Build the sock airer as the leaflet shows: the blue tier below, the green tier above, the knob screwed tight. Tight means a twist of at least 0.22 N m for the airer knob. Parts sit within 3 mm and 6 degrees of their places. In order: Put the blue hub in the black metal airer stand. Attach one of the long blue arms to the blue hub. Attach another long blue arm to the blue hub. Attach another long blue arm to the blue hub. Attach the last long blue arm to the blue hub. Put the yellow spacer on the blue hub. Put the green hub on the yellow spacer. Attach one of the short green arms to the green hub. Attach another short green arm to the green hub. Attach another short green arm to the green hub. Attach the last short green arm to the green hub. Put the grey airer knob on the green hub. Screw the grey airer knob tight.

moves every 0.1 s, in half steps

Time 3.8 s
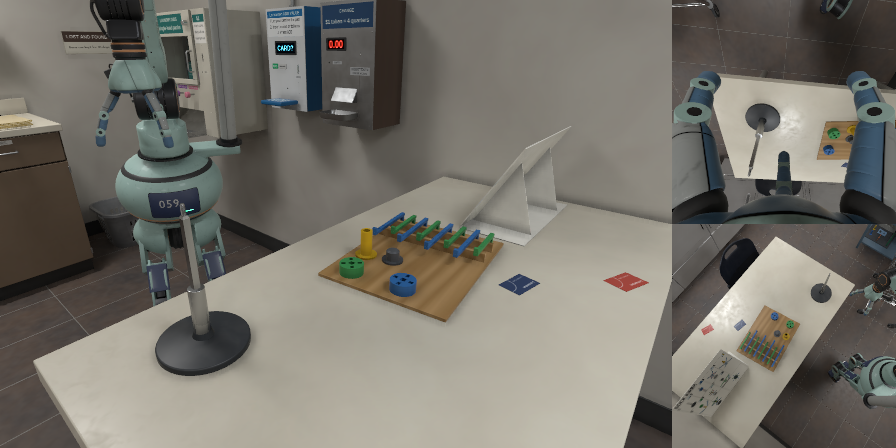C523 R405540462500600500592500540142t500418647i571541647m429541647e380444539

hold
B502502502
B507506506
B514511513
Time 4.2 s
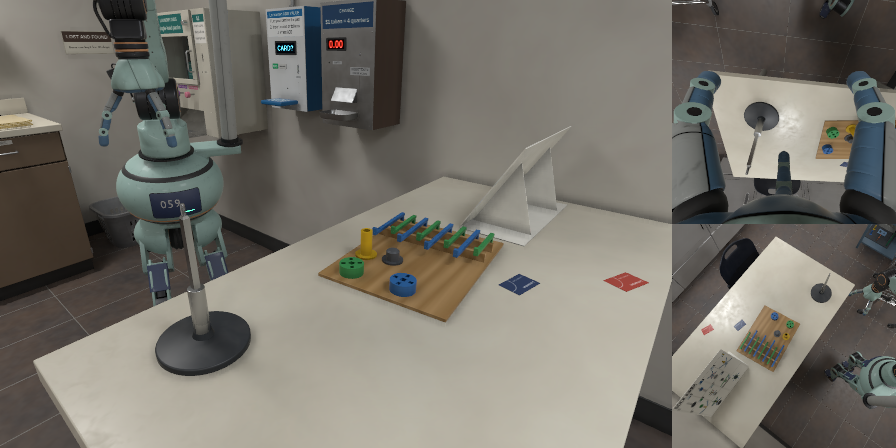C523 R408539462500600500591500541142t500418647i571541647m429541647e382444538

B521517519
B527523525
B532528529
B536532533
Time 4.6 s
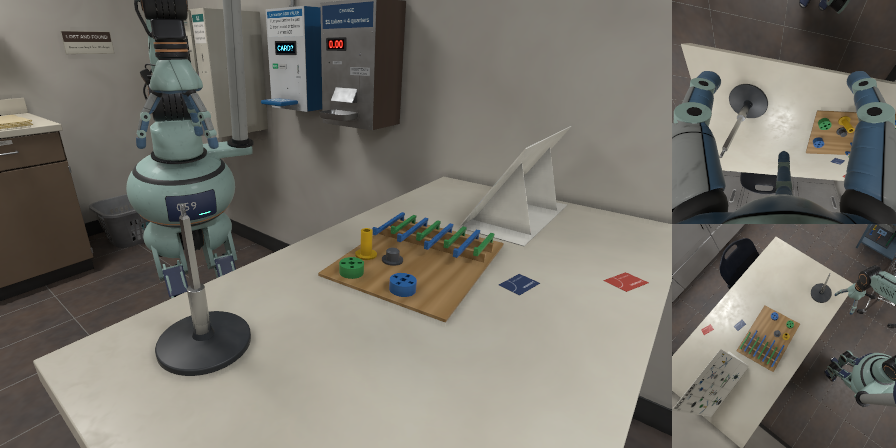C523 R430539458500600500588500548142t500418647i571541647m429541647e396444533

B540535537
B542536538
B543538540
B543538540
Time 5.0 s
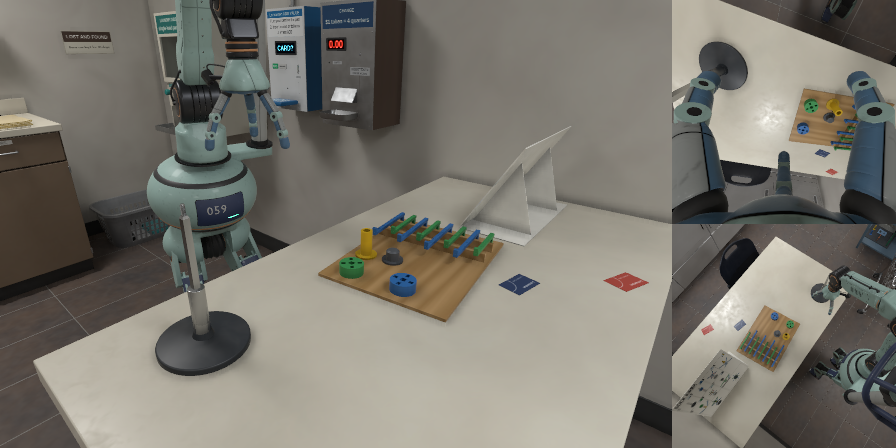C523 R465540456500600500581500558142t500418647i571541647m429541647e421444526

B541536538
B539534536
B535531533
B530527529
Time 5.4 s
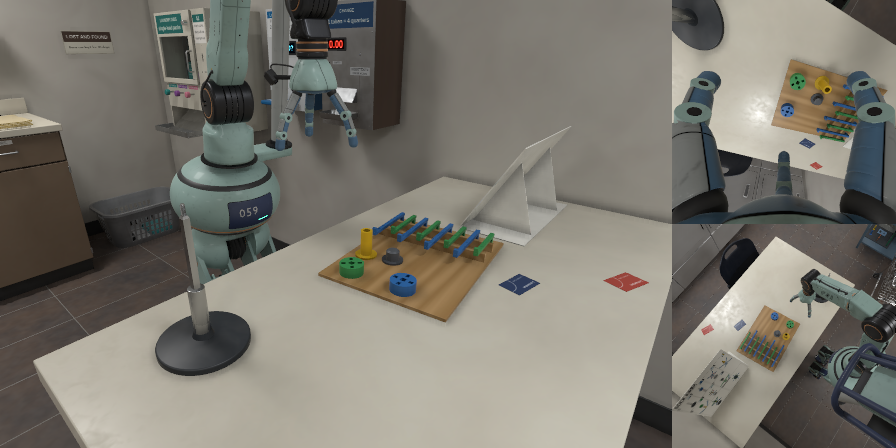C523 R496540457500600500575500566142t500418647i571541647m429541647e446444523

B526522524
B520517518
B514511512
B507505506
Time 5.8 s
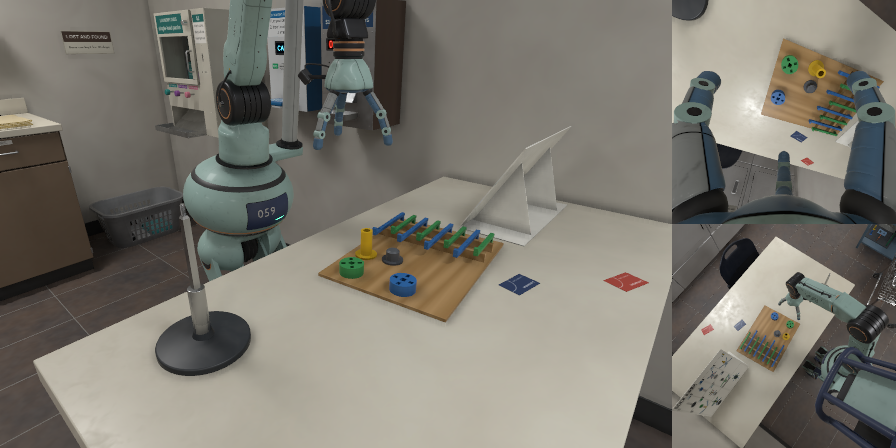C523 R510540459500600500571500570142t500418647i571541647m429541647e459444522

hold
hold
R500502500500502500500t500508500i493496500m507496500
R508506499500506500500t500512500i490494500m510494500
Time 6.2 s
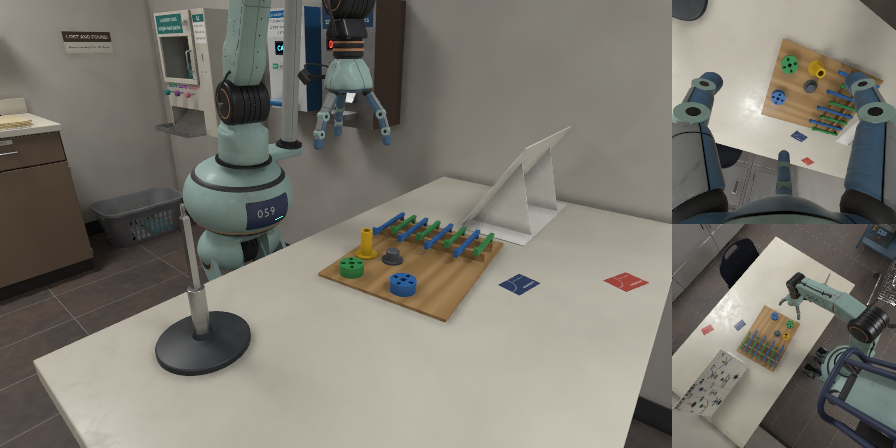C523 R510540459500600500572500569138t500423647i567538647m433538647e459444522

R513514495500510500500t500511500i490495500m510495500
R515520492500516500500t500508499i491495499m509495499
R521526490500522500500t500506500i491495500m509495500
R527530487500528500500t500505500i491494500m509494500
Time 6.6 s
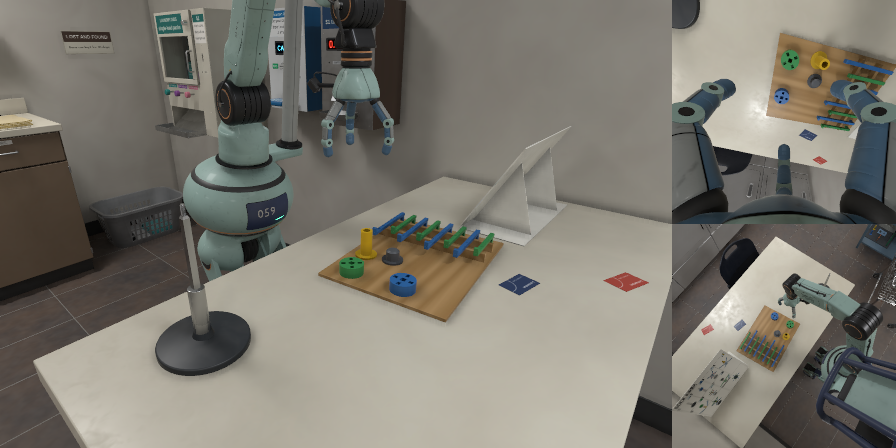C523 R514545457500600500581500559112t500434647i554532647m446532647e463446519

R531536485500532500500t500506500i490494500m510494500
R532542482500534500500t500507500i490494500m510494500
R534544482500534500500t500508500i496498500m504498500
R536544482498534498500t500508500i496498500m504498500
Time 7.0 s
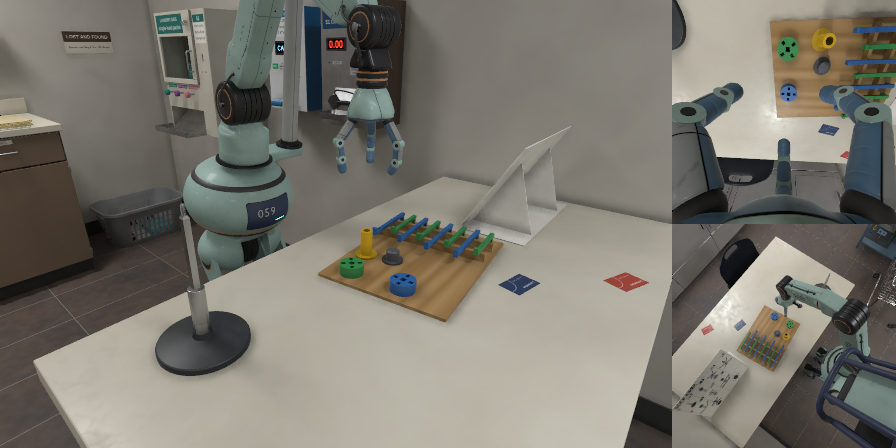C523 R521554454499600500593501536092t500443647i545526647m455526647e469451512

R533542484498534498500t500508500i497498500m503498500
R529542485500536500500t500499500i495497500m505497500
R533542484500536500500t500510500i481489497m519489497
R536544484500534498500t500503500i499500500m501500500
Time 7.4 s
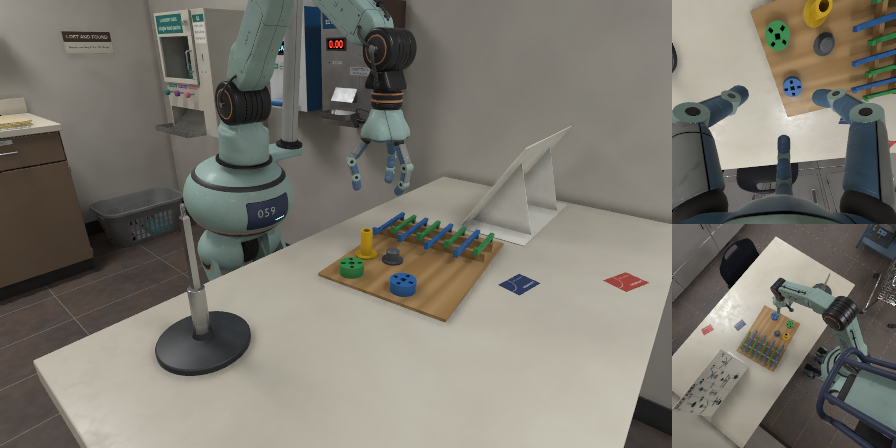C523 R528563450499600500599501511070t500451647i534520646m466520646e476456506

R536544484500534498500t500503500i504502500m496502500
R536544482500534498500t500499500i509505501m491505501
R532542482498534500500
R529544487498536500500
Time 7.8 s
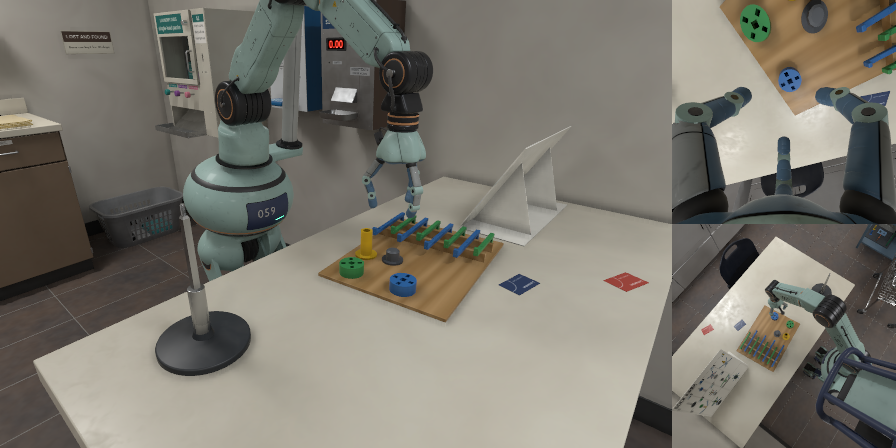C523 R536572446499600500599501484081t500451647i542524647m458524647e483464500

R523548489500536498500
R517550490500534498500
R513552493500534500500
R512552495498534500500
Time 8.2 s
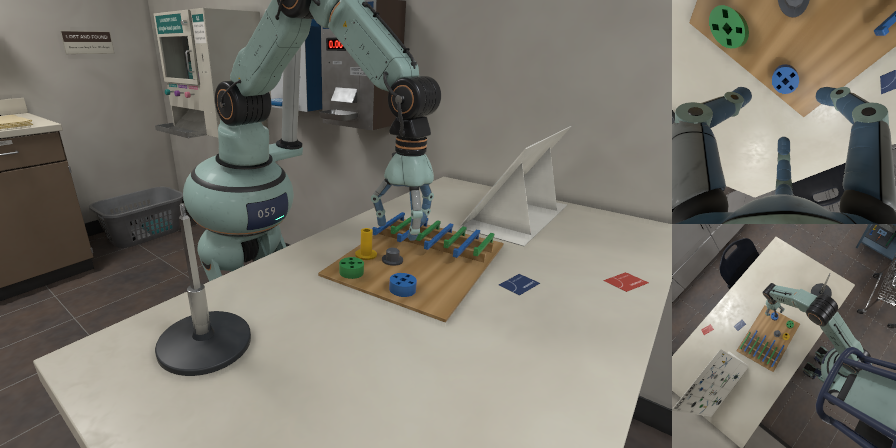C523 R540583445499600500591501459081t500451647i542524647m458524647e488471496

R504556498498534500500
R500558498500534498500
R500554500500532498500
R502548500500528500500
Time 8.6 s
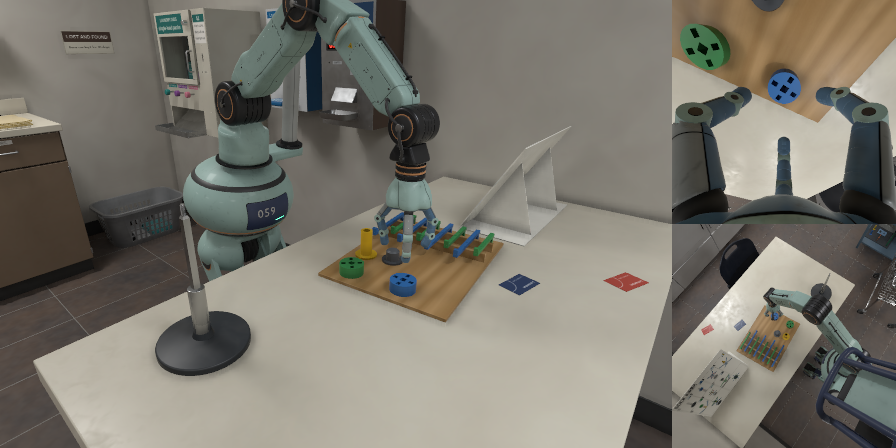C523 R540595444500600500578500438081t500451647i542524647m458524647e492477492

R502538500500524500500
R500530500500520500500
R498520500500512500500
R498512500500506498500
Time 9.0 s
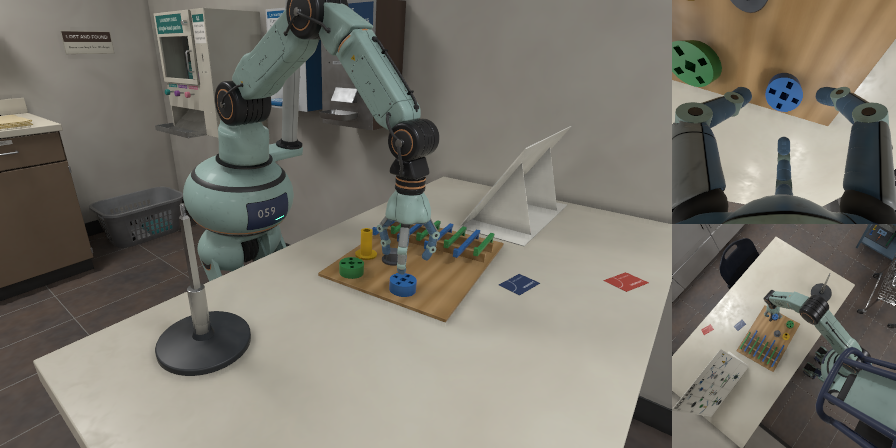C523 R540601444499600500570501428081t500451647i542524647m458524647e494481490

hold
R500500500500502500500
hold
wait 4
R502500502
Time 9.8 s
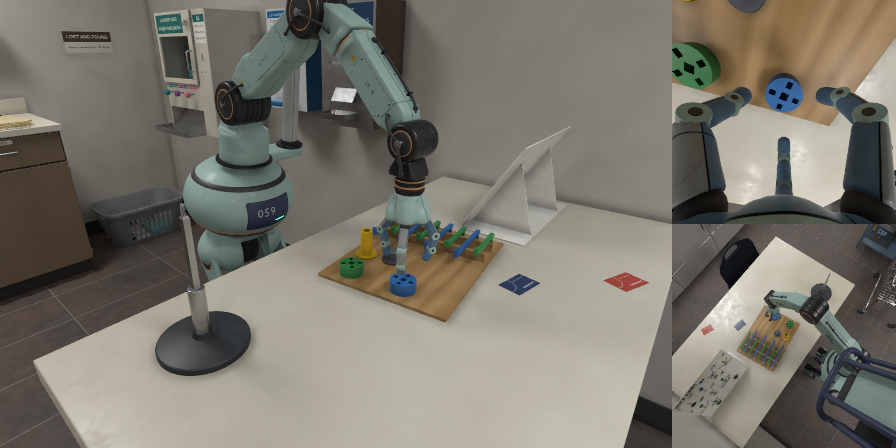C523 R540601444500600500569500428081t500451647i542524647m458524647e494481490

hold
hold
hold
R500502498
R500504498
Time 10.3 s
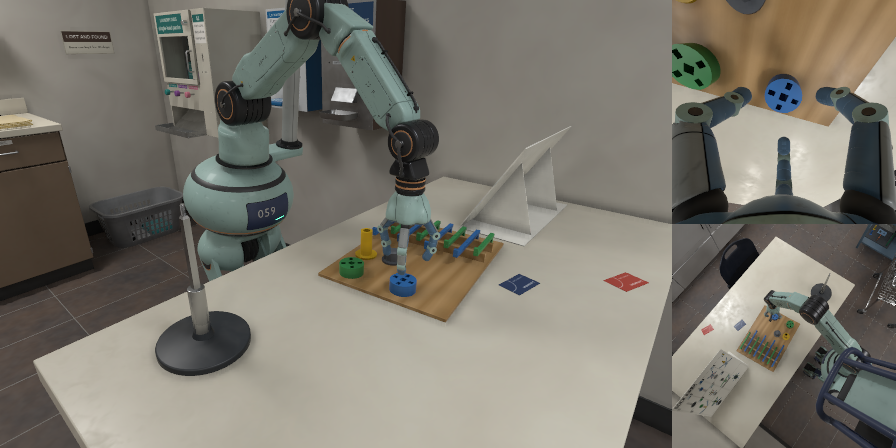C523 R540602444500600500569500428081t500451647i542524647m458524647e494481490

R502512498
R502520500
R502528500
R502534498
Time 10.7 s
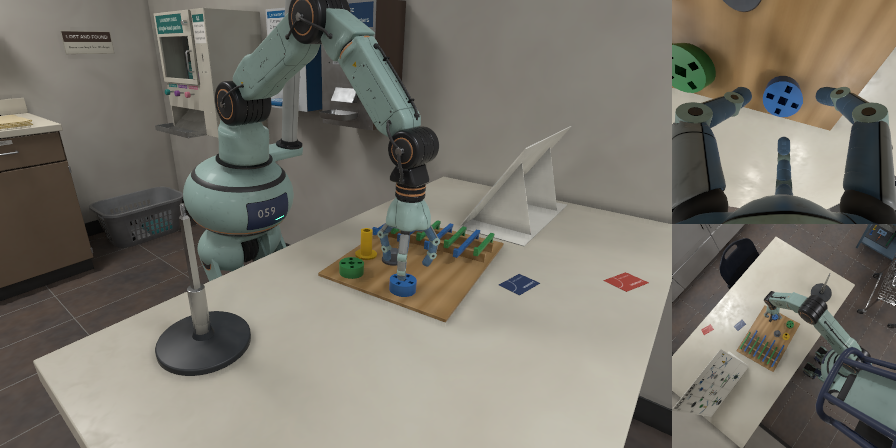C523 R541606444500600500569501428081t500451647i542524647m458524647e495484489

R500538496
R500538498
R500530500
R498522500
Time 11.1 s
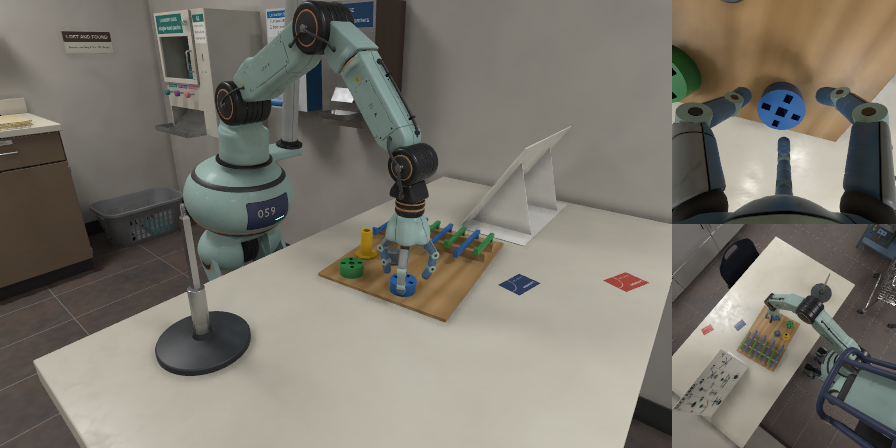C523 R541613444500600500569501428081t500451647i542524647m458524647e497489487

R500514500
R500510500
hold
hold
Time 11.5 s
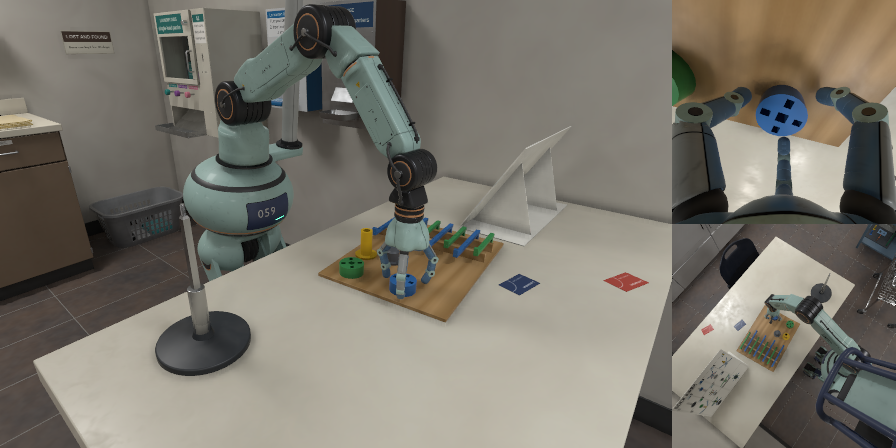C523 R541616444500600500569500428081t500451647i542524647m458524647e498490486

hold
Rt500505500i496498500m504498500
hold
Rt500505500i496498500m504498500
Rt500505500i496497500m504497500
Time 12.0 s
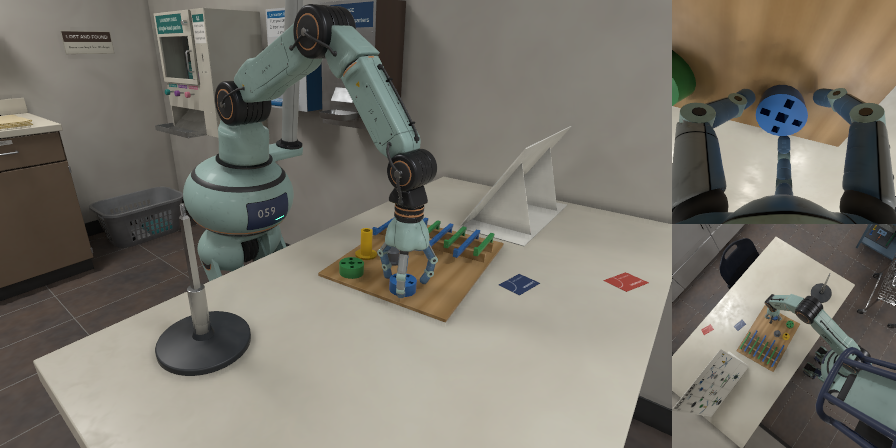C523 R541616444500600500569500428073t500456647i539522647m461522647e498490486

Rt500505500i496497500m504497500
Rt500505500i495497500m505497500
Rt500506500i495498500m505498500
Rt500506500i495498500m505498500
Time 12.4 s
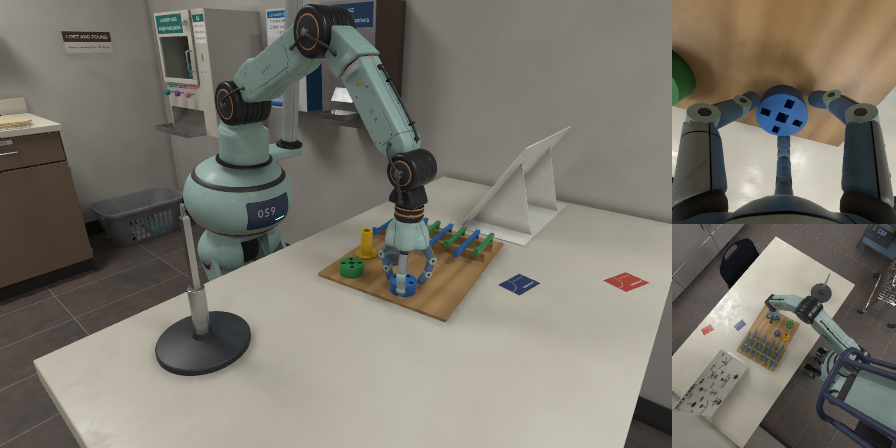C523 R541616444500600500569500428061t500462647i534519647m466519647e498490486

Rt500506500i495497500m505497500
Rt500506500i495497500m505497500
Rt500505498i495497498m505497498
Rt500513495i484491494m516491494
Rt500521492i475485489m525485489
Rt500523491i472484487m528483487
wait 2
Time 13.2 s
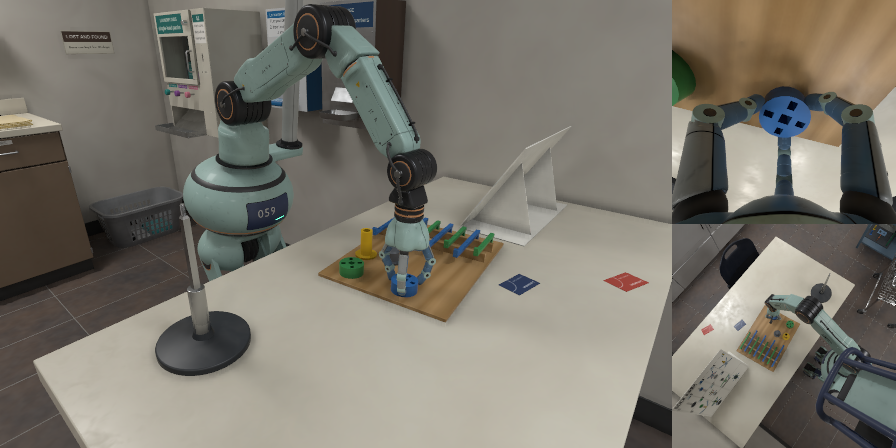C523 R541616444500600500569500428052t500467646i530518646m470518646e498490486

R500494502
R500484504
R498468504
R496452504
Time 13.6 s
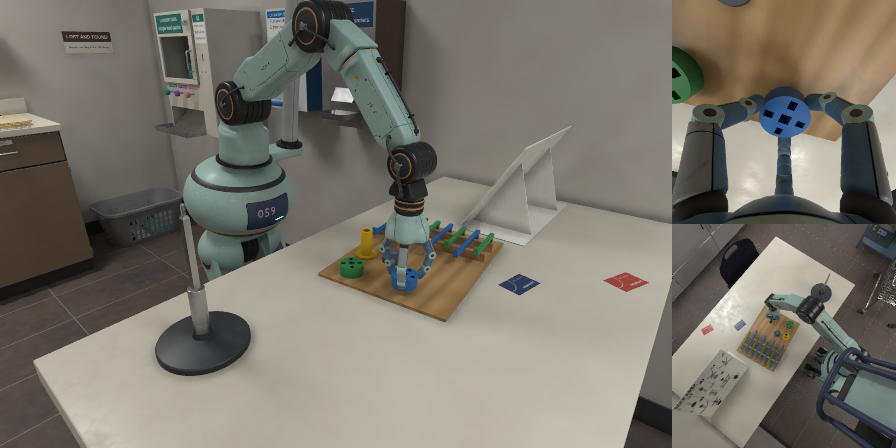C523 R540611444500600500569500428052t500467646i530518646m470518646e497488488

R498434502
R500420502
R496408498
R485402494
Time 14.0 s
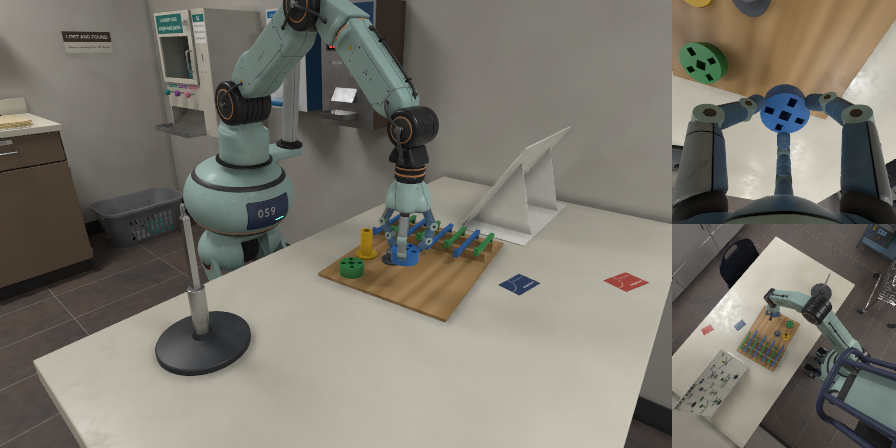C523 R540593444500600500569500428034t500475644i522513644m478512644e492477492

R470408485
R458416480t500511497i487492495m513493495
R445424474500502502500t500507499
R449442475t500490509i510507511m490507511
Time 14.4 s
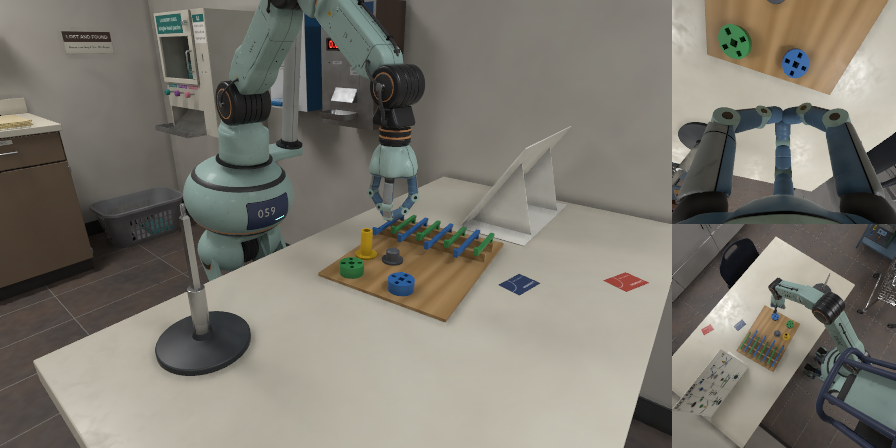C523 R530575440500600500568500427000t500490640i506503638m494502638e483467496

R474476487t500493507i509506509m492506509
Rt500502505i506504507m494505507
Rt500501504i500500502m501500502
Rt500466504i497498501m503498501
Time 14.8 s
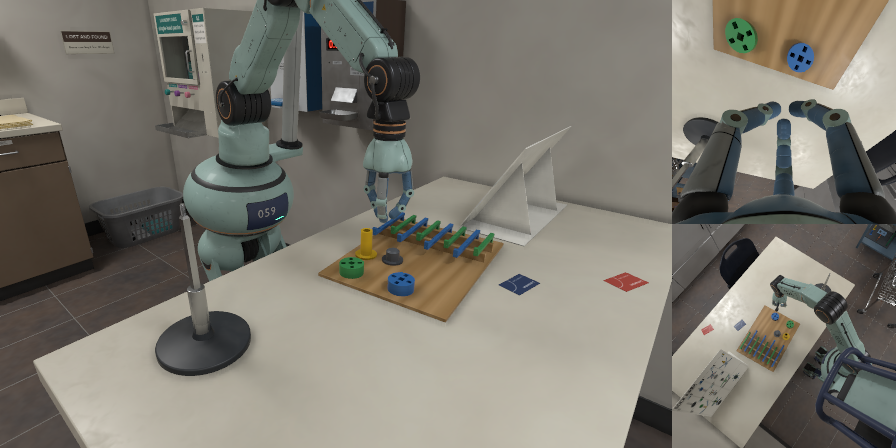C523 R528573439499600500568500427013t500485649i513507647m487507647e481465496

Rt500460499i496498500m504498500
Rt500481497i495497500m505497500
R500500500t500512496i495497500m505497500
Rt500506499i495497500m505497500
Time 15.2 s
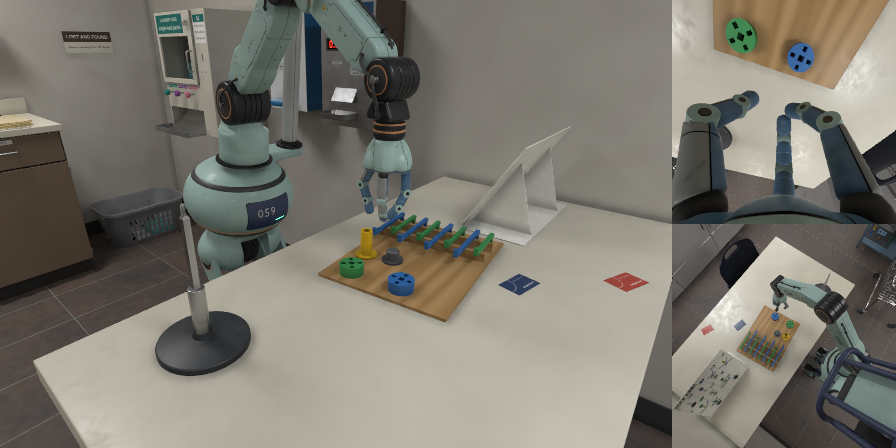C523 R528573439499600500568501427020t500464647i508504647m492504647e481465496

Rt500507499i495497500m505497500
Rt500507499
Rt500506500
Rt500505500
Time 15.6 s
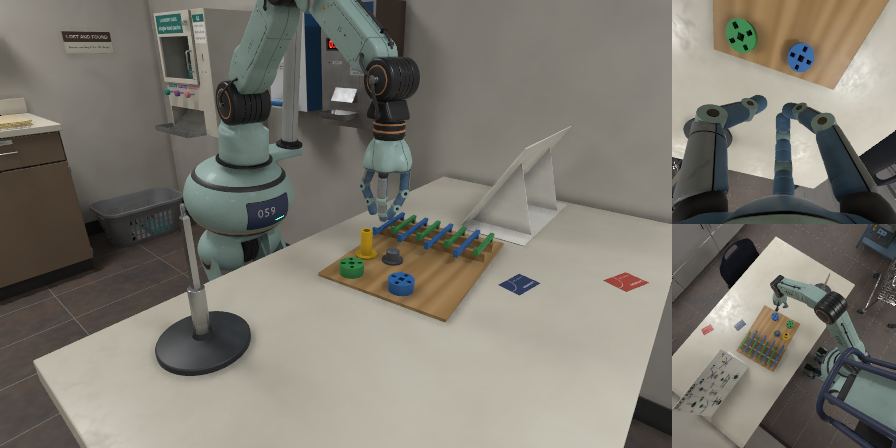C523 R528573439499600500568501427013t500470647i507503648m493502648e481465496

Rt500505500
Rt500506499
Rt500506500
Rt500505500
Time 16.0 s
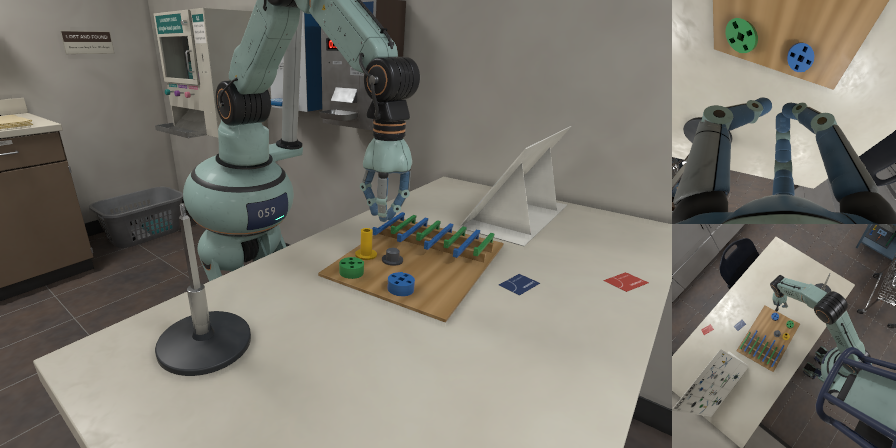C523 R528573439499600500568500427009t500476646i507503648m493502648e481465496

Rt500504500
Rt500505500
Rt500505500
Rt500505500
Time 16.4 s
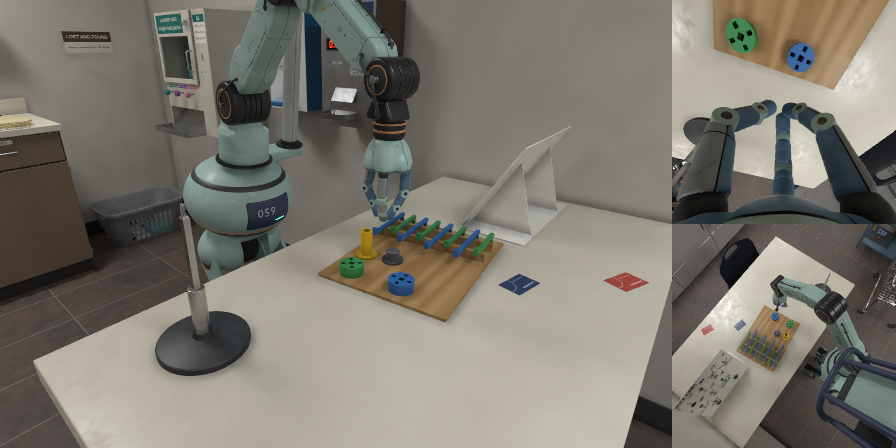C523 R528573439499600500568500427005t500482646i507503648m493502648e481465496

Rt500505500
Rt500498500i510507498m490507498
R500502502t500485500i520513498m480513498
R502504502t500473500i530518499m470518499
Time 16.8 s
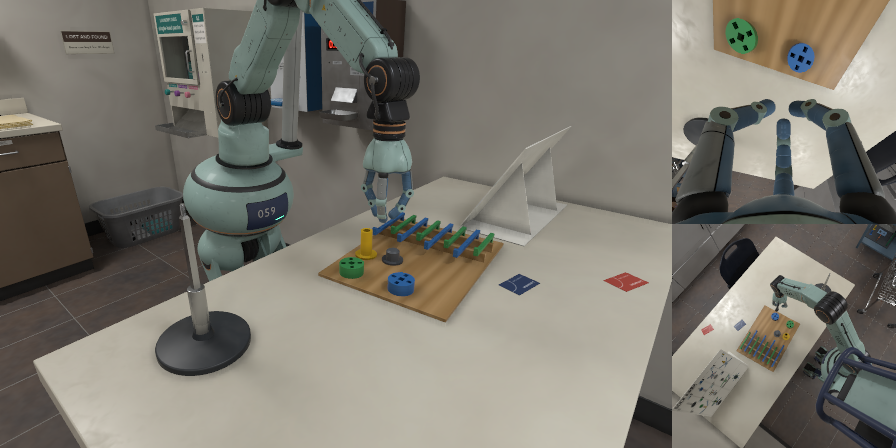C523 R528574439499600500568500427027t500476647i518510646m482510646e481465496

R506508503t500472500i528517500m472517500
R508512503i519511500
R509516505
R511520505
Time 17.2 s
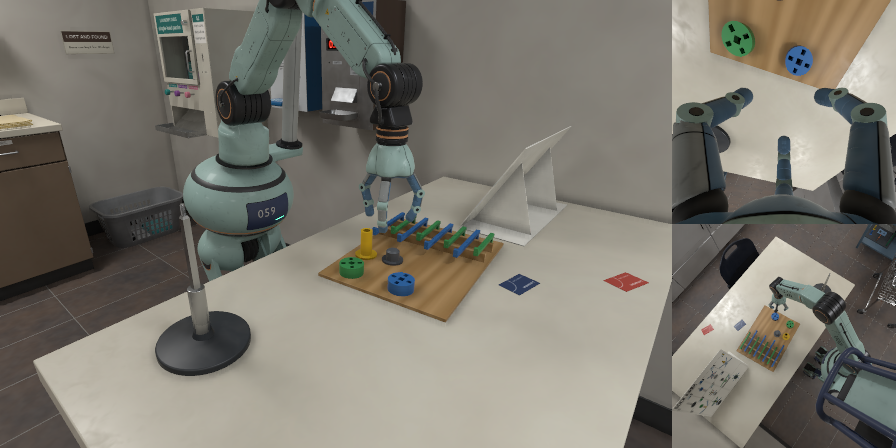C523 R530576440499600500568501427078t500452647i541524647m459524647e482466496

R513524507
R513524507
R513524507
R511524507
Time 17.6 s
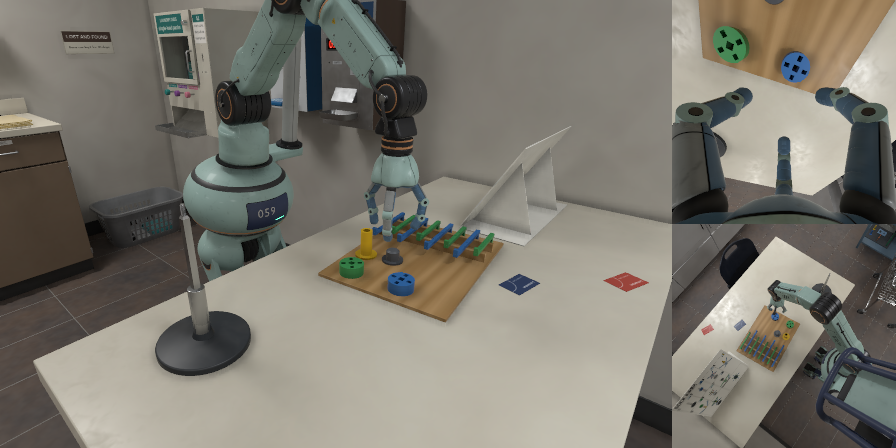C523 R532582441499600500568501427080t500452647i541524647m459524647e485469495

R513524507
R513524509
R513524509
R513524507
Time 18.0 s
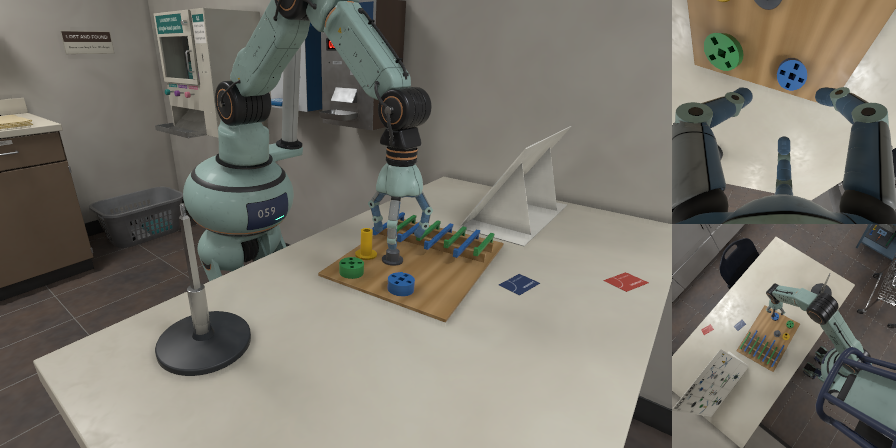C523 R535587443499600500568501427080t500452647i541524647m459524647e488472494

R511524505
R509526505
R507526507
R509526507
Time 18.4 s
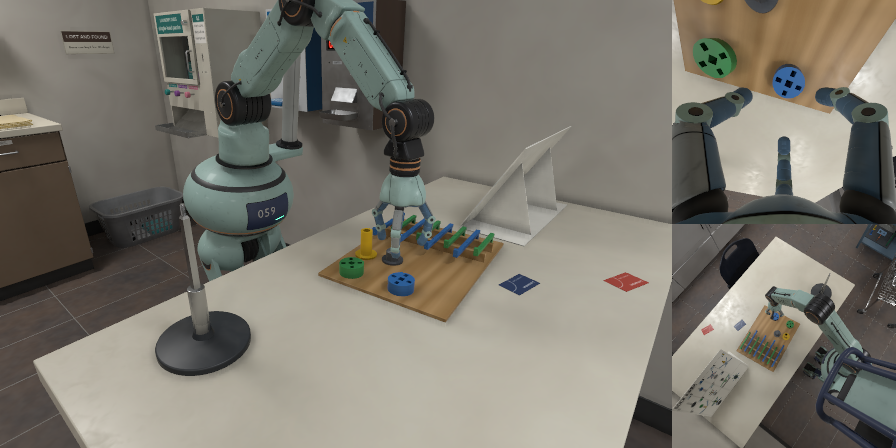C523 R537592444499600500568501427080t500452647i541524647m459524647e490475493

R509528505
R506528503
R504528502
R504528502
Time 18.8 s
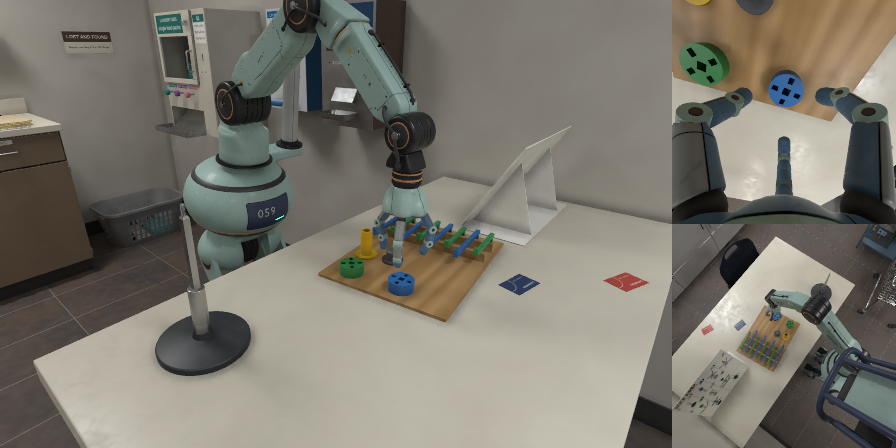C523 R538599445499600500568501427080t500452647i541524647m459524647e492478492

R502528504
R502528504
R500530502
R500530502
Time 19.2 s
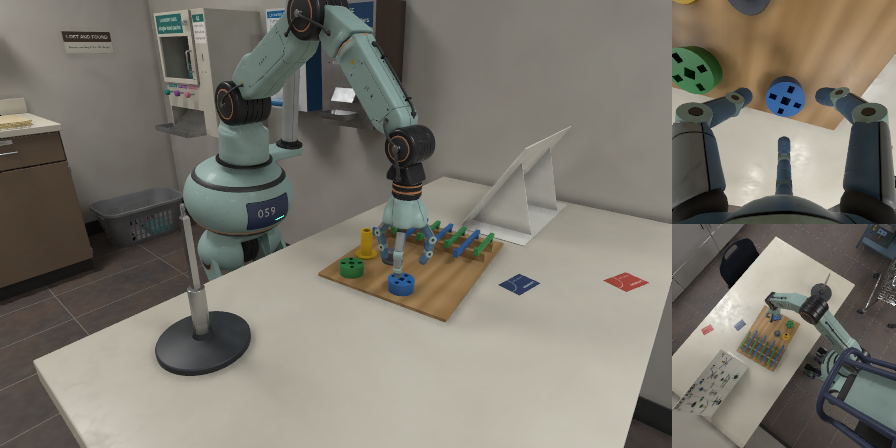C523 R539605446499600500568501427080t500452647i541524647m459524647e494482490

R500530502
R500530500
R500528500
R502528500
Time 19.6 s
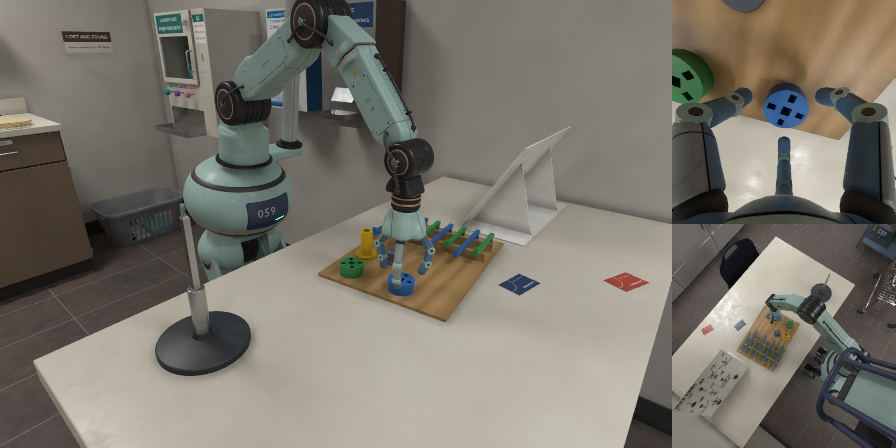C523 R539612446499600500568501427080t500452647i541524647m459524647e496486488

R502526500
R502522498
R500518500
R500514500
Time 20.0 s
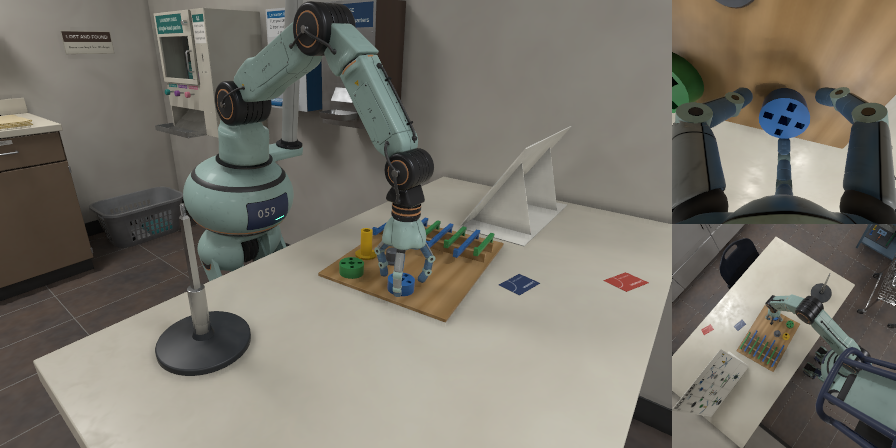C523 R539616446499600500568501427080t500452647i541524647m459524647e497489487

R500508500
R500504500
R500502500
hold
hold
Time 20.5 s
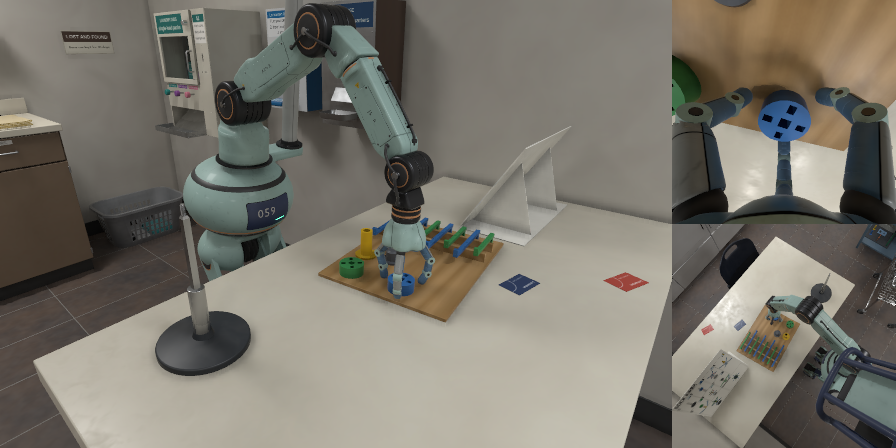C523 R539617446499600500568500427080t500452647i541524647m459524647e498490487

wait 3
R498500500
hold
hold
Rt500502500i498499500m502499500
Rt500512500i490494500m510494500
Rt500512500i490494500m510494500
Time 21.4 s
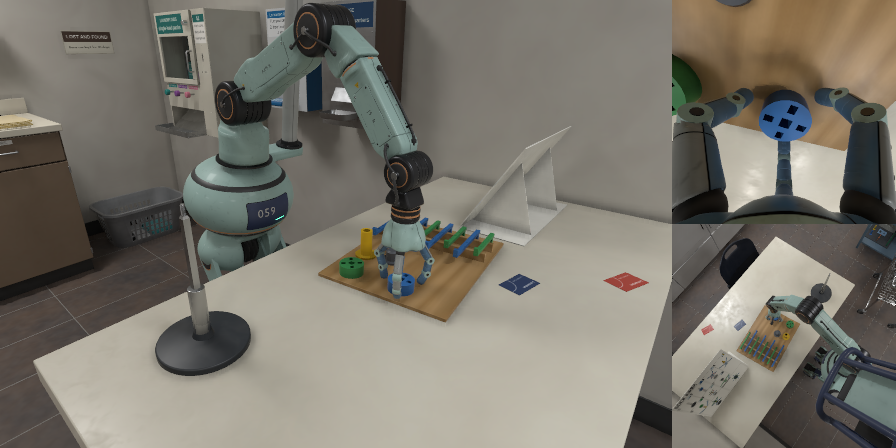C523 R539617446499600500568500427074t500455647i539523647m461523647e498490487

Rt500511500i490494500m510494500
Rt500504499i495497499m505497499
Rt500507498i491495497m509495497
Rt500510497i486492495m514492495
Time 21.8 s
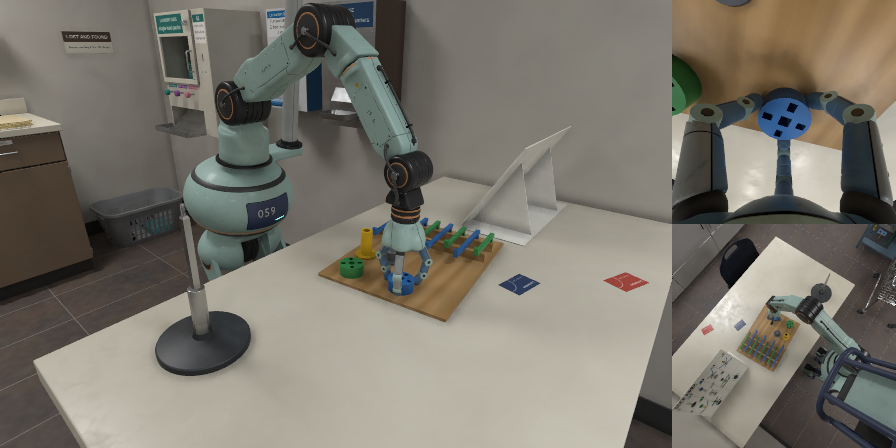C523 R539617446499600500568500427055t500465646i531518646m469518646e498490487

Rt500510497
hold
hold
R500498500
R500494500
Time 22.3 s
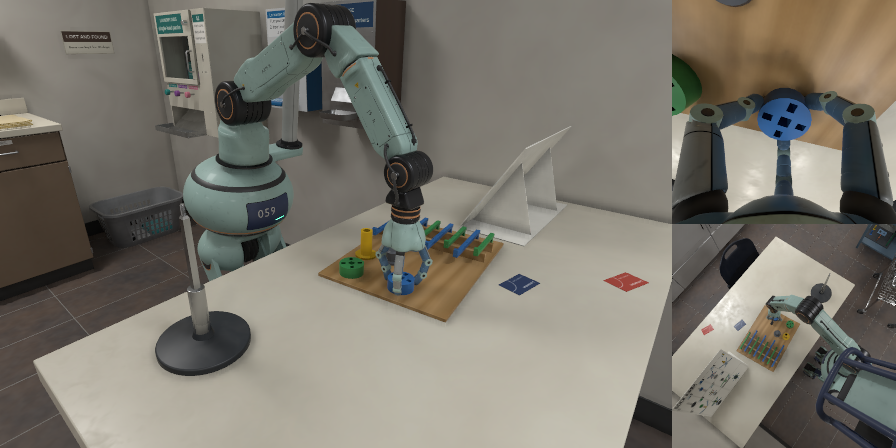C523 R539617446499600500568500427053t500466646i531517646m470517646e498490487

R500488500
R500484500
R500484498
R502484498
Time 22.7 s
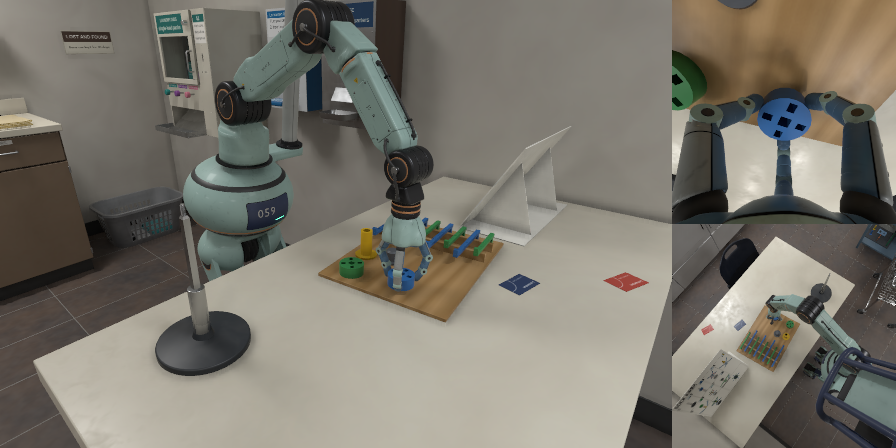C523 R539614446499600500568500427053t500466646i531517646m470517646e497488488

R500484498
R498486500
R498490500
R502492498
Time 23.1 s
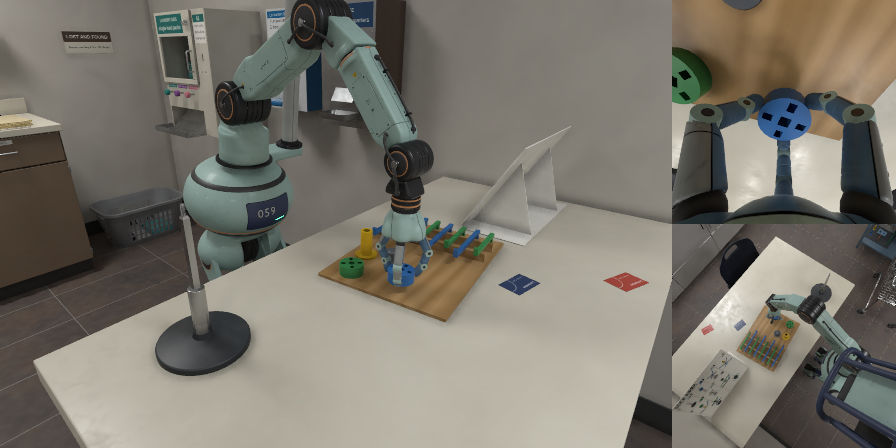C523 R539611445499600500568500427053t500466646i531517646m470517646e496486488

hold
hold
hold
R500494500
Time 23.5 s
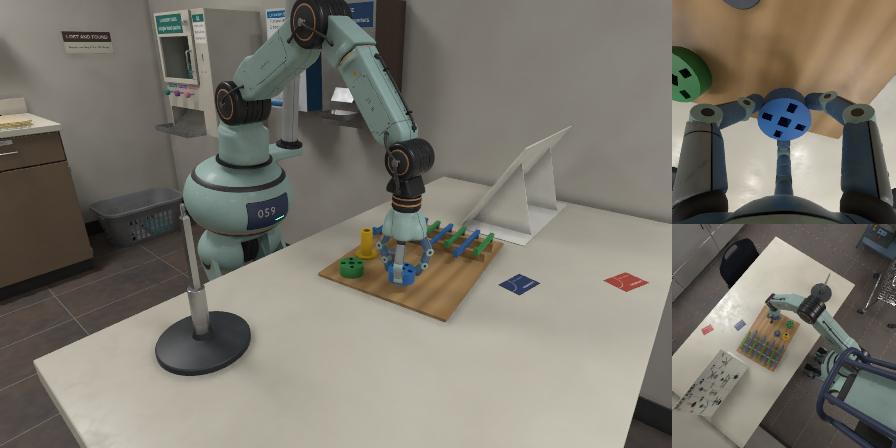C523 R539611445499600500568501427053t500466646i531517646m470517646e496486488

R500486500
R500472500
R500460500
R500444500
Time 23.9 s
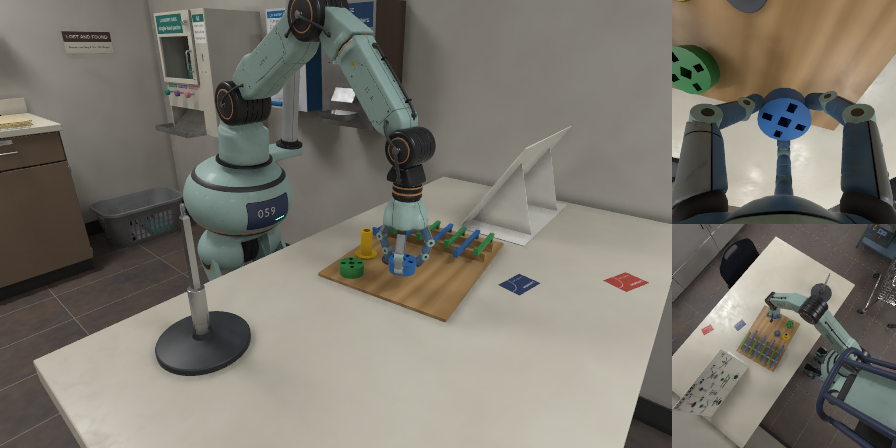C523 R539604445499600500568500427053t500466646i531517646m470517646e495482490

R498432500
R489420495
R476418486
R464422484500502500500
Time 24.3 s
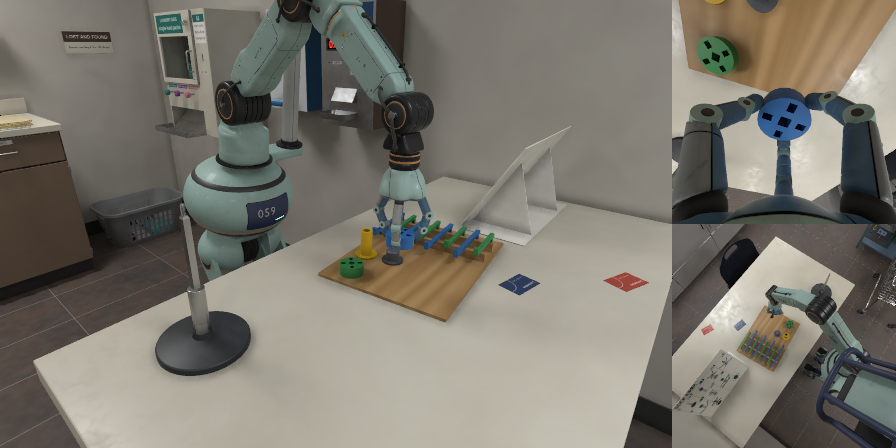C523 R536587443500600500568500427053t500466646i531517646m470517646e489473494

R452432483
R443438478
R437444475
R434448471
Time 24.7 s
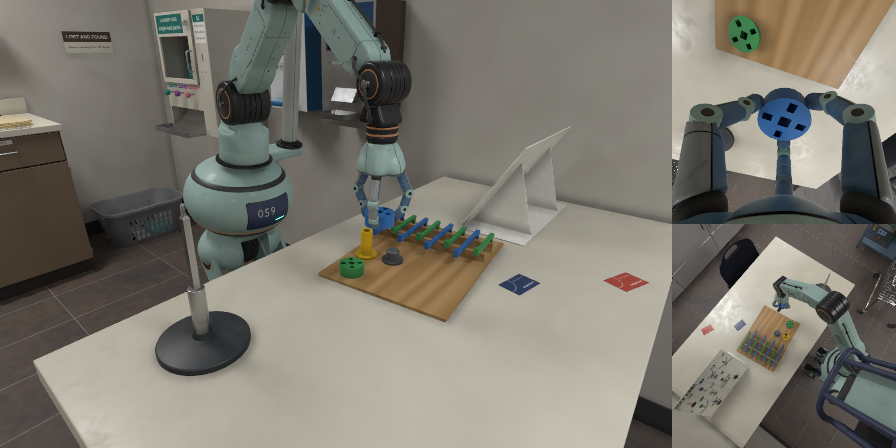C523 R523574438500600500568500426053t500466646i531517646m470517646e480464496

R433452471502502502500
R432452469
R432454467
R432454467
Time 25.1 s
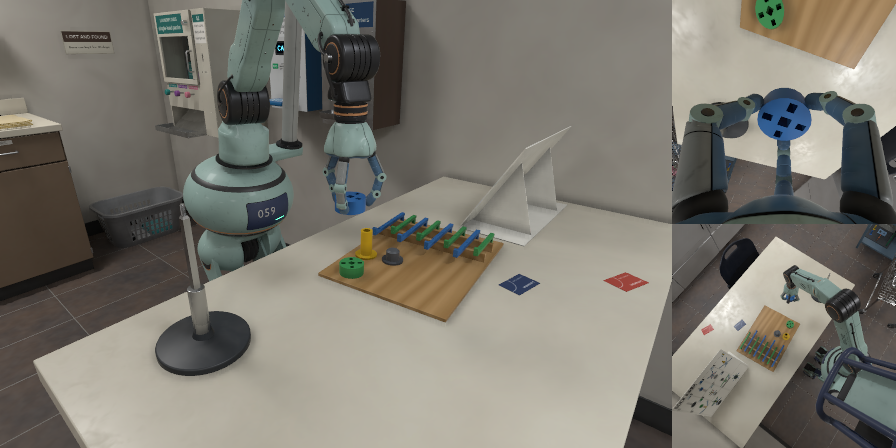C523 R508563432500600501567500426053t500466646i531517646m470517646e471459497

R434456469
R432456469
R432458469
R433456471
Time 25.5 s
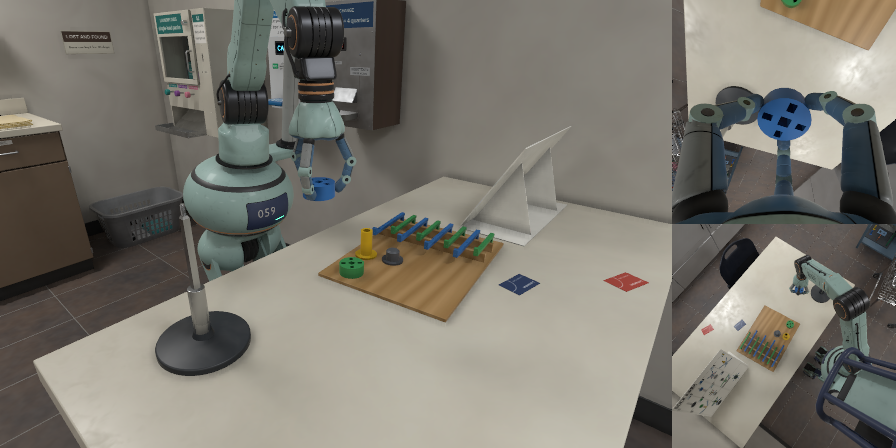C523 R494554425500600501567501426053t500466646i531517646m470517646e464456498

R431456471500502500500
R428458470
R426462468
R422468468
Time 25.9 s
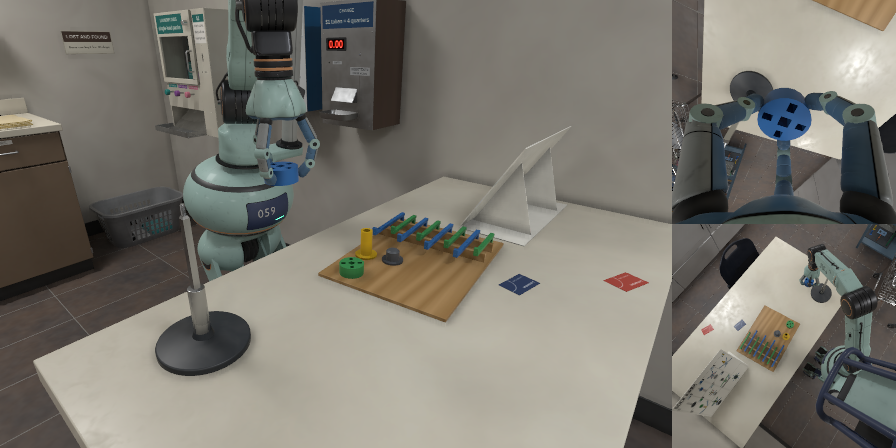C523 R478545418500600501566500425053t500466646i531517646m470517646e458454498

R420476468
R420482464498502502500
R420488464
R420494466
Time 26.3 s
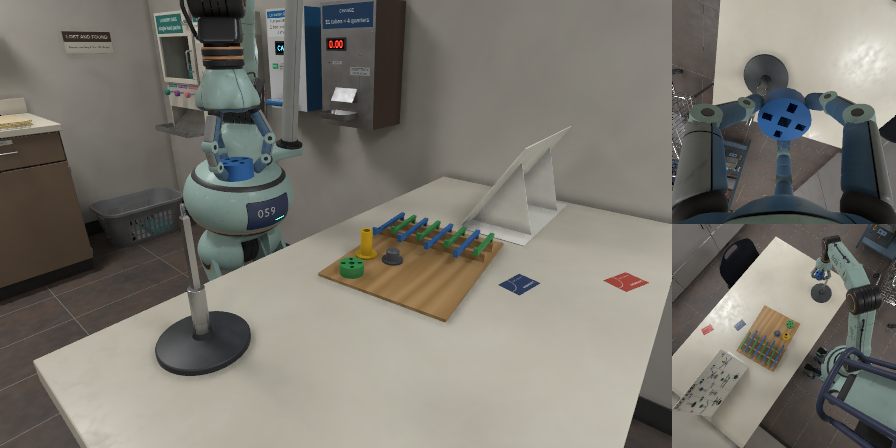C523 R460541411500600500566500425053t500466646i531517646m470517646e452455495

R422500466
R426506468
R436512471
R453520479
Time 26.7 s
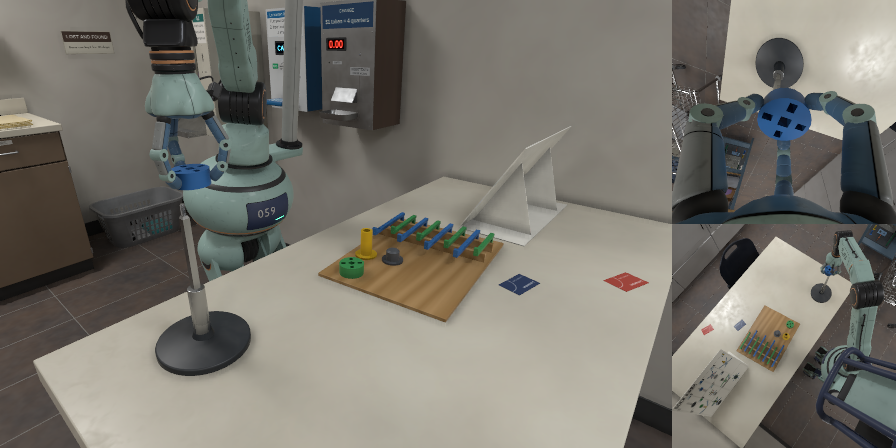C523 R445543404500600500566500425053t500466646i531517646m470517646e447459489

R472524487
R487520495
R496516500
hold
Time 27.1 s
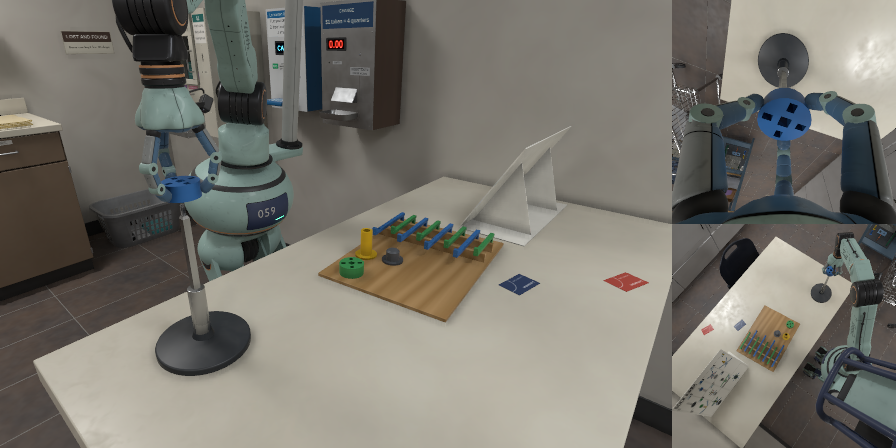C523 R443547403500600500566500425053t500466646i531517646m470517646e445460486

hold
hold
R500504500500502500500
R498508500
R498510500
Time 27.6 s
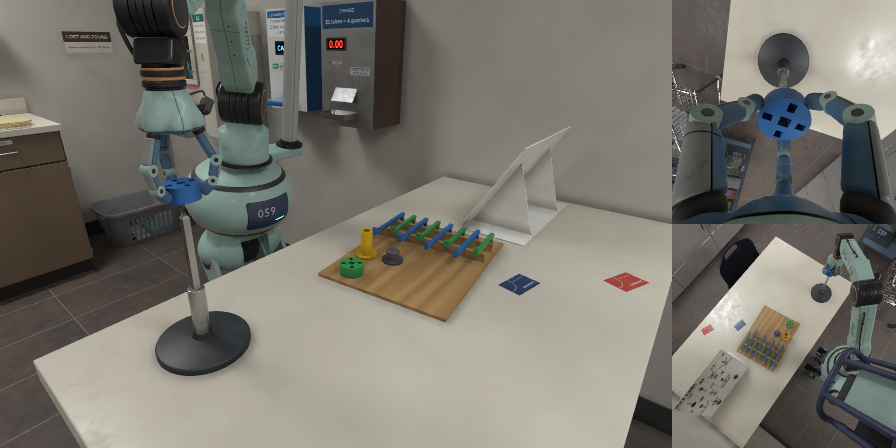C523 R442548403500600500565500424053t500466646i531517646m470517646e445460486

R498510500500500502500
hold
hold
hold
R498502500
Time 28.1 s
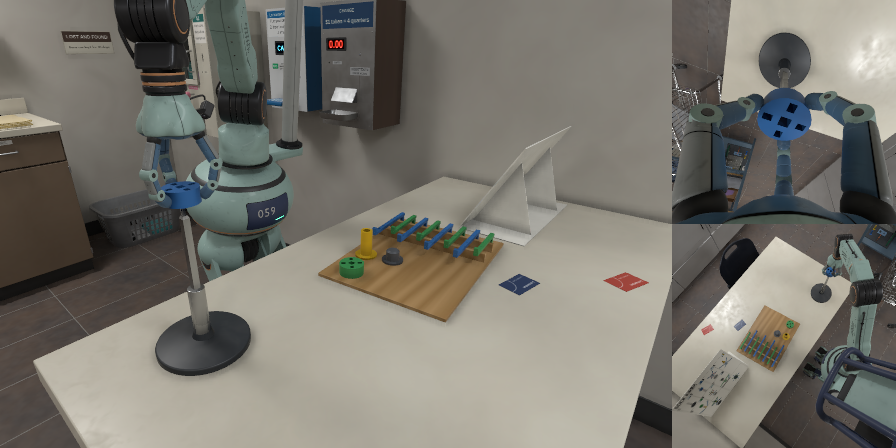C523 R442550403499600500565501424053t500466646i531517646m470517646e445461486

R498508500
R498510500
R498510498
R498510498
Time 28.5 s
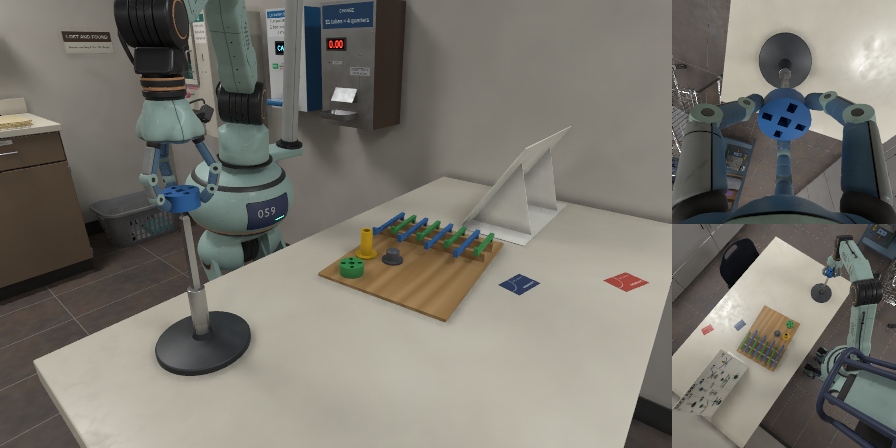C523 R442552403499600500565501424053t500466646i531517646m470517646e445461485

R500510500
R500510500
R500510500
R500508500
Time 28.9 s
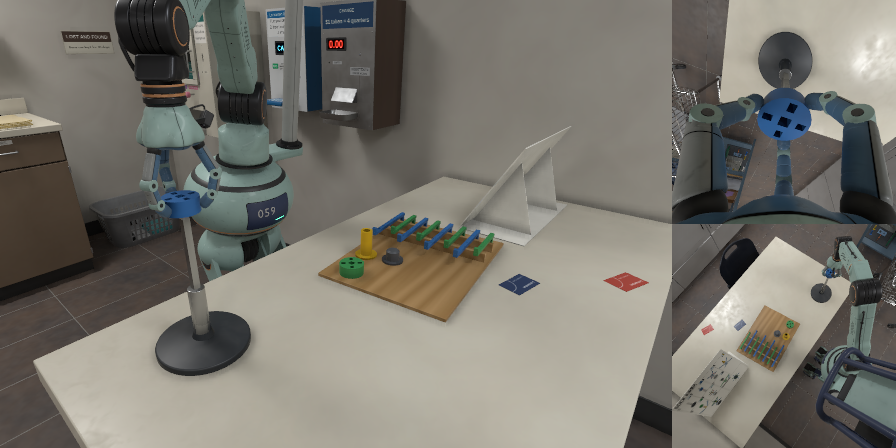C523 R442554403499600500565501424053t500466646i531517646m470517646e445462485

R500504500
hold
hold
R500502500
R500508500
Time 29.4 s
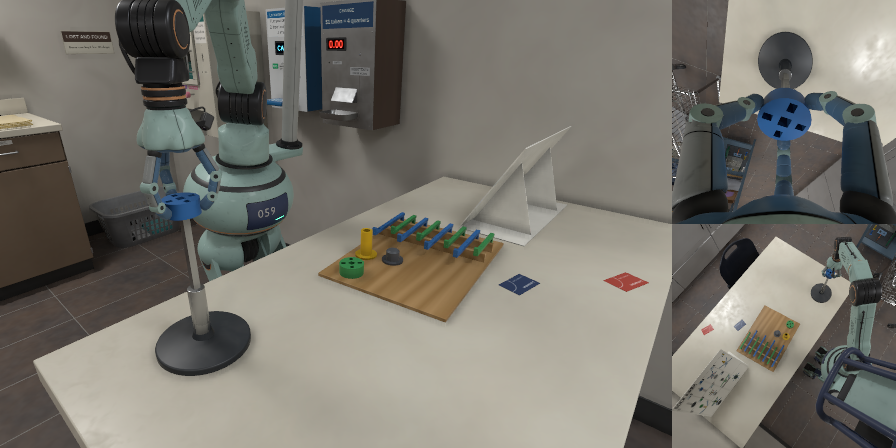C523 R442555403499600500565501424053t500466646i531517646m470517646e445462484

R500512500
R500510500
R500510500
R500512500
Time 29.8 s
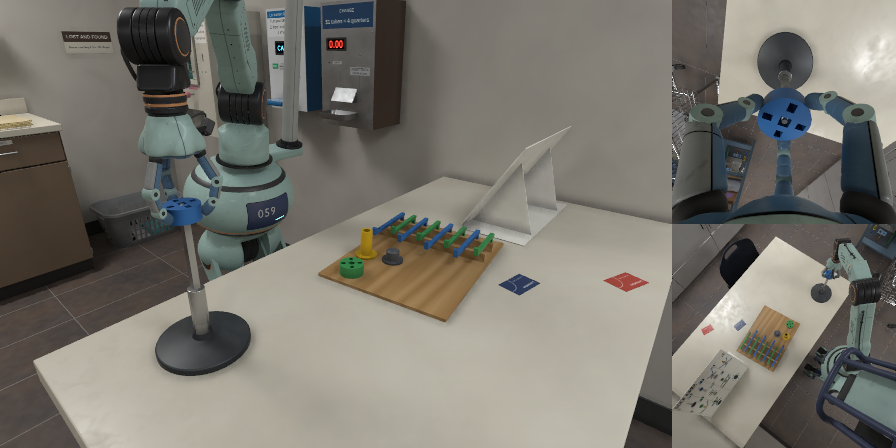C523 R442557403499600500565501424053t500466646i531517646m470517646e445463484

R500514500i486494496
R500510500
R500510500
R500510500
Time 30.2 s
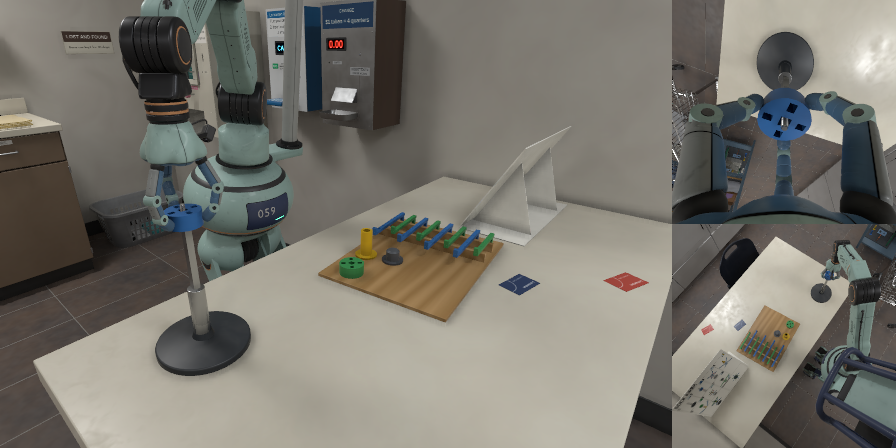C523 R442560403499600500565501424053t500466646i530518646m470517646e445463483

R498512500
R498512500
R500512500
R500512500
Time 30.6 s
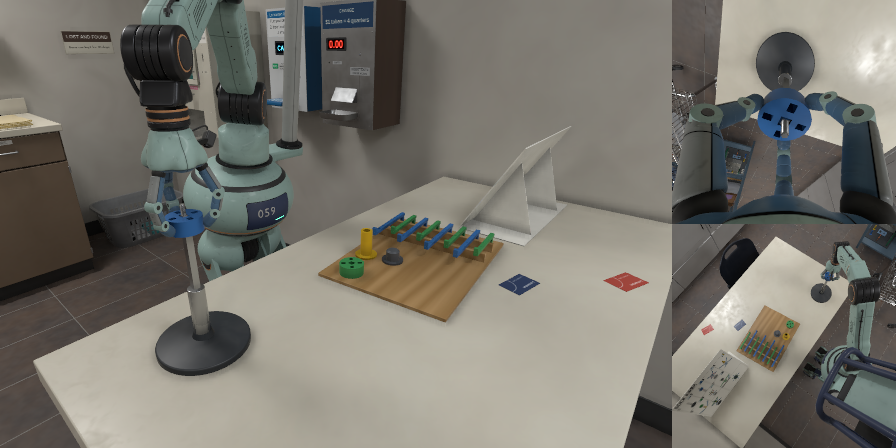C523 R442562403499600500565501424053t500466646i530518646m470517646e445464482

R500512500
R500510500
R500508500
hold
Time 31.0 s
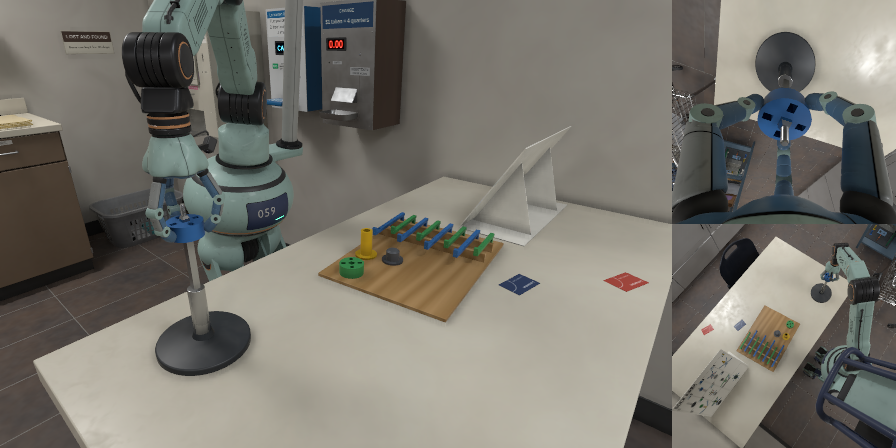C523 R442564403499600500565501424053t500466646i530518646m470517646e445465482

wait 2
R500500500
R500504498
R500510498
R500512498i487493496m514494496
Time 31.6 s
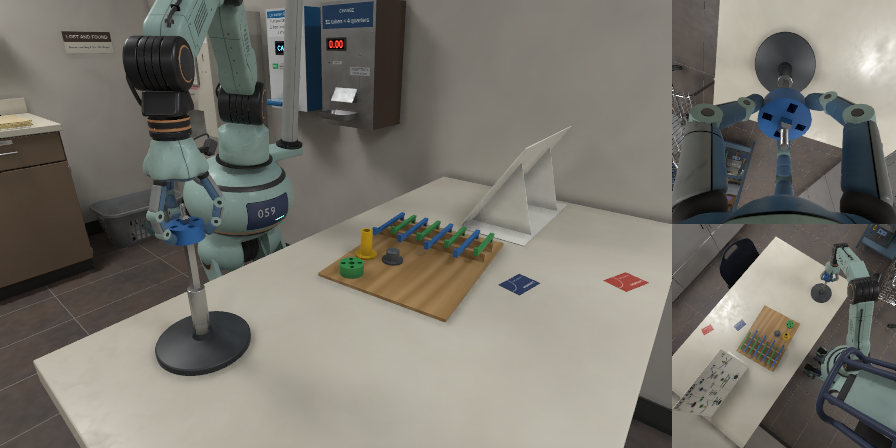C523 R442566403499600500565501424053t500466646i530518646m470517646e445465481

R500512498
R500510498
R500510498
R500512500
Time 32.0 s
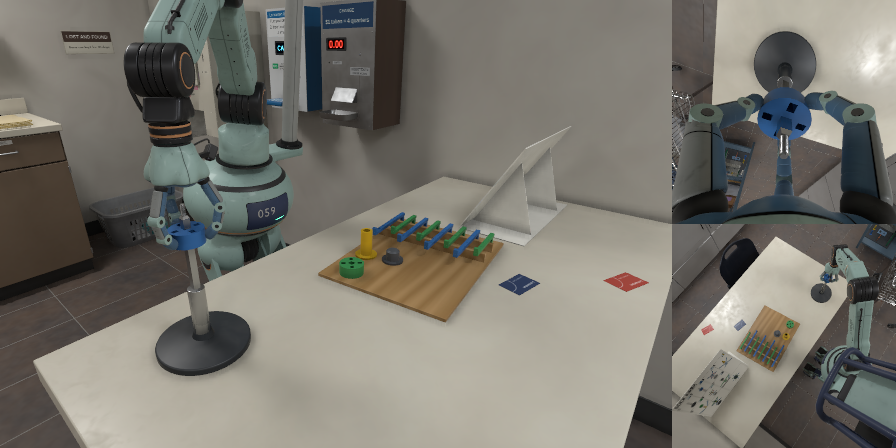C523 R442568403499600500565501424053t500466646i531517646m470517646e445466480

R500512500
R500512500
R500510500
R500510498
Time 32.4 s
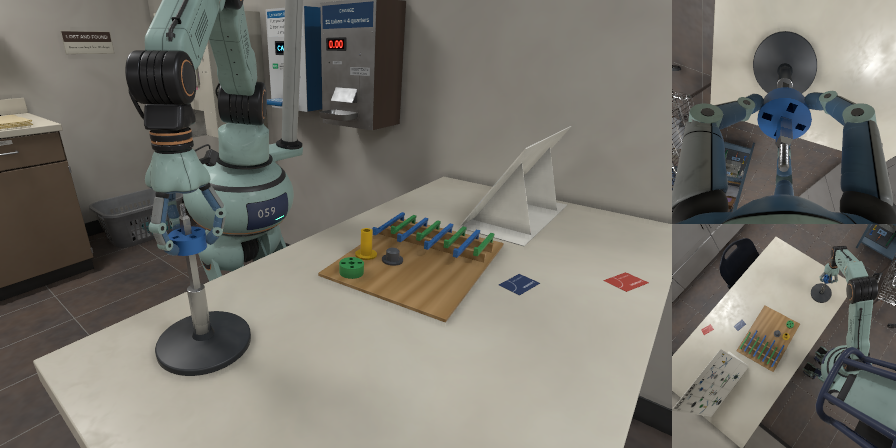C523 R442570403499600500565501424053t500466646i531517646m470517646e445467480

R500510498
R500512498i486494496m512493496
R500512500
R500512500
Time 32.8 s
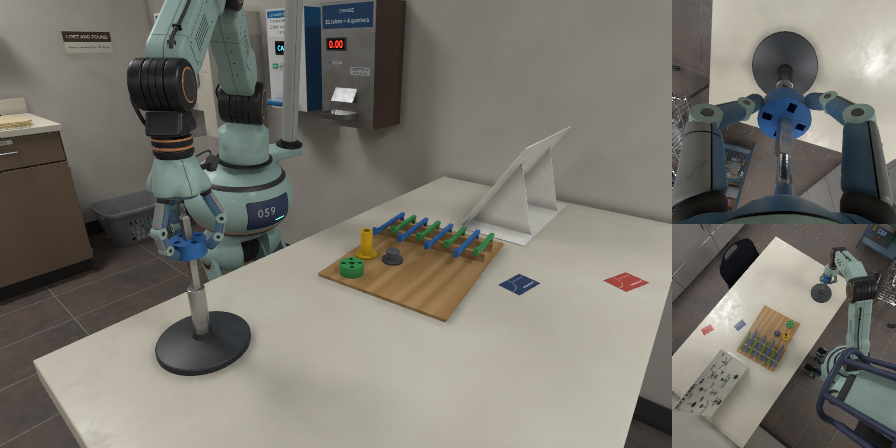C523 R442573403499600500565501424053t500466646i531517646m470517646e445467479

R500510498
R500512498
R500512498
R500512498
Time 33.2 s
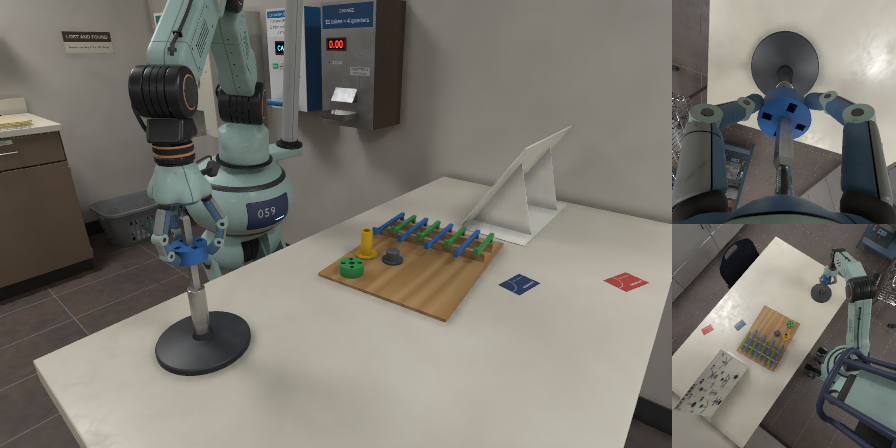C523 R442575403499600500565501424053t500466646i531517646m470517646e445468478

R500510498
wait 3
Rt500506498i492497498m507496498
Rt500501500i499500500m501500500
Rt500498500i502501500m498501500
Rt500497500i503502500m497502500
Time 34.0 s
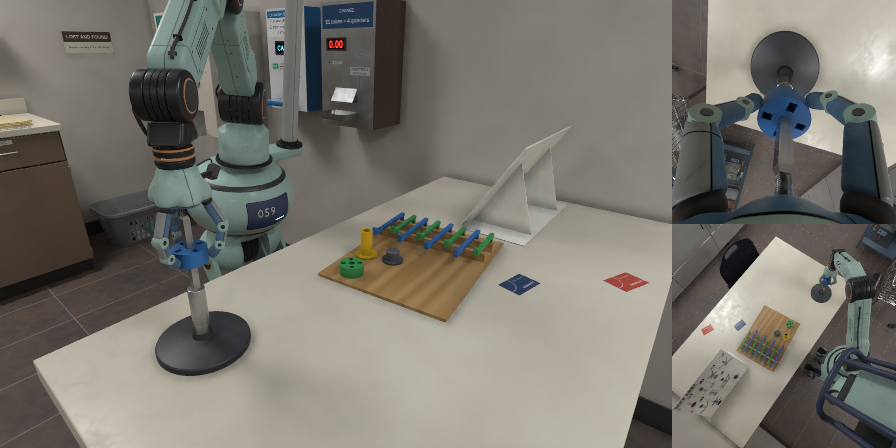C523 R442576403499600500565501424056t500464646i532518646m469518646e445469477

R500500498
Ri501501500
R500500500502500498500t500499500
Rm499501500
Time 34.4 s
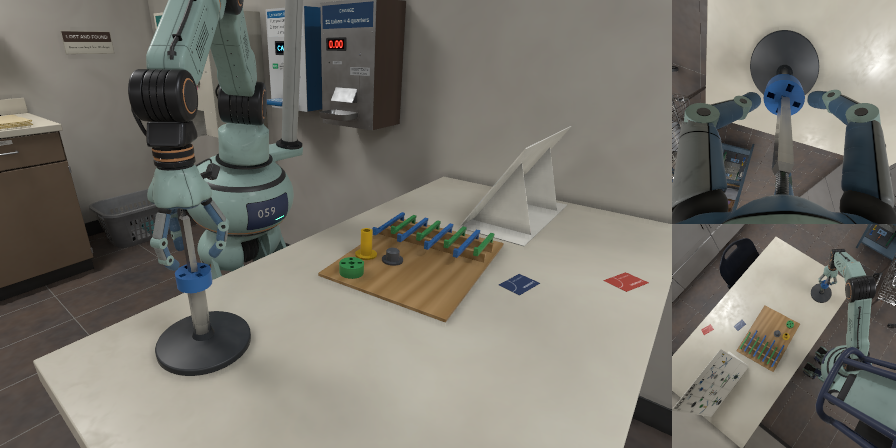C523 R442576402499600500565501424061t500462646i534519646m467519646e445469477

R498500500500500500500t500499500i500501500
hold
Rt500499501
R500496500t500510501i491495501m509495501
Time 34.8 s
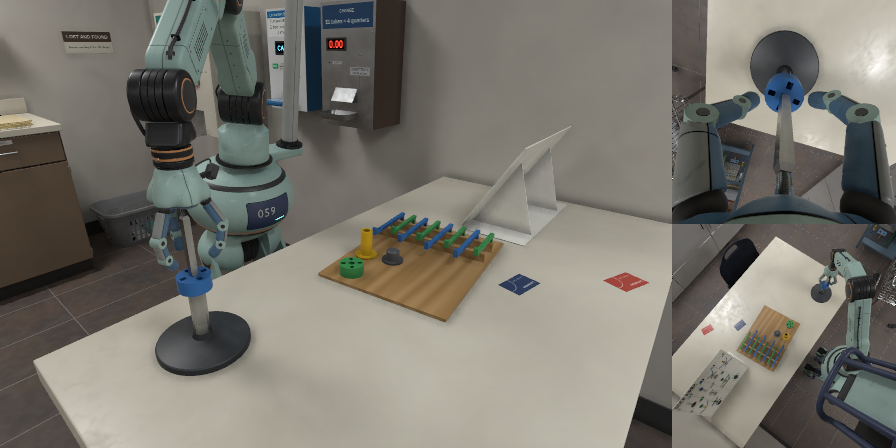C523 R442576402499600500565501424062t500461647i534520646m466520646e445469477

R500490502t500511501i490494501
R500478502t500513500i490494500m510494500
R498464500t500506500i494496500m509495500
R498446500t500506500i495497500m505497500
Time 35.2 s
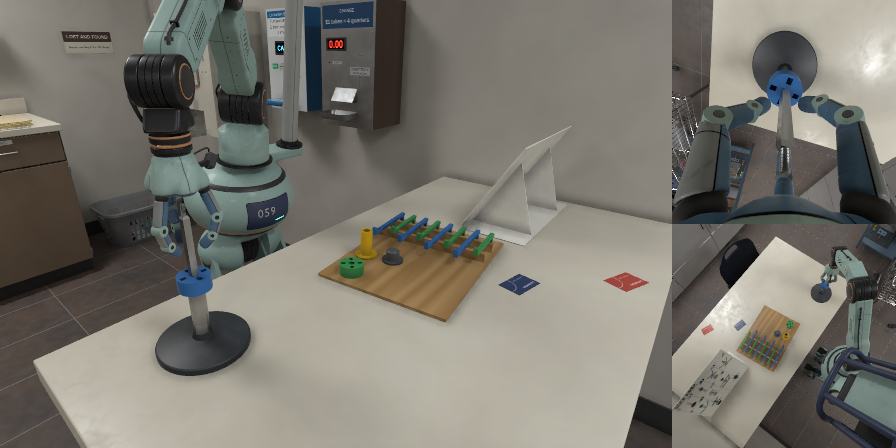C523 R441570403499600500565501424036t500474647i523513647m478513647e445467479

R500430502i495497500m504497500
R500414502t500505498i495498498m504498498
R500402500t500501500i498499500m502499500
R505406506
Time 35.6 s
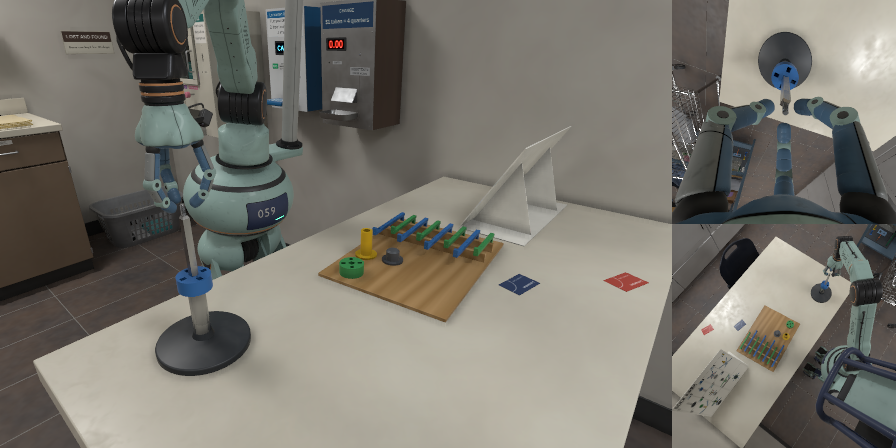C523 R441550403499600500565500424027t500478646i519511646m481511646e445462485

R516414514
R531434531
R548472553
R558504570502498500500
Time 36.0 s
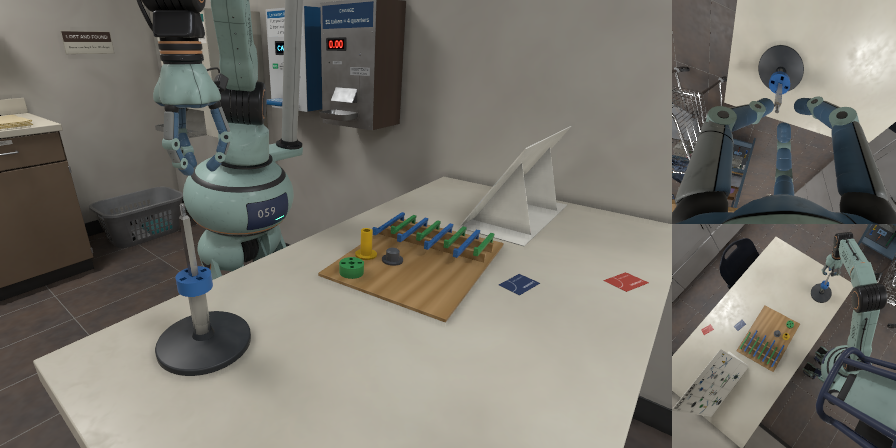C523 R449540412499600500565501424028t500478647i519511647m481511647e447455494

R564522576502496500500
R566530575500494500500
R564530574500494500500
R562530574
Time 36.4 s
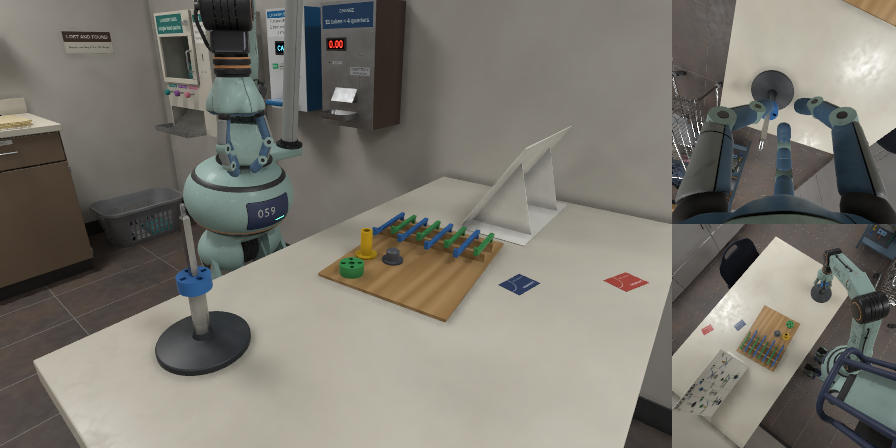C523 R463546428499600500568501427028t500478647i519511647m481511647e452449506

R562530574502496498500
R562530572502494498500
R562528568502494500500
R562528568502496500500
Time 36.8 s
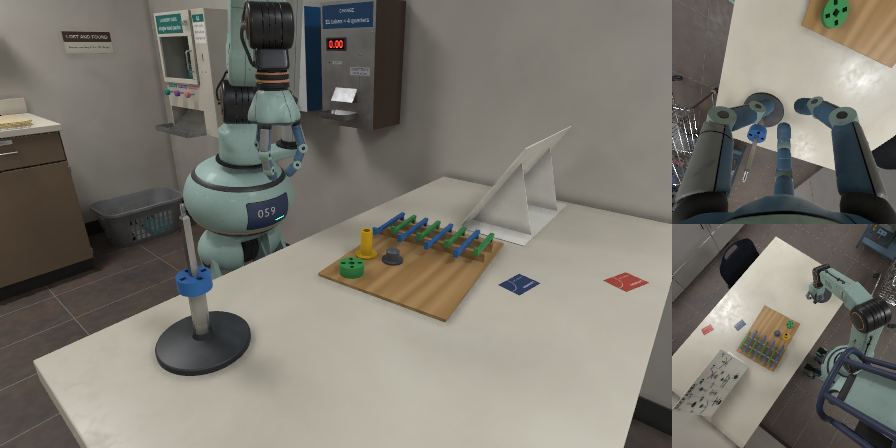C523 R477553443499600500571501429028t500478647i519511647m481511647e455446514

R560532568500496498500
R560532568500496498500
R562532570502494500500
R564532570502494500500
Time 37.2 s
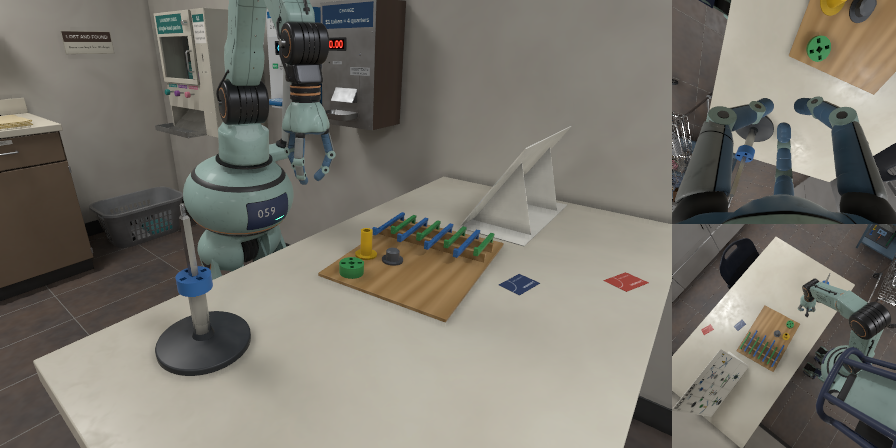C523 R490560459498600500573501432028t500478647i519511647m481511647e457445519

R562532572500496498500
R560532572500496498500
R560530570502494498500
R562528570
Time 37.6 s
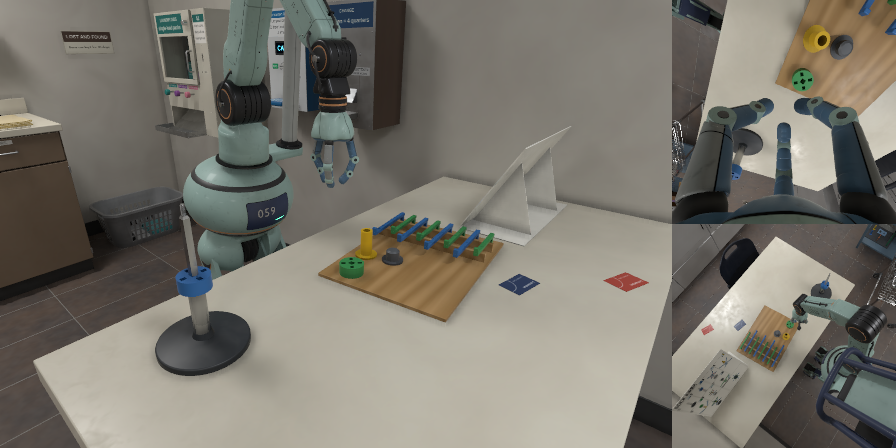C523 R503567474499600500576501435028t500478647i519511647m481511647e461445522

R562526570502496498500
R558526570502494498500
R560528570
R564530572500496500500
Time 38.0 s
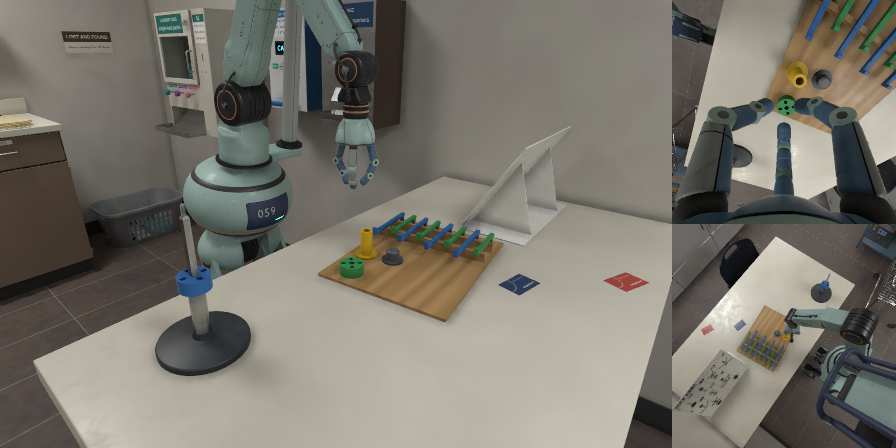C523 R516572490499600500578501437028t500478647i519511647m481511647e466446523

R564528572500494500500
R562528570
R562530570502496498500
R560536570502496498500
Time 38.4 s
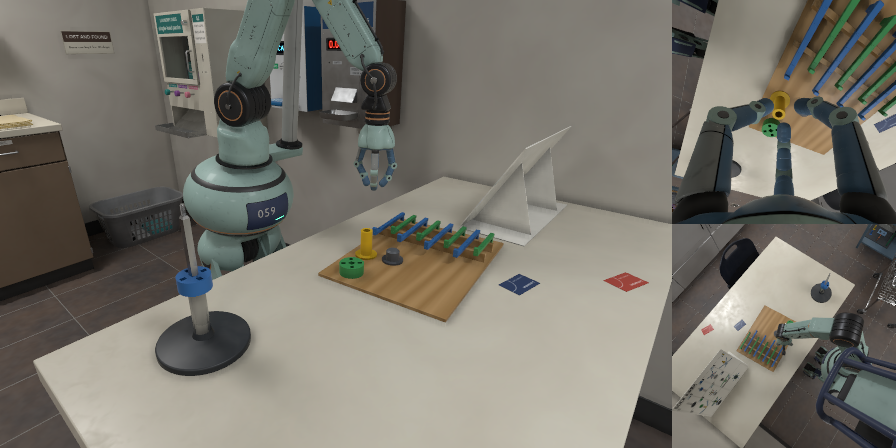C523 R530579505499600499580501440028t500478647i519511647m481511647e476449524

R558544570502494498500
R553552563
R548564555502496498500
R539570544
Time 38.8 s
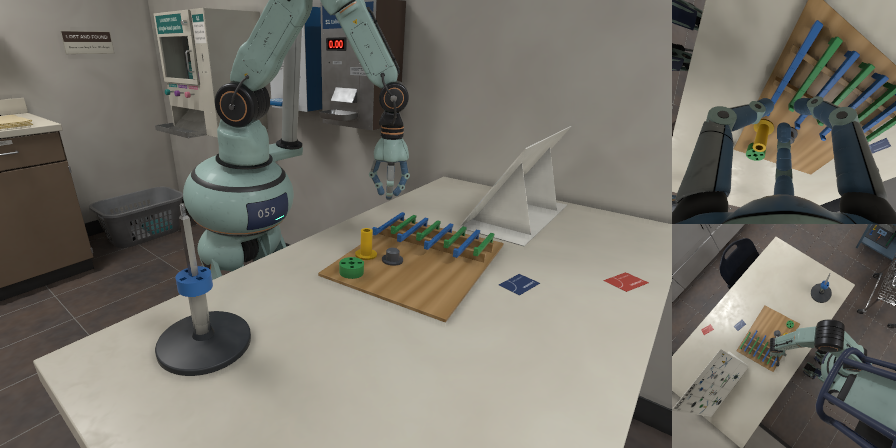C523 R540591518499600500582501442028t500478647i519511647m481511647e490456526

R530576535
R518570522
R507560513
R500544504
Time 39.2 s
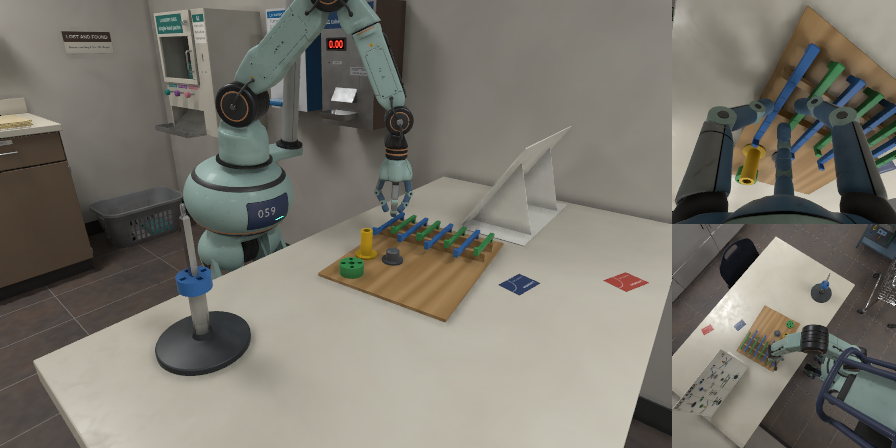C523 R544605523499600500582501442028t500478647i519511647m481511647e502466527

R498528500
R498516498
hold
hold
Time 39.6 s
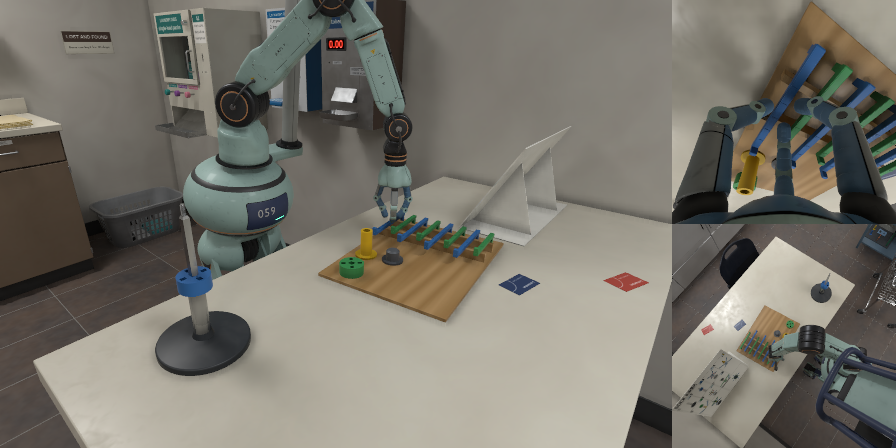C523 R544608523500600500582500442028t500478647i519511647m481511647e504468526

hold
R500502498
R502506496
R504510496
R502512500
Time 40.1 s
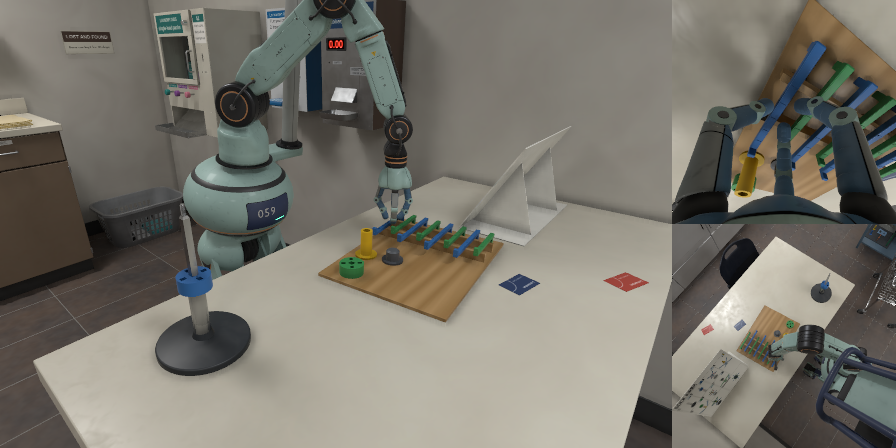C523 R544610522500600500582500442028t500478647i519511647m481511647e505469526

R500512502
R500512500
R500514498
R498512498
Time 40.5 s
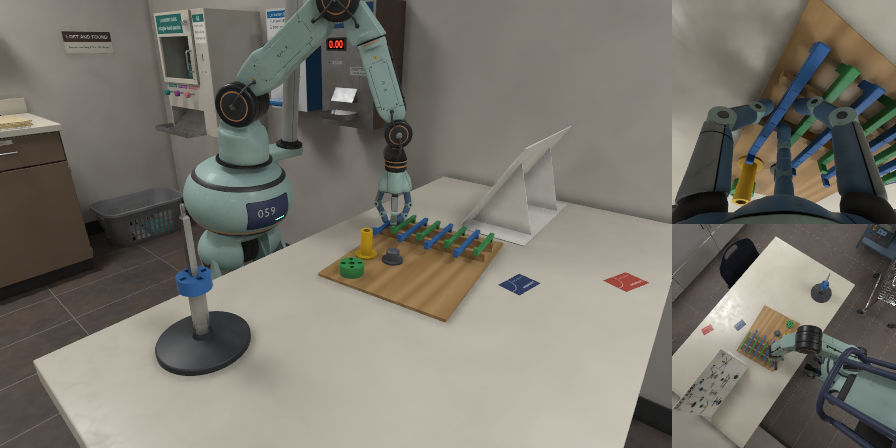C523 R544613522500600500582500442028t500478647i519511647m481511647e506471525

R498510500
R500508500
hold
R500500500
Rm498501500
Rt500506500i495497500m503498501
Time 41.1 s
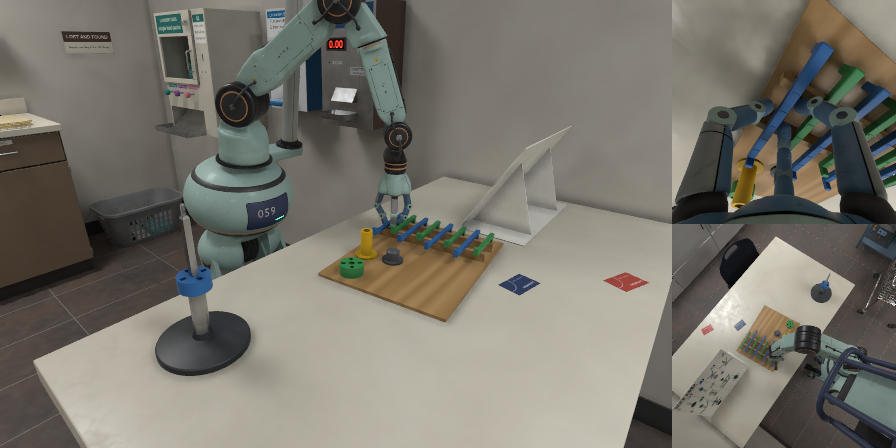C523 R544614522500600500582500442027t500478647i519511647m482511646e507472525

R500498500m504498500
R502496502t500506499i495497499m504497500
Rm503498499
Rt500506497i493496496m507496496
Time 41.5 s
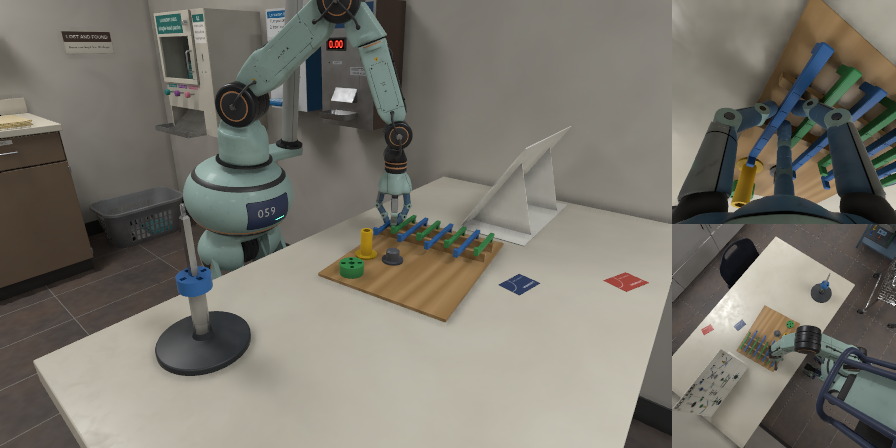C523 R544613522500600500582500442018t500483647i515509647m485509647e507472525

Rt500510495i488493493m512493493
Rt500511495i487492493m512492493
Rt500511495i493493496m507493496
Ri494493496m506494496
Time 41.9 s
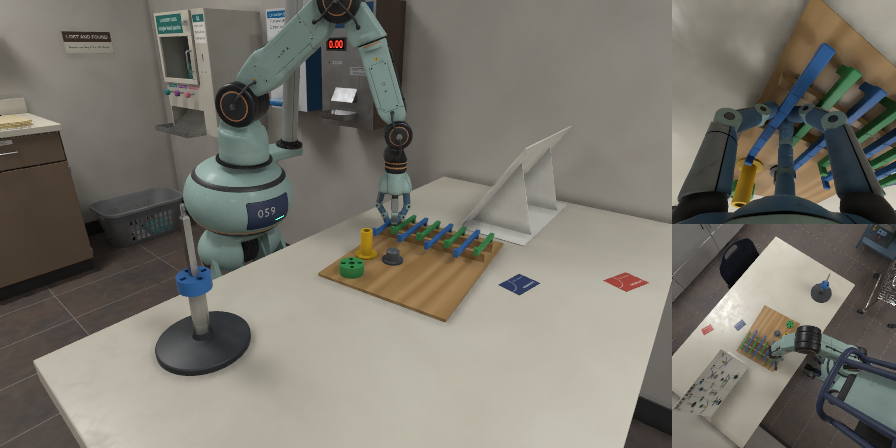C523 R544613522500600500582500442008t500484646i507507643m493507643e507472525

hold
hold
Rt500506497i497496498m503497498
Rt500501500i500499500m500499500
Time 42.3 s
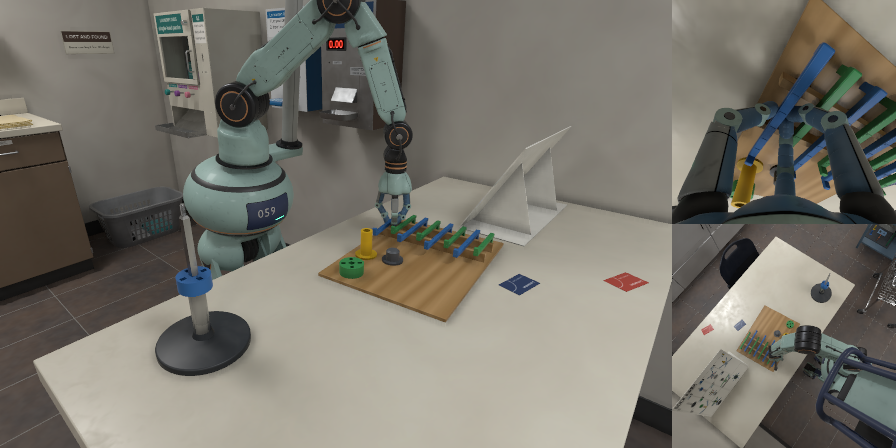C523 R544613522500600500582500442008t500484646i507507643m493507643e507472525

Rt500498500i502501500m498501500
Rt500496500i504502500m496502500
hold
hold
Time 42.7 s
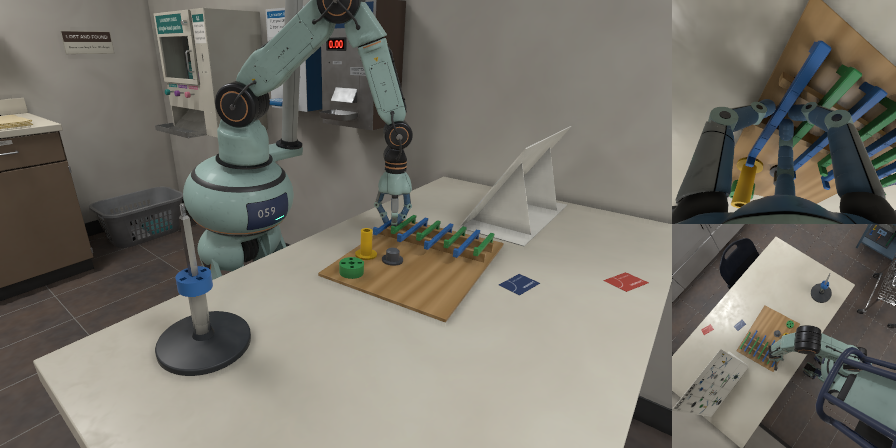C523 R544613522500600500582500442016t500479647i511509644m490509643e507472525

Ri504501502m496501502
Ri505501502m494501502
Rt500499500i506501502m494501502
Rm495501502
Ri503501501
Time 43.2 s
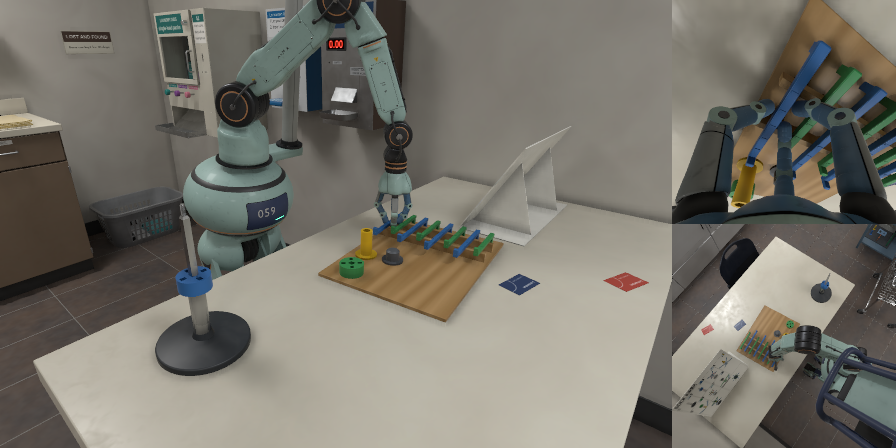C523 R544613522500600500582500442024t500479647i516510646m484510645e507472525

Ri502501501
hold
Rt500504501
hold
Rt500504501
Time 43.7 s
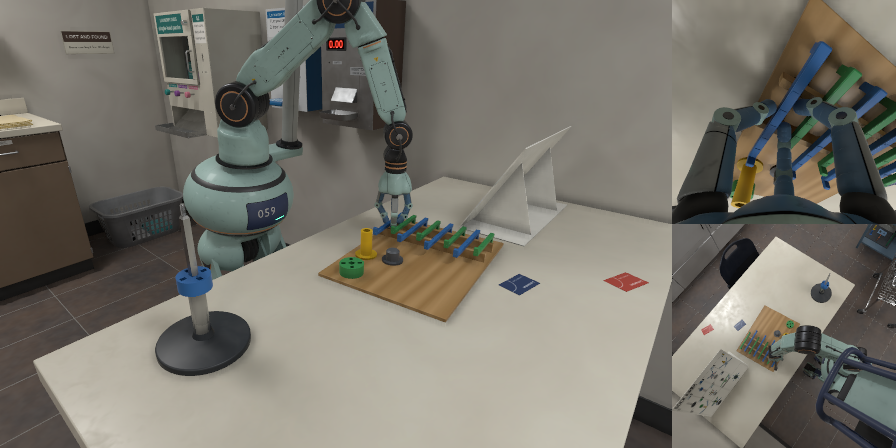C523 R544613522500600500582500442024t500482648i518511646m482511646e507472525

Rt500504501
Rt500504500
Rt500506499
Rt500506499
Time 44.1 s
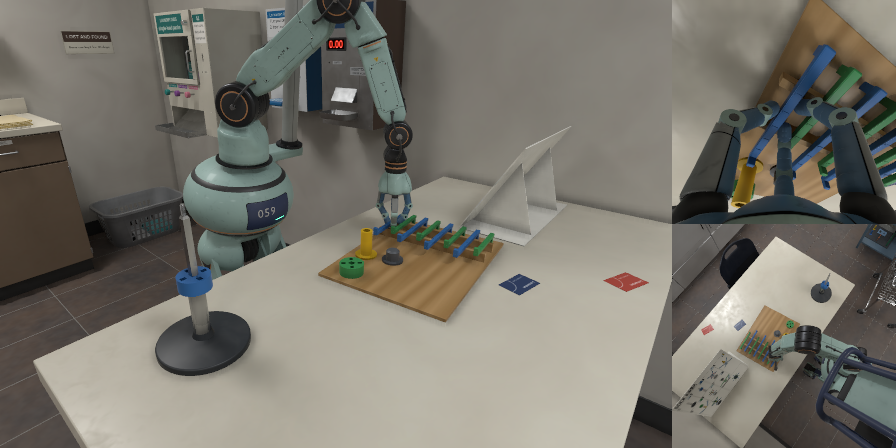C523 R544613522500600500582500442022t500486648i518512647m482511646e507472525

hold
Rt500506499
Rt500507498
Rt500508497
Rt500510496
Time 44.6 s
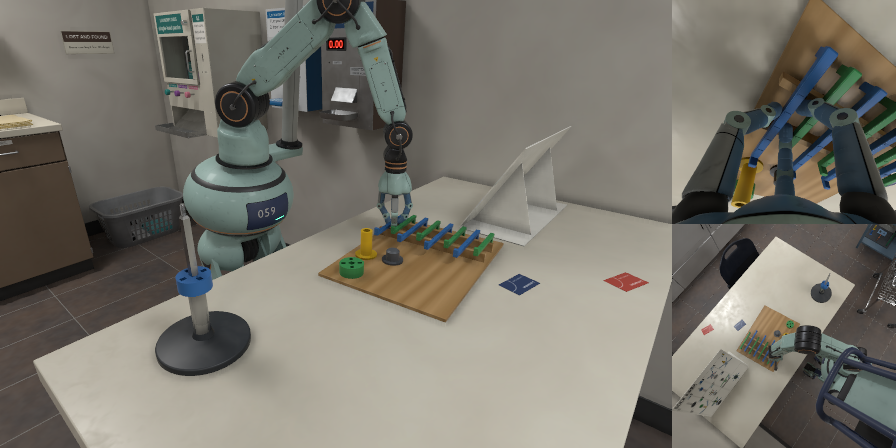C523 R544613522500600500582500442021t500489648i518513647m482513647e507472525

Rt500512494
Rt500512494
Rt500512493
Rt500512493
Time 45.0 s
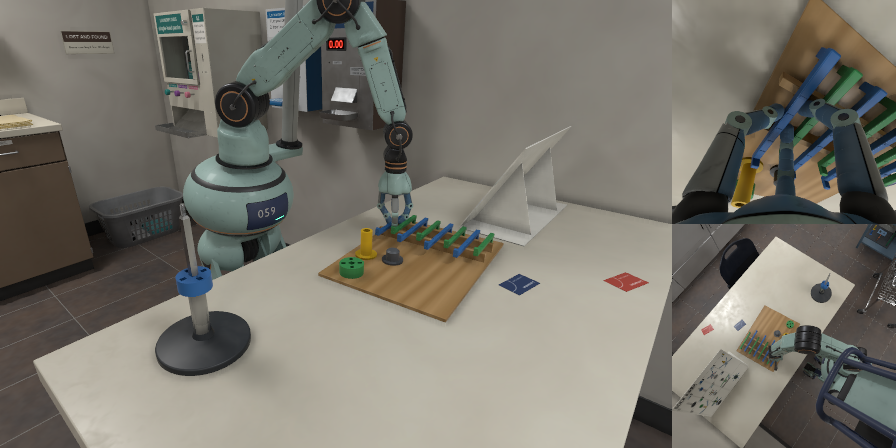C523 R544613522500600500582500442021t500492647i518516647m482515647e507472525

Rt500512493
Rt500512493
Rt500512493
hold
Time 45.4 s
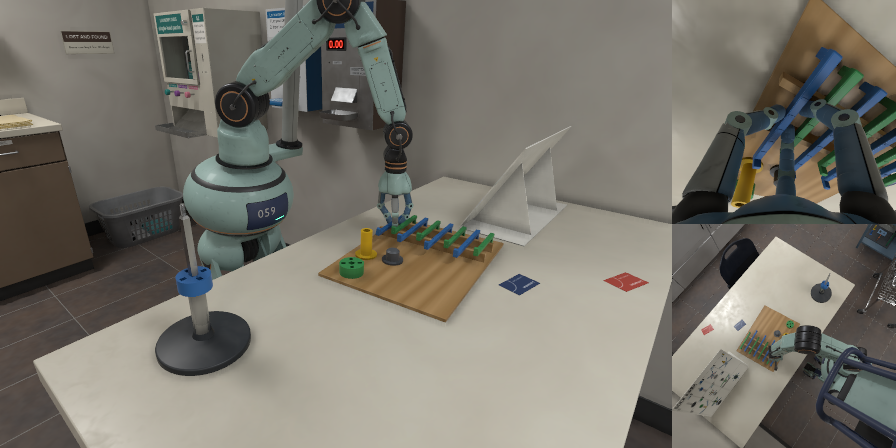C523 R544613522500600500582500442021t500493646i518517647m482517647e507472525

hold
hold
hold
Rt500497501
Rt500496502
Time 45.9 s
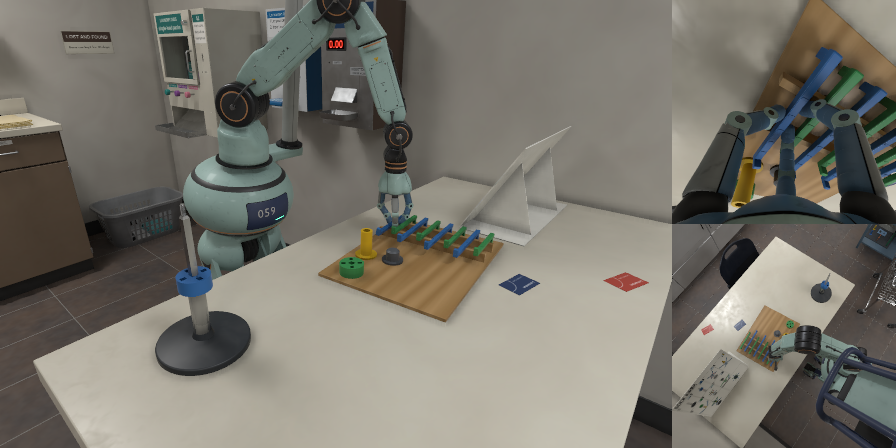C523 R544613522500600500582500442022t500492646i518517647m482516647e507472525

hold
Rt500502501
Rt500506499
Rt500508498
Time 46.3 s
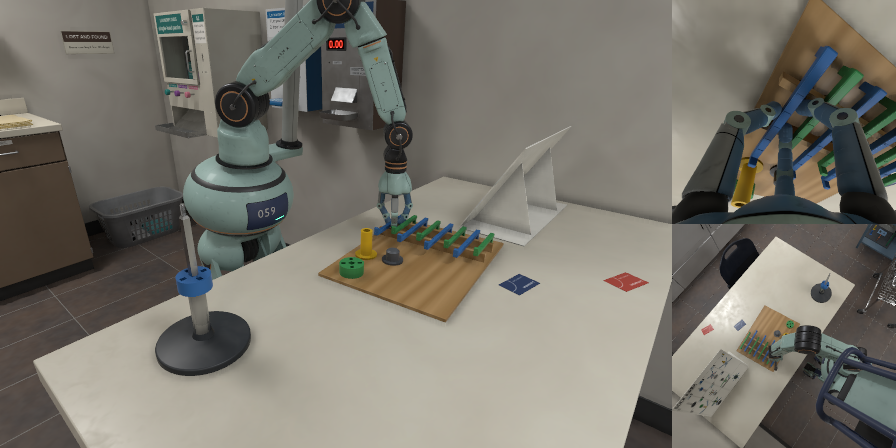C523 R544613522500600500582500442021t500488649i518513647m482513647e507472525

hold
Rt500503498
Rt500501498
Rt500500498
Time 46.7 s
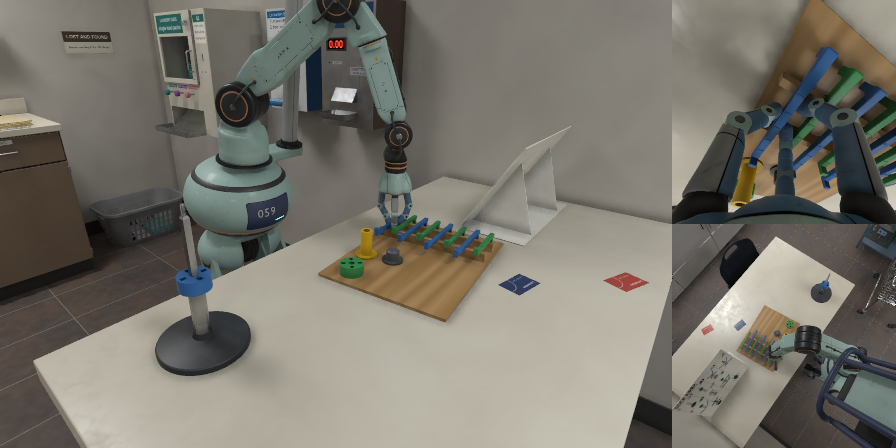C523 R544613522500600500582500442022t500489649i518514647m482513647e507472525

Rt500502497
Rt500506496
Rt500510495i498496500m502496500
Rt500509497i499494501m501495501
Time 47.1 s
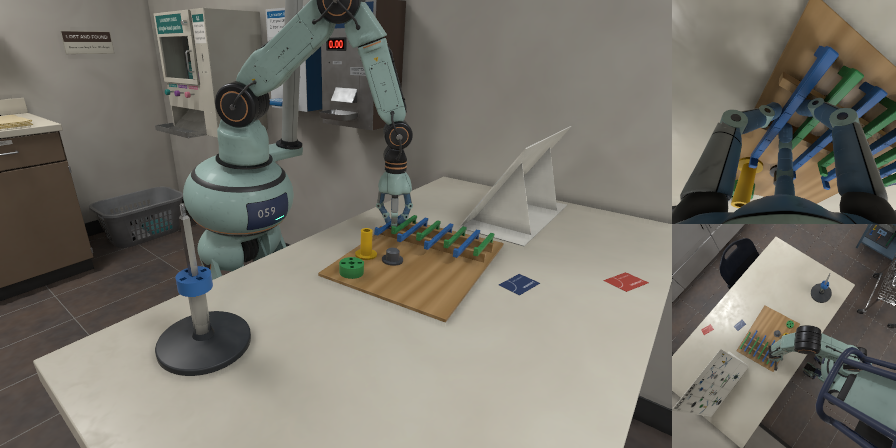C523 R544613522500600500582500442021t500489647i518513647m482513647e507472525

Rt500507498i500493500m500493500
Rt500505500i499493500m501493500
Ri497492498m502492498
Rt500507498i496491497m503491498
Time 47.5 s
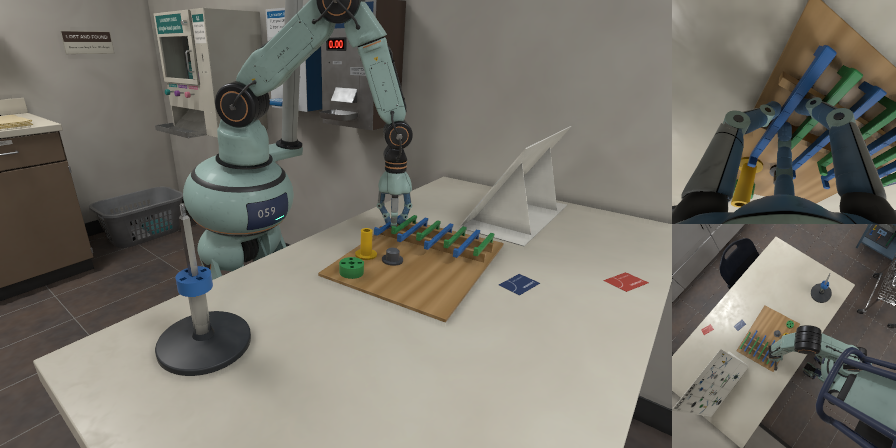C523 R544613522500600500582500442020t500487649i518511648m482511648e507472525

hold
hold
hold
hold
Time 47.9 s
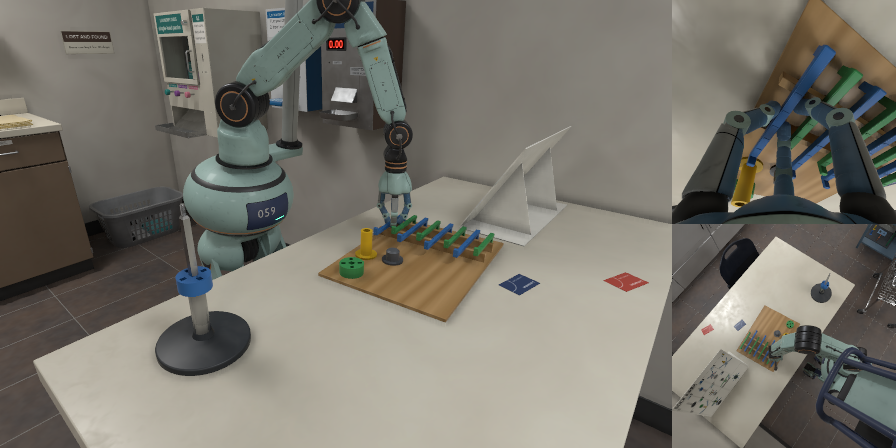C523 R544613522500600500582500442020t500487650i517510648m482510648e507472525

R500498500
R500494500
R500486502
R502478502
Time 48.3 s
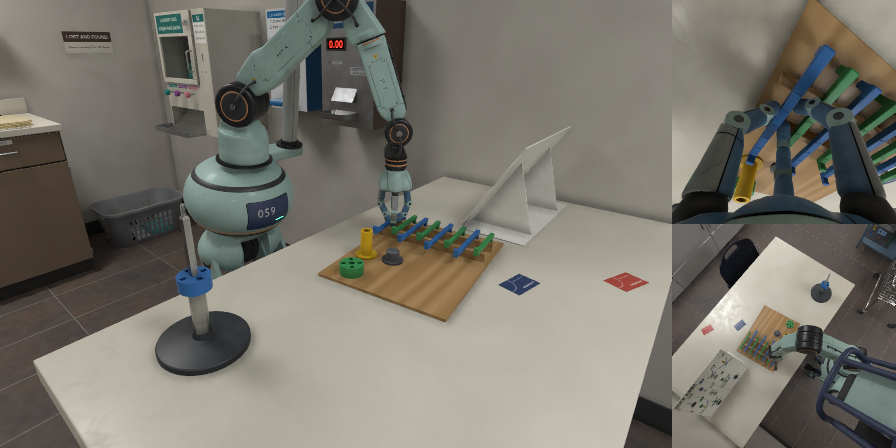C523 R544611523500600500582500442020t500486650i517510648m482509648e506470526

R502476500
R502476498
R500476498
R500478500
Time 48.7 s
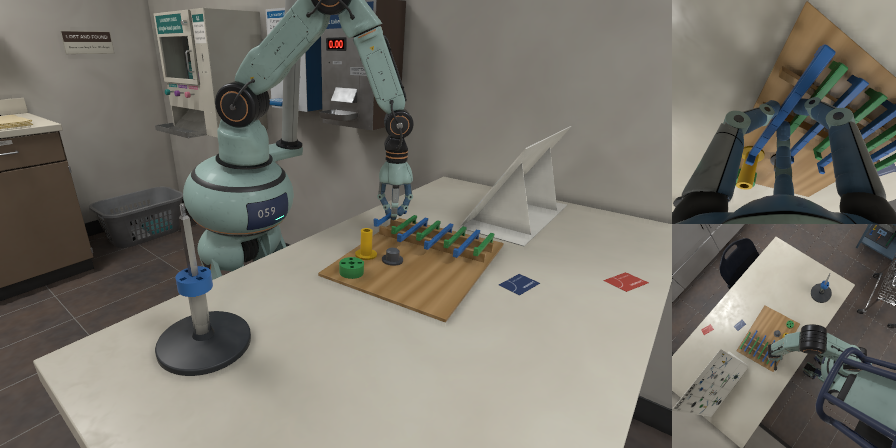C523 R544605522500600500582500442020t500486650i517510648m482509648e503467526

R500482500
R500488498
hold
hold
hold
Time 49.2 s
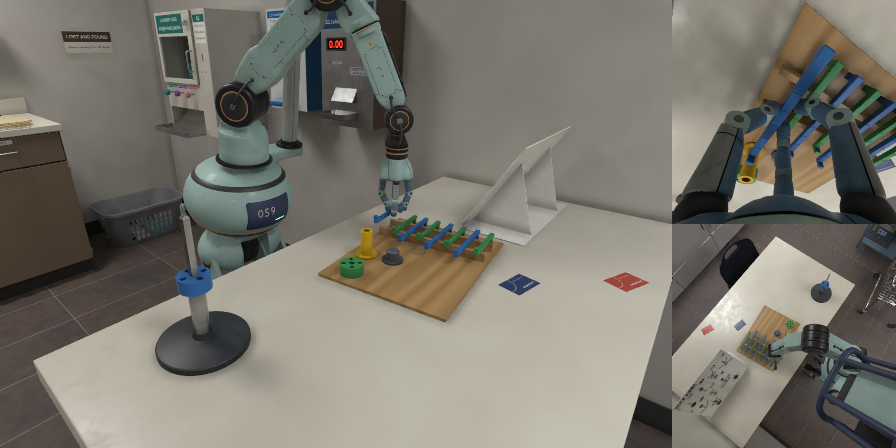C523 R544603522500600500582500442020t500486650i517510648m482509648e501465526

R502492500
R500482498
R500468496
R497454494500500502500
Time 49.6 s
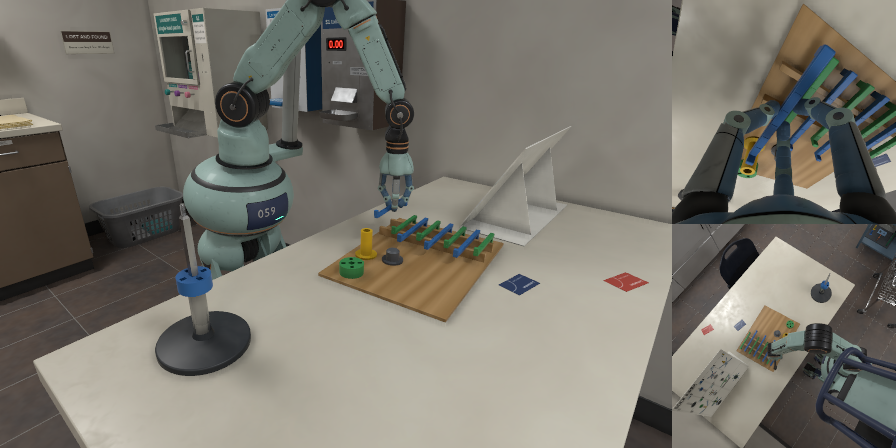C523 R544598521500600500582500443020t500486650i517510648m482509648e499463527

R497436488500502502500
R492422479
R476420462
R458426446
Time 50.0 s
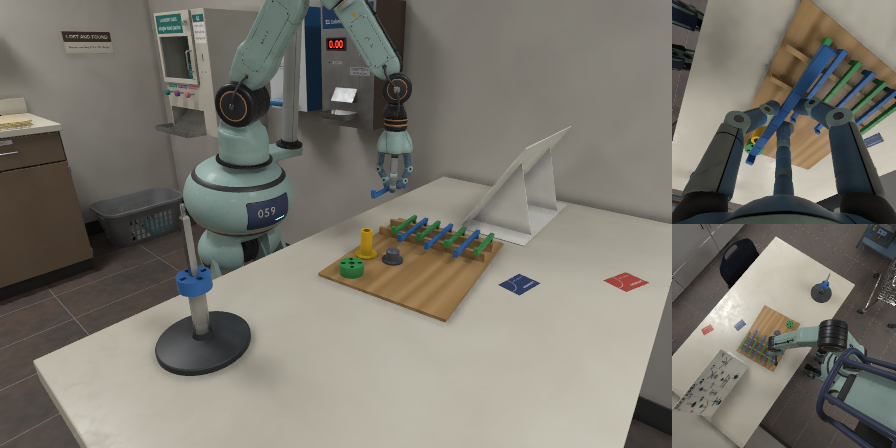C523 R541582515500600500581500442020t500486650i517510648m482509648e487454527

R443440438500502502500
R434454431
R434464427
R433464421500502504500
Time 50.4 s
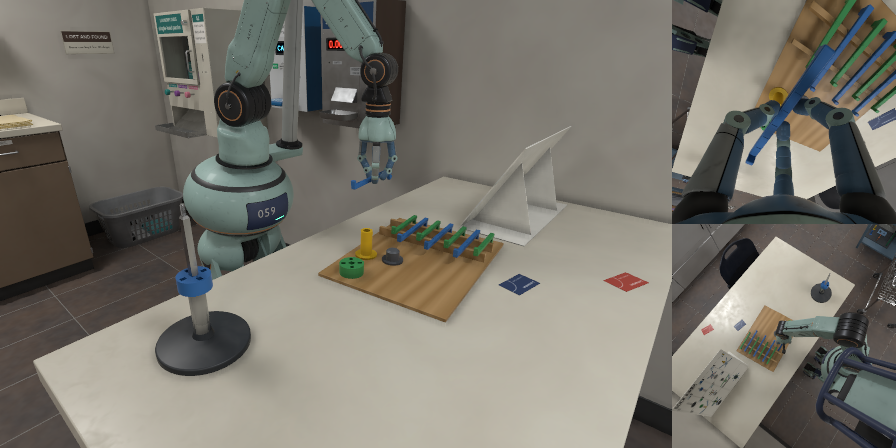C523 R527572500499600501581501441020t500486650i517510648m482509648e473448525

R435468420
R437470420
R439468422500500502500
R439466422500502502500
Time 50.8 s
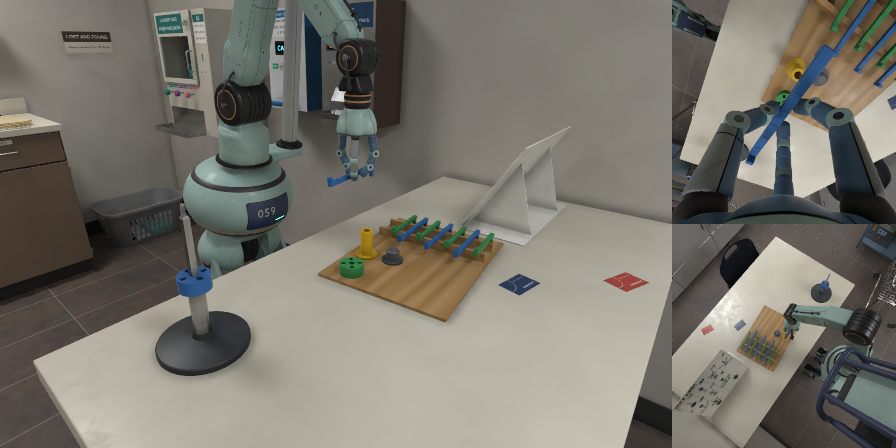C523 R513565483498600502580503440020t500486650i517510648m482509648e464445524

R440466424
R440464428
R438462430
R438462428500502504500
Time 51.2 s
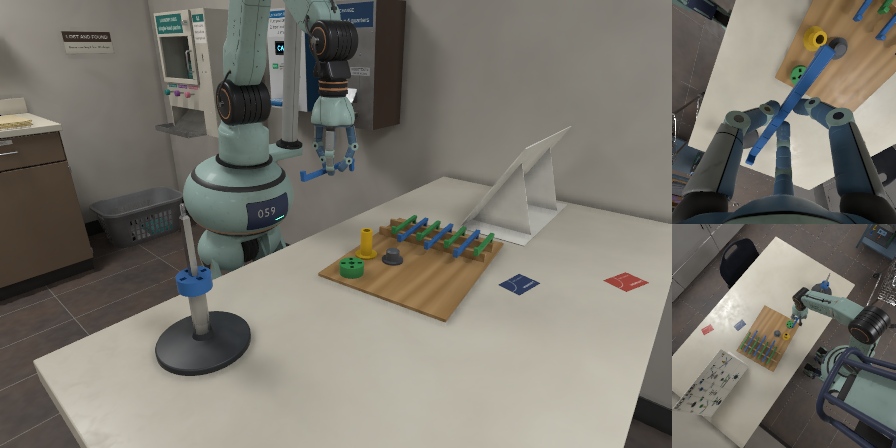C523 R500556467498600502580503440020t500486650i517510648m482509648e459444523

R438466424
R437470422
R435468419
R435464417498502502500
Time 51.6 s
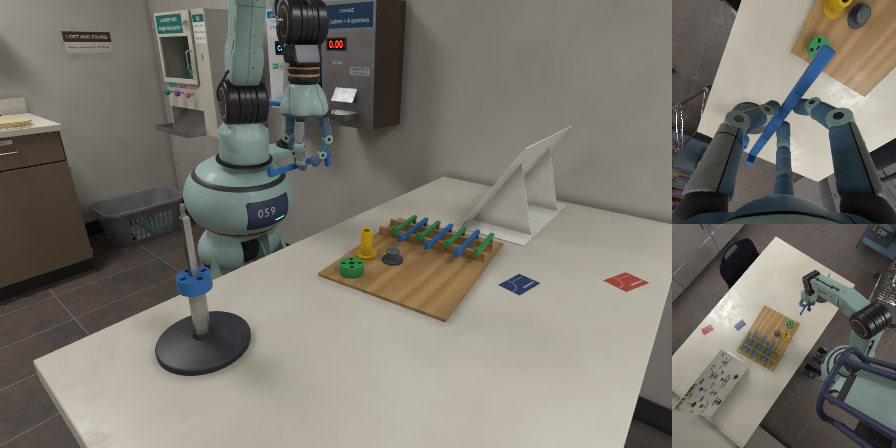C523 R486549451497600503579504439020t500486650i517510648m482509648e456444519

R437466420498502504500
R439468422
R442470424
R439470422500502502500
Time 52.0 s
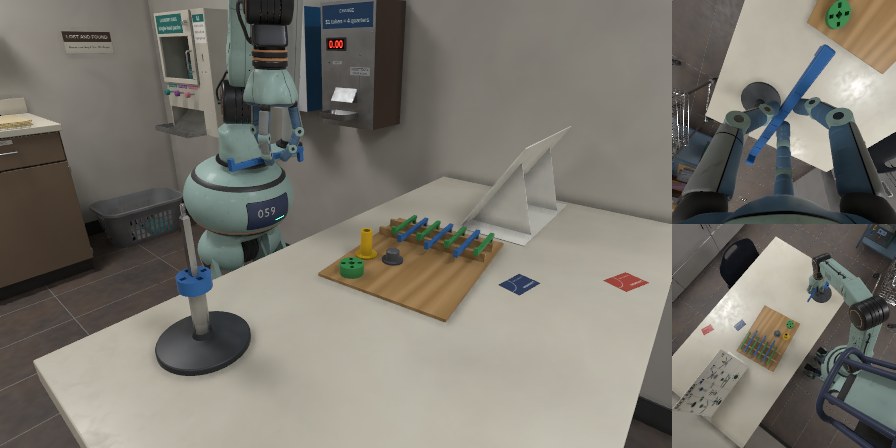C523 R473542434496600503579505438020t500486650i517510648m482509648e455447511

R435474420
R431480421
R431488423500502502500
R429492423
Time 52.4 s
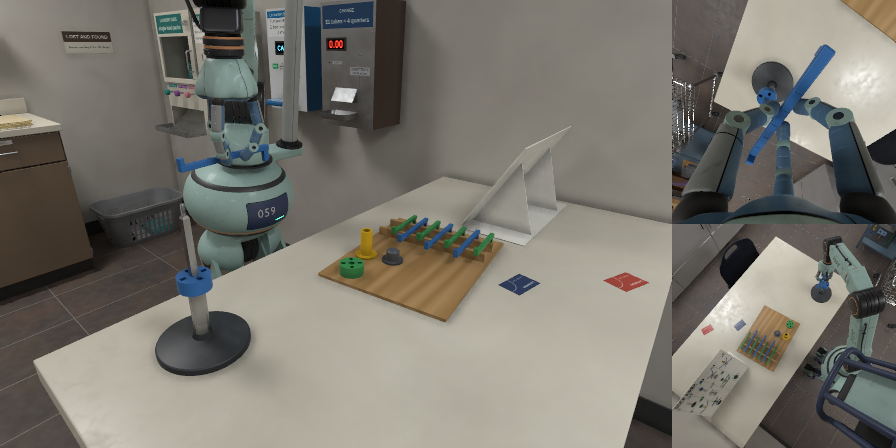C523 R458538417496600504578506437020t500486650i517510648m482509648e452452499

R427500423
R423504424498500502500
R425500424
R427494421498502502500
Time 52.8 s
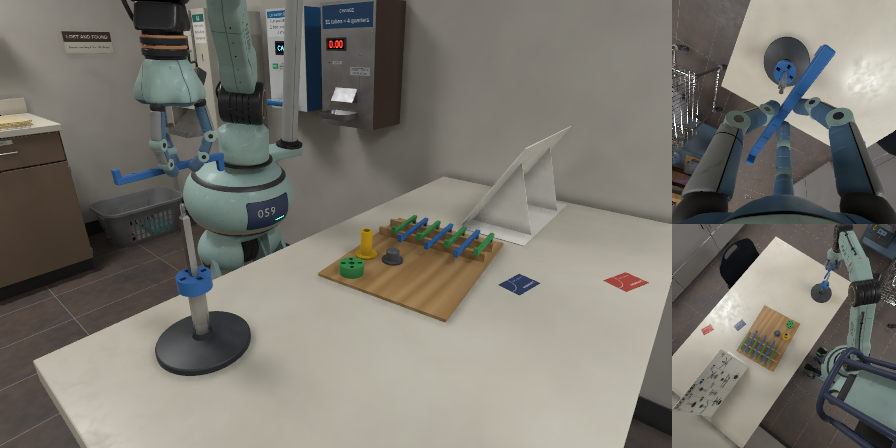C523 R442537400495600504578507437020t500486650i517510648m482509648e446461485

R429494421
R429500423500502502500
R429512423
R434528429
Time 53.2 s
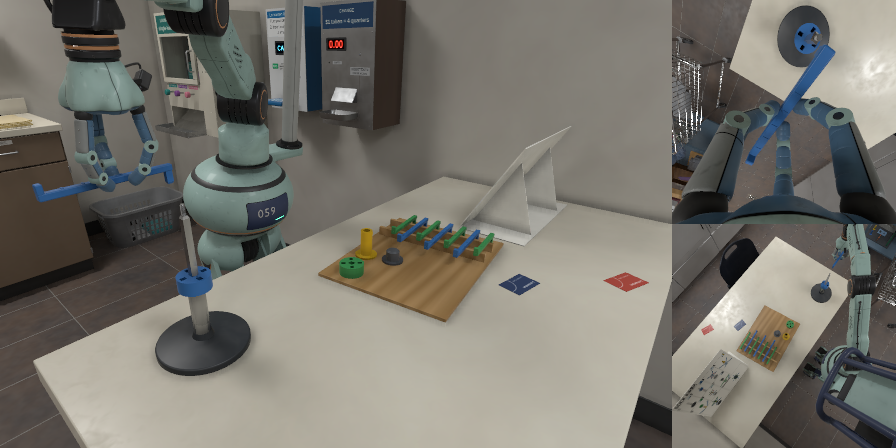C523 R427538383494600505577508436020t500486650i517510648m482509648e438479469

R452558449498500502500
R473586471498502502500
R495598492500502502500
R507600509
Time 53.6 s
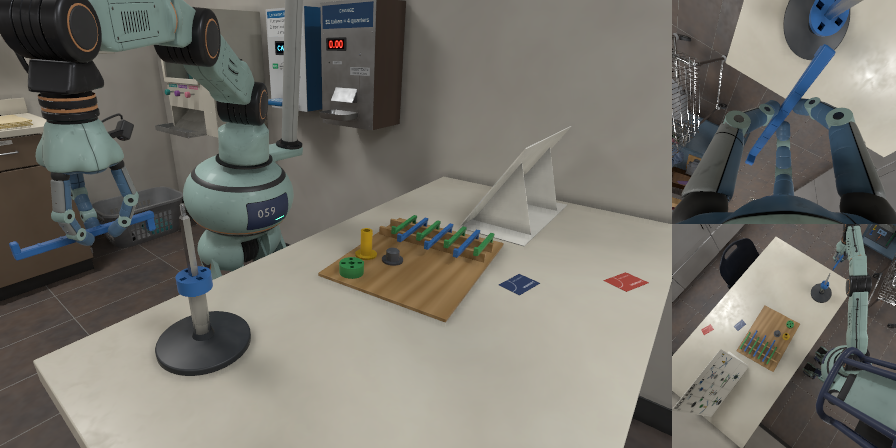C523 R422557378493600506576509436020t500486650i517510648m482509648e434492461

R512594517
R514584521
R516566522498502502500
R518550522
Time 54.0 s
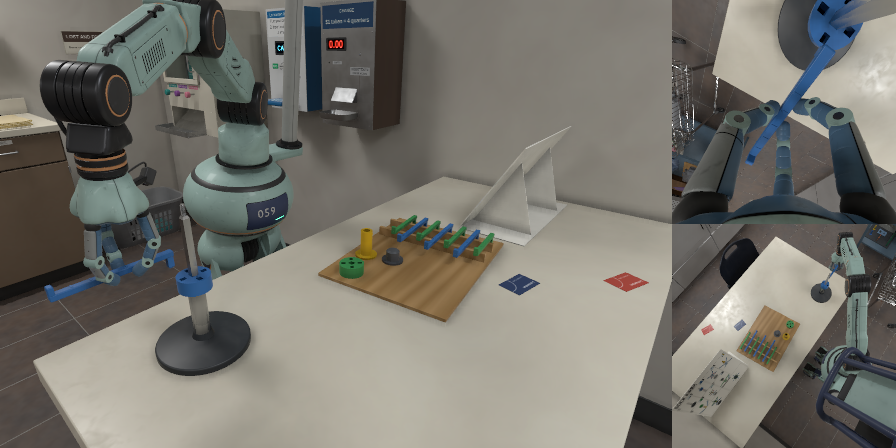C523 R425574383492600505575509435020t500486650i517510648m482509648e437489463

R516530516
R509516509
R502506504
hold
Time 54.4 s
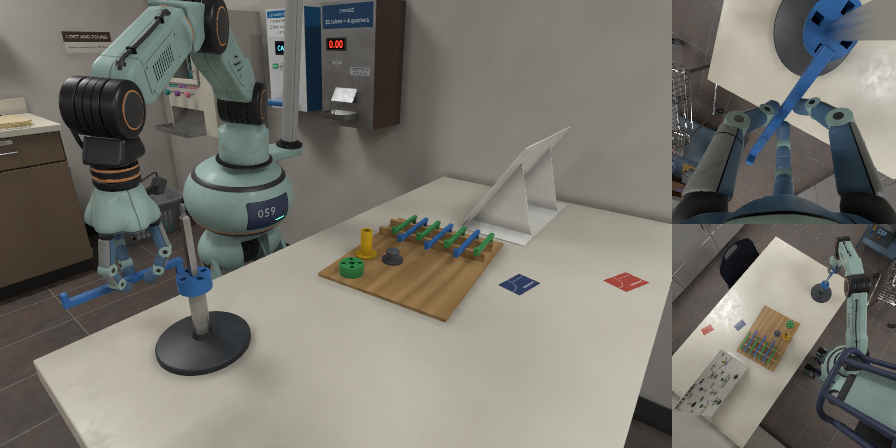C523 R426577385492600505575509435020t500486650i517510648m482509648e438487464

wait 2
R502504502502500500500
R504508504
R506510501502500502500
R504508500
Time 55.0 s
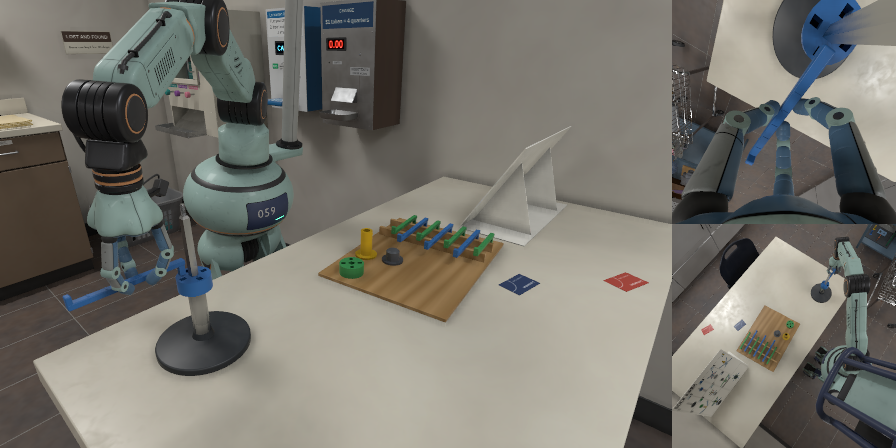C523 R427578385492599506575510435020t500486650i517510648m482509648e439488463

hold
R500502500
hold
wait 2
R500502500
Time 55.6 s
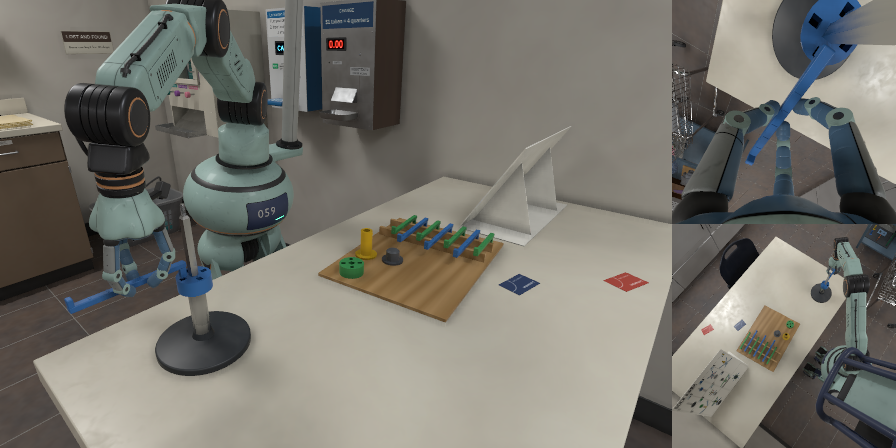C523 R427579385492599506575510435020t500486650i517510648m482509648e439488463

R498504500
R498506500
R500506500
R500506500
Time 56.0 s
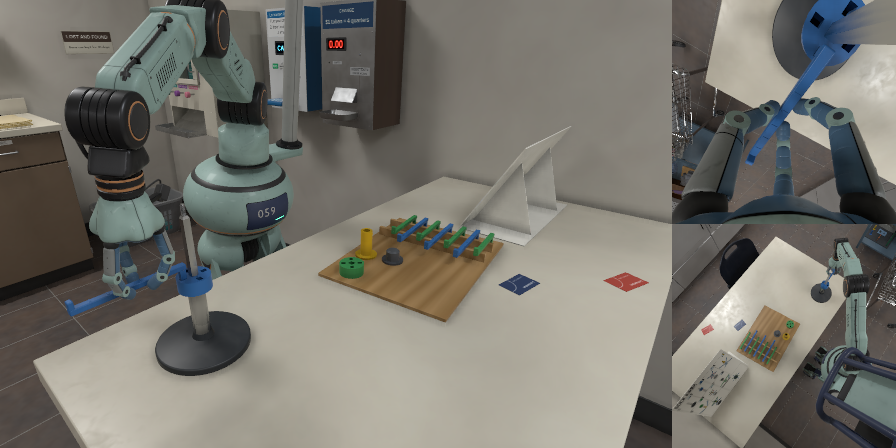C523 R427580385492599506575510435020t500486650i517510648m482509648e439489463

R500506500
R498506500
R498506500
R500504500
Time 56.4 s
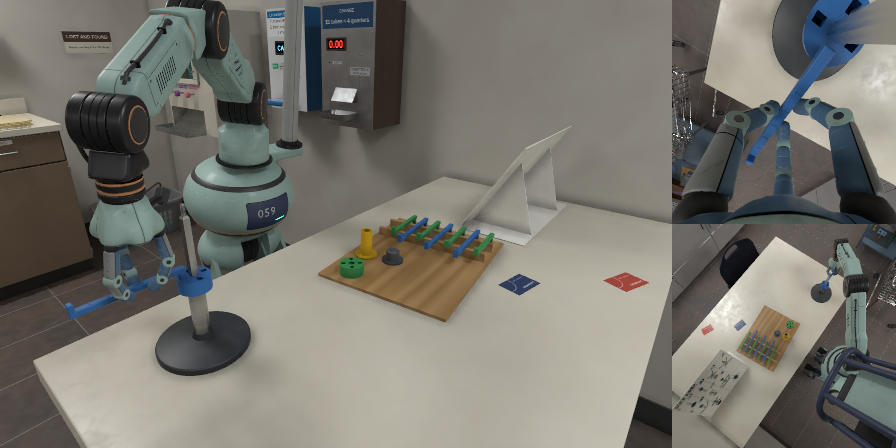C523 R427582385492599506575510435020t500486650i517510647m482509648e439489463

R500504500
hold
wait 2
R500500500
R500502500
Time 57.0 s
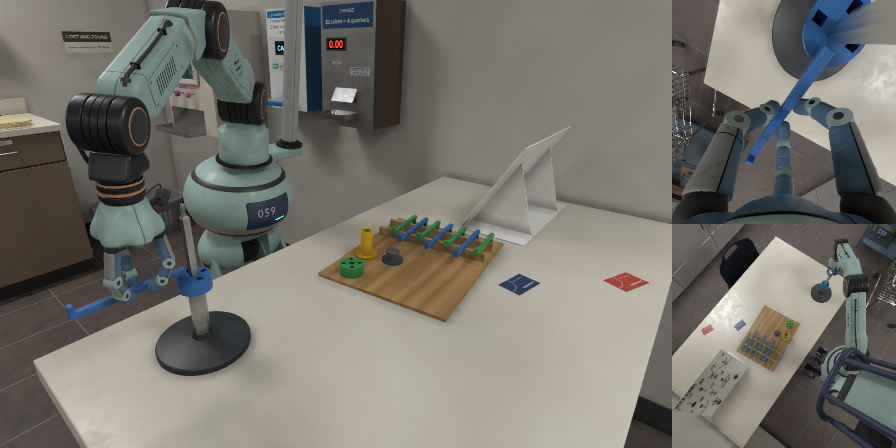C523 R427582385492599506575510435020t500486650i517510647m482509648e439490463

R500506500
R502506502
R502506502
R500504500
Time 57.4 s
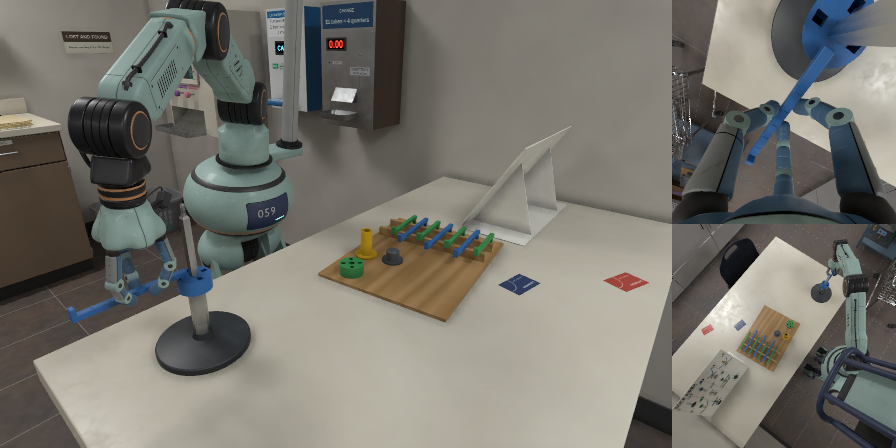C523 R427583385492599506575510435020t500486650i517510647m482509648e439490462

R500506500
R500506500
R500506498
R498504498
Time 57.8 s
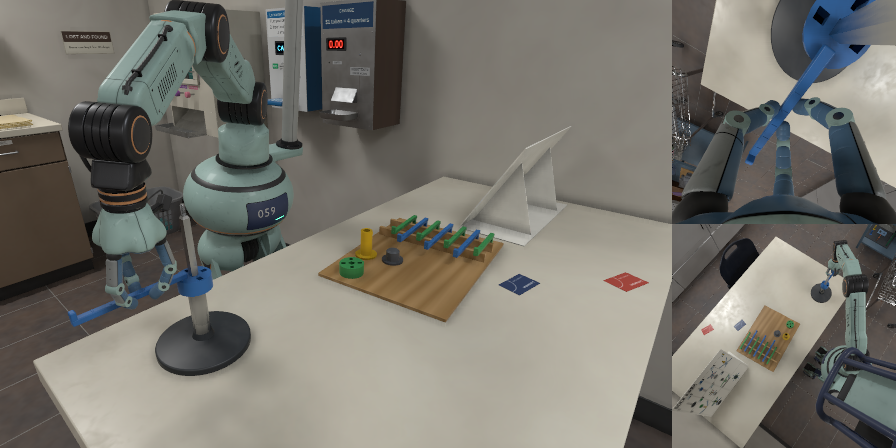C523 R427585385492599506575510435020t500486650i517510647m482509648e439491462

hold
R500502500
hold
hold
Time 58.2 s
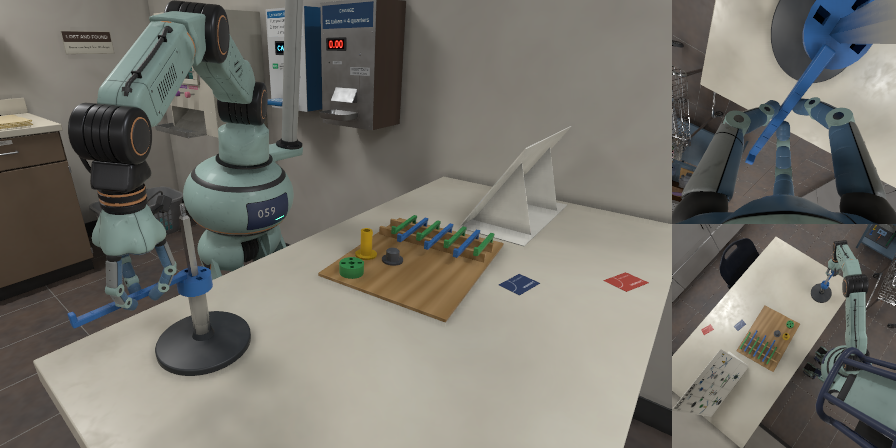C523 R427585385492599506575510435020t500486650i517510647m482509648e439491462

hold
Rt500503498i499499499m502500499
R502498498t500501500i499500500m501500500
Rt500498500i502501500m498501500
R504500498t500496500i504501500m496501500
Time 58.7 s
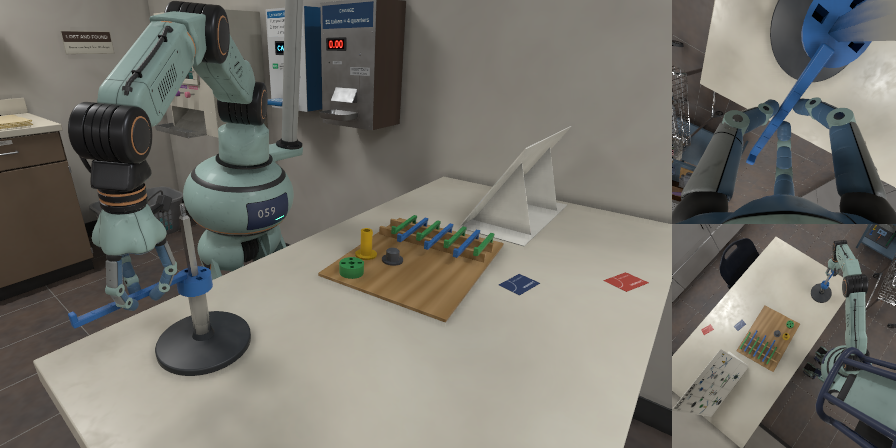C523 R427585385492599506575510435023t500484650i518511648m482511648e439491462

Rt500488498i508504499m492503499
R502498498t500490497i506503499
R500492500t500496497i501501499m499501499
R500486500t500501498i496498500m504499499
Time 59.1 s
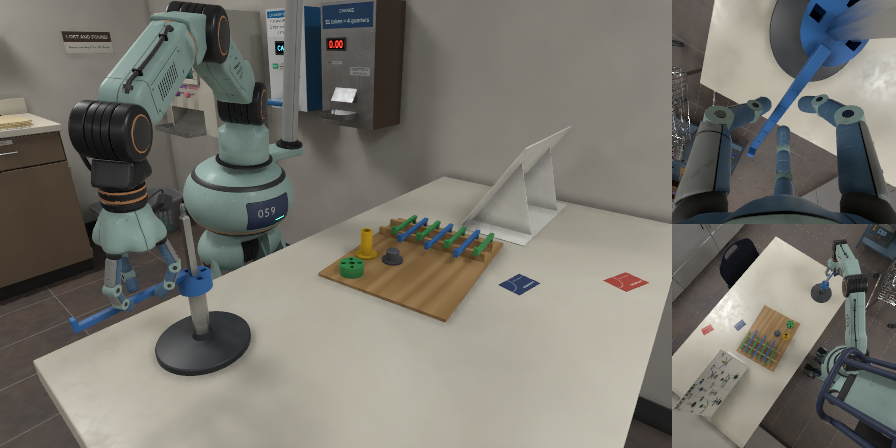C523 R427584385492599506575510435036t500475647i523513646m476513647e439491462

R498480498t500503499
R495476494t500502500
R495474492m502499500
R495476494
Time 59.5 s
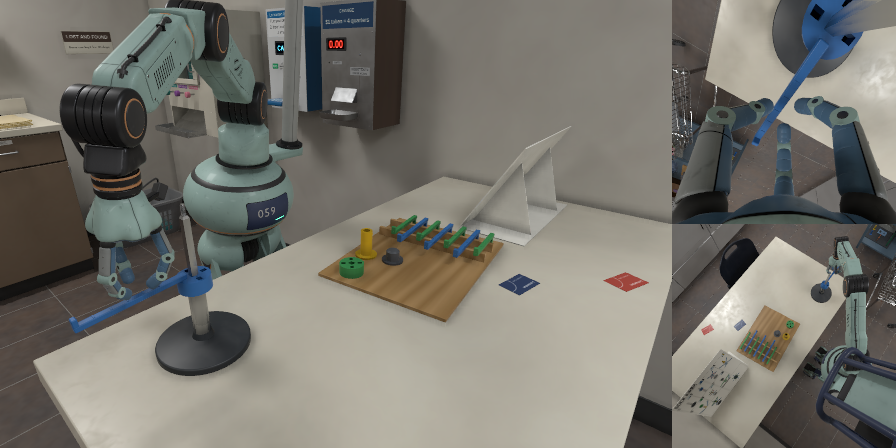C523 R427579383492599506575510435029t500478647i519511647m480511647e439490462

R498486496
hold
hold
R500494498
R500484498
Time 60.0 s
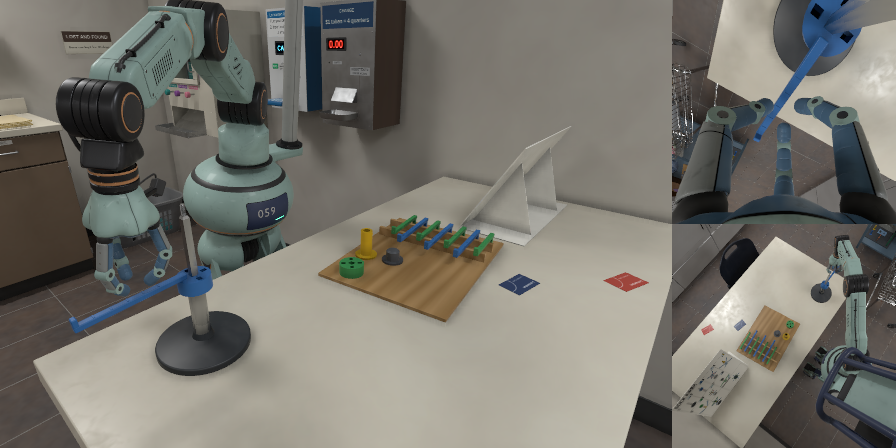C523 R427577383492599506575510435028t500478647i519511647m481511647e438490462

R498466500
R498450502
R500434504
R500422504500498500500
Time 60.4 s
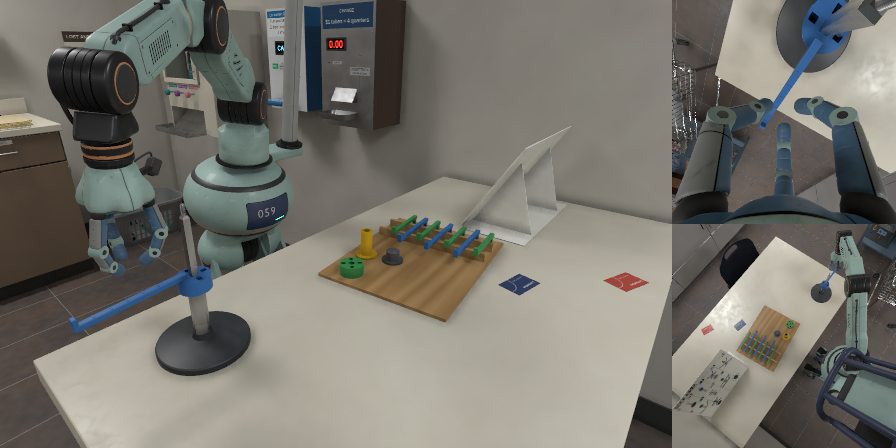C523 R426567383492599506575510435028t500478647i519511647m481511647e438486464

R502408502
R506402503
R523412524500500498500
R541426544
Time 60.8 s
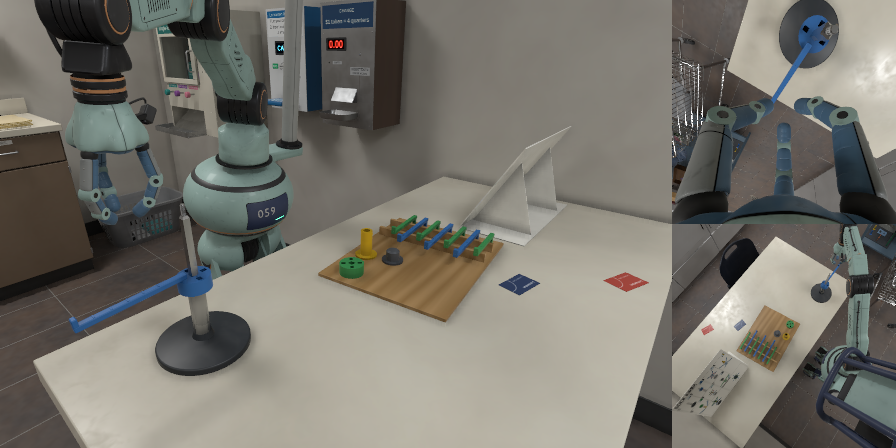C523 R428547385492600505576509436028t500478647i519511647m481511647e439479469

R559460562500498498500
R570490571500498498500
R575506576500498496500
R573510577
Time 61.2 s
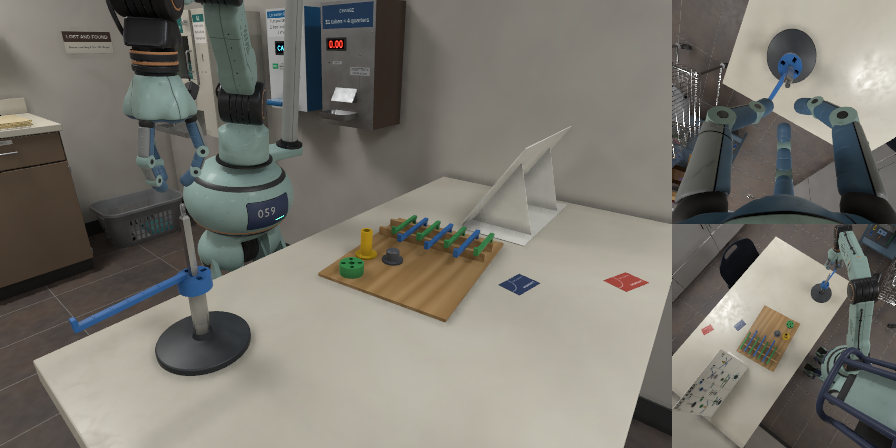C523 R443543400494600504577507436028t500478647i519511647m481511647e446463483

R571512577500498498500
R570510575500498498500
R572508573
R572508571500500496500
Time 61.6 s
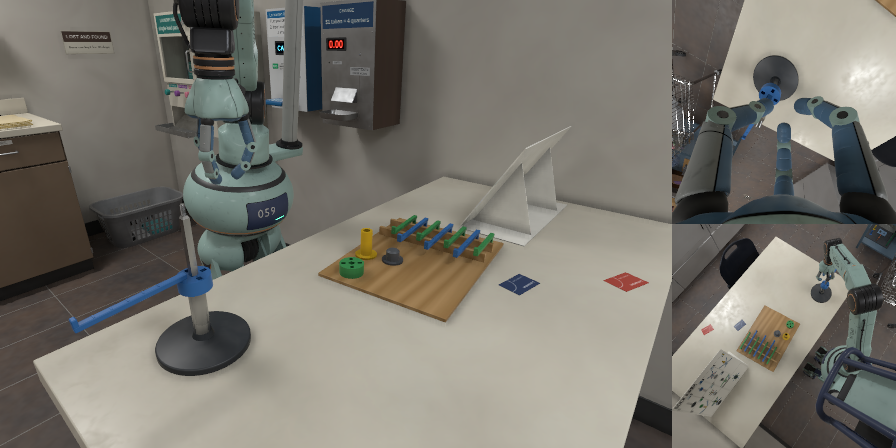C523 R458545417494600503578506437028t500478647i519511647m481511647e452454496

R572510571
R572516571500498496500
R574522570
R576526566
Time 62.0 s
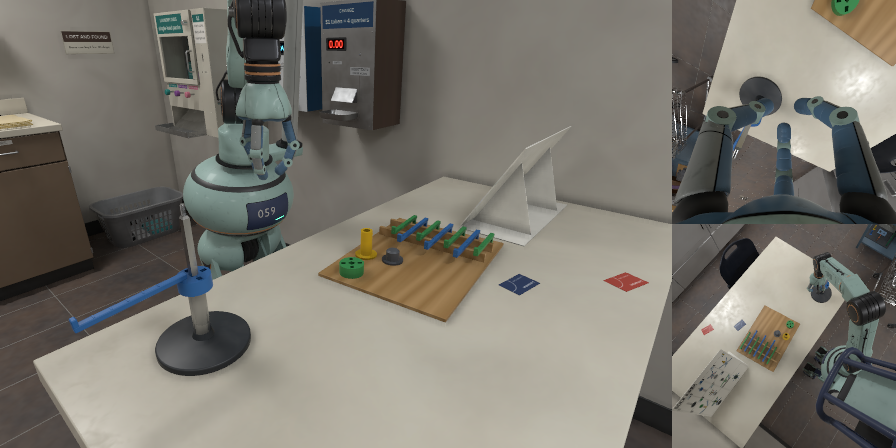C523 R474549432496600502578504438028t500478647i519511647m481511647e456449507

R574534567500498498500
R568540567500498496500
R570540567
R571538563500500496500
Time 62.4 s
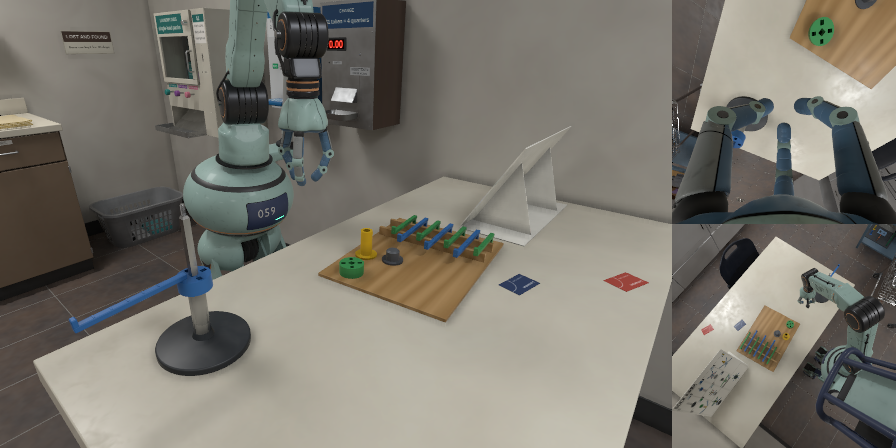C523 R490557447497600501579503439028t500478647i519511647m481511647e460447512

R573538563500498496500
R573536565500498496500
R571534565
R572534567
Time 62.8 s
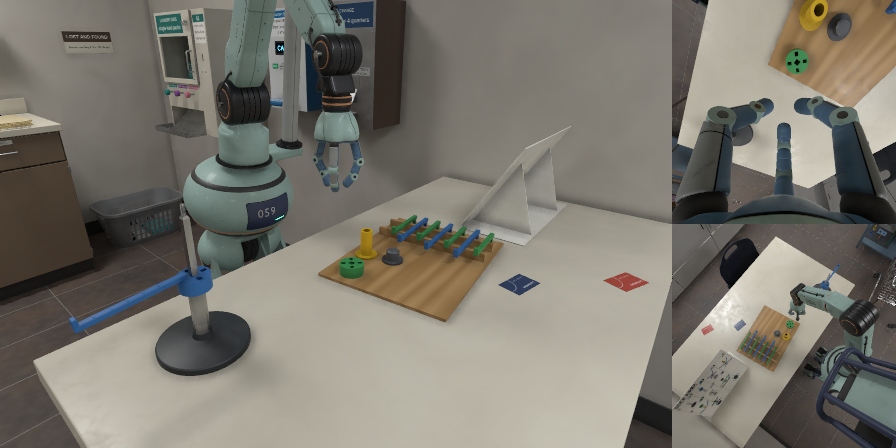C523 R506565461499600500579501439028t500478647i519511647m481511647e465448515

R574534567500498498500
R574536567
R570536567
R570536569
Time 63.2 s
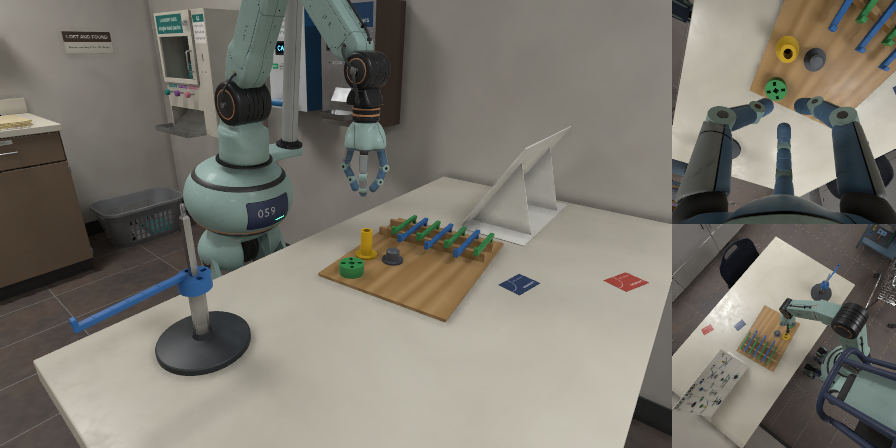C523 R521572475499600500580500440028t500478647i519511647m481511647e472450516

R570534569502498500500
R570532569
R570536569500498498500
R568538567
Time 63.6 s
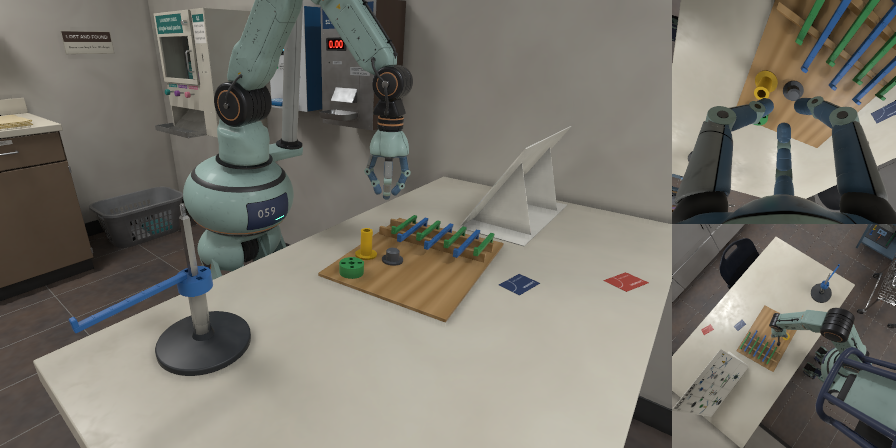C523 R536580491499600500581501441028t500478647i519511647m481511647e483455518

R569538563
R571536561502498500500
R571544561
R567554559
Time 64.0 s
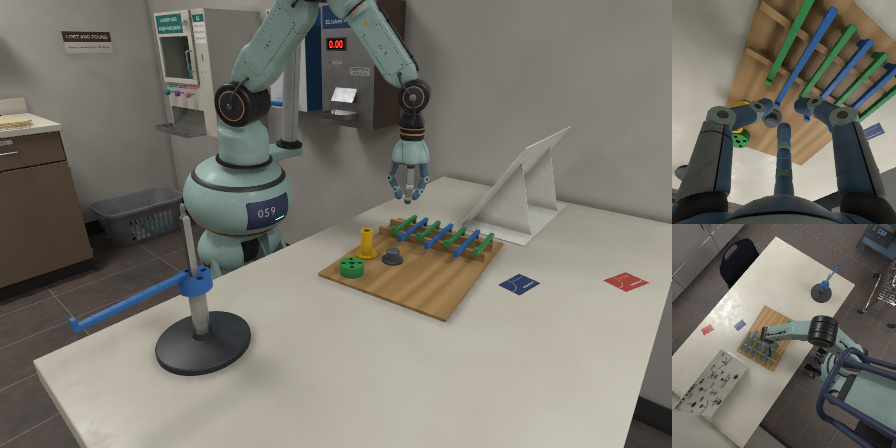C523 R552589505499600500581501441028t500478647i519511647m481511647e496462521

R547566543500498498500
R527572525
R511566511
R502552502
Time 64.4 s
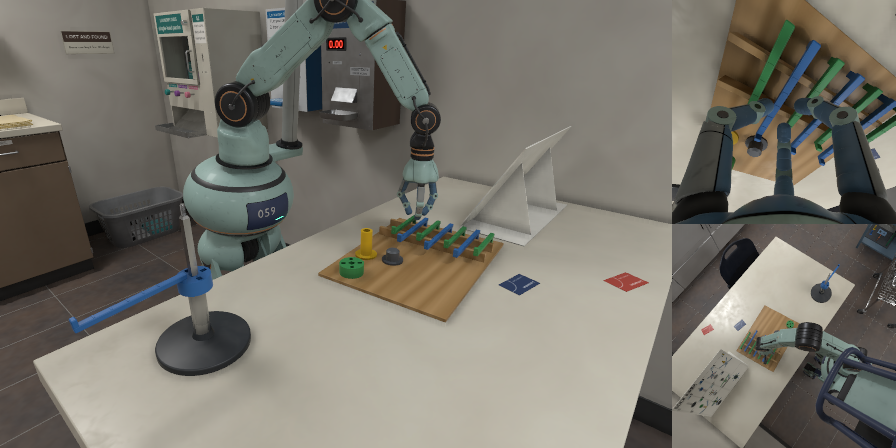C523 R559603511499600500582501442028t500478647i519511647m481511647e506472522

R500534498
R502520498
R502510498
hold
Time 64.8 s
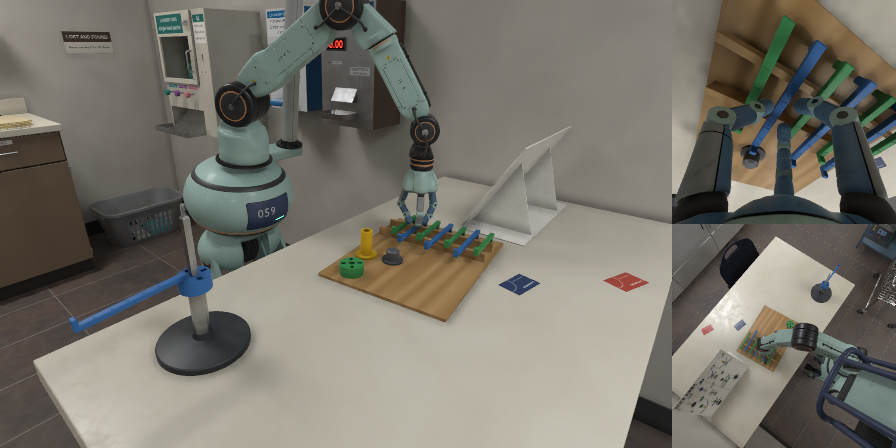C523 R559609511499600500582501442028t500478647i519511647m481511647e509476521

hold
hold
R500502502
R502506504
R504510504
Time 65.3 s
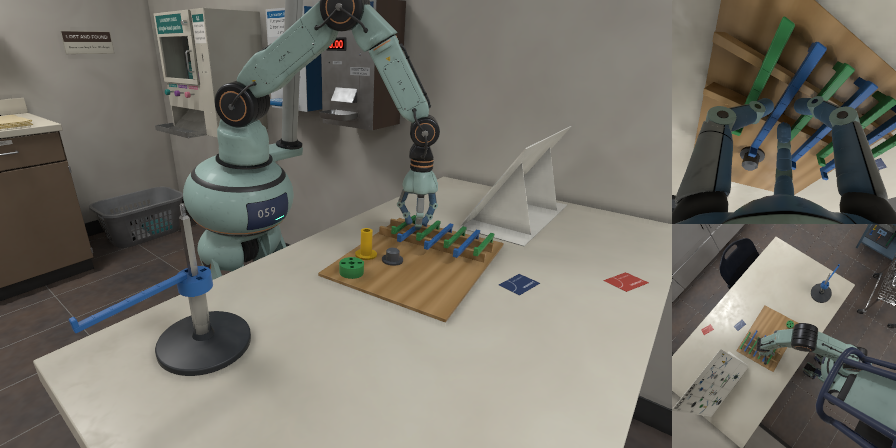C523 R559609511499600500582500442028t500478647i519511647m481511647e509476521

R502510502
R500512502
R498512502
R500510500
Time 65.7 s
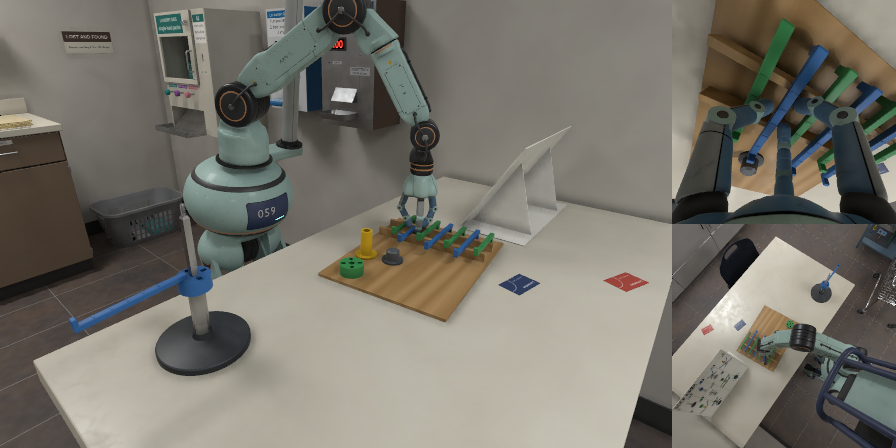C523 R559612512499600500582500442028t500478647i519511647m481511647e511478521

R500510500
R500510500
hold
hold
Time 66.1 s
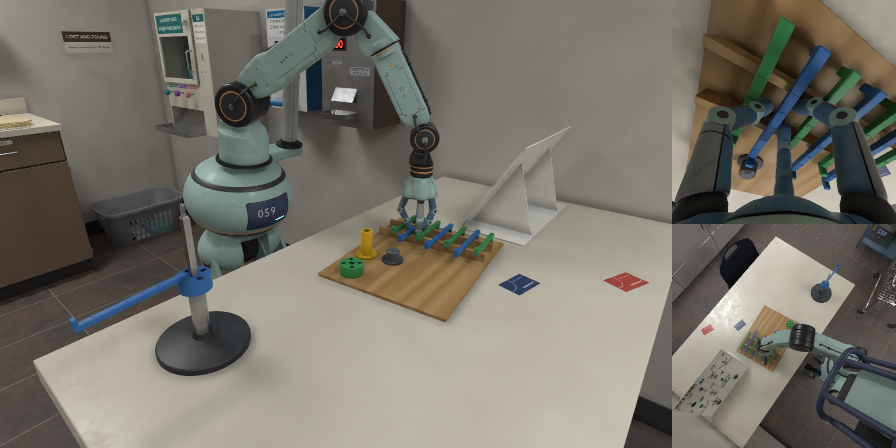C523 R559613512499600500582500442028t500478647i518511646m481511647e511479521

hold
Rt500505500m504498500
Rt500504501i497498500
Rt500504501
Rt500504501
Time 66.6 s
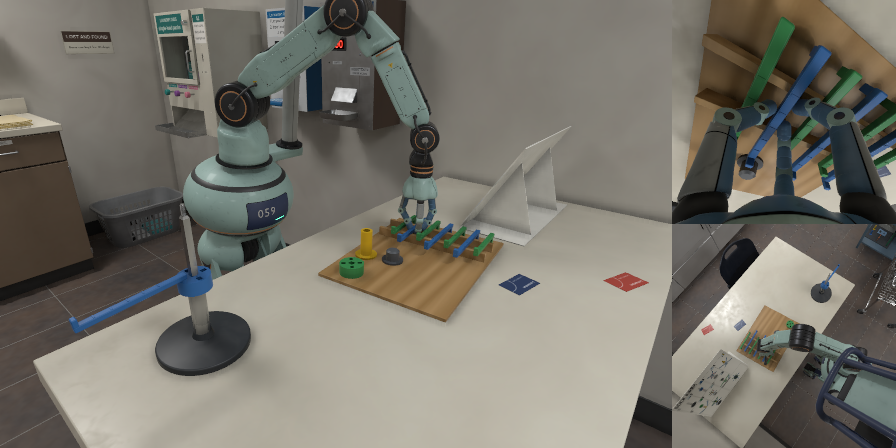C523 R559613512499600500582500442020t500482648i516509646m484509647e511479521

Rt500504501i498499500
Rt500504500
Rt500504500i498498500m501499500
Rt500505500m501498500
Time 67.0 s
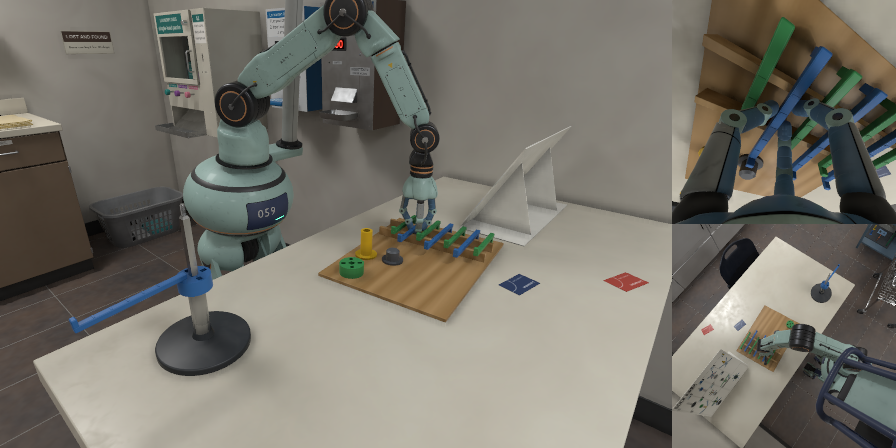C523 R559613512499600500582500442018t500485649i515510647m485510647e511479521

Rt500506499i498496499m502496499
Rt500508498m502495499
Rt500512495i497495498m503494498
Rt500513494i497494498
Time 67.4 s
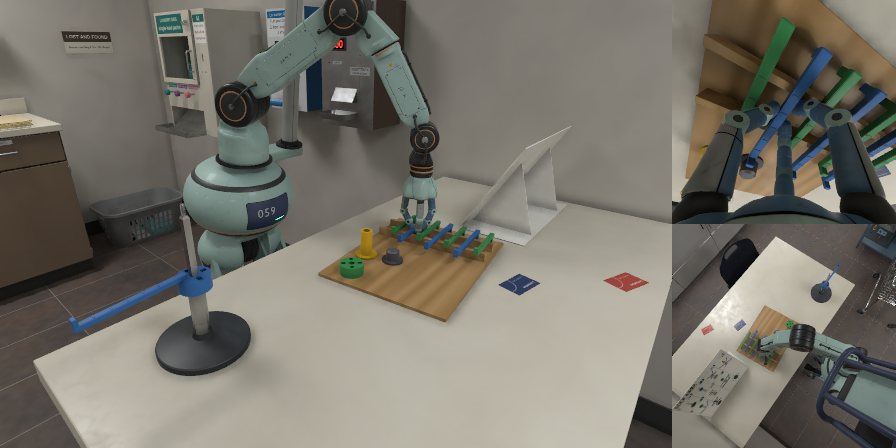C523 R559613512499600500582500442017t500486649i515510647m485510647e511479521

hold
R502496500
R502490500
R502480502t500509495i500497499m500498499
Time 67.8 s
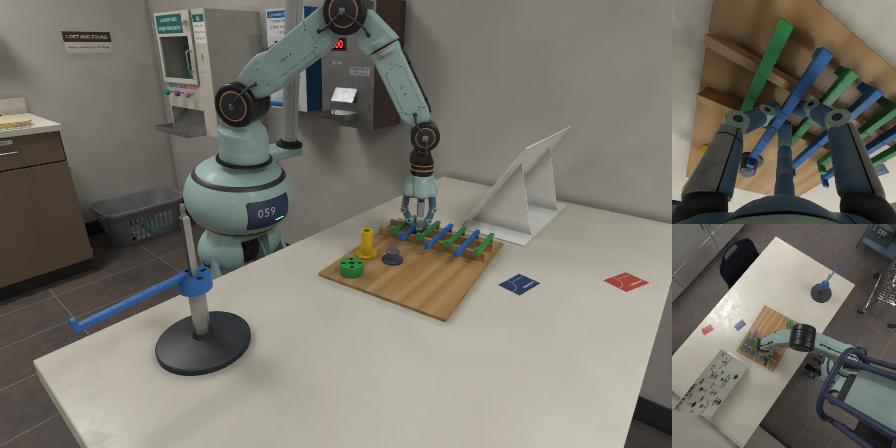C523 R560612512499600500582501442017t500487649i515510647m485510647e511478521

R500470502t500511494i500496498m499496498
R500456500t500513493i501495498
R500446500500500498500i500493498m500493498
R500442498i498492499m502492499
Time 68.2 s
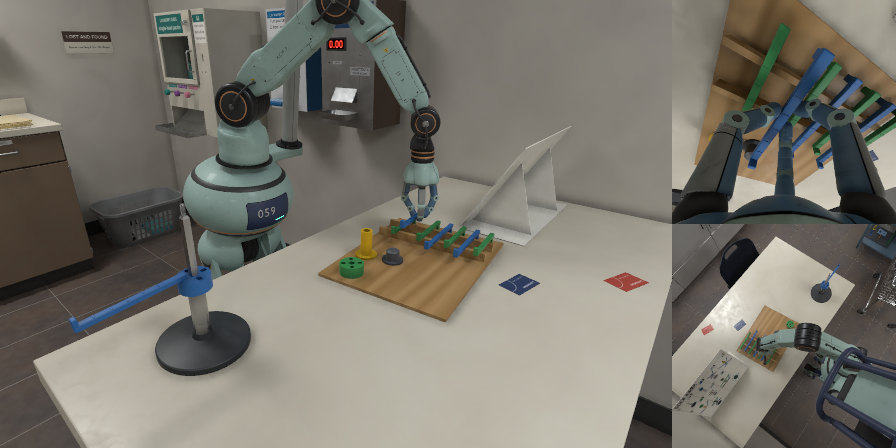C523 R560602512501600500582499442017t500488648i516511646m485511646e507472522

R500442496m501493500
R495444492500512500500
R489446491500524500500
R484448486500532500500
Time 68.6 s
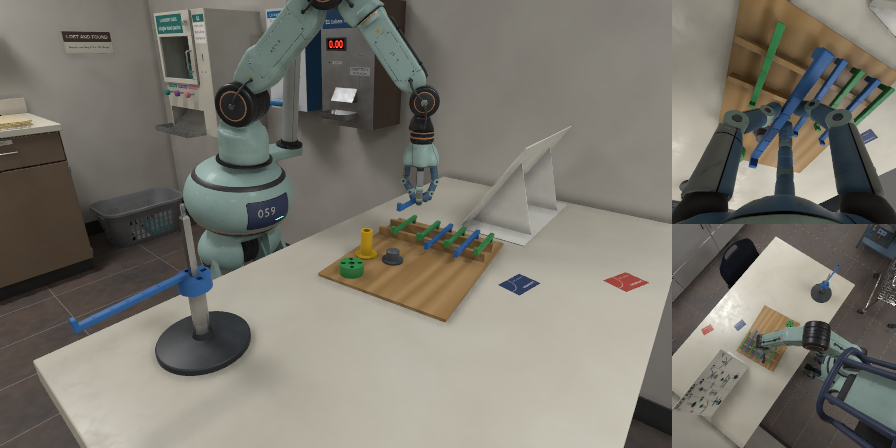C523 R558590510501600500574499433017t500488648i515511647m485511648e500465524

R480454482500536500500
R473462475500538500500
R469470471500538500500
R464478466500538500500
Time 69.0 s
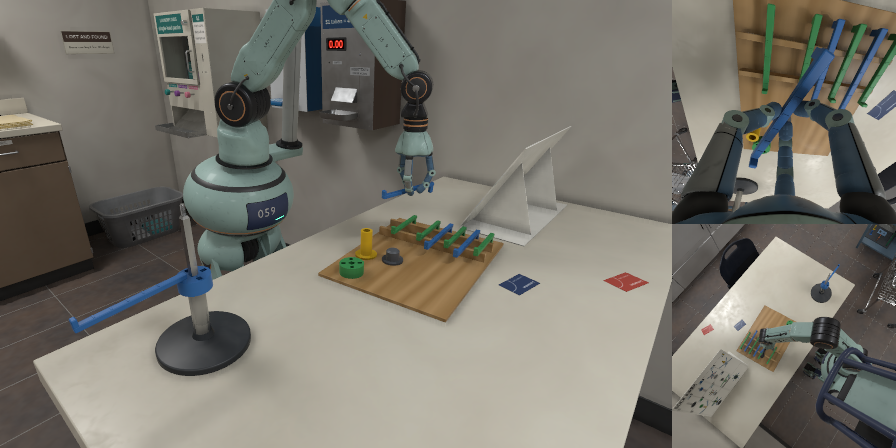C523 R552582505501600499552499415017t500488648i515511647m485511648e492459523

R458486466500538500500
R456490467500538498500
R456492468500538498500
R458494466500538500500
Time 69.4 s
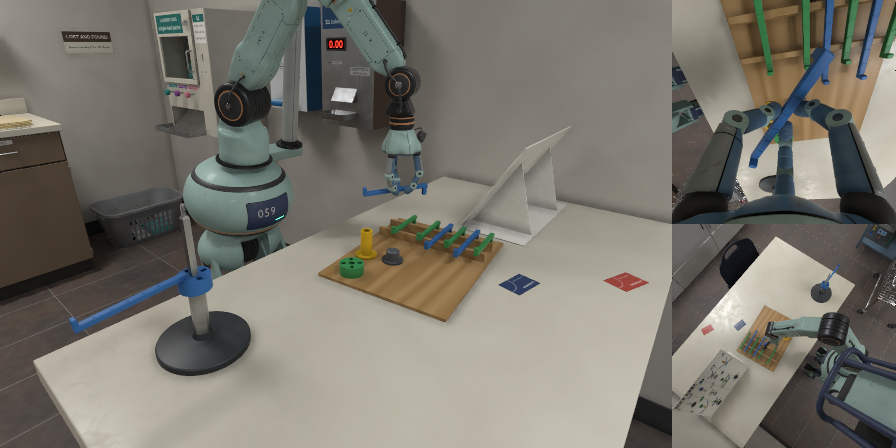C523 R543580497503600499526498403017t500488648i515511647m485511648e485455521

R462494464500538500500
R460494464500538500500
R458494466500538500500
R456494467500536500500
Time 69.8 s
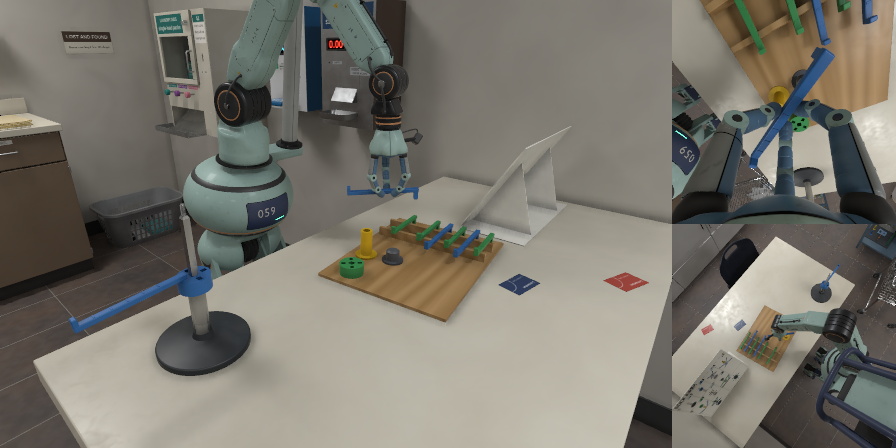C523 R534579489503600499497499400017t500488648i515511647m485511648e480453519

R458494464500536500500
R458492464502538498500
R458490466502538498500
R456492467500538500500
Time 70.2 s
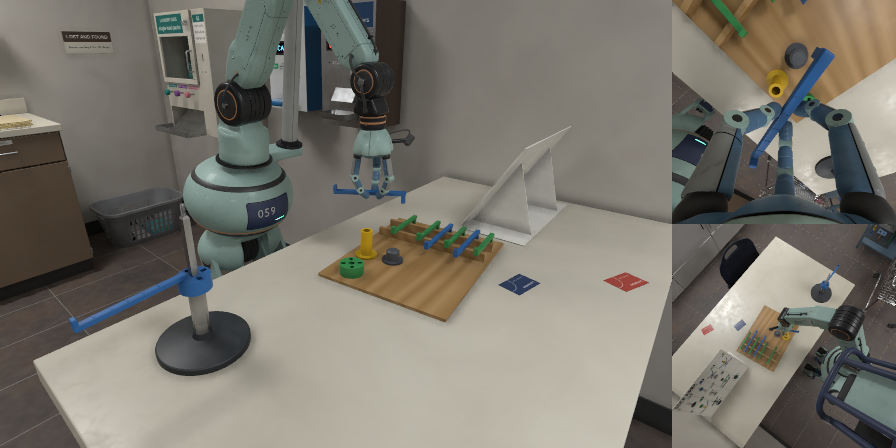C523 R524577482504600499469500405017t500488648i515511647m485511648e475451517

R456492465500538500500
R456492465500538500500
R456492465500538500500
R456492465500538500500
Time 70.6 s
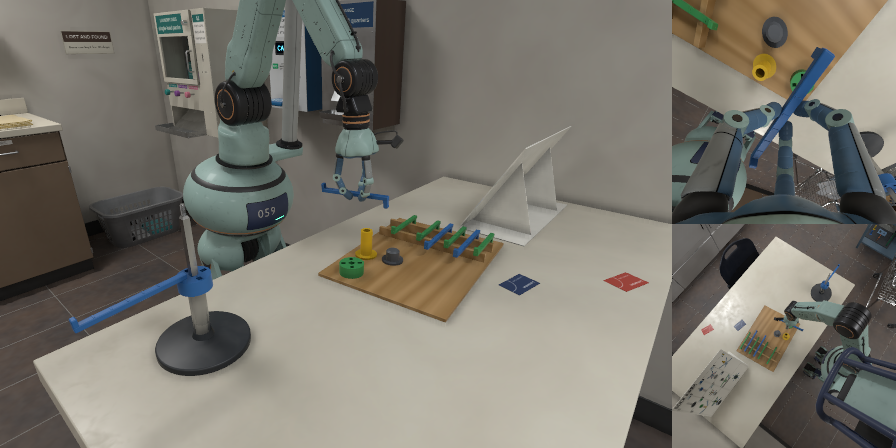C523 R515575474504600498443501418017t500488648i515511647m485511648e470449516

R456492467500536500500
R456492467502536498500
R458490466502538498500
R458490464500538500500
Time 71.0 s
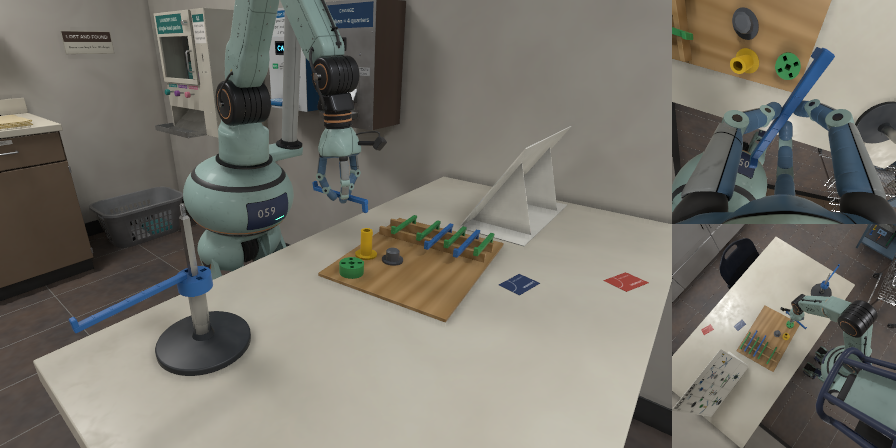C523 R505573467505600498422503437017t500488648i515511647m485511648e465448515

R460490464500538500500
R458490464502538500500
R456492465502538500500
R458492464500538500500
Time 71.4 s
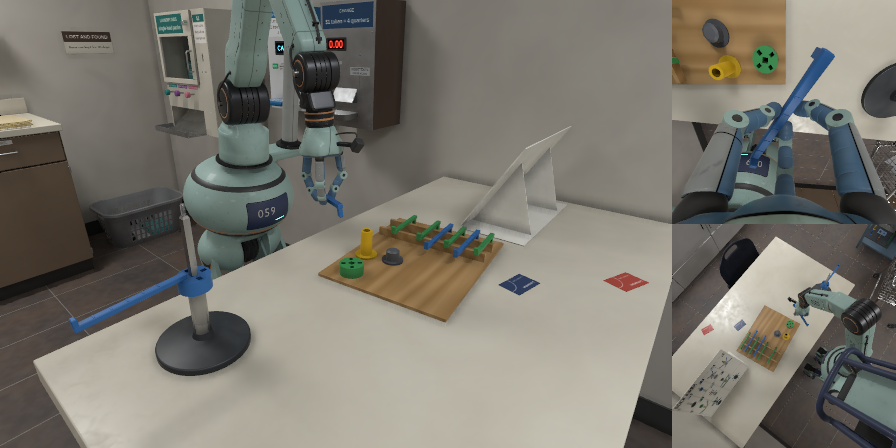C523 R496571459505600498408504462017t500488648i515511647m485511648e462448514

R458492466500538500500
R458492468502538498500
R456492468502536498500
R456490465502538500500
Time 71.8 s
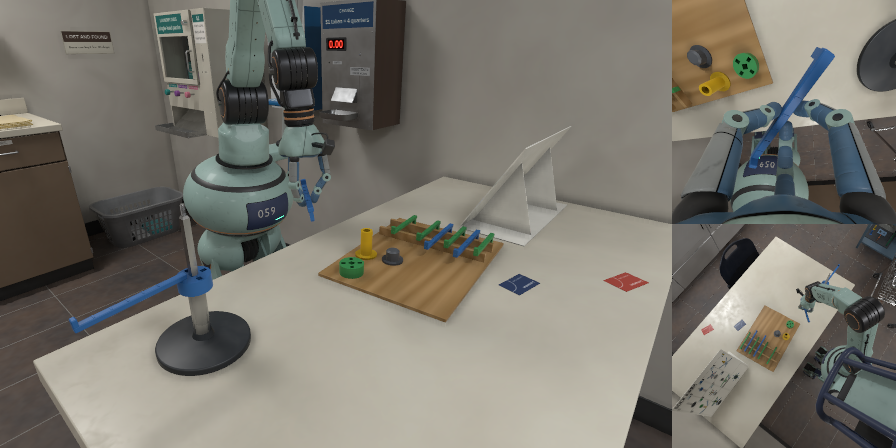C523 R487569451506600498401506489017t500488648i515511647m485511648e459447512

R458490462502538500500
R462492462500536500500
R462494462500538500500
R462498462502538498500
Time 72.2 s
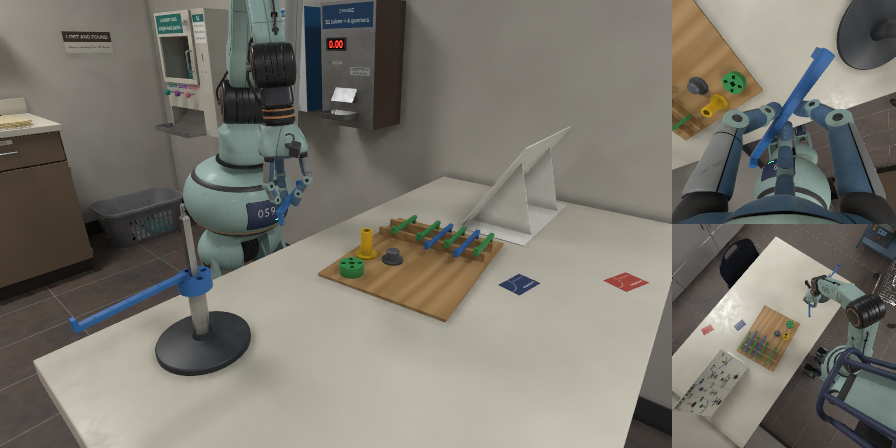C523 R478568443507600497402507518017t500488648i515511647m485511648e457448509

R458500462502538498500
R458502462502538500500
R458504464502538500500
R460508464502536498500
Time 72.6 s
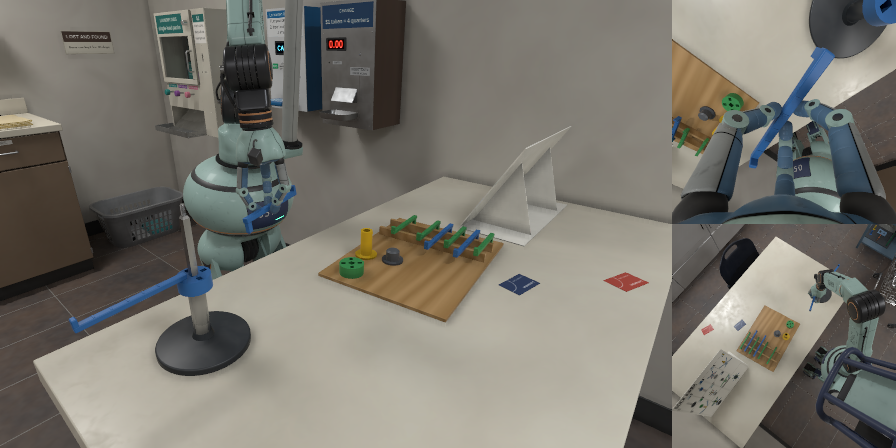C523 R469568435507600497411508545017t500488648i515511647m485511648e454450504

R460510464502538498500
R464512462502536498500
R465514459500532500500
R465518459500518500500
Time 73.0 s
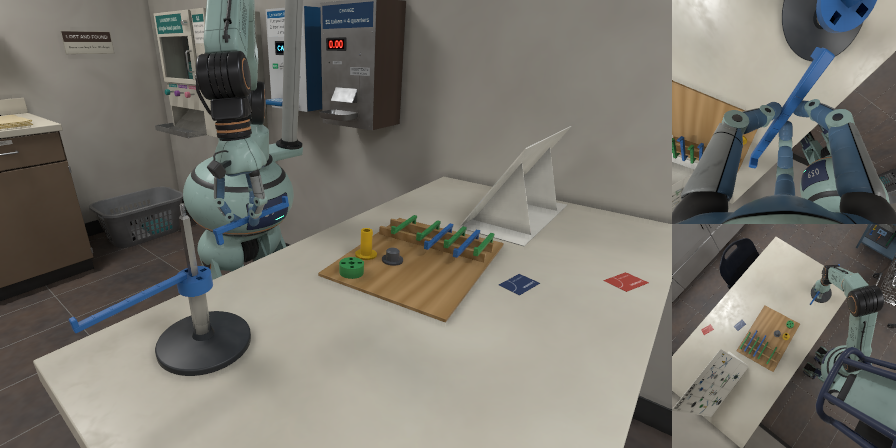C523 R461571426508600497425508566017t500488648i515511647m485511648e452454497

R468520461
R473522471
R482522482498500500500
R489518489
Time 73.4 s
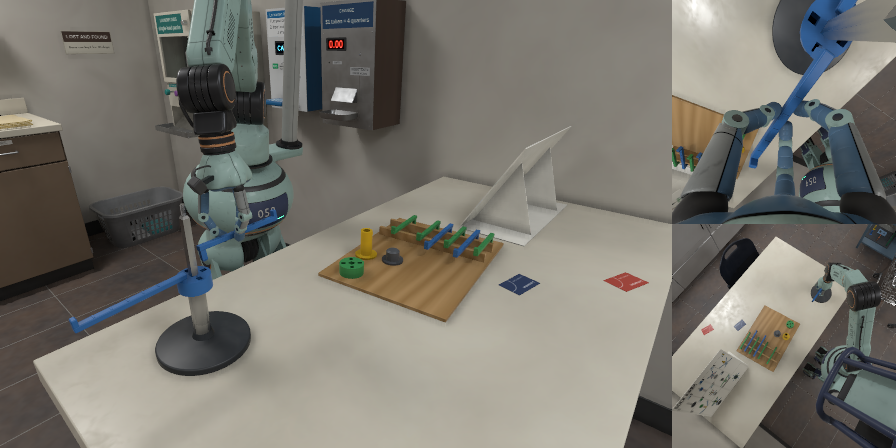C523 R456576421508600496426508566017t500488648i515511647m485511648e450458491

R495512494
hold
hold
hold
R500502500502500502500
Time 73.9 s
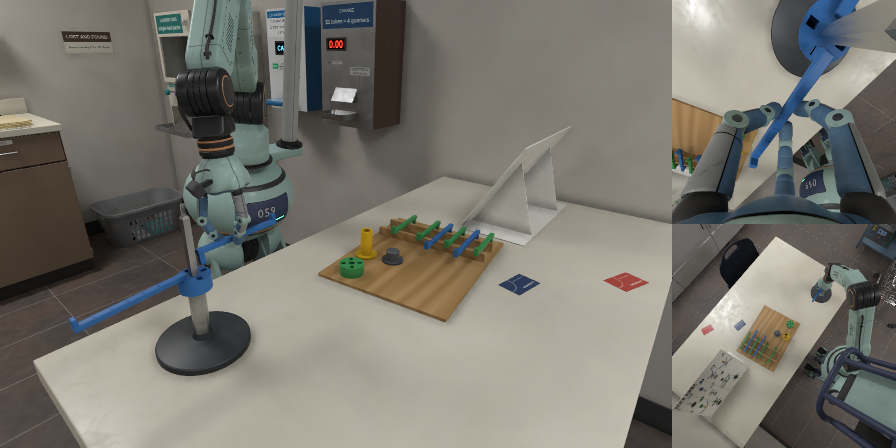C523 R456577420508600496426509566017t500488648i515511647m485511648e450458489

R500502498504500504500
R502504498507502505500
R504504498507502507500
R502504498507500507500
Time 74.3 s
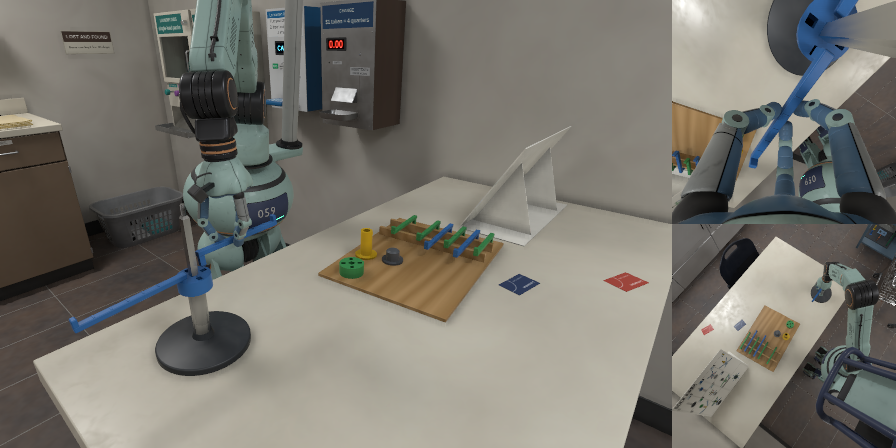C523 R456578420504600500426503567017t500488648i515511647m485511648e451460487

R500504498507500507500
R502504498509500507500
R504504496509500507500
hold
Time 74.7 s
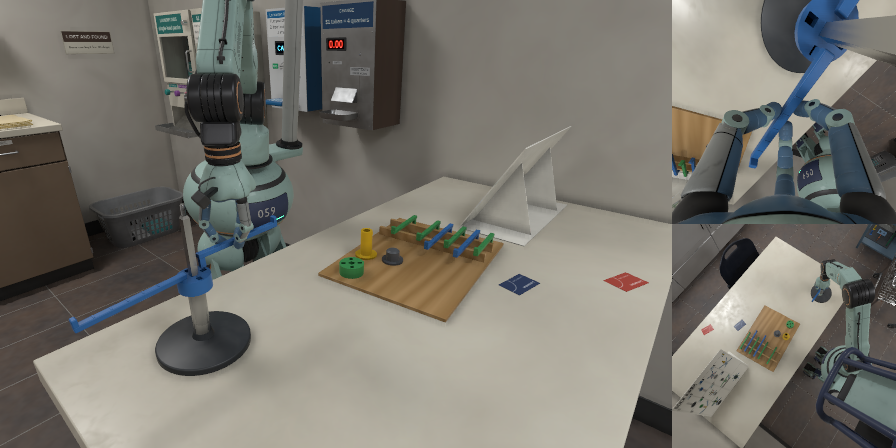C523 R456578420499600506426495567017t500488648i515511647m485511648e452463485

hold
hold
hold
R500504500
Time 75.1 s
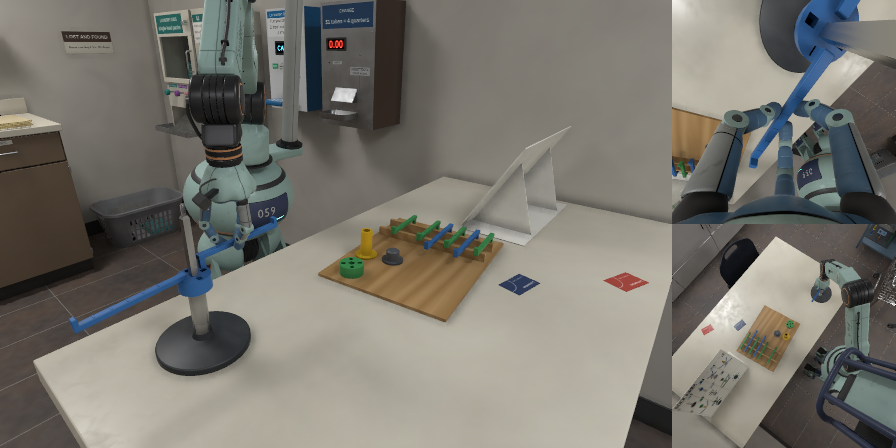C523 R456579420498600507426494567017t500488648i515511647m485511648e452463484

R500506500
R500506502
R500506502
hold
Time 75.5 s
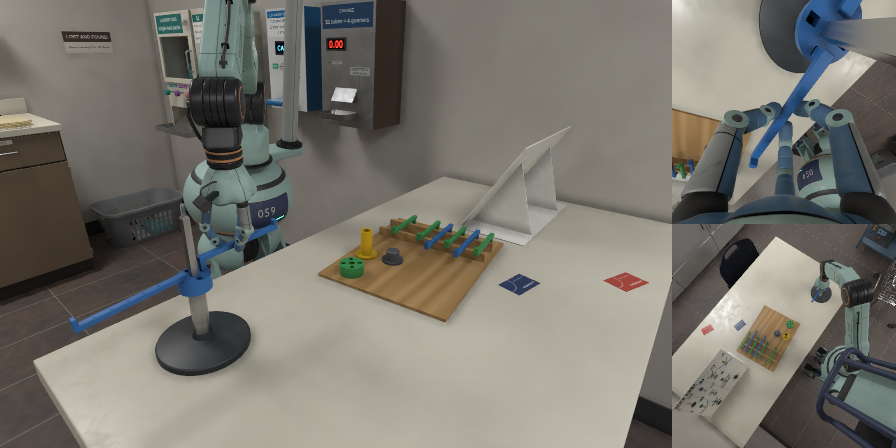C523 R456580420498600507426494567017t500488648i515511647m485511648e453464484

R500504500
R500506500
R500506500
R500506500
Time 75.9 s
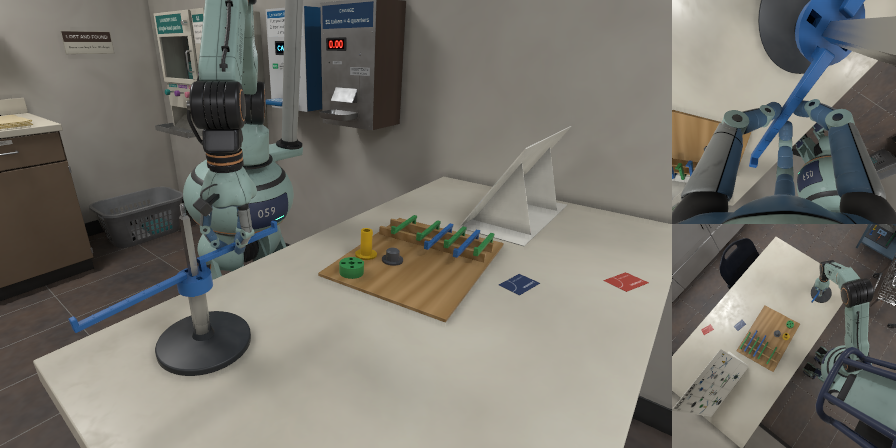C523 R456581420498600507426494567017t500488648i515511647m485511648e453464483

R500506500
R500506502
R500506502
R500506502
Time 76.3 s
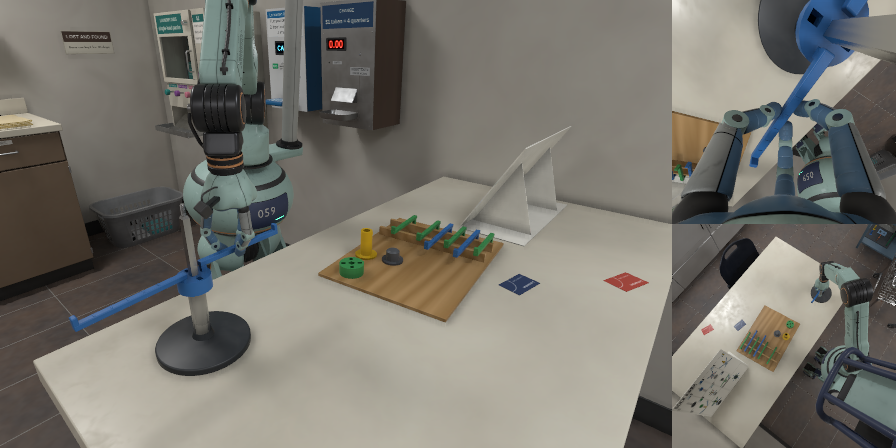C523 R456582420498600507426494567017t500488648i515511647m485512648e453464483

R500506500
R502506500
R502506500
R500506500
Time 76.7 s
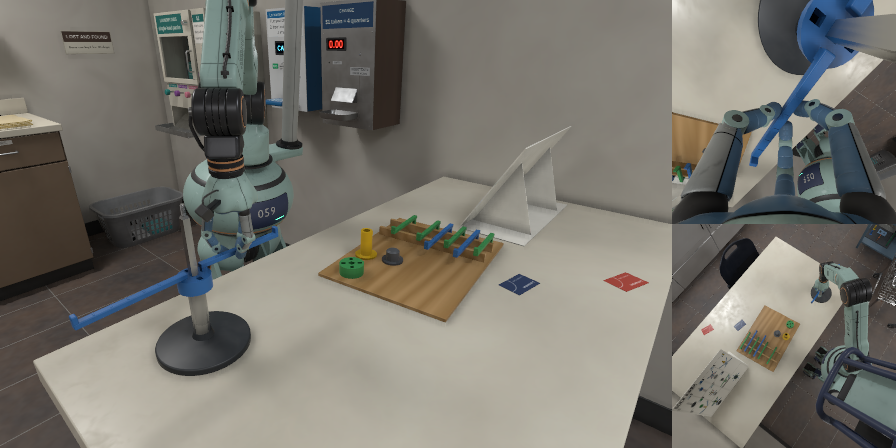C523 R457584420498600507426494567017t500488648i515511647m485512648e453465482

R500506500
hold
hold
hold
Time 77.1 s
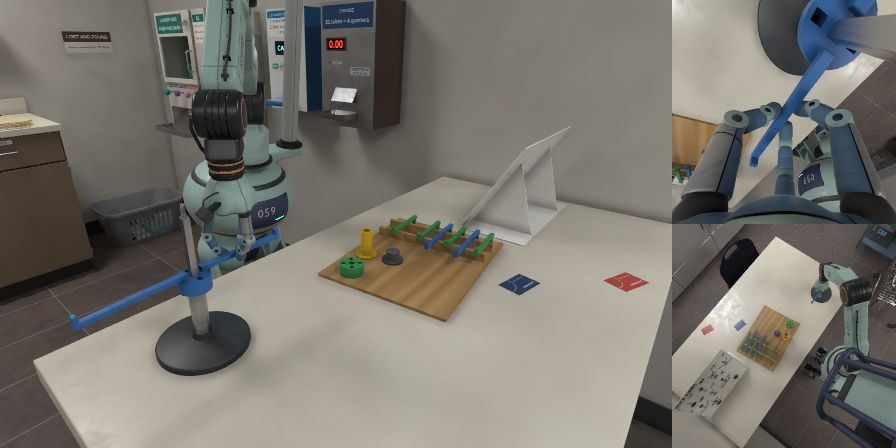C523 R456584420498600507426494567017t500488648i515511647m485512648e453465482

R500500500502500500500
R500502502
R500502500504500498500
R500502500
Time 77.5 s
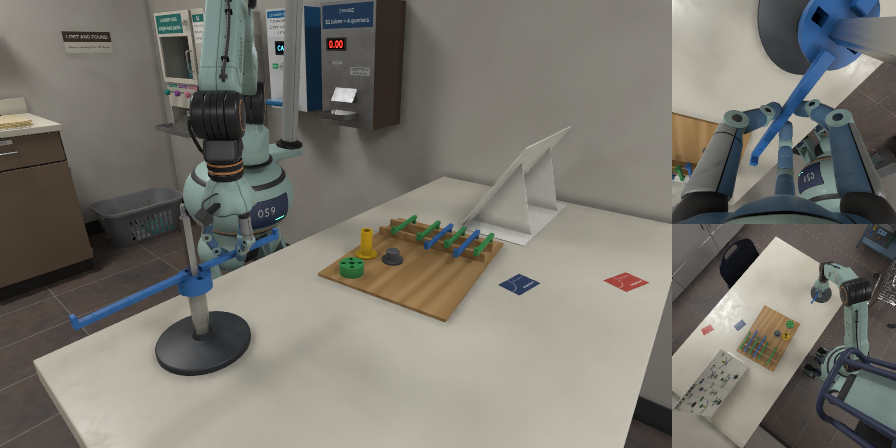C523 R457585420499600509426494567017t500488648i515511647m485512648e453466481

R498502500502500498500
hold
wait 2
R500500502t500506497i499496499m500496499
R498500502t500499500i499500500m501500500
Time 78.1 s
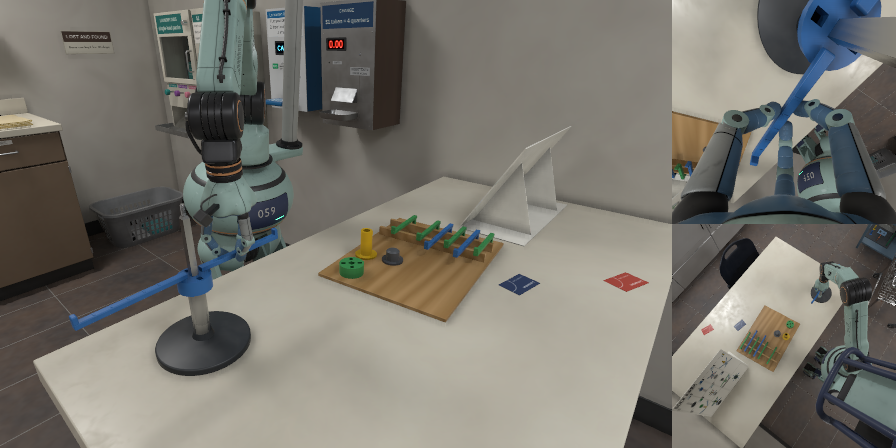C523 R456585420500600509426494567018t500487648i515511647m485512648e452466481

R496500502t500498500i502501500m498501500
R496502502t500497500i504502500m496502500
Rt500490499i508504500m492503500
R498500500t500489498i505502499m493501499
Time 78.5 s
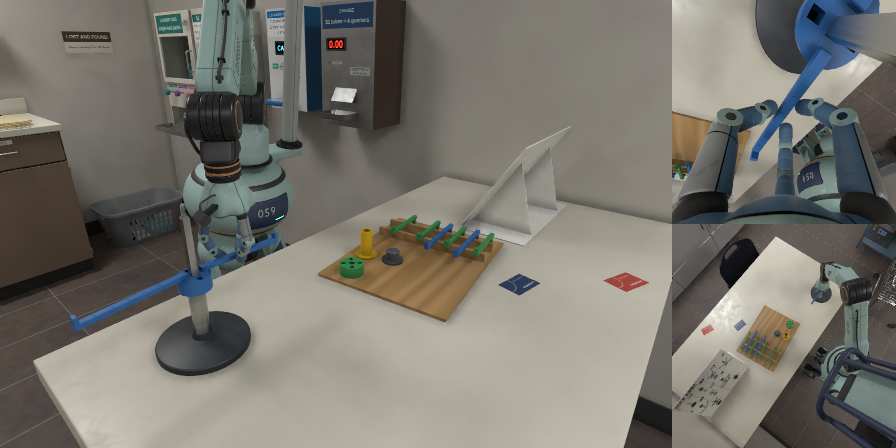C523 R456585420500600509426494567030t500480648i520514647m480514648e452466481

R498492500t500494499i501499500m498499499
R498484502t500500499m502497499
R500478504t500502500i498497500
R505474506
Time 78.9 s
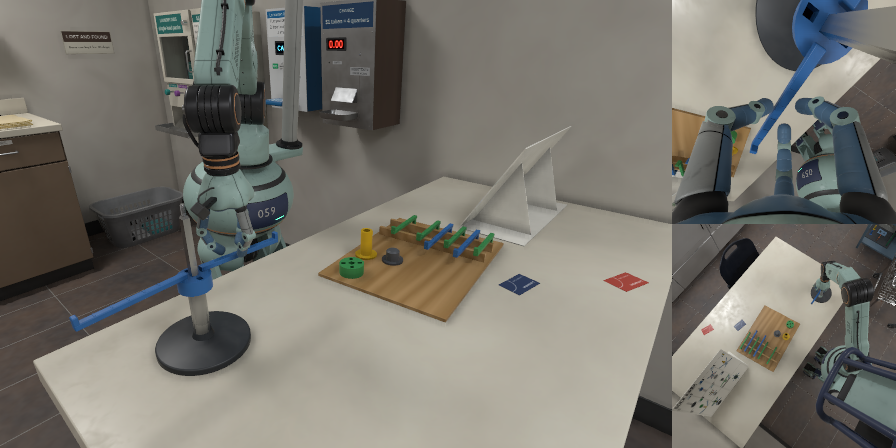C523 R455581421500600509426494567029t500478647i520512647m480512647e452465483

R505474506
R503476506
R502486504
hold
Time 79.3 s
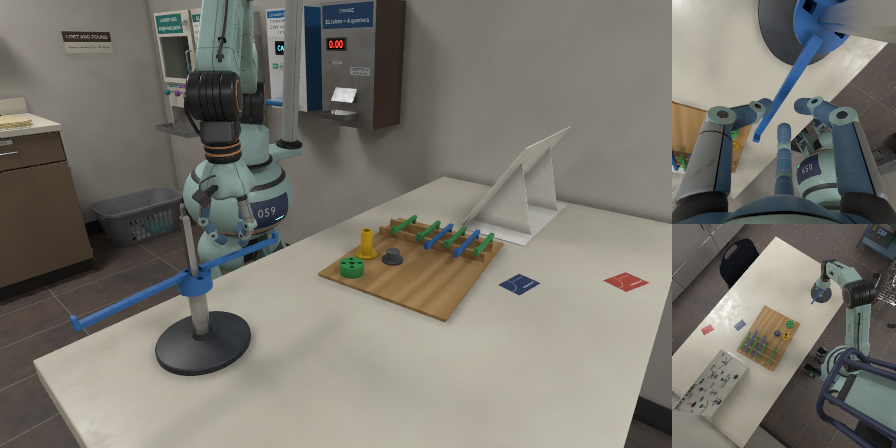C523 R456578422500600509426494567028t500478647i519511647m481511647e452462485

R500500500
hold
hold
R502498504
R509494507
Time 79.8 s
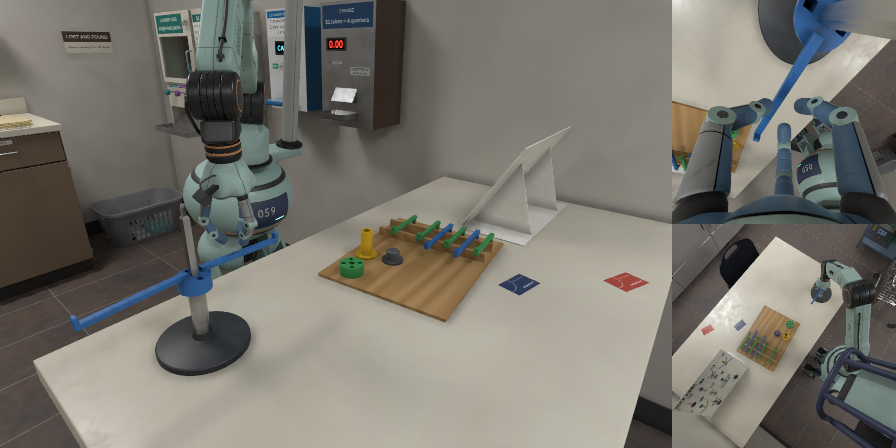C523 R457577423500600509426494567028t500478647i519511647m481511647e452462486

R516490514
R523486524502498500500
R531482531502488500500
R536480534502476500500
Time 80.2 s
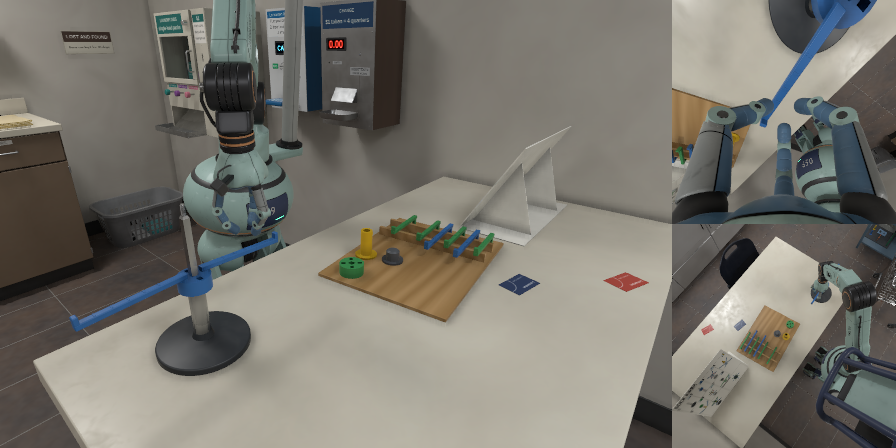C523 R462574428499600509422494562028t500478647i519511647m481511647e454459490

R538484538502468500500
R542488540502464500500
R544490537504462500500
R546492535504462500500
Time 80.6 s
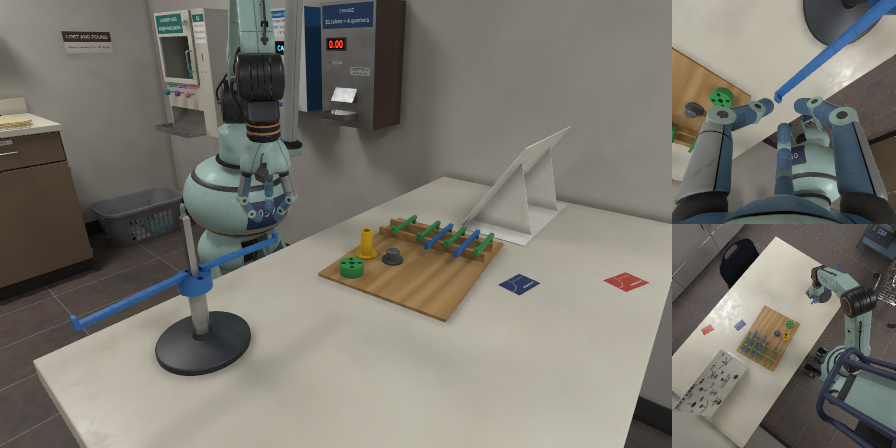C523 R471571436496599511408493538028t500478647i519511647m481511647e458455496

R548498533502462500500
R550502533502462498500
R550506533502462498500
R550508531502464498500
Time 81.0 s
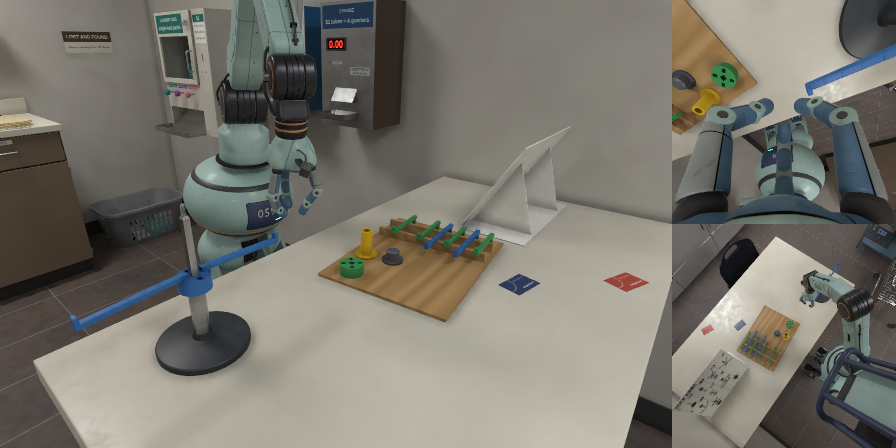C523 R482572444494599510401493511028t500478647i519511647m481511647e462454500

R550508531504464498500
R552508531504462498500
R551508529502462498500
R551506529502464498500
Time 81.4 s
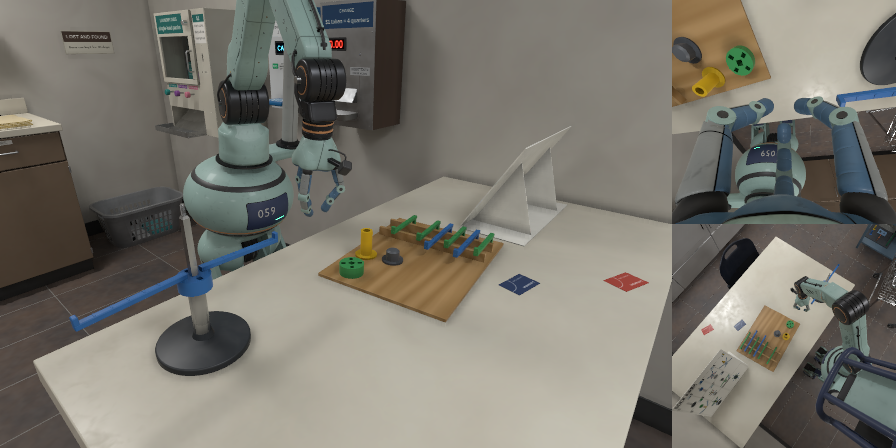C523 R493573450492599510402494482028t500478647i519511647m481511647e466454502

R552506531502462498500
R550508531502462498500
R550510531504464498500
R552510531504464498500
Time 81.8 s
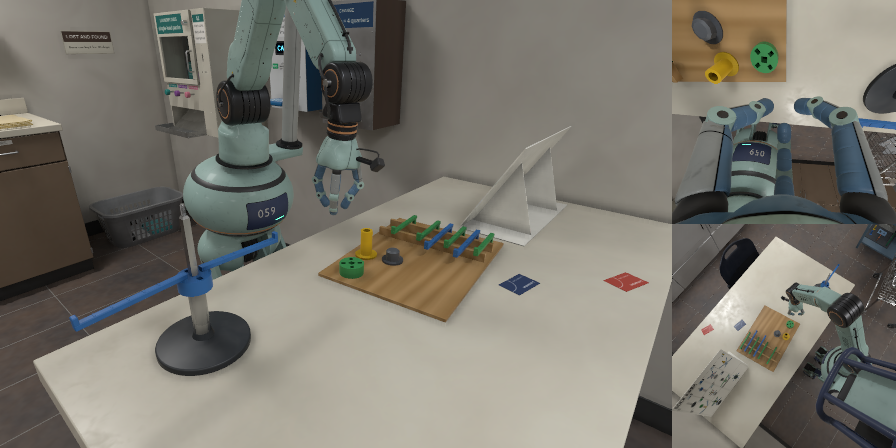C523 R504575457491599509411496455028t500478647i519511647m481511647e471455504

R552510531502462498500
R552510531502462498500
R554508530502464496500
R554508532504464496500
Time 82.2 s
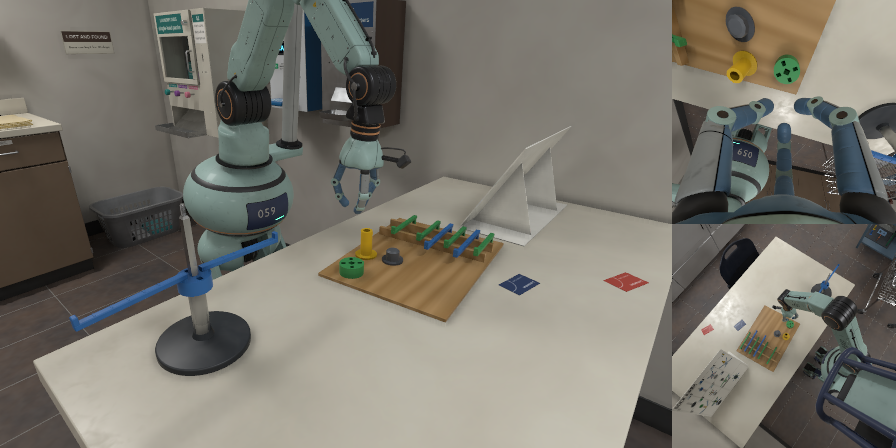C523 R516577464490599508427498432028t500478647i519511647m481511647e477457506

R552508533504462496500
R548510531502462496500
R550512533502462498500
R552512533504464498500
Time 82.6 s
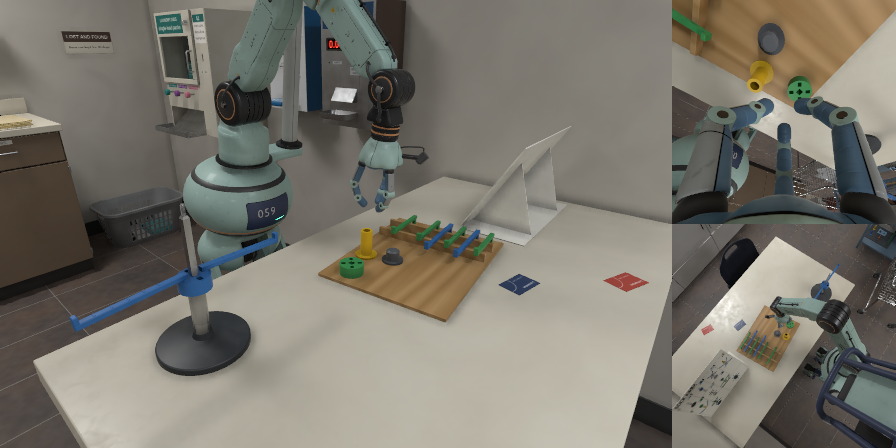C523 R526580471489599507449500414028t500478647i519511647m481511647e482459508

R552510531504464496500
R550508531502464496500
R550508531502462496500
R552508533502462496500
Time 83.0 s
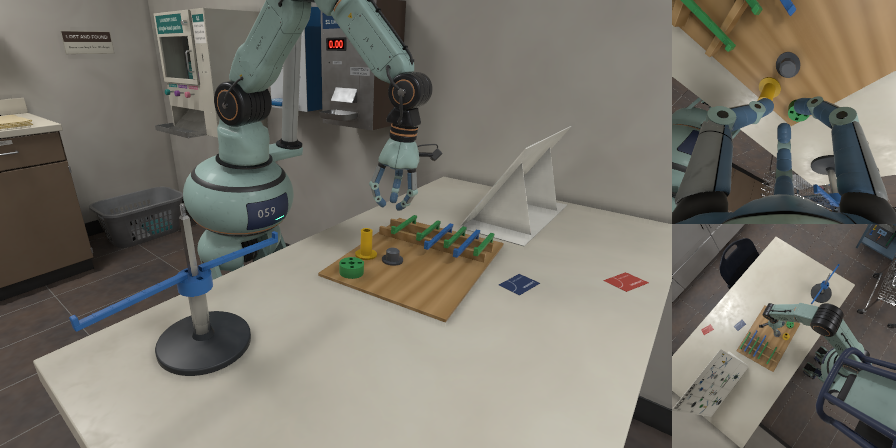C523 R538581478490599505475503403028t500478647i519511647m481511647e488462510

R550510533502464496500
R550510531500462496500
R550508531500462496500
R552508531502464496500
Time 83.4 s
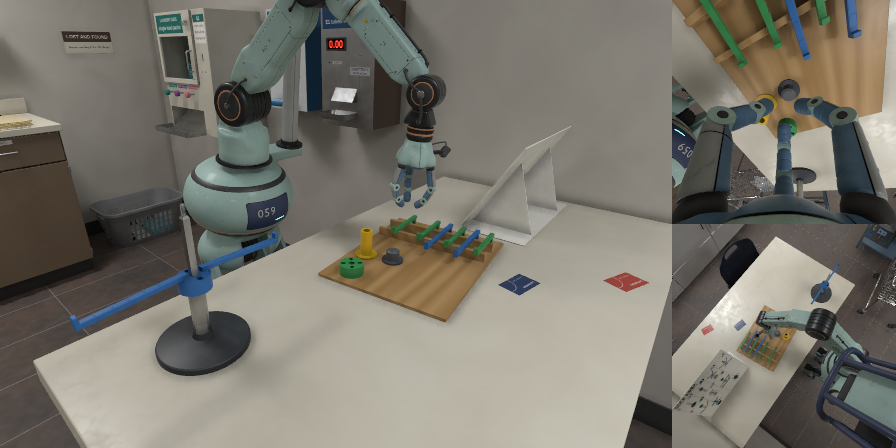C523 R549583485491600503503503400028t500478647i519511647m481511647e494464512

R551508529502464496500
R551508529502462496500
R551508529502462496500
R554510530500462496500
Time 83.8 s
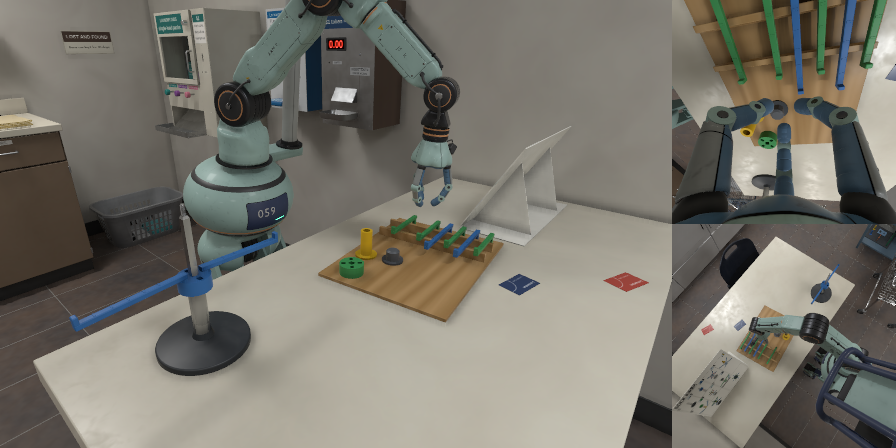C523 R560585491493600501531504405028t500478647i519511647m481511647e500468515

R550512533499464494500
R546514533501464494500
R543520530502462496500
R539530526502462496500
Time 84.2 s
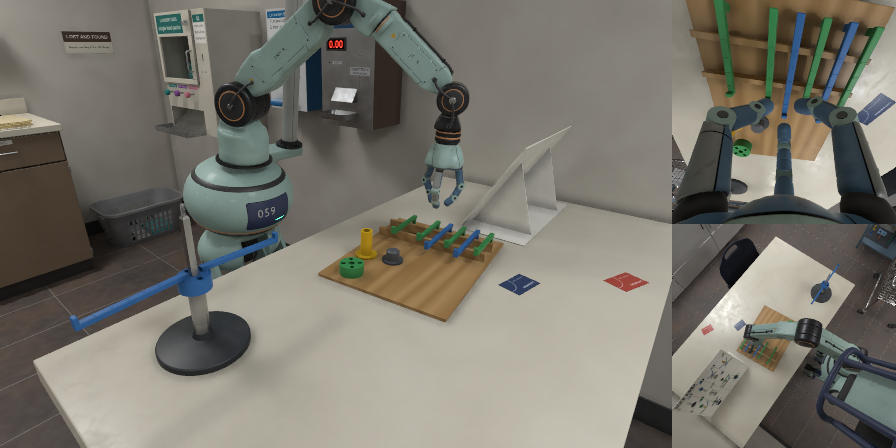C523 R570589498496600500557503418028t500478647i519511647m481511647e506473518

R533540523502464496500
R526548517500462496500
R515554510500462496500
R505558506502466496500
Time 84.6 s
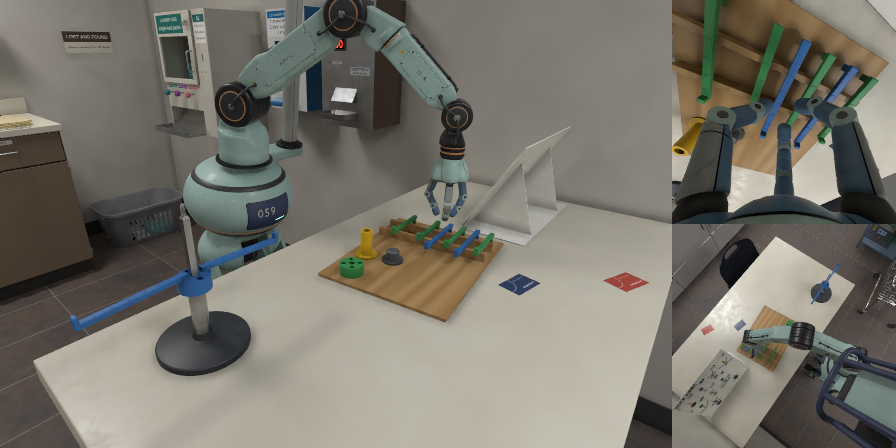C523 R575600501498600500578501437028t500478647i519511647m481511647e511480519

R500552500502478496500
R500540498
R500526498500498500500
R500516500
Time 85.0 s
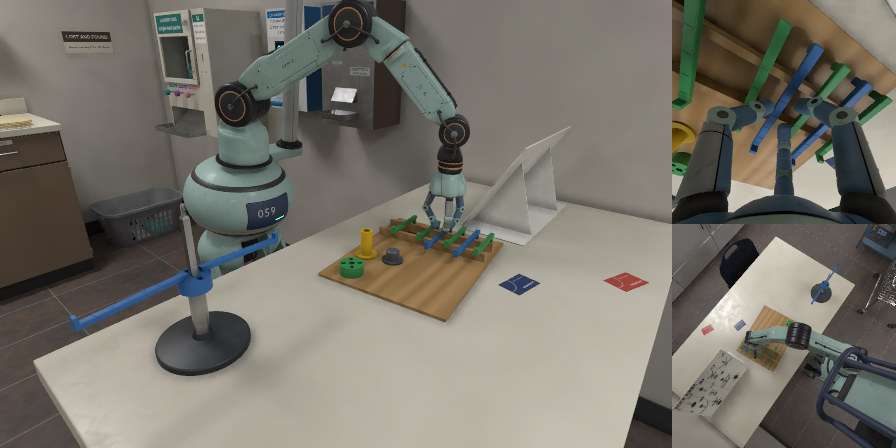C523 R575608501499600501582501443028t500478647i519511647m481511647e514485517

R500506500
R500502500
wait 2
R500502498
R500506498498500498500
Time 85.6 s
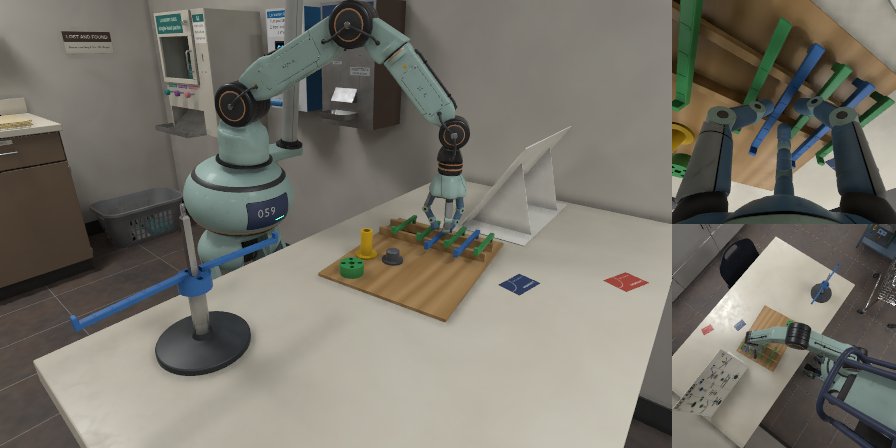C523 R575609501499600500582501442028t500478647i519511647m481511647e515486517

R502510498
R500512500
R500512500
R500510500
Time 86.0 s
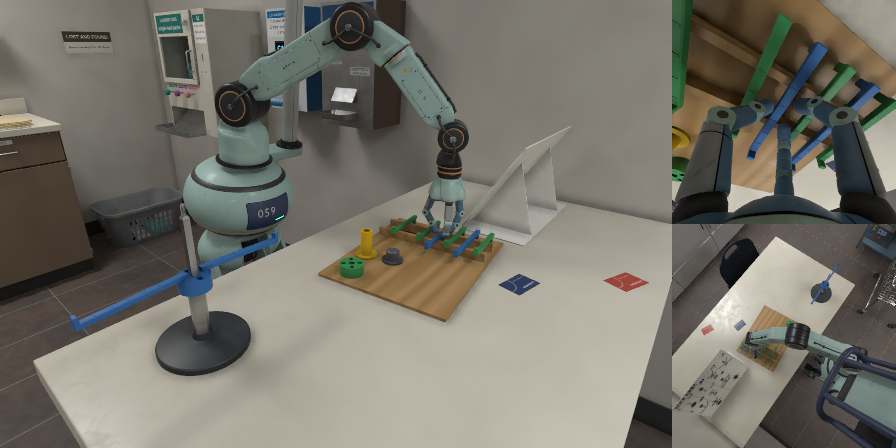C523 R575611500500600500582500442028t500478647i519511647m481511647e515487517

R500510500
R500512500
hold
R502504500
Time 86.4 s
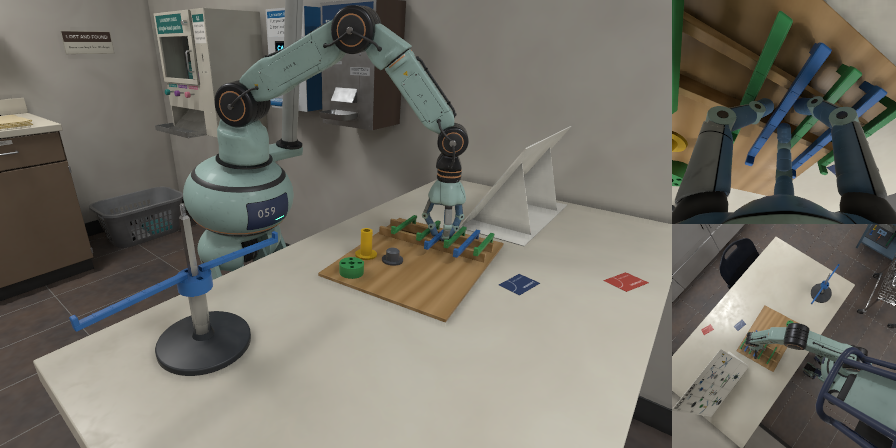C523 R575613500500600500582500442028t500478647i519511647m481511647e516488517

hold
hold
hold
Rt500504501i496498500m503498500
hold
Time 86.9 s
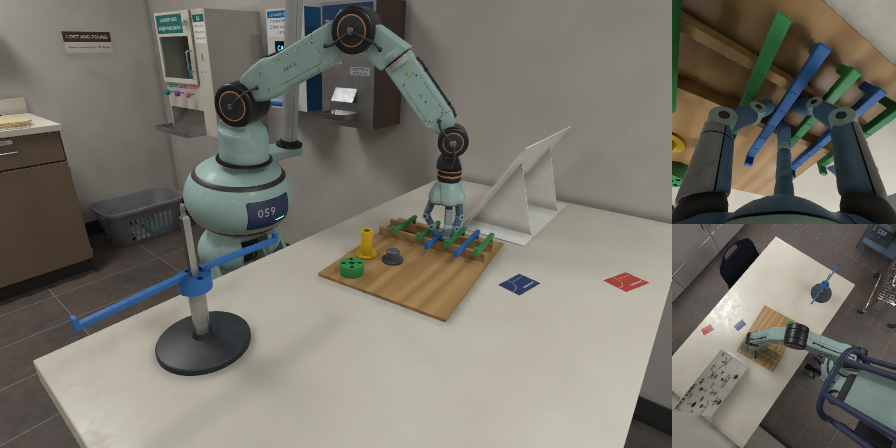C523 R575613500500600499582500442025t500480647i518510647m482511647e516488517

Rt500504501m503498500
Rt500504501m503498500
Rt500504501m502499500
Rt500505500
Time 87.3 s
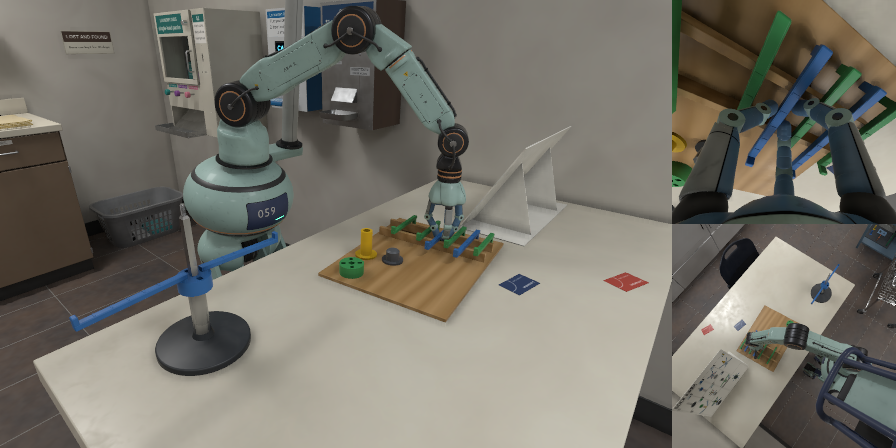C523 R575613500500600499582500442019t500484649i516510647m485509647e516488517

Rt500506500m501499500
Rt500507499i498498499
Rt500509497i498496498m502497499
Rt500513494i497495498m502496499
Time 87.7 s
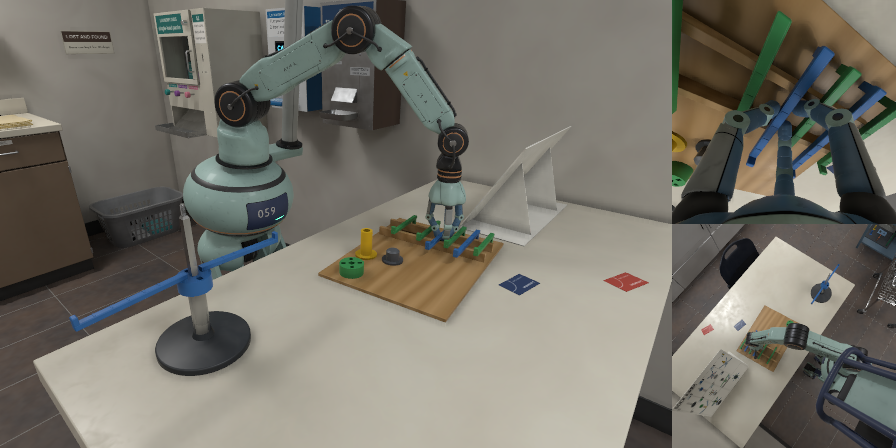C523 R575613500500600499582500442017t500486649i515510647m485510647e516488517

Ri497493498m503494498
Rt500513493i497492497m503492497
hold
R500494498
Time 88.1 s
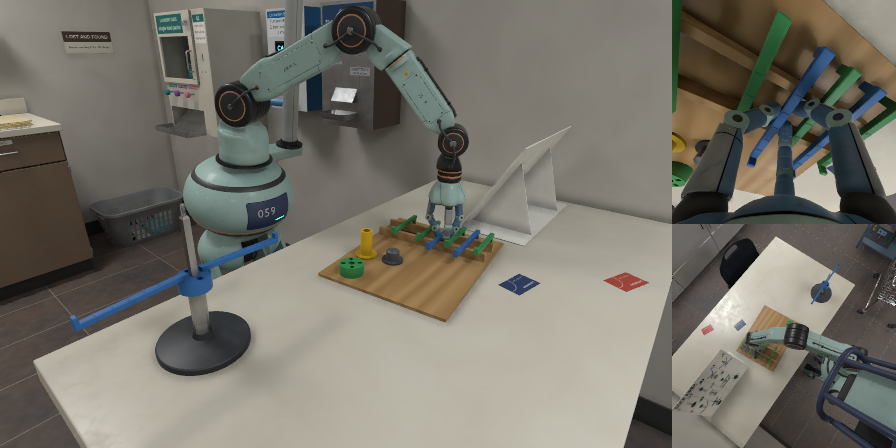C523 R575613500500600499582500442016t500487648i515510647m485510647e516488517

R500482498
R498462498
R498442498
R500420498
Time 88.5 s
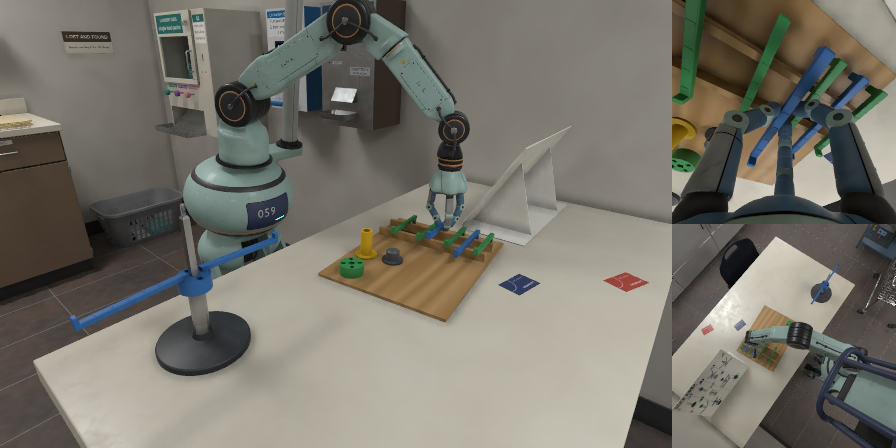C523 R575603500500600499582499442016t500487648i515510646m485510647e513483517

R499406494
R484406482500492500500
R466416465500482500500
R448438451500476502500
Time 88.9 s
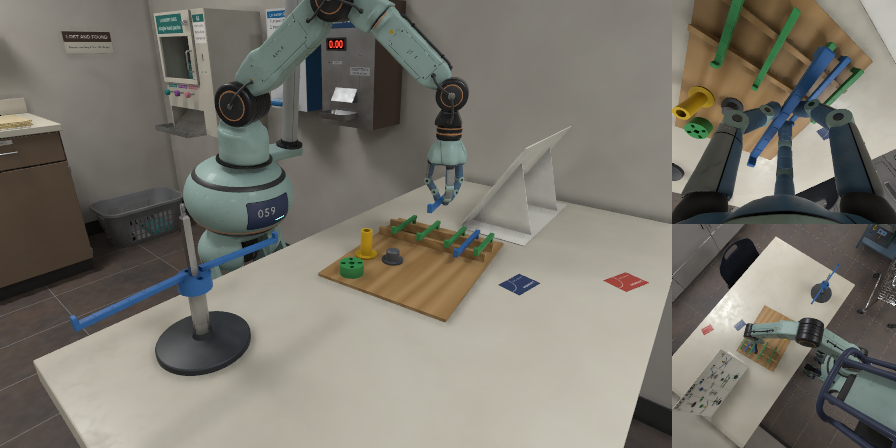C523 R570584494501600499587499450016t500488648i515510646m485510647e504471518

R437460442500472502500
R433478435500470502500
R432488431500470502500
R432490431500472502500
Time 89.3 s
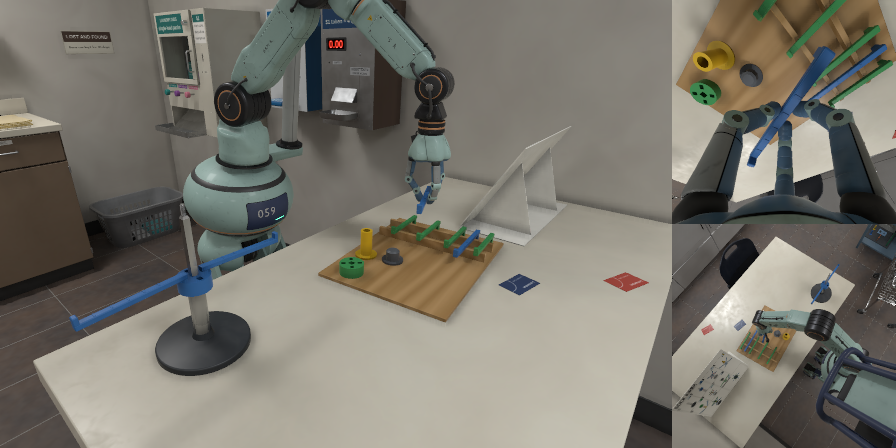C523 R556580480500600500595500470016t500487648i515510646m485510647e495465513

R432488431500470500500
R430488427498470500500
R428490425498470502500
R430488427498470502500
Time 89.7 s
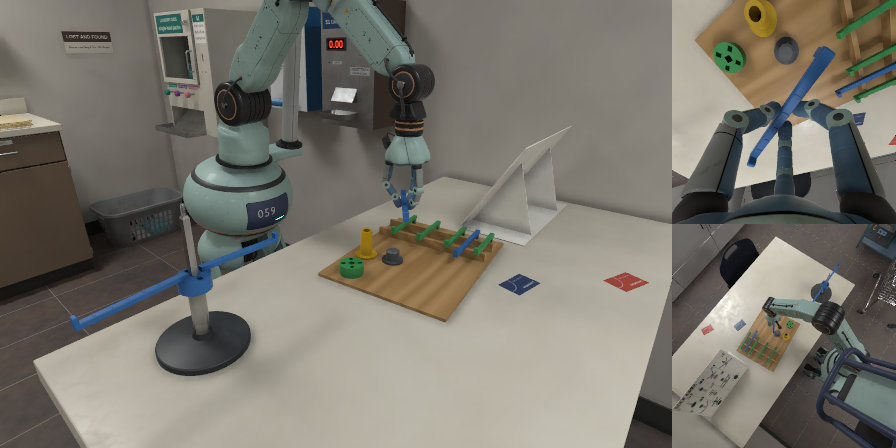C523 R540577464500600500600500492016t500487648i515510646m485510647e486461508

R432486431498468502500
R432486433498468502500
R430488429498470502500
R432486425498470502500
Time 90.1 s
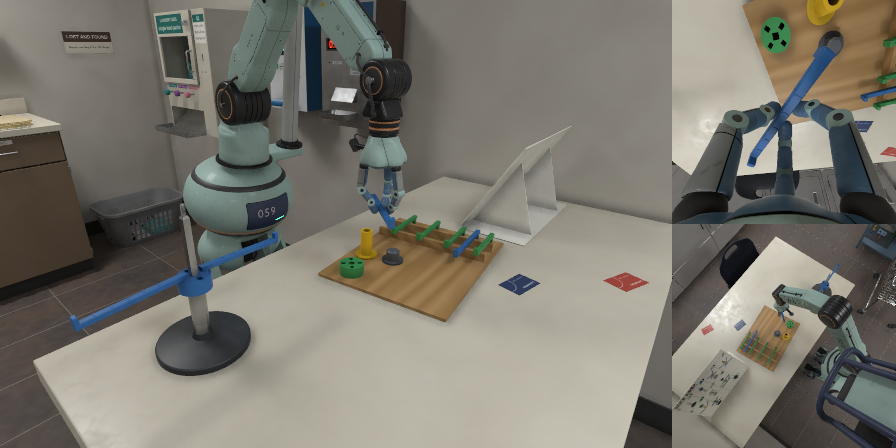C523 R525574449500600499599500516016t500487648i515510646m485510647e479460503

R434484425500470502500
R432484427500470502500
R430488431498470502500
R430488431498468502500
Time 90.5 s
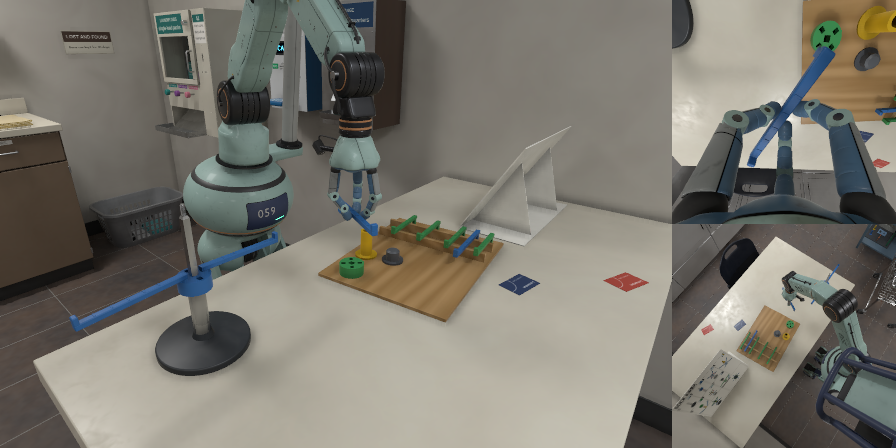C523 R510571433500600499593501538016t500488648i515510646m485510647e473461497

R430490433498468502500
R432488431498470500500
R432488429498470500500
R428490427498470502500
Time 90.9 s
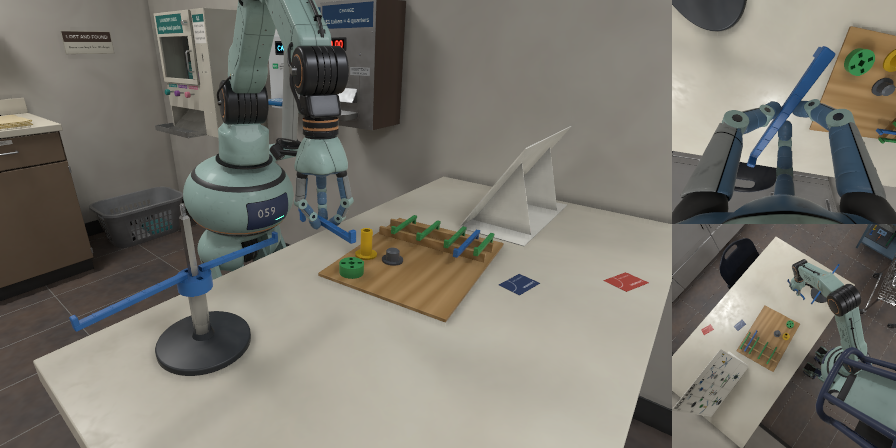C523 R495568418500600498581501558016t500488648i515510646m485510647e468463490

R426494428498470502500
R428498431498470502500
R432498433498470502500
R434502433498480502500
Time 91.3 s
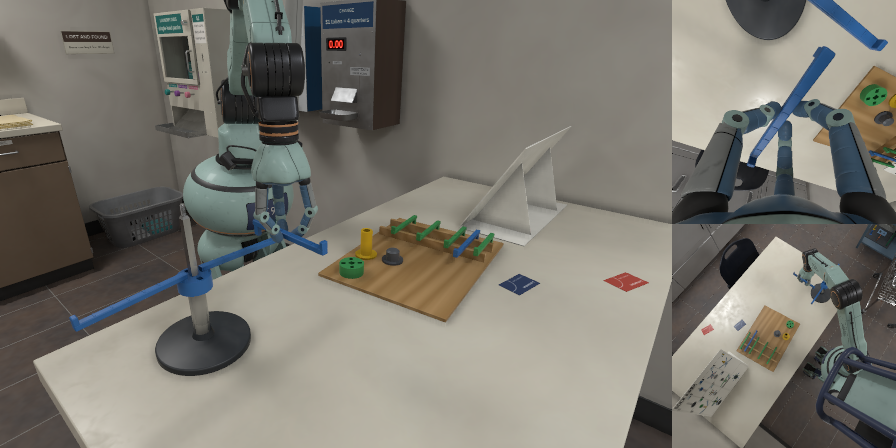C523 R480568403499600498567502575016t500488648i515510646m485510647e462468482

R434508433500490502500
R429518435
R427528441498498500500
R438534464
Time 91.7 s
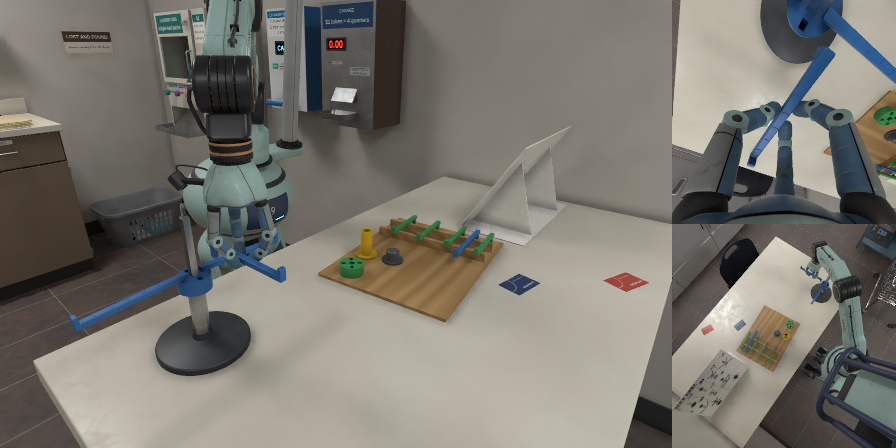C523 R465572390499600498564502577016t500487648i515510646m485510647e456477472

R456536487
R474528501
R486516503
R494508505
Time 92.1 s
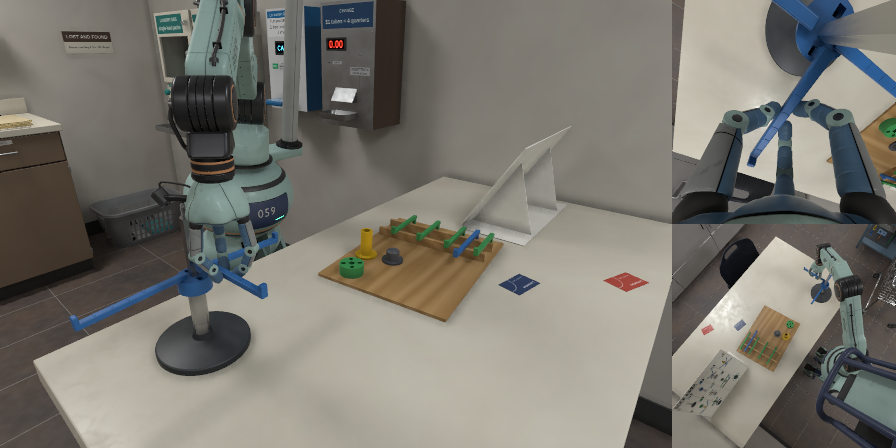C523 R459578389499600497564503577016t500488648i515510646m485510647e453479470

hold
R500500500
hold
hold
R500502496
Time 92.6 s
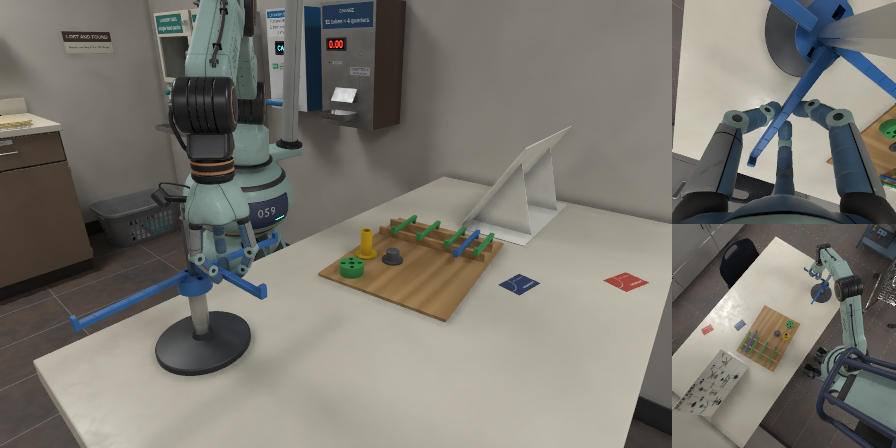C523 R459578389499600497564503577016t500488648i515510646m485510647e453479470

R499506492500502500500
R499508492
R499508494
hold
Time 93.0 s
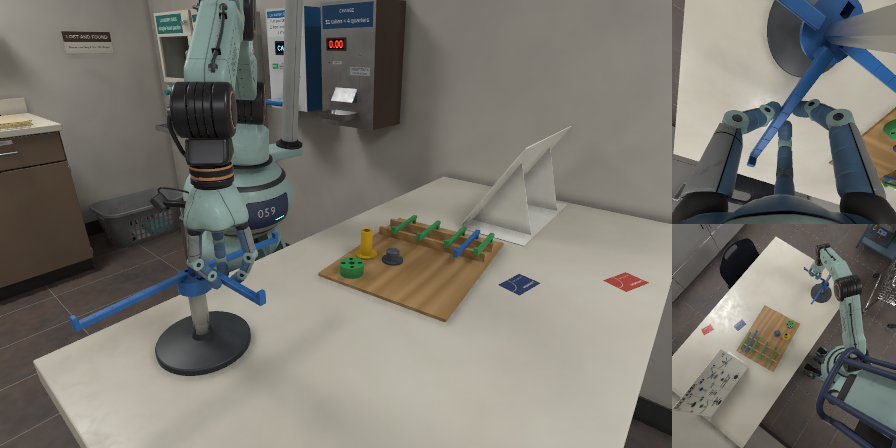C523 R459579388499600497565503576016t500488648i515510646m485510647e453481469

hold
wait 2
R500504502500500498500
R500506502
R500506500
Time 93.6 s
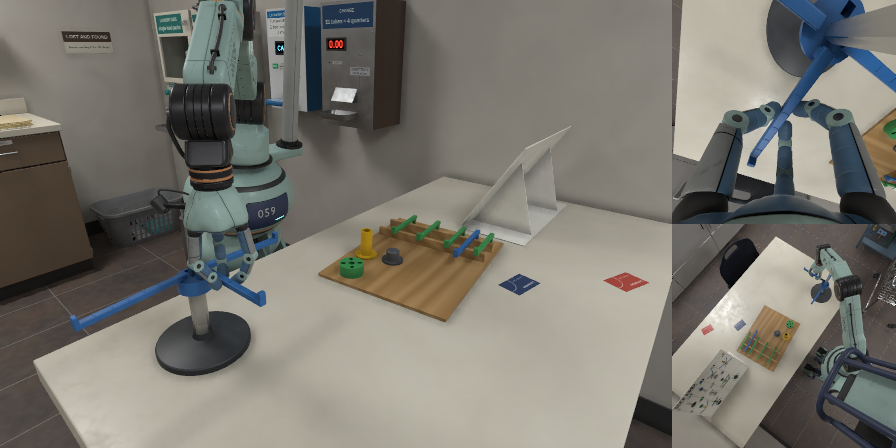C523 R459580388499600497565502576016t500488648i515510646m485510647e453481469

R500506500
R502504500
R502504500
R500506500
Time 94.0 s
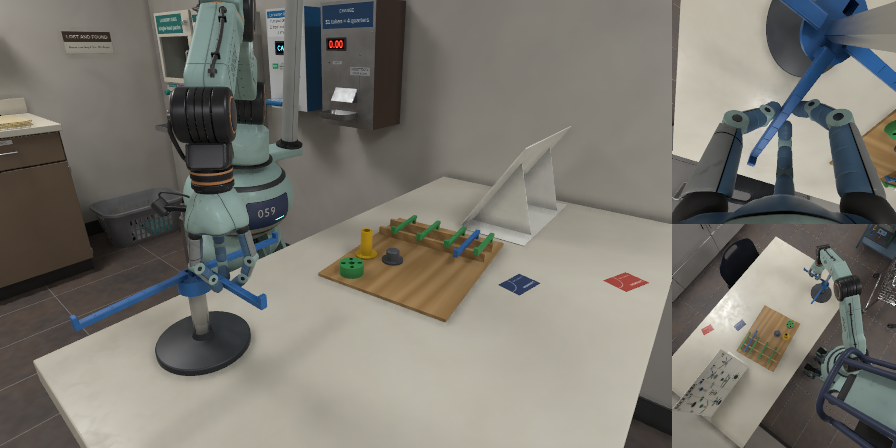C523 R459581388500600497565502576016t500487648i515510646m485510647e453482468

R498506500
R500506500
R500506502
R500506502
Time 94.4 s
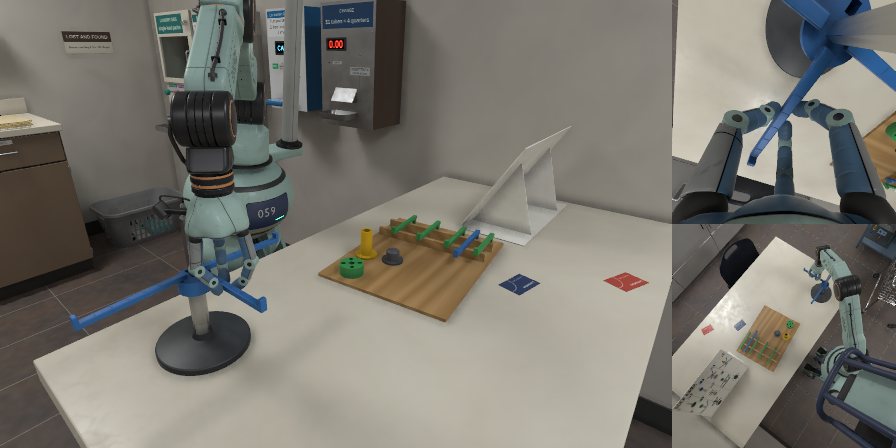C523 R459582388500600497565502576016t500487648i515510646m485510647e453482468

R500506500498500498500
R500506498
R500506498
R500506498
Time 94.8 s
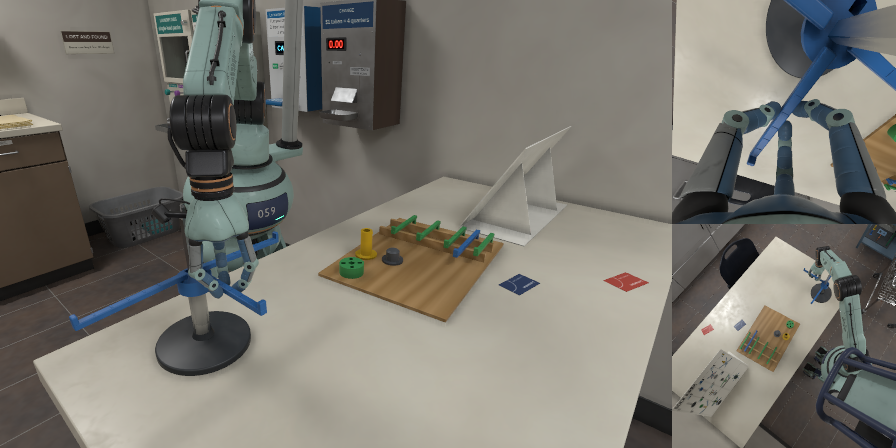C523 R459584388500600496565503576016t500487648i515510646m485510647e453482468

R500506500
R500506500
R500506500500500498500
hold
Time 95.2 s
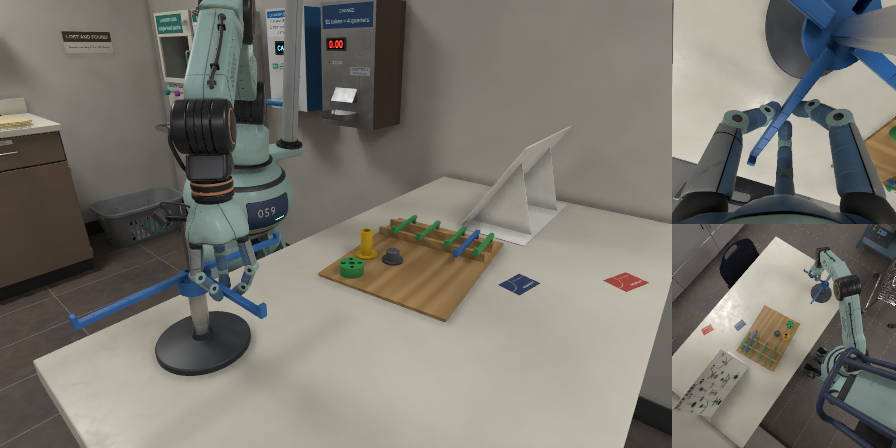C523 R459585388501600496565502576016t500487648i515510646m485510647e452483467

hold
hold
hold
R500498500498500500500
R500500500
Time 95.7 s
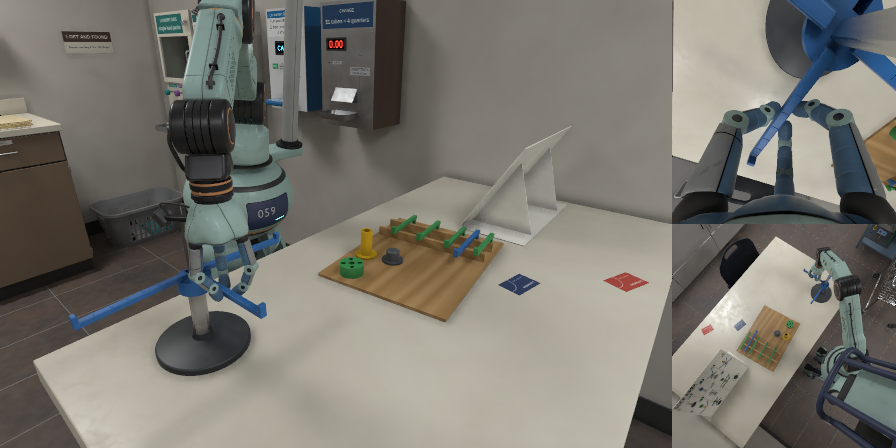C523 R459585388501600496565503576016t500487648i515510646m485510647e452483468

R500500500498500498500
hold
R500500500
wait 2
Rt500508496i498495498m502495498
R502502502t500502499i500499500m500499500
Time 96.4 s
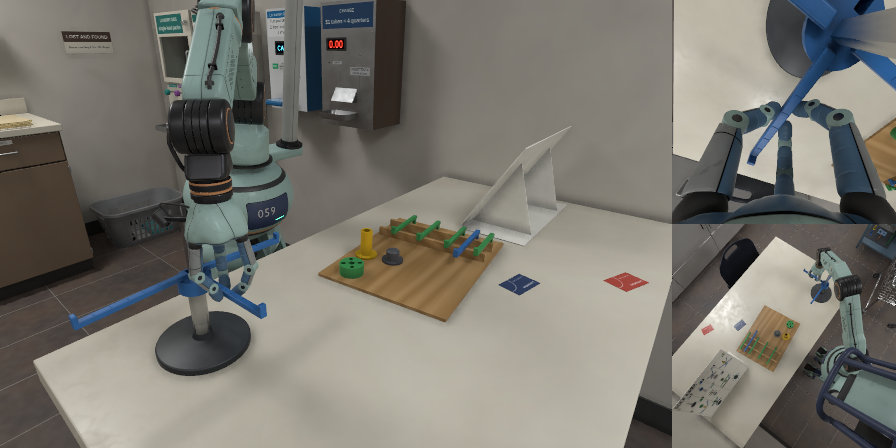C523 R459585388502600495565503576017t500487648i515511646m485510647e452482468

R504502504t500499500i501501500m499501500
R505500506t500497500i503502500m497502500
R504500504t500492499i506503500m494503500
Rt500489498i508503500m492502500
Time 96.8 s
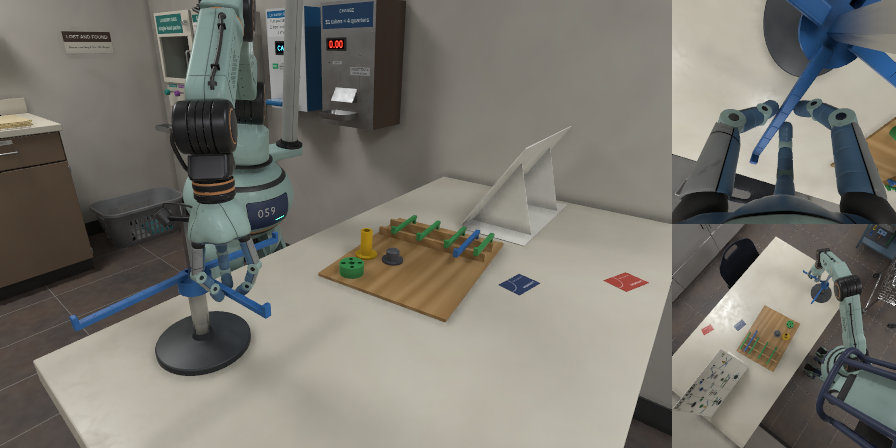C523 R460585389502600495565503576024t500483648i517512646m482513647e453482468

R500494500t500493498i503500500m496500500
R500486500t500498499i499498500m501498500
R502478498t500502500
R504472496
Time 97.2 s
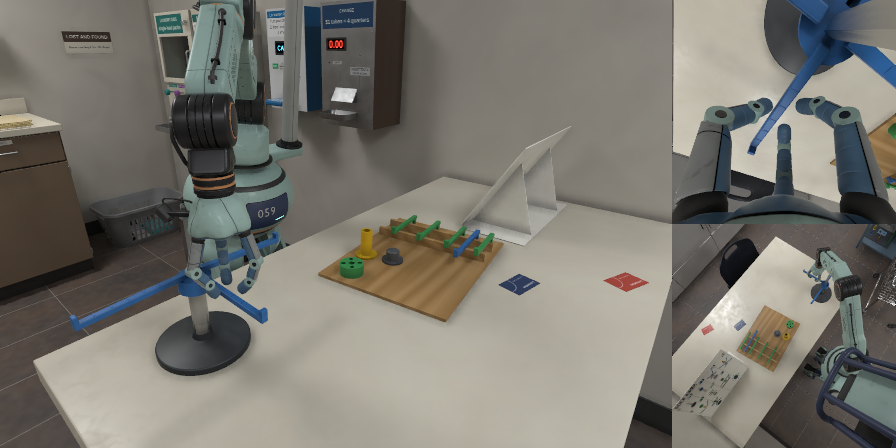C523 R460583389502600495565503576030t500477647i520512646m480512647e453480469

R504472496
R504478496
R502488498
hold
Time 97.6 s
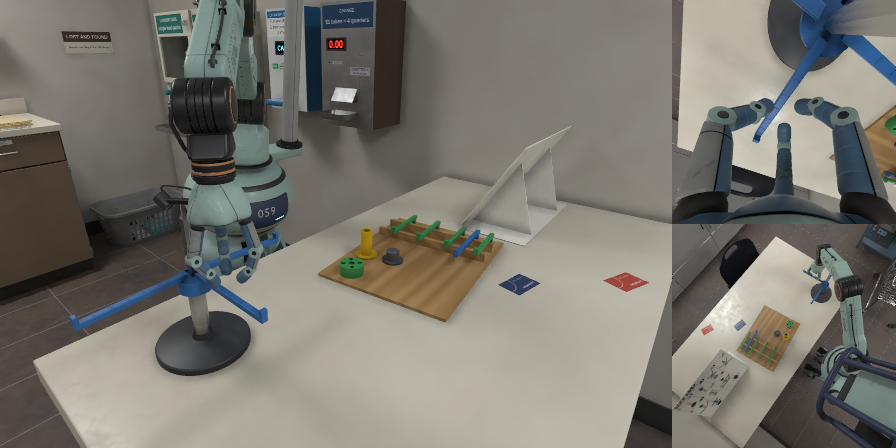C523 R461578388502600495565503576028t500478647i519511646m481512647e453479470

R500498500
hold
hold
R506494499
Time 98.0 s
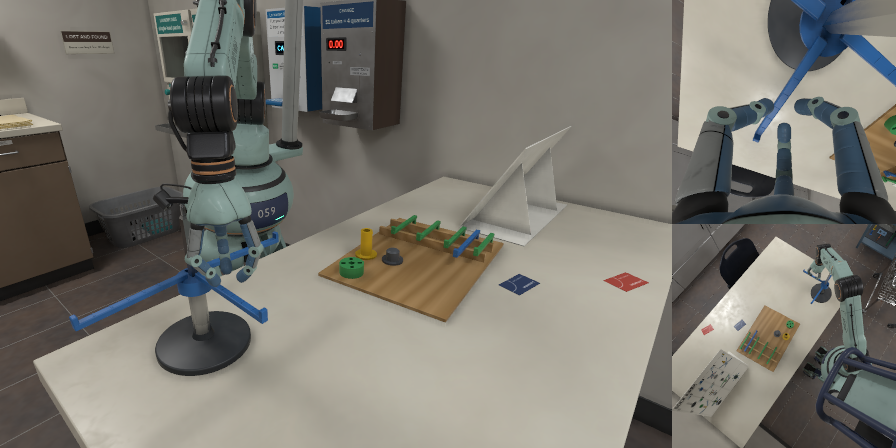C523 R461578388502600495565503576028t500478647i519511646m481511647e453479470

R516486500
R529474507
R544466515
R560468536
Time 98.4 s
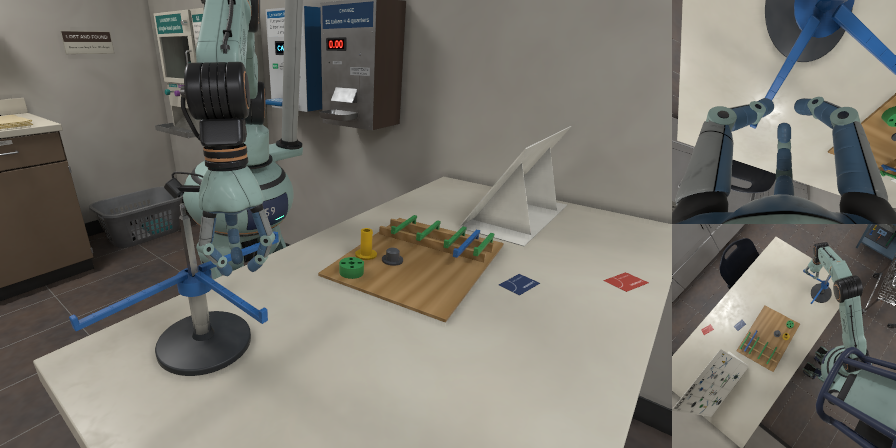C523 R467572390502600495565503576028t500478647i519511646m481511647e455477472

R570474557502500498500
R572484571
R571490577
R569496577502506498500
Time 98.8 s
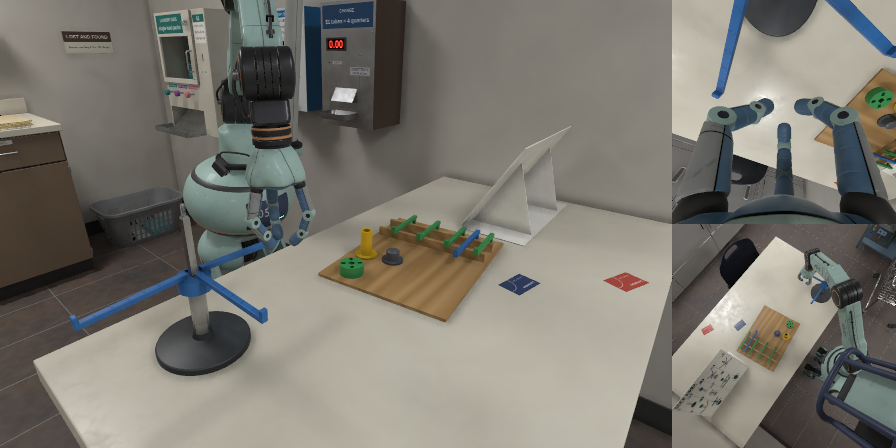C523 R482569404502600495565502576028t500478647i519511646m481511647e461467482

R570498575502516498500
R570498571502526500500
R572500569502532500500
R578508568502536498500
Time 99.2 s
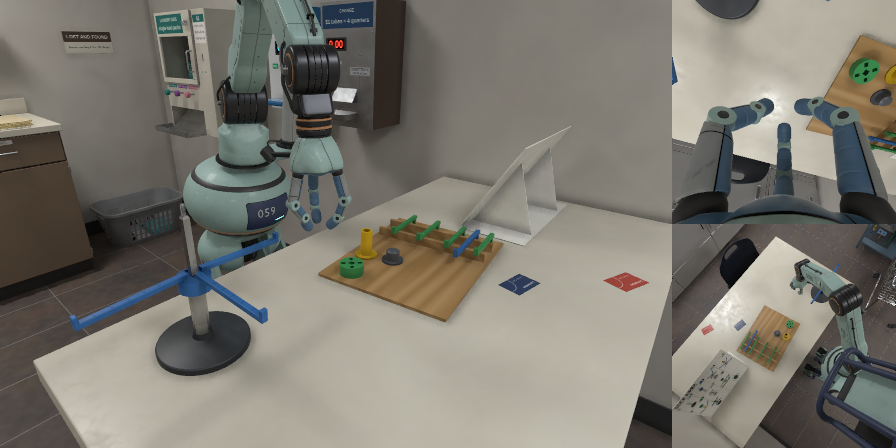C523 R498568420502600495577502563028t500478647i519511646m481511647e467462492

R582514568504536498500
R579516562504536498500
R579518558502536498500
R578518556502536498500
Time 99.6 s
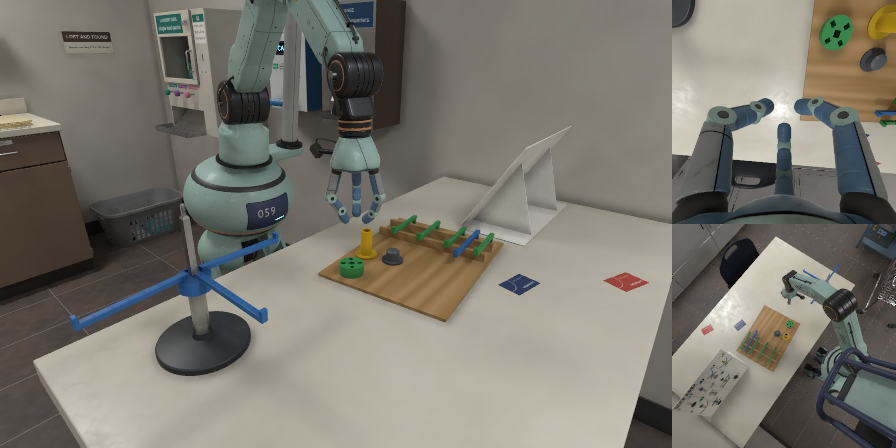C523 R515572433502600496592500540028t500478647i519511646m481511647e474461497

R581518558502536498500
R585516557502536498500
R585516557504536498500
R583516559504536498500
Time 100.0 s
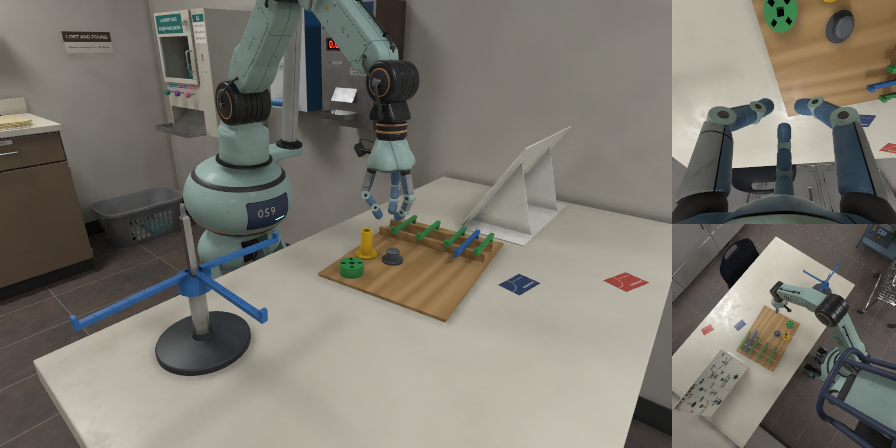C523 R533575446502600496599499514028t500478647i519511646m481511647e482463500

R581516562502536500500
R581518560502536500500
R581518558502538498500
R579518560502536498500
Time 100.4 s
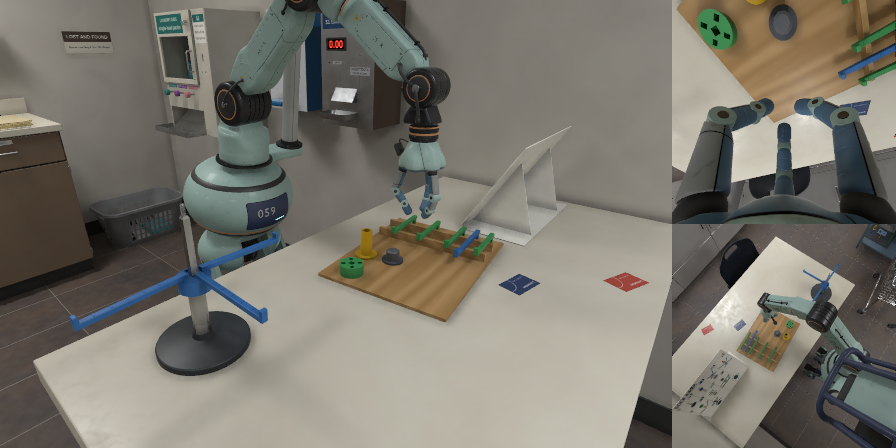C523 R551579459501600497599499486028t500478647i519511646m481511647e492468504

R579516564502536500500
R581518564502536500500
R583520561502536498500
R583520559502538498500
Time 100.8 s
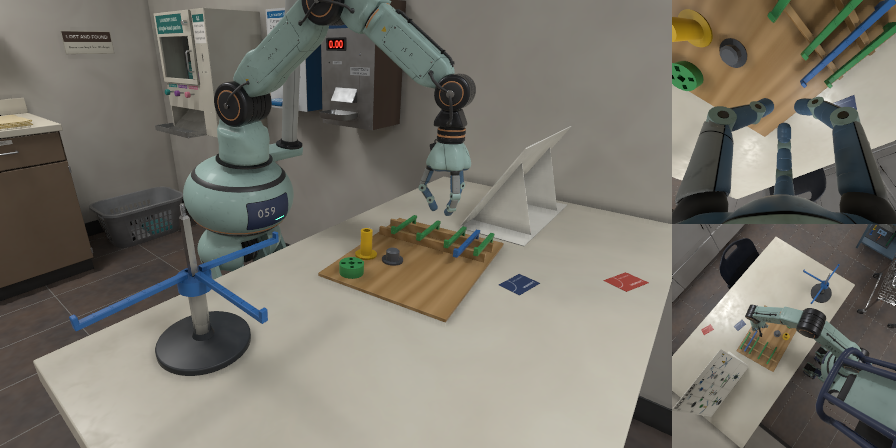C523 R568583473500600498592499460028t500478647i519511646m481511647e502475508

R583520557502536500500
R578528556502526500500
R572542551502514498500
R556566538502506498500
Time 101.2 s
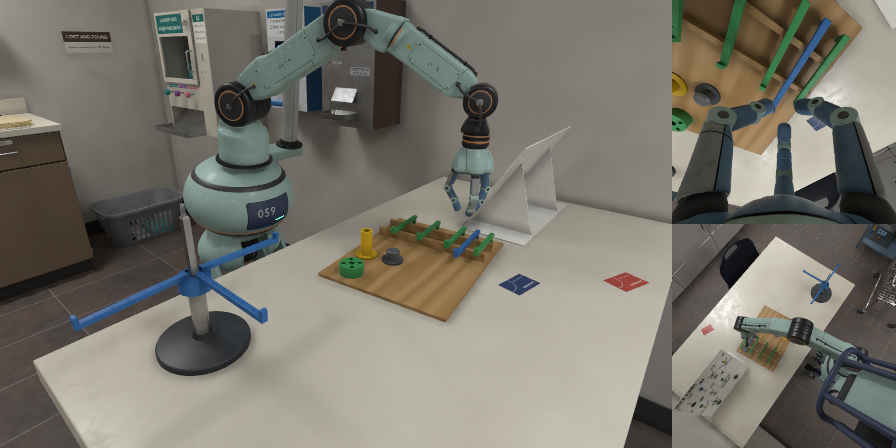C523 R585589485499600499582500443028t500478647i519511646m481511647e513486513

R539582524
R517578512
R503564506
R500542502
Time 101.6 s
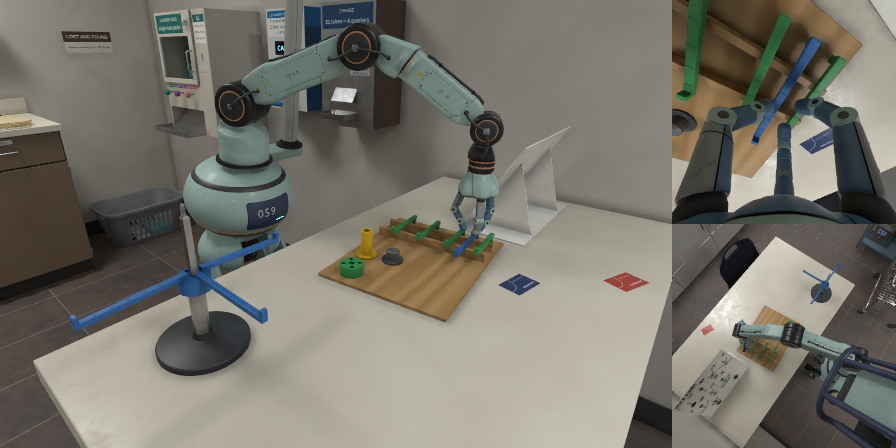C523 R590605489500600500581500442028t500478647i519511646m481511647e520498513

R500526500
R502512500
hold
hold
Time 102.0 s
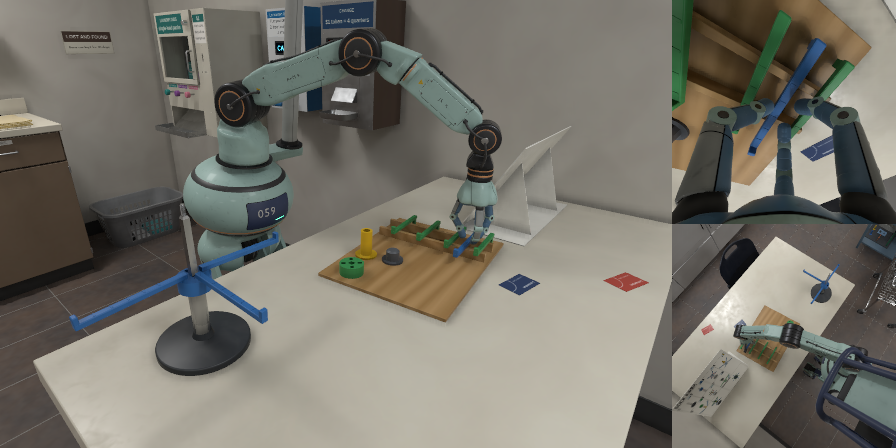C523 R590609489500600500582500442028t500478647i519511646m481511647e520500513

hold
R500500502
R502504504
R502508504
R500510502
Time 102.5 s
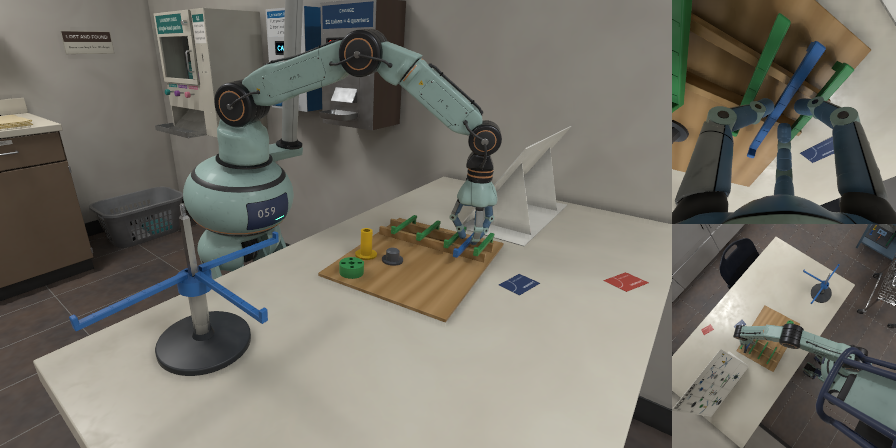C523 R591610489500600500582500442028t500478647i519511646m481511647e521501513

R500510500
R502510498
R502510498
R502510500
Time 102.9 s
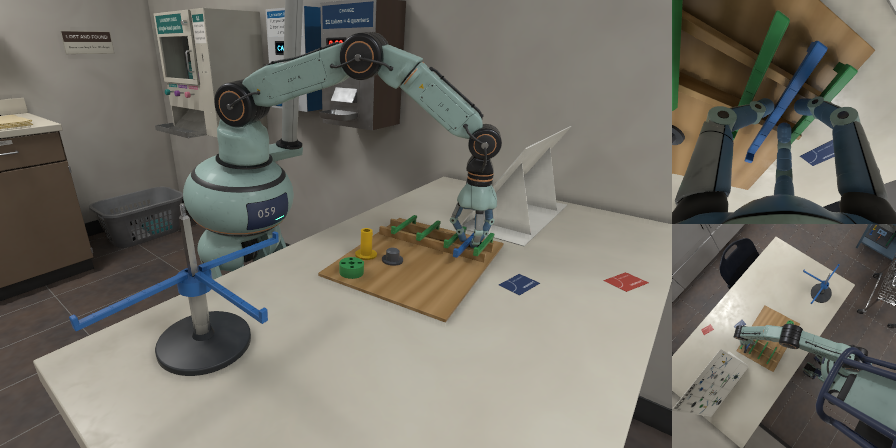C523 R591612489500600500582500442028t500478647i519511646m481511647e521503513

R500508500
hold
R500502500
hold
hold
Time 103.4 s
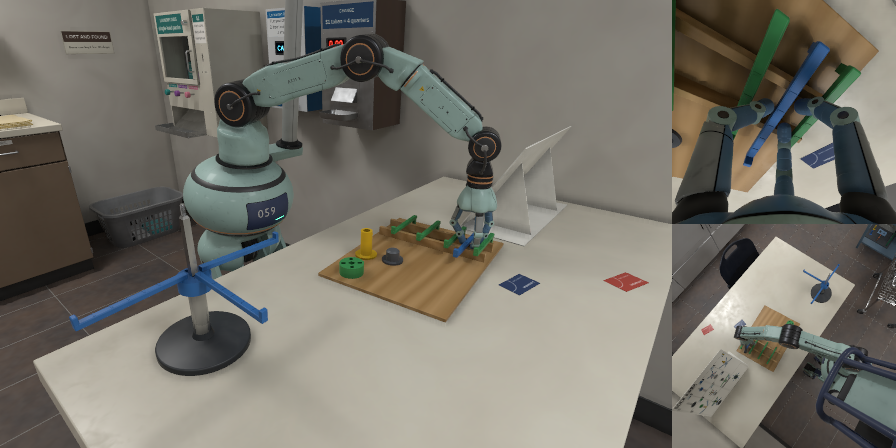C523 R591613489500600500582500442028t500478647i519511646m481511647e521503513

Rt500504501i497498501m504498500
hold
Rt500504501i497498500m504497500
Rt500504501
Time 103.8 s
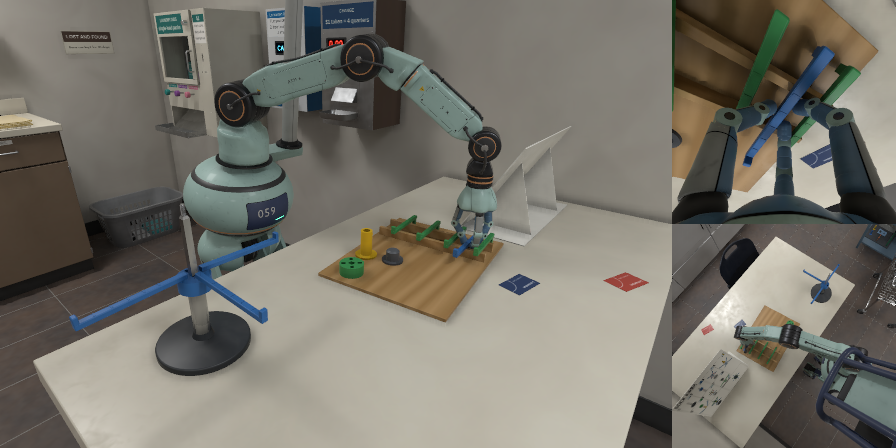C523 R591613489500600500582500442020t500482648i516510647m485509647e521503513

Rt500505501i498499500m501499500
Rt500505500i499499500
Rt500507499i498498499
Rt500509497i497496498m500499499
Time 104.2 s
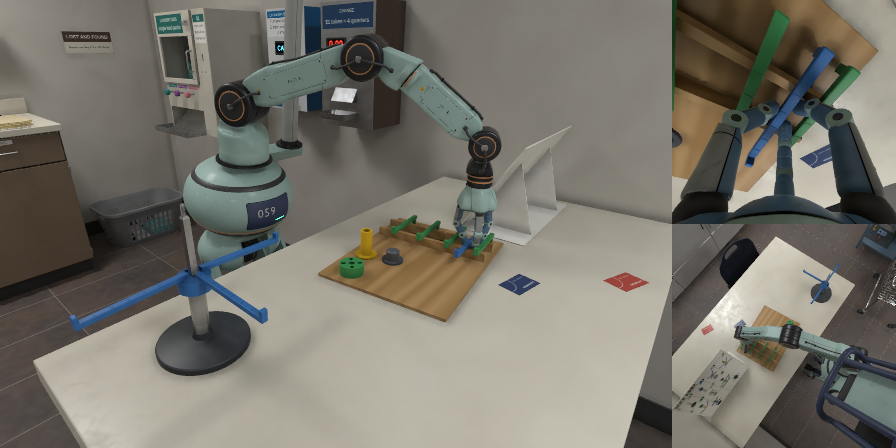C523 R591613489500600500582500442018t500486649i516510647m485510647e521503513

Rt500511496i497495498m500498499
Rt500513494i496493498m500496499
Ri496492497m500494498
Rt500513494i496491497m501493498
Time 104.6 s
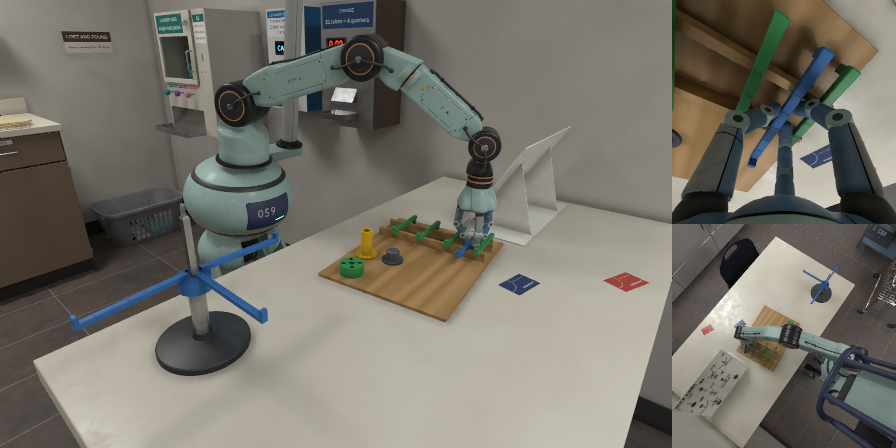C523 R591613489500600500582500442017t500488649i515510647m485511647e521503513

R500498500
R500490500
R498480502
R498462502
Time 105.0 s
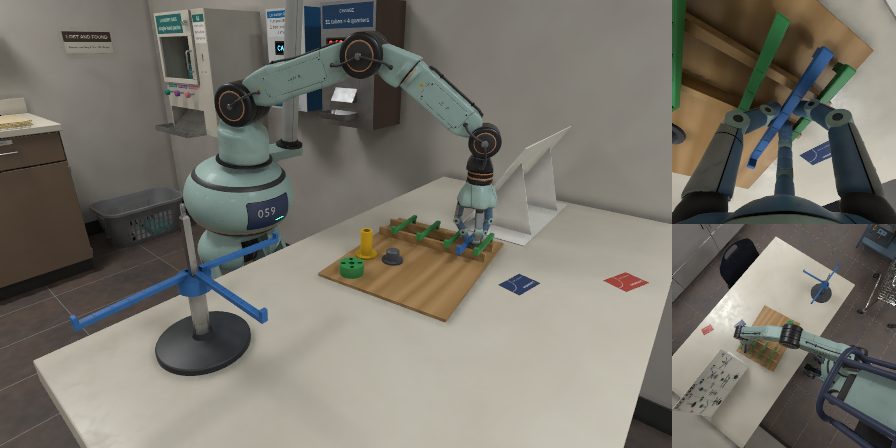C523 R591610489500600500582500442017t500488649i515510647m485511646e521502513

R498442500
R498420500
R494410499500502500500
R475412495500506500500
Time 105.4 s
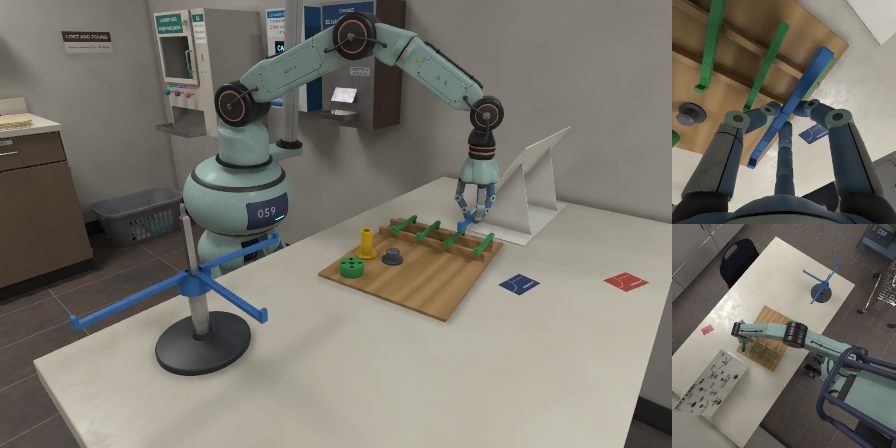C523 R590593489501600499581499441017t500488649i515510647m485511646e517492514

R454418487500512502500
R428440482500520502500
R409462476500528500500
R398478473500532500500
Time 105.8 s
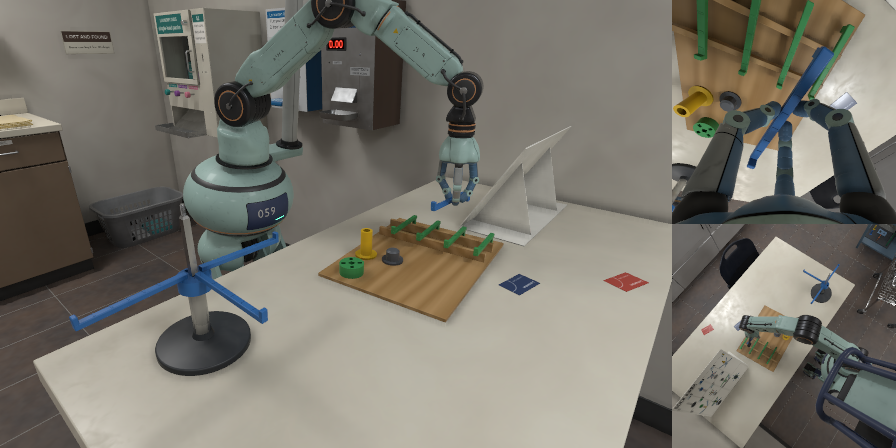C523 R573581485501600499570498429017t500488649i515510647m485511646e505475514

R397486473500532502500
R397490475502532502500
R401492476502530502500
R401492474500530502500
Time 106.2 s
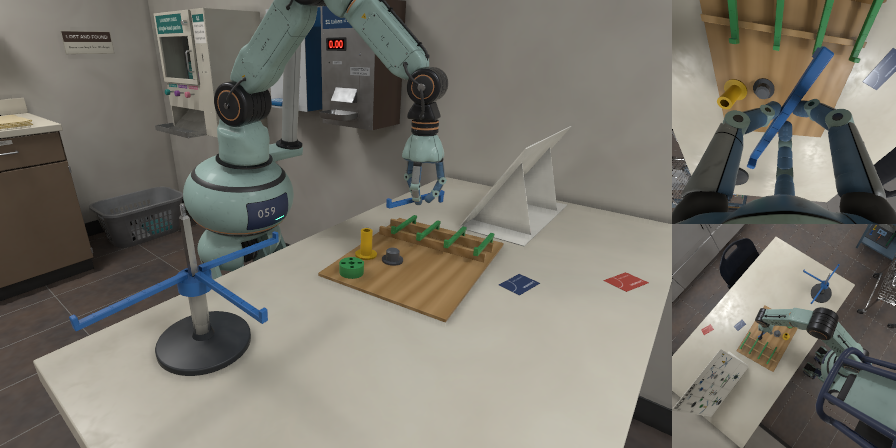C523 R551579479501600500551499414017t500488649i515510647m485511646e492463512

R403490474500530502500
R405488474500532502500
R404486472500530502500
R400488471502530500500
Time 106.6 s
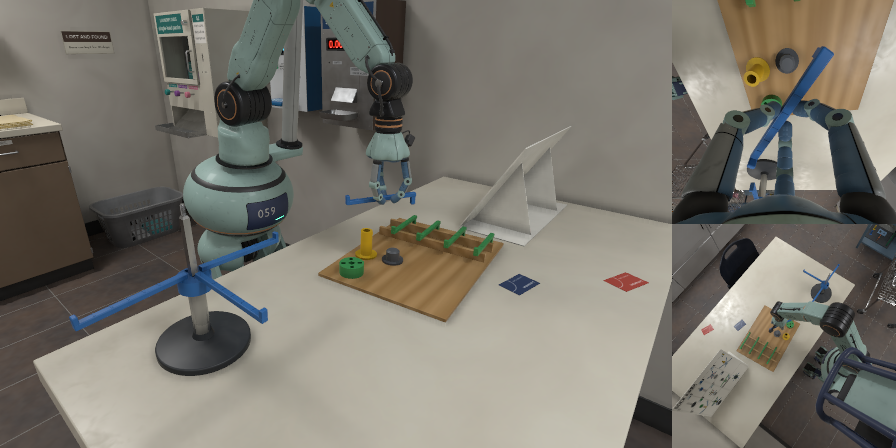C523 R530577473501600500530500405017t500488649i515510647m485511646e480455512

R400488469502532500500
R400486471500532502500
R403482474500530502500
R405480474500530502500
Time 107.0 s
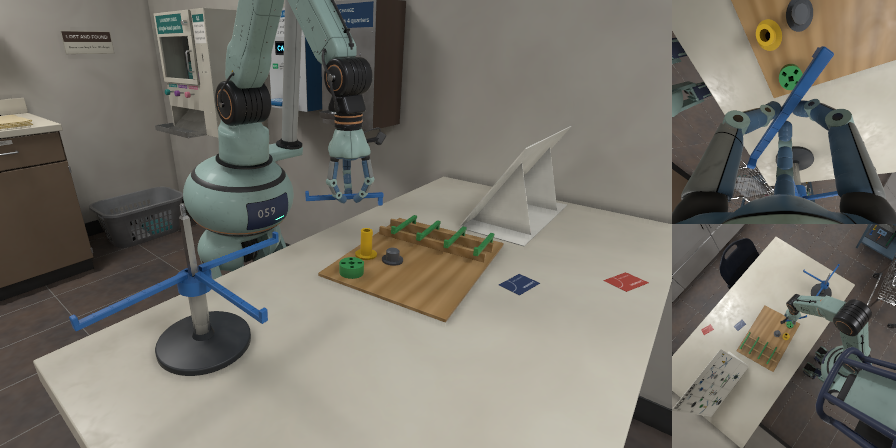C523 R508573467502600500507500400017t500488649i515510647m485511646e469450513

R403480474502530502500
R403484474502530502500
R403486476500532502500
R403490476500530502500
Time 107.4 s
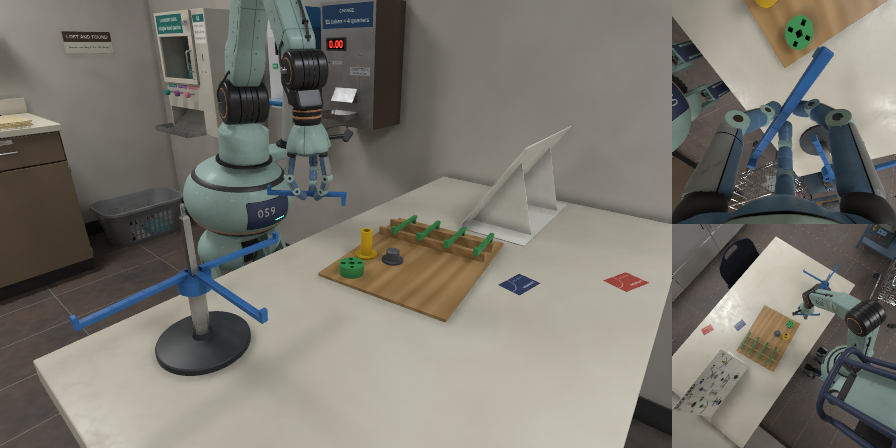C523 R487570462502600501484501401017t500488649i515510647m485511646e459446516

R400492473500530502500
R400492471502532502500
R402492470502532502500
R402490468500530502500
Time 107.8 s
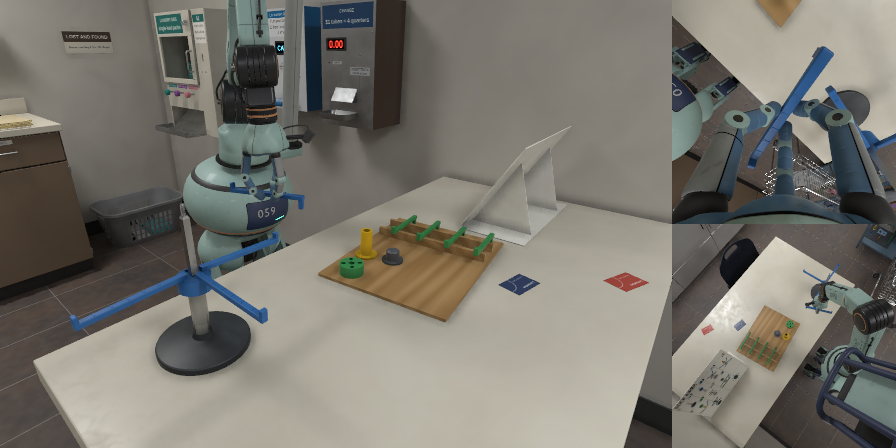C523 R466568456503600502461503408017t500488649i515510647m485511646e453445516

R398488467500530504500
R400492465502530504500
R403498458502530502500
R410504447500528502500
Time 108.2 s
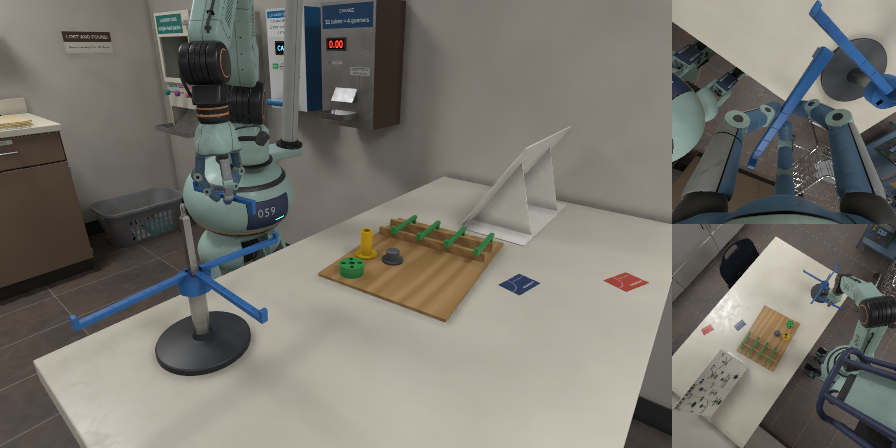C523 R444567447503600503442504419017t500488649i515510647m485511646e448446511

R417508437500526502500
R426512428500516502500
R435516422
R442518424500500502500
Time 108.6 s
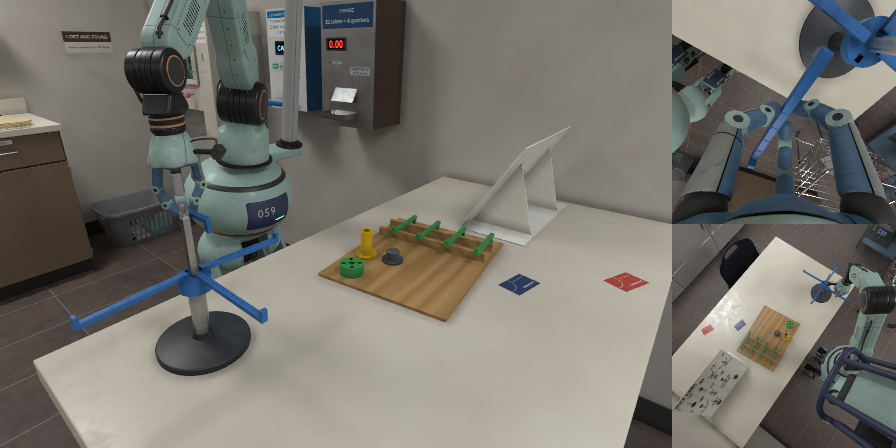C523 R429570432503600503434504425017t500488649i515510647m485511646e442452498

R446522425500498502500
R465528437
R487534451
R503528470
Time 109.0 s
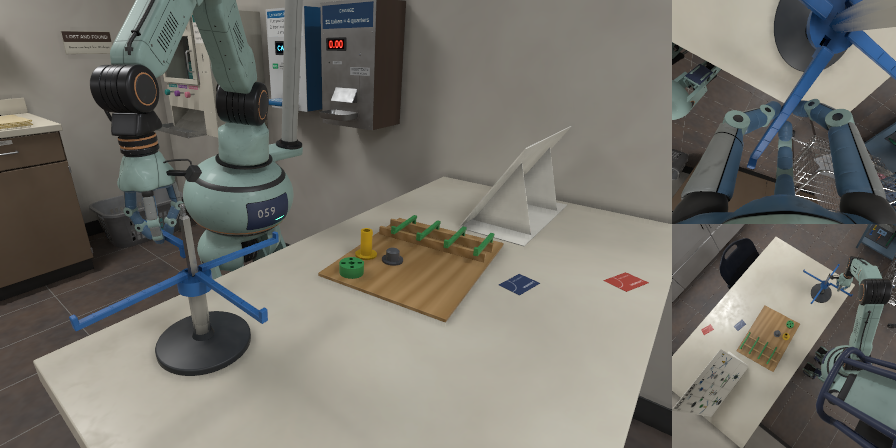C523 R423576420502600504435505425017t500488649i515510647m485511646e437460486

R506520483
R503510494500500500500
hold
hold
hold
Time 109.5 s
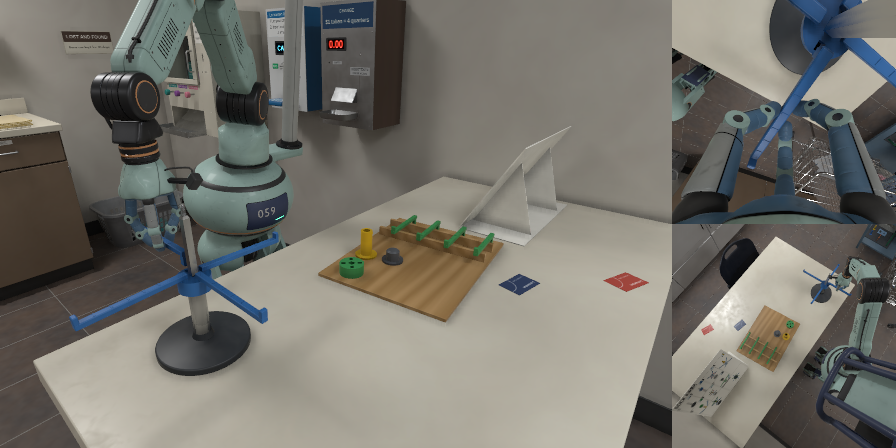C523 R423578418502600504435505425017t500488649i515510647m485511646e437462484

R504500498
R506504495500502498500
R507506493502502496500
R505506493
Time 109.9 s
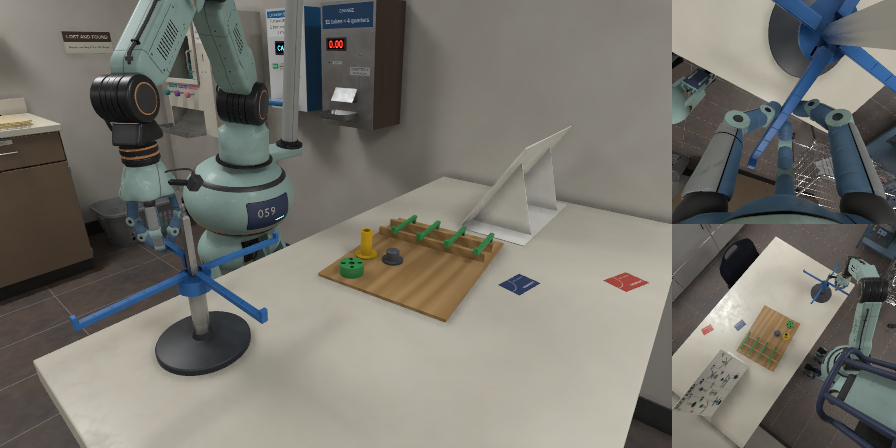C523 R424578417504600505434506425017t500488649i515510647m485511646e437463483

R504506498
R502504500
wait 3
R500500500
R500502502
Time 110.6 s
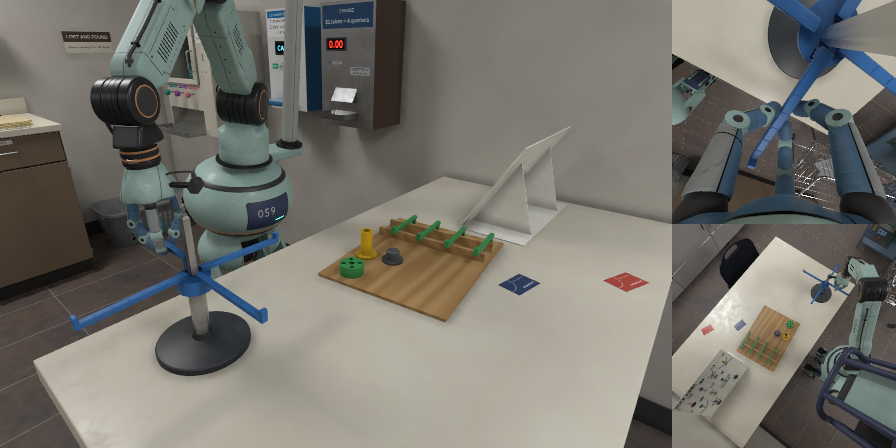C523 R425579417504600505434506425017t500488649i515510647m485511646e437464482

R498506502
R498506500
R500506500
R502506500
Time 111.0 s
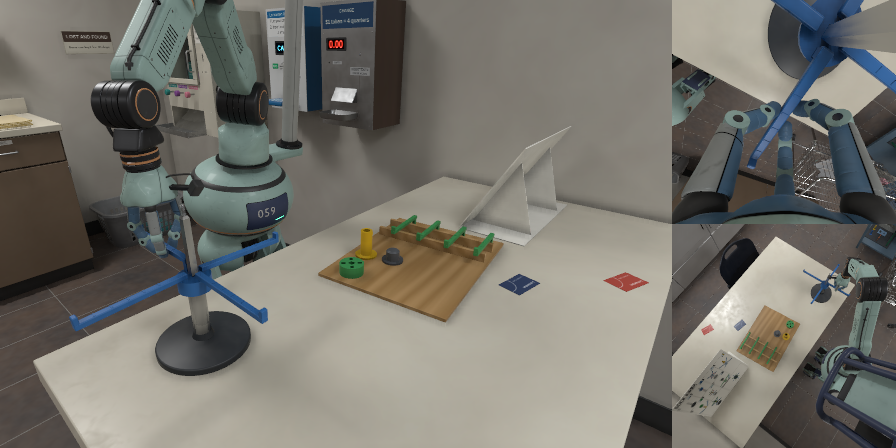C523 R425580417504600505434506425017t500488649i515510647m485511646e437464482

hold
R500502500
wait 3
R502502500
R502504500502500502500
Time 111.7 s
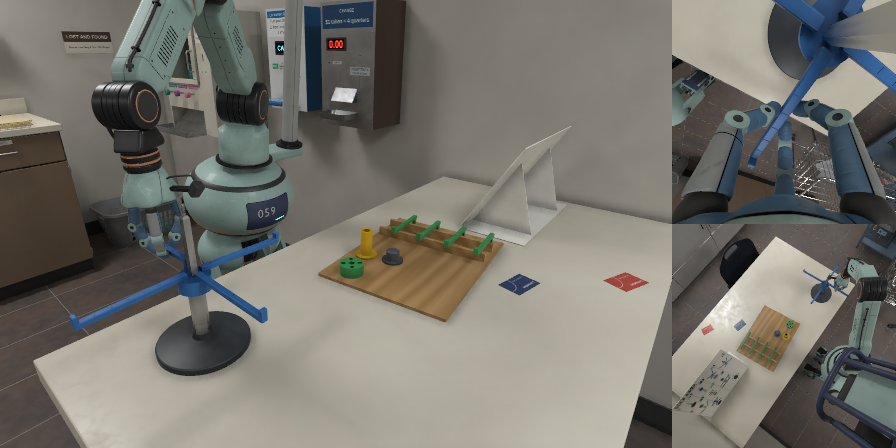C523 R425581417504600505434506425017t500488649i515510647m485511646e437465481

R502506500
R500508500
R500508500
R500508500
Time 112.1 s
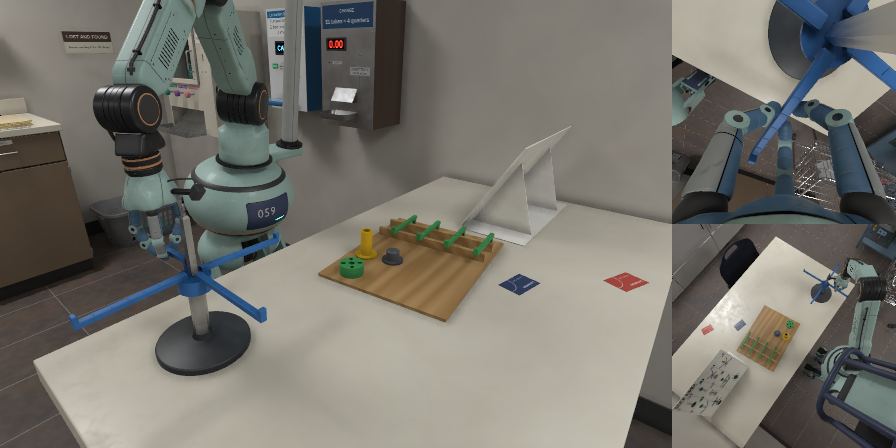C523 R425582418503600505434506425017t500488649i514510646m484511647e437465481

R502508500
R500508498
R500506498
R502506498
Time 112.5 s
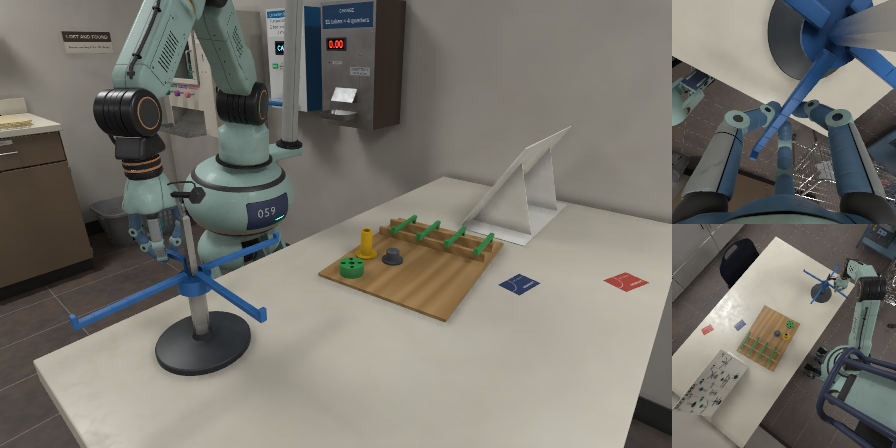C523 R424584418504600505434506425016t500488649i514510646m484511647e437466480

R502506498502500502500
R502506498
R502508498
R504508498500500502500
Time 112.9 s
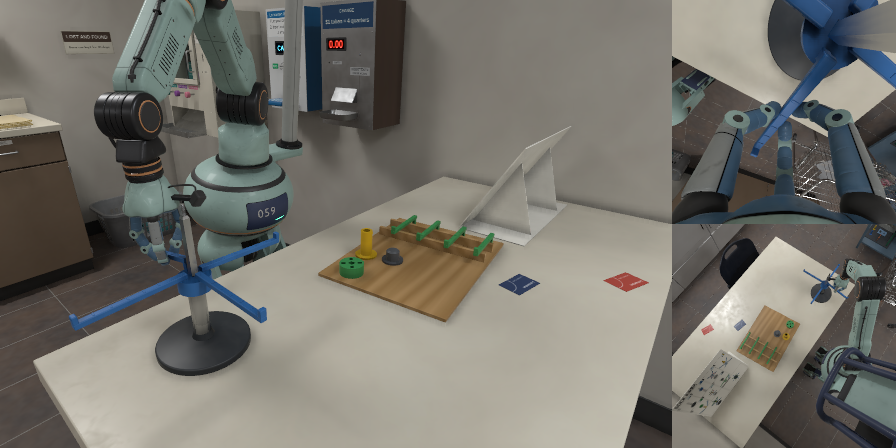C523 R424585418503600506434507425016t500487649i513510646m484511647e437467479

R504506498
R500500500500500500500
R500498498
hold
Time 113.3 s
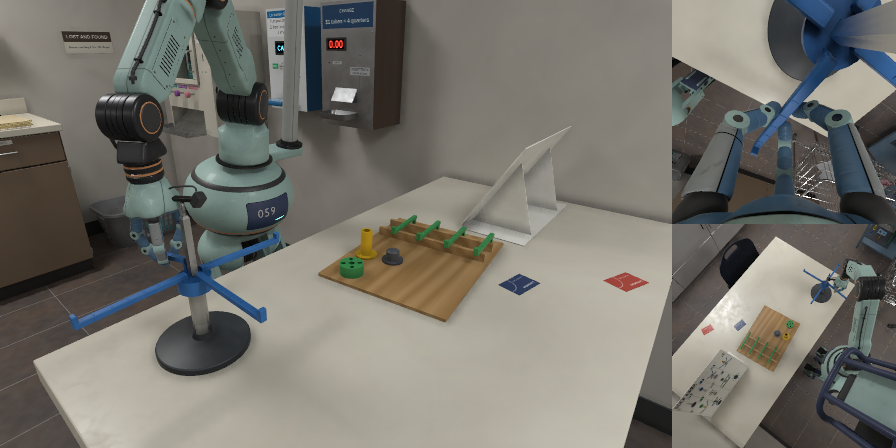C523 R425585418503600506434507425016t500487649i513510646m484510647e437467479

hold
hold
hold
R502498498502500504500
R502498496505500506500
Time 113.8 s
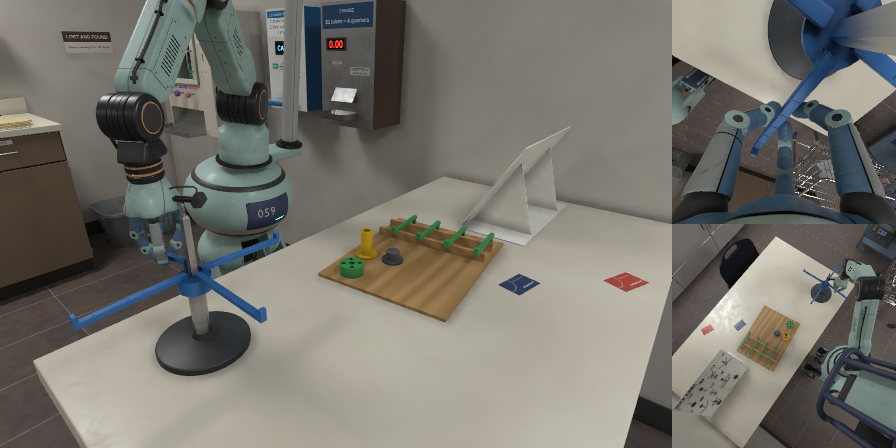C523 R425585418501600508434506425016t500487649i513510646m484510647e437467479

R502496498505500506500
R502494498505500506500
R502494498507502507500
R502494498507500507500
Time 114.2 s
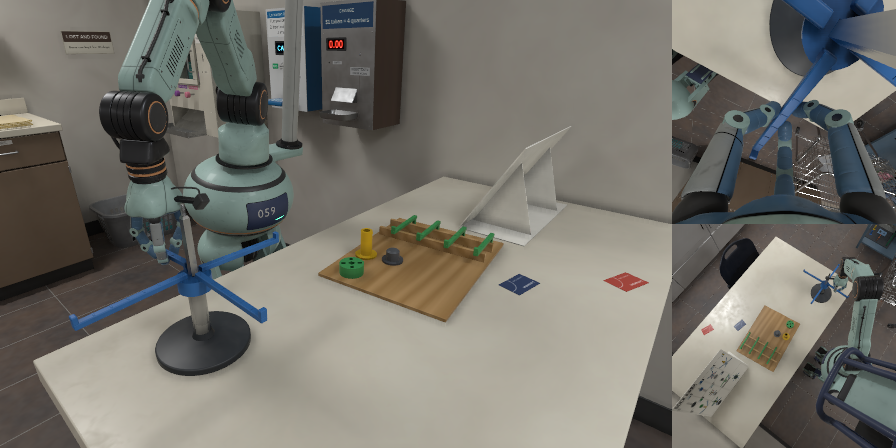C523 R425584417497599512433507426016t500487649i514510646m484510647e438468478

R500494498505500506500
R500494498505500506500
R502496500505500506500
R502496500505500506500
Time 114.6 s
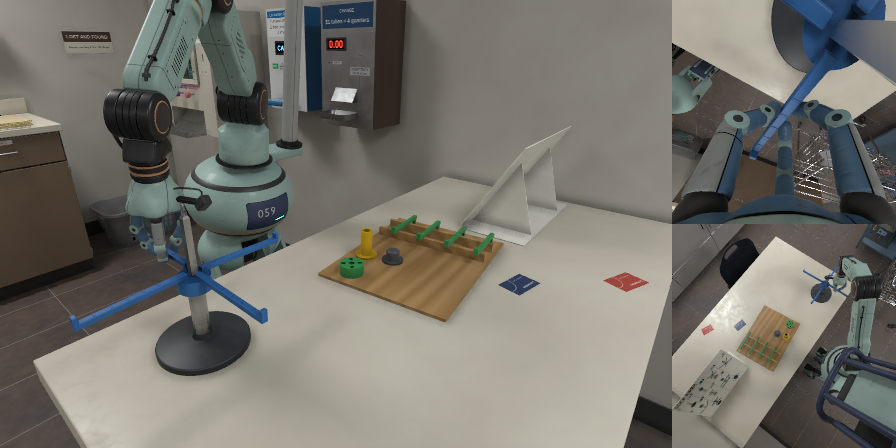C523 R425583417493599515433506426016t500487649i514510647m485510646e440469477

R504496500507500505500
R504496498507500505500
hold
R500500500500500502500
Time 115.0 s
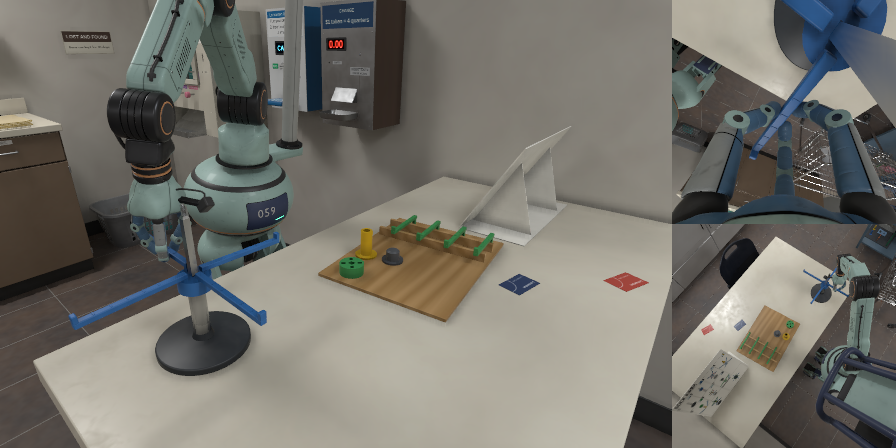C523 R425582417490598518433507426016t500487649i514510647m485510646e441470476

hold
hold
hold
R500504500
R498508500
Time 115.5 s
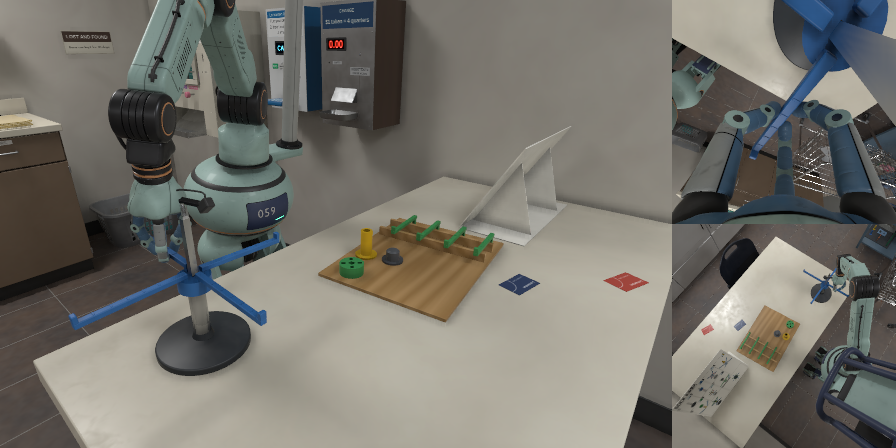C523 R425583417489598518433506426016t500487649i514510647m485510646e441470476

R498508502
R498506502
R500506500
R500508500
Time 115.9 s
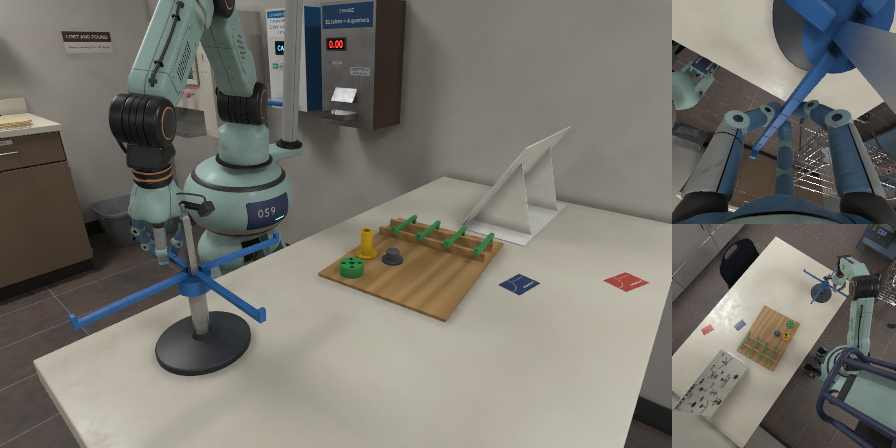C523 R425584417489598518433506426016t500487649i514510647m485510646e441471475

R500506500
R500504502
hold
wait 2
Rt500502499i499496499m501497499
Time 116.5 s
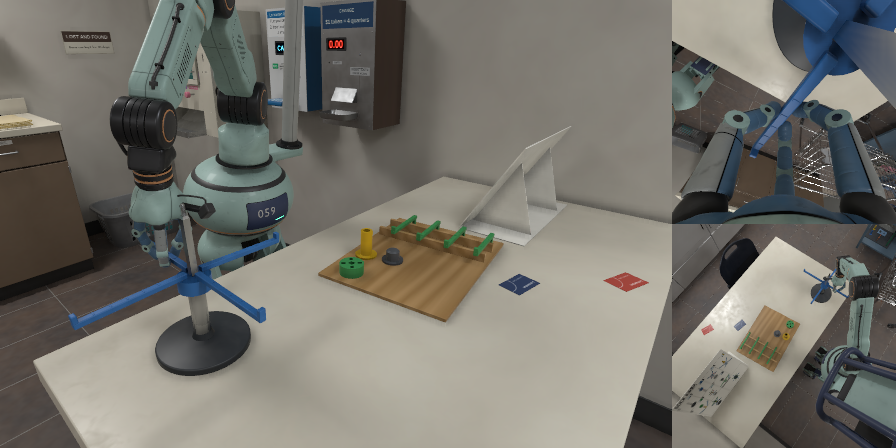C523 R425585417490598518433506426016t500487649i514510647m485510646e441471475

Rt500501500i499500500m501500500
Rt500498500i502501500m498501500
Rt500497499i504502500m496502500
Rt500486498i510504500m490505500
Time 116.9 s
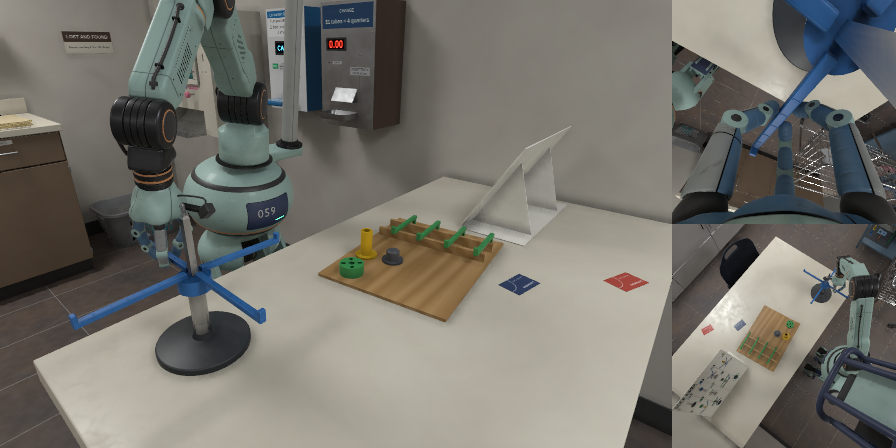C523 R425585417489598518433506426020t500484649i515512647m483512647e441471475

Rt500477497i520509500m482509500
Rt500483498i514506500m487506500
Rt500493499i507502500m495502500
Ri500499500
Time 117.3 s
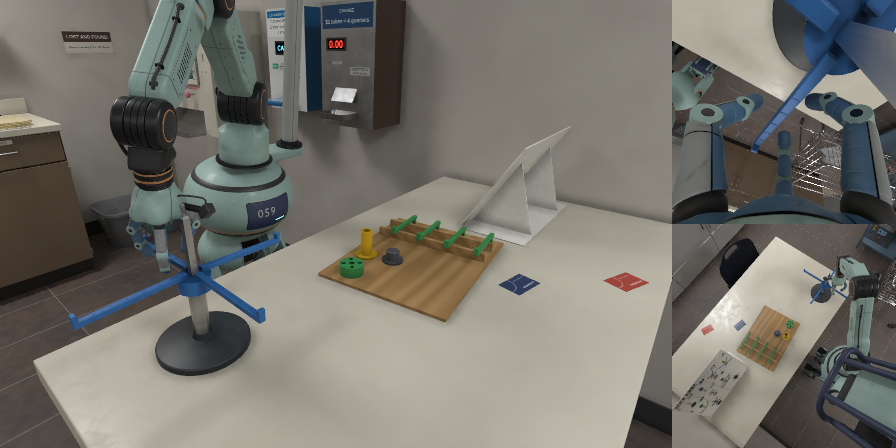C523 R425585417489598518433506426054t500465647i530517647m470518647e441471475

hold
Rm501499500
R498500498
hold
R498500498
R500498498
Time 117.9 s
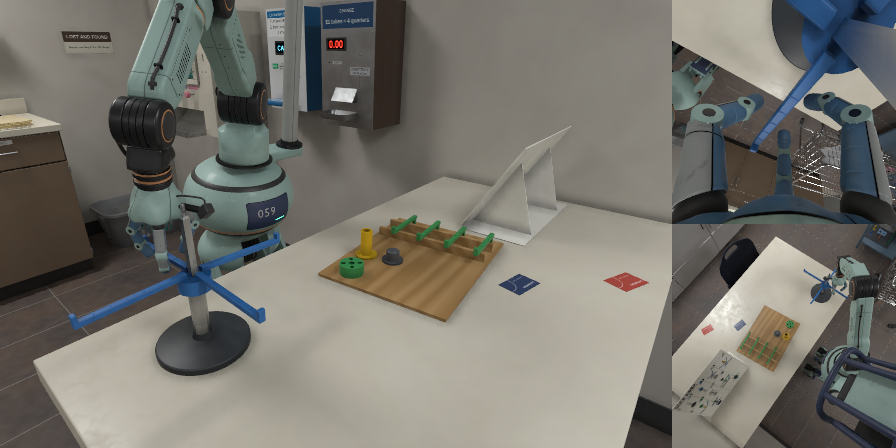C523 R425585417489598518433506426052t500466647i529517647m471517647e440471475

R502490498
R498480502
R492472505
R489470507
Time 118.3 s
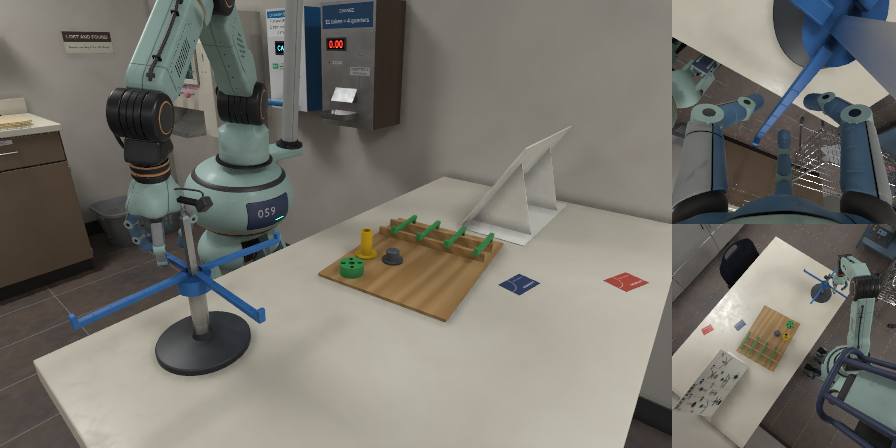C523 R424581417489598518433506426052t500466647i529517647m471517647e440469477

R489468509
R493474509
R496488504
hold
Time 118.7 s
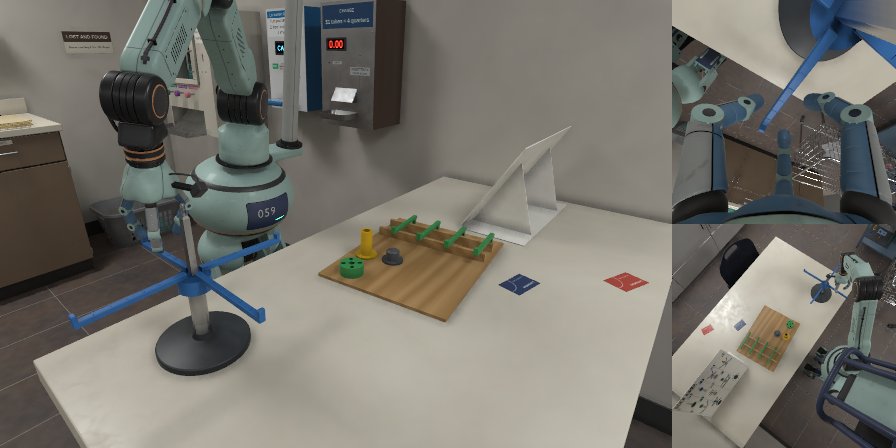C523 R422576419489598518433506426052t500466647i529517647m471517647e440466479

hold
hold
R497496506
R493490513500500498500
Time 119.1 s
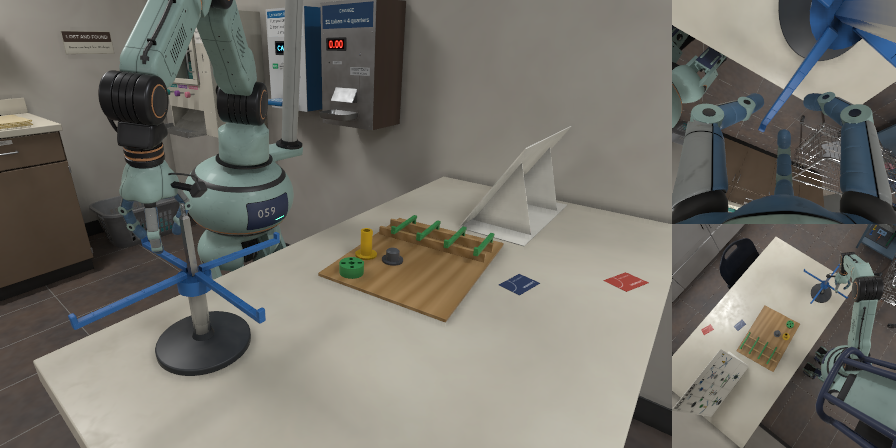C523 R422576419489598518433506426052t500466647i529517647m471517647e440466480

R491482525502500496500
R490476539501500494500
R504472556501498494500
R522474572501492492500
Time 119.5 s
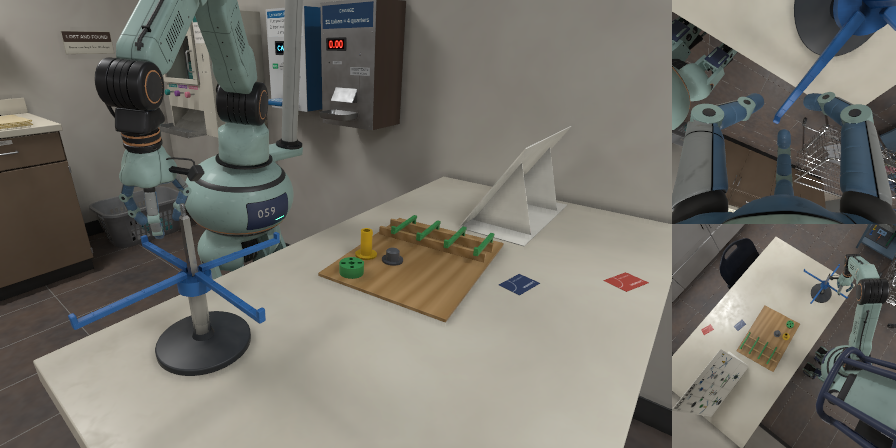C523 R421571428493598518434509426052t500466647i529517647m471517647e439460487

R545482578501482490500
R561490580499474490500
R566496575499470490500
R566500573499470488500
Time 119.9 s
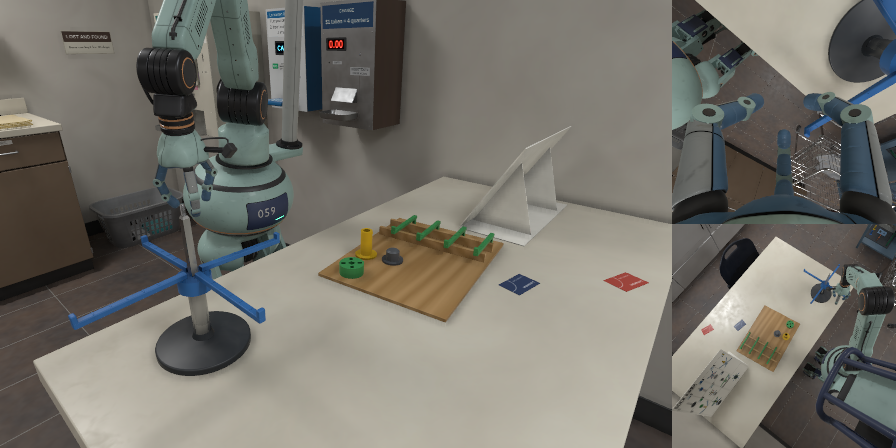C523 R433568444497599516448512415052t500466647i529517647m471517647e444451500

R568504571499470488500
R574506568497468488500
R581508564497468490500
R587512557497470490500
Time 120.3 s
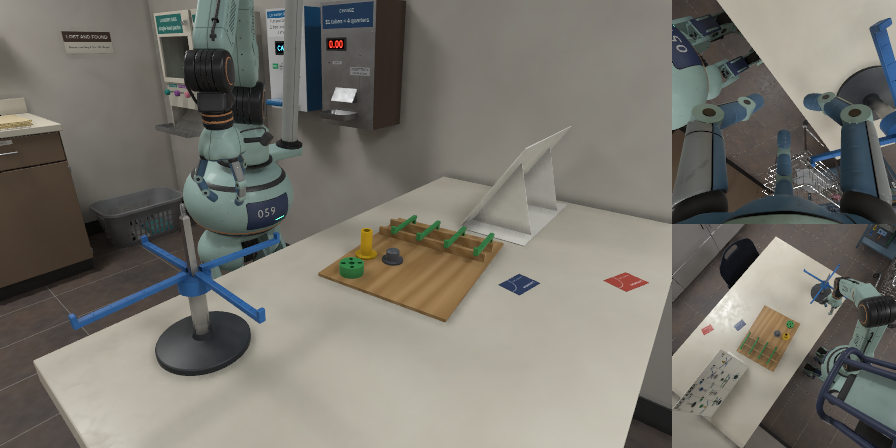C523 R449570459501599513471513405052t500466647i529517647m471517647e449446512

R590514547495470492500
R593516538496470496500
R594518534496470498500
R598518532496470498500
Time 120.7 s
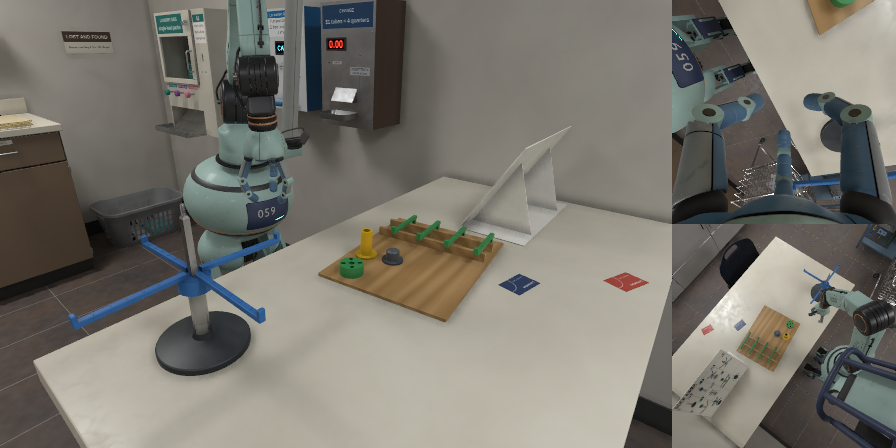C523 R469573469500600510493510401052t500466647i529517647m471517647e454445517

R600516529494472497500
R600516527494470497500
R600516529494470497500
R600516531496470498500
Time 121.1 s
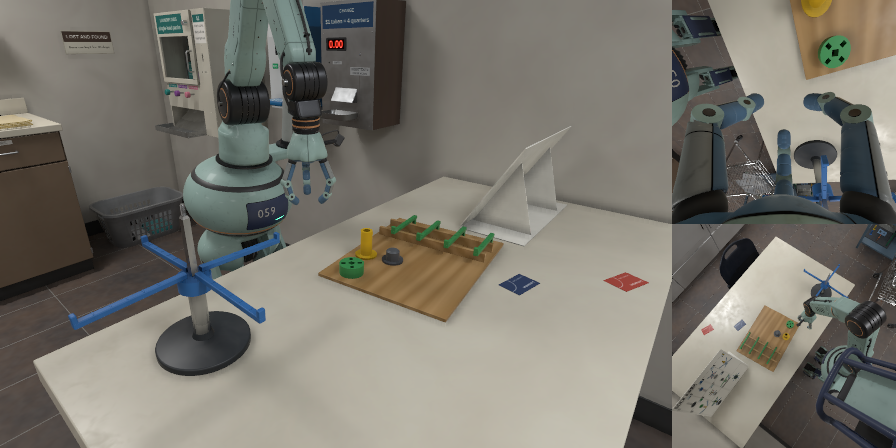C523 R490577475499600505516505401052t500466647i529517647m471517647e461446517

R600516529496470498500
R600520527494472497500
R600526529496476496500
R594534528498482498500
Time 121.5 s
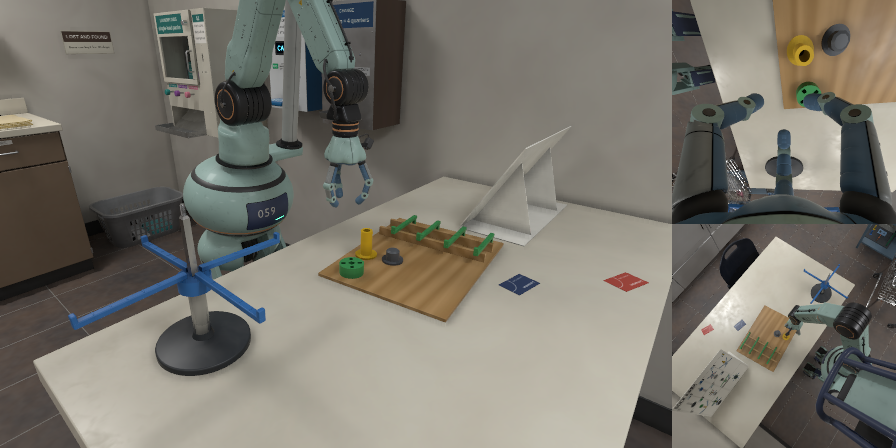C523 R511581482499600501536501407052t500466647i529517647m471517647e471450516

R575550522498490498500
R550562513
R523562504
R506556499
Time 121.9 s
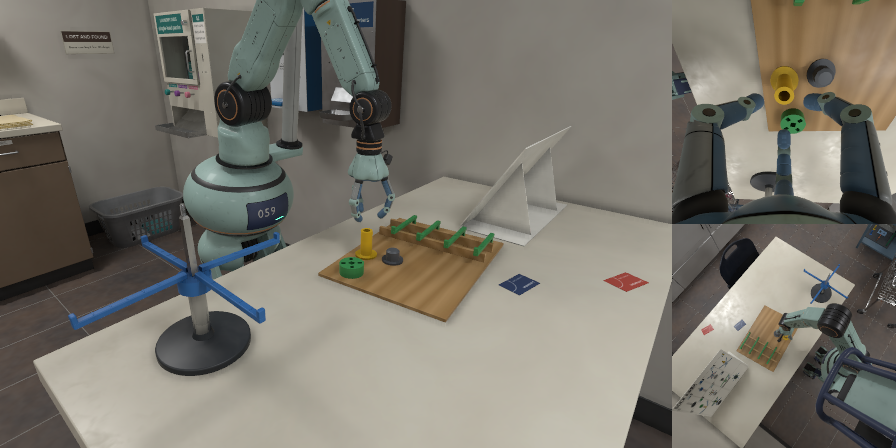C523 R522593485499600500540500408052t500466647i529517647m471517647e483457512

R498538498
R498526500
R498512500
hold
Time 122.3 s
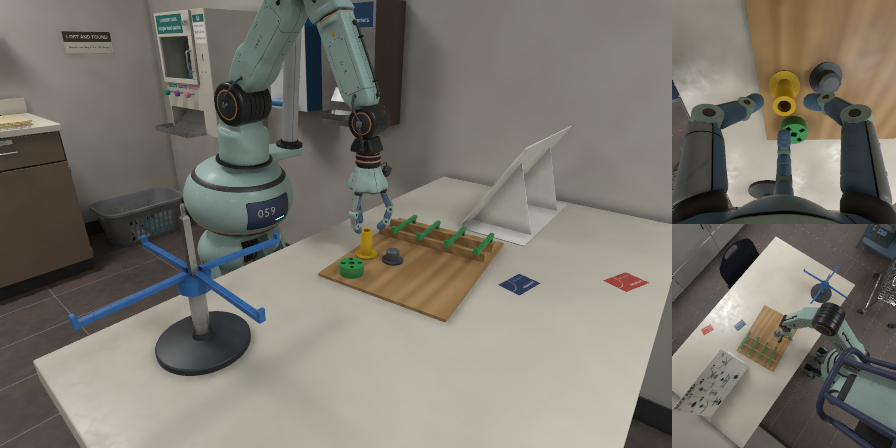C523 R522599485499600500540500408052t500466647i529517647m471517647e487461509

hold
hold
R502504502
R502510504
R502520504
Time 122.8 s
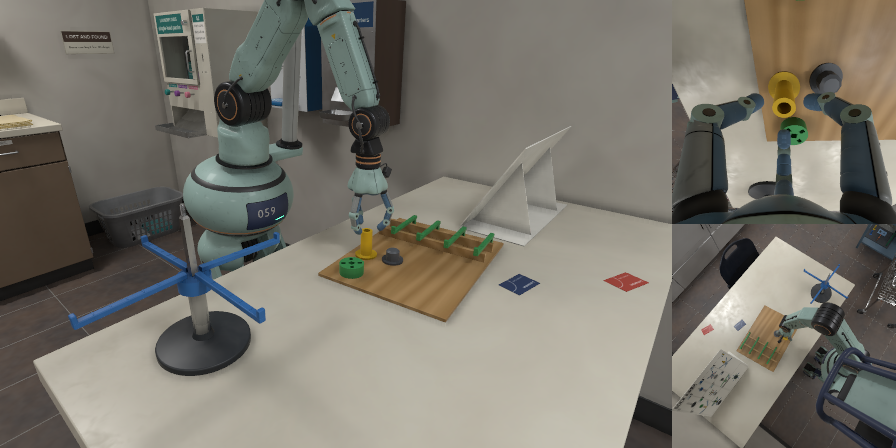C523 R522600485500600500540500408052t500466647i529517647m471517647e487461509

R502530502
R504532500
R502526500
R502520500
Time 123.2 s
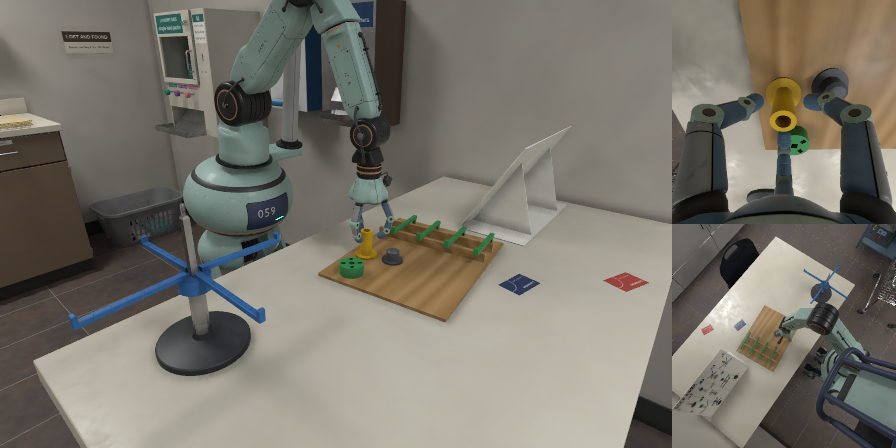C523 R523606486499600500540500408052t500466647i529517647m471517647e491465507

R502512500
R500506502
hold
R500500500
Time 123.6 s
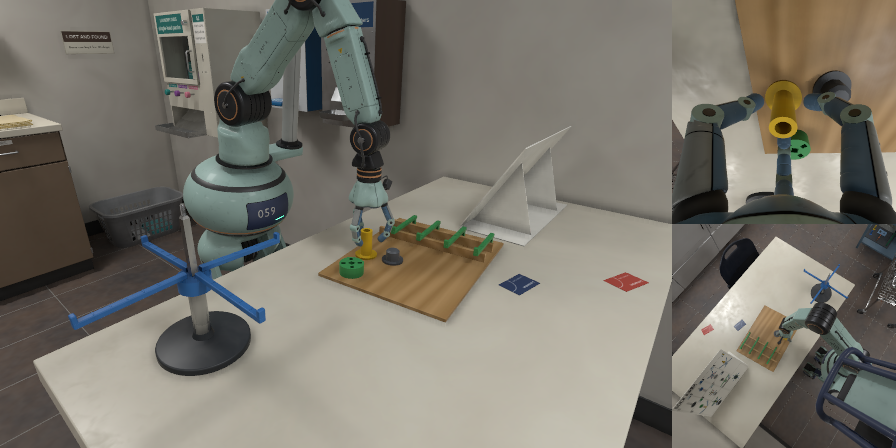C523 R523608486500600500540500408052t500466647i529517647m471517647e492467506

hold
Rt500506500i495497500m505497500
Rt500512500i489494500m510494500
Rt500512500i489494500m510494500
Rt500502499i497498499m503498499
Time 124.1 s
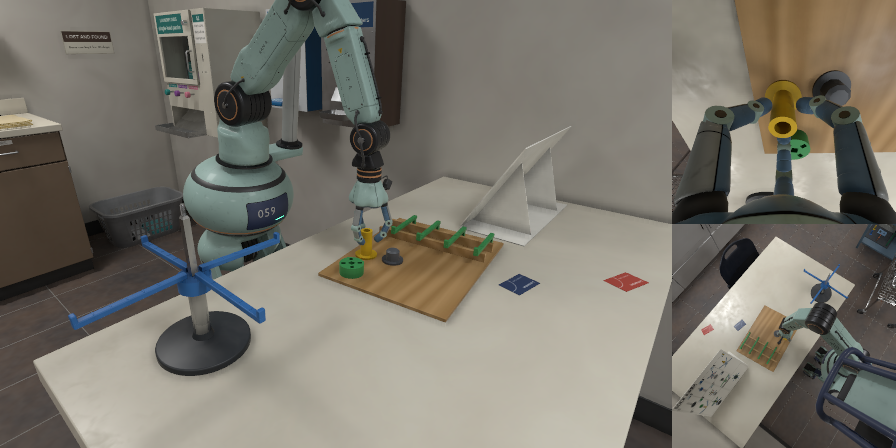C523 R523608486500600500540500408031t500477647i520512647m479512647e492467506

Rt500506498i493496497m508496497
Rt500502499i497498499m502499499
Rt500507499i493496498m507496498
Rt500507498i491495497m508495497
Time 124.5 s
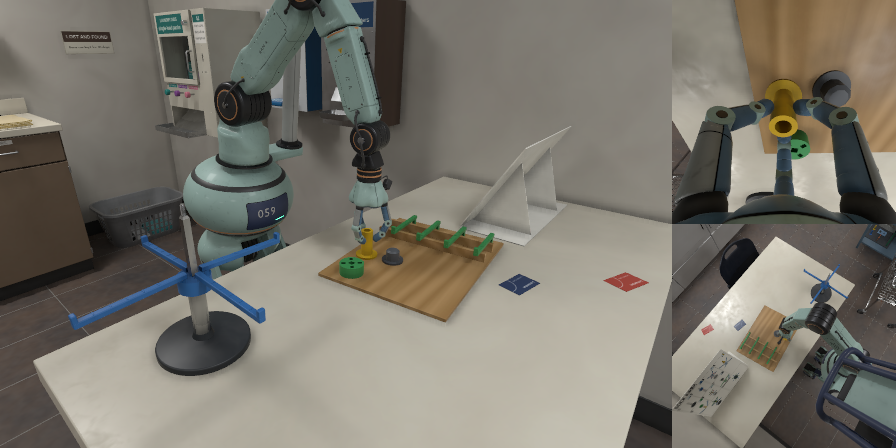C523 R523608486500600500540500408026t500479646i517510646m482511646e492467506

Ri491495496m509495496
Rt500507497m509495496
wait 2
R500494500t500507497i491494496m510494496
R500486500
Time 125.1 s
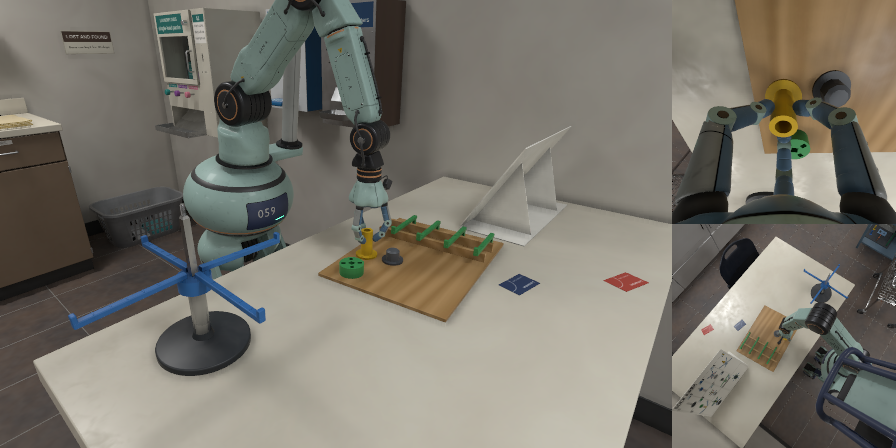C523 R523608486500600500540500408025t500479646i517510646m482510646e492466506

R500474502t500508497i490494495
R498462502m510494495
R500448500
R498436500m511494495
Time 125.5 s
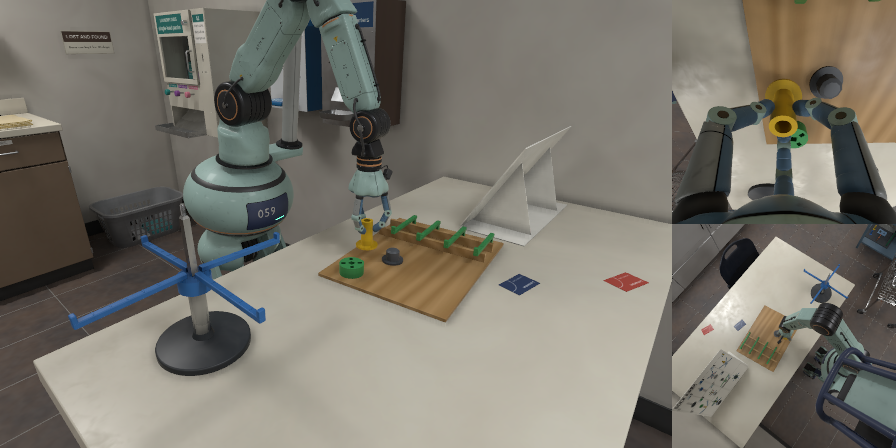C523 R523600486500600500540500408024t500479646i517510646m482510646e487461509

R498422500
R496412498t500509496i489493494m512494494
R489408489
R477412476m512493494
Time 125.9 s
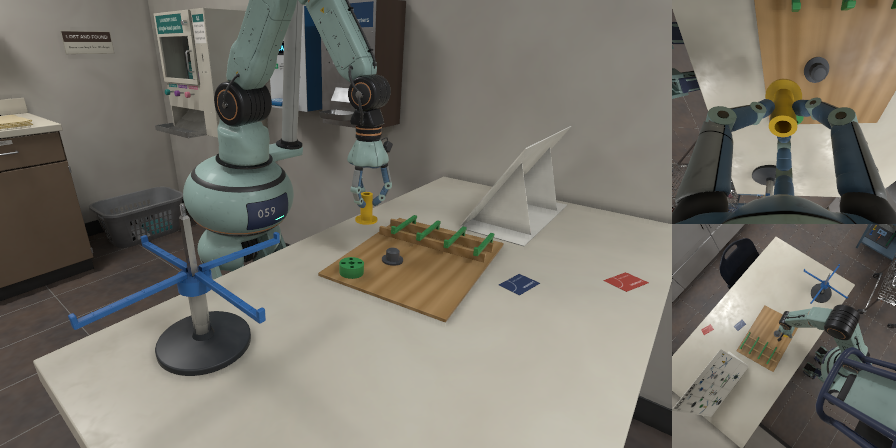C523 R522581485500600500540500408024t500479646i517510645m483510646e476451517

R466420463
R457430456
R450440449
R446446443
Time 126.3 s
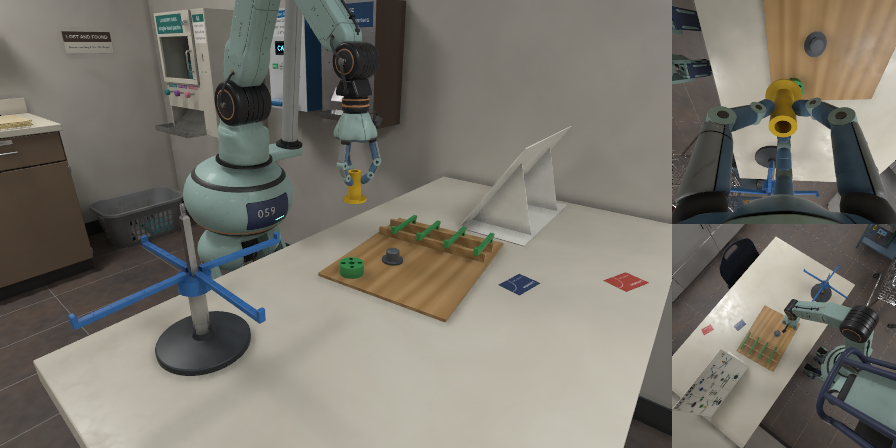C523 R513566476500600500540500408024t500479646i517510645m482510646e465446521

R443454440
R443460438
R441464438
R439464440
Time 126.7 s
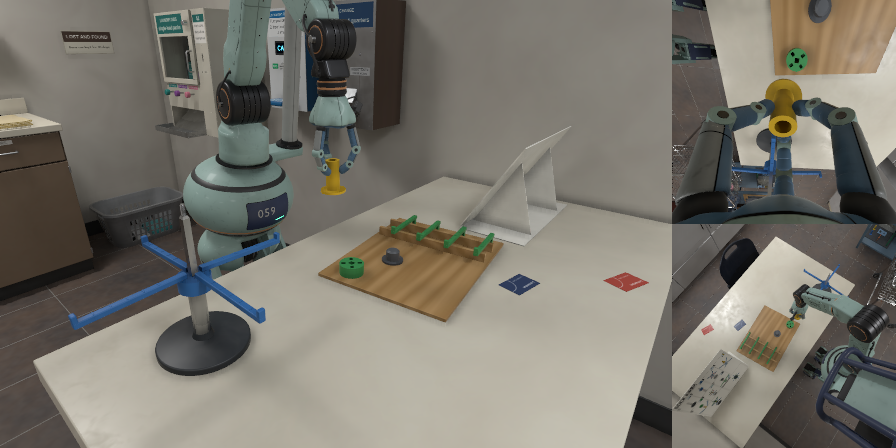C523 R500556463500600500540500408024t500479646i517510645m482510646e459444521

R439462438
R439456436
R439456438
R439458442
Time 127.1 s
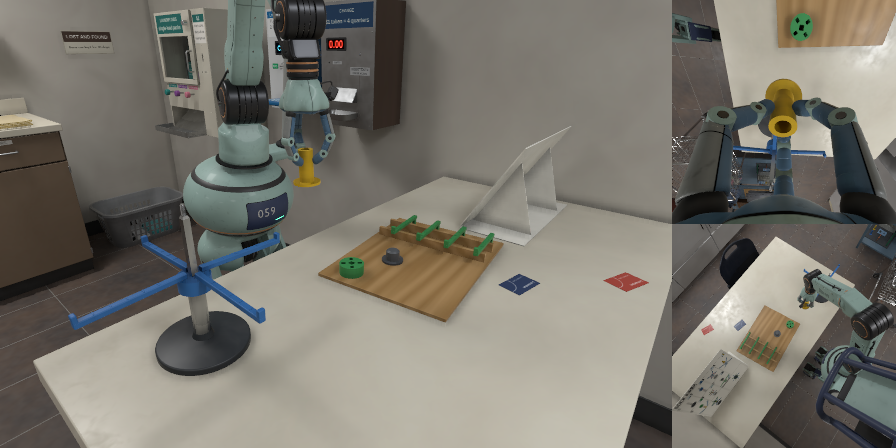C523 R487547449500600500540500408024t500479646i517510645m482510646e455444520

R439458442
R441458442
R443460440
R441464436
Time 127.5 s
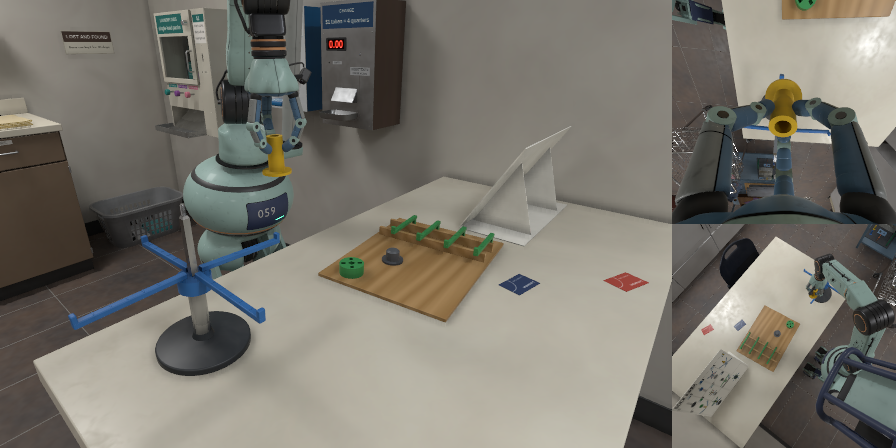C523 R474538437500600500540500408024t500479646i517510645m482510646e453445515

R437470434
R433474435
R432482433
R434492429
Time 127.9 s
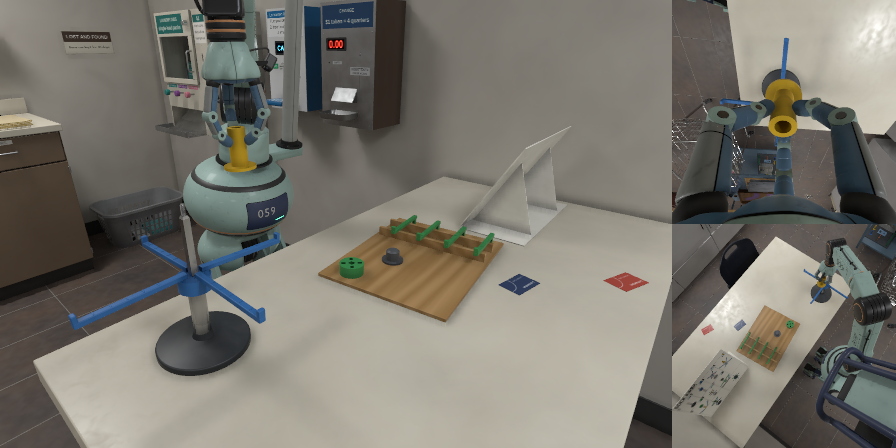C523 R460532422500600500540500408024t500479646i517510645m482510646e451448506

R436500428
R440504432
R447508441
R455512455
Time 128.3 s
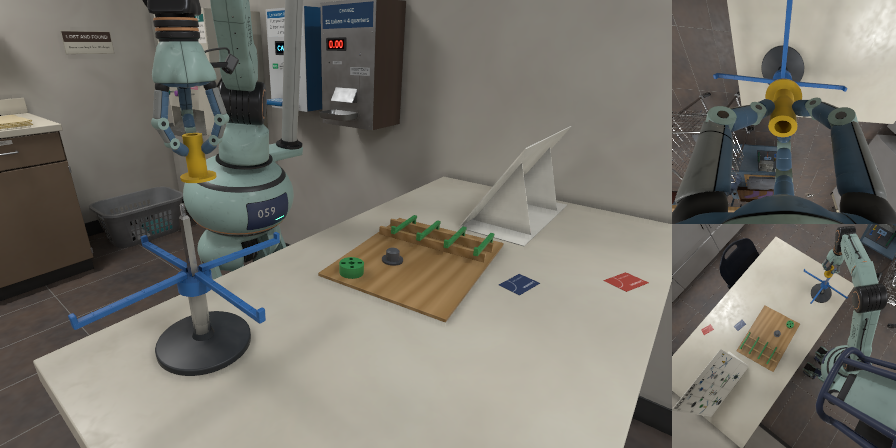C523 R447533408500600501540501408024t500479646i517510645m482510646e446455493

R469520471
R482526486
R496522496
R500516500
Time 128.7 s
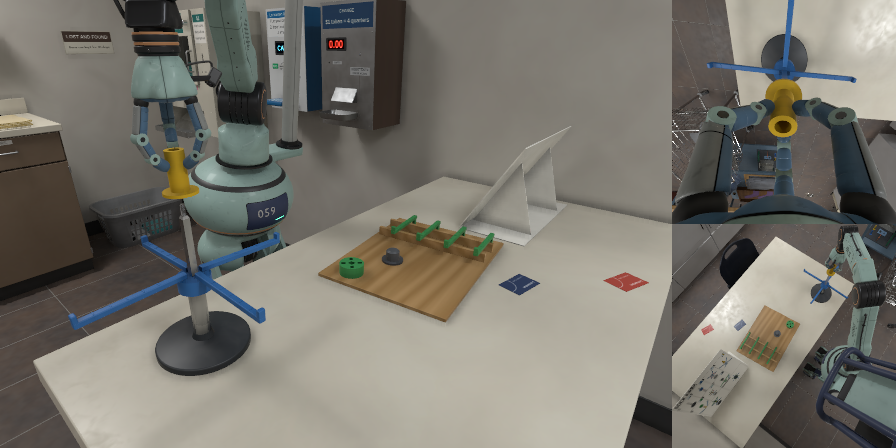C523 R442537403500600500540500408024t500479646i517510645m482510646e445458489

hold
hold
hold
R502502500
R502508496
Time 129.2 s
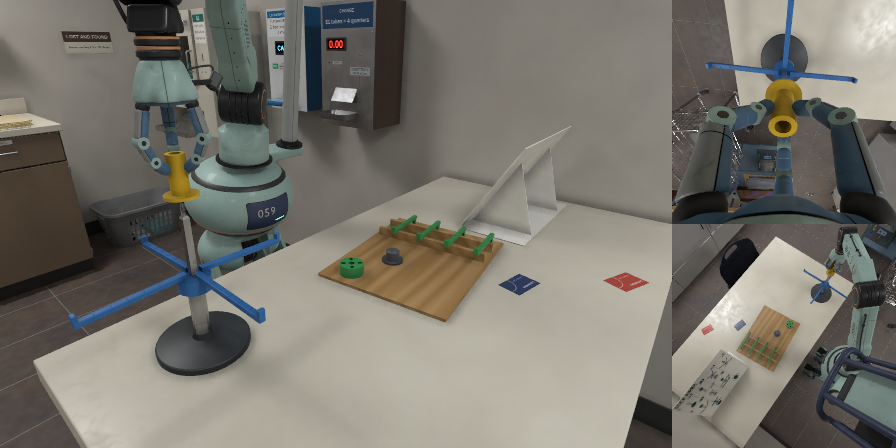C523 R442538403500600500540500408024t500479646i517510645m482510646e445458489

R500512496500500502500
R500512498
R500510500
R500510500
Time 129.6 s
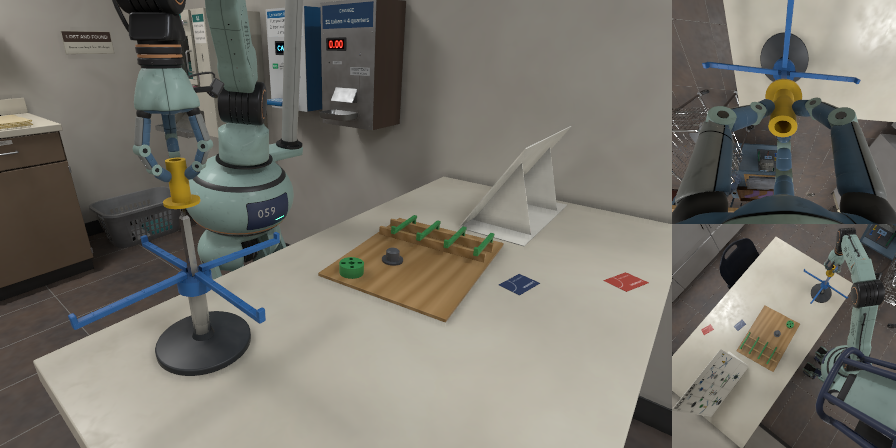C523 R442541403499600500540501408024t500479646i517510645m482510646e445459488

R500512500
R500512500
R498512500
R498512500
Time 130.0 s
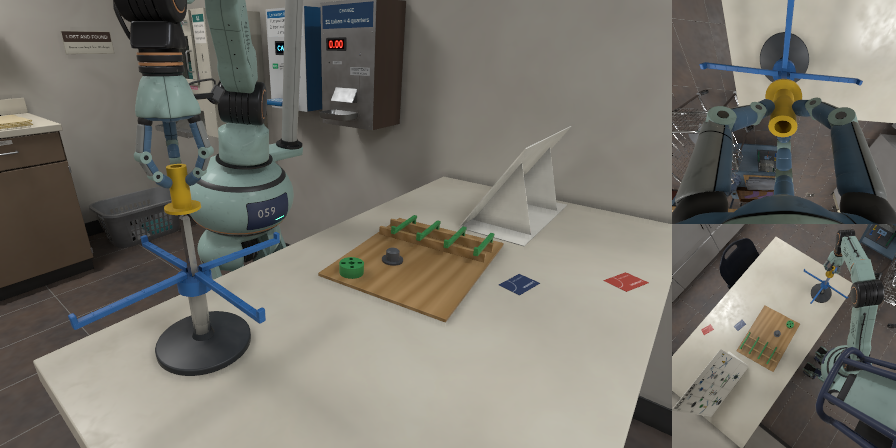C523 R442544403499600500540500408024t500479646i517510645m482510646e445460487

R500512500
R502510500
hold
hold
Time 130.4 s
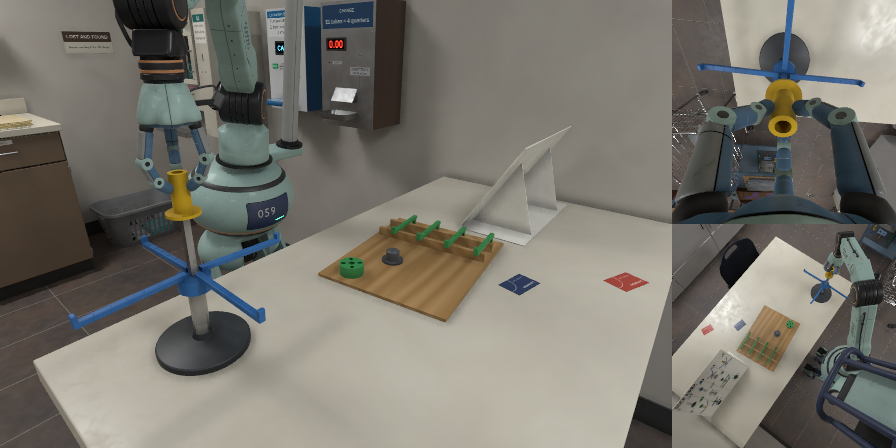C523 R442546403499600500540501408024t500479646i517510645m482510646e445460487

hold
R498502500
R498506500
R498510500
R500510500
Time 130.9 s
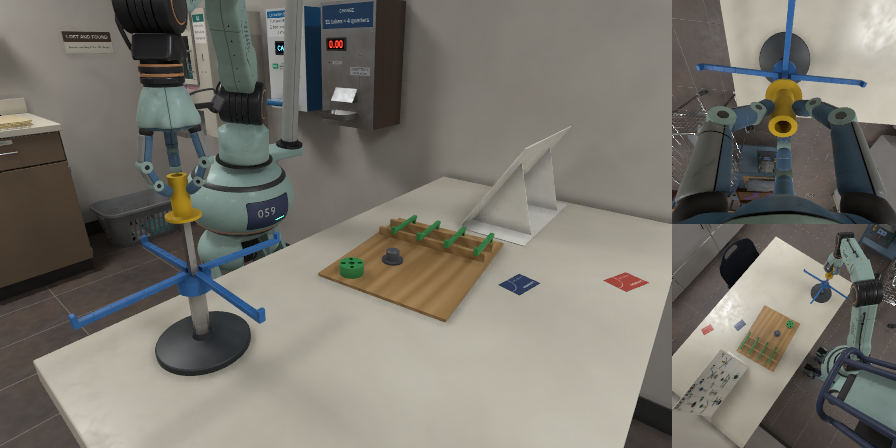C523 R442547403499600500540501408024t500479646i517510645m482510646e445460486

R500510500
R500510500
R500512500
R500512500
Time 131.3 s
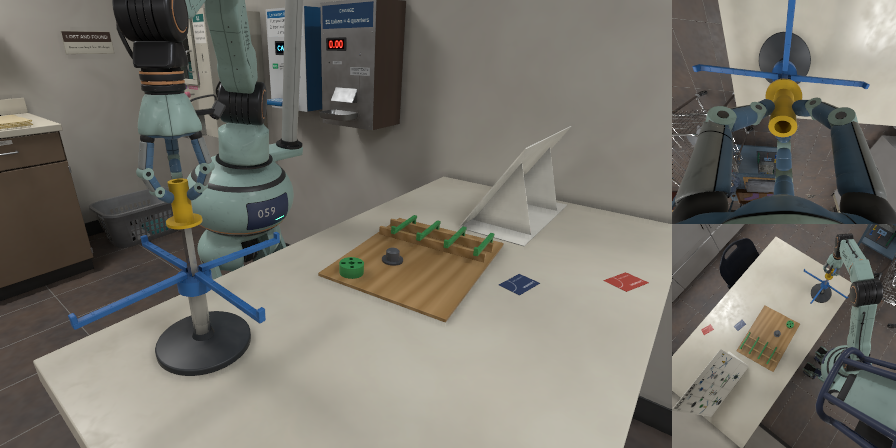C523 R442550403499600500540501408024t500479646i517510645m482510646e445461486

R500512500
R500510500
R502510500
R502510500
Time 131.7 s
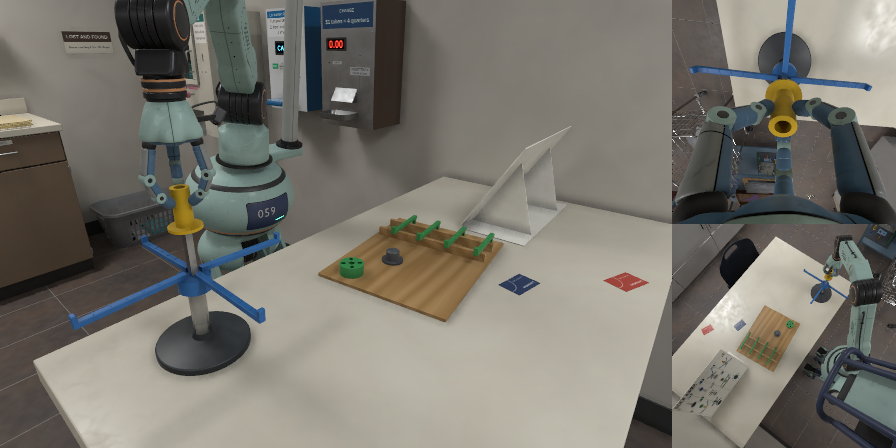C523 R442552403499600500540501408024t500479646i517510645m482510646e445461485

R500510500
R500510500
R500510502
R500512500
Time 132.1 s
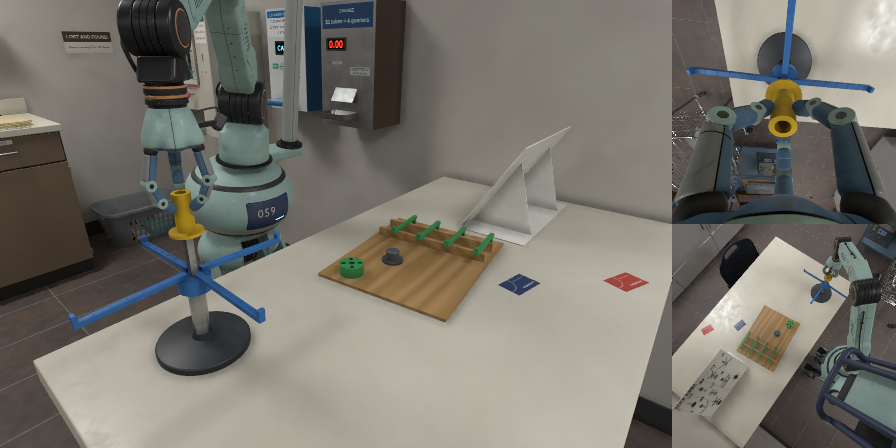C523 R442554403499600500540501408024t500479646i517510645m482510646e445462485

R500512500
R500512500t500510496i490493495m513494494
R498510500
R498510500
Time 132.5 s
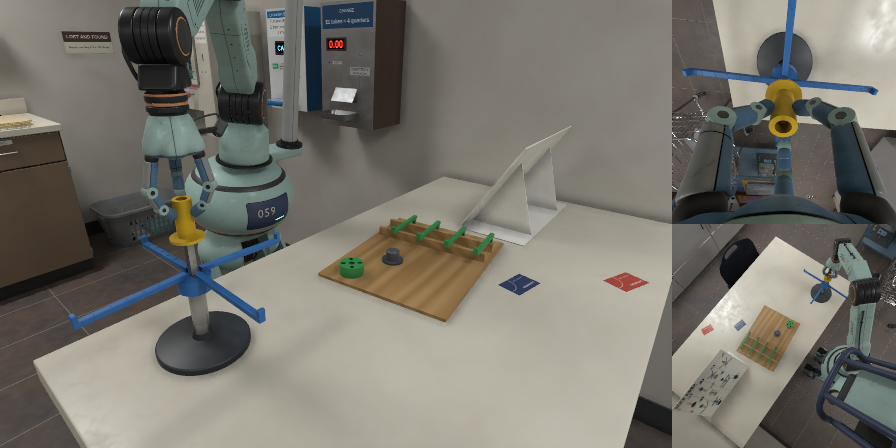C523 R442557403499600500540501408024t500479646i517510646m483511646e445462484

R498510500
R500510500
R500510500
R500512500
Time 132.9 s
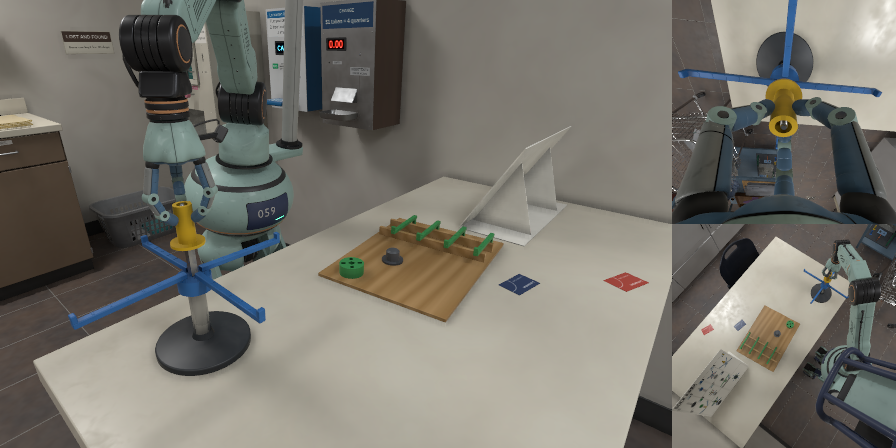C523 R442559403499600500540500408024t500479646i517510646m483511646e445463483

R500510500
R500510500
R500510500
R500512500
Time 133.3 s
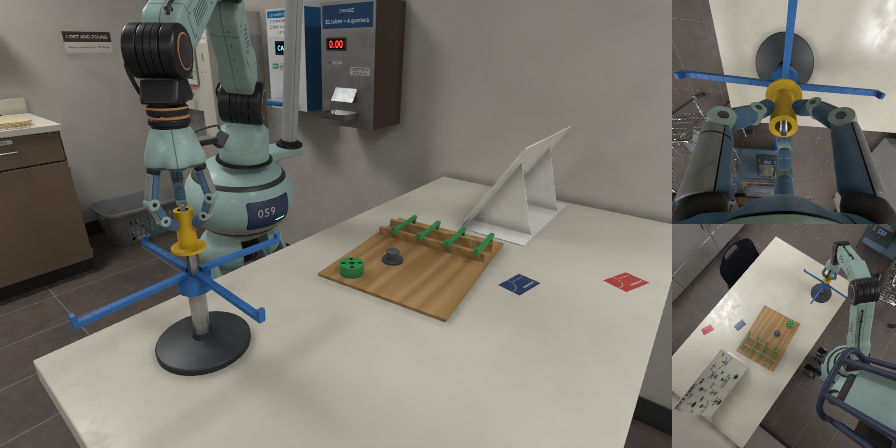C523 R442561403499600500540501408024t500479646i517510646m483511646e445464483

R502512500
R502512500
R500512500i489494495m511493494
R500512500
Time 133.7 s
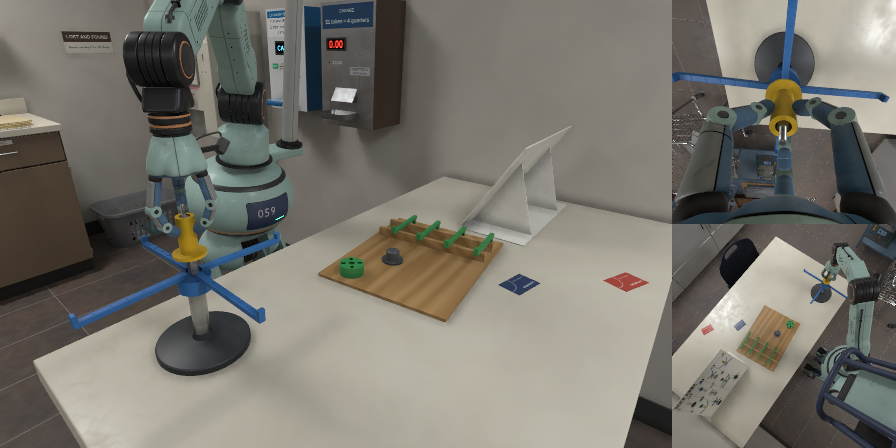C523 R442564403499600500540501408024t500480646i517510646m483510646e445465482

R500510500
R500510500
R500512500
R500512500
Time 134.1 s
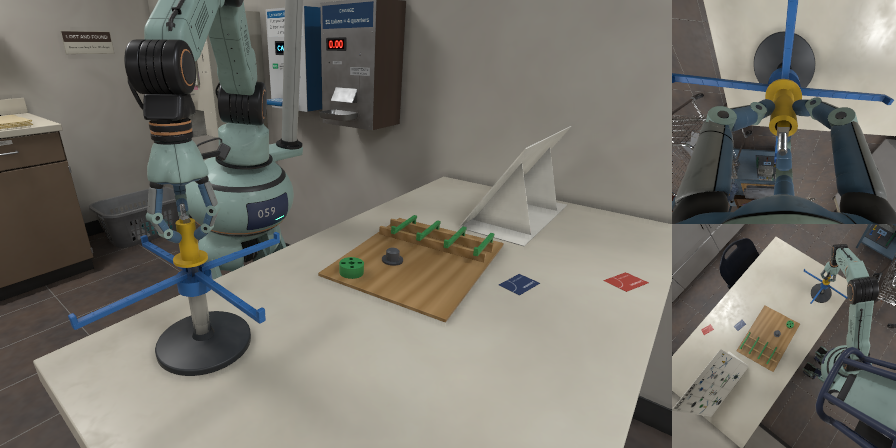C523 R442567403499600500540500408024t500480646i517510646m483510645e445465481

R500512500
R500510500
R500510500
R500512498
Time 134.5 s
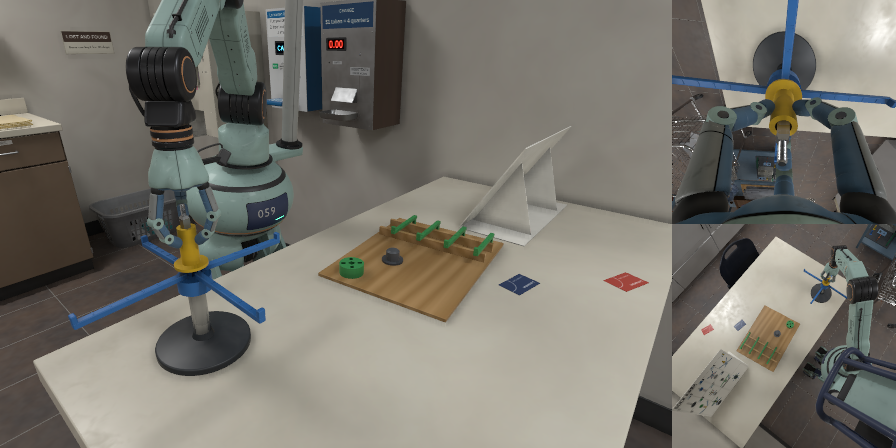C523 R442569403499600500540501408024t500480646i517510646m483510645e445466480

R500512498
R500512500
R500510500
R500506500
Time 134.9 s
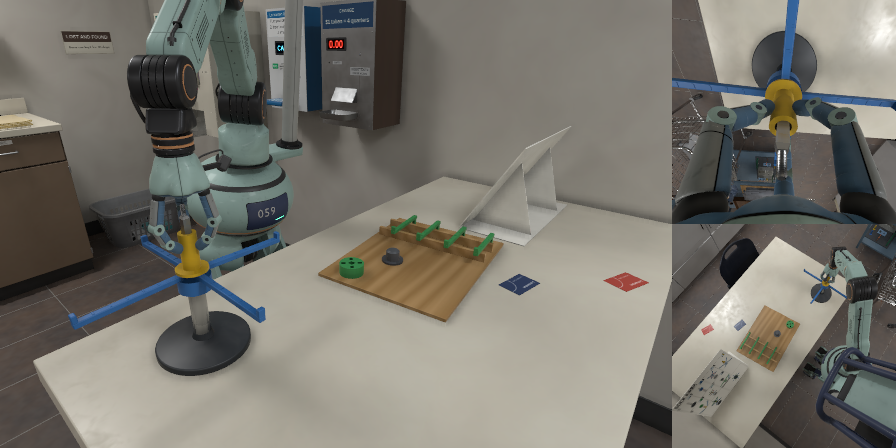C523 R442571403499600500540501408024t500479646i517510646m483510645e445467479

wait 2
Rt500506498i493496497m508496497
Rt500502499i498499499m502499499
Rt500498500i501501500m499501500
Rt500496500i503502500m497502500
Rt500493500i507504500m494503500
Rt500481500i518510500m482510500
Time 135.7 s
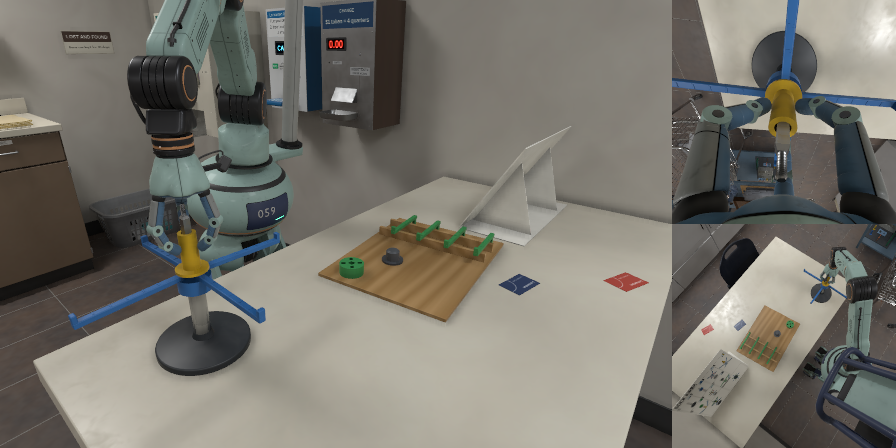C523 R442572403499600500540501408036t500473646i522513646m478513646e445467479

Rt500477501i521512501m479512501
hold
Ri509505500
Ri504502500
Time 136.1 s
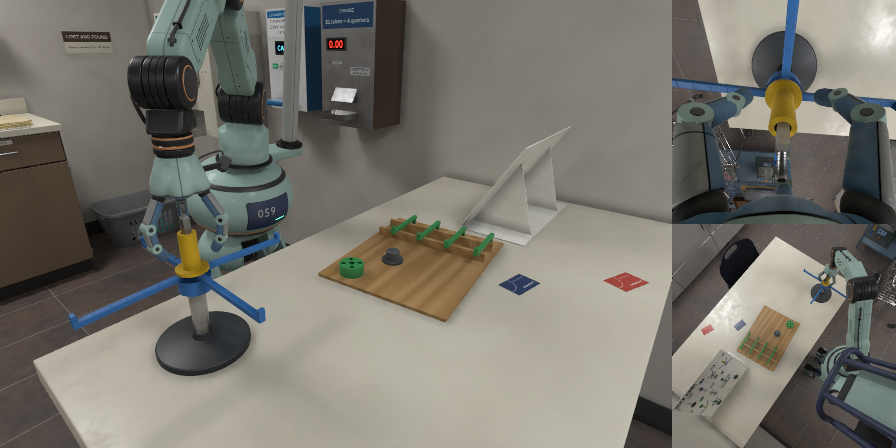C523 R442572403499600500540501408079t500452647i541524647m459524647e445467479

hold
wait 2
R500494502
R500486502
R500472500
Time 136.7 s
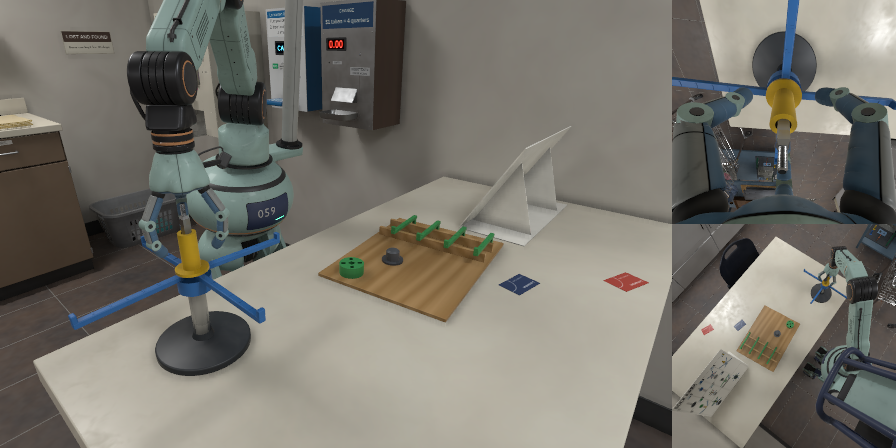C523 R442569403499600500540500408079t500452647i541524647m459524647e446466480

R500460498
R500448500
R500438500
R500434500
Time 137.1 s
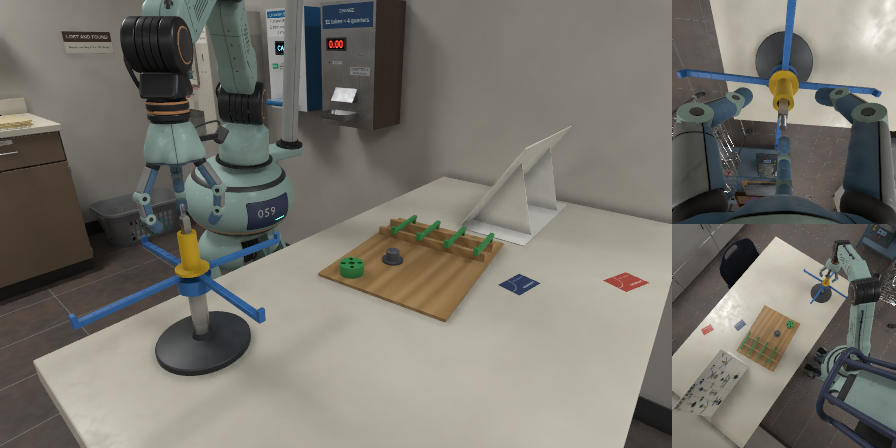C523 R442558403499600500540500408079t500452647i541524647m459524647e445463483

R500438500
R500446500
R500460500
R500474500
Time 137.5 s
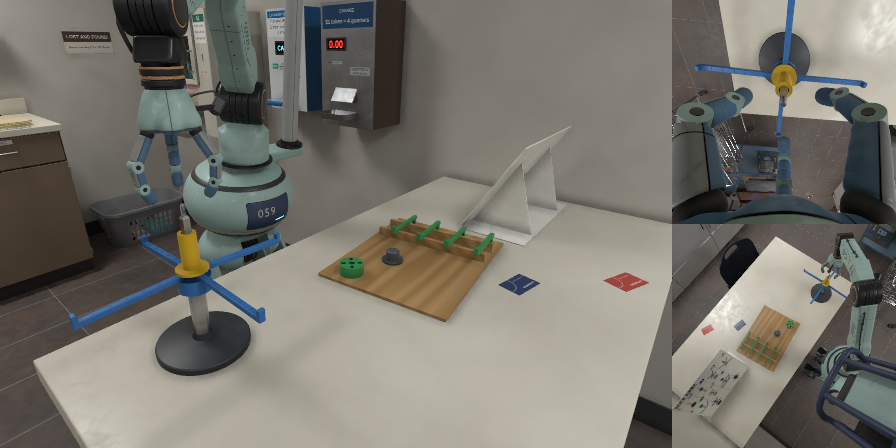C523 R442547403499600500540500408079t500452647i541524647m459524647e445460486

R500486500
hold
hold
R506500503
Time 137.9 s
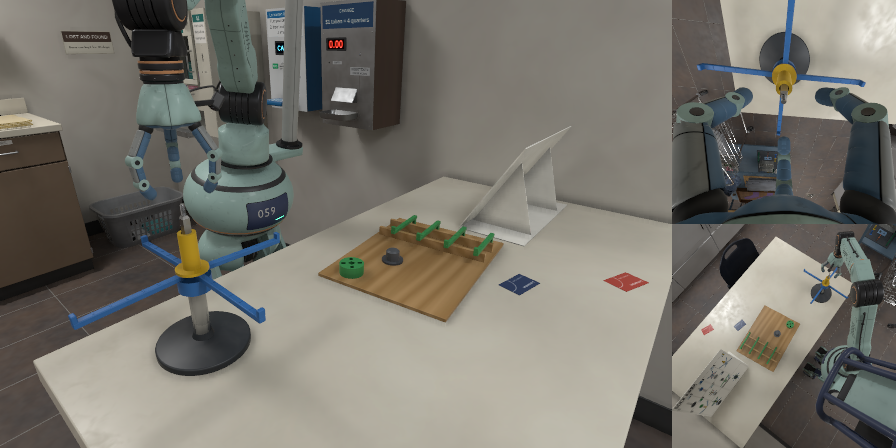C523 R442546403499600500540500408079t500452647i541524647m459524647e445460487

R513500509
R524498516500498500500
R535498524
R548498537500498500500
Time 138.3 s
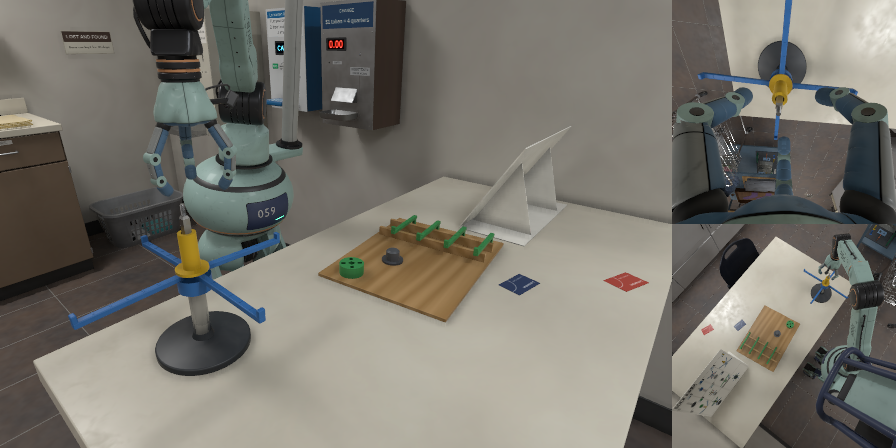C523 R448546407499600500541500409079t500452647i541524647m459524647e447458490

R559500548502496500500
R567506557502496500500
R571518563500496500500
R573526565500496498500
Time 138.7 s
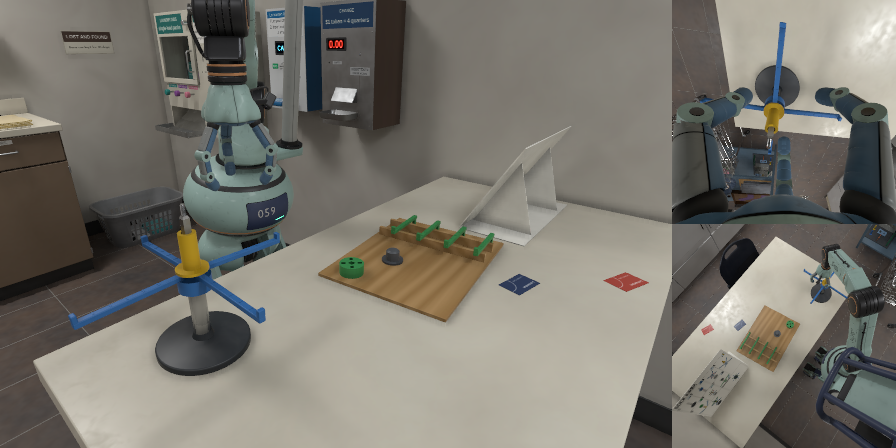C523 R463548420498600500544501410079t500452647i541524647m459524647e452453498

R575530562502496498500
R573536561502496500500
R569538563500496500500
R565538561500496498500
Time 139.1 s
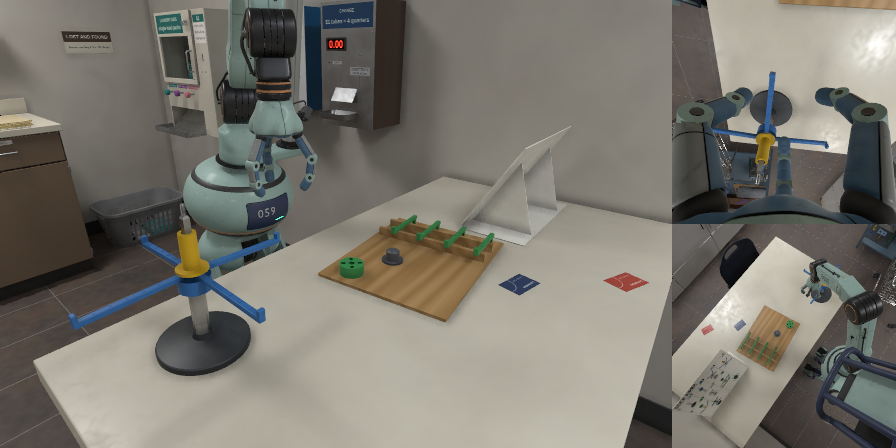C523 R479556433498600500546500411079t500452647i541524647m459524647e457450505

R565536559502496498500
R565536559502496498500
R569536561
R569536559500496500500
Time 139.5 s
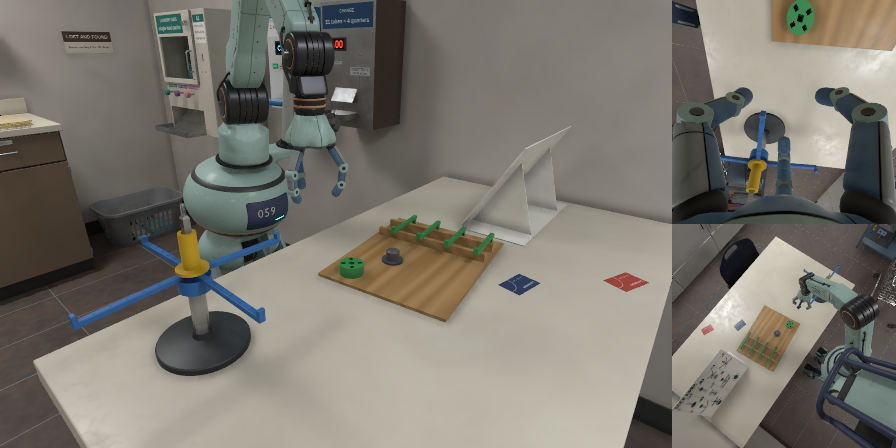C523 R493564446499600500548500412079t500452647i541524647m459524647e461449509

R569540559
R565544557502496498500
R560550556502496498500
R554562549500496498500
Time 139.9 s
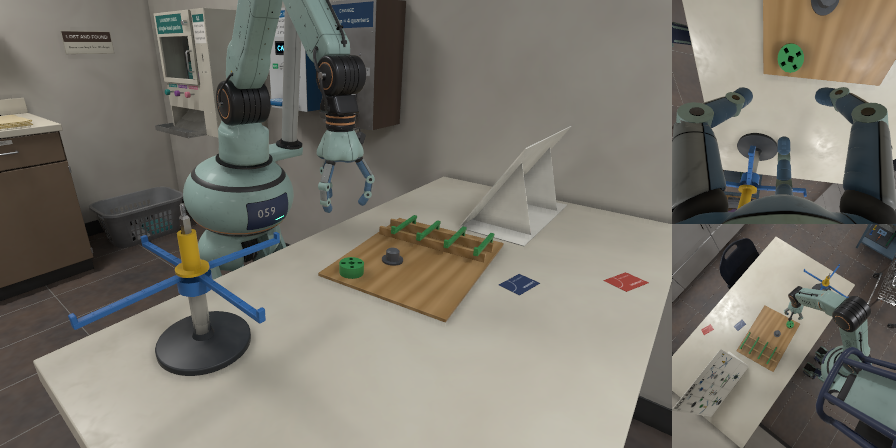C523 R507574459499600500551501414079t500452647i541524647m459524647e468451509

R544572537500496498500
R531582527502496498500
R518590516502496498500
R507586507500496498500
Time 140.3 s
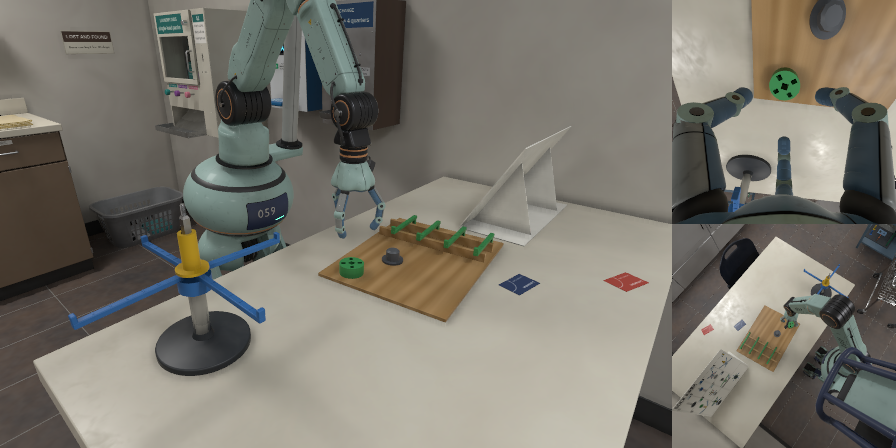C523 R513593464499600501553501415079t500452647i541524647m459524647e478459503

R500580504500496498500
R498568500
R498554498498498498500
R500536496
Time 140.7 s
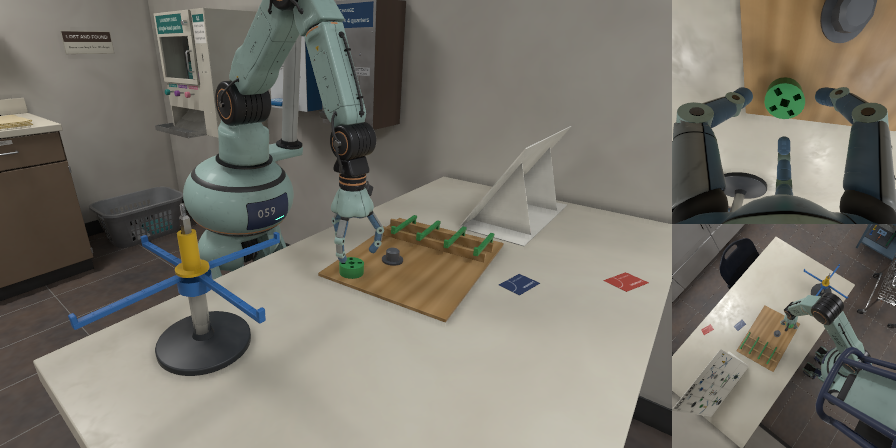C523 R512607464500600500555500417079t500452647i541524647m459524647e484467496

R500522498500498500500
hold
hold
hold
hold
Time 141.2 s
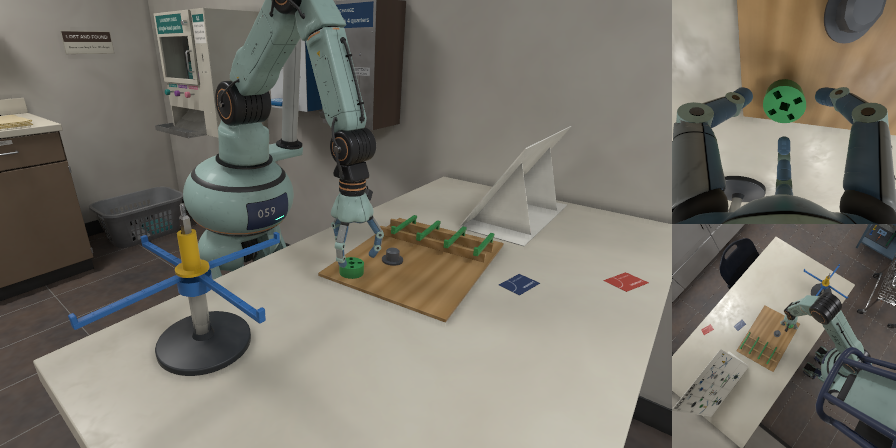C523 R512608464500600500556500417079t500452647i541524647m459524647e485469495

R500506498
R502512498
R504518498
R504526498
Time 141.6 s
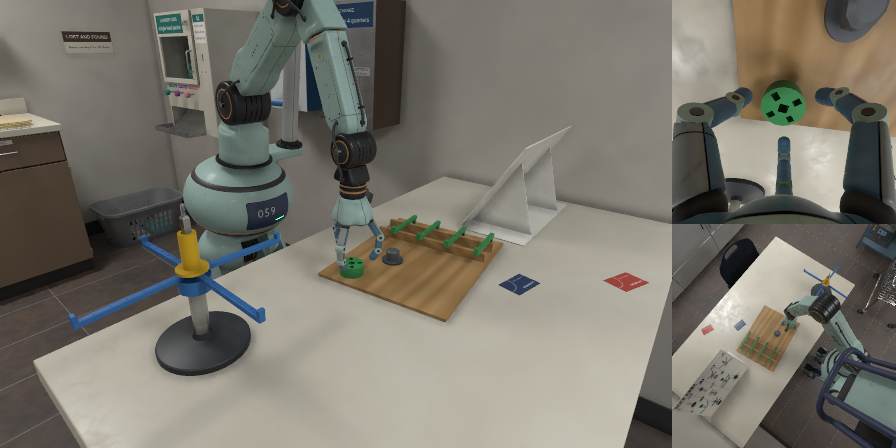C523 R513611463500600500556500417079t500452647i541524647m459524647e486471494

R502530498
R500528498
R498520498
R498512500
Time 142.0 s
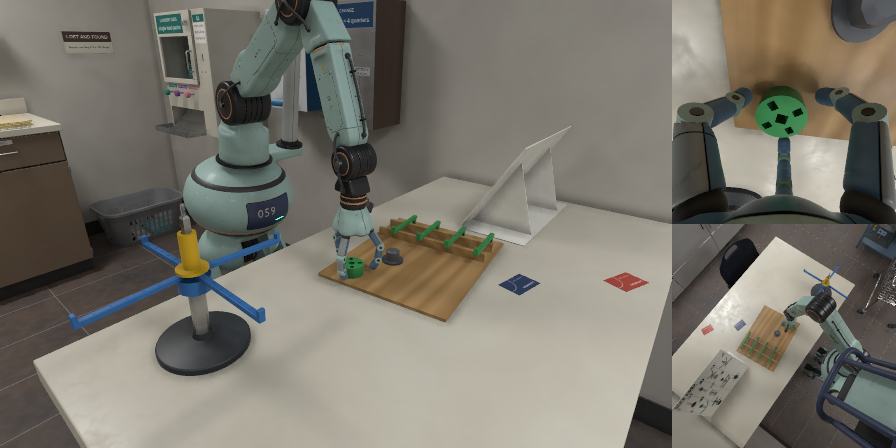C523 R513616463500600500556501417079t500452647i541524647m459524647e488475491

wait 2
R500500500
hold
Rt500506500i495497500m505497500
Rt500512500i490494500m510494500
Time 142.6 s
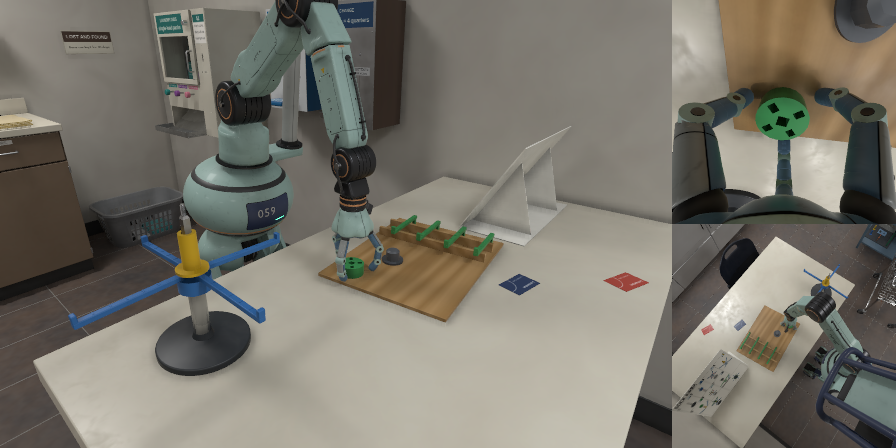C523 R513617463500600500556500417074t500455647i539523647m461523647e489476491

Rt500512500i490494500m510494500
Rt500502499i497498499m503498499
Rt500506498i492496498m508495498
Rt500503499i498499499m502499499
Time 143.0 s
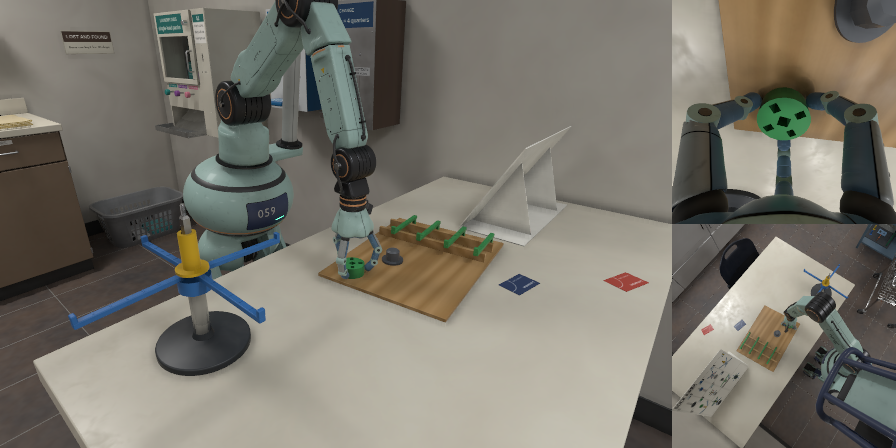C523 R513617463500600500556500417056t500464646i531518646m469518646e489476491

Rt500508499i493496499m507496499
Rt500511498i488493497m512493497
Rt500512497i486492496m514492496
hold
Ri487492496
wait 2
R500496500
R498490500
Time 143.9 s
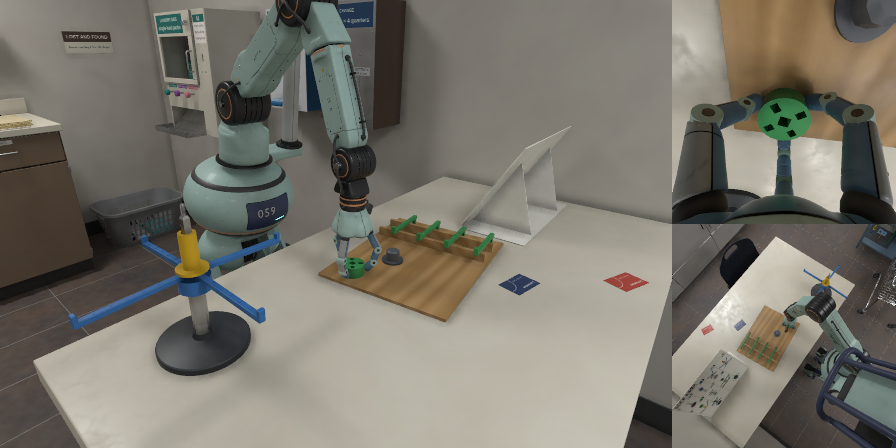C523 R513617463500600500556500417053t500466646i530518646m470518646e488475491

R498480502
R500470502
R500456500
R500446500
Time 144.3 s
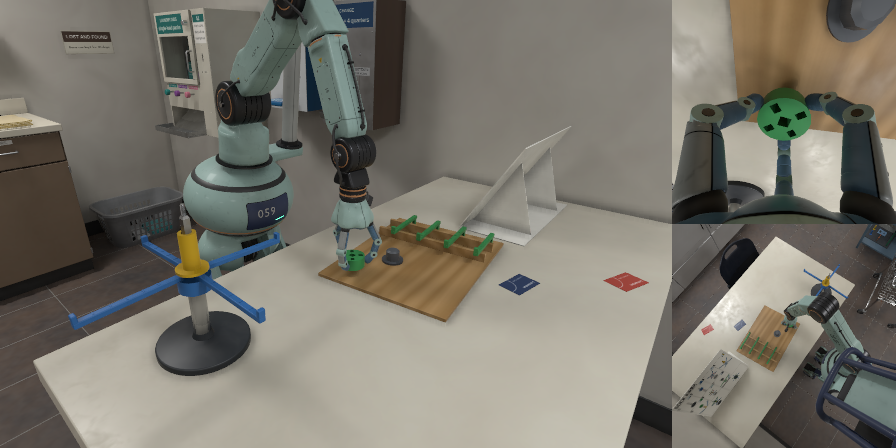C523 R513610463500600500556500417053t500466646i530518646m470518646e486471494

R500436500
R502426498
R502416496500498500500
R498414496
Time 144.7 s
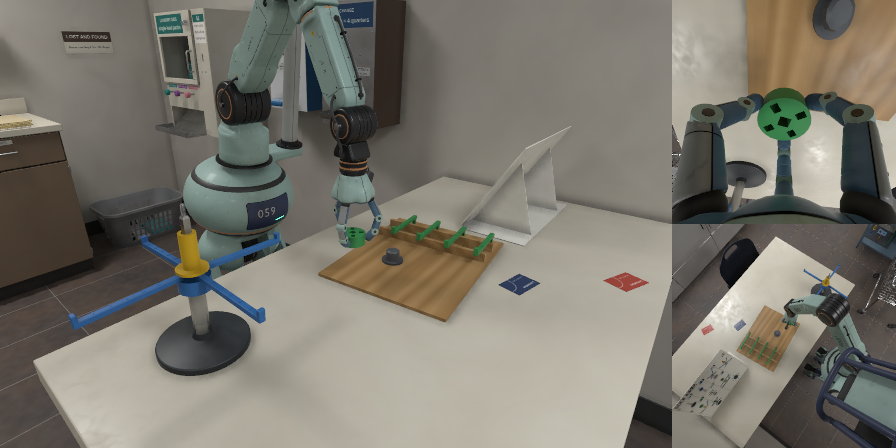C523 R513595463500600500556500417053t500466646i530518646m470518646e479461501

R489414493
R480416486
R471422477
R463430470
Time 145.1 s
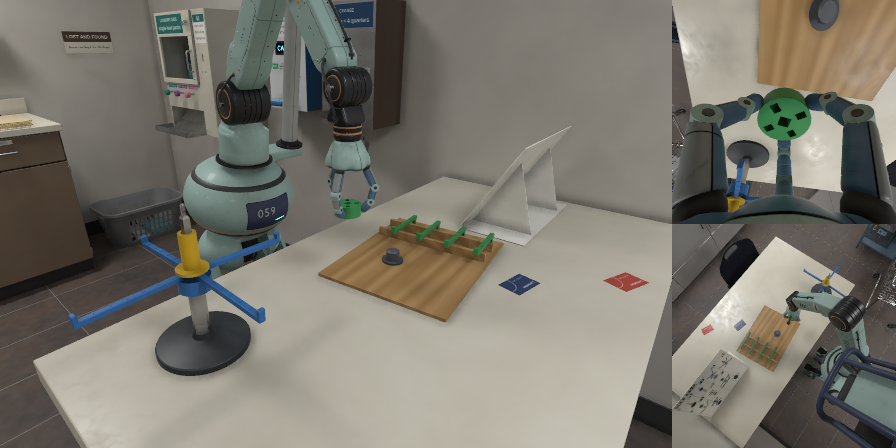C523 R509576460500600500556500417053t500466646i530518646m470518646e470452509

R454438461500498502500
R449448455
R445452452
R442456450
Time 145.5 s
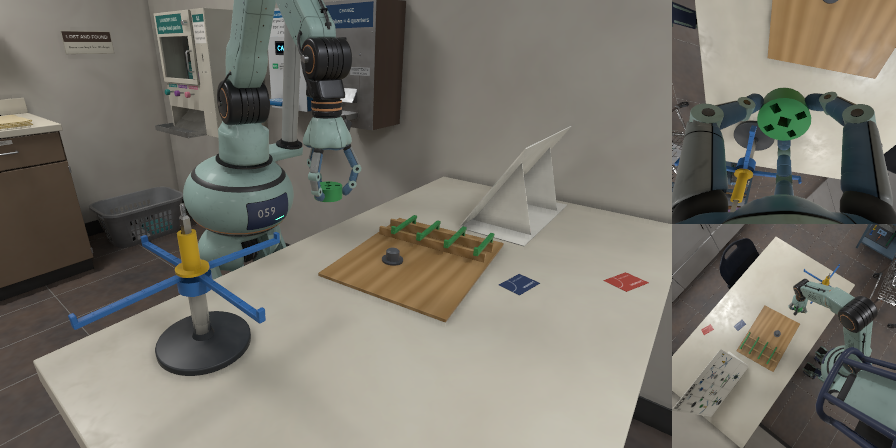C523 R498564451500600500557500418053t500466646i530518646m470518646e463449511

R443460452500498500500
R443462452
R443464452
R440460448
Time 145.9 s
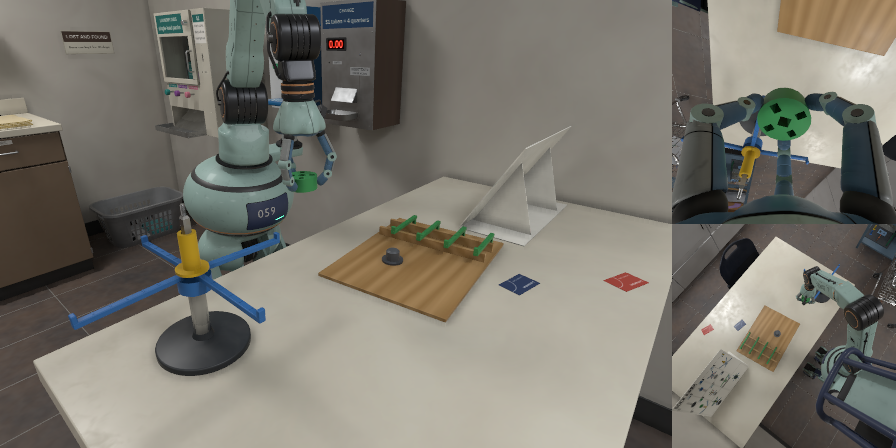C523 R485555440501600500558500418053t500466646i530518646m470518646e458448510

R440460446
R440460446500498502500
R438462446
R438464448
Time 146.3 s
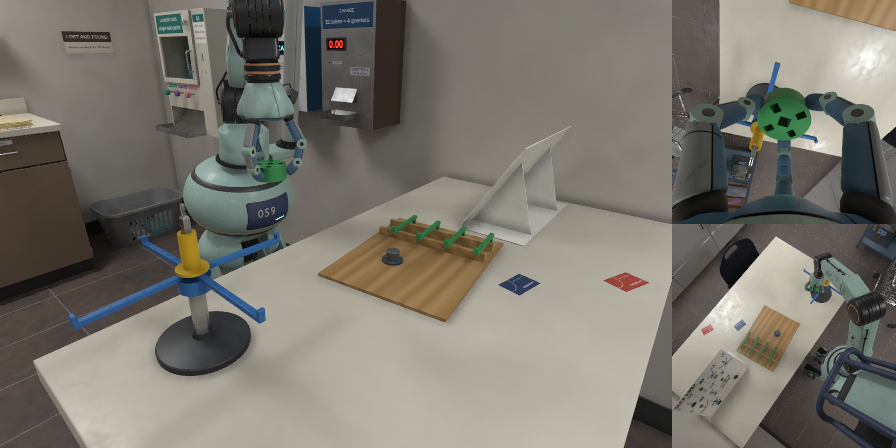C523 R472547428500600501559500419053t500466646i530518646m470518646e454449506

R438470450
R436476451
R434484445
R433490439498498500500
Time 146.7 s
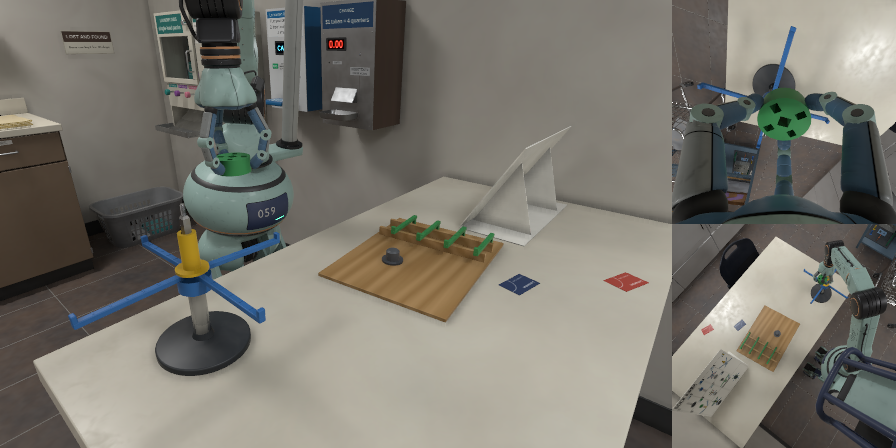C523 R458541417500600501559501419053t500466646i530518646m470518646e451452499

R435498441m514493496
R440506448
R449512459500500502500
R460516468
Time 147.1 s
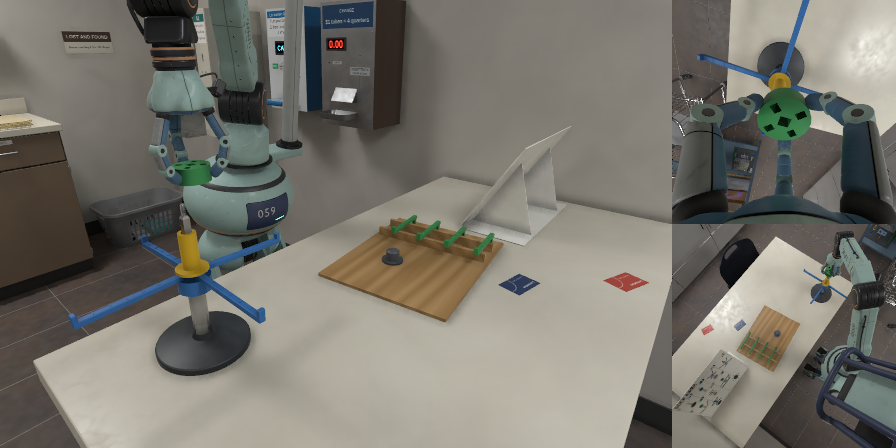C523 R445542406500600501559500419053t500466646i530518646m470518646e446458490

R478522482
R493524493
R500522498
R500514498
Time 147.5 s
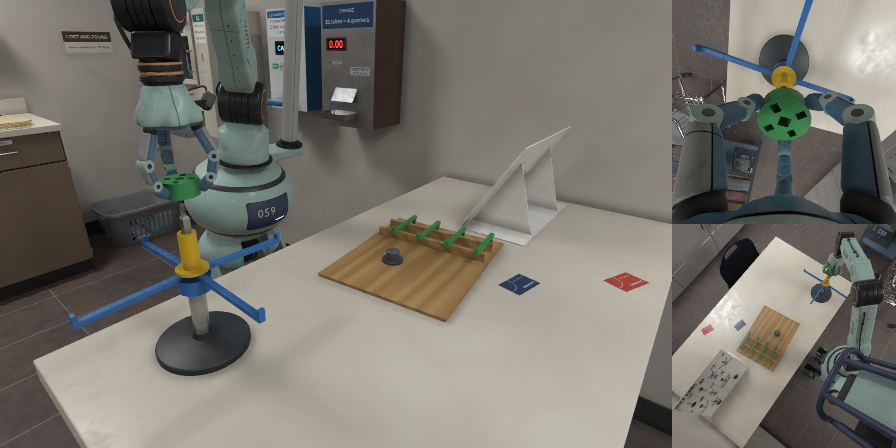C523 R442547403500600501559501419053t500466646i530518646m470518646e445460486

R498506500
hold
R500500500i486493496
hold
hold
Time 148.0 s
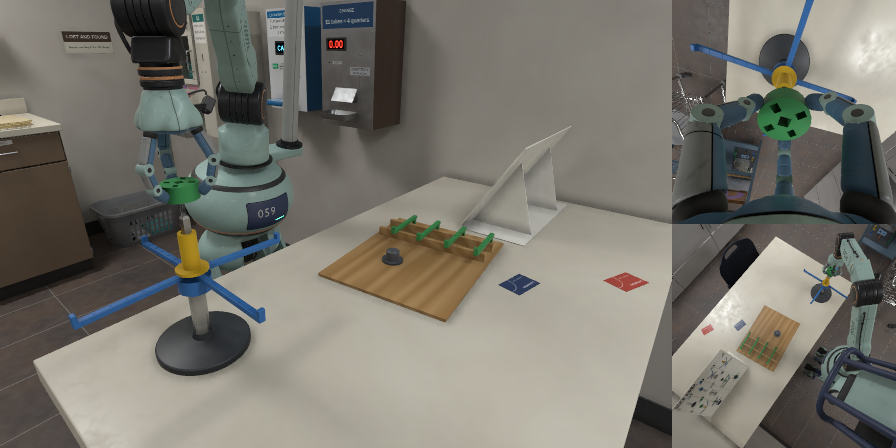C523 R442548403500600500559501419053t500466646i530518646m470518646e445460486

hold
R500502500
R498504498
R498508498
R498510500
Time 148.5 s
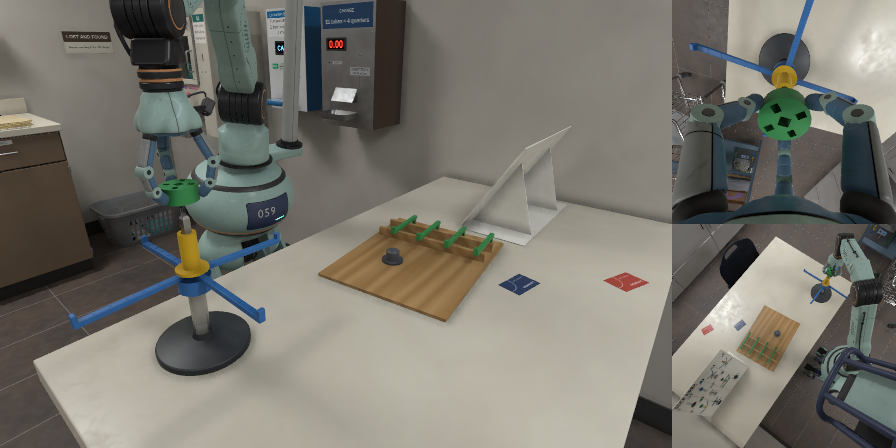C523 R442549403500600501559501419053t500466646i530518646m470518646e445461486

R498510500
R498508500
R500510500
R502510502
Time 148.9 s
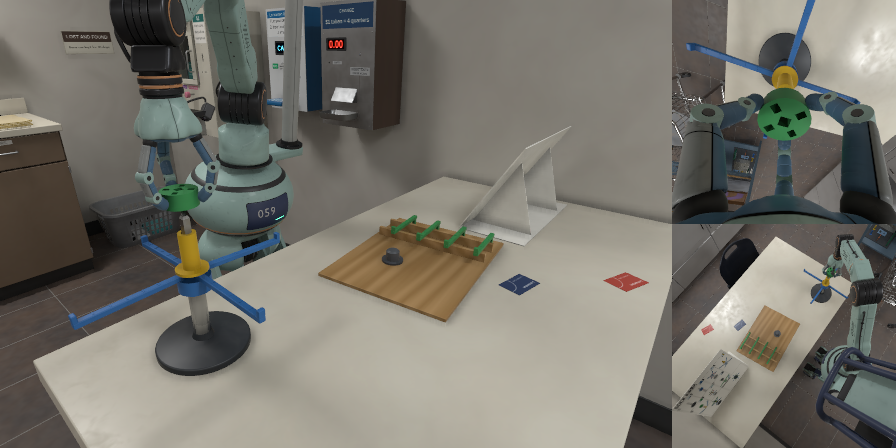C523 R441551403500600500559501419053t500466646i530518646m470518646e445461485

R502508502
R500508500
R500510498
R500510498
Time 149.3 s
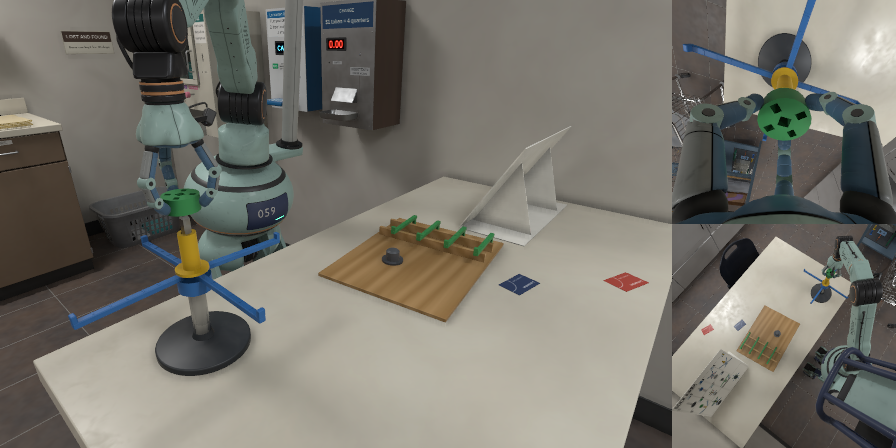C523 R442553403500600500559501419053t500466646i530518646m470518646e445462485

R500508500
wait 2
R500500500
hold
R500502500
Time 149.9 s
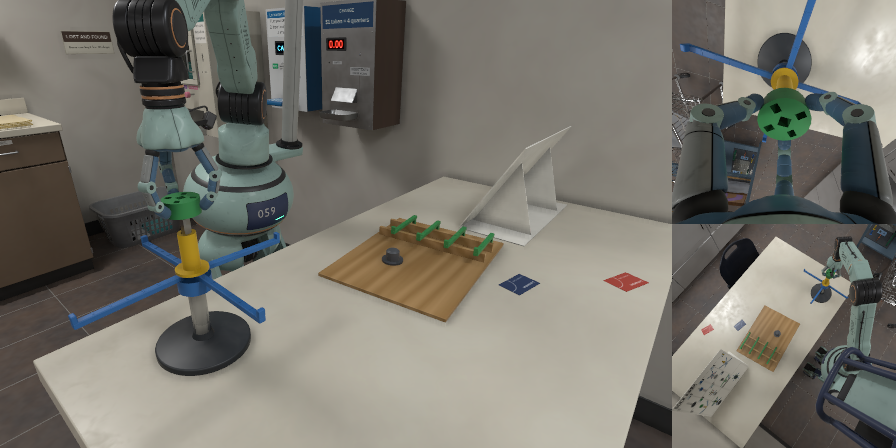C523 R442554403500600500559501419053t500466646i530518646m470518646e445462484

R500506500
R500510502
R500512500
R500512500
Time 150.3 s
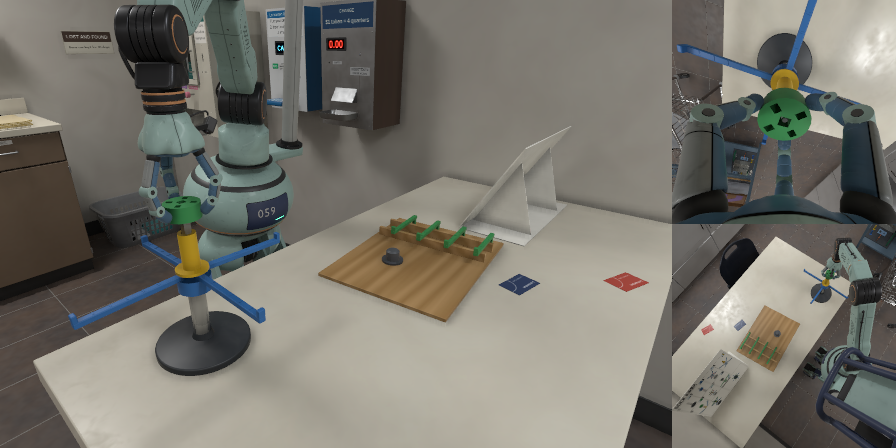C523 R442556403500600501559501419053t500466646i530518646m470518646e445462484

R500510500
R498510500
R498510500
R500510500
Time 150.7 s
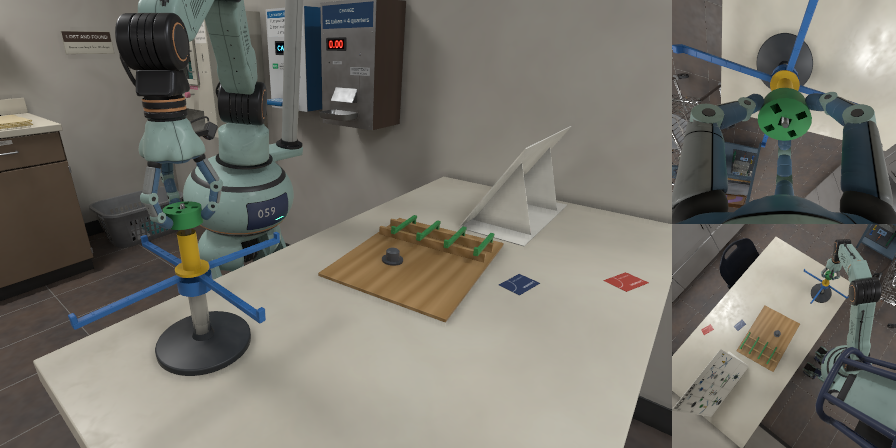C523 R442559403500600501559501419053t500466646i530518646m470518646e445463483

R500510500
R500510500
R500510500
R500510500
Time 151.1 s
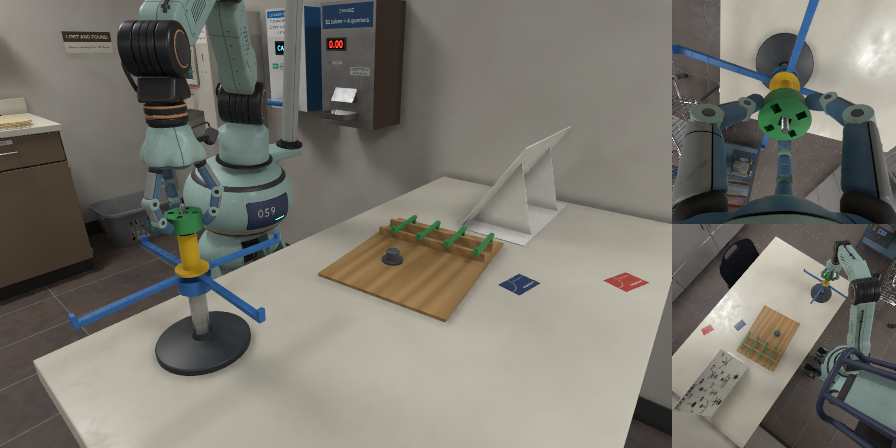C523 R442561403500600500559501419053t500466646i530518646m470518646e445464483

R500512500
R498512502
R498512502
R498508500
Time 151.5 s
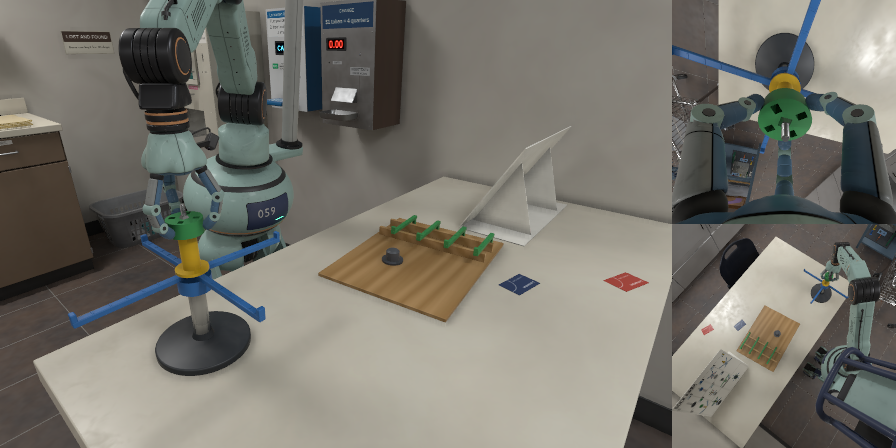C523 R442563403500600500559500419053t500466646i530518646m470519646e445464482

R498506500
hold
hold
R500500500
hold
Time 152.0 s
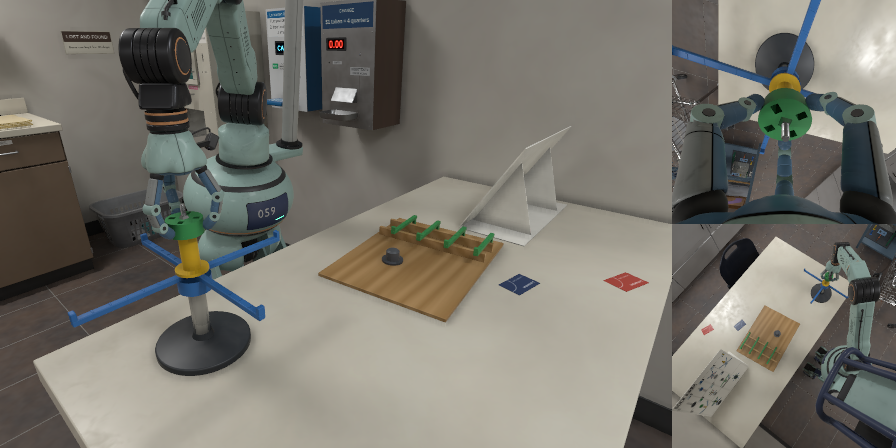C523 R442563403500600500559500419053t500466646i530518646m470519646e445464482

hold
hold
R500500500
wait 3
Rt500507498i490495497m510495497
Rt500502499i497498499m503498499
Rt500499500i501501500m499501500
Rt500497500i503502500m497502500
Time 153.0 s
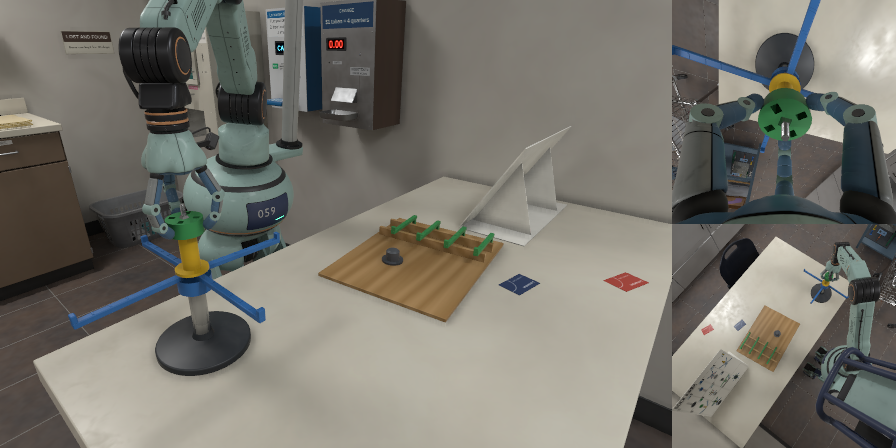C523 R442563403500600500559501419056t500465646i531519646m469519646e445464482

Rt500494500i504502500m496502500
Rt500491500i507504500m493503500
Ri505502500m495502500
Rt500496500
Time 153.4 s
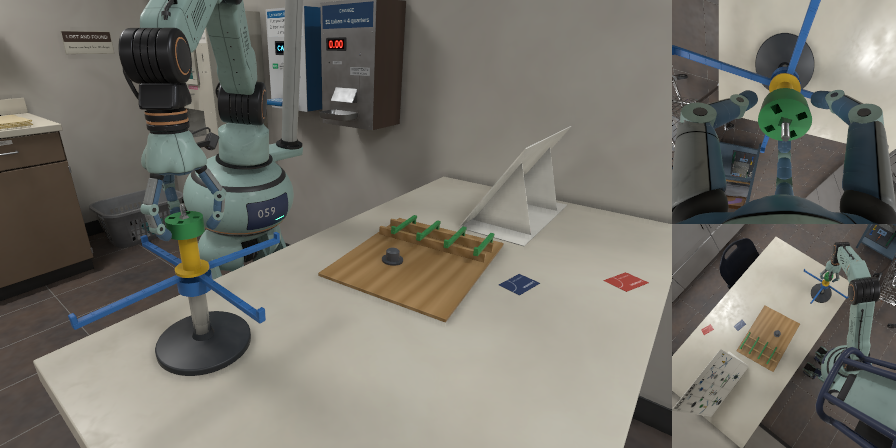C523 R442563403500600500559501419070t500457646i537522646m463522646e445464482

hold
hold
R500498500
R498494498
R498484498
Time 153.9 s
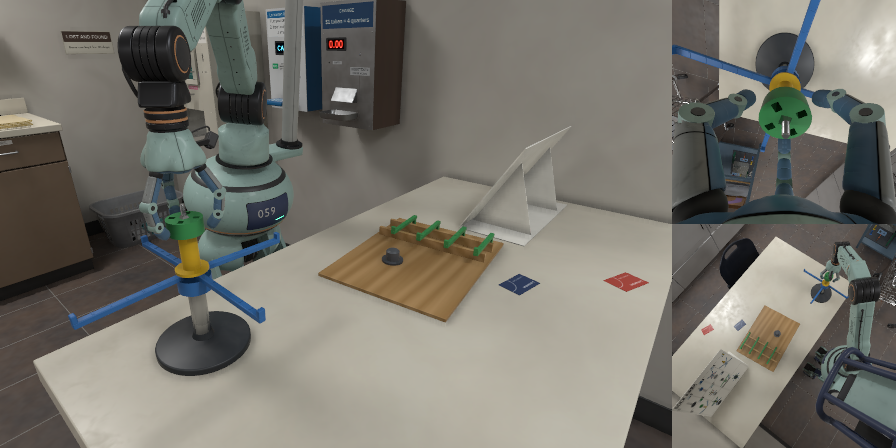C523 R441562403500600500559501419072t500456646i538522646m462522646e445464482

R498468500
R500452500
R502446500
R500450500
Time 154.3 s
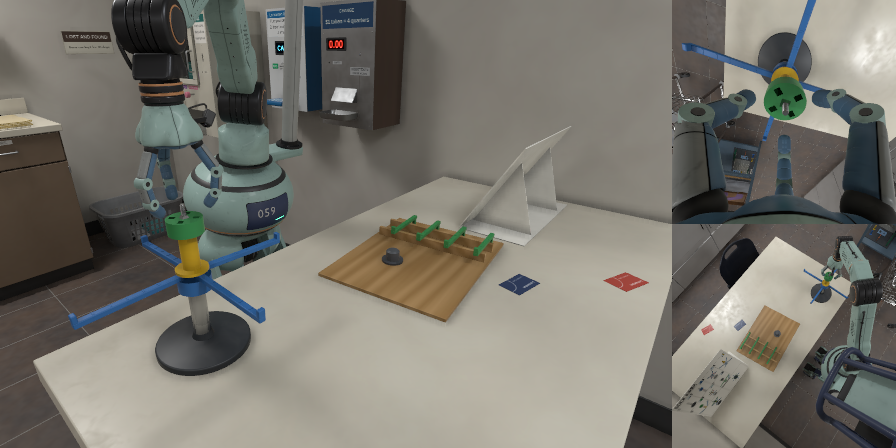C523 R441552403500600500559500419072t500456646i538522646m462522646e445462485

R500464500
R500478498
hold
R500498500
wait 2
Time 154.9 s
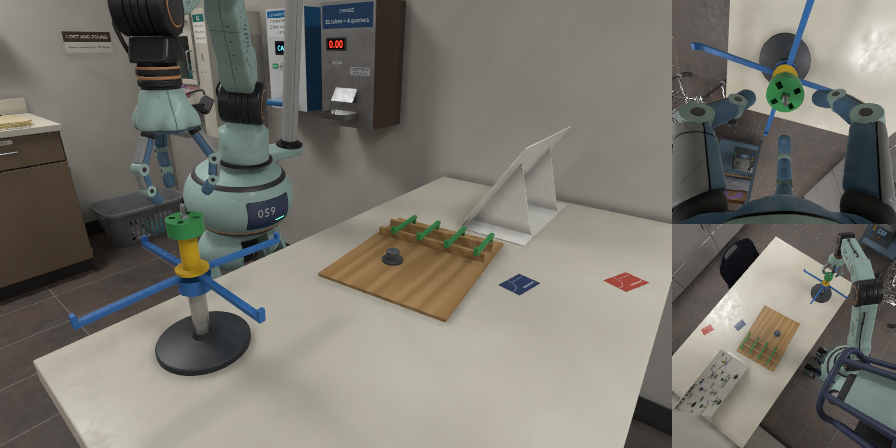C523 R441548403500600500559501419072t500456646i538522646m462522646e445461486

R502494502t500507500i494496500m506496500
R507486507t500512500i490494500m510494500
R516478516t500511500i490494500m510494500
R525476527t500511500i490494500m510494500
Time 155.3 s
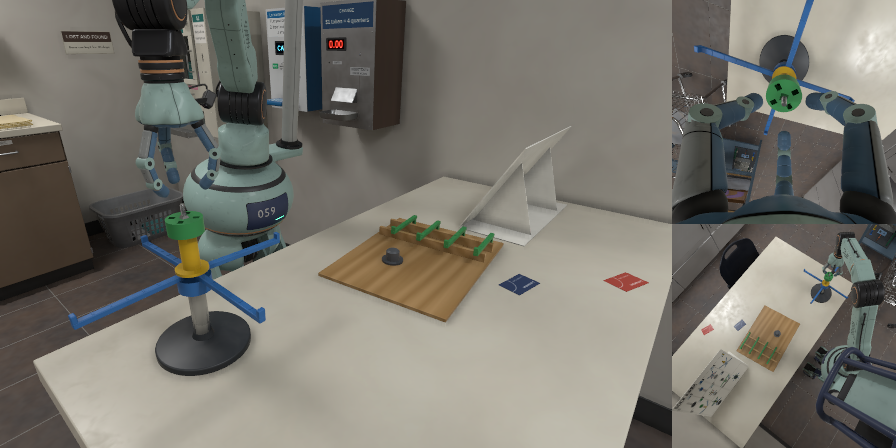C523 R443545405500600500559500419053t500466646i530517646m470517646e445459488

R539482542t500511500i490494500m509494500
R550492555t500501500i499499500m501499500
R563502566500504500500t500504499i494496498m506496498
R570510571500510500500t500504500i496498500m504498500
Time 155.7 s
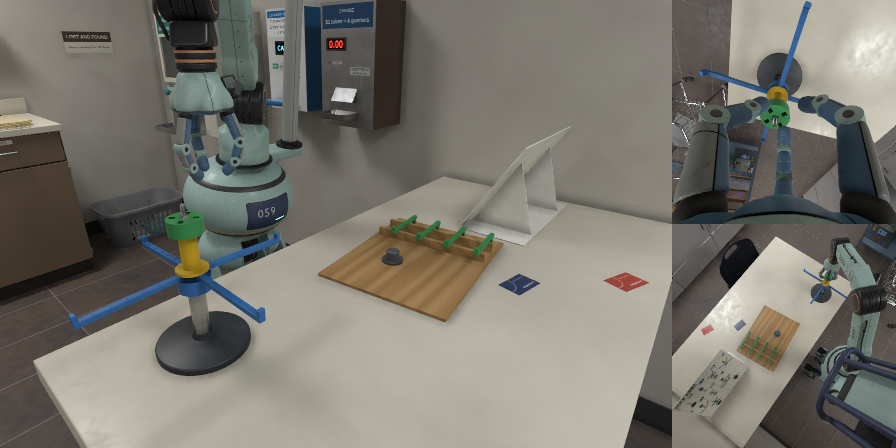C523 R453543416499600500558500419038t500473646i523513646m477513646e449452498

R568516573500514500500t500504501i497498501m503498501
R566518573502514498500t500503501i498499501m502499501
R568520571502514498500t500503499i495497499m505497499
R570522571500514500500t500501500i499500500m501500500
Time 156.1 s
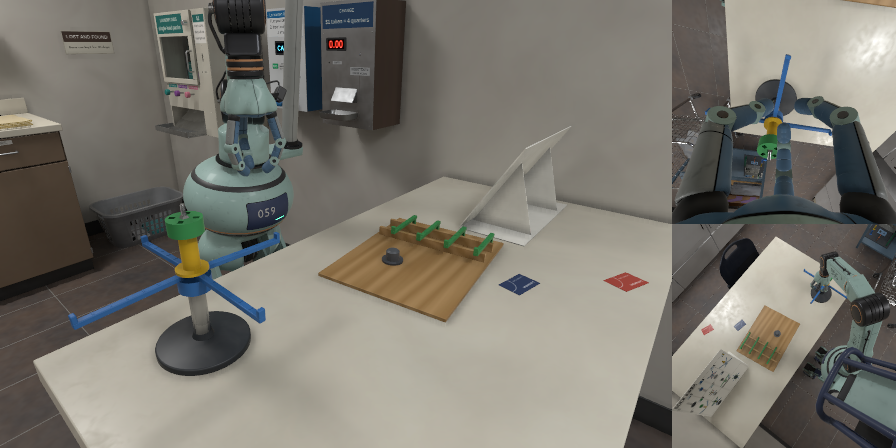C523 R468547432500600500549500413027t500478647i519511646m481511646e453447509

R568524573500516500500
R562528574502516498500
R564532574502516498500m499500500
R566532571502514498500
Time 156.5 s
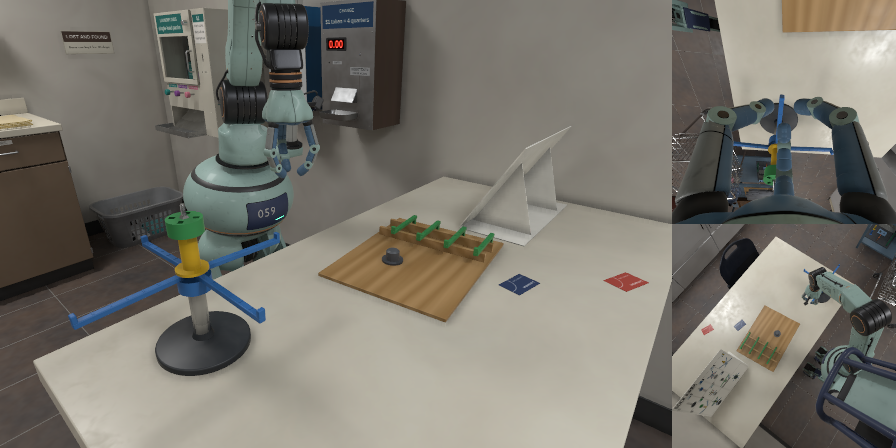C523 R483553448499600500539500408028t500478647i519511647m481511646e456445517

R566530569502514500500
R565530565500516500500
R569530565500516498500
R570528567502514498500
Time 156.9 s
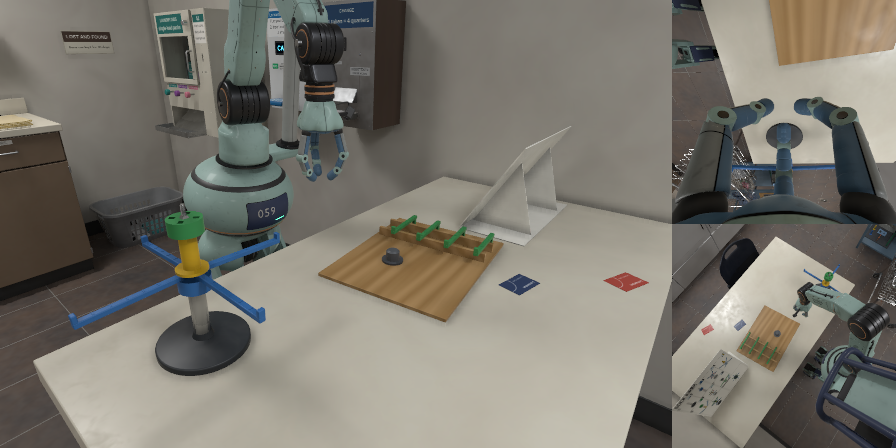C523 R497560462499600499528500404028t500478647i519511647m481511646e459445520

R568526567502514498500
R566528567502516498500
R564532568502516498500
R564534568500516498500
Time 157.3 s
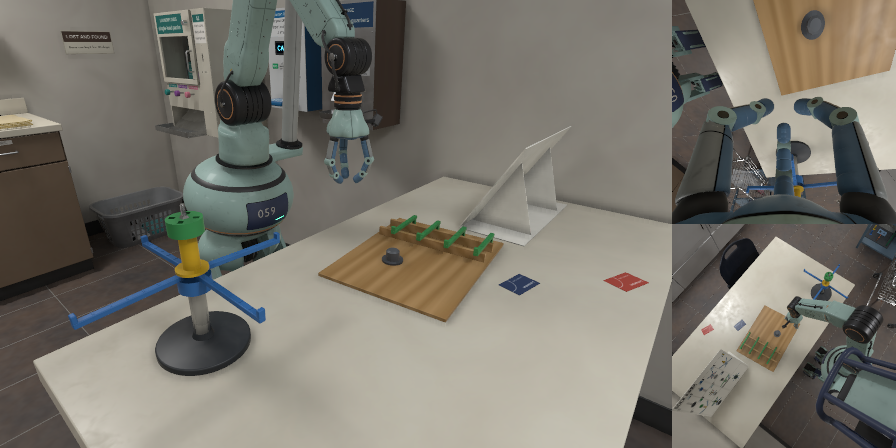C523 R511566477499600500517500401028t500478647i519511647m481511646e464446522

R566536569500514500500
R566536569502514500500
R568536571502516498500
R568532573502516498500
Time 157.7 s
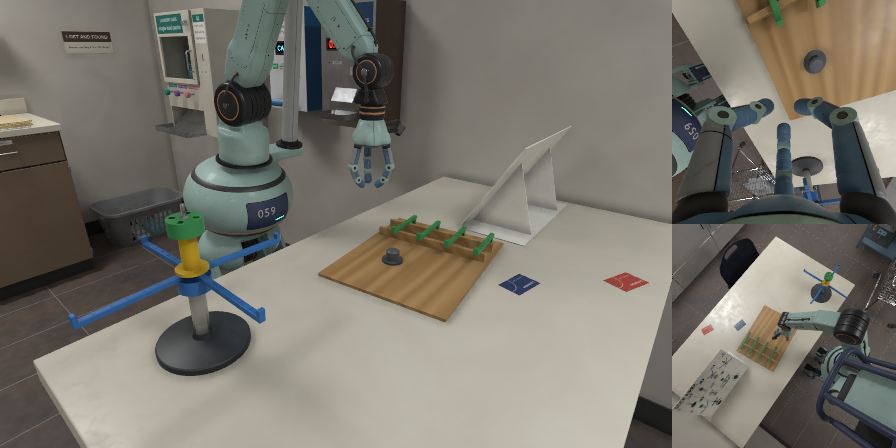C523 R526574492499600500505500400028t500478647i519511647m481511646e473449522

R566528573502514498500
R566526573500514498500
R564530568500516498500
R561540562502514498500
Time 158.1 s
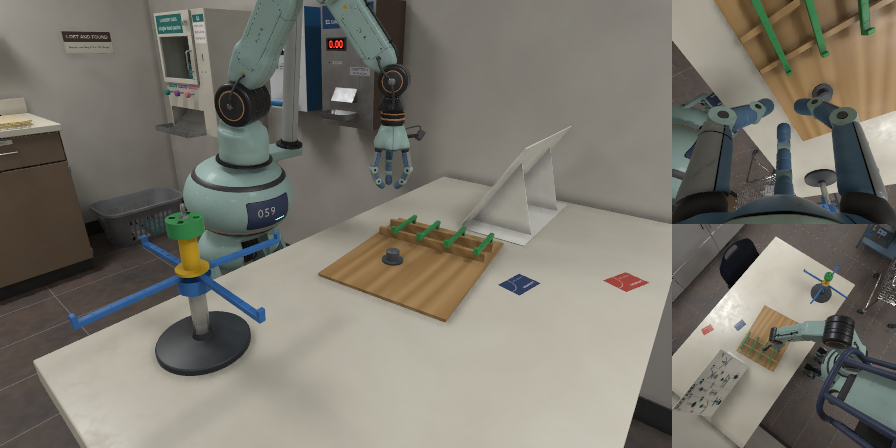C523 R540580508499600499494499400028t500478647i519511647m481511646e484453525

R554558557502508498500
R545574547
R529584529
R513584513
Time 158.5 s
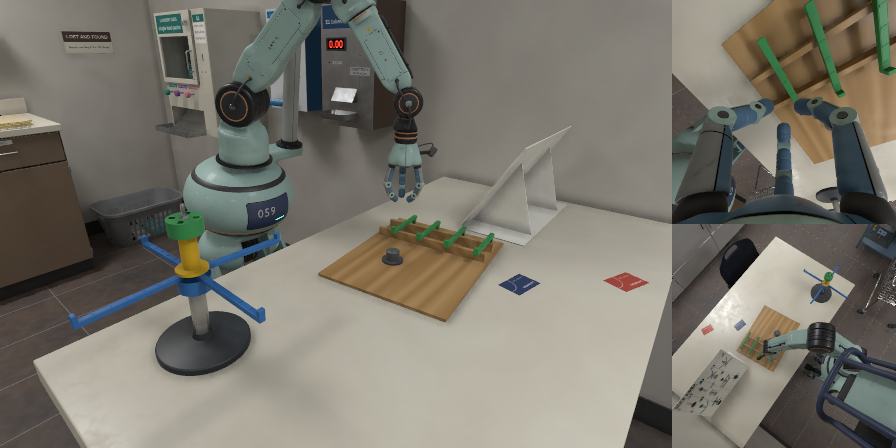C523 R549595518499600500490500401028t500478647i519511647m481511646e498462526

R502572502
R498554496
R498538496
R500524498500500500500
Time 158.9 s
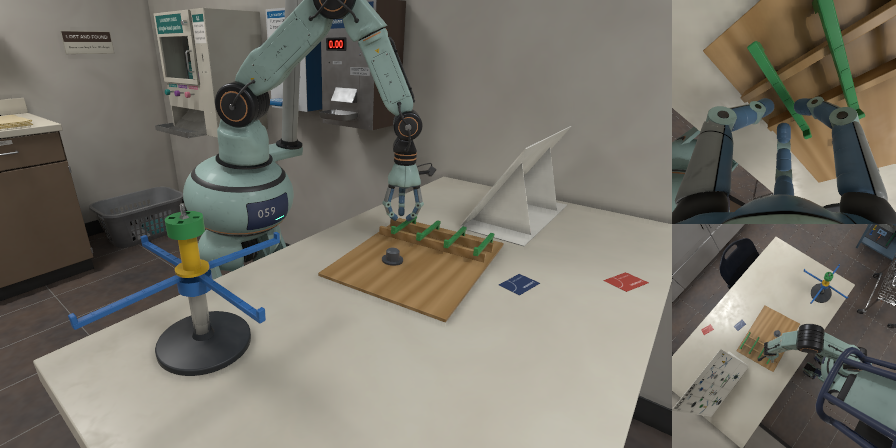C523 R550607518500600500490500400028t500478647i519511647m481511646e505470524

R500510500
hold
hold
hold
R502504498
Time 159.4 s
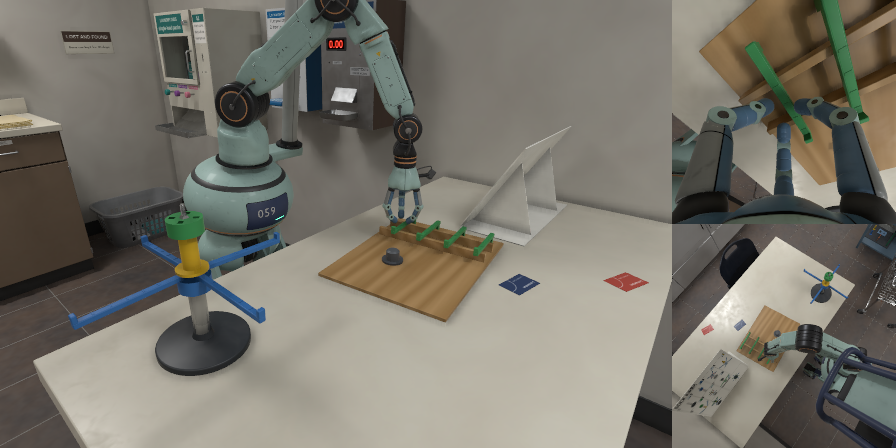C523 R549609518500600500490500400028t500478647i519511647m481511646e506471524

R502508496
R502510496
R502510498
R502512500
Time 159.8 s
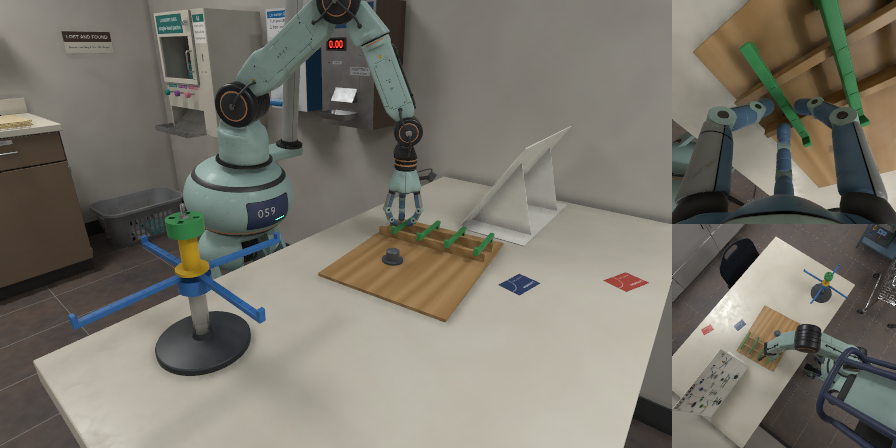C523 R550611518500600500490500400028t500478647i519511647m481511646e507472524

R500512500
R500512500
R500510500
R500506502
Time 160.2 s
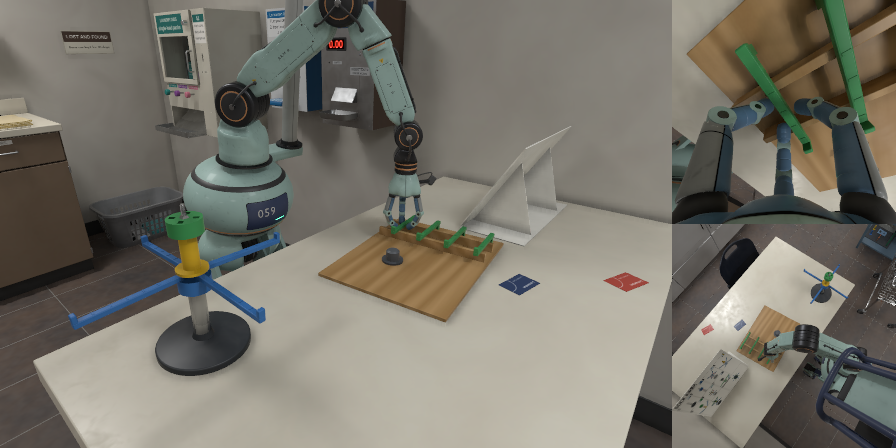C523 R550613518500600500490500400028t500478647i519511647m481511646e509474523

R500502502
hold
hold
Rt500505500i497498501m503498501
Rt500504501
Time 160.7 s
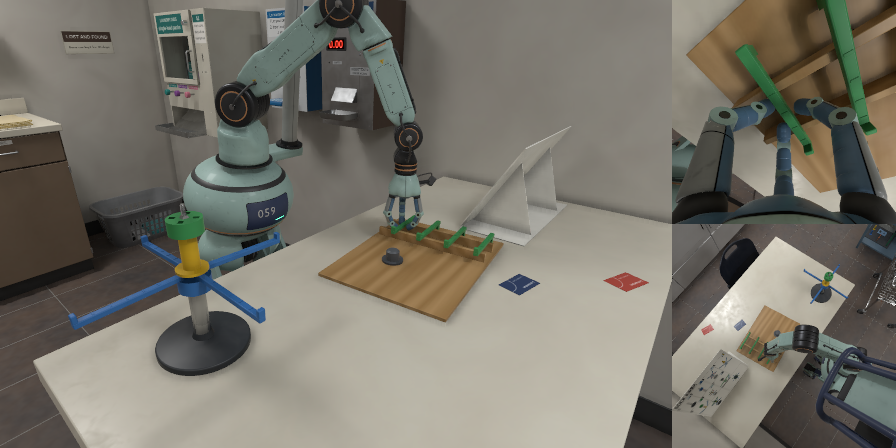C523 R550613518500600500490500400024t500481647i518511647m482510647e509474524

Rt500505500m504498500
Rt500502499i497498500
Rt500500499i497498500
hold
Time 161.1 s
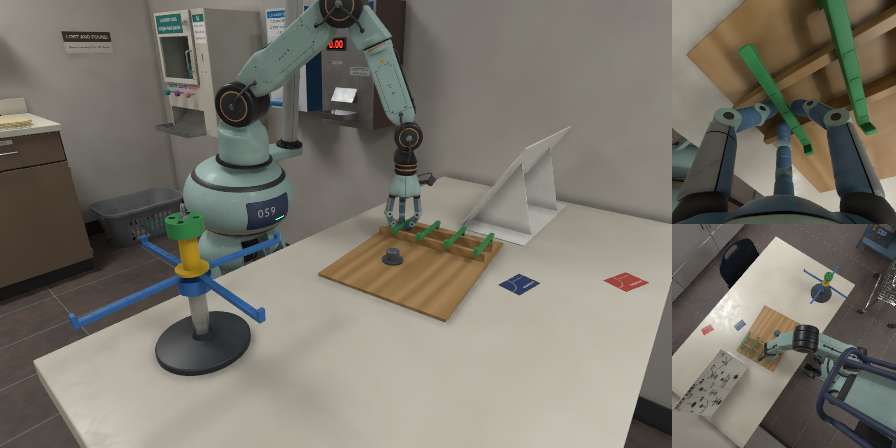C523 R550613518500600500490500400019t500483646i515509648m484509647e509474524

Ri497498500
Ri497498500
Rm502500499
Rt500500501i497498500
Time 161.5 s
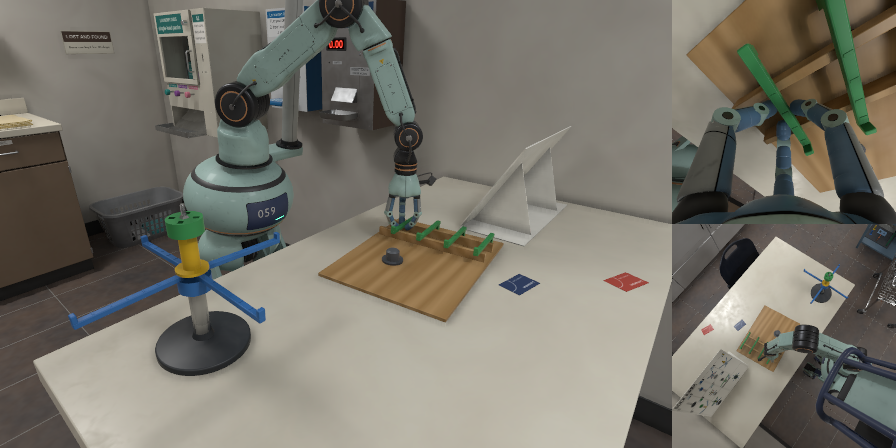C523 R550613518500600500490500400018t500482646i514508649m485508647e509474524

Rt500501501m503501499
hold
Ri495497499
Rt500501499i494497498m503501500
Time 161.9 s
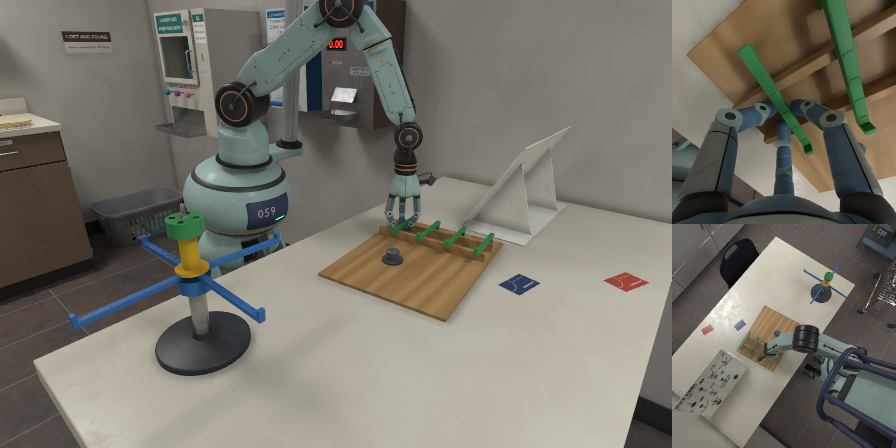C523 R550613518500600500490500400018t500483647i514508650m485509646e509474524

hold
Rt500500498i495497498
Rt500500498
hold
hold
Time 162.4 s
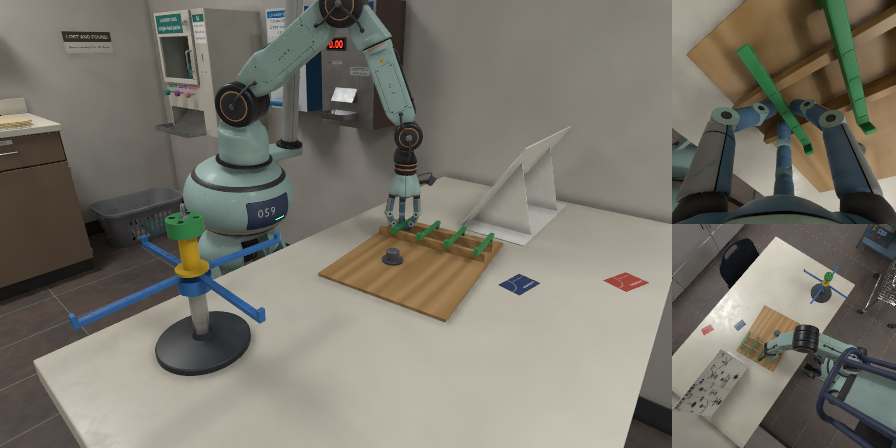C523 R550613518500600500490500400018t500482645i514508650m485509647e509474524

hold
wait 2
R500498500
R498492500
R498478498
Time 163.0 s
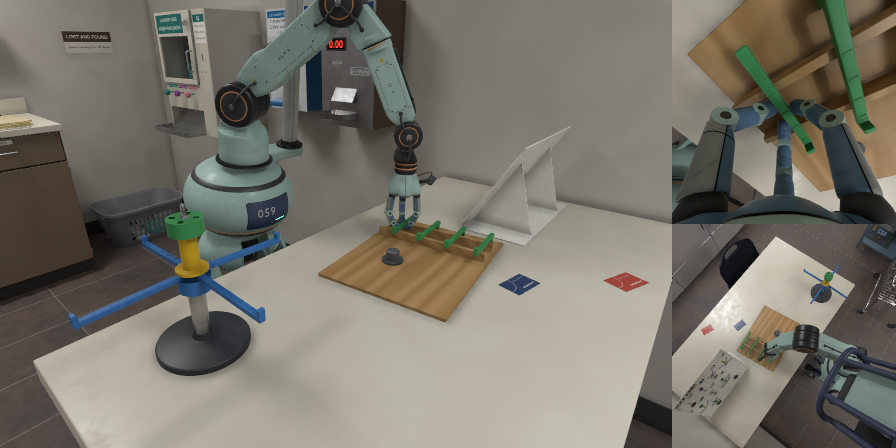C523 R550613518500600500490500400018t500482645i514508650m485509647e508474524

R500466498
R500456500
R500448502
R502434502
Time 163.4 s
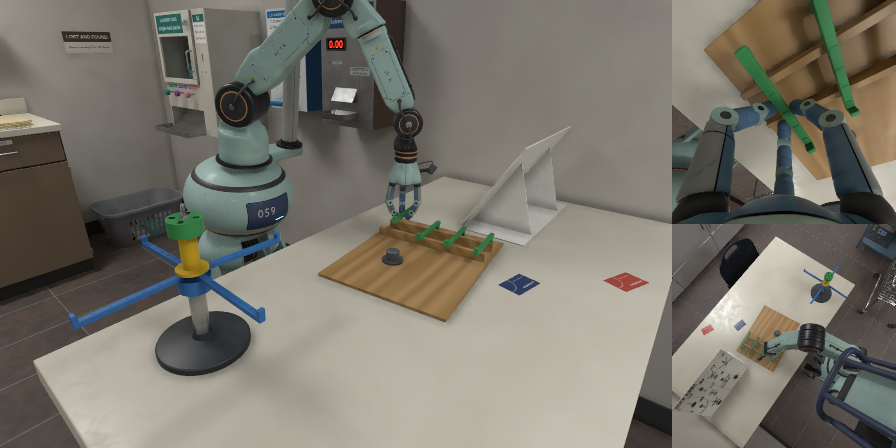C523 R550603518500600500490500400018t500482645i514508650m486509647e503468525

R502426502500498500500
R498422498500490500500
R493424491500478502500
R485430477500470502500
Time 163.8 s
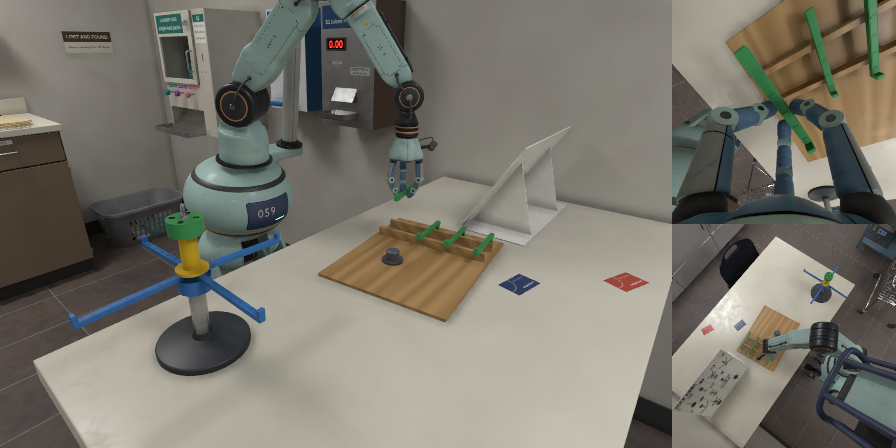C523 R549587517500600500499500400018t500482645i514508650m486509647e493458527

R478438466500464500500
R471448459500462500500
R465458454500462502500
R462468446500462502500
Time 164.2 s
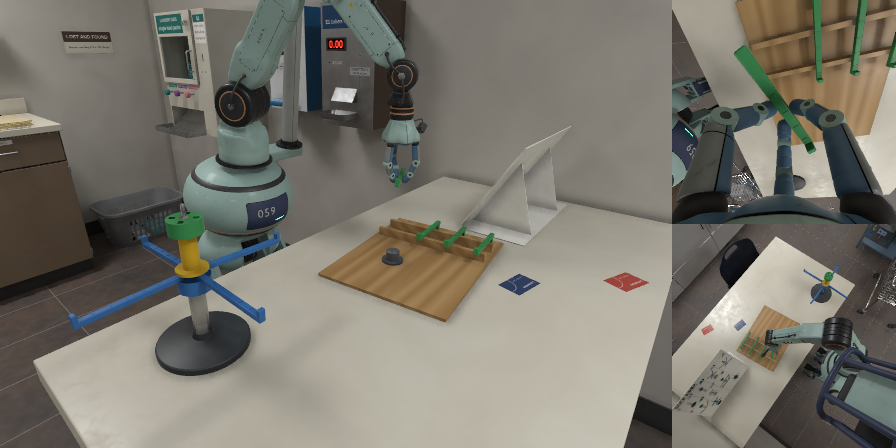C523 R543575509500600500526500403018t500482645i514508650m486509647e483452526

R459472438500462502500
R457476436500464500500
R455478434500462500500
R457482436500462502500
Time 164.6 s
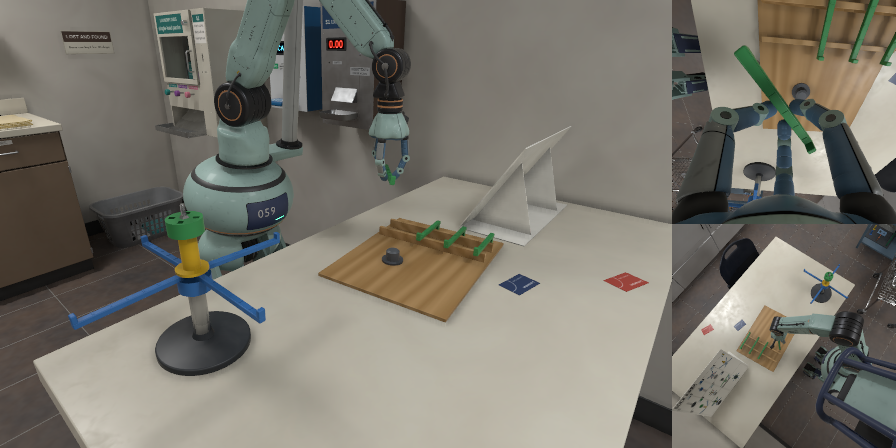C523 R534570495500600501552500414018t500482645i514508650m486509647e475449523

R459480438500462502500
R459480438500462500500
R457478436500462500500
R457480436500462500500
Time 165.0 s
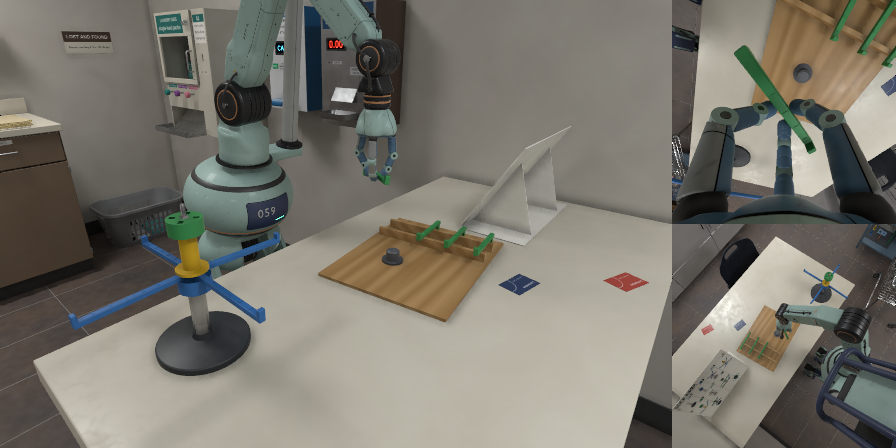C523 R525565482500600502574501432018t500482645i514508650m486509647e470448520

R459482440500460500500
R461484440500462502500
R459482438500462502500
R459480438502462500500
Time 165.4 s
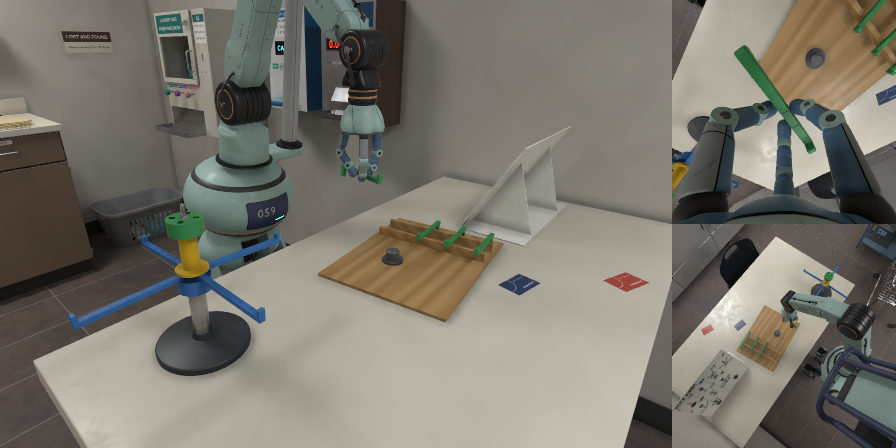C523 R516561468500600503590501456018t500482645i514508650m486509647e467448517

R461478438502462500500
R459478438500462500500
R457478438500462500500
R457476438500462500500
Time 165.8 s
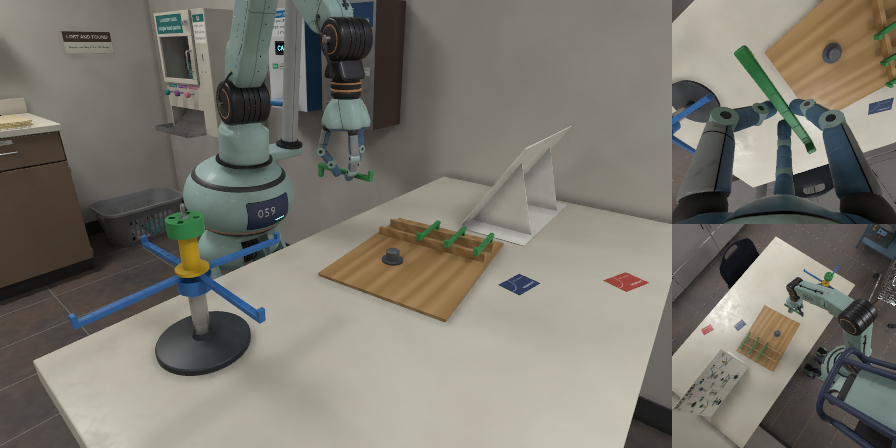C523 R507556455500600504599501484018t500482645i514508650m486509647e464449513

R459478438500462500500
R459480438500462500500
R459478438502462498500
R459476440502462498500
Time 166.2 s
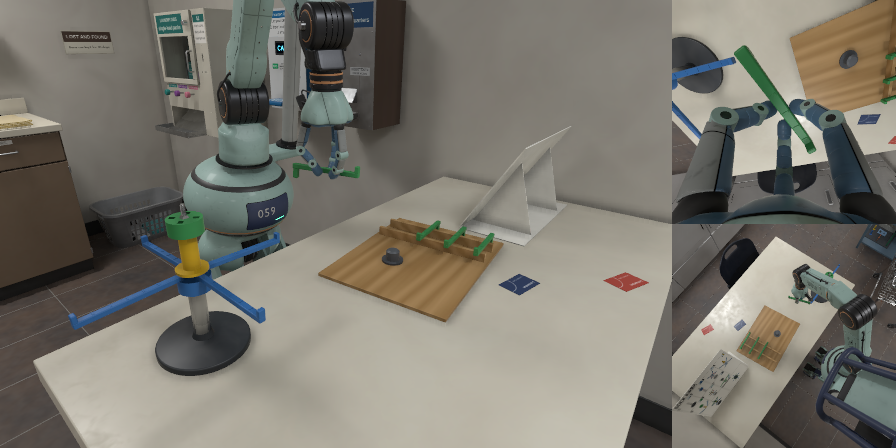C523 R498551441500600505599499512018t500482645i514508650m486509647e463450508

R457478440500462500500
R455482440500462500500
R453486439500462498500
R453490441500462498500
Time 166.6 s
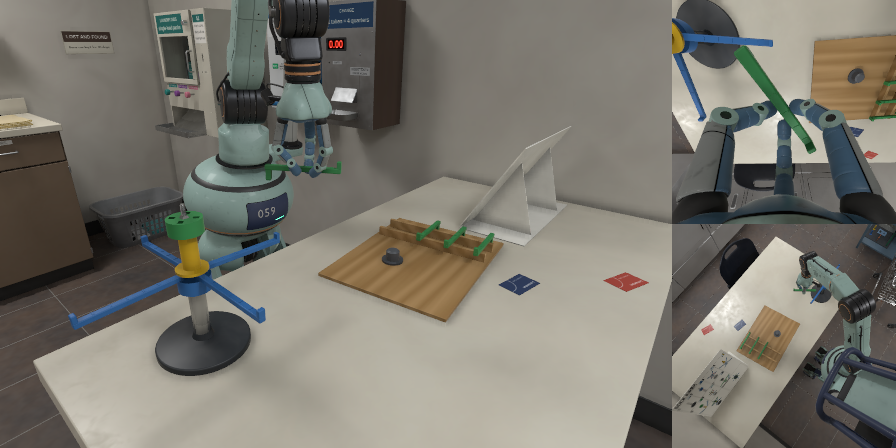C523 R489547428500600506592498540018t500482645i514508650m486509647e461453501

R451494441500464498500
R449496441502478500500
R449498441
R450502443500498500500
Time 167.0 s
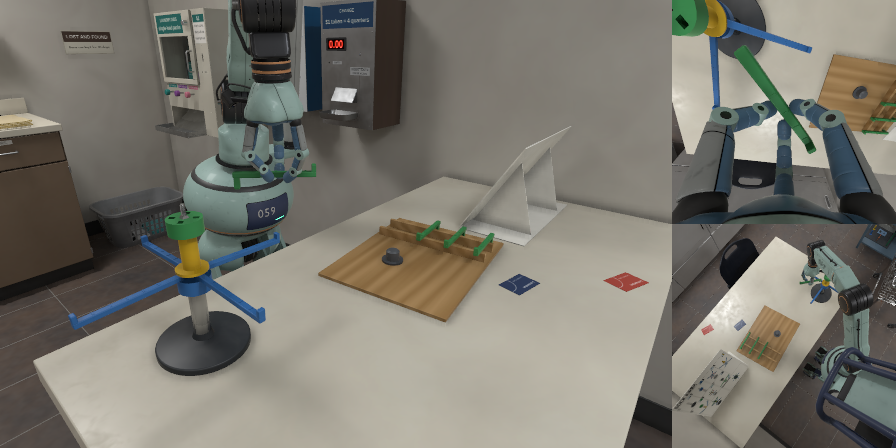C523 R478546415500600507584496555018t500482645i514508650m486509647e458459492

R450506447
R451508453500500502500
R456510461
R467514473500500500500
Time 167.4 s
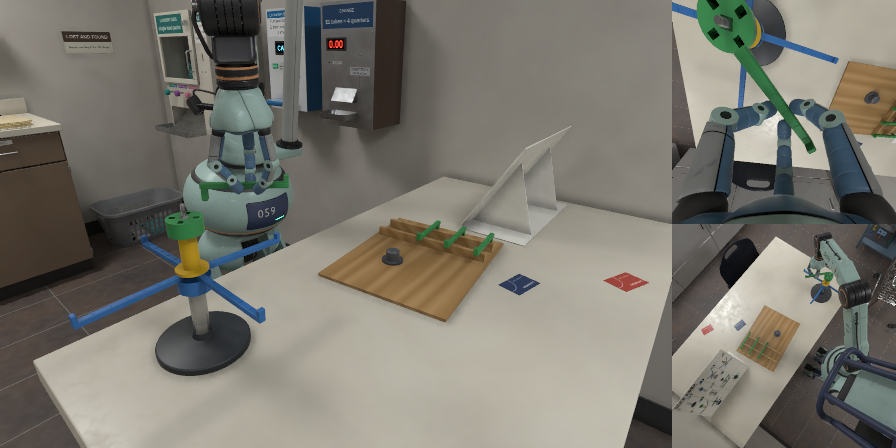C523 R468548405499600508583496555018t500482645i514508650m486509647e455464484

R480518486
R489518495
R496514498
hold
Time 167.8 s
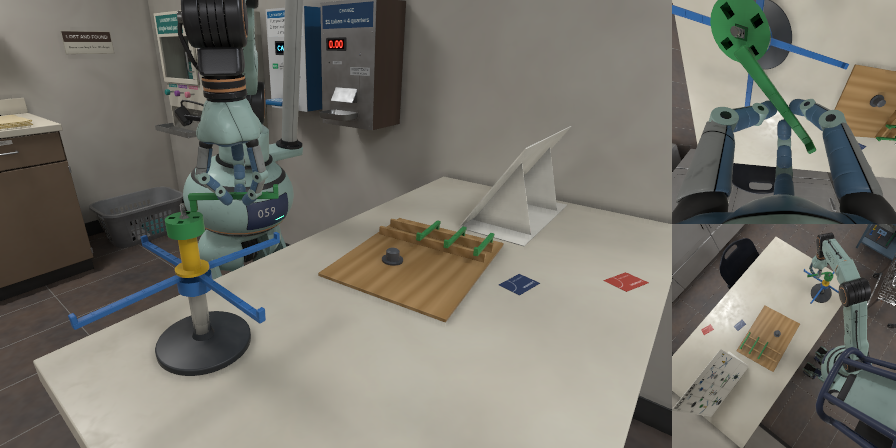C523 R465551403500600508583496555018t500482645i514508650m486509647e454466481

hold
hold
R502502500502502500500
R502504502506504499500
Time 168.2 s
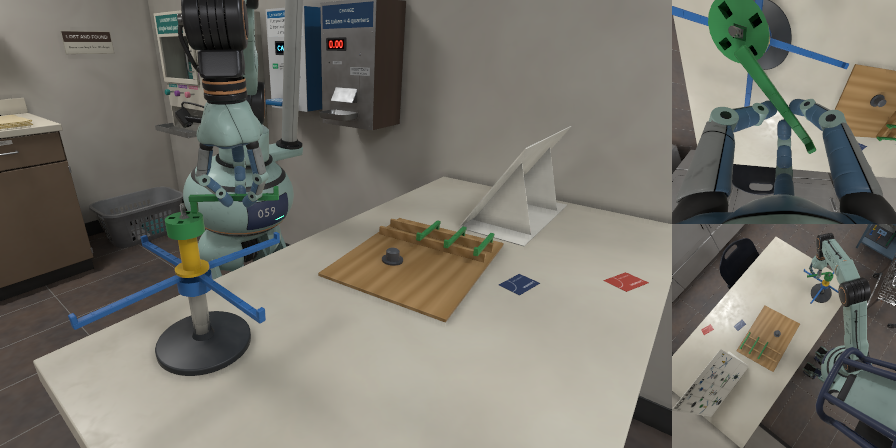C523 R465552403500600509584496554018t500482645i514508650m486509647e454466481

R500504500510504499500
R500504496510506499500
R499504494508504499500
hold
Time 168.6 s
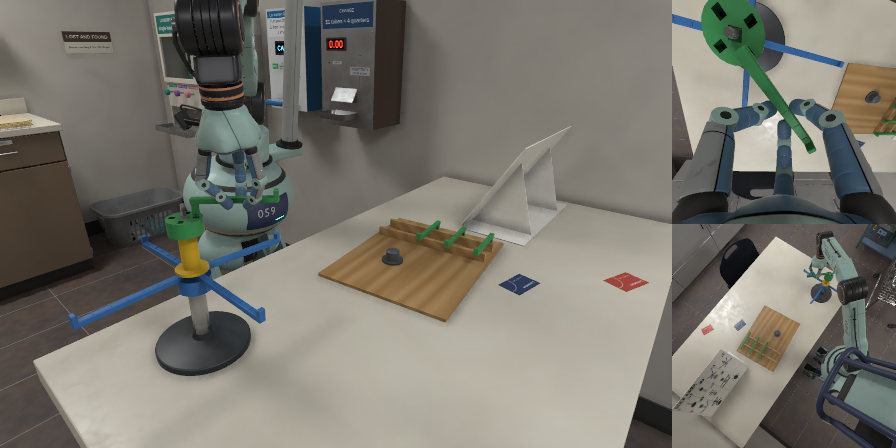C523 R465553403501599515585492552018t500482645i514508650m486509647e454470477

hold
hold
hold
R498504500
R498506500
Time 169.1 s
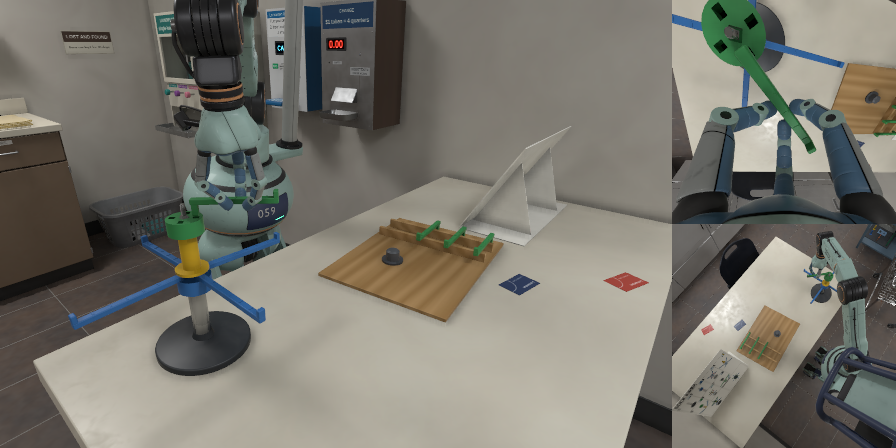C523 R465553403501599515585492552018t500482645i514508650m486509647e454470477

R500506500
R500506500
R500506500
R500506500
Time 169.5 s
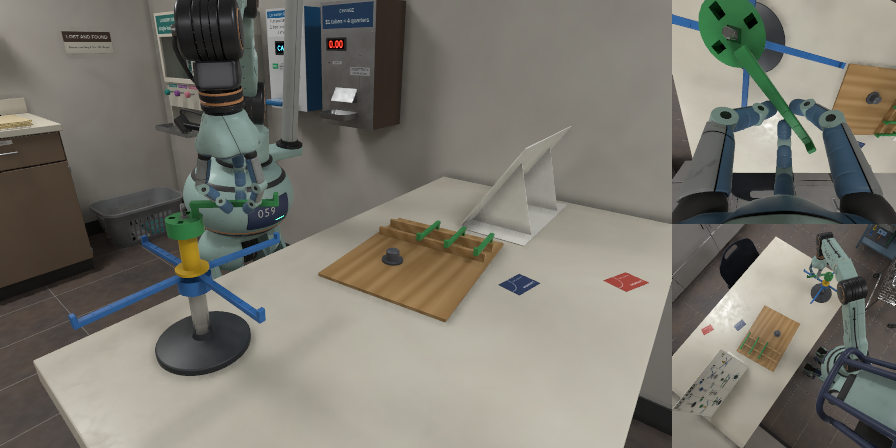C523 R465554403501599515585492552018t500482645i514508650m486509647e454471477

R502506500
R502506500
R500506500
R500506500
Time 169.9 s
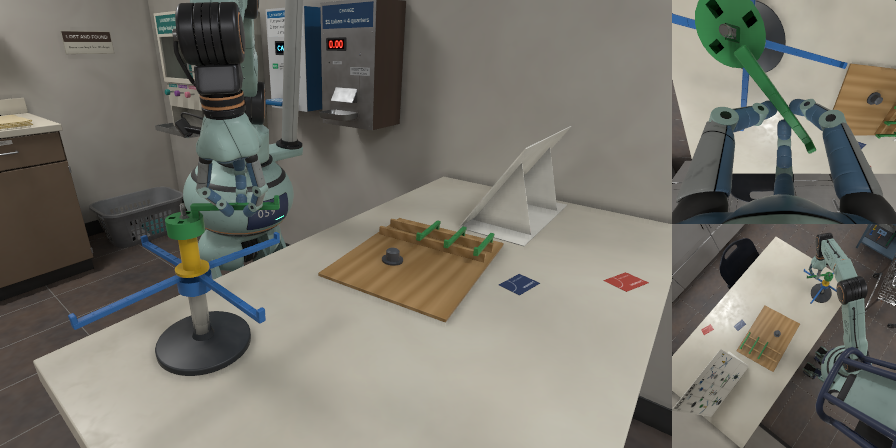C523 R465556403501599515585492552018t500482645i514508650m486509647e454471477

R502506500
R502508500500500498500
R500508500
R500506500
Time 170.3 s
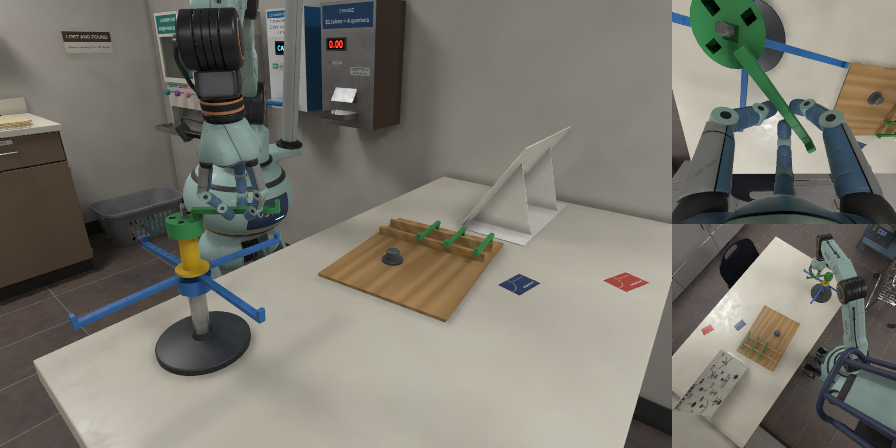C523 R465557403502599515585491552018t500482645i514508650m486509647e454471476

R500506500
R500506500500500498500
R500506500
R500504500
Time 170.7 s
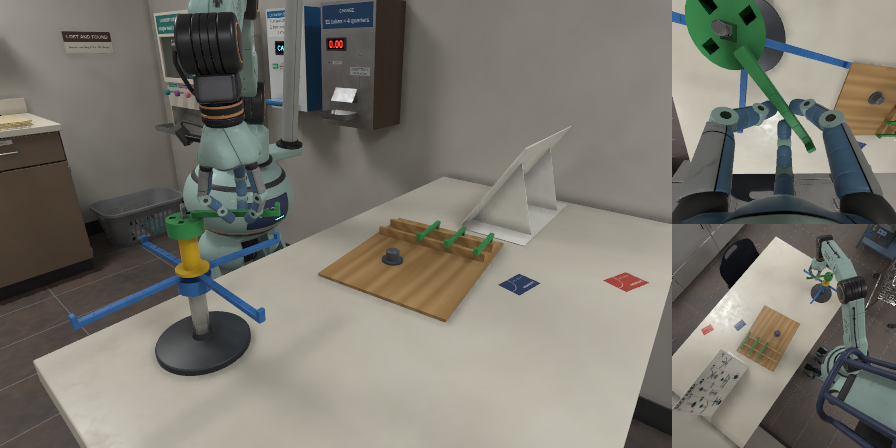C523 R465559403502599515585490552018t500482645i514508650m486509647e453472476

hold
hold
R500500500t500500501i496498498m500500499
R500502498i499499500m499500500
Rt500499500i501501500m499501500
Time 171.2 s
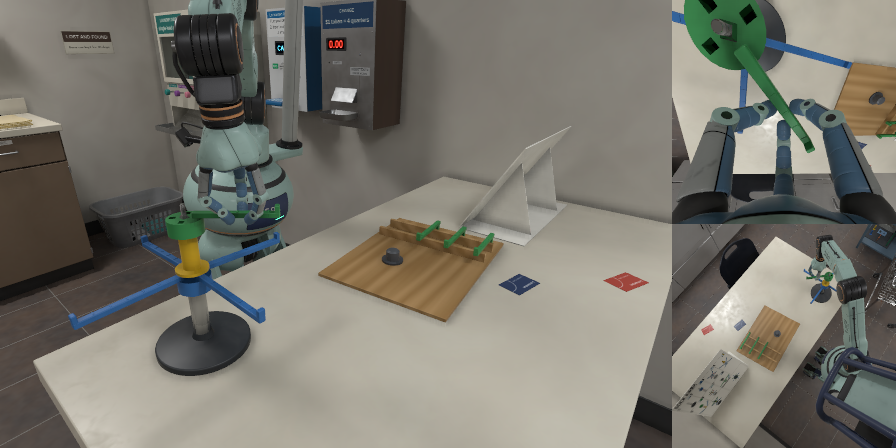C523 R465559403502599515585490552019t500482646i515508650m485508647e453472476

R500500498t500497499i503502500m498502500
Rt500495499i504502499m496503500
R500498498t500496500
R500492498t500500501i507504499
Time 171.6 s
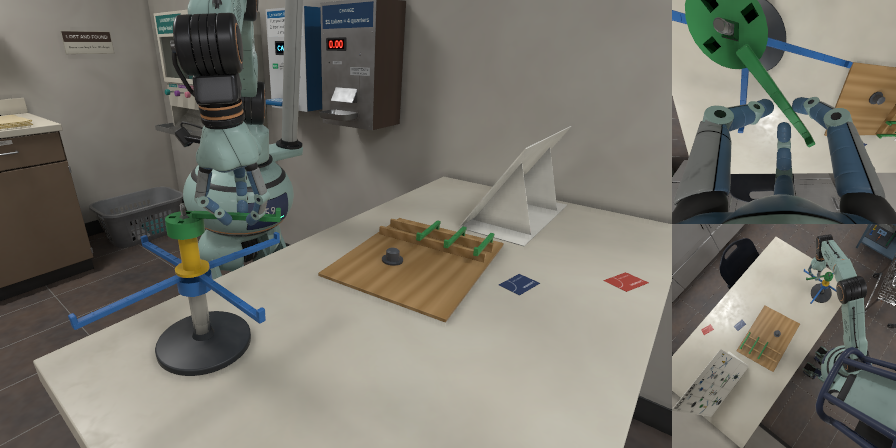C523 R465558402502599515585490552027t500478645i518510649m481511647e453472476

R500486500t500501501i503503498
R500480500i501501498
R504476502
R506476501t500499500i499499499
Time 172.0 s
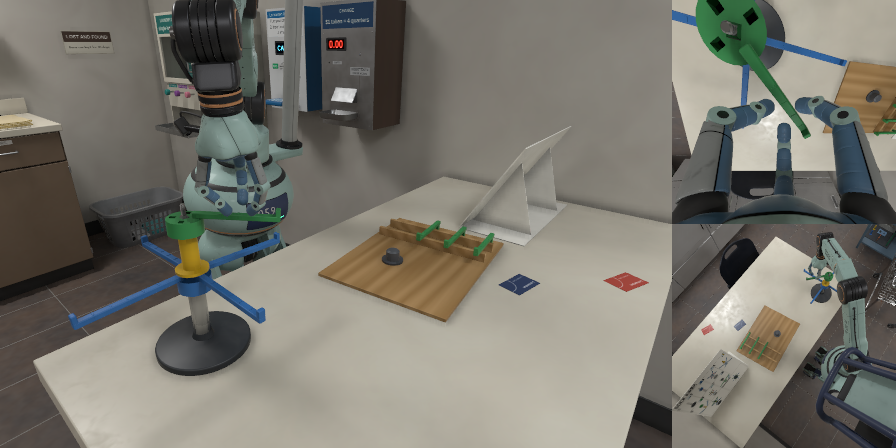C523 R465554402502599515585490552028t500479646i520511647m481511647e453471477

R506478501
R504488502i499500500
R502496500
hold
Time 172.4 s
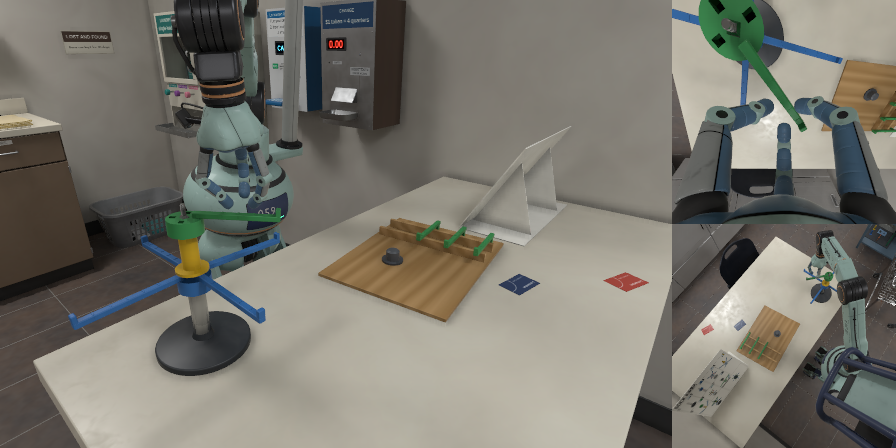C523 R466552402502599515585490552029t500478646i519511647m481511647e454470477

hold
R505498506
R511494511
R522486522
R532480533500502502500
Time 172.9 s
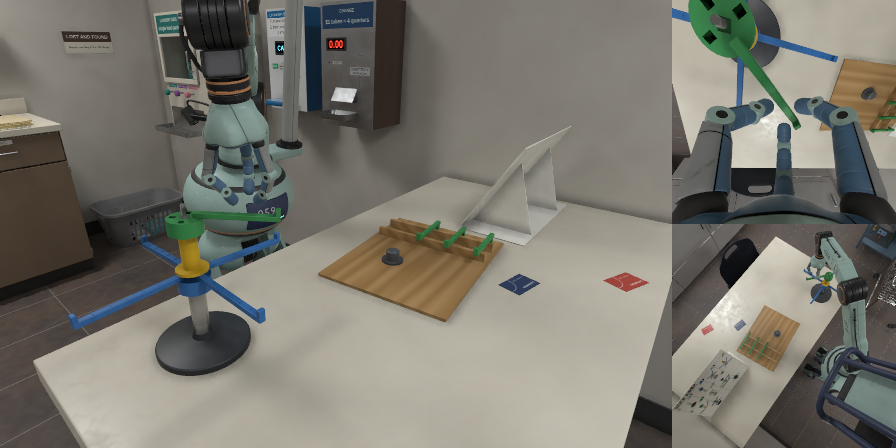C523 R469550405502599515585490552029t500478646i519511647m481511647e455468479

R543480544500508504500
R554482555500516504500
R563488566498522504500
R568498573498524504500
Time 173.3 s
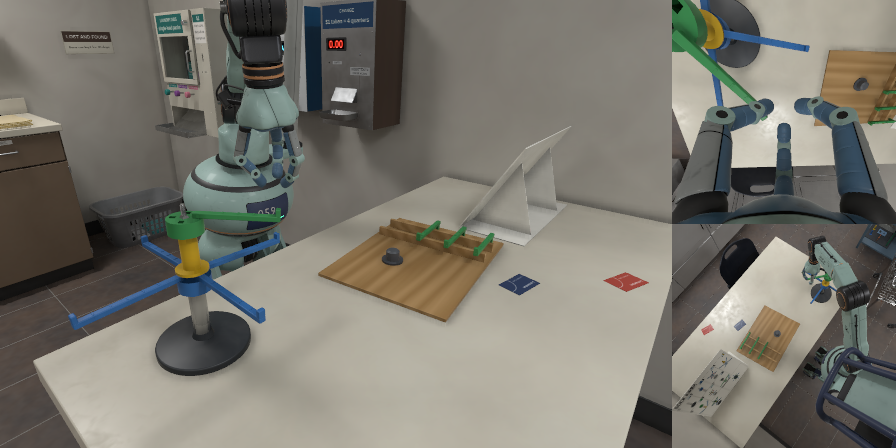C523 R480547416501599514590493542029t500478646i519511647m481511647e459461489

R572516575498526504500
R572532573498526502500
R570536573498526502500
R570532573498526504500
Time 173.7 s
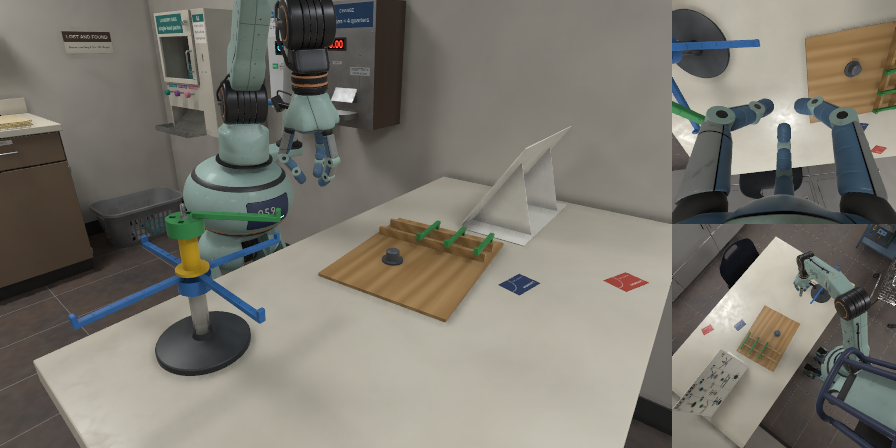C523 R495552432501599512597497524029t500478646i519511647m481511647e464455499

R570532569498526504500
R569532565498524502500
R572532569498524502500
R570532571498526502500
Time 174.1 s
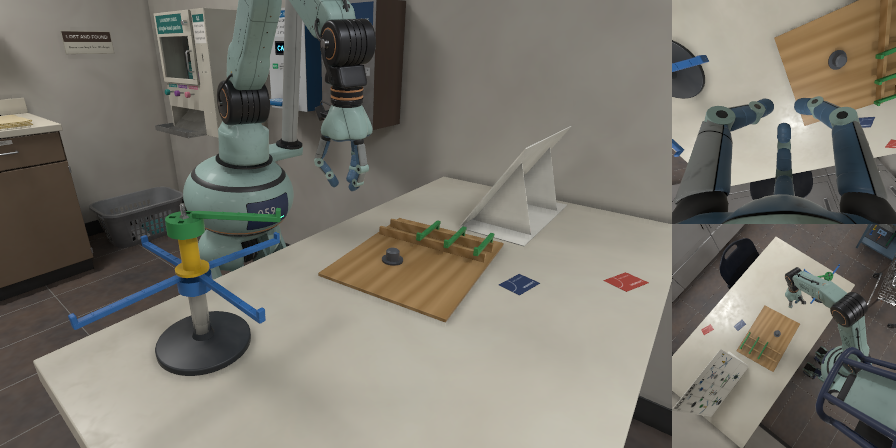C523 R510559447499600510600500506029t500478646i519511647m481511647e469454504

R570534573496526502500
R568532571496524502500
R566532569496524502500
R566534569496526502500
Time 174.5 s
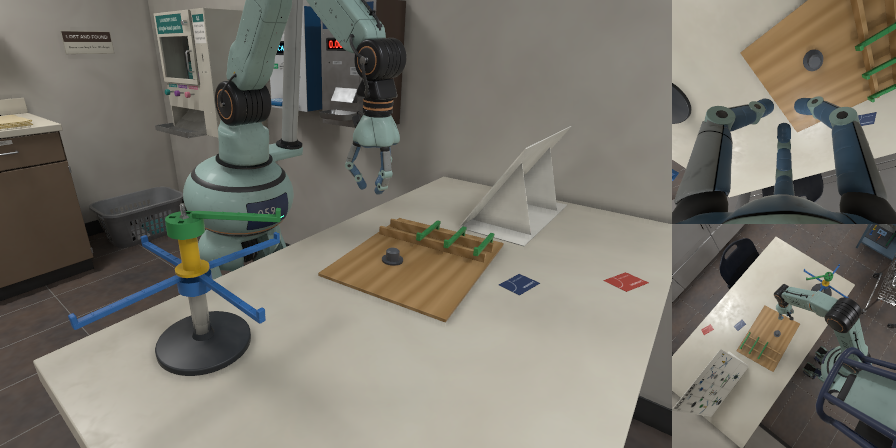C523 R525566463498600507599503486029t500478646i519511647m481511647e476454509

R564532568496526500500
R566530569498526500500
R566528569498526498500
R568532571496526498500
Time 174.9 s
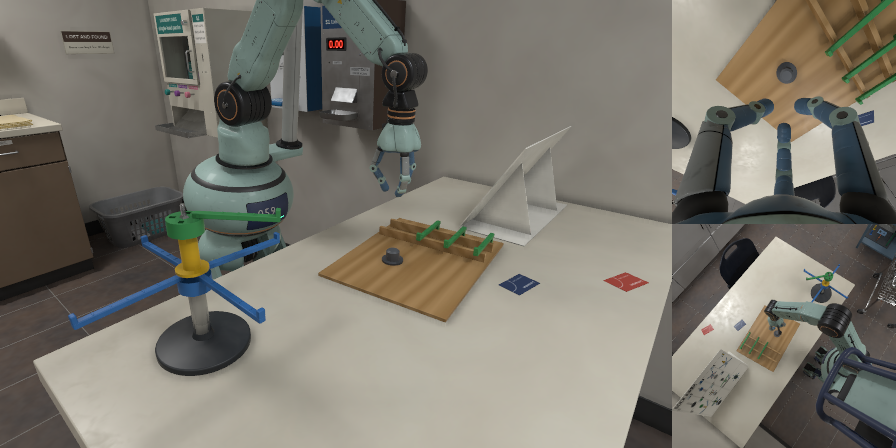C523 R540573478498600504594503467029t500478646i519511647m481511647e483457513

R570534571498526498500
R572536569498526498500
R572536567498524498500
R570536567498524498500
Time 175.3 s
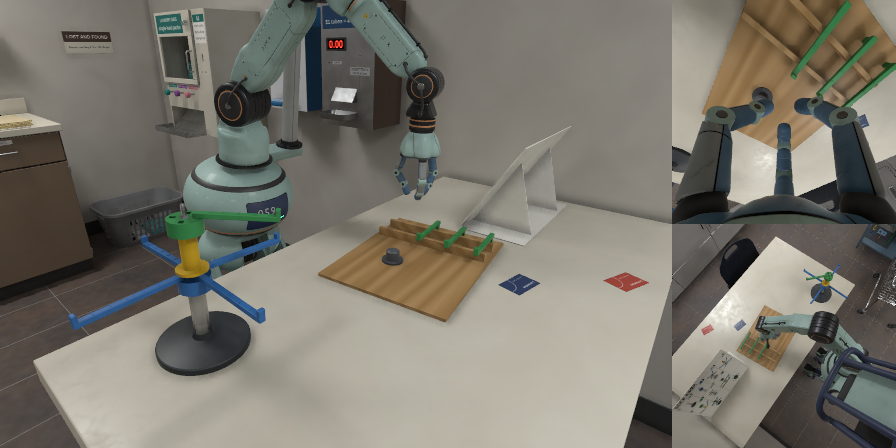C523 R555581493499600502586502450029t500478646i519511647m481511647e494462517

R563548564498518498500
R556560556498510498500
R538572536
R518576516
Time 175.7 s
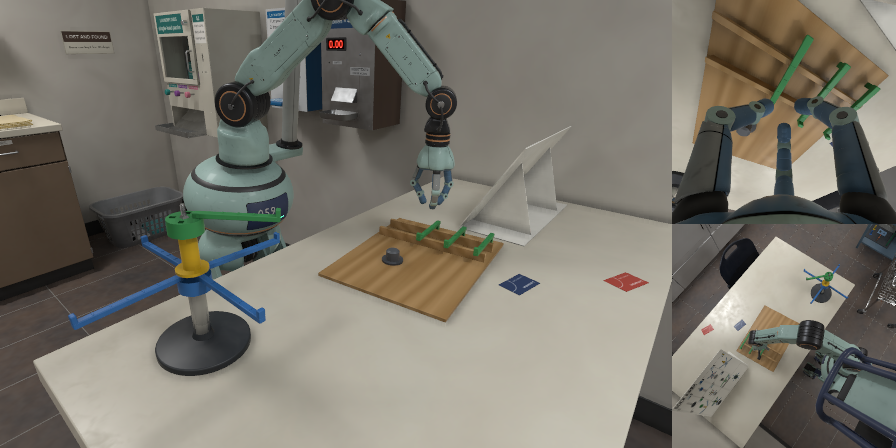C523 R567593505499600500581501442029t500478646i519511647m481511647e505472521

R503568506
R498554502
R498538500
R498524498
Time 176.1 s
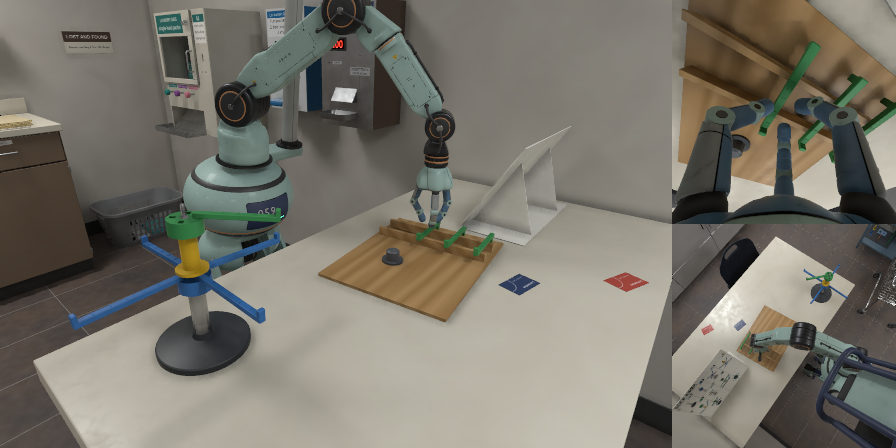C523 R567606506500600500582501442029t500478646i519511647m481511647e511478519

R500510498
R500504500
R500500500
hold
hold
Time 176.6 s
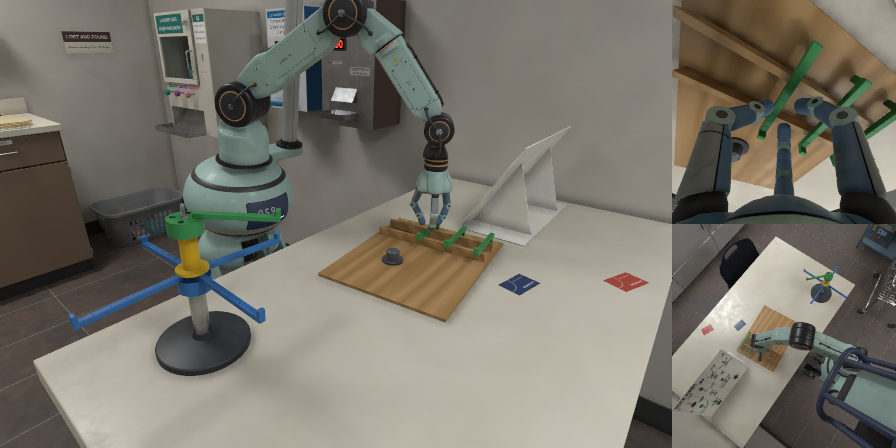C523 R567607506500600500582500442029t500478646i519511647m481511647e511479519

hold
R500502500
R500506502
R500510502
R502512502
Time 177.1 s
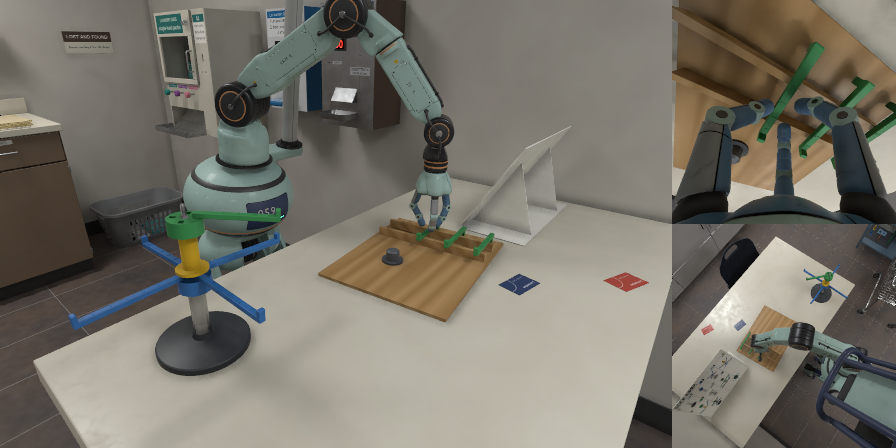C523 R567609506500600500582500442029t500478646i519511647m481511647e512480519

R502512502
R500510500
R500510500
R500510500
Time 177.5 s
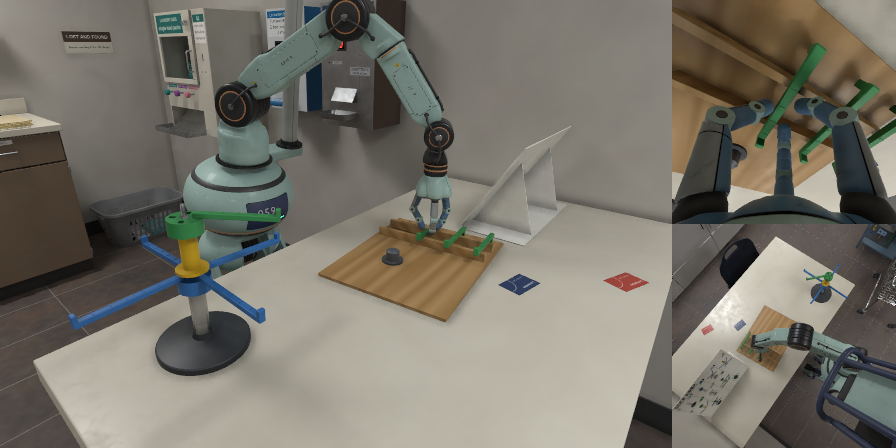C523 R567611506500600500582500442029t500478646i519511647m481511647e513482519

R502512500
R502512500
R500508500
hold
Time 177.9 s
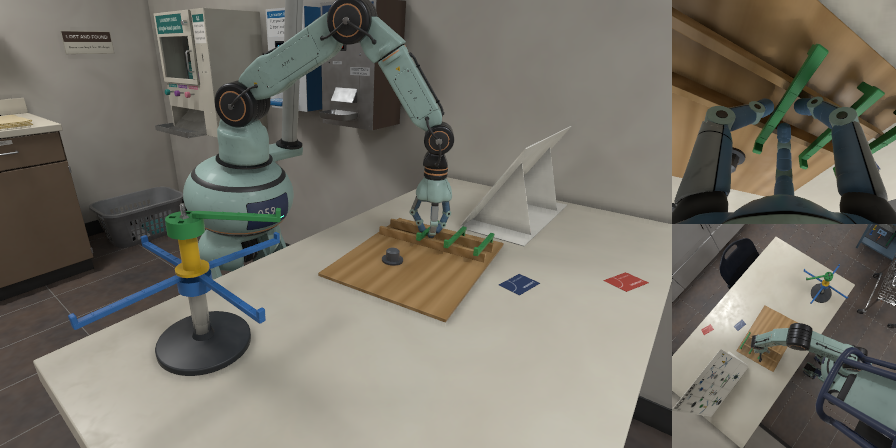C523 R567613506500600500582500442028t500478646i519511647m481511647e514483519

hold
R500502500t500501500i497498499m503498499
R500504500t500504499i493495497m508495497
R500506498t500508497i488493494m512493494
R500506498t500510496i487493494m513493494
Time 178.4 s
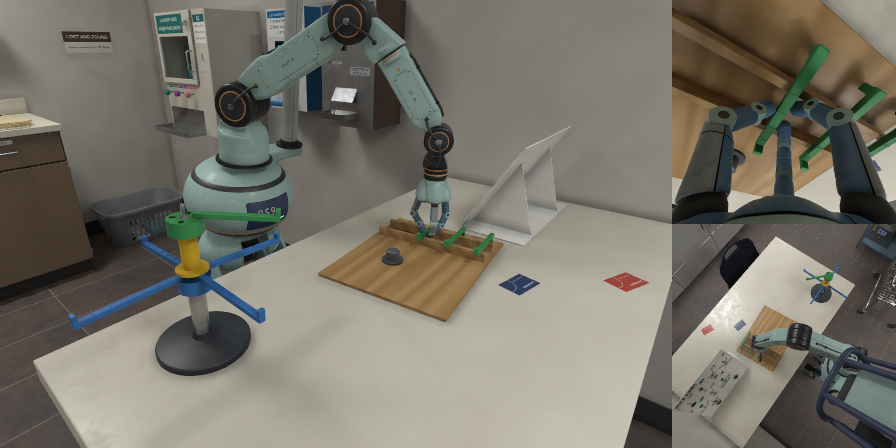C523 R567614506500600500582500442016t500481645i513507644m487508644e514484519

Rt500498502i505503503m495503503
Ri510504505m490504505
R498502500t500496503i513505505m488504505
Rt500498501i506502502m494502502
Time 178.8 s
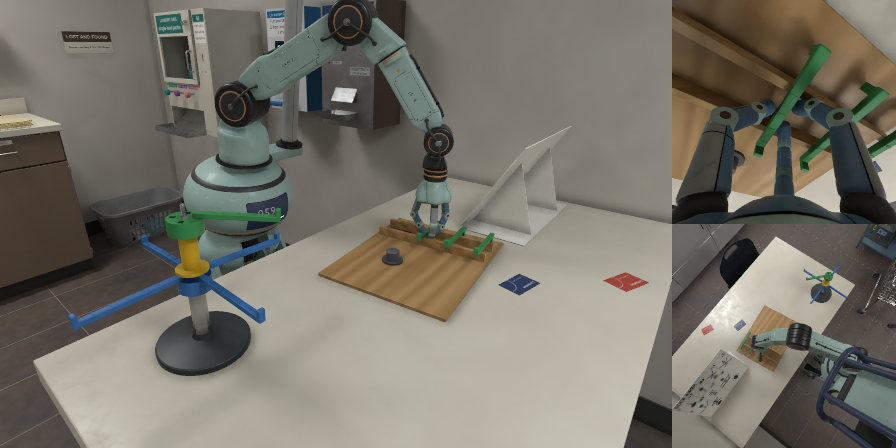C523 R567614506500600500582500442024t500479647i517510647m483510647e514484518

Rt500500499i502501500m499500500
R502500500t500501499
R502498500
R500496500
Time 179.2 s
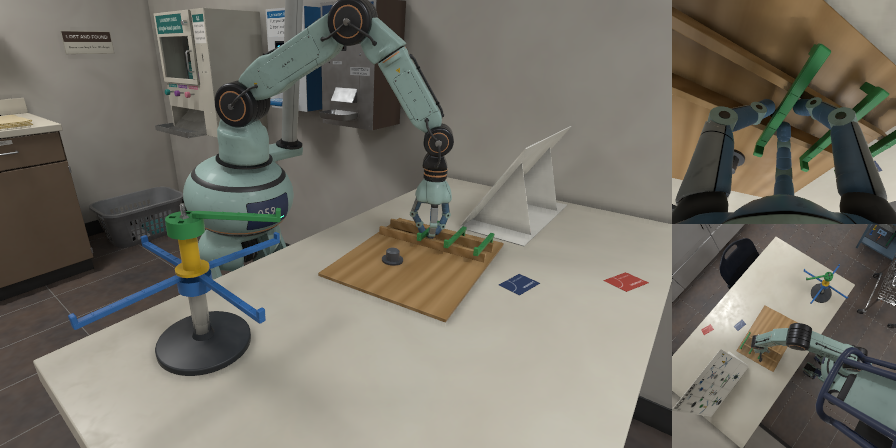C523 R567614506500600500582500442025t500480647i518511647m482510647e514484518

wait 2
Ri500499500
Ri499499500
Rt500504501i496498500m503499500
hold
Rt500504501
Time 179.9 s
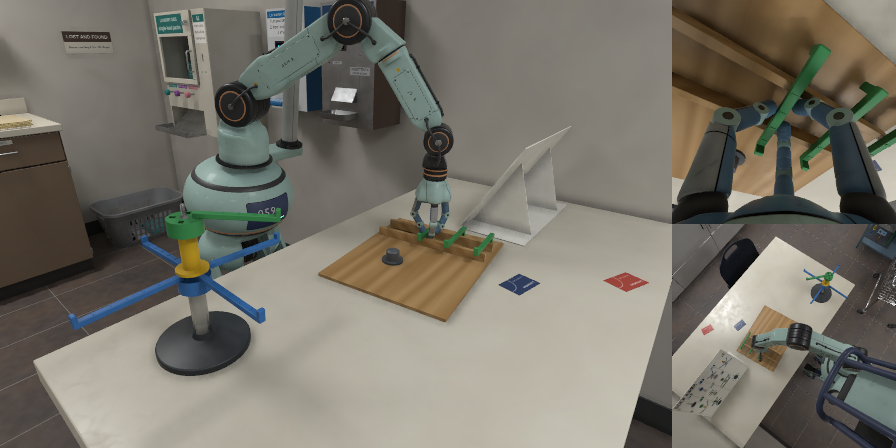C523 R567614506500600500582500442021t500482647i516509647m484510647e514483519

Rt500504501
Rt500504500m501499499
Rt500505500i499499499m502498499
Rt500505500i499498499m502497498
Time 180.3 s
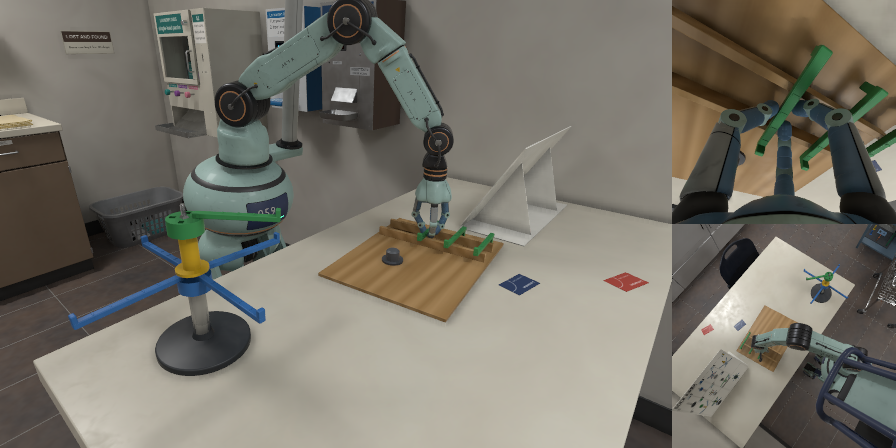C523 R567613506500600500582500442018t500485649i515510647m484510647e514483519

Rt500506499i499497499m503495498
Rt500509498i499496499
Rt500512495i499495499m503494498
Rt500513494i499494499m503493498
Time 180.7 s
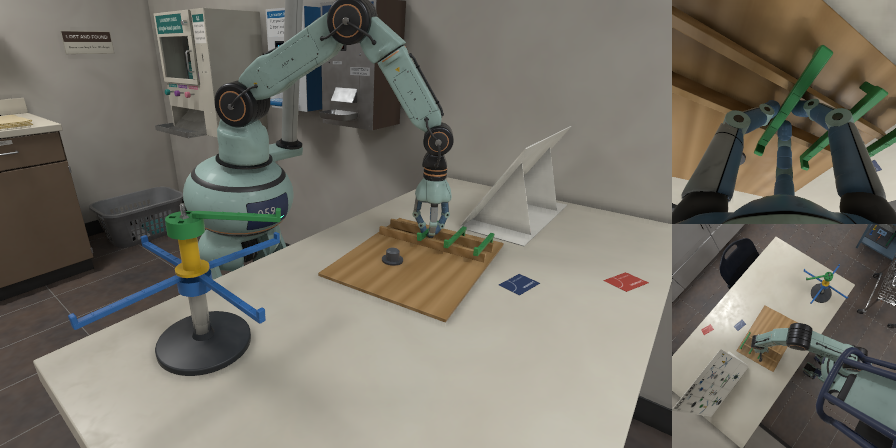C523 R567613506500600500582500442017t500486650i515510647m485510646e514483519

hold
hold
R500494498
R502484498
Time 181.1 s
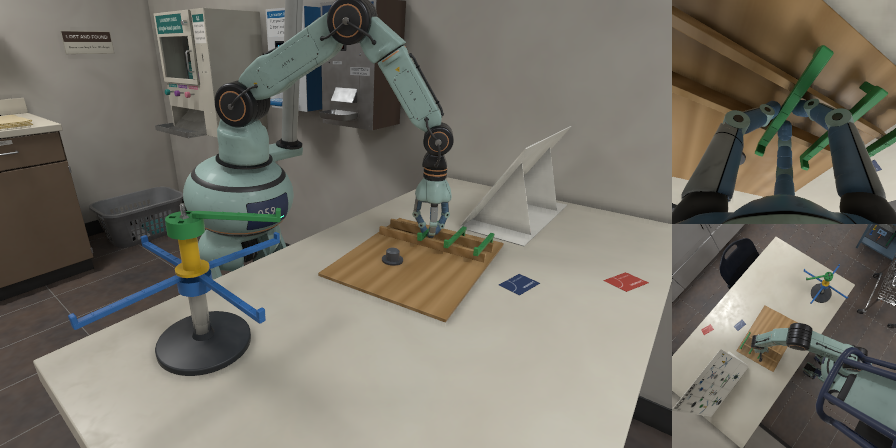C523 R567613506500600500582500442017t500487649i515510647m485510647e513483519

R502470500
R502458500
R500442500
R498428500
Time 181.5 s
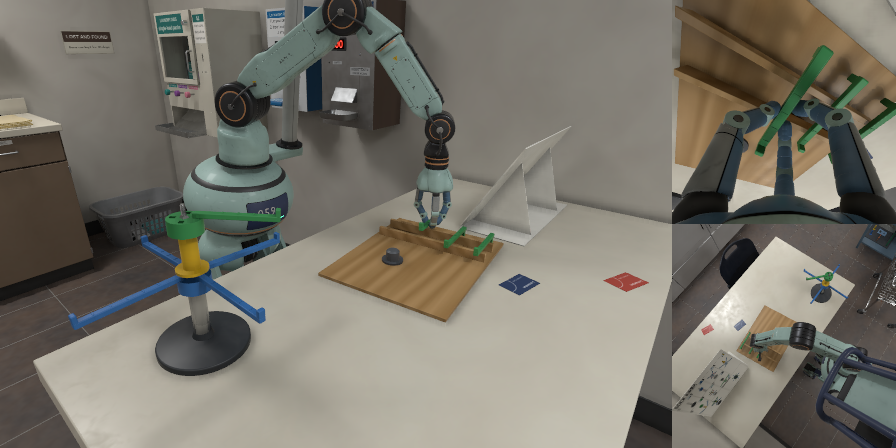C523 R568604505500600500582500442017t500487649i515510647m485510647e510477520

R496414502
R490404501
R475408489500506500500
R455418475500514500500
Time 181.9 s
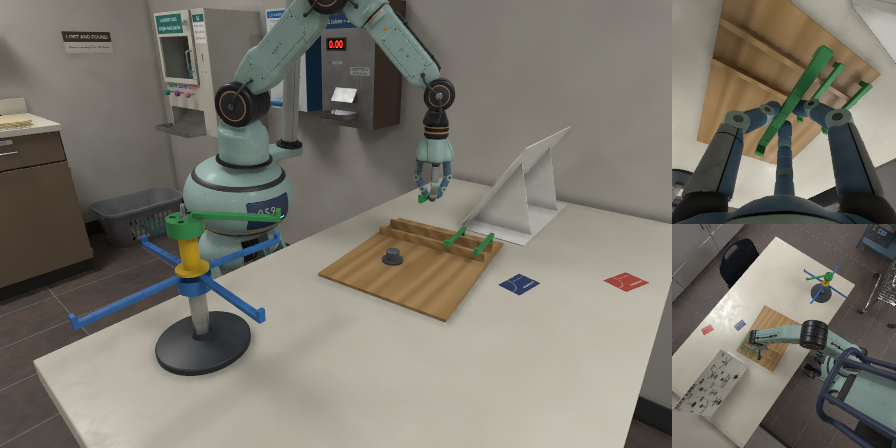C523 R565584505501600500581499441017t500487649i515510647m485510647e500466522

R433436461502516502500
R418454450502516502500
R410470445500516502500
R410476447500516502500
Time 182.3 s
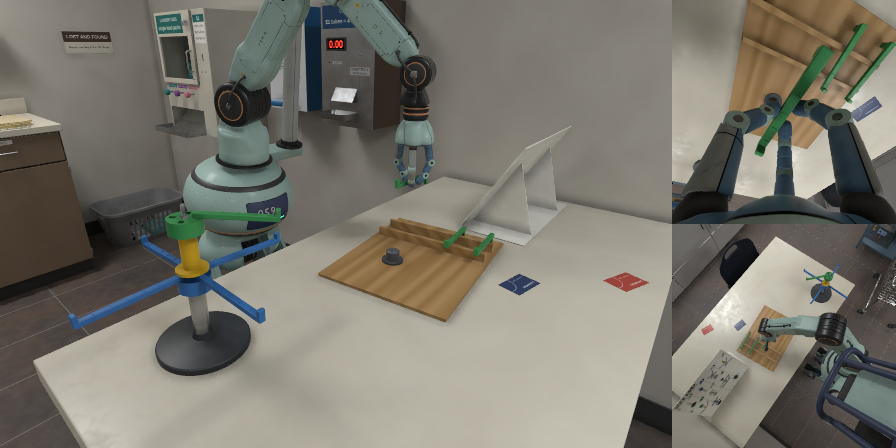C523 R548573495501600501573500431017t500487649i515510647m485510647e485455520

R414478449500516502500
R414476449500518502500
R416476451500518502500
R412476449500516502500
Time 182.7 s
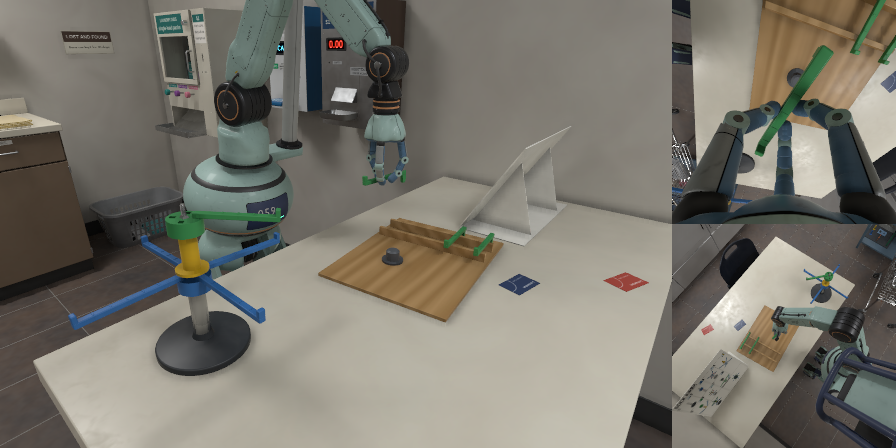C523 R529568484501600501563501423017t500487649i515510647m485510647e473449520

R410476447502516502500
R408474446502518504500
R408472446500518504500
R410472449500516504500
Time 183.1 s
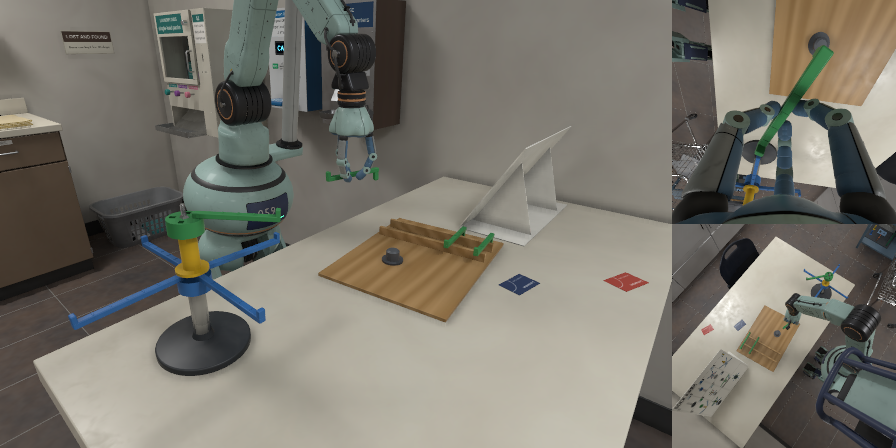C523 R509563472500600503553502415017t500487649i515510647m485510647e463446520

R412474453502516504500
R412476453502516504500
R412474451500516504500
R414474453500516504500
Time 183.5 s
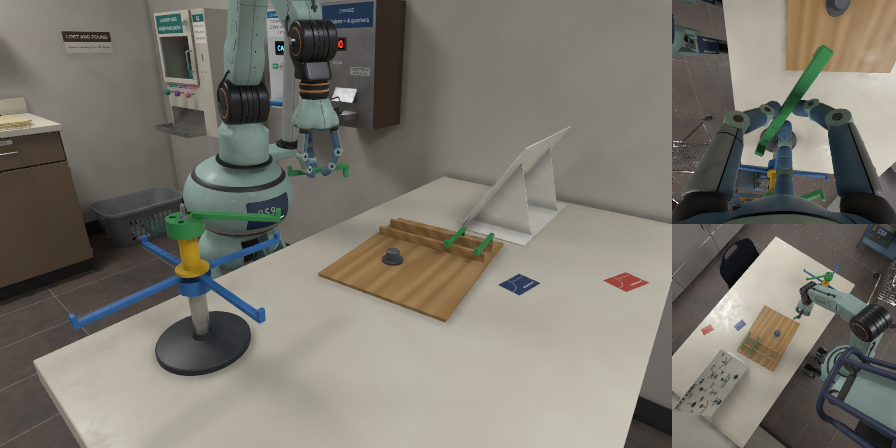C523 R490557462499600504542504410017t500487649i515510647m485510647e456444521

R414478451500518502500
R412480445500518502500
R412480445502516504500
R414476447502516504500
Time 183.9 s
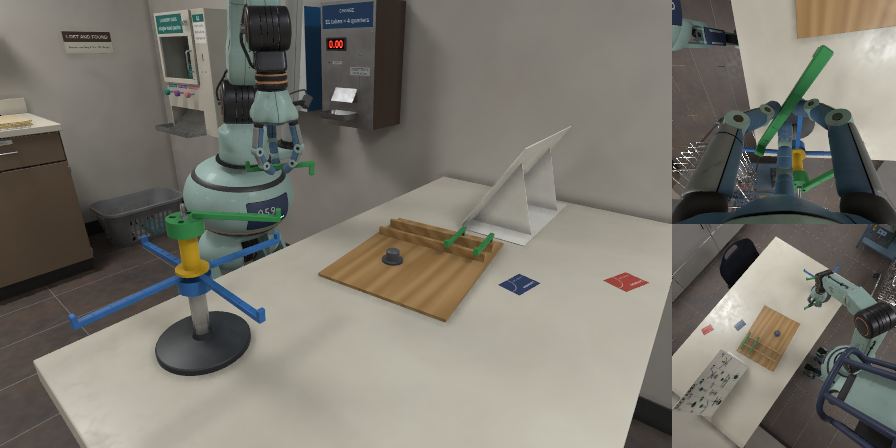C523 R471552451500600506530506405017t500487649i515510647m485510647e453444519

R414474449500516504500
R410474451500516504500
R410476451500516504500
R412480447502516504500
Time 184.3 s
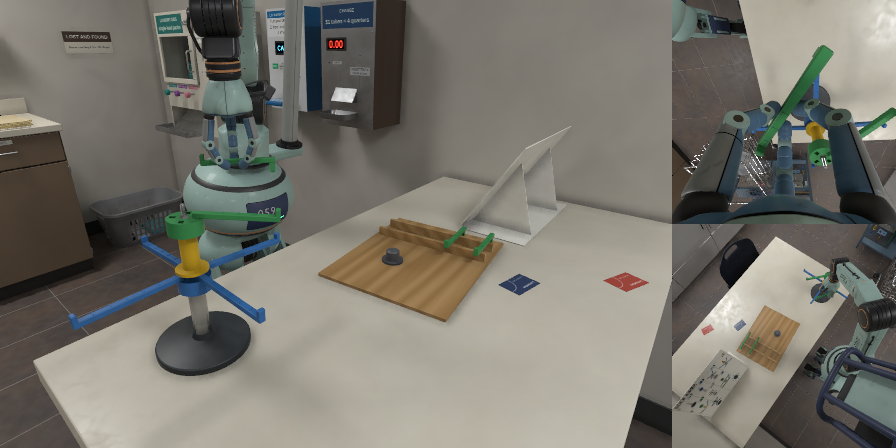C523 R452546440499600507518507402017t500487649i515510647m485510647e449445514

R413484439502518504500
R418490432500516504500
R424496426500512504500
R433500419500508504500
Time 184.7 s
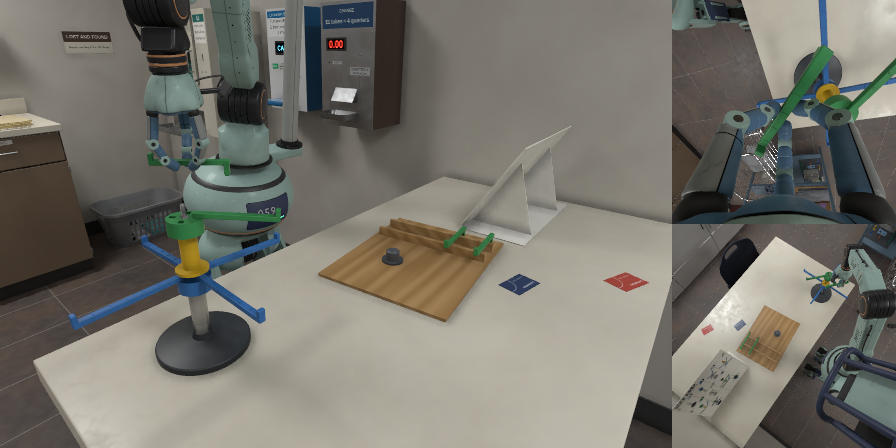C523 R434544426498600509507509401017t500487649i515510647m485510647e444450501

R442502412
R448502407502500502500
R455508416
R462514432500500502500
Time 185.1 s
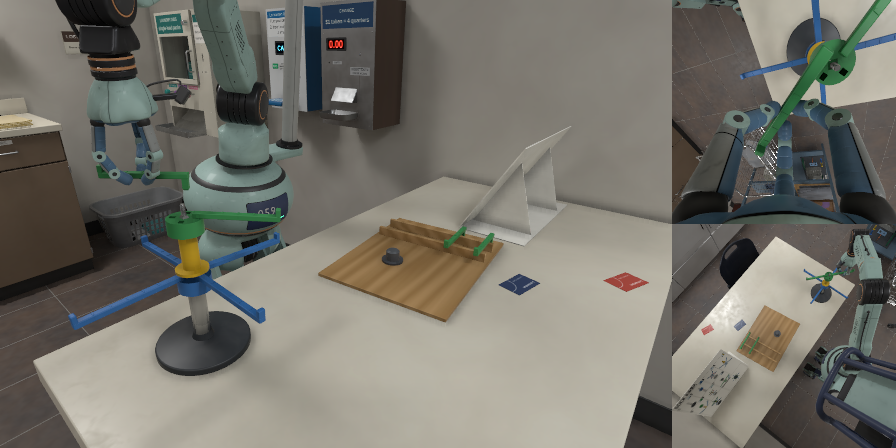C523 R423544407497599511505511401017t500487649i515510647m485510647e438462484

R477522454
R491528475
R499524490
R502516496
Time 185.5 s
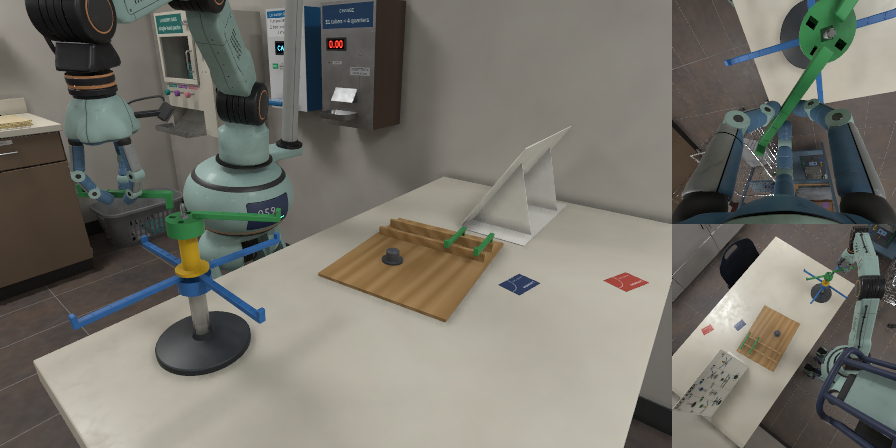C523 R419549400497599511505511401017t500487649i515510647m485510647e435469477

R502508500
hold
hold
hold
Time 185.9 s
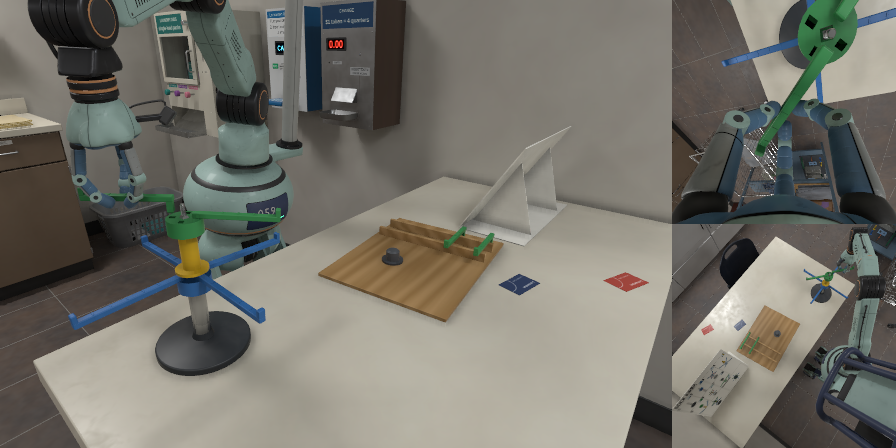C523 R420550400497599511505511401017t500487649i515510647m485510647e436469477

R500502502498500500500
R500506504
R500508504498500498500
R500506502
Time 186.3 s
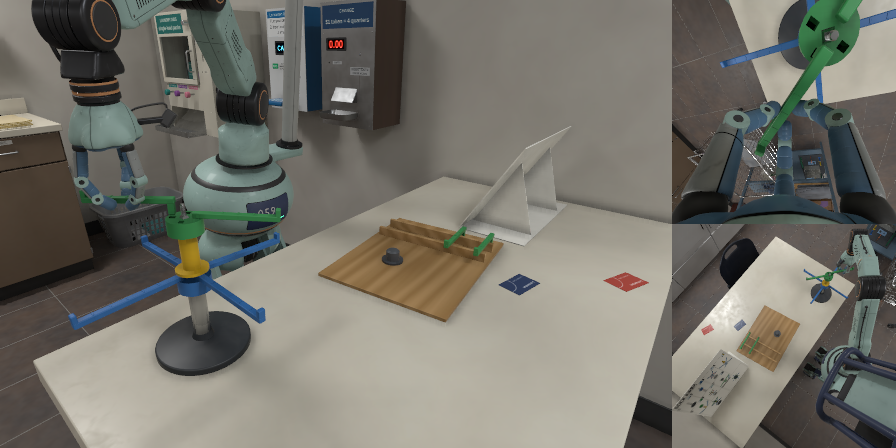C523 R420552401497600509505509401017t500487649i515510647m485510647e436468478

hold
R500502500
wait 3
R498502500
R498506500
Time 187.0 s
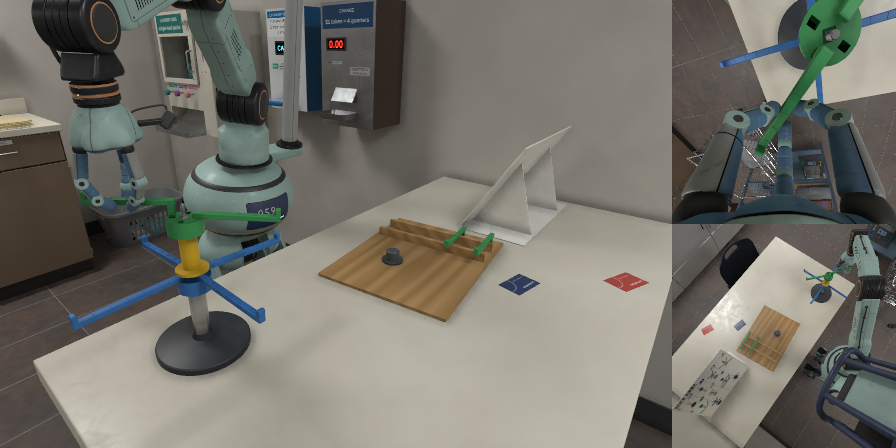C523 R420552401497600509505509401017t500487649i515510647m485510647e436468478

R498508500
R500508500
R500508500
R498508500
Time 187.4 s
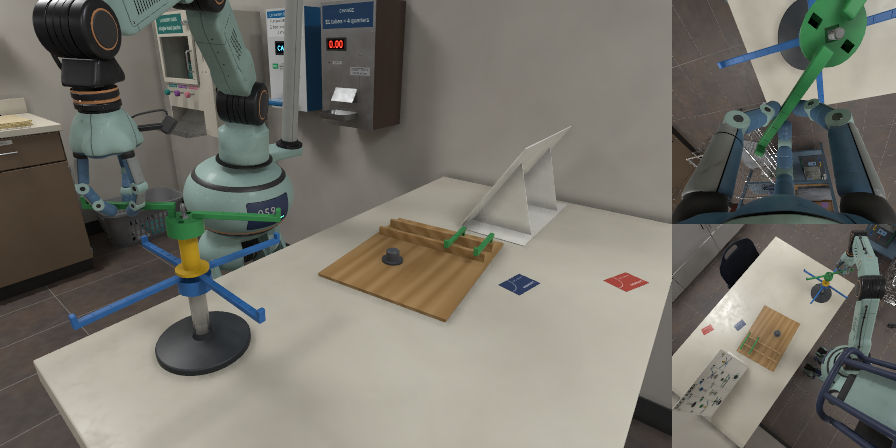C523 R419554401497600509505509401017t500487649i515510647m485510647e436468478

R498506500
R500506498
R500506500
R500506500500500502500
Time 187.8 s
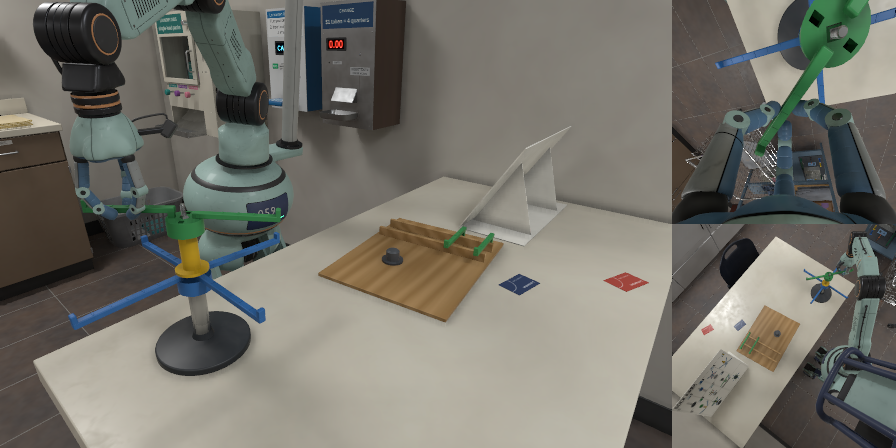C523 R419556401497600509505509401017t500487649i515510647m485510647e435469477

R500506500
R500506500
R500506500
R500506500500500502500
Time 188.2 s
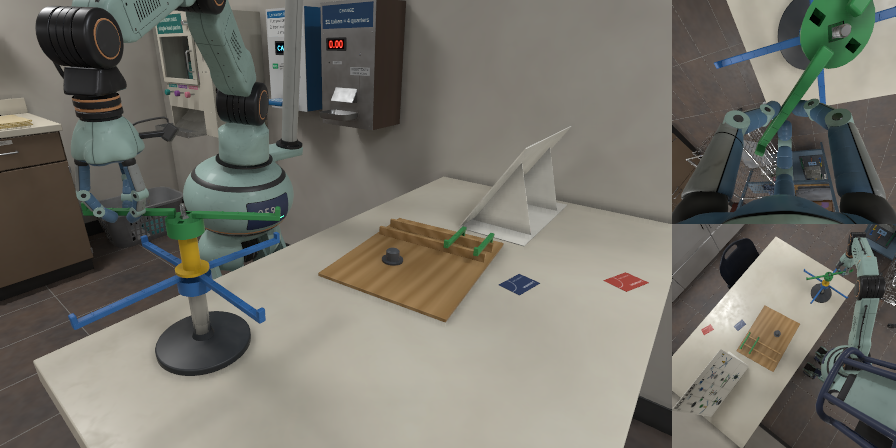C523 R419557401496600509505509401017t500487649i515510647m485510647e436469477

R500508502
R500508502
hold
R500502500t500508496i499498499
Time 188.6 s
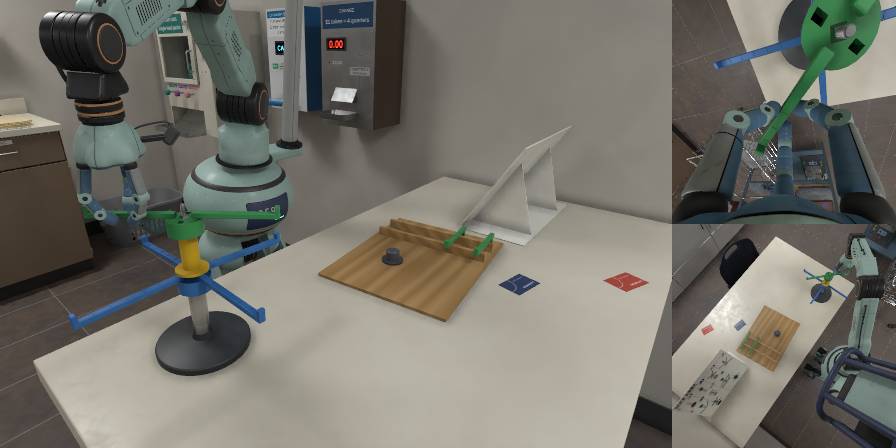C523 R419558401496599509505510401017t500487649i515510647m485510647e436469477

Rt500510495i499497499
Rt500513494i499495498
Rt500510496i499496499m502495499
Rt500503499i500498500m501498500
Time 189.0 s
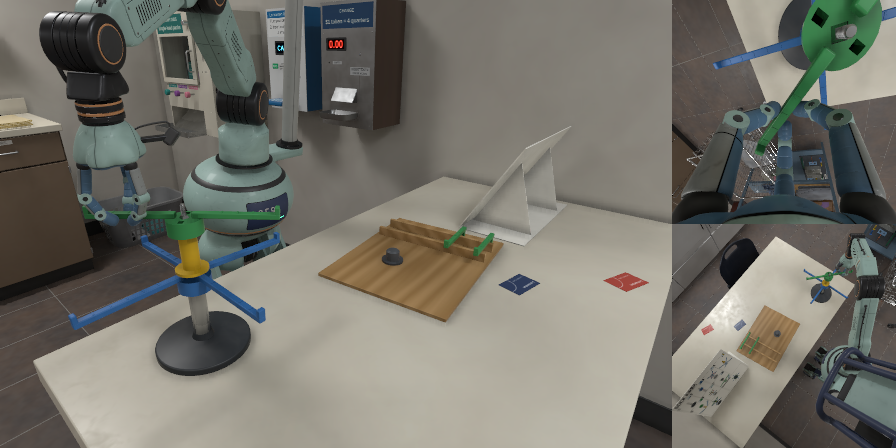C523 R419558401496599509505510401017t500487649i515511647m485510647e436469477

R500500498t500498500i501500500m499500500
Rt500496500i503501500m497501500
Rt500495499i505503500m495502499
Rt500490498i508503500m492503499
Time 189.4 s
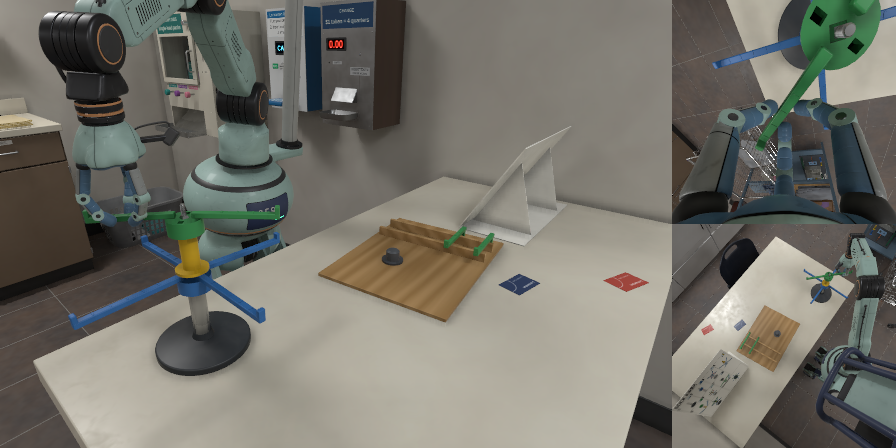C523 R419558401496599509505509401025t500482649i518512647m482512647e436469477

Rt500493498i504501500m496502500
Rt500497499i499498500m500499500
Rt500501499m503498500
R500500498
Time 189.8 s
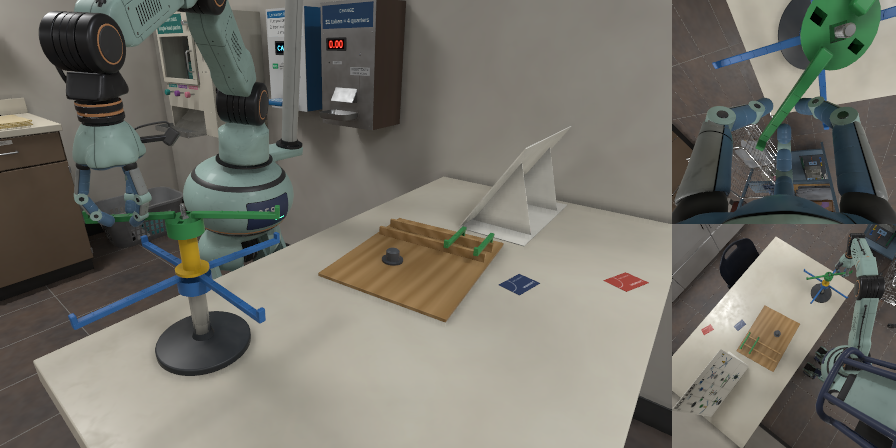C523 R419558401496599509505509401029t500477647i519512647m480512647e436469477

Rt500501500
R500500498t500501500
R500498498
R500494498
R500486498
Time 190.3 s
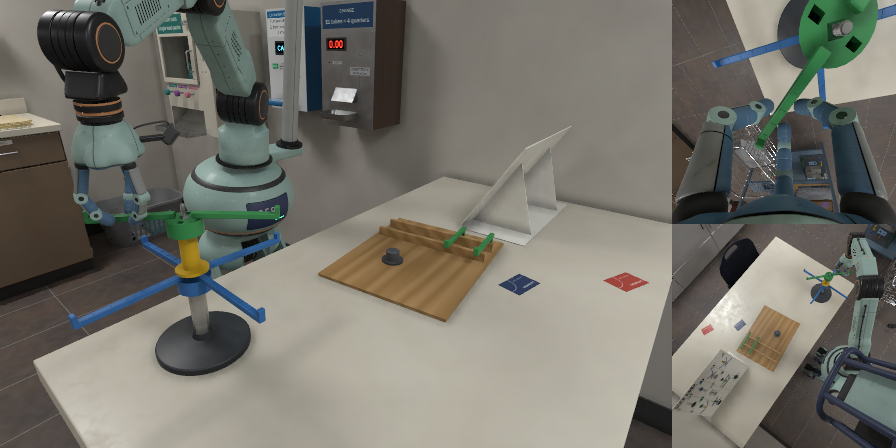C523 R419558400496599509505510401027t500478647i519511647m481511646e436470476

R498478498
R494474501
R492476501
R494478501
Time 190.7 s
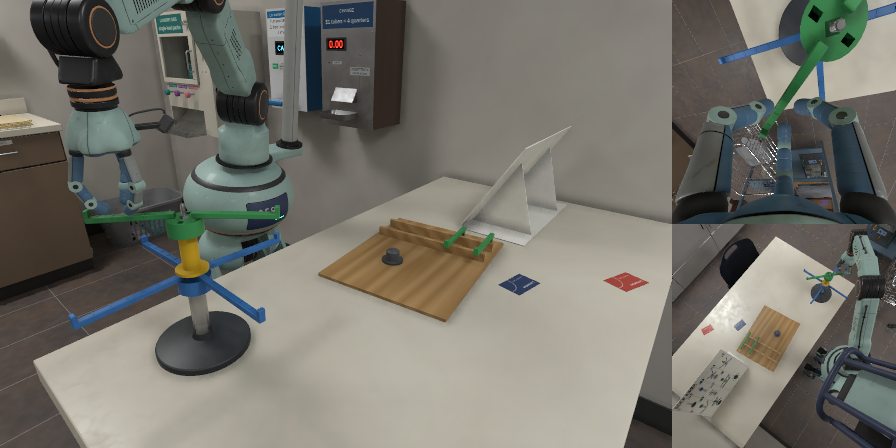C523 R418553400496599509505509401027t500478647i519511647m481511646e435468477

R496486500
hold
hold
hold
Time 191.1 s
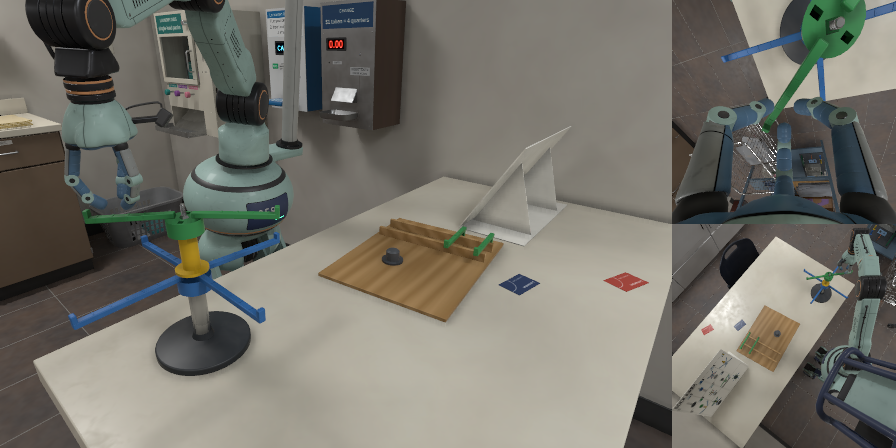C523 R418551400496599509505509401027t500478647i519511647m481511646e435468478

R507498505
R513494511
R522486522
R532482533
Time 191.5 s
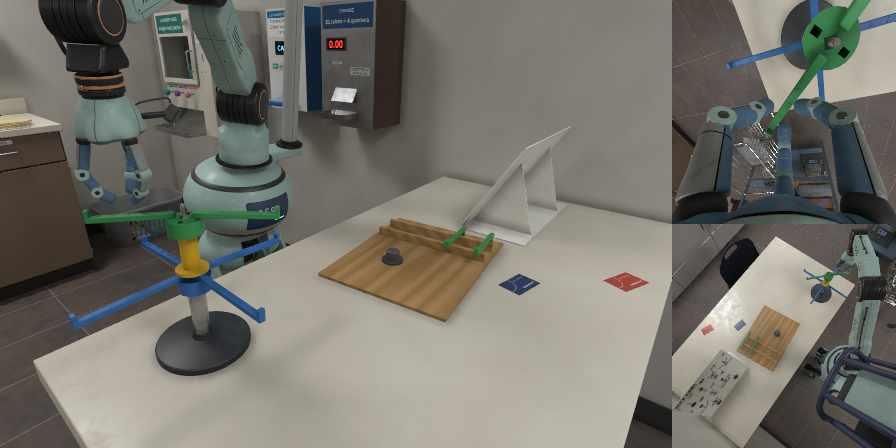C523 R421549404496599509505509401027t500478647i519511647m481511646e437466480

R547476545498496498500
R560476554500494498500
R569478559500490498500
R575484560500486498500
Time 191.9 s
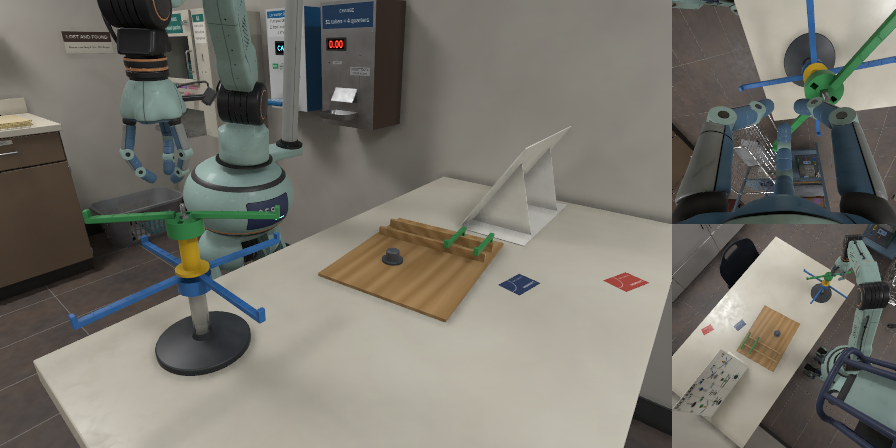C523 R435544415496600507511508401027t500478647i518511647m481511646e443456492

R579494558500484498500
R582508555502484496500
R584518553502484496500
R584524551500484498500
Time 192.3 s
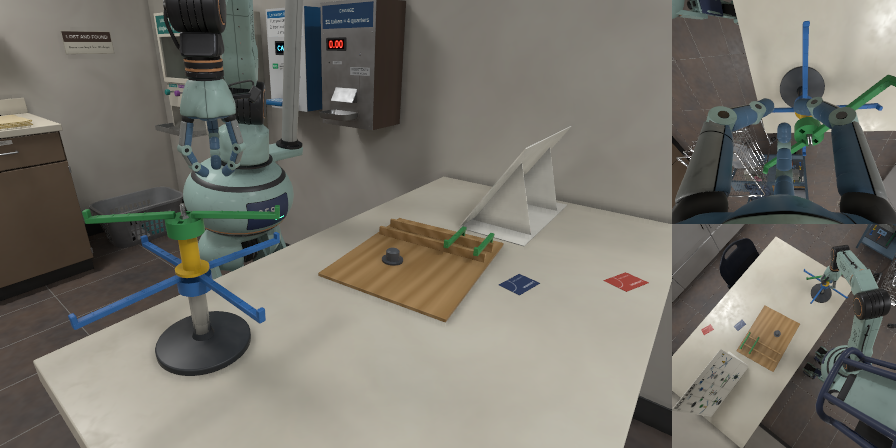C523 R452546428497600507523507403027t500478647i518511647m481511646e449450502

R588528549500484498500
R589526543500484496500
R591524540500484496500
R591524544500486496500
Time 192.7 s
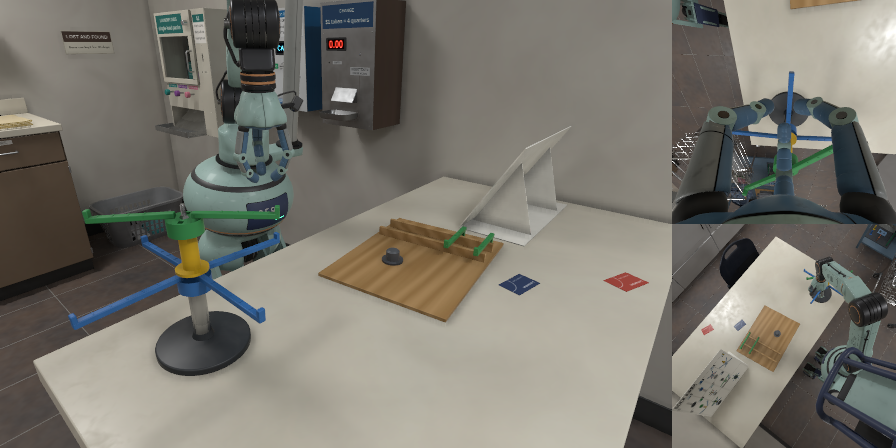C523 R472552437497600506535506407027t500478647i518511647m481511646e454448508

R592528548500484496500
R590528549500484496500
R590530551500484496500
R588530549500484496500
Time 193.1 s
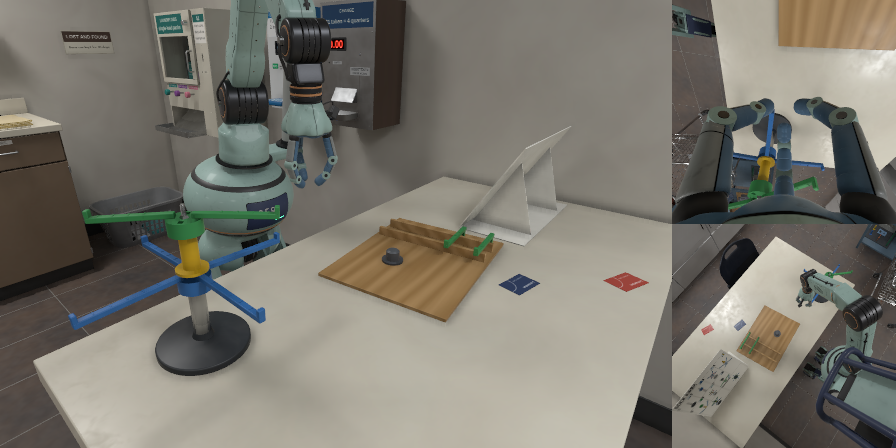C523 R492559448498600505546505411027t500478647i518511647m481511646e460448511

R585528545500484496500
R585528541500484496500
R587530543500486498500
R589530545498484498500
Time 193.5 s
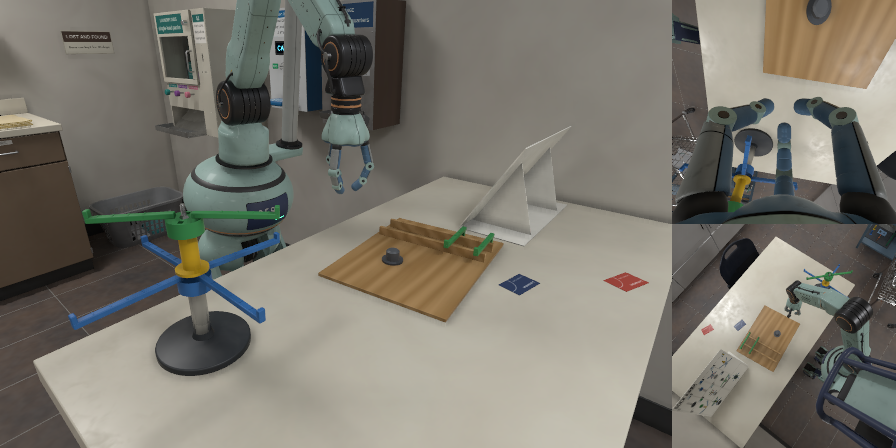C523 R510565458499600504556504417027t500478647i518511647m481511646e467450511

R589528545498484496500
R589528545500484496500
R587530545500484498500
R589530545500484498500
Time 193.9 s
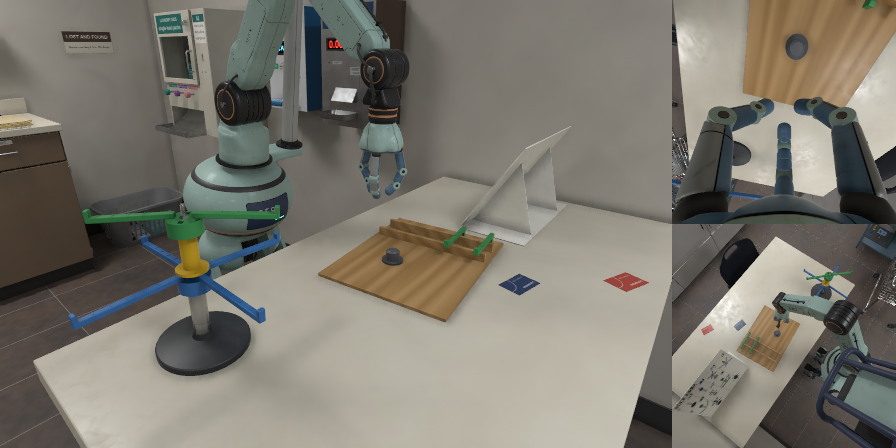C523 R530571468499600502566502425027t500478647i518511647m481511646e477454511

R590530547500486498500
R592528546498486498500
R589526545498484498500
R587526545500484498500
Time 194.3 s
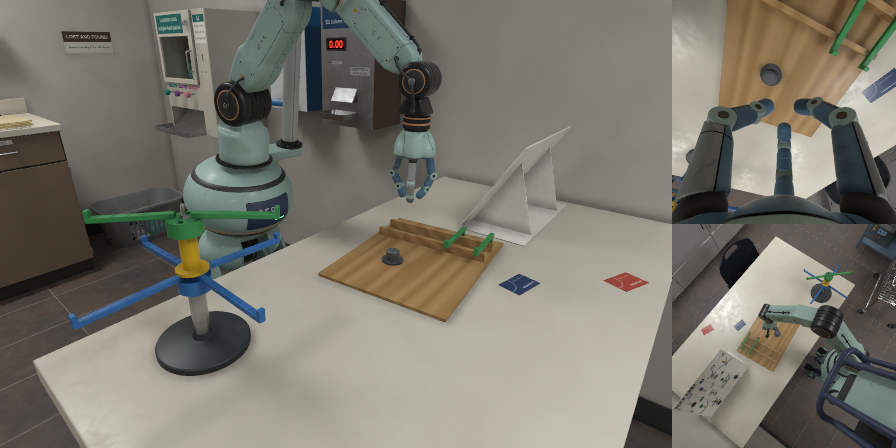C523 R549577478499600501574502433027t500478647i518511647m481511646e489461512

R589528545500484498500
R589528545498484498500
R590530547498486498500
R588532549500490498500
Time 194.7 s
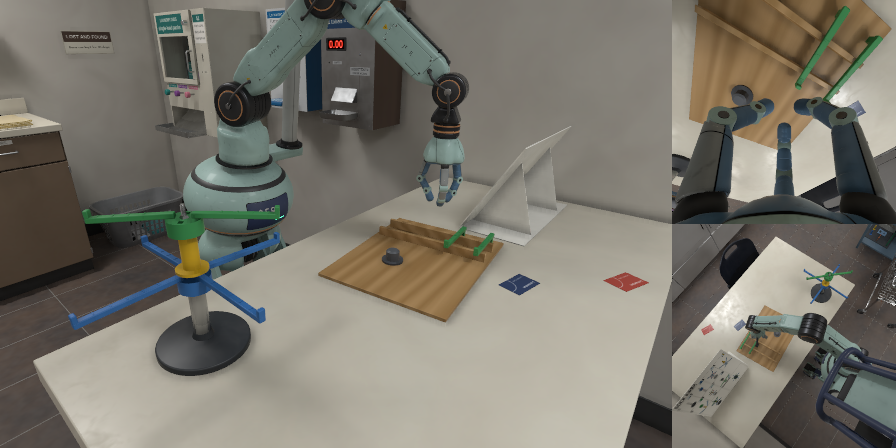C523 R569584488499600500581501441027t500478647i518511647m481511646e501470514

R586544547
R577558540
R555570526
R532578513
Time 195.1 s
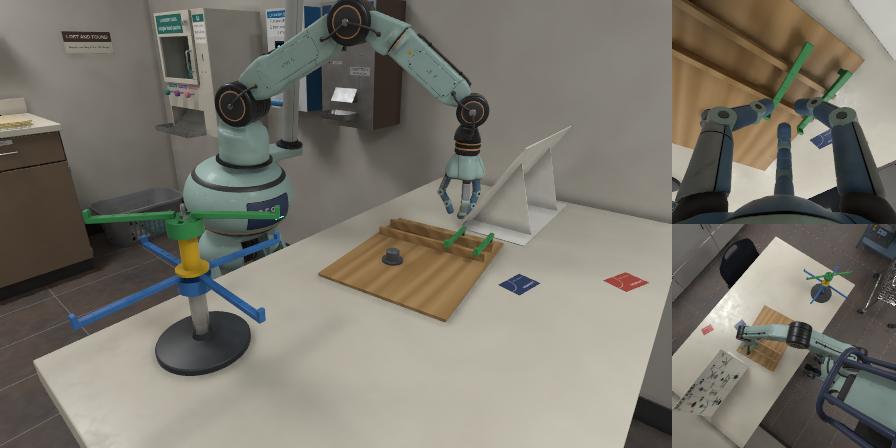C523 R583597496499600500582501442027t500478647i518511647m481511646e513484517

R510572501
R498558496
R496538496
R498522496
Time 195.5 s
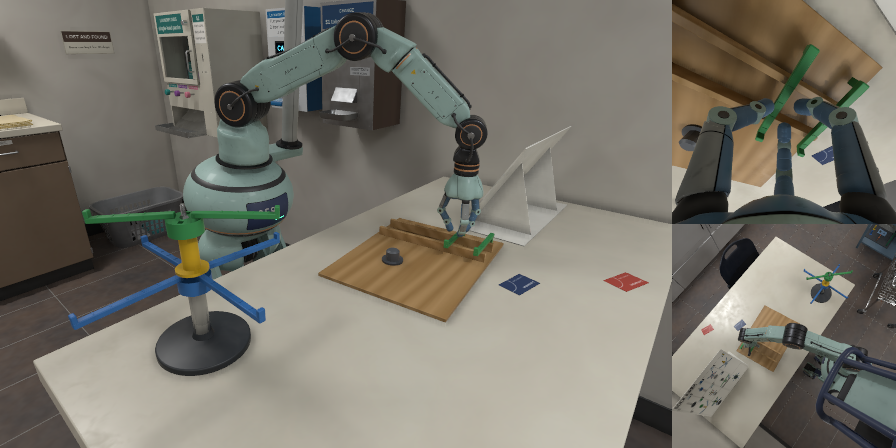C523 R583608495500600500581501442027t500478647i518511647m481511646e518492515

R498510498
hold
hold
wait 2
R498504498
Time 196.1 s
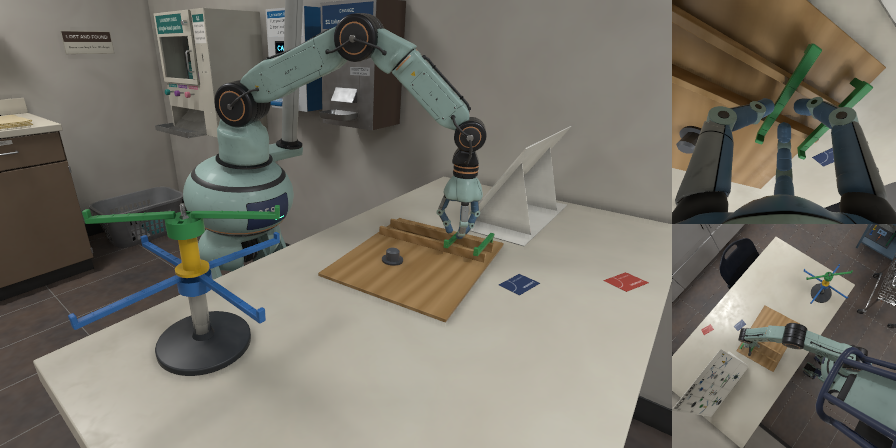C523 R583609495500600500581500442027t500478647i518511647m481511646e518492515

R496508496
R496510498
R498510500
R498510500
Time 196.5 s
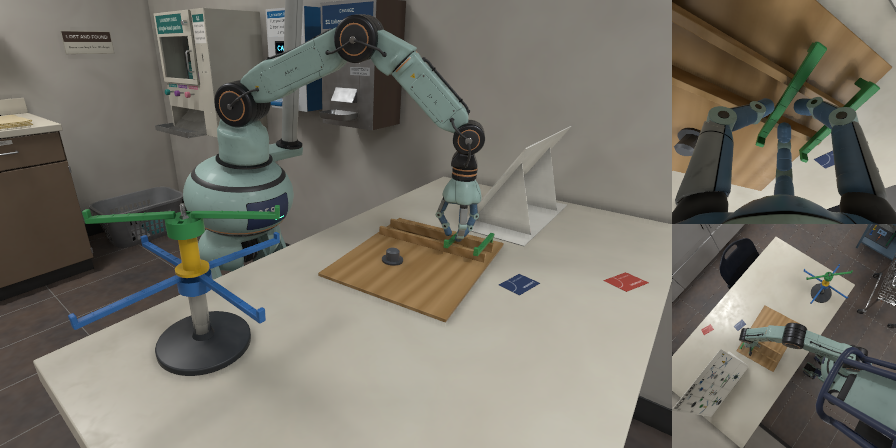C523 R583611495500600500581500442027t500478647i518511647m481511646e518493515

R500510500
R498510500
R498510498
hold
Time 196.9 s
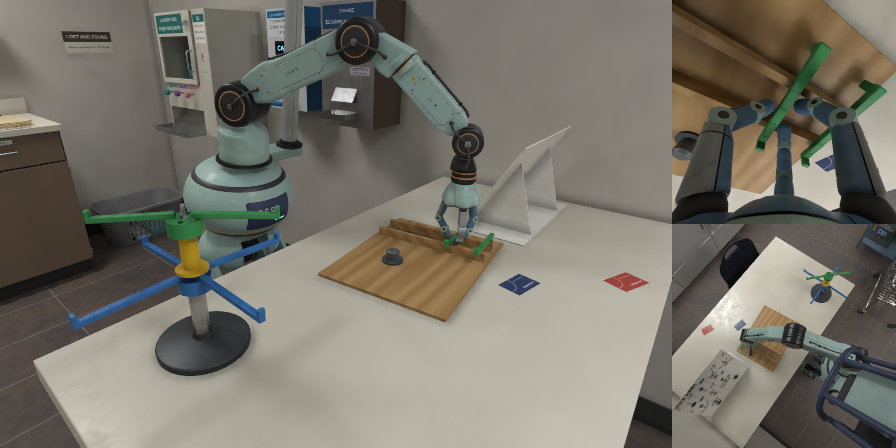C523 R582613495500600500581500442027t500478647i518511647m481511646e518494514

hold
hold
Rt500504501i496498500m503498500
hold
Rt500504501i497498500m503498500
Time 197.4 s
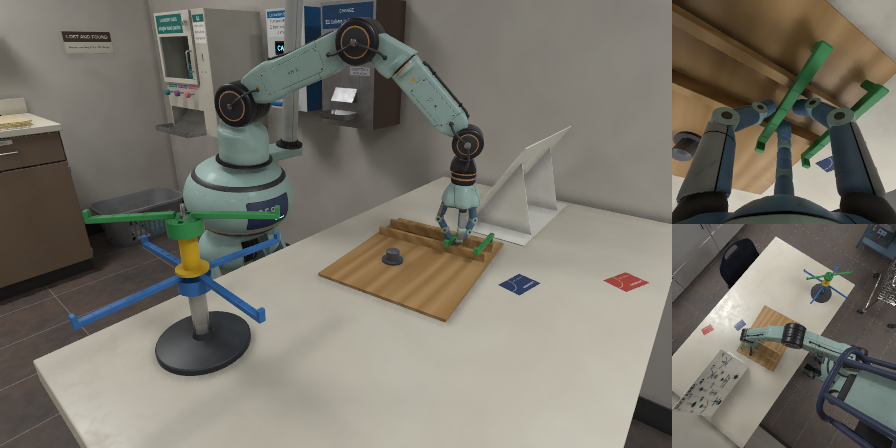C523 R582613495500600500581500442022t500481648i516510647m483510646e518495514

Rt500504501
Rt500505500
Rt500504500m501499500
Rt500505500
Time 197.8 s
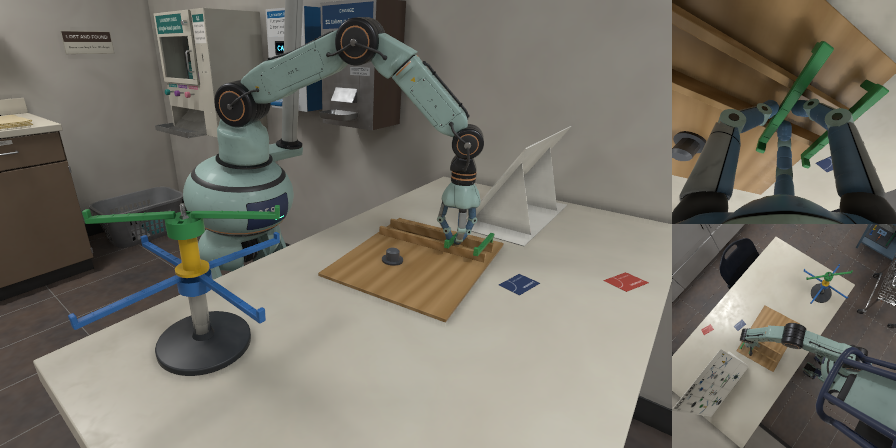C523 R582613495500600500581500442019t500484649i515510647m484510647e518494514

Rt500505500i499498499m502497500
Rt500507498i499497498m502496499
Rt500511496i499495498m503495499
Rt500513494i499494498m503494498
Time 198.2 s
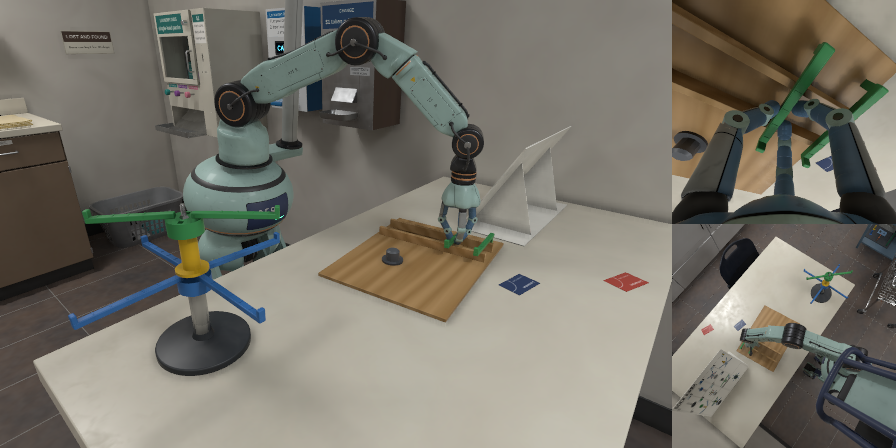C523 R582613495500600500581500442017t500486650i515510646m485510647e518494514

Ri499493499m503493498
hold
R500494500
R500486500
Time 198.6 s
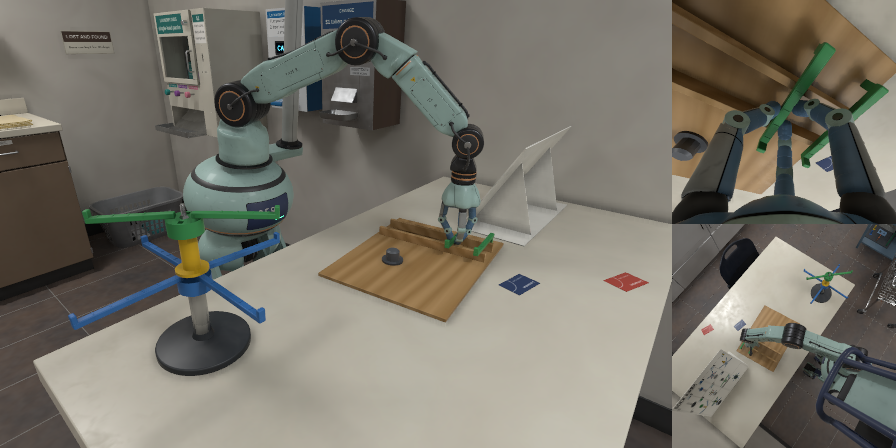C523 R582612495500600500581500442017t500487649i515510647m485510647e518494514

R500472500
R500458500
R500442498
R500428498
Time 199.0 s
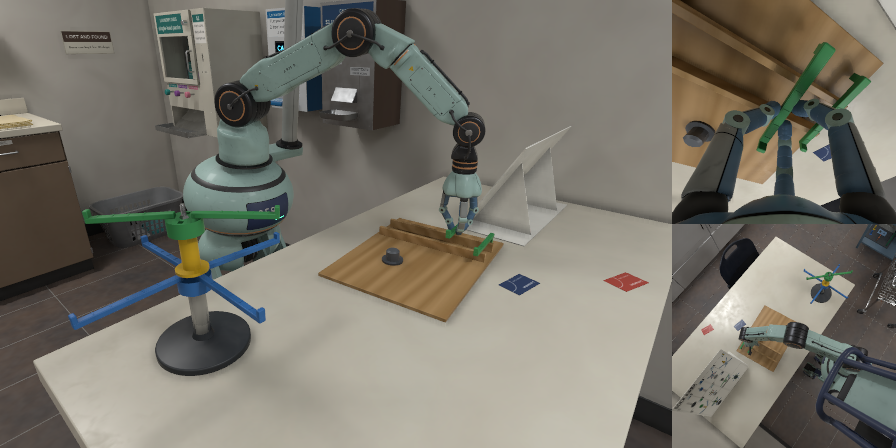C523 R582604494500600500581500442017t500487649i515510647m485510647e516489515

R500412498
R495402494500498502500
R480406480500494502500
R464418464500490500500
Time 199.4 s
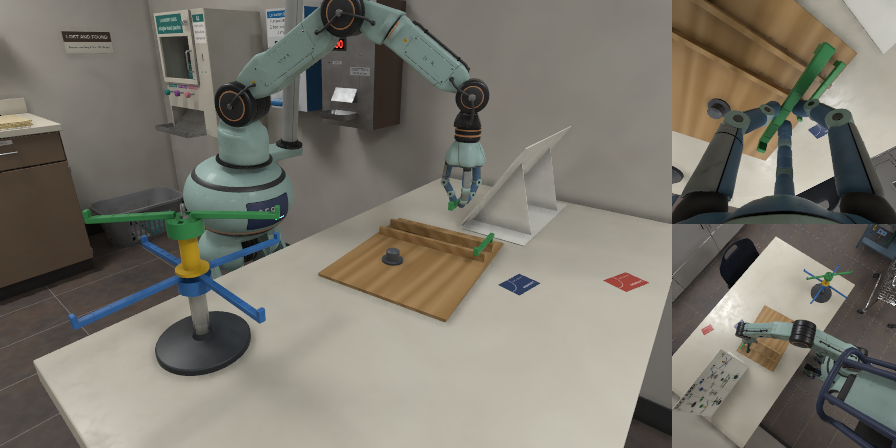C523 R580584493500600500583500444017t500487649i515510647m485510647e509478516

R448434449500488500500
R437448438500488502500
R432462433500488502500
R430470427500488502500
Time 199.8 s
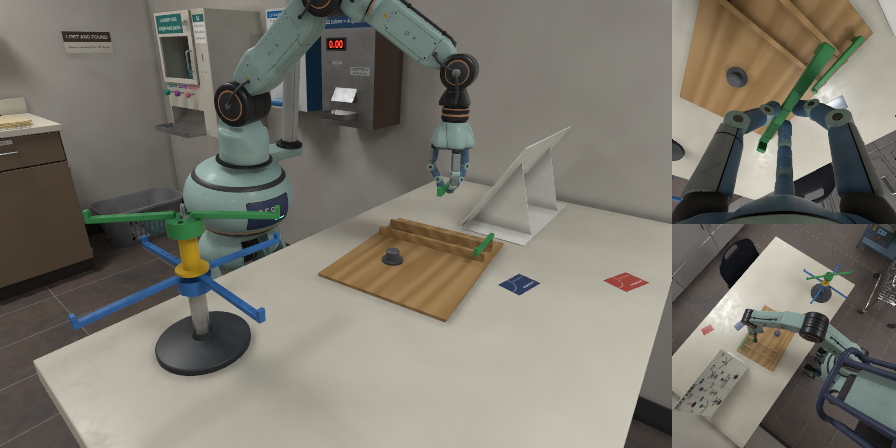C523 R568572480500600500587500451017t500487649i515510647m485510647e498468513

R430472427500488502500
R430470425500488502500
R432470425500488502500
R432468425500488502500
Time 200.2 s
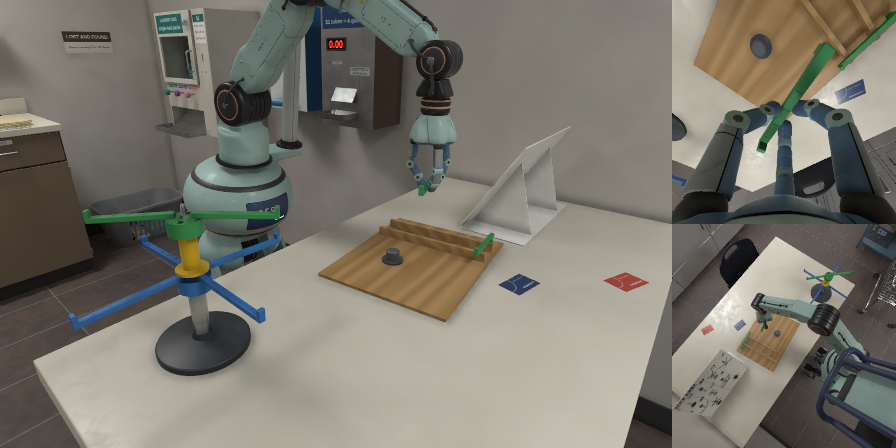C523 R552566464499600500592501460017t500487649i515510647m485510647e489463508

R430470427500488502500
R428470429498488502500
R428470429498488502500
R432468429500488502500
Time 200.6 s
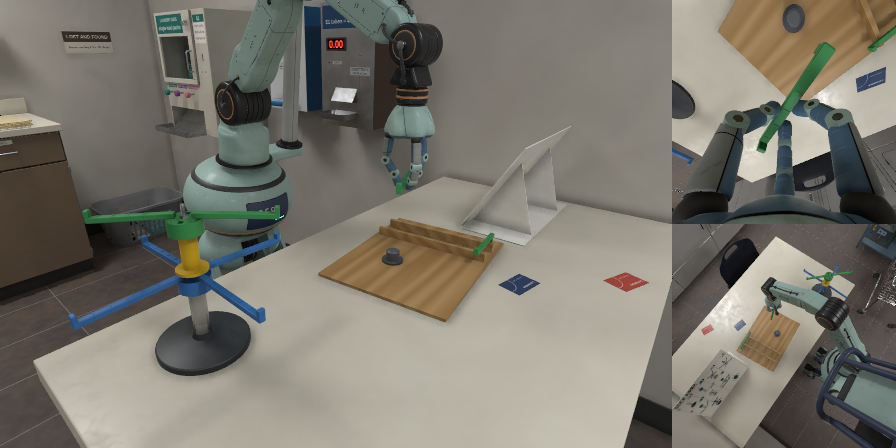C523 R537559448499600500595501468017t500487649i515510647m485510647e481461503

R432470427500488502500
R430474425498488502500
R430476425498488502500
R430472425500488502500
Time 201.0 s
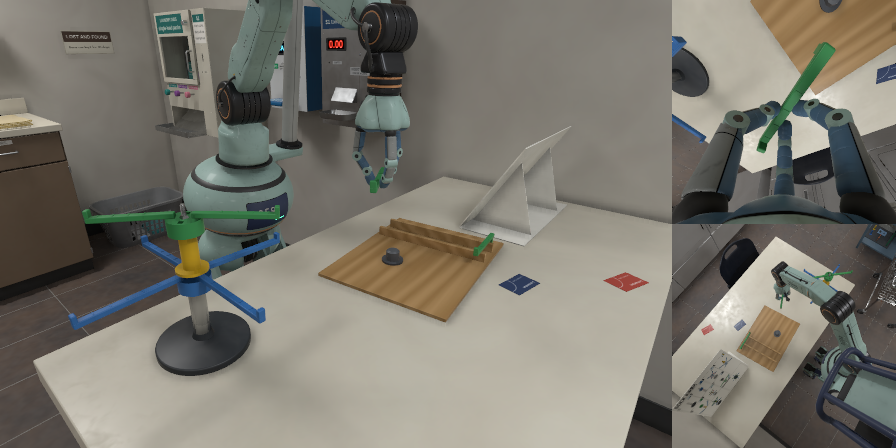C523 R522553432498600500597502477017t500487649i515510647m485510647e475461498

R430472427500488502500
R432472427498488500500
R432474431498488500500
R432474433500488502500
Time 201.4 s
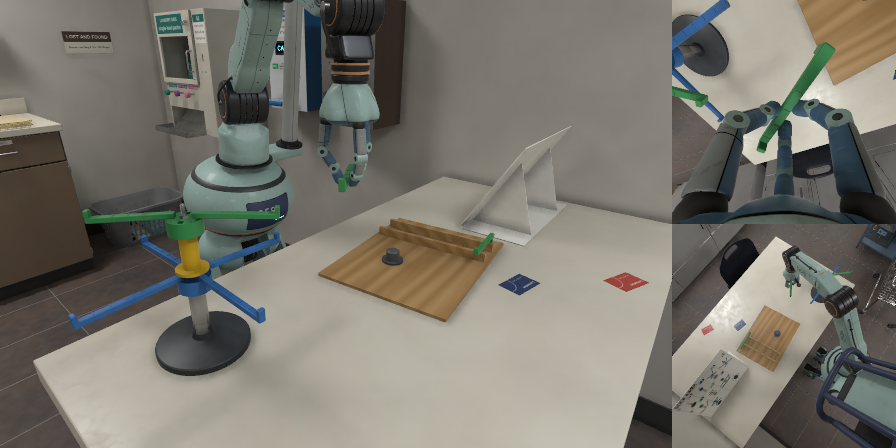C523 R507547416498600500599502486017t500487649i515510647m485510647e470463491

R429480435500488502500
R423486438500488502500
R419488442500488502500
R418490445498488502500
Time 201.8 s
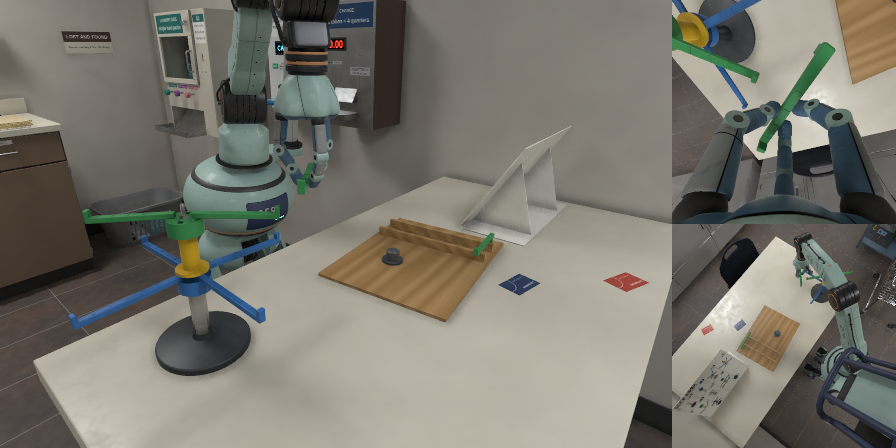C523 R490543402497600501600503496017t500487649i515510647m485510647e464468483

R412494447498488502500
R408498454500488502500
R407504456500490502500
R405506456
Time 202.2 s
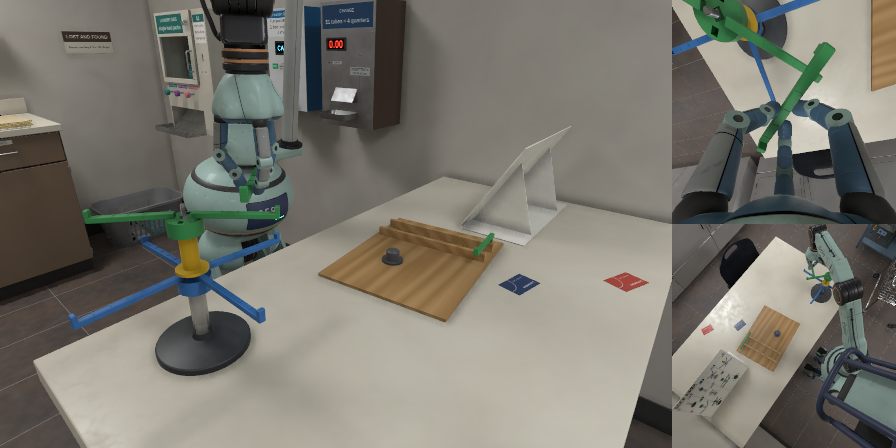C523 R470542391496600500600504505017t500487649i515510647m485510647e457472476

R405506456
R405506456
R413510459
R428518466
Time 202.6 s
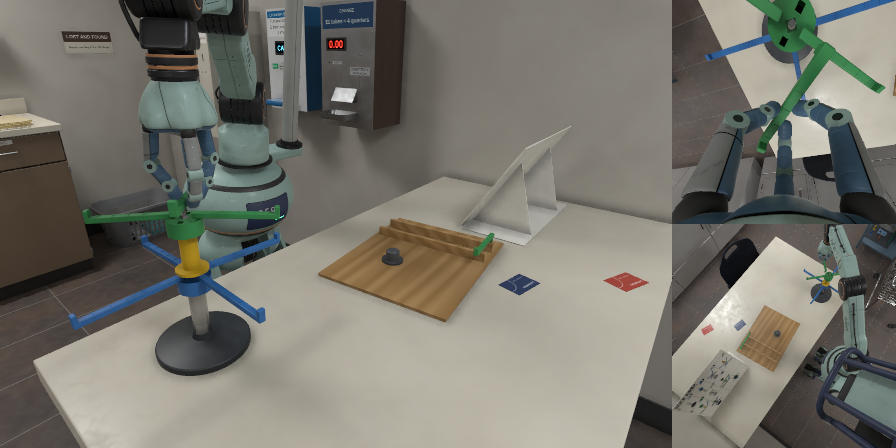C523 R450544382496600500600504505017t500487649i515510647m485510647e448480469

R453528479498498502500
R479534492
R496526500
R500516502
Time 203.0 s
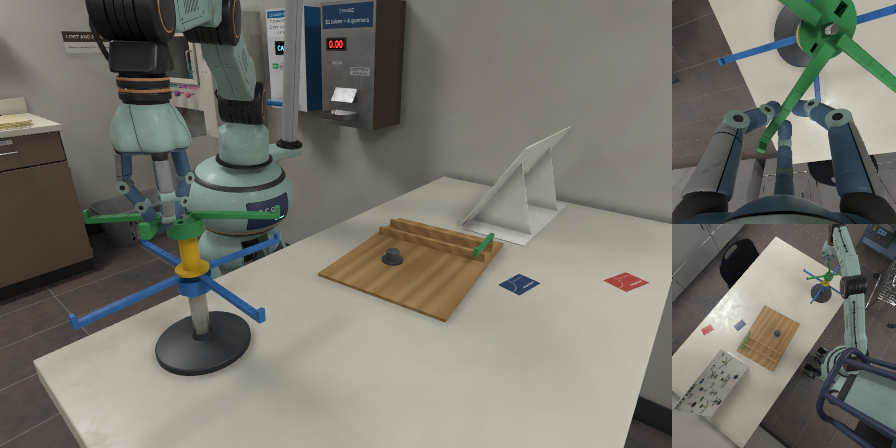C523 R444550379495600500600505506017t500487649i515510647m485510647e445483466

R500506500
hold
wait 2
R500502500
R500506500
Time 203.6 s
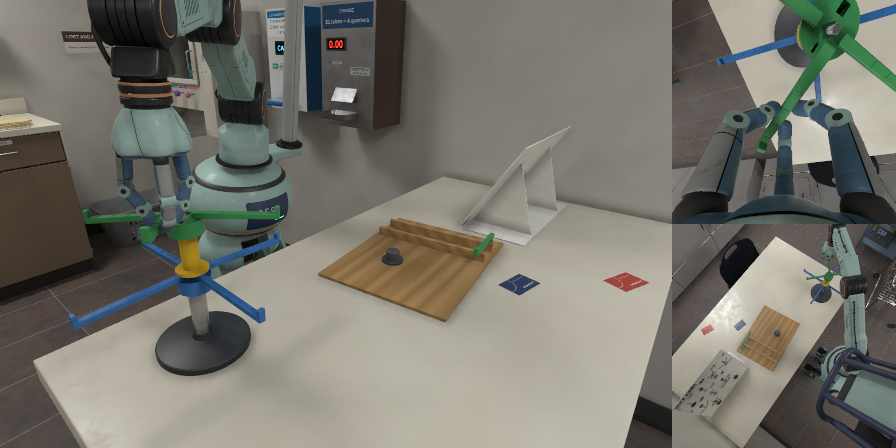C523 R444551379495600499600505506017t500487649i515510647m485510647e445483466

R500506500
R500506498
R500506498
R500508500
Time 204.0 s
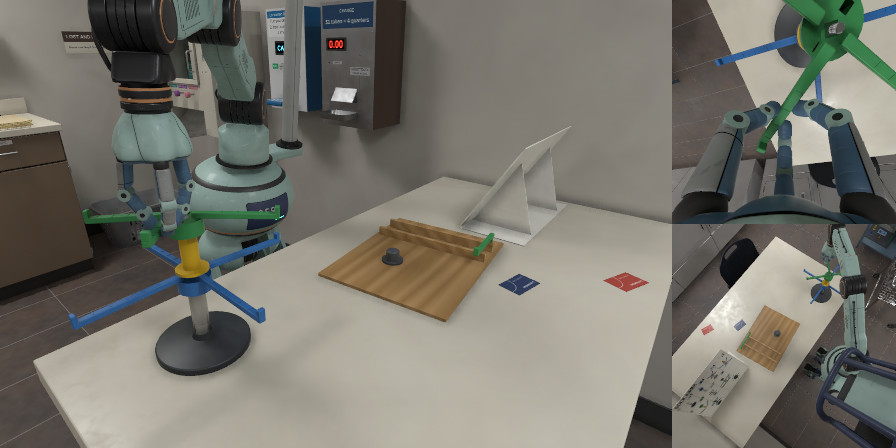C523 R444552379495600500600505506017t500487649i515510647m485510647e445484466

R500508500
R500508500
R500508500
R500506498
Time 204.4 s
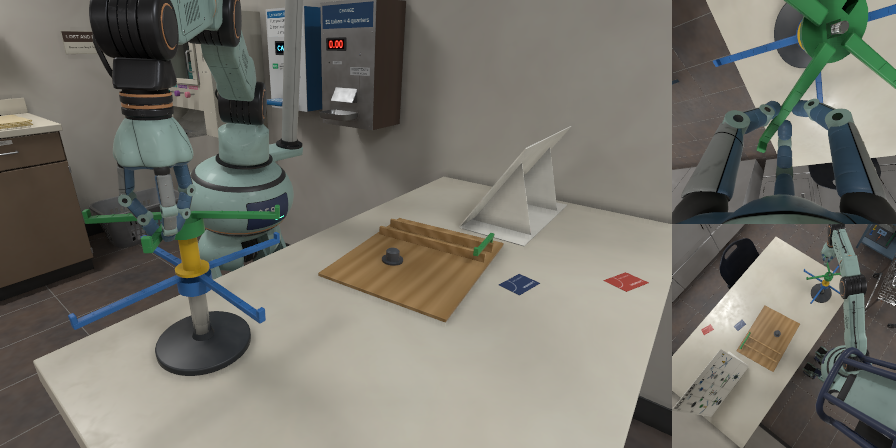C523 R444554379495600499600505506017t500487649i515510647m485510647e445484466

R500506498
R500506500
R500506500
R500508500
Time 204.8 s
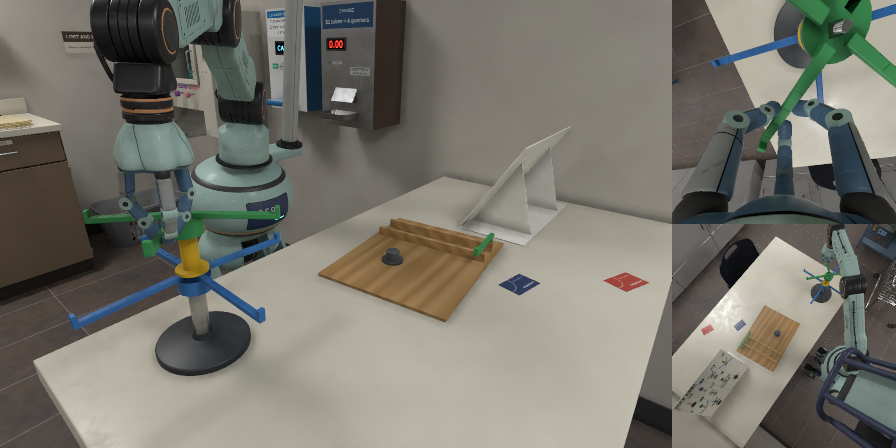C523 R444555379495600500600505506017t500487649i515510647m485510647e445484466

R500508500498500500500
R500506500
R500504500
R500506498
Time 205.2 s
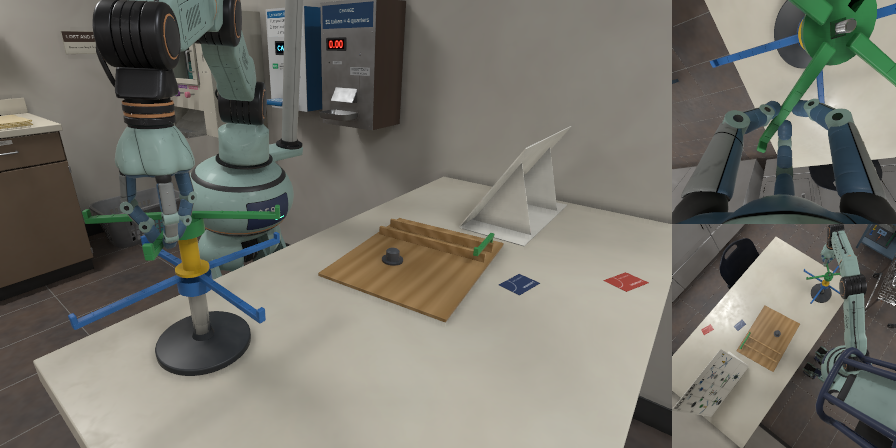C523 R444557379495600499600505506017t500487649i515510647m485510647e445484466

R500506498
R500506498498500500500
hold
R502502500t500507497
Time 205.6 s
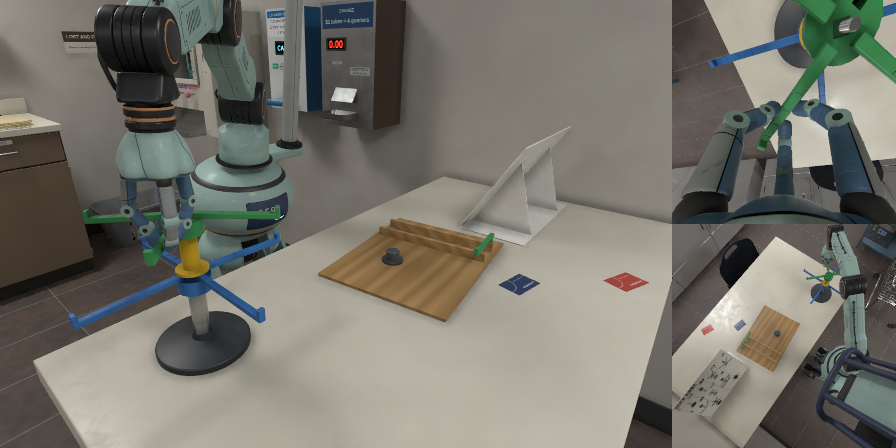C523 R444558379495600498600505506017t500487649i515510647m485510647e445484466

Rt500510495
Rt500512494
Rm502495499
R498500498498500498500
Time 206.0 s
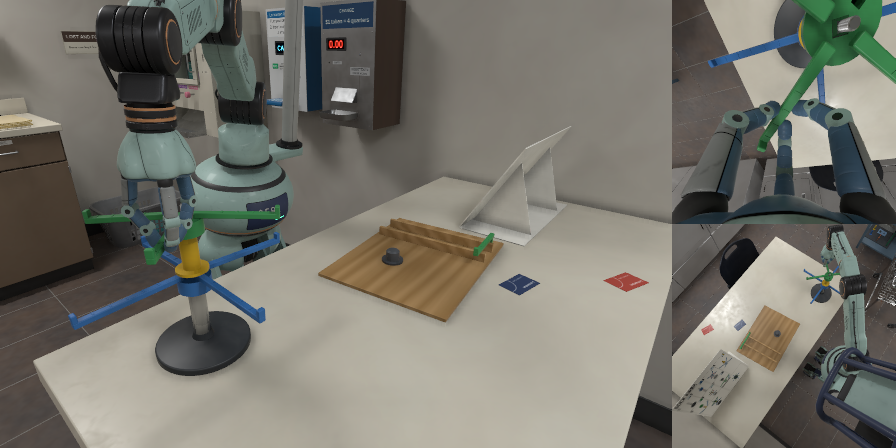C523 R444558379495600498600505506017t500487649i515509647m485510647e445483466

R498502500496500498500
R500502500494500501500
R500502502494500501500
hold
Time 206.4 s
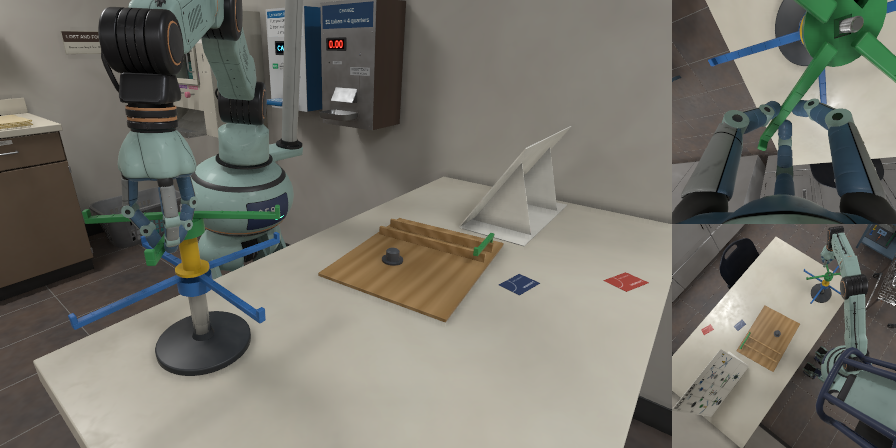C523 R444558379495600495600505505017t500487649i515510647m485510648e446481468

hold
hold
R500500500
Rt500509496i499496499m502496499
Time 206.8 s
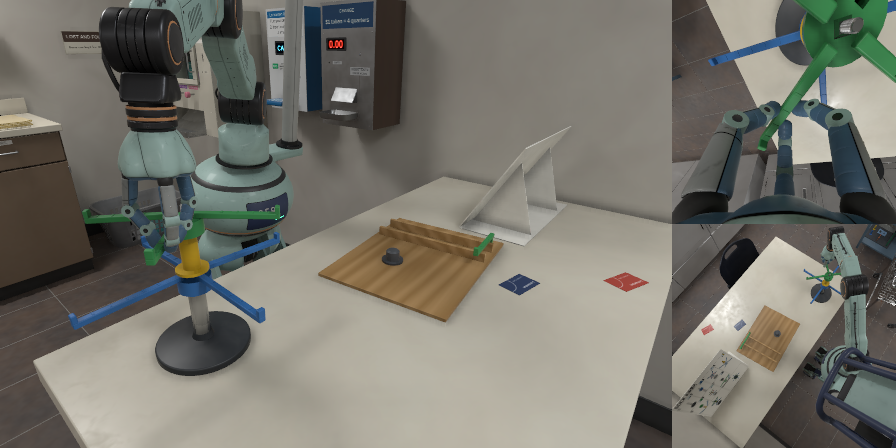C523 R444558379495600494600505505017t500487649i515510647m485510648e445480468

Rt500503499i500498500m501499500
R500500498t500499500i501500500m499500500
R502500498t500497500i503501500m497501500
R504500500t500495500i505502500m495502500
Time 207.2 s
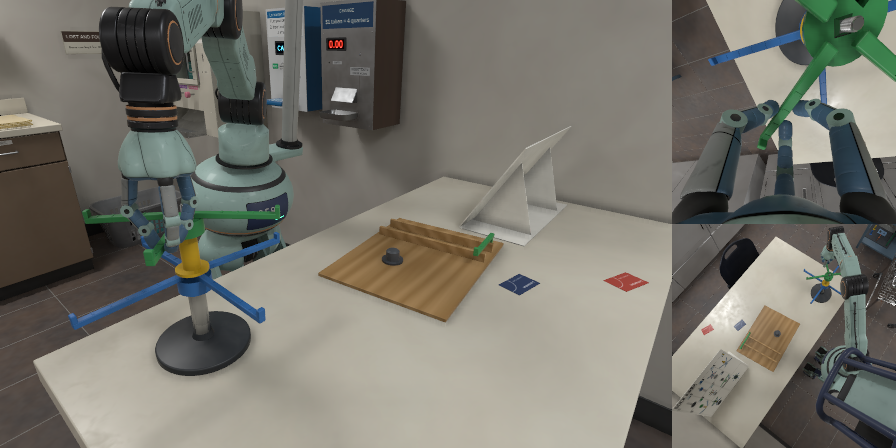C523 R444558379495600494600505505021t500484649i516511647m484511648e446480468

R504500502t500490498i509504500m493503499
R502498502t500493498i506502500m497501499
R500492500t500497498i500499500m500499499
R500486500t500501499i496497500m502498499
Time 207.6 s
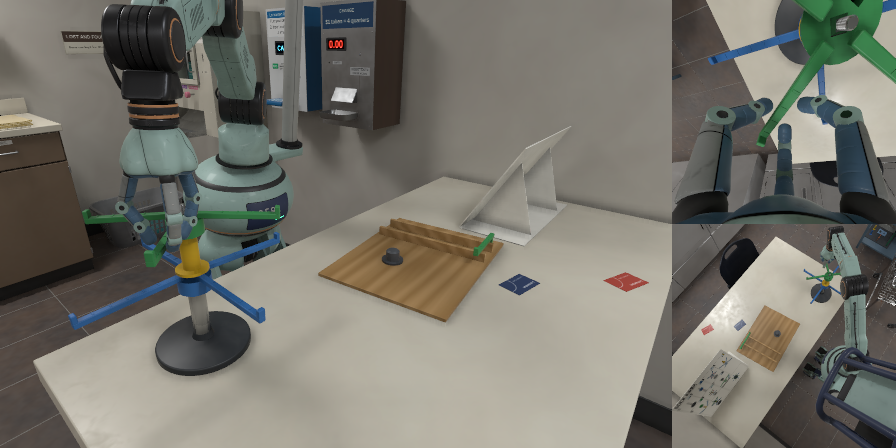C523 R444557379495600494600505505032t500477647i522513647m480513647e446480469

R500480496
R501476494
R501474492t500501500m500499500
R499476494m500499500
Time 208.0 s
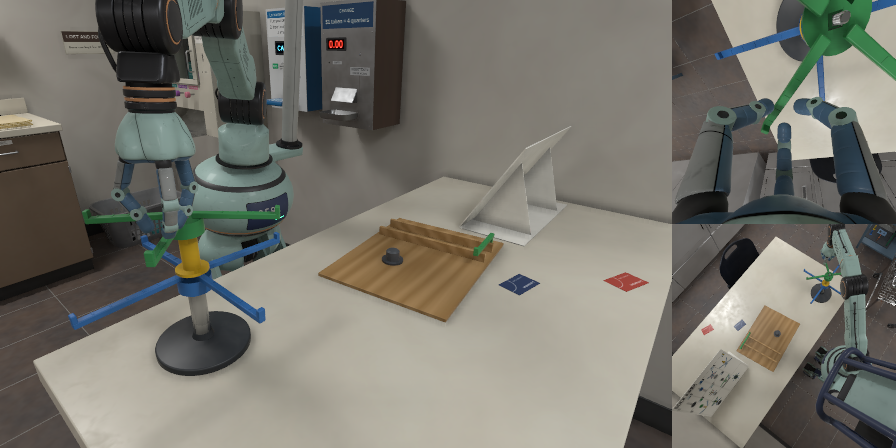C523 R445552378495600494600505505027t500478647i518511647m481511647e446480468

R500486498
hold
hold
hold
R504498502
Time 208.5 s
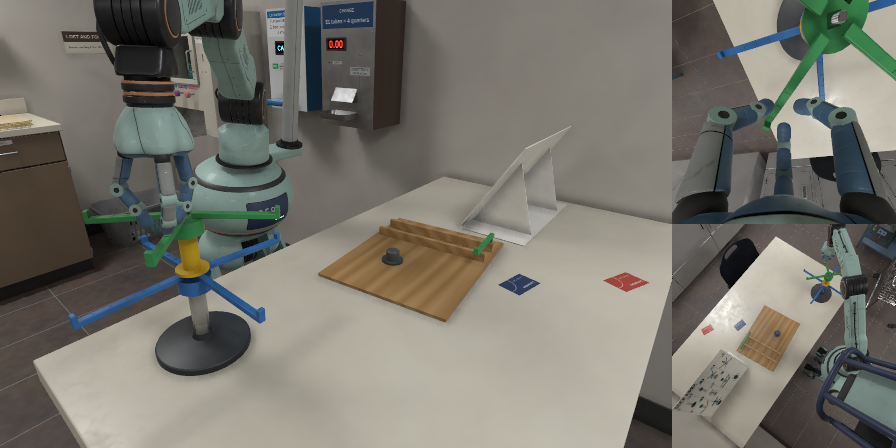C523 R445551378495600494600505505027t500479647i518511647m481511647e446481468

R513494507
R526490517
R537486526
R550478539500502498500
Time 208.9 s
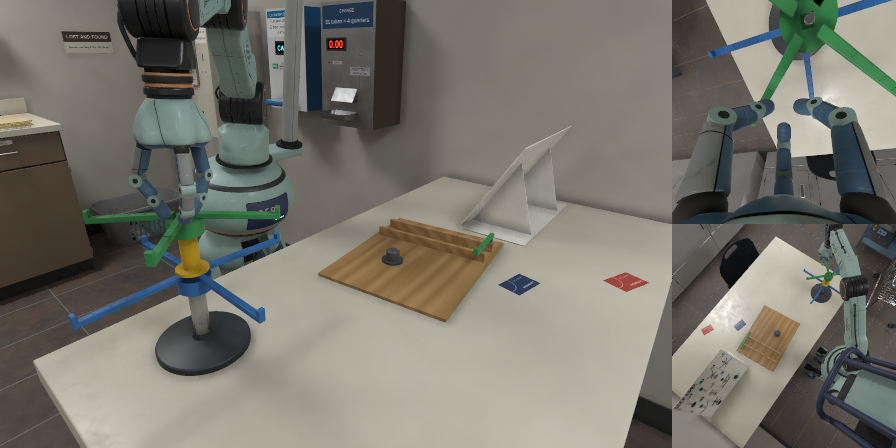C523 R451548382495600494600505505027t500479647i518511647m481511647e448477471

R563474547502506498500
R572476553502510498500
R578482552502510498500
R582488554502510498500
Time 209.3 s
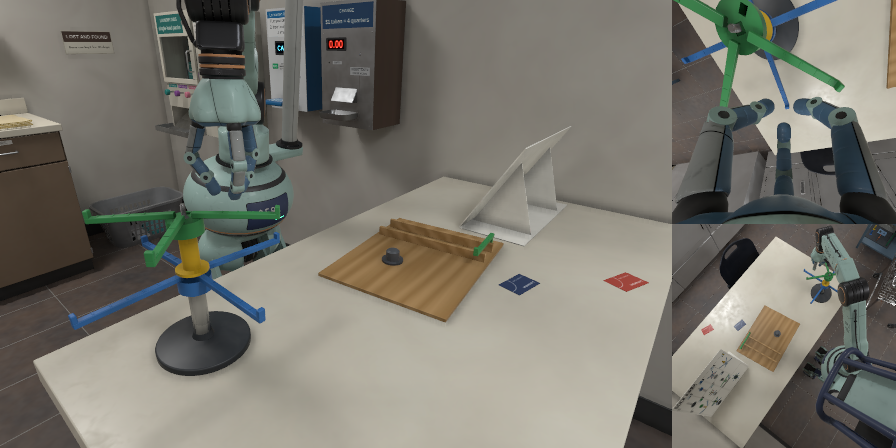C523 R467544394497600495600503498027t500479647i518511647m481511647e454467480

R584496555502512498500
R586504555502512498500
R584508555502512498500
R582510554502512498500
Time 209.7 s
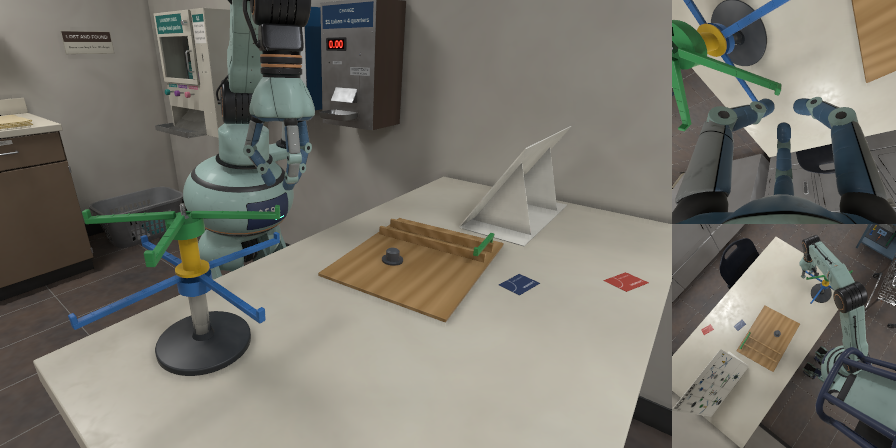C523 R485545406497600495599502489027t500479647i518511647m481511647e461462488

R584512555502512498500
R582518555502510498500
R582524555502510498500
R582528555502512498500
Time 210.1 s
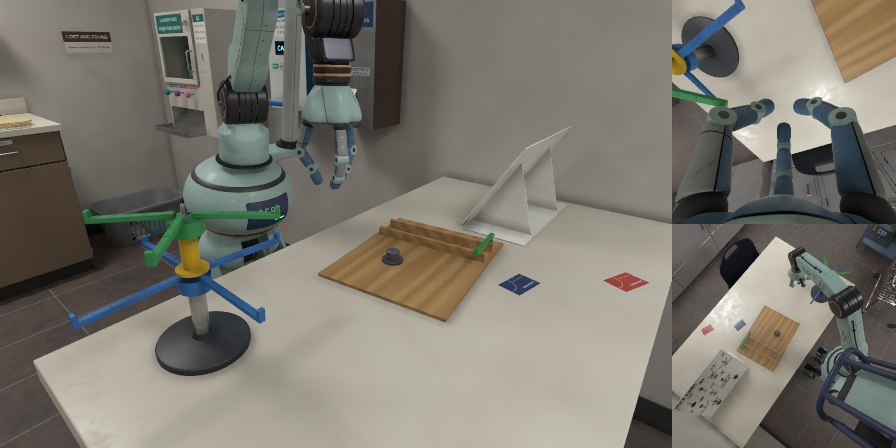C523 R503549418498600496598502481027t500479647i518511647m481511647e467460494

R580528552502512498500
R580532550502512498500
R578536550502512498500
R578534550502512498500
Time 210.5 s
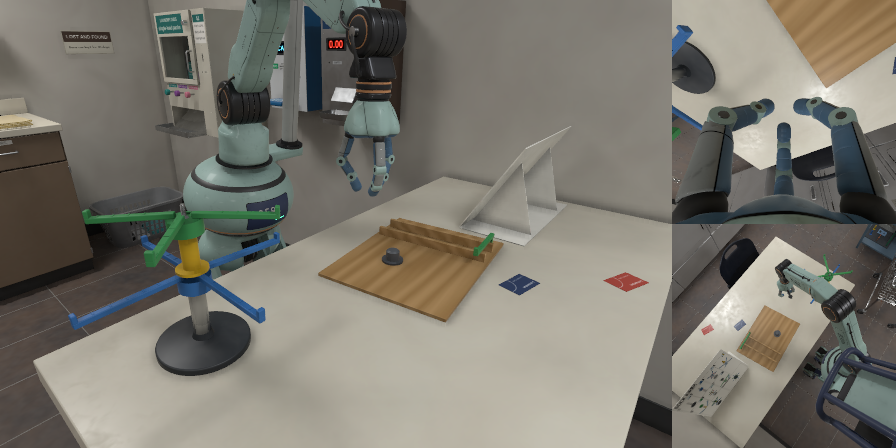C523 R521556429498600497596501472027t500479647i518511647m481511647e474461497

R578534550500510498500
R580536552500510498500
R582534554502512496500
R582534555502512496500
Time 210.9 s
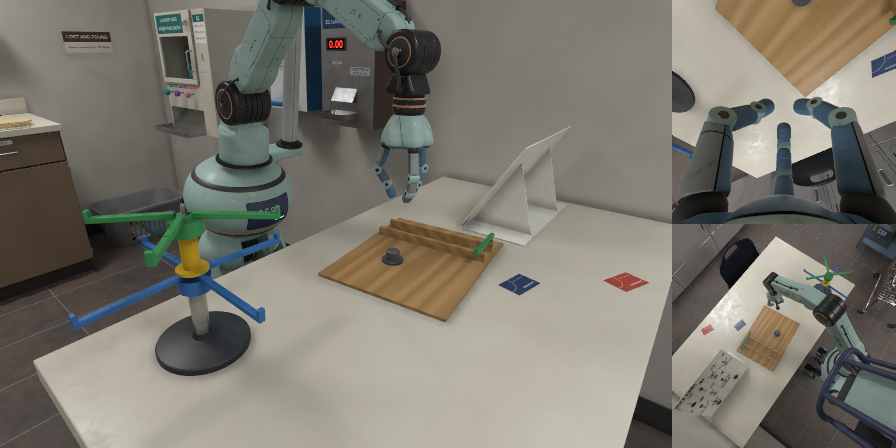C523 R538564441499600498593500464027t500479647i518511647m481511647e483464499

R577536558502512498500
R579534560502512498500
R583530557502510498500
R582530555500510500500
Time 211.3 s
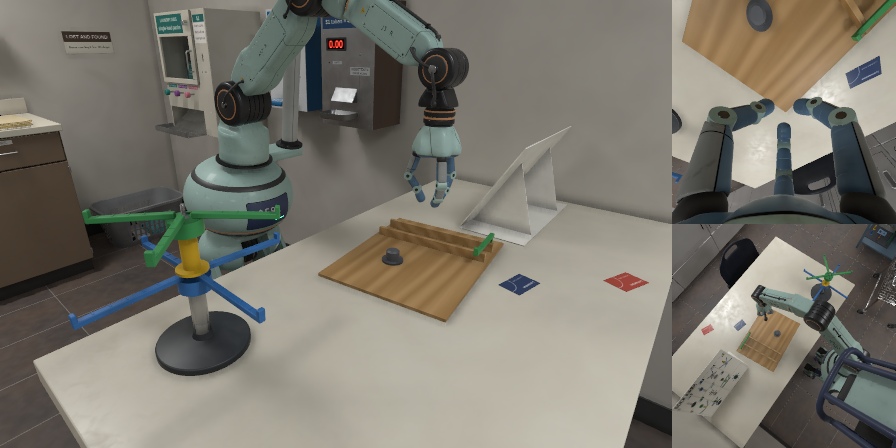C523 R556571453499600499590500456027t500479647i518511647m481511647e492470501

R580534554500512500500
R578534554502512498500
R578534556502512498500
R576532554500510500500
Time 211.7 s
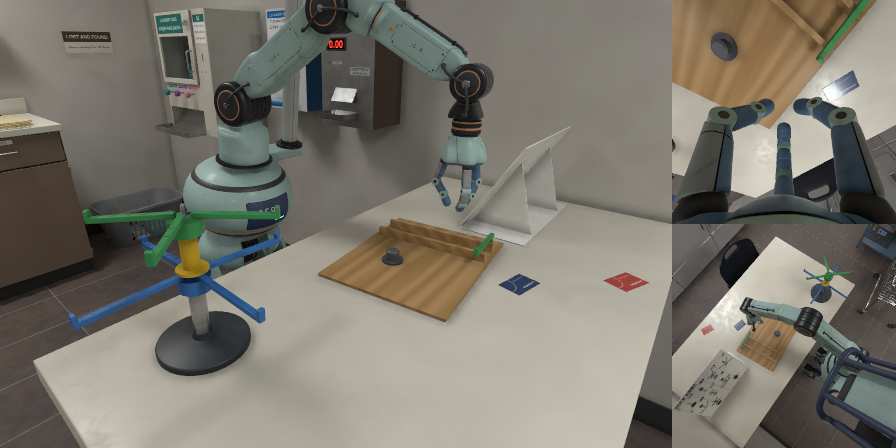C523 R573578465499600499585500448027t500479647i518511647m481511647e503478505

R576534554500510500500
R576534552502510498500
R578536554502508498500
R574548552500504498500
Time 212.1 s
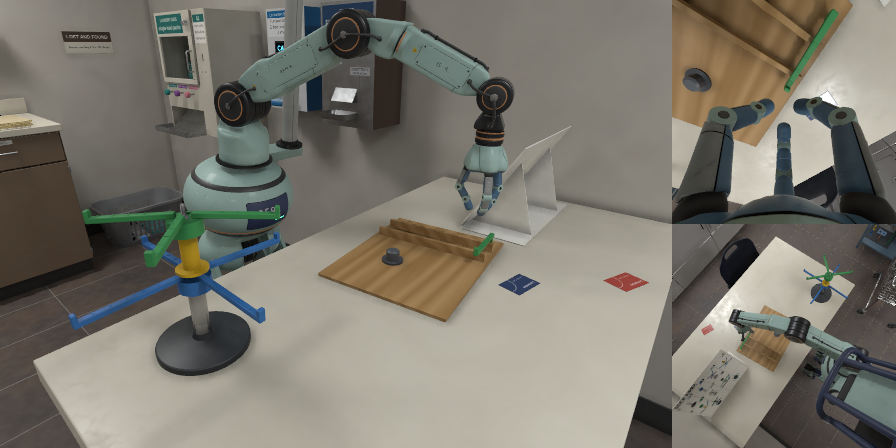C523 R590586477499600500582501443027t500479647i518511647m481511647e514491509

R565562547
R548574531
R526576513
R508568503
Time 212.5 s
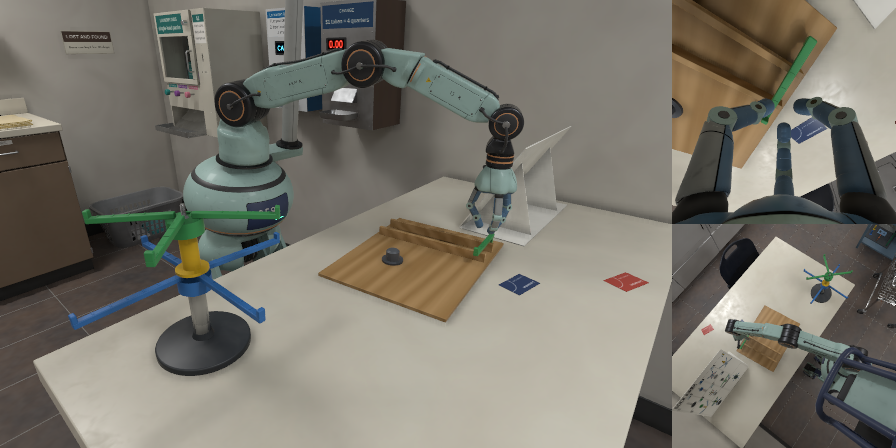C523 R598601483499600500582501442027t500479647i518511647m481511647e522507512

R500554500
R498536500
R498524500
hold
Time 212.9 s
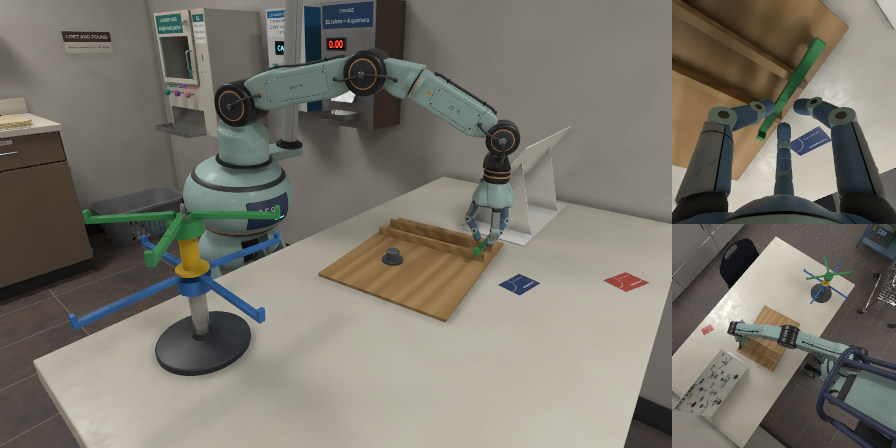C523 R598609483499600500582500442027t500479647i518511647m481511647e523511511

hold
R500500500
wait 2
R502502504
R505506506
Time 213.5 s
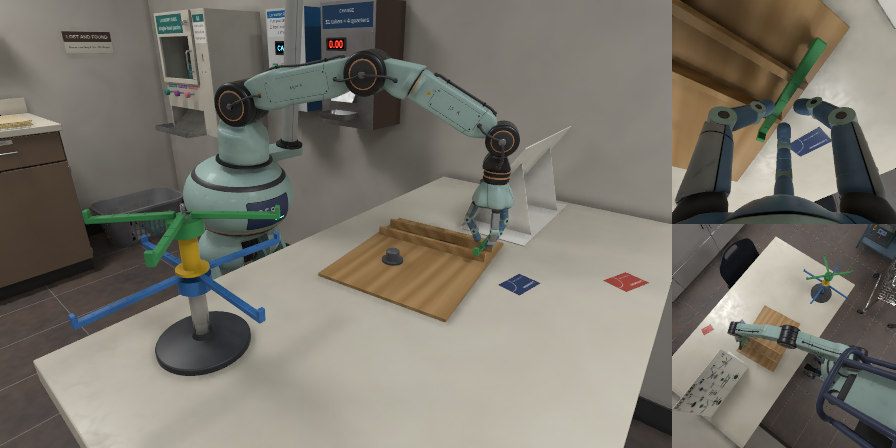C523 R598609483500600500582500442027t500479647i518511647m481511647e523512511

R505510506
R502510502
R502510500
R500512500
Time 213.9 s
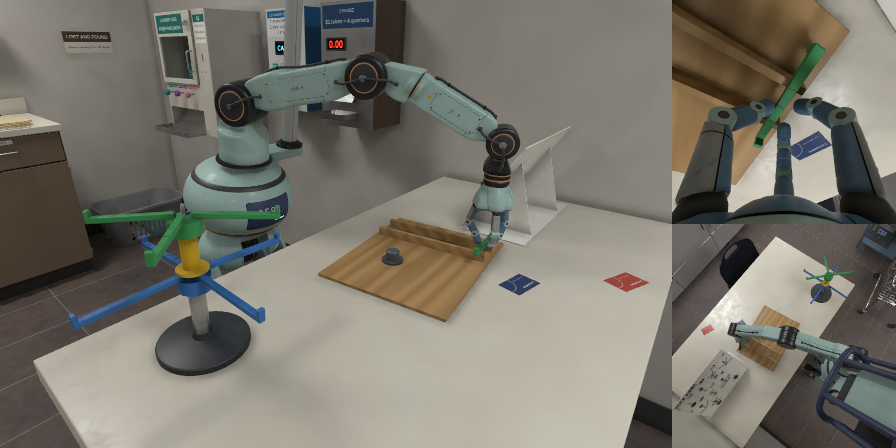C523 R599611484500600500582500442027t500479647i518511647m481511647e524514512

R500512502
R502510500
hold
hold
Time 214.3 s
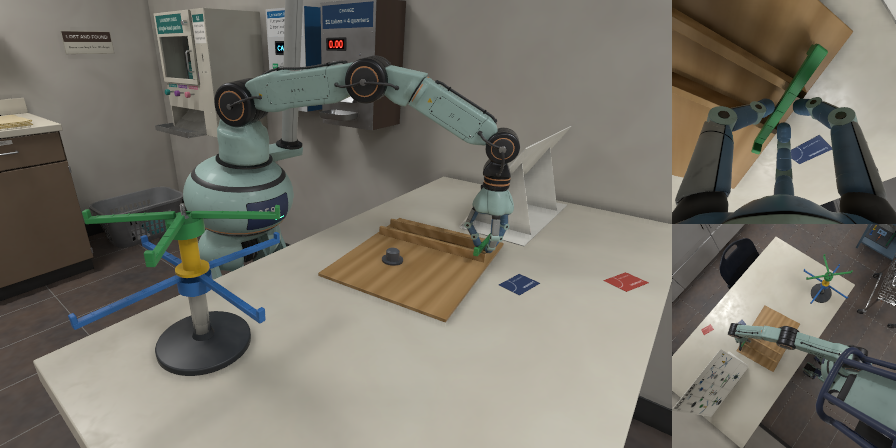C523 R599613484499600500582500442026t500479647i518510647m481511647e524516511

R500500500
hold
Rt500505500i497498500m504498500
Rt500504501
Rt500504501
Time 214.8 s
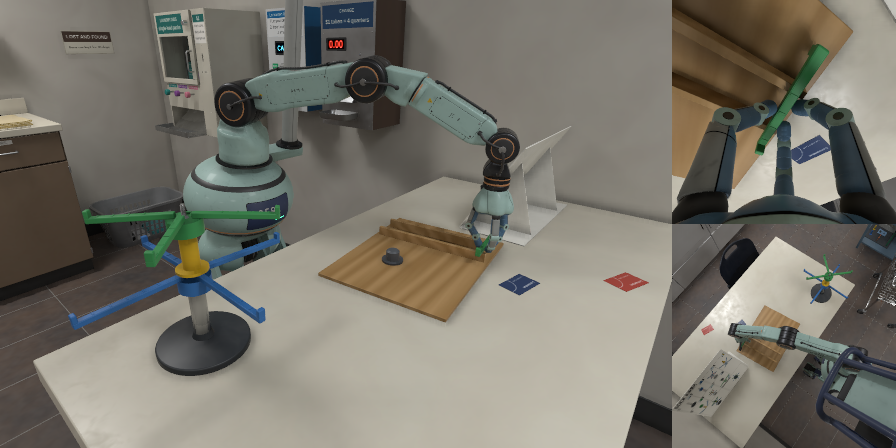C523 R599613484500600500582500442020t500482647i516509647m484509647e524515511

Rt500504501
Rt500504501
Rt500505501m501499500
Rt500505500m502497499
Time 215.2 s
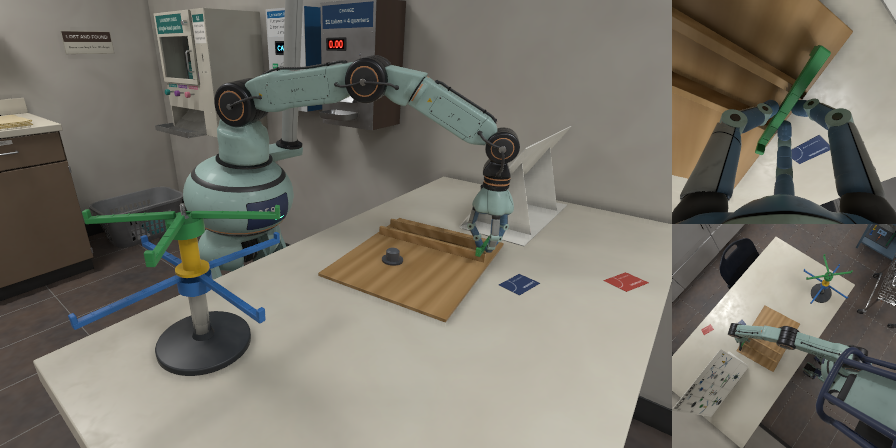C523 R599613484500600500582500442018t500485650i515510647m484510647e524515512

Rt500507498i499498499
Rt500511496m503495498
Rt500513494i498496499m503494498
Rt500513494i498495498m503493497
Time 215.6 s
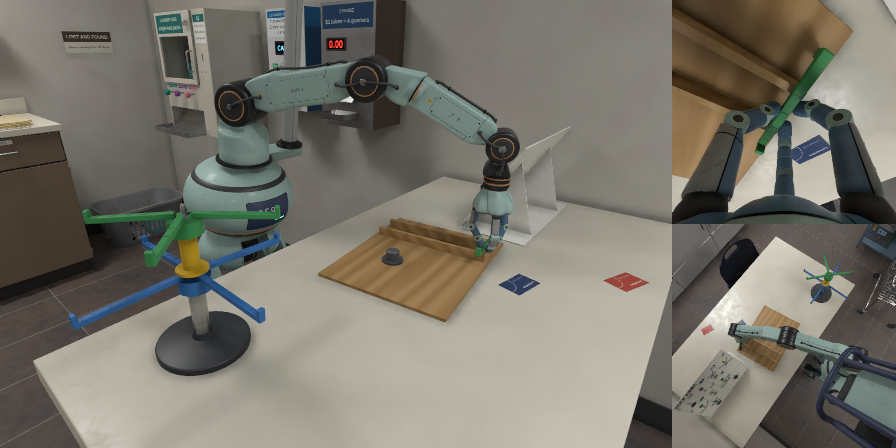C523 R599613484500600500582500442017t500487649i515511647m485510647e524515511

hold
hold
R500496500
R498490500
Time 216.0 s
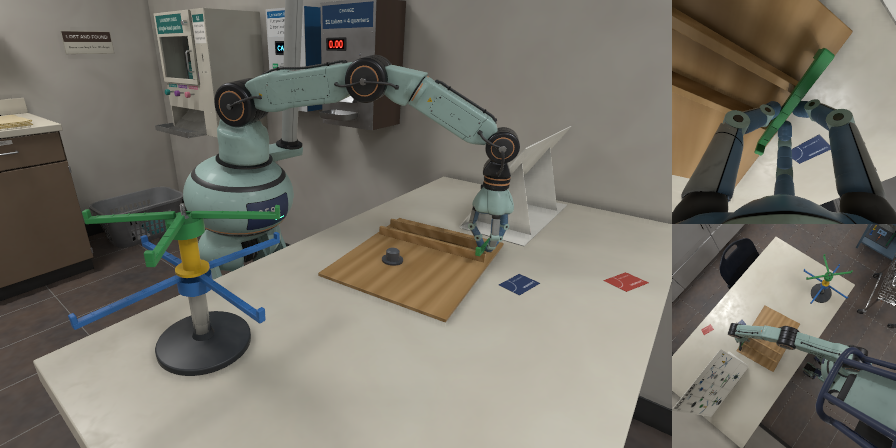C523 R599612484500600500582500442017t500487649i515511647m485510647e524515511

R498478500
R500468500
R500456500
R500444498
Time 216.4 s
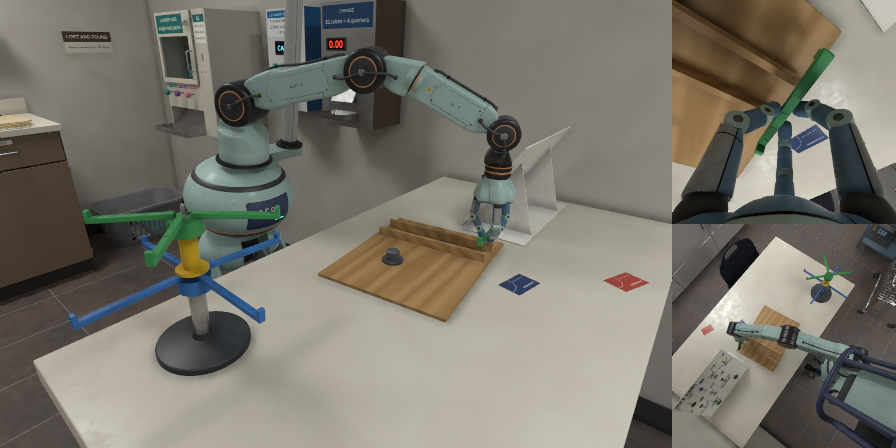C523 R599605484500600499582500442017t500487649i515511647m485510647e523510512

R494434499
R484426498
R467430491500502502500
R452438485500508502500
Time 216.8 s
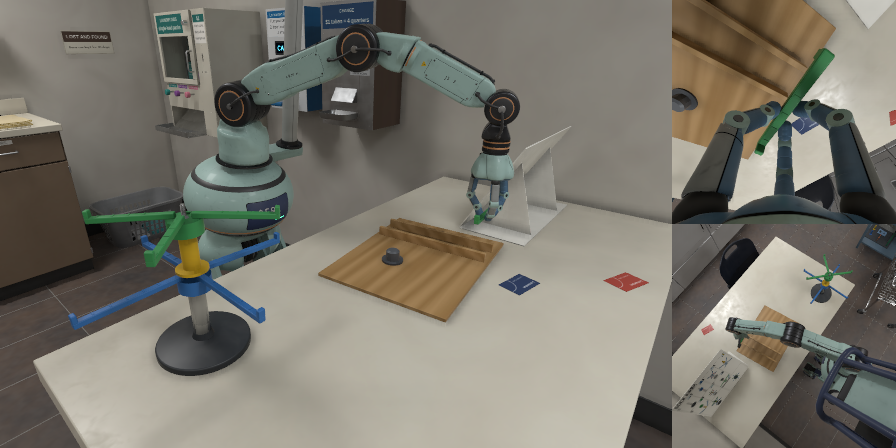C523 R594590483499600499581500441017t500487649i515511647m485510647e519498512

R441450478500520500500
R435462475500532500500
R431470477502538502500
R427472480502538502500
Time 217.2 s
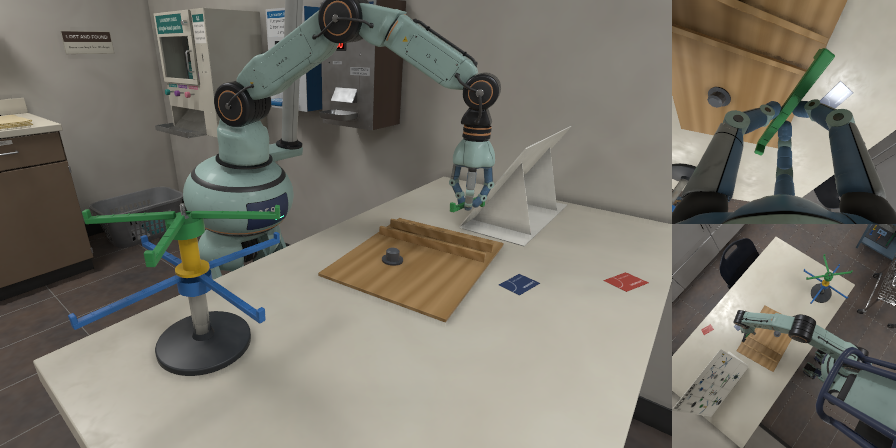C523 R579582478500600500565500424017t500487649i515511647m485510647e510483510

R425472480500540500500
R425472478500540500500
R425476476500538502500
R425478478500538502500
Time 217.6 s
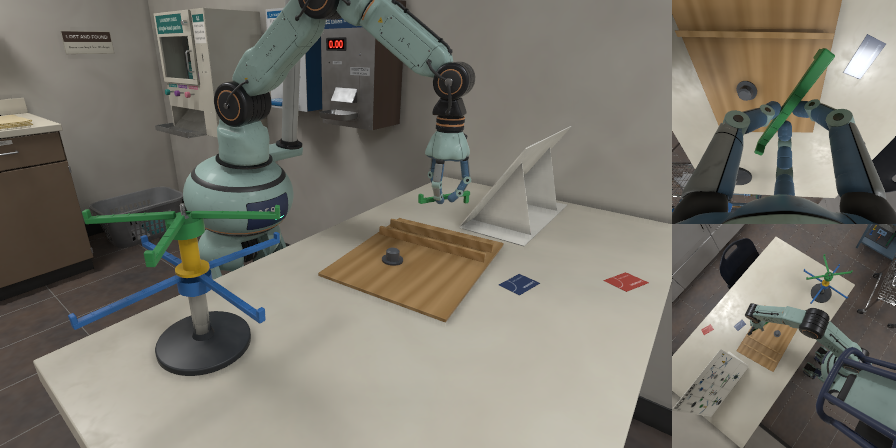C523 R563576473500600500540500408017t500487649i515511647m485510647e499470509

R427478478500538502500
R425474474500540500500
R423472476500540500500
R423470478500538500500
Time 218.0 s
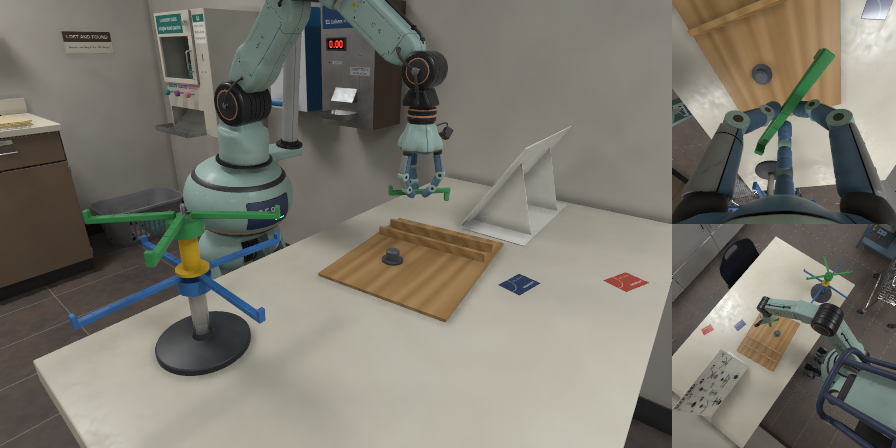C523 R547571467501600500511500401017t500487649i515511647m485510647e488461509

R427472478500538500500
R427474474502538502500
R429476471502540502500
R429476471500540500500
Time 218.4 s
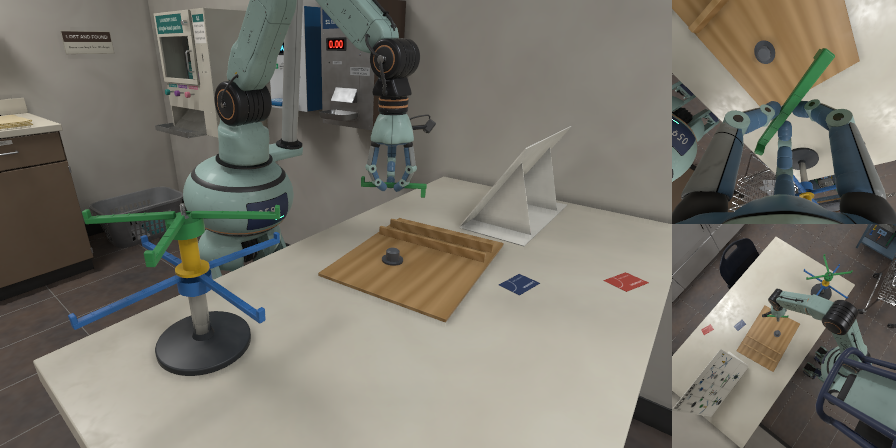C523 R531565462501600500482501402017t500487649i515511647m485510647e478455510

R427474474500538500500
R425474478500538500500
R427472478500540500500
R429472477502538500500
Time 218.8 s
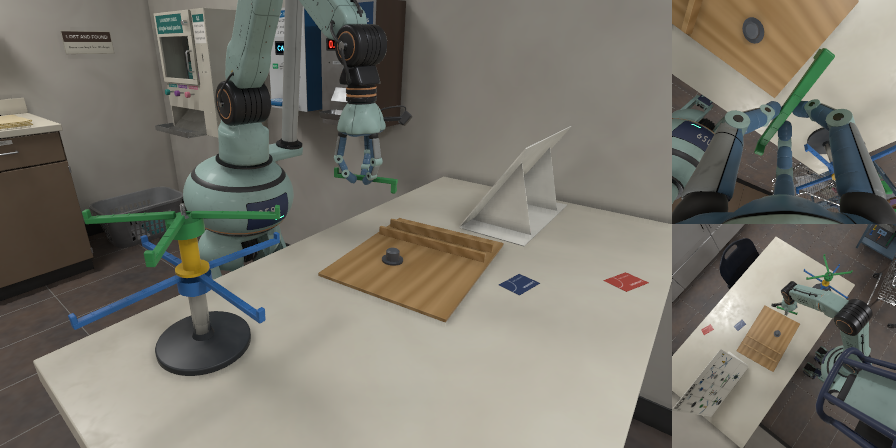C523 R515559457503600500454501411017t500487649i515511647m485510647e468450513

R427474478502538502500
R423476478500538502500
R423474476500538500500
R429474471502538500500
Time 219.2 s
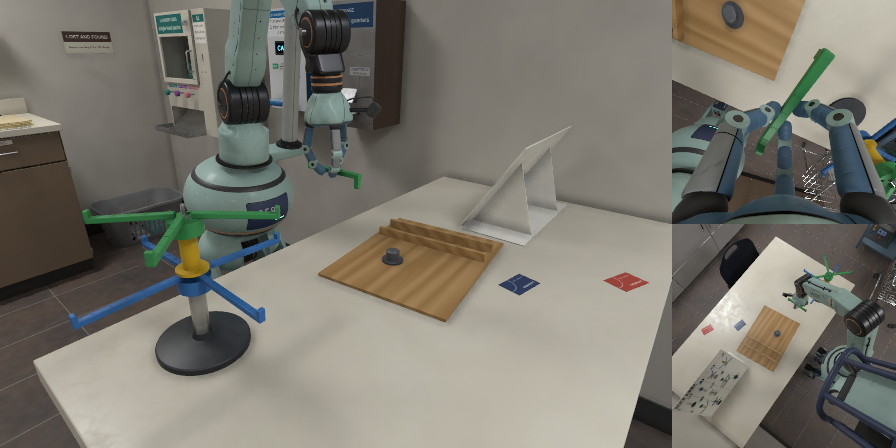C523 R499553451503600500431503428017t500487649i515511646m485510647e460446516

R431476471502540502500
R431478471500540502500
R427478474500538500500
R425480476502538500500
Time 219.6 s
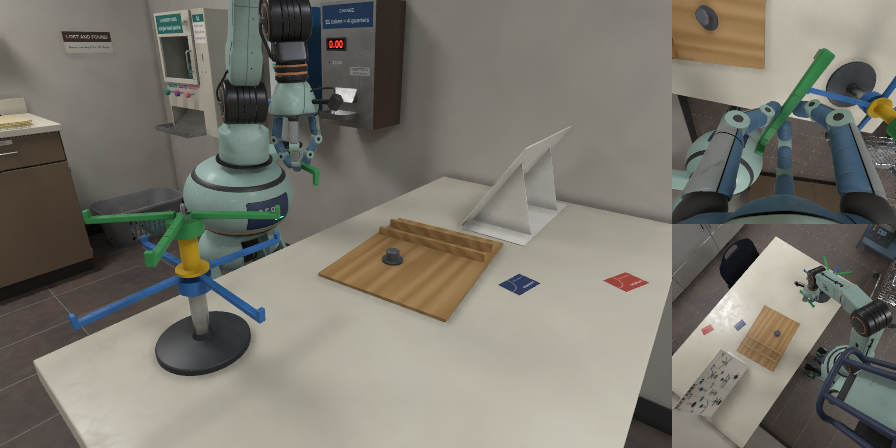C523 R483548445504600501413504451017t500487649i515511646m485510647e455445517

R427484476502538502500
R427486474500540502500
R425490472500540500500
R423492472502538500500
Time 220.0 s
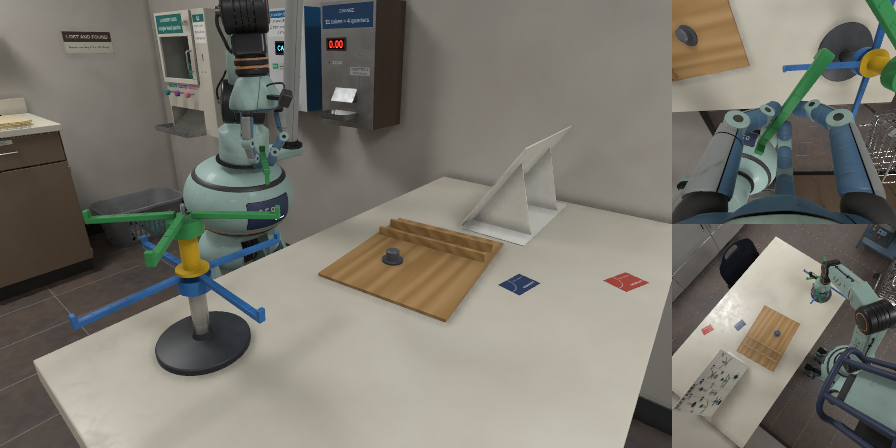C523 R467546440505600501402505480017t500487649i515511646m485510647e452444517

R426498468502530502500
R428502466500524502500
R428502468500514500500
R426500470
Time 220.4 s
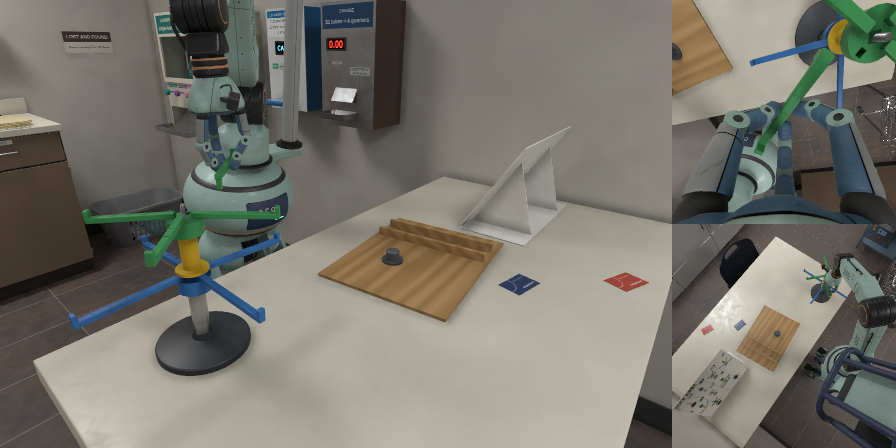C523 R451546433505600501400505494017t500487649i515511646m485510647e448446511

R433504471
R445510474
R465516478
R482520484
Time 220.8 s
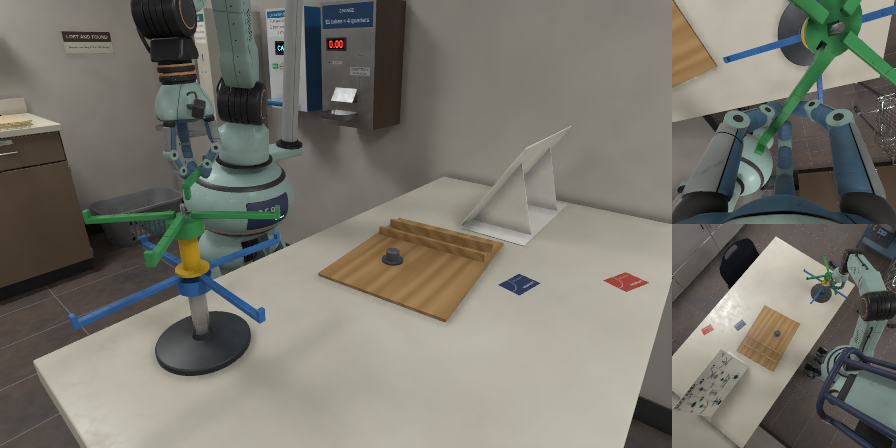C523 R440548427505600501400505494017t500487649i515511646m485510647e445448505

R493518489
R497514494
hold
hold
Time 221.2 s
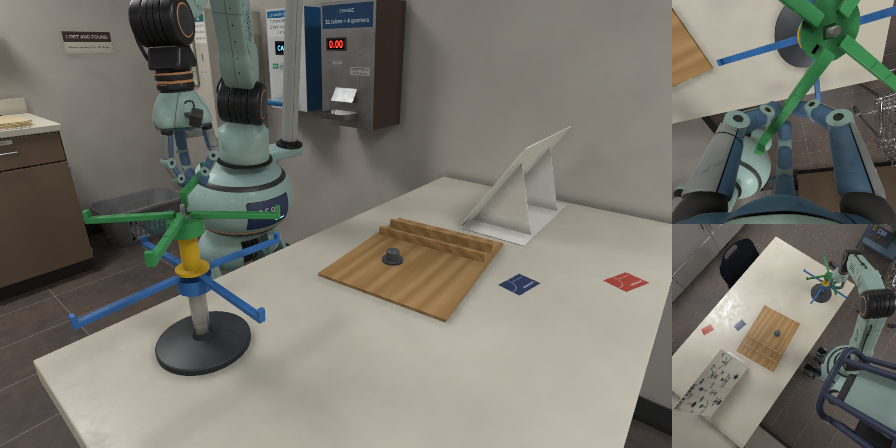C523 R440551426505600501400505494017t500487649i515511646m485510647e445449503

hold
R500502498500500498500
R502506496500498496500
R502510496500498496500
R500510498500498496500
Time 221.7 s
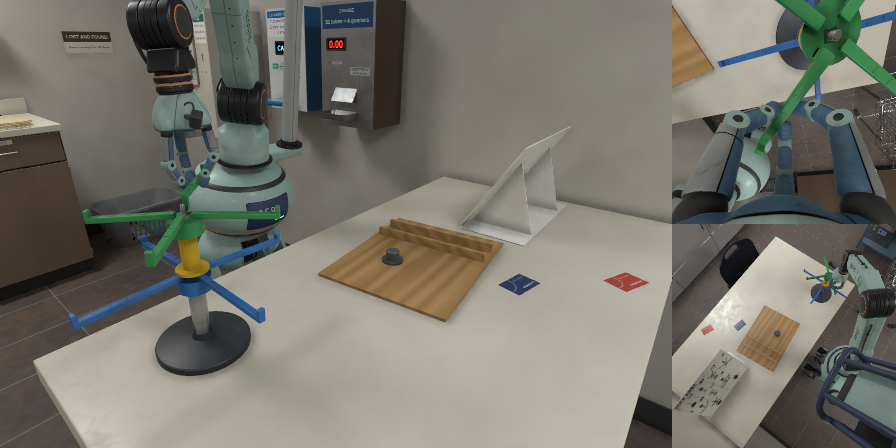C523 R440552425507600501400507493017t500487649i515511646m485510647e444450502

R498508500500498496500
hold
hold
hold
R500500500
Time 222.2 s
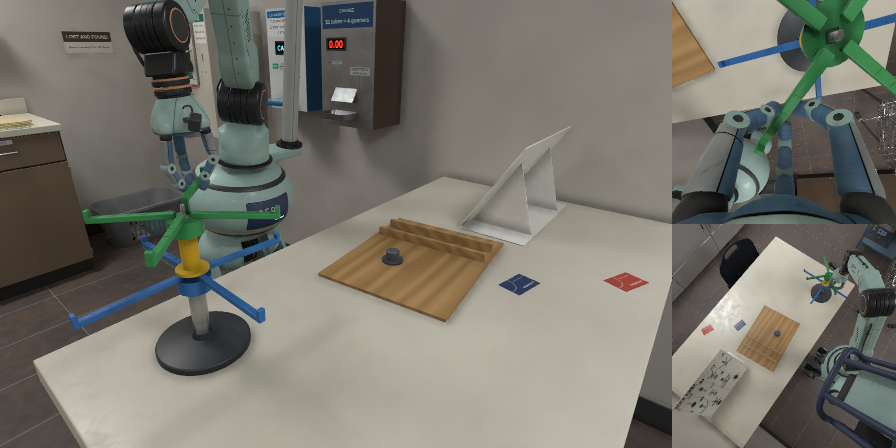C523 R440553425508600501401508492017t500487649i515511646m485510647e444450502

R500504500
R500506500
R500506500
R500504500
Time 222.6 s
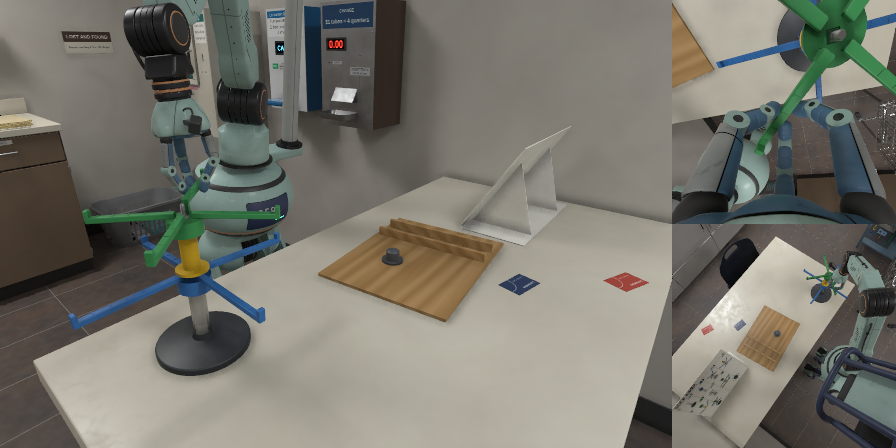C523 R440554425508600501401508492017t500487649i515511646m485510647e444450501

R500504500
R500506500
R500506500
R500506500
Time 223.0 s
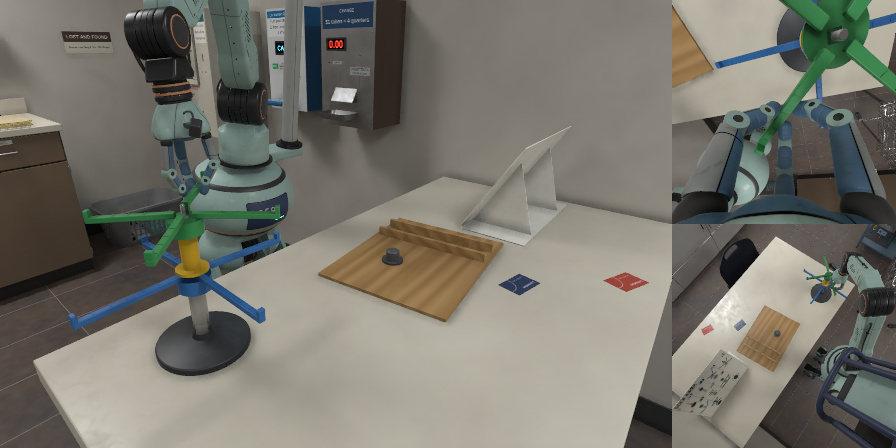C523 R440555425508600501401508492017t500487649i515511646m485510647e444450501

R500506500
R500508500
R500508500502500500500
R500508500
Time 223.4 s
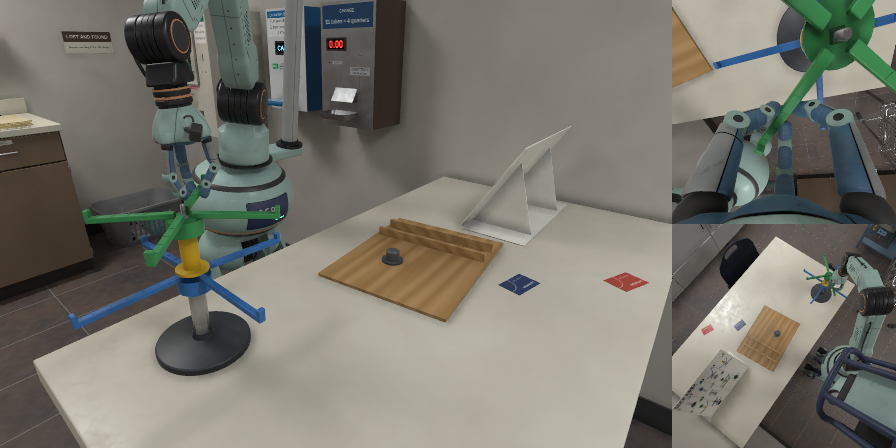C523 R440557425508600501401509492017t500487649i515511646m485510647e444451500

R500506502
R500506502
R500506500502500500500
R500506500
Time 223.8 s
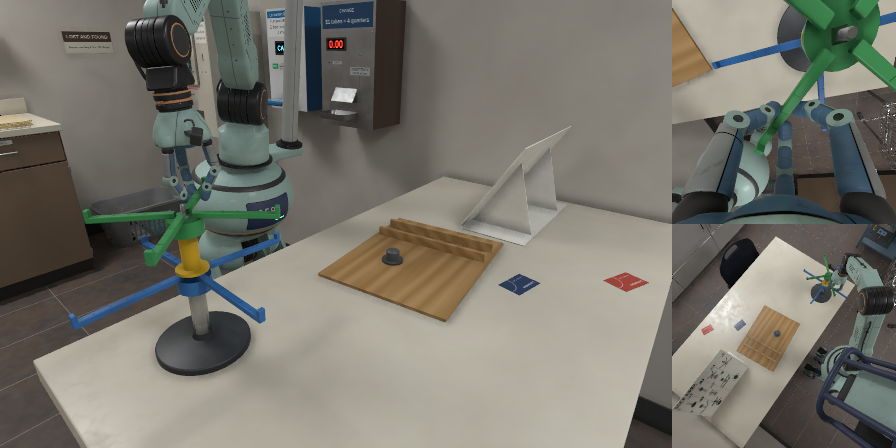C523 R440558425509600502401509492017t500487649i515511646m485510647e444452499

hold
hold
hold
Rt500503499i500499500m501496499
R498500500t500499500i499500500m500500501
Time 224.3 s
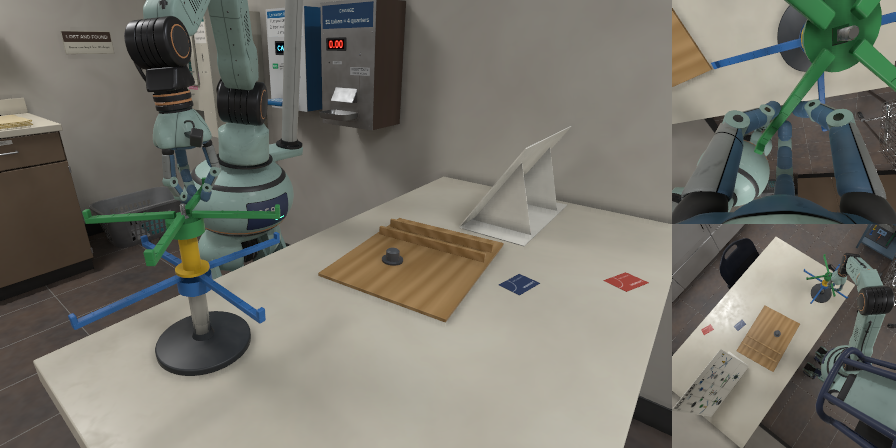C523 R440558425509600502401509492017t500487649i515511646m485510647e444452499

R496498498t500498500i502501500m498501500
R494498499t500497499i504502500m496502500
R494500499t500487498i510505500m490505499
R496498498t500482497i511505500m486507499
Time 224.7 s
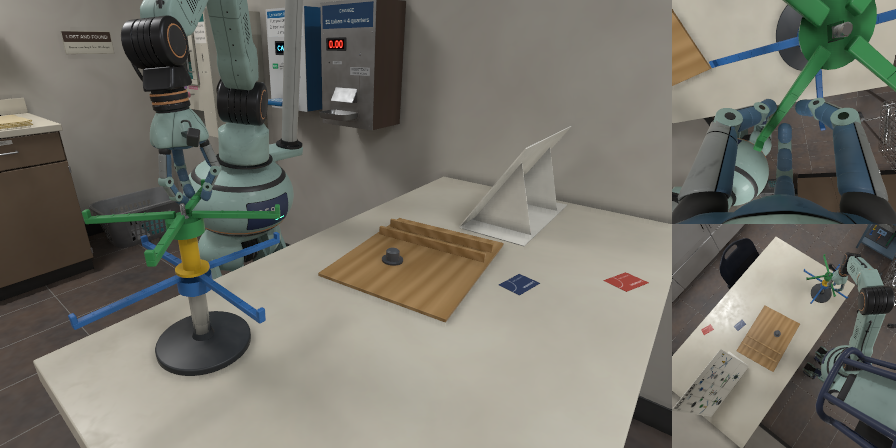C523 R439558425509600502401509492032t500478648i520514647m479513646e443452498

R498494500t500489498i506502500m492504500
R500486500t500497499i502499500m499500500
R500478502t500502500m503498500
R498474504
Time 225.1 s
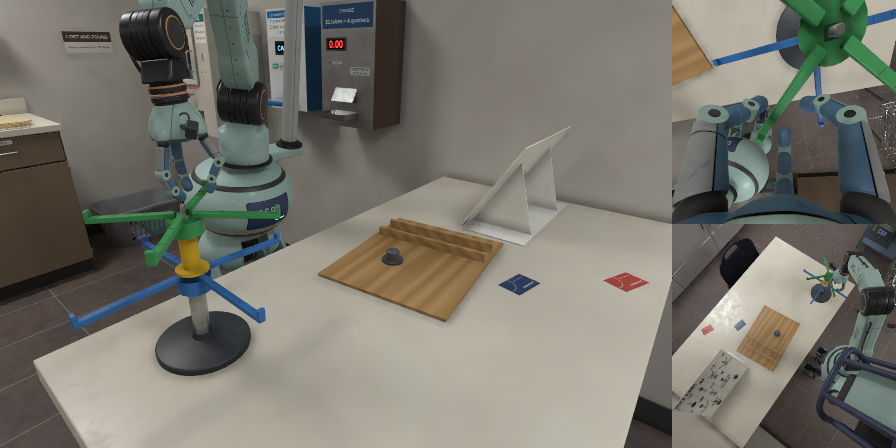C523 R439555426509600502401509492042t500471647i525514646m475515646e443451500

R499474506t500501500
R499478508
R499488506
hold
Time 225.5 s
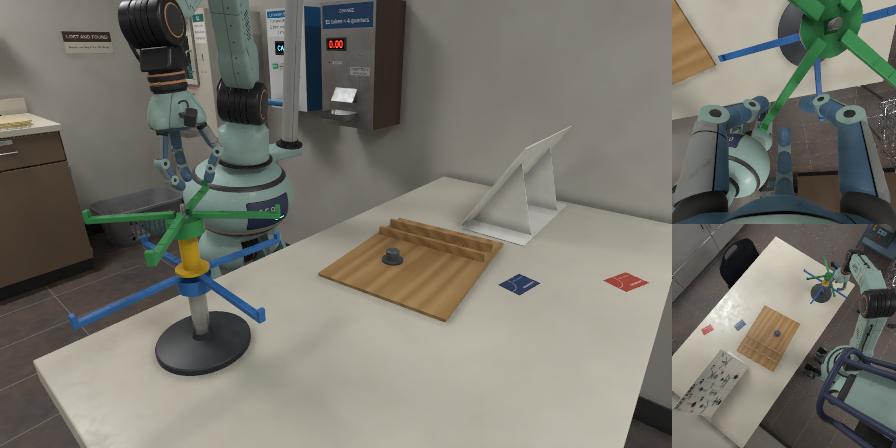C523 R438551427509600502401509492041t500472647i524514646m476515646e443449503

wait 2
Rt500498501i502501501m498501501
Rt500485504i513507504m487507504
Rt500466504i530517504m470517504
Rt500457500i539522500m461522500
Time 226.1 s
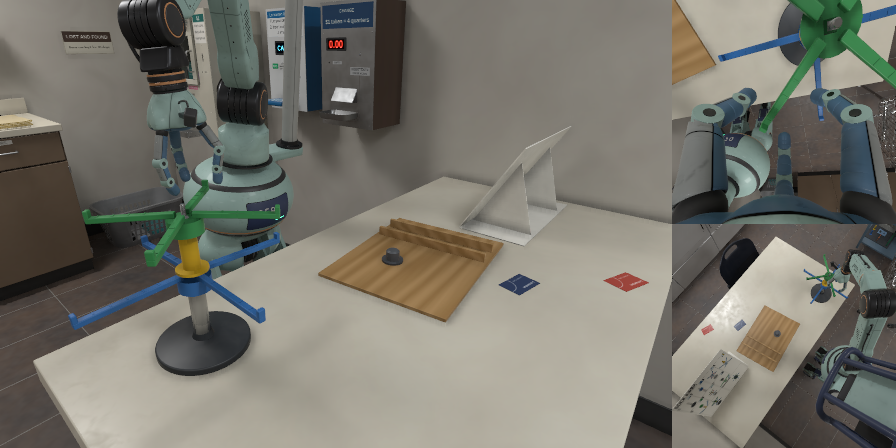C523 R438551427509600502401509492086t500448651i544525651m457526651e443449503

Rt500464496i534520496m466519496
Rt500479496
Rt500489497
hold
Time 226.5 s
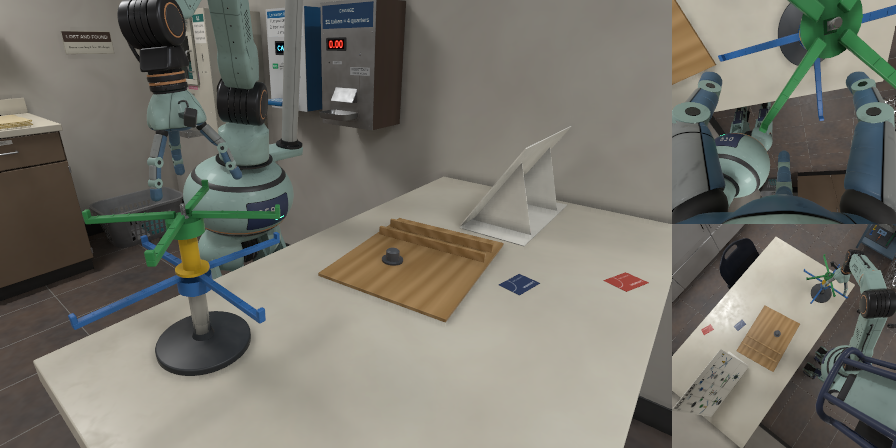C523 R438551427509600502401509492142t500418647i570541647m430540647e443449502

hold
Rt500501500
R502498500t500514500i490494500m511494500
R506494501
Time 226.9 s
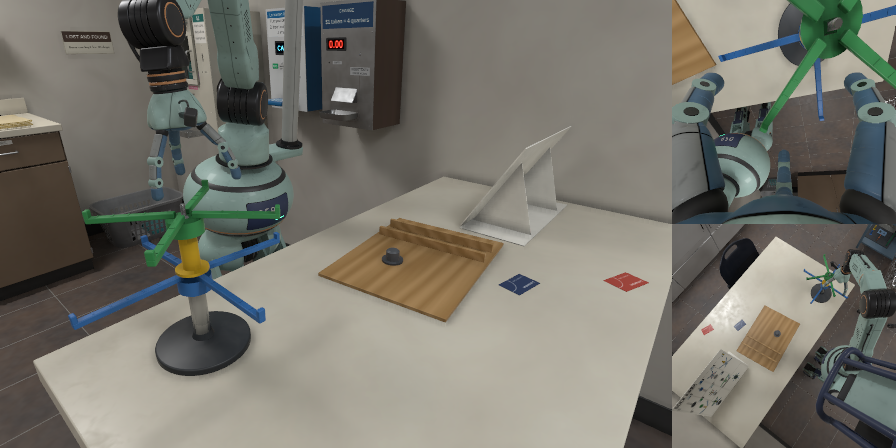C523 R439551427509600502401509492133t500426647i565538647m436537647e443449503

R513488505t500511500i491495500m510494500
R521480510t500507500i491495500m509494500
R534476514498492498500t500505500i491495500m510494500
R543474522498480498500t500505500i491495500m510494500
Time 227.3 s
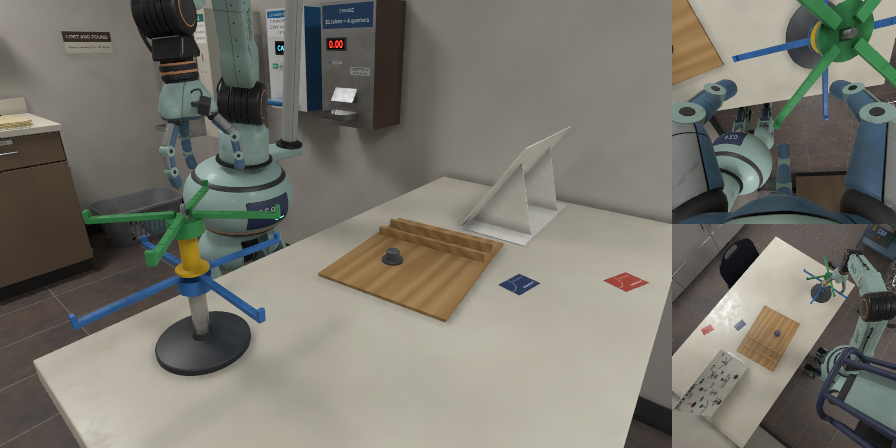C523 R444546429509600502401509488108t500436647i554531647m448530647e445448506

R553480528498470498500t500505500i491495500m510495500
R566492535500466498500t500507500i491495500m510494500
R572500536500464498500t500508500i491495500m510494500
R574504536498462498500t500509500i491494500m510494500
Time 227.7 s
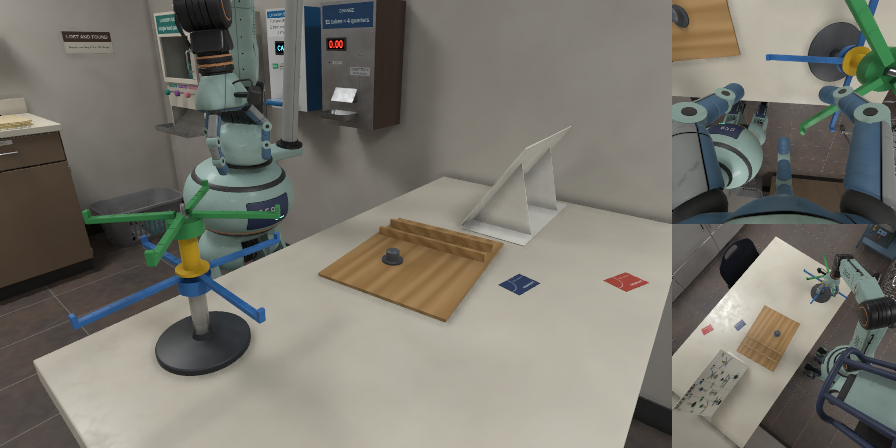C523 R458545437509600503408509463086t500444647i543525647m460523647e448445513

R574508536498462498500t500509500i490494500m510494500
R575512538498464498500t500508500i490494500m511494500
R575520538498464498500t500509500i489494500m505497500
R575526538498462498500t500512500i495497500m505497500
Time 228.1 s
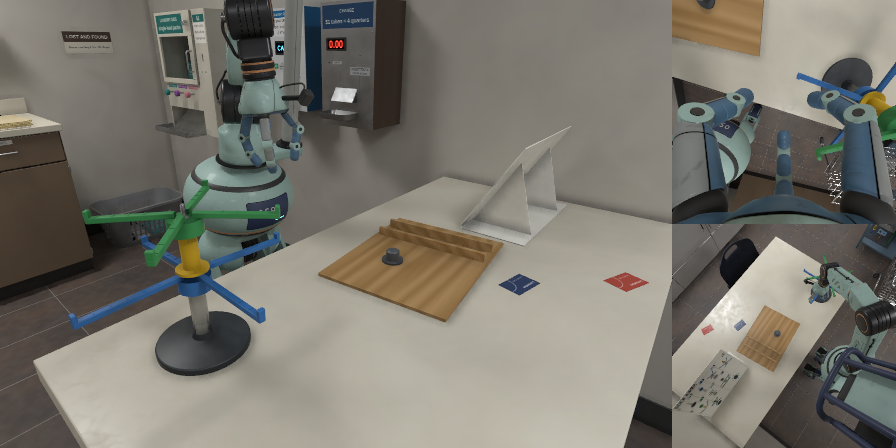C523 R475548445508600503422509439062t500455647i532518647m469517647e452444517

R572530536498464498500t500512500i494497500
R572532534498464498500t500505499i498499499
R570534533498462498500t500503499i492495498m507496498
R564536531496462498500t500505500i499499500m501500500
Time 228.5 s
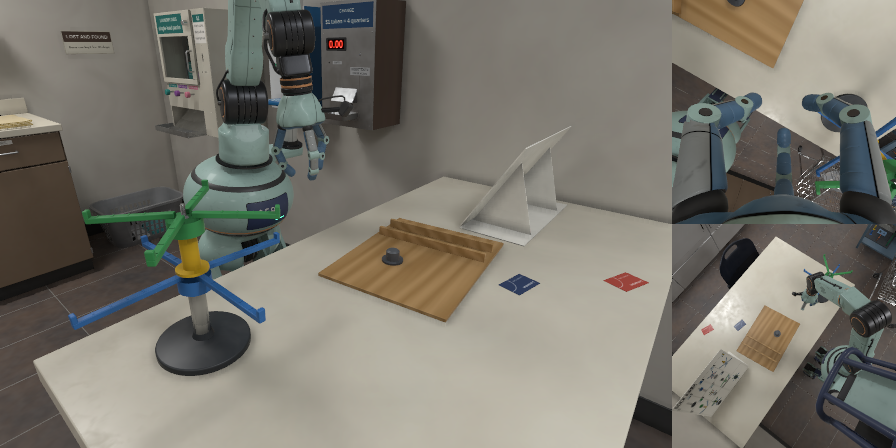C523 R490555453507600503442507419048t500464646i526515646m474515646e456445517

R562536532496464498500t500504500i496497499m504498499
R562534534498464500500t500508498i492495497m508496497
R562536534498464500500t500501500i502501500m498501500
R562540532496464498500
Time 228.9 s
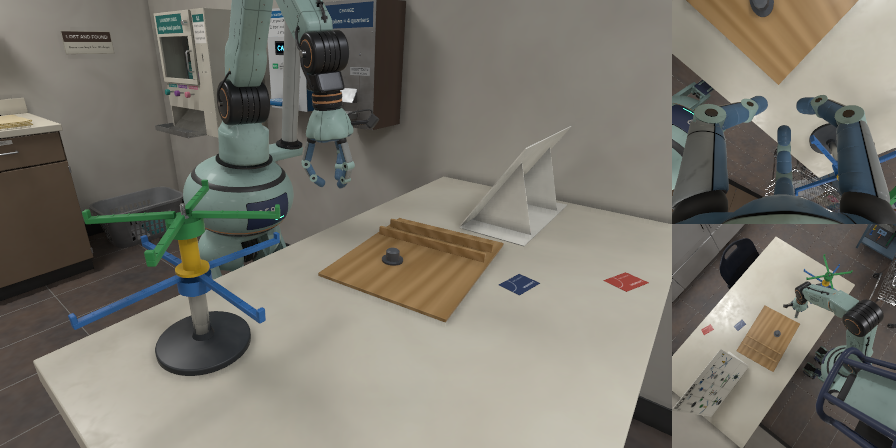C523 R503563460506600503466505406040t500470646i524513645m477513645e461447516

R562542532496464498500
R564540531498462500500
R566538531498462500500
R564538533498464500500
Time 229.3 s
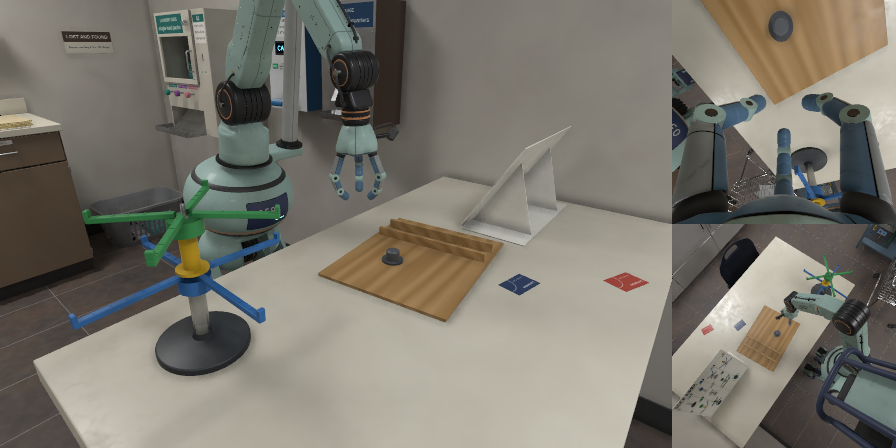C523 R518572467504600502494502400047t500468646i528516646m473516646e469450513

R562540536498464502500
R562540536498464502500
R560544536498464500500
R558550532498464500500
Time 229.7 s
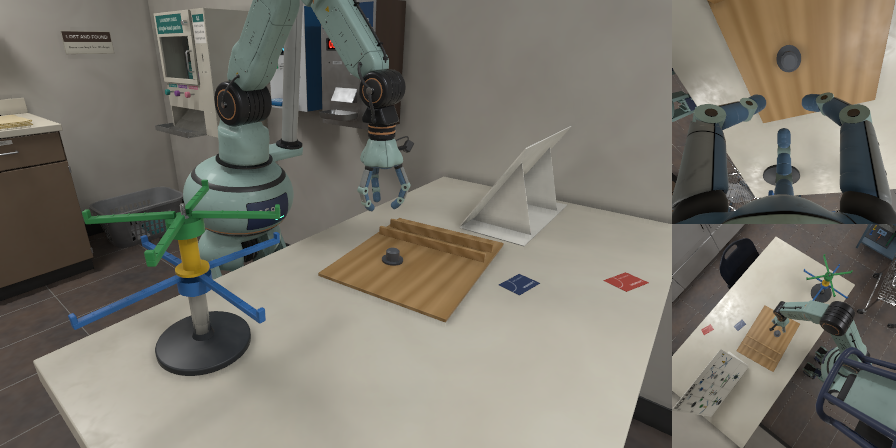C523 R531582475502600501521501402047t500468646i528516646m473516646e480456511

R549558525498464500500
R538570518498462502500
R525576511498466502500
R513574505498472500500
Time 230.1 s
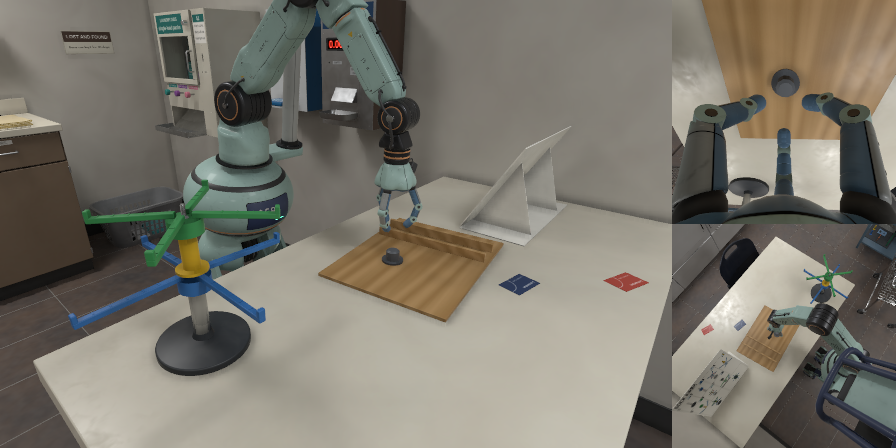C523 R538597478500600500546501411047t500468646i528516646m473516646e491465508

R504566502498480498500
R502552500500490498500
R500536500500498500500
R500522500
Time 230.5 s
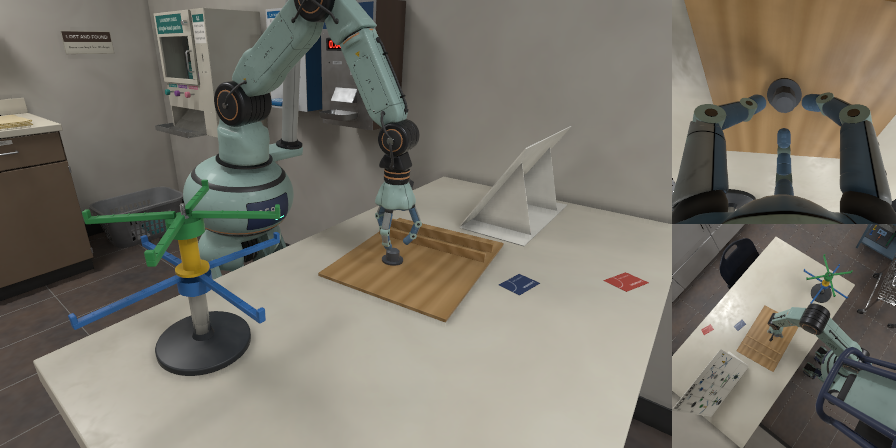C523 R538607478500600500552500415047t500468646i528516646m473516646e497472504

R500512500
hold
hold
hold
R500506500t500501500i498499500m501499500
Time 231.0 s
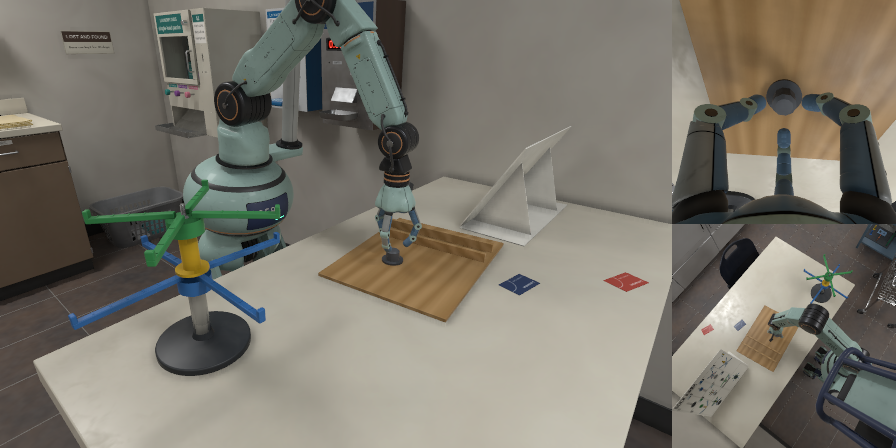C523 R538608478500600500552500414047t500468646i528516646m473516646e498473504

R502512498t500505499i494497498m506497498
R502514498t500501500i498499500m501499500
R500512500t500505499i494497499m506497499
R500512500t500501500i500500501m500500501
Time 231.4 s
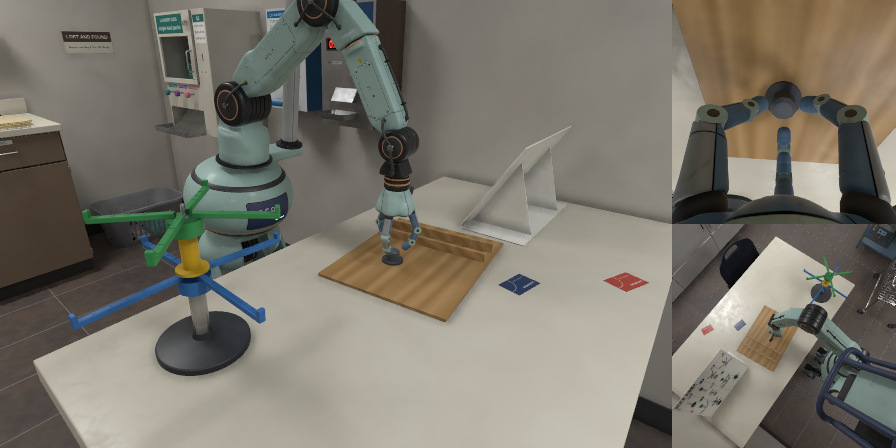C523 R539611478500600500552500414040t500471646i524514646m476514646e499475503

R500512500t500505498i494497498m506497498
R500512500t500499501i502501501m498501501
R500512500
R500514500
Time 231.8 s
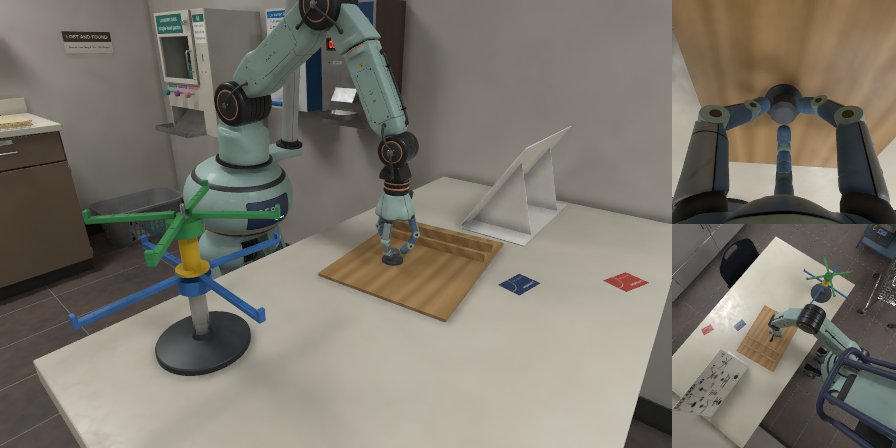C523 R539614478500600500552500414038t500473646i523513646m477513646e500477502

R500514500
R500508500
hold
R500500500
hold
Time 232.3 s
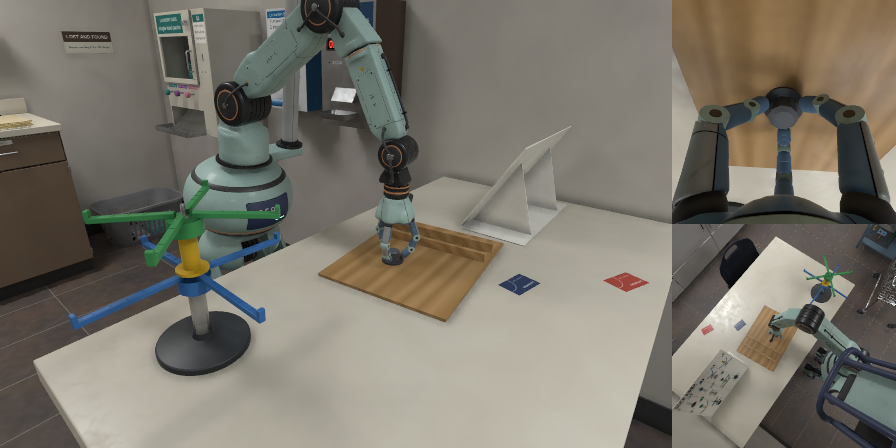C523 R539616478500600500552500414040t500472647i524514646m476514646e501478502

Rt500505500i496498500m504498500
R500500502
R500498504t500505500i496498500m504498500
Rt500502500i499499500m501499500
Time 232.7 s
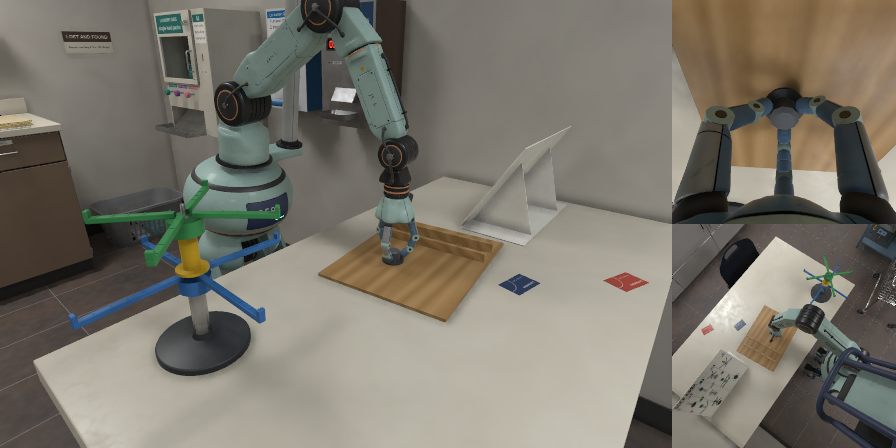C523 R539615478500600500552500414032t500476647i521512647m479512647e501478502

Rt500504498i495497498m505497498
Rt500508496i489494495m510494495
Rt500511495i486492493m514492493
Rt500509496m513493494
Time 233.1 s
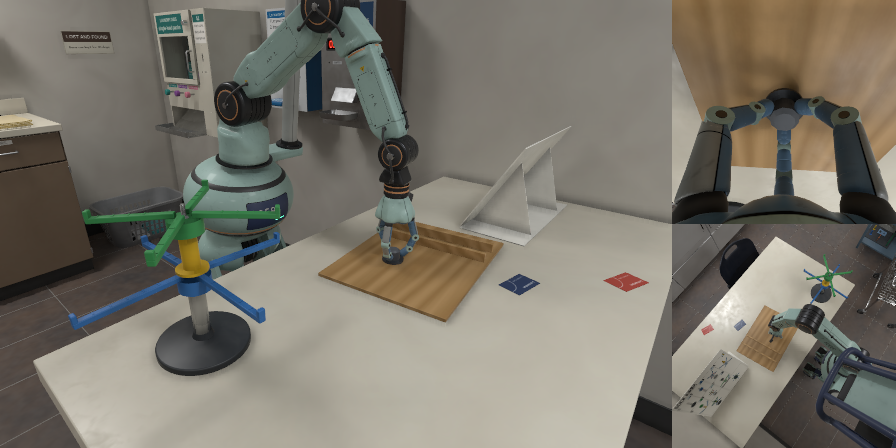C523 R539615478500600500552500414028t500478645i519511646m481511645e501478502

Rm512493495
Ri488493495
hold
hold
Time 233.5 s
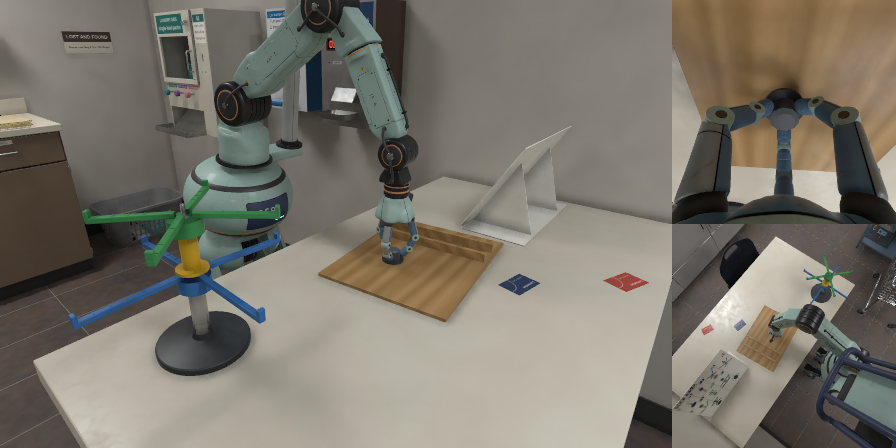C523 R539615478500600500552500414028t500478645i519511646m481511646e501478502

R500494500
R498486500
R498476500
R498466498
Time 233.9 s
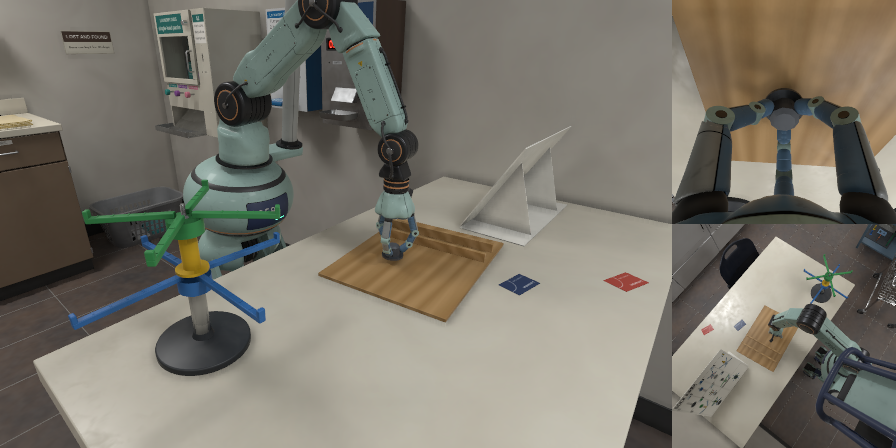C523 R538611478500600500552500414028t500478645i519511646m481511646e499476503

R500450498
R502436498500496500500
R502422498500484500500
R497416494500472500500
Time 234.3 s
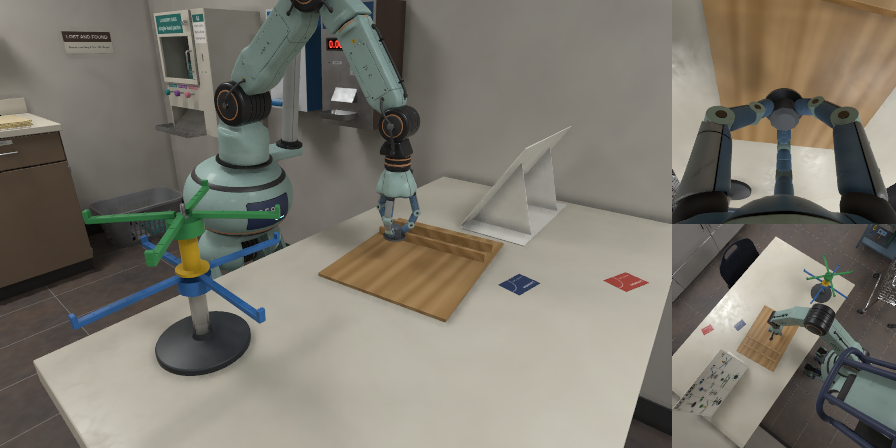C523 R539597478501600500558499419028t500478645i519511646m481511646e493467506

R487412487500464500500
R472416481500462502500
R459424472500462502500
R450436465500462500500
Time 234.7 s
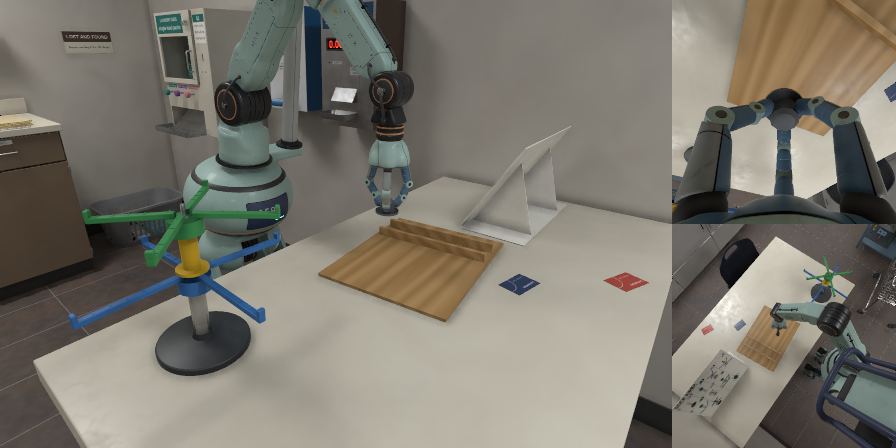C523 R532579473501600499579499438028t500478645i519511646m481511646e483457511

R444448462500462500500
R437456458500462502500
R435456453500464502500
R434452447500462502500
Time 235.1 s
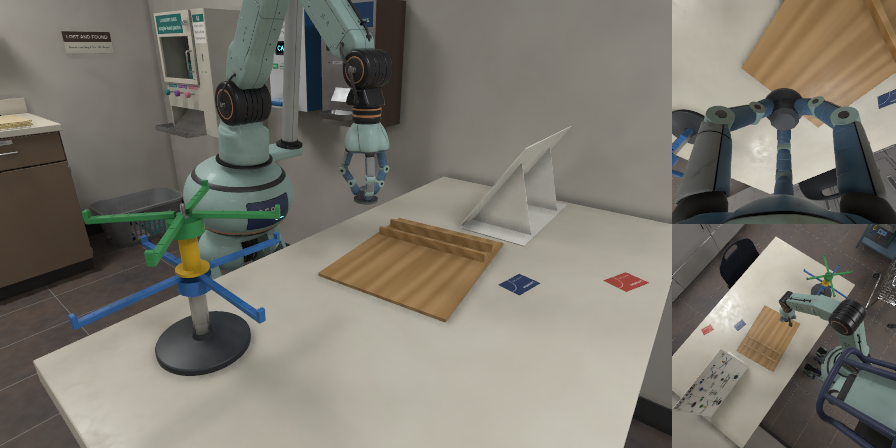C523 R518569463501600500593499463028t500478645i519511646m481511646e472452512

R436450445500462502500
R438448444500462502500
R438448446500462500500
R440452450498462500500
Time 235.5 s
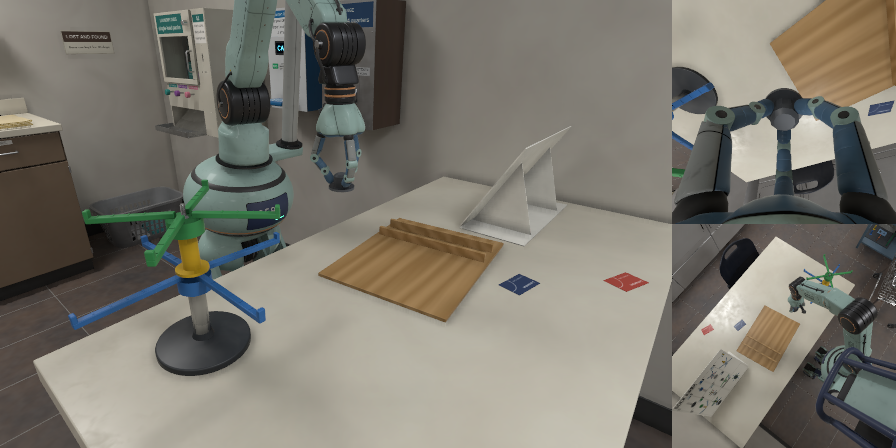C523 R505558451501600500600499491028t500478645i519511646m481511646e464449512

R439456452498462502500
R437456453498462502500
R436456451500464502500
R438454450500464502500
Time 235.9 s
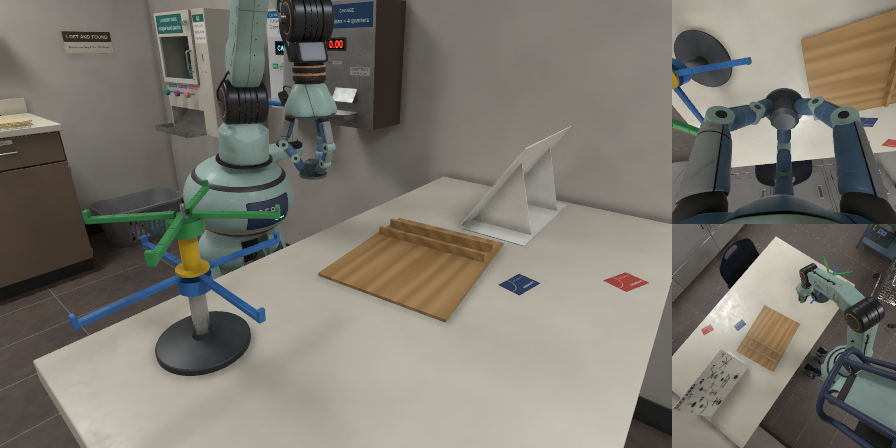C523 R491548441501600500598499519028t500478645i519511646m481511646e459447512

R438460448498462500500
R438470448498462500500
R432480447500462502500
R426484446500462502500
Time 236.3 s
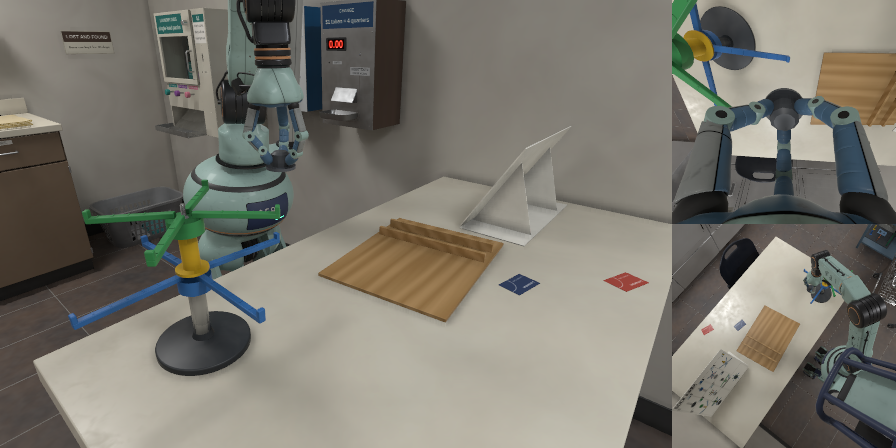C523 R476542429501600500589499546028t500478645i519511646m480511646e456448508

R422490446498462500500
R422494446498462500500
R424496446500464502500
R426496446498464502500
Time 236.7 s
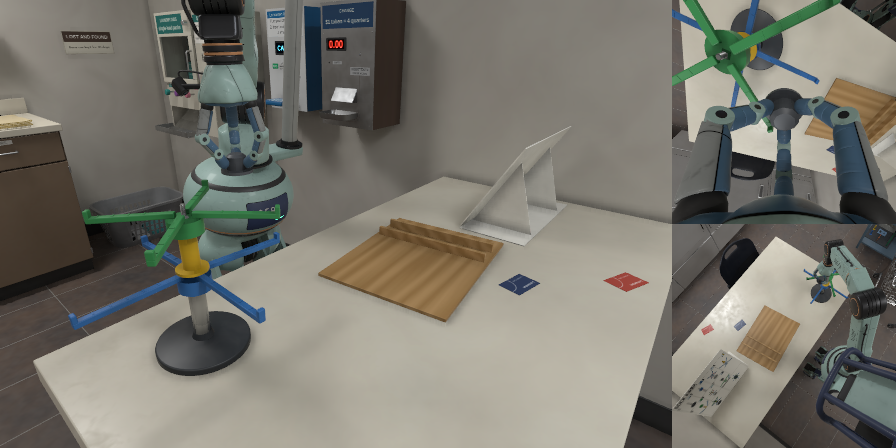C523 R459540417501600501572499569028t500478645i519511646m480511646e451451501

R430498447498474500500
R434500449498484500500
R439506452
R450514461
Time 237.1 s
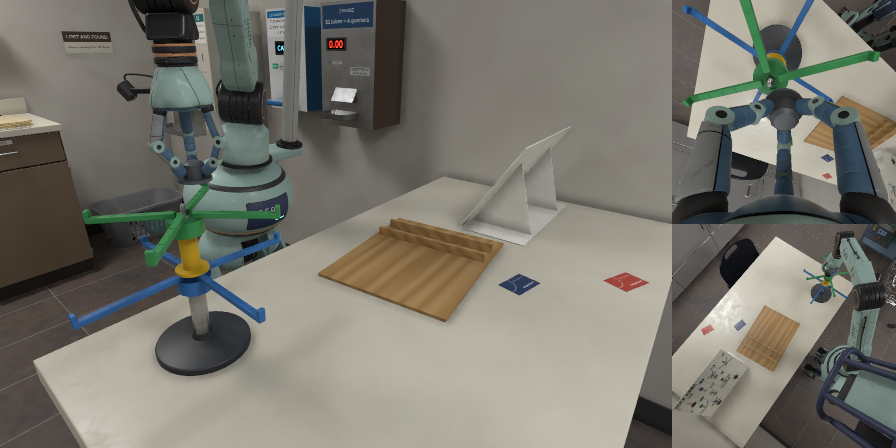C523 R446541407501600500565499576028t500478645i519511646m480511646e447456492

R467522475
R482526486
R493524493
R498516496
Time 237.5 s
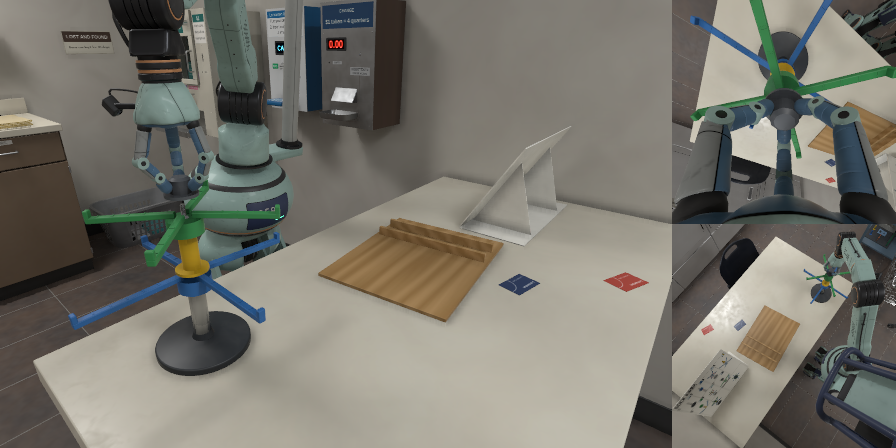C523 R442546403501600500565500576028t500478645i519511646m480511646e445460487

R500508500
Rt500508497i488493494m513494494
hold
hold
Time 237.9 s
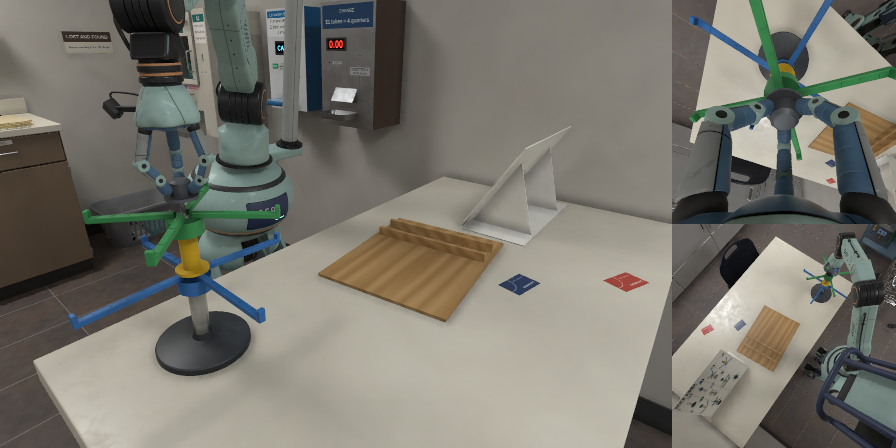C523 R442547404501600500565500576028t500478646i519511646m481511646e445460487

R500502498502500500500
R499504494
R499508494
R500508498
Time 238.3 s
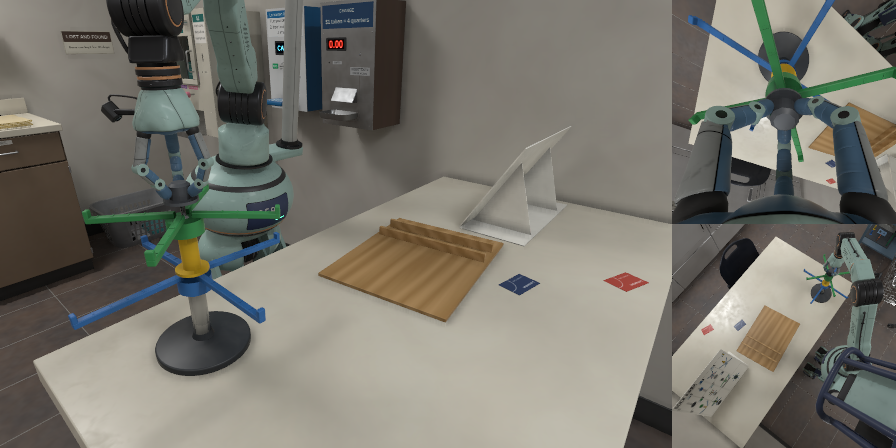C523 R442548403501600501565499576028t500478646i519511646m481511646e445461486

hold
hold
hold
R500502500
R500504500
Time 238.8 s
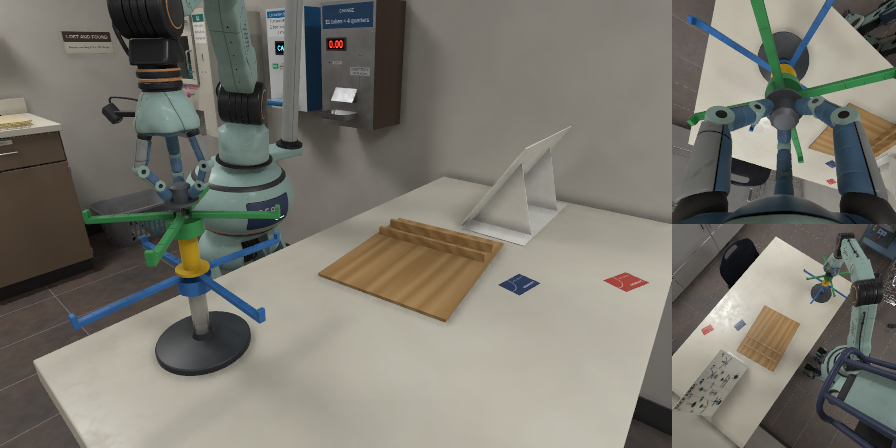C523 R442549403501600500565499576028t500478646i519511646m481511646e445461486

R500504500
hold
R498502500
R498504500
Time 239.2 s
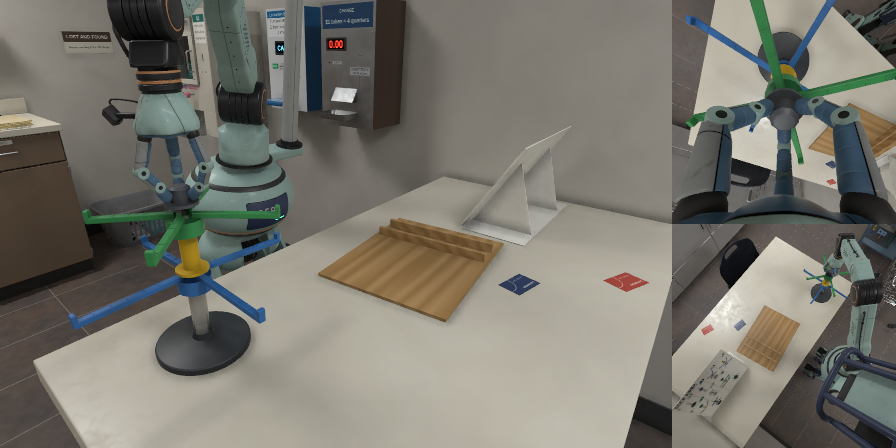C523 R442549403501600500565499576028t500478646i519511646m481511646e445461486

hold
R502504498
R502504498
R500504500i487494494m512493494
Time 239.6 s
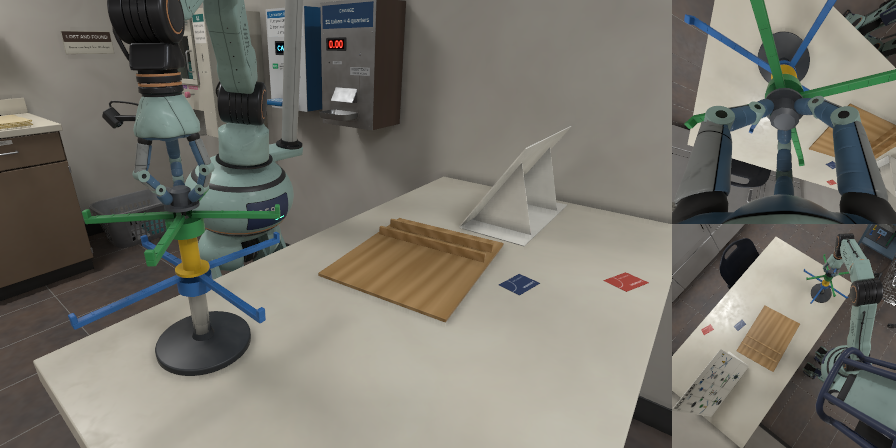C523 R442550403501600500565499576028t500478646i519511646m481512646e445461485

R500504500
R500504500
R500504500
R500504500
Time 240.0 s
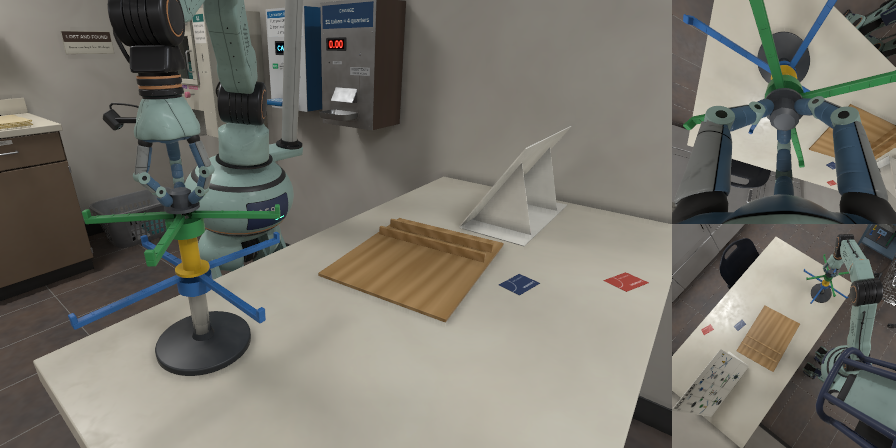C523 R442551403501600500565499576028t500478646i519511646m481511645e445461485

R500504500
R500504498
R500504498
hold
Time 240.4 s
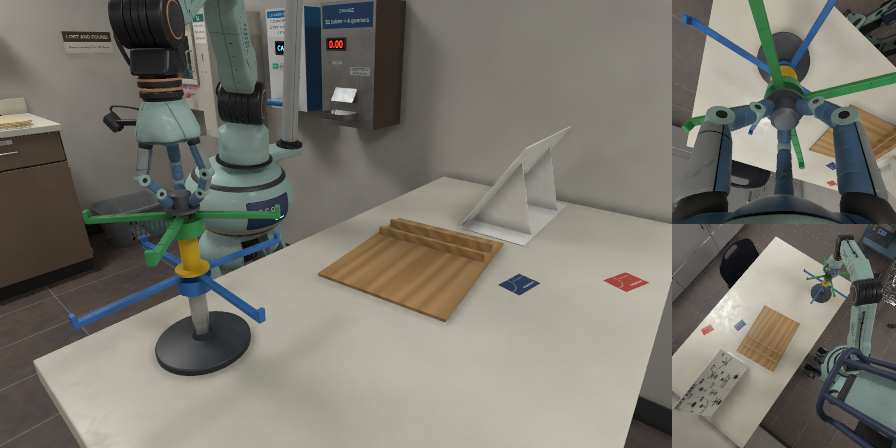C523 R442551403501600500565499576028t500479646i520512646m481512646e445462485

R500500498
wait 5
Ri489493495m510494495
Rt500507498i491494496m509494496
Rt500506498i491495496m508495497
Ri492495497
Rt500505498m507495497
R500500498
Ri492495497
hold
hold
Rt500504498i493495497m507496497
hold
hold
R500500498502506500500
R500500498502518500500
R498500498500526500500
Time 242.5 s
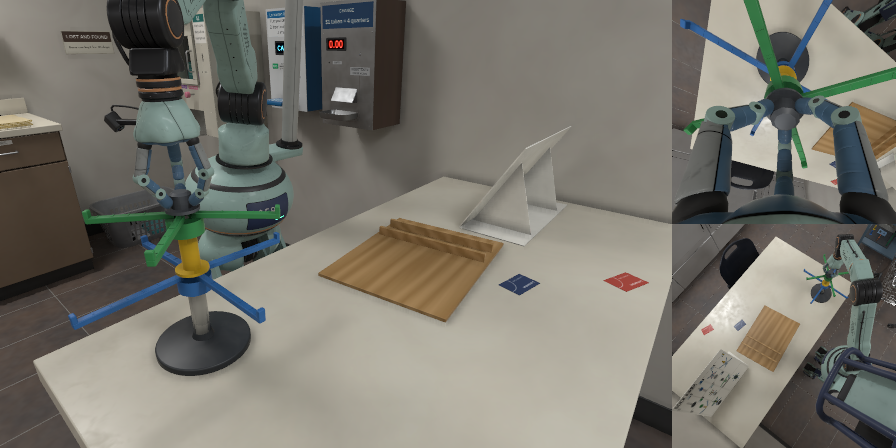C523 R442551403501600501569498572029t500478645i520511646m481513646e444462484

R498500498500530500500
R500500498500532500500i492497497m505494498
R500500498500532500500
R500500498500532500500
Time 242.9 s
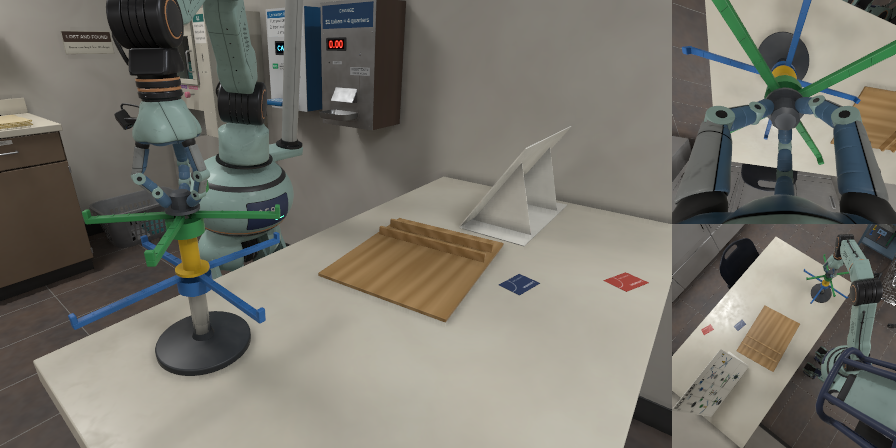C523 R442551403501600501584498554029t500479645i521511646m481512646e444462484

R500500498500530500500
R500500498500530500500
R500500498500532500500
R500500498500532500500
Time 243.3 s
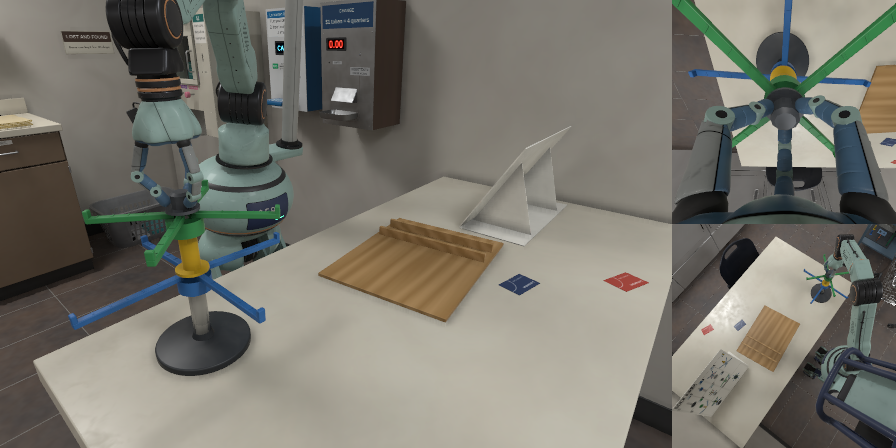C523 R442551403502600501594498534029t500478645i521511646m481512646e444462484

R500500498500530500500
R500500498500532500500i491498497
R500500498500532502500
R500500498500532502500
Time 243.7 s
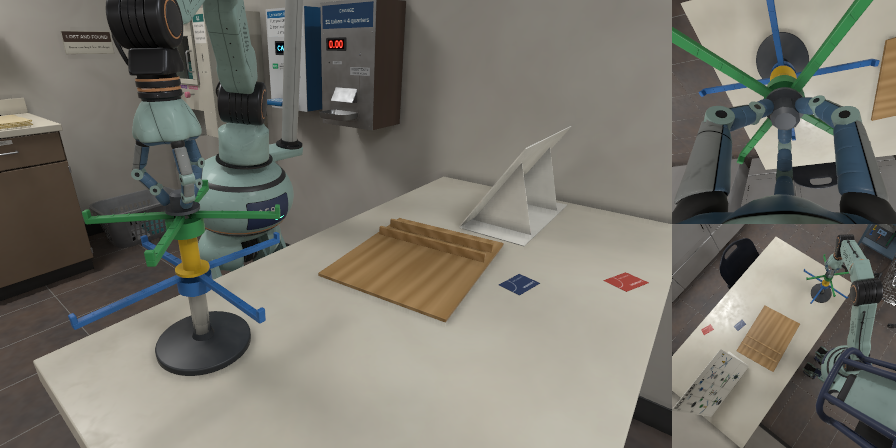C523 R442551403501600501599499511029t500478646i521511646m481512646e444462485

R500500498500532500500
R500500498500530500500
R500500498500530500500
R500500498500526500500
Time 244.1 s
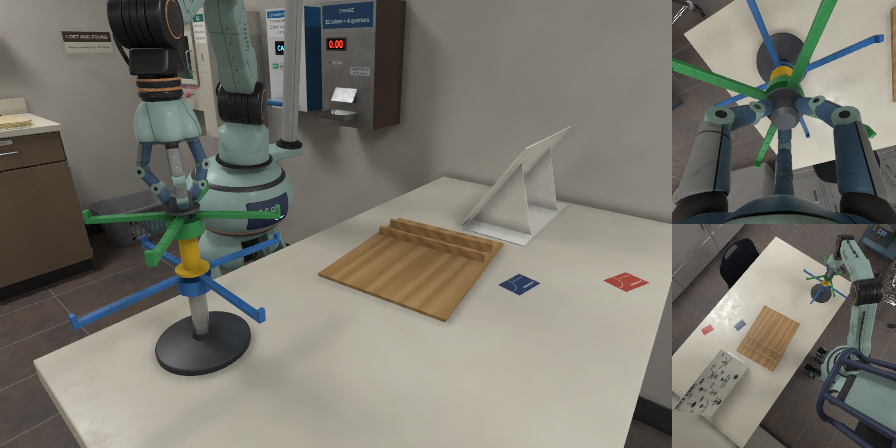C523 R442551403501600501599499488029t500478646i521511646m481512646e444462485

hold
hold
R500500498500504500500
R500500498502530500500
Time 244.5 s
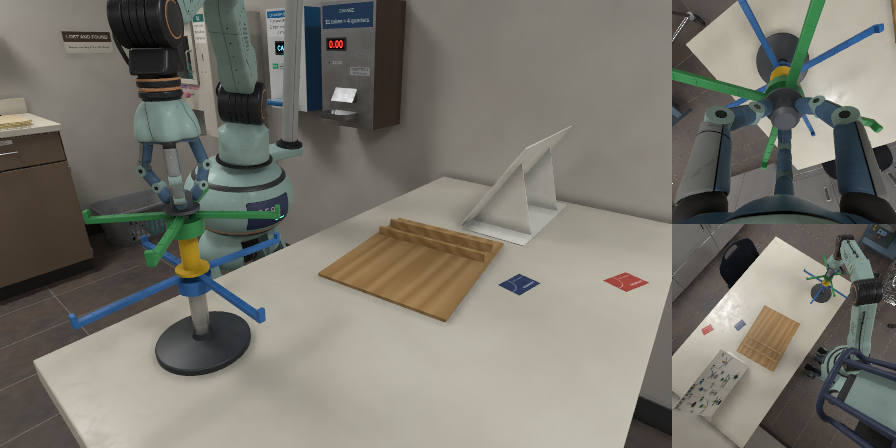C523 R442551403501600501598499481029t500478646i521511646m481512646e444462485

R500500498502562500500m504494498
R500500498502576502500
R500500498500580502500
R500500498500580500500
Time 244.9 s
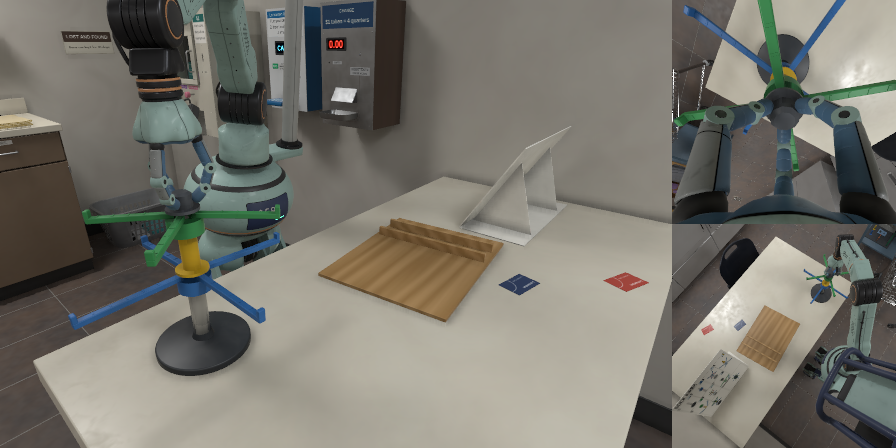C523 R442551403501600501576500436029t500477646i520511646m481511646e444462485

R500500498502580500500
R500500498502580502500
R500500498500580502500
R500500498500580500500
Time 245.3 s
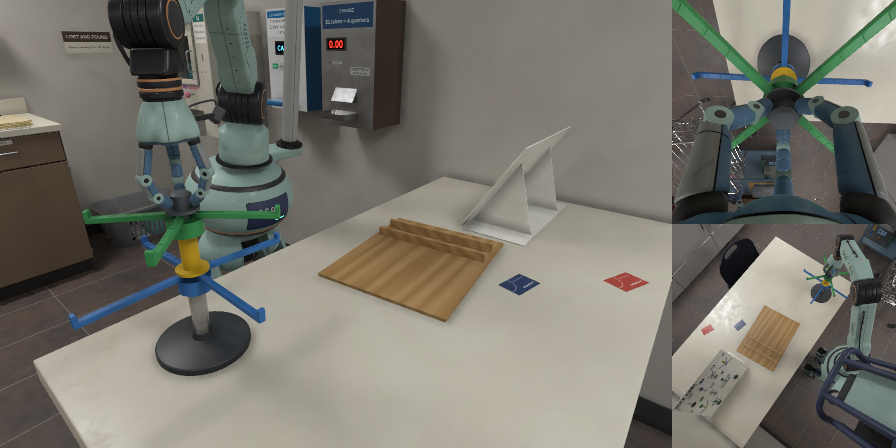C523 R442551403501600501528501404029t500477646i520511646m480510646e445462485

R498500498502580500500m506497497
R498500498502580500500
R500500498500580500500
R500500498500582502500
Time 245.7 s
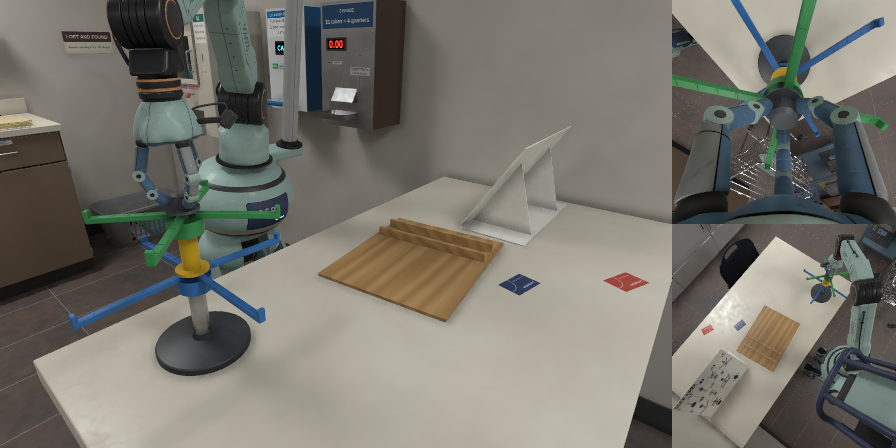C523 R442552403502600501469501405029t500477646i519511646m480510646e444462485

R500500498502580502500
R500500496502580500500
R500500496500580500500t500507498i494499498
R500500498500578500500
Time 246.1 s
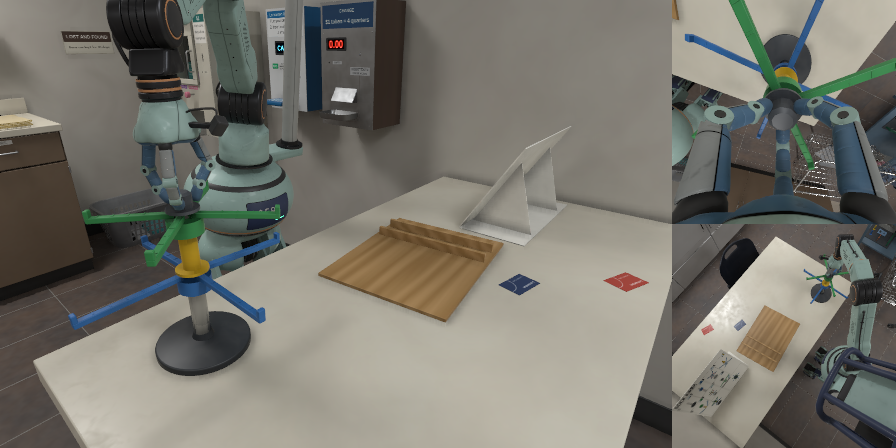C523 R442552402502600501421502439029t500477646i519511646m479510646e444462484

R500500498500578500500
R500500498502580502500
R500500498502582502500
R500500496500580500500
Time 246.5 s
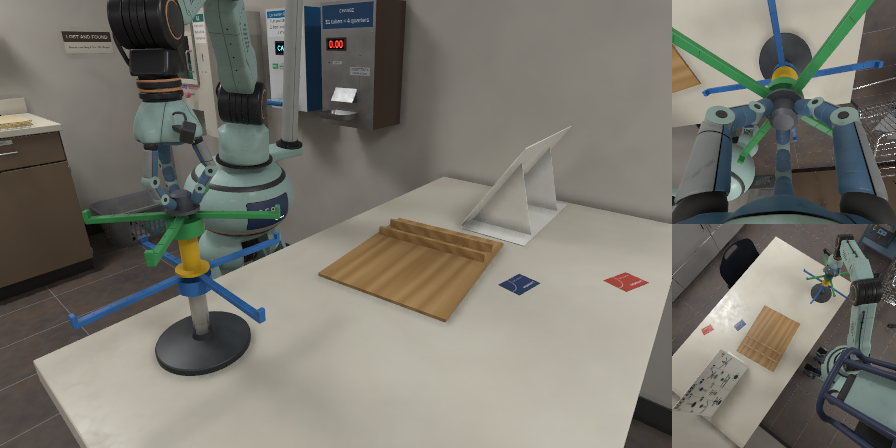C523 R442552402501600502400502494029t500478646i518512646m479511646e444462484

R498500498500580500500i496497498m508496497
R498500498500580502500
R500500498502580502500
R500500498502580500500
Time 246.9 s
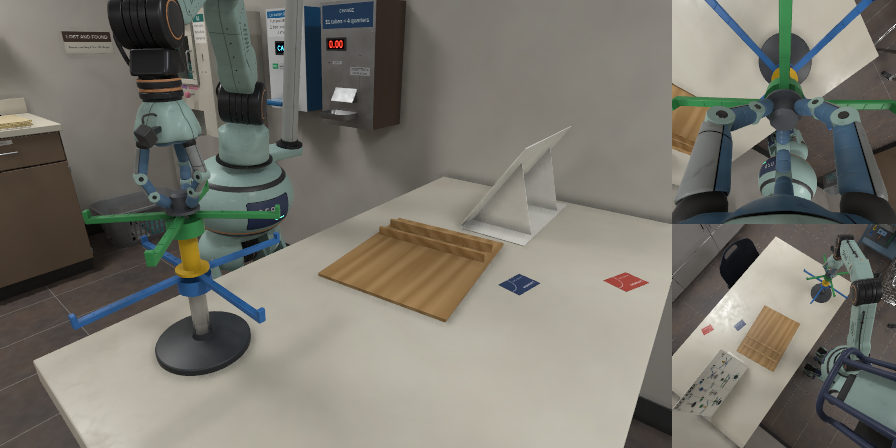C523 R442552403501600501414501550029t500478646i519512646m479511646e444462484

R498500496500580500500
R498500496500578502500
R498500498500550502500
R498500498500518500500
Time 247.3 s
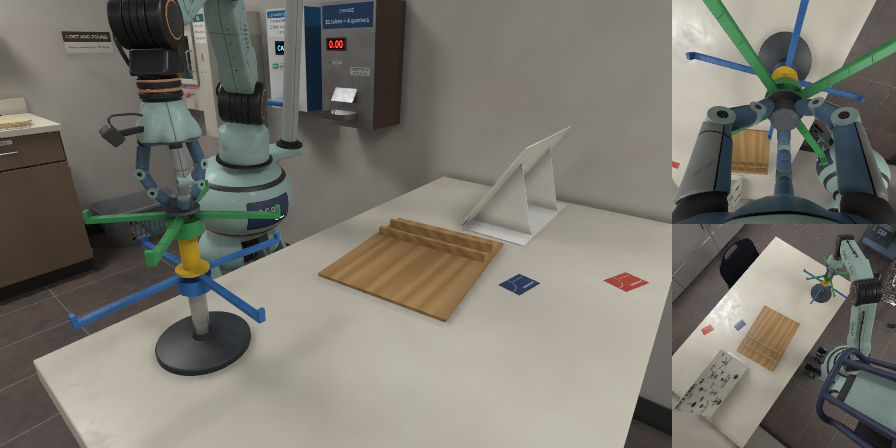C523 R442552402501600501449500586029t500479646i519512646m479512646e444462484

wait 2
R500500500t500502499i497497499m505498498
Rt500501500i499500500m501500500
Rt500498500i502501500m498501500
Rt500496500i503502500m496502500
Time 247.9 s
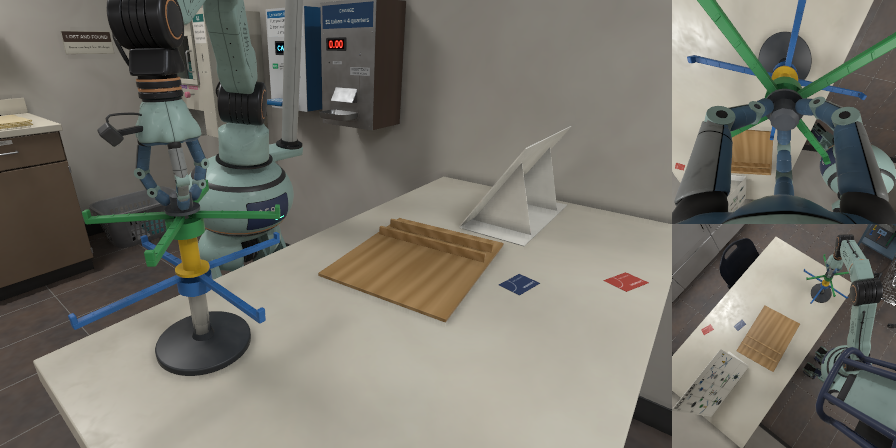C523 R442552402502600501450500587032t500477646i520513646m478513646e444462485

Rt500495500i504502500m496502500
Rt500497500
Rt500497500i503501500m499501500
Rt500498500
Rt500498500
Ri501500500
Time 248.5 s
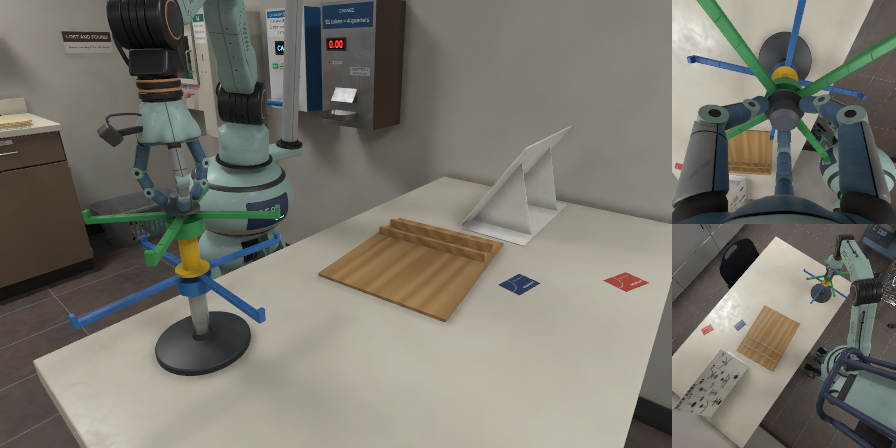C523 R442552402502600501450500587042t500471646i525515646m475515646e444462484

hold
hold
R500500500500488500500
R500500500500464500500
R500500500500446500500
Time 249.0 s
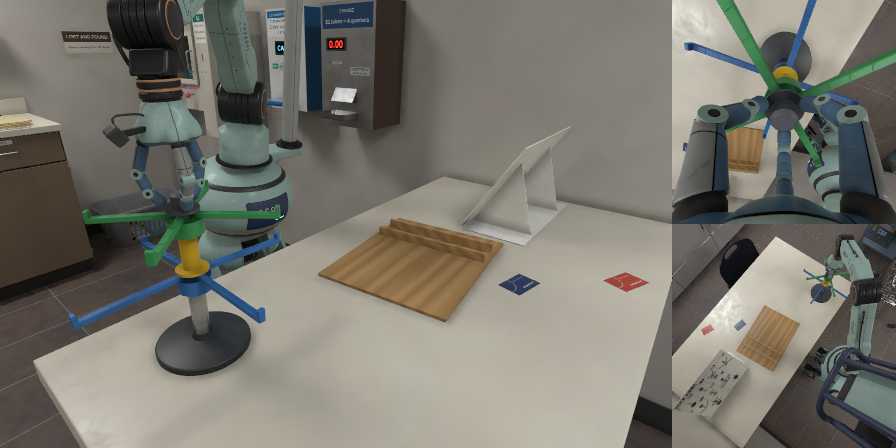C523 R442552402502600501436500577042t500471646i525515646m475515646e444462484

R500500500500440498500
R500500500498438498500
R500500500498438500500
R500500500500438500500
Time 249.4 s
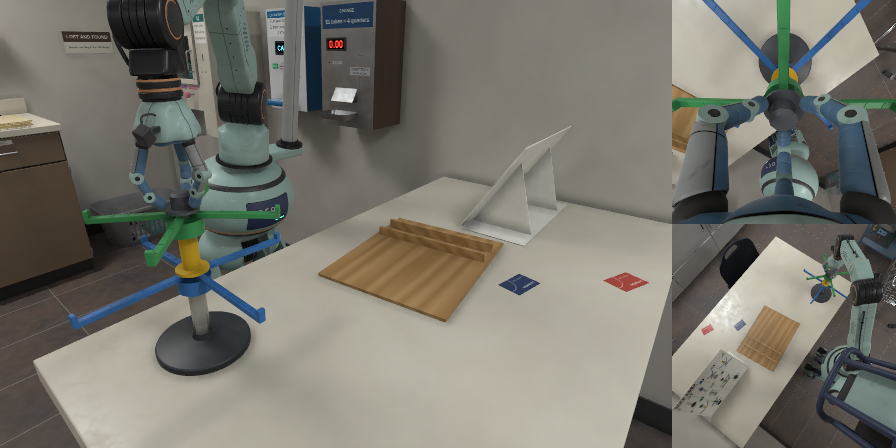C523 R442552402501600501408501539042t500471646i525515646m475515646e444462485

R500500500500438500500
R498500500498438498500
R500500500498438498500
R500500500500440500500
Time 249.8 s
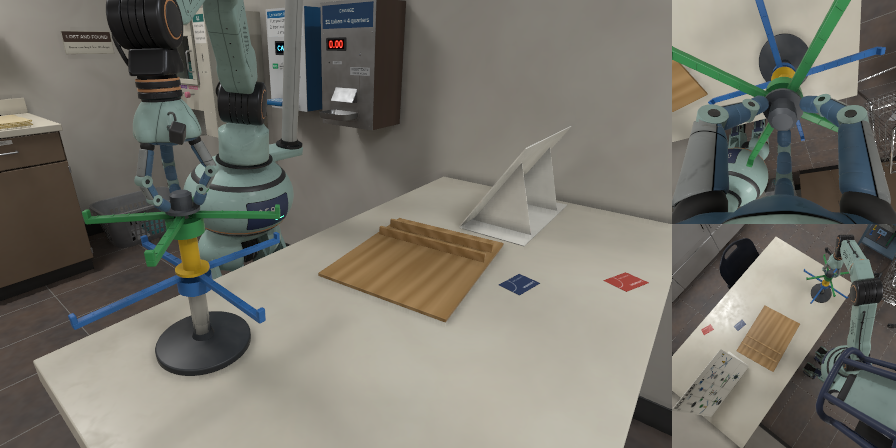C523 R442552402502600501400502494042t500471646i525515646m475515646e444462485

R500500500500438500500
R500500500500438498500
R500500500500438498500
R500500500498440500500
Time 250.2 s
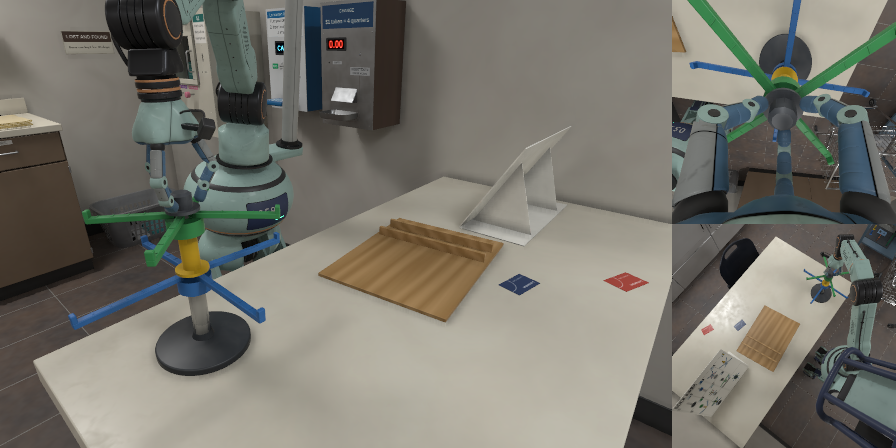C523 R442552402502600501414502450042t500471646i525515646m475515646e444462484

R500500500498438500500
R502500502500438500500
R500500500500438500500
R500500500500440498500
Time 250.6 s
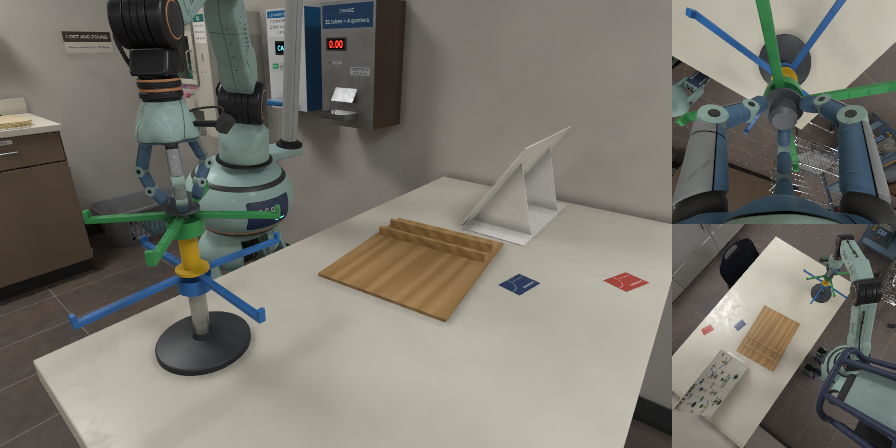C523 R442552402501600501445502416042t500471646i525515646m475515646e444462484

R500500500500438498500
R500500500498438500500
R500500500498440500500
R500500500500438500500
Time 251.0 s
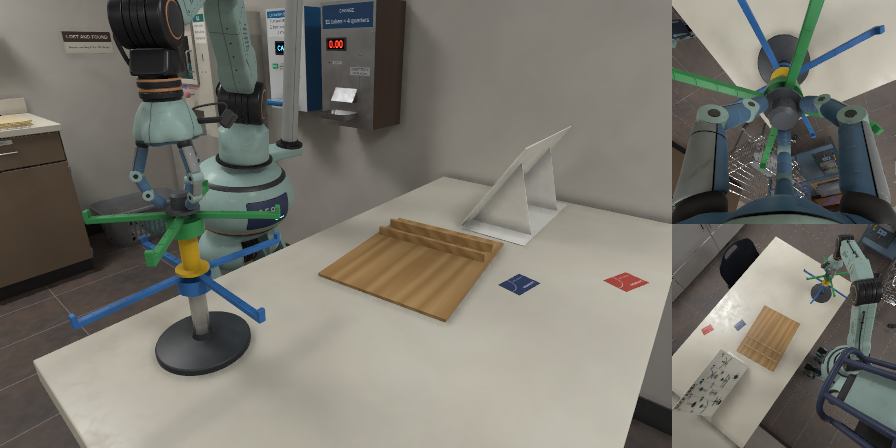C523 R442552403501600501489501401042t500471646i525515646m475515646e444462485

R500500500500438500500
R500500500500440498500
R500500500500438498500
R500500500498438500500
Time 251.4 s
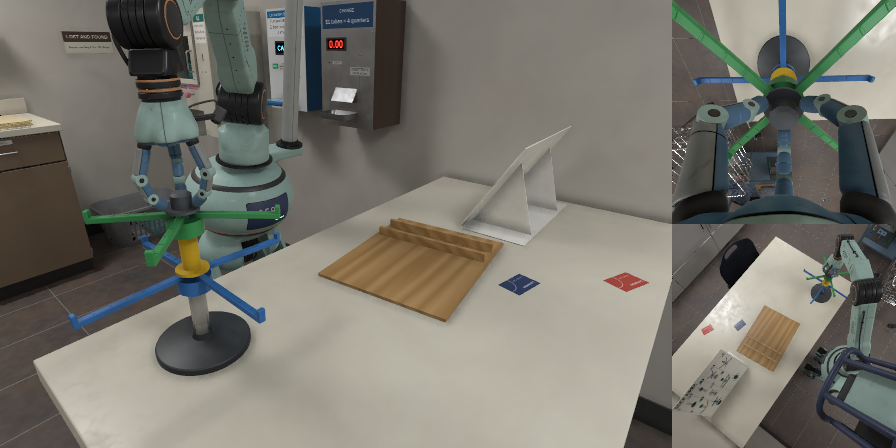C523 R442552403501600501535501406042t500471646i525515646m475515646e444462484

R500500500498450500500
R500500500500476500500
hold
R500500500500500500500
hold
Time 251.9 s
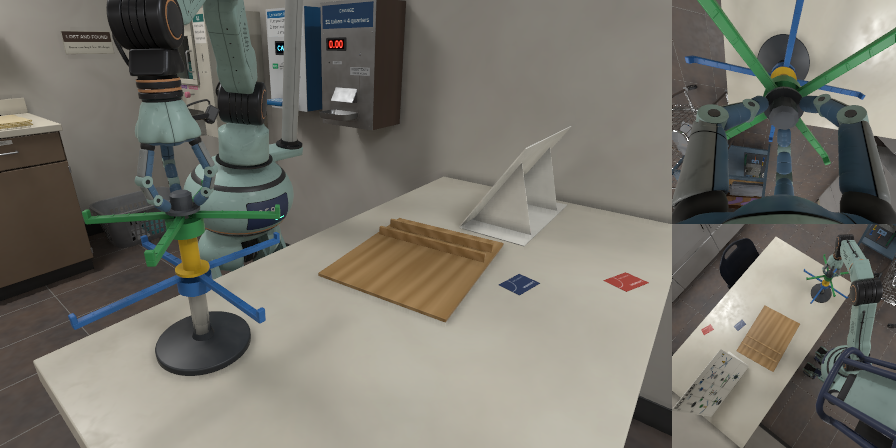C523 R442552403501600501550500413042t500471646i525515646m475515646e444462484

hold
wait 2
Rt500504500i497498500m503498500
hold
Rt500504500i497498500m503498500
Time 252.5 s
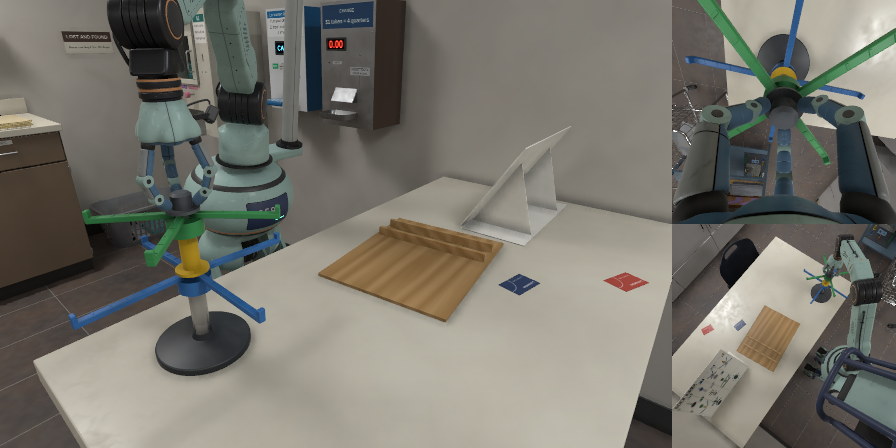C523 R442552403501600501550500413036t500474646i523513646m477513646e444462484

Rt500504500i497498500m503498500
Rt500504500i497498500m503498500
Rt500499500i497498500m503498500
Ri501500500m504498500
Rm504498500
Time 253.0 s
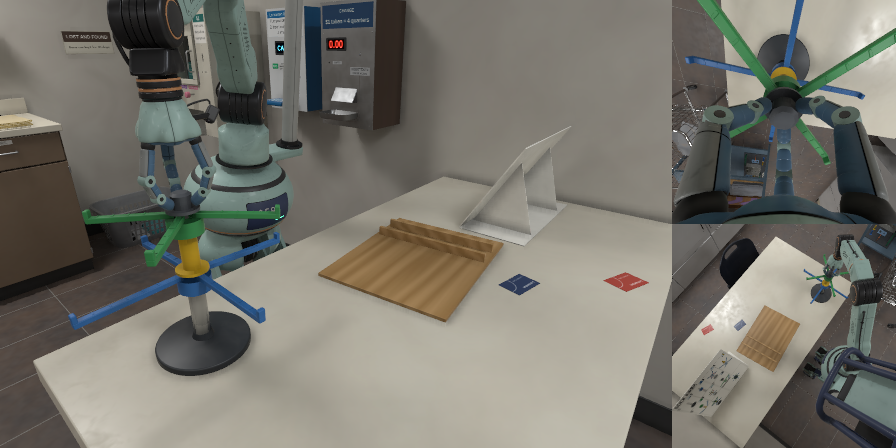C523 R442552403501600501550500413032t500475646i521512647m481511647e444462485

Rt500504499i497498499m502499499
Rt500505499i495497498m503498498
hold
hold
Rt500504498i495497498m504498498
Ri494497498
R500500500
Rt500504499
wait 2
R500500500500514500500
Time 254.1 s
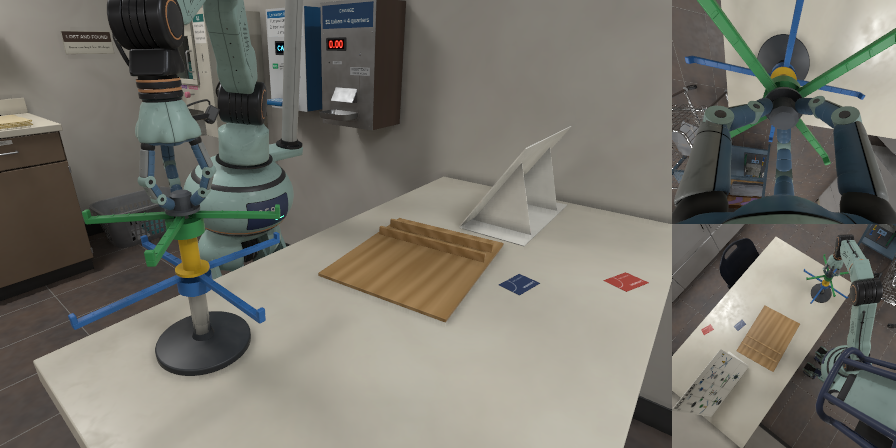C523 R442552403501600501550500413029t500477646i520512646m481511646e444462484

R500500500500546500500
R500500500502570500500
R500500500502578500500
R500500500502580502500
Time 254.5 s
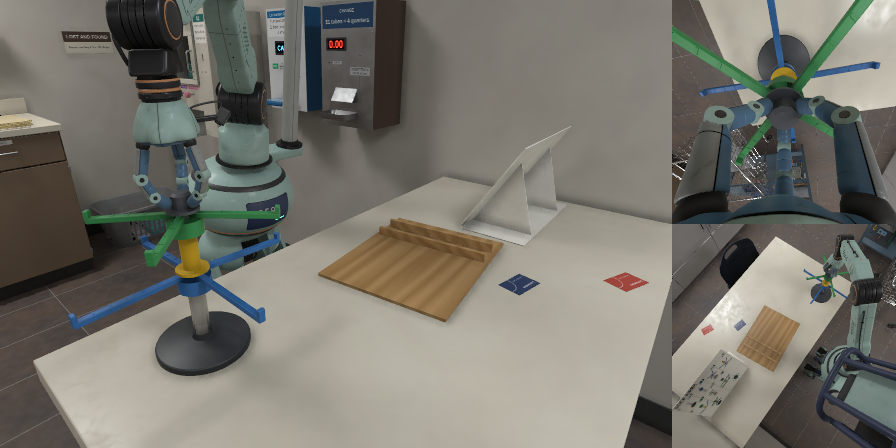C523 R442552403502600501507501400029t500477646i520511646m481511646e444462484

R500500500500580502500m504497498
R502500500500580502500t500505498
R502500500502580500500i493497498m505496498
R500500500502580500500t500506498i493496497m507496497
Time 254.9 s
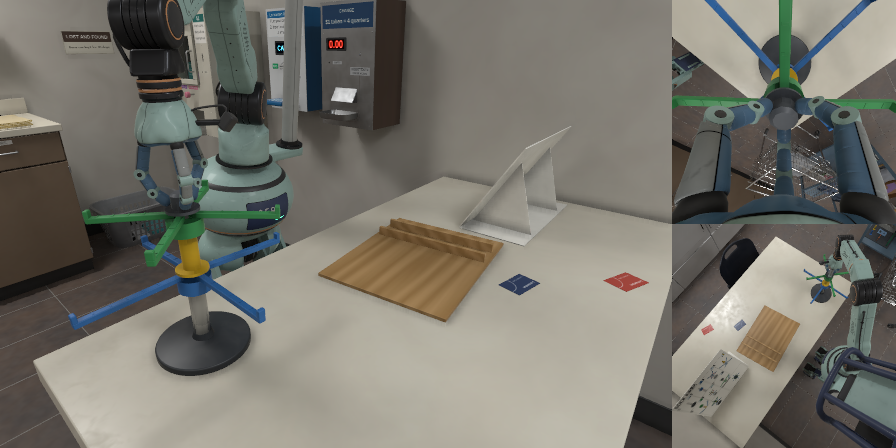C523 R442552403502600502450502413029t500477646i520511646m481511646e444462484

R500500500500580500500t500504498i495498498m505497498
R500500500500580502500t500505498i495497498m506497498
R500500500502580502500t500506498i494497498m506496498
R502500500502580500500i493496497m507496497
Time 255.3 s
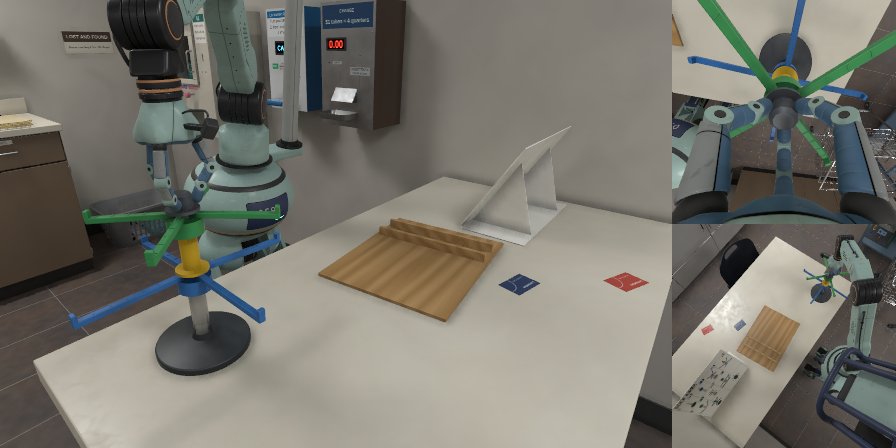C523 R442552403501600501410502457029t500477646i520511646m481511646e444462484

R502500500500580500500
R500500500500580502500
R500500500502578502500m507495497
R500500500502578500500i494497498m506496497
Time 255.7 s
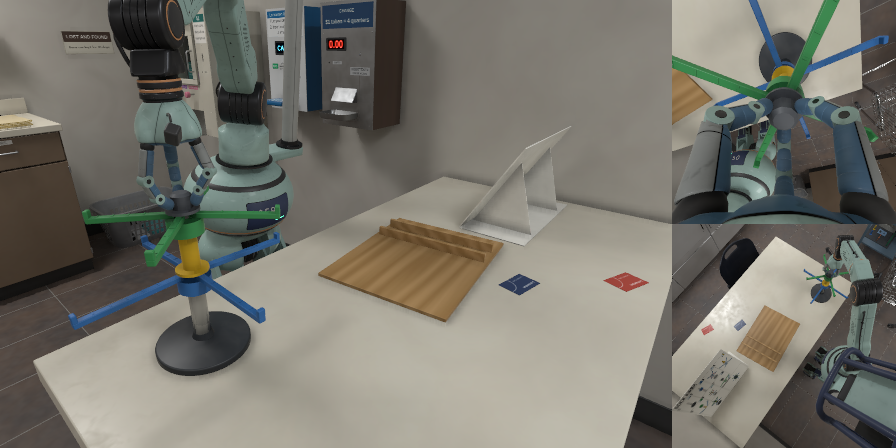C523 R442552403502600501401501515029t500477646i520511646m481511646e444462485

R500500500500580500500i493496497m507495497
R502500500500580502500t500504499i495498499m505497498
R502500500502580502500i495497498
R500500500502580500500t500505498i493497497m506496497
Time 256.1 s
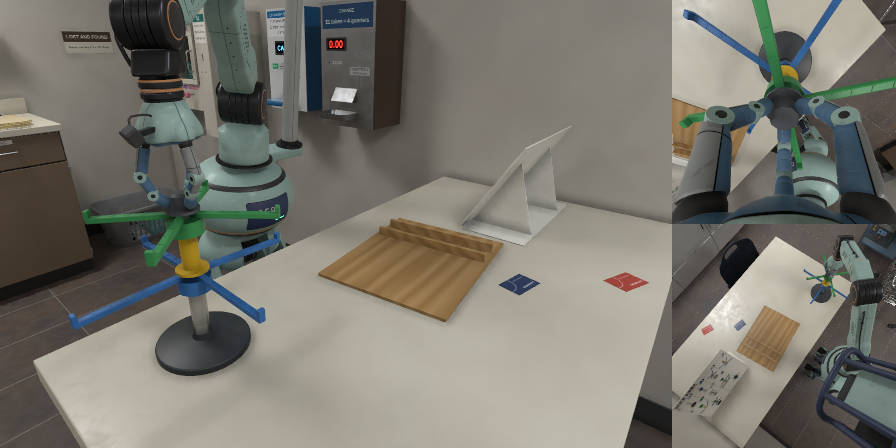C523 R442552403501600501427500568029t500477646i520512646m481511646e445462485

R500500500500566500500i494497498m505496498
R500500500500532500500i493497498m506495497
Rt500504499i495498499m505497498
hold
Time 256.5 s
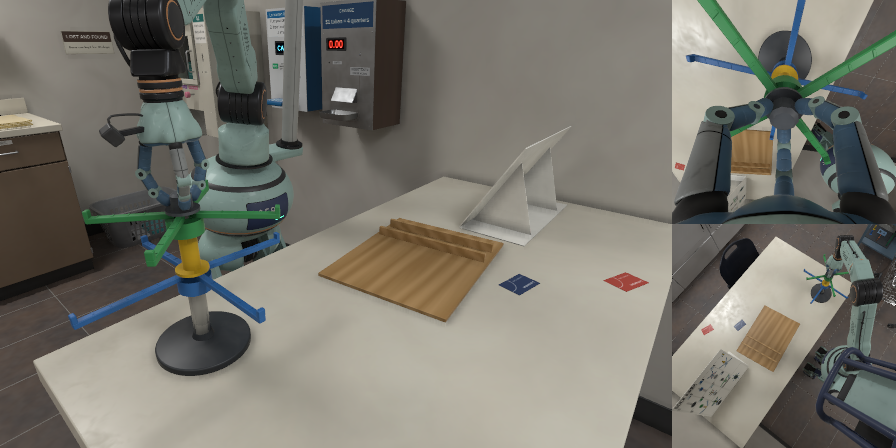C523 R442552403502600501450500587029t500477646i520512646m481511646e444461485

Ri495497498
Rt500502499i497498499m503498499
Rt500500499i499500500m500499500
Rt500498500i502501500m498501500
Rt500496500i504502500m497502500
Rt500496500i504502500m496502500
Ri503502500m496502500
Rt500498500i502501500m497502500
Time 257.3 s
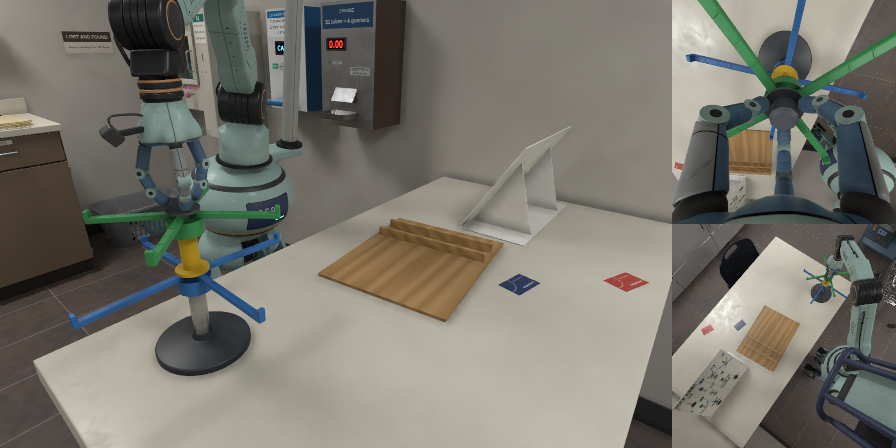C523 R442552403502600501450500587039t500472646i524514646m477513646e444462485

hold
Rm499501500
Rt500499500
Ri501500500
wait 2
R500500500500490500500
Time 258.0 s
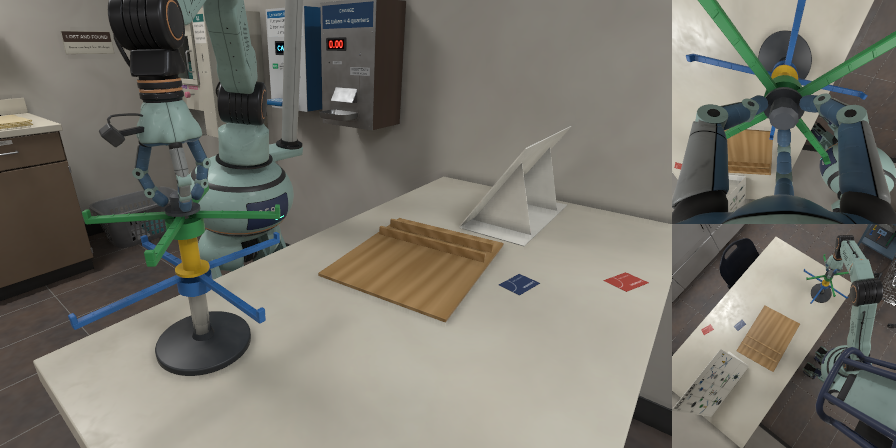C523 R442552403502600501449500586043t500470646i526514647m475515646e444462485

R500500500500464500500
R500500500500446500500
R500500500498440498500
R500500498498438498500
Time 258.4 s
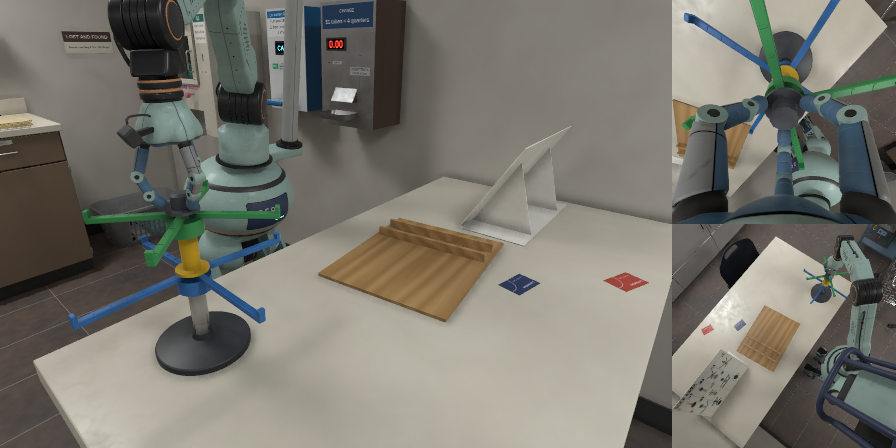C523 R442552403502600501420501560043t500470646i526514647m475515646e444462485

R500500498500438500500
R500500500500438500500
R500500500500438500500
R500500500498438498500
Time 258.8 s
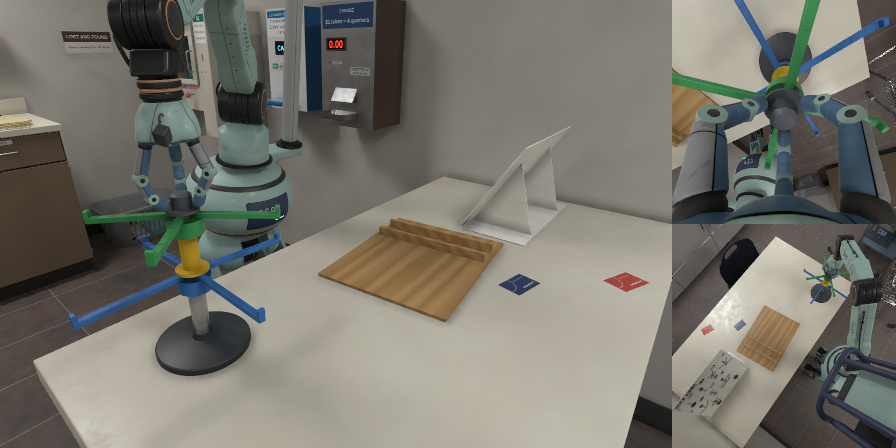C523 R442552403502600501401501517043t500470646i526514647m475515646e444462484

R500502500498440498500
R498500500500440500500
R498500500500438500500
R500500500500438498500
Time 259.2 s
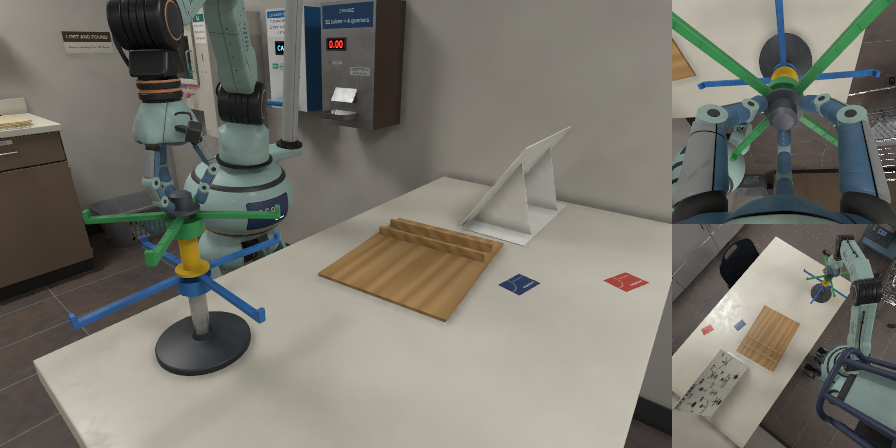C523 R442552403502600501404502471043t500470646i526514647m475515646e444462484

R500500502500438498500
R500500500498438500500
R500500500498438500500
R502500500500438500500
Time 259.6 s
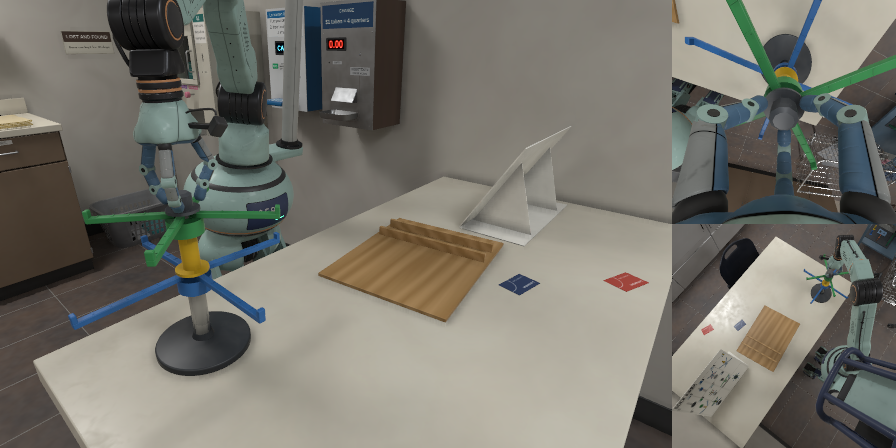C523 R442552403502600501427502431043t500470646i526514647m475515646e444462485

R500500500500440500500
R500500500500438498500
R500500500500438498500
R500500500498438500500
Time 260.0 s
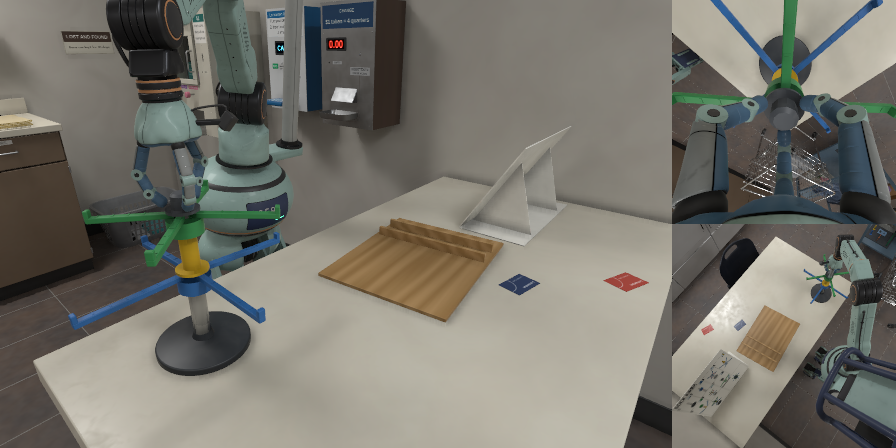C523 R442552403502600502466502406043t500470646i526514647m475515646e444462484

R500500500498438500500
R500500500500438500500
R500500500500438498500
R500500500500440498500
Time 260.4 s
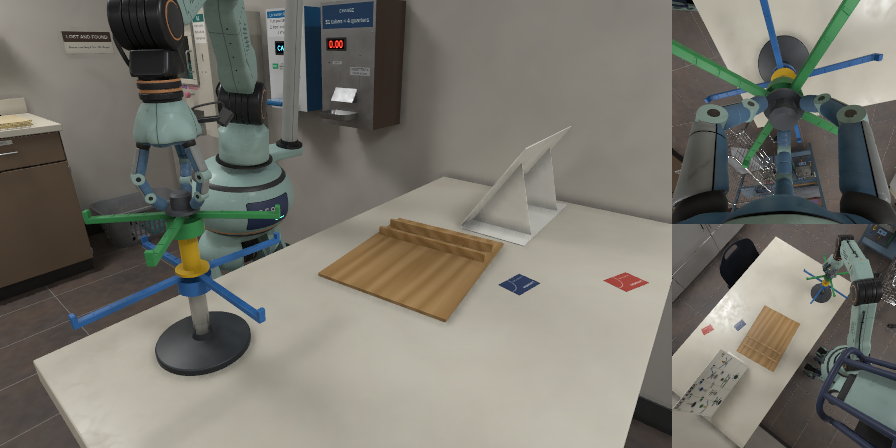C523 R442552403502600502512501401043t500470646i526514647m475515646e444462484

R500500500498438500500
R500500500498438500500
R500500500500450500500
R500500500500474500500
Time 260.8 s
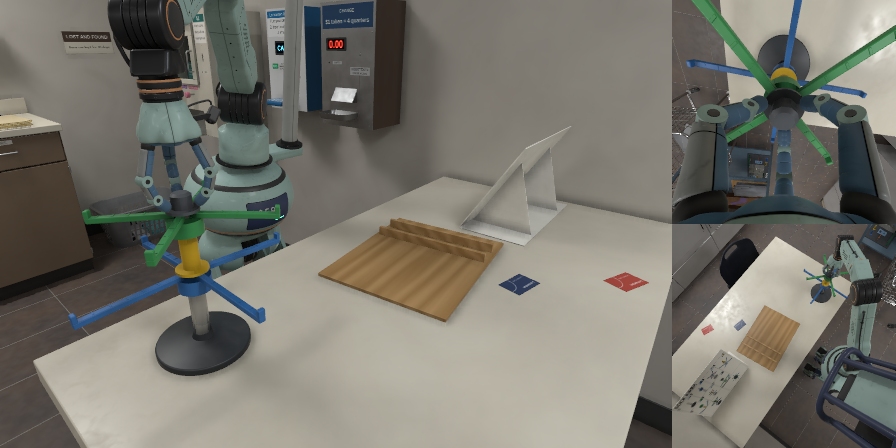C523 R442552403501600501549501413043t500470646i526514647m475515646e445462484

hold
hold
hold
R500500498
hold
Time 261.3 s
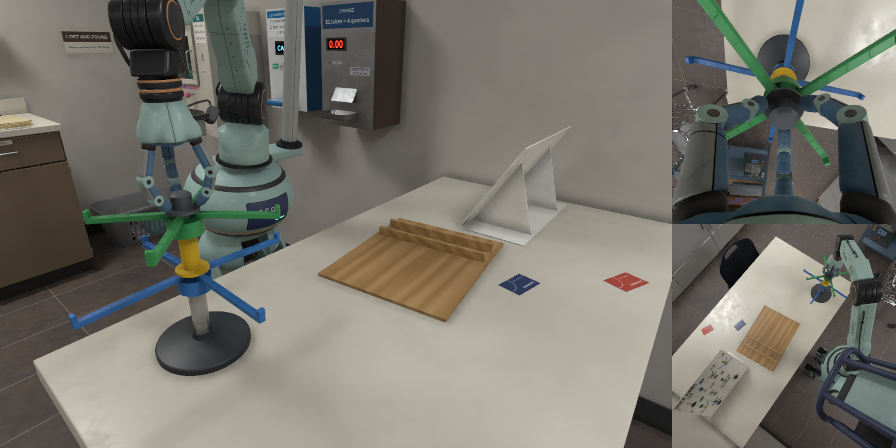C523 R442552403501600501550501413043t500470646i526514647m475515646e445462484

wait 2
Rt500504500i496498500m504498500
hold
Rt500504500i496498500m504498500
Rt500504500i496498500m504497500
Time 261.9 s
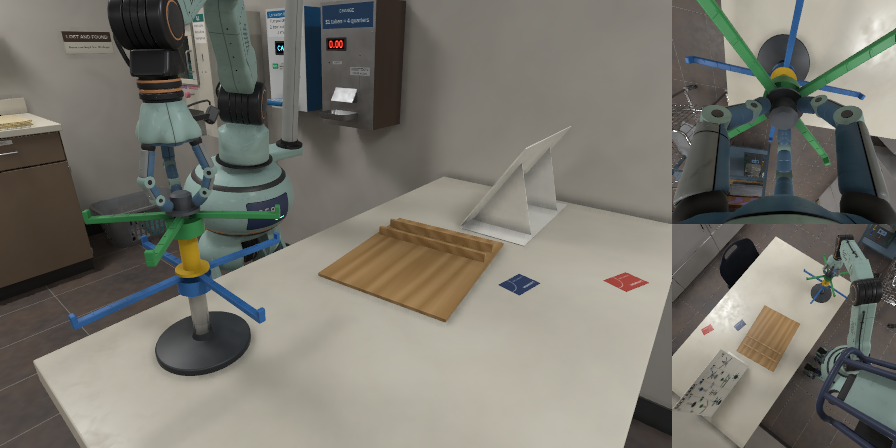C523 R442552403501600501550501413035t500474646i522513647m478513646e445462484

Rt500504500i496498500m504497500
Rt500502500i496498500m504497500
Rt500501500i499499500m501499500
Rt500504499i495497498m505497498
Rt500507497i491495496m508495496
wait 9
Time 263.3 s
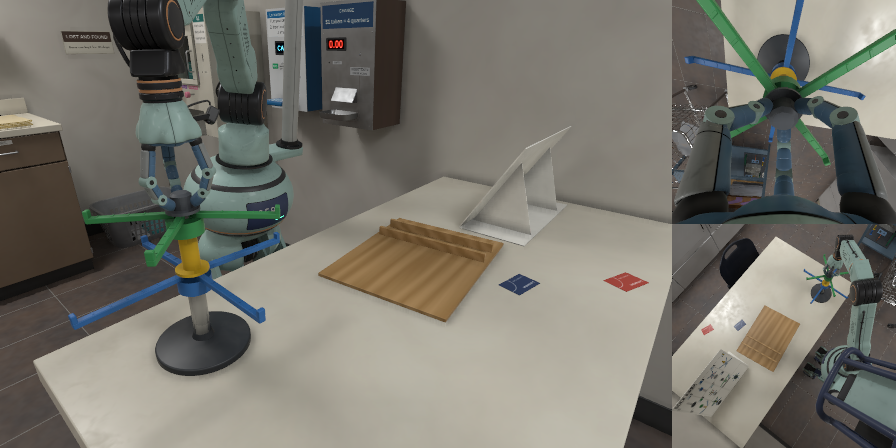C523 R442552403501600501550501413029t500477646i520511647m481511646e445462484

R500500500500514500500
R500500500502542500500
R500500500502564500500
R500500500500570502500
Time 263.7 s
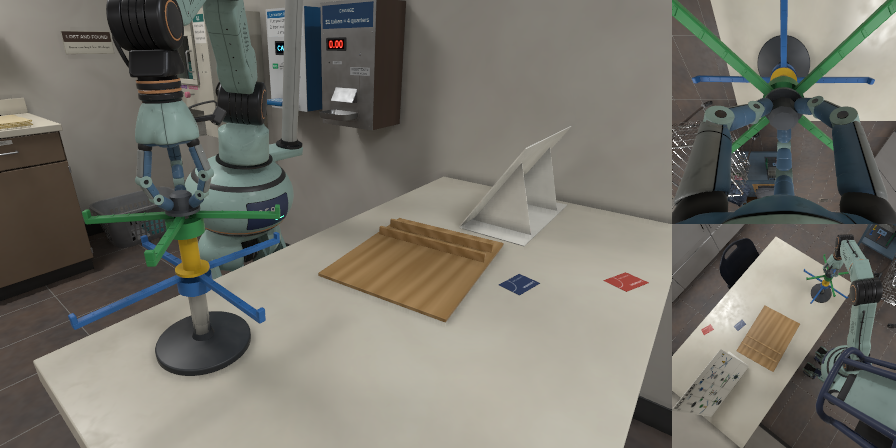C523 R442552403501600502525501403029t500477646i520511647m482511646e444462484

R500500502500572502500
R500500502502572500500
R500500500502572500500
R500500500500574500500
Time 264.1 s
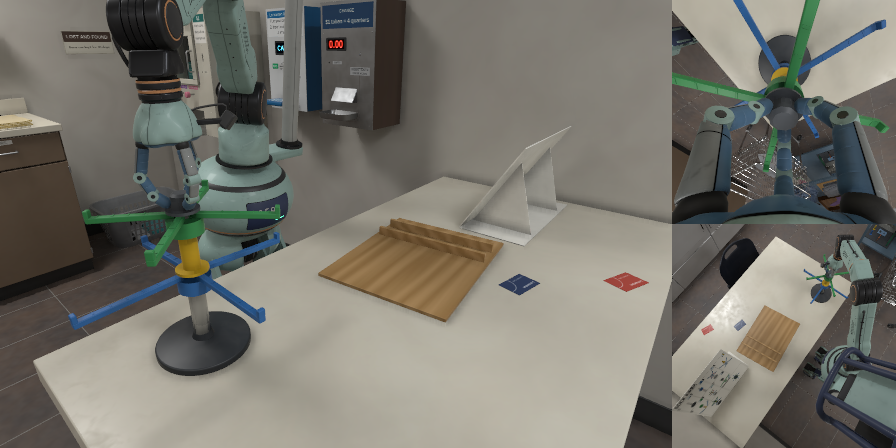C523 R442552403502600502471502404029t500477646i520511646m482511646e444462484

R500500500500574502500
R500500500502558500500
R500500500502530500500
R500500500500508500500
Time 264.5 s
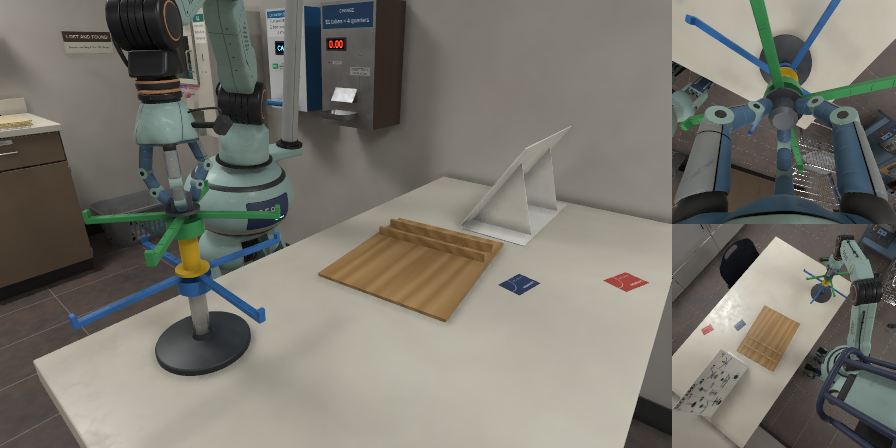C523 R442552403502600502436503424029t500477646i519511646m481511646e444462484

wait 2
Rt500503499i495498498m504497498
Rt500501500i499500500m501500500
Rt500498500i502501500m498501500
Rt500496500i504502500m497502500
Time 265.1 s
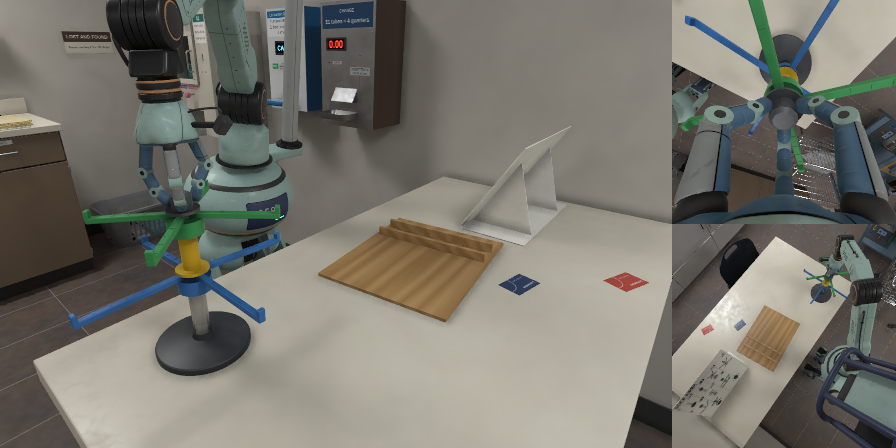C523 R442552403502600501436502423032t500475647i521512647m480512647e444462484

Rt500494500i505503500m494503500
Rt500496500
hold
hold
hold
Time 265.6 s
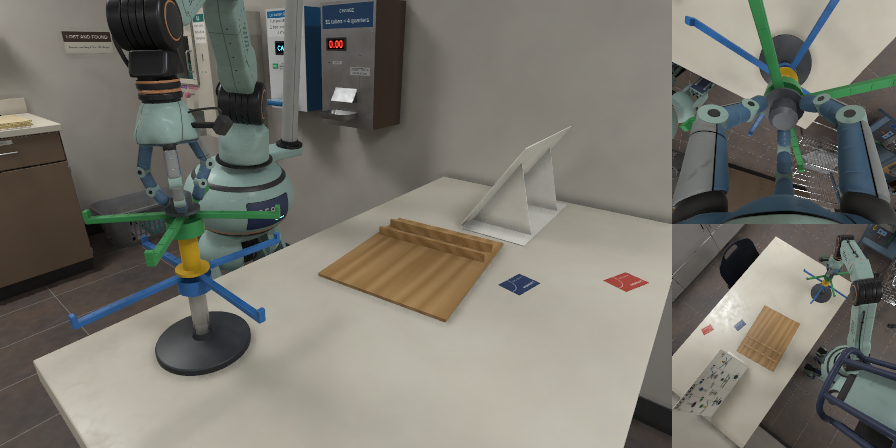C523 R442552403502600501436502423043t500470646i525514647m475515647e444462484

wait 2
Rt500505500i495498500m505497500
hold
Rt500505500i495497500
Rt500505500i495497500m505497500
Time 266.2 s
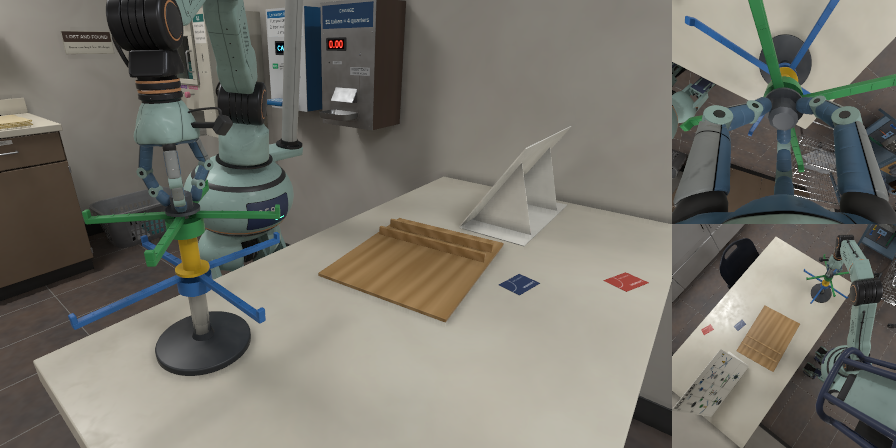C523 R442552403502600501436502423032t500475647i521512647m479512647e444462484

Rt500505500i495497500m505497500
Rt500499500i499500500m505497500
R500500500t500503499i496497498m504498498
Rt500507497i491495496m508495496
Rt500506498i493496497m506497497
Rm506497497
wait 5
Ri493496497m506496497
hold
Rt500506498m507496497
hold
hold
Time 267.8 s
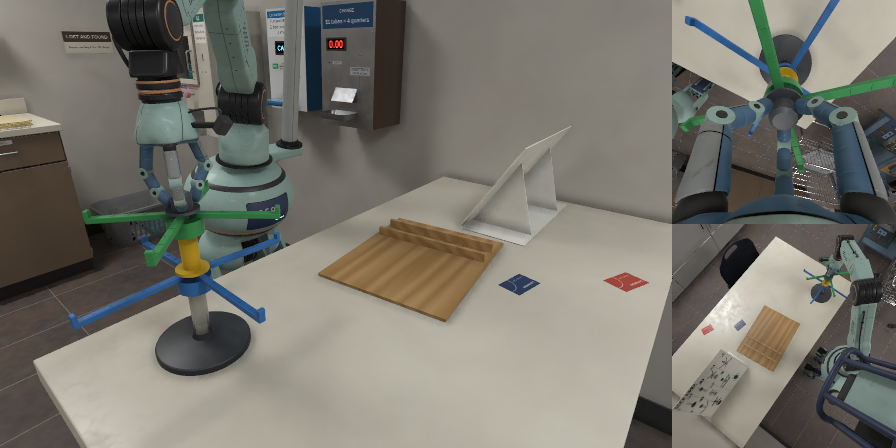C523 R442552403502600501436502423029t500477647i519511647m481511647e444462484

R500500500500506500500i492495497
R500500500500518500500i492495496
R500498500500528500500
R500500500500532500500m508495496
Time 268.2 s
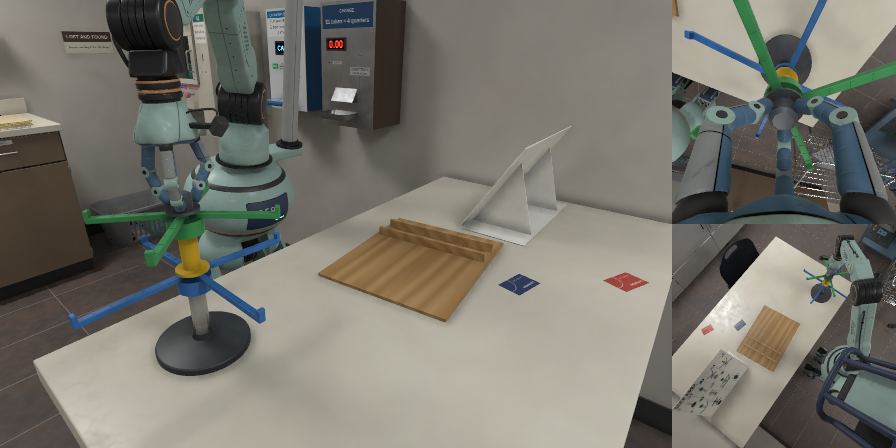C523 R442552403502600501425502434029t500477647i519511647m481511647e444462484

R500500500500532502500t500506497i491496496
R500498500502530502500
R502498500502530500500t500507497
R500498500500532500500
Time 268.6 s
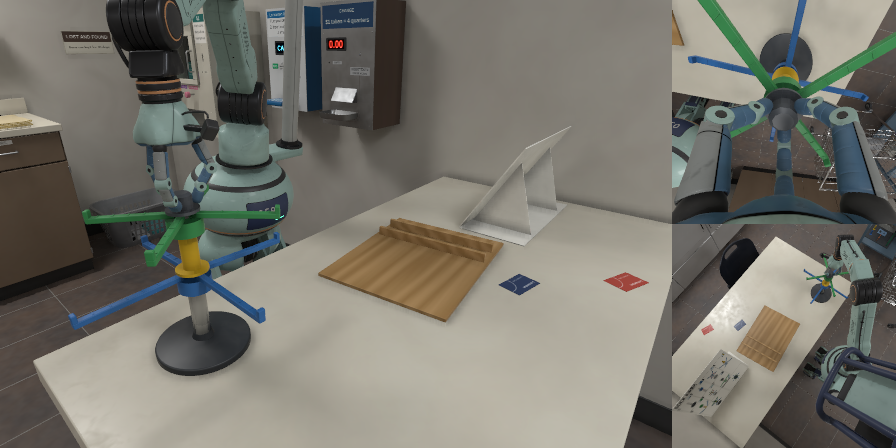C523 R442552403502600502412503453029t500477646i519511647m481511646e444462484

R500498500500532500500
R500498500500530500500
R500498500500530500500
R500498500500530500500
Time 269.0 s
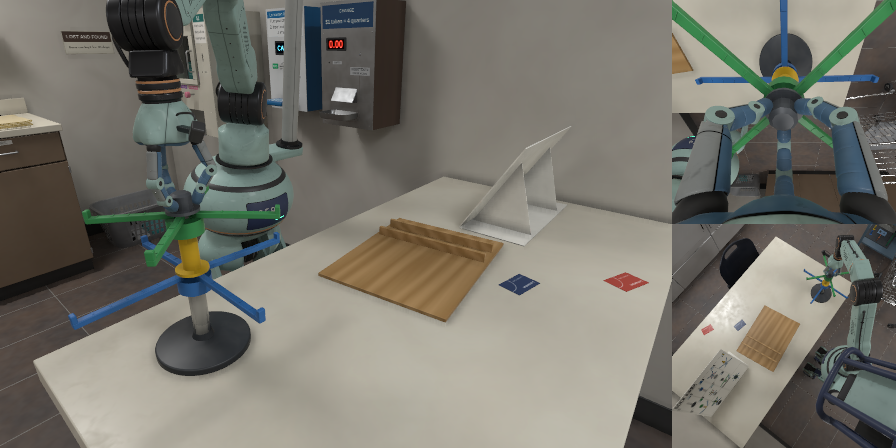C523 R442552403502600501403502474028t500477646i519511647m481511646e444462484

R500498500500532500500
R500498500500530502500
R500498500502530502500
R500498500502532500500
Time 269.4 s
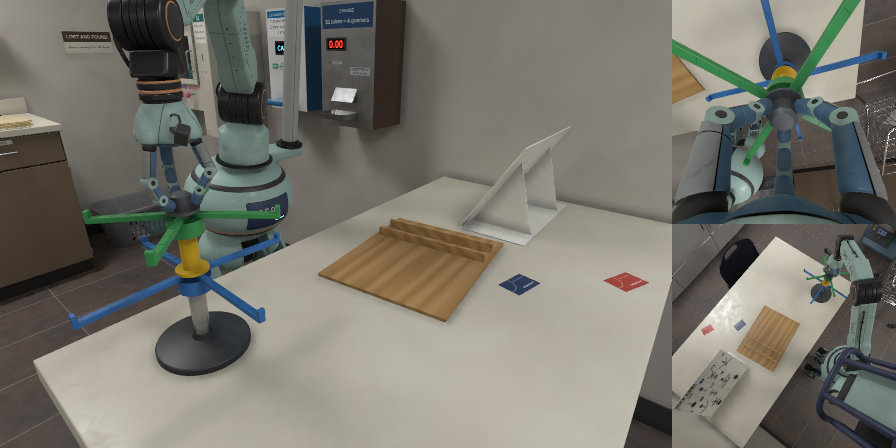C523 R442552403502600502400502498028t500477646i519511647m481511646e444462484

R500498500500530500500
R500498500500530500500
R500498500500526500500
hold
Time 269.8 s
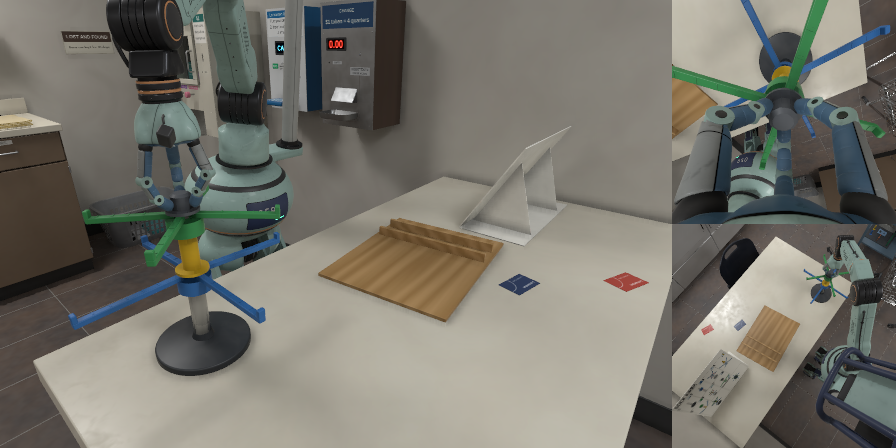C523 R442552403502600501402502517028t500477646i519511647m481511646e444462484

hold
R500498500500504500500
R500498500502530500500
R502498500502558502500
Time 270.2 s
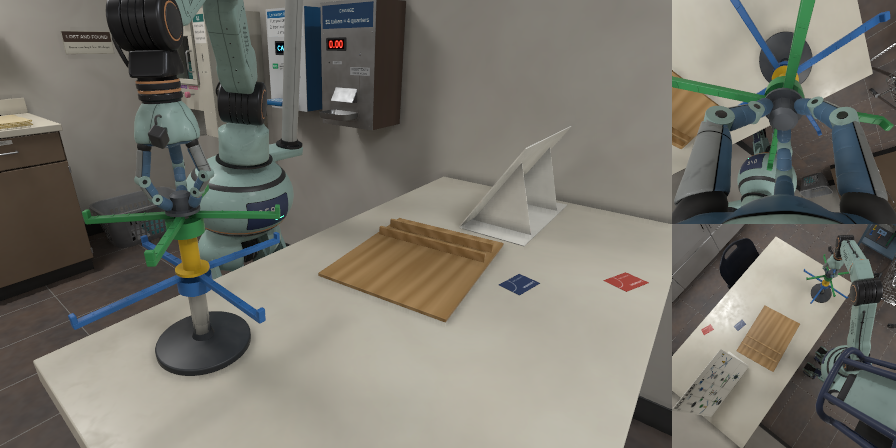C523 R442552403502600502405501532028t500477646i519511646m481511647e444462484

R502500500502574502500
R500498500500576502500
R500498500500576500500t500505498i492495496m508493496
R500498500502574500500
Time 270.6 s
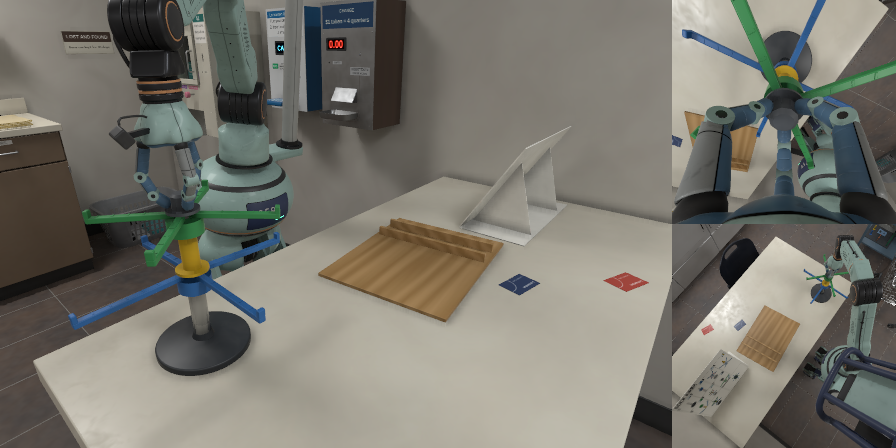C523 R442552403502600501438500578029t500477646i519511646m481511647e444462485

R500498500502550500500
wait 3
R500500500500500500500t500503499i495497498m505497498
Rt500501500i499500500m501500500
Rt500498500i502501500m498501500
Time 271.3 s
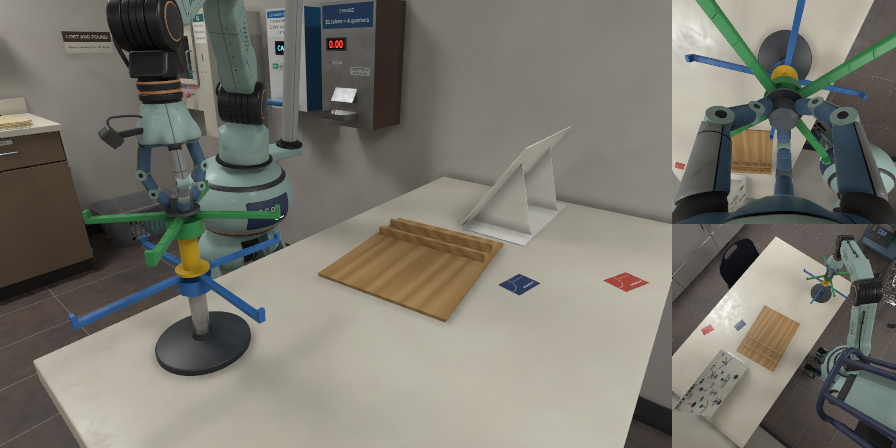C523 R442552403502600501450500587029t500477646i519512647m480511647e444462484

Rt500496500i503502500m497502500
hold
Rt500499500i502501500m497501500
Rt500499500i502501500
hold
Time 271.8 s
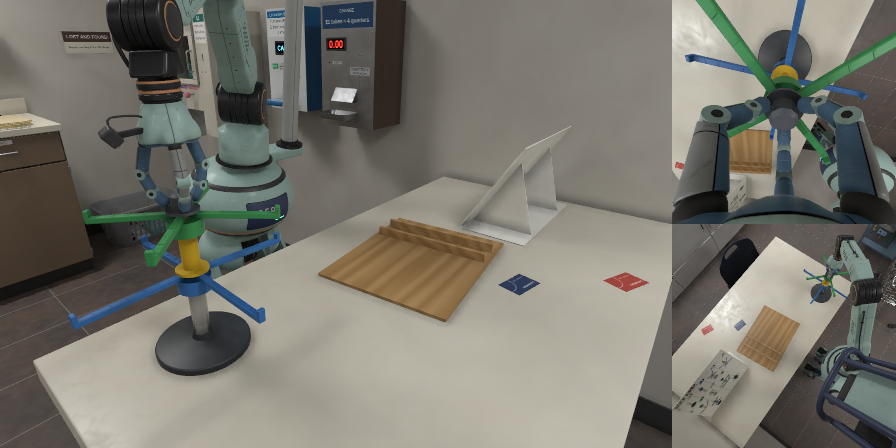C523 R442552403502600501450500587038t500473646i523514647m476513647e444462484

hold
hold
R500500500500498500500
R500500500500476500500
R500500500500452500500
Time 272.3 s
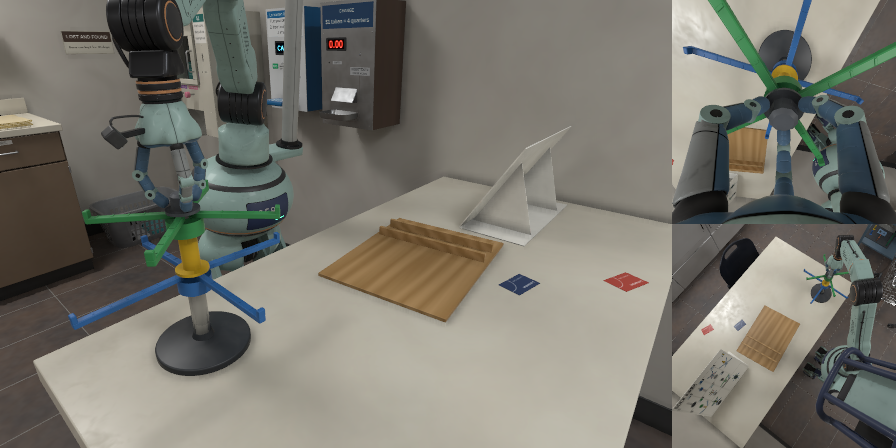C523 R442552403502600502440500580039t500473646i523514647m476513647e444462484

R500500500498442498500
R500500500498440498500
R500500500500438500500
R502500500500438500500
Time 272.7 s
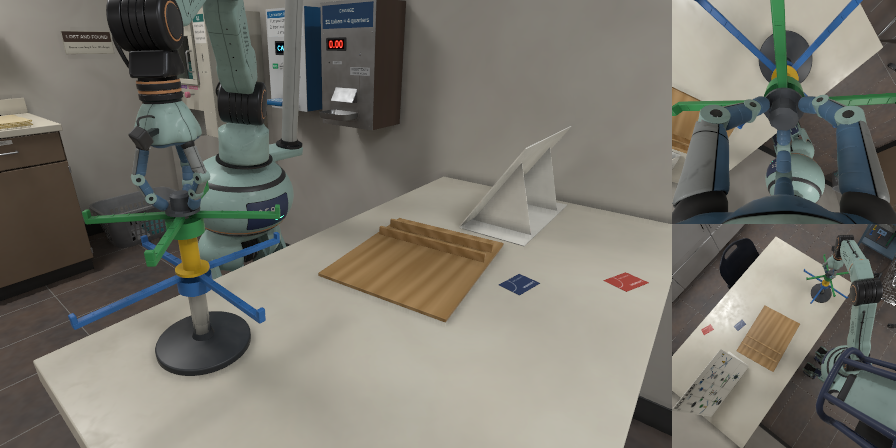C523 R442552403502600502411501545039t500473646i523514647m476513647e444462484

R502500500498440498500
R500500500498438498500
R498500500500440500500
R500500498500438500500
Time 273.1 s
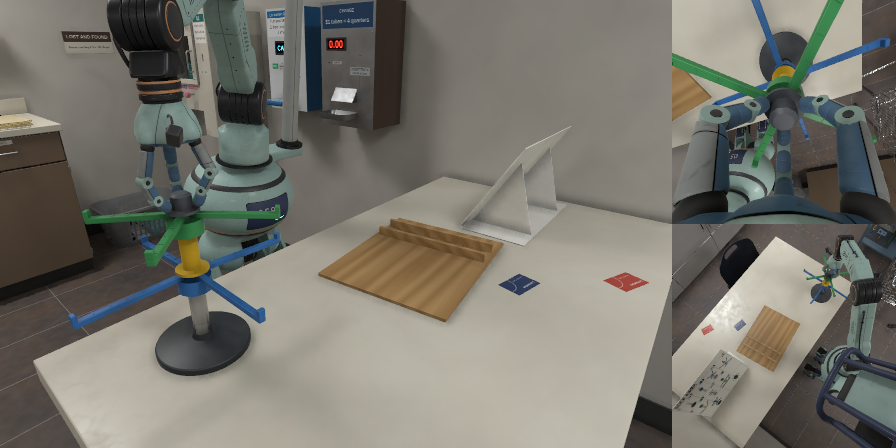C523 R442552403502600502400502500039t500473646i523514647m476513647e444462484

R500500498500438498500
R500500500498438498500
R500500500498438498500
R500500500500440500500
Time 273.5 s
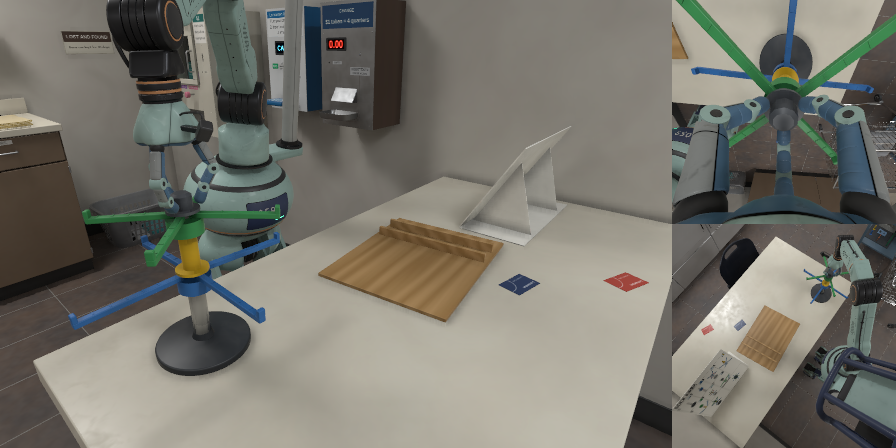C523 R442552403502600502411502455039t500473646i523514647m476513647e444462484

R500500500500438500500
R500500500498438498500
R500500502498438498500
R500500502500440500500
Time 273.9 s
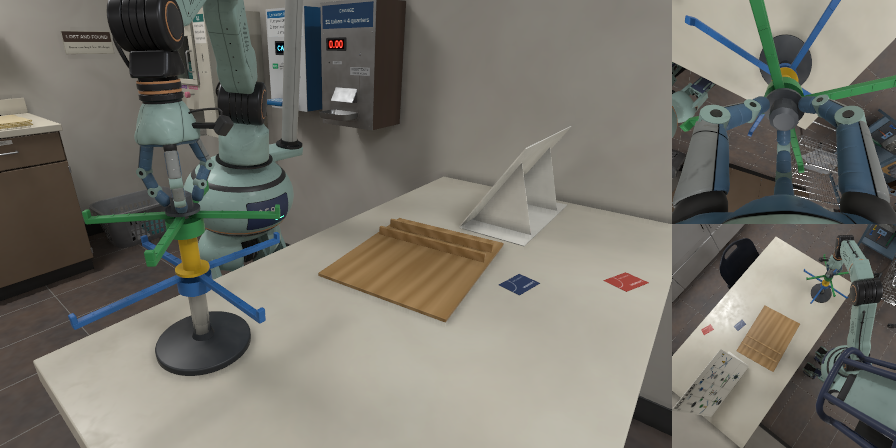C523 R442552403502600502440502420039t500473646i523514647m476513647e444462484

R500500500500440500500
R500500498500438498500
R500500500498438498500
R500500500498438500500
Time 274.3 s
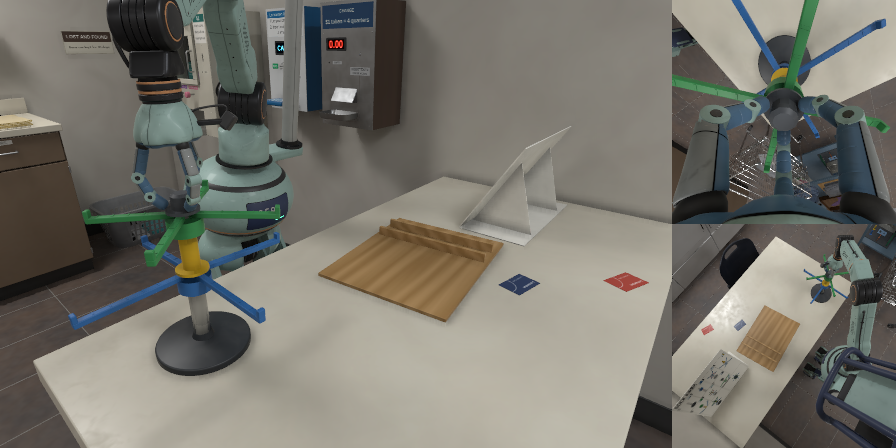C523 R442552403502600501482502402039t500473646i523514647m476513647e444462484

R500500500500438500500
R500500500500438500500
R500500500498440498500
R500500500498440498500
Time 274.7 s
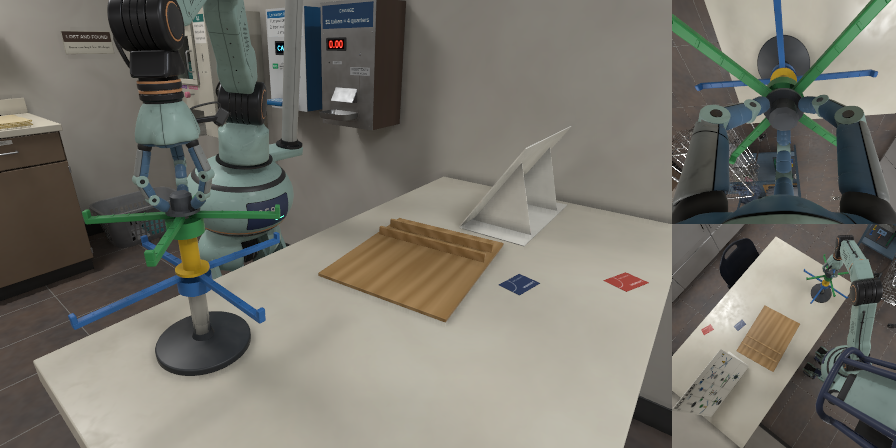C523 R442552403502600501529501404039t500473646i523514647m476513647e444462484

R500500500500440500500
R500500500500462500500
R500500500500486500500
hold
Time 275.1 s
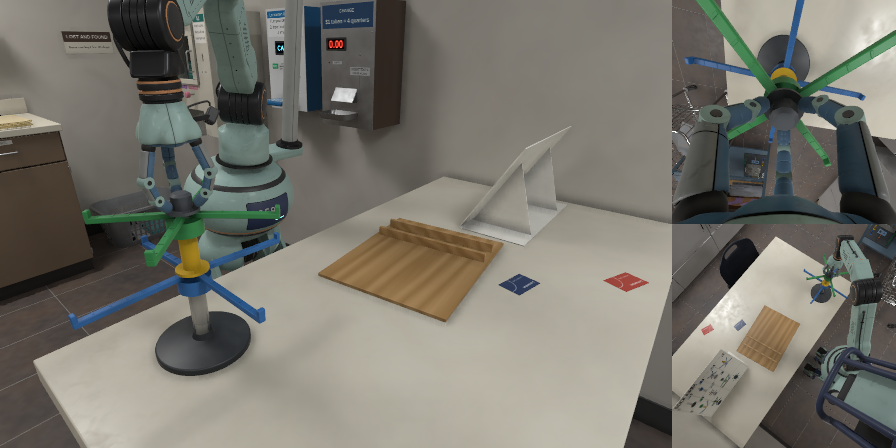C523 R442552403501600501550501413039t500473646i523514647m476513647e444462484

hold
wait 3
Rt500505500i496497500m505497500
hold
Ri496497500m505497500
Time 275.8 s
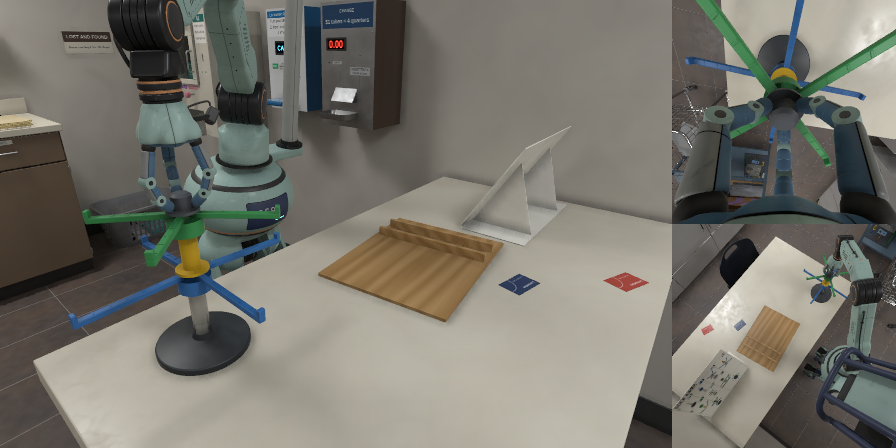C523 R442552403501600501550501413031t500476647i521512647m479511647e444462484

Rt500502500i496497500m505497500
Rt500502499i496498498m504498498
Rt500506498i492496497m508496496
Rt500507497i491495496m509495495
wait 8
R500500500500514500500
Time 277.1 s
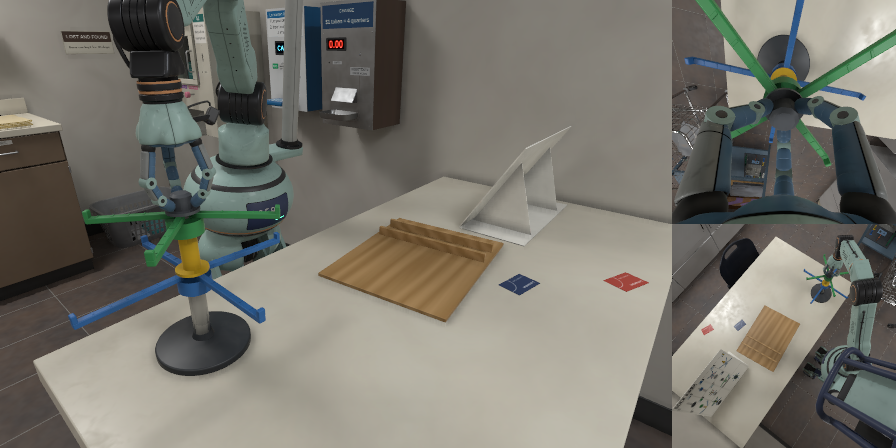C523 R442552403501600501549501413029t500478646i520511647m481511647e444462484

R500500500500546500500
R500500502502570502500
R500500502502578502500
R500500500502580502500
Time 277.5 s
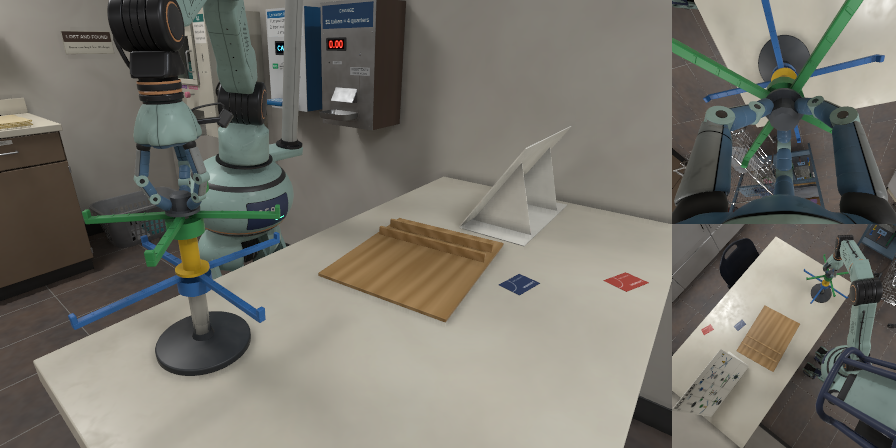C523 R442552403501600502500502400029t500478646i520511647m481511647e444462484

R500500500500580500500
R502500500500580500500
R502500500502580502500
R500500500502578502500
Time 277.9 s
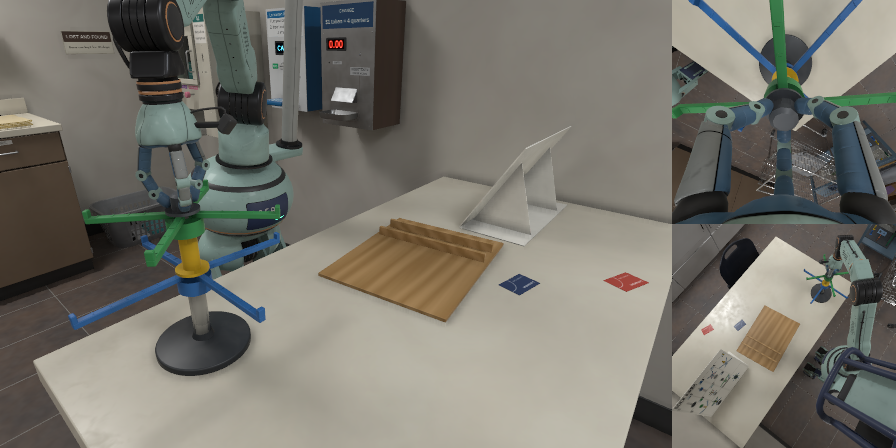C523 R442552403501600502443502418028t500478646i520511646m481511647e444462484

R500500500502578502500
R502500500500580500500
R502500500500580500500
R500498502502580502500
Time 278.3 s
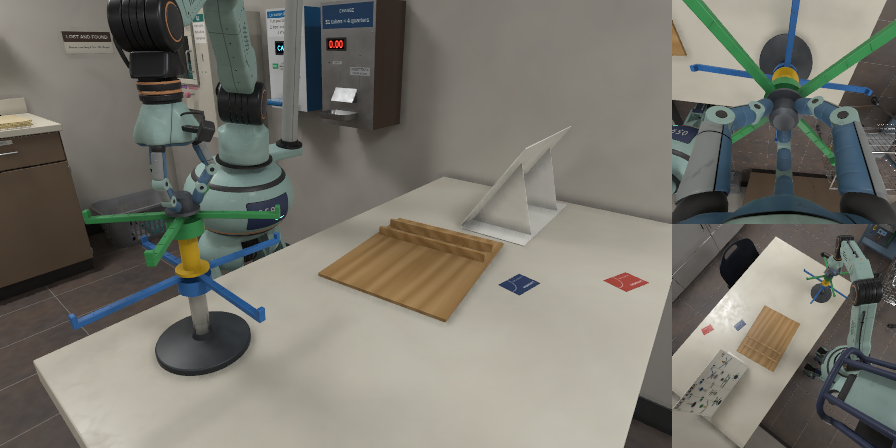C523 R442552403502600501407502464029t500478646i520511646m481511647e444462484

R500500500502578502500
R500500500502580502500
R500498500502580500500
R500500500502580500500
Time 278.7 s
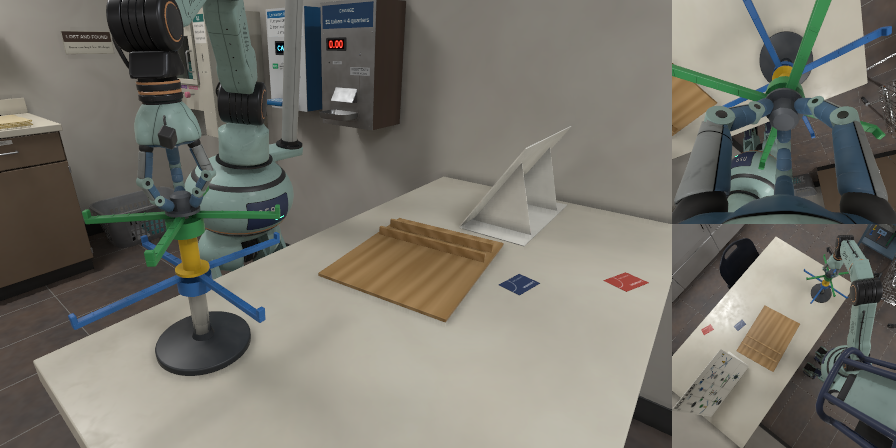C523 R442552403502600502403502523029t500478646i520511646m481511647e444462484

R500500500500580502500i492497497m508494496
R502498500500580502500
R502500500502580500500
R500500500502580500500
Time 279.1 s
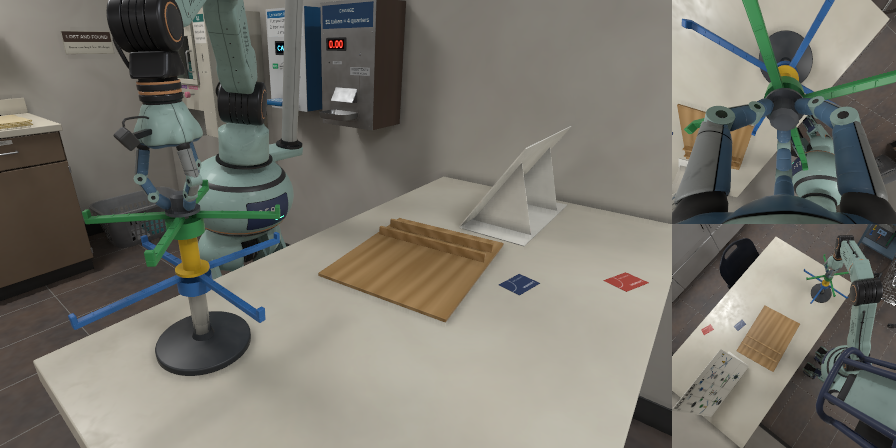C523 R442552403503600501432501573029t500478646i519511646m481511647e444462484

R500498500502566502500
R500498500500534502500
hold
hold
R500500500500500500500t500504499i494497498m507495497
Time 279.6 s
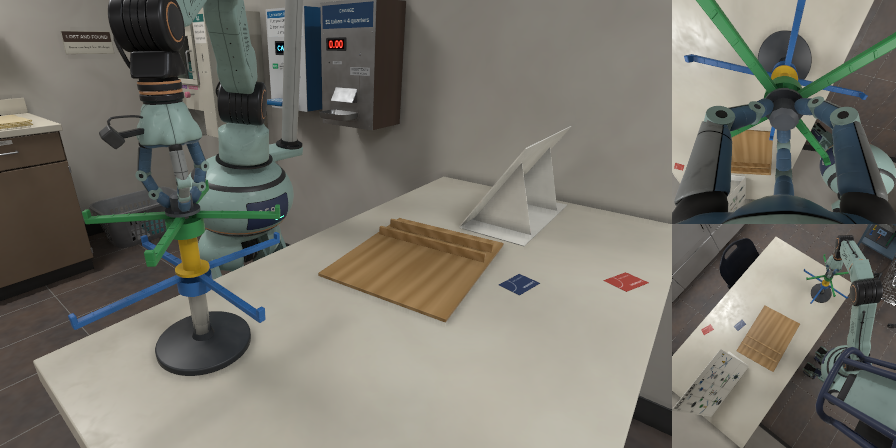C523 R442552403502600501450500587029t500477646i519511646m480511647e444462484

Rt500502499i498499499m503498499
Rt500499500i501500500m499500500
Rt500497500i503502500m497502500
Rt500497500i503502500
hold
Rm498501500
Rt500499500
Ri501500500m499501500
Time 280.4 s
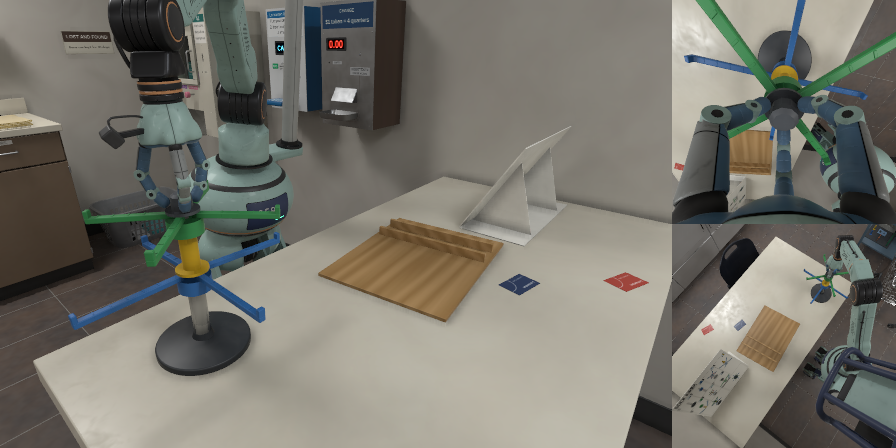C523 R442552403502600501450500587038t500473646i523514647m476513647e444462484

Rt500499500
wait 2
R500500500500488500500
R500500500500464500500
R500500500500446500500
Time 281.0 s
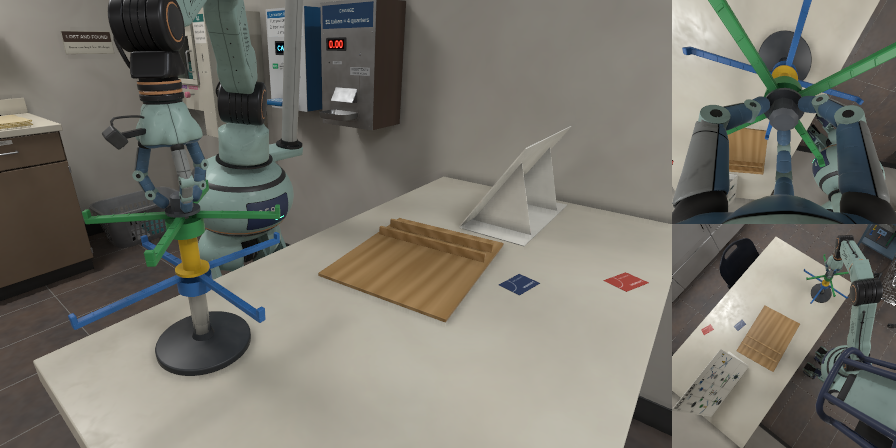C523 R442552403502600501440500580038t500473646i524513647m476514647e444462484

R500500500498440498500
R500500500498438498500
R500500500500438498500
R500500500500438500500
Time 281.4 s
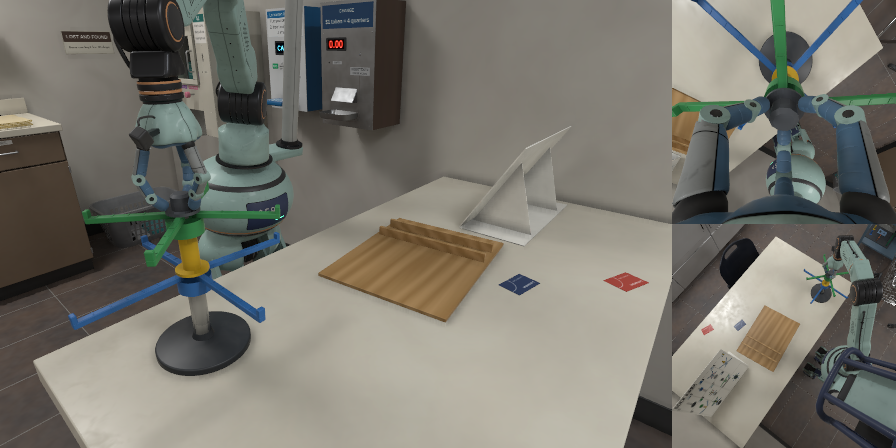C523 R442552403502600501410501545038t500473646i524513647m476514647e444462484

R500500500498440500500
R500500500498440498500
R500500500500438498500
R500500500500438500500
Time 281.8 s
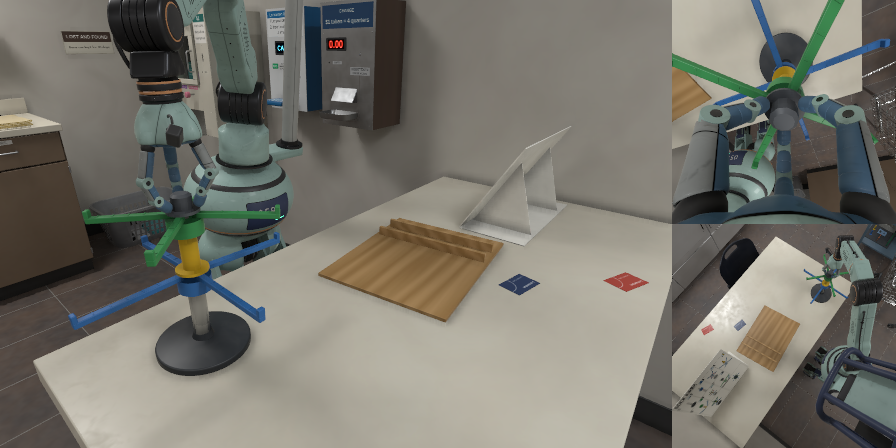C523 R442552403502600501400502500038t500473646i524513647m476514647e444462484

R500500500498438500500
R500500500498440498500
R500500500500440498500
R500500498500438500500
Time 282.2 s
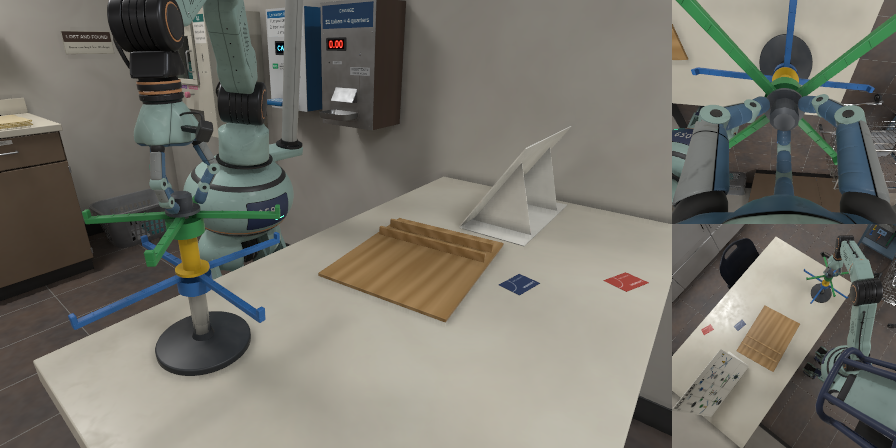C523 R442552403502600501411503455038t500473646i524513647m476514647e444462484

R500500498500438500500
R500500500500438498500
R498500502498438498500
R498500500498438498500
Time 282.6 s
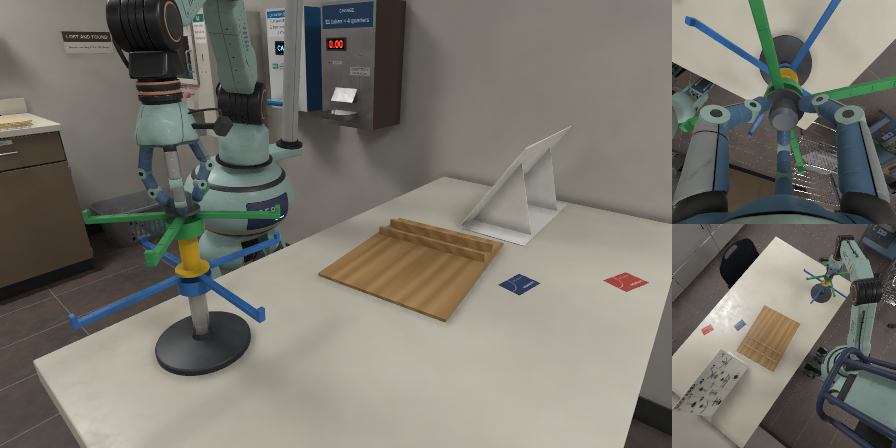C523 R442552403502600501441502420038t500473646i524513647m476514647e444462484

R500500500500440500500
R500500500500440500500
R502500500498438500500
R500500500498438498500
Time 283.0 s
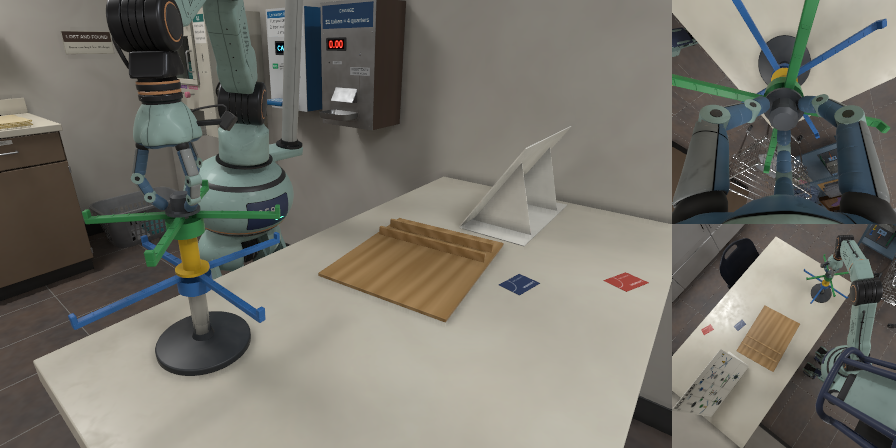C523 R442552403502600501483502401038t500473646i524513647m476514647e444462484

R500500500500440498500
R500500500500440500500
R500500500498438500500
R500500500498438498500
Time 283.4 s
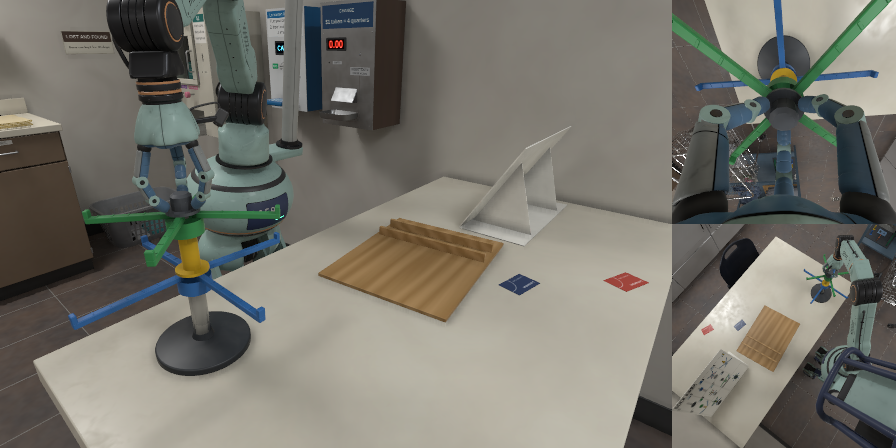C523 R442552403502600501529501404038t500473646i524513647m476514647e444462484

R500500500500450500500
R500500500500474500500
hold
hold
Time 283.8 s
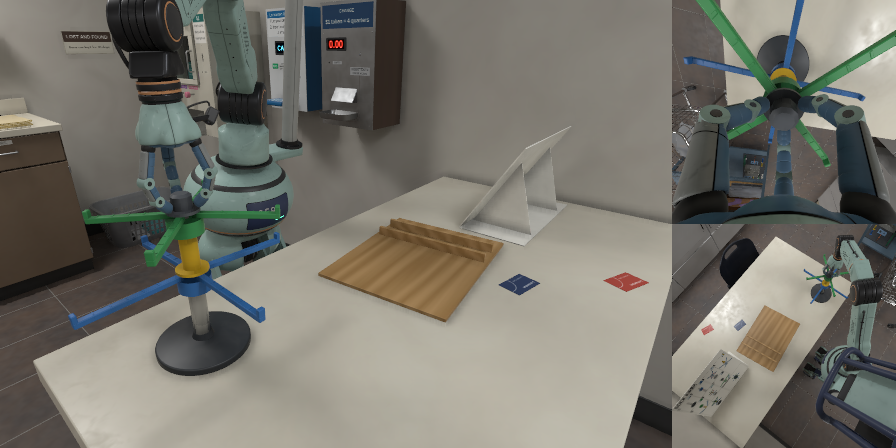C523 R442552403502600501550500413038t500473646i524513647m476514647e444462484

hold
hold
R502500500
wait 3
Rt500504500i496498500m505497500
hold
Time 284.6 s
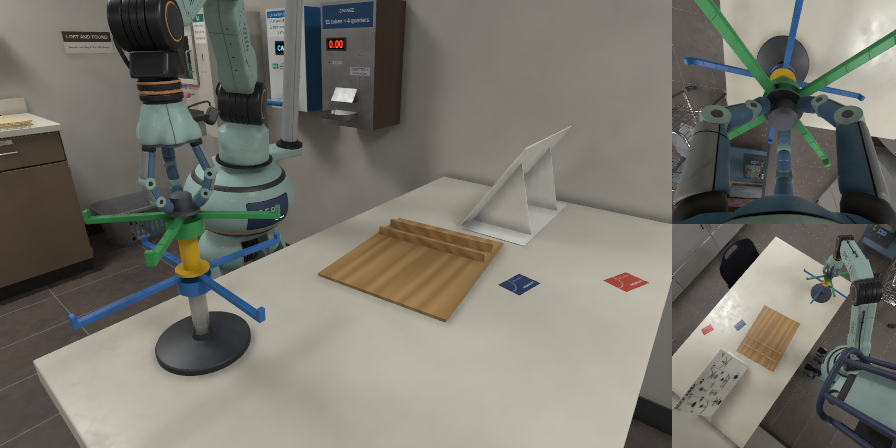C523 R442552403502600501550500413034t500475646i522513647m478512647e444462484

Rt500504500i496498500m505497500
Rt500499500i495498500m501499499
Rt500499500i496498500
Rt500502500i498499499m504498499
Rt500506498i494497497m508495497
Rt500505498i495497497m507496497
Rt500505498m508496497
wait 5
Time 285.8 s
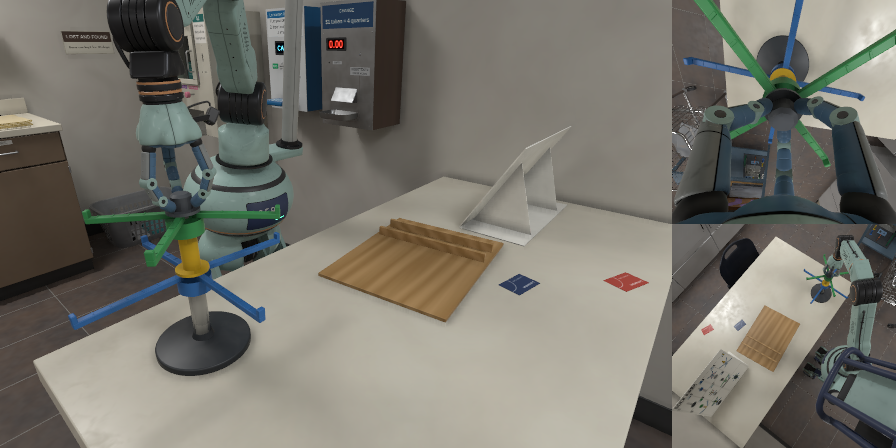C523 R442552403502600501550500413029t500477646i519511646m481511647e444462484

R500500502500514500500
R500500500502546500500
R500500500502572502500
R500500500502580502500
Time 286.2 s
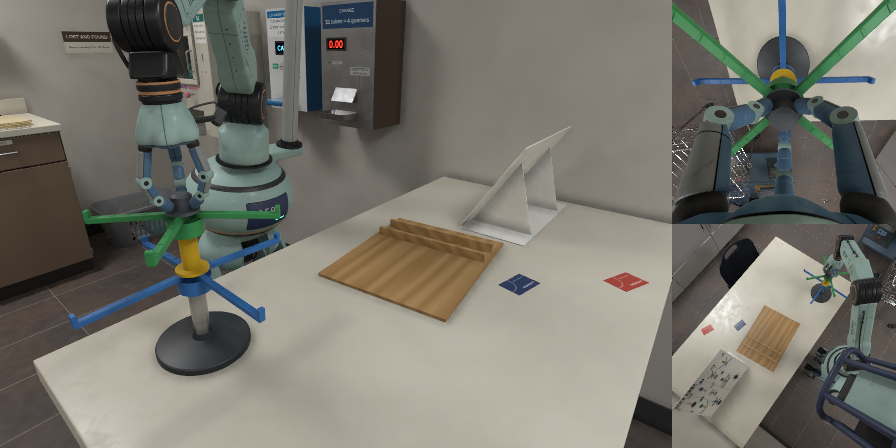C523 R442552403502600502522501402029t500477646i520510646m481512647e444462484

R500500500500580502500i493498497m506494497
R500500500500578500500t500505498i492497497m507494496
R500500500502580500500t500506498m508493496
R500500500502580500500t500505498m508494496
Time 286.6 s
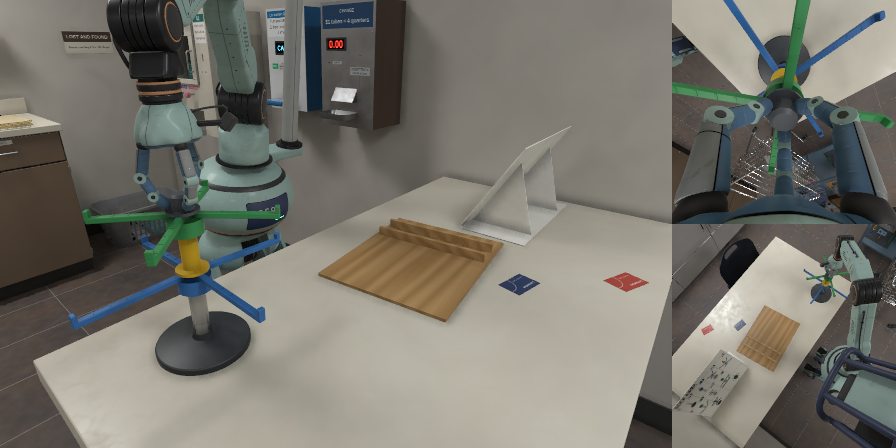C523 R442553403502600501464502407029t500477646i519511646m481511647e444462484

R500500500502580502500t500504499i494498498m507495497
R500500502502580502500m506495498
R500500502502580502500t500505498m507495497
R500500500500580502500t500506498i493497497m508494496
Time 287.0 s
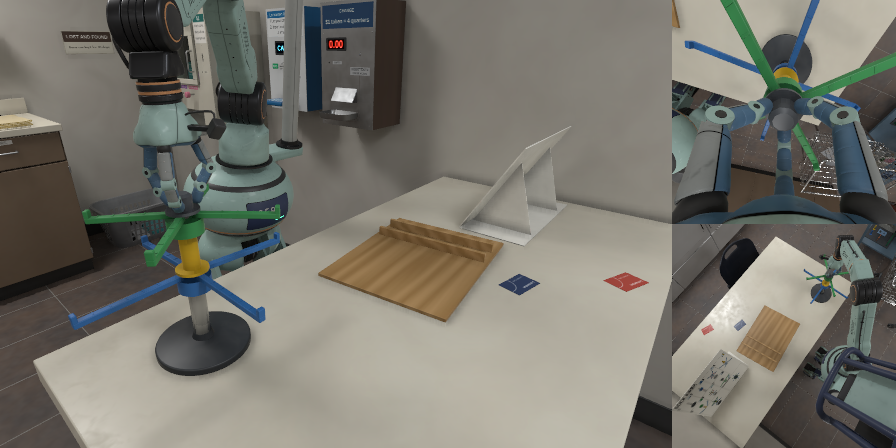C523 R442552403502600502417503444029t500477646i519511646m481511647e444462484

R500500500500580500500i492496497m509493496
R500500502500580500500i493497497m508494496
R500500500502580502500i492496497m509493496
R500500500502578502500
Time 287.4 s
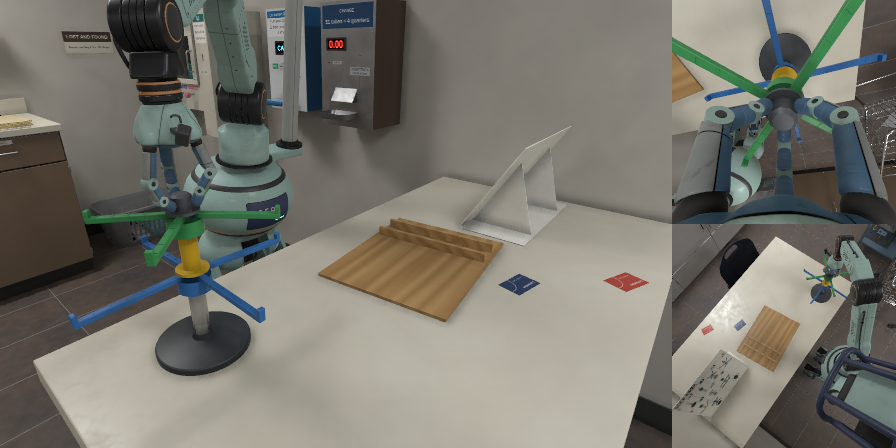C523 R442553403502600501400502501029t500477646i519511646m481511647e444462484

R500500500502580500500
R500500502500578500500i492497497
R500500500502578502500m508494496
R500500500502580502500t500505498i493498498m507495497
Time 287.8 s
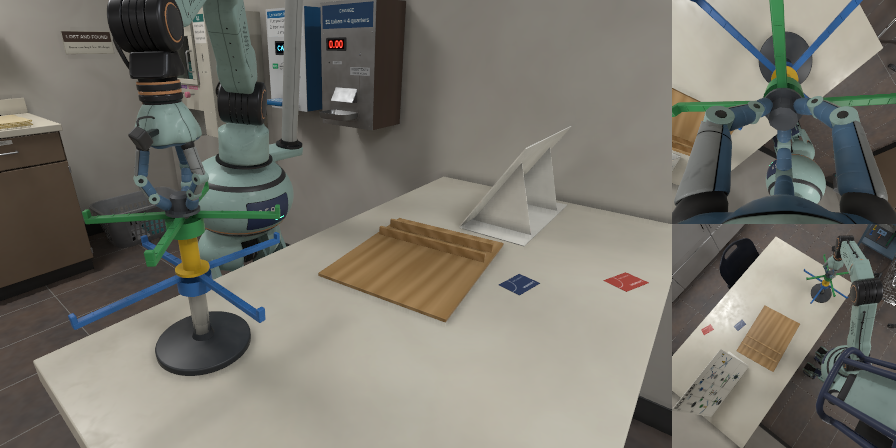C523 R441553403502600501417501556028t500477646i519510646m481511647e444462484

R500500500502580502500t500506498m508494497
R500500502500564502500i492497497m509493496
R500500500500534500500
R500500500t500504498i494498498m506495497
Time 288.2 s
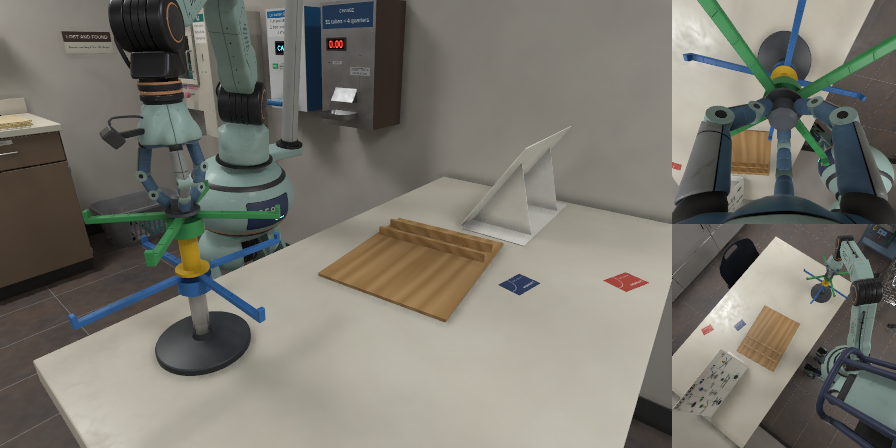C523 R442553403502600501450500586029t500477646i519511646m481511647e444462485

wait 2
R500500500500500500500t500503499i497499499m504497498
Rt500501500i499500500m501500500
Rt500498500i502501500m498501500
Rt500496500i503502500m497502500
Ri503502500
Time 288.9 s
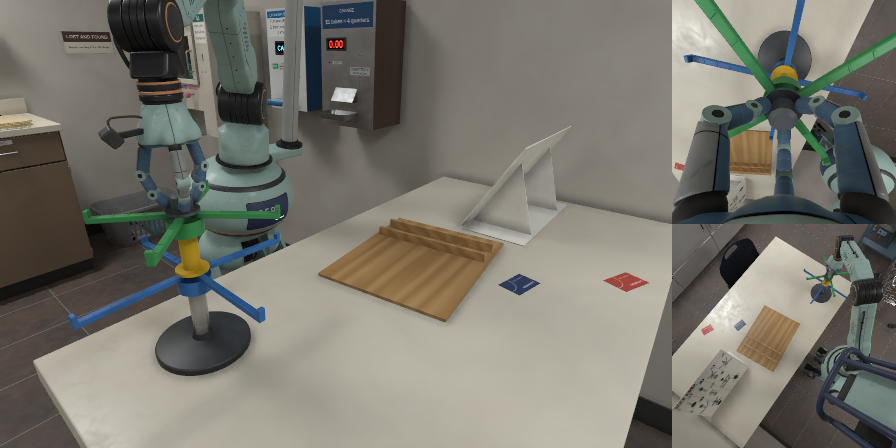C523 R441553403502600501450500587034t500473646i521512646m479512647e444462485

Rt500499500m497502500
Ri502501500
hold
Ri501501500
Rt500499500m500500499
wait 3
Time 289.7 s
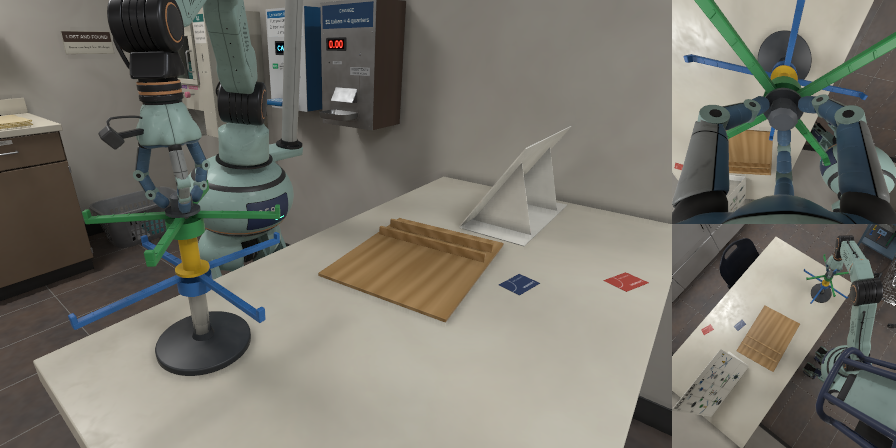C523 R441553403502600501450500587039t500472646i524514646m476514646e444462485

R500500500500488500500
R500500500500464500500
R500500500500446500500
R502500500498440498500
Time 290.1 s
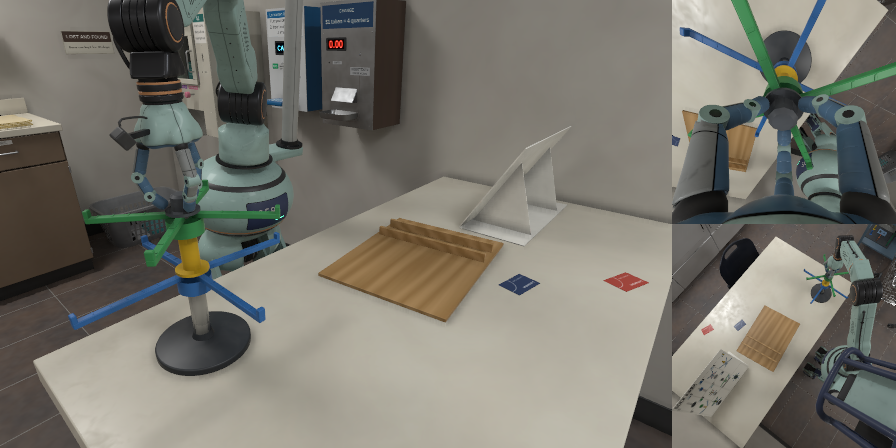C523 R442553403502600501427500569039t500472646i524514646m476514646e444462484

R502500500498438498500
R500500500500438498500
R500500498500440500500
R500500498498440500500
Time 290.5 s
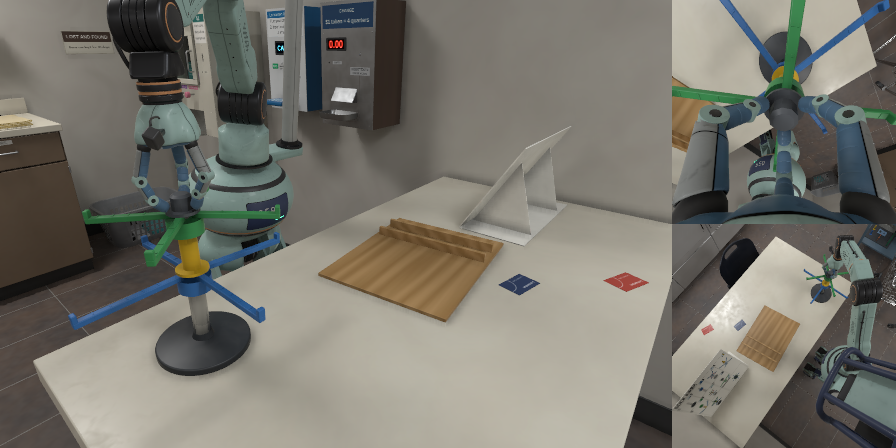C523 R442553403502600501404501529039t500472646i524514646m476514646e444462484

R500500500498438498500
R500500502500438498500
R500500500500438500500
R500500500498438500500
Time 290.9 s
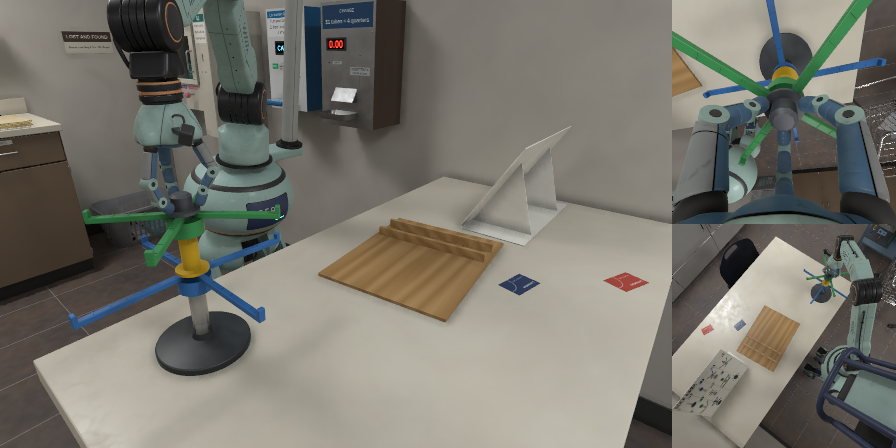C523 R442553403502600501402502482039t500472646i524514646m476514646e444462484

R500500500498438498500
R500500500500440498500
R500500500500440500500
R500500500500438500500
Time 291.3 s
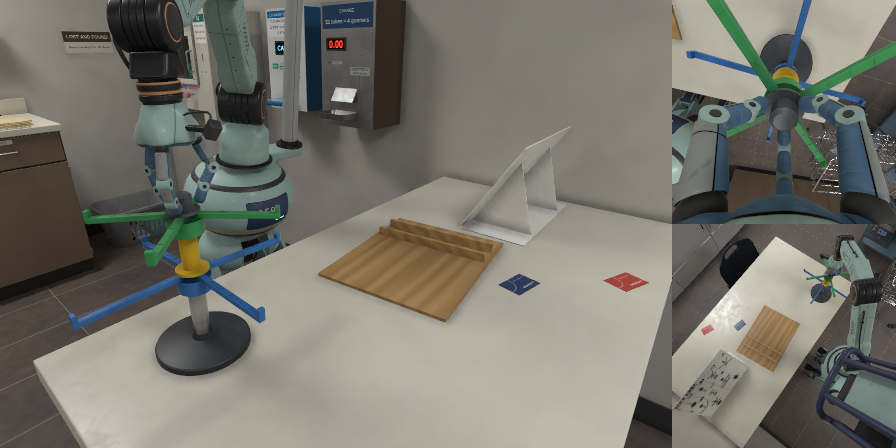C523 R442553403502600502420502440039t500472646i524514646m476514646e444462484

R500500500500438498500
R500500500498438498500
R500500500498438500500
R500500500500440500500
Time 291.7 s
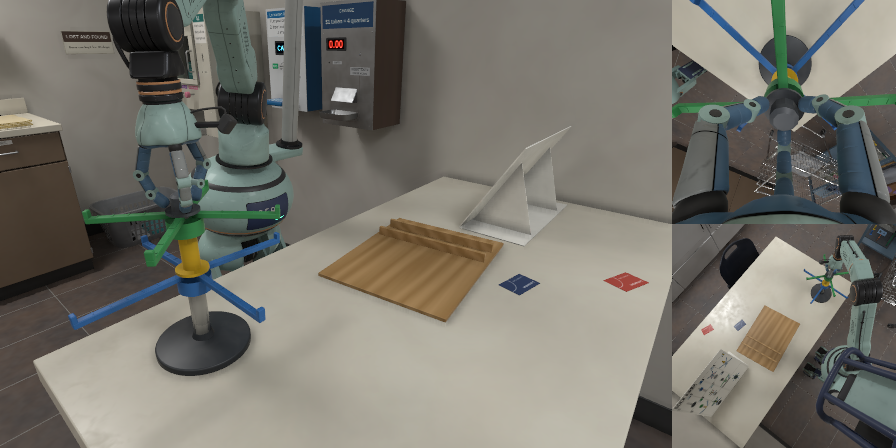C523 R442552403502600502455502411039t500472646i524514646m476514646e444462484

R500500500500440498500
R500500500500438498500
R500500500498438500500
R500502500498440500500
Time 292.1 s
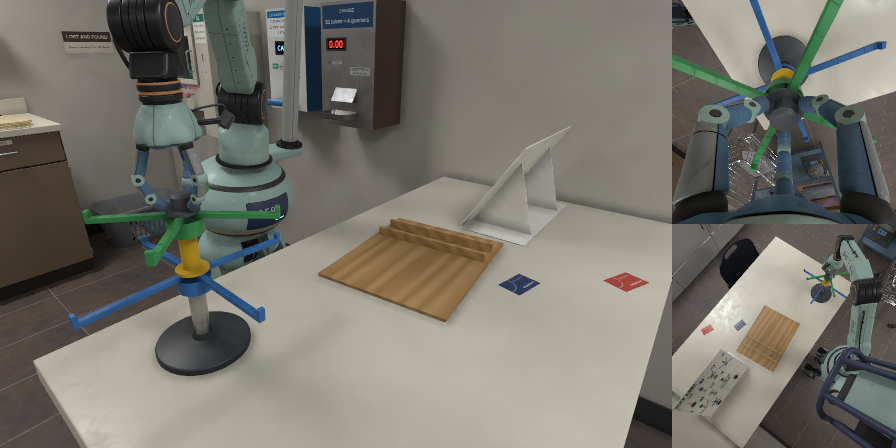C523 R442553403502600502500502400039t500472646i524514646m476514646e444462484

R500500500500440498500
R500500500500438498500
R500500500498438500500
R500500500498450500500
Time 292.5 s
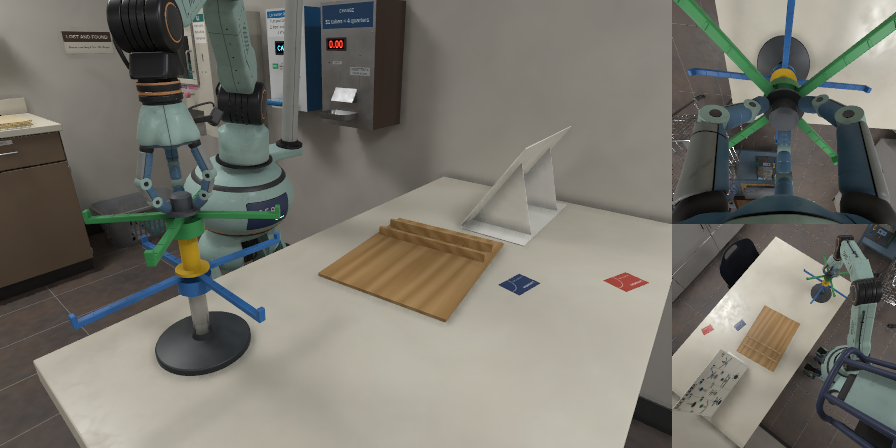C523 R442553403502600502544501410039t500472646i524514646m476514646e444462484

R502500500500474500500
R500500500
hold
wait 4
Rt500504500i496498500m504498500
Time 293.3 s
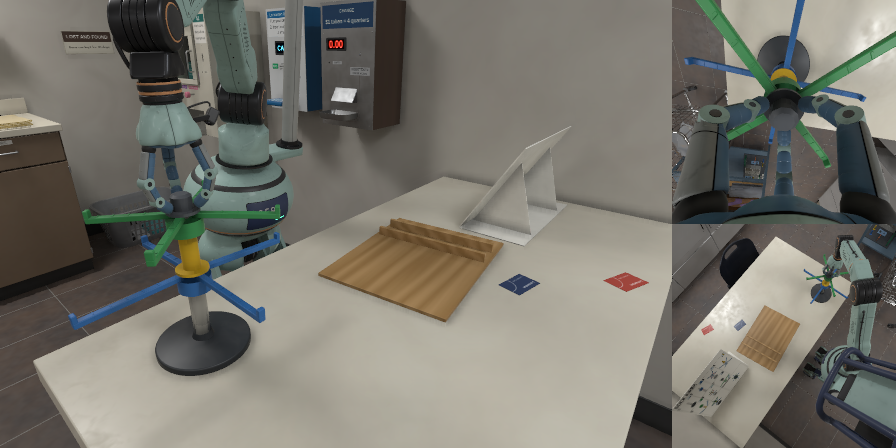C523 R442553403502600502550501413039t500472646i524514646m476514646e444462484

hold
Rt500504500i496498500m504498500
Rt500504500i496497500m504498500
Rt500504500i498499500m499500500
Rt500502499i497498498m503498498
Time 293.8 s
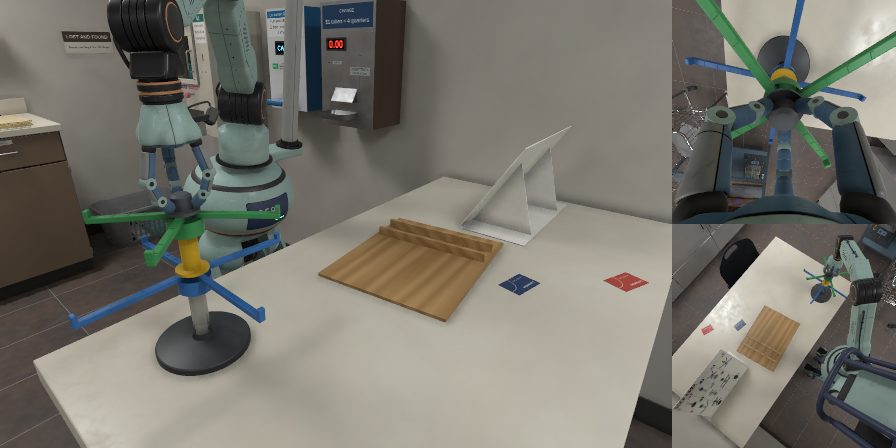C523 R442553403502600502550501413030t500477646i520512646m480512646e444462484

Rt500505498i493496497m507495497
Rt500505497i492495496m509495496
Rm508495497
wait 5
R500500500500516500500
R500500500500546500500
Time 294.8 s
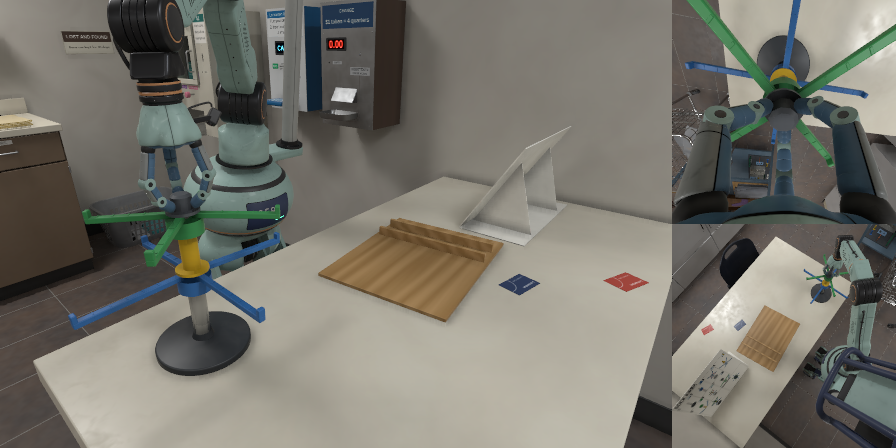C523 R442553403502600502542501409029t500477646i520511646m481511646e444462484

R500500500502570500500
R500500500502578502500
R500500500502582502500
R500500500500580502500
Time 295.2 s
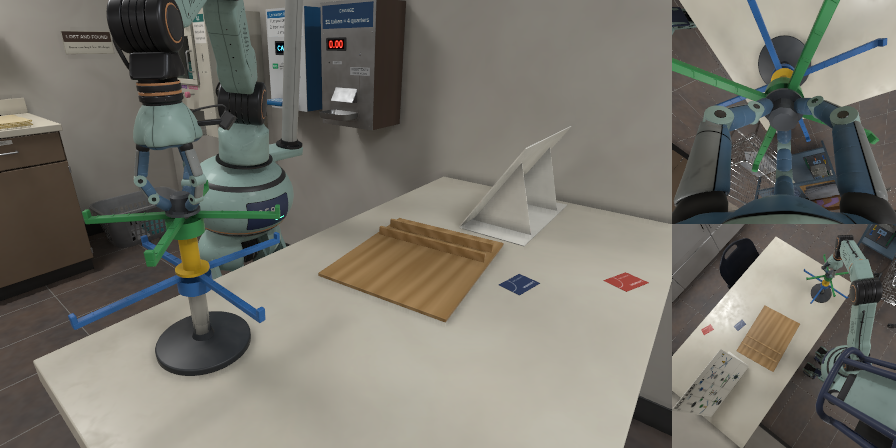C523 R442553403502600502484502401029t500477646i520510646m481511646e444462484

R500500500500580500500
R500500500502578500500
R500500500502580500500
R500500500502580502500
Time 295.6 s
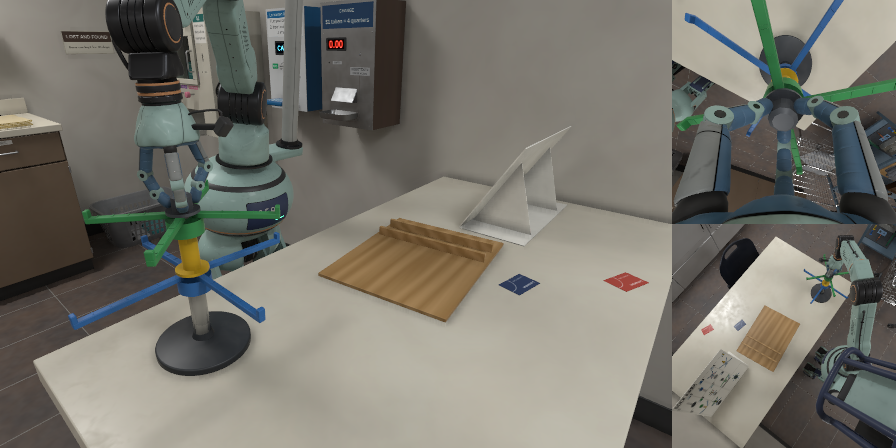C523 R442553403502600502432503427029t500477646i519510646m481511646e444462484

R500498502502580502500
R500500502502580502500
R500500500500580500500
R500500500500580500500
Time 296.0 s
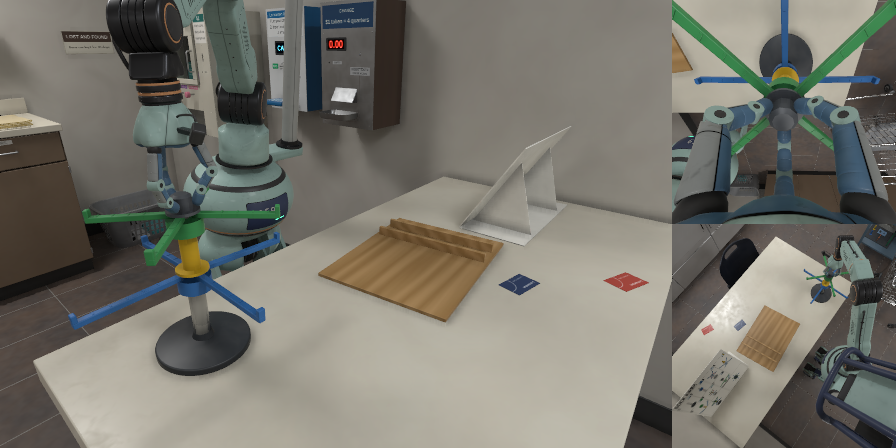C523 R442553403502600501402503478029t500477646i520510646m481511646e444462484

R500500500502580502500
R500500500502578502500i492498497m506495497
R500500500500580502500
R500500500500580500500
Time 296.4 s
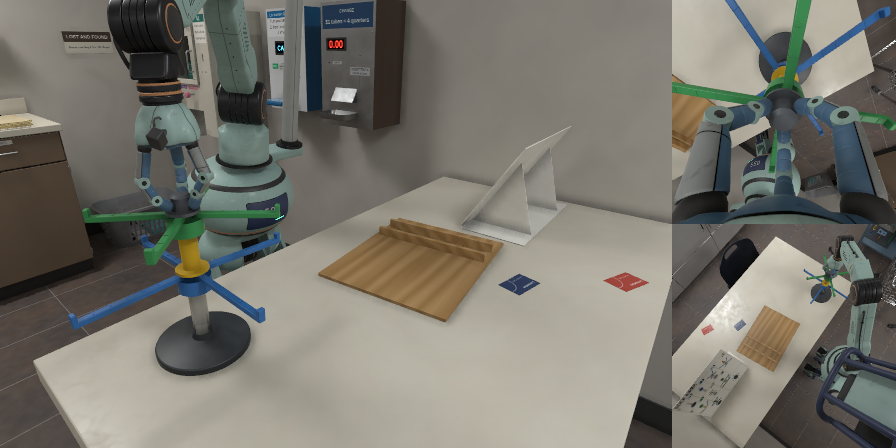C523 R442553403502600501407501537029t500477646i519511646m481511646e444462484

R500500500502580500500
R500500500502578502500
R500500500502580502500
R500498502500566500500
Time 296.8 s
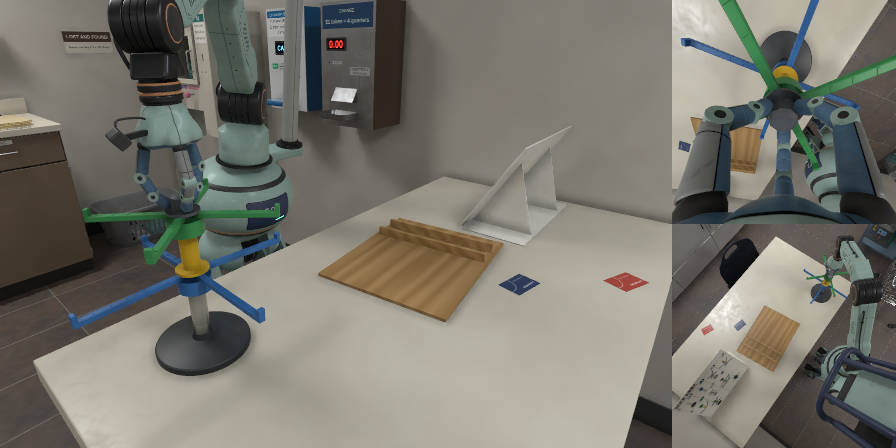C523 R442553403502600501443500582029t500477646i519511646m480511646e444462484

R500498500500534500500
R500500500
hold
R500498500500500500500
hold
R500500500t500503499i496498499m504497498
Rt500501500i499500500m501500500
Rt500498500i502501500m498501500
Rt500497500i502501500m498501500
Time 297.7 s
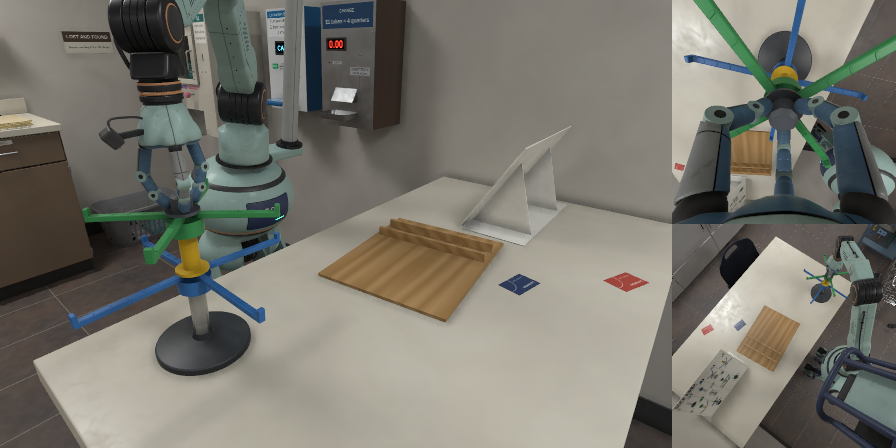C523 R442553403502600501450500587031t500476646i520511646m479512647e444462485

hold
Rt500499500
Ri502501500m498501500
Rt500499500
Ri502501500
Rm499501500
hold
Ri501501500
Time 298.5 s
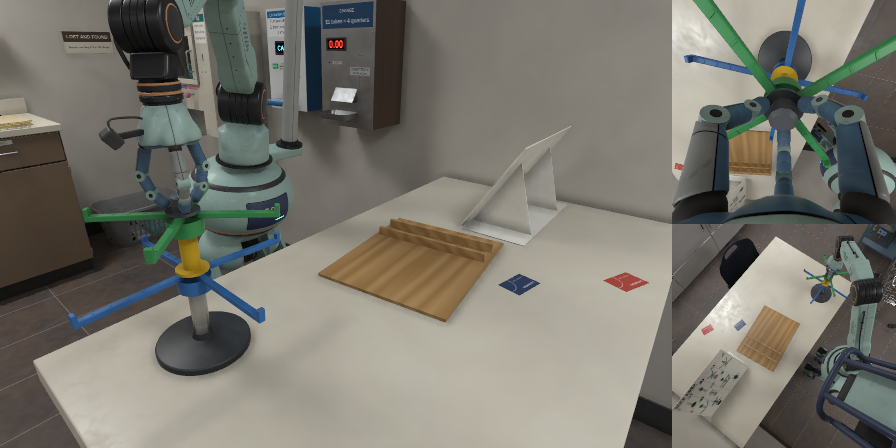C523 R442553403502600501450500587038t500473646i523513646m476514646e444462485

R500500500500488500500
R500500500500464500500
R500500500498446500500
R500500500498438498500
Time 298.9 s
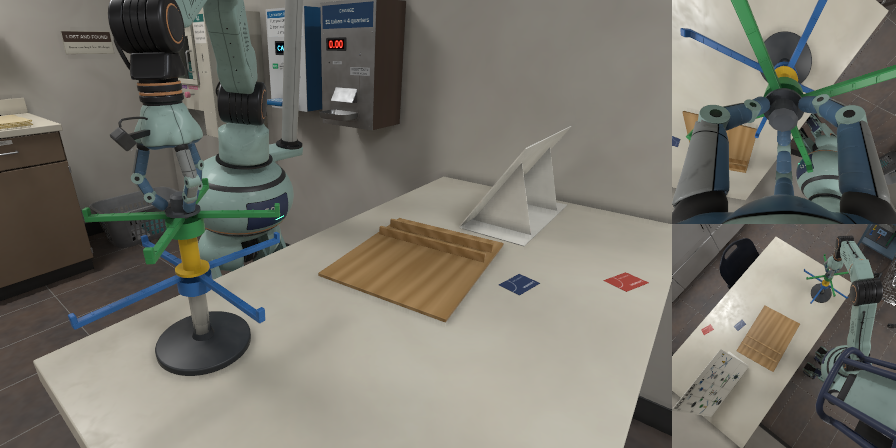C523 R442553403502600500427501569039t500473646i524514646m476514646e444462485

R500500500500438498500
R500500500500438500500
R500500500498438500500
R502500500498438498500
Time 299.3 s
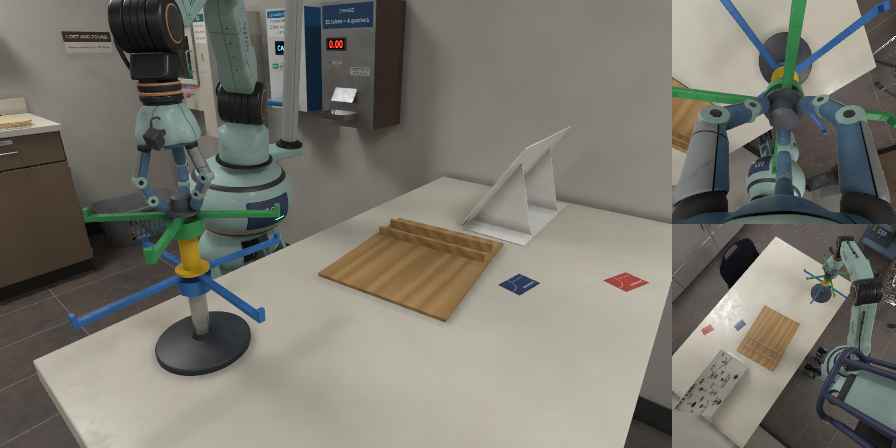C523 R442553403502600501404502528039t500473646i524514646m476514646e444462485

R500500500500440498500
R500500500500438500500
R500500498500438500500
R500500500498440498500
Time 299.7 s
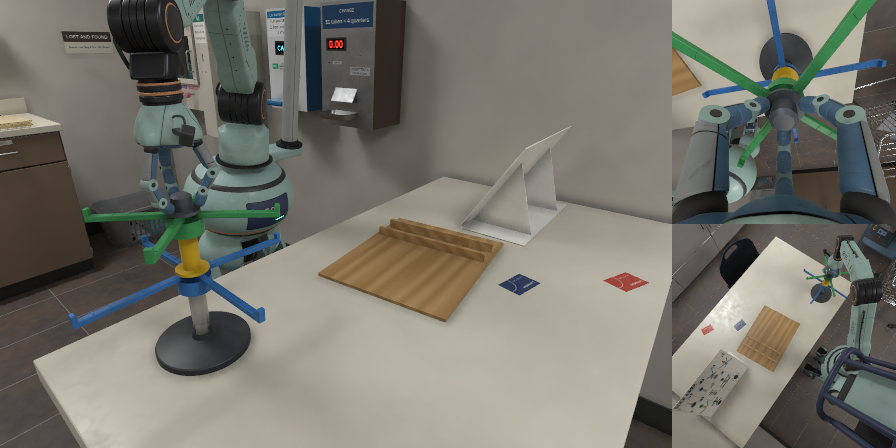C523 R442553403502600501402502482039t500473646i524514646m476514646e444462484

R500500500498438498500
R500500500500438500500
R500500500500438500500
R500500500500440498500
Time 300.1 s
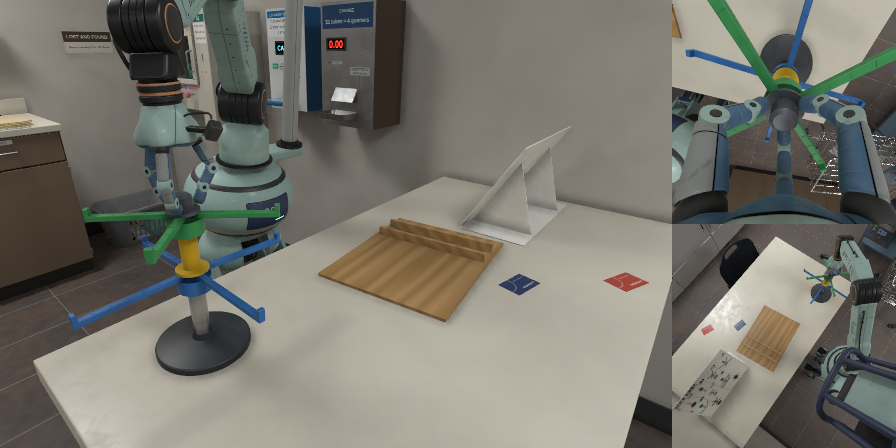C523 R442553403502600502420503440039t500473646i524514646m476514646e444462484

R500500500500440498500
R500500500498438500500
R500500500498438500500
R500500500500438498500
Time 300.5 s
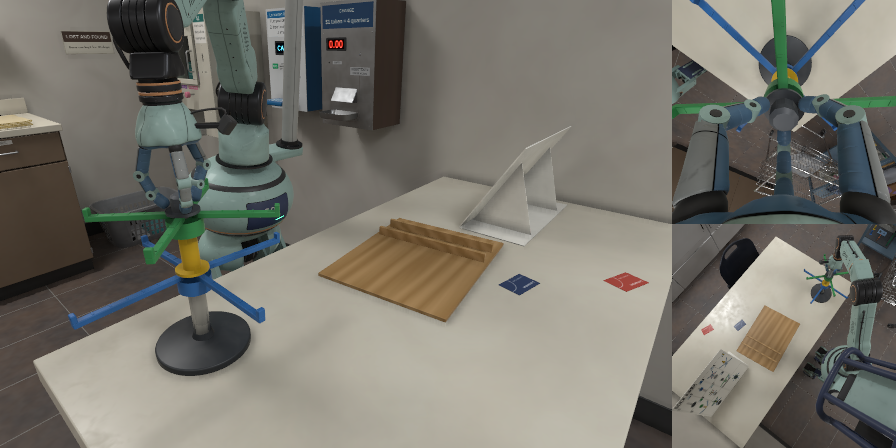C523 R442553403502600502456502410039t500473646i524514646m476514646e444462484

R500502500500440498500
R500500500498440500500
R500500500498438500500
R500500500500438498500
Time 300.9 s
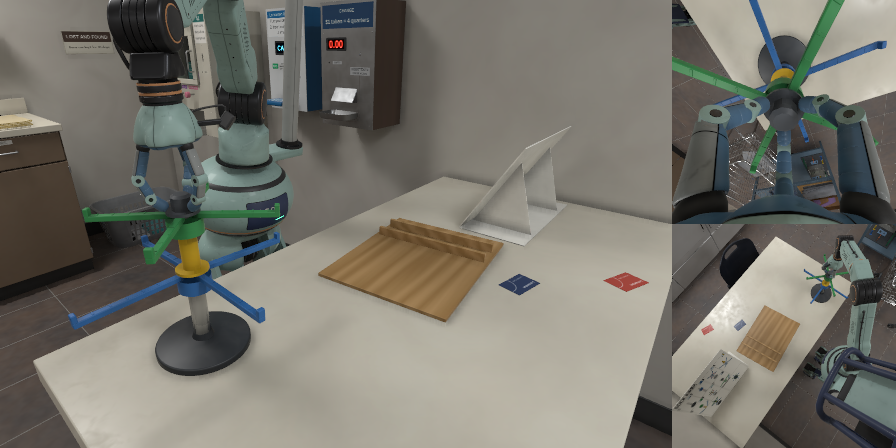C523 R442553403502600502500502400039t500473646i524514646m476514646e444462484

R500500500500438498500
R500500500500438500500
R500500502498438500500
R500500502498452500500
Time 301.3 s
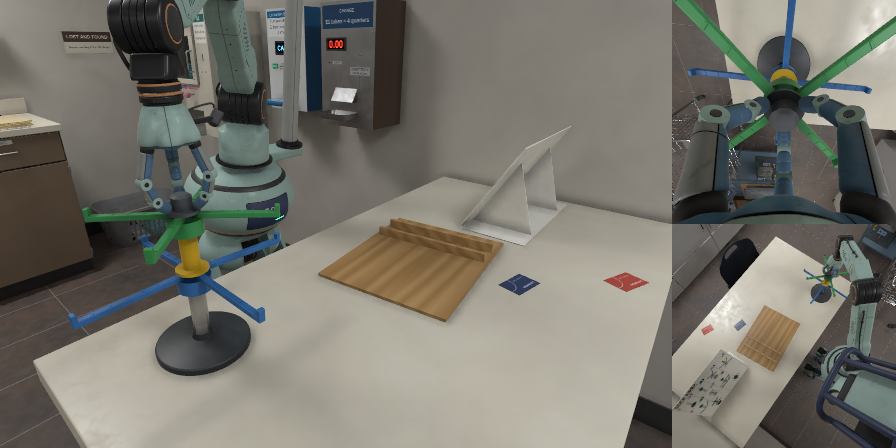C523 R442553403502600502544501410039t500473646i524514646m476514646e444462484

R500500500500474500500
hold
hold
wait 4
Rt500504500i496498500m504498500
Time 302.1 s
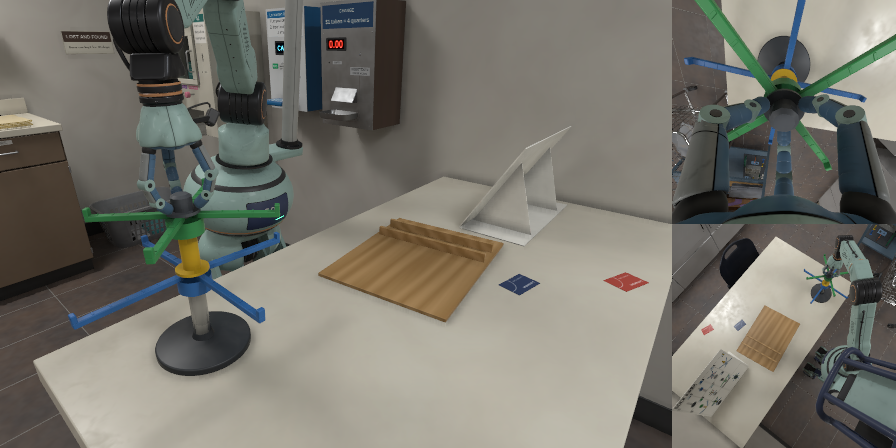C523 R442553403501600502550501414039t500473646i524514646m476514646e444462484

hold
Rm504498500
Rt500504500i496498500m504498500
Ri496498500m499500500
Rt500501500i499499499m502499499
R500500500t500503498i495497497m506496497
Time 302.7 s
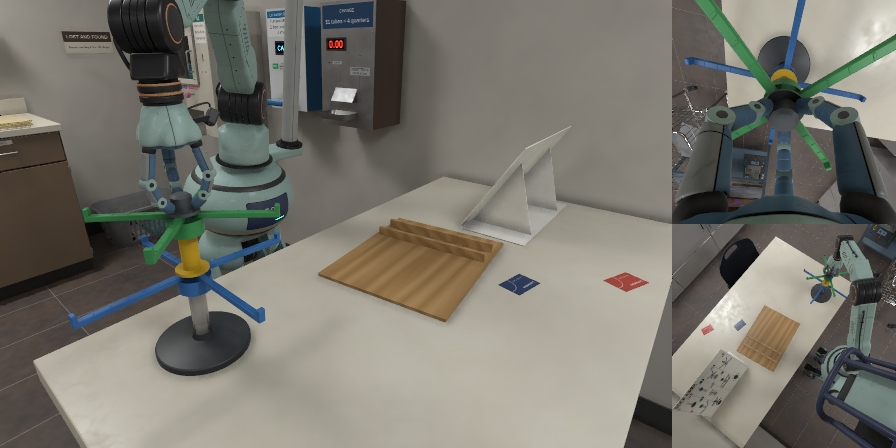C523 R442553403501600502550501413030t500477646i520512646m480512646e444462484

hold
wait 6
R500498500500516500500
R500498500500546500500
R500500500500570500500
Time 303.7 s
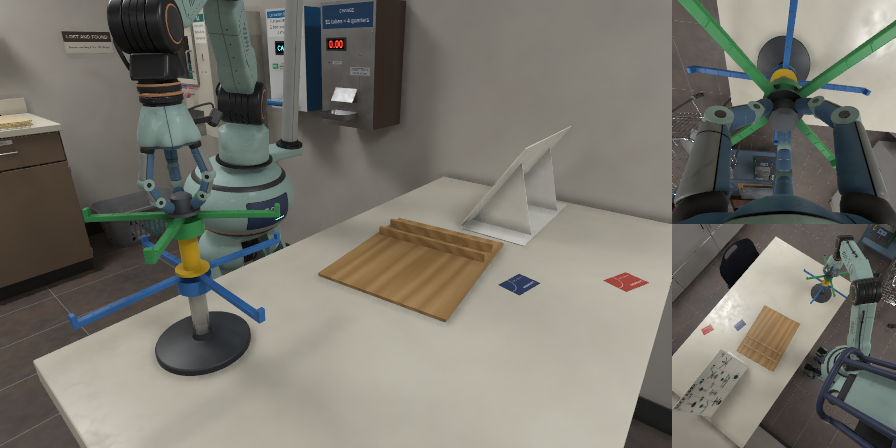C523 R442553403502600502536501407030t500477646i520511646m481512646e444462484

R500500500502580500500
R500498500502580502500
R500498500502578502500
R500500500500578500500
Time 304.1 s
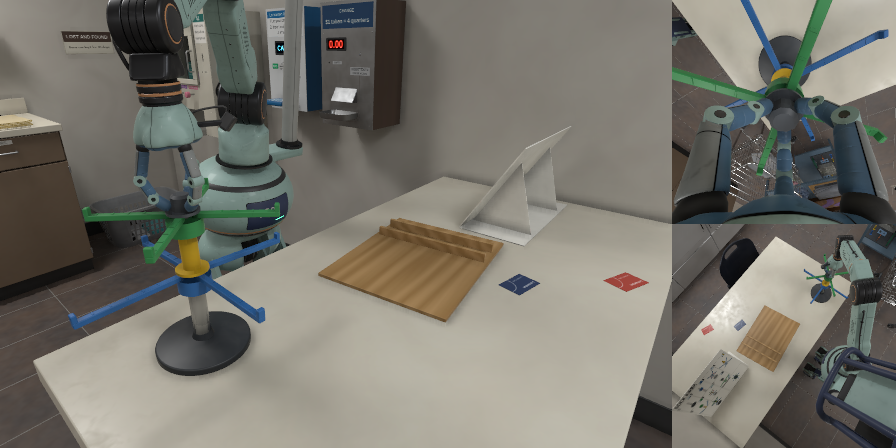C523 R442553403502600502478503402030t500477646i520511646m481512646e444462484

R500500500500580500500
R500498502502580502500
R500498500502580502500
R500500500502580502500
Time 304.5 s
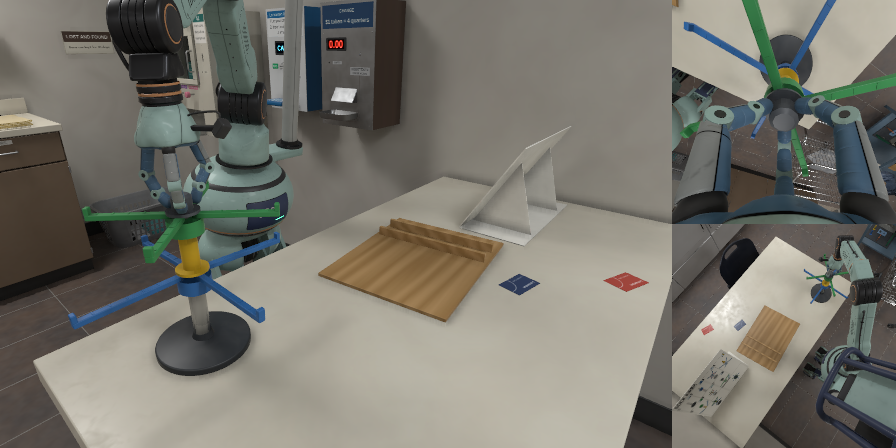C523 R442553403502600502427503432030t500477646i520511646m481512646e444462484

R500500500500580500500
R500498500500582500500
R500498500502580502500
R500500500502578502500i494499499m504496498
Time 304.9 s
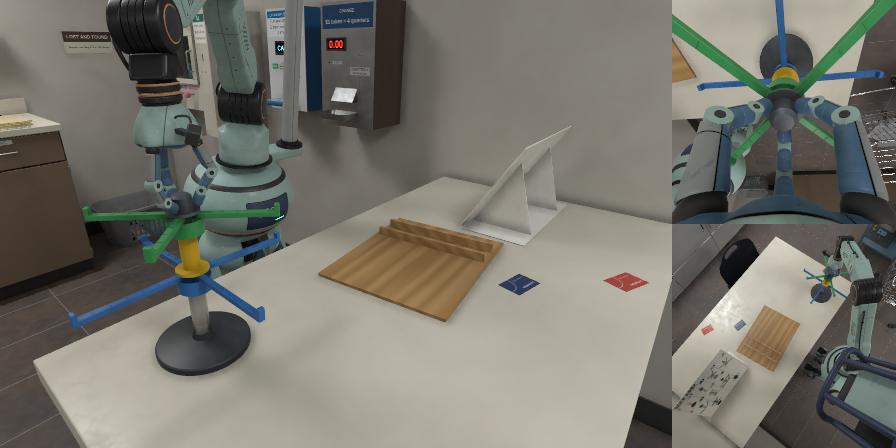C523 R442553403502600501401503485030t500477646i520511646m481512646e444462484

R500500500500580502500
R500498500500580500500
R500498500502580500500
R500500500502580502500
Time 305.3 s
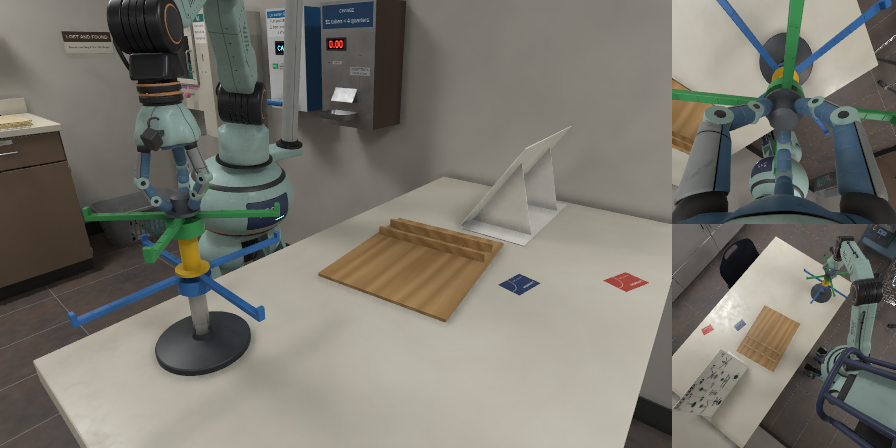C523 R442553403503600501410502543030t500477646i520511646m480511646e444462485

R500500500502582502500
R500500502502580502500
R500500500502564500500
R500500500500534500500
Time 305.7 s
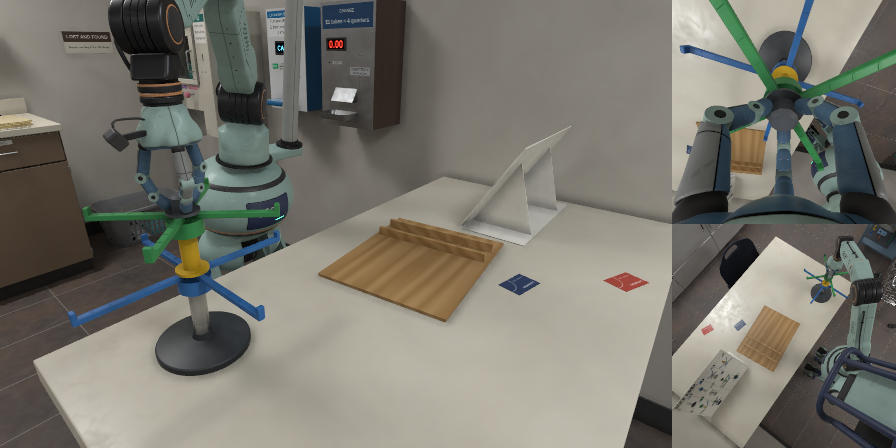C523 R442553403502600501446500584029t500477646i519511646m480511646e444462484

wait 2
R500500500500500500500t500503499i496499498m504497498
Rt500501500i499500500m502499500
Rt500499500i501500500m499500500
Rt500497500i503501500m497501500
hold
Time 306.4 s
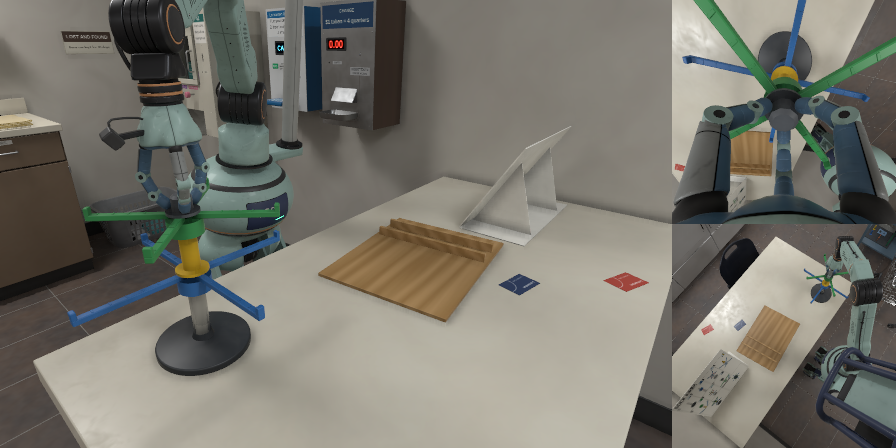C523 R442553403502600500450501587032t500475646i521511646m479512647e444462485

hold
Ri502502500m499501500
Rt500499500m499501500
Rm499501500
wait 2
R500500500500488500500
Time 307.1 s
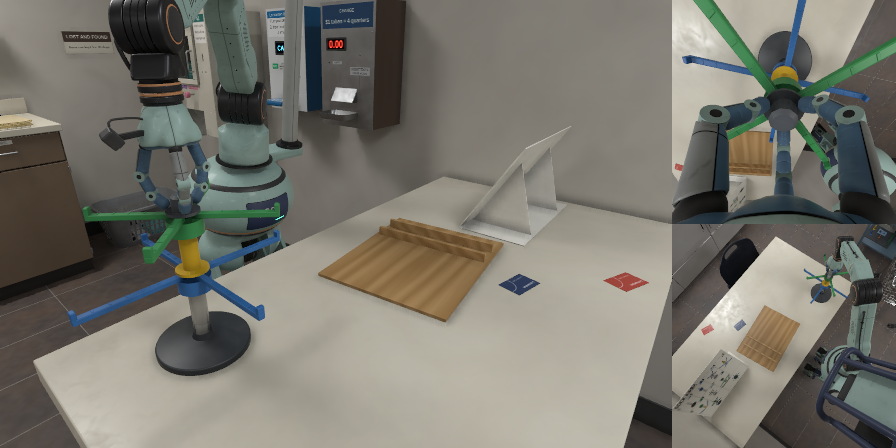C523 R442553403502600500450501587038t500473646i524514646m476513646e444462485

R500500500500464500500
R500500500500446500500
R500500500498438498500
R500500500498438498500
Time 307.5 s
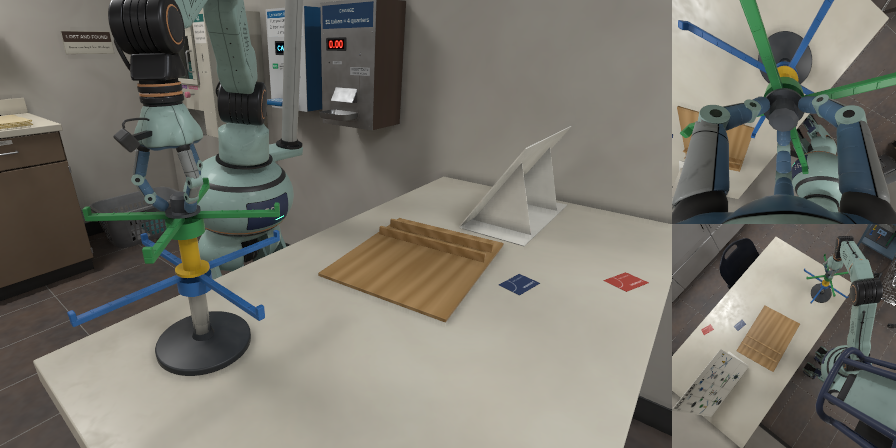C523 R442553403502600501423501564038t500473646i524514646m476513646e444462485

R500500500500438498500
R500500500500440500500
R500500498498440500500
R500500500498438498500
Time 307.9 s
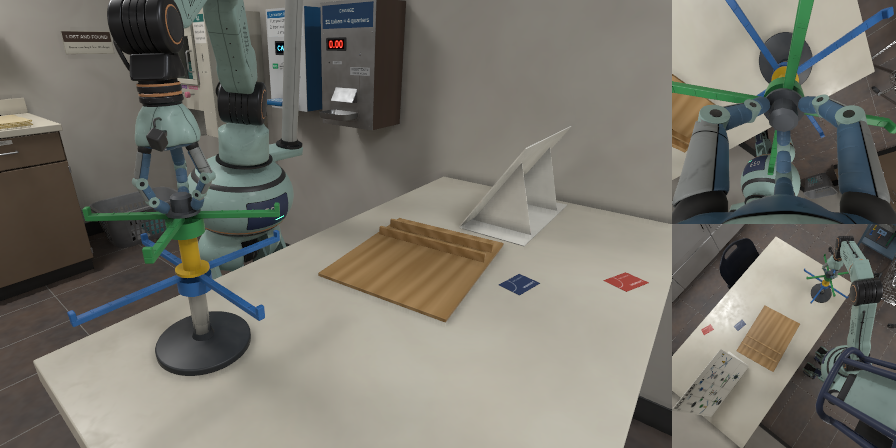C523 R442553403502600501403502524038t500473646i524514646m476513646e444462484

R500500500500438498500
R500500500500438500500
R500500500498438500500
R500500500498440498500
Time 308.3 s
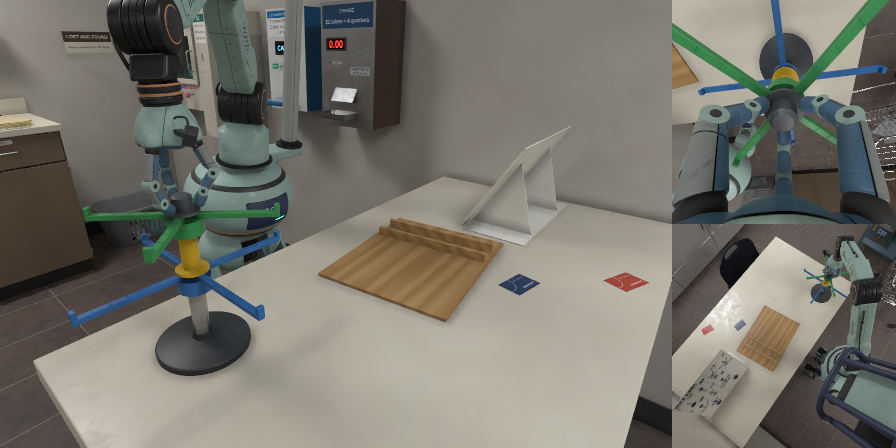C523 R442553403502600501403503477038t500473646i524514646m476513646e444462484

R500500500500438498500
R500500500500438500500
R500500500498438500500
R500500500498438498500
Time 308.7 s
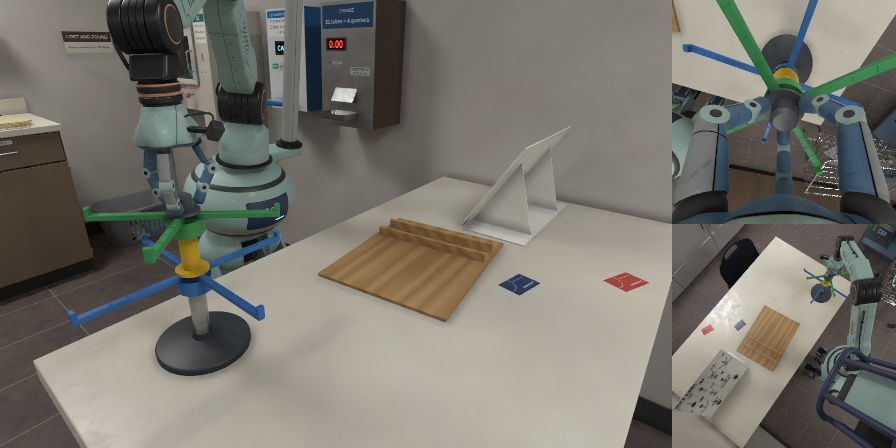C523 R442553403502600501423503436038t500473646i524514646m476513646e444462484

R500500500500438498500
R498500498500438500500
R500500498500440500500
R500500500500440498500
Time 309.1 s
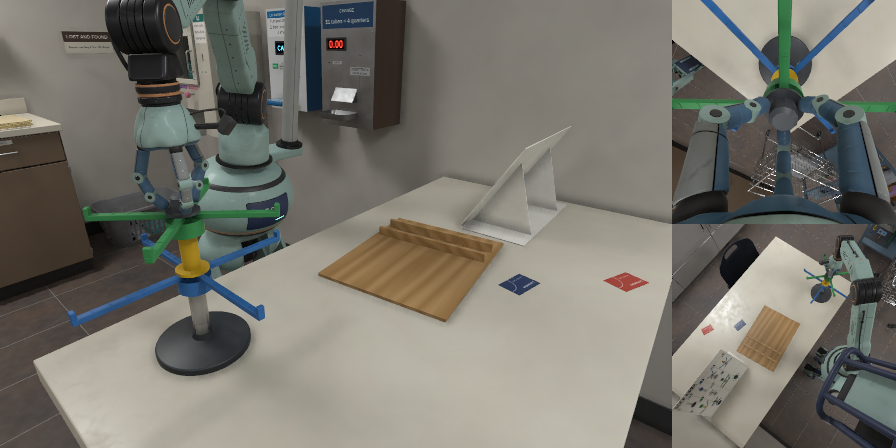C523 R442553403502600502460503408038t500473646i524514646m476513646e444463484

R500500502498438498500
R500500502498438500500
R500500502500438500500
R502500500500438500500
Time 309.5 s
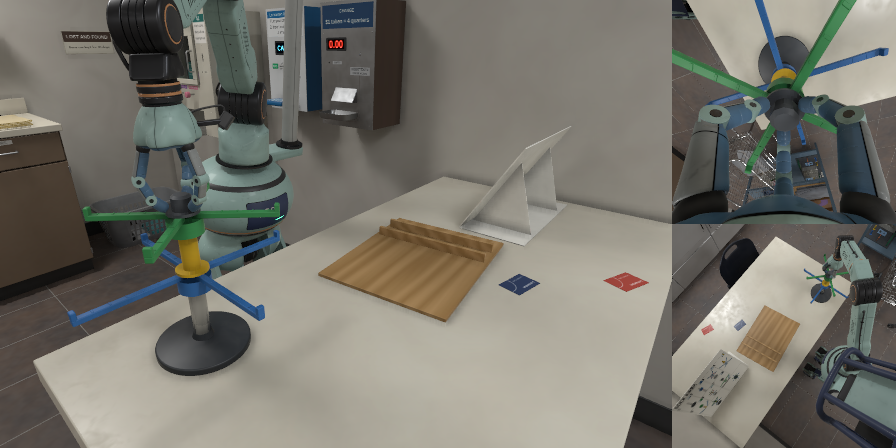C523 R442553403502600502506502400038t500473646i524514646m476513646e444462484

R500500500500438498500
R500500500498438498500
R500500500498450500500
R502500500500474500500
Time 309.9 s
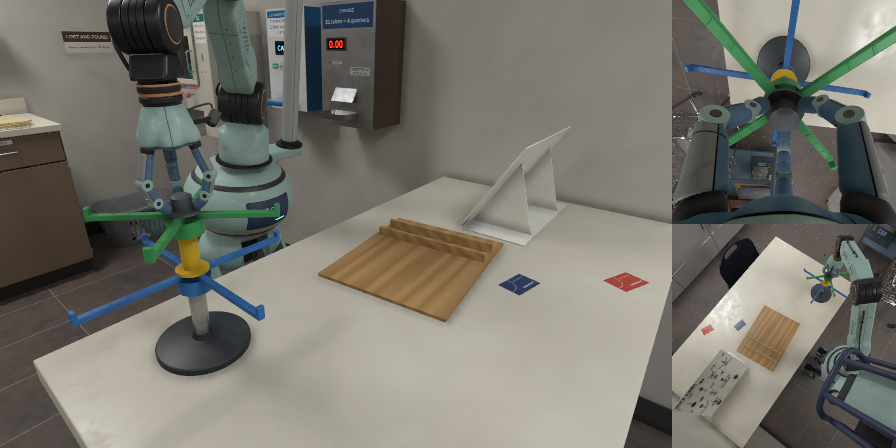C523 R442553403502600502547501412038t500473646i524514646m476513646e444462484

hold
hold
hold
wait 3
Rt500504500i497498500m504498500
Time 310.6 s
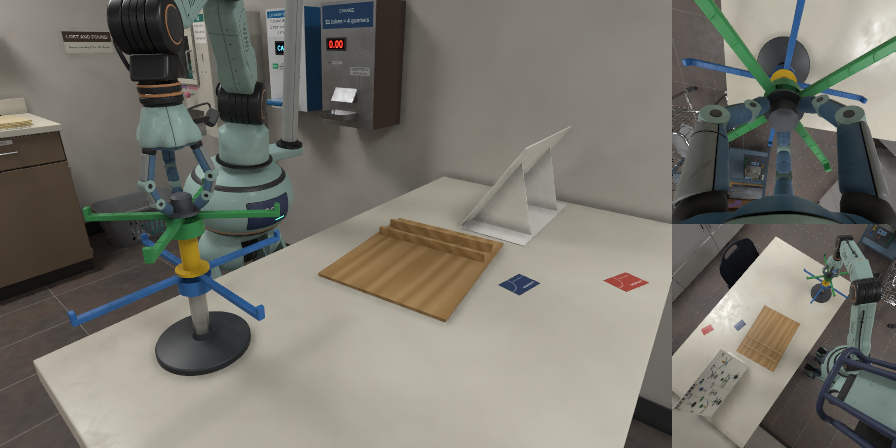C523 R442553403502600502550501413038t500473646i524514646m476513646e444463484

hold
Ri497498500m504498500
Rt500504500i496498500m504498500
Rt500499501m500501500
R500500500t500499500i501500500m501500499
Rt500503499i496498499m505497498
Rt500505498i495497497m507496497
Rt500504499i495497498
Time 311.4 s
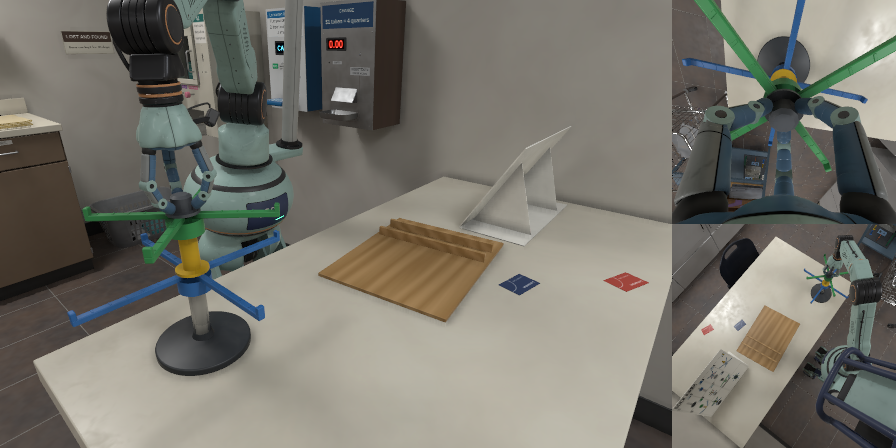C523 R442553403502600502550501413029t500477646i520511646m480511646e444463484

Ri495497498
Rt500504499
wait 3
R500500500500516500500
R500500500500546500500
R500500500500570502500
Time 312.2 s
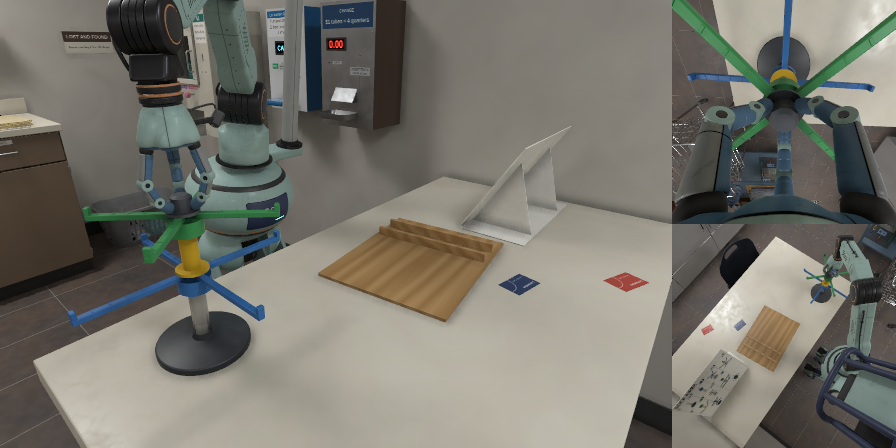C523 R442553403502600502529501404029t500477646i520511646m481512646e444463484

R500500500502580502500
R500500500502580500500
R500500500502580500500i494498498m505495498
R500500500500580502500
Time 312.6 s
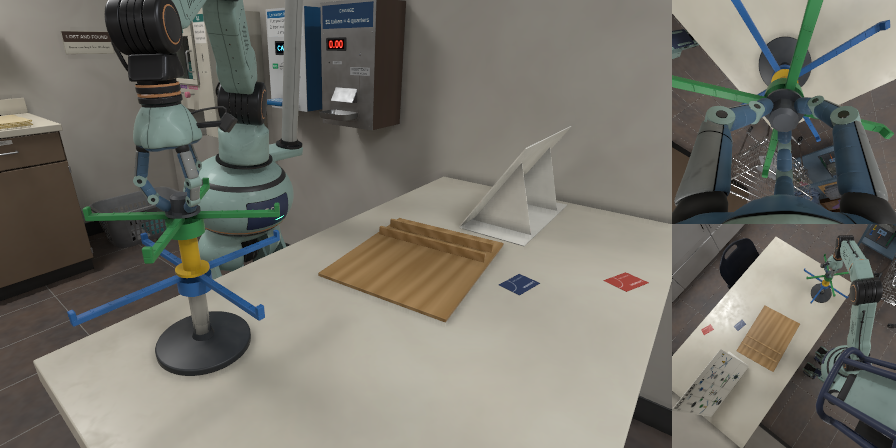C523 R442553403503600502470503405029t500477647i520511646m481512646e444463484

R500500500500580502500i494499498
R500500500502580502500
R498500500502580500500
R500500500502580500500
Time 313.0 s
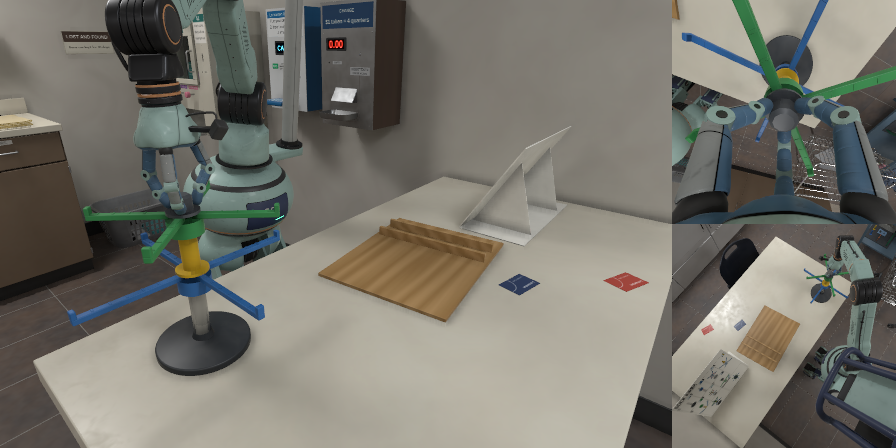C523 R442553403503600502421503438029t500477647i520511646m481512646e444462484

R500500500500578502500
R500500500500580502500
R500500500502580502500
R498500500502580502500t500505498i492499497m505493497
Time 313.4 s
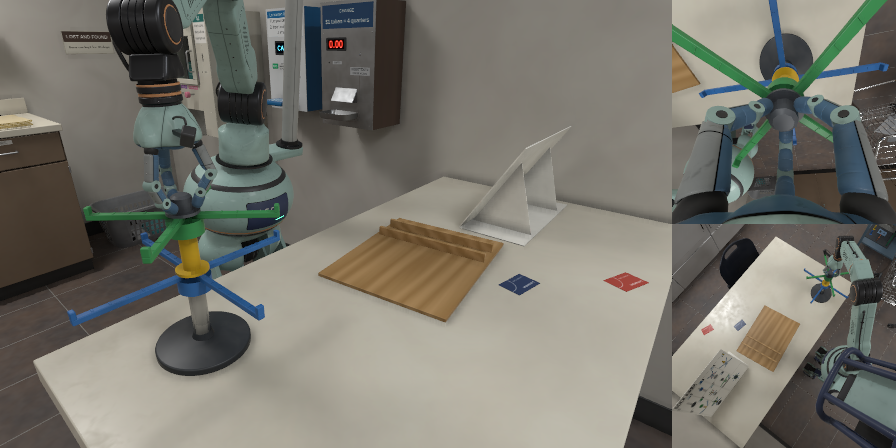C523 R442553403503600501400503493029t500477647i520510646m482513646e444462484

R500500500502580502500t500504498i492501498m503491497
R500500500500580500500i494501498m502493498
R500500500500582500500t500505498i492501498m503492498
R500500500500472500500
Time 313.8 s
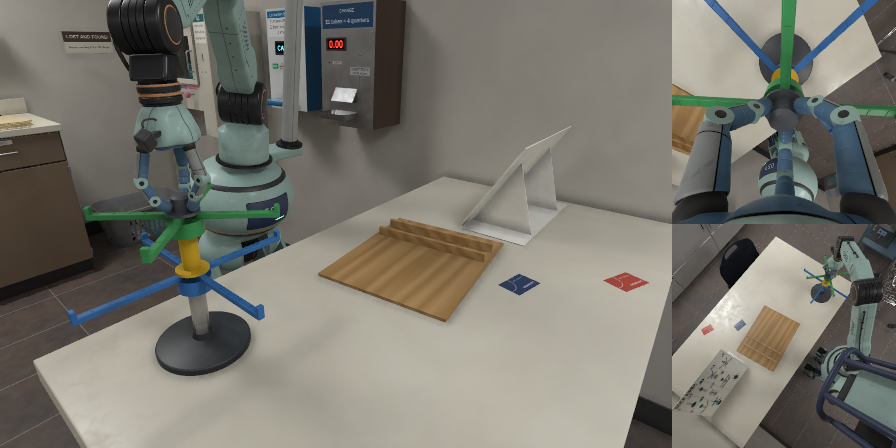C523 R441553403503600500409502541029t500476646i520511646m482513646e444462485

hold
Ri495498498
hold
Ri497495498m506496497
R500500500t500503499i498498499m503498499
Rt500501500i499500500m501500500
Rt500498500i501502500m498501500
Rt500496500i503502500m497501500
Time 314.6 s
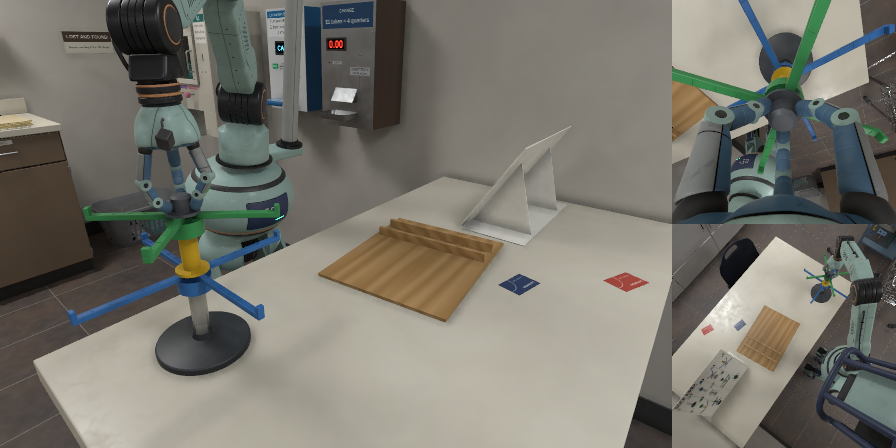C523 R441553403502600501402502518031t500476647i518514646m479511647e444462484

Rm497501500
Rt500499500
Ri502500500m499502500
Rt500500499i503499501
Rt500499500
Rm500501500
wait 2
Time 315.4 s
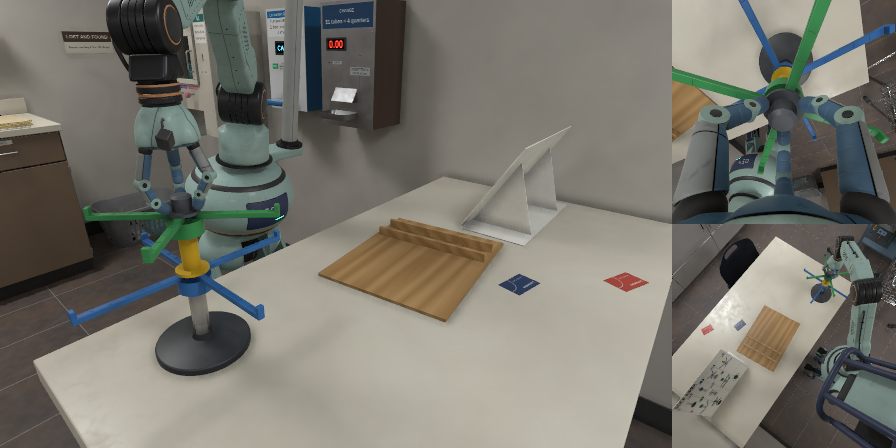C523 R441553403502600501402502518039t500472647i523514647m476513647e444462484

R500500500500488500500
R500500500500464500500
R500500500498446500500
R502500502498438498500
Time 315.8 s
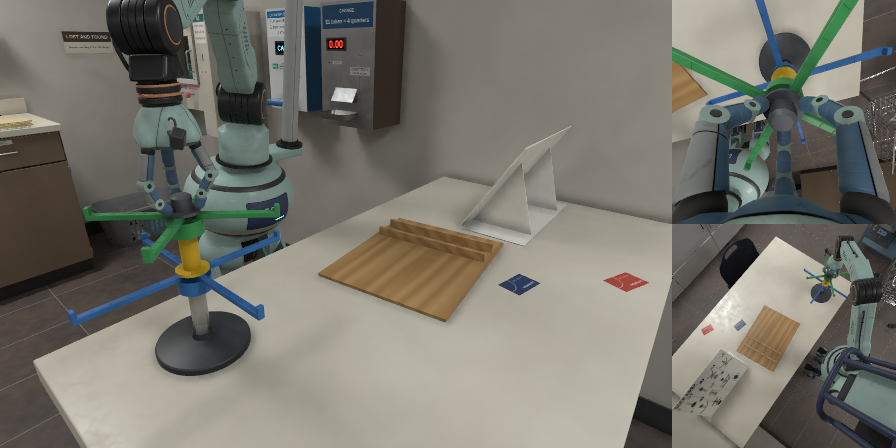C523 R441553403502600501400502494039t500472647i523514647m476514647e444462484

R502500502500438498500
R500500500500438500500
R500500500500450500500
R500500500500474500500
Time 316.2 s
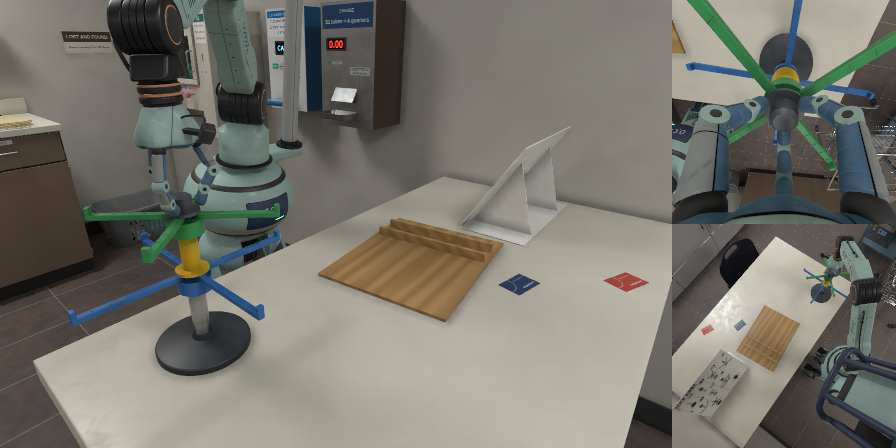C523 R442553403502600502412503452039t500472647i523514647m476514647e444462484

hold
R500500500
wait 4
Rt500505500i495497500m505497500
hold
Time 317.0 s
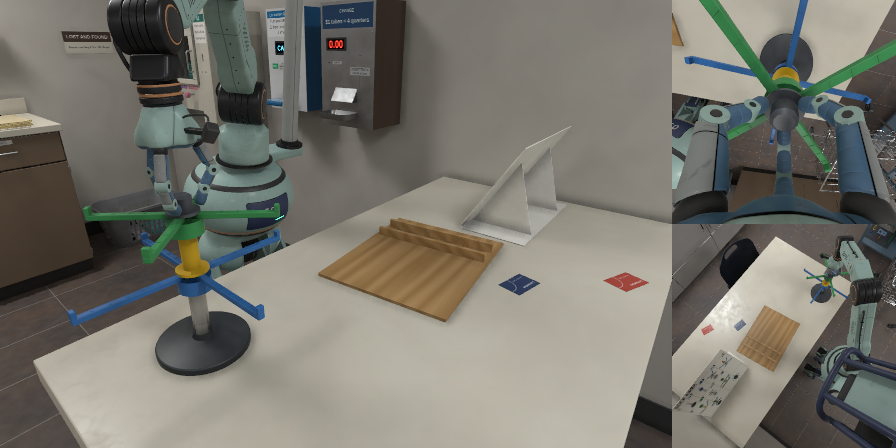C523 R442553403502600502413503450037t500473647i523514647m477513647e444462484

Rt500505500i495497500
Rt500505500i499499500m505497500
Rt500502499i496497498m504498498
Rt500505497i492495496m508496496
hold
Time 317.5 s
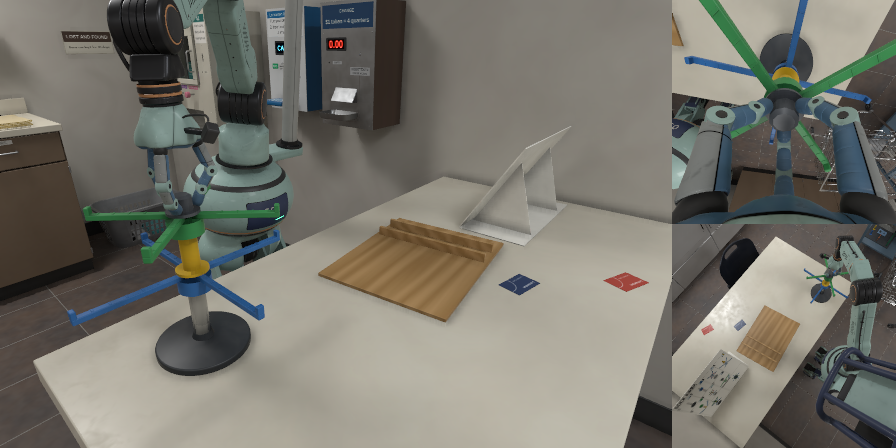C523 R442553403502600502413503450029t500477646i520512647m481511647e444462484

hold
Ri492495497m507496497
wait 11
R500500502500504500500
R500500502500512500500
R500500500500518500500
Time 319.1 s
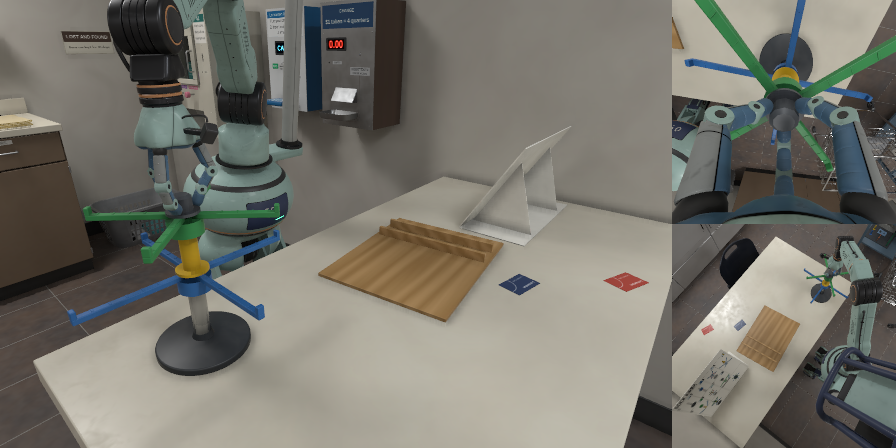C523 R442553403502600502411503454029t500477646i520511647m481511646e444462484

R500500500500522500500t500506498i490495496m508495496
R500500500500522500500i490496496
R500500500500522500500i489497496m507494497
R500500500500520500500i489498496m506493497
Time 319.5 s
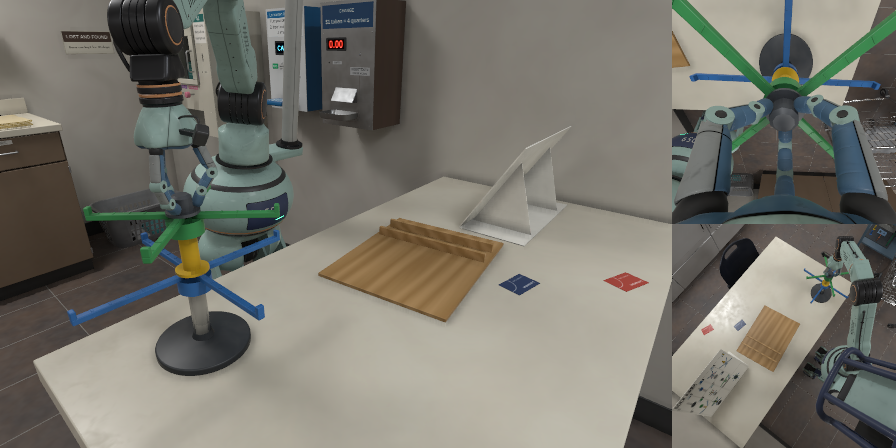C523 R442553403502600501405502468028t500477646i521509647m482512646e444462484

R500498500502514500500
R500498500502510500500i488500496m505491497
R500500500500498500500
hold
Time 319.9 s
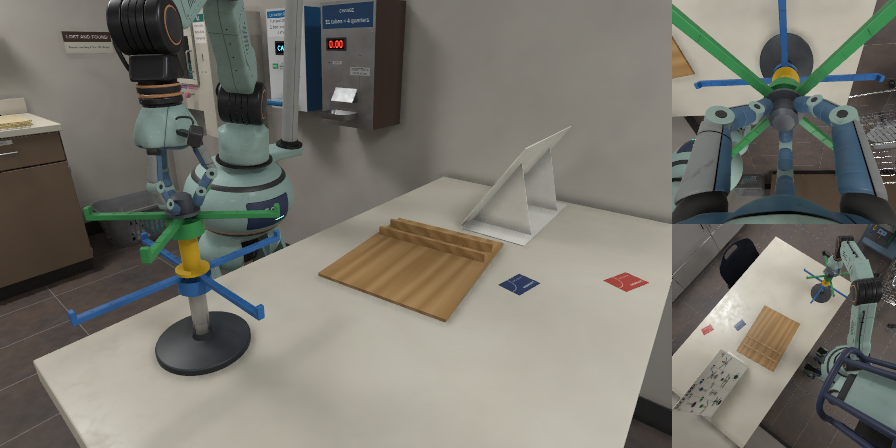C523 R442553403502600502404503473028t500477646i521509647m482513646e444462484

Ri488501496m505490496
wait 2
Rt500504499i492499498m504494498
Rt500501500i497500500m501498500
Rt500499500i501501500m499501500
Rt500497500i503502500m497501500
Rt500497500m497501500
hold
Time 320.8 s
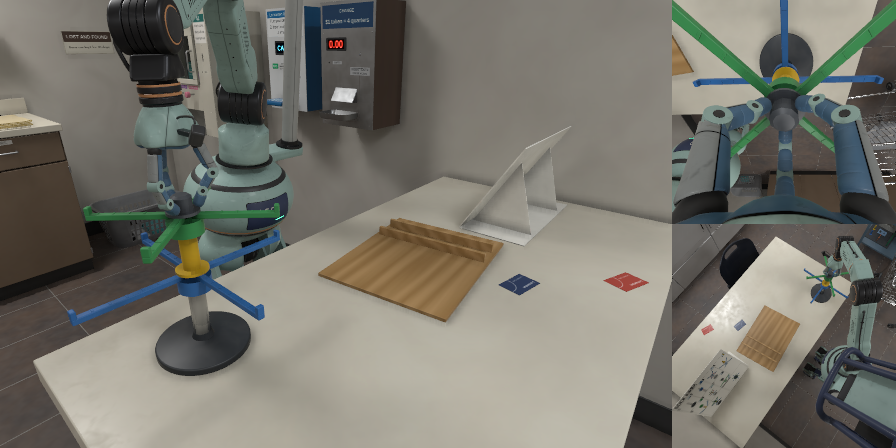C523 R442553403502600501404503473034t500475646i523510647m480514647e444462484

hold
Ri501501500
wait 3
R502500500t500505500i494499500m503496500
hold
R502500500t500502500i497500500m500498500
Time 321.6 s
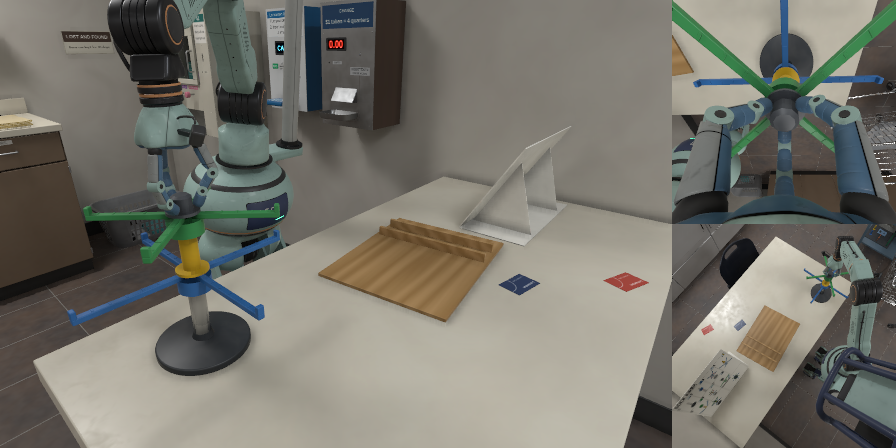C523 R442553403502600501404503473031t500477647i521511647m480512647e444462484

Rt500503498i494498497m506496497
Rt500508496i488494494m512493494
Rt500512495i483491491m517490491
hold
Rt500510496
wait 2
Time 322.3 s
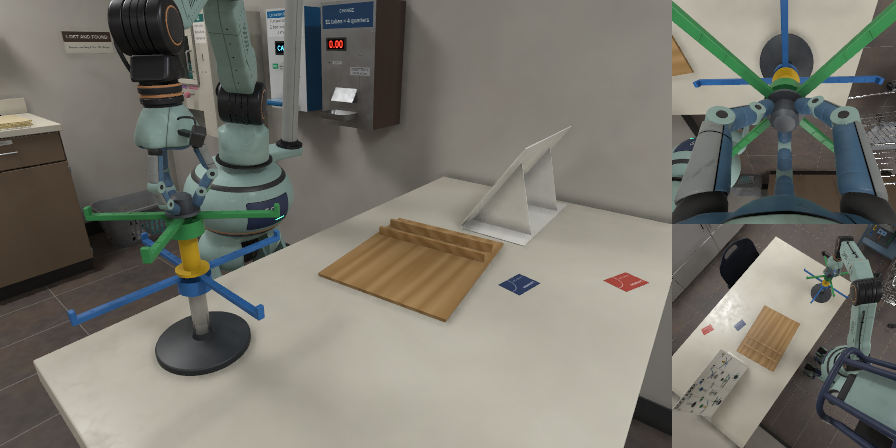C523 R442554403502600502404503473028t500479645i520511646m481512646e444462484

R500500500498506500500
R500500500498510500500
R502498500500512500500
R502498500502512500500
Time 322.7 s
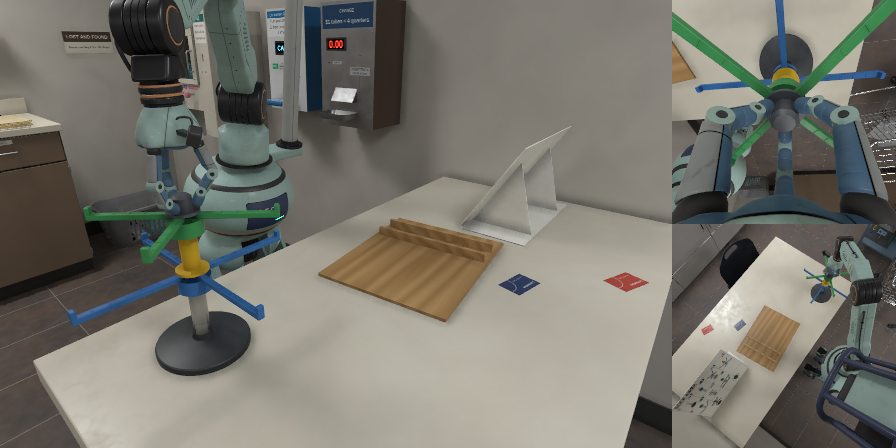C523 R442554403502600501402502479028t500479645i520510646m482513646e444462484

R502500500500512500500
R502500500500512500500i483494492m514488492
R502498500500512500500
R502500500500512500500
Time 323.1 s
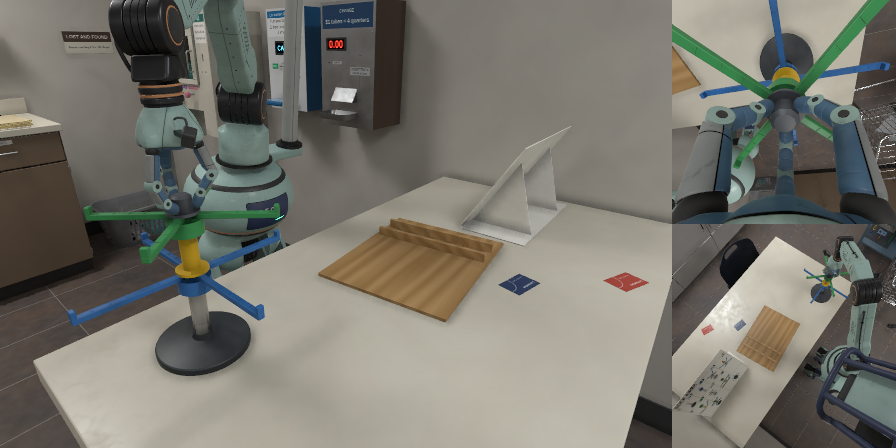C523 R442554403502600501401502488028t500479645i521509646m483513646e444462484

R502500498500512500500
R502498498500512500500i482495492m513486492
R500498498500510500500
R500498500500508500500
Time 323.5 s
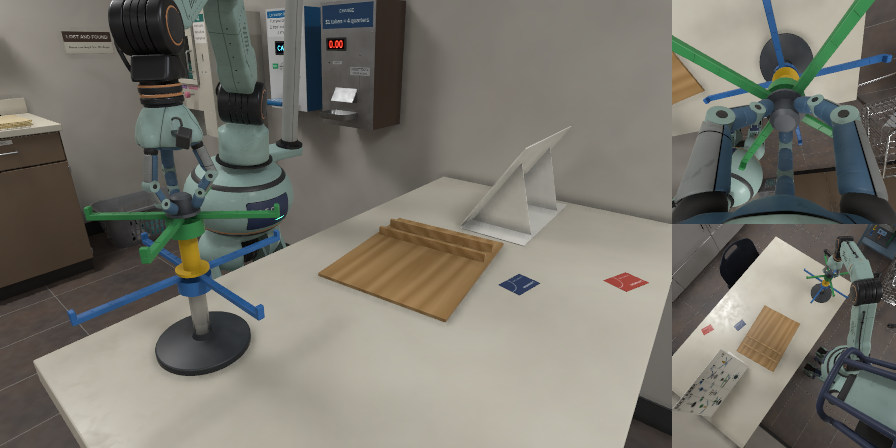C523 R442554403502600501400502494028t500479646i521509646m482513646e444462484

R502498500500506500500
R502498500500506500500i481496492m512486492
hold
R502498500498504500500
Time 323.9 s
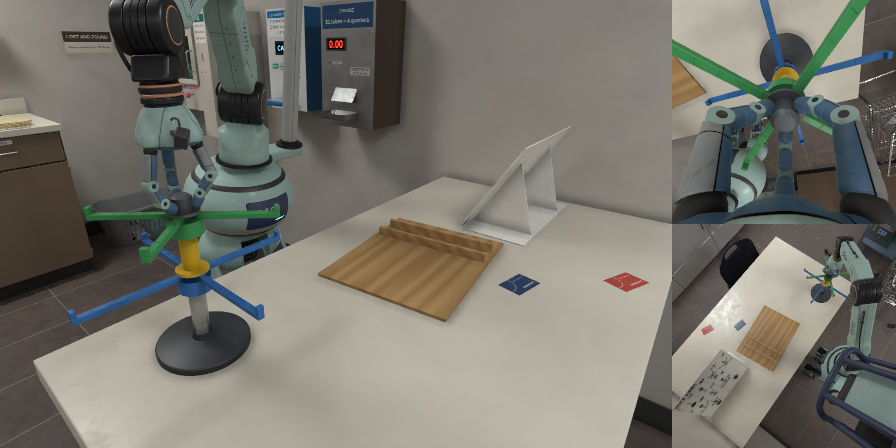C523 R442554403502600501400502497028t500479646i521510646m482513646e444462485

R500498500500506500500
R500498500500506500500
R500500500500506500500i481497492m512485492
R500500500500506500500
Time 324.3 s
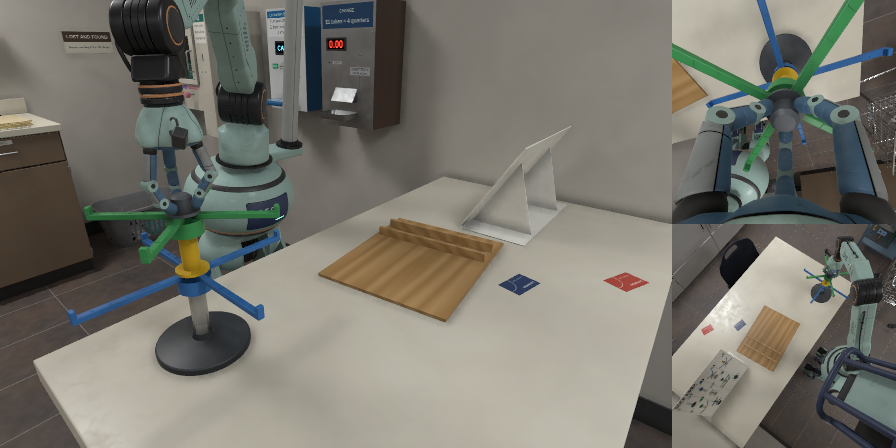C523 R442554403502600500400502500028t500479646i521510646m482513646e444462485

R500500500500506500500
hold
R500500500500506500500
Ri480498492m511484492
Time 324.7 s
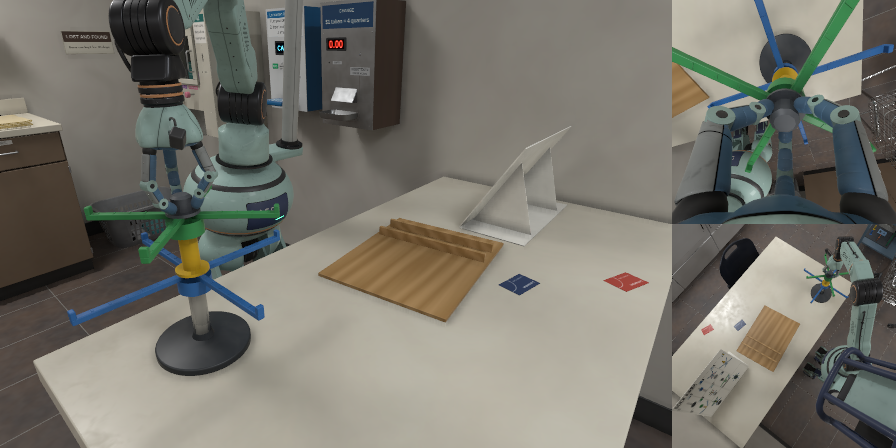C523 R442554403503600500400503503028t500479646i521510646m482512646e444462485

R500500500500506500500
R500498500500506500500
R500498500500506500500
R500500500500506500500
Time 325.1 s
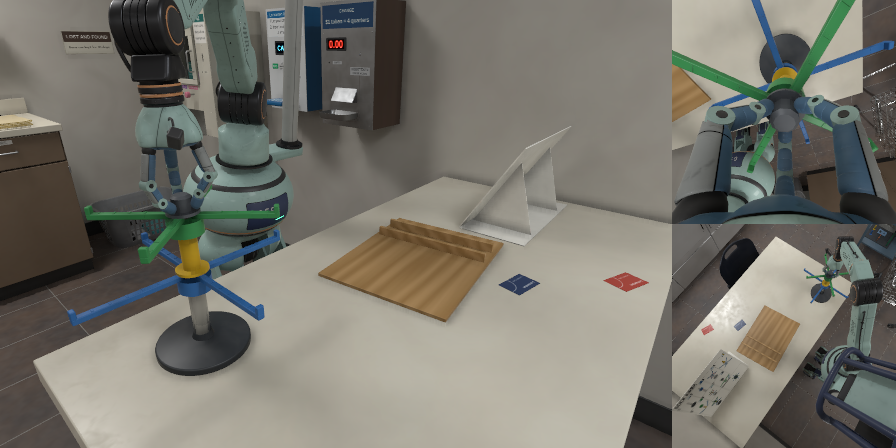C523 R442554403503600500400503506028t500479646i521510646m482512646e444462485

R500500500500506500500
R500498500500506500500
R500498500500506500500
R500500500500506500500
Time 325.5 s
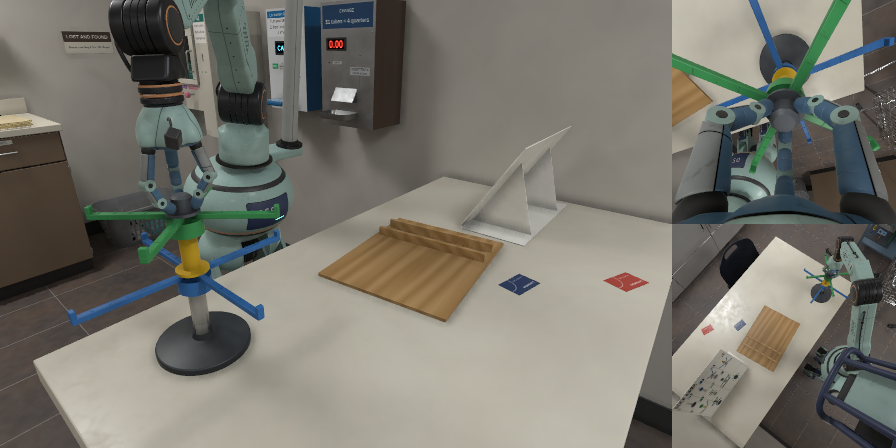C523 R442554403503600500400503509028t500479646i521510646m482512646e444462485

R500500500500506500500
R500498500500506500500t501510495i480499492m511484492
R500498500500506500500
R502500500500506500500
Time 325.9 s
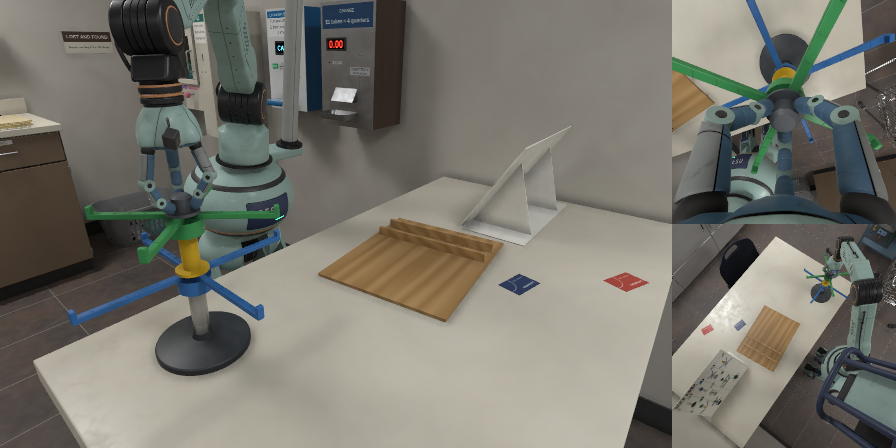C523 R442554403503600500401503512028t500478645i520510646m482512646e444462485

R502500500500506500500
R500498500500506500500
R500498500500506500500
R502500500500506500500t501510496m510483492
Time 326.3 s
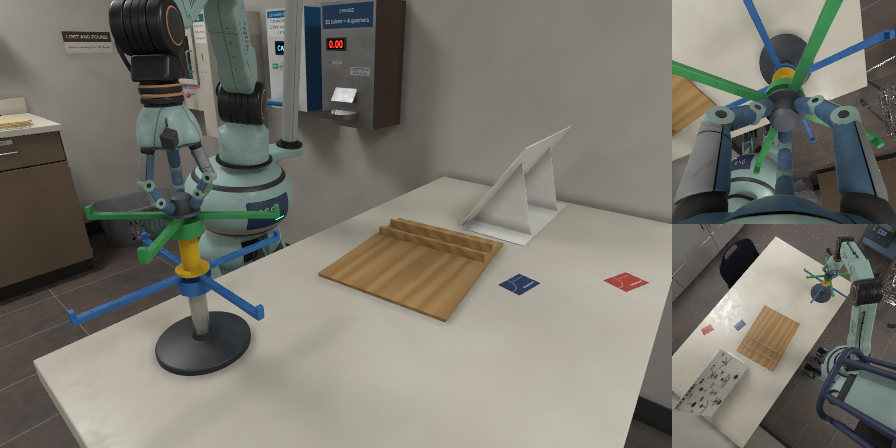C523 R442554403503600500401503515028t500479645i520510646m482512646e444462485

R502500500500508500500
R502500500500512500500
R502498500500514500500
R502498500500514500500
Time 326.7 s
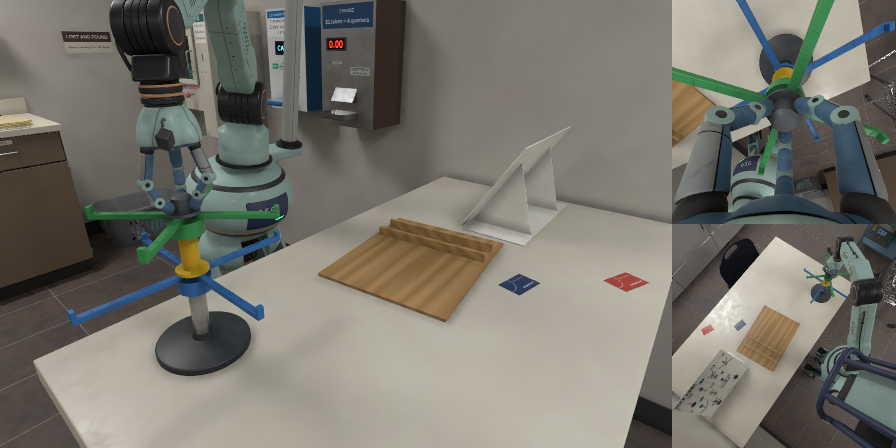C523 R442554403502600500402502522028t500479645i520510646m482512646e444461485

R500500500500500500500t501510496i479500492
hold
hold
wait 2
R500500500500504500500
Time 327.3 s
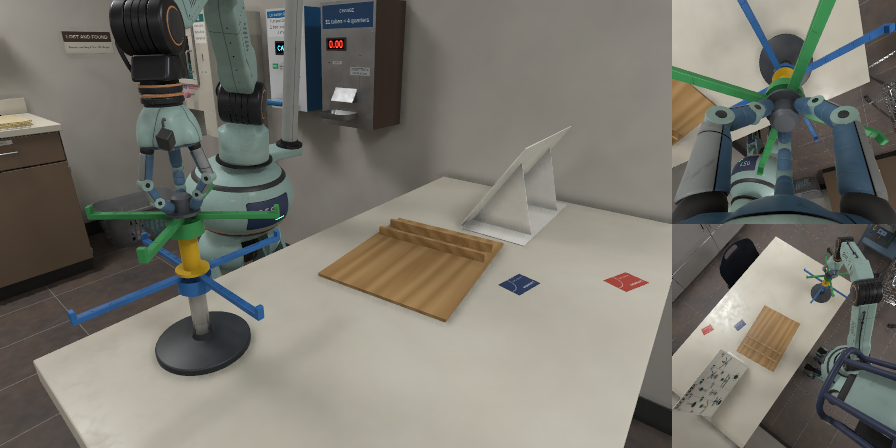C523 R442554403502600500402502520028t500478645i520510646m481512646e444462485

R500500502500506500500t501514493i475497488m516480488
R500500502500508500500t501515493i474496487m517480487
R500500502500508500500t501516493i473496487
R500500500500508500500t501515493
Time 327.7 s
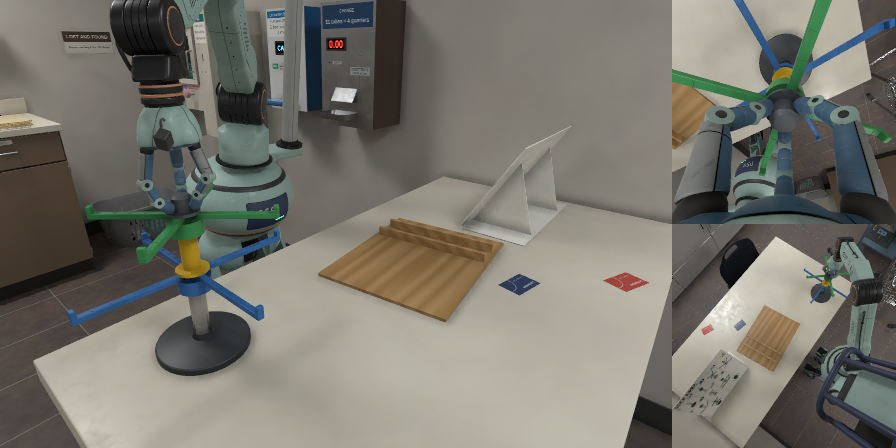C523 R442554403502600500403502523027t500479645i520510646m482512646e444461485

R500498500500508500500
R500498500500508500500
R500498500500510500500
R500498502500510500500
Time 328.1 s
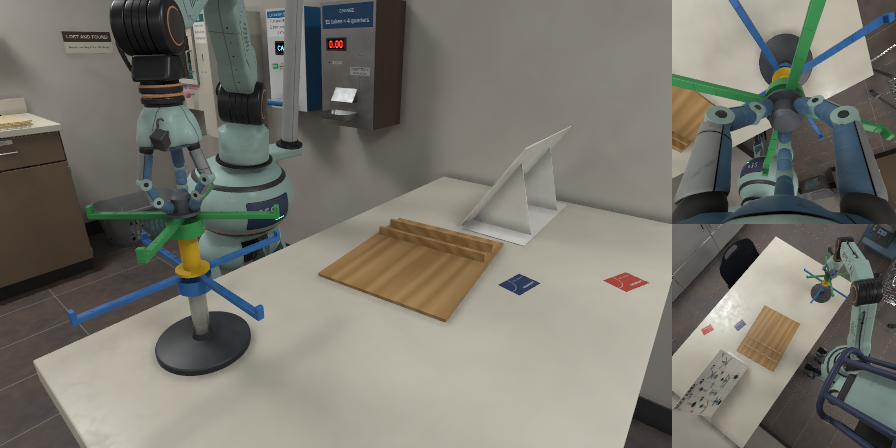C523 R442554403502600500404502528028t500479645i520510646m482512646e444461485

R500498502500508500500
R500498500500506500500
hold
R502498500500504500500
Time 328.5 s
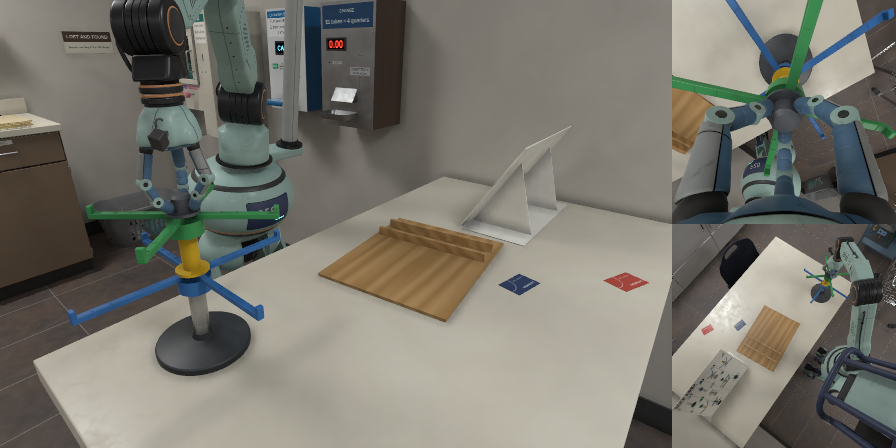C523 R442554403502600500405502530028t500479645i520510646m482512646e444461485

R502498500500506500500
Rt501515493i472497487m517479487
hold
R500500500500504500500
R500500500500506500500
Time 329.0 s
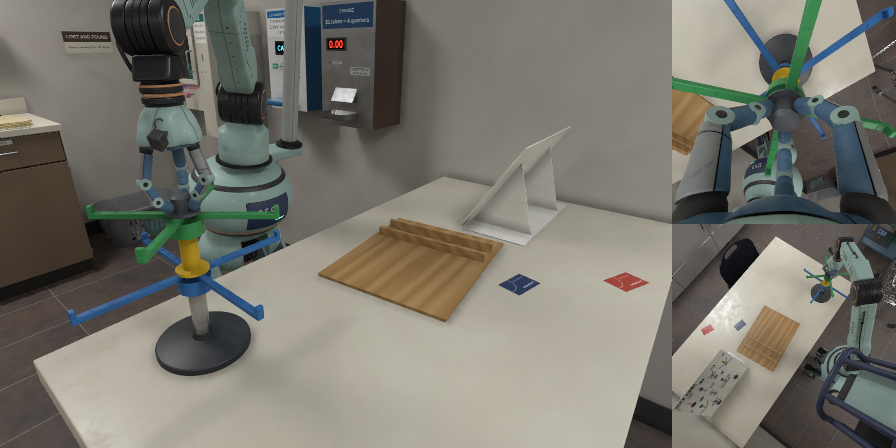C523 R442554403502600500405502531028t500479645i520510646m482512646e445461485

hold
hold
R502500500500504500500
R502500500500506500500
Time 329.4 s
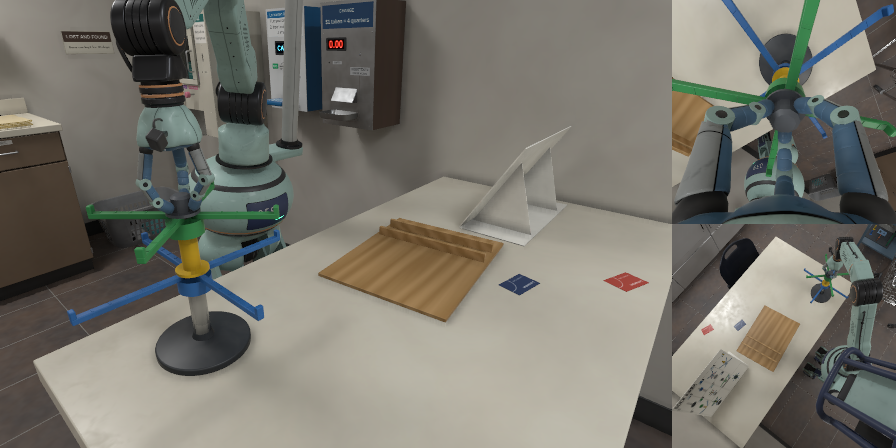C523 R442554403502600500405502533028t500479645i520510646m482512646e445461485

Rt501515493i472498487
hold
R500500500500506500500
hold
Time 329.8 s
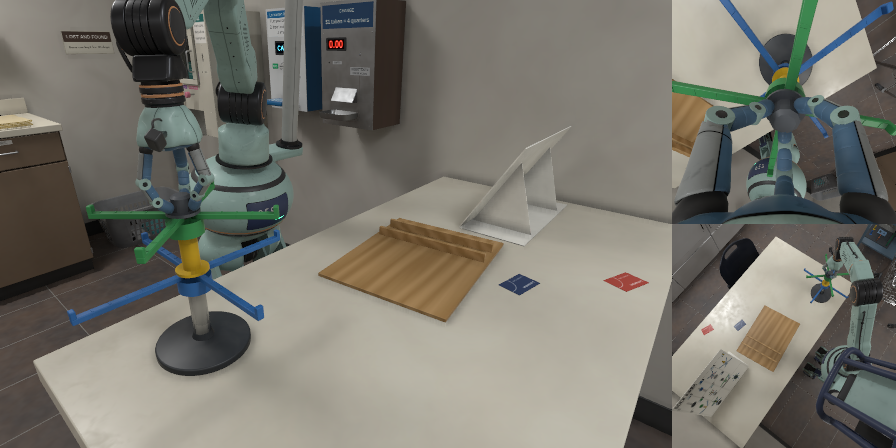C523 R442554403502600499406502534028t500479645i520510646m482512646e445461485

hold
R502500500500504500500
R502500500500506500500
R500498500500508500500
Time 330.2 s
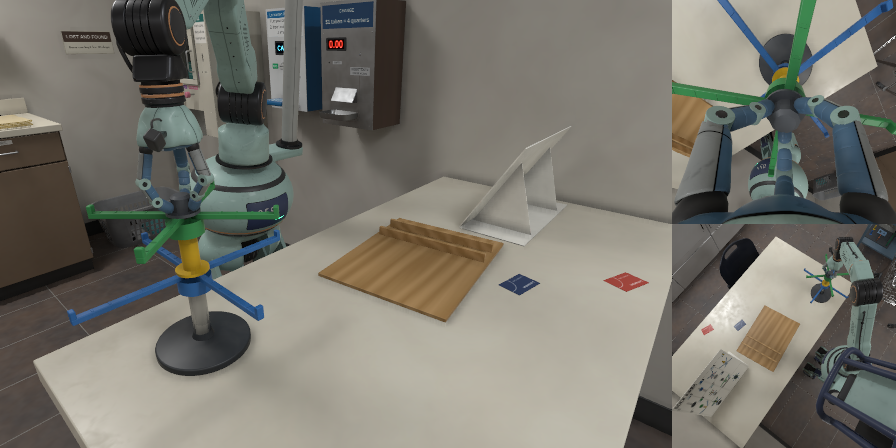C523 R442554403502600499407502536028t500479645i520510646m481512646e445461485

R500498500500510500500
R500500500500510500500
R500500500500508500500
R500500500500508500500t501515493i472499487m517478487
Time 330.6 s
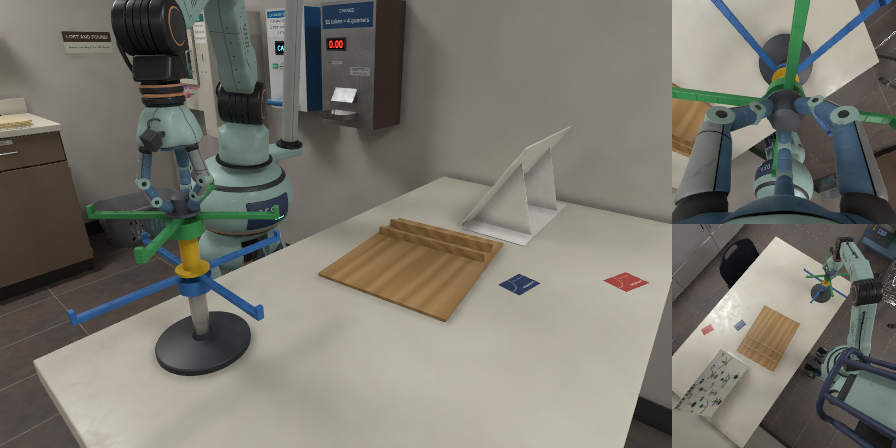C523 R442554403502600499408502540028t500479645i520510646m481512646e445461485

R502500502500508500500
R502500502500508498500
Rt501515493i471499487
R502500502500504500500t501515493
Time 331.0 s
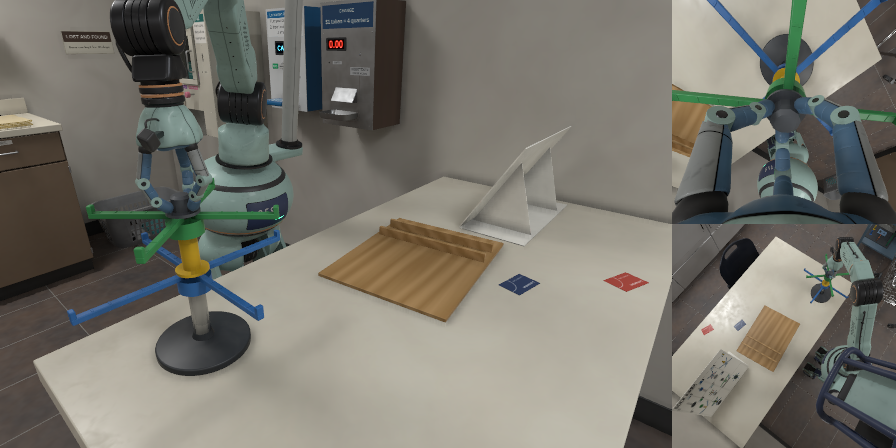C523 R442554403503600499410503543027t500480645i520511646m480508646e445461485

Rt501514494m518483488
Rt501514494m519484488
Rt501510495i479495490m515488491
Rt500503499i492499498m505495498
Rt500499500i501500500m499500500
Rt500497500i502502500m497501500
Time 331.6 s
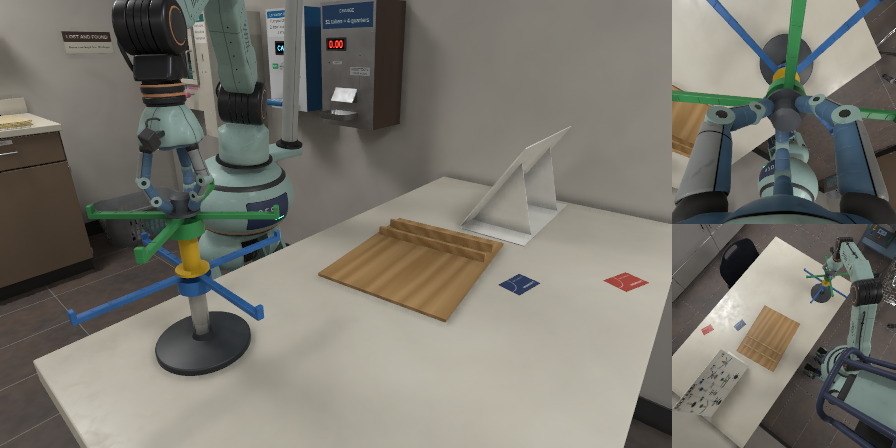C523 R442553403502600499410502543030t500478645i523510647m480509646e445461485

Rt500495500i503503500m495502500
Rt500488500i507507500m490507500
Rt500490501i508508500m492507500
Ri508508500m495505500
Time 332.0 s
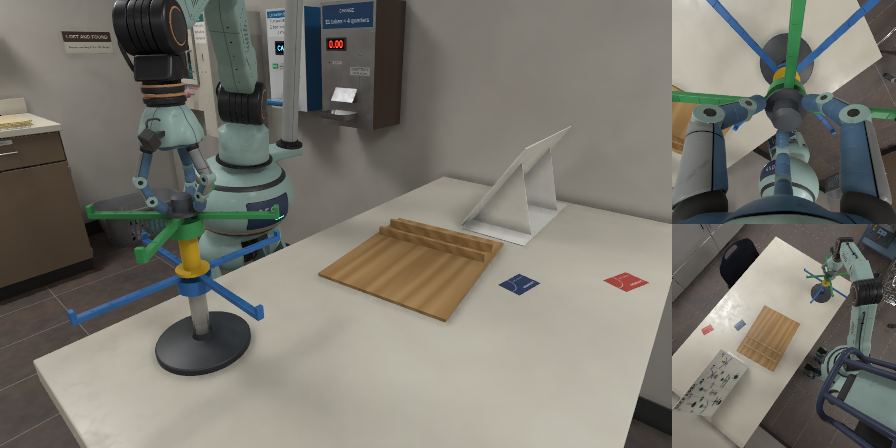C523 R442554403502600499410502544050t500467646i529517646m471515646e445461485

R500500498m499503500
Ri500500501
Ri498498500
hold
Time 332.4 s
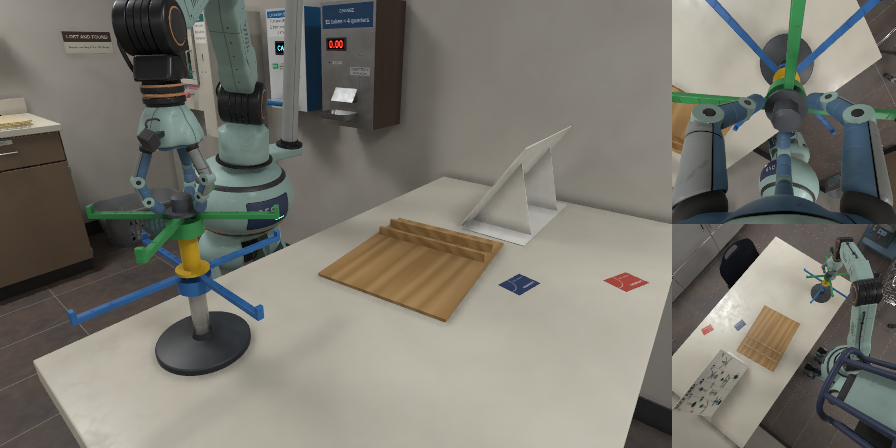C523 R442554403502600499410502544052t500467646i531518646m471517646e445461485

Ri498498500
Ri499499500
R500498500
R500492500
R500488500
R498482500
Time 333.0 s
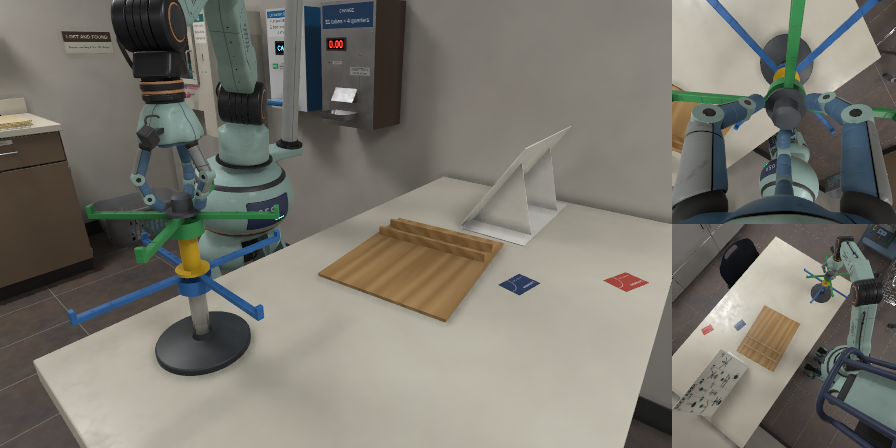C523 R442552403502600499410502544051t500467646i530517647m471517646e445461486

R498476498
R500470498
R500466500
R500468502
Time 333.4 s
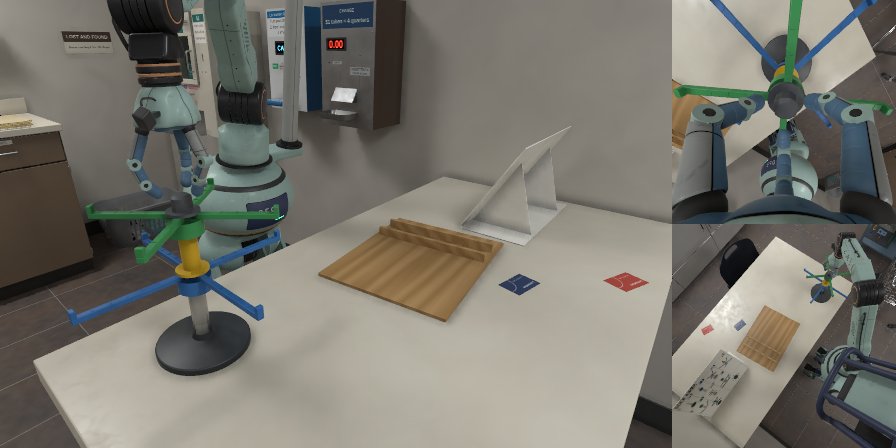C523 R442546403502600499410502544051t500467646i530517647m471517646e444460487

R500472500
R500482498
hold
hold
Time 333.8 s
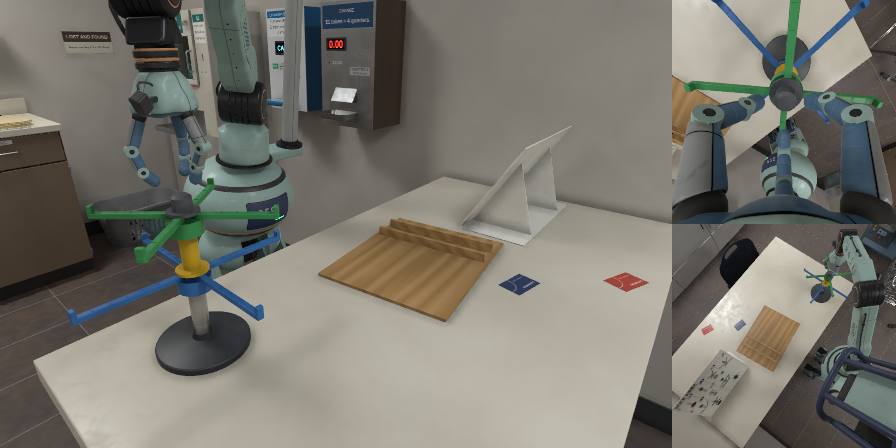C523 R442542403502600499410502544051t500467646i530517647m471517646e444459488

R498496502t500493500i505503500m494503500
R498490502t500481500i516509500m484509500
R500478502t500471500i525514500m474515500
R500466502t500465500i531518500m469518500
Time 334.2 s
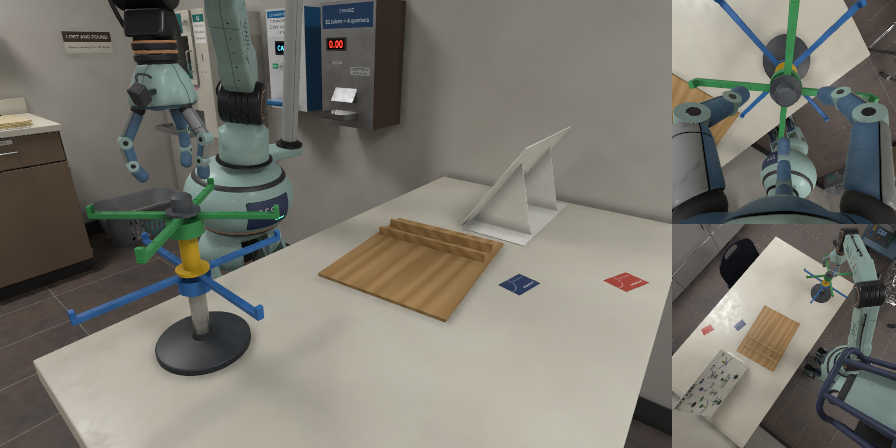C523 R442539403502600499410503544096t500443647i548528647m452528647e444459489

R500456504t500468500i526515500m475515501
R503450512t500481500i518510499m482510500
R517454530t500493499m491505499
R531460547t500499499
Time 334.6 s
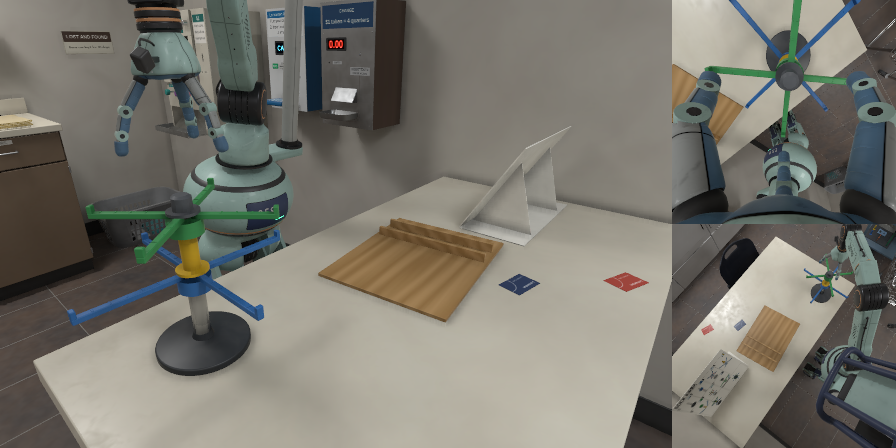C523 R444529408502600499410503544142t500418647i571541647m429541647e445455493

R538474558
R539484562
R539490562
R541494562
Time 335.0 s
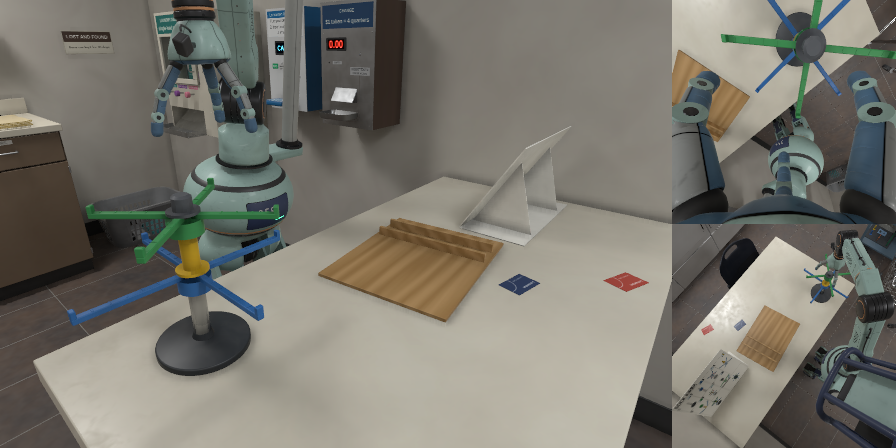C523 R453525421502600499410503544142t500418646i571541647m429541646e448448506

R541494562
R539490564
R537490564
R539492562
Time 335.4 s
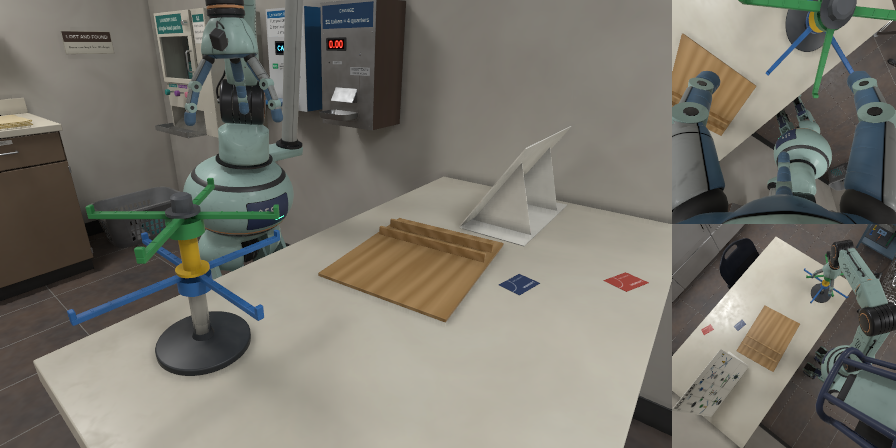C523 R461524435502600499410502544142t500418646i571541647m429541646e449443519

R539492562
R539492560
R536492558
R534492555
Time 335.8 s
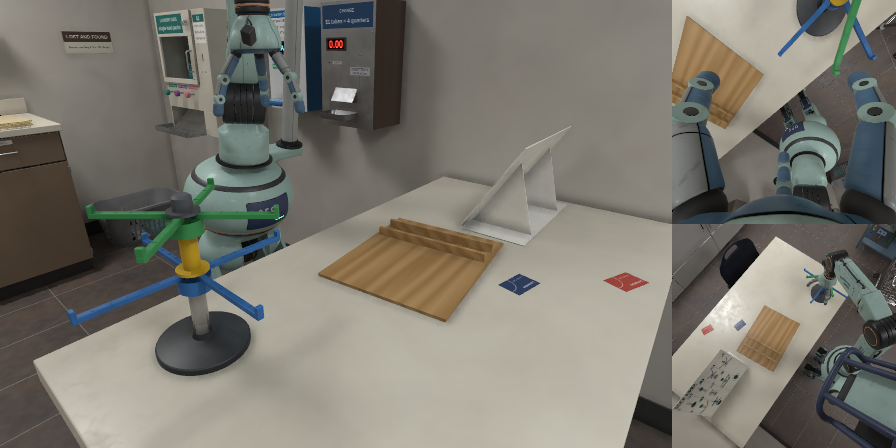C523 R470522448502600499410502544142t500418646i571541647m429541646e449441530

R527494545
R522494534
R514496521
R507500511
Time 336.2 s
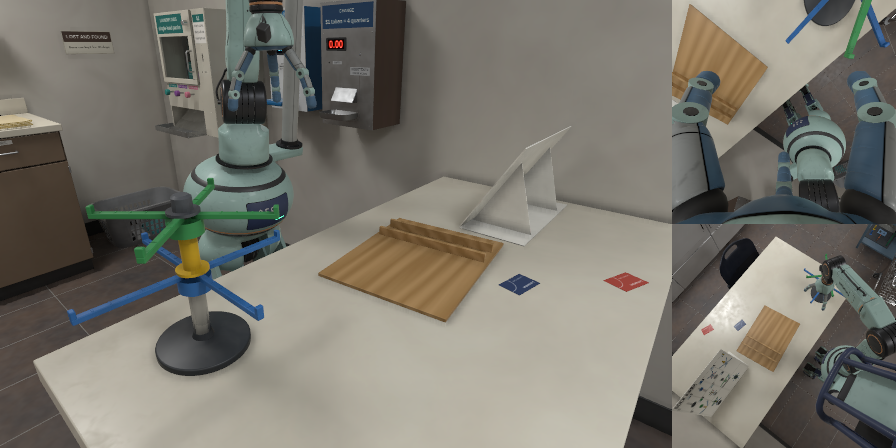C523 R474521455502600499410502544142t500418646i571541647m429541646e448440536

R505500506
hold
hold
hold
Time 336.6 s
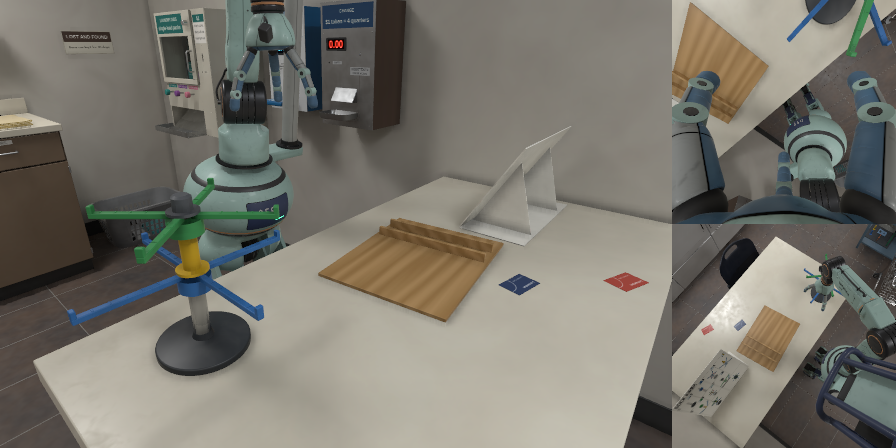C523 R474521455502600499410502544142t500418646i571541647m429541646e447440537

hold
hold
hold
hold
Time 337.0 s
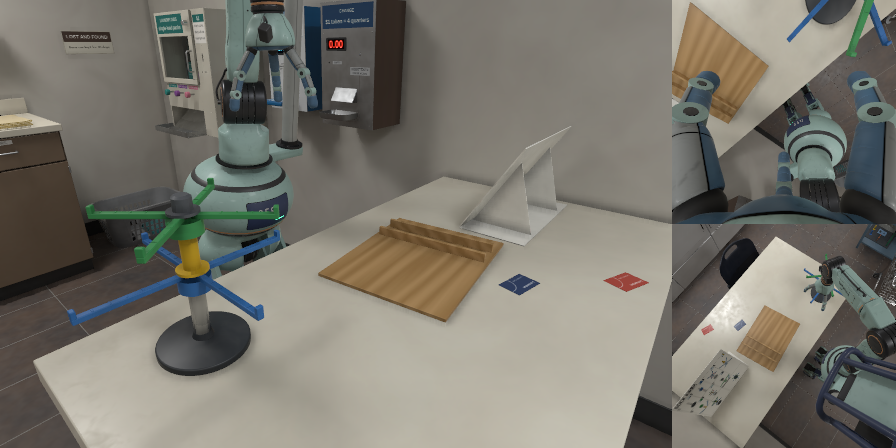C523 R474521455502600499410502544142t500418646i571541647m429541646e447440537

hold
hold
hold
hold
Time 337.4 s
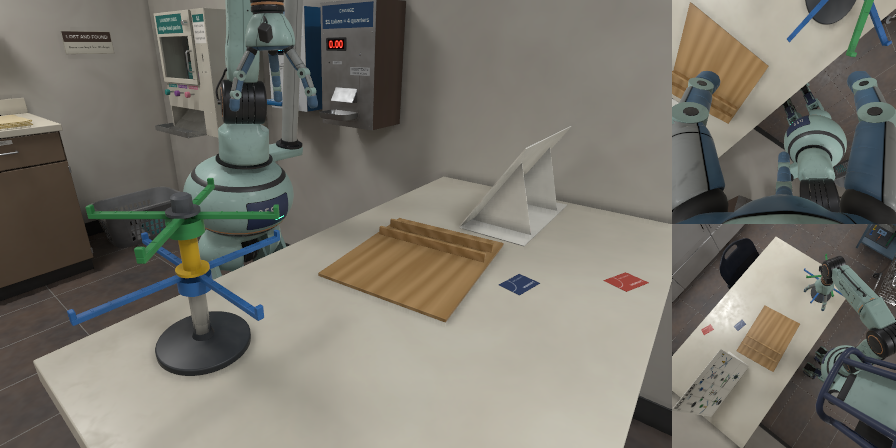C523 R474521455502600499410502544142t500418646i571541647m429541646e447440537

done
